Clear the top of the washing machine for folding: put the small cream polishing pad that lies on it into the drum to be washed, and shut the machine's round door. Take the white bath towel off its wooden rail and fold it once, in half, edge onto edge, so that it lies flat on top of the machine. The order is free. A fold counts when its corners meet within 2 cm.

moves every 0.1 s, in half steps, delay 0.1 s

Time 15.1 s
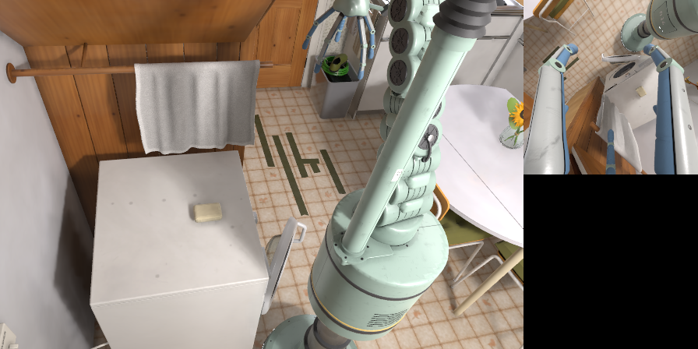C547 R569653508500600500402500479182t500400692i595469692m559581692r441581692l405469692e582579459

hold
R500502500
R500508500e500508500
R500514500
R502522501
R498524499
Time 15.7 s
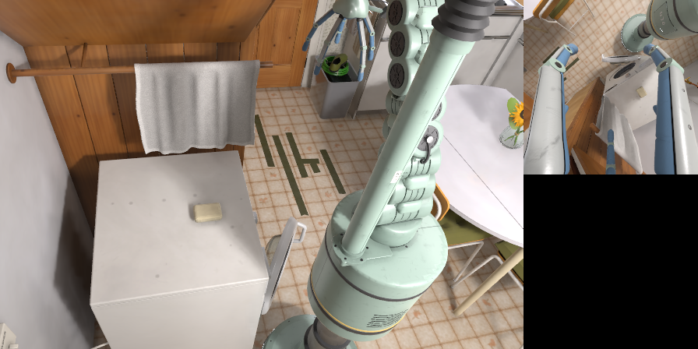C547 R569655508500600500402500479182t500400692i595469692m559581692r441581692l405469692e582580459

Re506528502
Re505528504
R500500500e505528504
Re505528505
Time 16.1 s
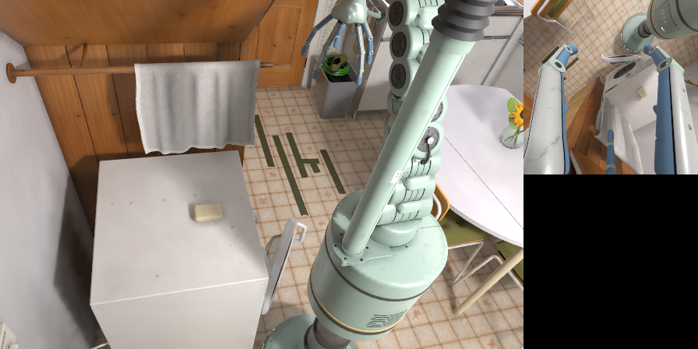C547 R569657508500600500402500479182t500400692i595469692m559581692r441581692l405469692e582580458

Re505528505
Re505528505
Re505528505
Re505528505
Re505528505
Re505528505
Re505528505
Re505528505
Re505528505
Re505528505
Re505528505
Re505528505
R500500500
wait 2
R483522493500494500500t500506500i494502500m497495500r503495500l506502500
R455554481500486500500t500512500i489504500m493491500r507491500l511504500
R435576474500482500500t500511500i489504500m493491500r507491500l511504500
R431580471500480500500t500508500i490503500m494491500r506491500l510503500
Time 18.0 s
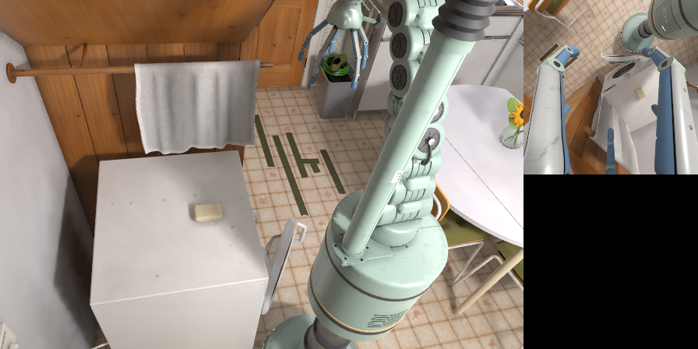C547 R565663506500600500403500475174t500407692i588471692m555575692r445575692l412471692e579581457

R433580473502480501500t500506500i490503500m494491500r506491500l510503500
R433578471502480501500t500505500i490503500m494491500r506491500l510503500
R431578471499480502500t500506500i490503500m494491500r506491500l510503500
R430578474501480502500t500507500i490503500m494491500r506491500l511503500
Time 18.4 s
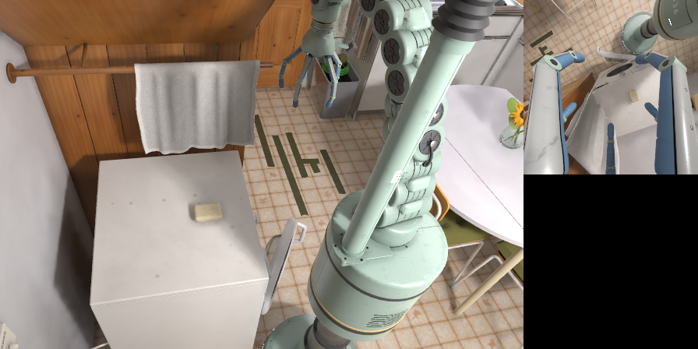C547 R548683499501600500409501459145t500418692i573476692m545562692r455562692l427476692e567588455

R433582473501480502500t500508500i491503500m495493500r505493500l509503500
R433580471501480502500t500509500i496501500m498497500r502497500l504501500
R433580471499480502500t500509500i498501500m499498500r501498500l502501500
R433580471500480500500t500502500i493502500m495494500r505494500l507502500
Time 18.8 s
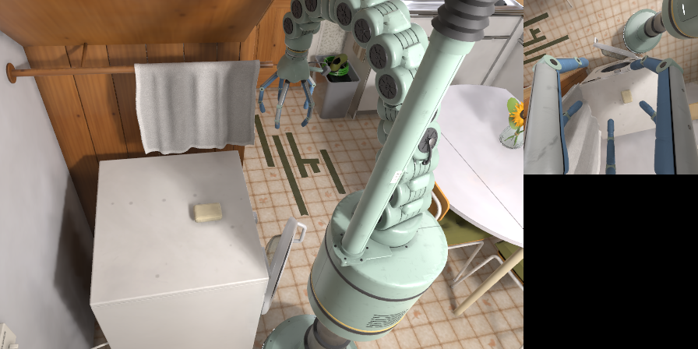C547 R535698494500600500415500447127t500427692i564479692m540555692r460555692l436479692e558594455

R430580474501480502500t500513500i474508498m484478498r516478498l525508498
R431580473501480502500t500502500i501500500m500501500r500501500l499500500
R431580473501480502500
R431580473501480502500
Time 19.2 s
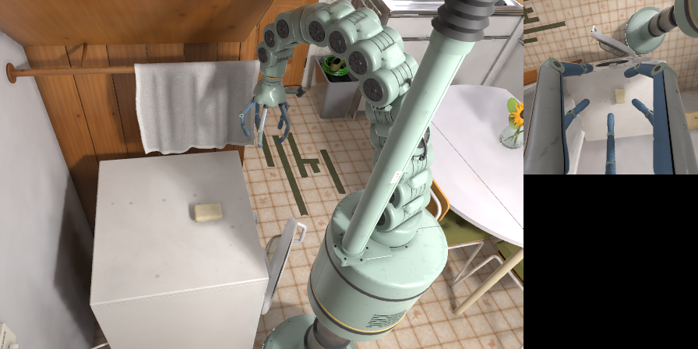C547 R521716488501600499424500435097t500439692i548484691m530541691r470541691l451484691e545604456

R431582473501480502500
R433580473501480502500
R430580474501480504500
R428580474501480504500
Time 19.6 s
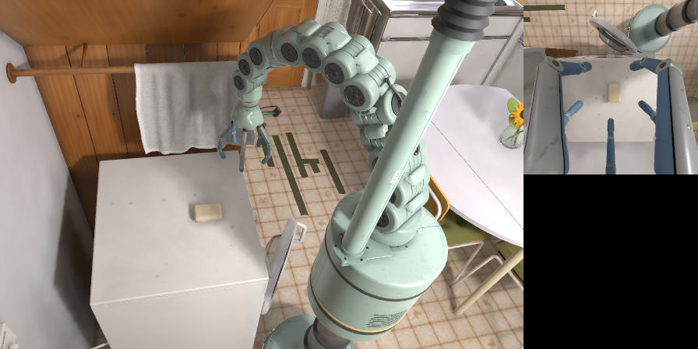C547 R505736481502600500436501423120t500434692i563480692m539553692r461553692l437480692e528621456

R431582473501480502500
R431582473501480502500
R431582473501480504500
R433582473501480504500
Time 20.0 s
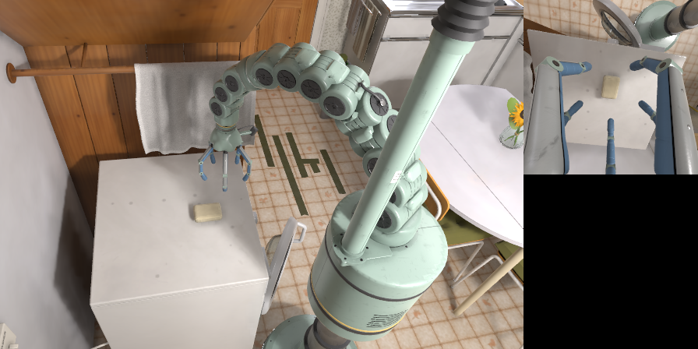C547 R492751476502600500447501415120t500434692i563480692m539553692r461553692l437480692e518633455

R440580477501482504500
R453582483501486504500
R467580491501492504500
R487580496501496504500
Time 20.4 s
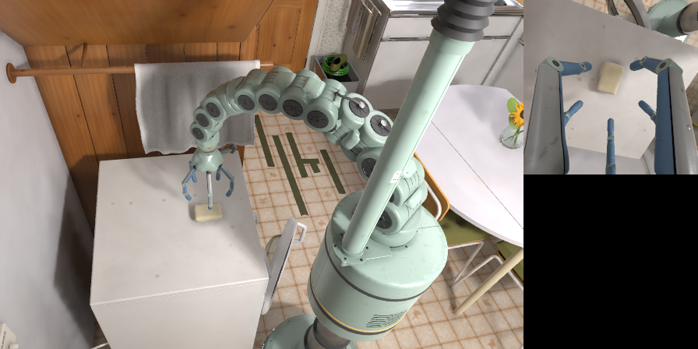C547 R479771470502600500459501409120t500434692i563480692m539553692r461554692l437480692e508655454

R496558499
R497524503
hold
hold
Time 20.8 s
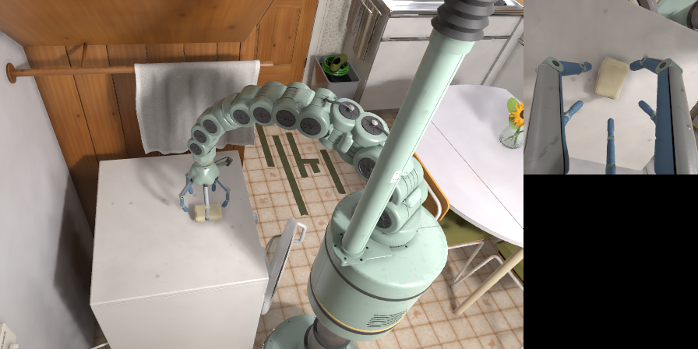C547 R477780470500600500460500408120t500434692i563480692m539553692r461554692l437480692e507661455

R502504501
R505526504
R509548507t500502500i498501500m499498500r501498500l502501500
R509556505500502500500t500504500i495502500m497496500r503496500l505502500
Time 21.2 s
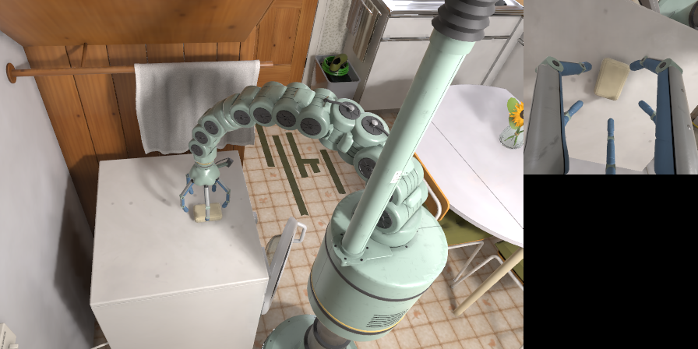C547 R478784471500600500460500408120t500434692i563480692m539553692r461553692l437480692e507666456

R507552504t500509500i488504500m493490500r507490500l512504500
R506548502t500500499i499500500m499499500r501499500l501500500
R503542503t500498500i503499500m502503500r498503500l496499500
R499522502t500496500i506498500
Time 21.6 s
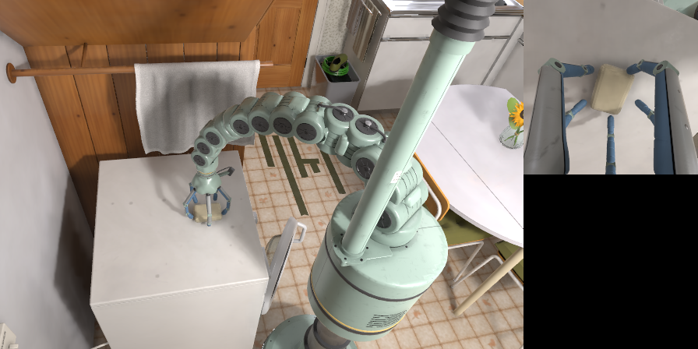C547 R480795471501600500459500409108t500438691i557481692m535548692r465548692l444482692e508675458

R499508502i503499500
Ri501500500
R500500500t500504500i498501500m499498500r501498500l502501500
Rt500510500i492503500m495493500r505493500l508503500
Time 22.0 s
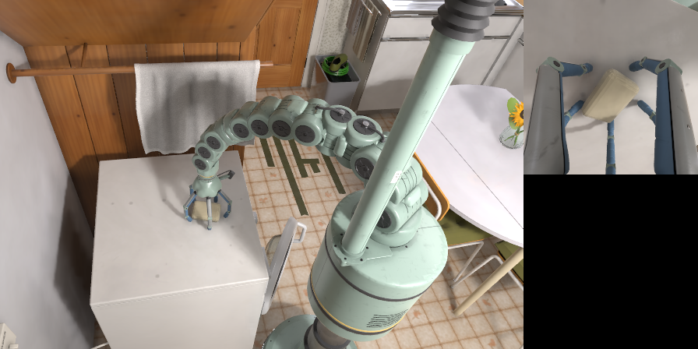C547 R480797472500600500459500409115t500436692i561480692m537551692r463552692l439480692e508676458

Rt500512500i489504500m493491500r507491500l511504500
Ri489504500m493491500r507491500l511504500
Rt500508500i489504500m493490500r507490500l511504500
Rt500511500i489504500m493490500r507490500l511504500
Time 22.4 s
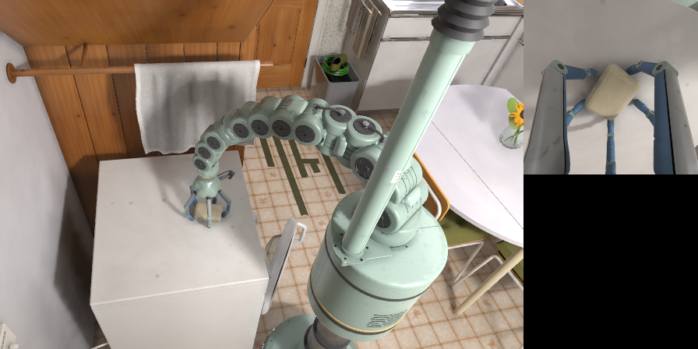C547 R480797471500600500459500409091t500449692i552483692m530541692r469543692l449483692e508676458

Rt500512500i488504500m493490500r507490500l512504500
Rt500511499i488504499m493490499r507490499l512504499
Rt500512500i499500499m493490500r508489499l513504499
Rt500512500m493491500r508489499l513504499
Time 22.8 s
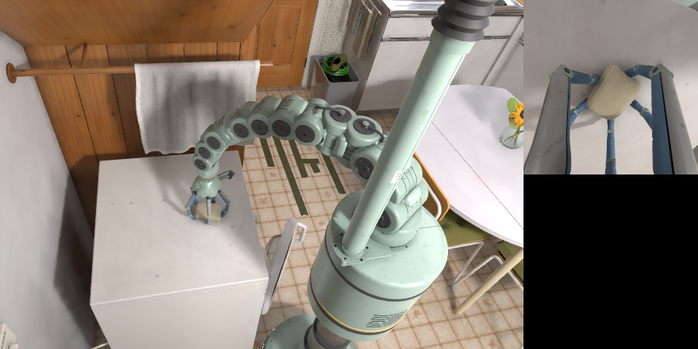C547 R480797471500600500459500409067t500462691i546485692m522530692r474536692l458486692e508676458

Rt500505500m497496500r508489499l513504499
Ri499500500r501498499l502501499
Rt500508498i490503499m494491497r505493498l508503498
Rt500514496i482506497m489485494r510487495l515505495
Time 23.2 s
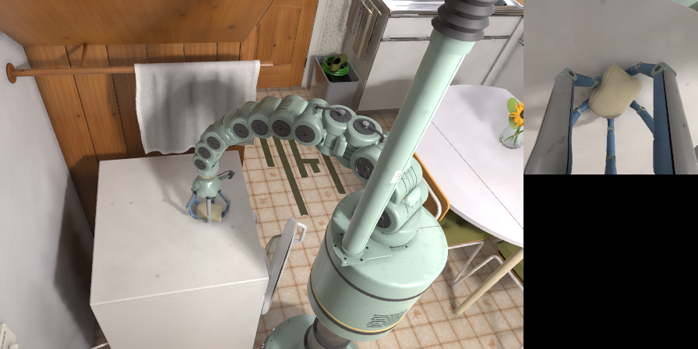C547 R480797471500600500459500409059t500466692i551484692m520527692r477532692l462488692e508676458

Rt500517495i477507496m487482493r513481494l522507494
hold
Rt500511497i484505497m491488496r509487496l515505496
Rt500509498i486505498m494491498r508489497l513504497
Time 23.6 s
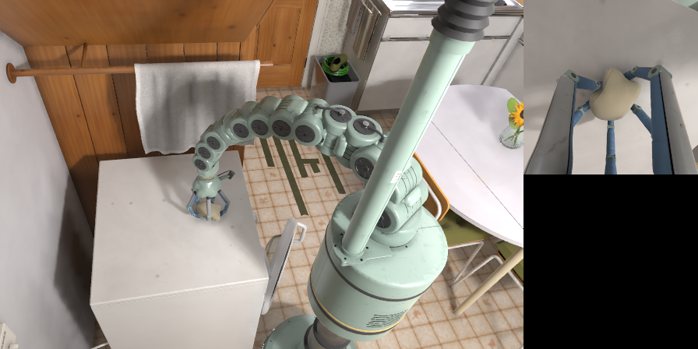C547 R480797471500600500459500409031t500478689i538488690m510514687r485521689l475492689e508676458

Rt500509499i487504498
Rt500507499i488504498m496495499r503496500l505502500
R500492500t500503501i494502499m499499501r499501502l499500502
R502470501t500501501i497501500m501501502r497504503l496499503
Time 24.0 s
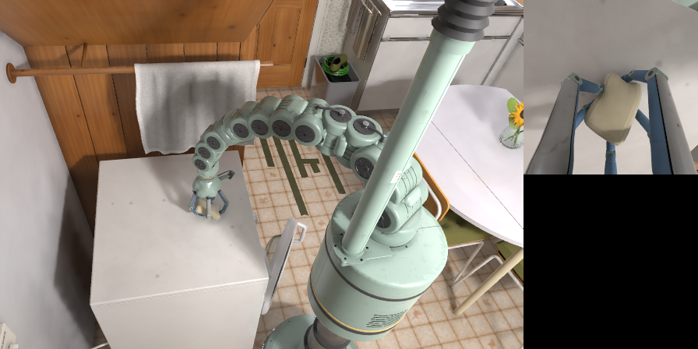C547 R480797471500600500459500409013t500486688i532490690m506508687r492511686l486495687e508676458

R507450506t500500501i498501500m501502502r497505503l495498502
R520444516i498501500m501501502r497504502l496499502
R538454527t500501500m500501501r498503501l497499501
R552460544t500500501i497501500m500500501l497499501
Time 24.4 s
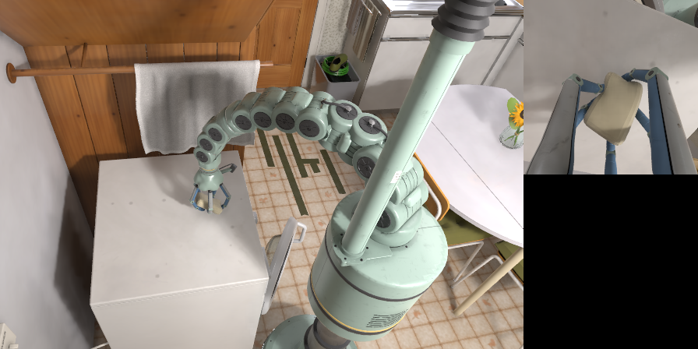C547 R483787474499600501459500409023t500483690i536488691m509513690r488516690l480494690e511664459

R569470552i497501500r498502501
R573478558m500500501
R576486563i496501499m500499500
R577494561499500498500
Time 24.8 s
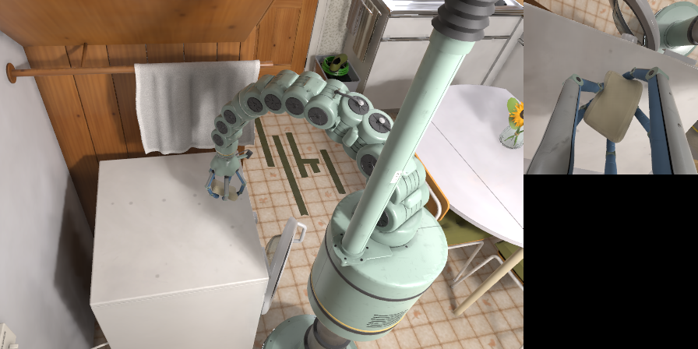C547 R497781485499600500459500409027t500481692i538488692m511515692r487519691l478493690e520657469

R577498561l499500501
R578500563
R578502563i496501499
R578502563
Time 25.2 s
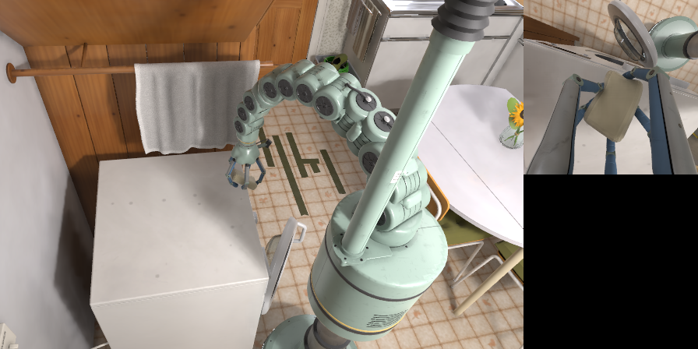C547 R512781497499600500459499409028t500481692i539487692m511515692r486519691l477493691e529656477

R579500561
R579500561
R577500561
R577502561
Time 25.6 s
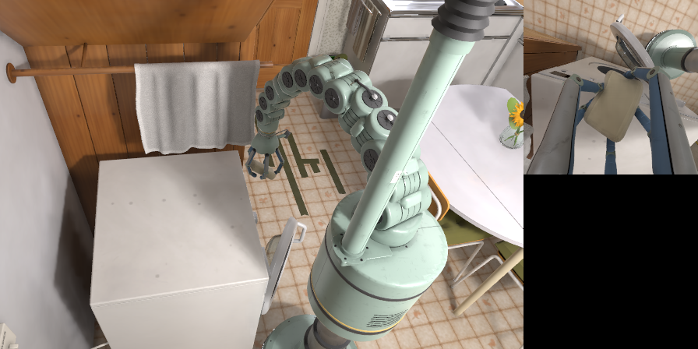C547 R531781512500600499459499409028t500481692i540487692m511515692r486519691l477493691e546657491

R568500554
R538500533
hold
hold
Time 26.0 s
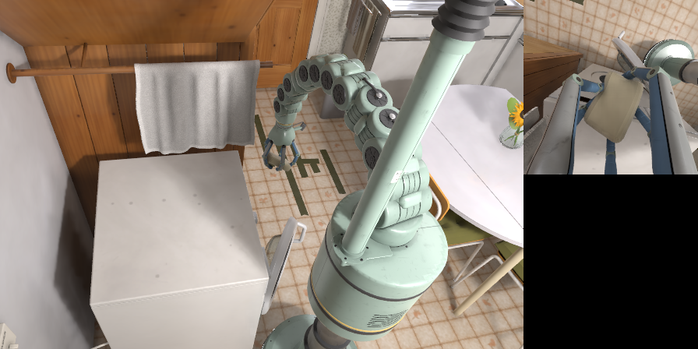C547 R542781521500600499459499409028t500481692i540487692m511515692r486519691l477493691e554658496

hold
hold
R500500500t500505498i491503498m497495498r502497499l504501498
Rt500509497i484505497m493490496r506492497l510503497
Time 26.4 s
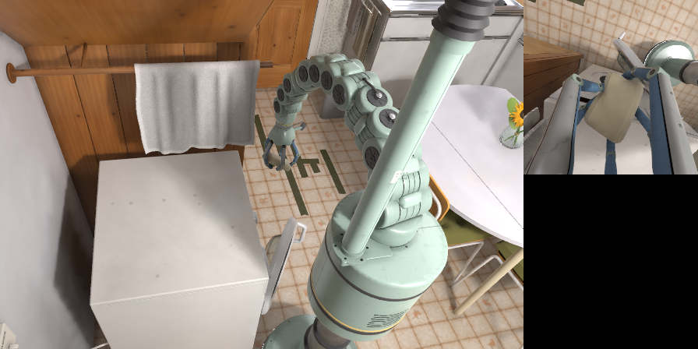C547 R542781521500600500459500409028t500481692i540487692m511515692r486519691l477493691e554658495

Rt500510497i484505497m493490496r506492497l510503497
Ri486505497
Rt500507498i487504497m495493497r503496499l506502498
Rt500506498
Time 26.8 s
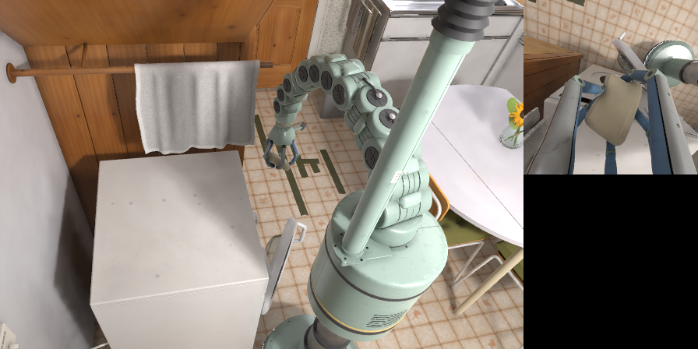C547 R542781521500600500459500409012t500487690i533489691m506509689r492511688l486495689e554658495

Rt500506498i488504498
Rt500506498m496495498l504501499
R500502500r501498499
R500508500i489504497m496494499r501498500e500508500
R500514500l503501500e500514500
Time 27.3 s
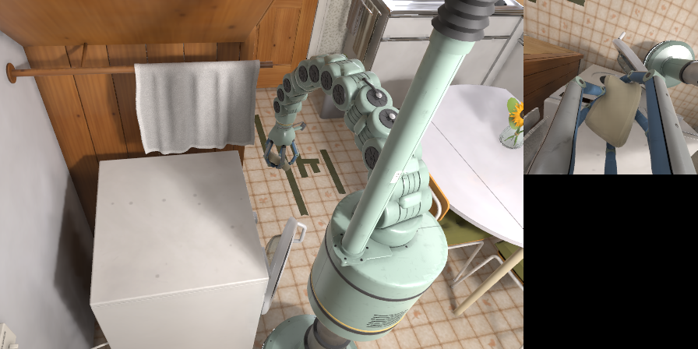C547 R542781521500600500459500409007t500490689i530490691m505507688r494509687l489496688e554659495

R500522500r501498500e501522498
R500528500t500505498i489504497l504501499e500528500
R501536498m496494497e502536501
R500542500t500506499i488504497e500542500
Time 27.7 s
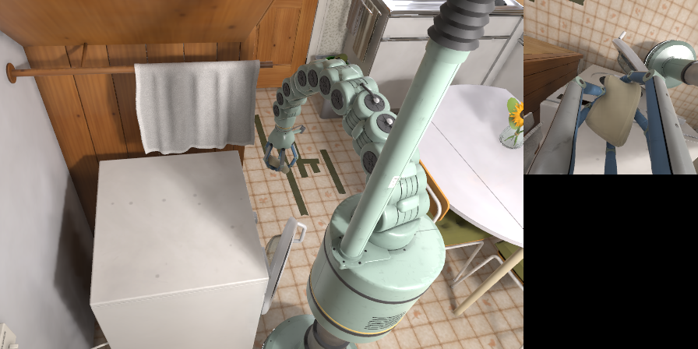C547 R542787521500600500459500409006t500490689i530490691m504506689r494508688l489497688e554665495

R502548501e501548502
R498552499r502498499e502552501
R500552500t500506498i488504497m496494498r502497499l504501499e501552502
R500546500e502546501
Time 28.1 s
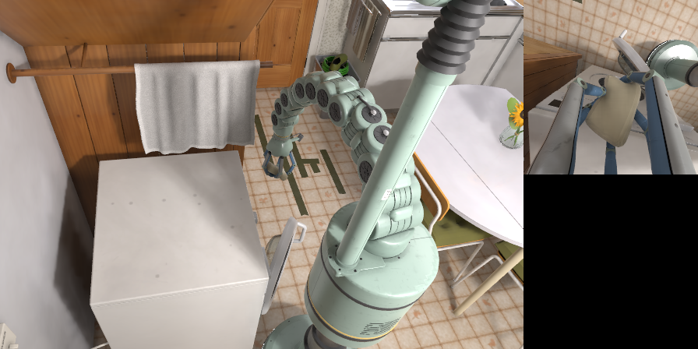C547 R542798521500600500459500409005t500492690i529491691m504506689r494508688l490497688e554676496

R498538499t500505498e499536502
R502524501e501524502
R500530500t500504499i491503498m497495499r501499500l502501500e500530500
R500538500t500503499m497496499r500500501l501500500e499538502
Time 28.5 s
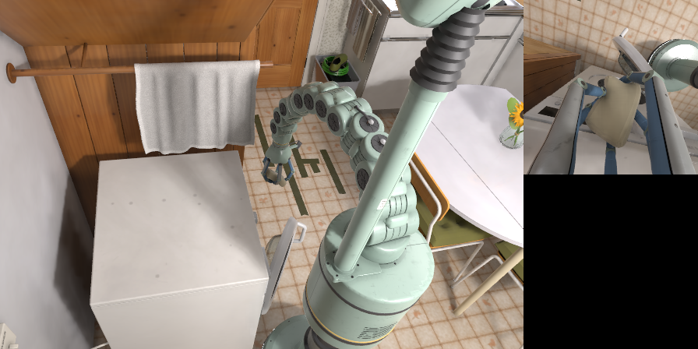C547 R542805521500600500459500409004t500492690i529491691m504506689r494508688l490497688e554683496

R500540500i492503498m497496499e499540502
R500540500t500503499i492503498m497497499l500500501e499540502
R500540500t500502499i493502498m498497499r500501500e499540502
R500540500m498498499l499500500e500540500
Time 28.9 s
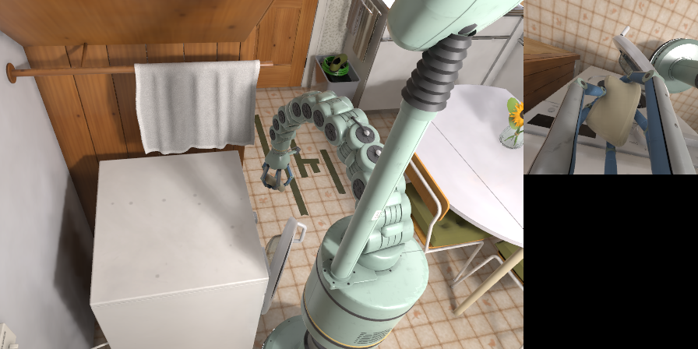C547 R542814521500600500459500409006t500491691i530490692m505507690r494509689l488496690e554692496

R500542500t500502500i494502499r499501501e499542502
R500542500m498498500r499501501l499500500e499542502
R500544500e500544500
R500546500t500503499i493502499m499498500r499501501l499500501e499546502
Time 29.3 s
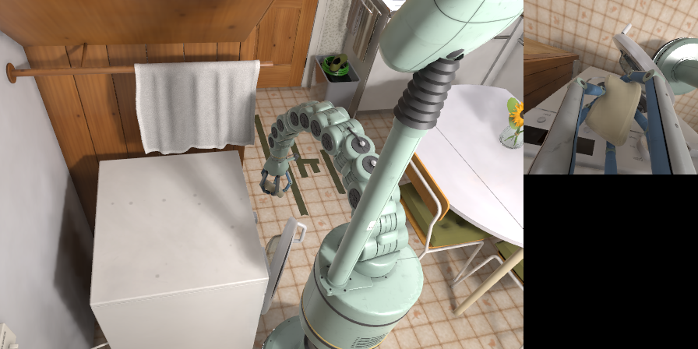C547 R542823521500600500459500409010t500489692i532490692m506508691r492510690l487496690e554701496

R500548500e500548500
R500546500i493502498e499546502
R500546500e500546500
R500544500t500502499i493502498r499501500e500544500
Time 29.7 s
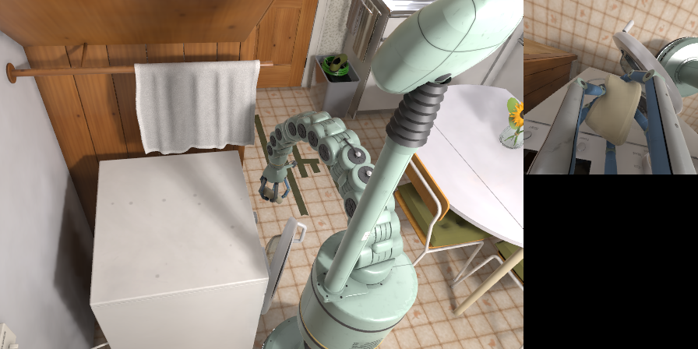C547 R542833521500600500459500409012t500489692i533489693m507509692r492511691l485495691e554712496

R500544500e500544500
R500544500m498498499e500544500
R500542500i493502499l499500500e499542502
R500544500e500544500
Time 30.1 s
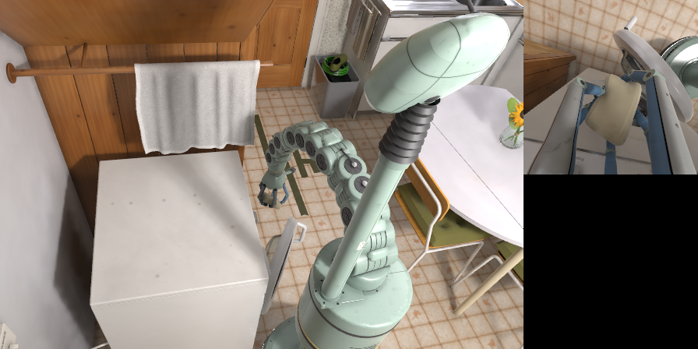C547 R542843521500600500459500409014t500488692i533489692m507510692r491513691l485495691e554721496

R500544500e500544500
R500544500i493502498e499544502
R500544500e500544500
R500544500e500544500
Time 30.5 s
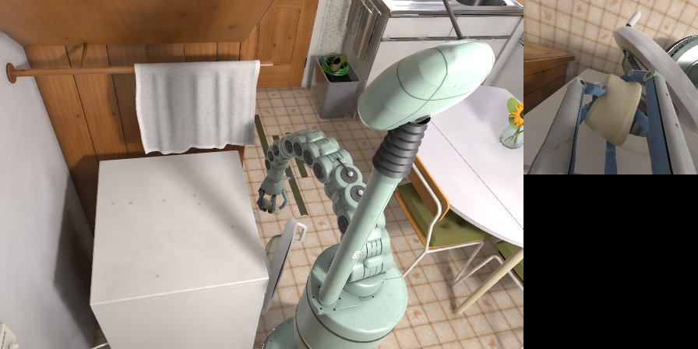C547 R542852521500600500459500409014t500488692i534489693m507510692r491513691l484495691e554731496

R500544500e500544500
R500542500e499542502
R500536500e500536500
R500528500e500530500
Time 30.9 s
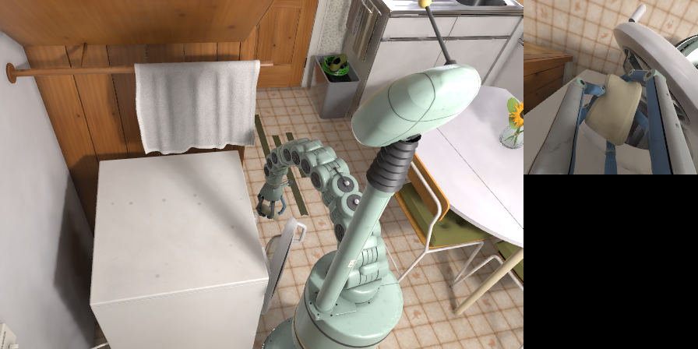C547 R542861521500600500459500409014t500488692i534489692m507510692r491513691l484495691e554739496

R500522500e500524500
R501516498e500516500
R500508500e499508502
Re499504502
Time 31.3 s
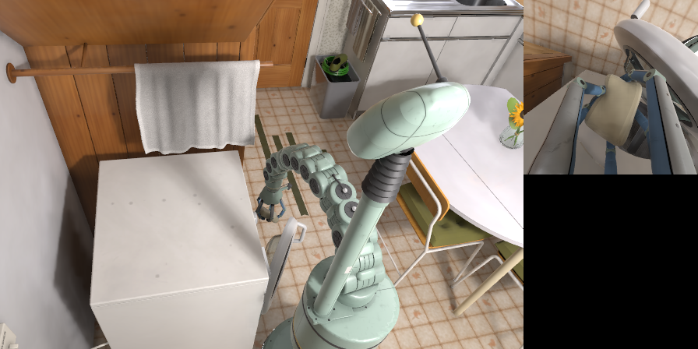C547 R542865521500600500459500409014t500488692i534489692m507510692r491513691l484495691e554743495

hold
hold
hold
R521516493
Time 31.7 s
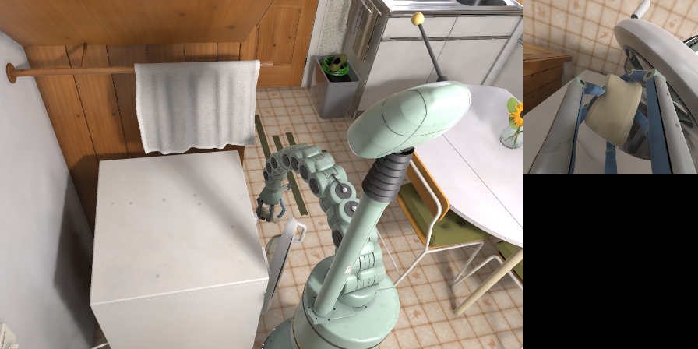C547 R542866521500600500459500409014t500488692i534489692m507510692r491513691l484495691e554743495

R541530488
R549530487502500501500
R549520487504500501500
R554512484506500502500
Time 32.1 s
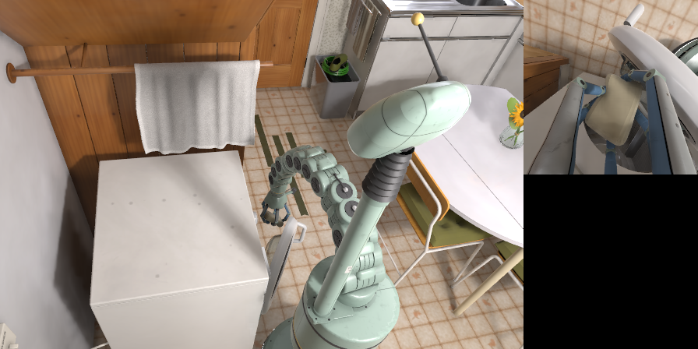C547 R550871519500600501459501409014t500488692i533489692m507510692r491513691l484495691e560745496

R554506484510500503500
R550502483510500501500
R547500486510500501500l501500500
R544500485508500500500
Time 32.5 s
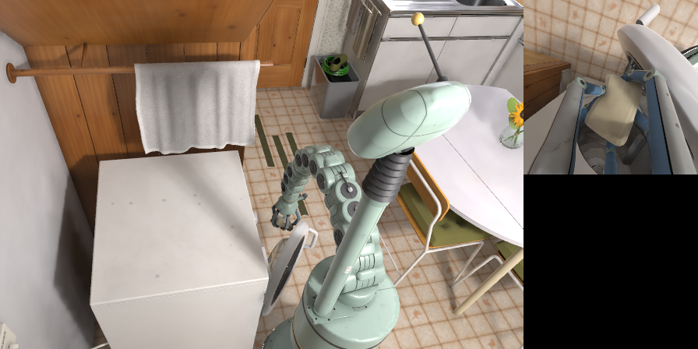C547 R561872516498600507459506409014t500488692i534489692m507510692r491513691l484495691e568743495

R540500484506500500500
R538502483504500499500
R535500487506500500500
R531500484506500500500
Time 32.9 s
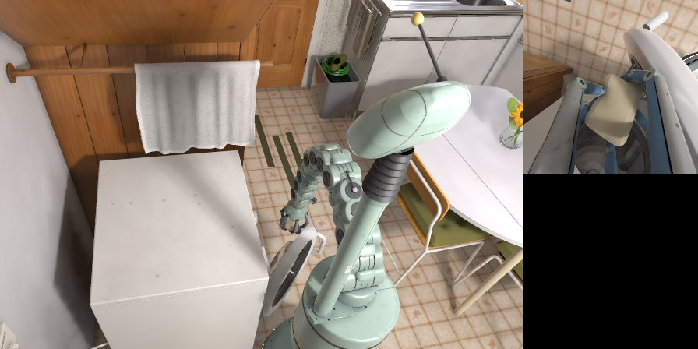C547 R569872514497599513459511409014t500488692i534489692m507510692r491513691l484495691e574742494

R529500485506500500500
R530500488506500500500
R531500486
R531500486504500501500
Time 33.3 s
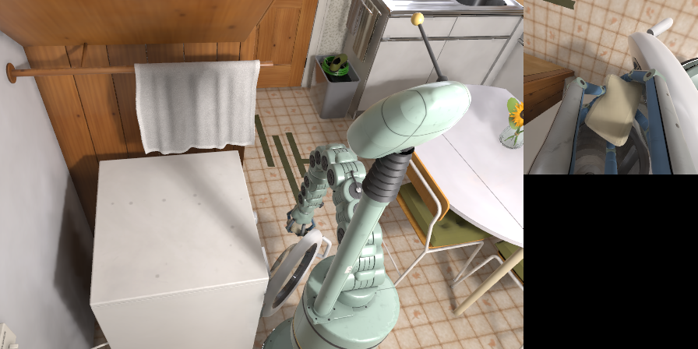C547 R575872511497598517459515410014t500488692i534489692m507510692r491513691l484495691e578742492

R528500487506500502500
R517500490
hold
hold
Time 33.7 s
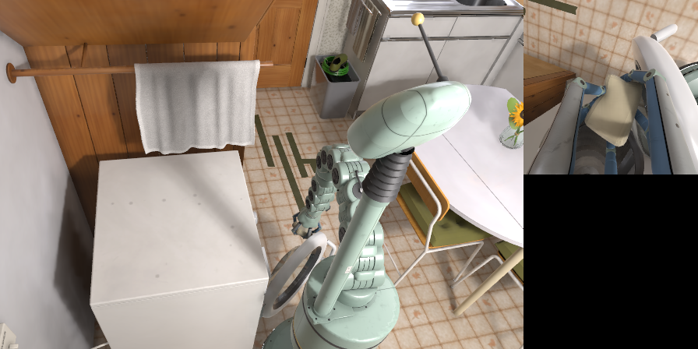C547 R581872508496598520459517410014t500488692i534489692m507510692r491513691l484495691e583742491

hold
R498502501501500502500
R478504511506500514500
R459508522511498528500
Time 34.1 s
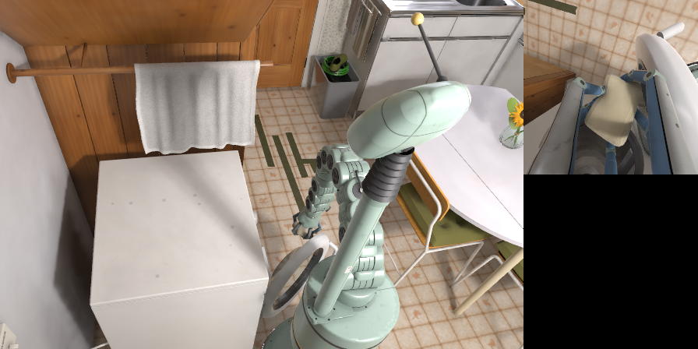C547 R580872508496598520459517410014t500488692i534489692m507510692r491513691l484495691e583742492

R448510523511496536500
R446510514509496536500
R453508506503498528500e557534491
R461508498495496517500
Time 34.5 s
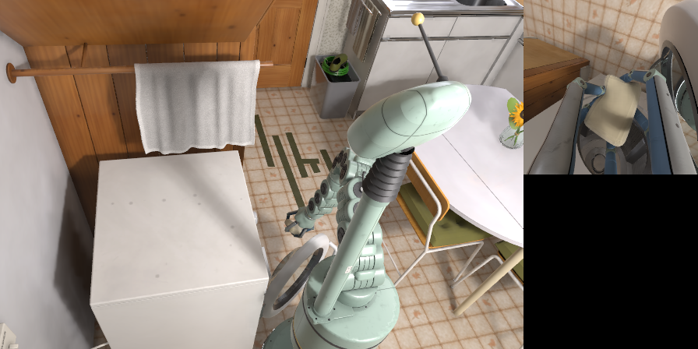C547 R569874513475593526457514411014t500488692i534489692m507510692r491513691l484495691e600749492

R464508494490496514500e518518488
R480510499492498508500e506516493
R486512498491496504500e482506512
R476510496490496506500e460502531
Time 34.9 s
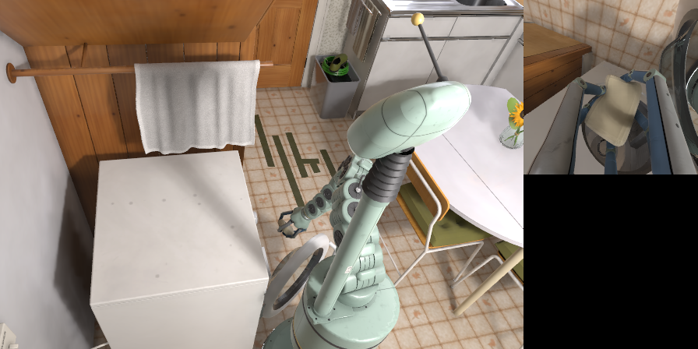C547 R561876512465591520458504409014t500488692i534489692m507510692r491513691l484495691e602753492

R467510491488496507500e452502530
R466512487487496509500
R466512487487498509500
R467514485487498509500
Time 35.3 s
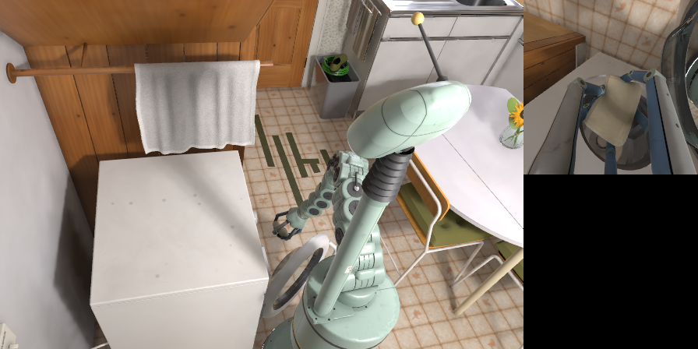C547 R555878510460591512461495408014t500488692i534489692m507510692r491513691l484495691e594754496

R456516486484496512500
R440524483477494516500
R425530473474494520500
R424534467478496521500
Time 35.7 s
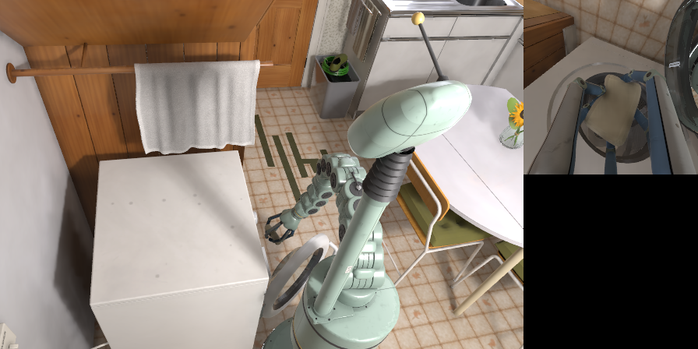C547 R542883504452587495467476409014t500488692i534489692m507510692r491513691l484495691e584764500

R430536466484500519500
R437536466494504515500
R442538463501506513500
R444538462503508511500e462552481
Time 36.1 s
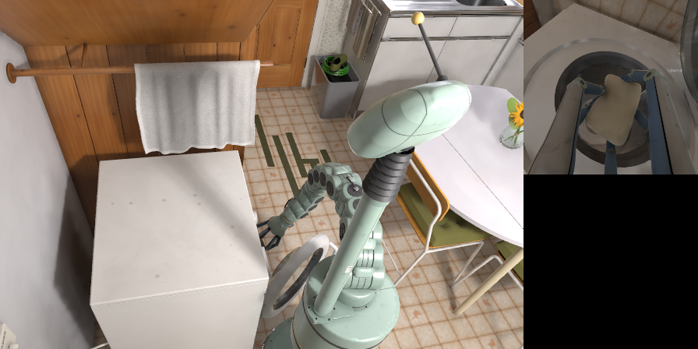C547 R529889496443581486471464412014t500488692i534489692m507510692r491513691l484495691e581774500

R443536466504508509500e458544478
R443534466504508509500e461546475
R450530470501506511500e465548478
R447526473501506511500e465544478
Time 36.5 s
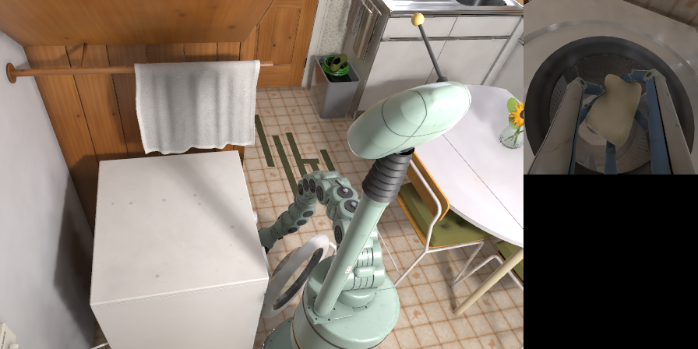C547 R514897488436576490469463413014t500488692i534489692m507510692r491513691l484495691e571786494

R450520480503508511500
R450516480503508511500
R449516482501506513500
R450514484501506513500
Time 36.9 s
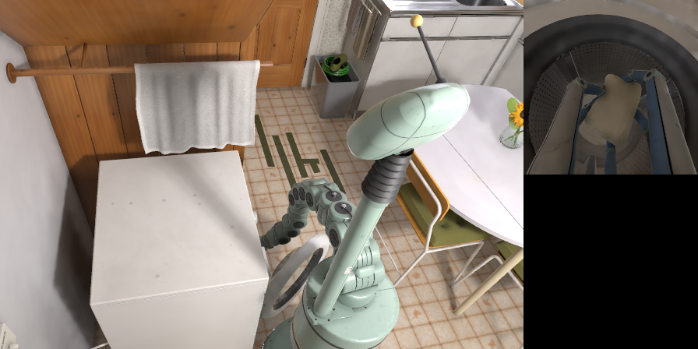C547 R504901484430572494468461414014t500488692i534489692m507510692r491513691l484495691e565792490

R448514486501506513500
R448514484503506513500
R460512487501506511500
R483506493501504504500
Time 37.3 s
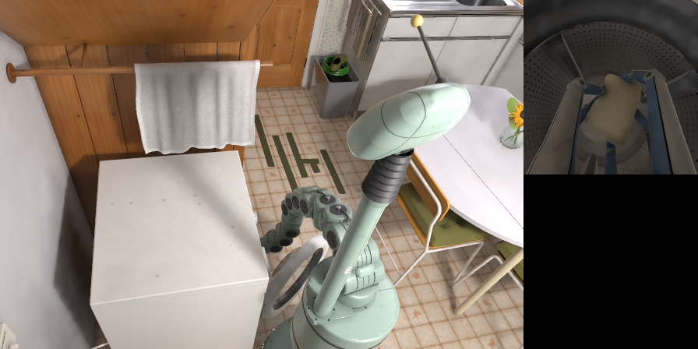C547 R491904480423564497469458415014t500488692i534489692m507510692r491513691l484495691e559802484

hold
R500500500
hold
R498498499
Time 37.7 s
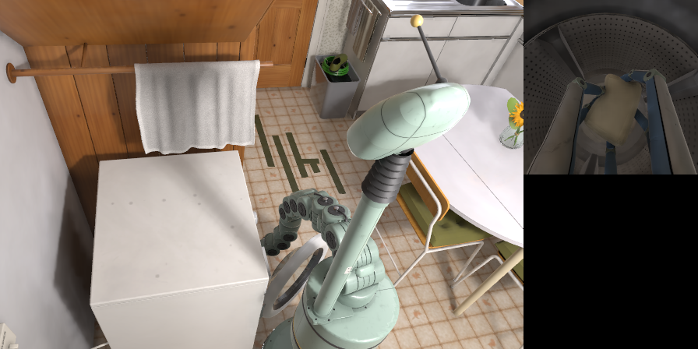C547 R490904480423563498468458415014t500488692i534489692m507510692r491513691l484495691e559802484

R497496497501498502500
R493494496501498504500
R493492496501498504500
R493492496501498504500
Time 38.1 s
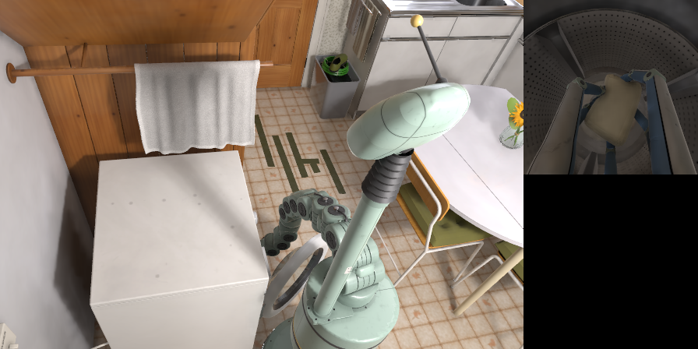C547 R489903479421562498470458414014t500488692i534489692m507510692r491513691l484495691e559802483

R493492496500498506500
R492492498500498506500
R494492498501496504500
R495492496501496504500
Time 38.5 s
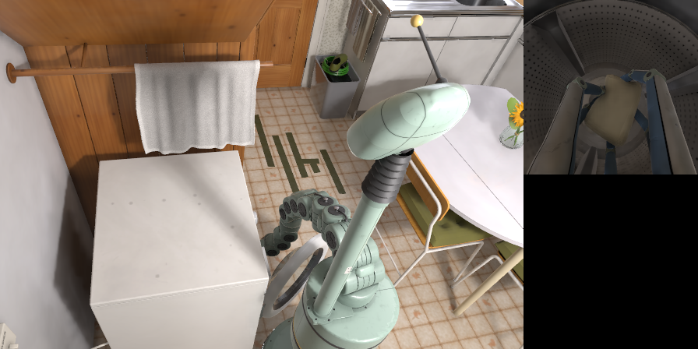C547 R487901479419559496473458413014t500488692i534489692m507510692r491513691l484495691e559803484

hold
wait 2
Rt500497500i497501499m502502500r497505501l495498501
Rt500477502i509497500m513518502r486519502l479493502
Rt500464501i520493499m525534500r477532501l463488501
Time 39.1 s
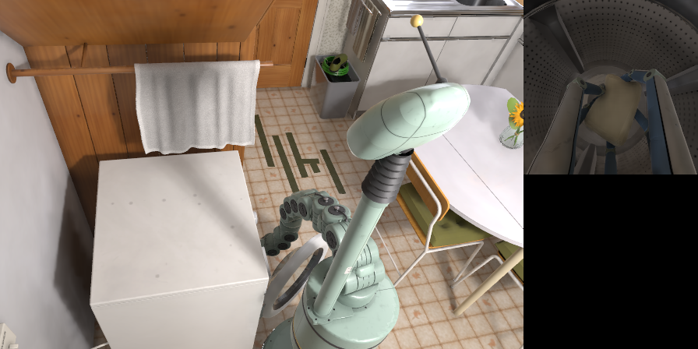C547 R487900478418558496474457413021t500484692i536488692m509513692r489515692l482494692e559803484

Rt500460499i520493499m525534499r478531499l464488499
Rt500469497i517495499
Rt500486498i507498500l491497499
Rt500498500i501500500
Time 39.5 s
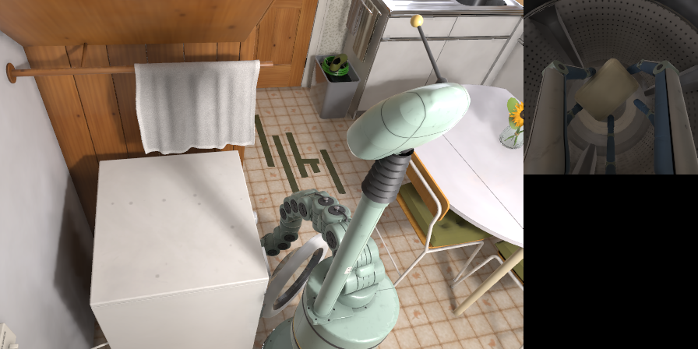C547 R487900478418558496474457413106t500440692i558481692m534547692r465548692l444482692e559803484

Rt500503500
hold
hold
hold
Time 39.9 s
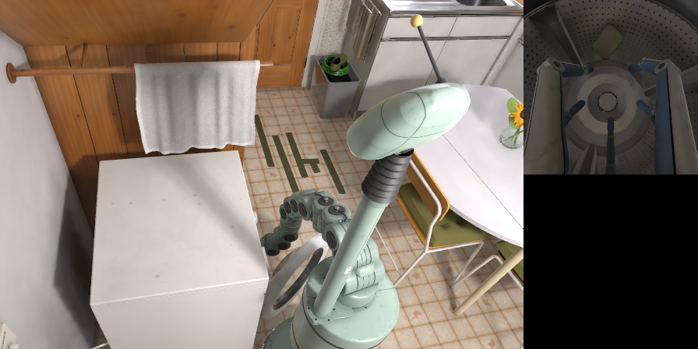C547 R487900478418558496474457413110t500439691i559481692m536550692r464550691l442481691e559803484

hold
hold
hold
hold
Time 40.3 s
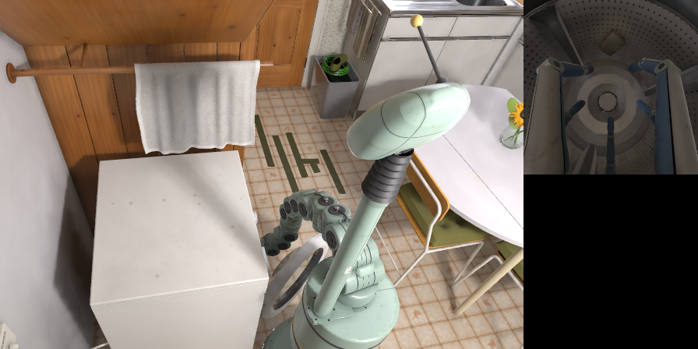C547 R487900478418558496474458413110t500439691i559481692m536550692r464550691l442481691e559803484

hold
hold
R521510506499504489500t500505500i496501500m497496500r503496500l505502500
R544516514495506480500t500510500i490503500m494492500r506491500l510503500
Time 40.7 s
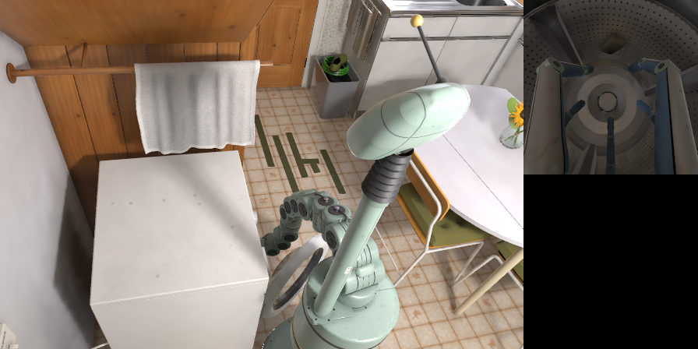C547 R487900478419558496474458413110t500439691i559481692m536549692r464550691l442481691e559802484

R559504518496502478500t500511500i489504500m493491500r507490500l511504500
R566488524499494481500t500512500i489504500m493490500r507490500l511504500
R571478528498492483500t500510500i489504500m493491500r506491500l510503500
R571476528498492483500t500509499i487504498m492489498r508489498l513504498
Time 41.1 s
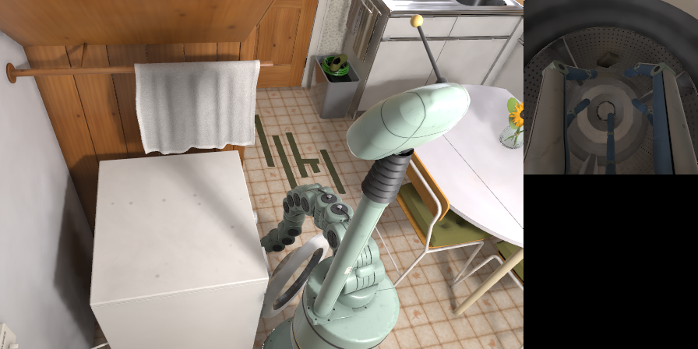C547 R501901482428570495468461414081t500454691i546485692m528538692r472538691l455485691e565793489

R573472530498490483500t500499500i499500500m499499500r501499500l501500500
R575468535498490483500t500503499i495502499m497496499r503496499l505502499
R575460544497490487500t500500501i502499501m501502501r498502501l498499501
R573452551497490487500
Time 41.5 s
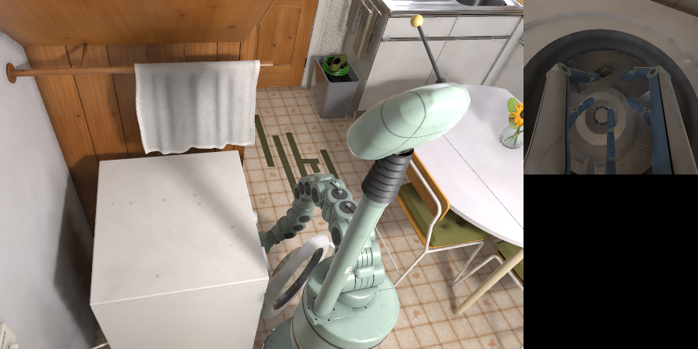C547 R517895489437577491469464412067t500459691i538488691m523532691r477532690l463488691e575781496

R576450554497492487500
R575452552500494485500
R568458546503500480500
R562464540511510476500
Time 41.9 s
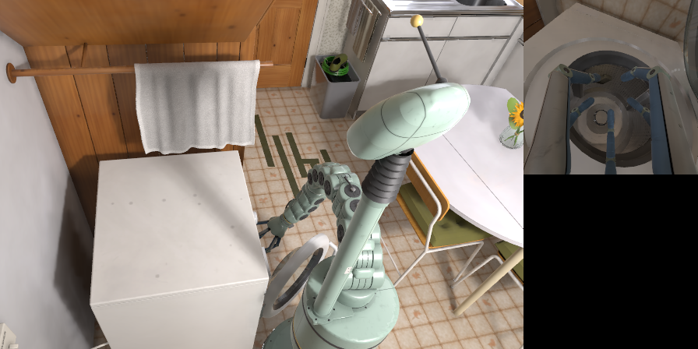C547 R534886500446583488469467411070t500459692i539487692m524533692r476533691l461487691e583767501

R556466536514516473500
R552472535515516469500
R551472535517516469500
R549474534516518471500
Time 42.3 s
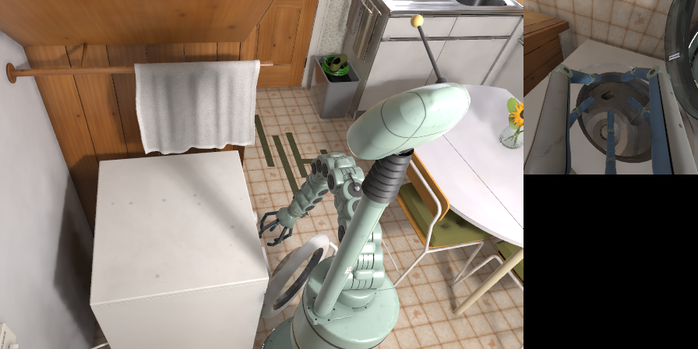C547 R547879509462593503454484413070t500459692i539487692m524533692r476533691l461487691e581753498

R539480523511514474500
R527486516508510479500
R521488514508506486500e500484492
R521488514508506486500
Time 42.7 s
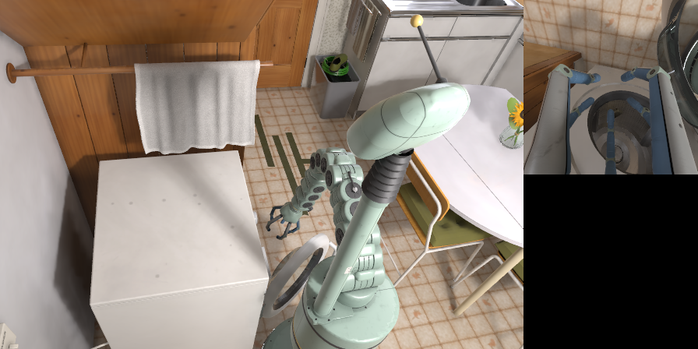C547 R555876515476596513445498417070t500459692i539487692m524533692r476533691l461487691e579748496

R522490512506508485500
R525490513507510483500e515496475
R531488515510512480500e509500467
R531486521512512478500e498498468
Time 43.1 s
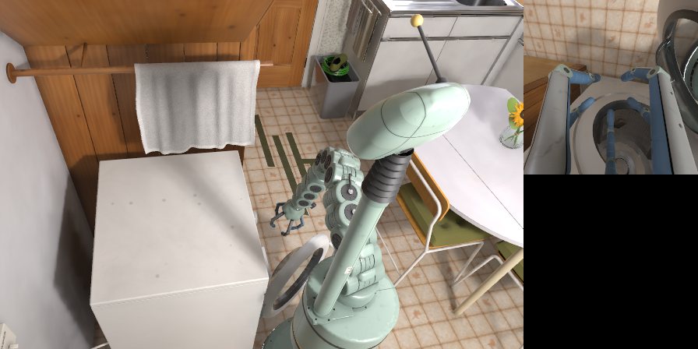C547 R561873519486597519441507420070t500459692i539487692m524533692r476533691l461487691e583746493

R539482523513514475500e487498472
R551478525514518473500e482494483
R564478518506520479500e493484504
R575480508494524486500e505474518
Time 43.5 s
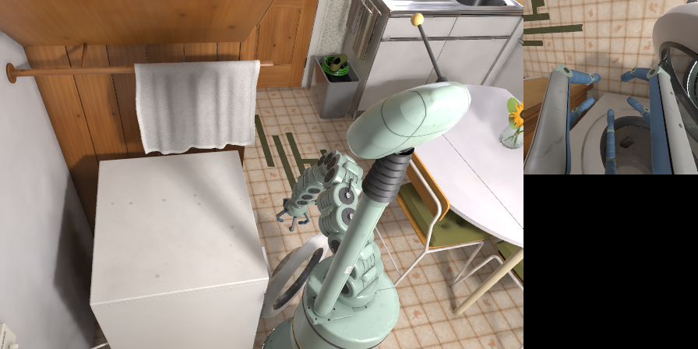C547 R573868525506595529434526429070t500459692i539487692m524533692r476533691l461487691e584744488

R585480494483526493500e527472524
R589480487477526500500e547472524
R592480482476528504500e565476514
R591480479474528503500e565484504
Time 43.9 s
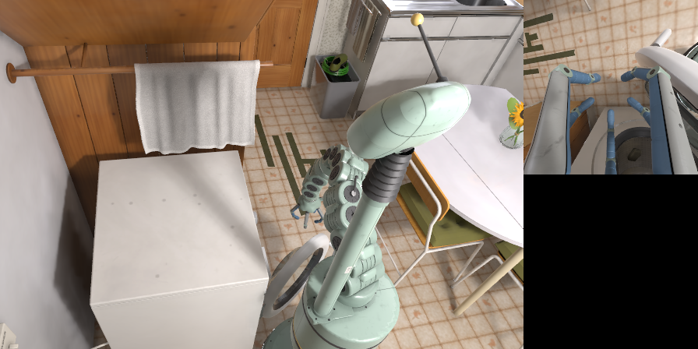C547 R592864523513598515423520440070t500459692i539487692m524533692r476533691l461487691e594738492

R593478480474528503500e560492502
R591482478474528503500e551500504
R586486474476528504500e542510507
R576494467476530504500
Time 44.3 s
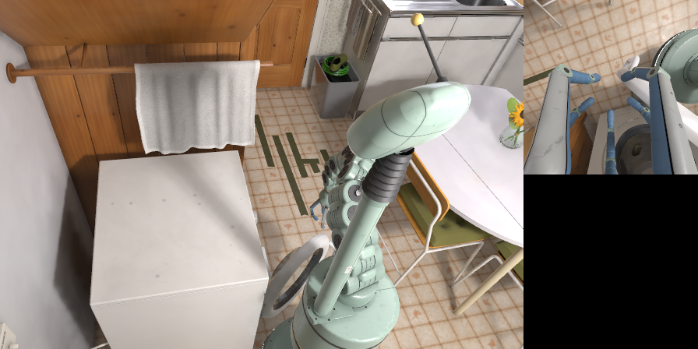C547 R612860517510599495411506455070t500459692i539487692m524533692r476533691l461487691e607738493

R561506453484532506500
R546518440492532508500e572506480
R534526429497534512500e590506473
R529530425496534513500e591512465
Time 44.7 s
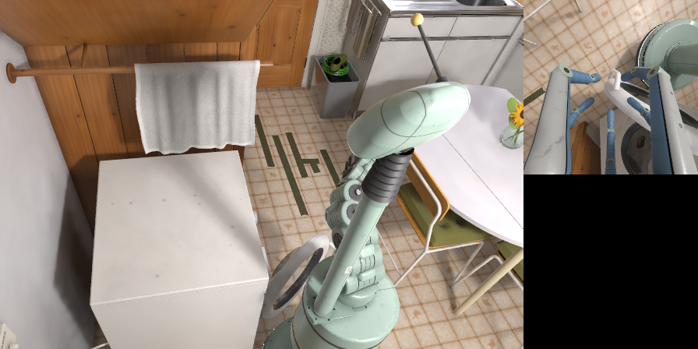C547 R623861507502599484404497474070t500459692i539487692m524533692r476533691l461487691e617739491

R518528434498534514500e579518464
R507528452499534512500e562518471
R490524476500526508500
R473520499499516502500
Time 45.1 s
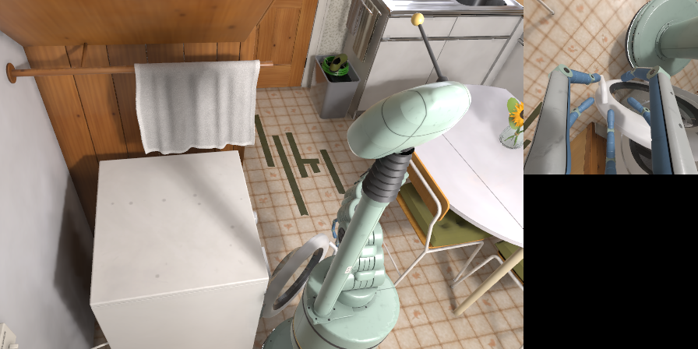C547 R625868493487598484401487501070t500459692i539487692m524533692r476533691l461487691e634743484

R460514524501512496500
R452512539502512494500
R447512543502512494500
R443512542501512496500
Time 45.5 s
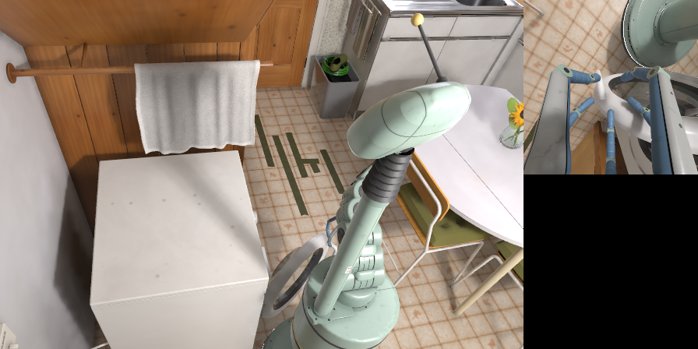C547 R617871499488598486401490510068t500459692i539487692m522531691r476533691l461487691e624746490

R437510541502508501500m502503500
R432506541505504505500m501501500
R427504540506502510500
R421502536505500512500r500500501
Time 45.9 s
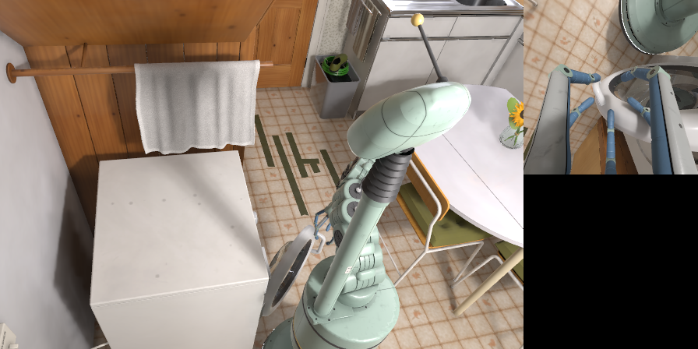C547 R605872507487598487402489515070t500459692i539487692m524533692r476533691l461487691e614748494

R422502534505500512500
R423502531505500512500
R424502527503500511500
R425502525502500509500
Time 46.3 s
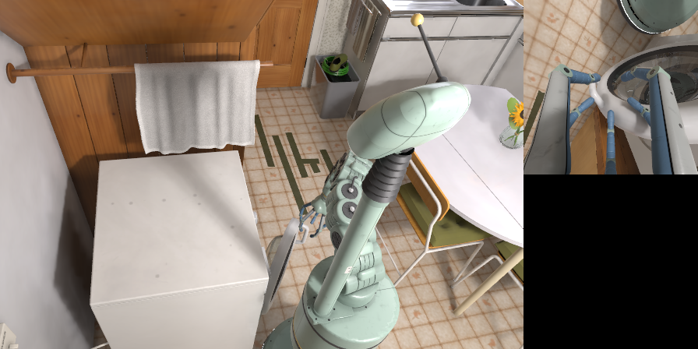C547 R586873516478597491403479516071t500459692i539487692m524533692r475534692l461487691e601750498

R425500525502500509500
R425500525504500507500
R429500524504500507500
R432500521502500507500
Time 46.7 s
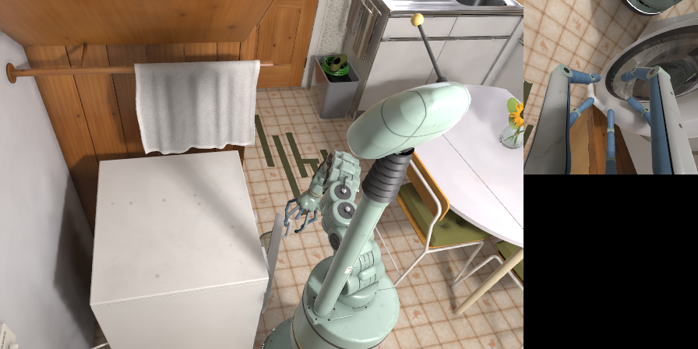C547 R569873521472596492405474515070t500459692i539487692m524533692r476534692l461487691e590753501

R439500518502502507500
R440500515
R447500512501500504500
R452500509
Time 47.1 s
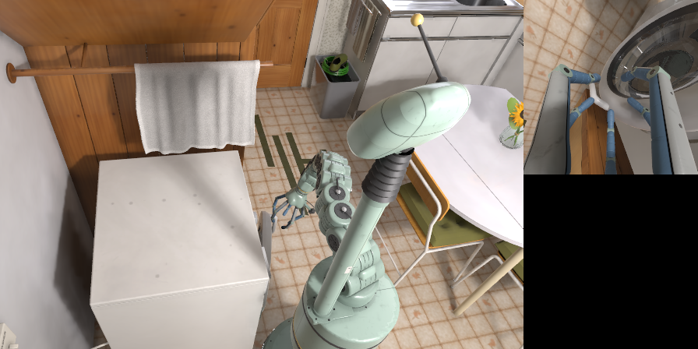C547 R557873525469595493406470516070t500459692i539487692m524533692r476534692l461487691e583754501

R456500509501500502500
R459500507
R465502507499500502500
R470502504
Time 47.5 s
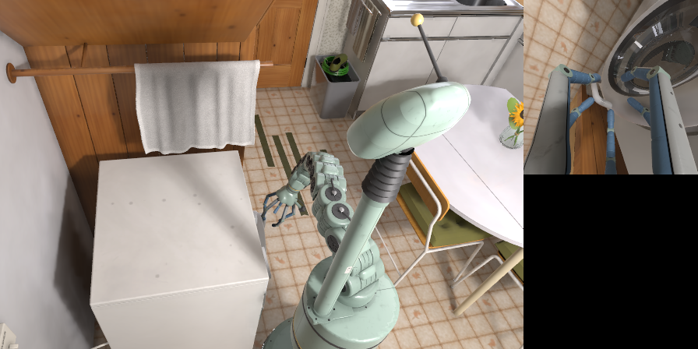C547 R547873527468594493406469515070t500459692i539487692m524533692r476534692l461487691e576756502

R472502503
R477498502
R487498503
hold
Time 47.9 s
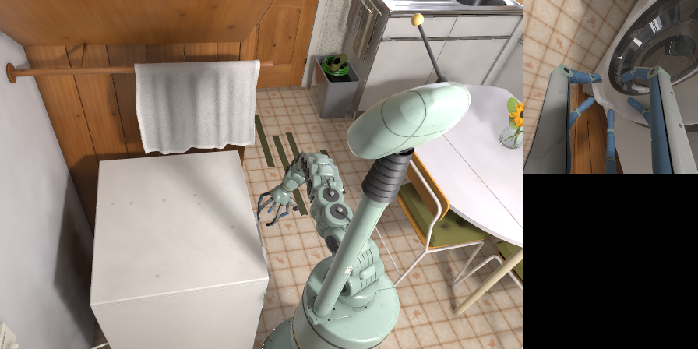C547 R541873527467594492406469515070t500459692i539487692m524533692r476534692l461487691e571757502

R500500500
R500500500
R504496501502502501500
R524468511501510504500
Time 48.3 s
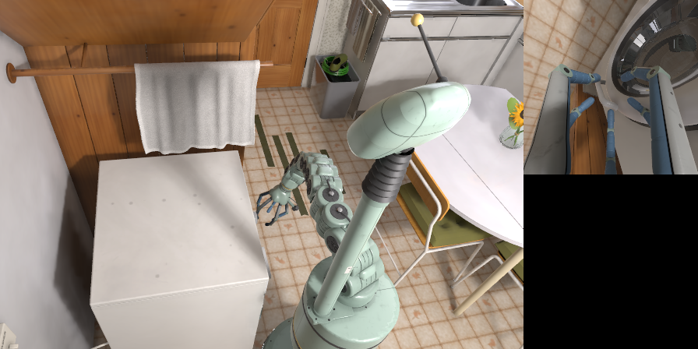C547 R540873527467594493406468515070t500459692i539487692m524533692r476534692l461487691e572757502

R549436520502518507500
R562420523502522509500
R561414525502524509500
R562416523500524508500
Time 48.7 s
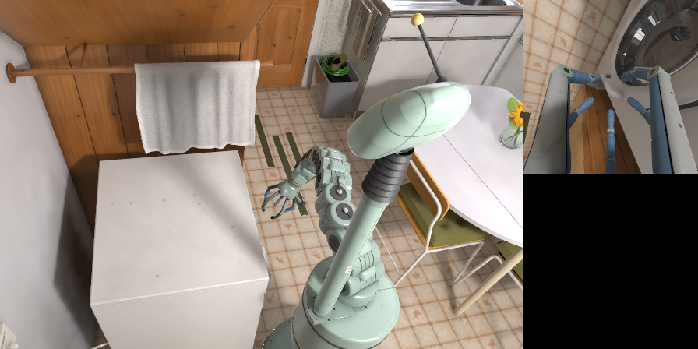C547 R550859532462592500411463527070t500459692i539487692m524533692r476534692l461487691e587743500

R560420525500522508500
R540448519500514506500
R515482504
R500498500
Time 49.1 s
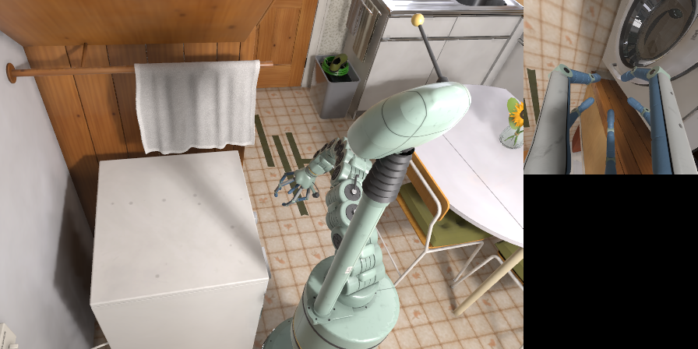C547 R560846537458590507417458538070t500459692i539487692m524533692r476534692l461487691e598734498

hold
Rl499500500
Rt500493502i513496502m504506502r496506502l487496503
Rt500474505i535489502m515520504r485520504l465488503
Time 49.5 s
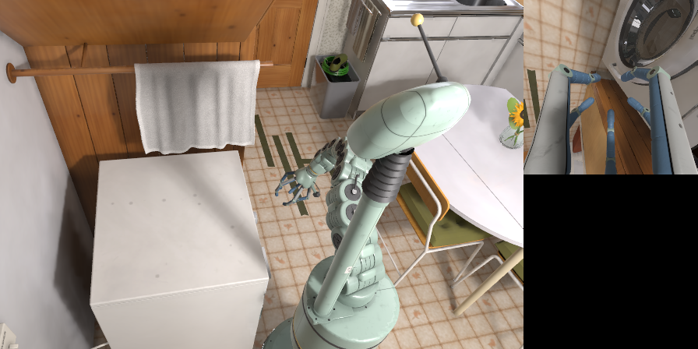C547 R560845537458590506417459538070t500459692i539487692m524533692r476534692l461487691e598734498

Rt500453502i568478493m526536502r475534502l432478493
Rt500453497i577475478m527538498r475534498l423475477
Rt500473496i551484479m519527496r480527496l450484479
Rt500486497i519494488l476492484
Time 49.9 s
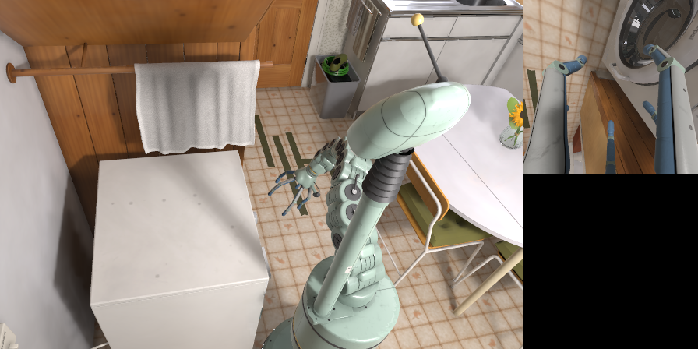C547 R560845537458590506417459538170t500406693i620461680m554574694r448571694l381461680e598734498

Ri513496489r496506498l487496489
Rt500497499
R500496500t500508500m499498500r501498500l494498495
R497470510493508509500t500507500m497496500r503496500
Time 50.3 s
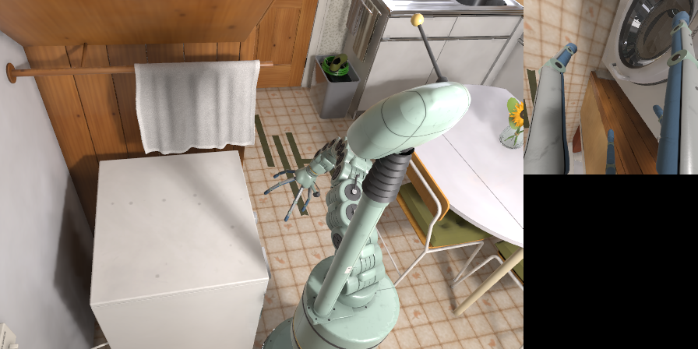C547 R560845537458590506417459538182t500399692i638455666m559581692r441581692l363455666e598734498

R494442521484516519500t500505500
R496426530481520524500m498497499r502497499
R494424529480520526500t500506502i499500501m497496502r503496502l502501502e513502506
R494424529480520526500t500499500i499500500m500500499r500499500l500500501
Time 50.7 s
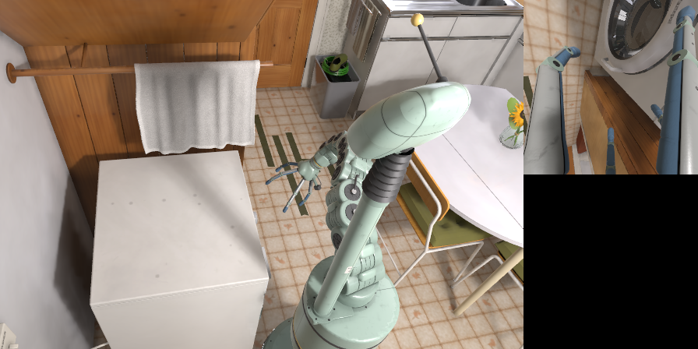C547 R558832541447585503429453552175t500406692i638455666m555576692r445576691l362455665e601732499

R491428526480520526500t500503501m497497501r503496501l501500501
R491426526480520526500t500511502i497501503m493490502r507490502l505502505
R491426526480520526500t500499499i505498495m501501499r499502499l499500499
R493426527480520526500i505498495
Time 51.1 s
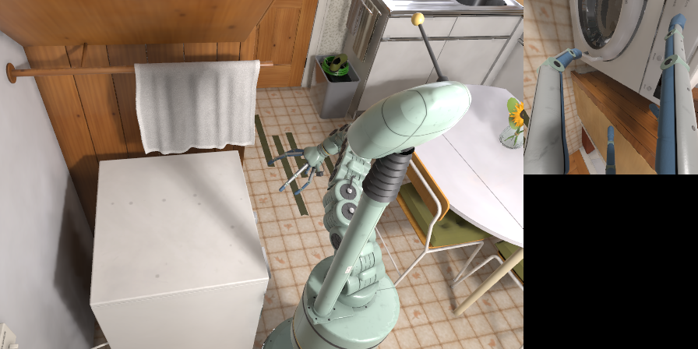C547 R556815547433574501446451568158t500415694i632457671m550569694r450568694l366457670e605733501

R493428525480520528500i505498495
R491426525480520528500i505498495l496499496
R491426525480518528500i505498495e540496511
R491424526480520526500i505498495
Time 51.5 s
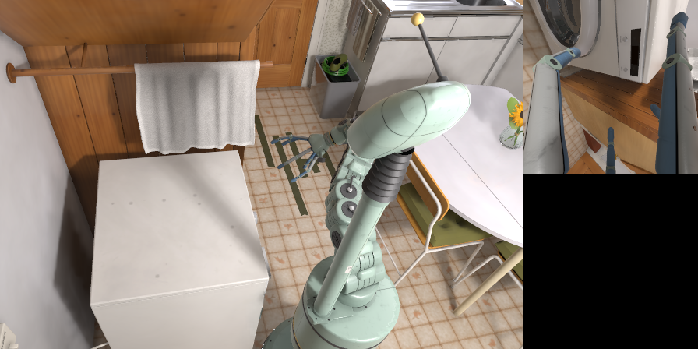C547 R553799552420560501466454582174t500406691i635456669m555575691r445575691l364456668e611733503

R493426525480520526500l496499496
R486426519480520526500
R487426517482520528500
R482426514486514529500
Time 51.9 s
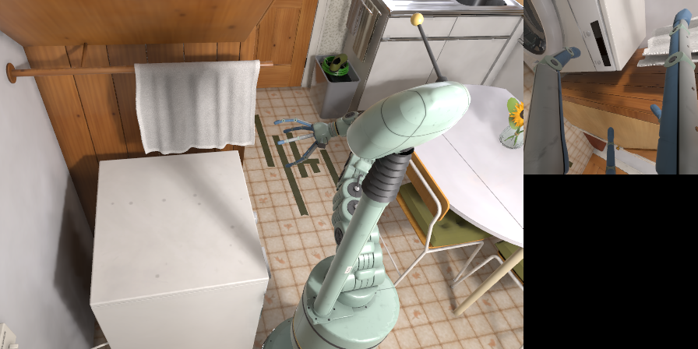C547 R551784557412548505485461591175t500406691i636456667m555575691r445575691l364456668e615731503

R480430513489508532500
R476432510494502536500
R471430507500496537500e511526511
R471432507504494538500e510530515
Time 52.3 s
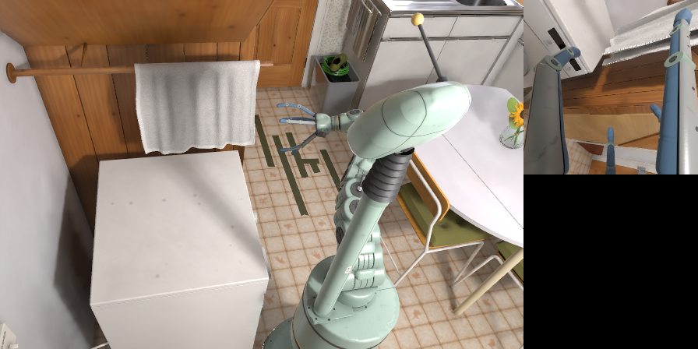C547 R545765559403524508500468595175t500406691i637456667m555575691r445575691l364456668e618733504

R470432504504494538500e498536514
R465434501502494538500e484540512
R465434501502494538500
R465432501503494540500
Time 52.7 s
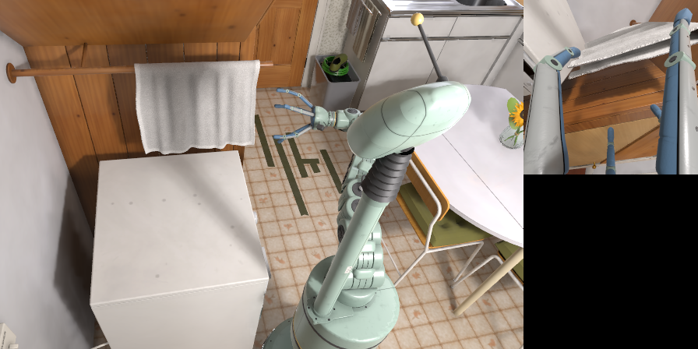C547 R538748560400498504504467594175t500406691i637456667m555575691r445575691l364456668e616740507

R463436498502494538500
R475460499501496525500
R492484500
hold
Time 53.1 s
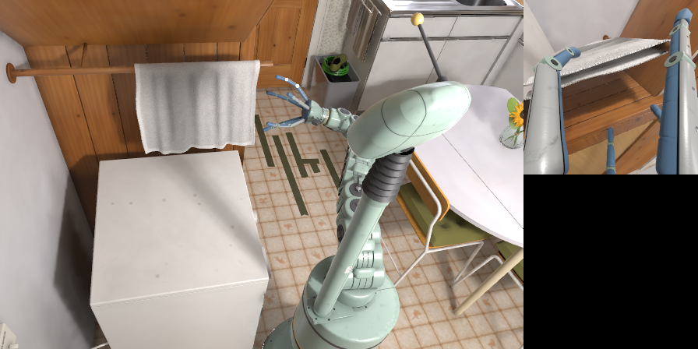C547 R532736559403477500508467594175t500406691i637456667m555575691r445575691l364456668e612745509

R498500499
R496502501t500499500m501502500r499502500
R480498499496500501500t500494500m504506500r496506500
R459494497492498500500
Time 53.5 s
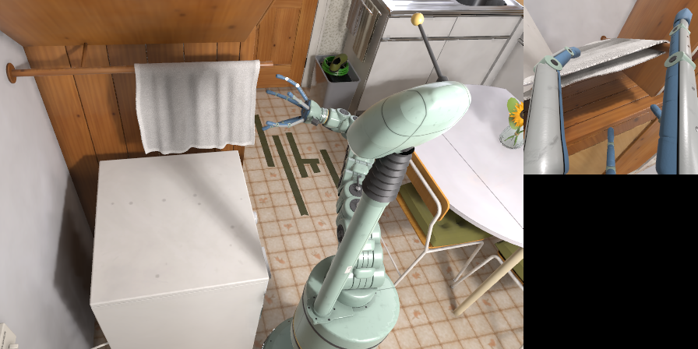C547 R532736560403476500508467594178t500405691i637456667m556577691r444577691l364456668e610745509

R447494496490498499500
R447496498489498501500
R449494498489498501500
R454494502488498499500
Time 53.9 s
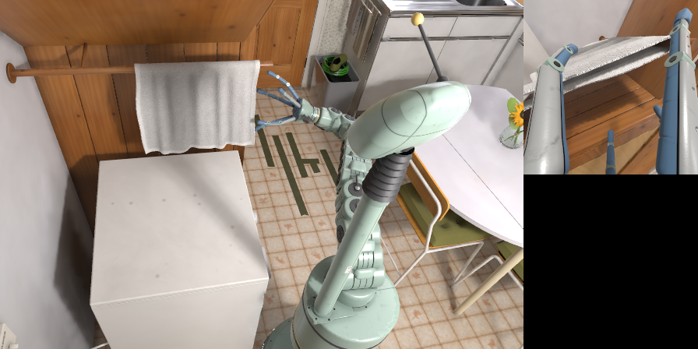C547 R521734559403475500506474596182t500400691i637456667m559581691r441581691l364456668e603742510

R462494502482498499500
R472496505473496499500
R481498509467496499500
R487498511465496499500
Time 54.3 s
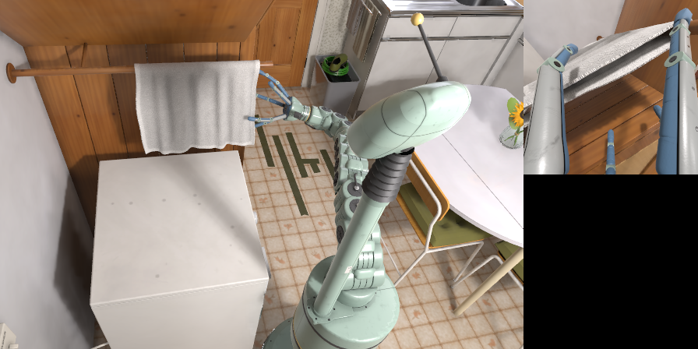C547 R513733559403476501503490599182t500400691i637456667m559581691r441581691l364456668e599740510

R485500510467496499500
R483500510467496499500
R478498504476498497500
R471496498487502494500
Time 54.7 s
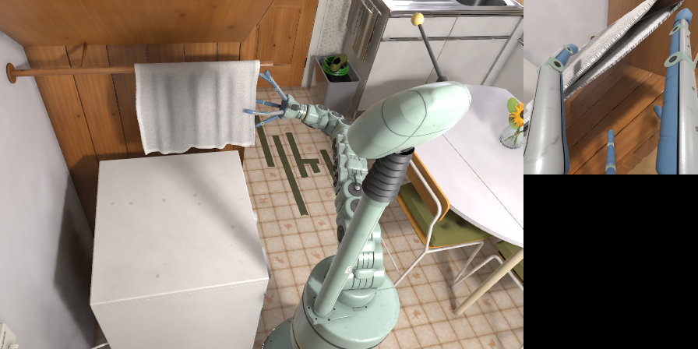C547 R509733562403477503500515599182t500400691i637456667m559581691r441581691l364456668e597739510

R464496494496504493500
R463498492500504492500
R474500495
hold
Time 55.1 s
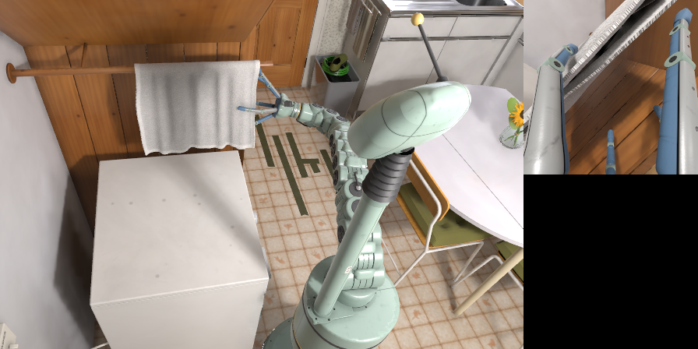C547 R502733561402482506502518598182t500400691i637456667m559581691r441581691l364456668e593733508

hold
hold
hold
hold
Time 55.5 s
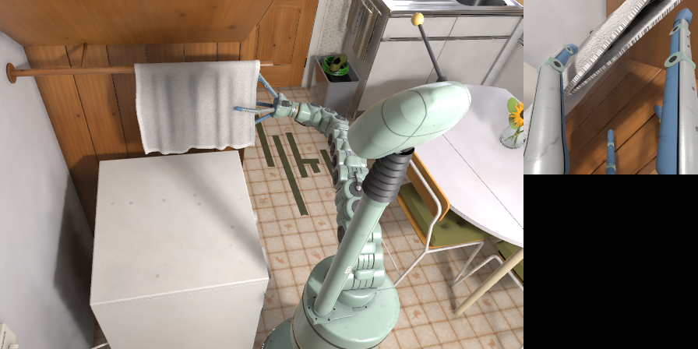C547 R502733561402482506503517598182t500400691i637456667m559581691r441581691l364456668e593733508

hold
hold
R485496496505502497500
R470492490508502494500
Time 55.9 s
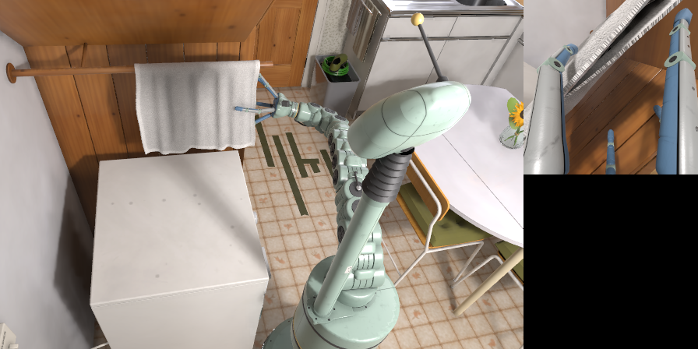C547 R502733561402483506503517598182t500400691i637456667m559581691r441581691l364456668e592732508

R462492487506502493500
R465496492504504493500
R463494492502502492500
R463490490502500492500
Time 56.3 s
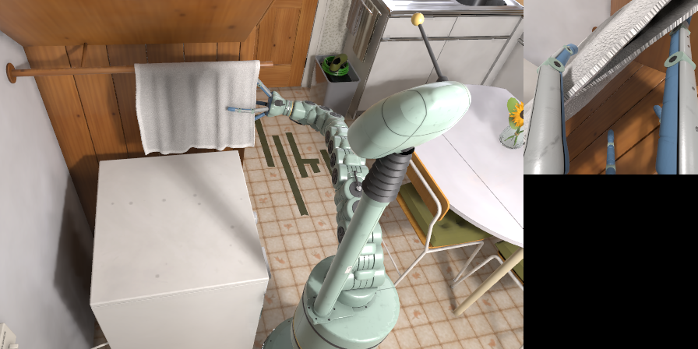C547 R495732559401486507505513599182t500400691i637456667m559581691r441581691l364456668e588728506

R463490492500500492500
R467490493500502492500
R478494496500502494500
hold
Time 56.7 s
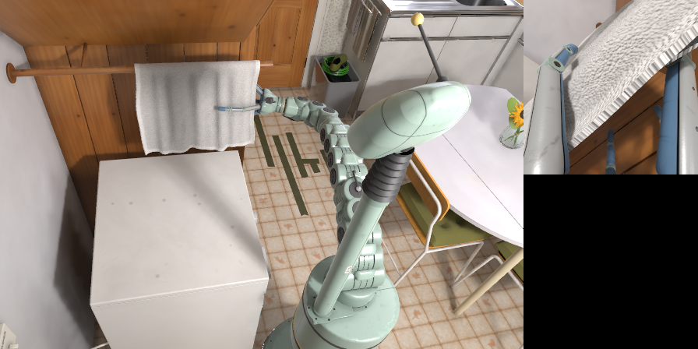C547 R486730557401492507506511599182t500400691i637456667m559581691r441581691l364456668e583722504

hold
R501502498
hold
hold
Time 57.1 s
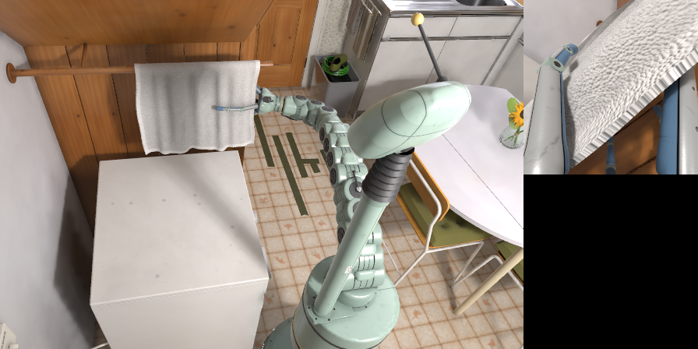C547 R486730557401493507507512599182t500400691i637456667m559581691r441581691l364456668e583722504

hold
hold
hold
R499500504502500501500t500503500i502499498m499498500r501499500l497499497
R500500506506500500500t500506500m497495500r503496500
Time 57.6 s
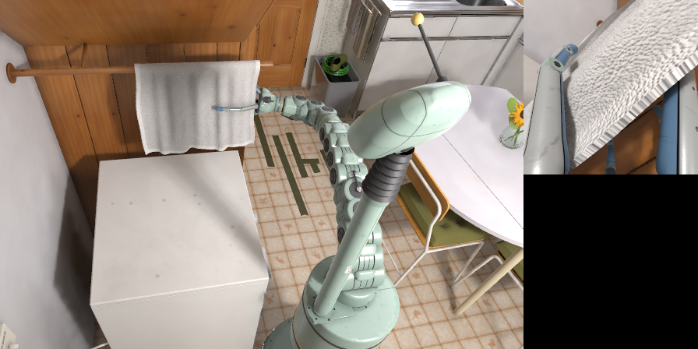C547 R486730557401493507507511599182t500401691i637456667m559581691r441581691l364456668e583723504

R500502508506500500500t500506500r503496500
R500502508506500500500t500504500m497496500r503496500
R498500508508500500500t500502500m497496500r503496500
R498498506508500500500t500502500m497496500r503496500
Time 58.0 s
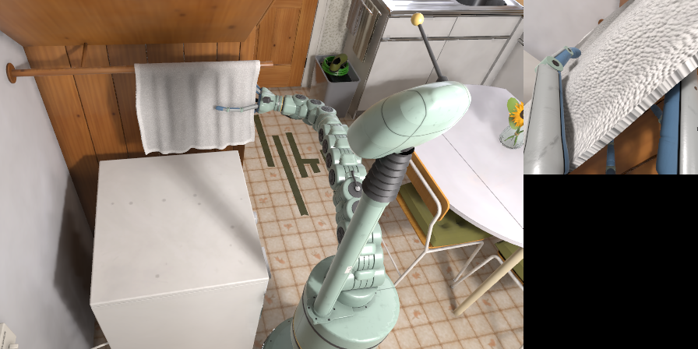C547 R486730559400493507506506600172t500408692i638455666m554574691r446575692l364456668e582725506

R499500504t500502500m497496500r503496500
Rt500503500m497496500r503497500
Rt500503500m497496500r502497500
Rt500503500m497496500r502497500
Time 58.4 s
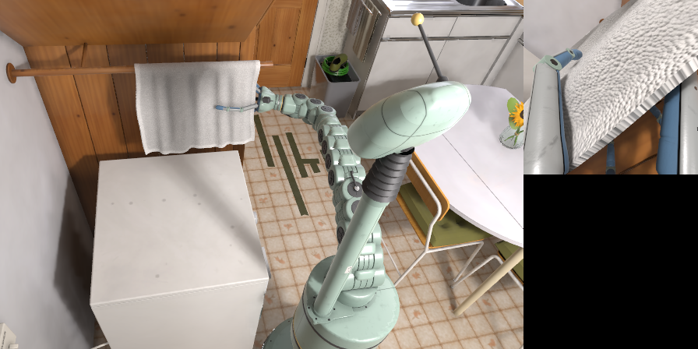C547 R486730559400493507506504600161t500411692i638455666m550569692r449570692l364456668e582726506

Rt500503500m497496500r502497500
R500500500t500504500m497496500r502497500
Rt500504500m497496500r502497500
Rt500504500m497496500r502497500
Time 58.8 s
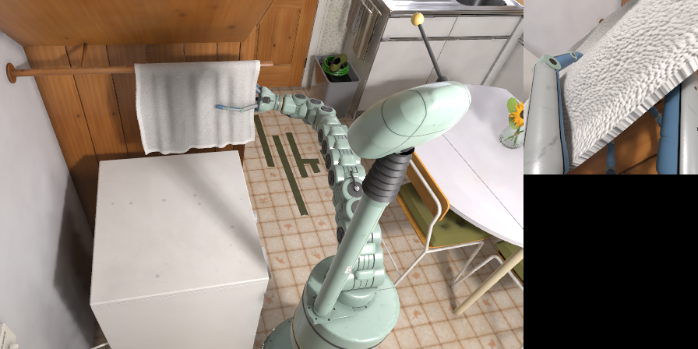C547 R486730559400493507506504600151t500416692i638455666m546564691r452566692l364456668e582726506

Rt500503500m497496500r502497500
Rt500503500m497496500r502497500
Rt500504500m497496500r503497500
Rt500504500m497496500r503496500
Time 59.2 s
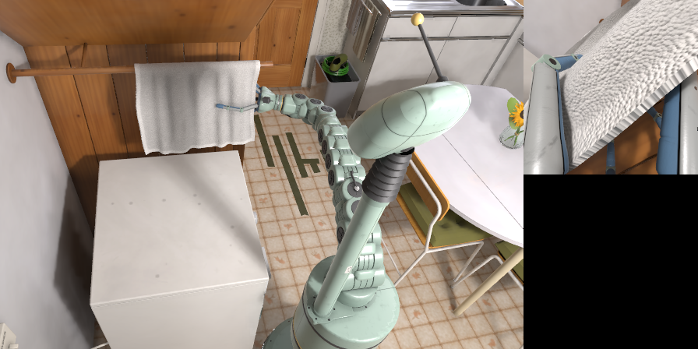C547 R486730559400493507506504600140t500421692i638455666m543559691r455563692l364456668e582726506

Rt500504500m497496500
Rt500504500m497496500r503496500
Rt500504500m497496500r503496500
Rt500504500m497496500r503496500
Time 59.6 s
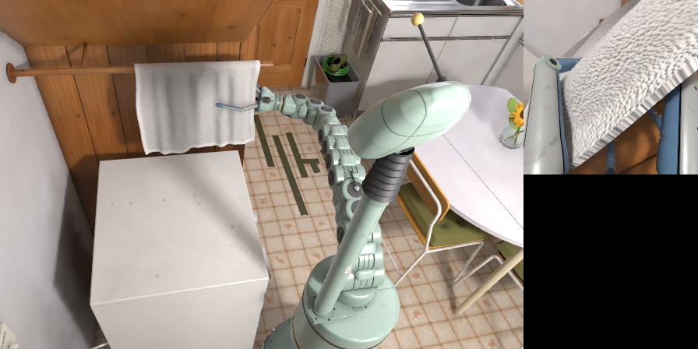C547 R486730559400493507506504600130t500426692i638455666m540554691r458558692l364456668e582726506

Rt500504500m497496500r503496500
Rt500504500m497496500r503496500
Rt500504500m497496500r503496500
Rt500504500m497496500r503496500
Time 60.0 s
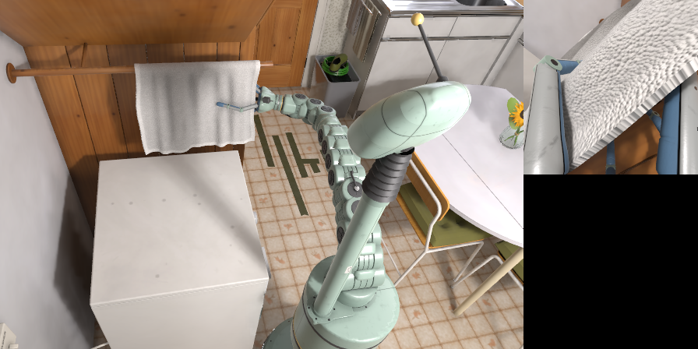C547 R486730559400493507506504600117t500431692i638455666m535549691r462553692l364456668e582726506

Rt500505500m497496500r503496500
Rt500505500m497496500r503496500
Rt500505500m497496500r503496500
Rt500504500m497496500r503496500
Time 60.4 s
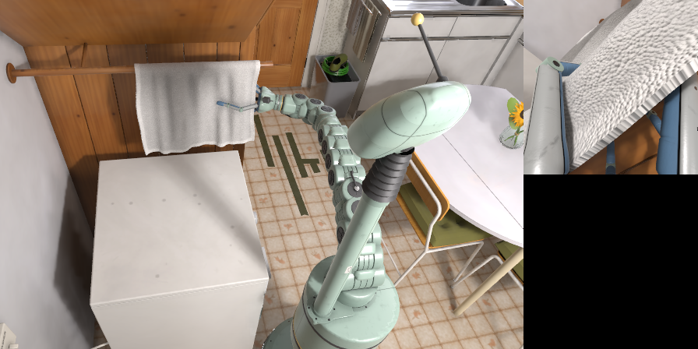C547 R486730559400493507506504600107t500437692i638455666m532545691r465548692l364456668e582726506

Rt500504500m497496500r503496500
Rt500504500m497496500r503496500
Rt500504500m497496500r503496500
Rt500505500m497496500r503496500
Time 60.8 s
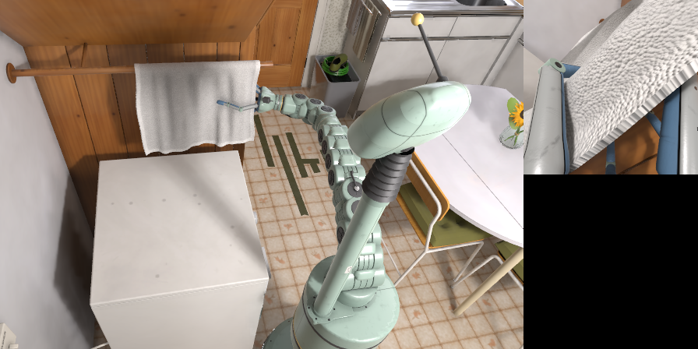C547 R486730559400493507506504600095t500442692i638455666m529540691r468544692l364456668e582726506

Rt500505500m497496500r503496500
Rt500505500m497496500r503496500
Rt500505500m497496500r503496500
Rt500505500m497496500r503496500
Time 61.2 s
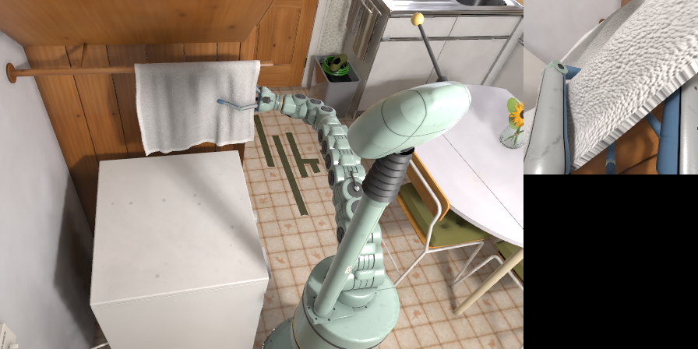C547 R486730559400493507506504600081t500449692i638455666m525534691r472538692l364456668e582726506

Rt500505500m497496500r503496500
Rt500505500m497496500r503496500
Rt500505500m497496500r503496500
Rt500505500m497496500r503496500
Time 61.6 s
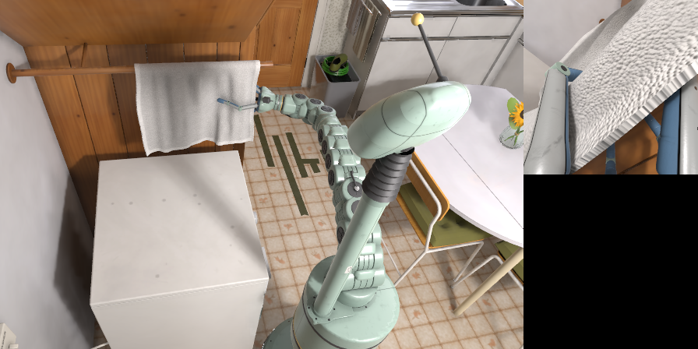C547 R486730559400493507506504600069t500455692i638455666m521529691r476533692l364456668e582726506

Rt500505500m497496500r503496500
Rt500506500m497496500r503496500
Rt500506500m497496500r503496500
Rt500506500m497496500r503496500
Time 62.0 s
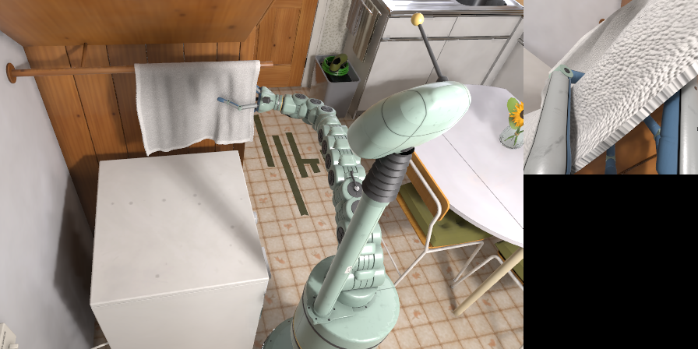C547 R486730559400493507506504600056t500462692i638455666m517524691r480528692l364456668e582726506

Rt500506500m497496500r503496500
Rt500506500m497496500r503496500
Rt500506500m497496500r503496500
Rt500506500m497496500r503496500
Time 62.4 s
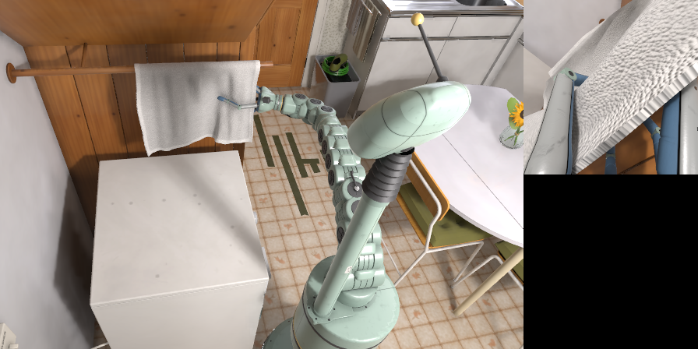C547 R486730559400493507506504600043t500469692i638455666m514519691r483523692l364456668e582726506

Rt500506500m497496500r503496500
Rt500506499m497496500r503496500
Rt500507499m497496500r503496500
Rt500506500m497496500r503496500
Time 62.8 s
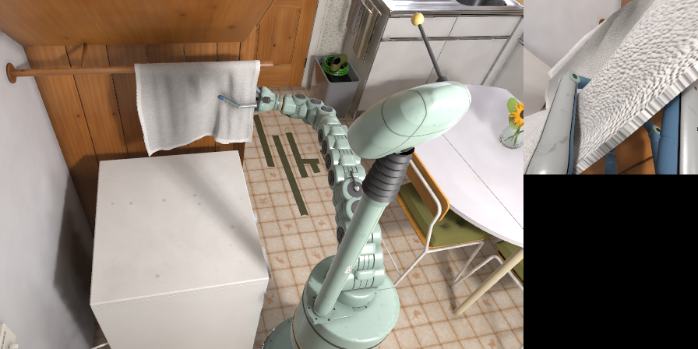C547 R486730559400493507506504600030t500476691i638455666m510514691r487518692l364456668e582726506

Rt500505500m497496500r503496500
Rt500505500m497496500r503496500
Rt500506500m497496500r503496500
Rt500506500m497496500r503496500
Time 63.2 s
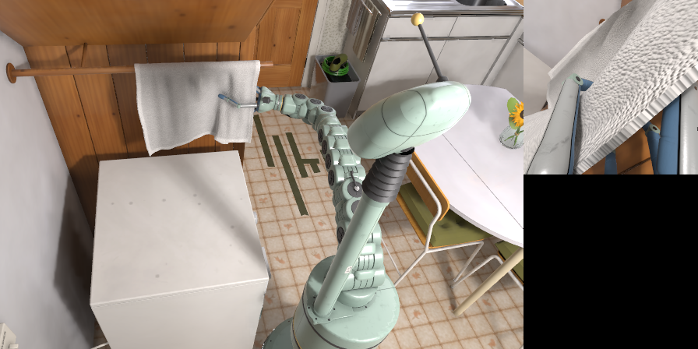C547 R486730559400493507506504600018t500482692i638455666m507509691r491513692l364456668e582726506

Rt500506500m497496500r503496500
Rt500507499m497496500r503496500
Rt500507499m497496500r503496500
Rt500506500m497496500r503495500
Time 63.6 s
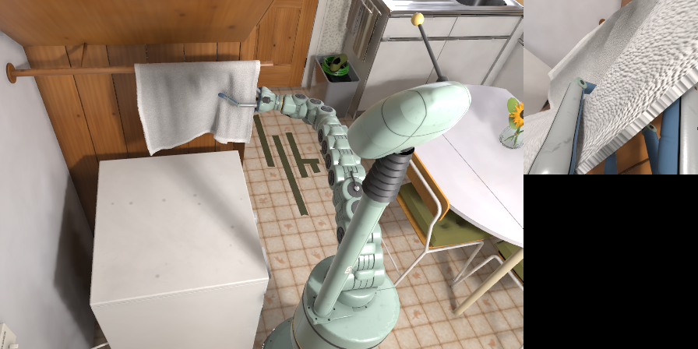C547 R486730559400493507506504600007t500489692i638455666m504505692r494509692l364456668e582726506

Rt500506499m496495499r504495499
Rt500508499m496494499r504494499
Rt500504499r505493499
Rt500504498
Rm497496498r506492498
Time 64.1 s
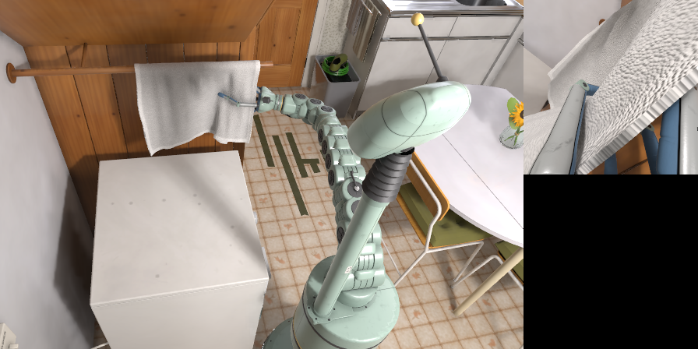C547 R486730559400493507506504600004t500490694i638455666m503505694r495507694l364456668e582726506

Rt500513495i499500500m493491495r506492495l498499498
Rt500526488i496501503m487481489r513482489l502501501
Rt500538480i493502506m480473482r519473482l506502505
Rt500539478i493502506m478470480r521471480l509503508
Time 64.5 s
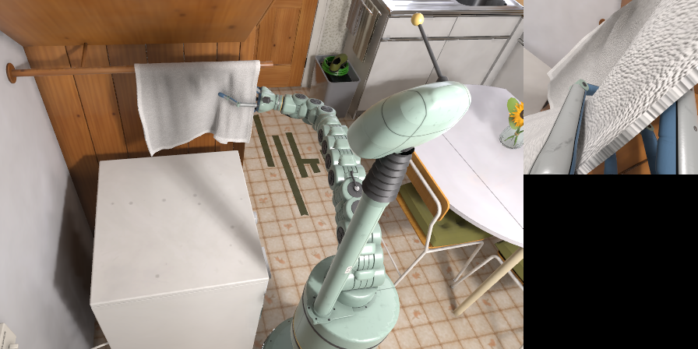C547 R486730559400493507506504600002t500491693i630458673m503504693r496506693l368457671e582726506

Ri494502505l507502505
Ri495502504m479471480l505502504
Ri495501503l505502503
Rl507502504
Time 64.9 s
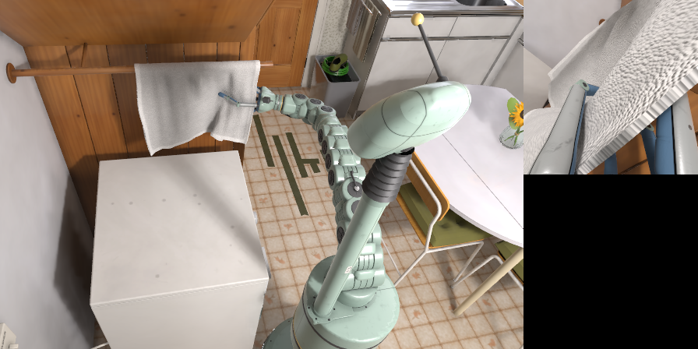C547 R486730559400493507506504600001t500491693i623460679m503504693r496505693l377460679e582726506

Ri498501501l504501503
Ri494502504l508503505
Ri493502505l506502504
Rl501500500
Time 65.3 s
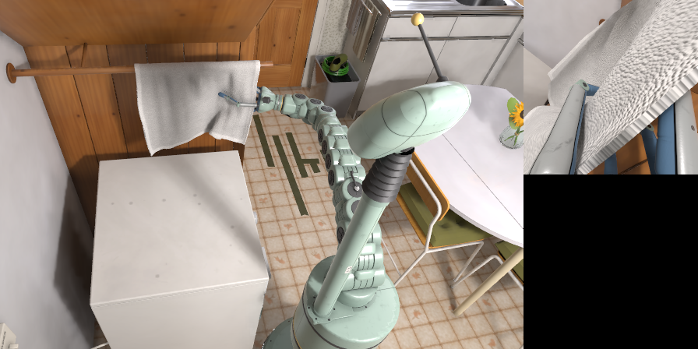C547 R486730559400493507506504600001t500491693i616462683m503504693r496505693l386463685e582726506

Ri499500500l501500500
Ri503499498
Ri502499498l505502502
Ri498501501l505502502
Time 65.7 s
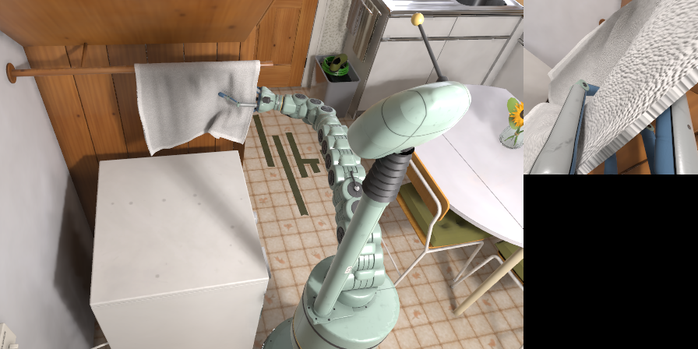C547 R486730559400493507506504600001t500491693i614463685m503504693r496505693l387463685e582726506

Ri497501501l505502503
Ri496501502l507502503
Ri496501502
Ri495502503l503501501
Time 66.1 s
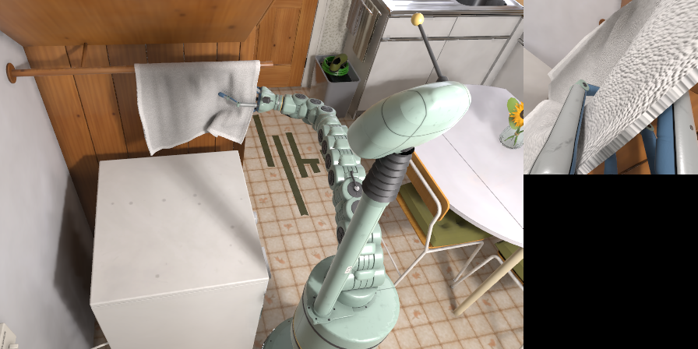C547 R486730559400493507506504600001t500491693i611464686m503504693r496505693l396466689e582726506

Rl501500500
Ri497501501
hold
Ri499500500
Ri497501501
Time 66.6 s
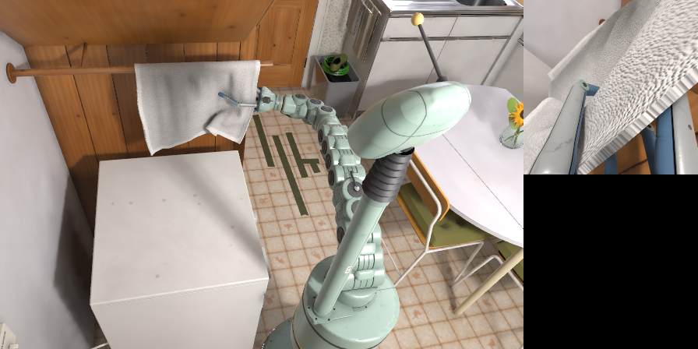C547 R486730559400493507506504600001t500491693i604466689m503504693r496505693l397467689e582726506

hold
R499500502502502501500
hold
hold
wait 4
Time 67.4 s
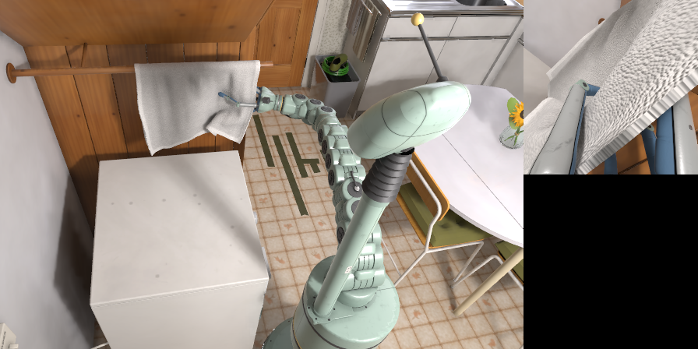C547 R486730559401493507507503600001t500491693i603467689m503504693r496505693l397467689e582726506

hold
R522498496492498500500
R542498491485494500500
R553496490484492500500
R552498492484490498500
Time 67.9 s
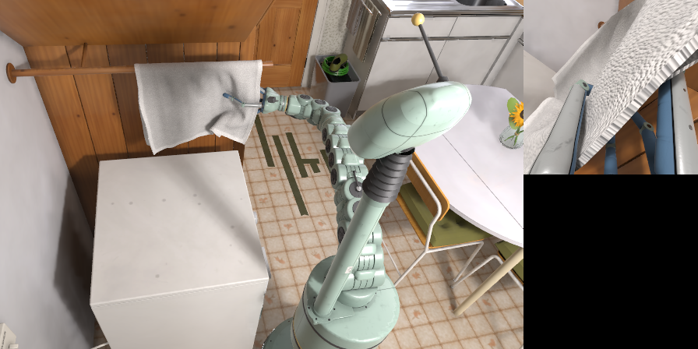C547 R492730557400494505504512599001t500491693i603467689m503504693r496505693l397467689e587724506

R555496490484490500500
R553498490482490499500
R552496492482492499500
R553498490484492500500
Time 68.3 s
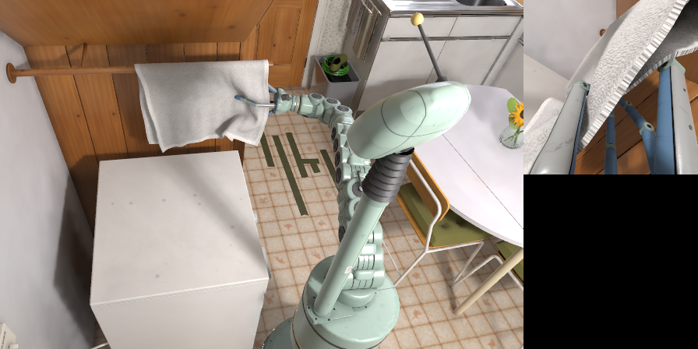C547 R504730555400495500498525597001t500492693i603467689m503504693r496505693l397467689e595724506

R551498487484492500500
R552498492484494500500
R553498490485494500500
R551500487485494500500
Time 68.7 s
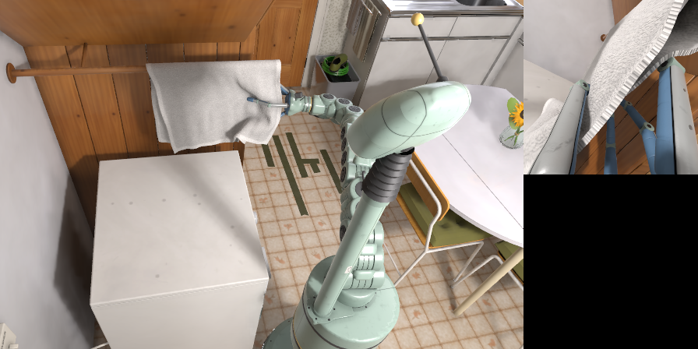C547 R515730552400495496495536593001t500492692i603467689m503504693r496505693l397467689e603724506

R551500489484496498500
R550500491484496498500
R553498490485496500500
R548500491485496500500
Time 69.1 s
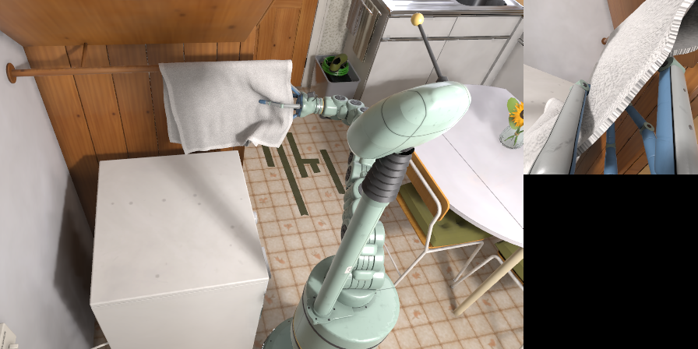C547 R526730550400495495493546588001t500492692i603467689m503504693r496505693l397467689e611723504

R529500493492496500500
hold
R500500500
hold
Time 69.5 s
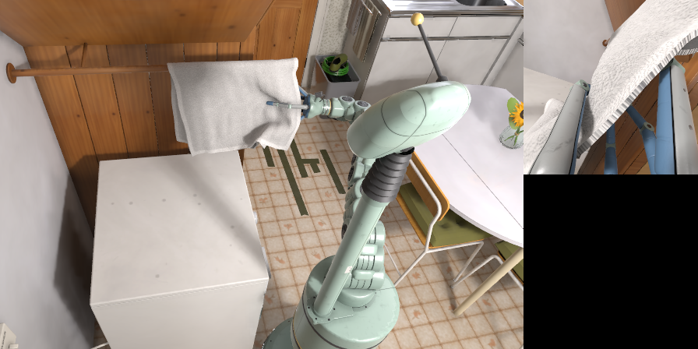C547 R529730549400495494492549587001t500492692i603467689m503504693r496505693l397467689e614724504

hold
hold
R501500498498500499500
hold
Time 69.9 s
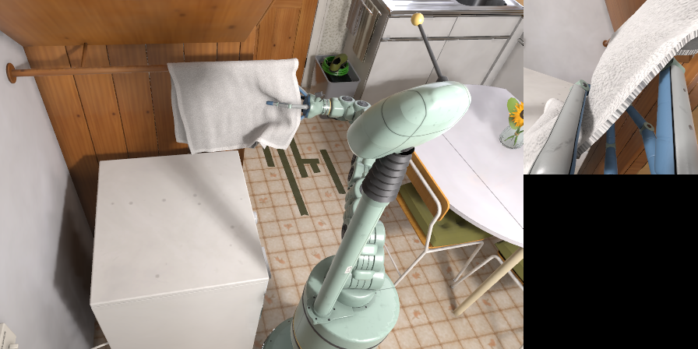C547 R529730549400495493492550586001t500492692i603467689m503504693r496505693l397467689e614723504

R513494491496500501500
R534488480487500503500
R552482469482500503500
R555484465481498503500
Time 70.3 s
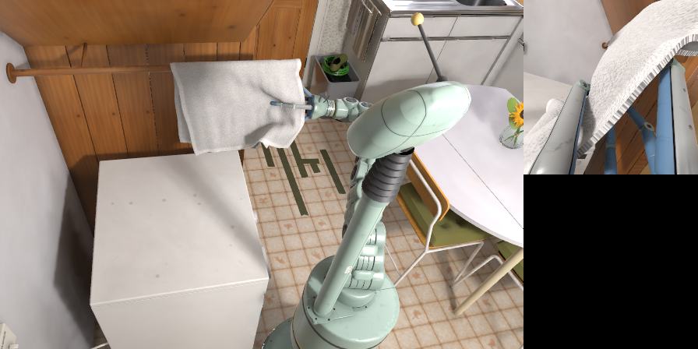C547 R535727545400493495491556582001t500492692i603467689m503504693r496505693l397467689e618719500

R555480465481498503500
R555482465479498502500
R555482467479498502500
R554478469481498503500
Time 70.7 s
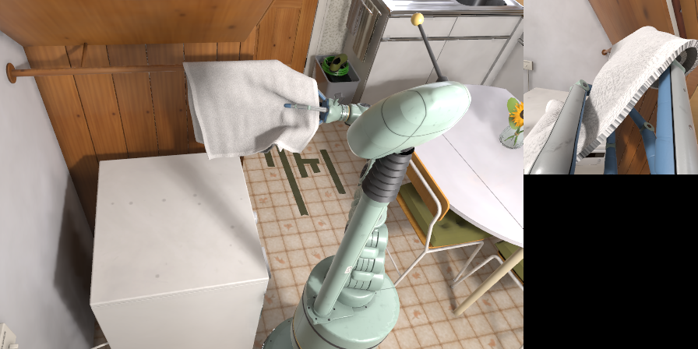C547 R546724539401490496490566574001t500492692i603467689m503504693r496505693l397467689e625714495

R552472469481500503500
R548466470480500505500
R543456471482500505500
R540452474482502505500
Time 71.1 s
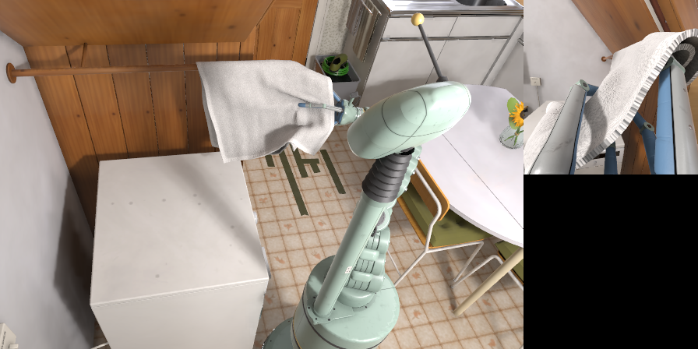C547 R556717532401486499488576564001t500492692i603467689m503504693r496505693l397467689e634709487

R539446473484502506500
R538442475484504506500
R536440477483504508500
R534440476481502507500
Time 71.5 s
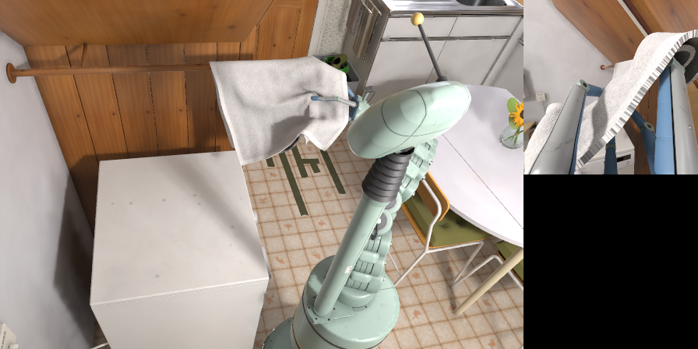C547 R566703526402481505486584553001t500492692i603467689m503504693r496505693l397467689e641700475

R529440479483500508500
R524434480485500508500
R521434483485498510500
R519432484484498512500
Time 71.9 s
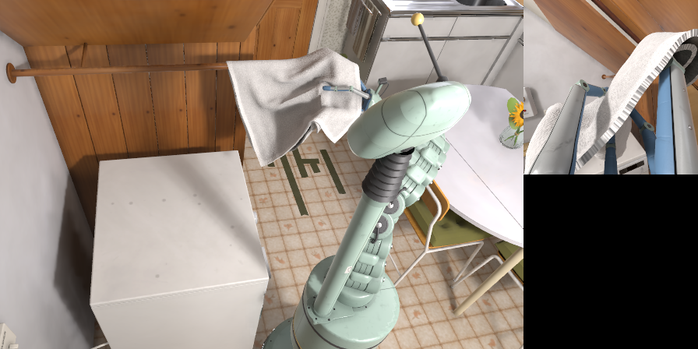C547 R571689522403476507481589542001t500492692i603467689m503504693r496505693l397467689e644694468

R516432486486498513500
R514432485487498511500
R514432485484498512500
R514430485484498512500
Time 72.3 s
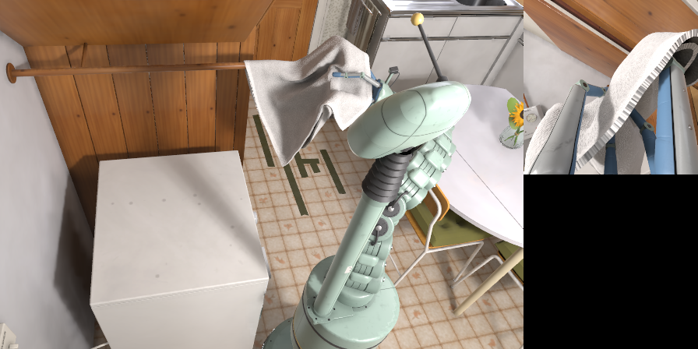C547 R575674519405469509474591532001t500492692i603467689m503504693r496505693l397467689e644689462

R511446489489498509500
R504474493495498505500
hold
hold
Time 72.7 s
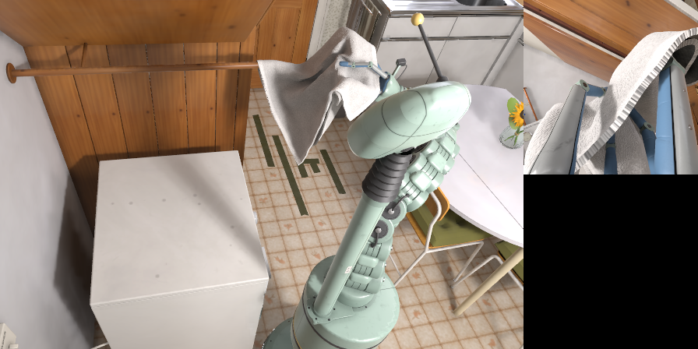C547 R576667518406466510470592527001t500492692i603467689m503504693r496505692l397467689e644687460

hold
hold
hold
hold
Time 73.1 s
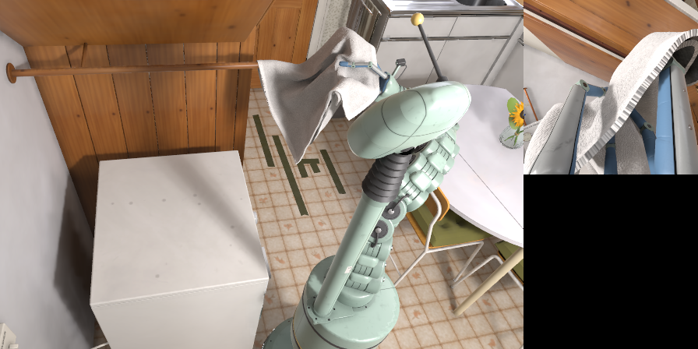C547 R576667518406466510470591527001t500492692i603467689m503504693r496505692l397467689e644687460

R511472489495502503500
R523446477490504506500
R527436470488504505500
R525440476488504505500
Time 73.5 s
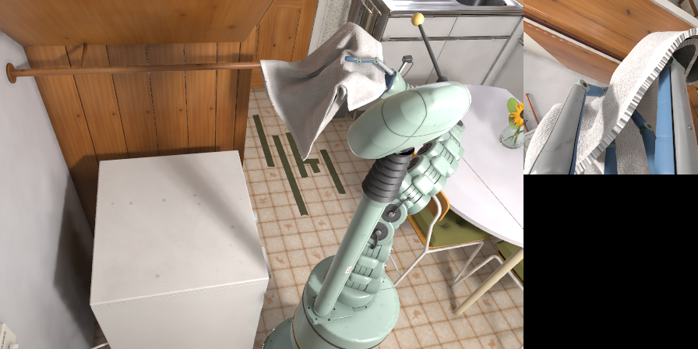C547 R580658514408464514468592522001t500492692i603467689m503504693r497505692l397467689e645683453

R526438474488504507500
R525438470488504507500
R523442469488502505500
R522444465491502504500
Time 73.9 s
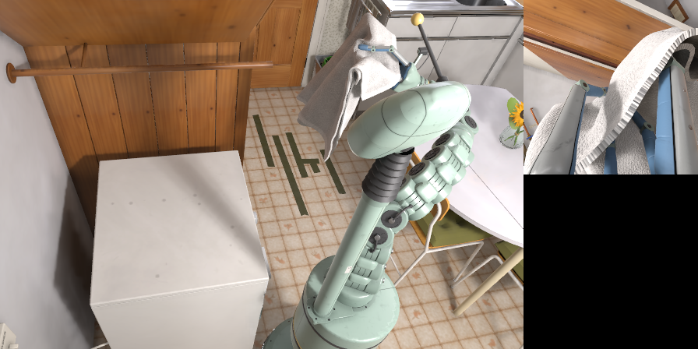C547 R585646509409462519465592516001t500492692i603467689m503504693r497505692l397467689e646679445

R521446462493502502500
R517448461495500503500
R516450463495500503500
R515454463495500503500
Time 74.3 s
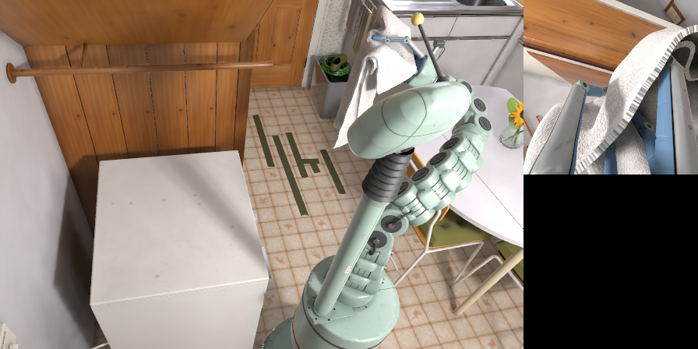C547 R589633500410462522464593511001t500492692i603467689m503504693r497505692l397467689e646674435

R509470474
hold
hold
hold
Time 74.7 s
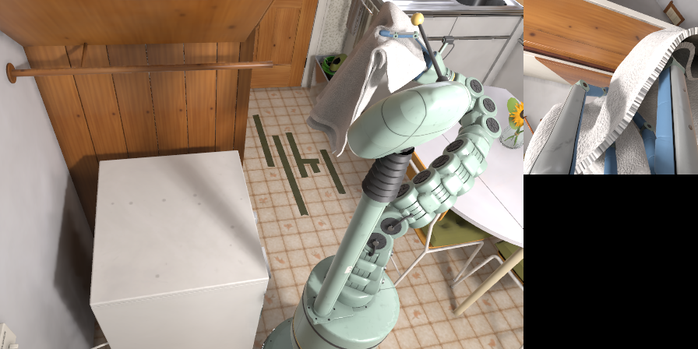C547 R591630497410462522463592510001t500492692i603467689m503504693r497505692l397467689e646672432

hold
hold
hold
hold
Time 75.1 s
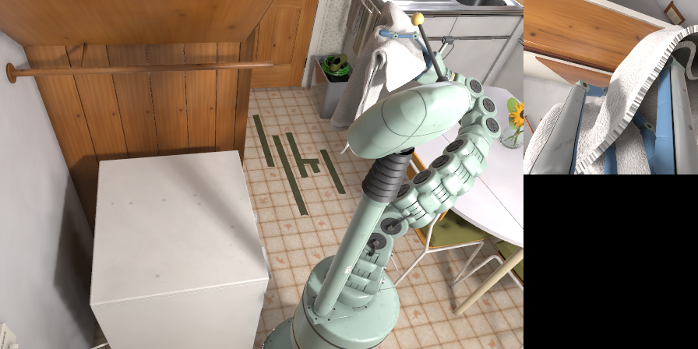C547 R591630497410462522463592510001t500492692i603467689m503504693r497505692l397467689e646672432

hold
hold
hold
hold
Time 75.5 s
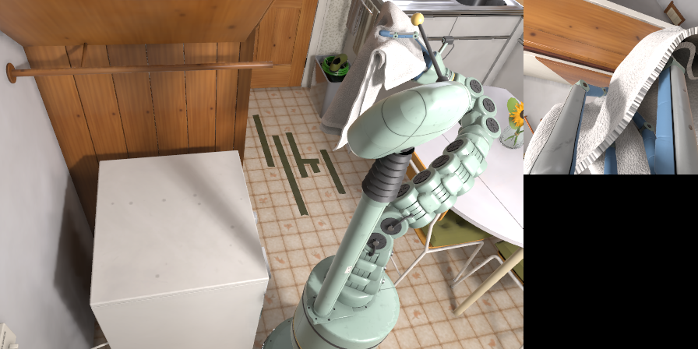C547 R591630497410462522463592510001t500492692i603467689m503504693r497505692l397467689e646672432

hold
hold
hold
hold
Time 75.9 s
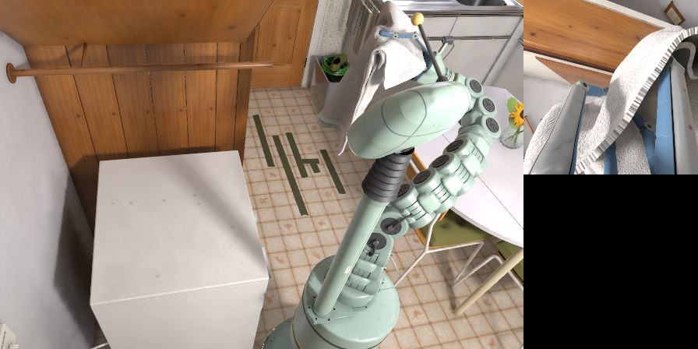C547 R591630497410462522463592510001t500492692i603467689m503504693r497505692l397467689e646672432

hold
hold
hold
hold
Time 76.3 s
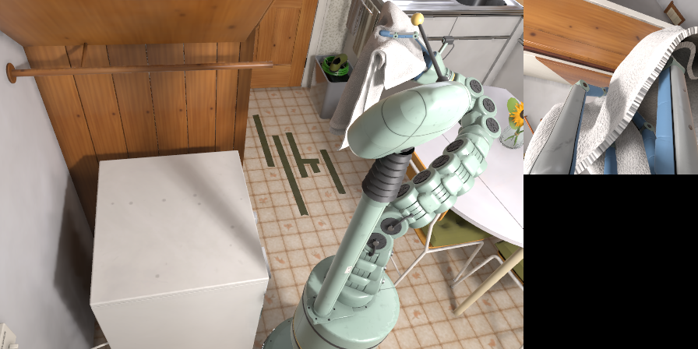C547 R591630497410462522463592510001t500492692i603467689m503504693r497505692l397467689e646672432

hold
hold
hold
hold
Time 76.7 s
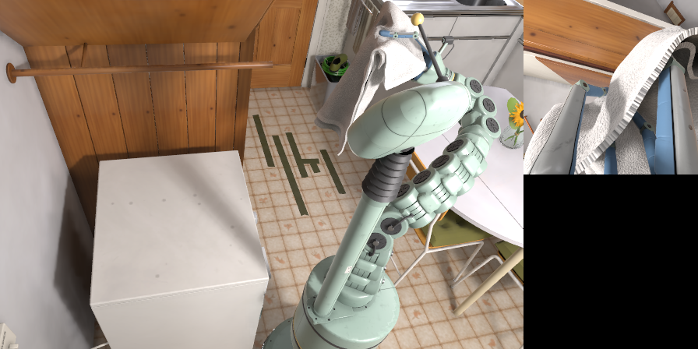C547 R591630497410462522463592510001t500492692i603467689m503504693r497505692l397467689e646672432

hold
hold
hold
hold
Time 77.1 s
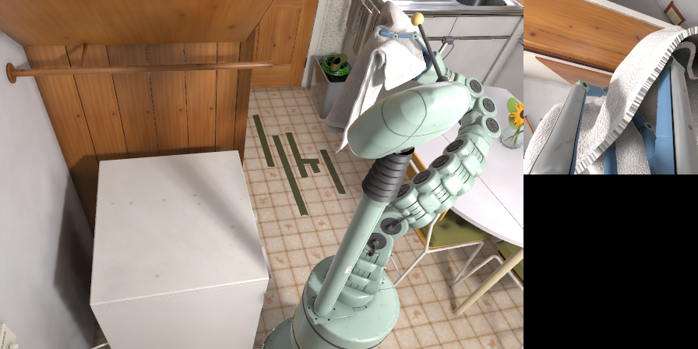C547 R591630497410462522463592510001t500492692i603467689m503504693r497505692l397467689e646672432

hold
hold
hold
hold
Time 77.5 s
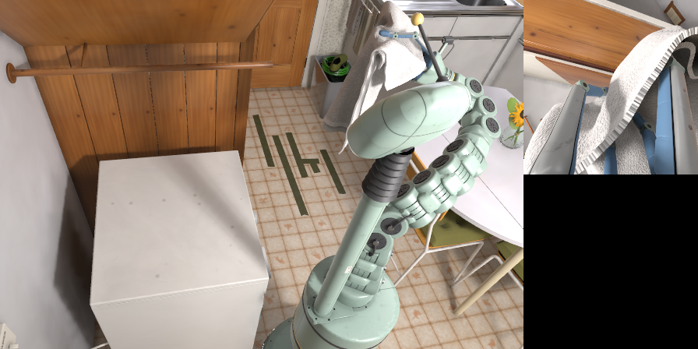C547 R591630497410462522463592510001t500492692i603467689m503504693r497505692l397467689e646672432

hold
hold
hold
hold
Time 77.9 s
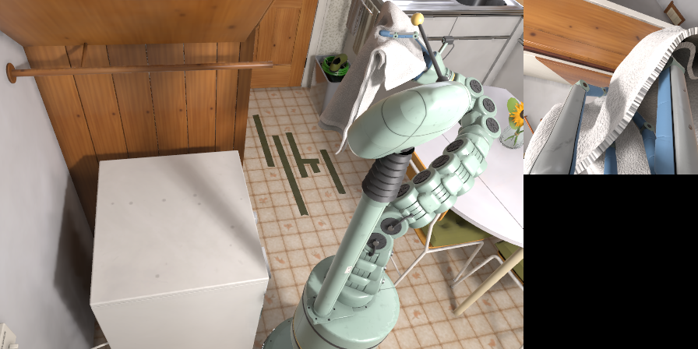C547 R591630497410462522463592510001t500492692i603467689m503504693r497505692l397467689e646672432

hold
hold
hold
hold
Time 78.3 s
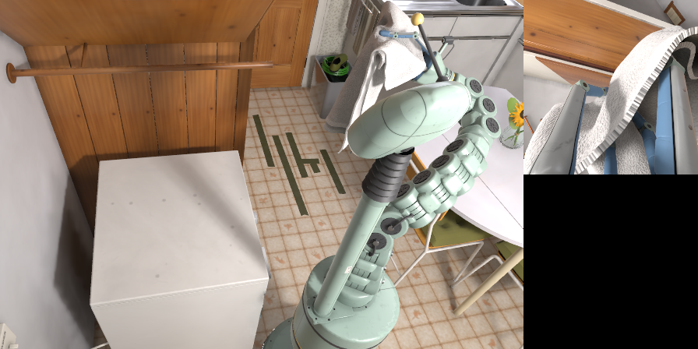C547 R591630497410462522463592510001t500492692i603467689m503504693r497505692l397467689e646672432

hold
hold
hold
hold
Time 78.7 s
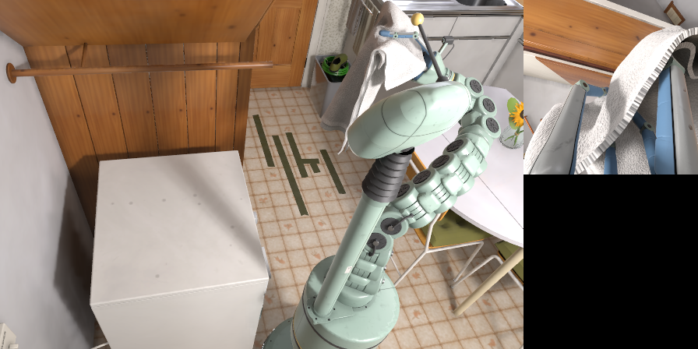C547 R591630497410462522463592510001t500492692i603467689m503504693r497505692l397467689e646672432

hold
hold
hold
hold
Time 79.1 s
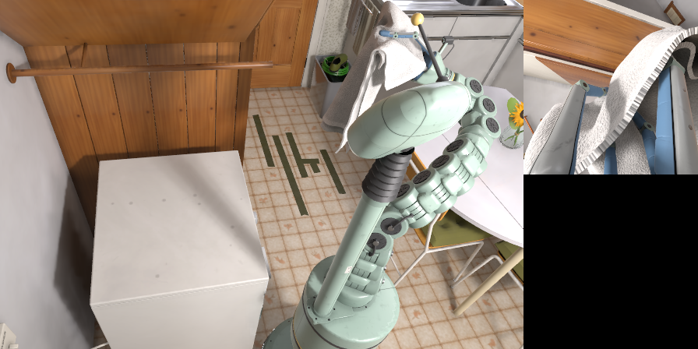C547 R591630497410462522463592510001t500492692i603467689m503504693r497505692l397467689e646672432

hold
hold
hold
hold
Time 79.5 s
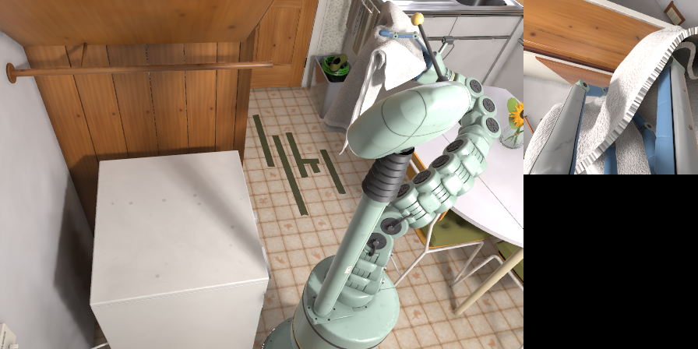C547 R591630497410462522463592510001t500492692i603467689m503504693r497505692l397467689e646672432

hold
hold
hold
hold
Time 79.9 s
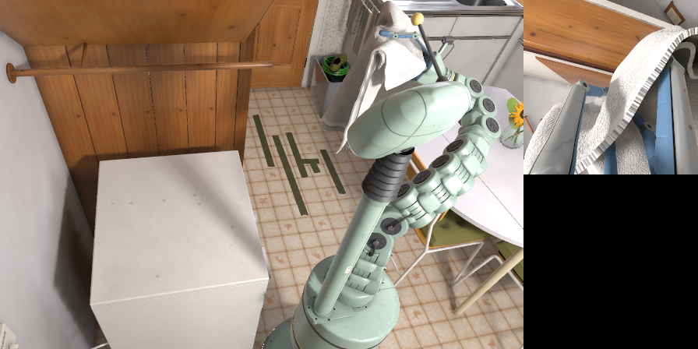C547 R591630497410462522463592510001t500492692i603467689m503504693r497505692l397467689e646672432

hold
hold
hold
hold
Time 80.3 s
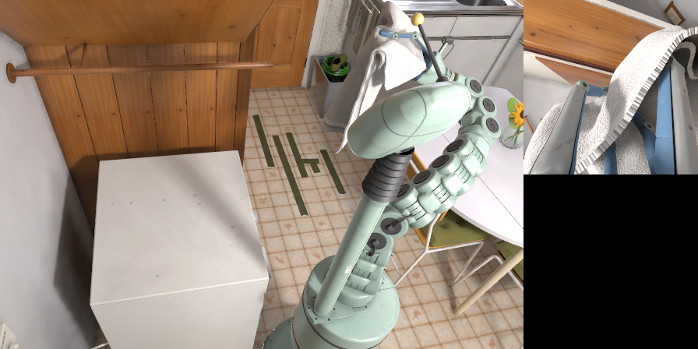C547 R591630497410462522463592510001t500492692i603467689m503504693r497505692l397467689e646672432

hold
hold
hold
hold
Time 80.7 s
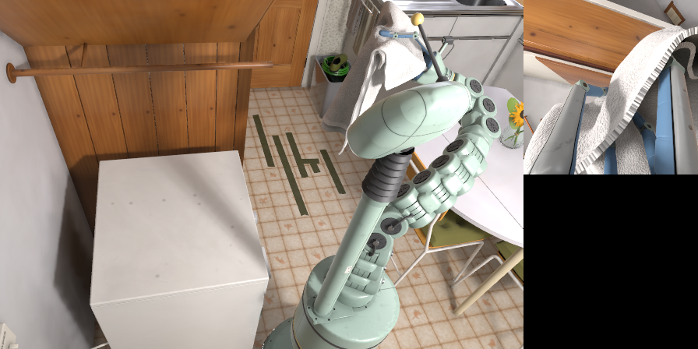C547 R591630497410462522463592510001t500492692i603467689m503504693r497505692l397467689e646672432

hold
hold
hold
hold
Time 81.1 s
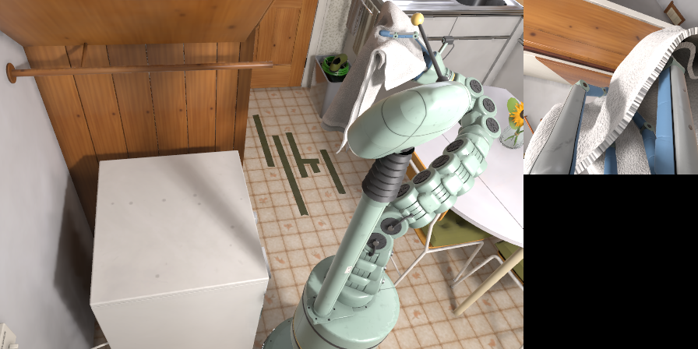C547 R591630497410462522463592510001t500492692i603467689m503504693r497505692l397467689e646672432

hold
hold
hold
hold
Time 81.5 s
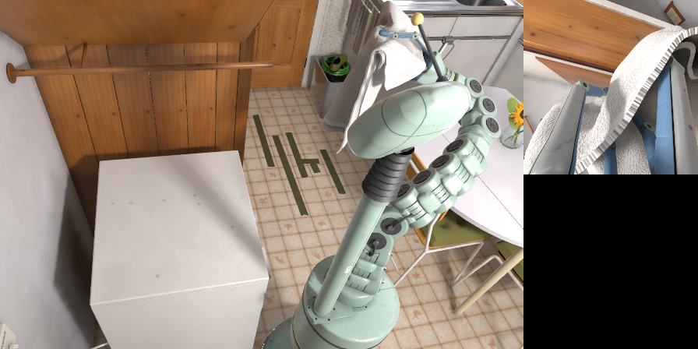C547 R591630497410462522463592510001t500492692i603467689m503504693r497505692l397467689e646672432

hold
hold
hold
hold
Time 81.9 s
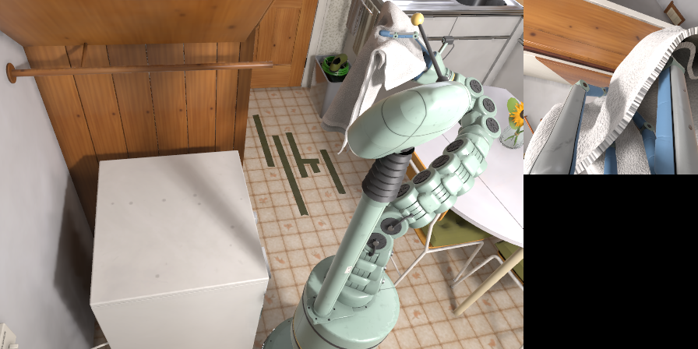C547 R591630497410462522463592510001t500492692i603467689m503504693r497505692l397467689e646672432

hold
R466510487498496499500
R433520473498492499500
R416524466498490499500
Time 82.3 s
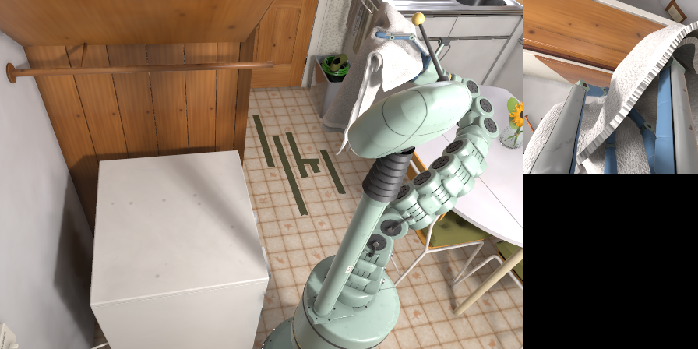C547 R583632494410462520463592509001t500492692i603467689m503504693r497505692l398467689e643671429

R421526470498490499500
R420524467498490499500
R418526467499490498500
R418526467499490498500
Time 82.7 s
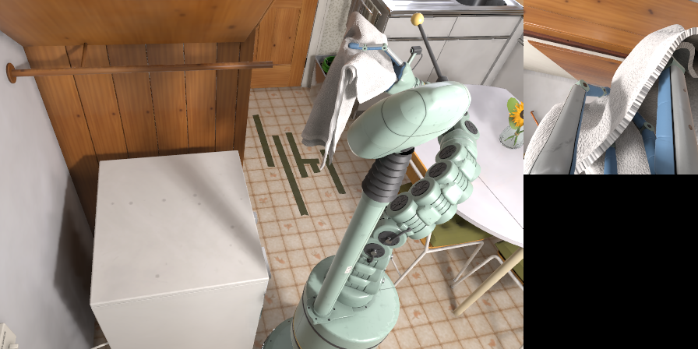C547 R566637486409461514462592505001t500492692i603467689m503504693r497505692l398467689e636670424

R421526472499490498500
R418528473499488498500
R416528473499490498500
R416532475499492498500
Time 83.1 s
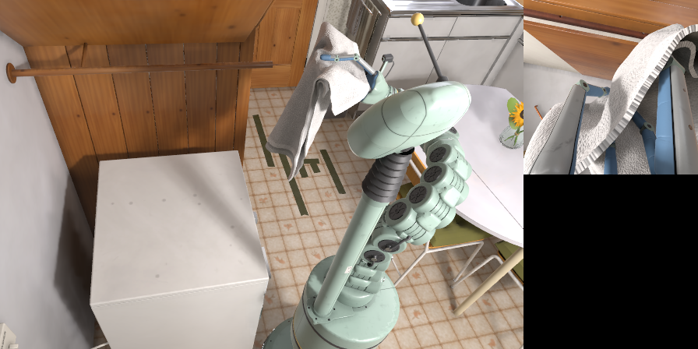C547 R550642481408462508462592502001t500492692i603467689m503504693r497505692l398467689e632670424

R415532478499494498500
R412534482499494498500
R410534481499494498500
R409538483499496498500
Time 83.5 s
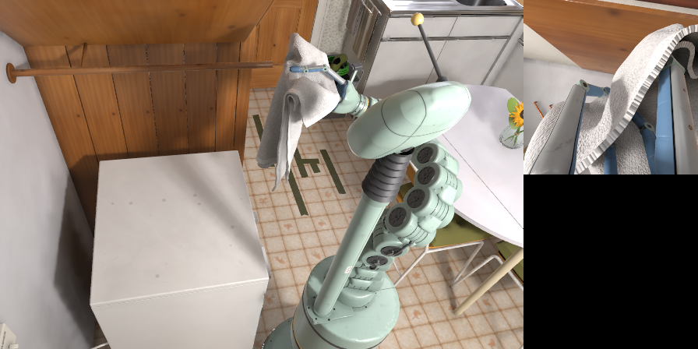C547 R531650476407462503462593499001t500492692i603467689m503504693r497505692l398467689e624671425

R407540485499496498500e455504521
R408540487499496496500e449502525
R408540489e450504530
R408538487499496498500e451508534
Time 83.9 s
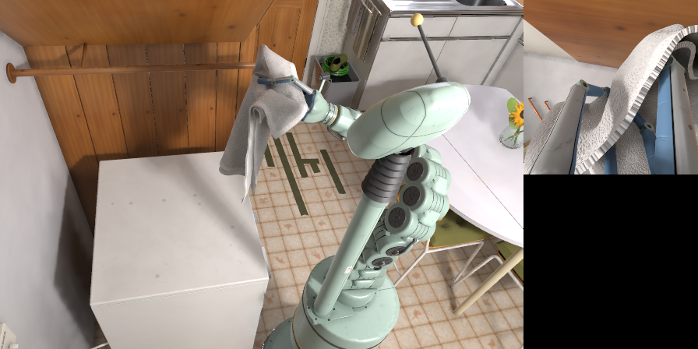C547 R509659472407464500464593498001t500492692i603467689m503504693r497505692l398467689e612673432

R406540486e446510537
R406540486499496498500e442512538
R406538486499496498500e437514539
R405536490499498498500e432514535
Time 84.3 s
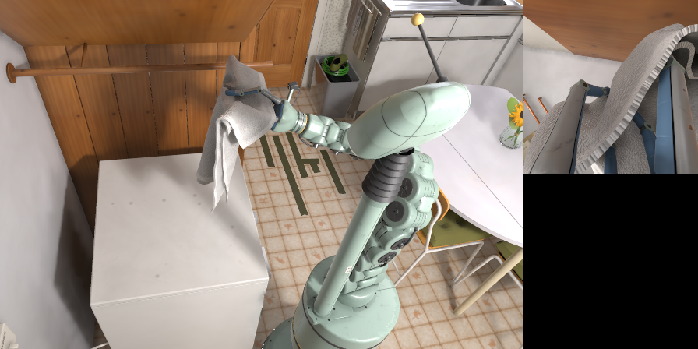C547 R491667468406465497465594496001t500492692i603467689m503504693r497505692l398467689e603674439

R406532486499498498500e429514530
R409530485e427514525
R409530485498500499500e424516520
R407528485497500497500
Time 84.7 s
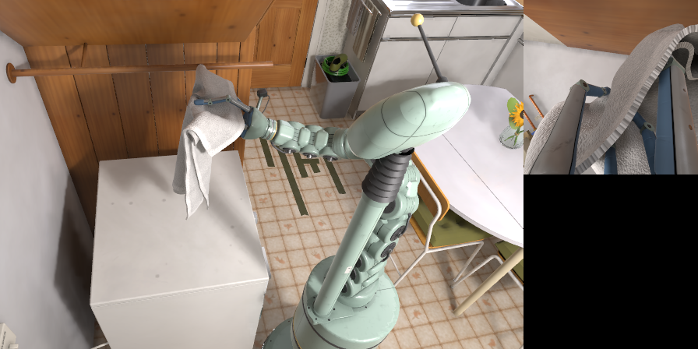C547 R469675465406466495466594495001t500492692i603467689m503504693r497505692l398467689e584678447

R407524483
R407522483
R407522483498502499500
R407520483
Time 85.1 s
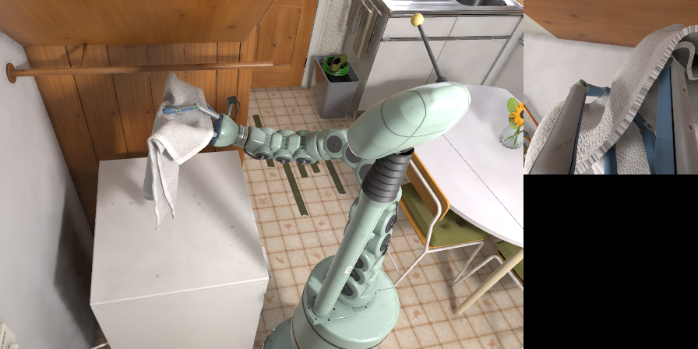C547 R449680461406467494467594494001t500492692i603467689m503504693r497505692l398467689e567682449

R407520483497502497500e414516489
R407518483e414516482
R410520481
R409518483498502499500
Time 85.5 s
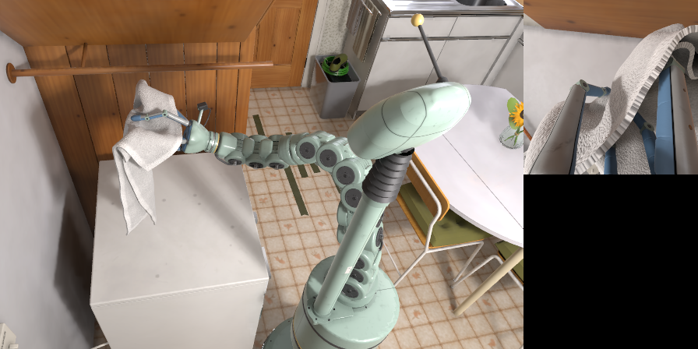C547 R431684457405469494469595493001t500492692i603467689m503504693r497505692l398467689e553685447

R410518481
R411518484498502499500
R413520484496502499500
R419514484496502499500
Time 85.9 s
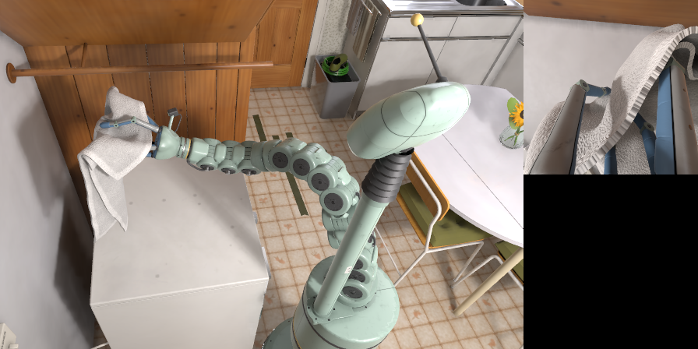C547 R410689453405470494471595492001t500492692i603467689m503504693r497505692l398467689e531693443

R423514485
R429514487
R433512488498502499500
R439508489498502499500
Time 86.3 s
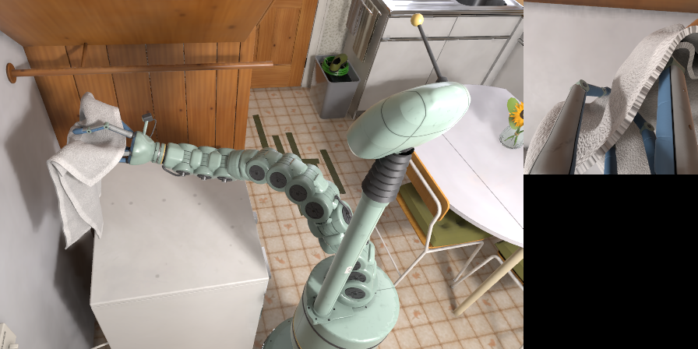C547 R394692449404471494472596492001t500492692i603467689m503505693r497505692l398467689e517700439

R443512490
R446508491498502499500
R450508492
R452506493498502499500
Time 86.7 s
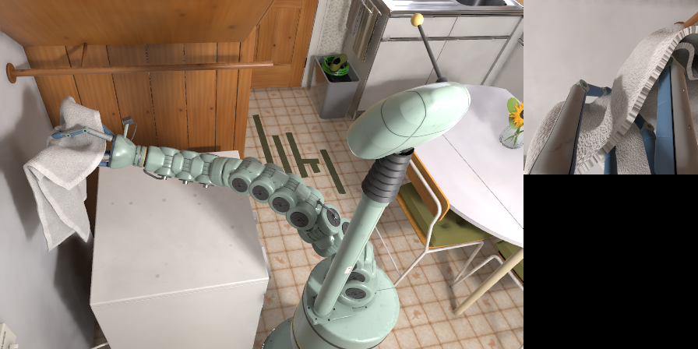C547 R382695447404473494474596491001t500492692i603467689m503505693r497505692l398467689e507708436

R450508492496502499500
R451506491498502499500
R454508494498502499500
R474502497
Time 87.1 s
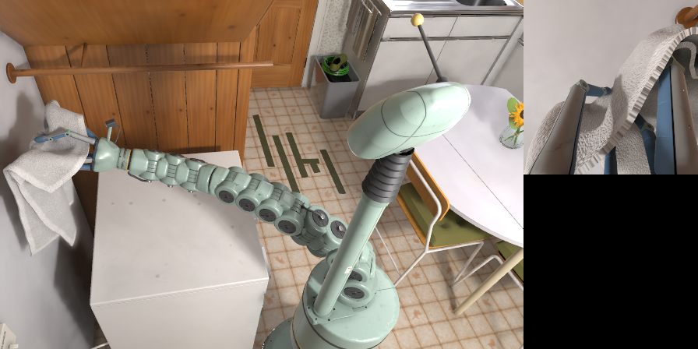C547 R372697444403475495476597491001t500492692i603467689m503505693r497505692l398467689e499718435

R491500502
hold
R499498504
hold
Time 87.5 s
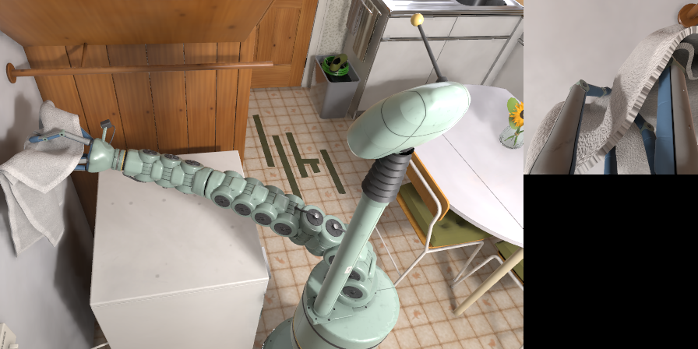C547 R371697444403474495475596490001t500492692i603467689m503505693r497505692l398467689e497720435

hold
hold
hold
hold
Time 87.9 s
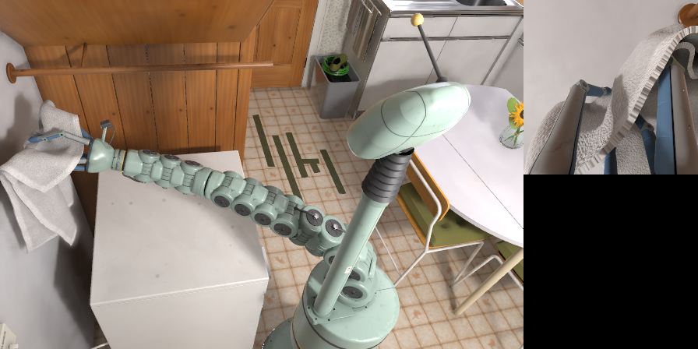C547 R370696444404474495475596490001t500492692i603467689m503505693r497505692l398467689e497720435

hold
R500524500499500498500t500535480i499500500m480472482r519474483
R500548500499500496500t500527486m484478487r514480488l501500501
R498554499500498494500t500522490m487482490r511484491
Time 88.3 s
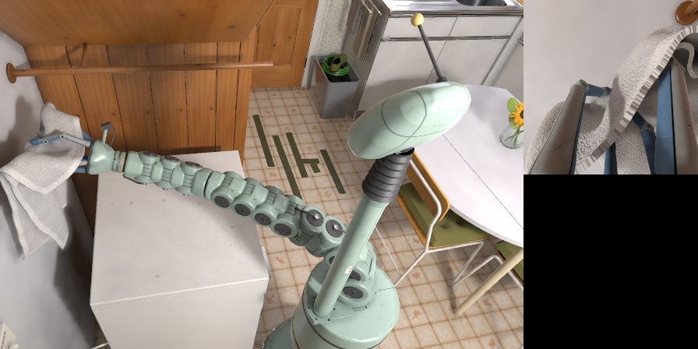C547 R370701445403475496476597490001t500492692i602467689m503505693r497505692l398467689e497720435

R501552498500498494500t500518492m489485492r509487493
R500556500500498494500t500515493m491487493r508489494
R499554496502498494500t500513495m492488494r507490495l499500499
R499556502502500494500t500512496i502499499m492489495r506491496l498499499
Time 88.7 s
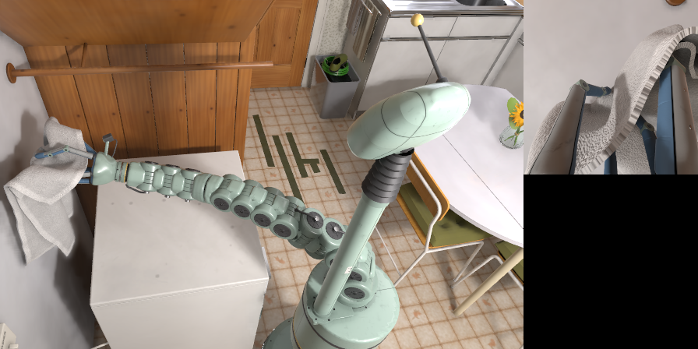C547 R370714444402480494480598490002t500491693i602467689m504505693r496506693l399467690e497724435

R500558500500500492500t500511496i505498498m493490495r506492496l495498497
R500564500500498492500t500510496i508497497l492497496
R502564501500498492500i509497496m493491495r505493496l490497495
R502568499501498490500t500509497i509497495m494491496l490497495
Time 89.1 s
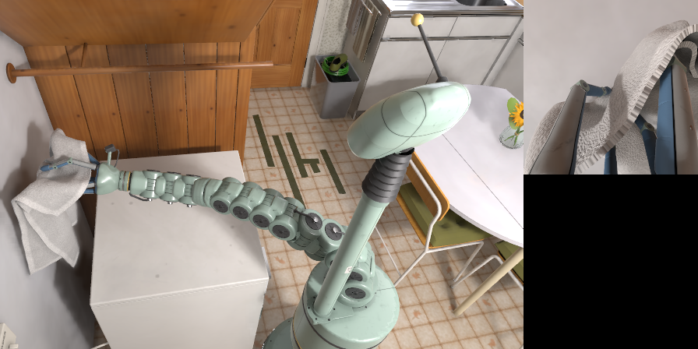C547 R370728444401485493486598490003t500491693i610464686m504505694r496506693l391465686e497728435

R504570501501498490500i508497495r505493497l491497495
R505576504501498488500i507498495l493498496
R506578502501498488500t500508497i506498496l494498496
R506576500501498490500i505498497
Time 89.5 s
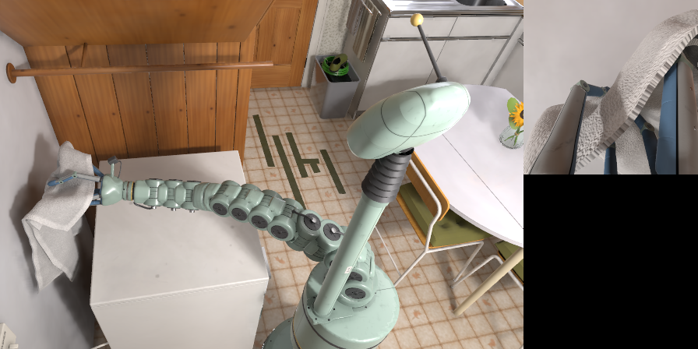C547 R371742445401492492493599491003t500491693i617462681m504506694r495506693l382462681e497731436

R504576499501498490500m494492496l496499497
R504574499501498488500i503499499l497499498
R506572502501498488500i502499499
R506574500501498490500l498499499
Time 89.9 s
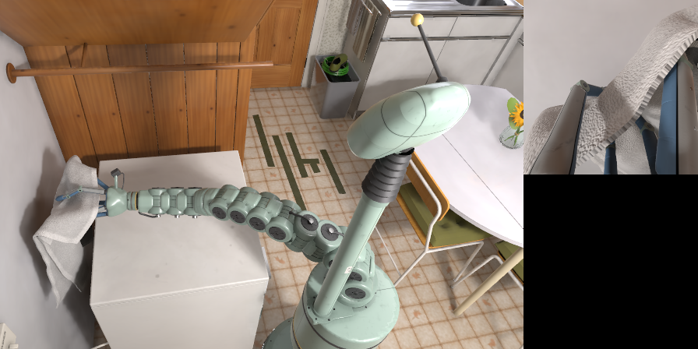C547 R372761445400501491502600491003t500491693i623460678m504506694r495506693l378460678e496739438

R506570502501498490500i502499498r505493497
R504546501i501500499
Rl499500499
hold
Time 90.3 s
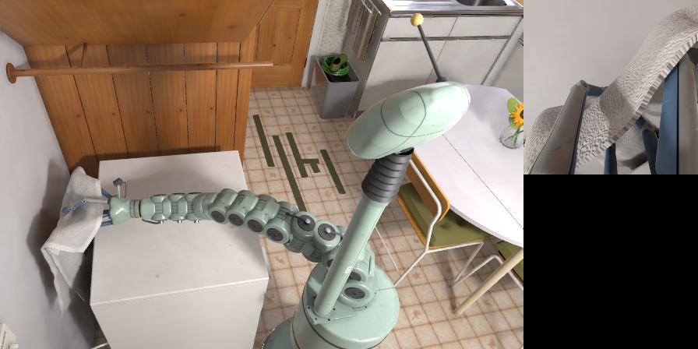C547 R373772445401506490506599492003t500491693i624460678m504506694r495506693l377460678e496744438

hold
Ri501500499
hold
hold
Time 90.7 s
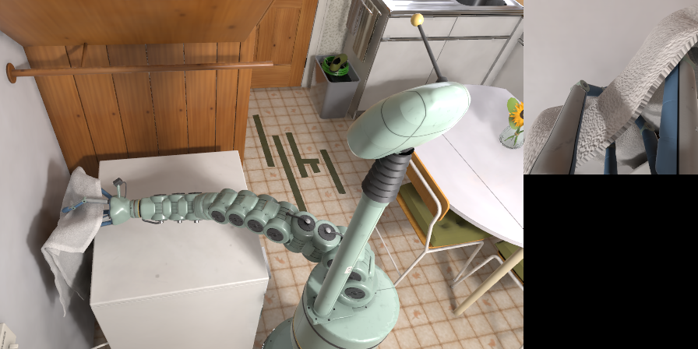C547 R373772445401506490506599492003t500491693i623460677m504506694r495506693l377460677e496744438

hold
R515506504499500496500
R531514507500498492500
R540516507501498488500
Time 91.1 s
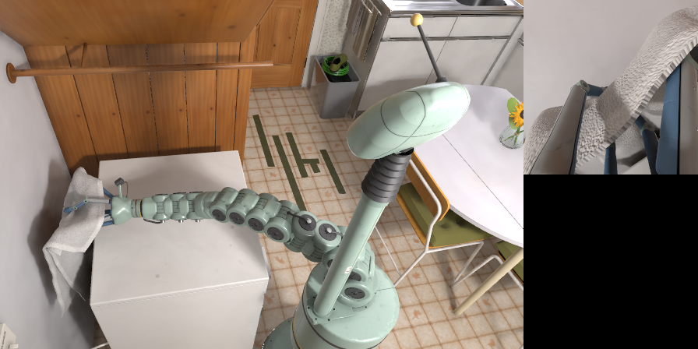C547 R375772446401507490508599492003t500491693i624460677m504506694r495506693l377460677e497742439

R537520508501498488500
R538514506501498488500
R537520508501498488500
R537516508501496488500
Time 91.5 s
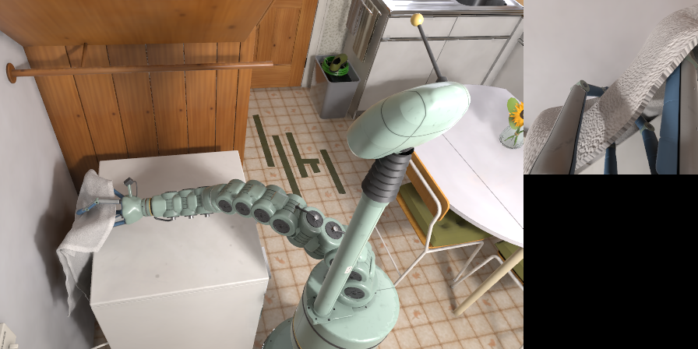C547 R383777447402515490516598493003t500491693i624460677m504506694r495506693l377460677e501736442

R539518509501496488500
R537514508501498488500
R537516508501498488500
R539518509501498488500
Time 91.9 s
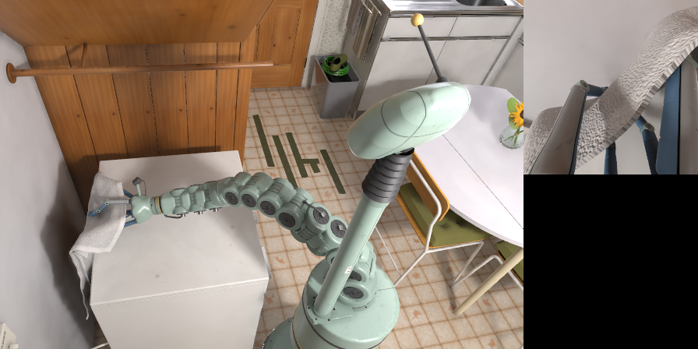C547 R392781449404524489524597494003t500492693i624460677m504506694r495506694l377460677e507729445

R537516508501496488500
R537514508501498488500
R537514508501498488500
R536510506500498492500
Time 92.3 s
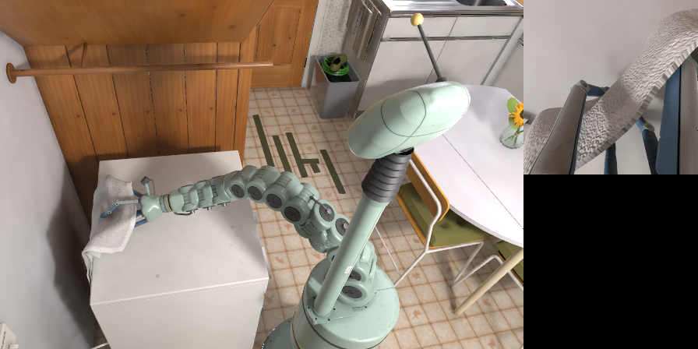C547 R401785451406531488532595495003t500492693i624460677m504506694r495507694l377460677e511725448

R535506510499498496500
R533502507500498500500
R535500508499498504500
R536500506498498506500e517496515
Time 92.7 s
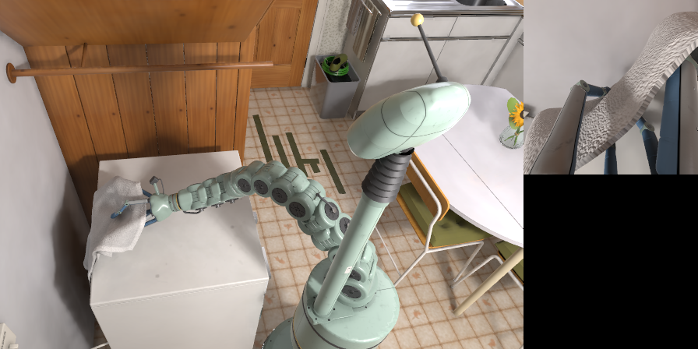C547 R408786453406531487532595495003t500492693i624460677m504506694r495507694l377460677e516723451

R533496507498498506500
R535500508498498506500
R529494506498498506500
R520496503499498504500
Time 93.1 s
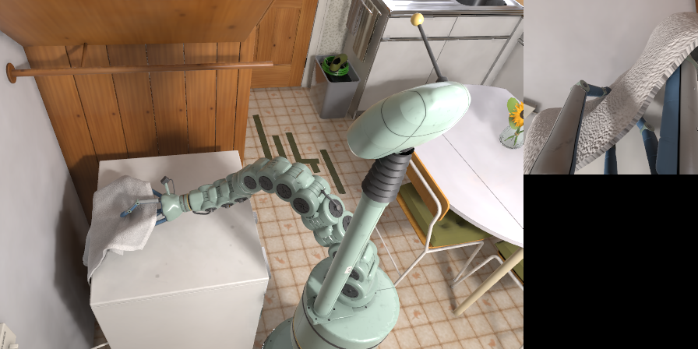C547 R415785454405527487528596494003t500492693i624460677m504506694r495507694l377460677e520722454

hold
R502500501500500500500
hold
hold
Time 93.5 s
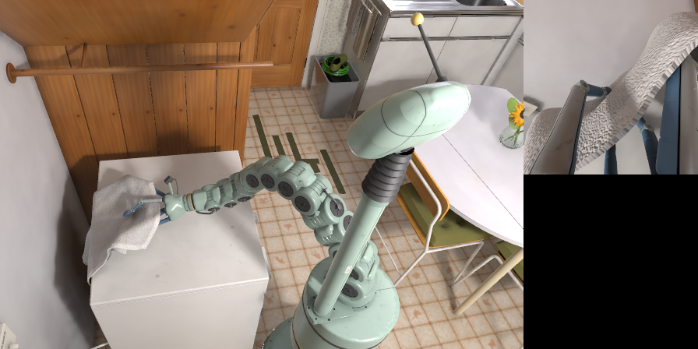C547 R416785454404526487527596495003t500492693i624460677m504506694r495507694l377460677e521722454

hold
hold
hold
hold
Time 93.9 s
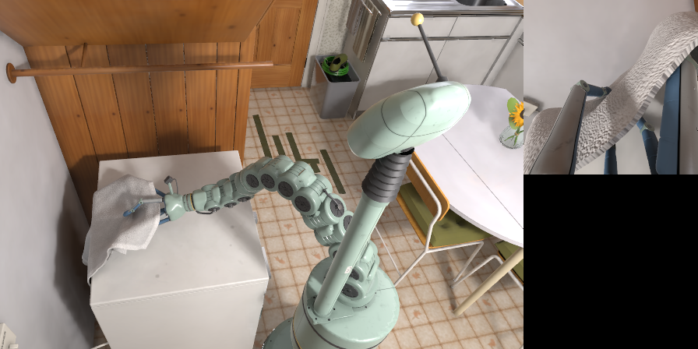C547 R416785454404526487527596494003t500492693i624460677m504506694r495507694l377460677e521722454

R517496505501500504500
R535494508500498506500
R543492510500498508500
R541492509500498508500
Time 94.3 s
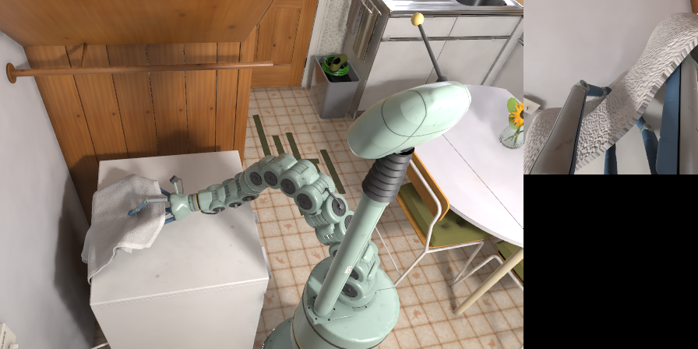C547 R422783455404523486523597495003t500492693i624460677m504506694r495507694l377460677e525722457

R543494510500498508500
R542494507500496508500
R541494509500496508500
R543496510500498508500
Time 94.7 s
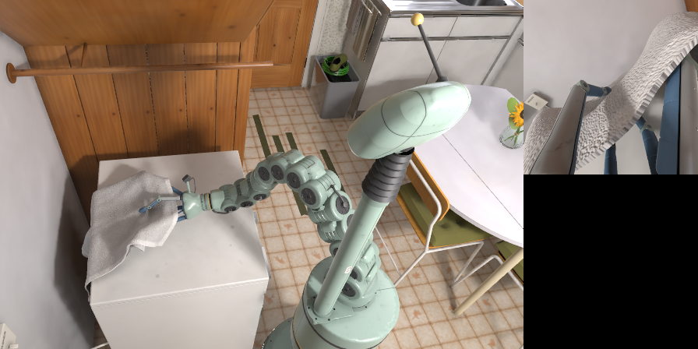C547 R431782457403517486518598495004t500492693i624460677m504506694r495507694l377460677e532723462

R542496507500498508500
R542498507500498508500
R540500511
R541500509500496500500
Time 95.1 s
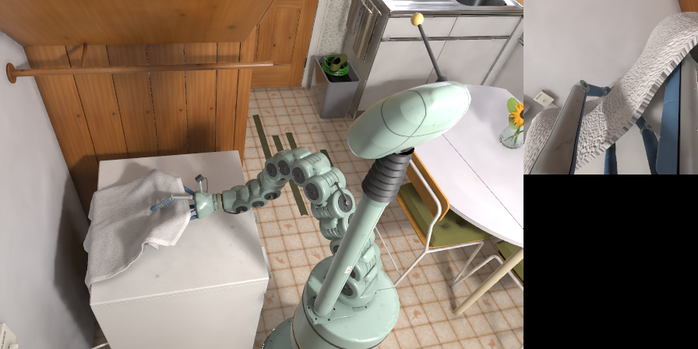C547 R440781459402512486513599495004t500491693i624460677m504506694r495507694l377460677e539724467

R542502507502496494500
R541504509505496491500
R541506509505496489500
R540506511505496489500
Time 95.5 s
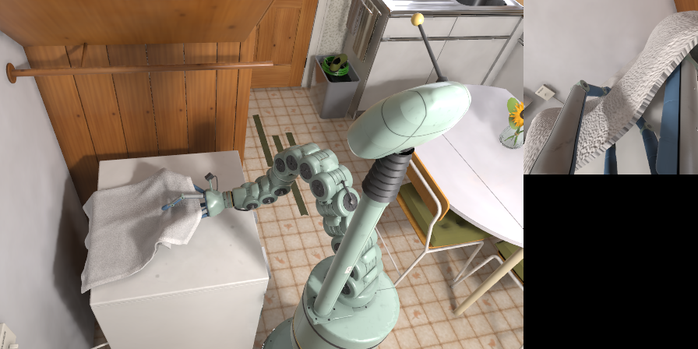C547 R449782461403518484519598498004t500492693i624460677m504506694r495507694l377460677e546720469

R539504509505496491500
R539506509503498490500
R541510509503498488500
R541510509505496489500
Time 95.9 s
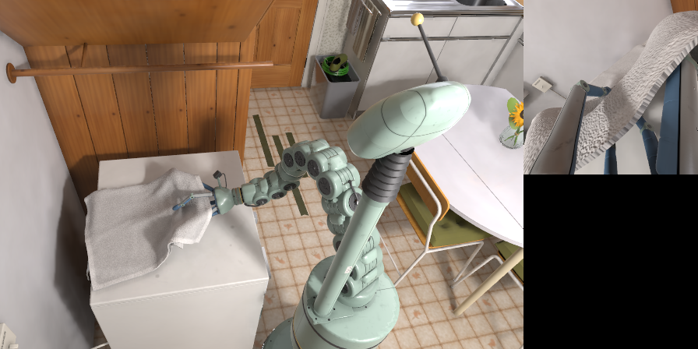C547 R457784463405525483525597501004t500492693i624460677m504506694r495507694l377460677e552716470

R539508509505496489500
R537506508503498488500e514478494
R524504504
R508504500
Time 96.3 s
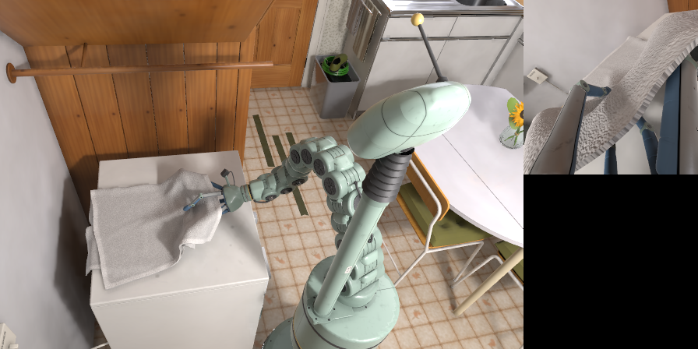C547 R465786464407532482532595504004t500492693i624460677m504506694r495507694l377460677e555712470

hold
hold
hold
hold
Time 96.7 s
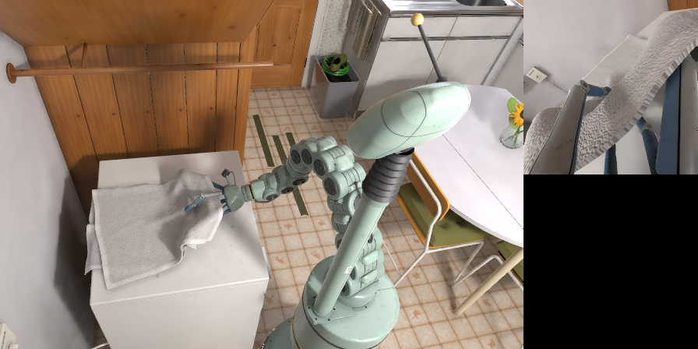C547 R465786464407532482532595504003t500492693i624460677m504506694r495507694l377460677e555712470

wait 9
R510502503504498487500
R520506503507498473500
R524506503509498469500
R524506504509498469500
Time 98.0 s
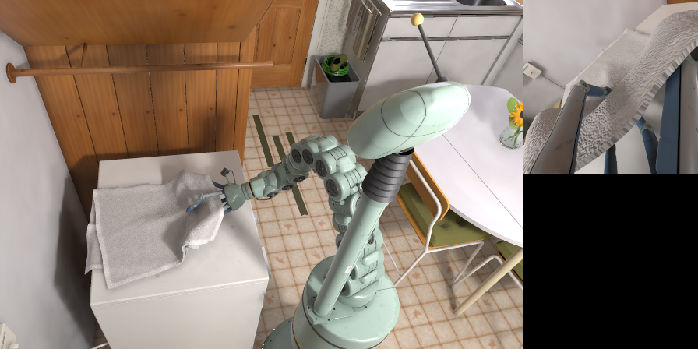C547 R468788465412544482543590507003t500492693i624460677m504506694r495507694l377460677e554705464

R523506506509498469500
R523508506509500467500
R523508506509500467500
R520506503506498471500
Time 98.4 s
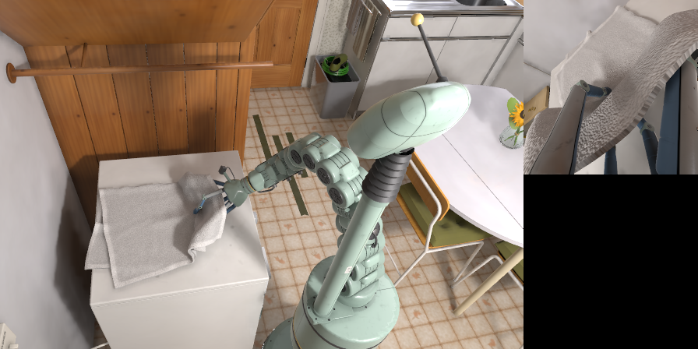C547 R473791466423561484560579512004t500492693i624460677m504506694r495507694l377460677e551698457

R512506501503500480500
R504502501
R500498500
hold
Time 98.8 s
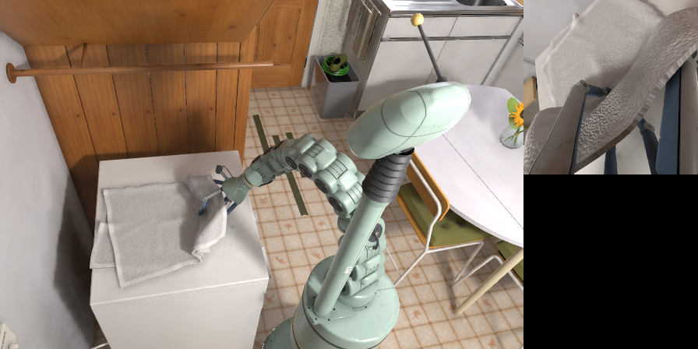C547 R477793467432572486571569515004t500492693i624460677m504506694r495507694l377460677e547694451

hold
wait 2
R506496502l499500500
R512494503t500504498i504499498m496495496r503496497l496499497
R518494503t500497498i510497493m501501497r499501497l491497493
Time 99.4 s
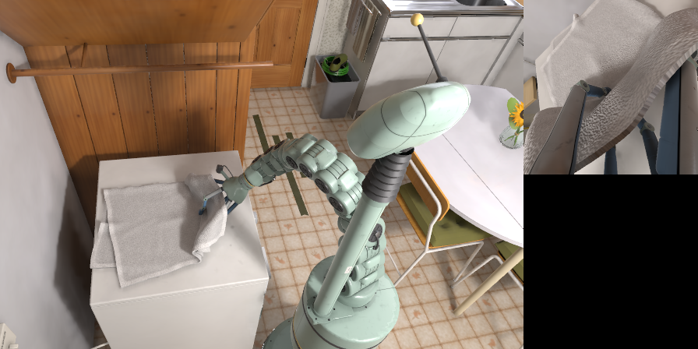C547 R478792467432572486571569515004t500492693i625459676m505506694r495507694l375459677e548694451

R526496505t500492499i513496490m504506497r496505498l487496489
R551500510498500506500t500492499i510497491m505507498r496506498l489496491e538500521
R576504517496500513500t500494500i508498493l493498494e565506543
R588508518496500515500t500498500i506498494e578514555
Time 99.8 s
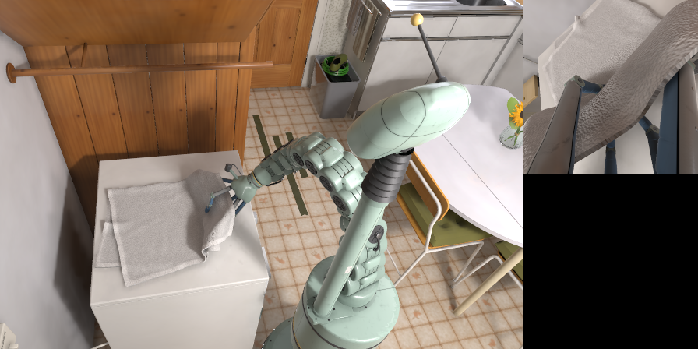C547 R485791469430570486568572514018t500484691i636456668m509512691r491512691l363455666e552693452

R586508520496498515500t500501500e581516553
R586504518497498512500t500501500e571514543
R586500520498498506500i500500499
R583494517i498501502m500499500l500500501
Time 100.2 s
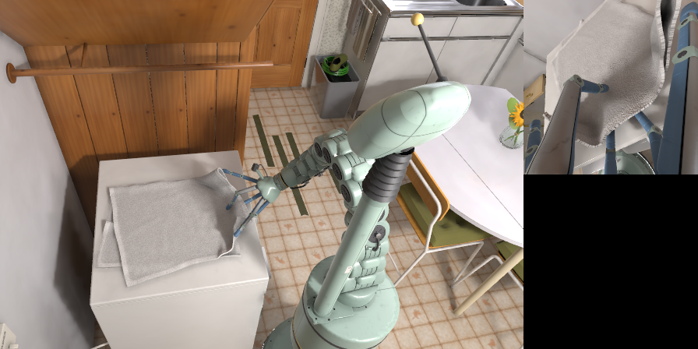C547 R506791473423562485560579513021t500484691i641454663m510514691r490513691l361455665e573695463

R578488517
R564476518499500498500
R548464515499502496500
R534452513500502494500i499500501
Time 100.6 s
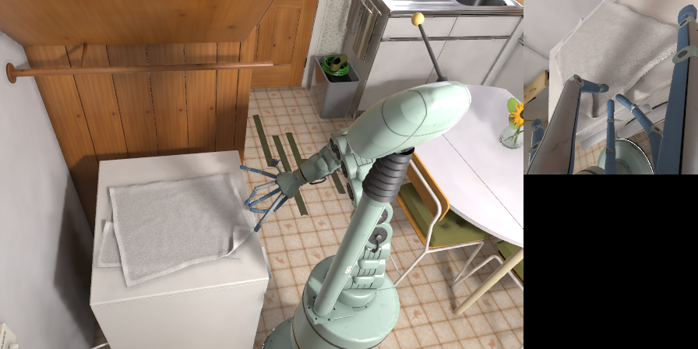C547 R520786477424563485561578513020t500484691i639455665m510513691r490513691l363455667e581691462

R525444513500502494500
R522442510500502494500
R522446512502504494500e493470465
R512464508e493484479
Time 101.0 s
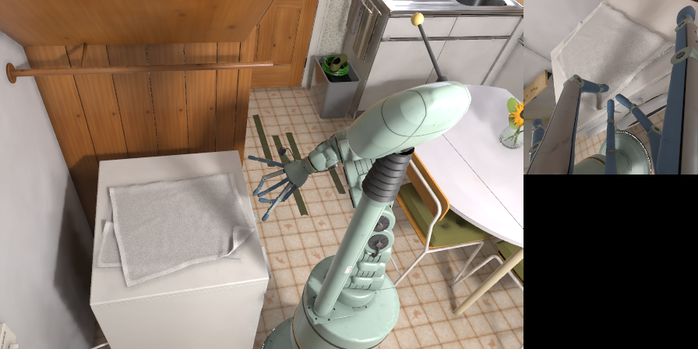C547 R525774479426567488566575512020t500484691i638455666m510513691r490513691l363455667e580683454

Re499496496
hold
hold
R485484494509488496500t500496500m502503500r498503500
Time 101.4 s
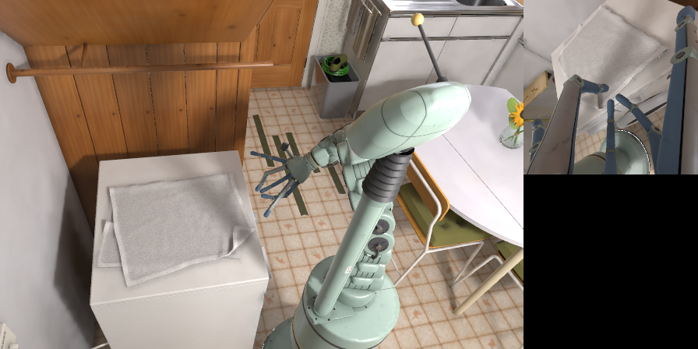C547 R526773480427567488566574512020t500484691i638455666m510513691r490513691l363455667e580683453

R472466488519476491500t500491500m505507500r495507500
R465458484524472490500t500486500m508512500r492511500
R466458487524474490500
R466460487523474492500
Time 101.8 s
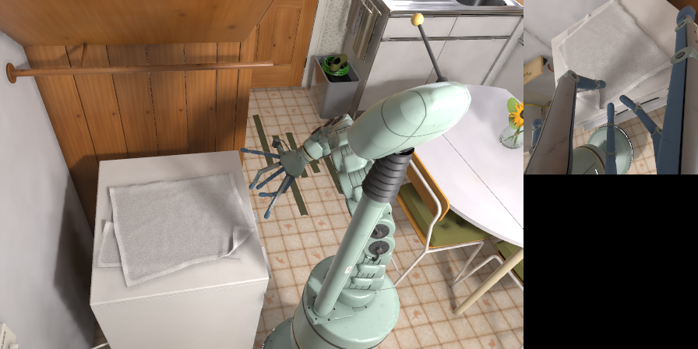C547 R521766477433573486567567533043t500472691i638455666m516522691r484522691l363455667e574679447

R467462485523474492500
R468460487525472492500
R466458487525472492500
R467460485523474492500
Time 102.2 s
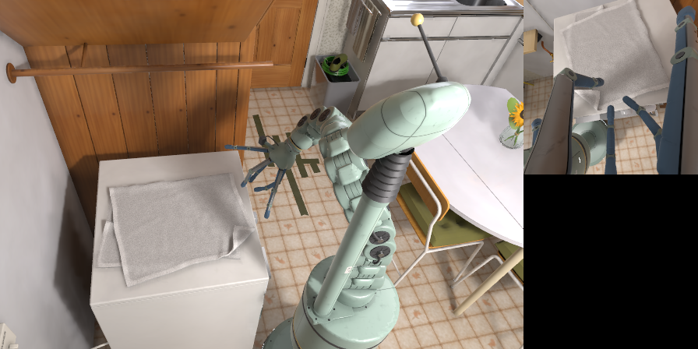C547 R513757474443581487561552560050t500469691i638455666m518525691r482525691l363455667e565674436

R465462484523474492500
R467464483523474492500
R467464485523474492500
R465466484525474492500
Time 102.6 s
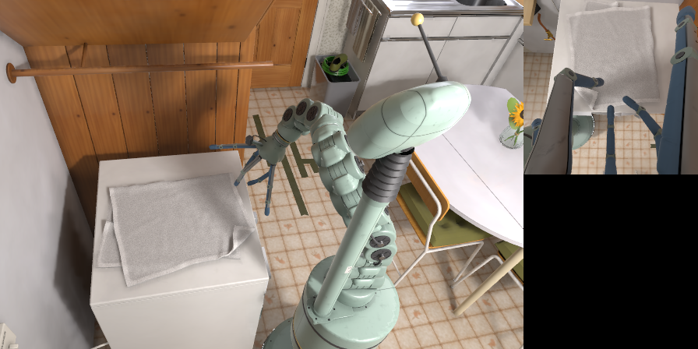C547 R507750471450586491552538577050t500469691i638455666m518525691r482525691l363455667e560672430

R465470484525472492500
R466470482523472492500
R466472482519472493500
R466474482515468492500
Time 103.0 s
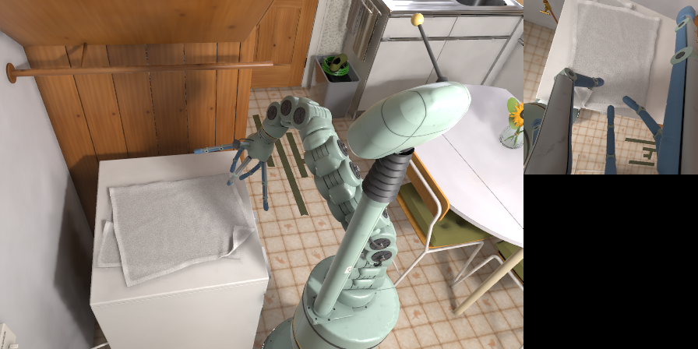C547 R500743468458591497537520591050t500469691i638455666m518525691r482525691l363455667e555670423

R465478484511466491500
R463480485508466492500
R463482484508466492500
R463484484508466492500
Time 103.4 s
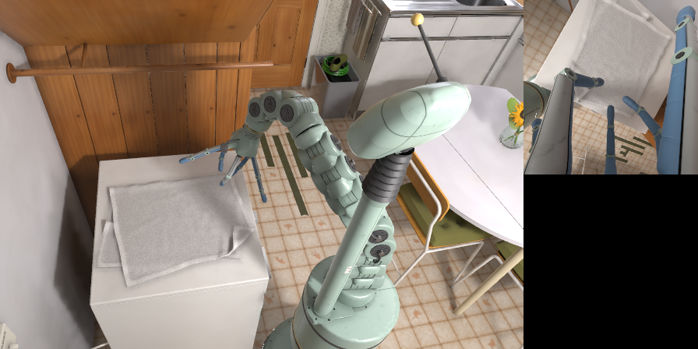C547 R492738463468595496511508599050t500469691i638455666m518525691r482525691l363455667e551669428

R462484481508466492500
R465488484506468493500
R467490483504470493500e484516566
R472492488504476495500e481516553
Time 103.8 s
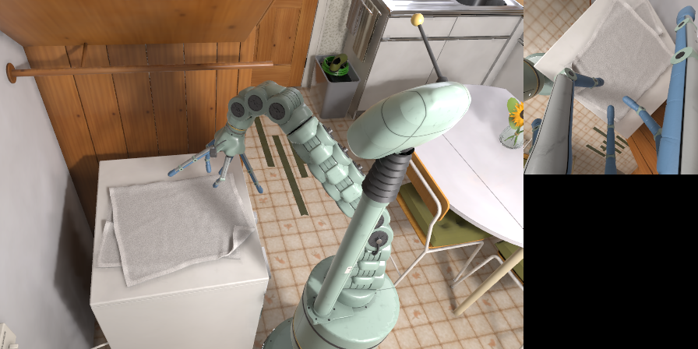C547 R485735459476597496487501599050t500469691i638455666m518525691r482525691l363455667e547672439

R479496492503482497500e479512531
R487494496502488499500e481502509
R487494496502490499500e481494493
R487496494502490499500e478488483
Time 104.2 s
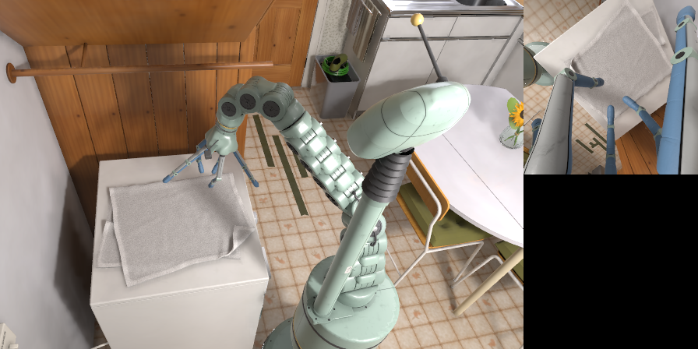C547 R482734458478598496476499597050t500469691i638455666m518525691r482525691l363455667e543673443

R487496494503490497500e477486479
R488498492503490497500e475486479
R491494493505492497500e481488478
R496502493503494497500e484496481
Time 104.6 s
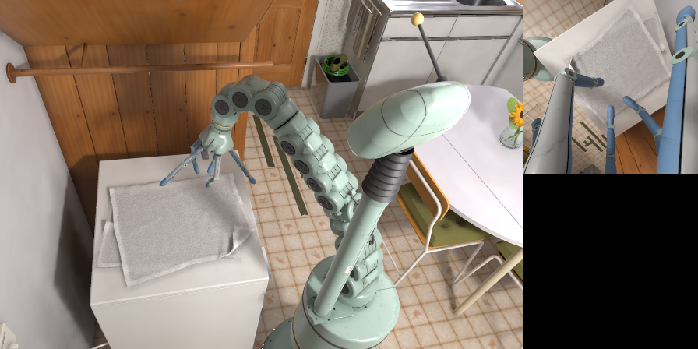C547 R479733457480598495470498595050t500469691i638455666m518525691r482525691l363455667e539670440

R499506498
hold
hold
hold
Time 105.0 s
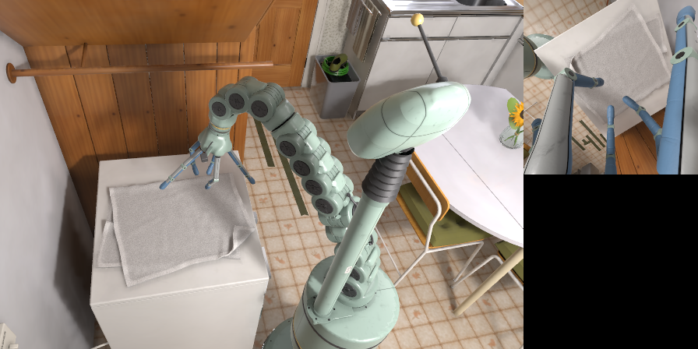C547 R479734457481598496468498595050t500469691i638455666m518525691r482525691l363455667e538670437

hold
hold
hold
R480512505491512502500
R459524512484526506500
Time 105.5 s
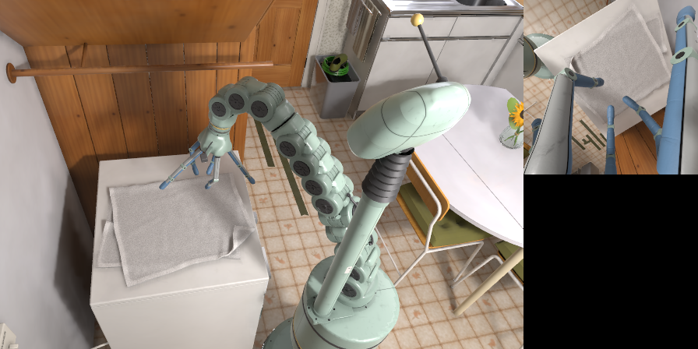C547 R478734457480598494471500596050t500469691i638455666m518525691r482525691l363455667e536671439

R448532515481530509500
R452528509480530511500
R449528511480532511500
R451528513480532511500
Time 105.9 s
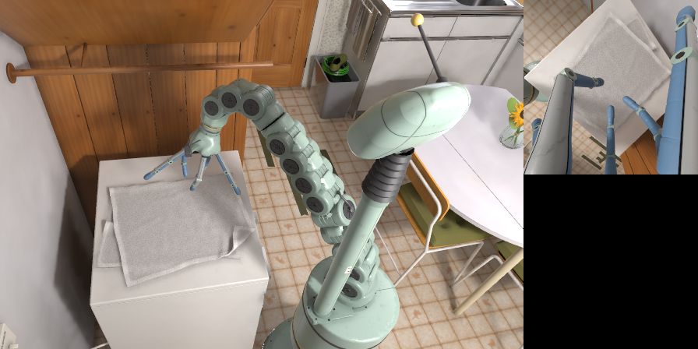C547 R467741459472595486494513599050t500469691i638455666m518525691r482525691l363455667e532678446

R449530511480530511500
R451530511481530509500
R451528511482532512500
R449528511482532512500
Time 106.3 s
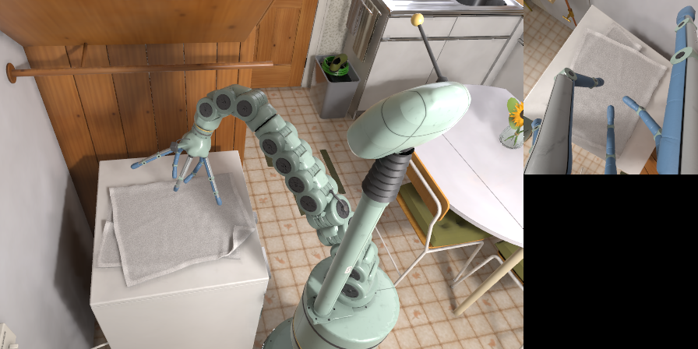C547 R455747461462590479515528595050t500469691i638455666m518525691r482525691l363455667e528685451

R453528512482532512500
R451530511480530511500
R452530509480532511500
R451532511481532509500
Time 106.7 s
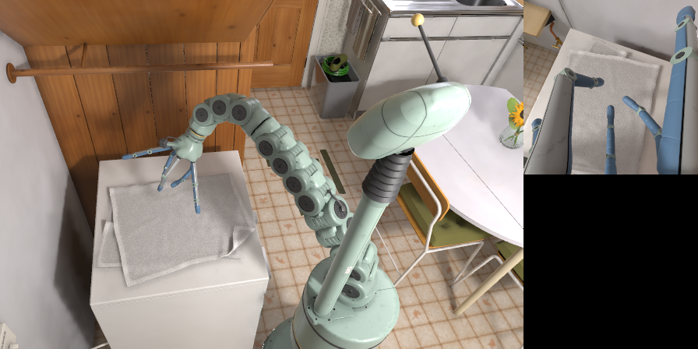C547 R446752463453585477531541586050t500469691i638455666m518525691r482525691l363455667e527689454

R452530509483532510500
R452530508482532512500
R452530508482532512500
R452530509482532512500
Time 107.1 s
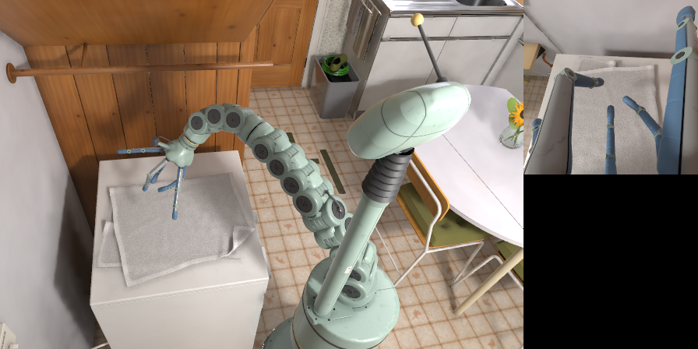C547 R433759465441577478548556568050t500469691i638455666m518525691r482525691l363455667e524695456

R452530509482532512500
R452530508481530509500
R450528509481532509500
R450528509482532512500
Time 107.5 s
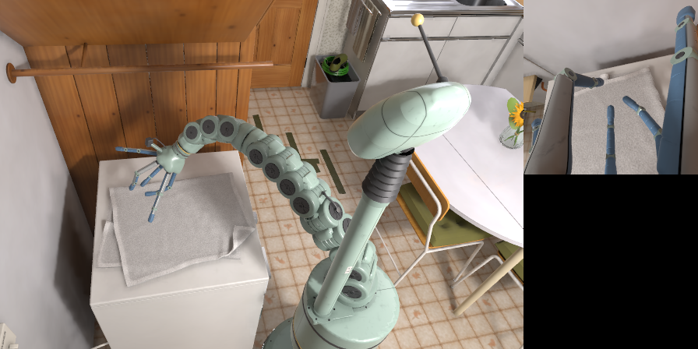C547 R422765468432570481557568546050t500469691i638455666m518525691r482525691l363455667e520702456

R452530508482532512500
R452532509483532510500
R451532505481532509500
R451532505482532512500
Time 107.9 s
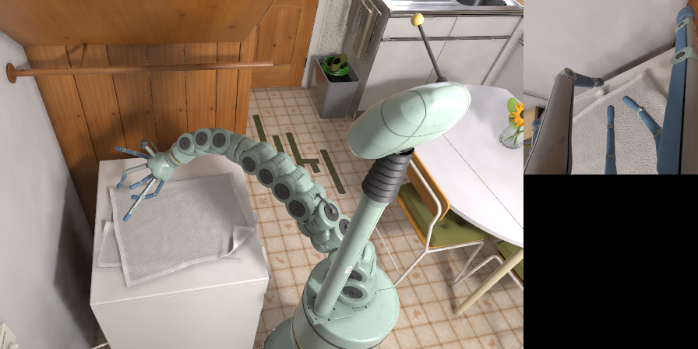C547 R412770470424564488560576526050t500469691i638455666m518525691r482525691l363455667e517707455

R457534507483532510500
R464536502483528508500
R475542501490518506500
R485550500499508504500e485540487
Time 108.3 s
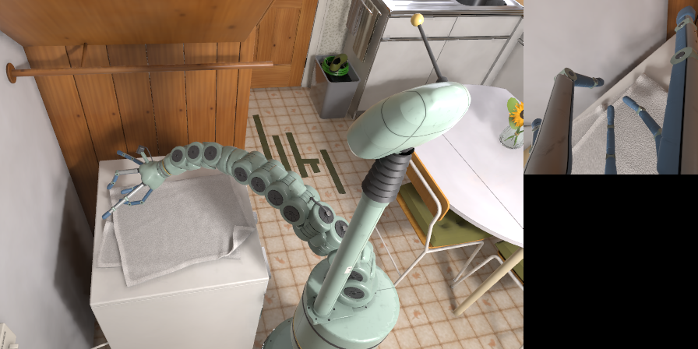C547 R403778471419558496558581502050t500469691i638455666m518525691r482525691l363455667e511716451

R493552502
R496550499
R500532500
R501512498
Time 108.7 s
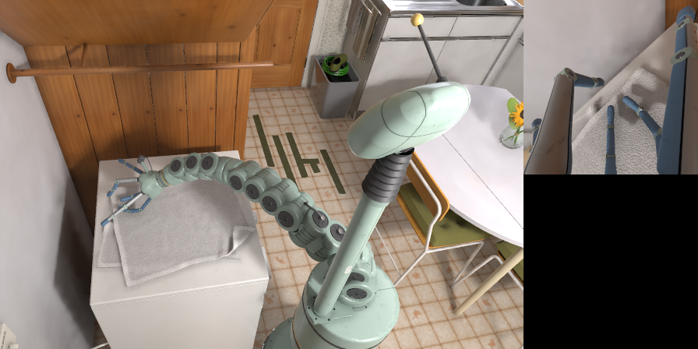C547 R402788472418558497558582502050t500469691i638455666m518525691r482525691l363455667e509723450

hold
hold
hold
R499504502
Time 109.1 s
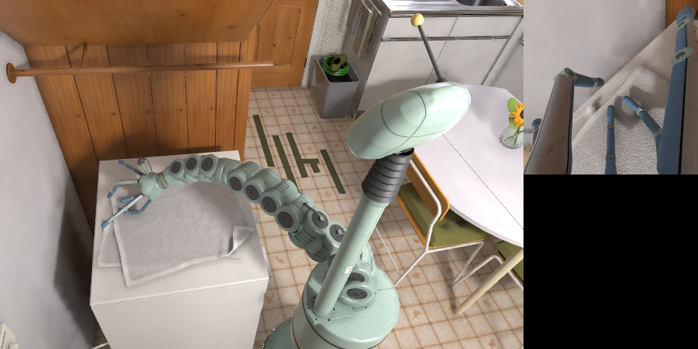C547 R402788472418558497558582502050t500469691i638455666m518525691r482525691l363455667e509723450

R498508499
R498512499
R498510499
R500508500
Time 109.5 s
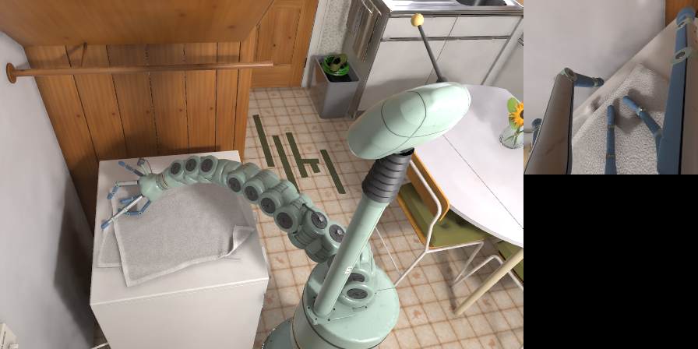C547 R402790472418558497558582502050t500469691i638455666m518525691r482525691l363455667e509725450

R500506500
R500504500498500499500
R500504500
R500504500
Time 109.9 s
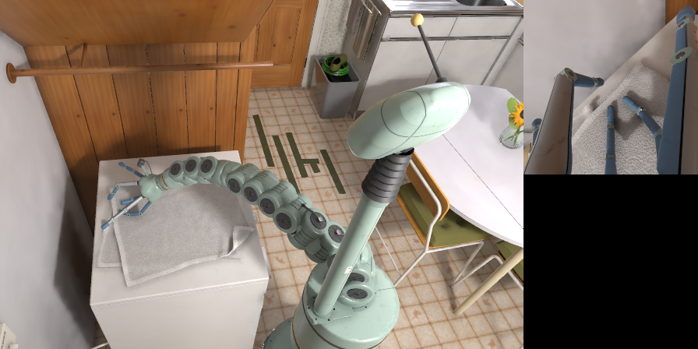C547 R402791472418558497558582502050t500469691i638455666m518525691r482525691l363455667e508726450

hold
R500504500
R500500500
Rr499501501
hold
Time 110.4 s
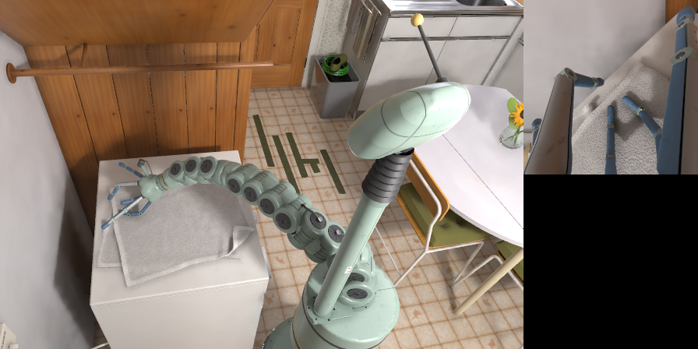C547 R402791472418558497558582502049t500469691i638455666m518525691r482525691l363455667e508726450

Rm501501501
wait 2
R496500505500502500500
R495500511500504500500
R494502515501504502500r499501500
R494502515501504502500
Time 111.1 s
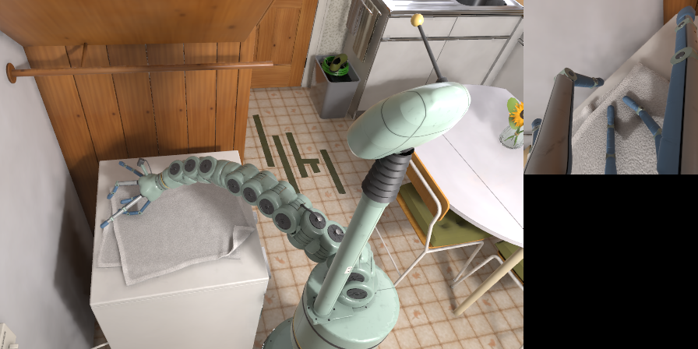C547 R401791473418558498558582501050t500469691i638455666m518525692r482525692l363455667e508726450

R492502514500504500500
R492500514500506500500m501501500
R492500514
R492498514501504502500
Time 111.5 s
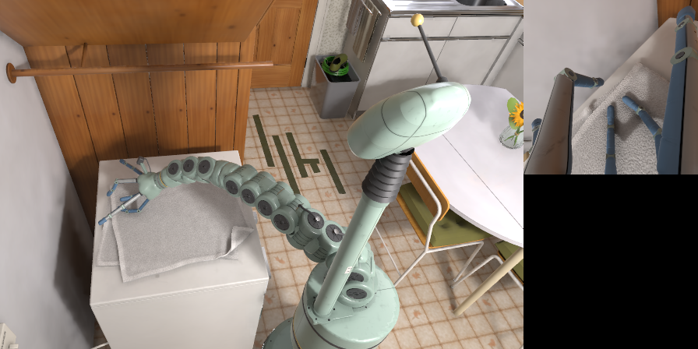C547 R400791477418558501558582499050t500469691i638455666m518525691r482525691l363455667e506728451

R491500516501504502500
R492500514502504501500
hold
R497500503m501502500
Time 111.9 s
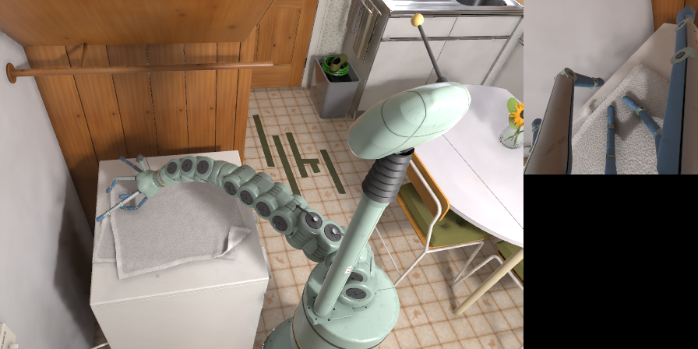C547 R398791479418558504558582498050t500469691i638455666m518525691r482525691l363455667e505729451

hold
hold
R500484500
R499468498t500497500m503504500r497504500
R494464486502502501500t500491500m506508500r494508500
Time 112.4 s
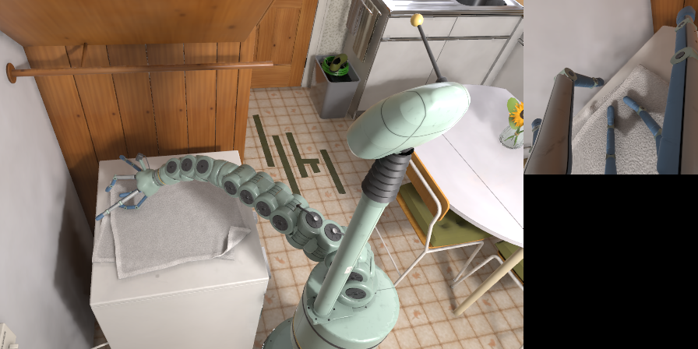C547 R398788479418557504557582498053t500468691i638455666m520527691r481527692l363455667e506727451

R487472473502506501500t500486500m508510500r492511500
R482478466504506501500t500484500m509512500r491512500
R483480464504506501500t500483500m509513500r491513500
R482486460502506499500t500483500m510514500r490514500
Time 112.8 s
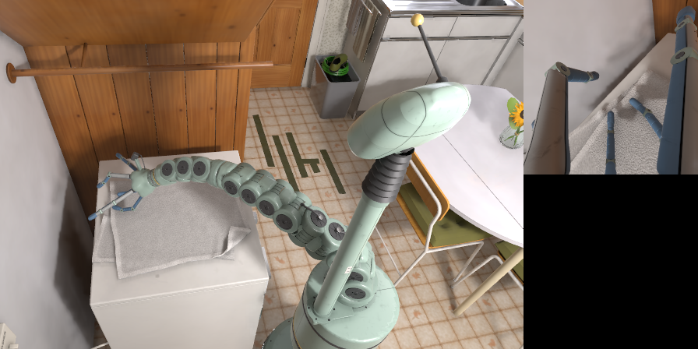C547 R395783473418557508557582497090t500449691i638455666m530541691r470541692l363455667e505721445

R482486460502508499500t500483500m510514500r490514500
R482484460504508499500t500486500m509512500r491512500
R484482460504506501500t500492500m505507500
R482482466504506501500
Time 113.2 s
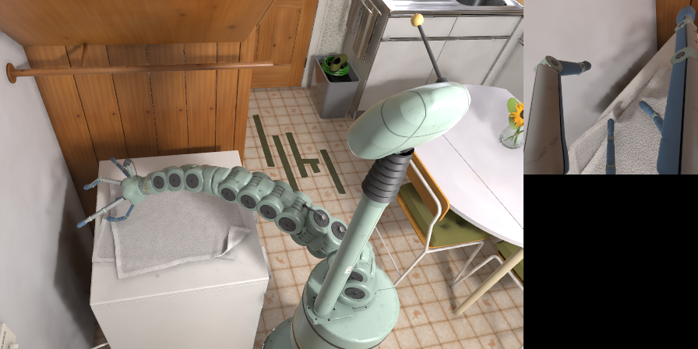C547 R392780466419557514557582496126t500430691i638455666m541556692r459556692l363455667e502719439

R484490469502506499500
R489502478502504499500
R496512491
R501510498
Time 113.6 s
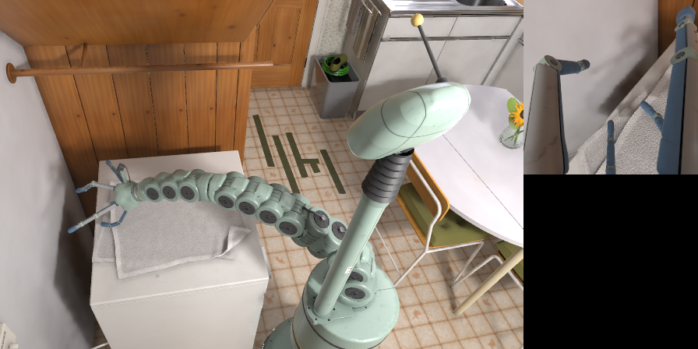C547 R389780460420557517557582496129t500429691i638455666m541557692r458558692l363455667e500718432

hold
hold
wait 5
R500502500
R498506499
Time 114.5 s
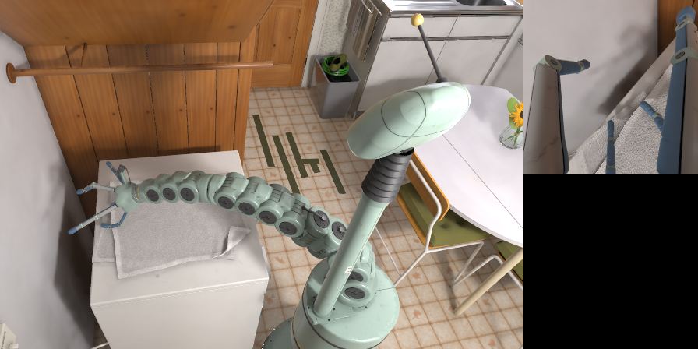C547 R389780460420557517557582496129t500429691i638455666m541557692r458558692l363455667e500718432

R498510499
R498510499
R498510499
R498510499
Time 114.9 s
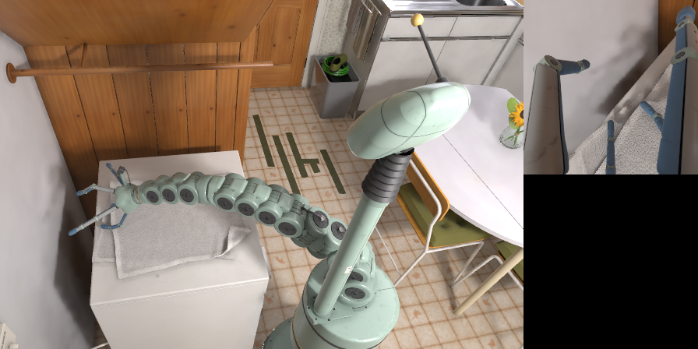C547 R389782460420557517557582496129t500429691i638455666m541557692r458558692l363455667e499720432

R498510499
R500510500
R500508500
R500506500
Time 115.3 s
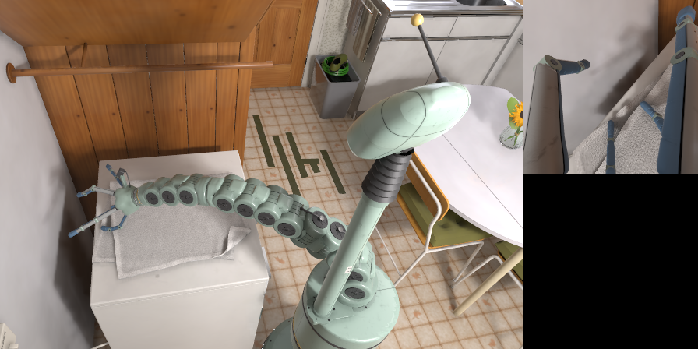C547 R389784460420557517557582496129t500429691i638455666m541557692r458558692l363455667e499721432

R500506500
R500506500
R500506500
R500508500
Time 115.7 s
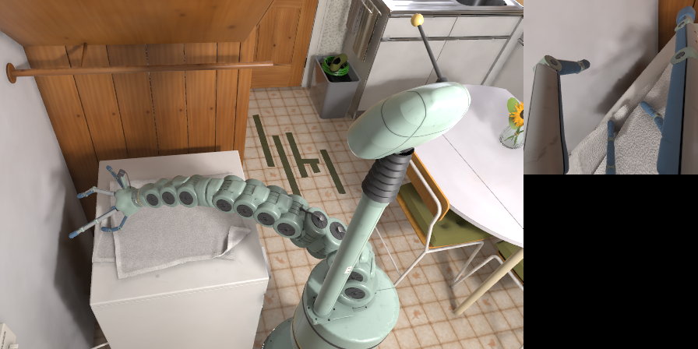C547 R389785460420557517557582496129t500429691i638455666m541557692r458557692l363455667e499721432

R500508500
R500508500
R500510500
R500510500
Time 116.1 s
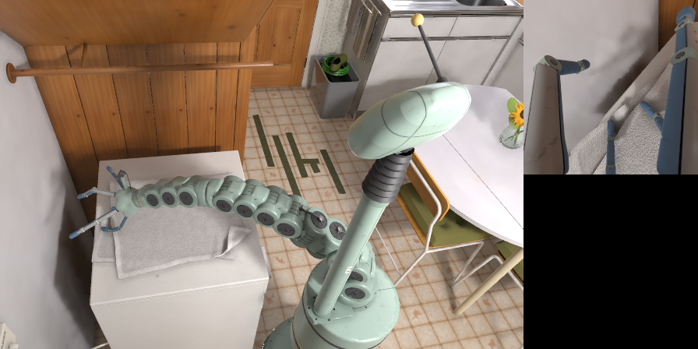C547 R389786460420557517557582496128t500429691i638455666m541557692r460556692l363455667e499722432

R500500500m501501500r497503500
hold
Rr497505499
hold
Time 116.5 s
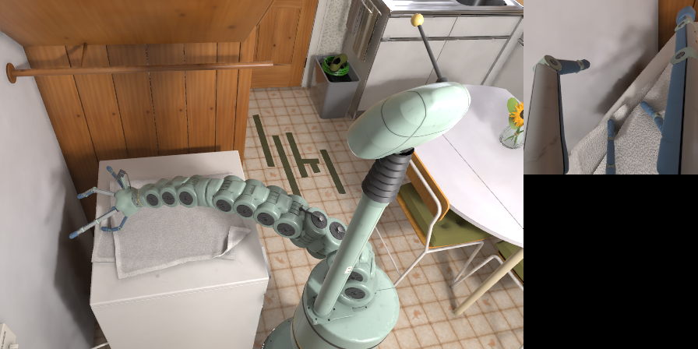C547 R389785460420557517557582496128t500429691i638455666m541557692r460556692l363455667e499722432

Rr496505499
hold
R500502500498500499500m501502499
R500504500496502501500
R499504504496500501500t500497500m503504499r495507499
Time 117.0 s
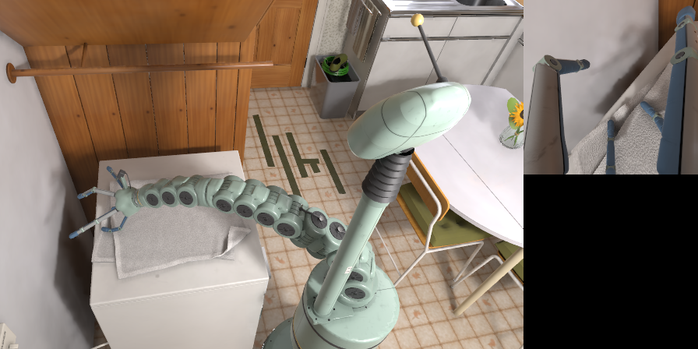C547 R389786460420557517557582495129t500429691i638455666m541557691r459557691l363455667e499722432

R497502503498496501500m503505500r494508500
R496500505500494500500t500496500m504506500r493509499
R495500503500492500500t500497500m505507500r493510499
R495500503500492500500
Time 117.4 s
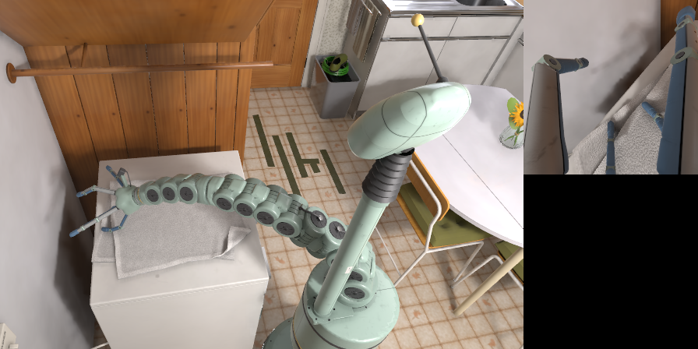C547 R388785461419557513557582495138t500425691i638455666m544561691r456561691l363455667e499722435

R495502503500494500500t500496500m505507500r493510499
R495502503500494500500
R493500502500492500500t500495500m505507500r492511499
R493500504t500497500r493510499
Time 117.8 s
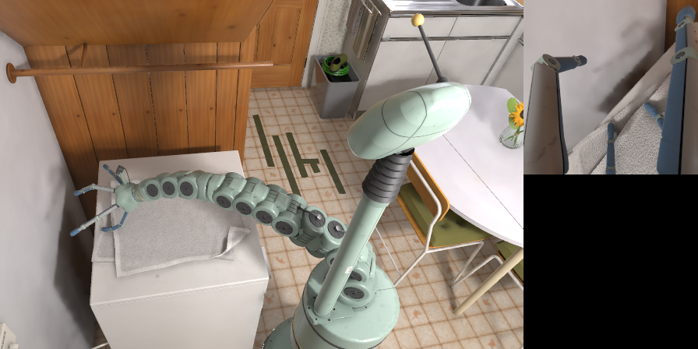C547 R387784461419557510558582497148t500420692i638455666m548565692r453565691l363455667e499724437

R493500504499494502500t500495500m506508499r491512499
R493502502499494502500
R493502502500494500500t500495500m506508499r491512498
R496504501500494500500r492511497
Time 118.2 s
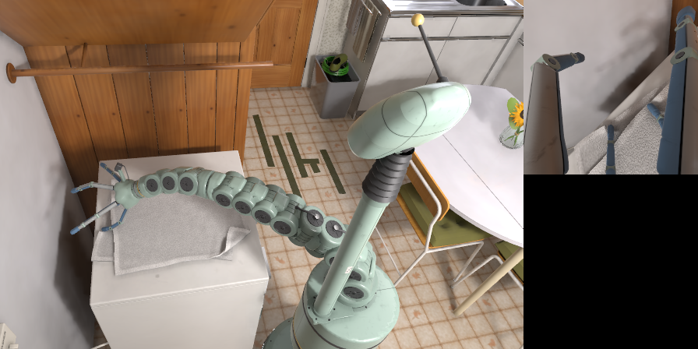C547 R386783462419558507558582499161t500415692i638455666m552571692r449570692l363455667e498725439

R498504501m504506499
R498506499m503504498
hold
Rm502503498
R496508499t500498500m504505499r493510496
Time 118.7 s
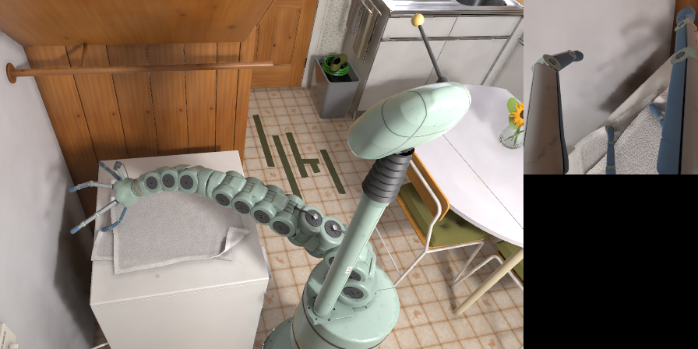C547 R386782462418557505557582500165t500413692i638455666m553573691r448572692l363455667e498726440

R494510500502498501500
R494510500502496501500t500495500m505507499r491512496
R493508502502496501500
R493508504501496502500t500495500m506508499r490514496
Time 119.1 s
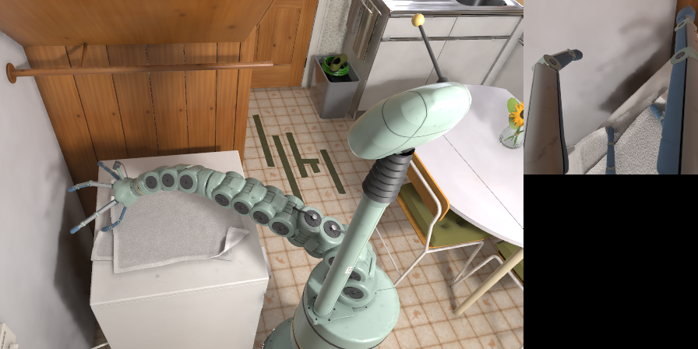C547 R385782462418558504558582501172t500408692i638455666m555575691r446574691l363455667e498727441

R493506504501496502500
R493506504501496502500t500497500m506508498r490514496
R491506502502494501500t500497500m506508497r490514495
R493508502t500496500m506508497r489514495
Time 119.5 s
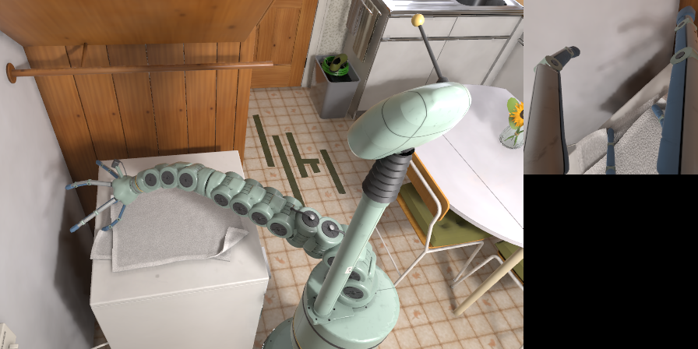C547 R384781463418557503557582502182t500404691i638455666m558580691r443579691l363455667e497730443

R493508502501496502500t500497500m505507498
R495508503r491513494
hold
Rm502503499
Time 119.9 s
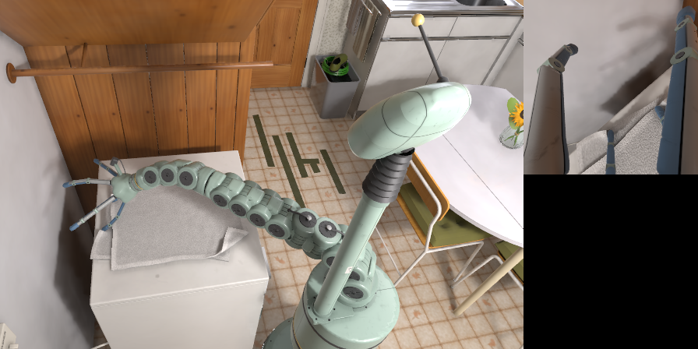C547 R383780464418557501557582503182t500400691i638455666m561584691r440583691l363455667e497731444

Rm501502499r493510495
Rm501501499
R500510500498498501500r493509495
R503504503491498502500m500500499
R505498505489498501500r494508495
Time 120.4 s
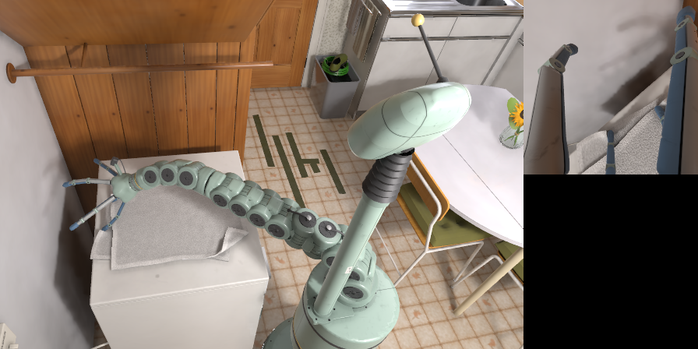C547 R384780464418557500557582501182t500400691i638455666m560583691r439584691l363455667e497732445

R506494508489500503500m501501499
R509492511488502505500r499502499
R513492512492502506500r501499501
R515498514496502505500r505493504
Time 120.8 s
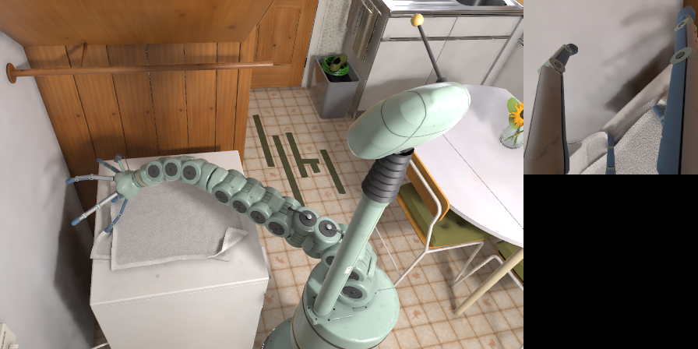C547 R386779466417555496555583494182t500400691i638455666m559581691r434590687l363455667e500729448

R514500516499502504500r506492504
R509498519499502504500m501502500
R502498521499502504500r502497501
R500500523499502504500
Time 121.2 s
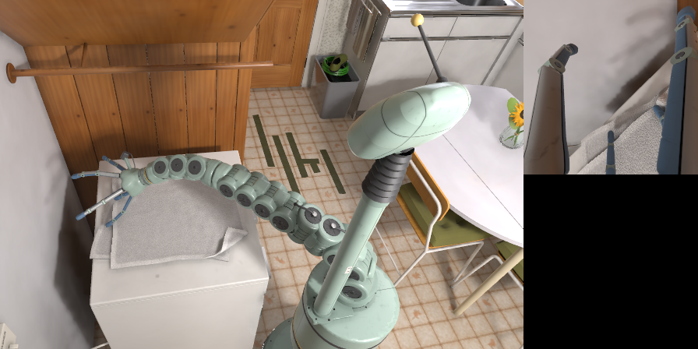C547 R388778469415552497552585493182t500400691i638455666m559582691r440582691l363455667e502728450

R500500523499502504500
R498498522499502504500
R497500524499502504500
R497500524501502504500
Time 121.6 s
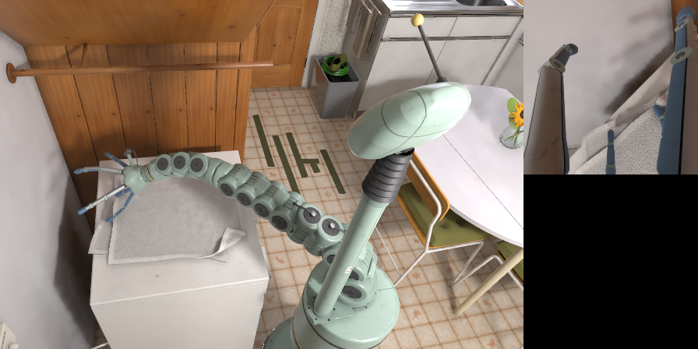C547 R388778474413550498550586491182t500400691i638455666m559581692r441581691l363455667e502731453

R498502522500502506500
R499502520498502506500
R498502522499502504500
R498500522501502504500
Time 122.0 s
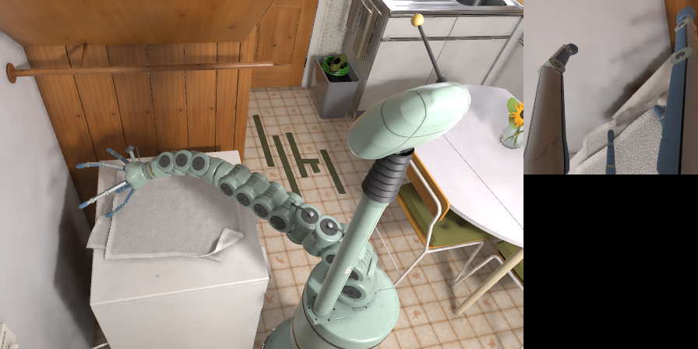C547 R387778478412547499547588490182t500400691i638455666m559582692r441581691l363455667e503733455

R498500522501502504500
R497498524499502504500m502502498
R497498524498502506500
R498500516
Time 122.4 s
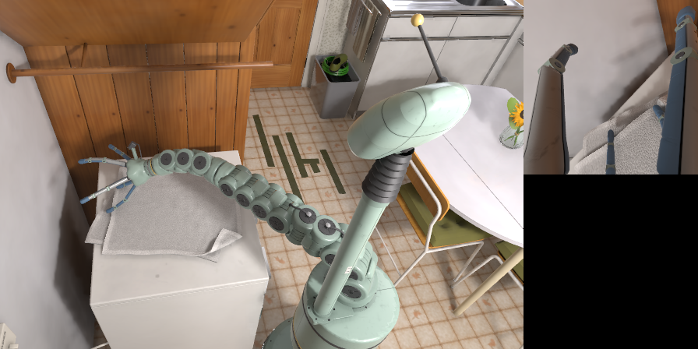C547 R387777484411545501545589489182t500400691i638455666m559581691r441581691l363455667e503738458

R498502508
hold
hold
R500492500501502504500
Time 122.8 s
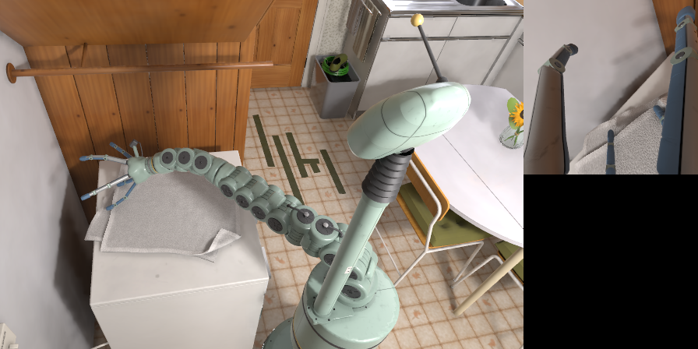C547 R387777485410544501544589489182t500400691i638455666m559581691r441581691l363455667e503739459

R502486501500504506500m501502500
R505490505
R503494513499504502500m499499501
R504496516501504502500
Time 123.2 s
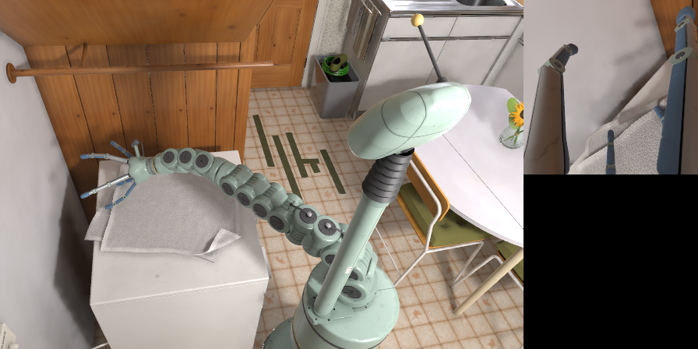C547 R387776486409541503541590488182t500400691i638455666m560583691r441581691l363455667e504736458

R502498515501502504500
R502500515
R502502515499502502500
R502500517501502504500
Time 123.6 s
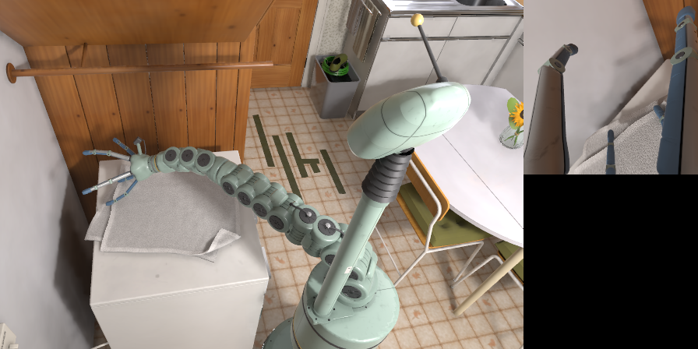C547 R388775489408540504539591487182t500400691i638455666m559582691r441581691l363455667e504737459

R502500517501502504500
R502500517
R502500515499502502500
R501504511499502502500
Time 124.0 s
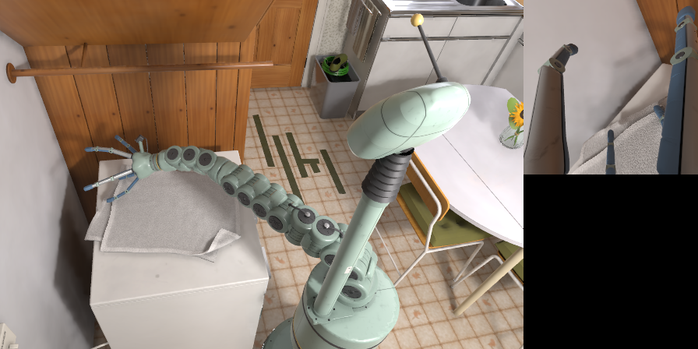C547 R388775493407537505536592487182t500400691i638455666m559582691r441581691l363455667e505739461

hold
hold
hold
hold
Ri494502505l505501504
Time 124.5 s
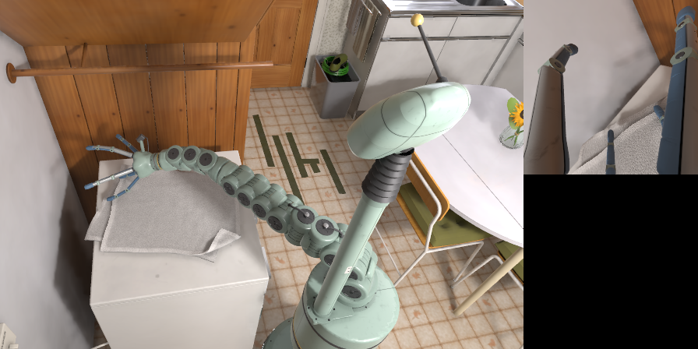C547 R388775494407537506536592486182t500400691i638455666m559582691r441581691l363455667e505740461

Ri481506514l518506513
Ri467511521l528509518
Ri466511519l531510516
Ri477508511l522507508
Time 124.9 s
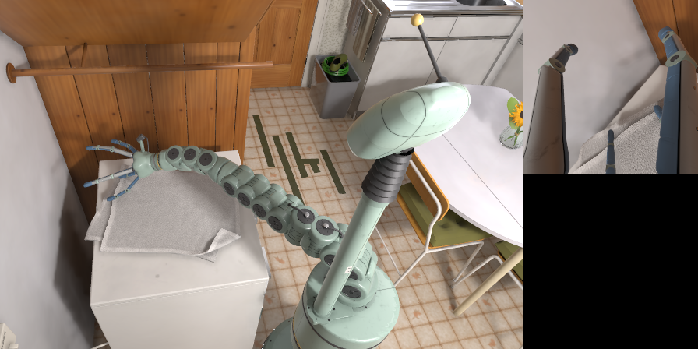C547 R388775494407537506536592486182t500400691i606465687m559582691r441581691l394466688e505740461

hold
Rl503501501
Ri499500501
R502494501t500503500i496501501m498497500r502497500l504501500
R509470496t500508500i491503500m495493500r505493500l509503500
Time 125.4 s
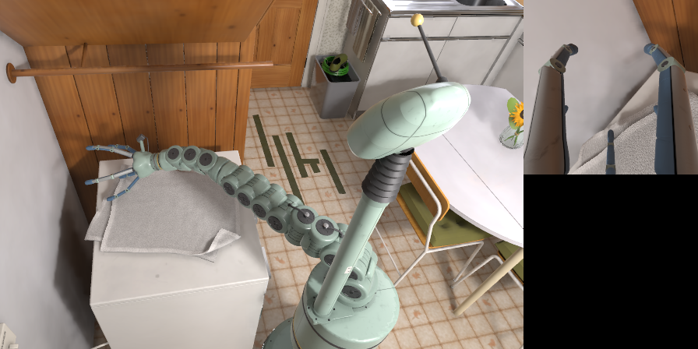C547 R388775494407537506536592486182t500400692i596469691m559581691r441581691l405469691e505740461

R519444491t500511500i489504500m493490500r507490500l511504500
R525438484505498497500t500510500i489503500m493491500r507491500l511504500
R527452478508494492500t500507500i489504500m493491500r507491500l511504500
R526468472514486485500t500506500i489504500m493491500r507491500l511504500
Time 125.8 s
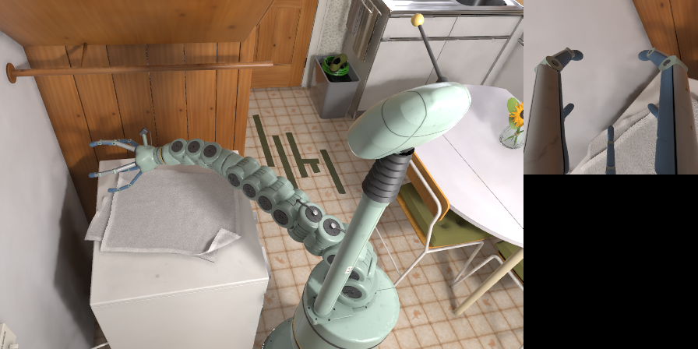C547 R392764492407537506536593489160t500413692i582473692m550570692r450569692l419474692e508729459

R529482469520482481500t500506500i490503500m494491500r506492500l504501500
R531486469524480480500t500507500i495501500m497496500r503496500l504501500
R532490465524480480500t500507500i497501500m498497500r502497500l503501500
R531496469522480479500t500500501i493502500m496494500r504494500l508503500
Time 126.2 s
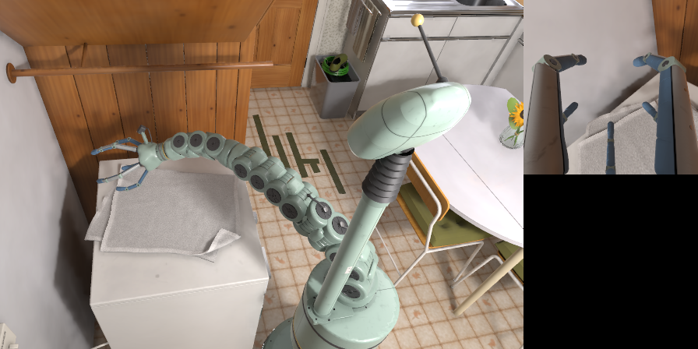C547 R399761485412548501548588508140t500422692i571477692m544561692r456561692l427476692e512716458

R530492467522480479500t500512501i475508500m485479500r515479500l525508500
R532494467522480479500t500502499i501500500m501501500r499501500l499500500
R530492467522480479500t500501499l493498500
R529490469522480479500t500496499
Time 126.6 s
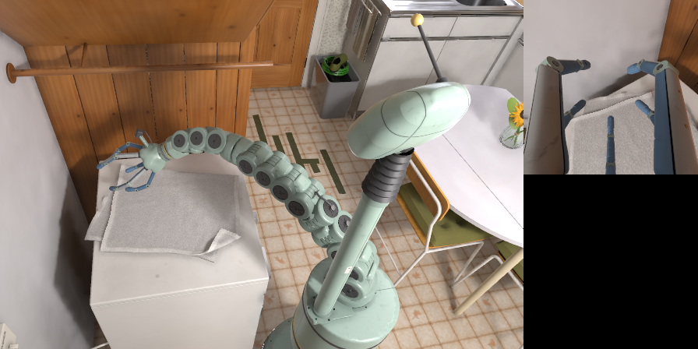C547 R407760477421561499557575533129t500427692i565479692m541556692r459556692l434479692e515705453

R529492464522478479500
R530492465522480479500
R529494464522480479500l499500500
R530494465522480479500
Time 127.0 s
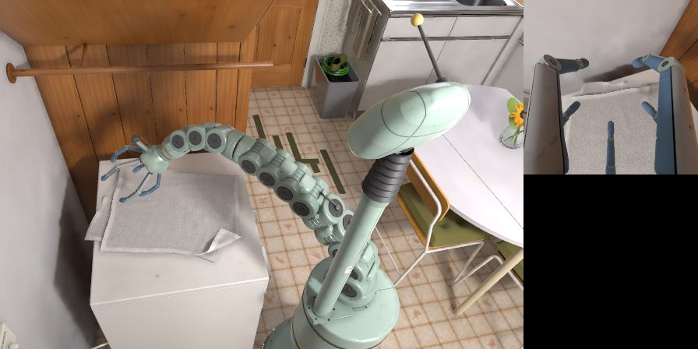C547 R414759469431572500561559553135t500427691i570477692m543559692r457560692l431478692e516699447

R529492464524480480500
R530492465522480479500
R529494464522480479500
R529496464522480479500
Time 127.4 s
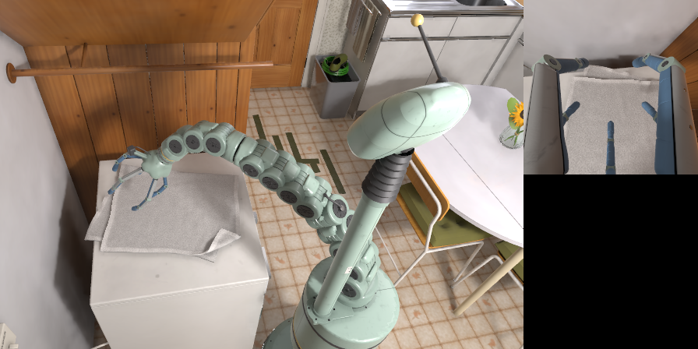C547 R421758462441581504559539571135t500427691i570477692m543559692r457560692l430477692e516693440

R529494462522480479500
R529494464522480479500
R527494468522482481500
R516494480513488489500
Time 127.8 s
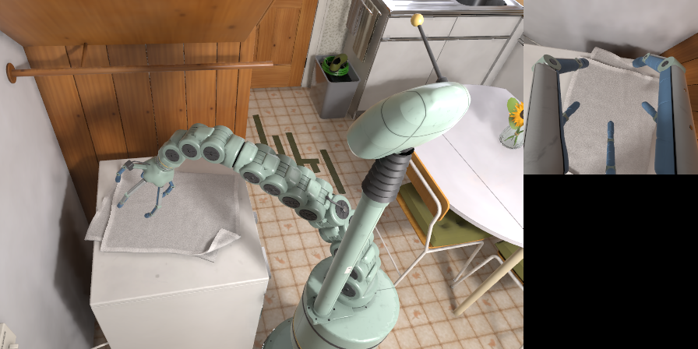C547 R428758455452587512551517584135t500427691i570477692m543559692r457560692l430477692e516690431

R506498493504496495500
hold
hold
hold
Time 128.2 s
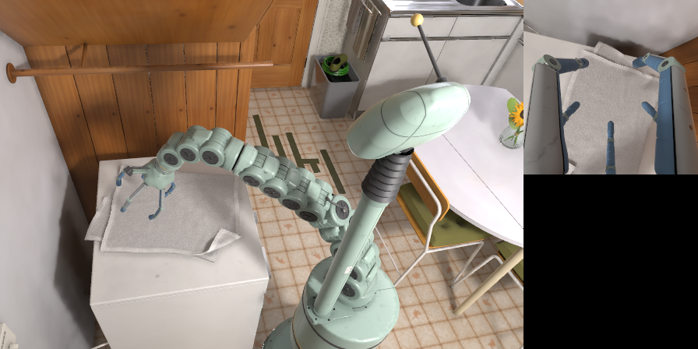C547 R429757454454588512550515585135t500427691i570477692m543559692r457560692l430477692e515690431

hold
R501536498
R500572500
R500588500
R501584498
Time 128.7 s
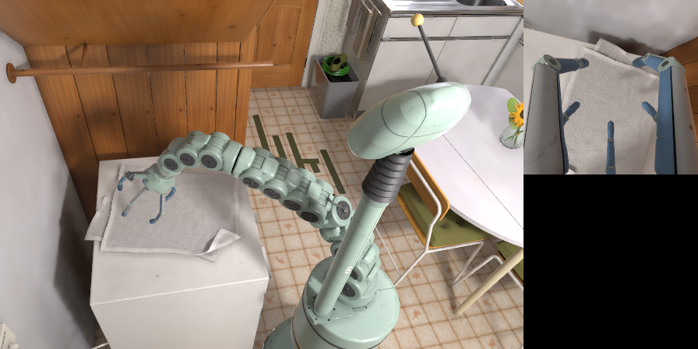C547 R429765454454588512550515585135t500427691i570477692m543560692r457560692l430477692e515692430

R500574500
R500564500
R502556501
R500546500
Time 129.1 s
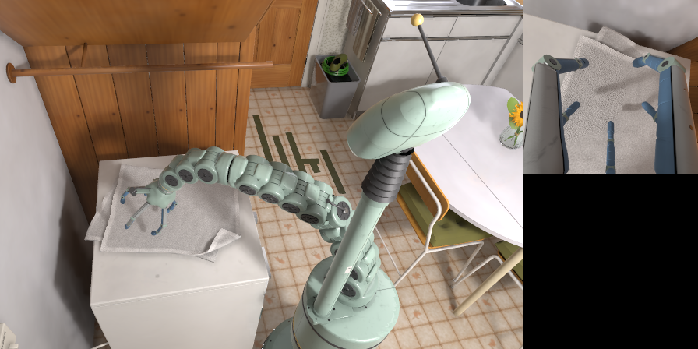C547 R429783454454588512550515585135t500427691i570477692m543560692r457560692l430477692e512699429

R500526500
hold
hold
hold
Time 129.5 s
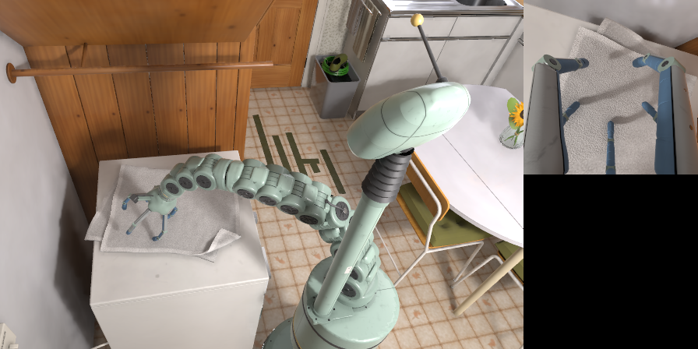C547 R429788454454588512550515585135t500427691i570477692m543560692r457560692l430477692e512701429

R500502500
R500504500
R500506500
R500506500
R500506500
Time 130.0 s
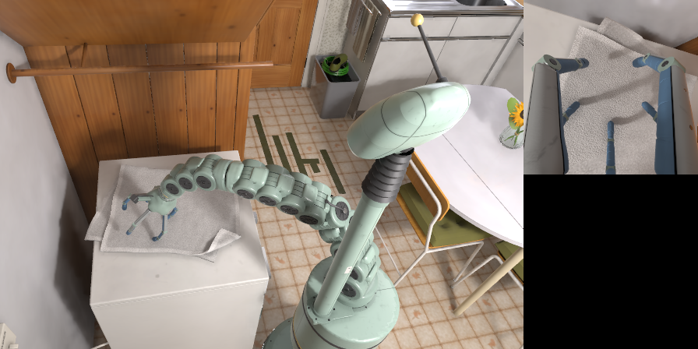C547 R429789454454588512550515585135t500427691i570477692m543560692r457560692l430477692e512701429

R500506500
R501506498
R501506498
R500500500
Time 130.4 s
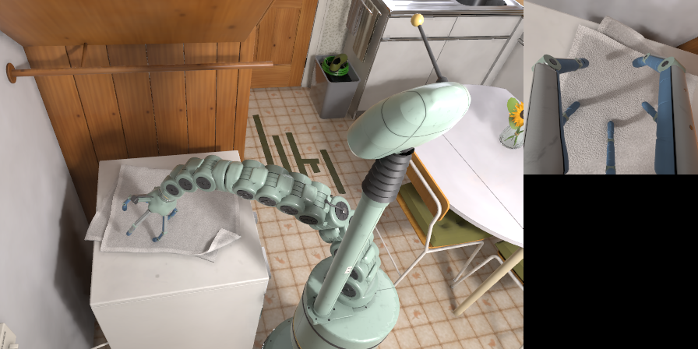C547 R429789454454588512550515585135t500427691i570477692m543560692r457560691l431477692e511702429

Rl499500499
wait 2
Rl499500500
Rl498499500
hold
R504502495500498500500
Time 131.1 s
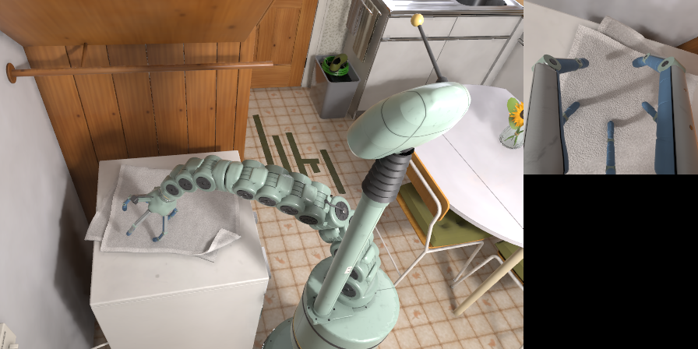C547 R429789454454588512550515585135t500427691i570477692m543560692r457559691l430477691e511701429

R510502488499494498500
R516502481499492498500l499500501
R516502481499492498500
R514502479499494496500
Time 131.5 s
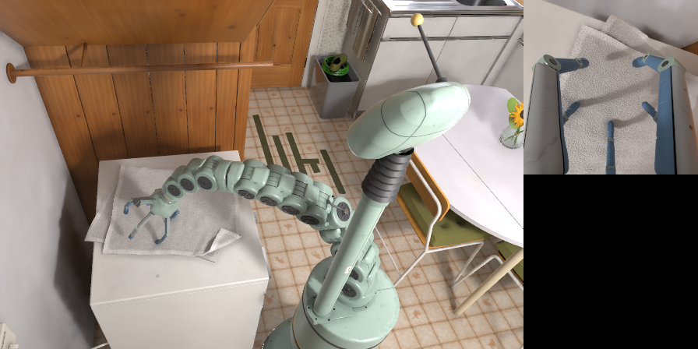C547 R432789451455589509546514587134t500427691i570477692m543560692r457559692l431478692e513700427

R514504479499494496500l498499500
R515502477499492498500
R517502478499492498500
R516504480499494496500l497499499
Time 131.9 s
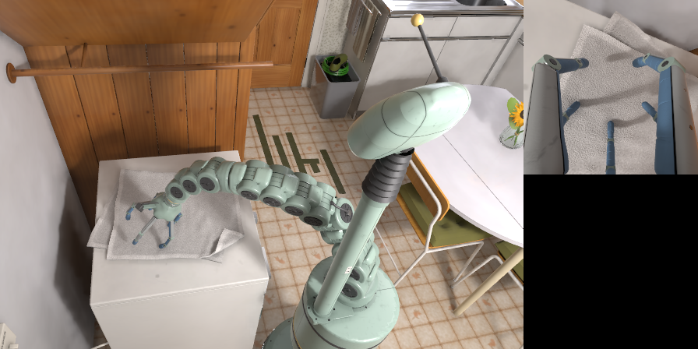C547 R434790447456590507542514589134t500427691i570477692m543560692r457559692l431478692e514698426

R514502479501494496500
R509502484501494498500
R505500491l496499500
hold
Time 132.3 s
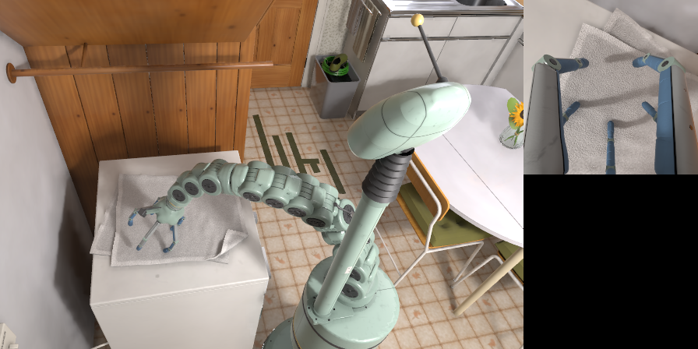C547 R437790443458590505539513591134t500427691i570477692m543560692r457559692l430477691e515696423

Rr499501500
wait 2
R504502495500498500500
R511502484501496498500
R516502480499494498500
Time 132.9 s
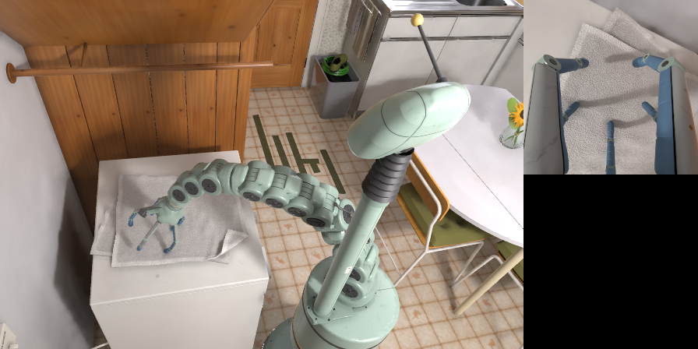C547 R438790442458591504538513592135t500427691i570477692m543560692r457559692l430477692e516696422

R517502478499494498500l497499499
R517504478499494496500
R517502478501492496500l498499499
R516502480501492498500
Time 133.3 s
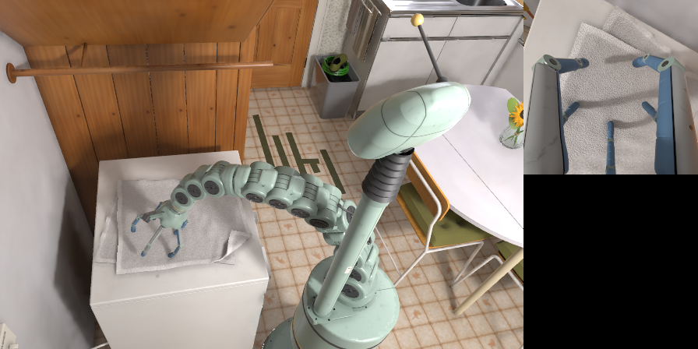C547 R442791437460592502533512593135t500427691i570477692m543560692r457560692l429477691e517694420

R517502478499494498500
R515502477499494498500l498499500
R516502480499494496500
R513502485
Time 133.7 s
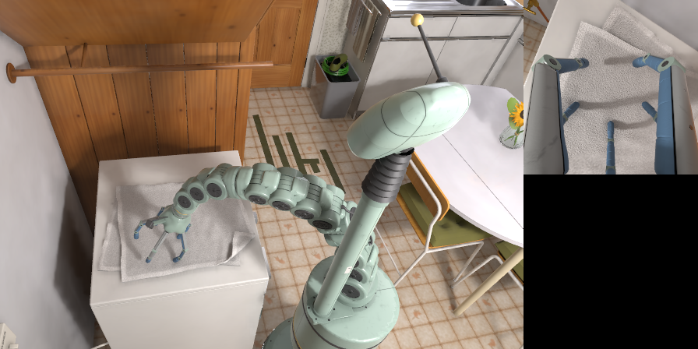C547 R445791432461592500528512595135t500427691i570477692m543560692r457560691l430477691e519692417

R504502493500498500500l498499501
hold
Rl499500501
R499500502t500501500i499500500m500499500r500499500l499500500
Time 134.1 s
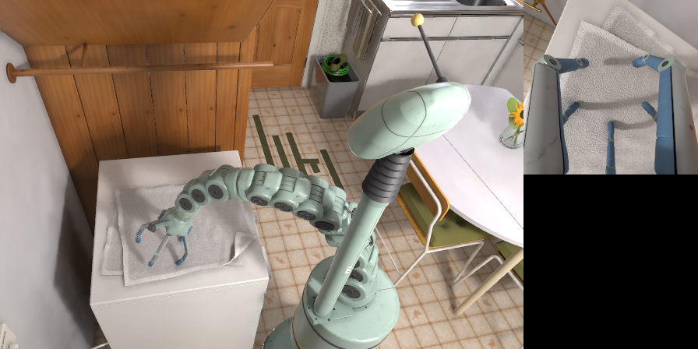C547 R446791431462593499527511596135t500427691i570477692m543560692r456560691l430477692e519692417

R492486506t500507500i494502500m496495500r504495500l505502500
R482466512t500512500i489504500m493491500r507490500l510503500
R465460521500504506500i489504500m493490500r507490500l510503500
R446464531504508516500t500506500i490503500m494491500r506491500l511503500
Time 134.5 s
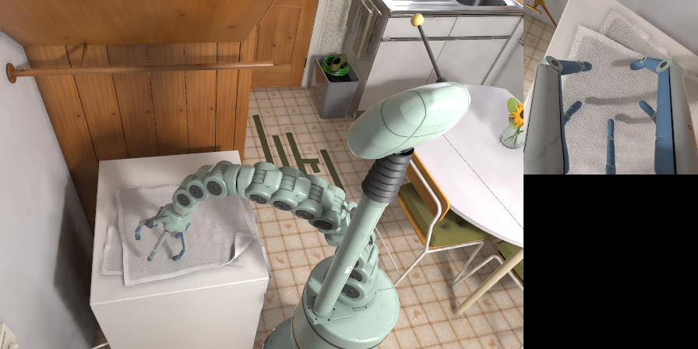C547 R444786432462593500527511595117t500436691i562480691m538553692r462553691l437479692e519691418

R429476540506512524500t500503500i495502500m497496500r503496500l504501500
R416484547506514531500t500504500i497501500m498497500r502497500l504501500
R409488552507516533500t500499500i491503499m495493499r505493499l508503499
R409488552507516533500t500497500i499500500m500499500r500499500l500500499
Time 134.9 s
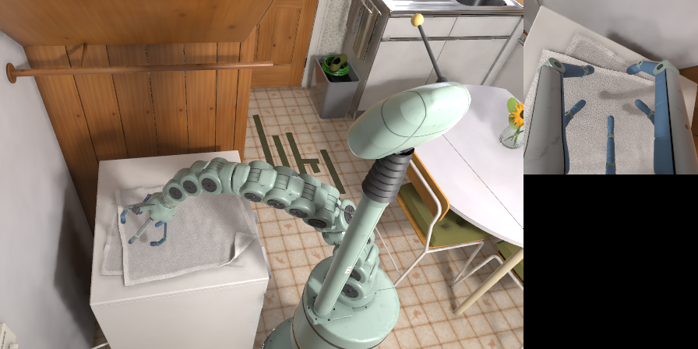C547 R424781443445583508535514593101t500441691i553483691m533545691r467545691l446482692e514696422

R409486552509516536500t500502500l501500500
R408490554509516536500
R415496545507514533500
R429504538506512531500
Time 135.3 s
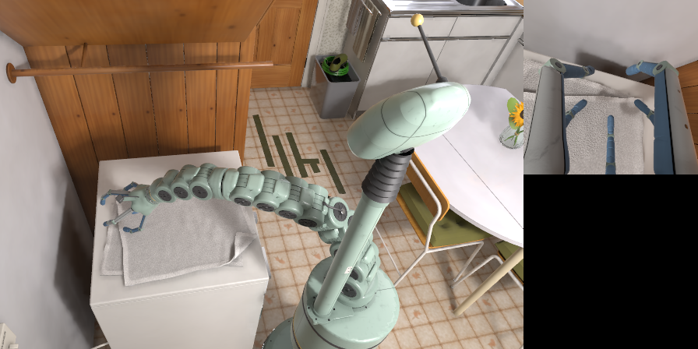C547 R405777455430569520542517589102t500443691i554483691m533546692r466546691l446483691e508707426

R453518520504506522500
R478532506503502511500
R493532502
hold
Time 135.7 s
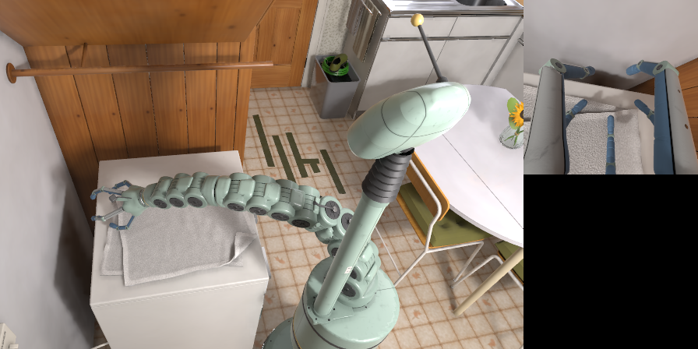C547 R398782458425562523543519588102t500443692i554483691m533546692r466546691l446483692e505713428

hold
hold
R496512501500504500500t500499500i502500500m501501500l498499500
R493522502500508500500r499501500
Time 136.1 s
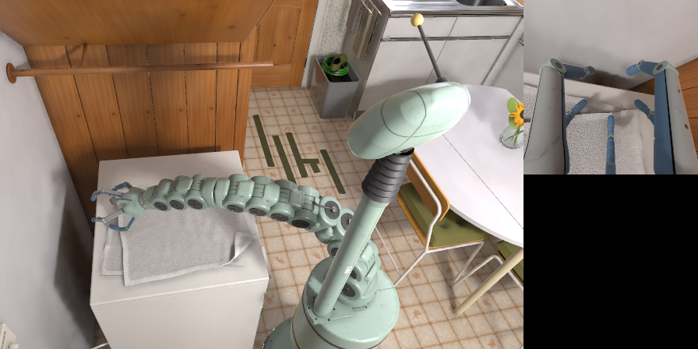C547 R398783458425562523543519588102t500443692i554483691m533546692r466546691l446483692e505715427

R493526502501506498500
R498520501499504498500
R500518500
R500514500500500500500t500497500i503499500m502502500r498502500l498499500
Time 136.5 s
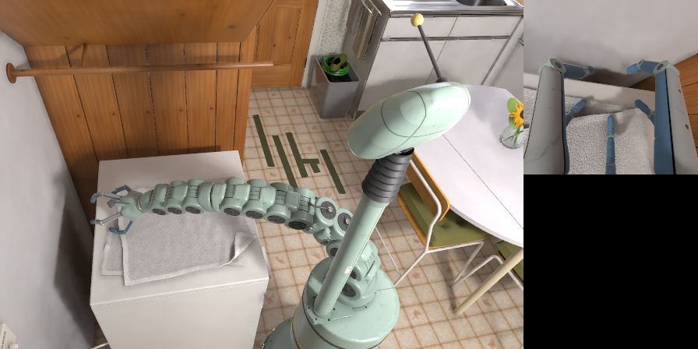C547 R397787459427563526547520586104t500442691i555482691m534547692r466547691l445482692e502718427

R499508502500494500500r498503500l497499500
R499502504500490500500
R496500507499490502500t500496500i504499500m503504500r496506500l492497500
R494500507499490502500t500498500i502499500m501502500r496505500l494498500
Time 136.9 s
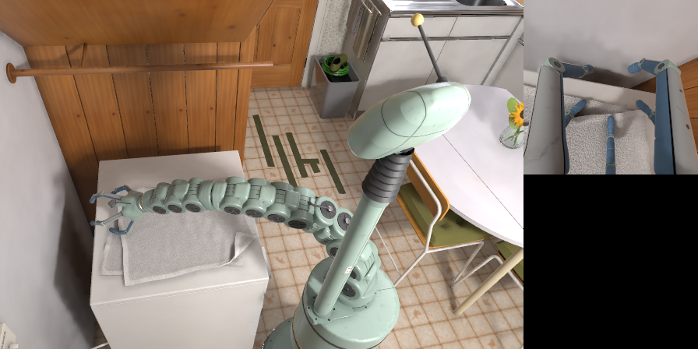C547 R396788459425562522542520588110t500438692i558481691m536550692r465549691l443481691e503719430

R494500507499490502500t500494500i506498500m504505500r493509500l489497500
R495498505499490502500t500498500i502499500m501502500r495506500l492497500
R495498505499490502500t500493500i506498500m504506500r492511500l487496500
R494498507499490502500t500499500i501500500m501501500r495507500l491497499
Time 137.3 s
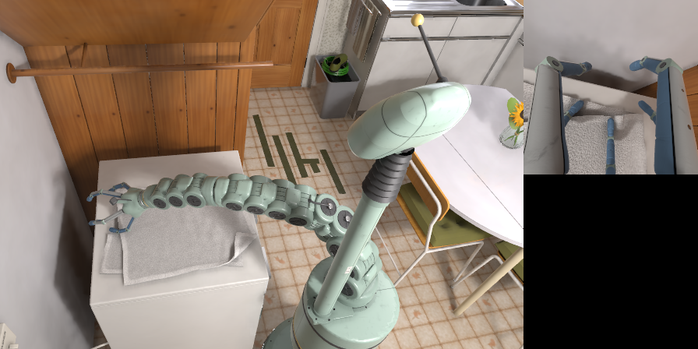C547 R395787460423562518537520591119t500434692i563480692m539553692r462553691l438480692e504721433

R492498506499492502500t500494500i506498500m503505500r492511500l486496499
R493496504499492502500t500499500i501500500m500501500r495508499l490497499
R493496504499492502500t500494500i506498500m503505500r491512499l485495499
R495498505499492502500t500499500i501500500m501501500r495508499l490497499
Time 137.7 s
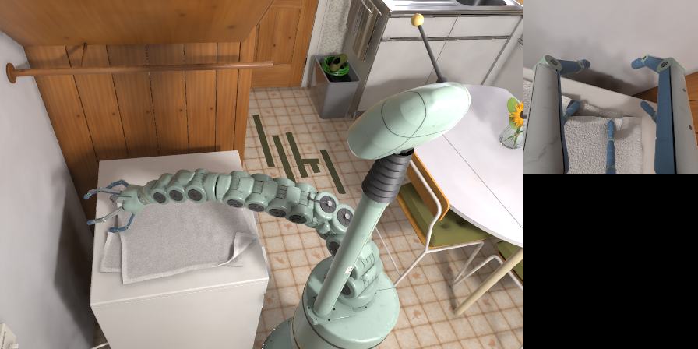C547 R394785460422562514532520592130t500429692i567478692m541557692r457559692l431478691e505723438

R495498505499492502500t500494500i506498500m504505500r492510499l486496499
R494498507499492504500t500498500i502499500m501502500r495507499l490497499
R492496506499492504500t500493500i507498500m504506500r492511498l486495498
R493498504499492502500t500498500i503499500m502502500r495507499l490497498
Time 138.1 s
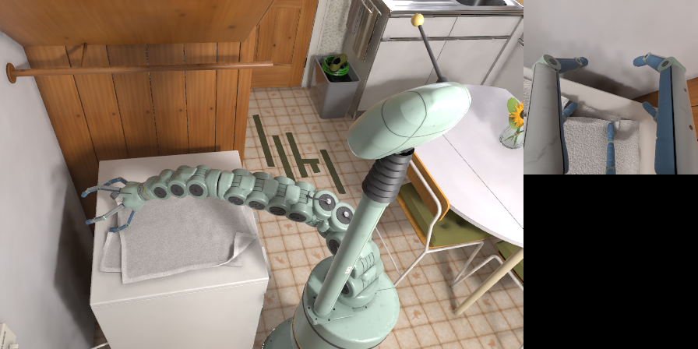C547 R393784461421561509527521594144t500423692i572476692m545562692r452566691l423475691e506726443

R493498504501492502500t500493500i507498500m504506500r493510498l486495498
R493498504499494504500t500498500i502499500m501502500r496506499l490497498
R493498504499494504500t500493500i507498500m504506500r493509499l487496498
R495498505499494502500t500498500i502499500m502502500r496505499l491497498
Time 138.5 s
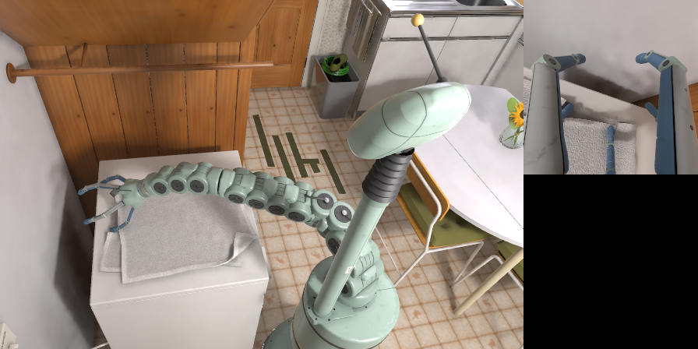C547 R392783462420560506523522595157t500417692i578475692m548567692r448572691l417473691e506729447

R493498504499494502500t500493500i507498500m504506500r494509499l487496498e499510512
R493498504t500498500i503499500m502502500r496506499l490497498e499514510
R493496504501494504500t500493499i507498499m504506499r494509498l487496497e500516515
R495498505t500490500i510497500m506509500r491512498l483495497
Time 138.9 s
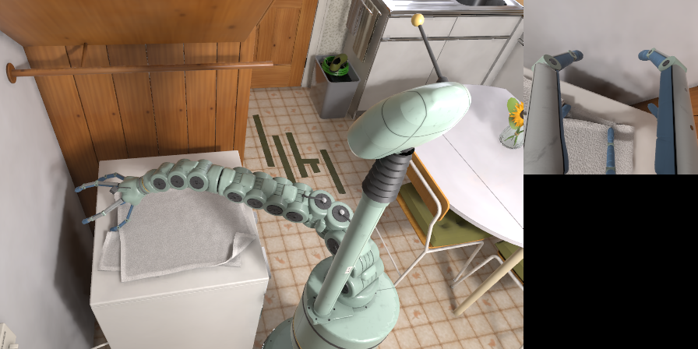C547 R391782463420559503519522596170t500411692i585473692m552572692r444577691l409471690e505731449

Rt500490500r492511498l484495497
R498504501m503504500r494508498
hold
Rr496505497
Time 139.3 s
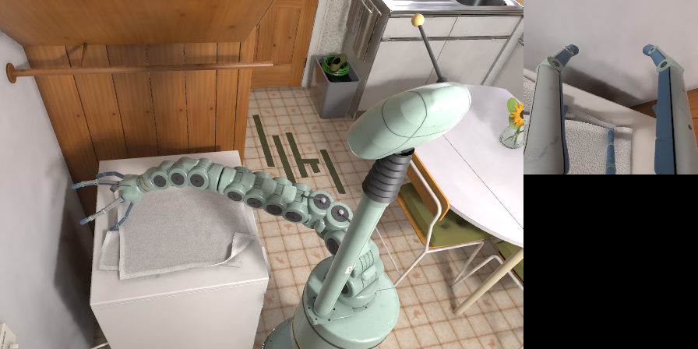C547 R390781463419559502519522596182t500401692i594469692m558580692r440583691l404469692e505731450

Rt500499500i501500500m501501500l488496495
R499500502495500503500
R502494507489500503500r497505498
R504488509487500503500r497504498l491497495
R503486513489502503500l497499498
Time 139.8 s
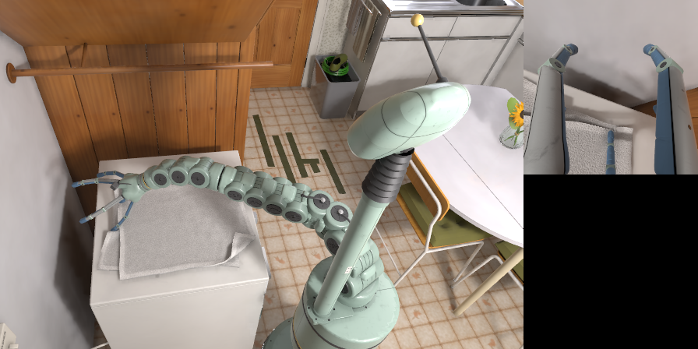C547 R391780464419558499519527594182t500400691i595469692m559581692r439584691l395466688e506733453

R502490517493502504500r499502499l505502501
R499492518495502505500l509503504
R497494520496500505500r501499500l509503504
R496496522498500506500r501498501
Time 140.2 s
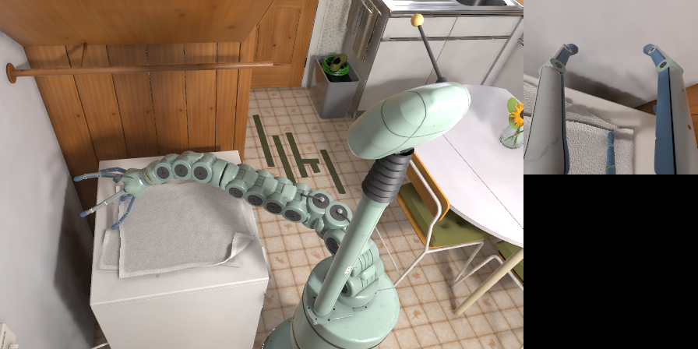C547 R391778467418557498520532593182t500400691i595469692m559581692r438585690l399467689e507734455

R497500524498502506500r502498501l503501501
R497500524498502506500r502498501
R497500524
R498498522499500504500r501499500
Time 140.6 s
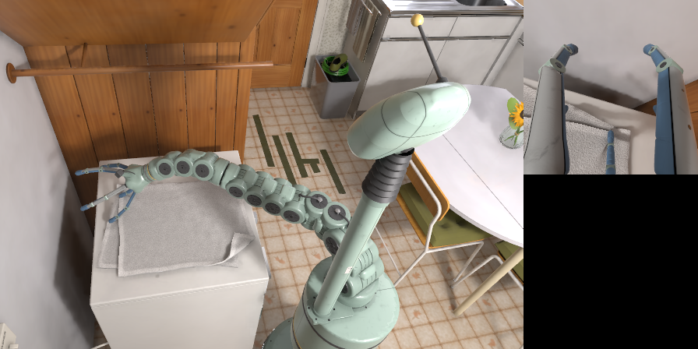C547 R390777472415553498520535592182t500400692i595469692m559581692r440582691l405469692e507739459

R498492516499500504500
R500486515497502503500
R500472500
R500456484501500498500
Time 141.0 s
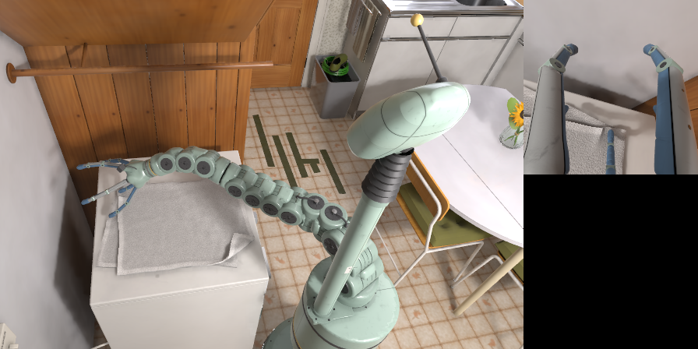C547 R390775476414552498519536591182t500400692i595469692m559581692r441581691l405469692e507739461

R498460448508498494500
R498474416517498490500
R501486399522498487500
R501490390525500486500
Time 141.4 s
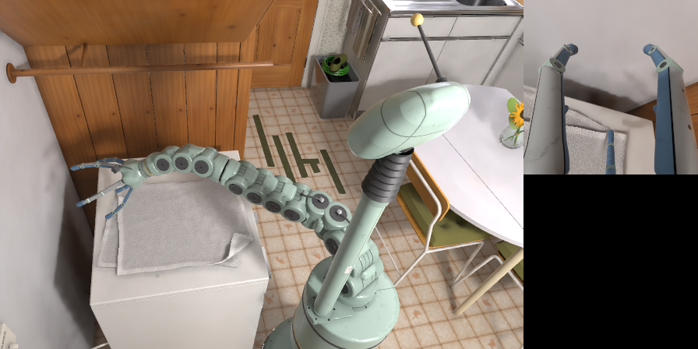C547 R390768463417555501519528594182t500400692i595469692m559581692r441581691l405469692e506723448

R502490388527500485500
R500490388527498487500
R499502404521500485500
R502518424516502486500
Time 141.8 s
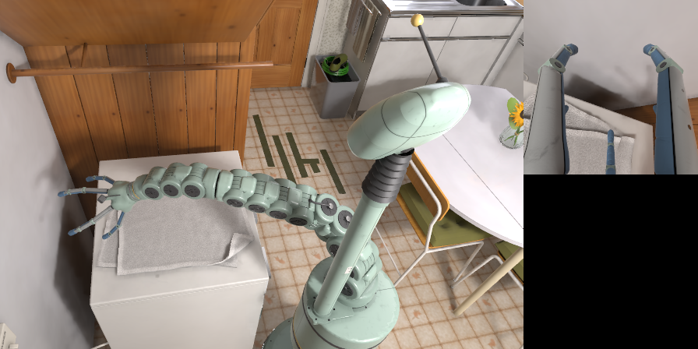C547 R390767441422562510520509598182t500400692i595469692m559581692r441581691l405469692e503712424

R499534452509502490500
R499542475504502493500
R498532491
hold
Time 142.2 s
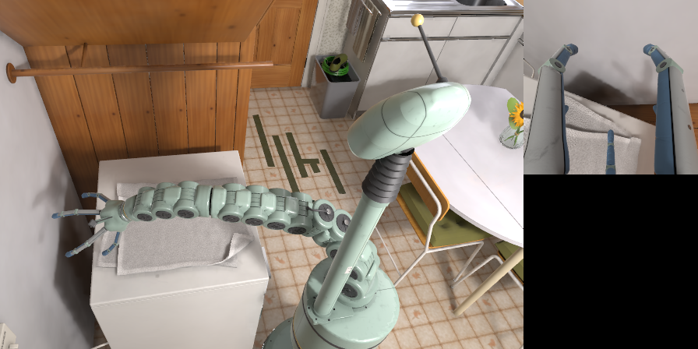C547 R391773432426566515521502598182t500400692i595469692m559581692r441581691l405469692e500714418

hold
hold
R495512505
R490524512
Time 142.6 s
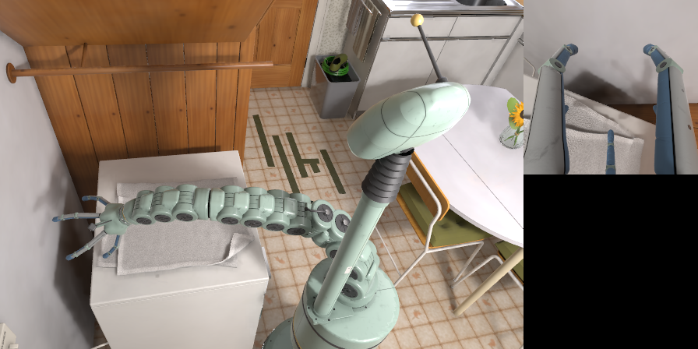C547 R390775432427566515521501598182t500400692i595469692m559581692r441581691l405469692e500715418

R493526509
R499518504
R502512501
R500508500
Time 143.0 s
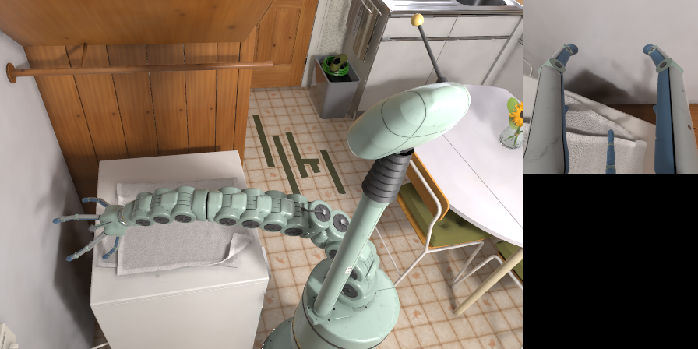C547 R389780433427566515521501598182t500400692i595469692m559581692r441581691l405469692e499718419

R502504494
R503504490
R506502487l497499499
R504502487500500500500
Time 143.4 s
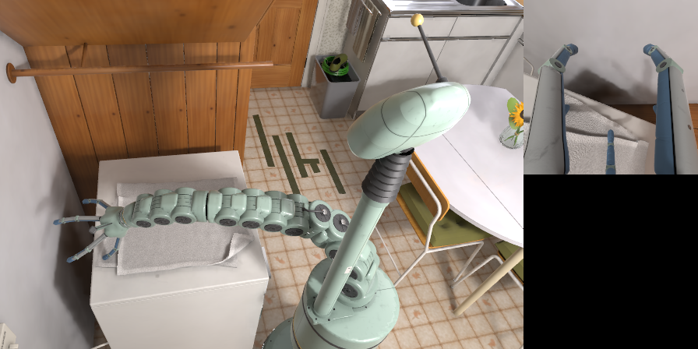C547 R390780432427566515521502598182t500400692i595469692m559581692r441581691l408470693e499718417

R504502487l495498498
R506502487l494498498
R506502487l493498497
R503502488l493498497
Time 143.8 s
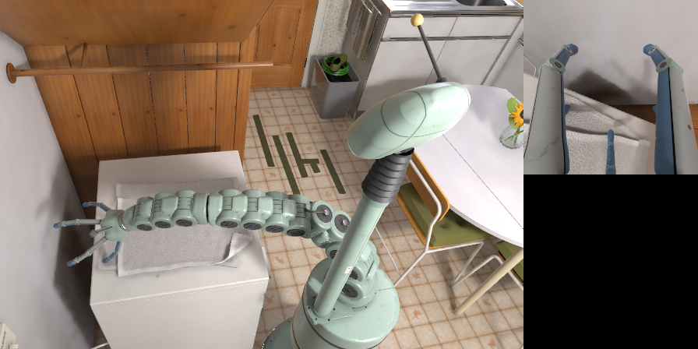C547 R391780429427566515521502598182t500400692i595469692m559581692r441581691l407470693e500716415

hold
R501502498l493498498
Rl494498498
hold
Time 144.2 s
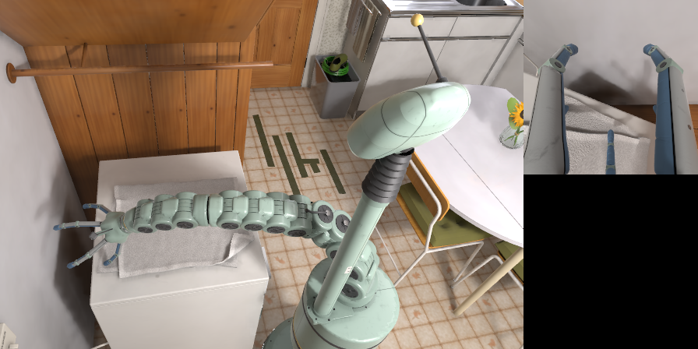C547 R391780428427566515521502598182t500400692i595469692m559581692r441581691l406469692e500716414

R502500501
R504480501501500498500
R506458502499500496500l494498498
R509446505499502496500l499500500
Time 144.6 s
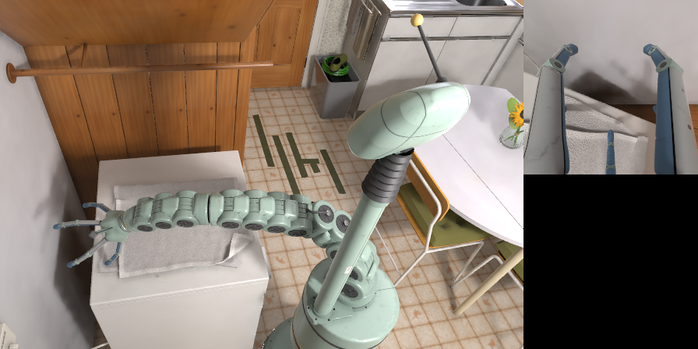C547 R392776428428568515521501598182t500400692i595469692m559581692r441581691l400468690e501713414

R507446504l504501501
R504466501501500498500l505502502
R500488500
hold
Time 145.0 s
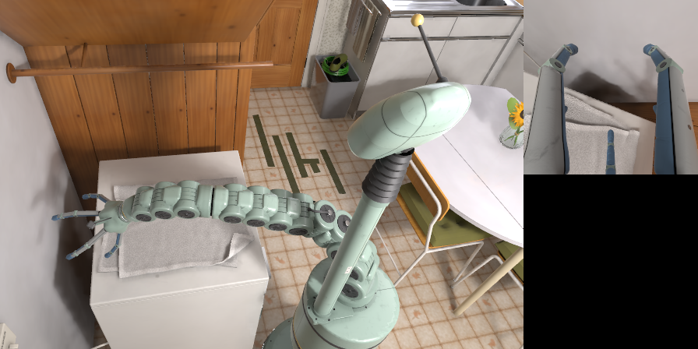C547 R393768428429569515522501598182t500400691i595469692m559581692r441581691l404469691e501710415

hold
R500500500i501500500
Ri507498497l493498497
Ri522493490l481494491
Ri526491486l472491485
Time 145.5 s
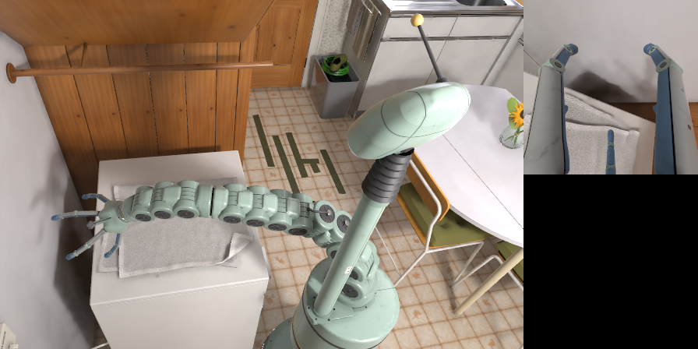C547 R393768428429569515522501598182t500400692i597469691m559581692r441581691l403469691e501710415

Ri527491484l470490482
Ri519494487l476492483
Ri515495488l486496489
hold
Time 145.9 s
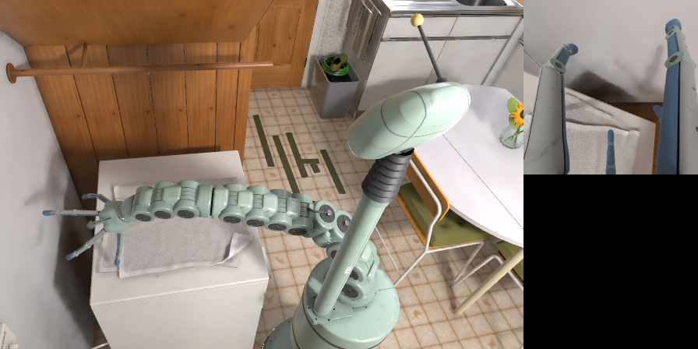C547 R393768428429569515522501598182t500400691i631458673m559581692r441581691l367457671e501710415

hold
hold
hold
hold
Re498490493
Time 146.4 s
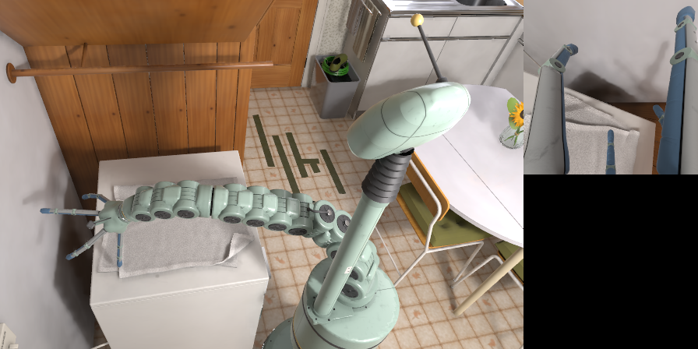C547 R393768428429569515522501598182t500400692i638455666m559581692r441581691l363455667e501710415

Rt500502500m499499500r502498500
R519496499506490493500t500507500m496494500r505493500e510474494
R540492499511478489500t500512500m493491500r507490500
R552490494515472483500t500510500m494491500r507490500
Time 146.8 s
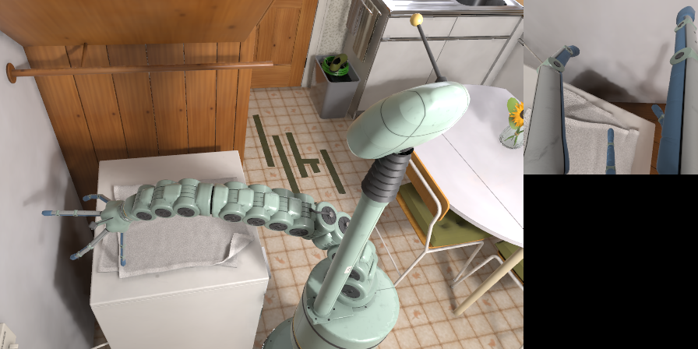C547 R398768428430571512514496599171t500408692i638455666m554574692r446574691l363455667e504704414

R553496496516472481500t500508500m494491500r507490500
R554494494516472480500t500505500m494491500r507490500
R555494497516472480500t500505500m494492500r507490500
R553494496514470479500t500506499m494491499r507490500
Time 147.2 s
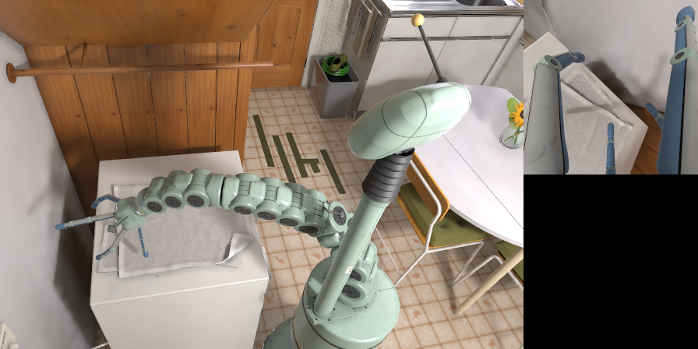C547 R410768427438578508492484598145t500418692i638455666m546563692r456561691l363455667e510697414

R554492494514470479500t500508499m494491499r507490500
R553494496516470481500t500509500m493491500r503496500
R553500496516472480500t500509500m497495500r502497500
R553498496516472480500t500509500m498497500
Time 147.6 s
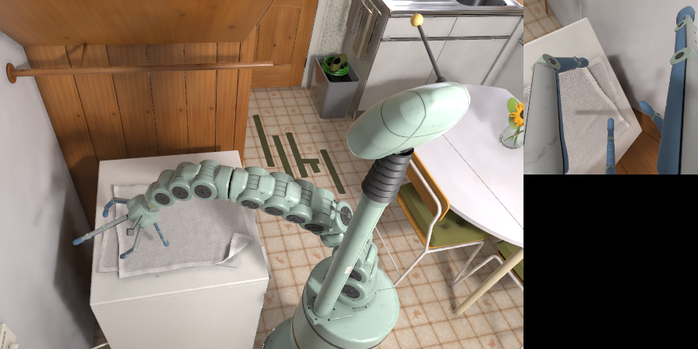C547 R422767426447585504468475592122t500429691i638455666m538553691r462553691l363455667e514691414

R551498495516470480500t500502500r501498500
R553498496514470479500t500509501i497501503m493490500r507490500l501500501
R551500497514472479500t500501500i500500499m499499500r500499500l499500499
R553506496514470481500t500505500i500500499m498498500r501498500
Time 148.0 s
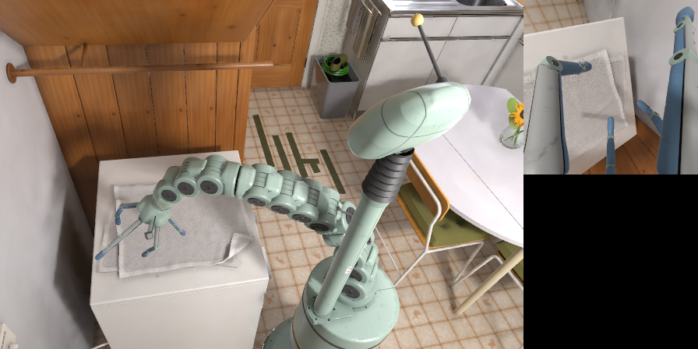C547 R434767424458591504446471579106t500437692i637456667m534547691r466546691l363456667e518687412

R553506496513468485500t500499500i502499498m503505500r496505500
R551504497510468486500i503499497l497499497
R551506497506466485500
R551512497506466485500i503499496
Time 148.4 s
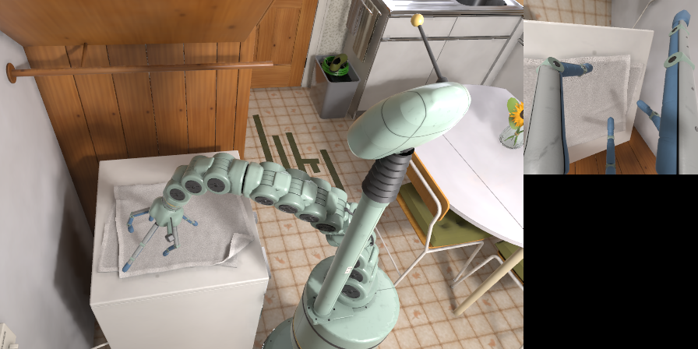C547 R444768424465593503428471564114t500436692i635456669m537551691r463551691l364456668e521684411

R551512495506466487500i505498495
R551510495506464487500i503499497
R551512497506464487500
R549514497506466487500i505498495
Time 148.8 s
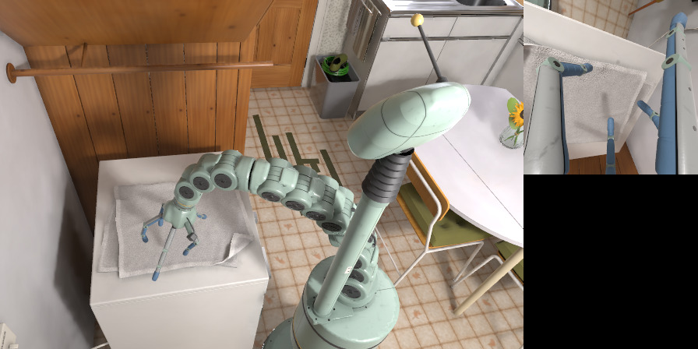C547 R457771423474596498410476538114t500436692i632457671m537551691r463551691l363456667e526680412

R549514497508466488500i505498495
R549516497508466488500
R549514495506466487500i505498495
R549514497506466487500i503499497
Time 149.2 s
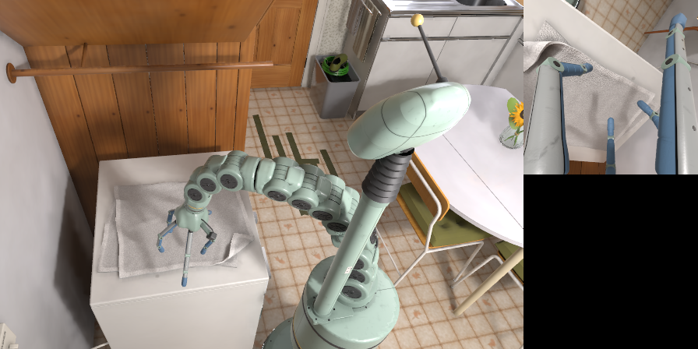C547 R468774422482598497402483512114t500436692i633457671m537551691r463551691l363456667e529679411

R549512497506464487500i505498495
R549514495506464487500i505498495
R549516497506466487500i505498495
R549514495508466488500i505498495
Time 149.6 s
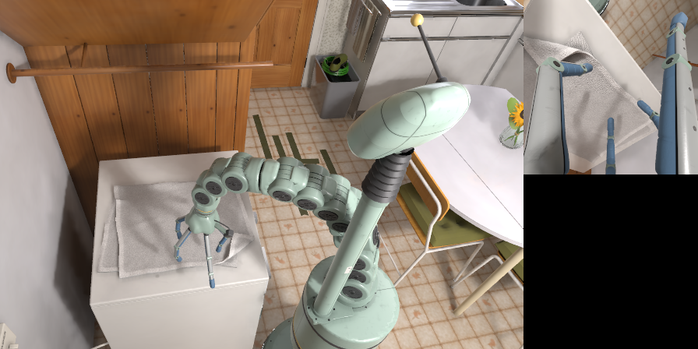C547 R479778421491600498401491485114t500436692i634456669m537551691r463551691l363456667e532678409

R549514497507466490500i505498495
R534510497505478491500
R513504499502492494500i505498495
hold
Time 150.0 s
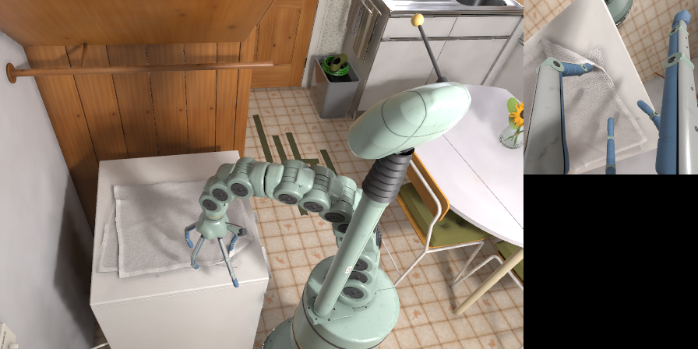C547 R487780420497600500405497469114t500436692i636456668m537551691r463551691l363456667e534677407

R500500500
R502502499t500502500i502499498m499499500r501499500l498499498
R511526497500508500500t500504500i500500499m497497500r502497500l499500499
R519556497500516500500t500501500i501500499m499499500r501499500l498500498
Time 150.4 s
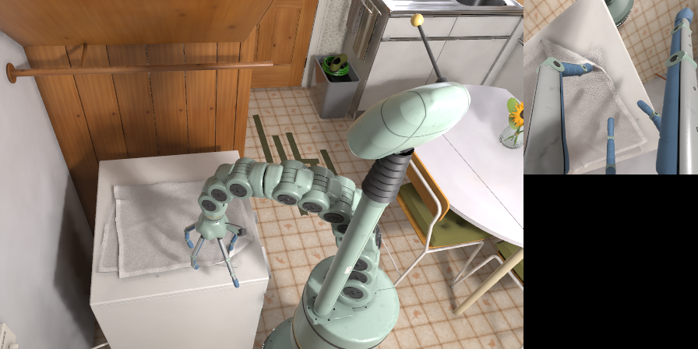C547 R487780420497600500405497470113t500437692i637455667m537551691r463551691l363455667e534677407

R515566498499514502500i502499497
R509558498i505498495l497499497
R502542499l496499496
R500532500
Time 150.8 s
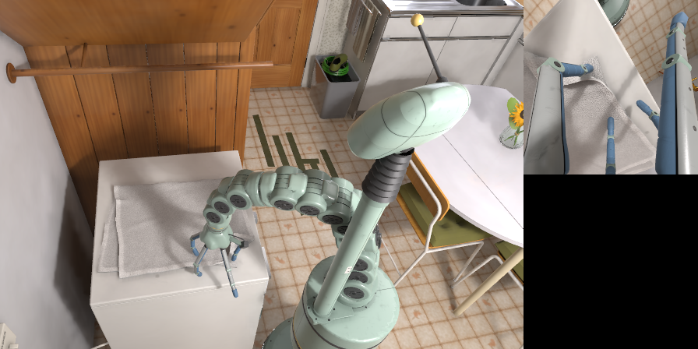C547 R490794420496600500403496477111t500438692i635456669m536550691r464550691l364456668e531683407

R500524500i505498495
R500516500t500499500m501502500r499502500
R498510499t500497500m502503500r498503500
R496508499500498500500t500498500i503499497m501502500r499502500
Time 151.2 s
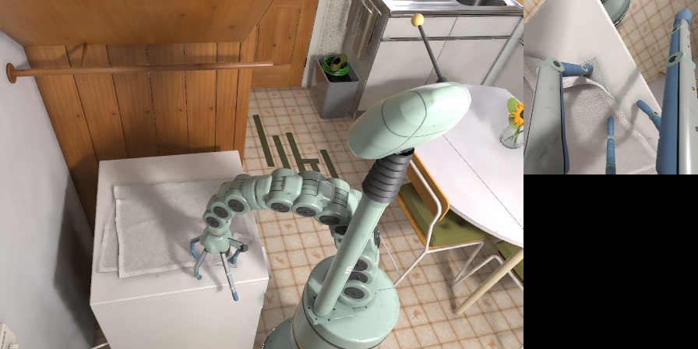C547 R489797420497600500403497477112t500438691i637456667m537550691r463550691l365456668e530685407

R495508496t500494500m503504500r496506500
R495506496t500497500m500501500r498503500
R494506498t500492500m503505500r494508500
R494506498t500497500m500500501r497505500
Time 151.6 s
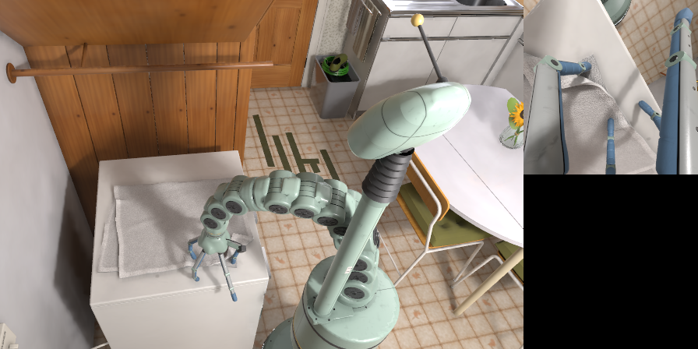C547 R488797419497600501403498476121t500432691i637455667m539554691r462553691l365456668e529685406

R494506498498498499500t500493500m503504500r493510500
R495506496t500497501m500499500r495506501
R492506498t500492500m503504499r492511500
R492506498t500495501m500501500r494508501
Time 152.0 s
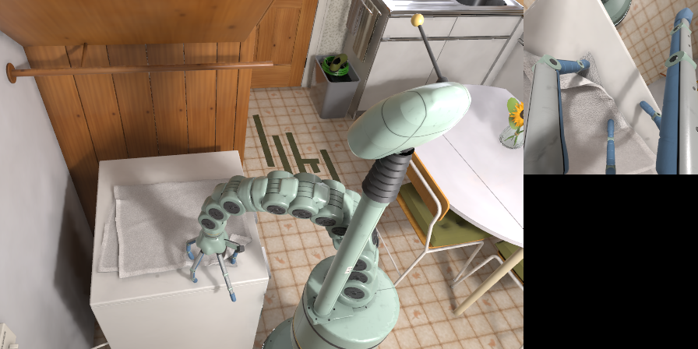C547 R487797419498600501403498475127t500429691i637455667m541556691r460556692l365456668e528686406

R492506498498498501500t500490500m504505500r491513499
R492506498t500487499m505507500r488517498
R492508498t500487499r487518498
Rm502503500r488516498
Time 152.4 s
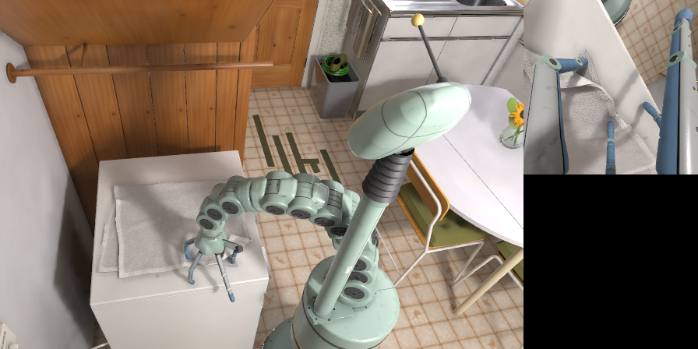C547 R486797418498600501403498474141t500423692i637455667m546563691r456560692l365456668e527686406

Rr488516497
Rt500491499r488516497
Rr488516496
R496506499t500489498m502502500r489515496
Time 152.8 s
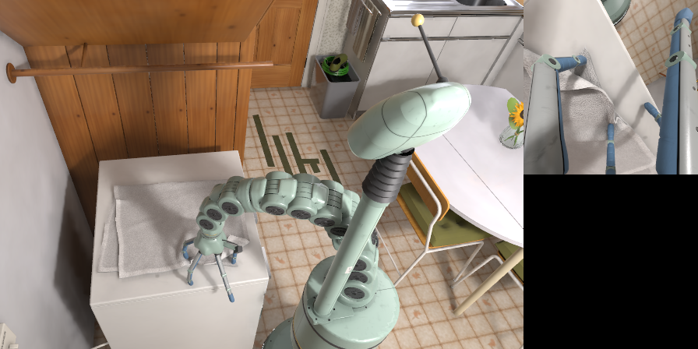C547 R486797418498600501403498474148t500421692i637455667m546564691r452566692l365456668e527686406

R494504498r490513496
R492504498t500487498m503504500r489515496
R490504499499498502500t500494500m501502500r493510498
R490502497m503505500r495507499
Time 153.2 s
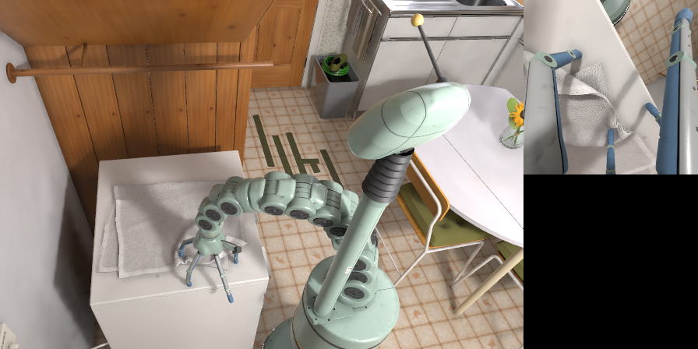C547 R485798418497600501403498474171t500408690i637455667m549567692r441581688l365456668e526687406

R492500498t500504502m502503500r500501501
R492500498t500500501m504505500r499501500
R494500498r501499501
R494502498498498499500t500496500m504505500r500500501
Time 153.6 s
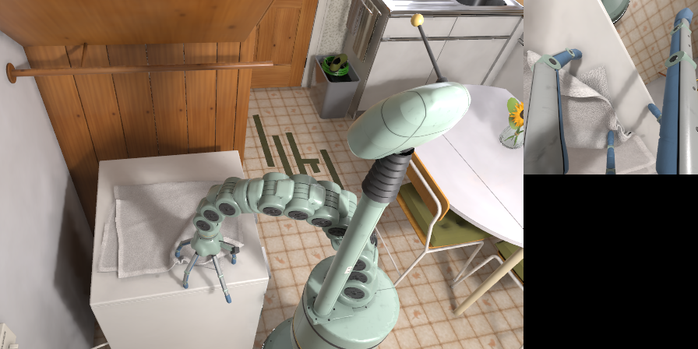C547 R483798417497600501404497474176t500408691i637455667m553573692r441582689l365456668e525687406

R494502498m502503500r501499502
R492502498t500496500m503504500r499501501
R493502496m501502500r500499501
R493502496t500495501m503504500r498503501
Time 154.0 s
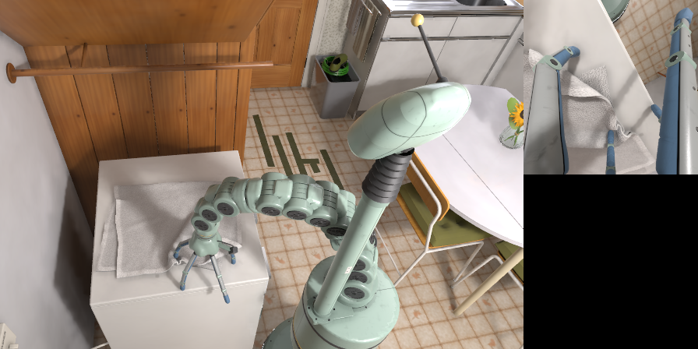C547 R482798417497600500404497473182t500403691i637455667m557578691r440582690l365456668e524688406

R495502496501498498500r499502501
R496502499t500497500
Rr501499501
Rr501498501
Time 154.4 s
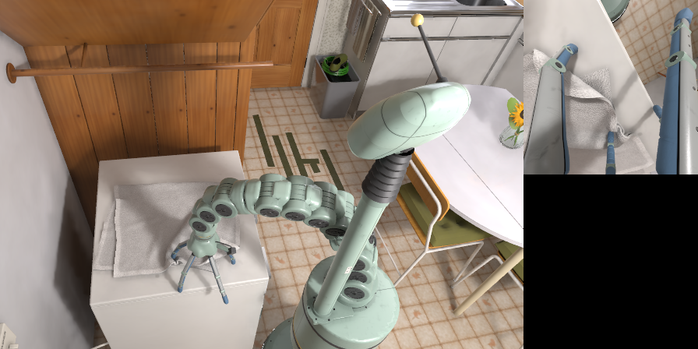C547 R481797417497600501404497472182t500399691i637455667m559581691r439584691l365456668e524688405

R498502499r502498501
Rt500501500
Rr502497500
Rt500502500i501500499m499499500r503496500l497499497
R502484501t500504501m498498501r503495501
R506462502t500511503i499500501m494492503r507490504l500500499
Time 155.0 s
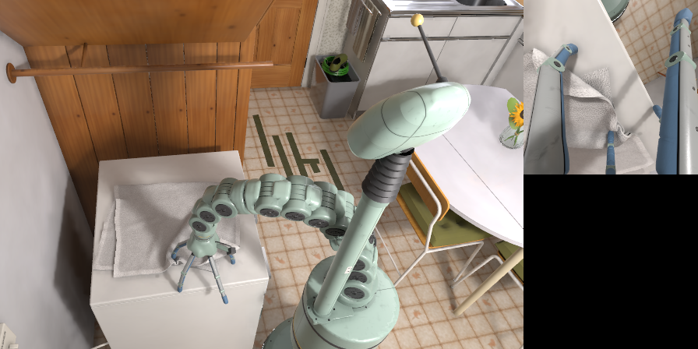C547 R481796417497600500404498472182t500401691i636456668m558580692r442580691l365456668e524687405

R510454501t500522505i496501503m488484505r512483506l503501503
R512460501499502498500t500498499i503499497m501502499r499501499l496499496
R518470503499514498500t500493498m503505498r496505498
R527480501499526496500t500506500i499500500m497495500r503496500l496499496
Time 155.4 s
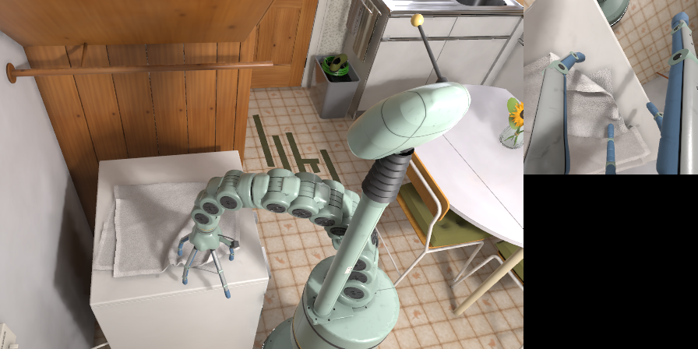C547 R484788417498600500403498476174t500407693i637456667m555576693r445575693l367457670e529682405

R533488501500532492500t500499498i502499498m500500498r500501498l495498495
R535494501500534492500t500496498e512490501
R537498502500534492500l495498495e514490508
R539498502500534492500l495498495
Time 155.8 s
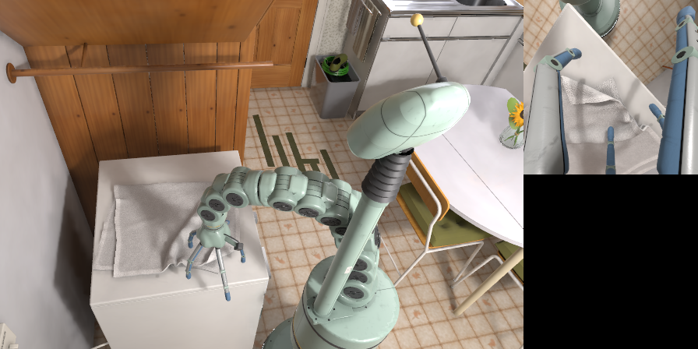C547 R491786417502600500400502498173t500407692i639455665m554574692r445575692l366457670e531680405

R539498502500534492500m501501500
R539498502500534494500
R537498502500534494500l495498495e516490509
R536496504500534492500e516490517
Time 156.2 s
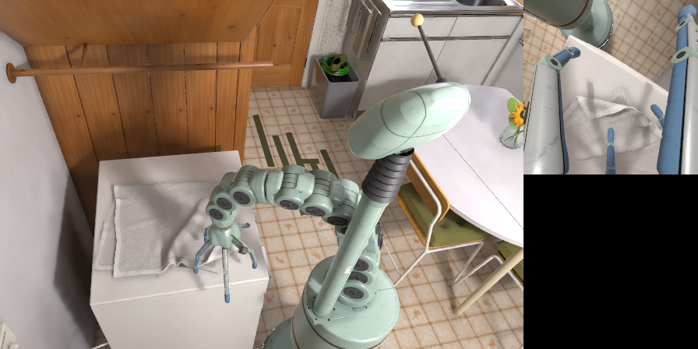C547 R499786418506600499403507524176t500406691i639455665m555576691r445576691l366456669e535679405

R537496502500534492500l495498495e514492516
R537498502500534492500e516494511
R539500502500534492500
R538500504500534492500
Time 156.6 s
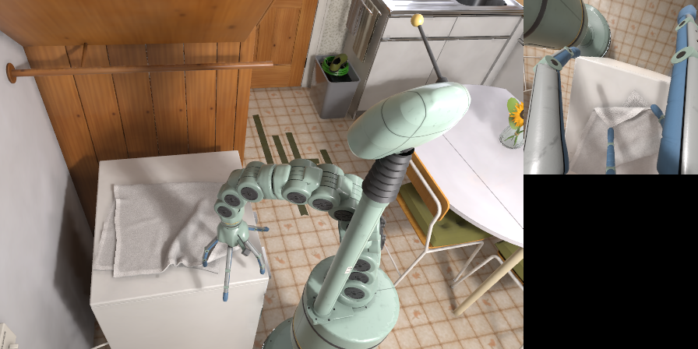C547 R509785418511599496414512550176t500406691i639455665m555576691r445576691l363456667e540676408

R526498503499524496500
hold
hold
hold
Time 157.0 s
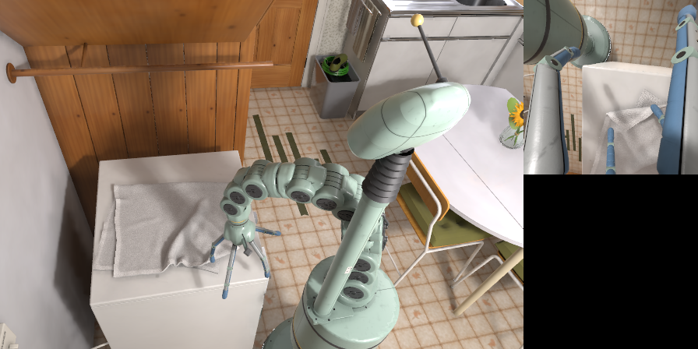C547 R512785418513599494421514559176t500406691i639455665m555576691r445576691l363456667e541676408

R510516507498494501500t500499500m501501500r499501500
R519534514495492503500t500494500m503505500r497505500
R514538510496494501500
R506532502
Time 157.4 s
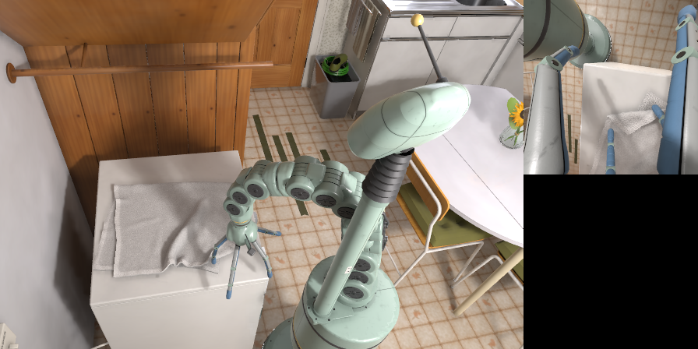C547 R514790420512599492418514556182t500402691i639455665m558580691r442580691l363456667e542677411

R500524500
R499516502
R500510500
R500506500t500503500m499498500r501498500l498500498
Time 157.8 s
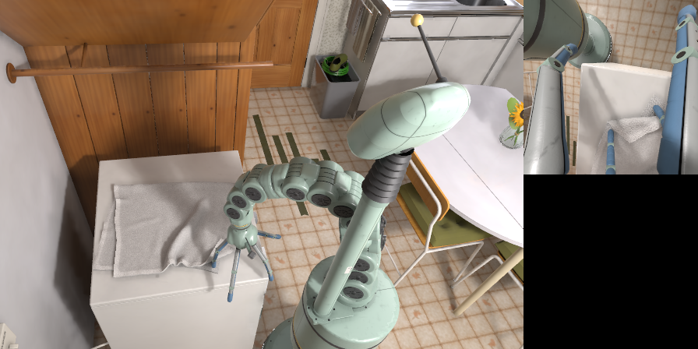C547 R515794420512599492418514555182t500400691i639455665m559581691r441581691l363456667e540680413

R503504503500494500500t500507502i498501502m497496502r503496502l499500499
R509502507500488500500t500503500i499500500m499498500r502498500l498499498
R510502507501486498500t500504501i499500501m497496502r503496502l497499497
R510504507501486498500t500511502i494502505m492489503r507490503l501500501
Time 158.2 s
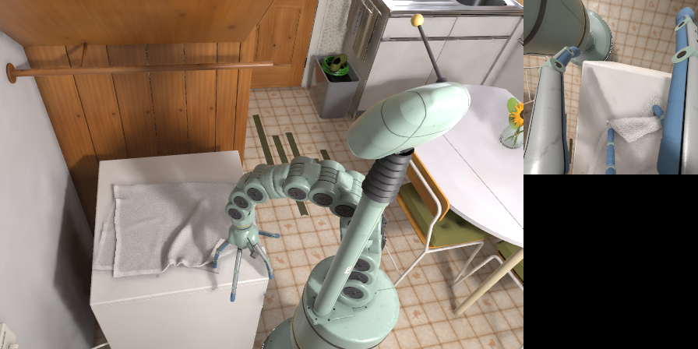C547 R515795421511599493415513551181t500405692i637455666m558579692r443578692l364456668e541680413

R510502509499486498500t500501499i501500500m498497500r502498500l498499498
R512502510499486498500t500504501i498501501m495493502r504494502l499500499
R510504509499484498500t500495498i504499497m501501499r499502499l497499497
R510504507501484498500t500501500i501500499m498498501r500499500
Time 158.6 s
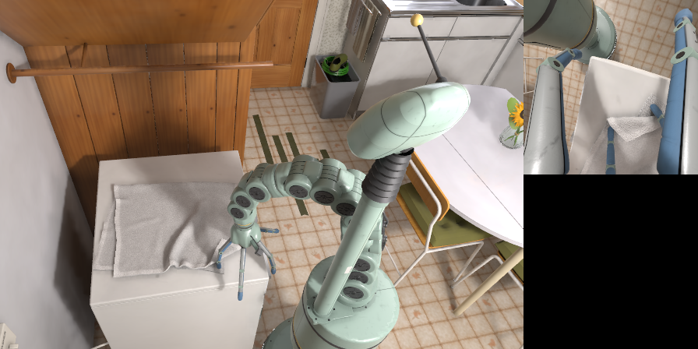C547 R517795423512599495410513542170t500410693i635456668m555575692r447573693l364456668e542679414

R510504509499484498500t500513502i496501504m492489503r507490502l501500500
R510502509499484498500t500502500i500500499m498497500r501499499l497499497
R510504509499484498500t500498498m499498499
R508504508499484498500t500499499i505499496m500500499r500500499l494498494
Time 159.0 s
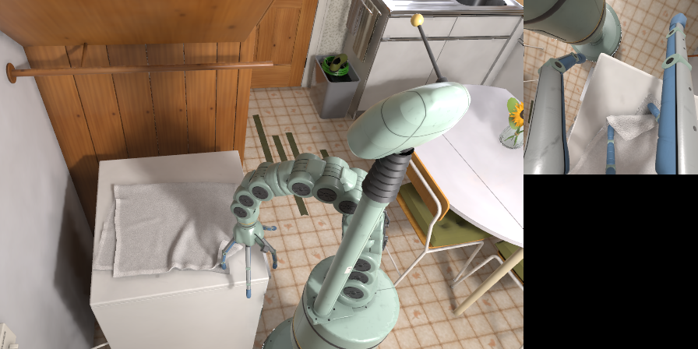C547 R519795425513599496405513529164t500413692i633457671m553572692r448571692l366457670e543679416

R508502510501484498500t500498499i506498495m500500499r500500499l495498495
R508502510501484498500t500503500i504499496m497496501r502497500l497499497
R508502510501484498500t500498499i502499498m499498500r499501499l497499497
R508502510499484498500r500501500l496499496
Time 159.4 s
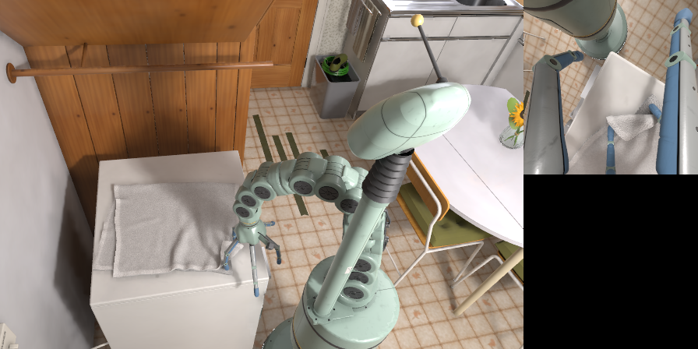C547 R521795427513599498403513519162t500414692i635456668m552572691r449570692l366456670e544679416

R508502508499484498500i504499496m499498500l495498495
R508502510501482498500l495498495
R508502510501482498500m498498501l495498495
R506502510501484498500i503499497l495498495
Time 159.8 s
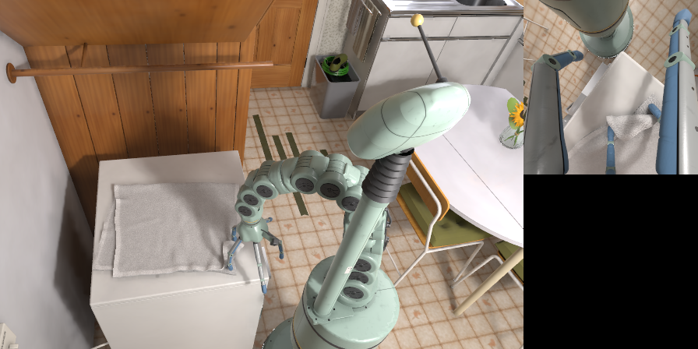C547 R523795430513599500401513505163t500412691i635456668m552572691r449570692l365456669e546678418

R508502508501484498500m498497501
R508502508501484498500
R505502505499490498500
hold
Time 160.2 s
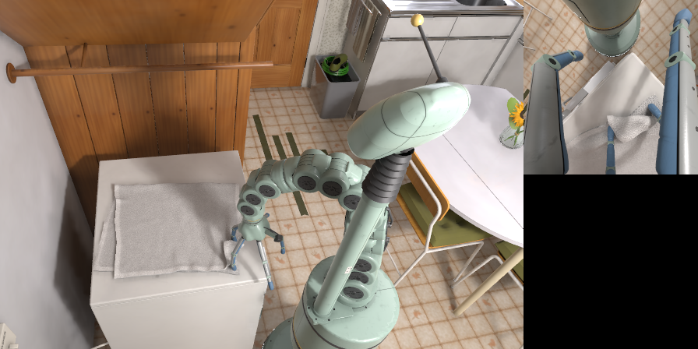C547 R524795431513599501401513495163t500412691i637456667m552571691r449570692l363456667e547678419

R502502499501498498500
hold
hold
hold
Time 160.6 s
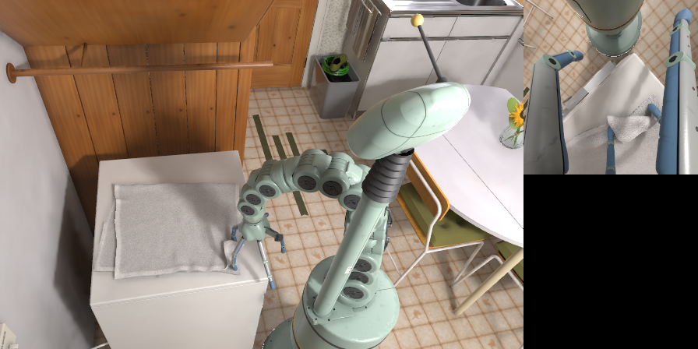C547 R524795431513599501401514495163t500412691i637456667m551571691r449571692l363456667e547678419

hold
R508502500501498498500r500501499
R516502502501496498500m498497500
R520502503499494498500m498497501
R518502503499494498500
R518502503501494498500
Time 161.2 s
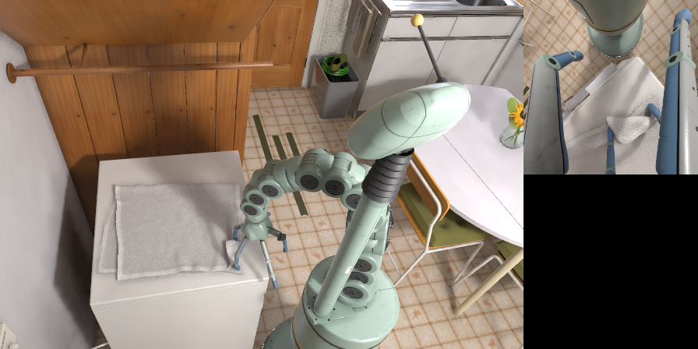C547 R527795432513599501401514492163t500412691i637456667m551570691r448572690l363456667e549678420

R517502505501494498500r501499501
R517500507501494498500
R517500507501494498500r501498501
R517502505501492498500
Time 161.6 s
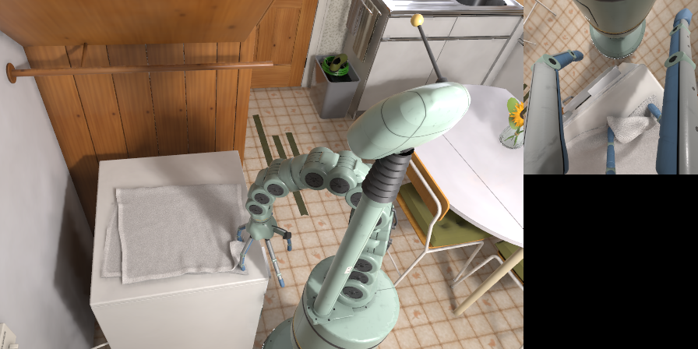C547 R530795433513599502402513488163t500412691i637456667m551570692r448572691l363456667e553677421

R515498506t500503500i502499498m498497500r503496501l498499498
R510478503501496498500t500508500m495493500r506492500
R502460501t500511500m493491500r507490500
R497454497t500509500m493491500r507491500l499500499
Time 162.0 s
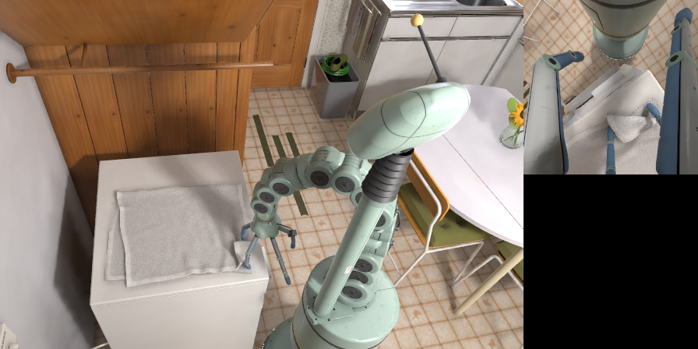C547 R533793434513599502402513484154t500416691i637455667m549567692r451567692l363455666e555676420

R489460495t500506500m493491500r507490500
R480472490500498500500t500505500m493491500r507490500
R475486485499496504500t500506500m494492500r506492500
R469496483498494506500t500508500m497496500
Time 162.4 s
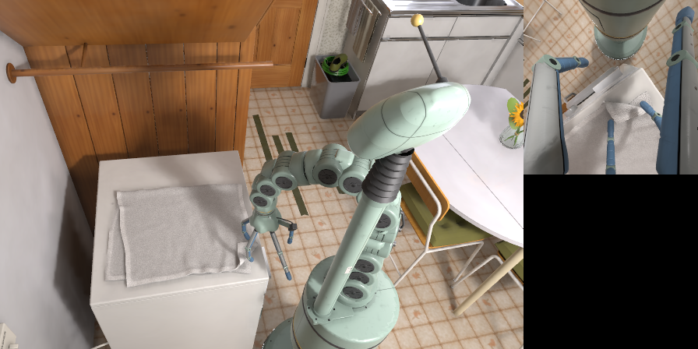C547 R530784432513599502402513483123t500428691i638455666m539553692r462553691l364456668e558672418

R466500480498494506500t500509500m498498500
R462502479498494506500t500500501m498497500r502497500
R464502480500494506500t500511500i497501502m491488499r509488499l501500500
R464502480500494508500t500502500i500500499m500499500r500499500l498499497
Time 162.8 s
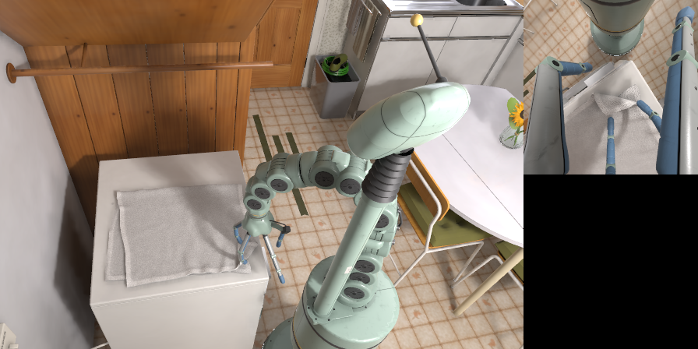C547 R523784428509600502403509478112t500434692i638455666m535549692r465549691l364456668e554672416

R464502480498492508500t500508499i501500499m498498500r502498500l497499497
R466502480498492506500t500498500m505507501r495507501l493498494
R467504478498494506500m503504500r497504500
R467502478498494506500t500497500i505498495l495498495
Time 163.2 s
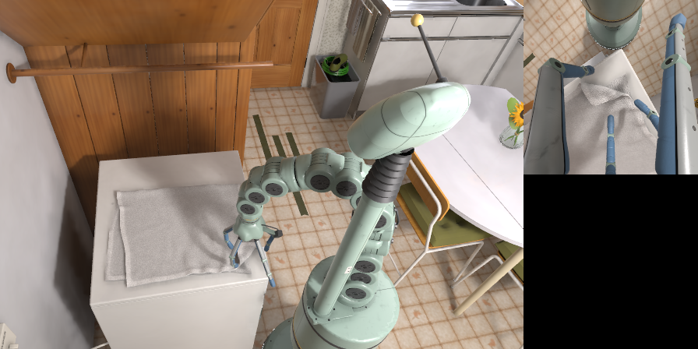C547 R514785423504600502404505473105t500441691i634456670m535547692r466547692l365456669e551673414

R466502480498494506500i505498495
R464502480498494508500
R464502480498494508500l497499497
R464502480498494508500
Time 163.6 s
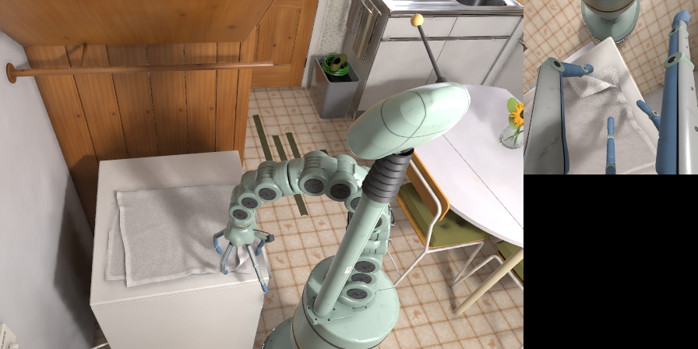C547 R507785419500600501405501469110t500439691i636456668m536550692r464550691l364456668e547674412

R466502480498494506500
R478500488499496504500
hold
R500500500499500502500
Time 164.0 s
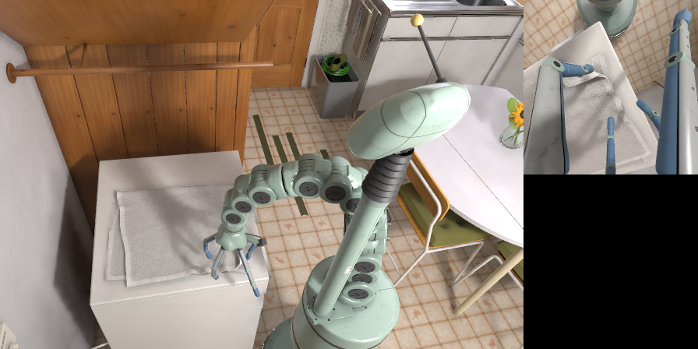C547 R501785416498600500406498466110t500439691i636456668m536550692r464550691l363456667e545675411

hold
R500506500499502502500t500501500i502499498m500499500r501499500l498500498
R496526501501512504500i503499497
R491546502500522506500l497499497
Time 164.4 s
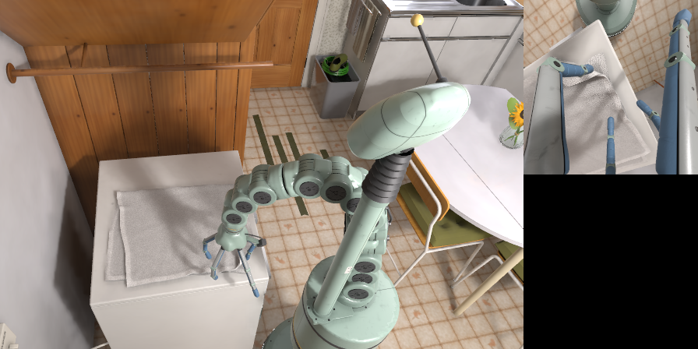C547 R501787416496600500406496467110t500439691i636456668m536550692r464549691l364456668e544676411

R494546500499518504500
R500536500
R502524499
R500516500
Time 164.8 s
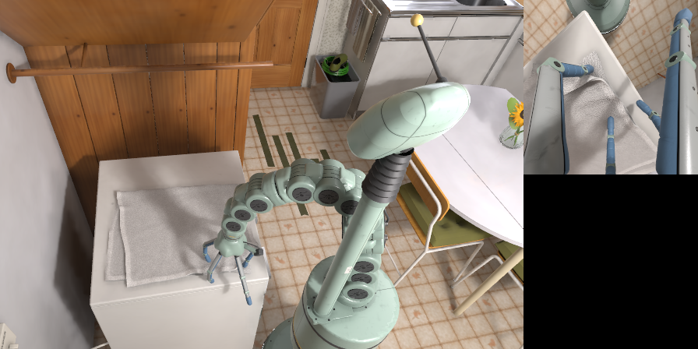C547 R500796416494600500403494477109t500440691i637456667m536549692r465549691l363455667e541680411

R500510500
R498506499t500497500m501502500r498503500
R496506499t500496501
R494506498499498502500t500496501
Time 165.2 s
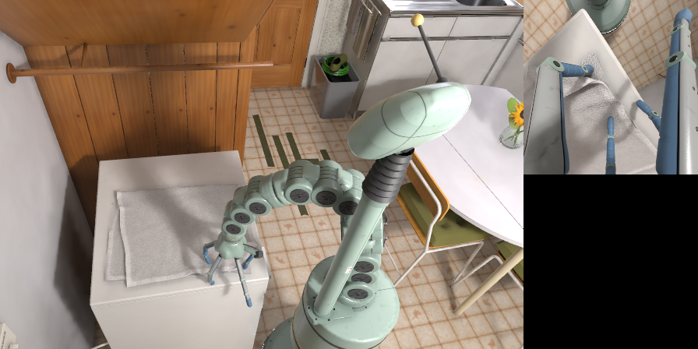C547 R500797416495600501403495477111t500439691i637456667m536550692r464550691l363455667e540681411

R494506498t500493501m502503500r497504500
R494506498499498502500t500495501
R494506498t500492500m503504500r495507500
R494506498499498502500t500495500m501501500r497504500
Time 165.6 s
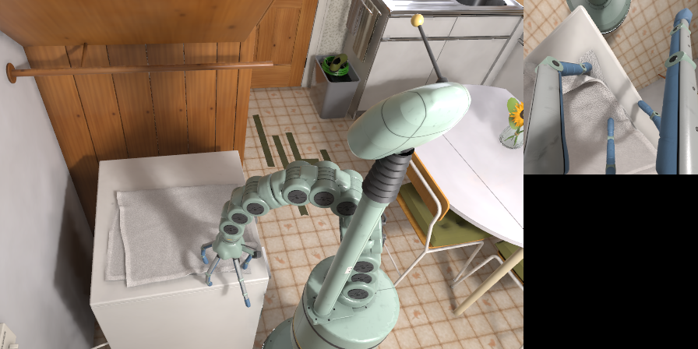C547 R498797415495600501403495476119t500434692i637456667m538553692r461553691l363455667e539681410

R494506498t500491500m503505500r495507500
R494506498499498502500t500495500m501502500r498503500
R494506498t500490500m504506500r495507500
R496506499499498502500t500491500
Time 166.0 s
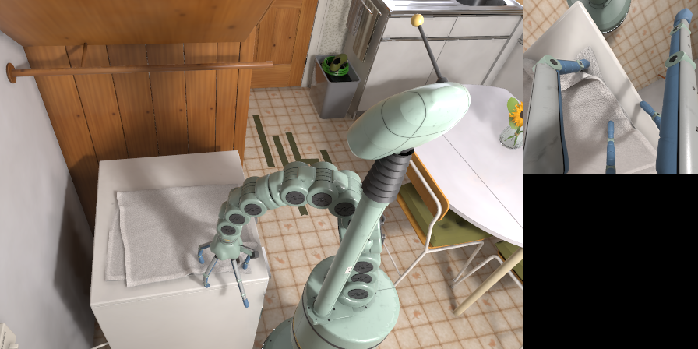C547 R497797415495600501403496475131t500428691i637456667m541557692r457559692l363455667e538681410

R498506499t500492500
Rr498502499
Rr499501499
Rr500500499
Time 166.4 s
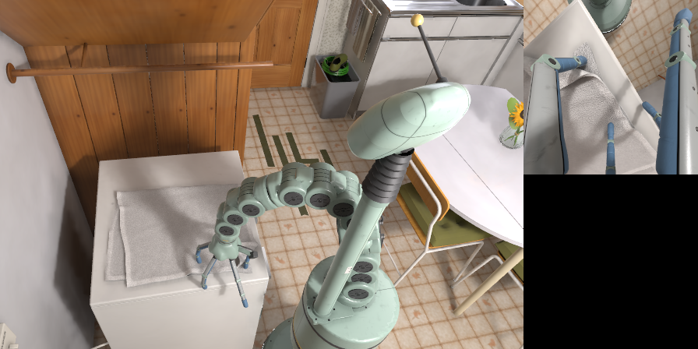C547 R496797415496600501403496474142t500421691i637456667m544560692r454564691l363455667e537682410

Rt500508500i501500499m497496500r503496501l499500499
R504506501t500523501i498501502m490486501r510486502l503501502
R506506502t500537499i494502505m483476500r518476502l507502506
R506504502499502504500t500542496i491503508m481474498r521471499l509503507
R506506502t500532494i490503508m484478496r518475496l506502505
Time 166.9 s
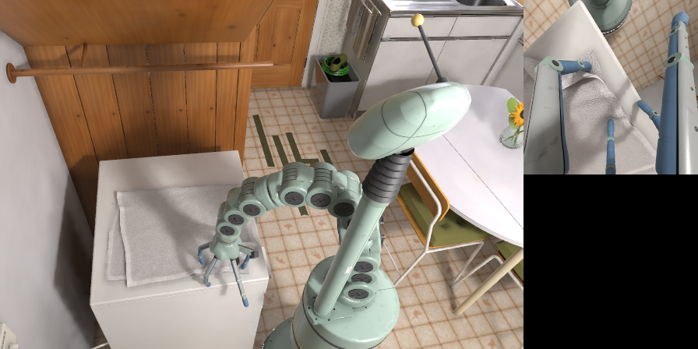C547 R497797415496600501403496474095t500450691i630458673m530542692r465548693l372458675e538681410

R508504502t500516496i493502505m490487496r512483496l504501503
R510502503t500509498m493490497r509487496l499500499
R510502503499502502500t500495502i502499498m501501501r501498500l497499497
R508502502t500477505i512496491m512516503r491513502l490497492
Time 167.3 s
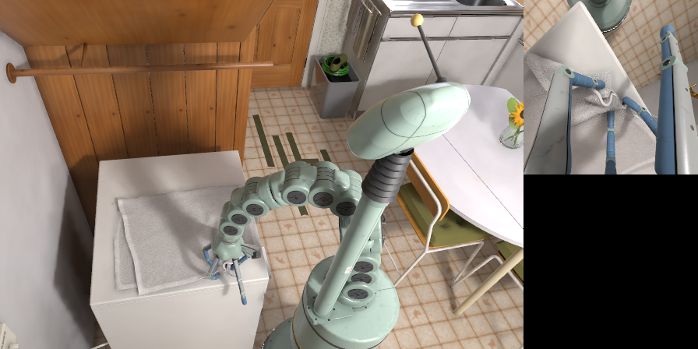C547 R498797415494600501403494475045t500475686i621461680m517523688r481527688l379461680e540681410

R504502501499500498500t500465505i513496489m519526503r483523503l486496489
R500502500499500496500t500468503i513496489m516522502r484523502l487496489
Rt500474501r488517500
Rt500489501m499498500r497504500
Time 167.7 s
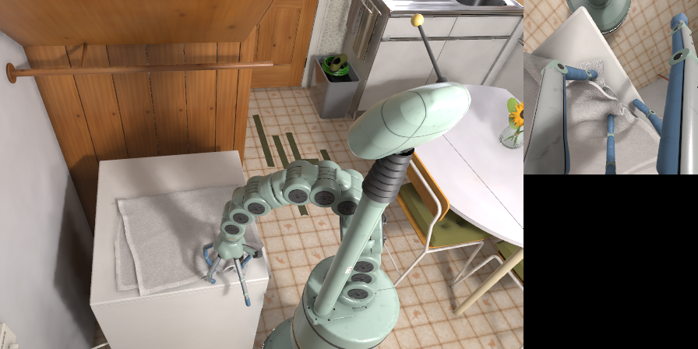C547 R499797416496600501403496476107t500442691i637456667m535549692r464549691l364456668e539681411

R496506499t500490501m500500499r497504500l497499496
R494506498t500489500m503504500r496506500
R492508498499498502500t500486500m506508500r493509500l495498495
R494508498t500491500m503504500r496505500l495498495
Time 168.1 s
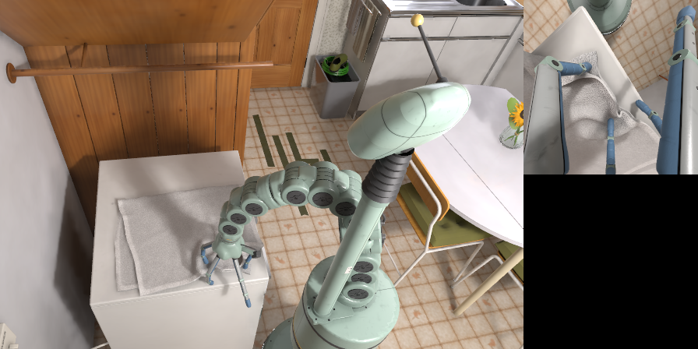C547 R498797415496600501403497476122t500431691i639455665m537551691r460555691l367457670e538681410

R494506498t500489500m504505500r495507500
R494506498498498501500t500493500m502503500r496505500l496499496
R492506498t500490499m504506500r494508499
R492506498t500494499m502503500r496505499
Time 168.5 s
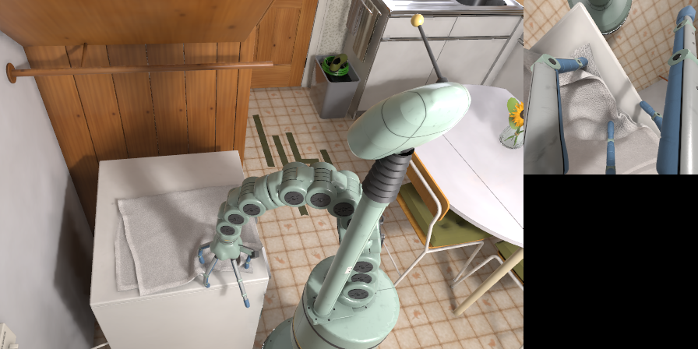C547 R497797415497600500403497475135t500423691i639455665m541557691r456560691l365456669e536682410

R493506496t500492499m504505500r494509499
R493506496499498502500t500496500m502502500r496506500
R493504496t500494500m504505500r494508500
R492504498
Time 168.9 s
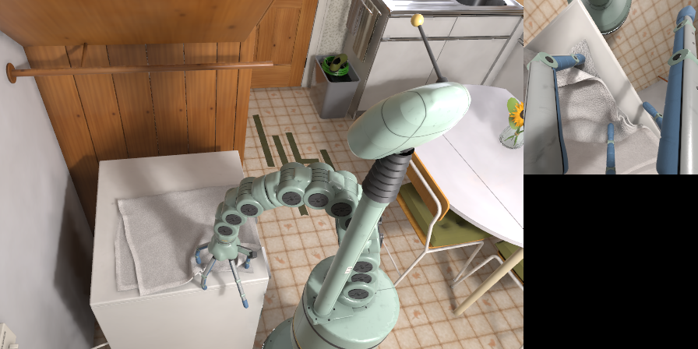C547 R496797414497600501403498474148t500417690i639455665m545561692r452565691l364456668e535682410

Rt500498501
Rt500500501
Rt500501501r497504499
Rt500504501m499499500r498503499l497499497
Rt500507501i499500501m498497500r500500501l496499496
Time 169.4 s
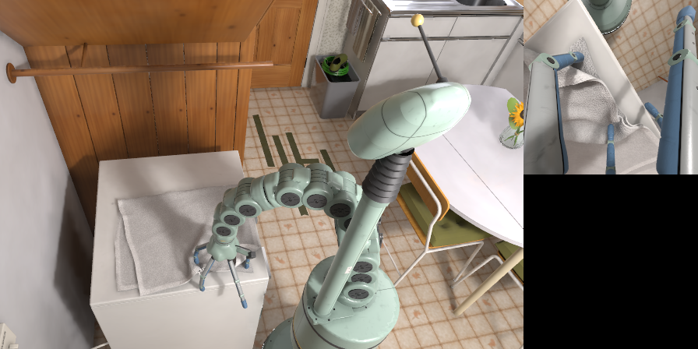C547 R495797414497600501403498474152t500415691i639455665m547564692r451567691l365456668e535682410

R496506499t500504501i499500500m500500501r499501500
R494504498499498504500t500498501m504505500r497504500
R493504496t500494501i502499498m507509500r496506500
R493506496t500494500i503499497
R492506498t500495500r496505499
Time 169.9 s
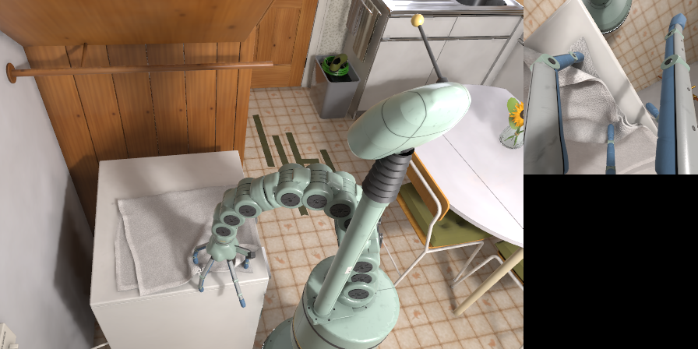C547 R495797414497600501404497473158t500414692i633457670m550569692r450569692l365456668e535682409

R494506498t500496500i502499498r496506499
R495506496t500497500r495507498
R495506496r495507498
Rr495507498
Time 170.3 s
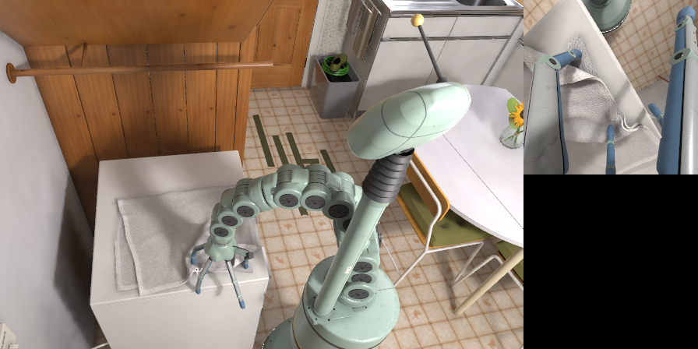C547 R493797413497600501404497473166t500409691i639455665m552572692r449571692l365456668e534683409

hold
R498506499
Rr496506497
hold
Rt500497500m503504499r493509497
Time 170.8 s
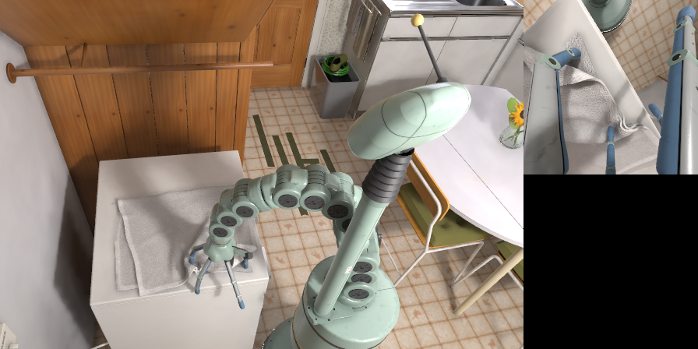C547 R493797413497600501404497473170t500407691i639455665m552572692r447574691l365456668e533683409

R496506499t500492501m506509500r490514498
R495506496498498501500t500494501r490513498
R495506496t500497501r493510498
R494506498
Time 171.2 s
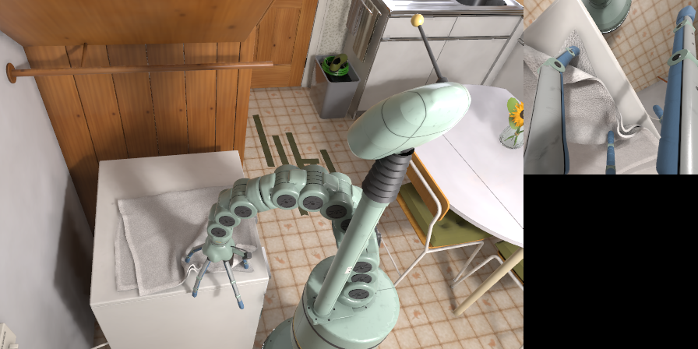C547 R492797413498600501404498472182t500403692i639455665m559581692r439584691l365456668e532683409

R492506498r497504498
R490508497
R490506497499498504500r498503499
R490506497
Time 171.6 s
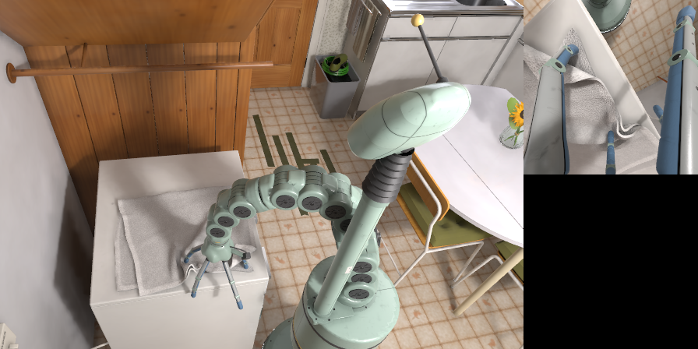C547 R491797413498600501404498472182t500401692i639455665m559581692r439583691l365456668e532683408

Rt500501501r498503499
Rr498502498
hold
Rt500501500r498502498
R498506499
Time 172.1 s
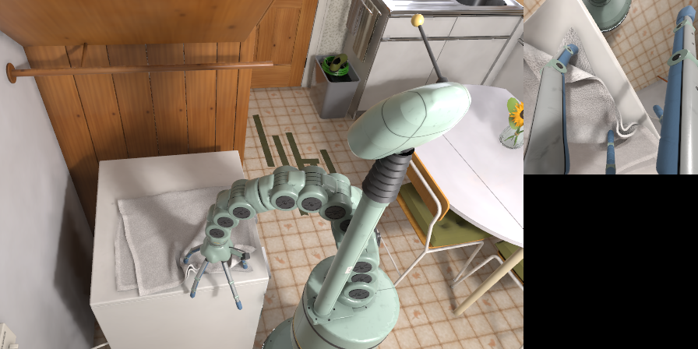C547 R491797413498600501404498472182t500400692i639455665m559581692r440582691l365456668e532683408

R501500498497498512500
R502492499499498518500r499502499
R506490500498500522500r499501499
R504488499498500522500t500501501r501499501
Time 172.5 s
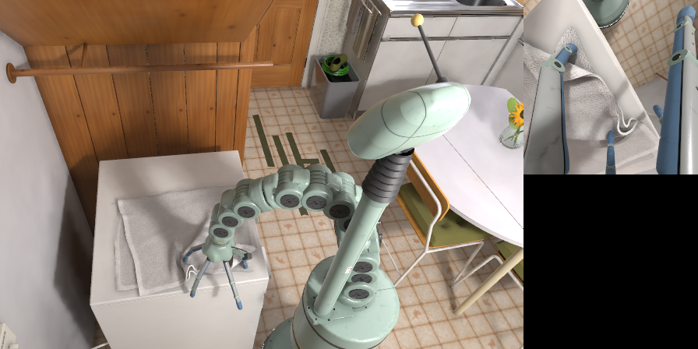C547 R491795412490600501405491472182t500400691i639455665m559581692r439584690l365456668e538681408

R506490500499500520500t500502501r501498501
R504492499499500518500t500503501r502497502l497499497
R506498502499500512500t500513504i498501502m494491503r508489504l499500499
R504504501t500504500i499500500m498497500r503497500l497499497
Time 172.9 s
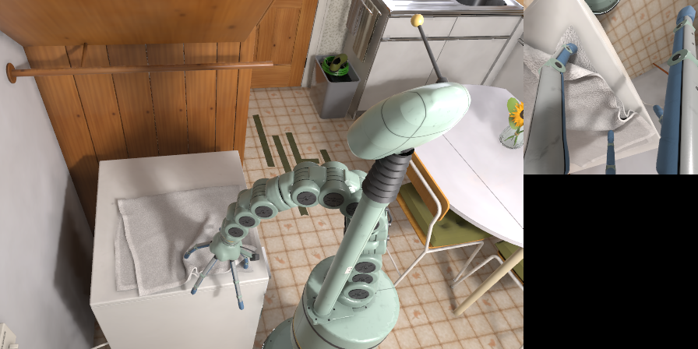C547 R492793412480598501406481472182t500399691i639455665m559581692r441582691l365456668e544679408

R504506501498500506500t500504500m498498499r501498499
R504506501t500503499i502499498m500500498r500500498
R506506502t500505500m499498499r502497499
R505506504499502504500t500505500m498497500r503496500
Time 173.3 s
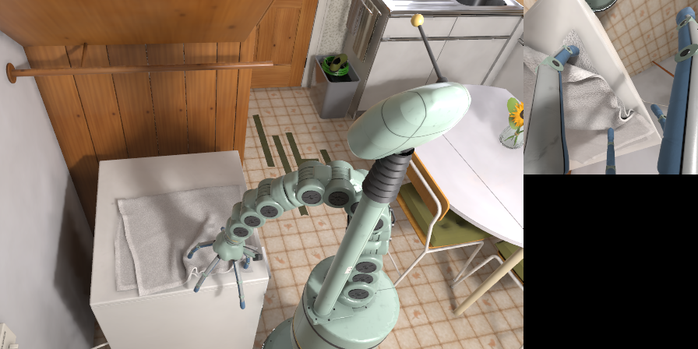C547 R493793413478598501406479472176t500405691i639455665m555576692r445576692l365456669e547678409

R505506504t500505501m497496500r502497500
R504506501t500504501r503496500
R504504501498500506500t500503501m498497500
R506506502t500503500m498497500r503496500
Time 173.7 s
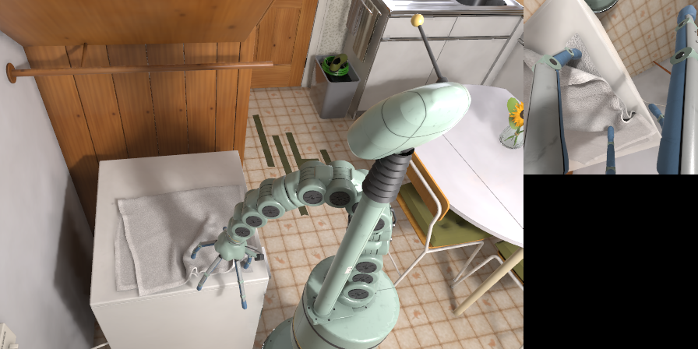C547 R494793413478598502406479472164t500410691i639455665m552571692r449570692l365456669e548678409

R506506502498502506500t500503500m498497500r502497500
R505506504t500503500m498497500r503496500
R506506502t500503501m498497500
R506506502t500506500m498497500r503496500
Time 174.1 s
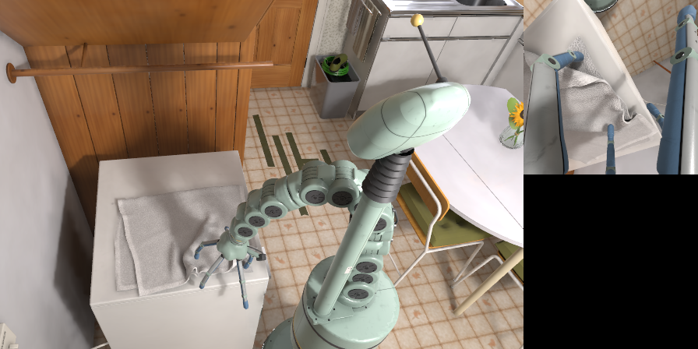C547 R496793414477597502406478473154t500416691i639455665m549568692r452566691l365456669e549678409

R506508502498502506500t500503500m498497500
R505508504t500506500m498497500r503496500
R506506502t500503501m497497500r502497500
R504508501t500506501m497496500r503496500
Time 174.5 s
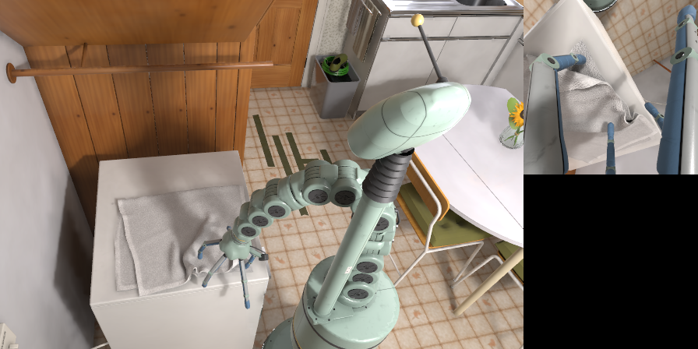C547 R497793414476597502406478474144t500421691i639455665m546564692r455562691l365456669e551678409

R506508502t500503501r503496500
R505508504498502506500t500505500m497496500r503496500
R503508503t500502500m497496500r503496500
R504508501t500504500r503496500
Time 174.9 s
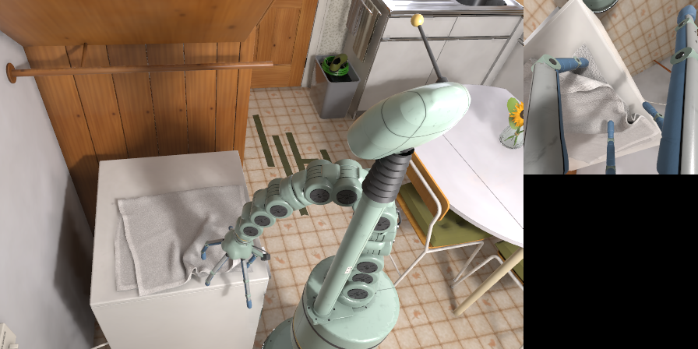C547 R498793415476597502406477475132t500428691i639455665m543559692r459557691l365456669e552678410

R504508501499502504500t500502501m497496500r503496500
R504508501t500502501m497496500
R499510502499502498500t500502501m497496500
R496514501497500489500t500502500m497496500r501498500
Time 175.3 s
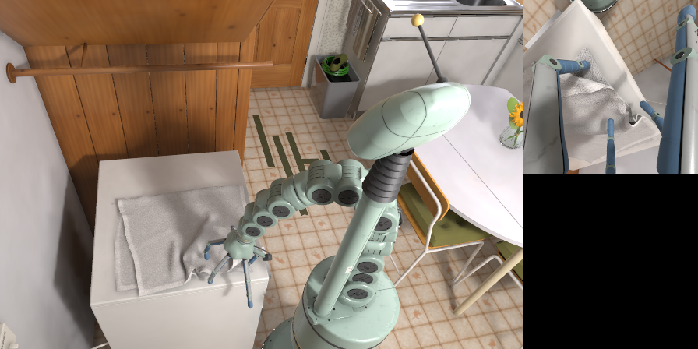C547 R499794415476597502406477475122t500432691i639455665m540555692r461553691l365456668e552677409

R492516500497500487500t500502500m498498500
R494514500497500487500t500500501
R494512498499500489500t500507501i497501503m496494500r505493500l499500499
R496512499498500491500t500502500i499500500m500499500r500499500l497499497
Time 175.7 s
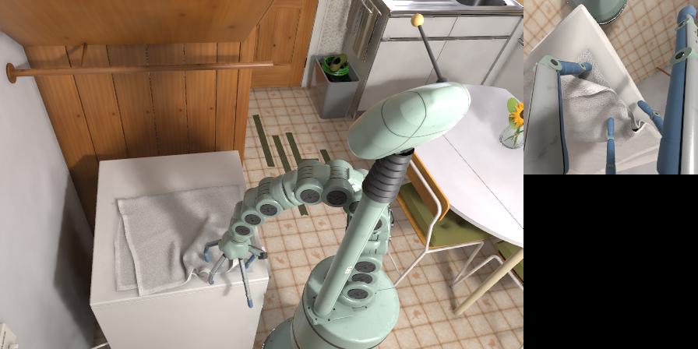C547 R499796416487599502404488476117t500434691i639455665m538552692r463552691l365456668e545679410

R496512499498500493500l495498495
R494510500497500495500l495498495
Rt500501501
hold
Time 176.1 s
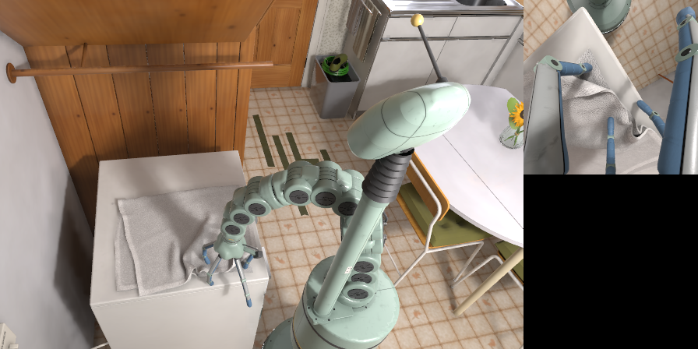C547 R499797415495600501403496476113t500436691i638455665m537551692r464550691l363456667e539681410

Rr499502500
hold
hold
R498506499499500502500t500502501
Rr499502500
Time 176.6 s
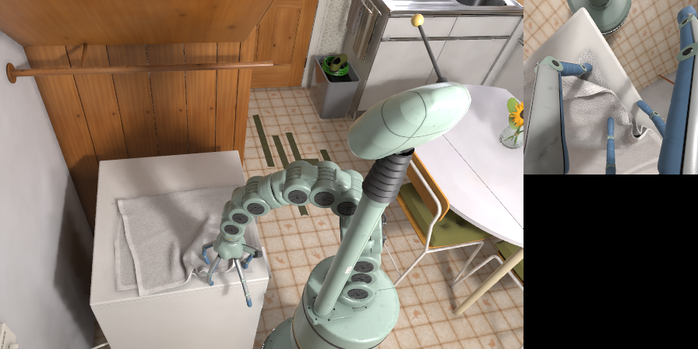C547 R499797415495600501403496476114t500436691i638455665m537551692r463550691l364456668e539681410

R498508499499500502500
R496508499t500499501m501502500r497504501
hold
R494506498t500497501m502503500r496505501
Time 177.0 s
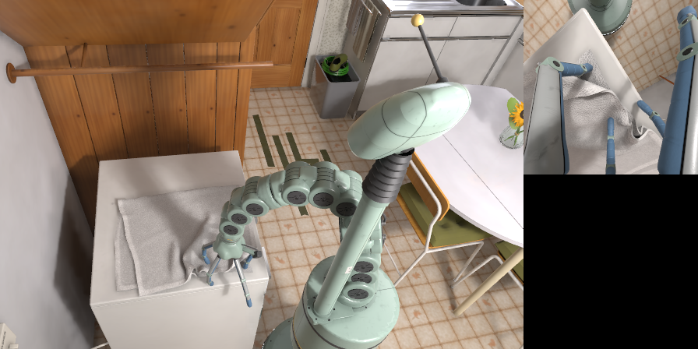C547 R499797415496600501403497476116t500436692i638455665m538552692r462552692l364456668e538681410

R492508498498498501500t500497501m502503500r496505500
R492508498t500496500m502503500r496506499
R494508498t500496500m502503500r495506499
R494508498t500496500r495507499
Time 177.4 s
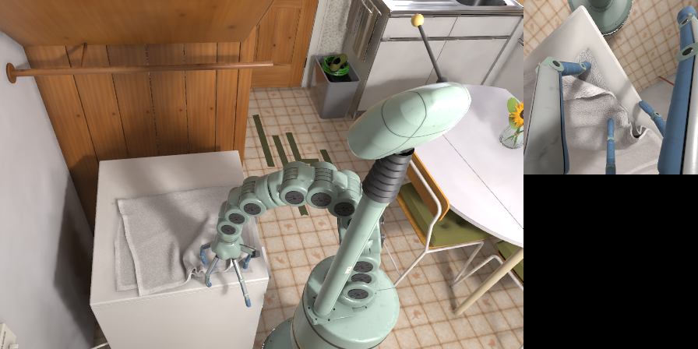C547 R498797415497600501403497475123t500432692i638455665m540555692r460555692l364456668e537681410

R492506498t500494500m502503500r494508500
R492506498499498504500
R494506498t500494500m502503500r495507500
R494506498t500494500m502503500
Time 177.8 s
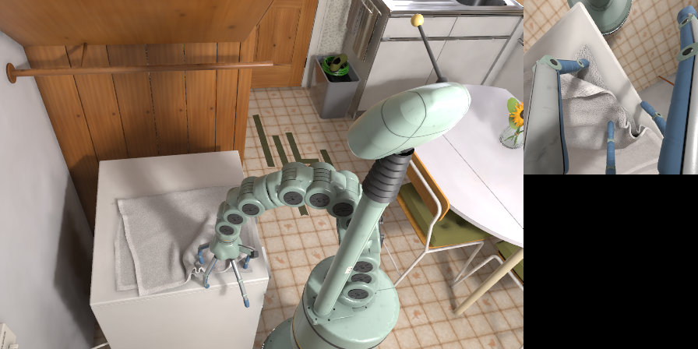C547 R497797415497600501403497475134t500427692i638455665m542558692r456561692l364456668e537682410

R492506498t500492500m503504500r496506499
R494506498499498502500t500491500r497505499
R494506498t500491500m502503500r496505499
R494506498t500491499m502503500r496505499
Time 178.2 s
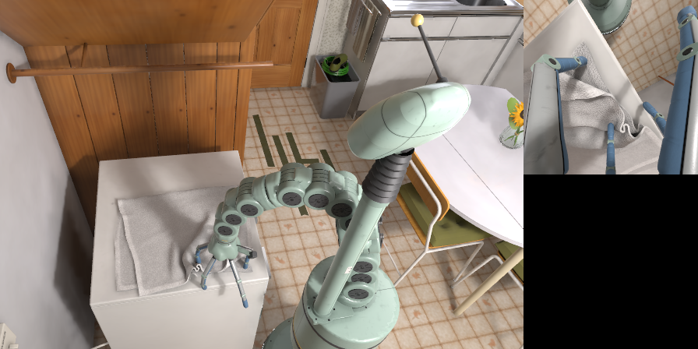C547 R496797414497600501403498474144t500422692i638455665m545562692r453565691l364456668e536682409

R494506498t500492499m502503500r496505499
R497506497t500492499m502503500r496505499
R497506497t500493499m502503499r496506499
R497506497t500493500m502503500r496506500
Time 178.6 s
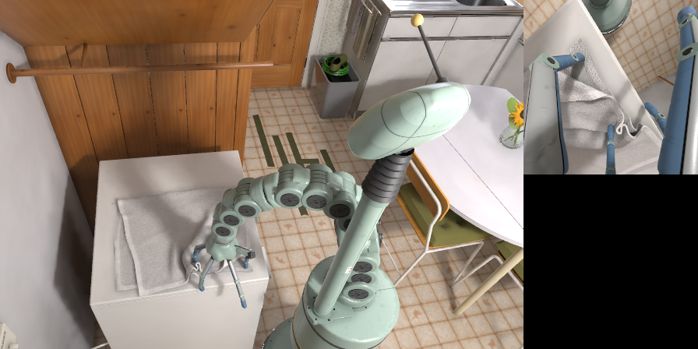C547 R495797414497600501403498474154t500415691i638455665m547565692r450568691l364456668e535682409

R495506496497498503500t500494500m502503500r496506500
R495506496t500495500m502503500
R496506499t500495499m502503500r496506499
R497506497499498502500t500494500m502503500r494508499
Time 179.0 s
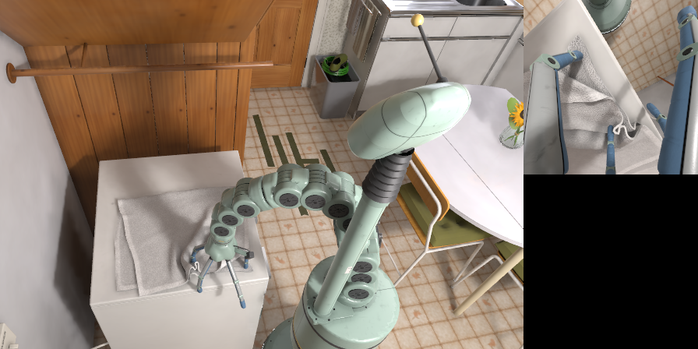C547 R494797414497600501404498473161t500411691i638455665m550569692r449570692l364456668e534683409

R495506496t500495500m502503500r494509498
R495506496t500497500
hold
R498506499
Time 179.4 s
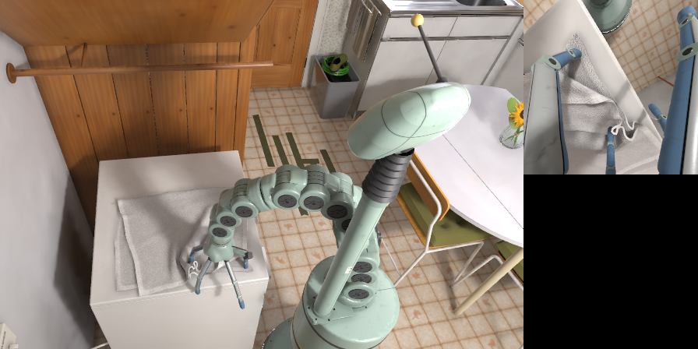C547 R493797413498600501404498473169t500408691i638455665m553572691r446574692l364456668e533683409

hold
Rt500500501r497504499
R498504499r498503499
R498498499t500501501
R498494499t500503501m499498501r500501500l498499498
R498490499t500508501i498501502m496494501r504495501l500500499
R496484499t500508501i498501503m496494502r504494502l501500500
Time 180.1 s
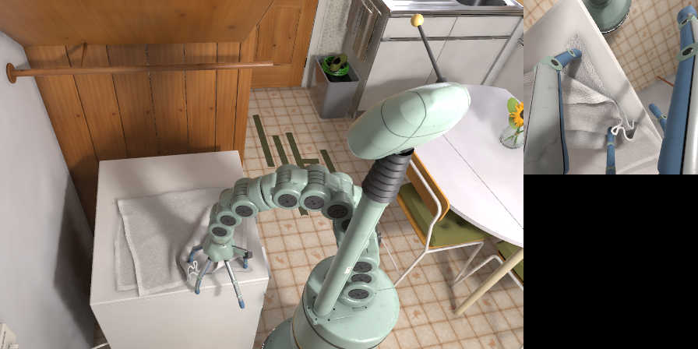C547 R493796413497600501404498473168t500410692i638455665m552572692r446574691l364456668e533682409

R492474498t500500501i499500502m500500501r500499501l499500499
R487464496t500489500i501500500m507510500r494508500l495498495
R484458498t500484498i501500499m509513498r492511498l490497491
R482456497l495498495
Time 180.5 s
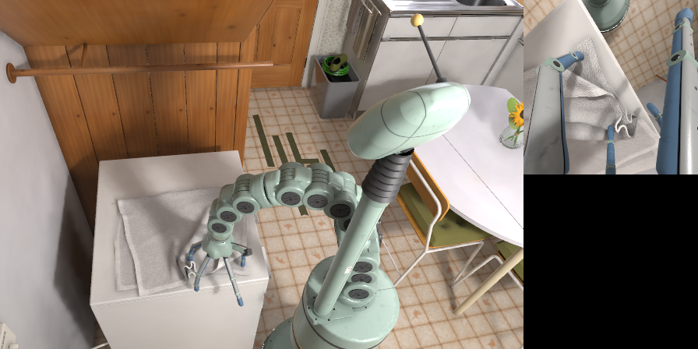C547 R491791413496600500404497473167t500411693i637455667m552572693r447573693l368457671e535680409

R482458497m503504499l495498495
R483458495
R482456497r499501500
R487464496
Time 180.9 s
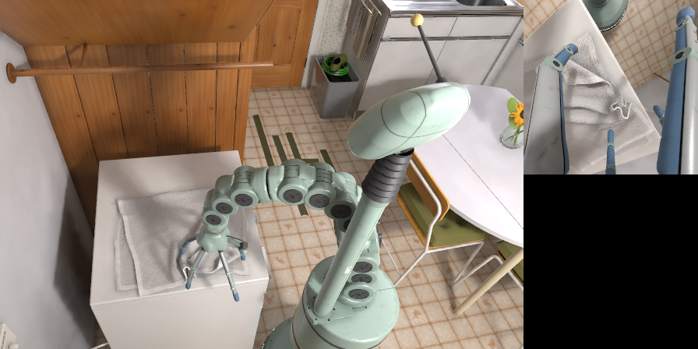C547 R487781412496600500404496473182t500400691i638455666m559581691r442580691l362455666e535677408

R490480497
R496494499
hold
hold
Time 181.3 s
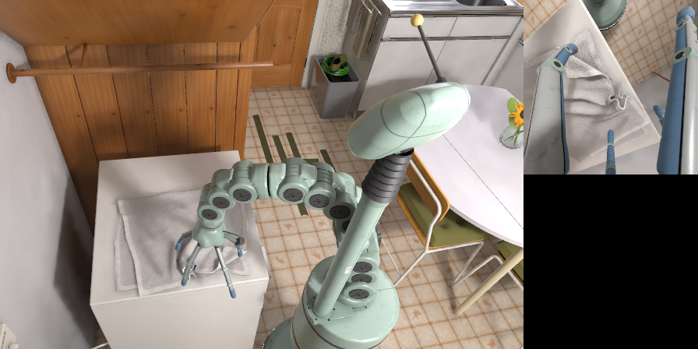C547 R485776412496600500404497472182t500400691i638455666m559581691r441581691l362455665e535675407

Rl501500501
Ri492502506l508503507
Ri478507516l523507517
Ri466511521l535511522
Ri467511518l533511518
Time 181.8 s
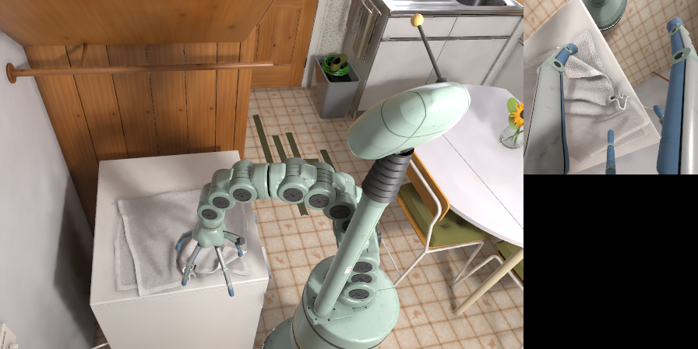C547 R485776412496600500404497472182t500400691i616462681m559581691r441581691l384462682e535675407

hold
hold
hold
hold
R477500502502496507500t500505500i496501500m498497500r503496500l504501500
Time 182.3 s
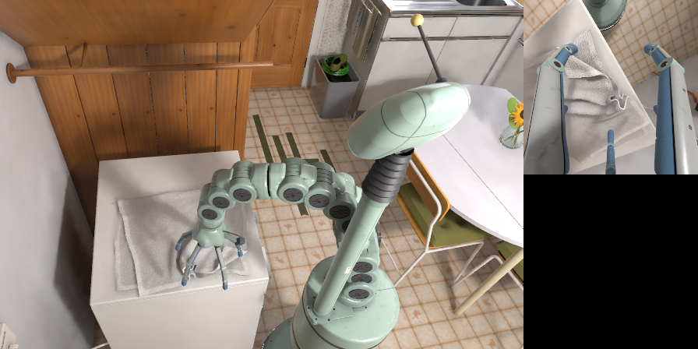C547 R486776412496600500404497472182t500400691i596469691m559581691r441581691l404469691e535675407

R456500502503492511500t500510500i491503500m494492500r506492500l510503500
R446502502505492514500t500512500i489504500m493491500r507490500l511504500
R445502503504492516500t500510500i489504500m493491500r507490500l511503500
R445500503504490516500t500507500i489504500m493491500r507490500l511503500
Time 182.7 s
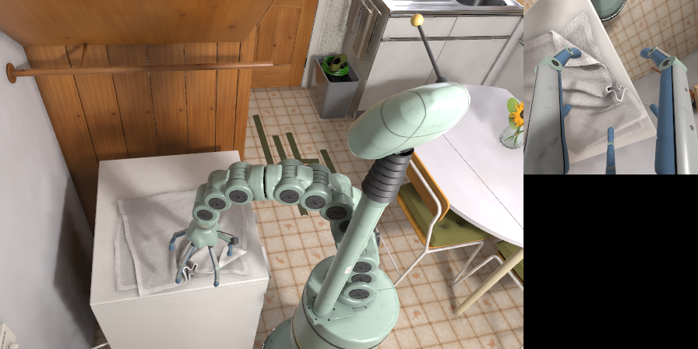C547 R476777412489599502406490468165t500412691i585473692m552572692r448571692l416473692e532677406

R445500503506490516500t500505500i489504500m493491500r507490500l510503500
R445500503506492516500t500505500i489504500m493491500r507490500l510503500
R445498503504492516500t500507500i491503500m494492500r503496500l510503500
R445500503504492516500t500508500i495501500m497497500r503496500l504501500
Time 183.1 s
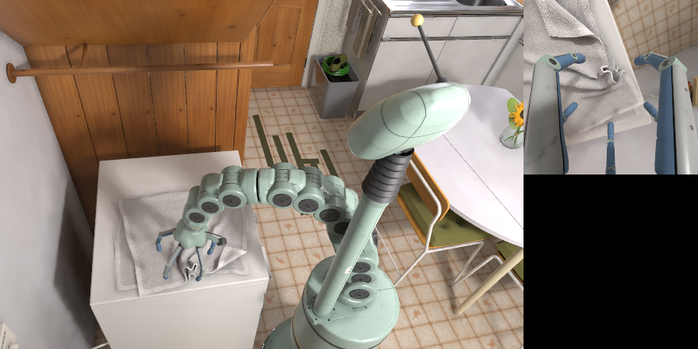C547 R464777413479598505410482461139t500420691i570477692m544560692r457559691l429477692e528679406

R448502502506490516500t500509500i497501500m498497500l504501500
R449504505506490516500t500501500i493502500m496494500r505493500l507502500
R447502504504492516500t500512501i475508499m485479499r515479499l525508499
R447502504504492516500t500502500i501500500m501501500r499501500l499500500
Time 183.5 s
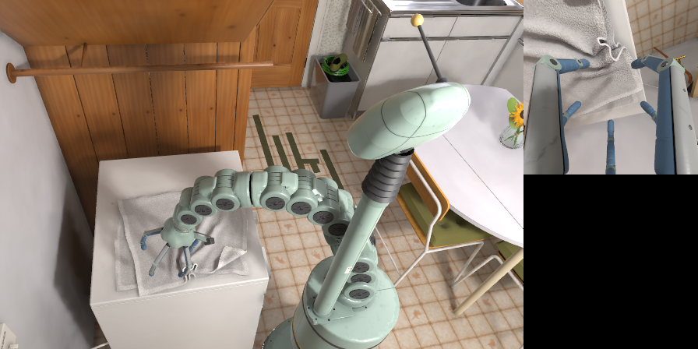C547 R451777414468595506415475454124t500427692i563480691m539553692r461553691l437480692e524682406

R447500504504490516500m505507500
R447500504503490518500
R448504502504492516500
R452508499505494514500
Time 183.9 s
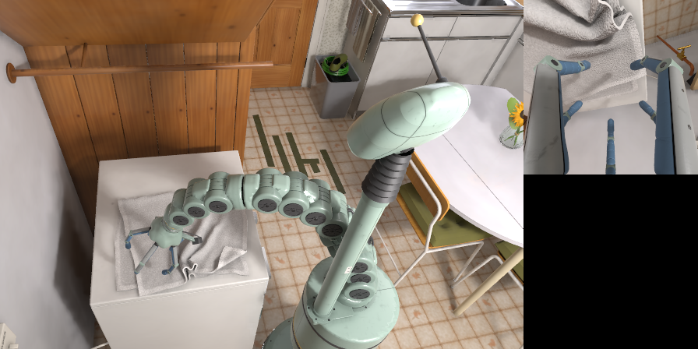C547 R439777415458591506421467448126t500430692i565479692m540556692r459556692l434479692e520686406

R453508497503496511500
R455510496
R458512495501498502500
R458514495
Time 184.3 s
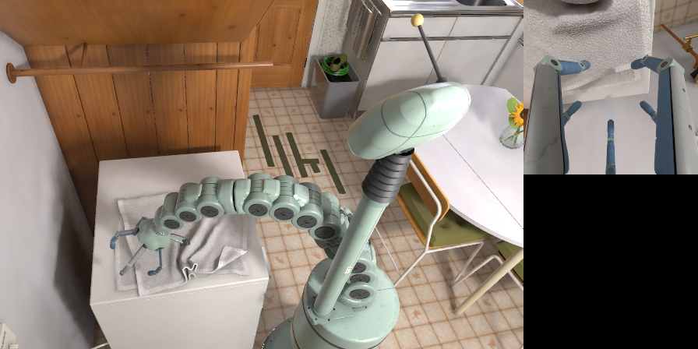C547 R429779414454589506424465445127t500430692i566479691m541556692r459556691l434479692e513691406

R458514493
R459516491
R461518491
R460516493
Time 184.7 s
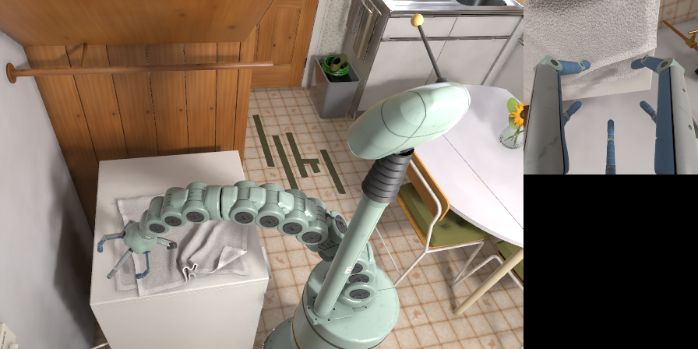C547 R421781412454589507425465445127t500430692i566479691m541556692r459556691l434479692e507697405

R464514494
R478510496
R494502498
R500502500
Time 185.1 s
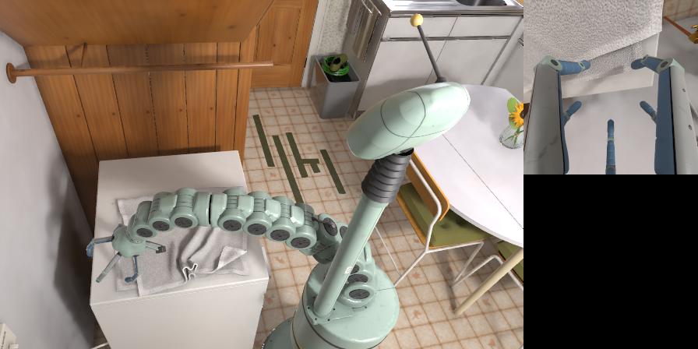C547 R414784411454588507425465445127t500430692i566479691m541556692r459556691l434479692e502703404

hold
R502504499t500503500i498501500m499498500r501498500l502501500
R503512497502498501500
R506522493502494499500t500502500
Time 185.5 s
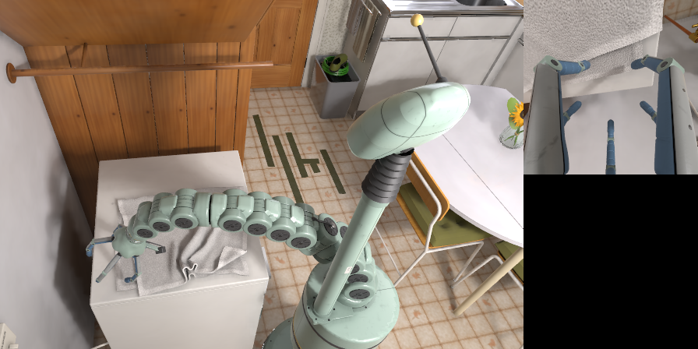C547 R414785411453588507425464444124t500432691i565479691m540555692r460556691l435479692e502703404

R504524495
R501518498502498501500
R498514499
R500510500
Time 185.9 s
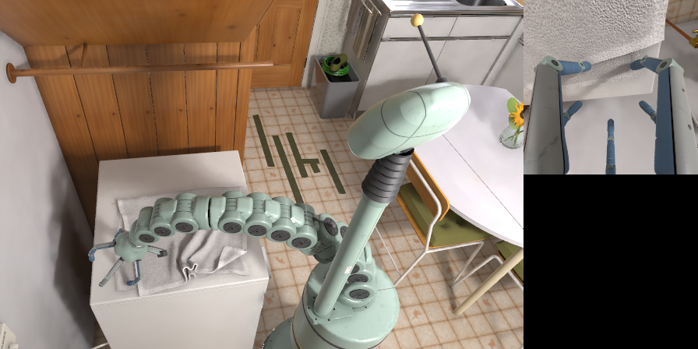C547 R415789410453588507426465442122t500433691i564479691m540555692r460555691l436479692e502704403

R500510500
R502510501t500502500i495502500m497496500r503495500l505502500
Rt500507500i488504500m493490500r508490500l512504500
Rt500509500i488504500m492489500r508489500l513504500
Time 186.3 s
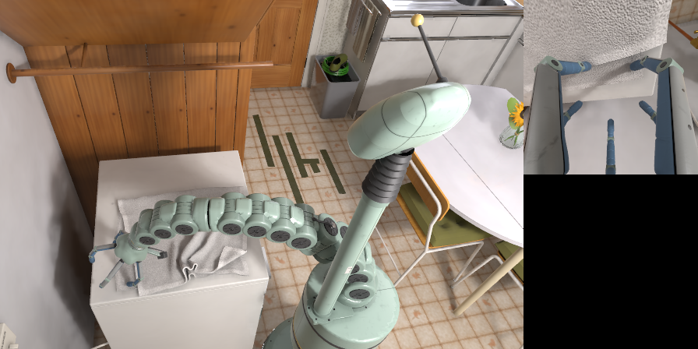C547 R415791410453588507426465442117t500434691i560480691m538552692r462552691l439480692e501705403

Rm495493500r505493500l508503500
Rt500504500
Rt500503500m499499500r501499500
Rt500504500i498501500m499498500r501498500l502501500
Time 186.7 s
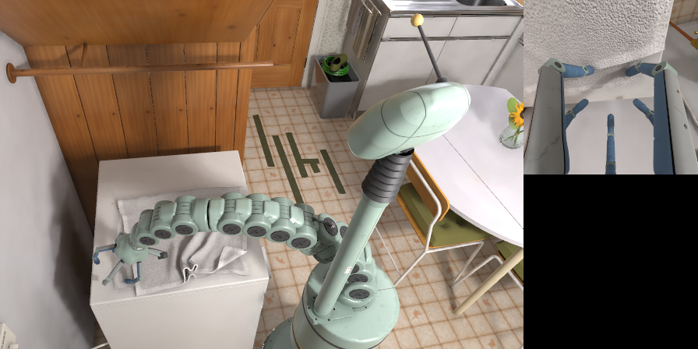C547 R415791410453588507426466442098t500442691i550484691m532543692r469543691l449483692e501705403

R498502499
R498504499
Rt500497500i504499500m502503500r498503500l496499500
R498500501t500499500i503499500m501502500r498502500l497499500
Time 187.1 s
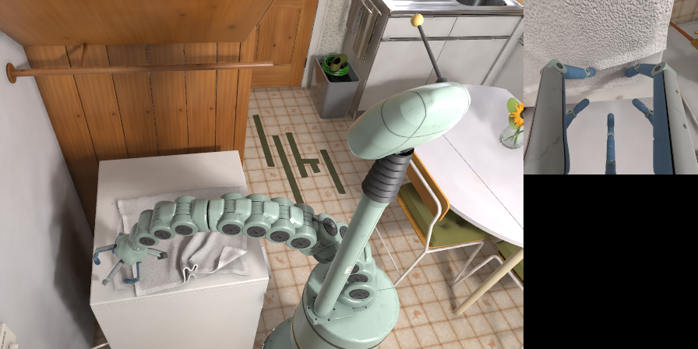C547 R415792410453588507426466442093t500445691i549484691m531542692r470542691l450484692e501706403

R495498503t500494500i509497500m505507500r495507500l492497500
Rt500498500i504499500m502503500r498503500l497499500
R497498503t500493500i509497500m504506500r496506500l494498500
R495498505t500496500i506498501m501502500r499502500l498499500
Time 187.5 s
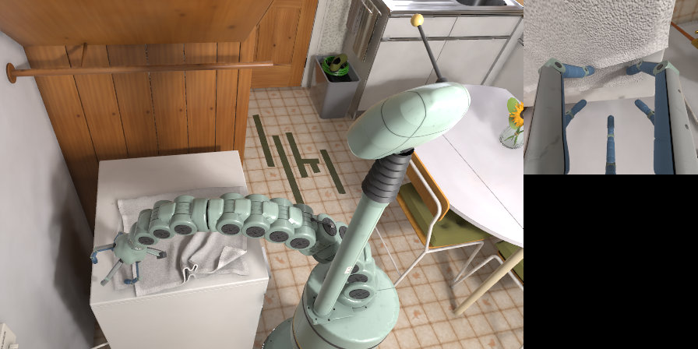C547 R414791411453588507426466442105t500442691i554482691m534547692r466547692l444482692e501706404

Rt500490500i512496500m504506500r496506500l493498500
R495500503t500494500i508497500m501502500r499502500l498499500
R495500503t500490500i514496500m504506500r496506500l494498500
R495500505499498502500t500495500i510497500m501502500r499502500l498499500
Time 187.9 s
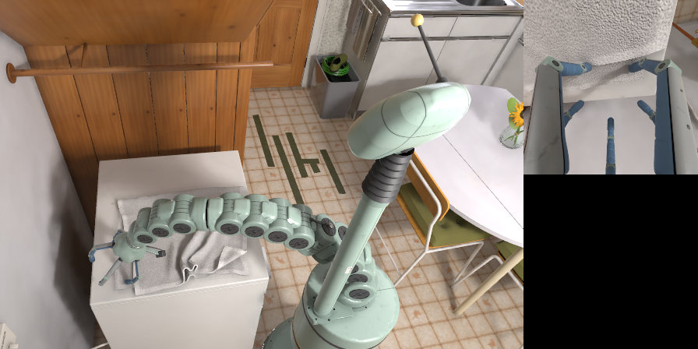C547 R413791411454588507426466442117t500434691i560480691m538552692r462552692l439480692e500707404

Rt500490500i515495500m504506500r496506500l493498500
R497502503t500496500i511496500m501501500r499501500l498499500
R495500503t500491499i516495499m504505500r496505500l494498500
R495502503t500495499i512496498m501501499r499502499l498499499
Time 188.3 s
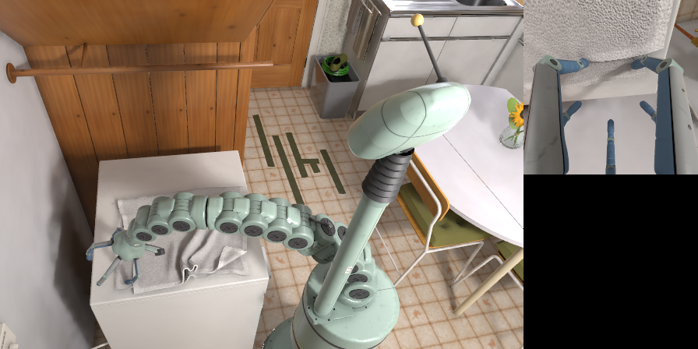C547 R412790412453588506427465442130t500426692i567478692m541556692r459556692l434478692e499707405

R497502503t500490499i517494498m504506500r496506500l493498500
R497502503t500495500i513496498m501502500r499502500l498499500
R495502503t500491499i517494497m504506500r496505500l494498500
R495504503t500497500i513496498m501502500r499502500l498499500
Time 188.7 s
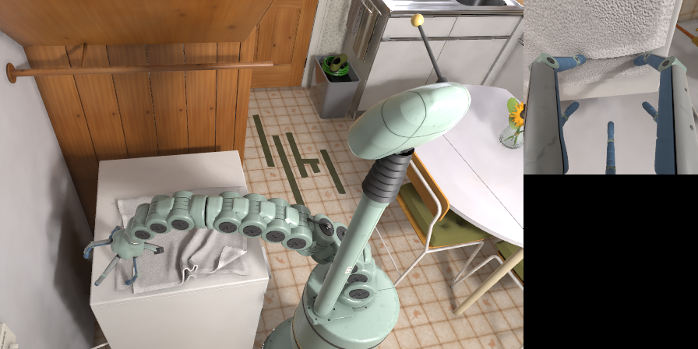C547 R411789413453588506427465442143t500418691i574476691m544561692r456561692l428477692e499708406

R497502503499500502500t500493500i517494498m504506500r496506500l493498500
R497504503t500499500i513496498m501502500r499502500l498499500
R497504503t500494500i516495498m504505500r496505500l494498500
R495504503t500498500i512496498m502502500r498502500l498499500
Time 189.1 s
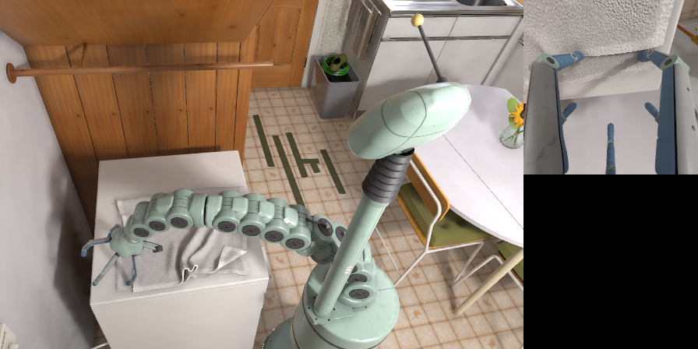C547 R411789413453588505427465442153t500413691i582473691m548565692r453565692l423475692e498708407

R495504503t500493500i517495497m505506500r495506500l493498500
R497506503t500499500i511496498m502502500r498502500l497499500
R497506503t500495500i515495497m504506500r496506500l493498500
R495506503t500499500i510497498m502502500r498502500l497499500
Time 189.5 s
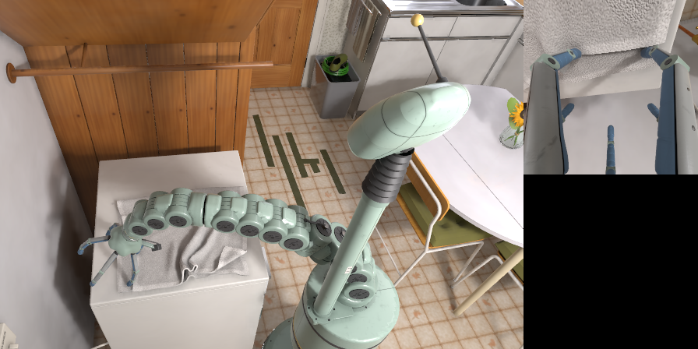C547 R410788414453588505427464442165t500408691i590471691m551571692r449571692l417473692e498709407

R495506503t500494500i514496497m504506500r496506500l493498500
Rt500494501i516495496m505507500r495507500l492497500
R498508501t500496501
Rt500500501i513496496
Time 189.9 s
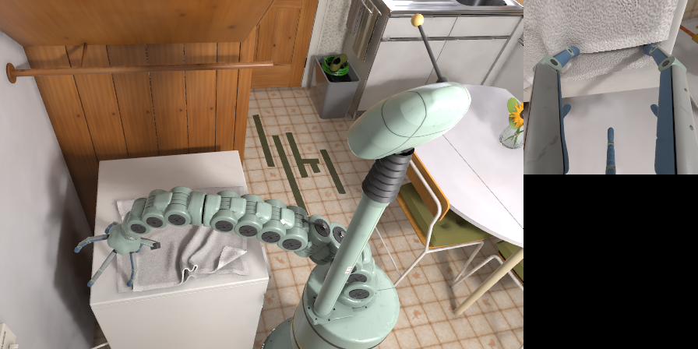C547 R409787415454588505427464442182t500402692i597468691m558579692r442579692l407470692e497710408

Ri510497496
Ri509497496
Ri507498497
Rt500499500
R501510498i506498497
R501504498t500498500i505498497
R501498498t500501499i498501499m498498500r502497500l503501500
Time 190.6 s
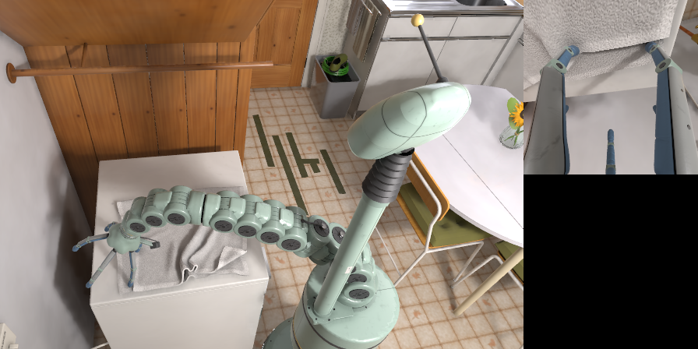C547 R409787415454589504427465442182t500402693i598468691m559581692r441581692l405469692e497710408

R500490500t500507499i490503501m495493500r505493500l508503500
R500482500501500502500t500509499i486505501m494491500r507491500l510503500
R500478500t500509500i487504501m494491500r506491500l510503500
R500476500t500507500i489504500m494492500r506491500l510503500
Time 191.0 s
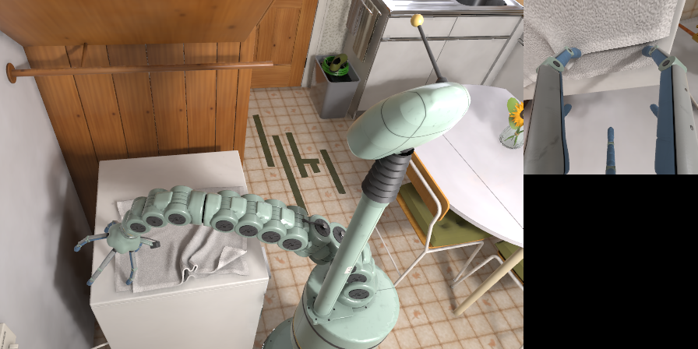C547 R409785415453588505427464442166t500411692i586472692m552572692r448572692l415472692e498708408

R499476502t500505500i489504500m494492500r506491500l510503500
R499478504t500505500i489504500m494492500r506491500l509503500
R499482510499500502500t500506500i490503500m494492500r506492500l510503500
R498486516501500504500t500508500i496501500m498497500r502497500l503501500
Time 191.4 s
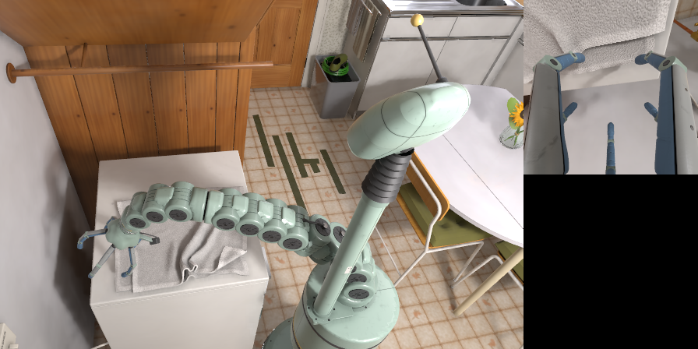C547 R409780415453588505427464442146t500418692i574476692m546563692r455562692l426476692e498707408

R497492524500500506500t500508500i496501500m498497500r502498500l503501500
R496498528502500509500t500498500i497501500r502498500
R497500534501502511500t500512500i475508499m485479499r515479499l524508499
R495498532501502511500t500501500i499500500m499499500r500500499l501500500
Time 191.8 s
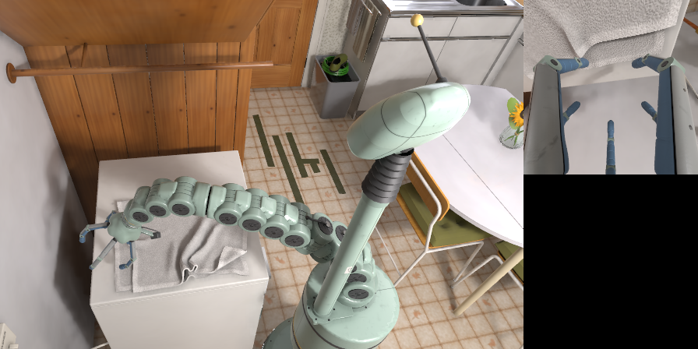C547 R408779420449586506429462441132t500425692i567478692m542558692r458557692l431478692e500705411

R497502534501500511500t500506500i499500500m499498500r500499500l502501500
R497502534501500511500t500498499i513496500m507510499r492511500l488496499
R499502535502502509500m503505499
R495502534501502511500
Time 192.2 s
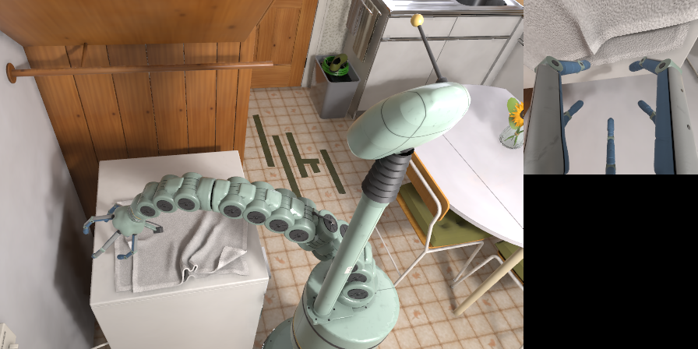C547 R407778428442581507432456442124t500431692i564479692m539554692r460554692l436479692e503703416

R495500534501500511500
R496500536501500511500
R497502534502500509500
R497500532501502511500
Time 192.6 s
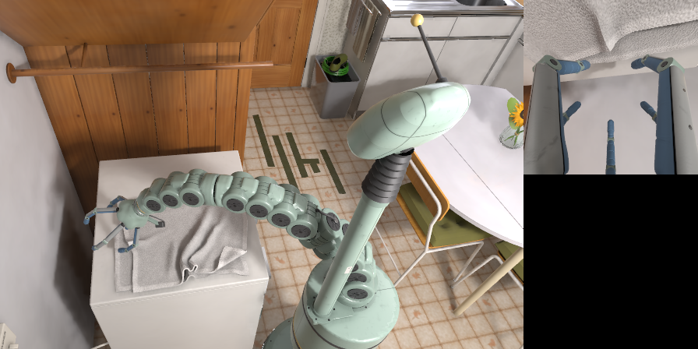C547 R405779436436576508435451442128t500430691i566478691m541557691r459557691l433478691e505703421

R496502530501502511500
R499506525502500509500
R498512516501500504500
R500516508
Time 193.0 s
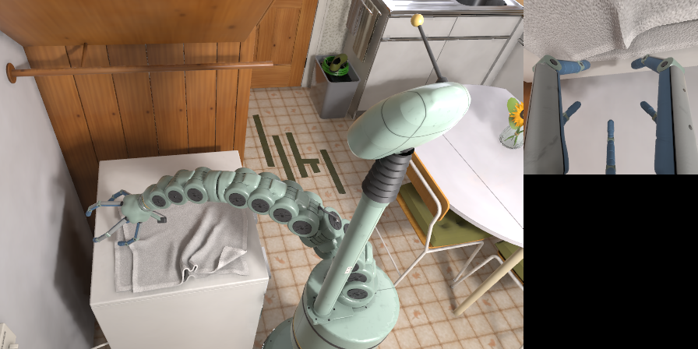C547 R404779441431572509438448441128t500430691i567478691m541557691r459557691l433478691e507704424

R498518506
R499518502
R500516500
R500514500
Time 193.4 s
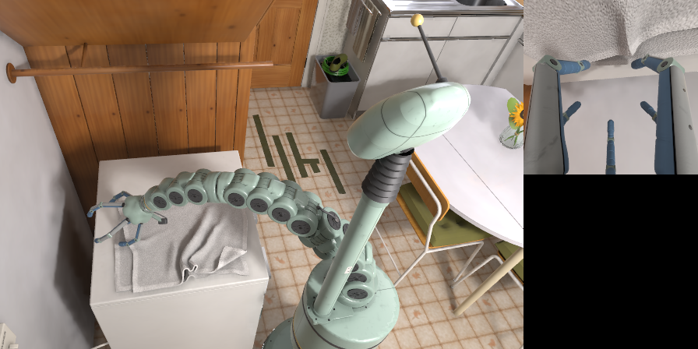C547 R404783443431572509438448442128t500430691i567478691m541557691r459557691l433478691e506706425

R500514500
R500514500
R500512500
R500510500
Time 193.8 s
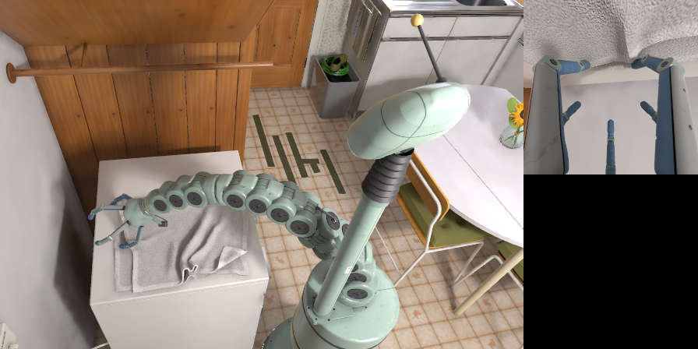C547 R404786443431572509438447442128t500430691i567478691m541557691r459557691l433478691e505708425

R500510500
R500510500
hold
Rt500499500i503499500
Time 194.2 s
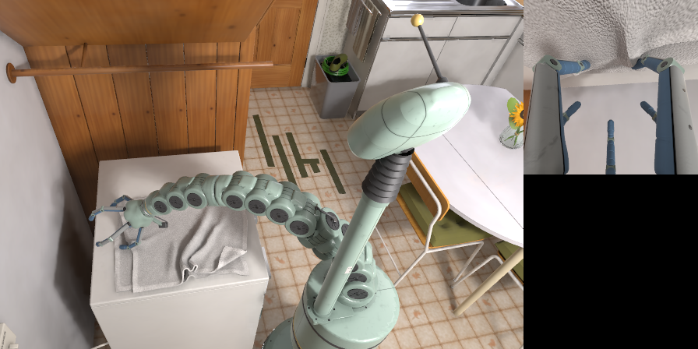C547 R404787443431572509438447442128t500430691i565479691m541557691r459557691l433478691e505709425

R500506500
Ri504499500
Rt500497500i506498500m501502500r499502500l498499500
R498504501t500496500i508497500r498502500
R495504503500498500500
R495504503t500493500i511496500m502503500r498503500l497499500
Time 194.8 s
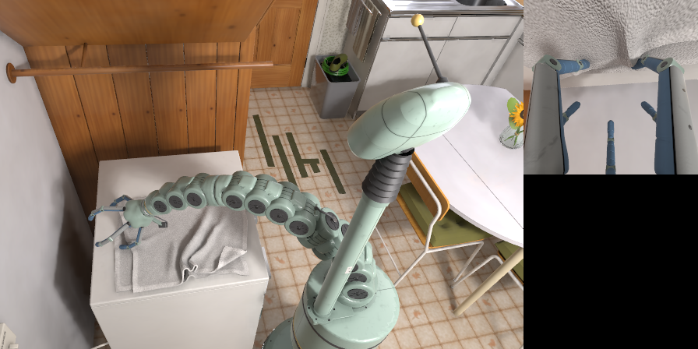C547 R404787443431572508438447442132t500428691i567478691m542558691r458558692l431478691e505709426

R495504503499498502500t500495500m501502500r499501500l498499500
R496504501499498502500t500492500i513496499m503504500r497504500l495499500
R497504503500498500500t500495500i510497499m501501500r499501500l499500500
R497504503500498500500t500491500i514495498m503505500r497505500l495498500
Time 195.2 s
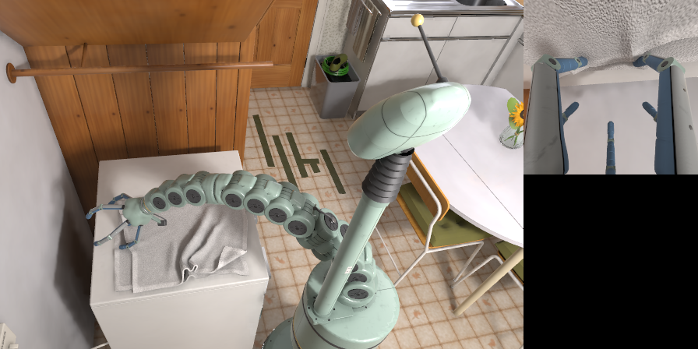C547 R403786444431572507439447441141t500422692i572477692m545562691r455562692l427476691e504709427

R497506503t500495500i511496499m501502500r499501500l498499500
R497506503500498500500t500492499i515495498m504505500r496505500l494498500
R497506503t500495499i512496498m501502500r499502500l498499500
R497506503500498500500t500491499i516495497m503505500r496505500l494498500
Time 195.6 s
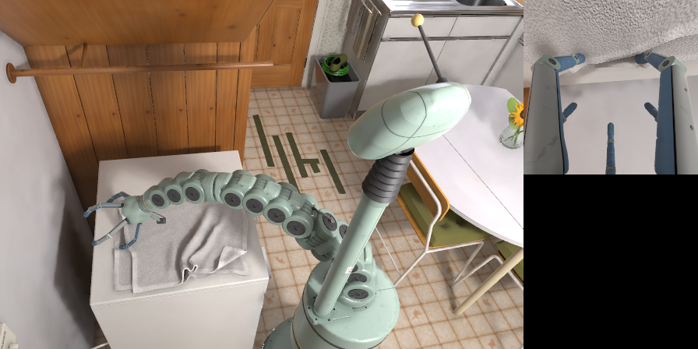C547 R402785444431572506440447441151t500416691i578475692m548565691r453565692l423475691e504710427

R498506501t500495499i513496497m501502500r499502499l498499500
R498506501500498500500t500492499i517495497m503505500r496505500l495498500
R498506501t500496500i514495497m501502500r499502500l498499500
R497506503t500493500i518494497m503505500r497505500l495498500
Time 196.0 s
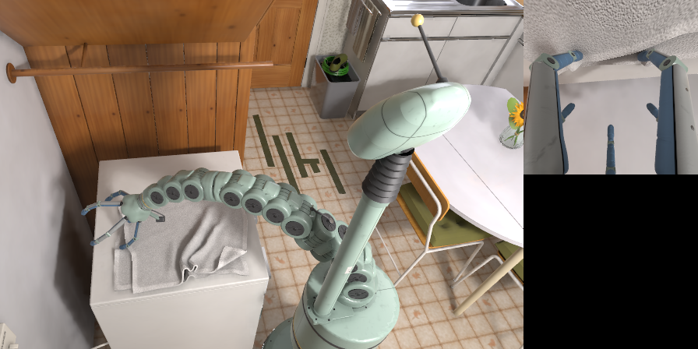C547 R401785445431572505440446440163t500410691i583473692m551570692r449570692l418473691e504710428

R496506501502498501500t500497500i514495497m501502500r499501500l498499500
R496506501t500494499i518494496m503505500r497504500l495498500e497510497
R496508501500498500500t500497499i515495495m501502500r498502500l497499500e499514498
R498508501t500495500i518494495m503504500r497505500l495498500
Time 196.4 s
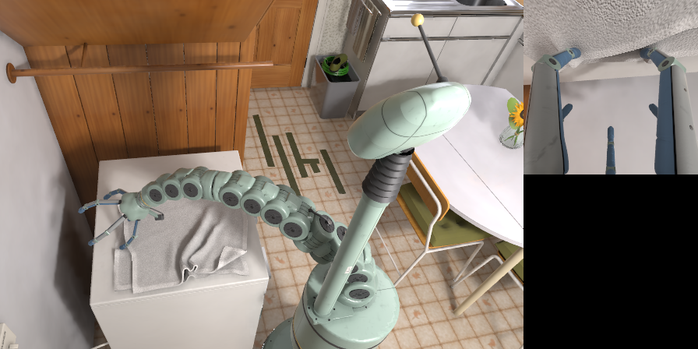C547 R400784446431572504441446440173t500406691i589471692m554574691r446574691l412472691e503712428

R497506503502498501500t500498500i515495495m501502500r499502500l498499500
R498506501t500496501i518494494m503504500r497504500l495499500
R495508503501498502500t500499501i514495495m501502500r499502500l498499500
R498508501t500498501i516495494m503504500r497504500l496499500
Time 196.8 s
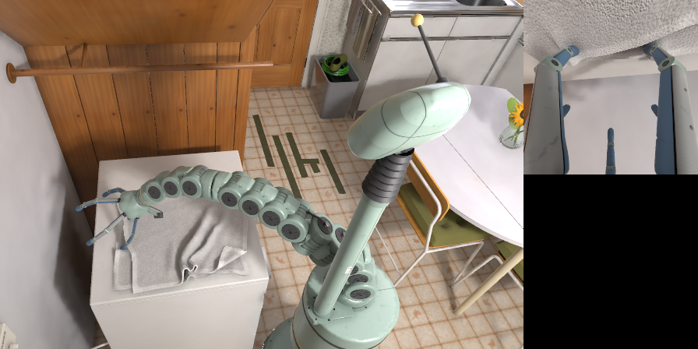C547 R400783446431572503442446440182t500402692i597469690m557579691r443579691l407470691e502713429

R498508501l497499500
Ri512496495
Ri509497496
Ri508497497
Ri507498497
R500510500i506498497
R499508504498500501500t500499499i505498498
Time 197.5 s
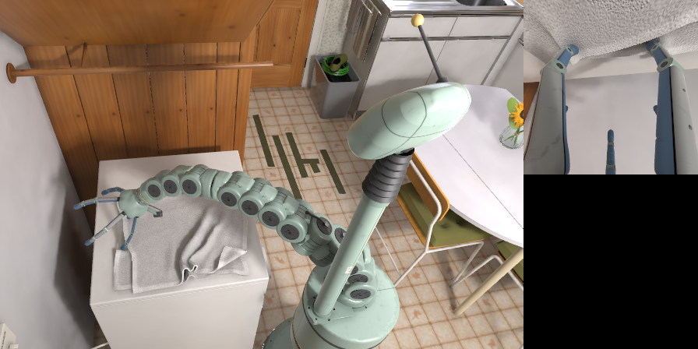C547 R399783446430572502442446440182t500401692i600467690m559581691r441581691l404469691e502713429

R500504506493500502500t500498499i504499498
R500500508491500502500i503499499
R500496508491500502500i501500499
R500494508491500502500i496501501
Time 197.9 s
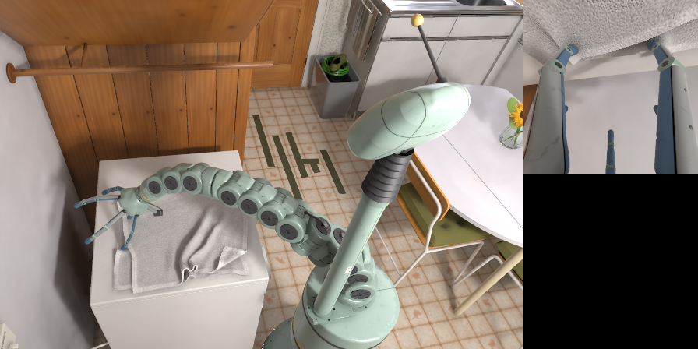C547 R399782447430572498442442443182t500401692i603466689m559581691r441581691l404469691e502715432

R500492506491500502500t500498499i493502502
R500492508489500501500i494502502
R500492508489500501500
R499490512491500504500t500499500
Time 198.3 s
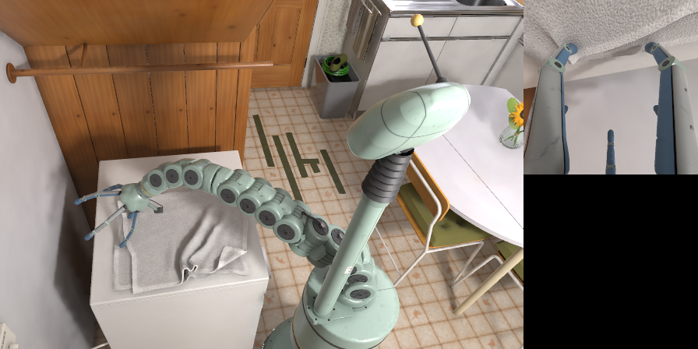C547 R399781449430571493442438447182t500399691i596469691m559581691r441581691l404469691e502716435

R499492512493500504500
R498496516495502503500t500501500
R496498515497504503500
R497500520497506503500t500501500
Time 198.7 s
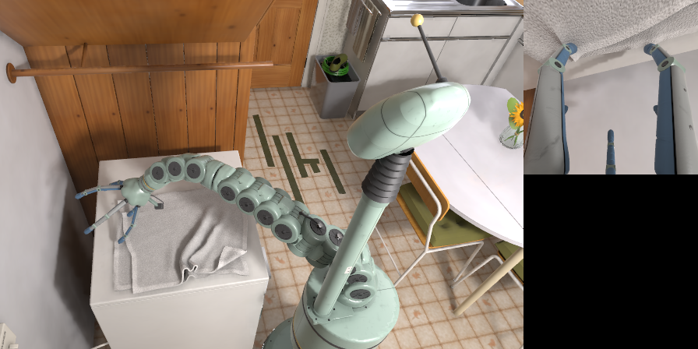C547 R399779451428569491443435450182t500399691i596469691m559581691r441581691l404469691e503718437

R497498520496506505500
R496498522498506506500
R496496522499506504500
R496498522499506504500
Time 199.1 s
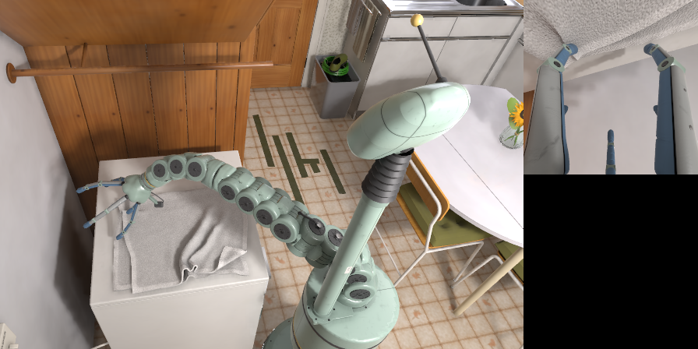C547 R398778455426567493443432454182t500400691i596469691m559581691r441581691l404469691e503719439

R494498521498506506500
R495496519498506506500
R496496522499506504500t500500501
R496496522499504504500
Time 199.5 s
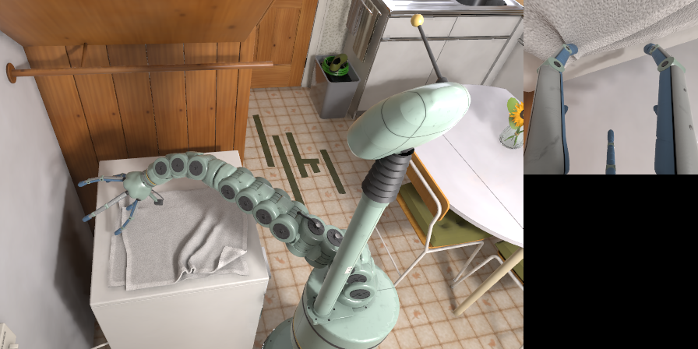C547 R397778460424564495443429458182t500400691i596469691m559581691r441581691l404469691e503721441

R496498522499504504500
R494500521499504504500e498516506
R495500519501504504500e499514502
R495502519501504504500e499512504
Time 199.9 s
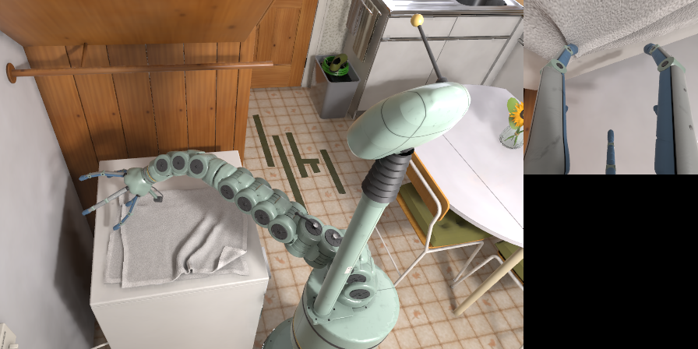C547 R396777465422562497444427460182t500400692i596469691m559581691r441581691l404469691e503724442

R497500520501506504500e499510502
R496500522501506504500t500499499
R495498519501504504500t500500499
R496498524501504504500
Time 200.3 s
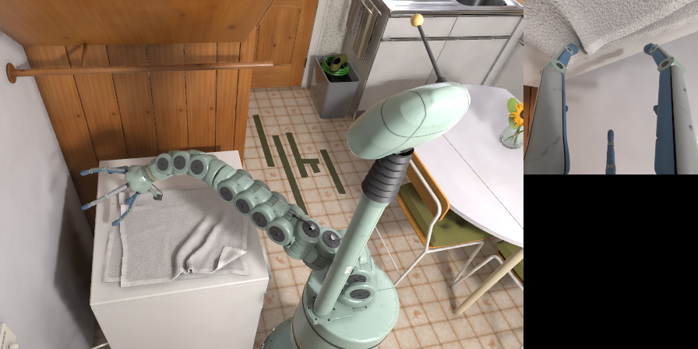C547 R395777470420560500444426462182t500400692i596469691m559581691r441581691l404469691e502726443

R496498522501504504500
R497494518501504504500
R495488517503504503500
R495480517504504501500
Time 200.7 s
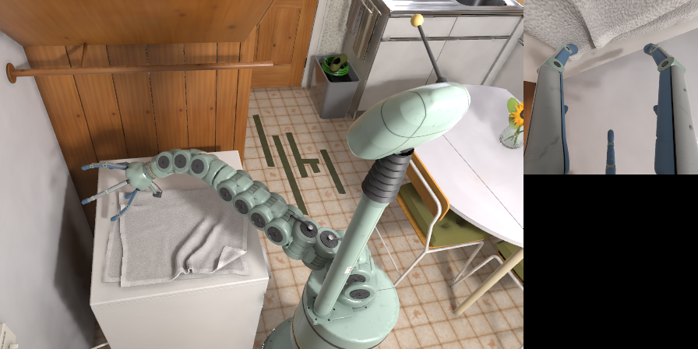C547 R394776474418558503445425463182t500400691i596469691m559581691r441581691l404469691e502728445

R495474517506504500500
R496470515507502498500
R497474510507500498500
R499486510
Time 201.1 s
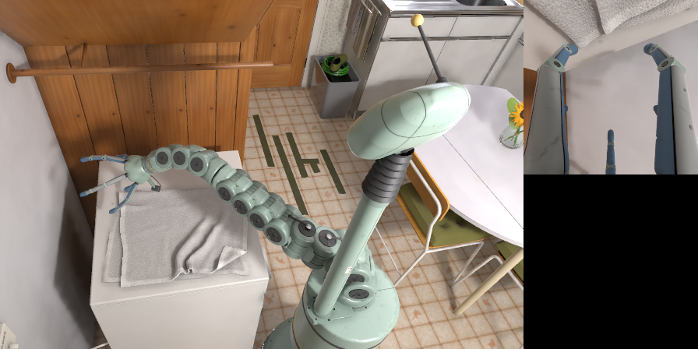C547 R393770478419559507444427461182t500400691i596469691m559581691r441581691l404469691e501728445

hold
hold
hold
R503504497502498501500t500504500i496501500m498497500r502497500l504501500
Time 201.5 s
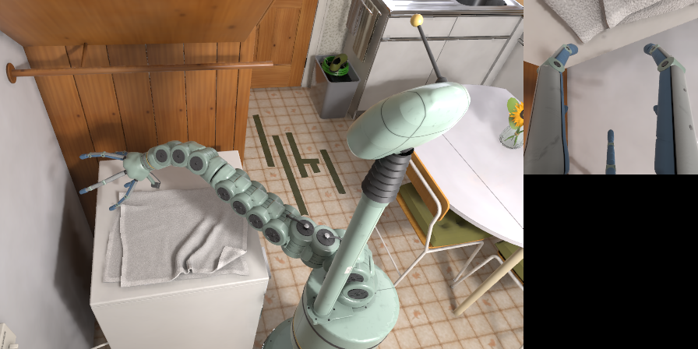C547 R393769479419558508444428460182t500400691i596469691m559581691r441581691l404469691e501728446

R506510493504494501500t500510500i490503500m495492500r505492500l509503500
R509510490506492500500t500512500i488504500m493490500r507490500l512504500
R508512494506492500500t500510500i488504500m493491500r507491500l512504500
R507514490504492499500t500506500i488504500m493491500r507491500l512504500
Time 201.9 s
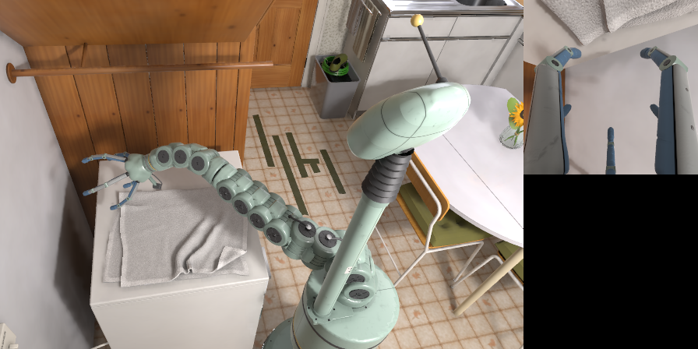C547 R394770477419558506446429455165t500412691i584473691m552572692r448572692l416473691e503726444

R510514492504494499500t500505500i488504500m493491500r507491500l511504500e504502493
R509510490504492499500t500505500i489504500m493491500r507491500l511504500e508504494
R509512490504492499500t500507500i495502500m497496500r503496500l505502500e506496500
R508512494504492499500t500508500i497501500m497496500r503496500l504501500e507492504
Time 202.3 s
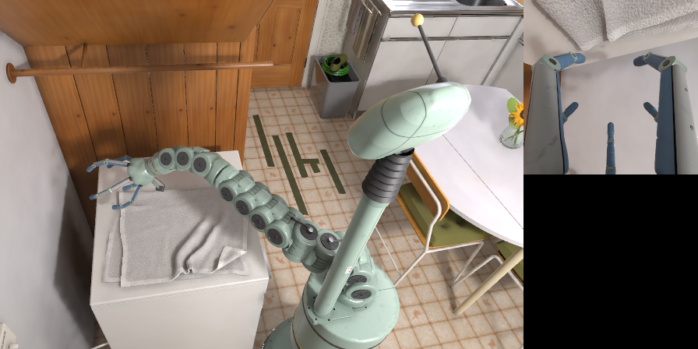C547 R396773475418558503449430450140t500420691i569478691m544560692r456560692l430477691e504726444

R508510488504492499500m500499500r500499500l501500500e509486505
R508514492504492499500t500506501i485505500m491487500r509487500l516505500e510486507
R508510494506492500500t500499500i499500500m499499500r501499500l501500500e508486508
R508514494505492497500t500502500i499500500m498498500r502498500l501500500
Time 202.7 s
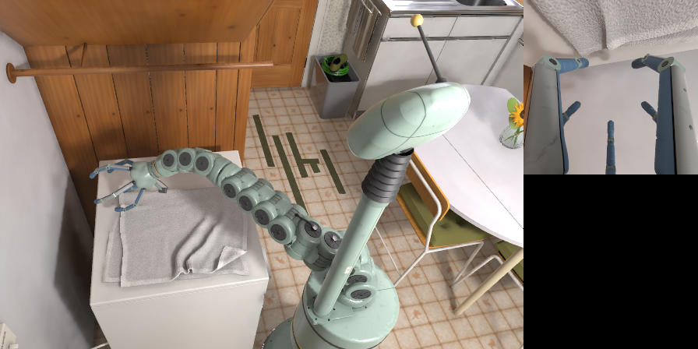C547 R397776473418557501452432444123t500428692i560480691m538553692r462553692l440480691e506723445

R507512496504494499500i508498500m504505500r496505500l492498500
R505512497
R503512497
R501514496501500498500
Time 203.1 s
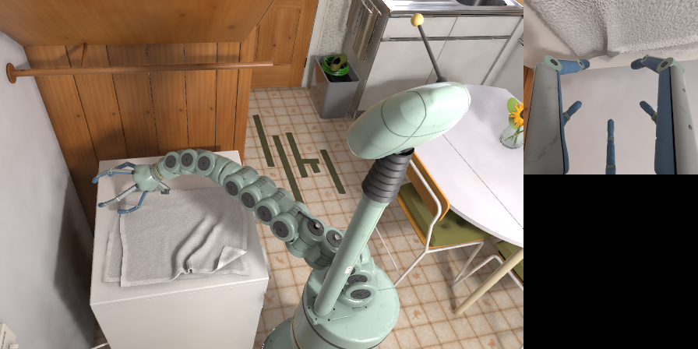C547 R399779472418558500454434441128t500429692i567478691m541557692r459557692l433478692e507724445

R500516500
R500516500
R500514500502500501500
R501512498
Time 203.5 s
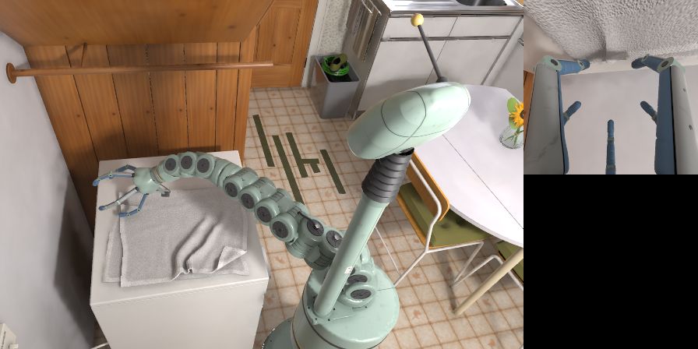C547 R399782472419558500453434441129t500429692i567478691m541557692r459557692l433478692e506725445

R500514500
R500512500
R500512500
R500510500
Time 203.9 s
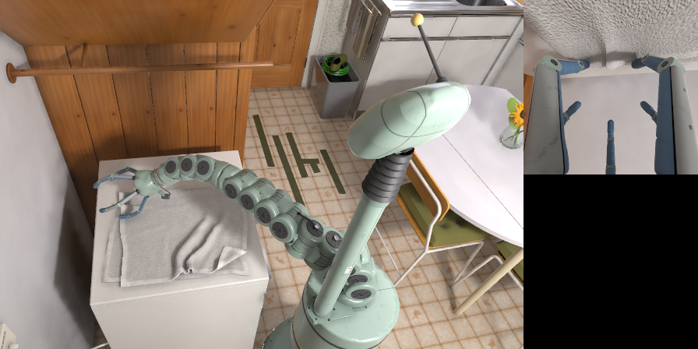C547 R399784472419558500453435440129t500429692i567478691m541557692r459557692l433478692e506726445

R500510500
R500508500
hold
R500506500
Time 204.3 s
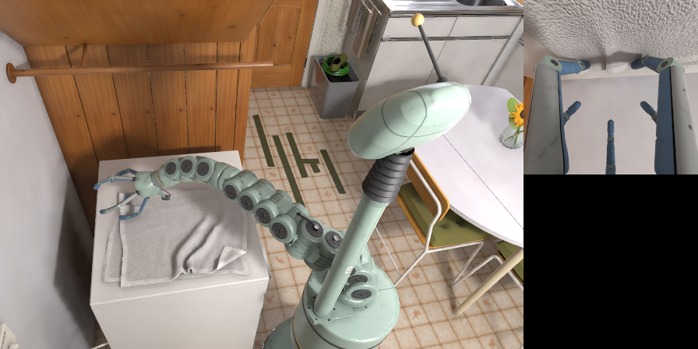C547 R399786472419558500453435440128t500430692i566479691m541557692r459557692l433478692e506727445

hold
Rt500498499i503499500
R498504501t500494499i507498500m502503500r498503500l497499500
R497502503t500495500i505498500m501501500r499501500l499500500
R496502505t500490500i511497500m503504500r497504500l495498500
R496502505t500493500i508498500m501501500r499501500l498499500
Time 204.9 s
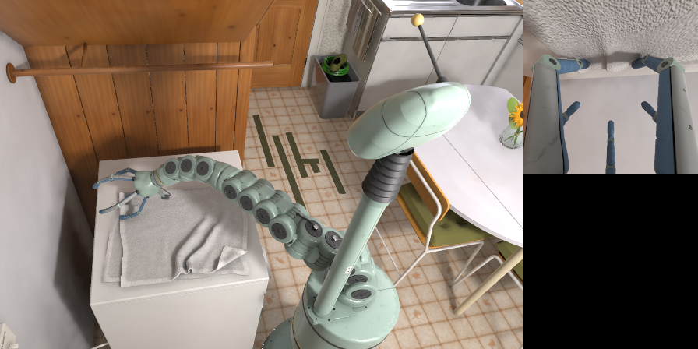C547 R399785472419558500453435440132t500428691i568478692m543559692r457559692l431478692e506727445

R496502505t500487499i513496499m504505500r496505500l494498500
R496502505t500492500i509497500m501501500r499501500l499500500
R496502505t500487499i514496499m504505500r496505500l494498500
R496502505t500492499i510497499m501501500r499501500l499500500
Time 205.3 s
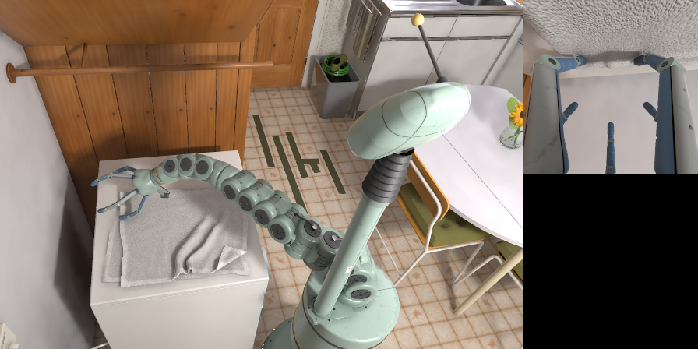C547 R398784473419558500453435440144t500420692i574476693m546563692r454563692l426476692e505728446

R496502505t500488498i515495497m504506499r496506499l494498499
R496502505500500500500t500492498i512496497m501502499r499502499l498499499
R496502505t500488499i517495497m504506500r496506500l493498500
R496504505t500494499i511496497m501501500r499501500l499500500
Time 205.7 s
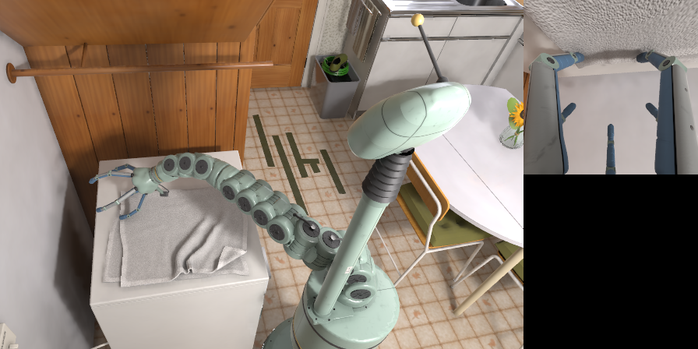C547 R397783474419558500453435441157t500413691i581474692m549567691r451568691l421474691e504729446

R496502505t500491499i515495497m503505500r497505500l494498500
R496504505t500495499i512496497m501501500r499501500l498499500
R496502505t500491499i517495496m504506500r496506500l493498500
R497502503t500497500i512496497m501501500r499501500l499500500
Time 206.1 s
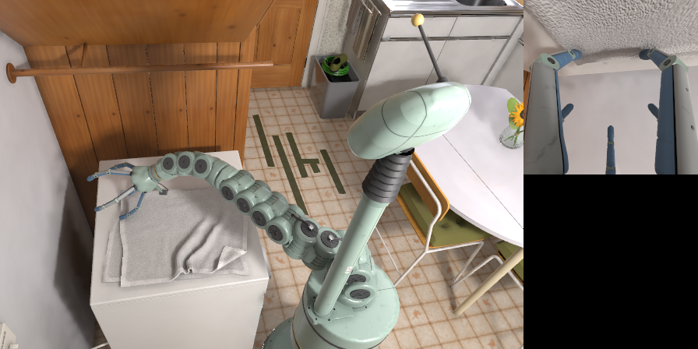C547 R396782475419558500453435441167t500409691i586472691m552572691r448572691l415472691e504730447

R496502505t500493500i517495496m504505500r496505500l495498500
R496502505t500497500i513496496m501501500r499501500l499500500
R496502505t500493500i517495496m504505500r496505500l494498500
R497504503t500494500i517494495m504505500r496505500l493498500
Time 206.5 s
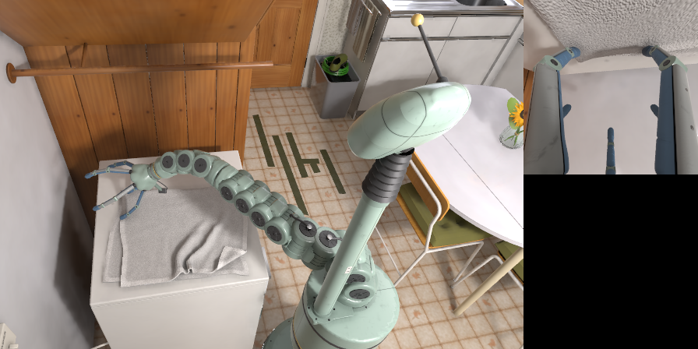C547 R396781476419558500453435441177t500404691i594469691m555576691r445576691l411471691e503730447

R498506501t500496500
Rt500500501i513496495
hold
Ri511497495
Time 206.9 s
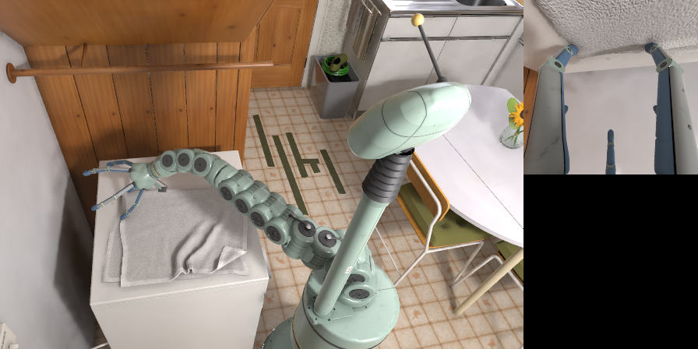C547 R396780477419558500453434441182t500401692i598468691m559581691r441581691l405469691e503731448

R499510498i510497495
R499504498t500499499i509497496
R501494498
R503486497i508497497
R505478495i503499498
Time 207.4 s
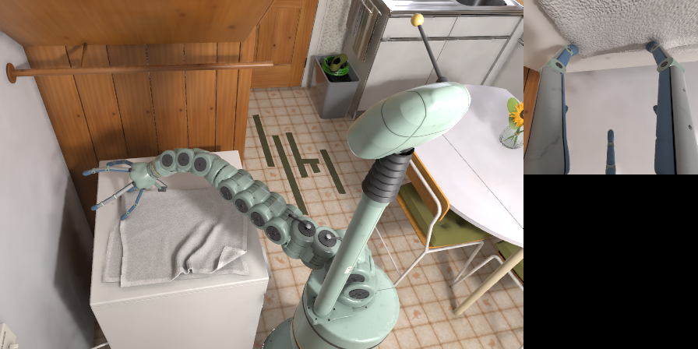C547 R396780476419558500453434441182t500401692i602467689m559581691r441581691l405469691e503730448

R511470491500500500500i499500500
R518462488i492503503
R523456486i491503503
R529462479499500498500
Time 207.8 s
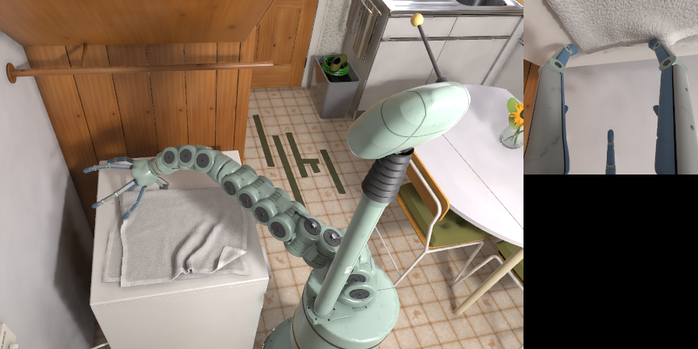C547 R399772474418558500453434441182t500400691i600467690m559581691r441581691l405469691e508719446

R539472463497502487500
R550488447498504477500
R559498437498504470500
R564506433495506465500
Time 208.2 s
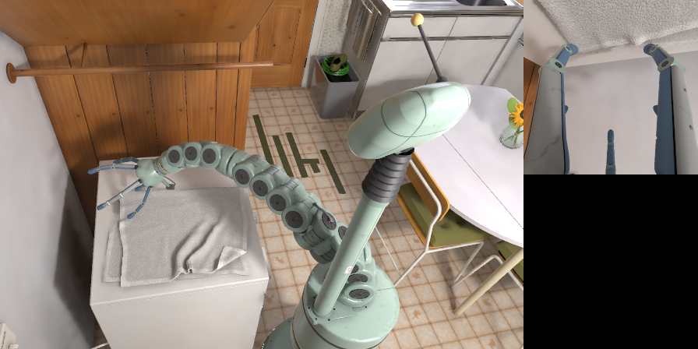C547 R406768467423564501448437442182t500400691i595469691m559581691r441581691l405469691e513707443

R566508433496506463500
R566514433496506463500
R564510435495508465500
R565514431496508463500
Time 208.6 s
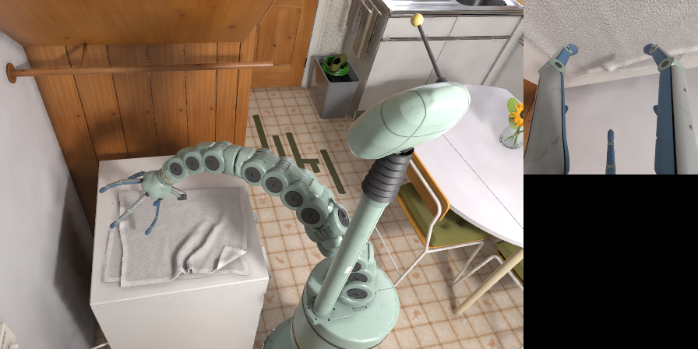C547 R423771451442581503430452447182t500400691i595469691m559581691r441581691l405469691e518692431

R563512430496506463500
R565512431496506463500
R563514430496506463500
R563512428495506465500
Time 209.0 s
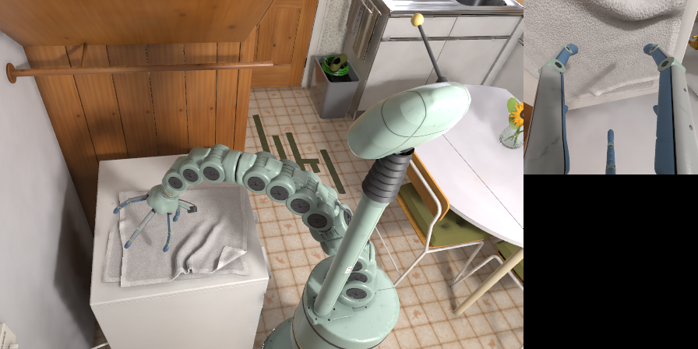C547 R437774437460592503419467451182t500400691i595469691m559581691r441581691l405469691e517688423

R561514428493508465500
R563516428494508463500
R563516428496506463500
R558512433495506467500
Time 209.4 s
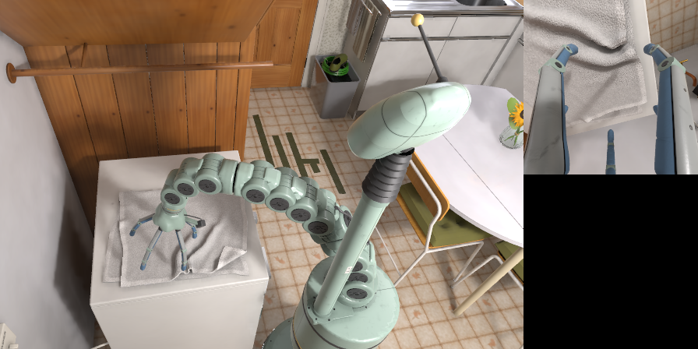C547 R454778421487599502410489457182t500400691i595469691m559581691r441581691l405469691e514687411

R536508458496504478500
R513506485
hold
R499500498
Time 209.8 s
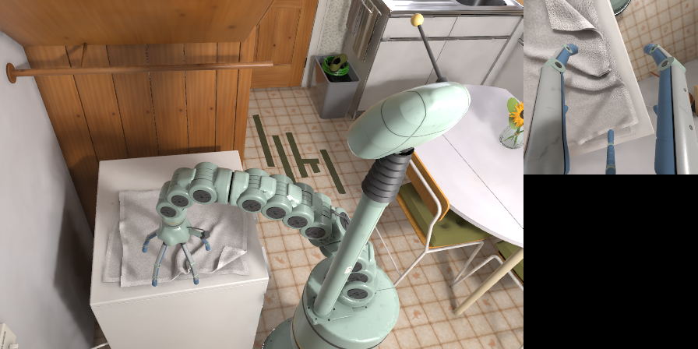C547 R462779413499600500409499459182t500400691i595469691m559581691r441581691l405469691e513688409

hold
hold
R498502499
hold
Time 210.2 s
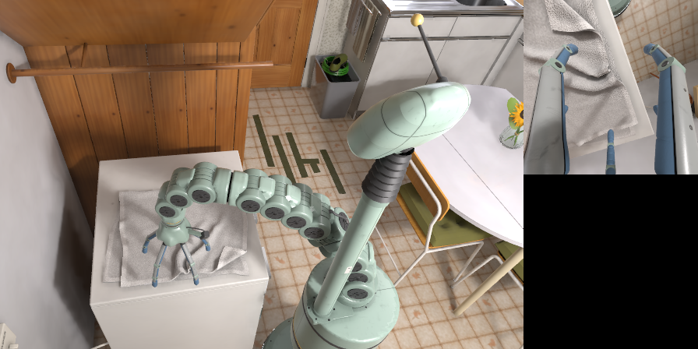C547 R461779413499600500409499459182t500400691i595469691m559581691r441581691l405469691e512689409

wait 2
Ri502499500l498499499
Ri513496495l487496495
Ri526491487l472491486
Rt500499500i529491484l469490483
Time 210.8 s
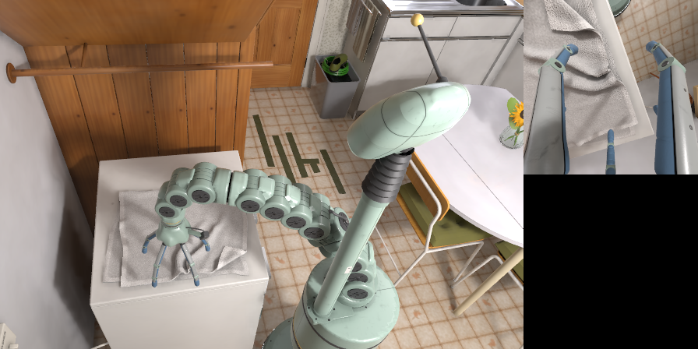C547 R461779413499600500409499459182t500400692i604466688m559581691r441581691l396466688e512689409

Ri521493486l478493486
Ri516495488l484495488
Ri511496490l490497492
hold
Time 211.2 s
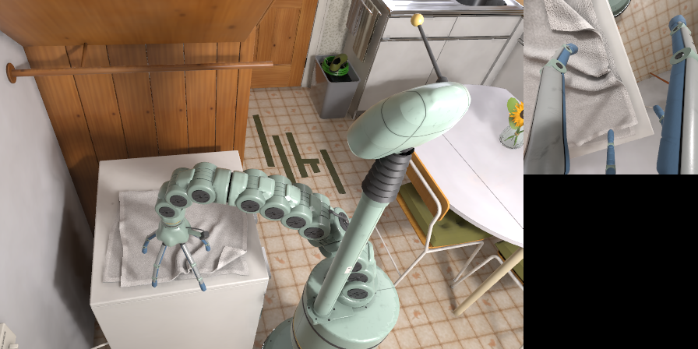C547 R461779413499600500409499459182t500400692i635456668m559581691r441581691l363456667e512689409

Ri503499497
R499502502502506501500t500506500m496495500r504495500
R500504506504518501500t500511500m493491500r507491500
R504506509504524501500t500511500m493490500r507490500
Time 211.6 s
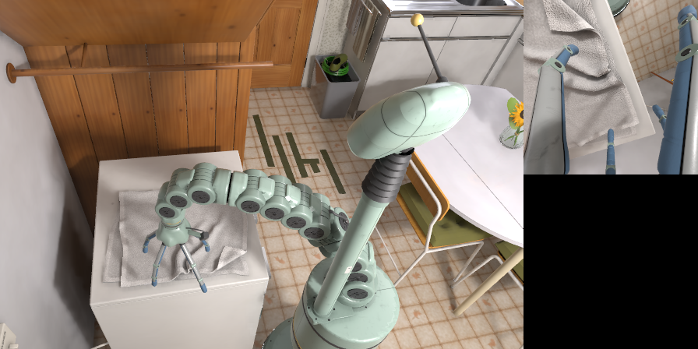C547 R461779414499600501406499465174t500406692i638455665m555575692r445575692l362455666e512689408

R505508512504526501500t500509500m493491500r507491500
R503508511504528501500t500506500m493490500r507490500
R503508511504528501500t500505500m493491500r507491500
R503506511504526501500t500506500m497496500r503496500
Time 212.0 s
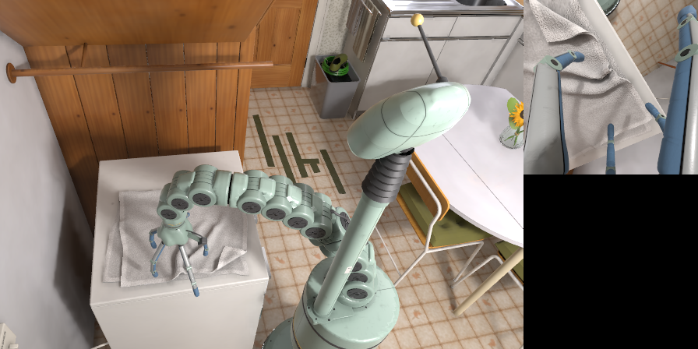C547 R462781416498600504402499482149t500416692i638455665m547564692r453564692l362455666e513689408

R503506511506526502500t500507500m498497500r502497500
R502506509506526502500m500499500r500499500
R502506509506526502500t500505501i497501503m494491501r506491501l501500501
R501506511504526501500t500499500i500500501m499499500r501499500l499500499
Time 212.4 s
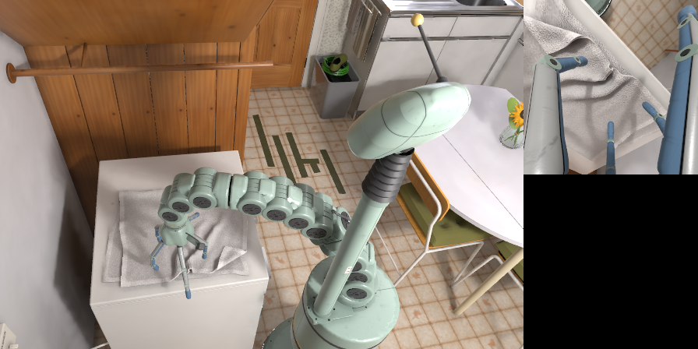C547 R463783419499600508400499504135t500424692i638455666m543559692r457559692l363455667e513689407

R501508511504528501500t500501500m499499500r501499500
R501508511504528501500t500502499m503504499r497504499
R502508509506526502500
R502508509506526502500l497499497
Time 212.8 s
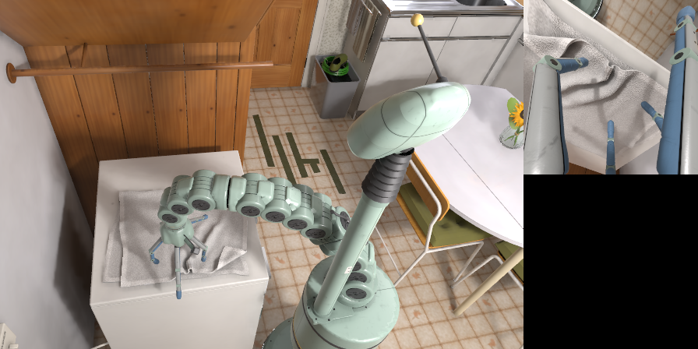C547 R463784421500599512403497524134t500427692i638455666m543559691r457559691l364456668e512691407

R502510509504526501500
R502514507504520501500
R503516505502510501500
R501518502499504502500
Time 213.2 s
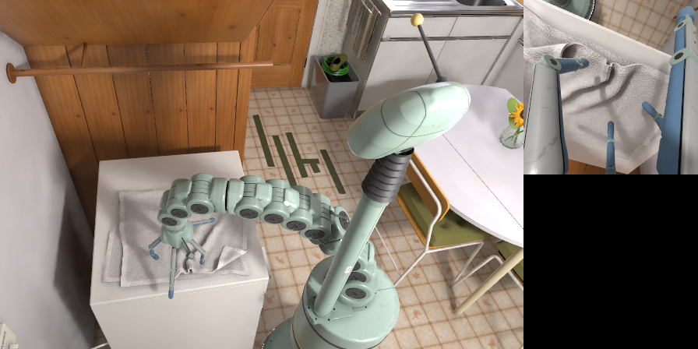C547 R463787422501599514408496538135t500427692i638455666m543560691r457560691l363456667e511692406

R501520504499502502500
R502522501
R500522500
R500518500
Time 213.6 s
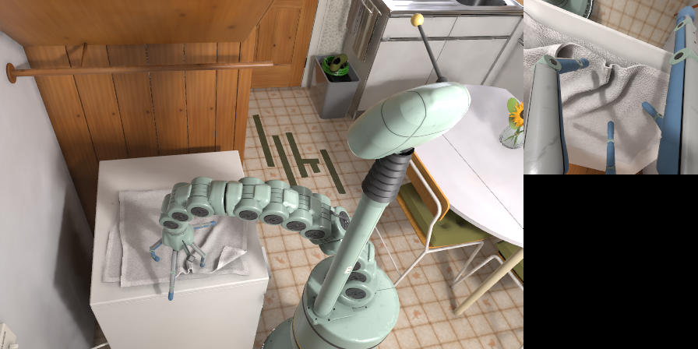C547 R463791423500599514408495539135t500427692i638455666m543560691r457560691l363456667e511694406

R500516500499500502500
R500516500
R500512500
R498512499
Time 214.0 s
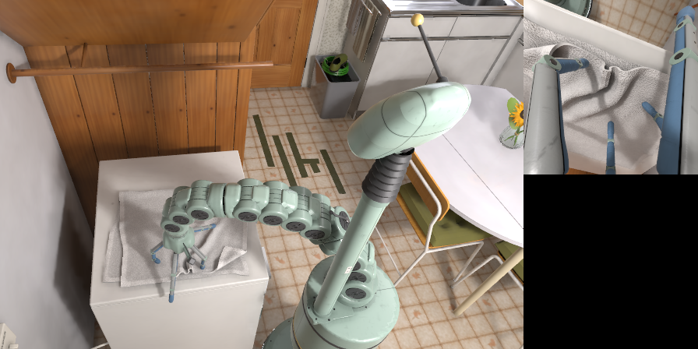C547 R463795423500599514408494539135t500427692i638455666m543560691r457560691l363456667e511695406

R500512500
R500510500
hold
hold
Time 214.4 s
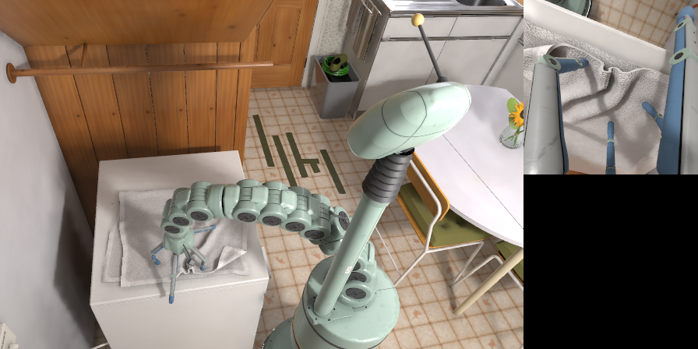C547 R463796423500599514408495539135t500427691i638455666m544560691r457560691l363456667e510696406

Rt500499500
Rt500497500m501501500r499501500
R498506499m501502501
R496506501t500497500
R496506501t500494500m503504500r498503500
R495506503t500496500m502503500r499502500
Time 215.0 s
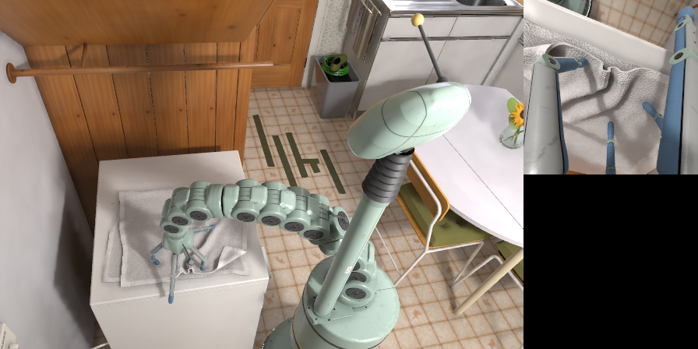C547 R463796423500599513408495539139t500424691i638455666m544561692r456561691l363456667e510696407

R495506503t500493500m505506500r497504500
R495506503t500495500m503505500r499501500
R496504501t500492500m506508499r497504500
R496506501t500495500m504506499r499501500
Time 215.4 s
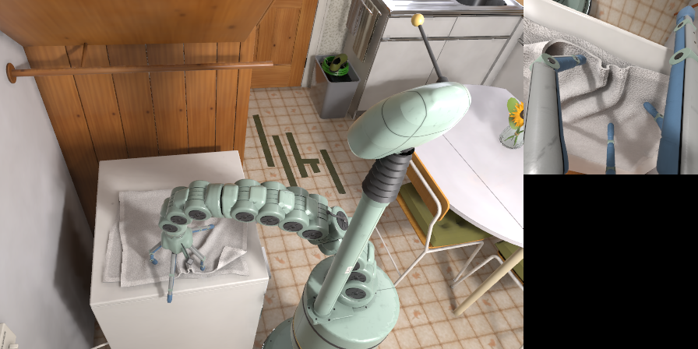C547 R462796424500599513408495539147t500419691i638455666m546564692r453564691l363456667e509697407

R495506503t500493500m507509499r497504500
Rt500497500m505507499r499501500
R498506501t500494500m507509499r497504500
R498504501t500497500m504506499r499502500
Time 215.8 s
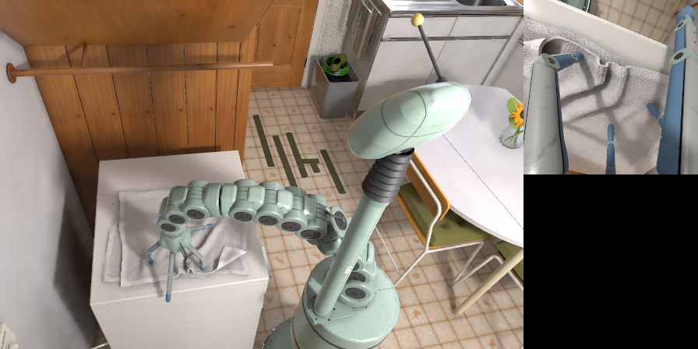C547 R461796424500599513408495539159t500414691i638455666m551570691r451568691l363456667e508697408

R497504503t500495500m506508499r497504500
R497504503502502501500m504505499
R497504503t500495500m505507499r497504500
R496504501m503504499
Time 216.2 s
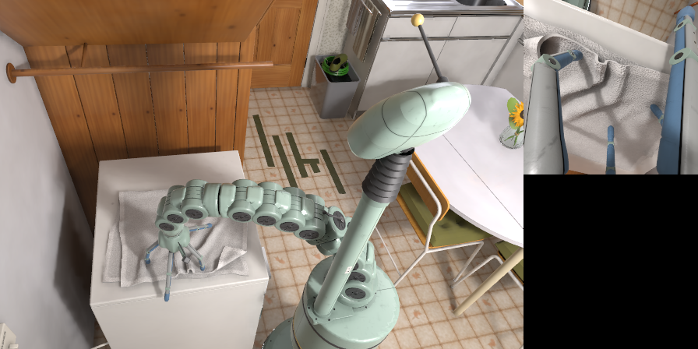C547 R460796425501599513408495539169t500410691i638455666m555575691r448572691l363456667e507698408

R496504501t500496500m504505499r498503500
R495504503
R495504503t500497500m503505499r498503500
R495504503
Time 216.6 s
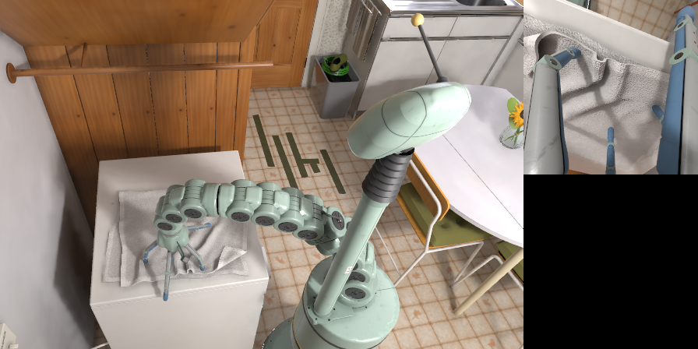C547 R459796425501599513408495539177t500407691i638455666m557579691r445575691l363456667e507699409

R497504503t500498501m503504500r498503500
R497504503m502503500
R495504503t500499501m502503499r498503500
R495506503t500499501m502503499
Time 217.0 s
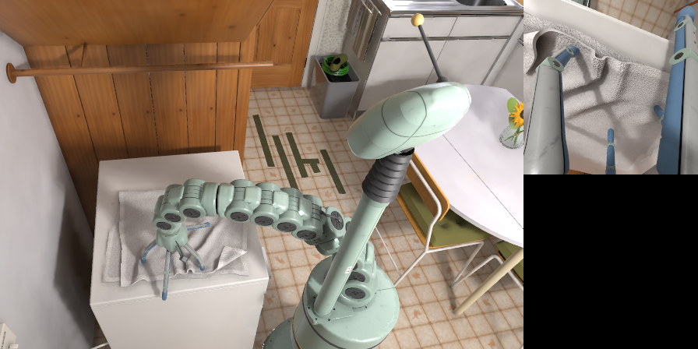C547 R458796425501599513408495539182t500403692i638455666m559582691r443579691l363456667e506700409

R497506503r499502500
R497504503
Rm501501500
hold
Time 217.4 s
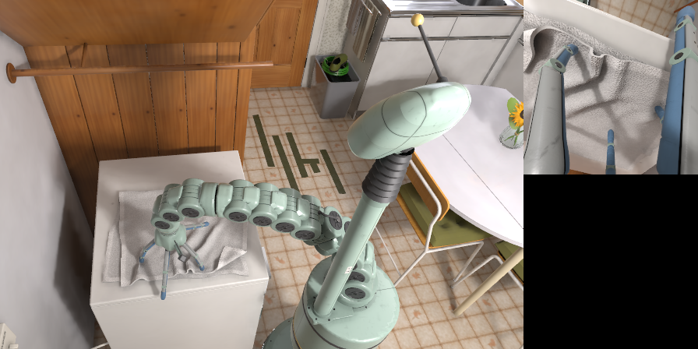C547 R457796426501599513408496539182t500400692i638455666m561584691r441581691l363456667e505700410

Rm500500501
Rm499499500
Rm499499500
R499498502m499499500
R499492502t500504500m498497500r502497500l498499498
R500486500t500508499m494492500r505493500
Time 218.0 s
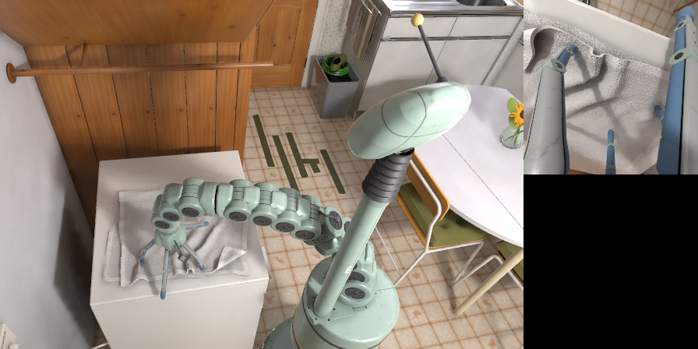C547 R457795426501599514408495539182t500402692i638455666m559581691r442580691l363455667e505700410

R502482501t500510499m493490500r507490500
R502478501t500509500m493490500r507490500
R500476500t500507500m493490500r507490500
R501476498t500506500m493490500r507490500
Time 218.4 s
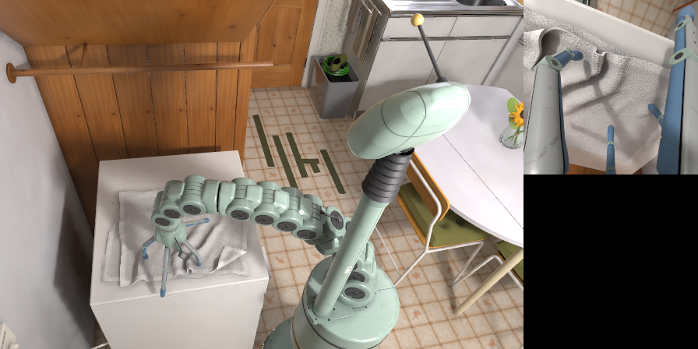C547 R457790426500599514408495539156t500414692i638455666m549568692r451567691l361455665e507697409

R501478496500498500500t500506500m493490500r507490500
R503484490498488499500t500507500m497496500r503496500
R504492485497476497500t500508500m497496500r503497500
R505496483497470497500t500508500
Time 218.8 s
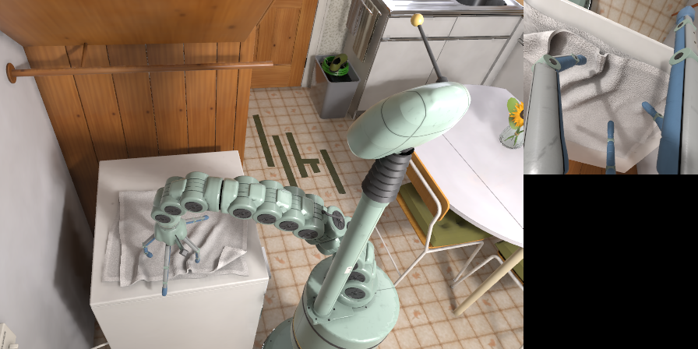C547 R458787424500599513405496531136t500424692i638455666m543559691r457559691l361455665e508695408

R505498481497470497500t500503501i499500500m495494501r505493501l501500501
R508500479497470497500t500518501i496501504m487482500r513483500l505501504
R508500479497472497500t500501500i501500499m500500499r499501500l501500500
R508500479497472497500t500498499m504506500
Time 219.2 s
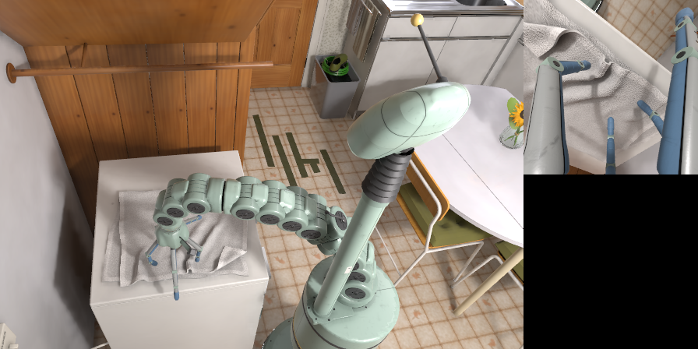C547 R459787420499599510400498509107t500437693i637456667m534547692r466547692l365456668e510693407

R508502479495470496500m507510500l497499497
R510502480495470496500i504499496
R509500482497472497500i505498495
R507500481497472497500
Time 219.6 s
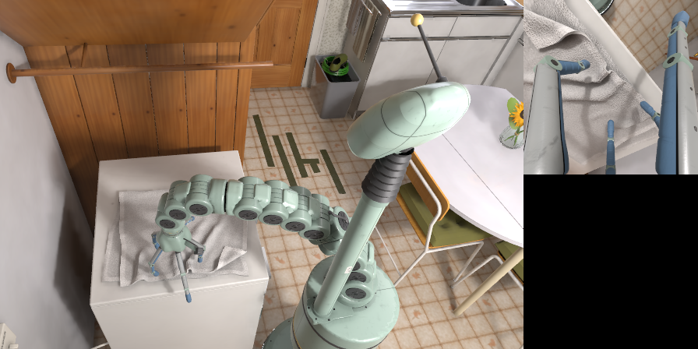C547 R461787415499600507401500487128t500430692i635456668m541557692r459557692l362455665e511692405

R506500479495470496500
R508500479495470496500i503499497
R507500481496474499500
R503500488498484499500
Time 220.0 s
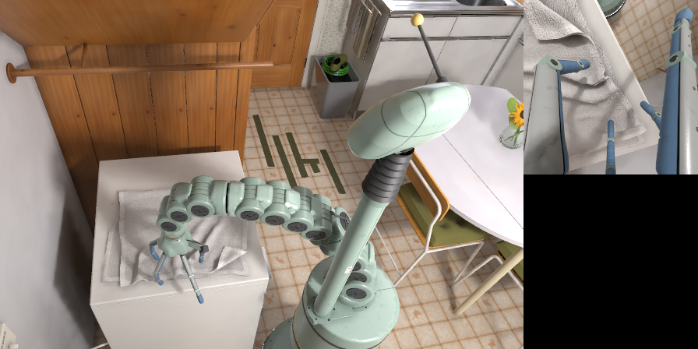C547 R463787411500600504405501468128t500430692i637455667m541557692r458557692l362455665e512691404

R501500496
hold
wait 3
R502500501
hold
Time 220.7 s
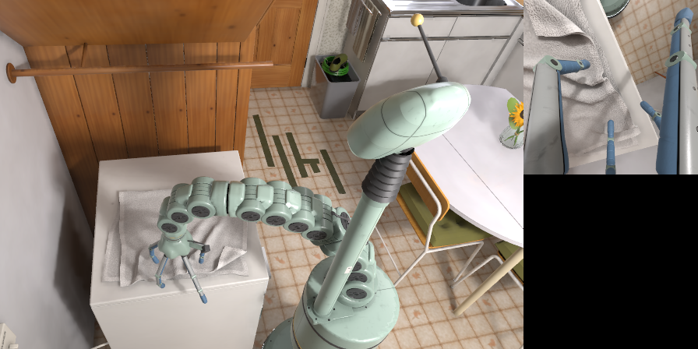C547 R463787410500600504407501464128t500430692i637455667m541557692r458557692l362455665e512691404

hold
hold
R471492494497502512500
R441484488496506524500
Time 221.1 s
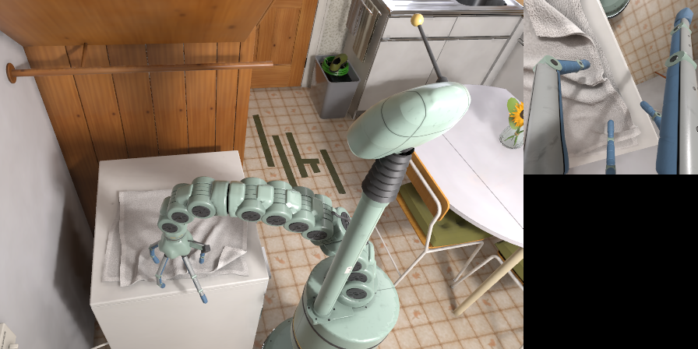C547 R461786410497600503406498465128t500430692i637455667m541557692r458557692l362455665e512691404

R429480487494508528500
R430480485494508529500
R430480485493508531500
R430480483493508531500
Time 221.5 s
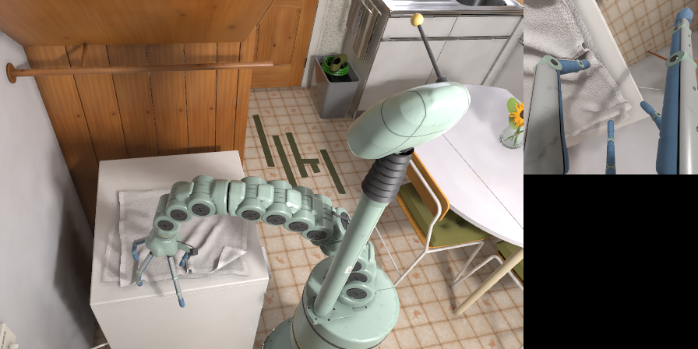C547 R446783407479598500407480470129t500430692i637455667m541557692r458557692l362455665e512691404

R430482485493508531500
R430484485494508529500
R434486484494508529500
R438492483494506529500
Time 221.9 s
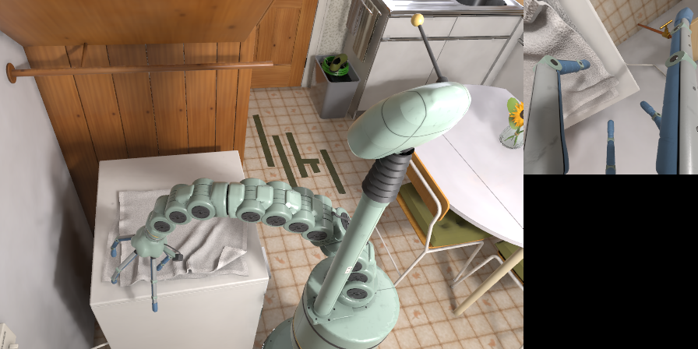C547 R428778403457590497412458478129t500430692i637455667m541557692r458557692l362455665e512692403

R446500485497504526500
R450506486499502520500
R456510486499500518500
R460514487499500518500
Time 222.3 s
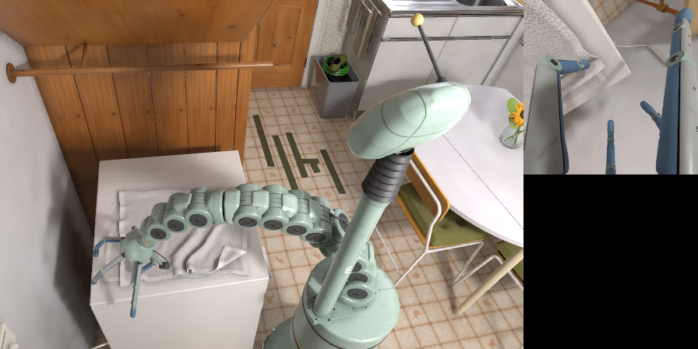C547 R417779400445583496419445481129t500429692i637455667m541557692r458557692l362455665e510696402

R460516487499500518500
R464518488500500516500
R477512492
hold
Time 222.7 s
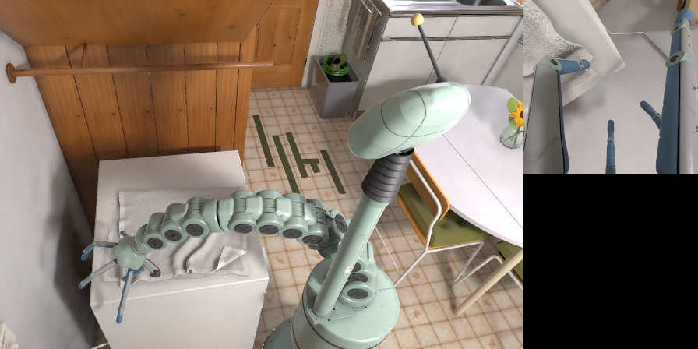C547 R409781398437578496424437481129t500429692i637455667m541557692r458557692l362455665e508699401

hold
hold
R500506500
R498512499
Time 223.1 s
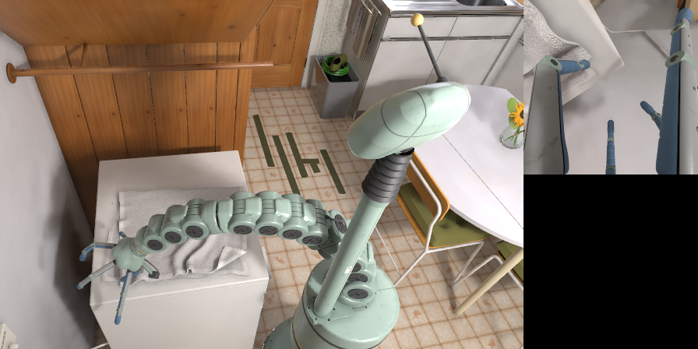C547 R409782397436577496425437481129t500429692i637455667m541557692r458557692l362455665e507700400

R498516499
R498516499
R498514499
R498512499
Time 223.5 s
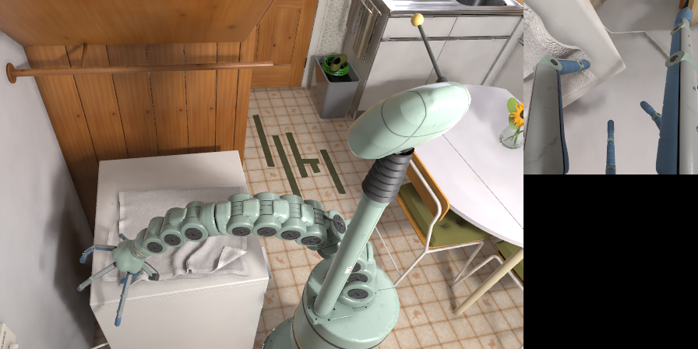C547 R408785397436577496425437481129t500429692i637455667m541557692r458557692l362455665e506702400

R500510500
R500508500
R496506501
R492506500
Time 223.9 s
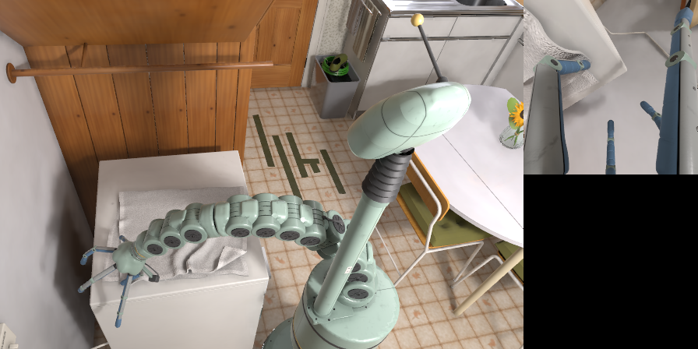C547 R408786397436577496425437481128t500431692i637455667m541557692r458557692l362455665e506703400

R490504499
R490504499
R490506499t500498500
R488504499
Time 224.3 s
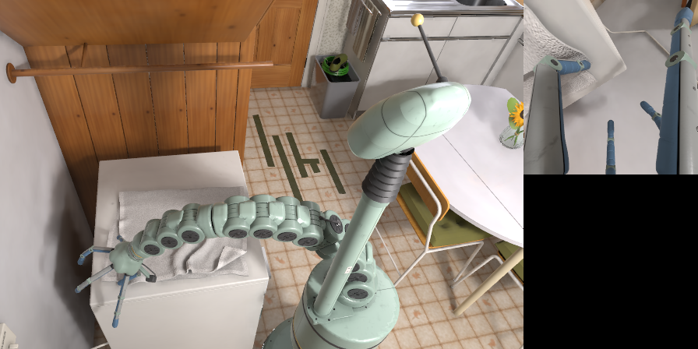C547 R406787397437577496425437481127t500431691i637455667m541557692r458557692l362455665e504705400

R486502498t500497500
R484502500
R485502500t500496500
R486504498
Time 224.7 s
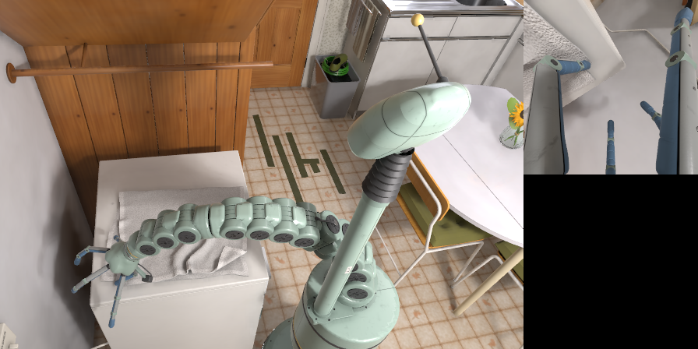C547 R403787397437577496424437481128t500431691i637455667m541557692r458557692l362455665e502707401

R486502498
R486504498t500496500
R486504498
R488506497499498502500
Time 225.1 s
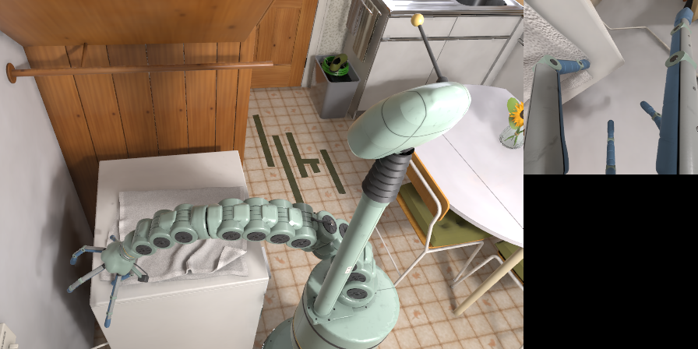C547 R401786397437577496424437481129t500429691i637455667m541557692r458557692l362455665e500709401

R486506498
R484504498
R484504498t500497500
R486504498
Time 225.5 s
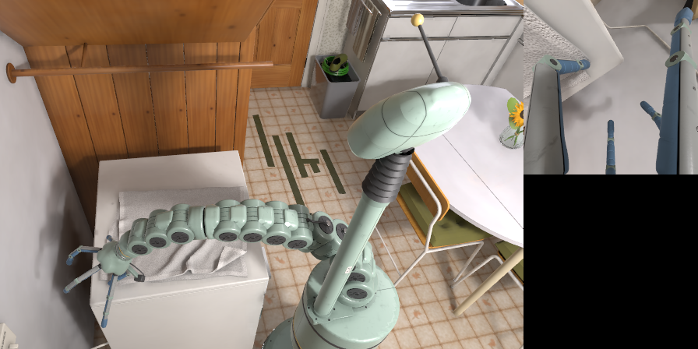C547 R398786397437577496425437481129t500429691i637455667m541557692r458557692l362455665e498711402

R486506498
R486506498
R487504496
R486504498
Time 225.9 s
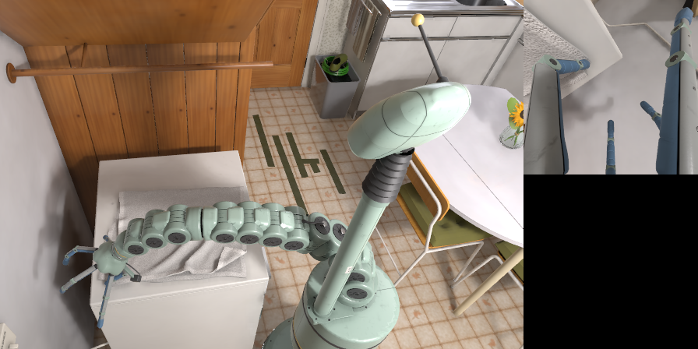C547 R396786396437578496424438481129t500429691i637455667m541557692r458557692l362455665e496714402

R490504497t500499501
hold
hold
Rt500498500
hold
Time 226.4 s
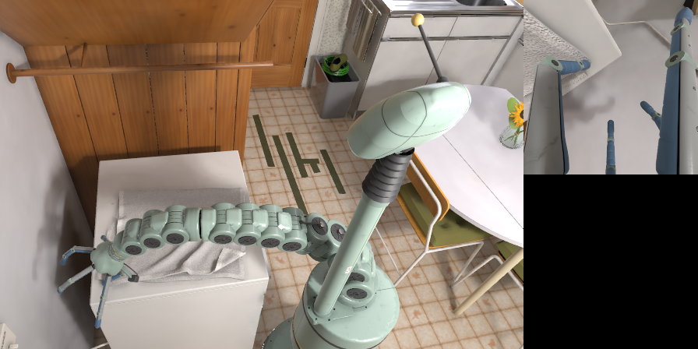C547 R395786396437577496425437480128t500430692i637455667m541557692r458557692l362455665e496715402

hold
R498498499
R500490500t500497500
R502482499
R506476500t500499499
R512472503501500498500t500501500
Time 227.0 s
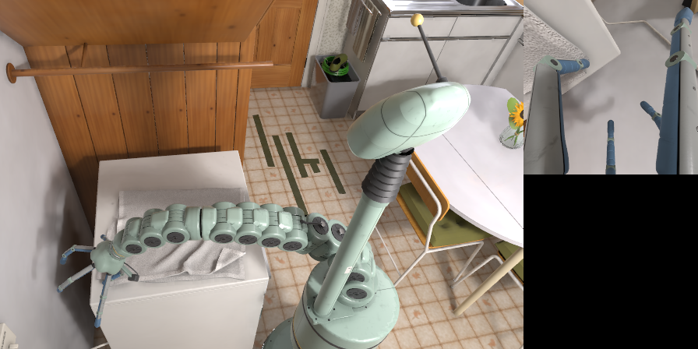C547 R395784396436577495425437481130t500427692i637455667m541557692r458557692l362455665e497712402

R519466505500500494500t500502500
R526462505500500492500
R531460507501500490500t500497500m503503500r498503500
R543468508502500486500t500491500m506508500r495508500
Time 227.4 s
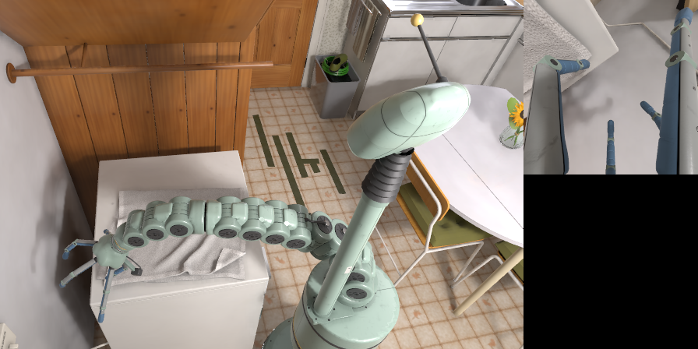C547 R399778397439579496423439481129t500429692i637455667m541557692r458557692l362455665e499708403

R559480510502498484500t500486500m509512500r492511500
R576492511503496480500t500484500m510513500r490513500
R590502512504496476500t500488500
R594504512505496474500
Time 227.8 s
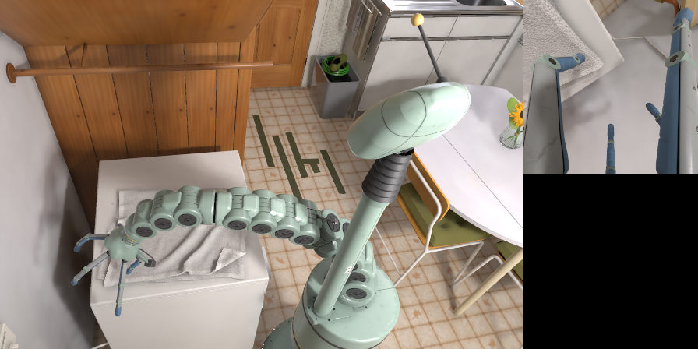C547 R412773399447585496418447479159t500414692i637455667m550569692r450569692l362455665e505698403

R595506510505496474500t500499500
R595506510503496474500
R592504511505496474500
R594504512505496474500
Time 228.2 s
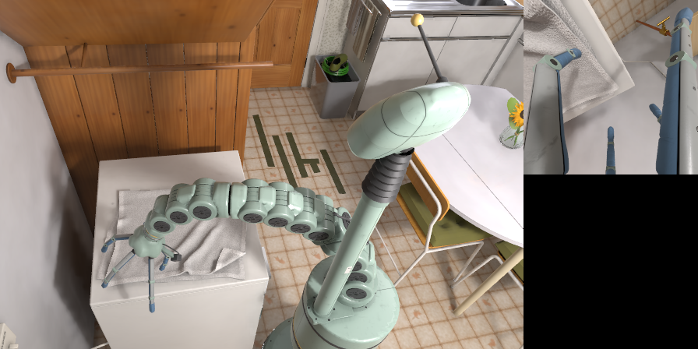C547 R436775402463593498411463474170t500408692i637455667m554574692r446574692l362455665e516687402

R594506512506496472500
R594506512506496472500
R592508511505496474500
R592508511503496474500e522482504
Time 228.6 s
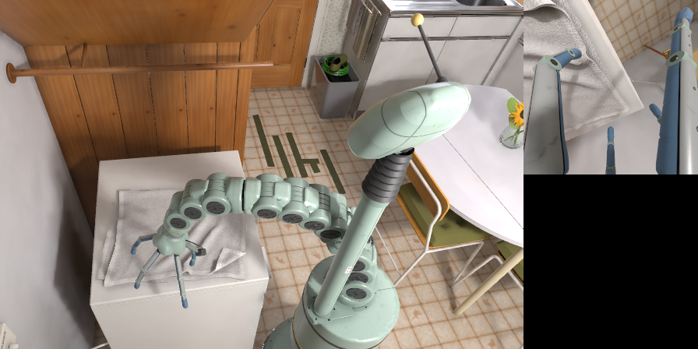C547 R457777405479598500407480471170t500408692i637455667m554574692r446574692l362455665e524682401

R594506512503496474500e522484504
R592506513505496474500e521486498
R584506513506496477500e516490494
R552504506503498482500
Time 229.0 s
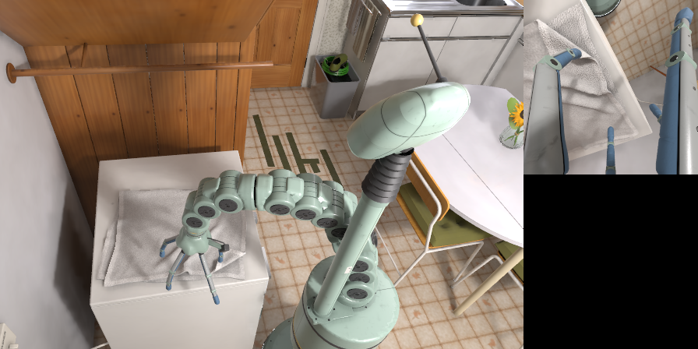C547 R478778408495600503405496468170t500408692i637455667m554574692r446574692l362455665e530678400

hold
hold
hold
hold
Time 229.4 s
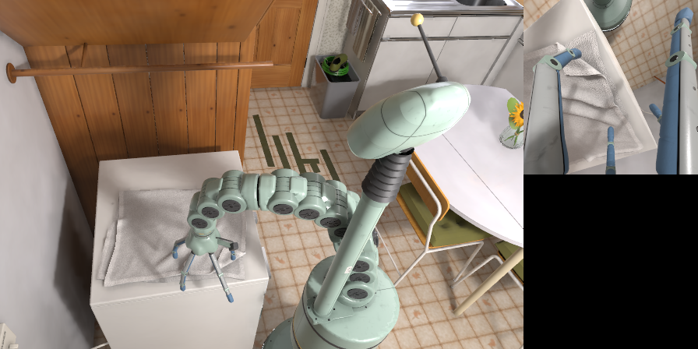C547 R482779408500600503406501467170t500408692i637455667m554574692r446574692l362455665e529678401

hold
Re502498509
hold
R504508499501500504500e514496510
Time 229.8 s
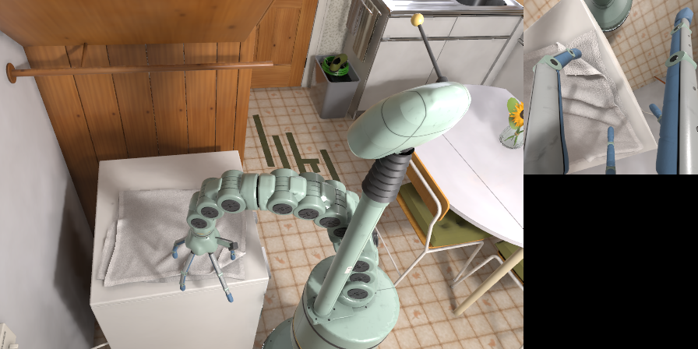C547 R482779408500600503406501467170t500408692i637455667m554574692r446574692l362455665e529678402

R515524500502500517500
R525538499499500527500
R531544500500500531500
R525538499499500527500
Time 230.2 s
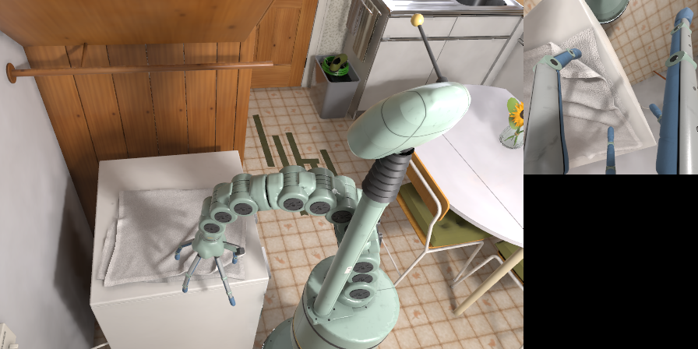C547 R485784408490599503406491467170t500408692i637455667m554574692r446574692l362455665e537677403

R517526498500500516500
R506518502
R500514500
R500512500
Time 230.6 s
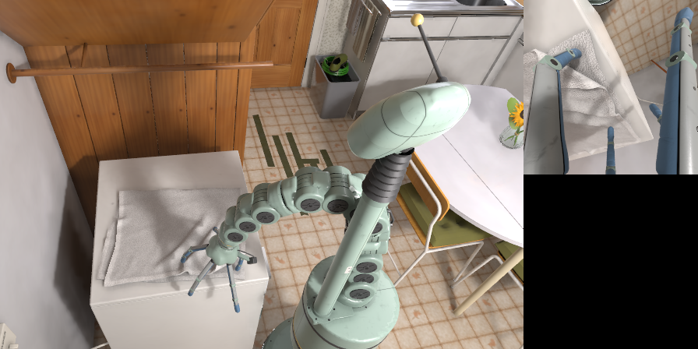C547 R487790408476597503408478467170t500408692i637455667m554574692r446574692l362455665e544678403

R500512500
R502512501
R506508502
R509504505
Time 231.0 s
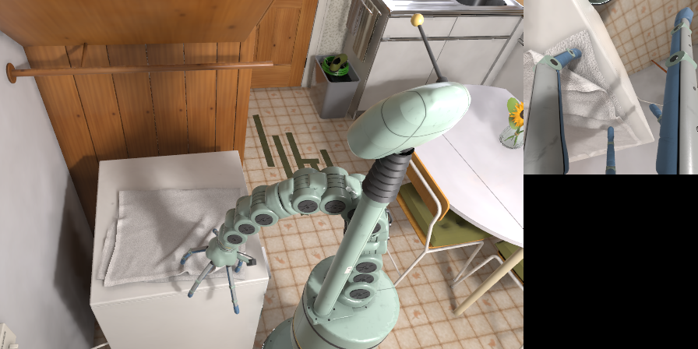C547 R487792408476597503408479467170t500409692i637455667m554574692r446574692l362455665e543679403

R515504506
R519504507
R521504508
R520504510
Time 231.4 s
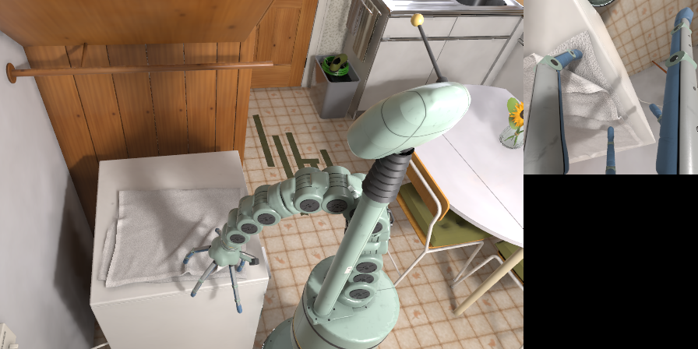C547 R490793409477597503408479467169t500411692i637455667m554574692r446574692l362455665e545678404

R520502510t500496499
R520502510
R518502509t500495499
R518502509
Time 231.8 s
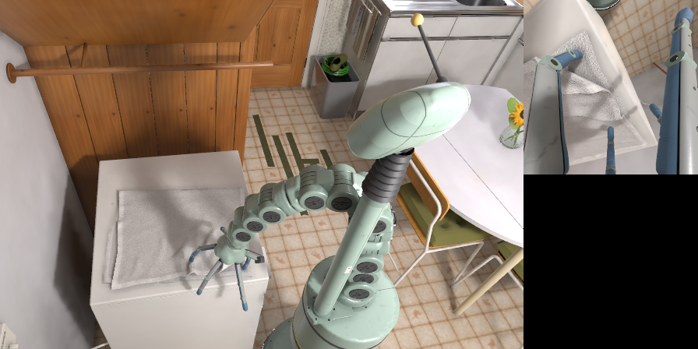C547 R495793411477597503408479467169t500410692i637455667m554574692r446574692l362455665e549678405

R521502508t500496499
R521504508t500496499
R520504510
R518502509t500496499
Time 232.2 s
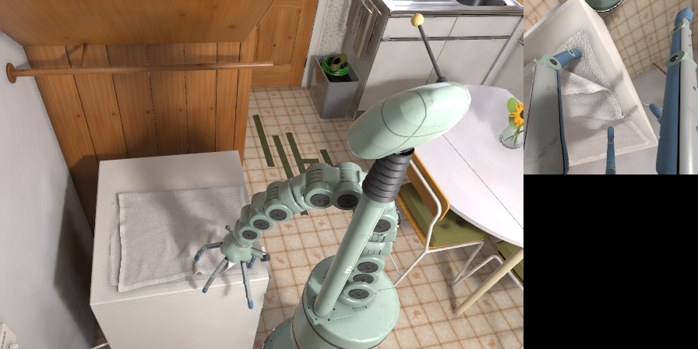C547 R499793413477597503408479467170t500409691i637455667m554574692r446574692l362455665e552677407

R514498508
R509494505
R505488504
R500480500
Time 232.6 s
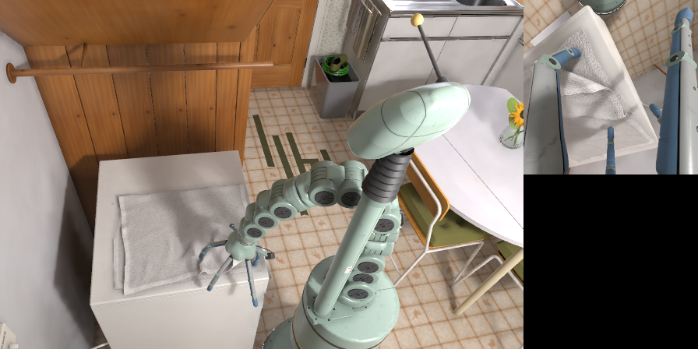C547 R501792414477597503408479467171t500407691i637455667m554574692r446574692l362455665e554676408

R494474500t500502501
R490470499t500503501
R486464498
R484464500500502500500t500505500i501500499m498497500r502497500
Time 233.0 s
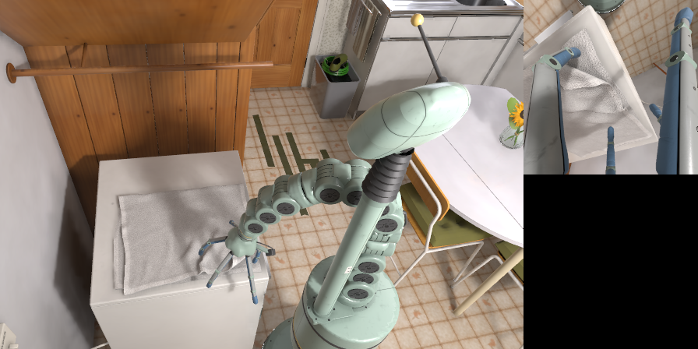C547 R500787414476597503408478467171t500407691i637455667m554574692r446574692l362455665e556674408

R481470503500508500500t500510500m495493500r505492500
R479480509499516498500t500511500m494491500r507491500
R473492515500526494500t500508500m494492500r506492500
R471502521500534494500t500506500m498497500r502497500
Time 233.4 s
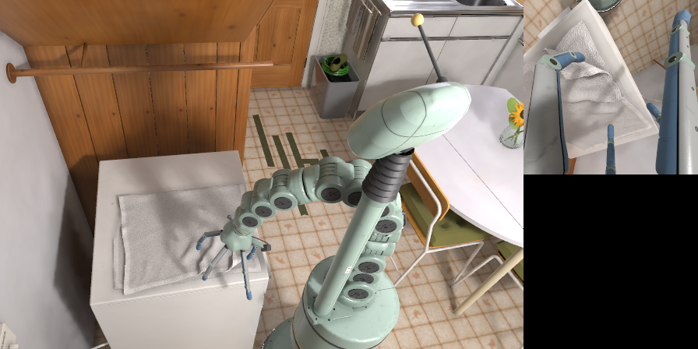C547 R496780415477597504406479473152t500418691i636456668m549567692r452566692l362455665e555672406

R471504521502536494500m498497500r502497500
R473506524502536494500t500501501i502499498m496495500r504494500l502500502e457512498
R471506523500538494500t500496500i503499497m500500499r500500499l499500500
R473506524500538494500t500499500m500500499r500499500
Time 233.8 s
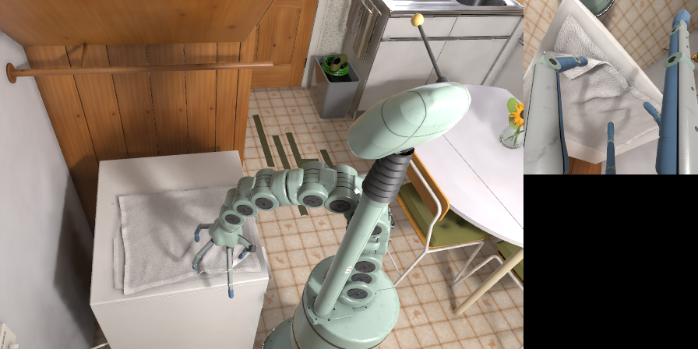C547 R491781420484598509401485498139t500423692i636456668m545561692r456561692l362455666e545674404

R471508523502536494500t500502499i503499497r498502500
R473506524501536496500
R472506526499538496500
R472504526500538494500i503499497
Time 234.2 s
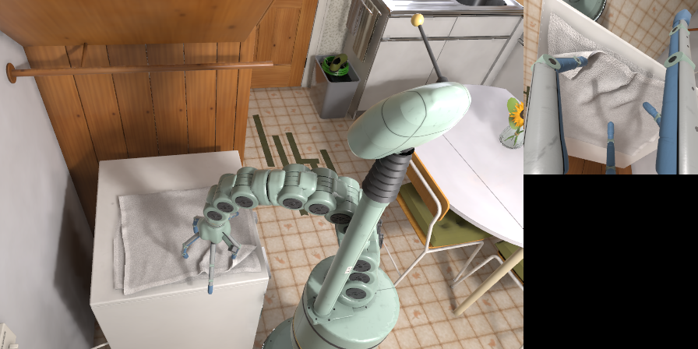C547 R484782426493599513405490530139t500424691i636456668m544561691r455562692l361455665e532679405

R470506525502536494500
R473508524502536494500
R471506523499536496500
R476506520499530496500
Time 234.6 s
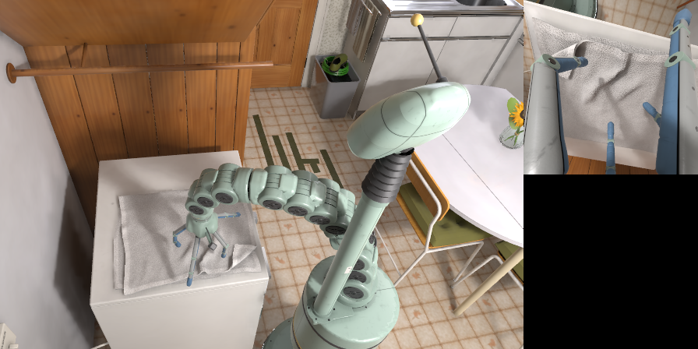C547 R479783431503599514417495555139t500424691i636456667m545561691r455562692l361455665e521685409

R489504511501516498500
hold
hold
R502500501500500500500
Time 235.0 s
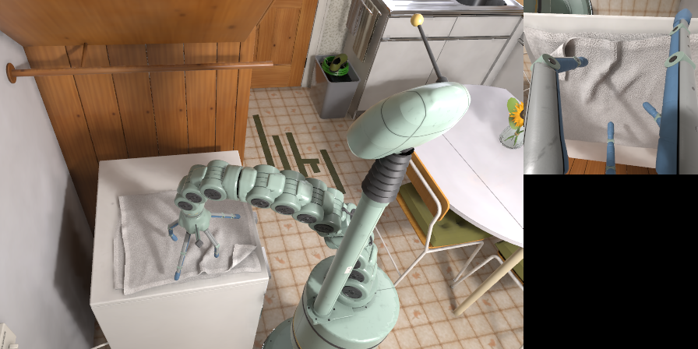C547 R477784433505599513423496563139t500424691i636456667m545561691r455562692l361455665e519687411

Rt500499500i502499498m501501500l501500501
Rt500494501i493502505m504505501r497505501l510503508
Rt500487502i478507516m508512502r492511501l524508518
Rt500480501i471509519m511516501r488516500l535511522
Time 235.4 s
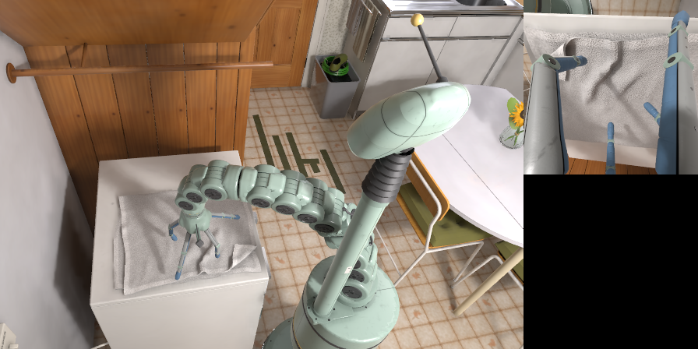C547 R477784433505599513423496563155t500417692i624460678m549568692r451567692l373459675e519687411

Rt500488500i472509513m510513499r490514499l532510517
Rt500490499i482506506
Rt500495499
Rt500497499
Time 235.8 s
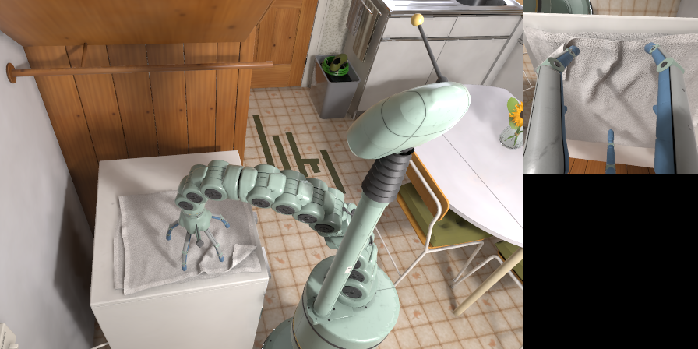C547 R477784433505599513423496563182t500400692i596469691m559581691r441581691l404469691e519687411

hold
R493498496501494502500t500505500i496501500m497496500r503496500l505502500
R474496489504482507500t500510500i490503500m494491500r506492500l510503500
R460494481508470510500t500511500i489504500m493490500r507490500l511504500
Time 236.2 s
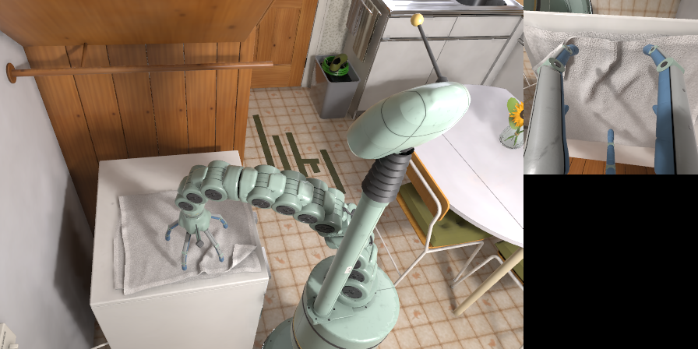C547 R474784432502599515419493559176t500406692i590471692m555576691r444577692l410471692e519686409

R454494479509464511500t500509500i489503500m493490500r507491500l510503500
R456492479509464511500t500506500i489503500m493490500r507491500l511503500
R456492479509464513500t500505500i489503500m493490500r507491500l510503500
R454492479509464513500t500506500i489503500m493490500r507491500l510503500
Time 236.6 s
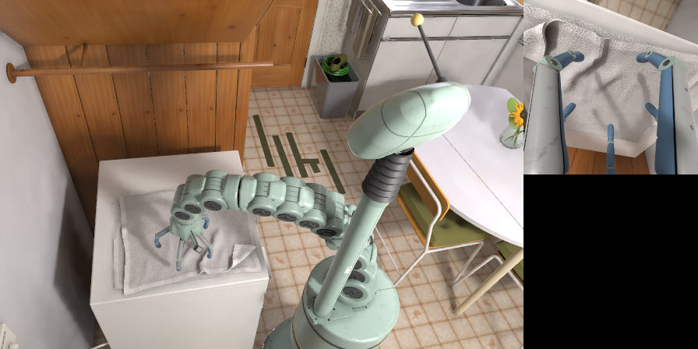C547 R465782429492598520409484538151t500415692i577475692m547564691r452566692l423475692e519687405

R456494479509464513500t500507500i489504500m497496500r507491500l510503500
R453494481509464513500t500508500i496501500m497496500r503496500l509503500
R456492479507464512500t500509500i496501500m498497500r503496500l504501500
R453492481507464512500t500509500l502501500
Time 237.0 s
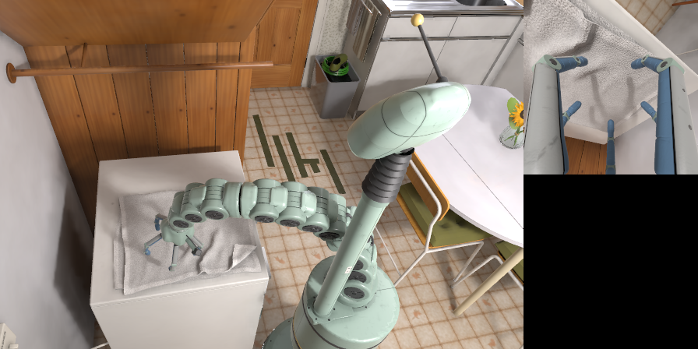C547 R453780424476595522404474508129t500427692i566478692m541556691r459556692l435479692e520687400

R457494484509466513500t500505500i487504500m493490500r508489500l511504500
R457494482508466515500t500498500i499500500m499499500r500499500l501500500
R457494482509464513500t500501500
R455494483509464513500
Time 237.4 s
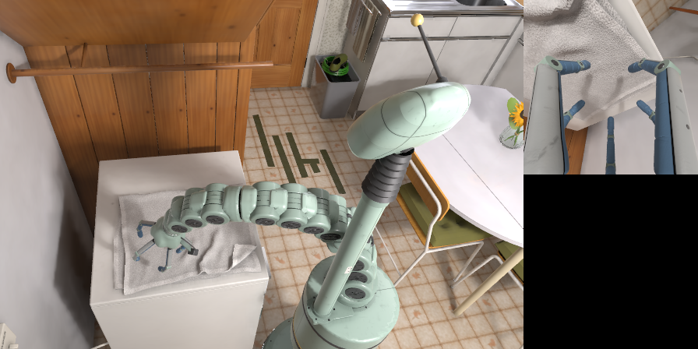C547 R442778420462590519408466481121t500430692i562480692m538553691r462552692l438480692e520687399

R455496481509464513500
R457498484507466512500
R458500486507470512500
R458502488506478510500
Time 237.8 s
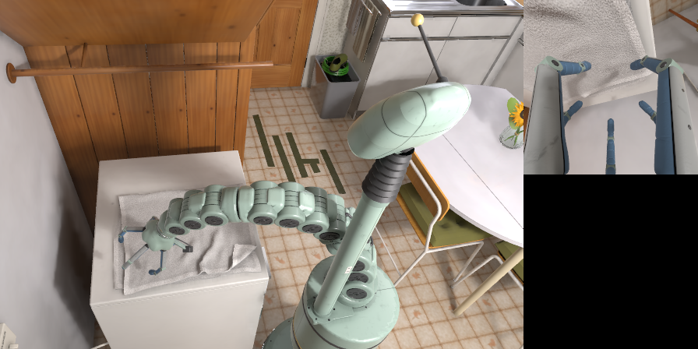C547 R432778416451586514419461457122t500432692i564479692m539554691r461554692l436479692e518689400

R460502487
R458506488
R461512491499498502500
R461514491
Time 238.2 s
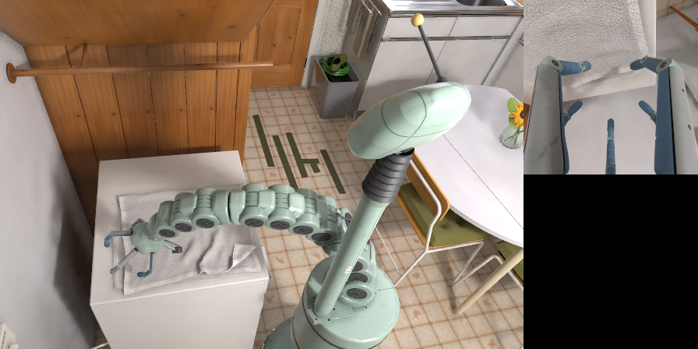C547 R424779414449585513421460452122t500432692i564479692m539554691r461554692l436479692e514692401

R463512492
R463512492
R462514494
R460512493
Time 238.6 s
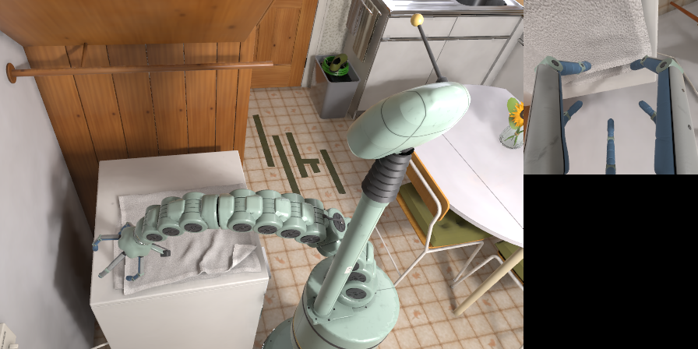C547 R415782412449585512422460452122t500432692i564479692m539554691r461554692l436479692e505700401

R461516491
R467512493
R482506497499500502500
hold
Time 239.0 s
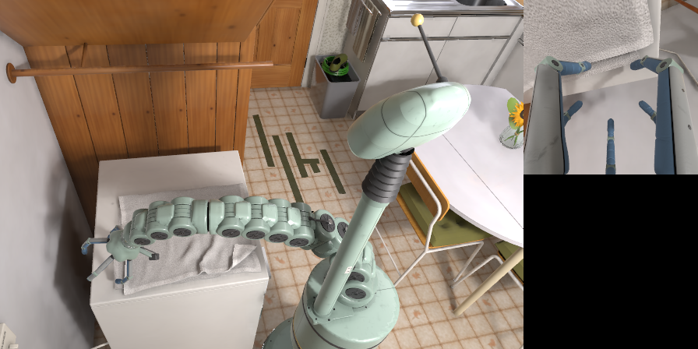C547 R408784411449585512422460452122t500432692i564479692m539554691r461554692l436479692e500707402

hold
hold
R497510497502500501500
R491520495e491512489
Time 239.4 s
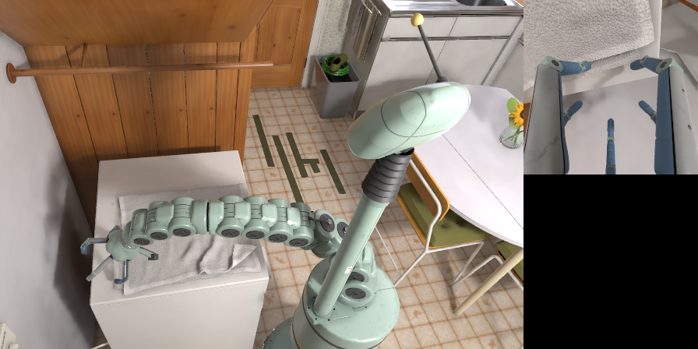C547 R408785411448585512422460452122t500432692i564479692m539554691r461554692l436479692e500708402

R493522496502500501500
R499518498
R499514502
R500514500
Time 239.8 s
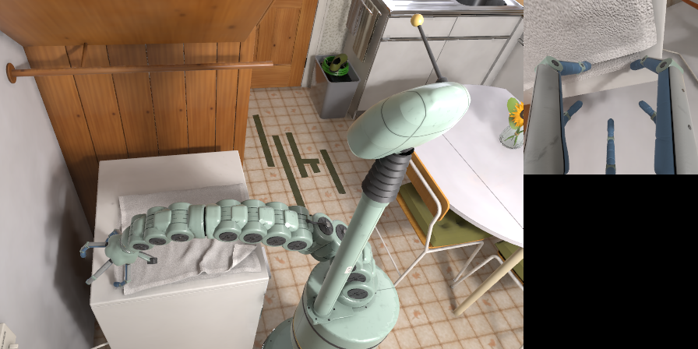C547 R407789410448585513422460452122t500432692i564479692m539554691r461554692l436479692e499710401

R501512502
R499510502t500498500i503499500m502502500r498502500l498499500
Rt500496500i504499500m502503500l497499500
R496508505500498500500t500497500m501502500l498499500
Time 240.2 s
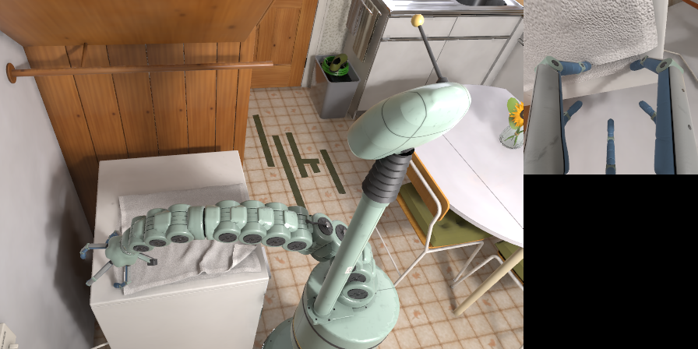C547 R407790410448585513422460452124t500432692i564479691m540556691r460556692l435479692e498710401

R495506505500496500500t500493500i508497500m502503500r498503500l496499500
R494506507t500495499i506498500m501501500r499502500l499500500
R495506505500498500500t500491499i511497500m503504500r497505500l495498500
R495506505t500495499i507498500m501501500r499501500l499500500
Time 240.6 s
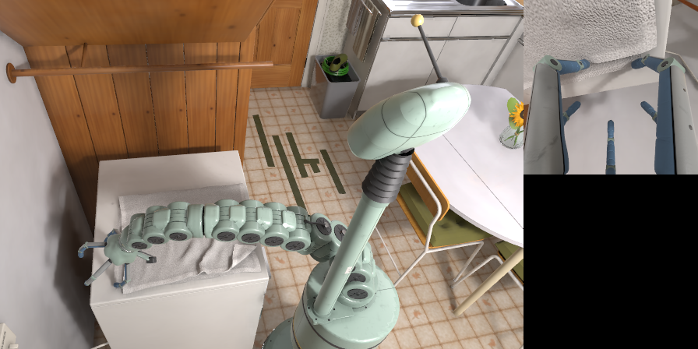C547 R406789411449585512423460451130t500428691i567478691m542558691r458558692l432478692e498711402

R495506505499496502500t500490500i512496500m504505500r496505500l494498500
R495506505t500494500i508497500m501501500r499501500l499500500
R496506505t500489500i514496499m504505500r496505500l494498500
R495508503502498501500t500494500i509497499m501501500r499501500l498499500
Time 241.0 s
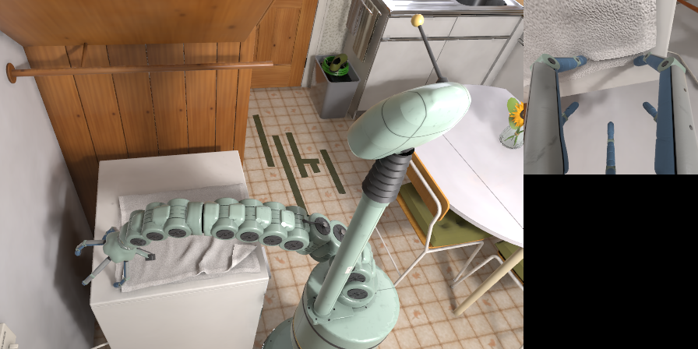C547 R405789412448585510424459449142t500421691i573476692m545561692r455562692l428477692e497711404

R495506505502496501500t500490499i515495498m504506500r496505500l493498500
R495506505t500495499i512496498m501502500r499502500l498499500
R496506505499498502500t500490499i517495498m504506500r496506500l494498500
R497508503t500496500i513496498m501502500r499502500l498499500
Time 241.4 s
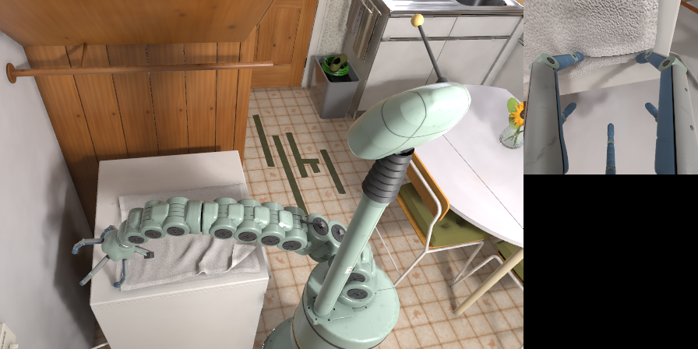C547 R404788412448585509425460448155t500413691i579474692m548566692r452567692l422475692e496713405

R496506505499498502500t500492500i517494497m504505500r496505500l494498500
R495508503502496501500t500497500i514496497m501502500r499502500l498499500
R495508503t500493499i518494496m504505500r496505499l494498499
R495508503501498502500t500497499i514496496m502502499r498502499l497499499
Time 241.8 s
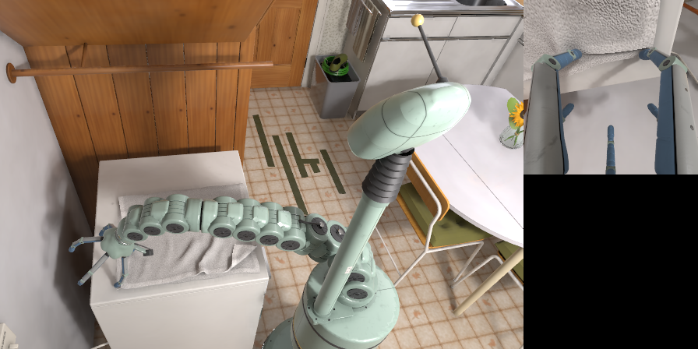C547 R403787413448585508425460447166t500408691i586472692m552571692r448571692l417473692e495714406

R495508505499498502500t500493499i517494495m504505499r496505499l494498499
R495508503t500498500i513496496m501502500r499502500l498499500
R495508503501498502500t500495500i516495496m504505500r496505500l494498500
R496508501t500500501i511497497m501501500r499501500l499500500
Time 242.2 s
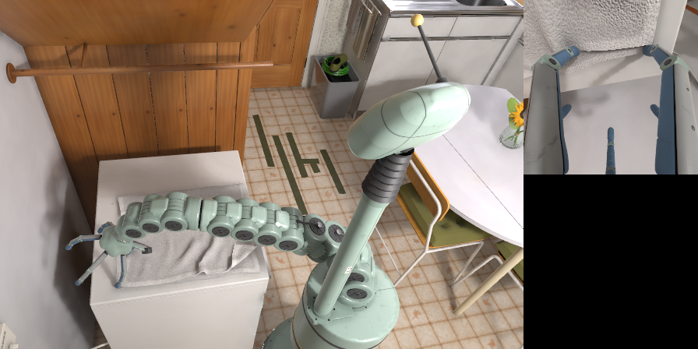C547 R402787414448585507426459447177t500404691i594469690m555576691r445576691l411471691e495714408

R495508503502498501500t500496500i514495496m503505500r496505500l494498500
R496508501502498501500t500498501
R498508501501498502500t500499501i510497497
Rt500501501i508498497
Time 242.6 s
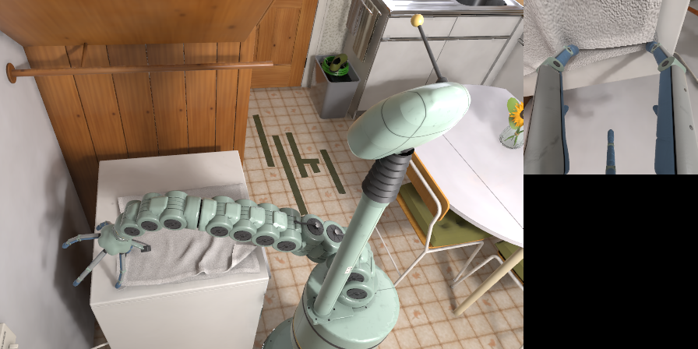C547 R401786415448585506427459446182t500402692i600467690m559581691r441581691l405469691e494716408

Ri506498498
Ri504499498
Rt500499500i503499499
R501504498i502499499
R501498498t500501499i496501500m498497500r502497500l503501500
R500490500t500506499i488504501m495493500r506492500l509503500
R500484500t500509499i485505501m493490500r507490500l512504500
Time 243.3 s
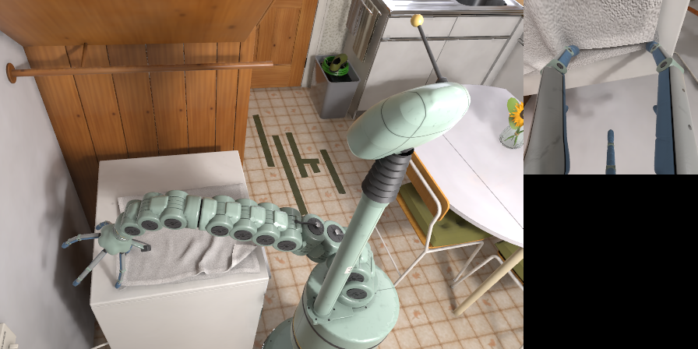C547 R401786415448585506427459445182t500403692i597468690m557579691r443579691l407470691e494715408

R500480500t500509500i487504501m493490500r507490500l511504500
R500478500t500507500i488504500m493490500r507490500l511504500
R499478502t500506500i489504500m493490500r507490500l511504500
R501478504t500506500i489504500m493490500r507490500l511504500
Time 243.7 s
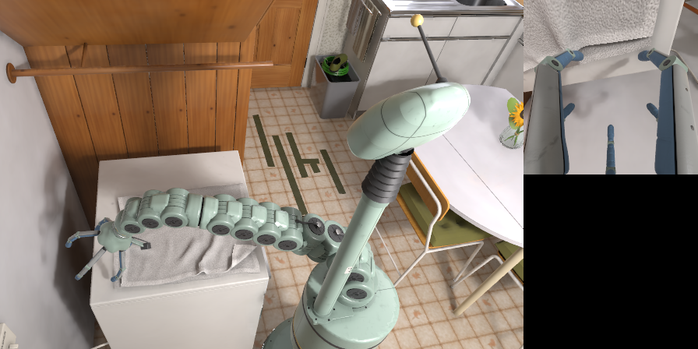C547 R401782415447585507427459445155t500414692i581474692m549567691r451567691l421474691e495713408

R504482509499498502500t500507500i489504500m494491500r503496500l510503500
R508488517499494504500t500508500i495502500m497496500r503496500l505502500
R510496524498492506500t500508499i495502500m498498500r503496500l504501500
R513500528500492506500t500509499
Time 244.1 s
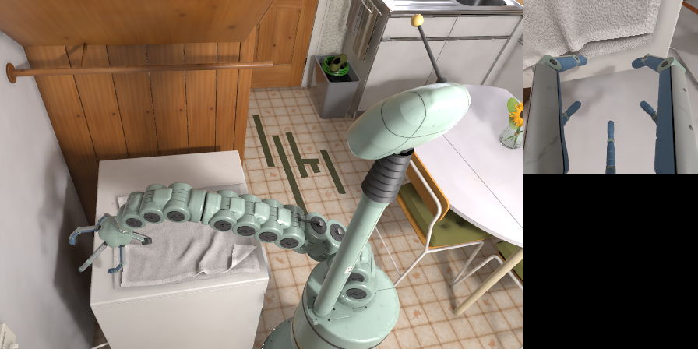C547 R402778417445583505430457443132t500425692i567478691m541556691r458558691l434478691e498709411

R514500531500492508500t500511501i479507500m487482500r512483500l521507500
R516504531500492508500t500499500i499500500m499499500r500499500l501500500
R516502533500492508500t500500501i499500500m500499500r500500501l499500500
R514504531500490506500t500498500i510497500m507509500r494508500l489496500
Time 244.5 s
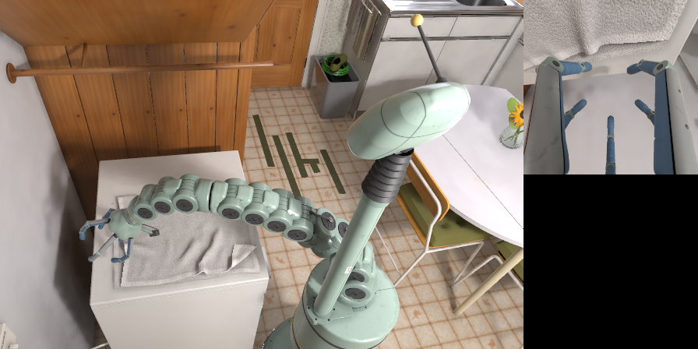C547 R404778423440580502435453440108t500434692i555482692m533546692r466547691l446483692e502704415

R514506531498490506500t500501500
R513502528500492506500
R513502528500492506500
R511504528500492506500
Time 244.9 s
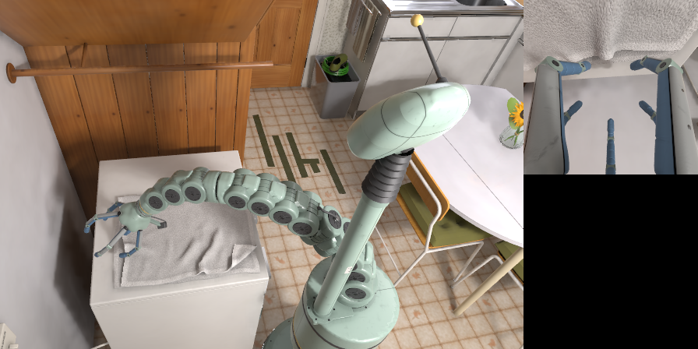C547 R407779430436576497443449435123t500432692i564479692m540555692r461554692l435479692e507702423

R510512524498494506500
R507516512
R505516505
R501518504
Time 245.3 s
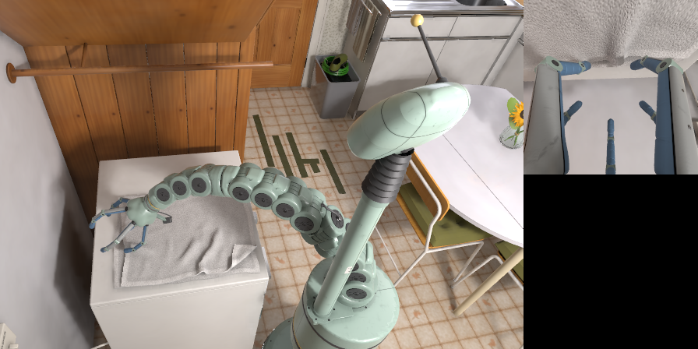C547 R409781433433574494447447434123t500432692i564479692m540555692r460554692l435479692e509703427

R499518502
R500518500
R500516500
R500516500
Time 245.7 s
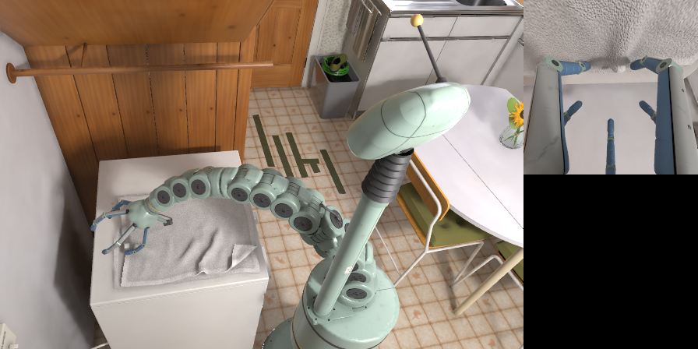C547 R409785434433574494447447434123t500432692i564479692m540555692r460554692l435479692e508705428

R500514500
R502512501
R500512500
R501510498498498499500
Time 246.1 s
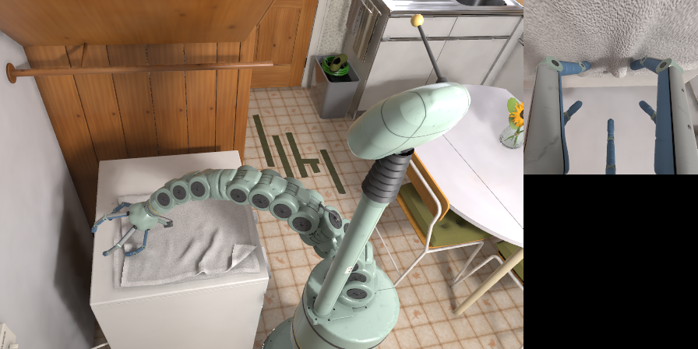C547 R409787434433574494447447434123t500432692i564479692m540555692r460554692l435479692e508706428

R501508498
R500508500500500500500i502499500
Ri503499500
Ri504499500
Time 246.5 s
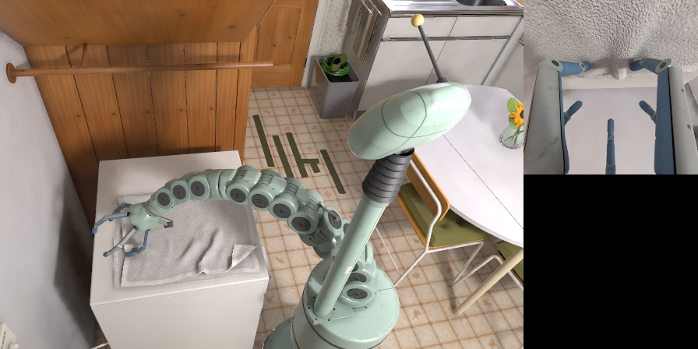C547 R409788434433574493447447434122t500433692i562480692m540555692r460554692l435479692e507707429

Rt500496500i506498500m501502500r499502500l498499500
R498504501t500494500i508497500m502503500r498503500l497499500
R495504503m501502500l498499500
R495502503t500490499i513496499m503504500r497504500l496499500
R495502505t500493499i511497499m501501500r499501500l499500500
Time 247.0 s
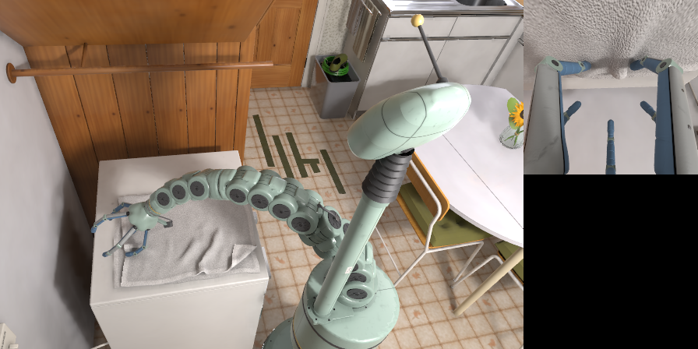C547 R409788434434575493447447434127t500432692i564479692m541557692r459557692l433478692e507707429

R495502505t500487499i516495499m503505500r497504500l495498500
R494502507499500502500t500491500i512496499m500501500r500501500l499500500
R494500507t500485499i517494499m503505500r496505500l494498500
R494502507t500490499i514496498m501501500r499501500l499500500
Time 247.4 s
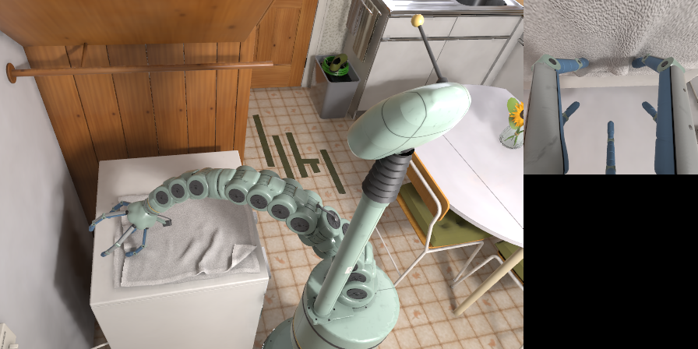C547 R408787435434575493447447434137t500425691i570477692m544560692r456560692l429477692e506707429

R495502505t500486498i518494497m504505499r496505499l494498499
R495504505t500491499i514495498m501501500r499501500l498499500
R496504505t500487499i518494497m504505500r496506500l493498500
R496504505t500494499i513496498m501501500r499501500l499500500
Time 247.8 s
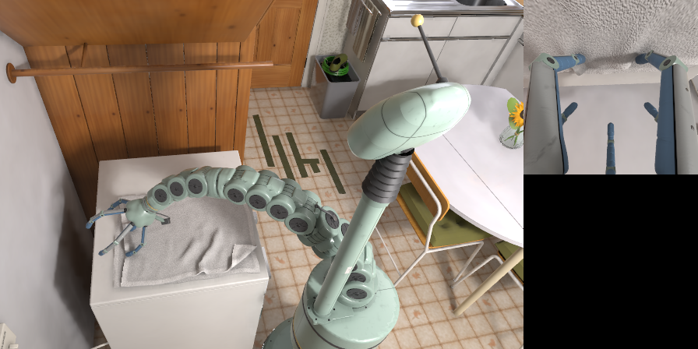C547 R406786436434574493447446434149t500416691i578475691m547564692r453564691l424475692e506708430

R496504505t500490499i517494497m503505500r497505500l495498500
R496506505t500494499i514496497m501502500r499502500l498499500
R496504505t500490499i518494496m505506500r495506500l492498500
R495504505t500495499i514495497m501502500r499502500l498499500
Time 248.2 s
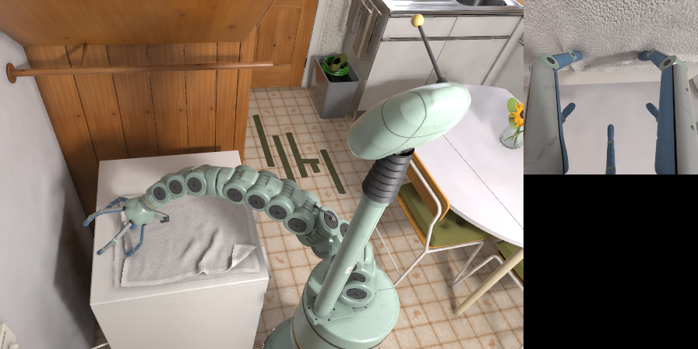C547 R406785437434575493447446434160t500411691i583473691m550568692r450568692l420474692e505708430

R495504505t500491499i519494496m504506500r496505500l494498500
R495506505499500502500t500496500i514495496m501502500r499502500l498499500
R496506505t500493500i518494495m504506500r496506500l493498500
R495506505t500498500i514495495m501501500r499502500l498499500
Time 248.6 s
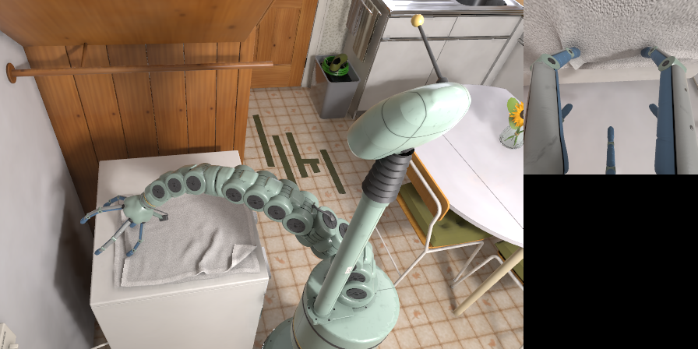C547 R405784438434575493447446435172t500406691i590471692m554574692r446574692l413472692e505709431

R495504505t500494500i518494495m504505500r496505500l494498500
Ri516495495m503504500r497504500l495498500
R498506501t500496500i515495495
Rt500498500
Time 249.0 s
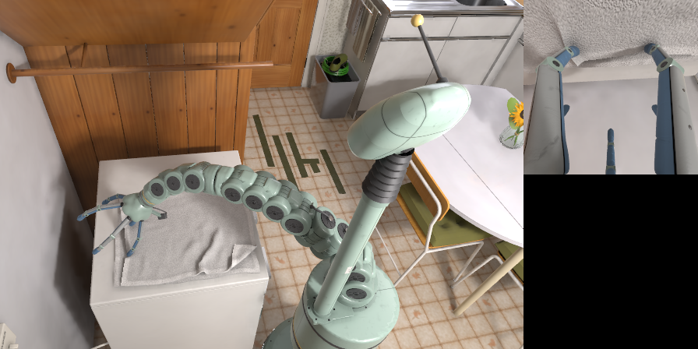C547 R404783439434575493446446435182t500403692i597468691m558580692r442580691l406470692e504709431

Ri512496494
Ri511496494
hold
R501502498i510497495
R500496500t500500499i502499498m499498500r502498500l503501500
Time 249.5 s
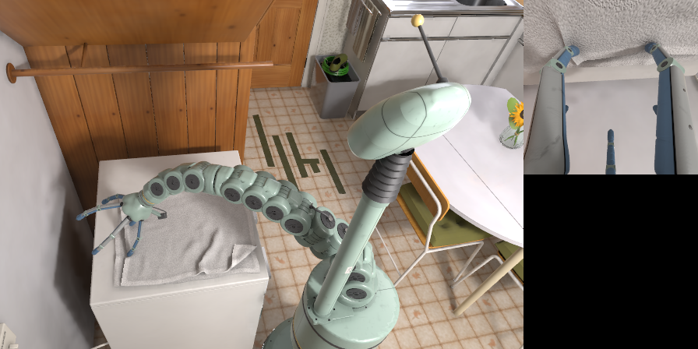C547 R404783439434575493446446435182t500403693i599468690m559581692r441581691l405469692e504709431

R498488499t500506499i491503501m495493500r505493500l508503500
R498482499t500510499i485505502m493491500r507490500l511503500
R500476500t500509500i485505502m494491500r507491500l510503500
R500476500t500507500i487504501m494491500r507491500l510503500
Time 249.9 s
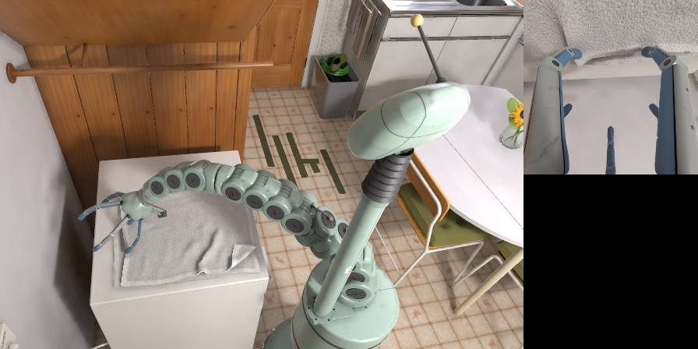C547 R404781439434574493447446435165t500411692i587472691m552572692r448572692l415472692e505708431

R499476502t500505500i489504500m494492500r503496500l509503500
R498478506t500505500i496501500m498497500r503496500l503501500
R500482515499500502500t500506500i496501500m498498500r502497500l503501500
R501490519499500504500t500509501i481506501m488484501r513483501l519506501
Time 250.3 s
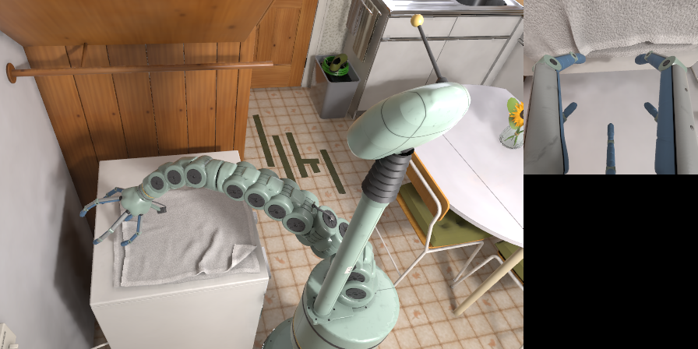C547 R404775440433574493447446435147t500420692i576475692m547564692r454564692l424475692e506706432

R501498525500502506500t500498500i499500500m499499500r501499500l501500500
R502504530500502508500t500499499i503499499m502503499l497499499
R502504532500502508500i509497499
R501504534500500506500
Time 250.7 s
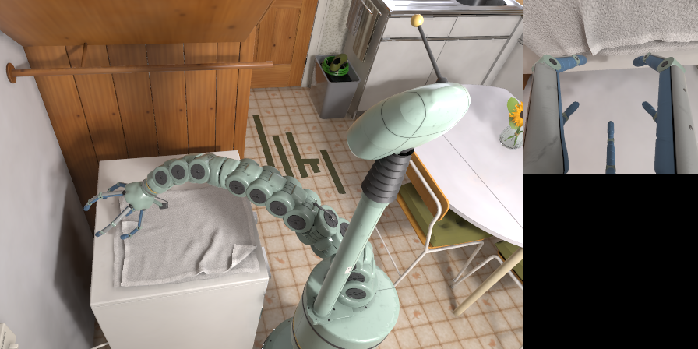C547 R404775446429570493449443435142t500421692i573476692m545561692r455561692l427476692e507706434

R502504532500500506500
R501504534500502508500
R501504534500502508500
R502506532502502509500
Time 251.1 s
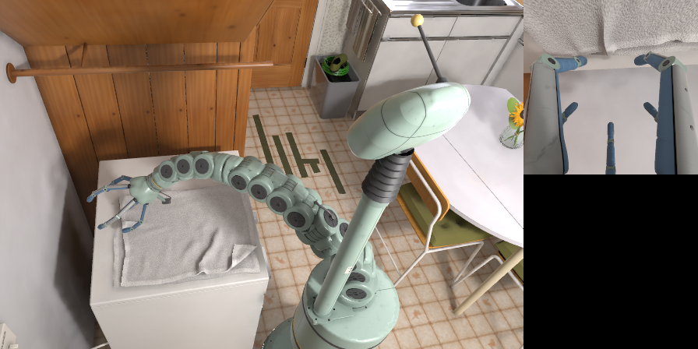C547 R404776454425566494453440436143t500422691i574476692m546563691r455563692l426476691e510708440

R502506532502502509500
R503506528500500506500
R502510523499500504500
R500512516
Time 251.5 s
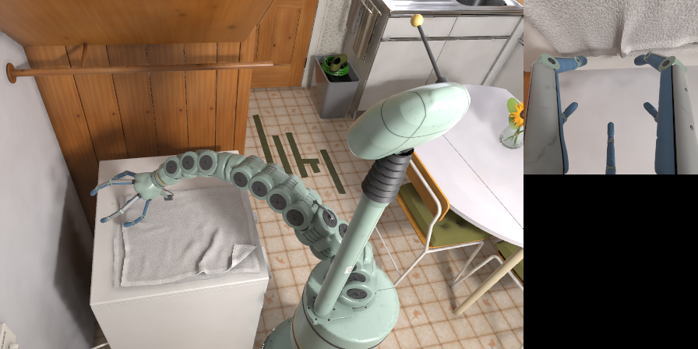C547 R404777460422562494455438436143t500422691i574476692m546563691r455563692l426476691e511711444

R500516508501502502500
R501518504
R500516500
R498518499
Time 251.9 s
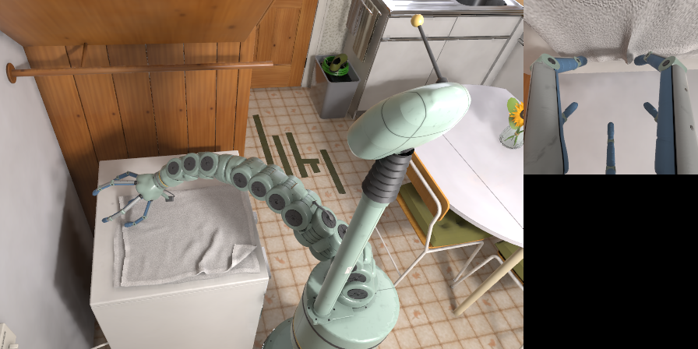C547 R404780461421561495455437436143t500422691i574476692m546563691r455563692l426476691e511713445

R500516500
R500512500498500499500
R500512500
R500512500
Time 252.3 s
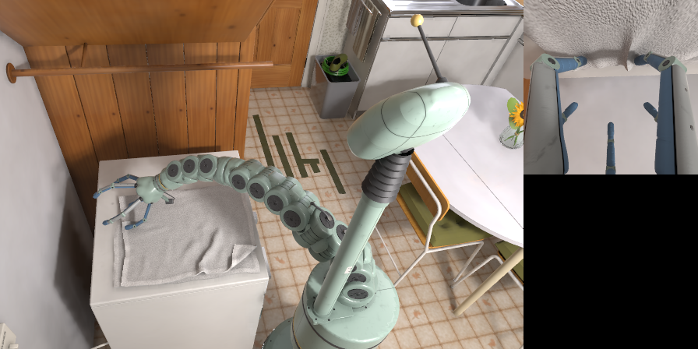C547 R404784461421562494455437436143t500422691i574476692m546563691r455563692l426476691e510716445

R500512500
R499512502
hold
hold
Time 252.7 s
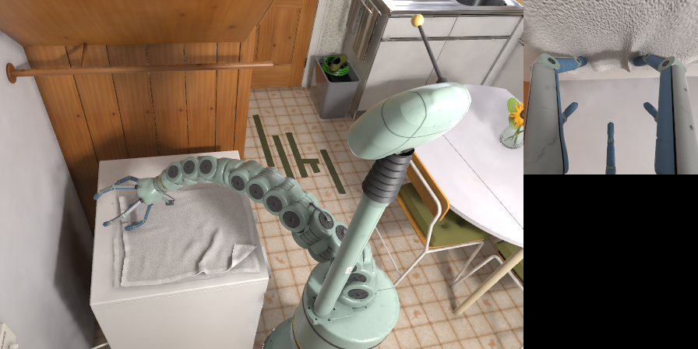C547 R404785461421562494455437437142t500423691i572477692m546563691r455563692l426476691e510717445

Ri503499500
Ri504499500
Rt500498501
Rt500496501i506498500m501502500r499502500l498499500
R499506504t500494500i508497499r498502500l497499500
R496504505t500493500i509497499m502503500r498503500
R496504505t500491499i512496499m502503500r498503500l496499500
R496504505l498499500
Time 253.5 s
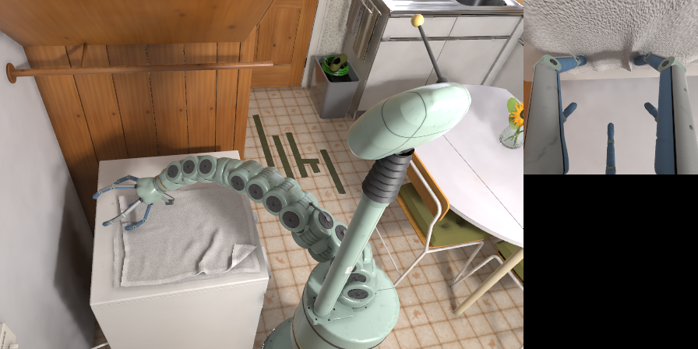C547 R403784462422562494455437437149t500420692i575476692m547565691r453565692l423475691e509717445

R496504505t500490498i513496498m503504500r497504499l495499500
R496504505t500492499m501502500r498502500l498499500
R496504505t500490499i515495497m503504500r497505500l495498500
R496504505500500500500t500493499i512496498m501502500r499502500l498499500
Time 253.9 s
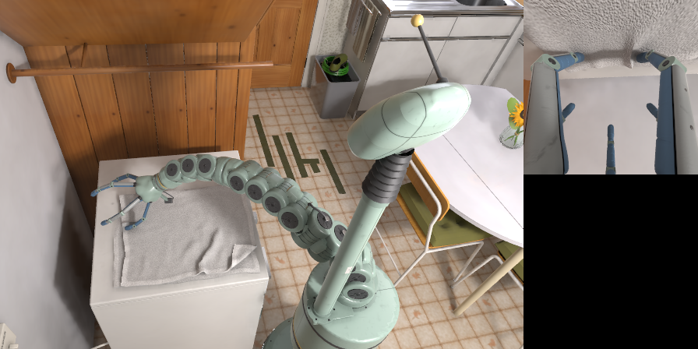C547 R403783463422562494455437437158t500414692i580474692m550569691r450569691l419474692e509717446

R496504507t500490499i516495497m504505500r497504500l495498500
R496504507t500493499m501502500r499502500l498499500
R496504505t500490499i518494496m503505500r496505500l494498500
R496504505t500494499i514495496m501502500r499502500l498499500
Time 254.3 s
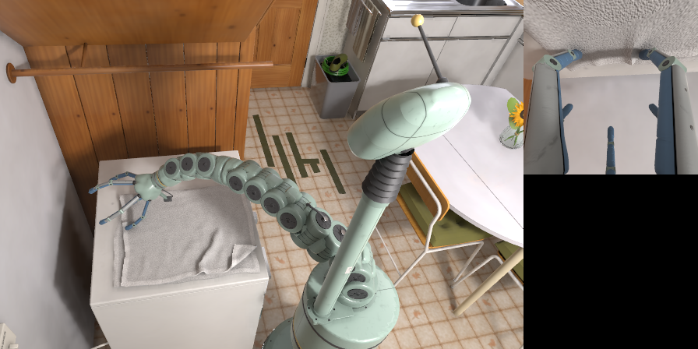C547 R402783464422562494454437437169t500409692i587472692m553573691r447573691l414472691e508718446

R496504505t500491499i518494495m503505500r497504500l495498500
R496506505499500502500t500495499i515495495m501502500r499502500l498499500
R496504505t500493499i518494495m503504500r497505500l494498500
Ri518494494m502503500
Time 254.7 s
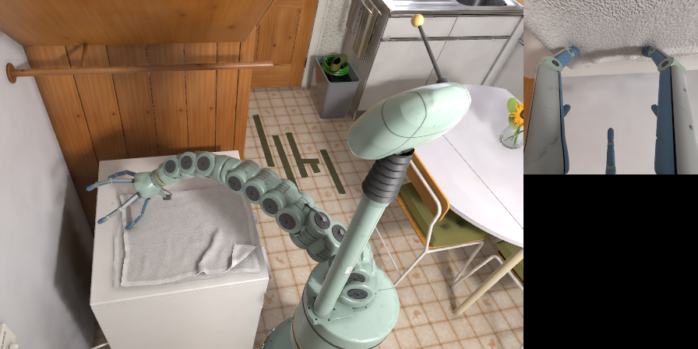C547 R401782465421562494454436438179t500405692i592470692m556578691r444578691l409470691e508718447

R498506501502498501500t500495499
hold
hold
R500502500t500498500
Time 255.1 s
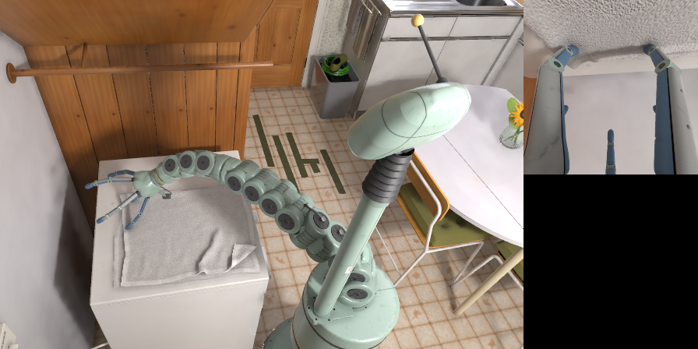C547 R401781465422562494454436438182t500402692i595469692m559581691r441581691l405469691e508719447

R500494500i515495493
R503486497
R505480495
R513470491i503499498
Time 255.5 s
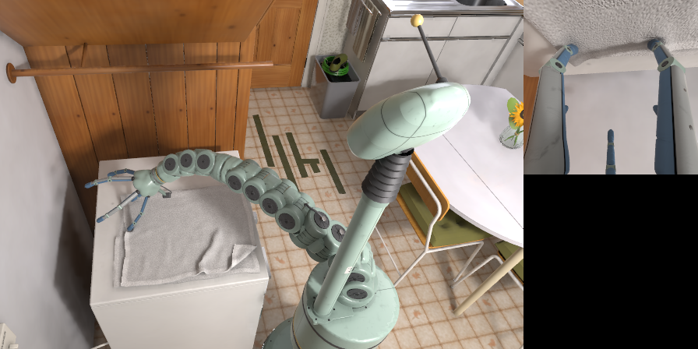C547 R401779465422562494455436438182t500400692i607465687m559581691r441581691l405469691e509716446

R518466486i494502502
R527468476i488504505
R531470469499502496500i489504505
R539486451498506483500
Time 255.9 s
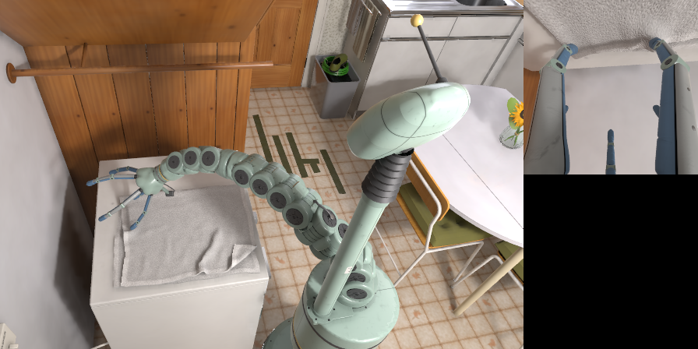C547 R406772461421561495455436438182t500400692i600467689m559581691r441581691l405469691e515706445

R540498432498510470500
R546512424498512464500
R546512424498512464500
R549516420496512462500
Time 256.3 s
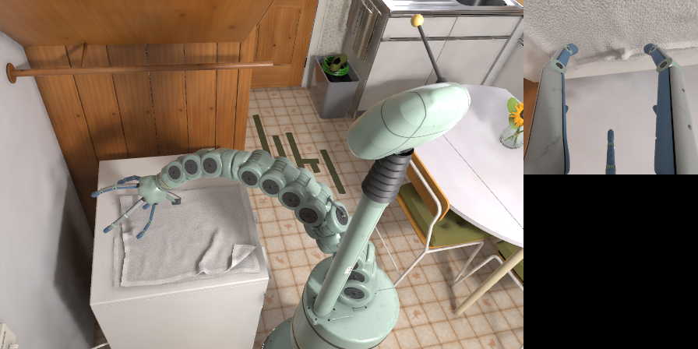C547 R416773447434575499439446442182t500400692i596469691m559581691r441581691l405469691e515695430

R548520418496512462500
R545518419498512464500
R544518417498512464500
R546520417496514462500
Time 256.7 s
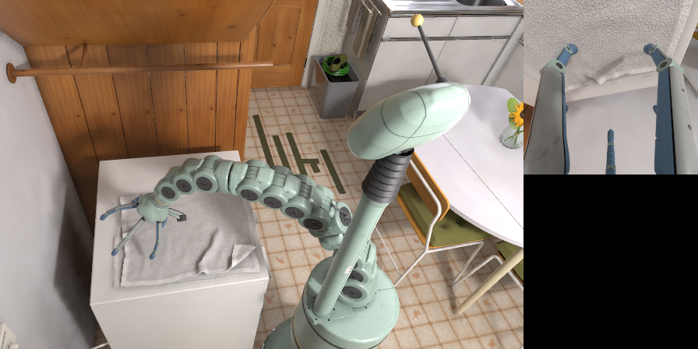C547 R428777430455589503422463450182t500400692i596469692m559581691r441581691l405469691e512693416

R546520417496514463500
R546520417496512463500
R546518417496512463500e458532464
R546522417496512463500
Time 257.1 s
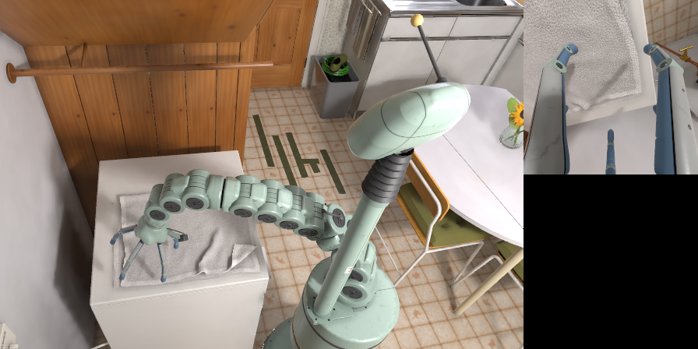C547 R439782413480598505410484459182t500400692i596469692m559581691r441581691l405469691e505698407

R542520422497512466500
R527514454498508479500
R511506482
R503502497497500497500
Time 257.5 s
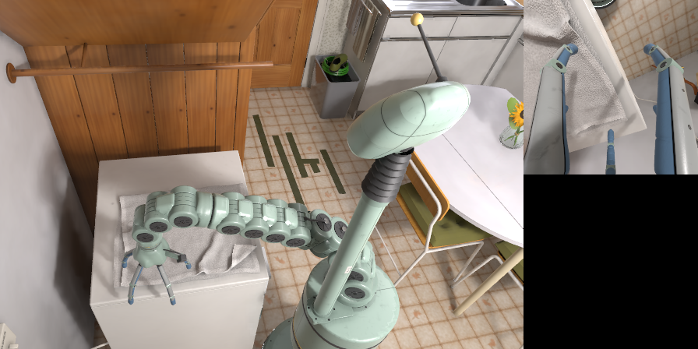C547 R448785401499600505406500465182t500400692i596469692m559581691r441581691l405469691e500704402

hold
hold
Ri507498497l493498497
Ri521493490l482494492
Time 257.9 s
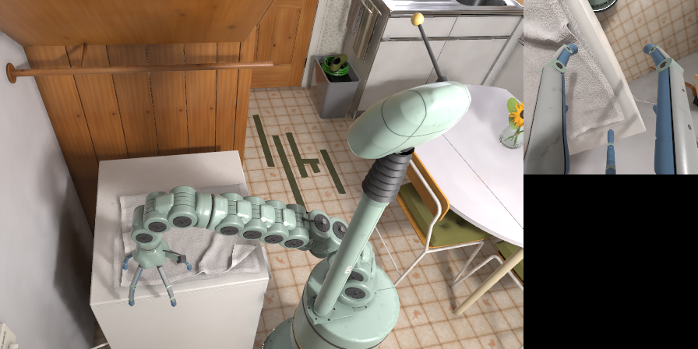C547 R448785400499600503406501465182t500400692i596469691m559581691r441581691l405469691e499705403

Ri526492486l471491485
Ri527491483l470490482
Ri519494486l477492483
Ri512496491l486495489
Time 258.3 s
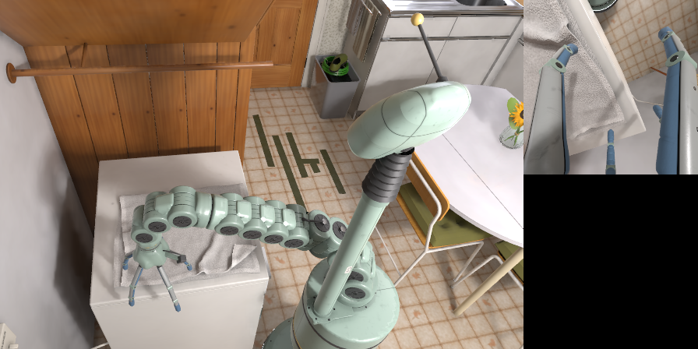C547 R448785400500600503406501465182t500400692i623460677m559581691r441581691l376460677e499705403

Ri507498495
Ri505499497
Ri503499497m501501500r500501500
Rt500495497i499500500m503504498r497504498l502501502
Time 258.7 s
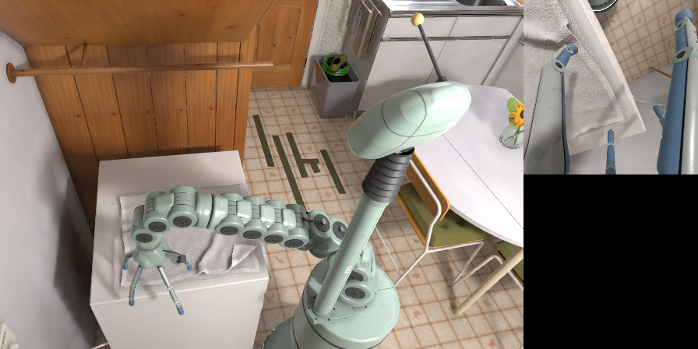C547 R448785400500600503406501465182t500400692i637455667m559581691r441581691l361455665e499705403

Rt500486491i494502504m508511493r492511493l507502505
Rt500477485i489504507m513518487r487518487l512504507
Rt500478483i488504506m513518485r487518485l512504505
Rt500485489m509512490l508503503
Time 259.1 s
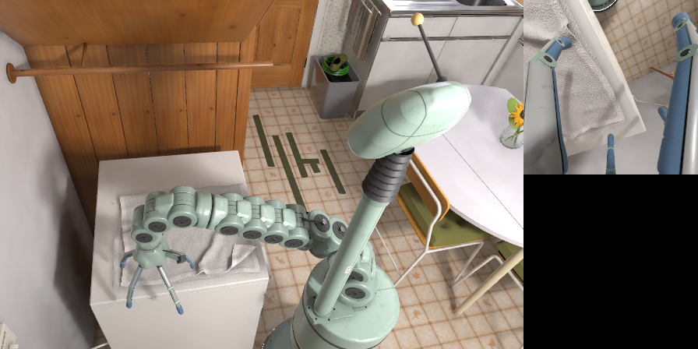C547 R448785400500600503406501465182t500380679i628458672m569595682r431595682l372458672e499705403

Rt500496495i496501501m504506495r496506495
hold
hold
R501508498502500501500t500506505i497501501m498497501r502497501l504501501
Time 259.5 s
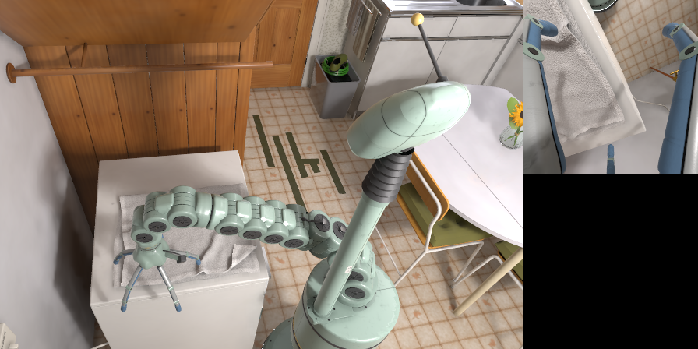C547 R448785400500600503406501465182t500373671i622460675m575604674r425604674l377460674e499705403

R503516497t500511510i491503505m495492505r506492505l510503505
R505518497504500501500t500512511i488504508m493490508r508490508l512504508
R505518497503500503500t500511509i489503508m493491508r507490509l511504509
R505518495503500503500t500511507i490503507m494491507r507491508l511504508
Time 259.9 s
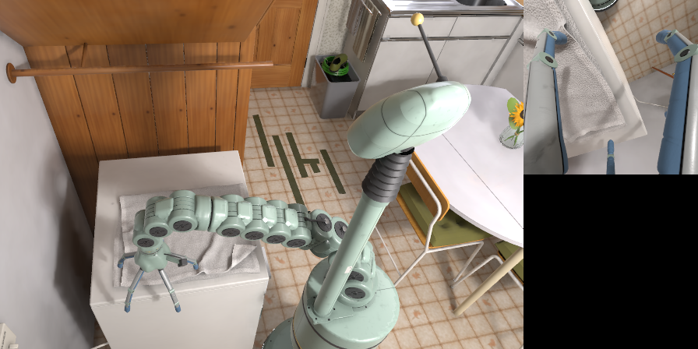C547 R448788400499600505406501465182t500384682i612464681m569595681r431595680l388464680e500705401

R505518497t500504502r504495504l507502504
R503516497504498501500t500502501i494502504m497495504r504495504l506502504
R507518498504498501500t500501501m498497503l503501502
R507518498503500503500
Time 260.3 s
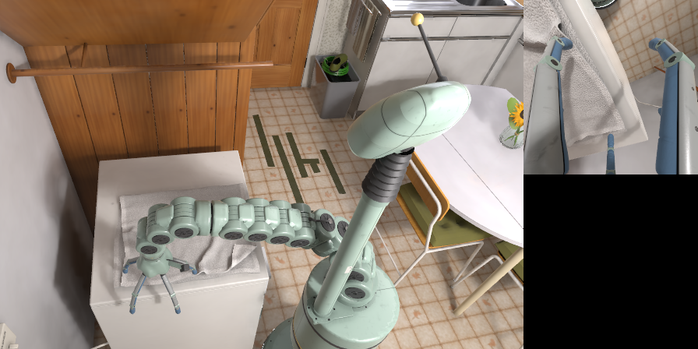C547 R450792399498600508406501465182t500391686i603467687m564588687r437587687l397467687e502704399

R505518497503500503500t500502500i494502502m496495502r503495502l506502502
R507520496504500501500t500508503i486505505m491488505r508489505l514505505
R507518498t500500501i501500500m500501500r499501500l499500500
R502510499t500498500r497505498
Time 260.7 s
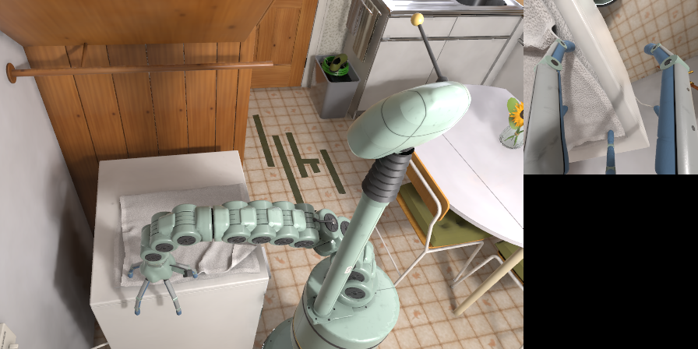C547 R451797399497599510406500465182t500397689i593470691m558579691r442579691l407470691e503704396

Rm505507497
Rt500499499
hold
hold
R501506498506500500500
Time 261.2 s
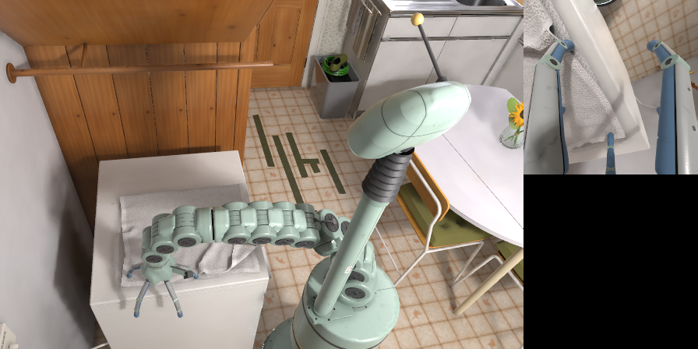C547 R451797399496599510406500465182t500393688i601467688m563586688r438586688l399467688e503704395

R499512498513502499500
R499514498
R498510499t500499499i501500499m501501499r499501499l498500499
R498508499t500498499i502499498m501502498r498502498l497499498
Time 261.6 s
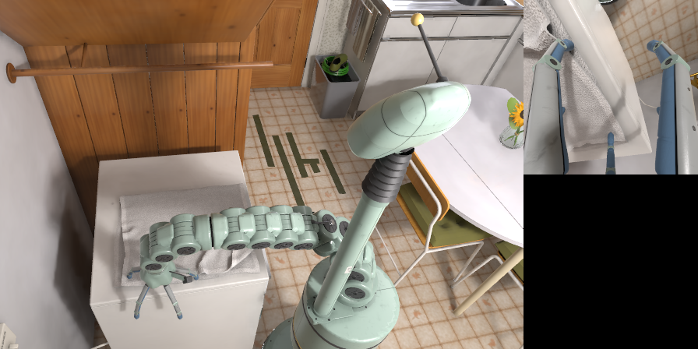C547 R451799399497599516406503466182t500393687i601467688m563586688r437586688l399467688e503707393

R496508499i501500499m501501499r499501499l499500499
R496508499t500497498i504499498m502503498r497504497l497499498
R494508498
R494508498t500496496i505498497m503504497r496506495l496499497
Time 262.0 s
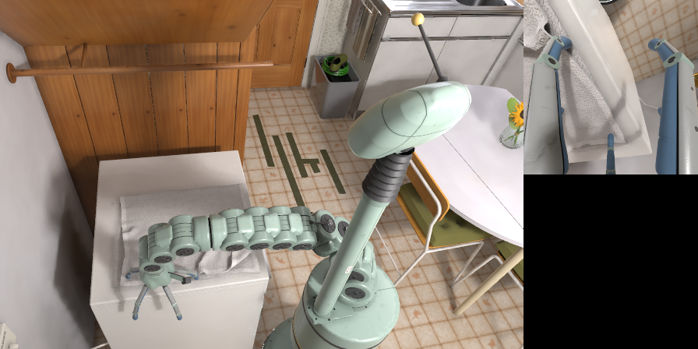C547 R450800398497599516406503466182t500388685i605466686m565589686r435589685l395466686e501708393

R494508498t500498498i502499498m501502498
R494508498t500495496i504499496m502503496r495506494l496499496
hold
R498504499t500497498m502502498r497504497l497499498
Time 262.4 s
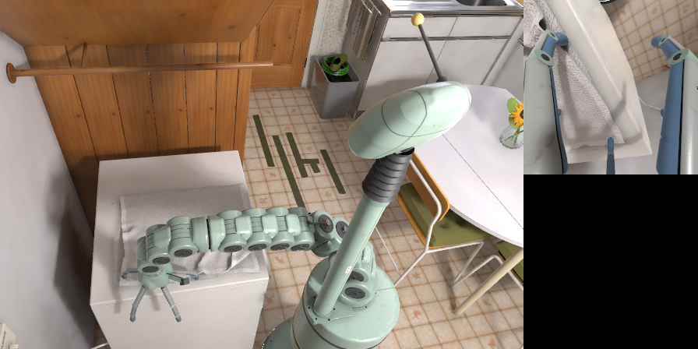C547 R449801398497599516406503466182t500383680i609465682m567592682r431595680l392465682e501710393

hold
Rt500504502i495502502m498497502r502497501l504501502
Rt500511505i487504506m492489505r509488506l513504505
Rt500517507i478507508m487482508r514481509l522507508
Rt500519507i477507507m486481507r515480509l523507507
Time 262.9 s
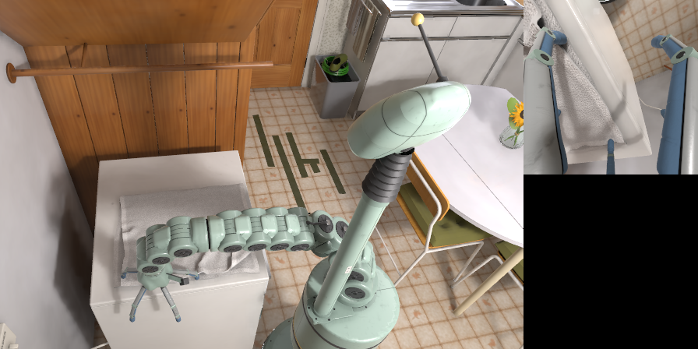C547 R449801398497599516406503466182t500386681i601467685m562586685r434590682l399467685e501709393

Rt500522510i479507508m487482508r515479510l521507508
R499508498t500518509i489504506m493490506r511485509l512504506
Rt500517509i496501505m497496505r508488508l506502505
Rt500514506i503499501m502502501r505493506l499500502
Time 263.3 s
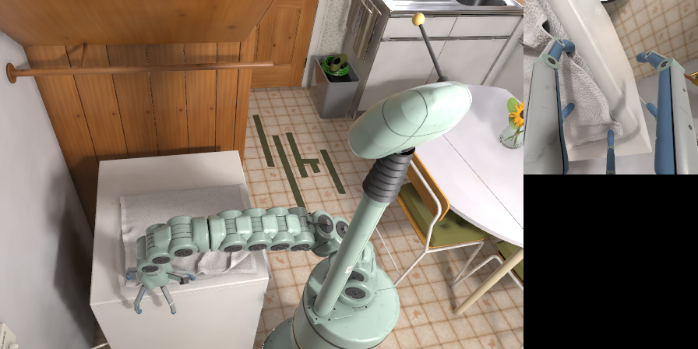C547 R449799398497598517406503466176t500397688i578475695m548567694r443578690l420474694e500709393

Rt500514505i503499499r505493504l499500500
Rt500512503i504499498m503504498r504495503l497499499
Ri504499498m502503498r503495502l497499498
Ri504499498m502503498r503496501l496499498
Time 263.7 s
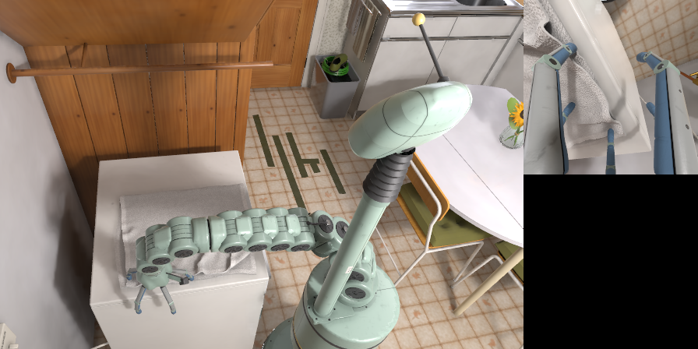C547 R449799398497598518406503466178t500398689i582473694m551570694r443578692l418473694e501709392

R501520498t500511503
R501522498m501502499r503497501l498499499
Ri501500499
R499524498t500508502i503499499m502502499r502498501l497499499
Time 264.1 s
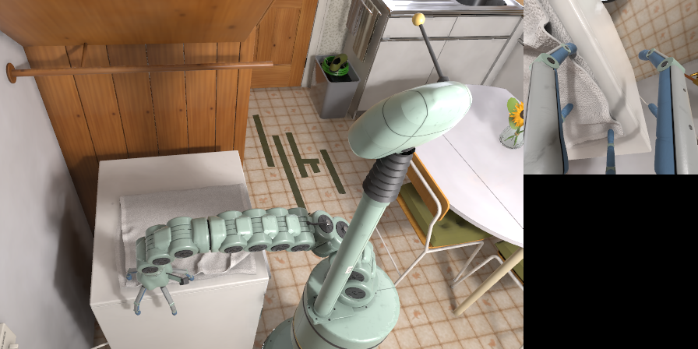C547 R449799398497598518406503466180t500399689i585472693m553573693r442579690l415472693e501709392

R497524497t500499499i512496495m507510495r497504497l488496495
R495526496t500505503i507498500m504505500r500500502l494498500
R495526496t500499501i510497498m506508498r498503500l490497498
R495526496t500508505i500500502m500499502r503495504l501500502
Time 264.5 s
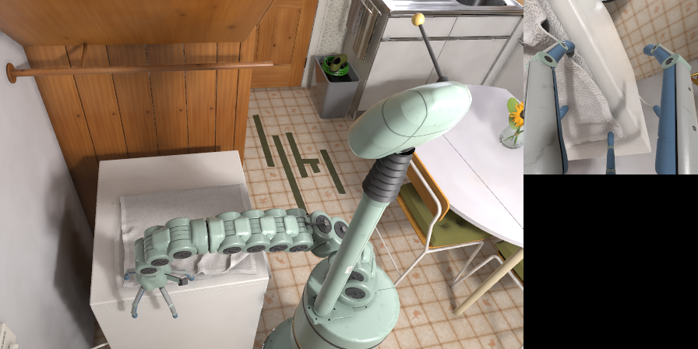C547 R448800398498598518406504466182t500394688i595469690m559581691r438585688l405469691e499711392

R495528496t500504503i504499499m502503499r502498502l496499499
R495528496t500508505i501500500r503496504l498499500
R494530498t500503501i507498496m505507496r500501500l492498496
R494530498t500507503i504499498m503504498r502497502l496499498
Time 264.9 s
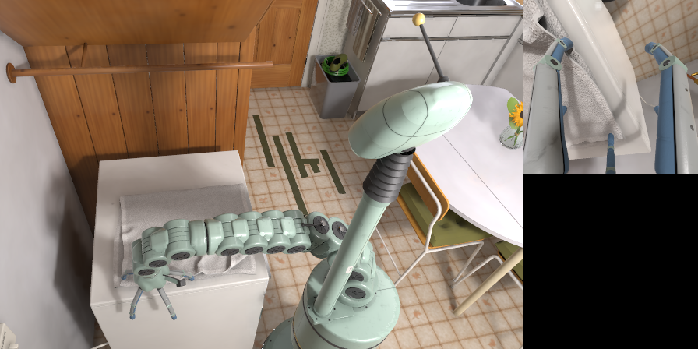C547 R447800398498598519406504466182t500389687i599468689m561584689r436589688l401468689e498713392

R497532497t500503499i508497495m505507495r500500498l492498495
R497530497t500497495i511496492m506509492r497505493l489497492
Rt500489489i515495489m509513489r493510488l485495489
Rt500485486i515495490m509513490r490513487l485495490
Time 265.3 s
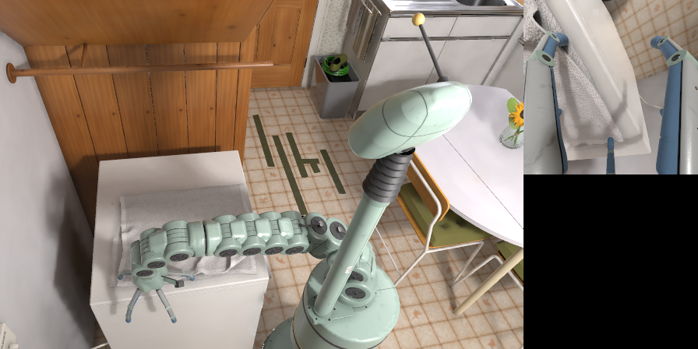C547 R446802397498598518406504466182t500383680i609465683m567593683r432594681l391465683e497714393

Rt500488489r491512490
Rr491512491
Rr492511491
Rt500500501r492511492
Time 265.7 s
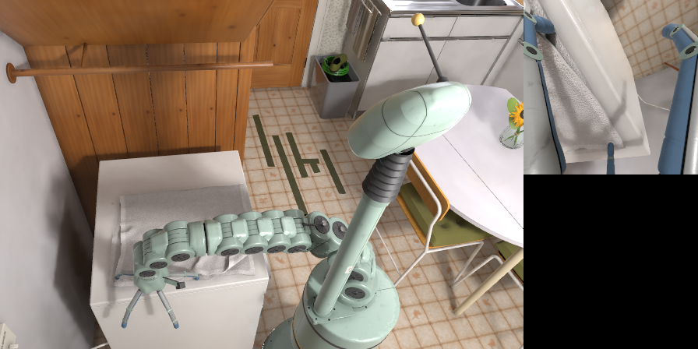C547 R446804397495599516406501466182t500369667i621461675m575603675r427600676l379461675e499713393

Rt500501502r492511492
R501502502499500496500t500502503r493510492
R502496501t500503503r495507493
R500490500t500503503
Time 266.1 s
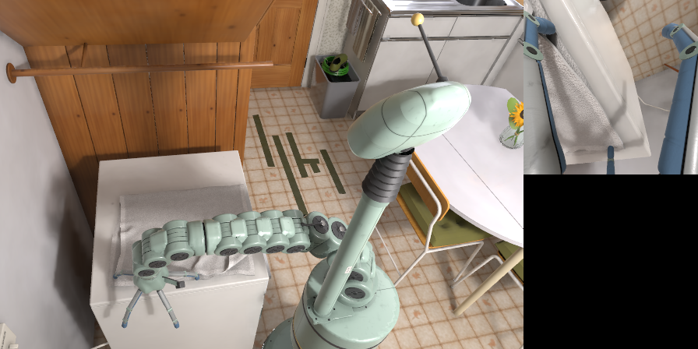C547 R446804397497599516406503466182t500370670i621461675m575603675r423605673l379461675e498714393

R498486499t500503502r496505494
R498480501r497504496
R499472502t500501500r500501499
R501466504r500500499
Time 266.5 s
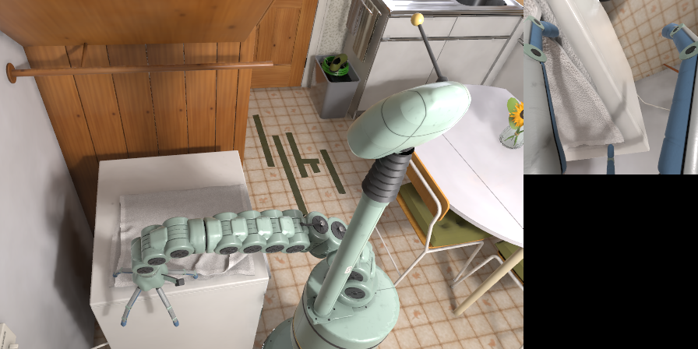C547 R446799397497599516406503466182t500373672i621461675m575603675r425604674l379461675e498712394

R501462504r500499500
R499460504e500484500
R497458503e500480494
R499466504e500484494
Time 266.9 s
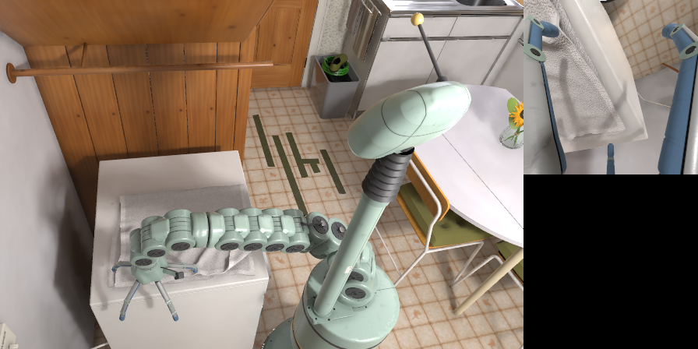C547 R446790398497599516406503466182t500373672i621461675m575603675r426602675l379461675e499708394

R499482502
R500496500
hold
hold
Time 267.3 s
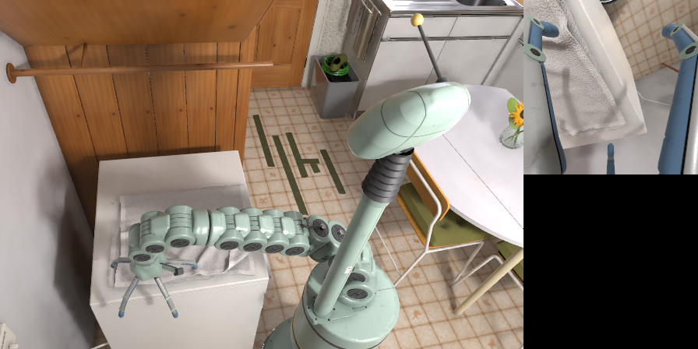C547 R446788398497599516406503466182t500373672i621461675m575603675r426602675l379461675e499707393

Rt500501501i501500500m499499501r500501500
Rt500506506i505498498m496494505r503496505l495498498
Rt500516513i509497496m490487511r509487511l494498498
Rt500524516i508497497m487482514r514481514l486495492
Rt500520513i510497494m488484512r512483512l492497496
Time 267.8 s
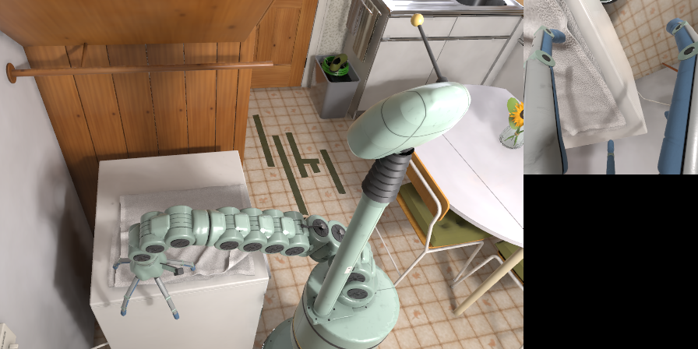C547 R446788398497599516406503466182t500390685i630458671m566591685r434591685l370458671e499707393

Rt500510506
Ri506498496l497499498
Ri503499498
hold
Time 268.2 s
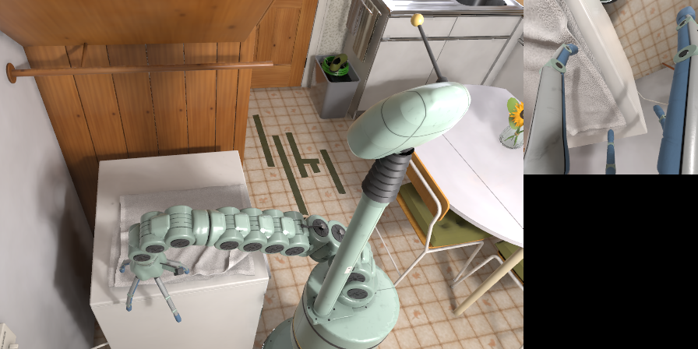C547 R446788398497599516406503466182t500400691i639455665m559581692r441581692l362455666e499707393

R504500501t500505500m497496500r503496500
R515500506498498499500t500510501m494491500r506491500
R522500510496498499500t500512500m494491499r506491499
R527500514494498498500t500509500m494492499r506492499
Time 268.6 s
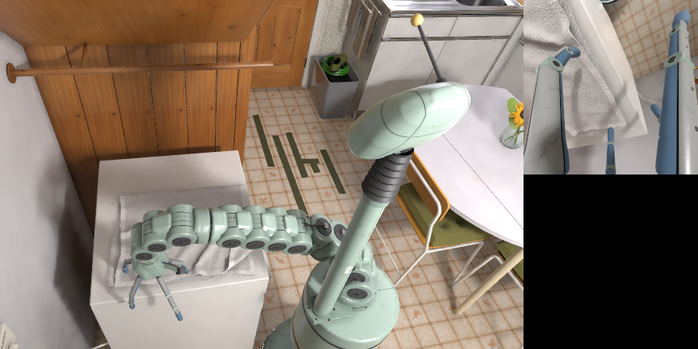C547 R449788400498599515406503465167t500410692i635456668m553573692r447572692l362455666e501703394

R523500513t500506500m494491500r506491500
R528500512496498499500t500505500m493491500r507491500
R526500509496498499500t500506500m497496500r503496500
R528498512497498497500t500507500m498497500r502497500
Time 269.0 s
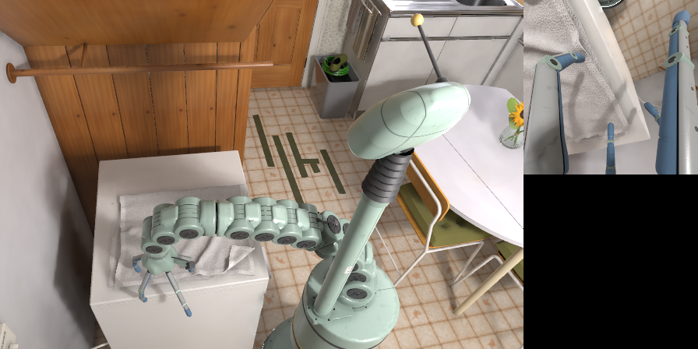C547 R453789402497599511407502464146t500418692i635456668m546563691r454563692l362455666e505699396

R526500511497498497500t500499500m498497500r502497500
R524502511496500499500t500510501i499500500m490487501r509487501l503501503
R524498511496500499500t500501500i503499497m500499500r500499500l500500499
R527500514497498497500t500502499i505498495l499500499
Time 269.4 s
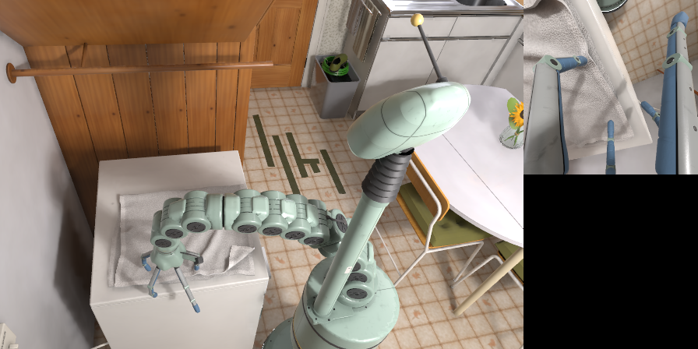C547 R460788404498600508407501463126t500427693i632457672m540554692r460555692l364456668e511693398

R525502513497498497500i505498495l497499497
R526500511496498499500i505498495l497499497
R526500511496498499500i505498495l496499496
R525498513496498499500i505498495
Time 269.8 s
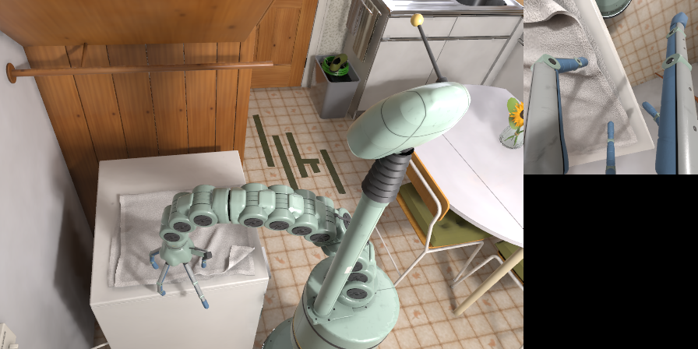C547 R465788407498600505408501461138t500424691i635456669m544561691r456560692l365456669e515690400

R525500513497498497500i504499496
R526502511497498497500
R520500510i504499496
R509498505498500499500
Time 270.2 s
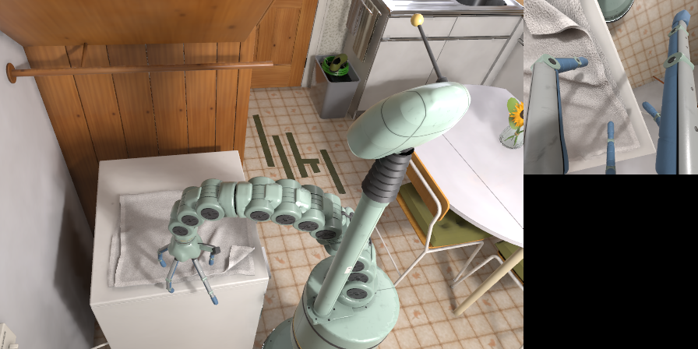C547 R471789409499600503408501460138t500424691i635456668m544561691r456560692l365456668e518688403

hold
hold
R515500500t500498500m501502500r499502500
R527500499500502500500t500493500m505506500r495507500
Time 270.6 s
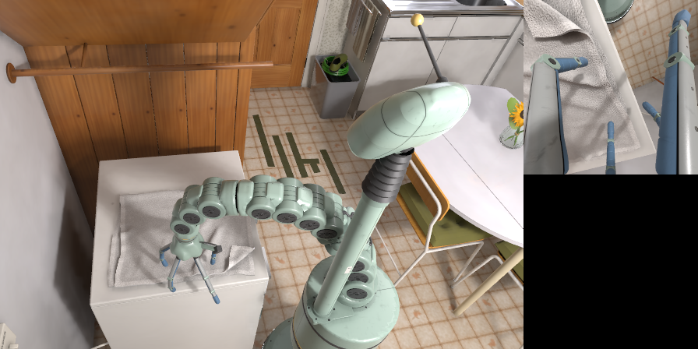C547 R472789409500600502408501460139t500424691i636456668m544561691r456561692l365456668e519687403

R534500497500504500500t500488500m507510500r493510500
R532502496t500491500
R534500499500502500500
R533498501
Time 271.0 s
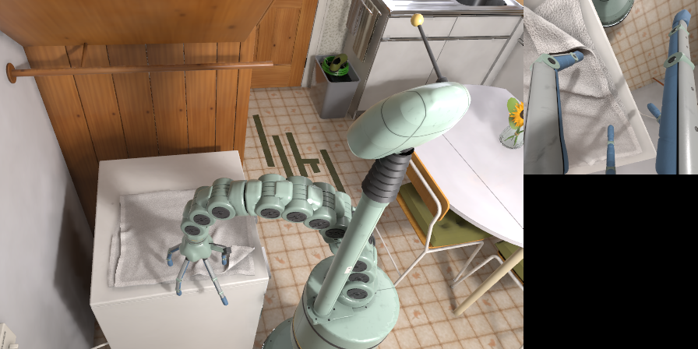C547 R479789409499600502408500462162t500413691i636456668m551570692r449570692l365456668e525684402

R532500498500504500500
R534504499
R527502499e520490503
R521504500500502500500
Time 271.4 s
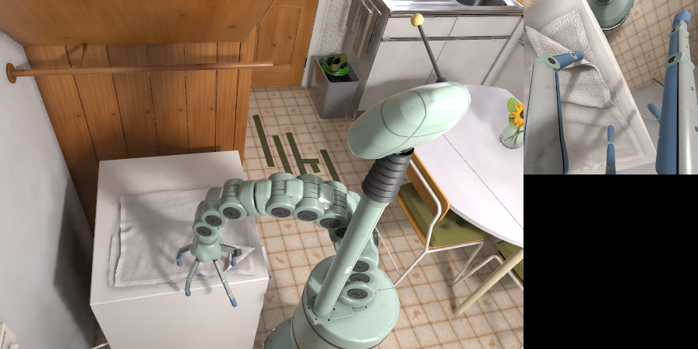C547 R486789409498600502407499464162t500413691i636456668m551571692r449570692l365456668e530681401

R513514497500502500500
R506518500
R502520501
R500520500
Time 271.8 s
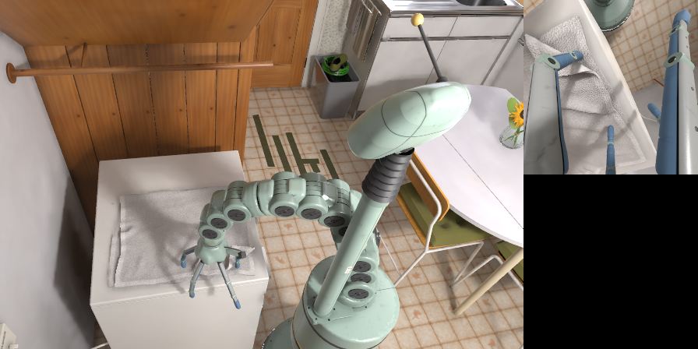C547 R488793409498600502407499464162t500413691i636456668m551571692r449570692l365456668e530682402

R500518500499500502500
R500514500
R502512501
R501512498
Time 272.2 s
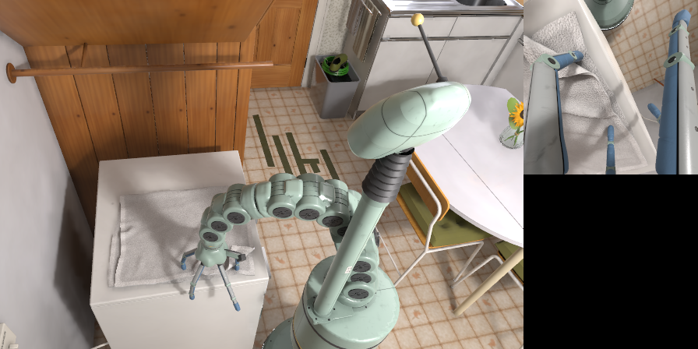C547 R488796409497600502407498464162t500413691i636456668m551571692r449570692l365456668e530683402

R501512498
R502510501
R502506501501500502500
R500506500
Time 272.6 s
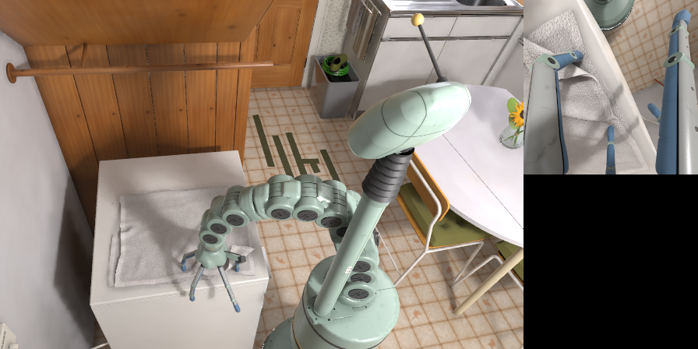C547 R488797409497600503407498464163t500413691i636456668m551571692r448571691l365456668e529684401

hold
hold
R498506499498500499500t500499501m501501500
R496508499r500501500
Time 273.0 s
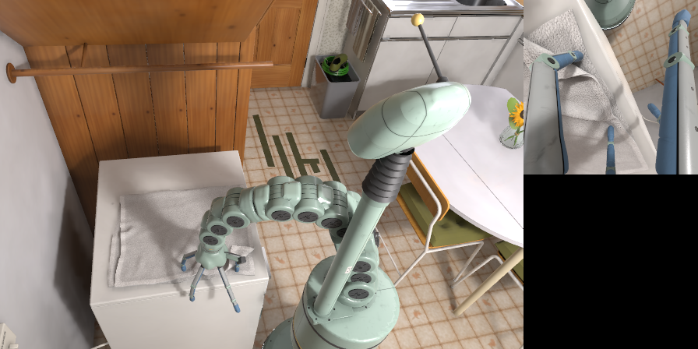C547 R487797408498600503407499464163t500412691i636456668m551571692r448571691l365456668e528685401

R496506499t500495500m502503500r497504500
R498506499t500498500m501501500r498503500
R496506499t500495500m503504500r496506500
R496506499t500498501m501501500
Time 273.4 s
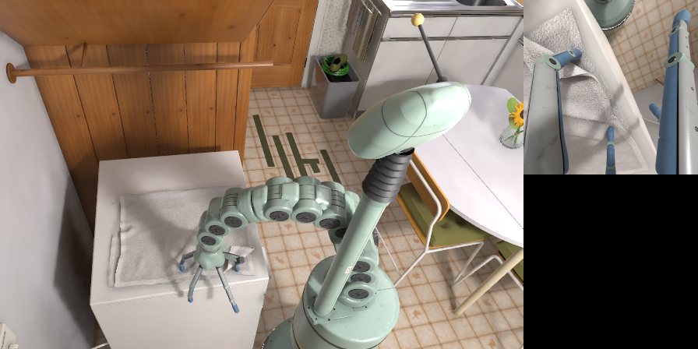C547 R487797408498600503406499465169t500408691i636456668m554574691r447572692l365456668e528685401

R494506498t500496501m503504500r494508499
Rt500499501m501501500
R496508499t500497500m502503500r494509498
R494508498t500498500
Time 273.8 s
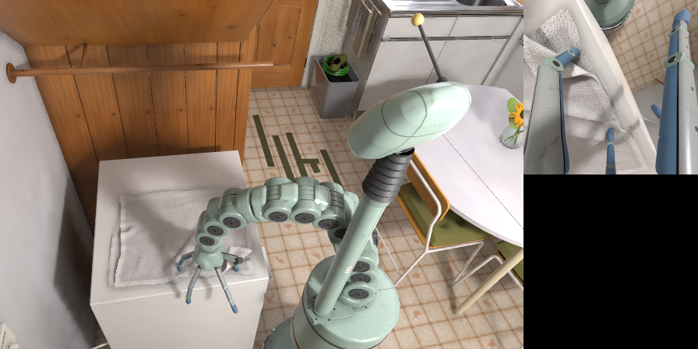C547 R486797408499600503407500465179t500405692i636456668m556577691r443578692l365456668e527685400

R494506498t500496500m502503500r494508498
R494506498t500499500
R494506498t500499501m501502500
R494506498
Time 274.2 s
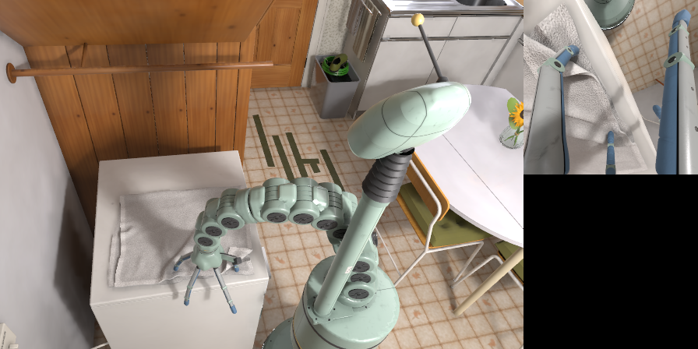C547 R485797408499600503407500464182t500401692i636456668m558580691r439585690l365456668e526686400

R494506498t500501501r499501500
R494506498
Rr500499500
Rt500502501r501499500
Rr501499500
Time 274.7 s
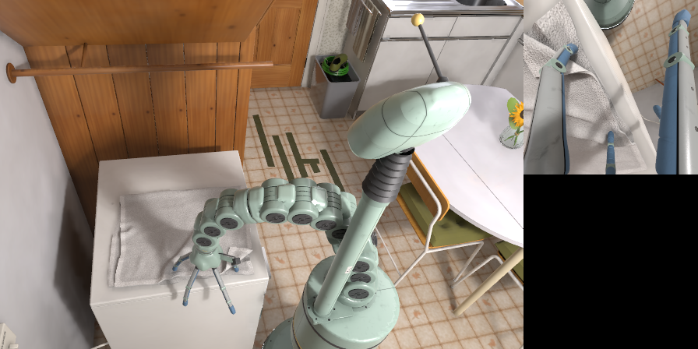C547 R484797407499600503406500465182t500399692i636456668m559581691r439584691l365456668e526686400

Rr501498501
R498504499t500503501
R498498499r502498501
R498492499t500505500i503499497m498497500r503496500l497499497
R498486499t500509500m495493500r506491500
R496480499t500510499m493490500r507490500
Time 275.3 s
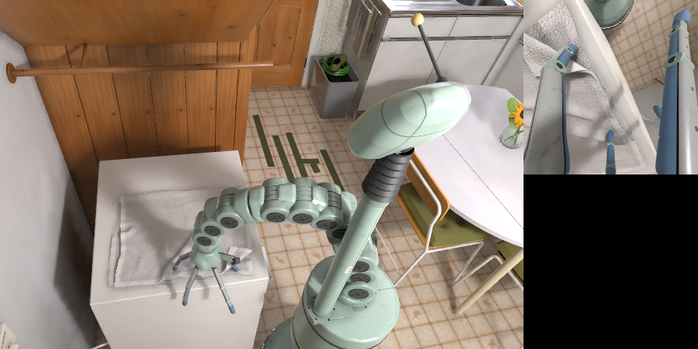C547 R484796407498600503407499465182t500403692i636456668m557579691r442580691l365456668e527685400

R492474498t500509499m497496500r506492500
R488470499m497496500
R484472498t500499500
R476476497t500499500
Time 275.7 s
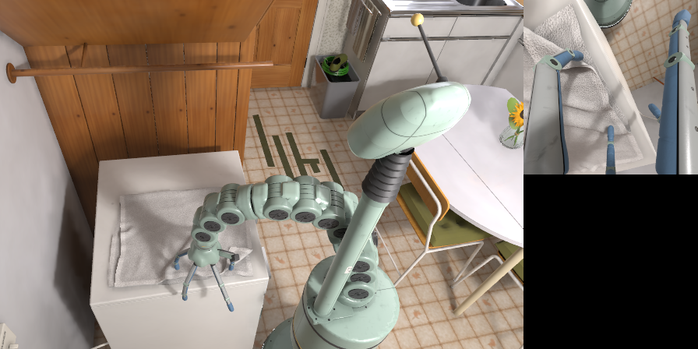C547 R482791407498600502407499464161t500414691i636456668m551571692r449570692l365456668e527683400

R456484494500498500500t500504502i502499498m497495501r504495501l498499497
R444496493501496498500t500519503i498501501m490486503r511485503l501500501
R434504492501494498500t500501500i503499497m501501500r499501500l495498495
R432504491500494500500t500494498i505498495l495498495
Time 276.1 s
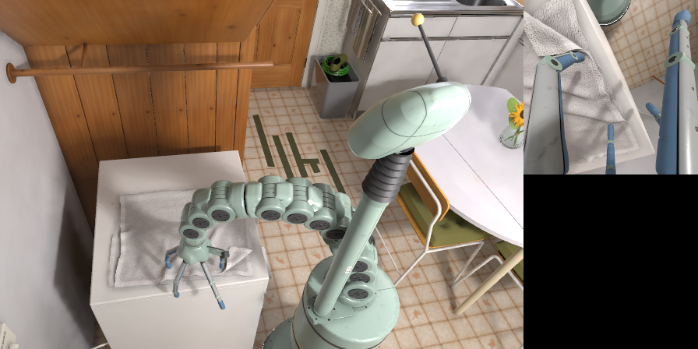C547 R472788405499600503407500463138t500424694i632457671m544561694r456561693l367457671e518687400

R430504491499494502500i507498494
R432504490498494501500i505498495l496499496
R432504490498496501500i502499498
R434506490500496500500
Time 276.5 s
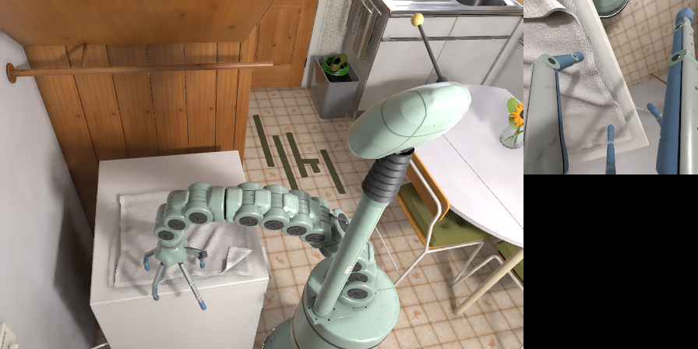C547 R459788404500600502409501459160t500414691i638455666m550569692r449570692l365456669e509694401

R442506492500496500500
R448506494499494502500e457554498
R458506495e467546493
R472514494e481532493
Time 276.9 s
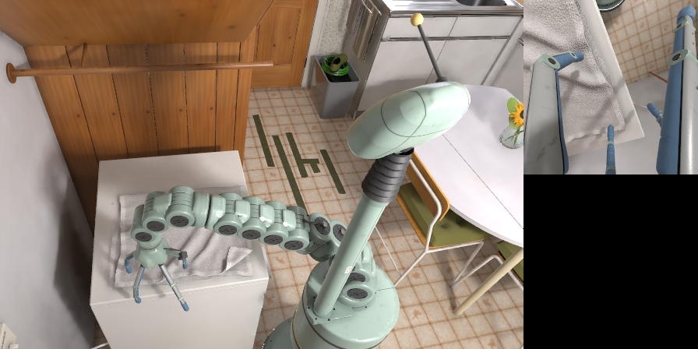C547 R446789402500600502410501455160t500414691i639455665m550569692r449570692l364456668e496709402

R488522499
R496522499
R500520500
R502516501499500502500
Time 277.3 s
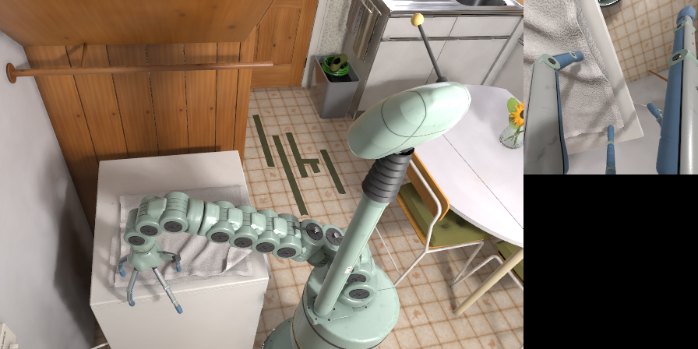C547 R443793401500600502411501455160t500414691i639455665m550569692r449570692l364456668e494712401

R500514500
R500514500
R501514498
R500512500
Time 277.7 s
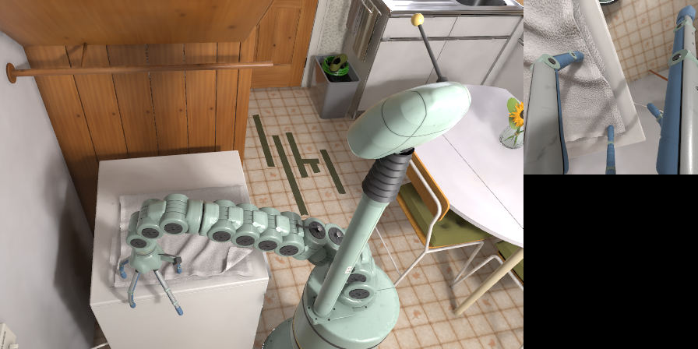C547 R443796401499600502411500455160t500414691i639455665m550569692r449570692l364456668e495712401

R500510500499500502500
hold
hold
hold
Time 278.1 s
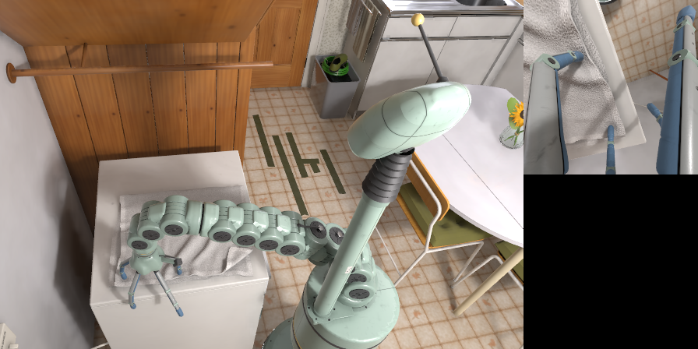C547 R443797401499600502411500455160t500414691i639455665m550569692r449570692l364456668e495711401

R498506499t500499501m501502500r499501500
R496506499t500497501m502503500r499502500
R494506498t500496501r498503500
R494508498r498503500
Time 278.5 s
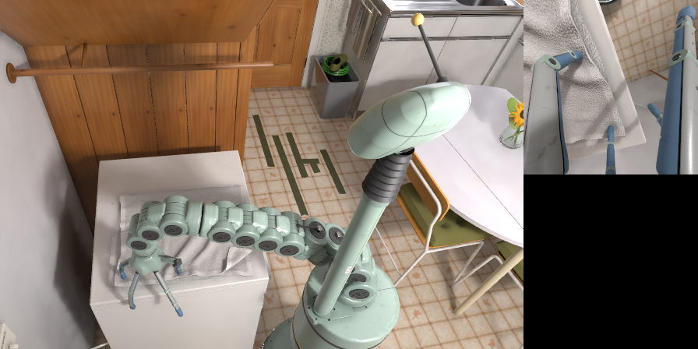C547 R443797401499600502410500455163t500412692i639455665m552571692r449571692l364456668e495712401

R497508497t500496500m501502500r497504500
R497506497
R496506499t500496499m502503500r496506499
R496506499t500496499r496506499
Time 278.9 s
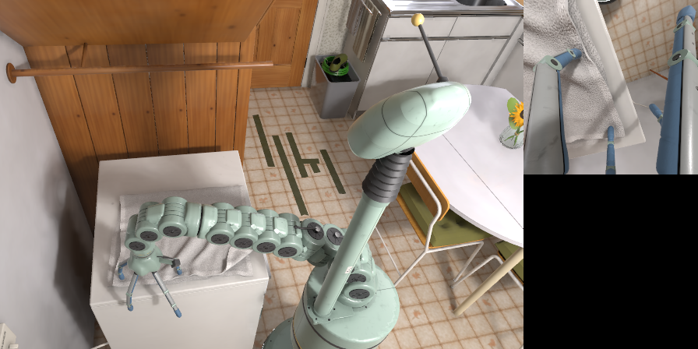C547 R442797401499600503410500456170t500407692i639455665m554574692r447573692l364456668e494714401

R496506499t500495500m502502500r495508499
R497506497
R495506496m502502500r495507498
Rt500496500r495507498
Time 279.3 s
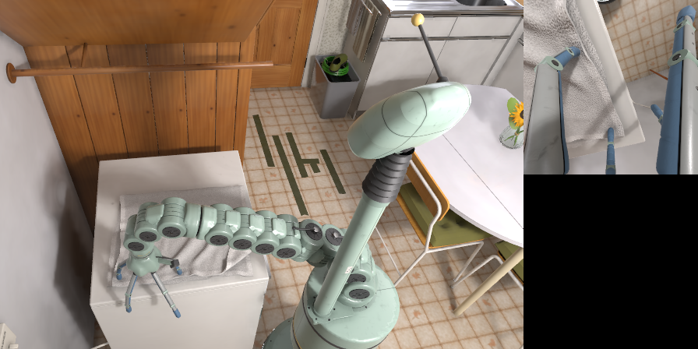C547 R441797400499600503410500455179t500404692i639455665m556577692r443578692l364456668e493715401

R494506498m502502500r495506498
R496506499t500497500m502502500r496505499
R496508499m502502500r498503499
R496506499500500500500r499501500
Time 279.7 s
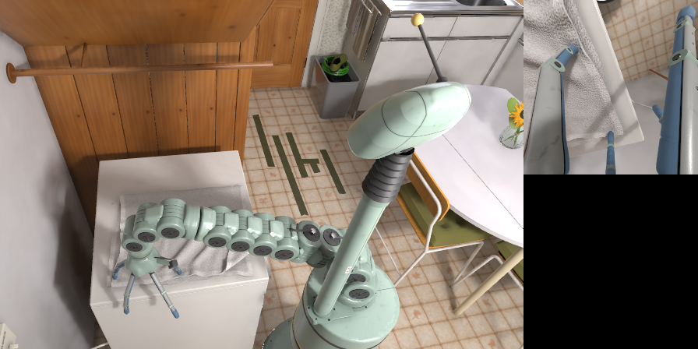C547 R440797400499600502410500455182t500400692i639455665m558580691r439585690l364456668e492717401

Rr500499500
Rr501499501
Rr501498500
Rr502498501
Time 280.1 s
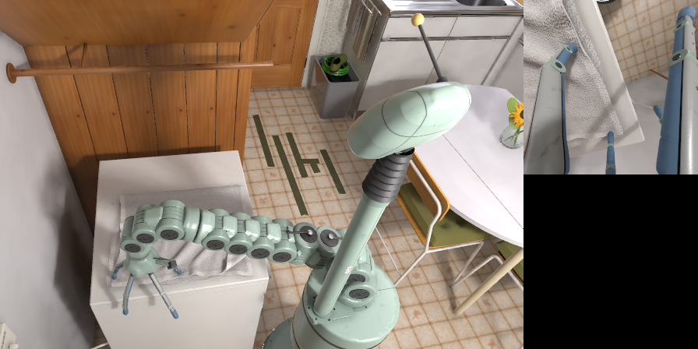C547 R440797400500600503410501456182t500399691i639455665m559581691r438585690l364456668e491719400

Rr502497501
R500498500r502497501
R500492500r503496501
R500484500
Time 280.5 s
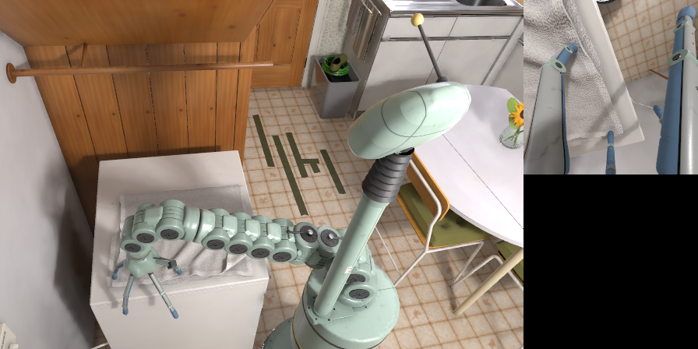C547 R440796400499600503410501456182t500399692i639455665m559581691r441582691l364456668e492718400

R504478501r501498501
R510472501r500501500
R518464503
R520460503
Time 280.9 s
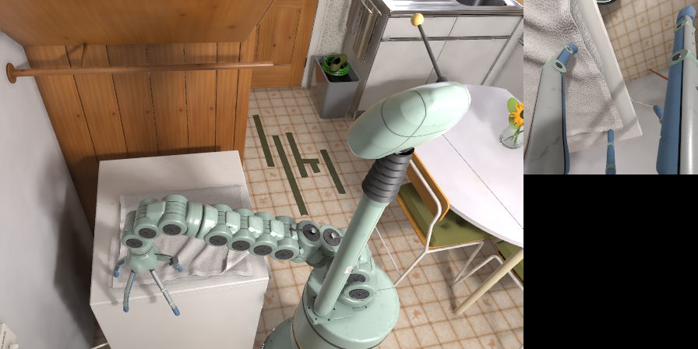C547 R442792400499600503410500455182t500399692i639455665m559581691r442580692l364456668e493715401

R519460505
R512478503
R504494501
hold
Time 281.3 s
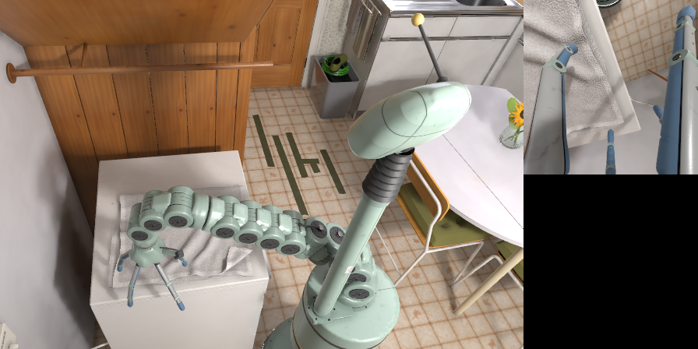C547 R445785401499600502410500455182t500399692i639455665m559581691r441581691l364456668e497707401

hold
R523500506499508496500t500506500m497495500r503495500l498499498
R546500515498514493500t500512500m493491500r507491500
R557494518498518491500t500511500m493491500r507490500
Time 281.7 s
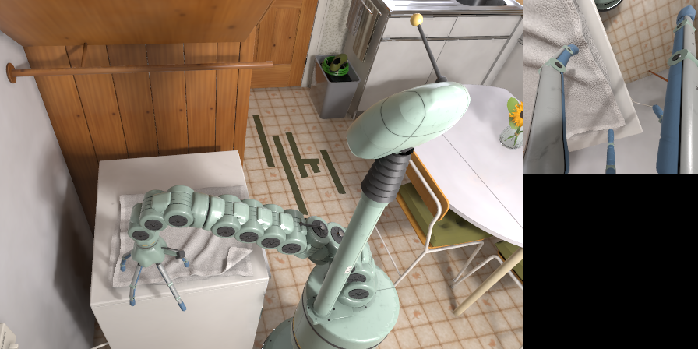C547 R450785402501600502408502460174t500406692i639455665m555576692r445575692l364456668e500702402

R553496517501518490500t500508500m493491500r507491500
R553496517501518490500t500506500m493491500r507491500
R557500520499518489500t500505500m493491500r507491500
R553498519499518489500t500506500m493491500r507491500
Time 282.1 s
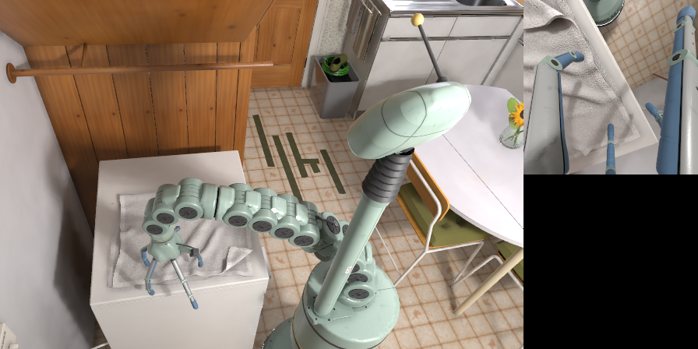C547 R462785406508600501404508473147t500417692i639455665m546563692r454563692l363456667e506695404

R552498516501516490500t500507500m493491500r507491500
R553500517501516490500t500508500m493491500r507491500
R555496517500518492500t500509500m493491500r507491500
R557498518499518489500t500509500m493491500r507491500
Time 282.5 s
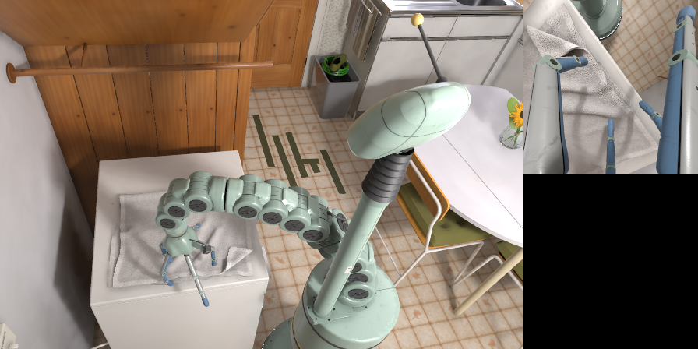C547 R474785410514599499402513486121t500427692i639455665m537552692r463551692l363456667e512690407

R555498517499518489500t500509500m493491500r507490500
R553498519499518489500t500509500m494492500r503496500
R553498517499516489500t500509500m497496500r503496500
R553498517501516490500t500510500m498498500
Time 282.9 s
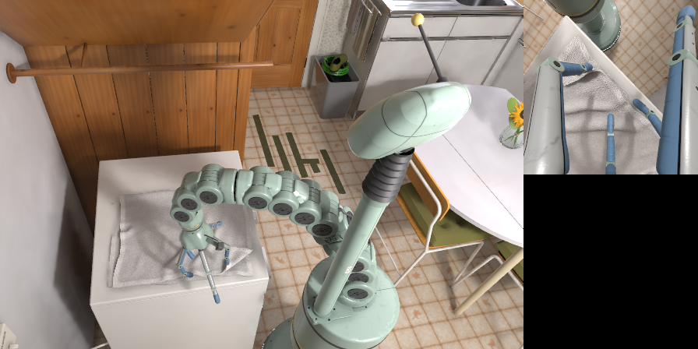C547 R485784413519598496402519497100t500437692i639455665m531542692r469543692l363456667e516687410

R555498517501518490500t500509500
R553496519499518489500t500501499m498497499r502497499
R549498518499516489500t500512498i497501503m492489498r508489498l501500501
R532500511500510492500t500501500i499500500m500499500r500499500l498499498
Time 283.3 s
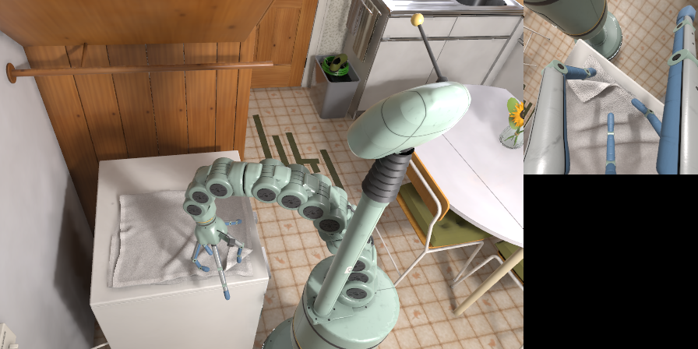C547 R498784417526596493404526511084t500448691i638455666m527537691r473538691l364456668e523683415

Rt500512499i498501502m497495500r504495500l501500500
Rt500497501i503499497m504506501r496506501l498499498
Rt500498500
hold
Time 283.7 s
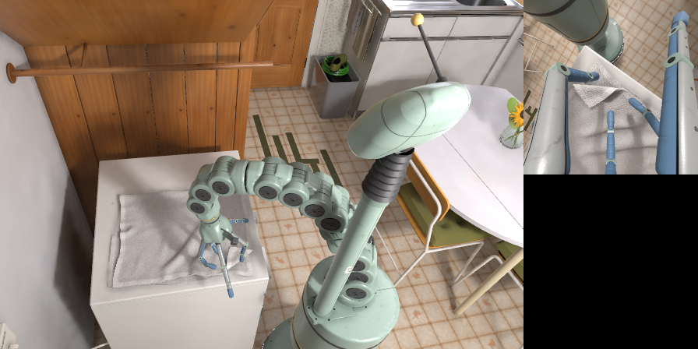C547 R500784417527596492405528512084t500451691i636456668m528539691r472539691l362455666e523683415

hold
R500512500
R499524502e497510510
R498526501e495514511
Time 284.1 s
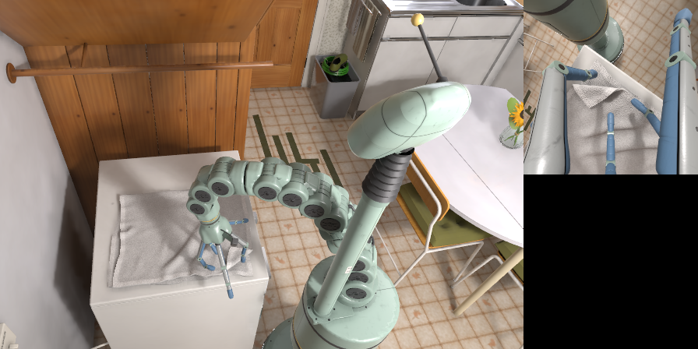C547 R500786418527596492405528512087t500450691i637456667m529540691r471540691l362455665e523684415

R500524500
R502522501
R504518499
R509514496
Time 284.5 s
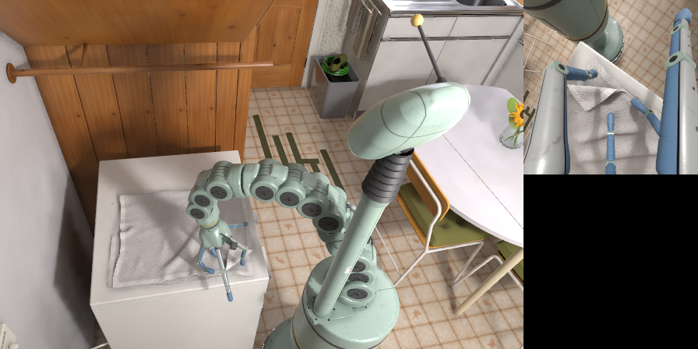C547 R500791418527596492405528512087t500450691i637456667m529540691r471540691l362455665e521687416

R514510494
R517504492
R519500491
R522498489
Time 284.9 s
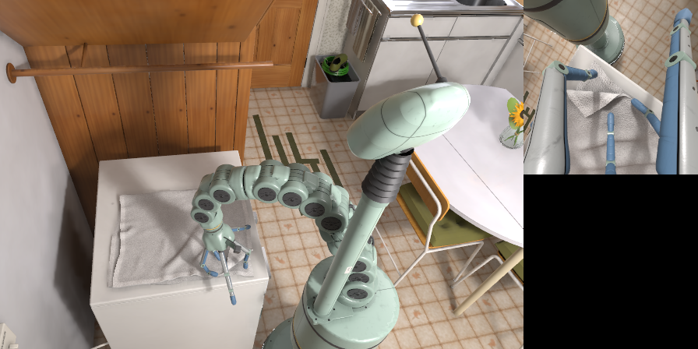C547 R503792416527596493405528512087t500450691i637456667m529540691r471540691l362455665e523687416

R524500490
R522500489
R520500489
R522500489
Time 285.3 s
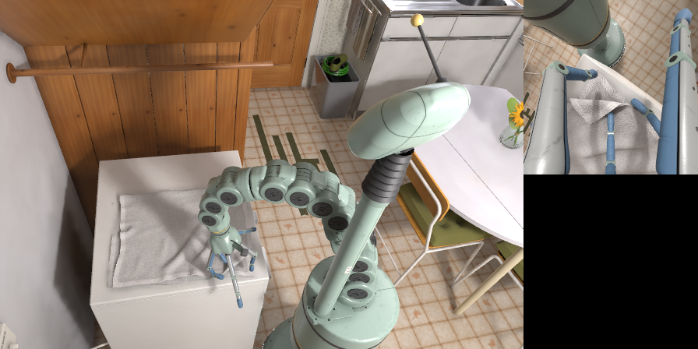C547 R508792414527596493405528512087t500450691i637456667m529540691r471540691l362455665e526685414

R524500490
R524498488
R522498489
R522498489
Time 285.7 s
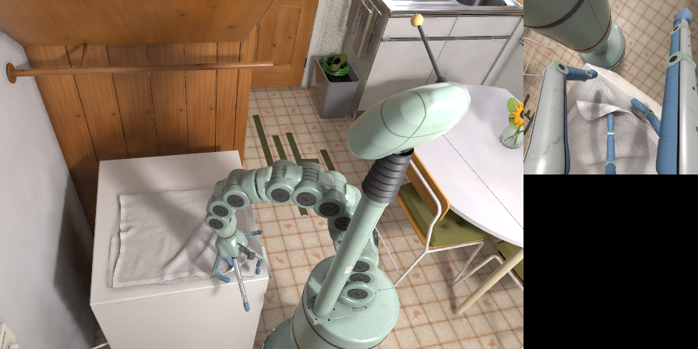C547 R513792412527596493405528512087t500450691i637456667m529540691r471540691l362455665e530683413

R522500489
R522500489
R521500491
R521496491
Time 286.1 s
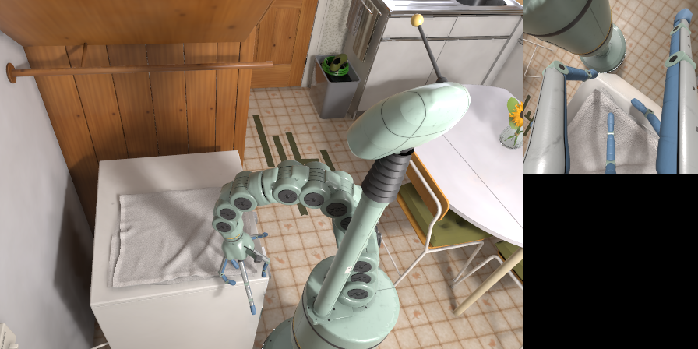C547 R518792409527596493405528512087t500450691i637456667m529540691r471540691l362455665e534681411

R521494491
R519488491
R519482493
R514476494
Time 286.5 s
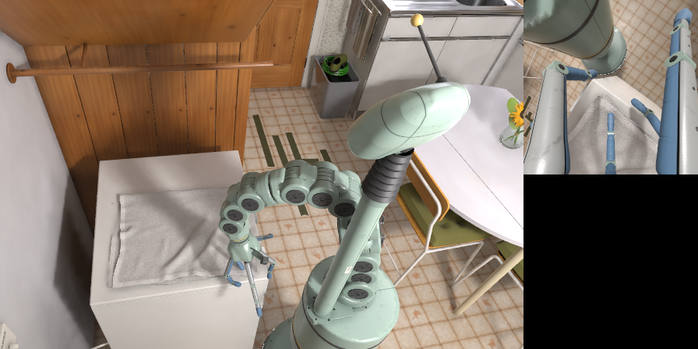C547 R521790408527596493405527512087t500450691i637456667m529540691r471540691l362455665e538679410

R507470496
R494460500
R484454504
R480452505
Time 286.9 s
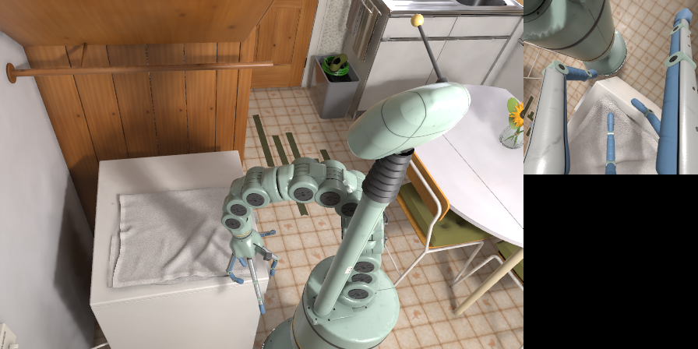C547 R522782407527596492405528512087t500450691i637456667m529540691r471540691l362455666e542675409

R480454505
R489472503
R493490502
hold
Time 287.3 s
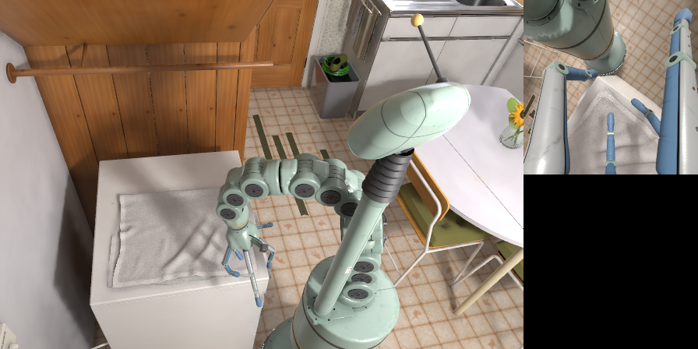C547 R519775408527596492405528512087t500450691i637456667m529540691r471540691l362455666e542673409

hold
hold
Re500500508
hold
Re503500518
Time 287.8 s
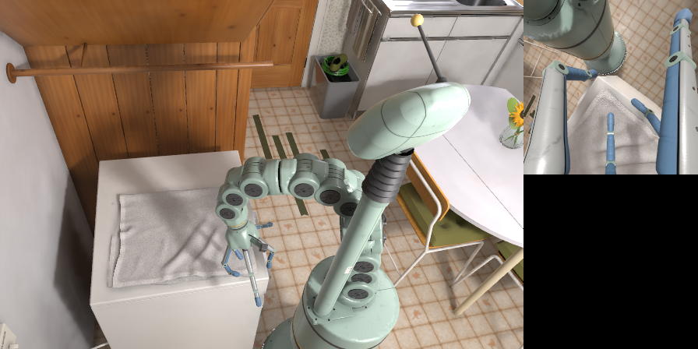C547 R519775408527596492405528512087t500450691i637456667m529540691r471540691l362455666e541673409

R492496498501498502500t500496500m503504500r498503500
R471482492501494511500t500491500m506508500r494508500
R450470484502492517500t500486500m509512500r491512500
R443464482501490519500t500484500m510513500r490514500
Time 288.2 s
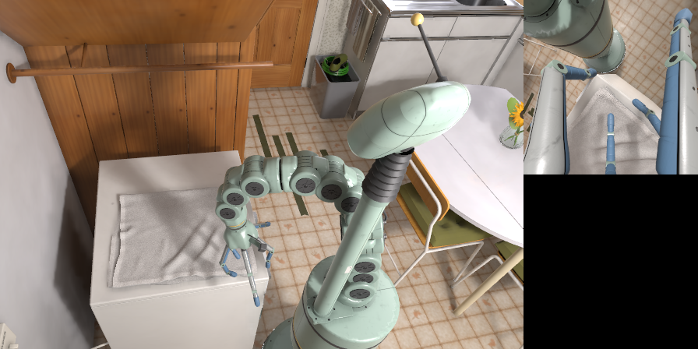C547 R514773407523597494403523510101t500443691i637456667m533546692r467546691l362455666e542671409

R440466483502488521500t500483500m510514500r490514500
R442466484502488521500t500483500m510514500r490514500
R445466483502490521500t500484500m510514500r490514500
R442466484500490521500t500486501m510514500r490514500
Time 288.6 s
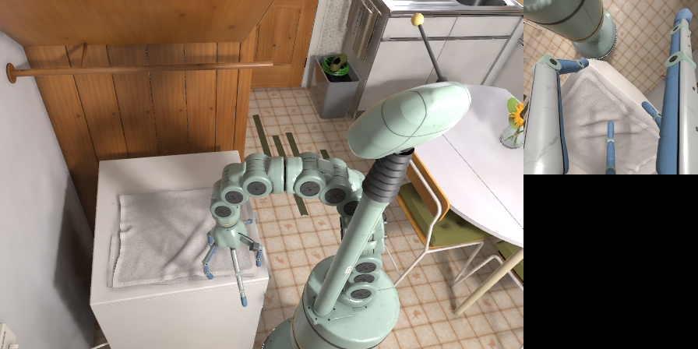C547 R503766404510599496401510503141t500423691i637456667m545562692r455562692l362455666e543669406

R442464484500488521500t500483500m510514500r490513500e504492495
R440466483502488521500t500491501m507510500r493510500e502494492
R443468482502490521500t500492500
R442468484502490521500t500497500m501501500
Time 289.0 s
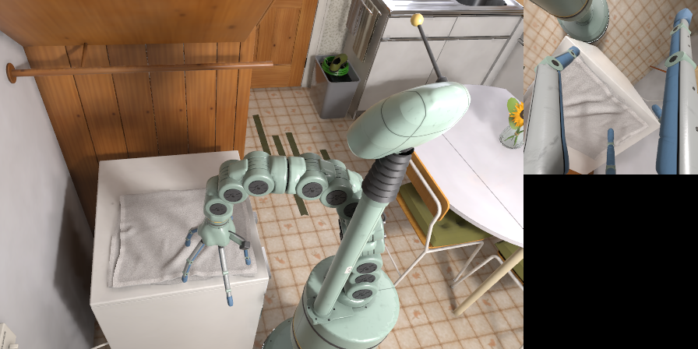C547 R488758400494600498400494493182t500403692i637456667m559581692r441581692l362455666e543667403

R440466485502490521500t500498499
R442466484502488521500
R444468485500488521500
R444468485500490523500
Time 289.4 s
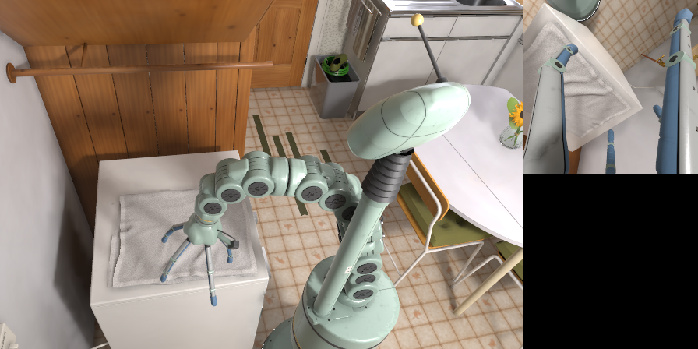C547 R474750396480598499403480485182t500400691i637456667m559581692r441581692l362455666e541666401

R450470486500492521500
R472482490501494513500
R490494497
hold
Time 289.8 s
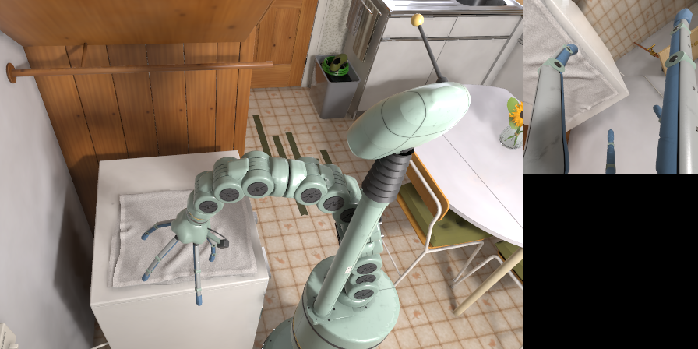C547 R465745394469595498407469480182t500400691i637456667m559581692r441581692l362455666e541666400

hold
hold
hold
hold
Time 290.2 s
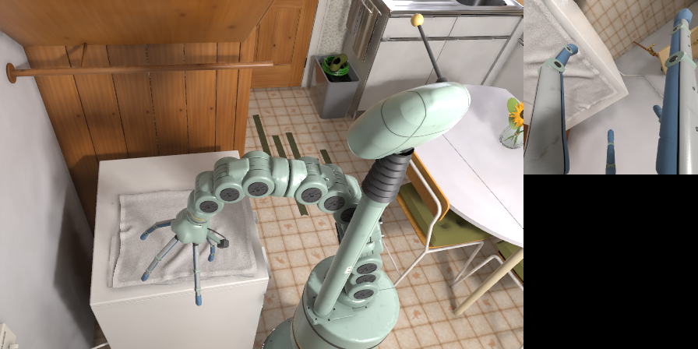C547 R465745394469595497407469480182t500400691i637456667m559581692r441581692l362455666e541666400

hold
hold
hold
hold
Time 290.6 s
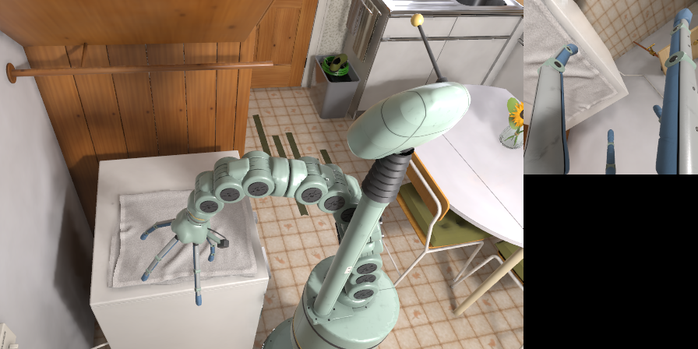C547 R465745394469595497407469480182t500400691i637456667m559581692r441581692l362455666e541666400

hold
hold
hold
hold
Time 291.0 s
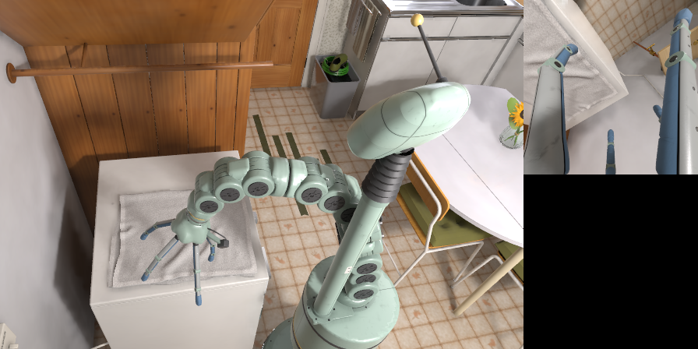C547 R465745394469595497407469480182t500400691i637456667m559581692r441581692l362455666e541666400

done
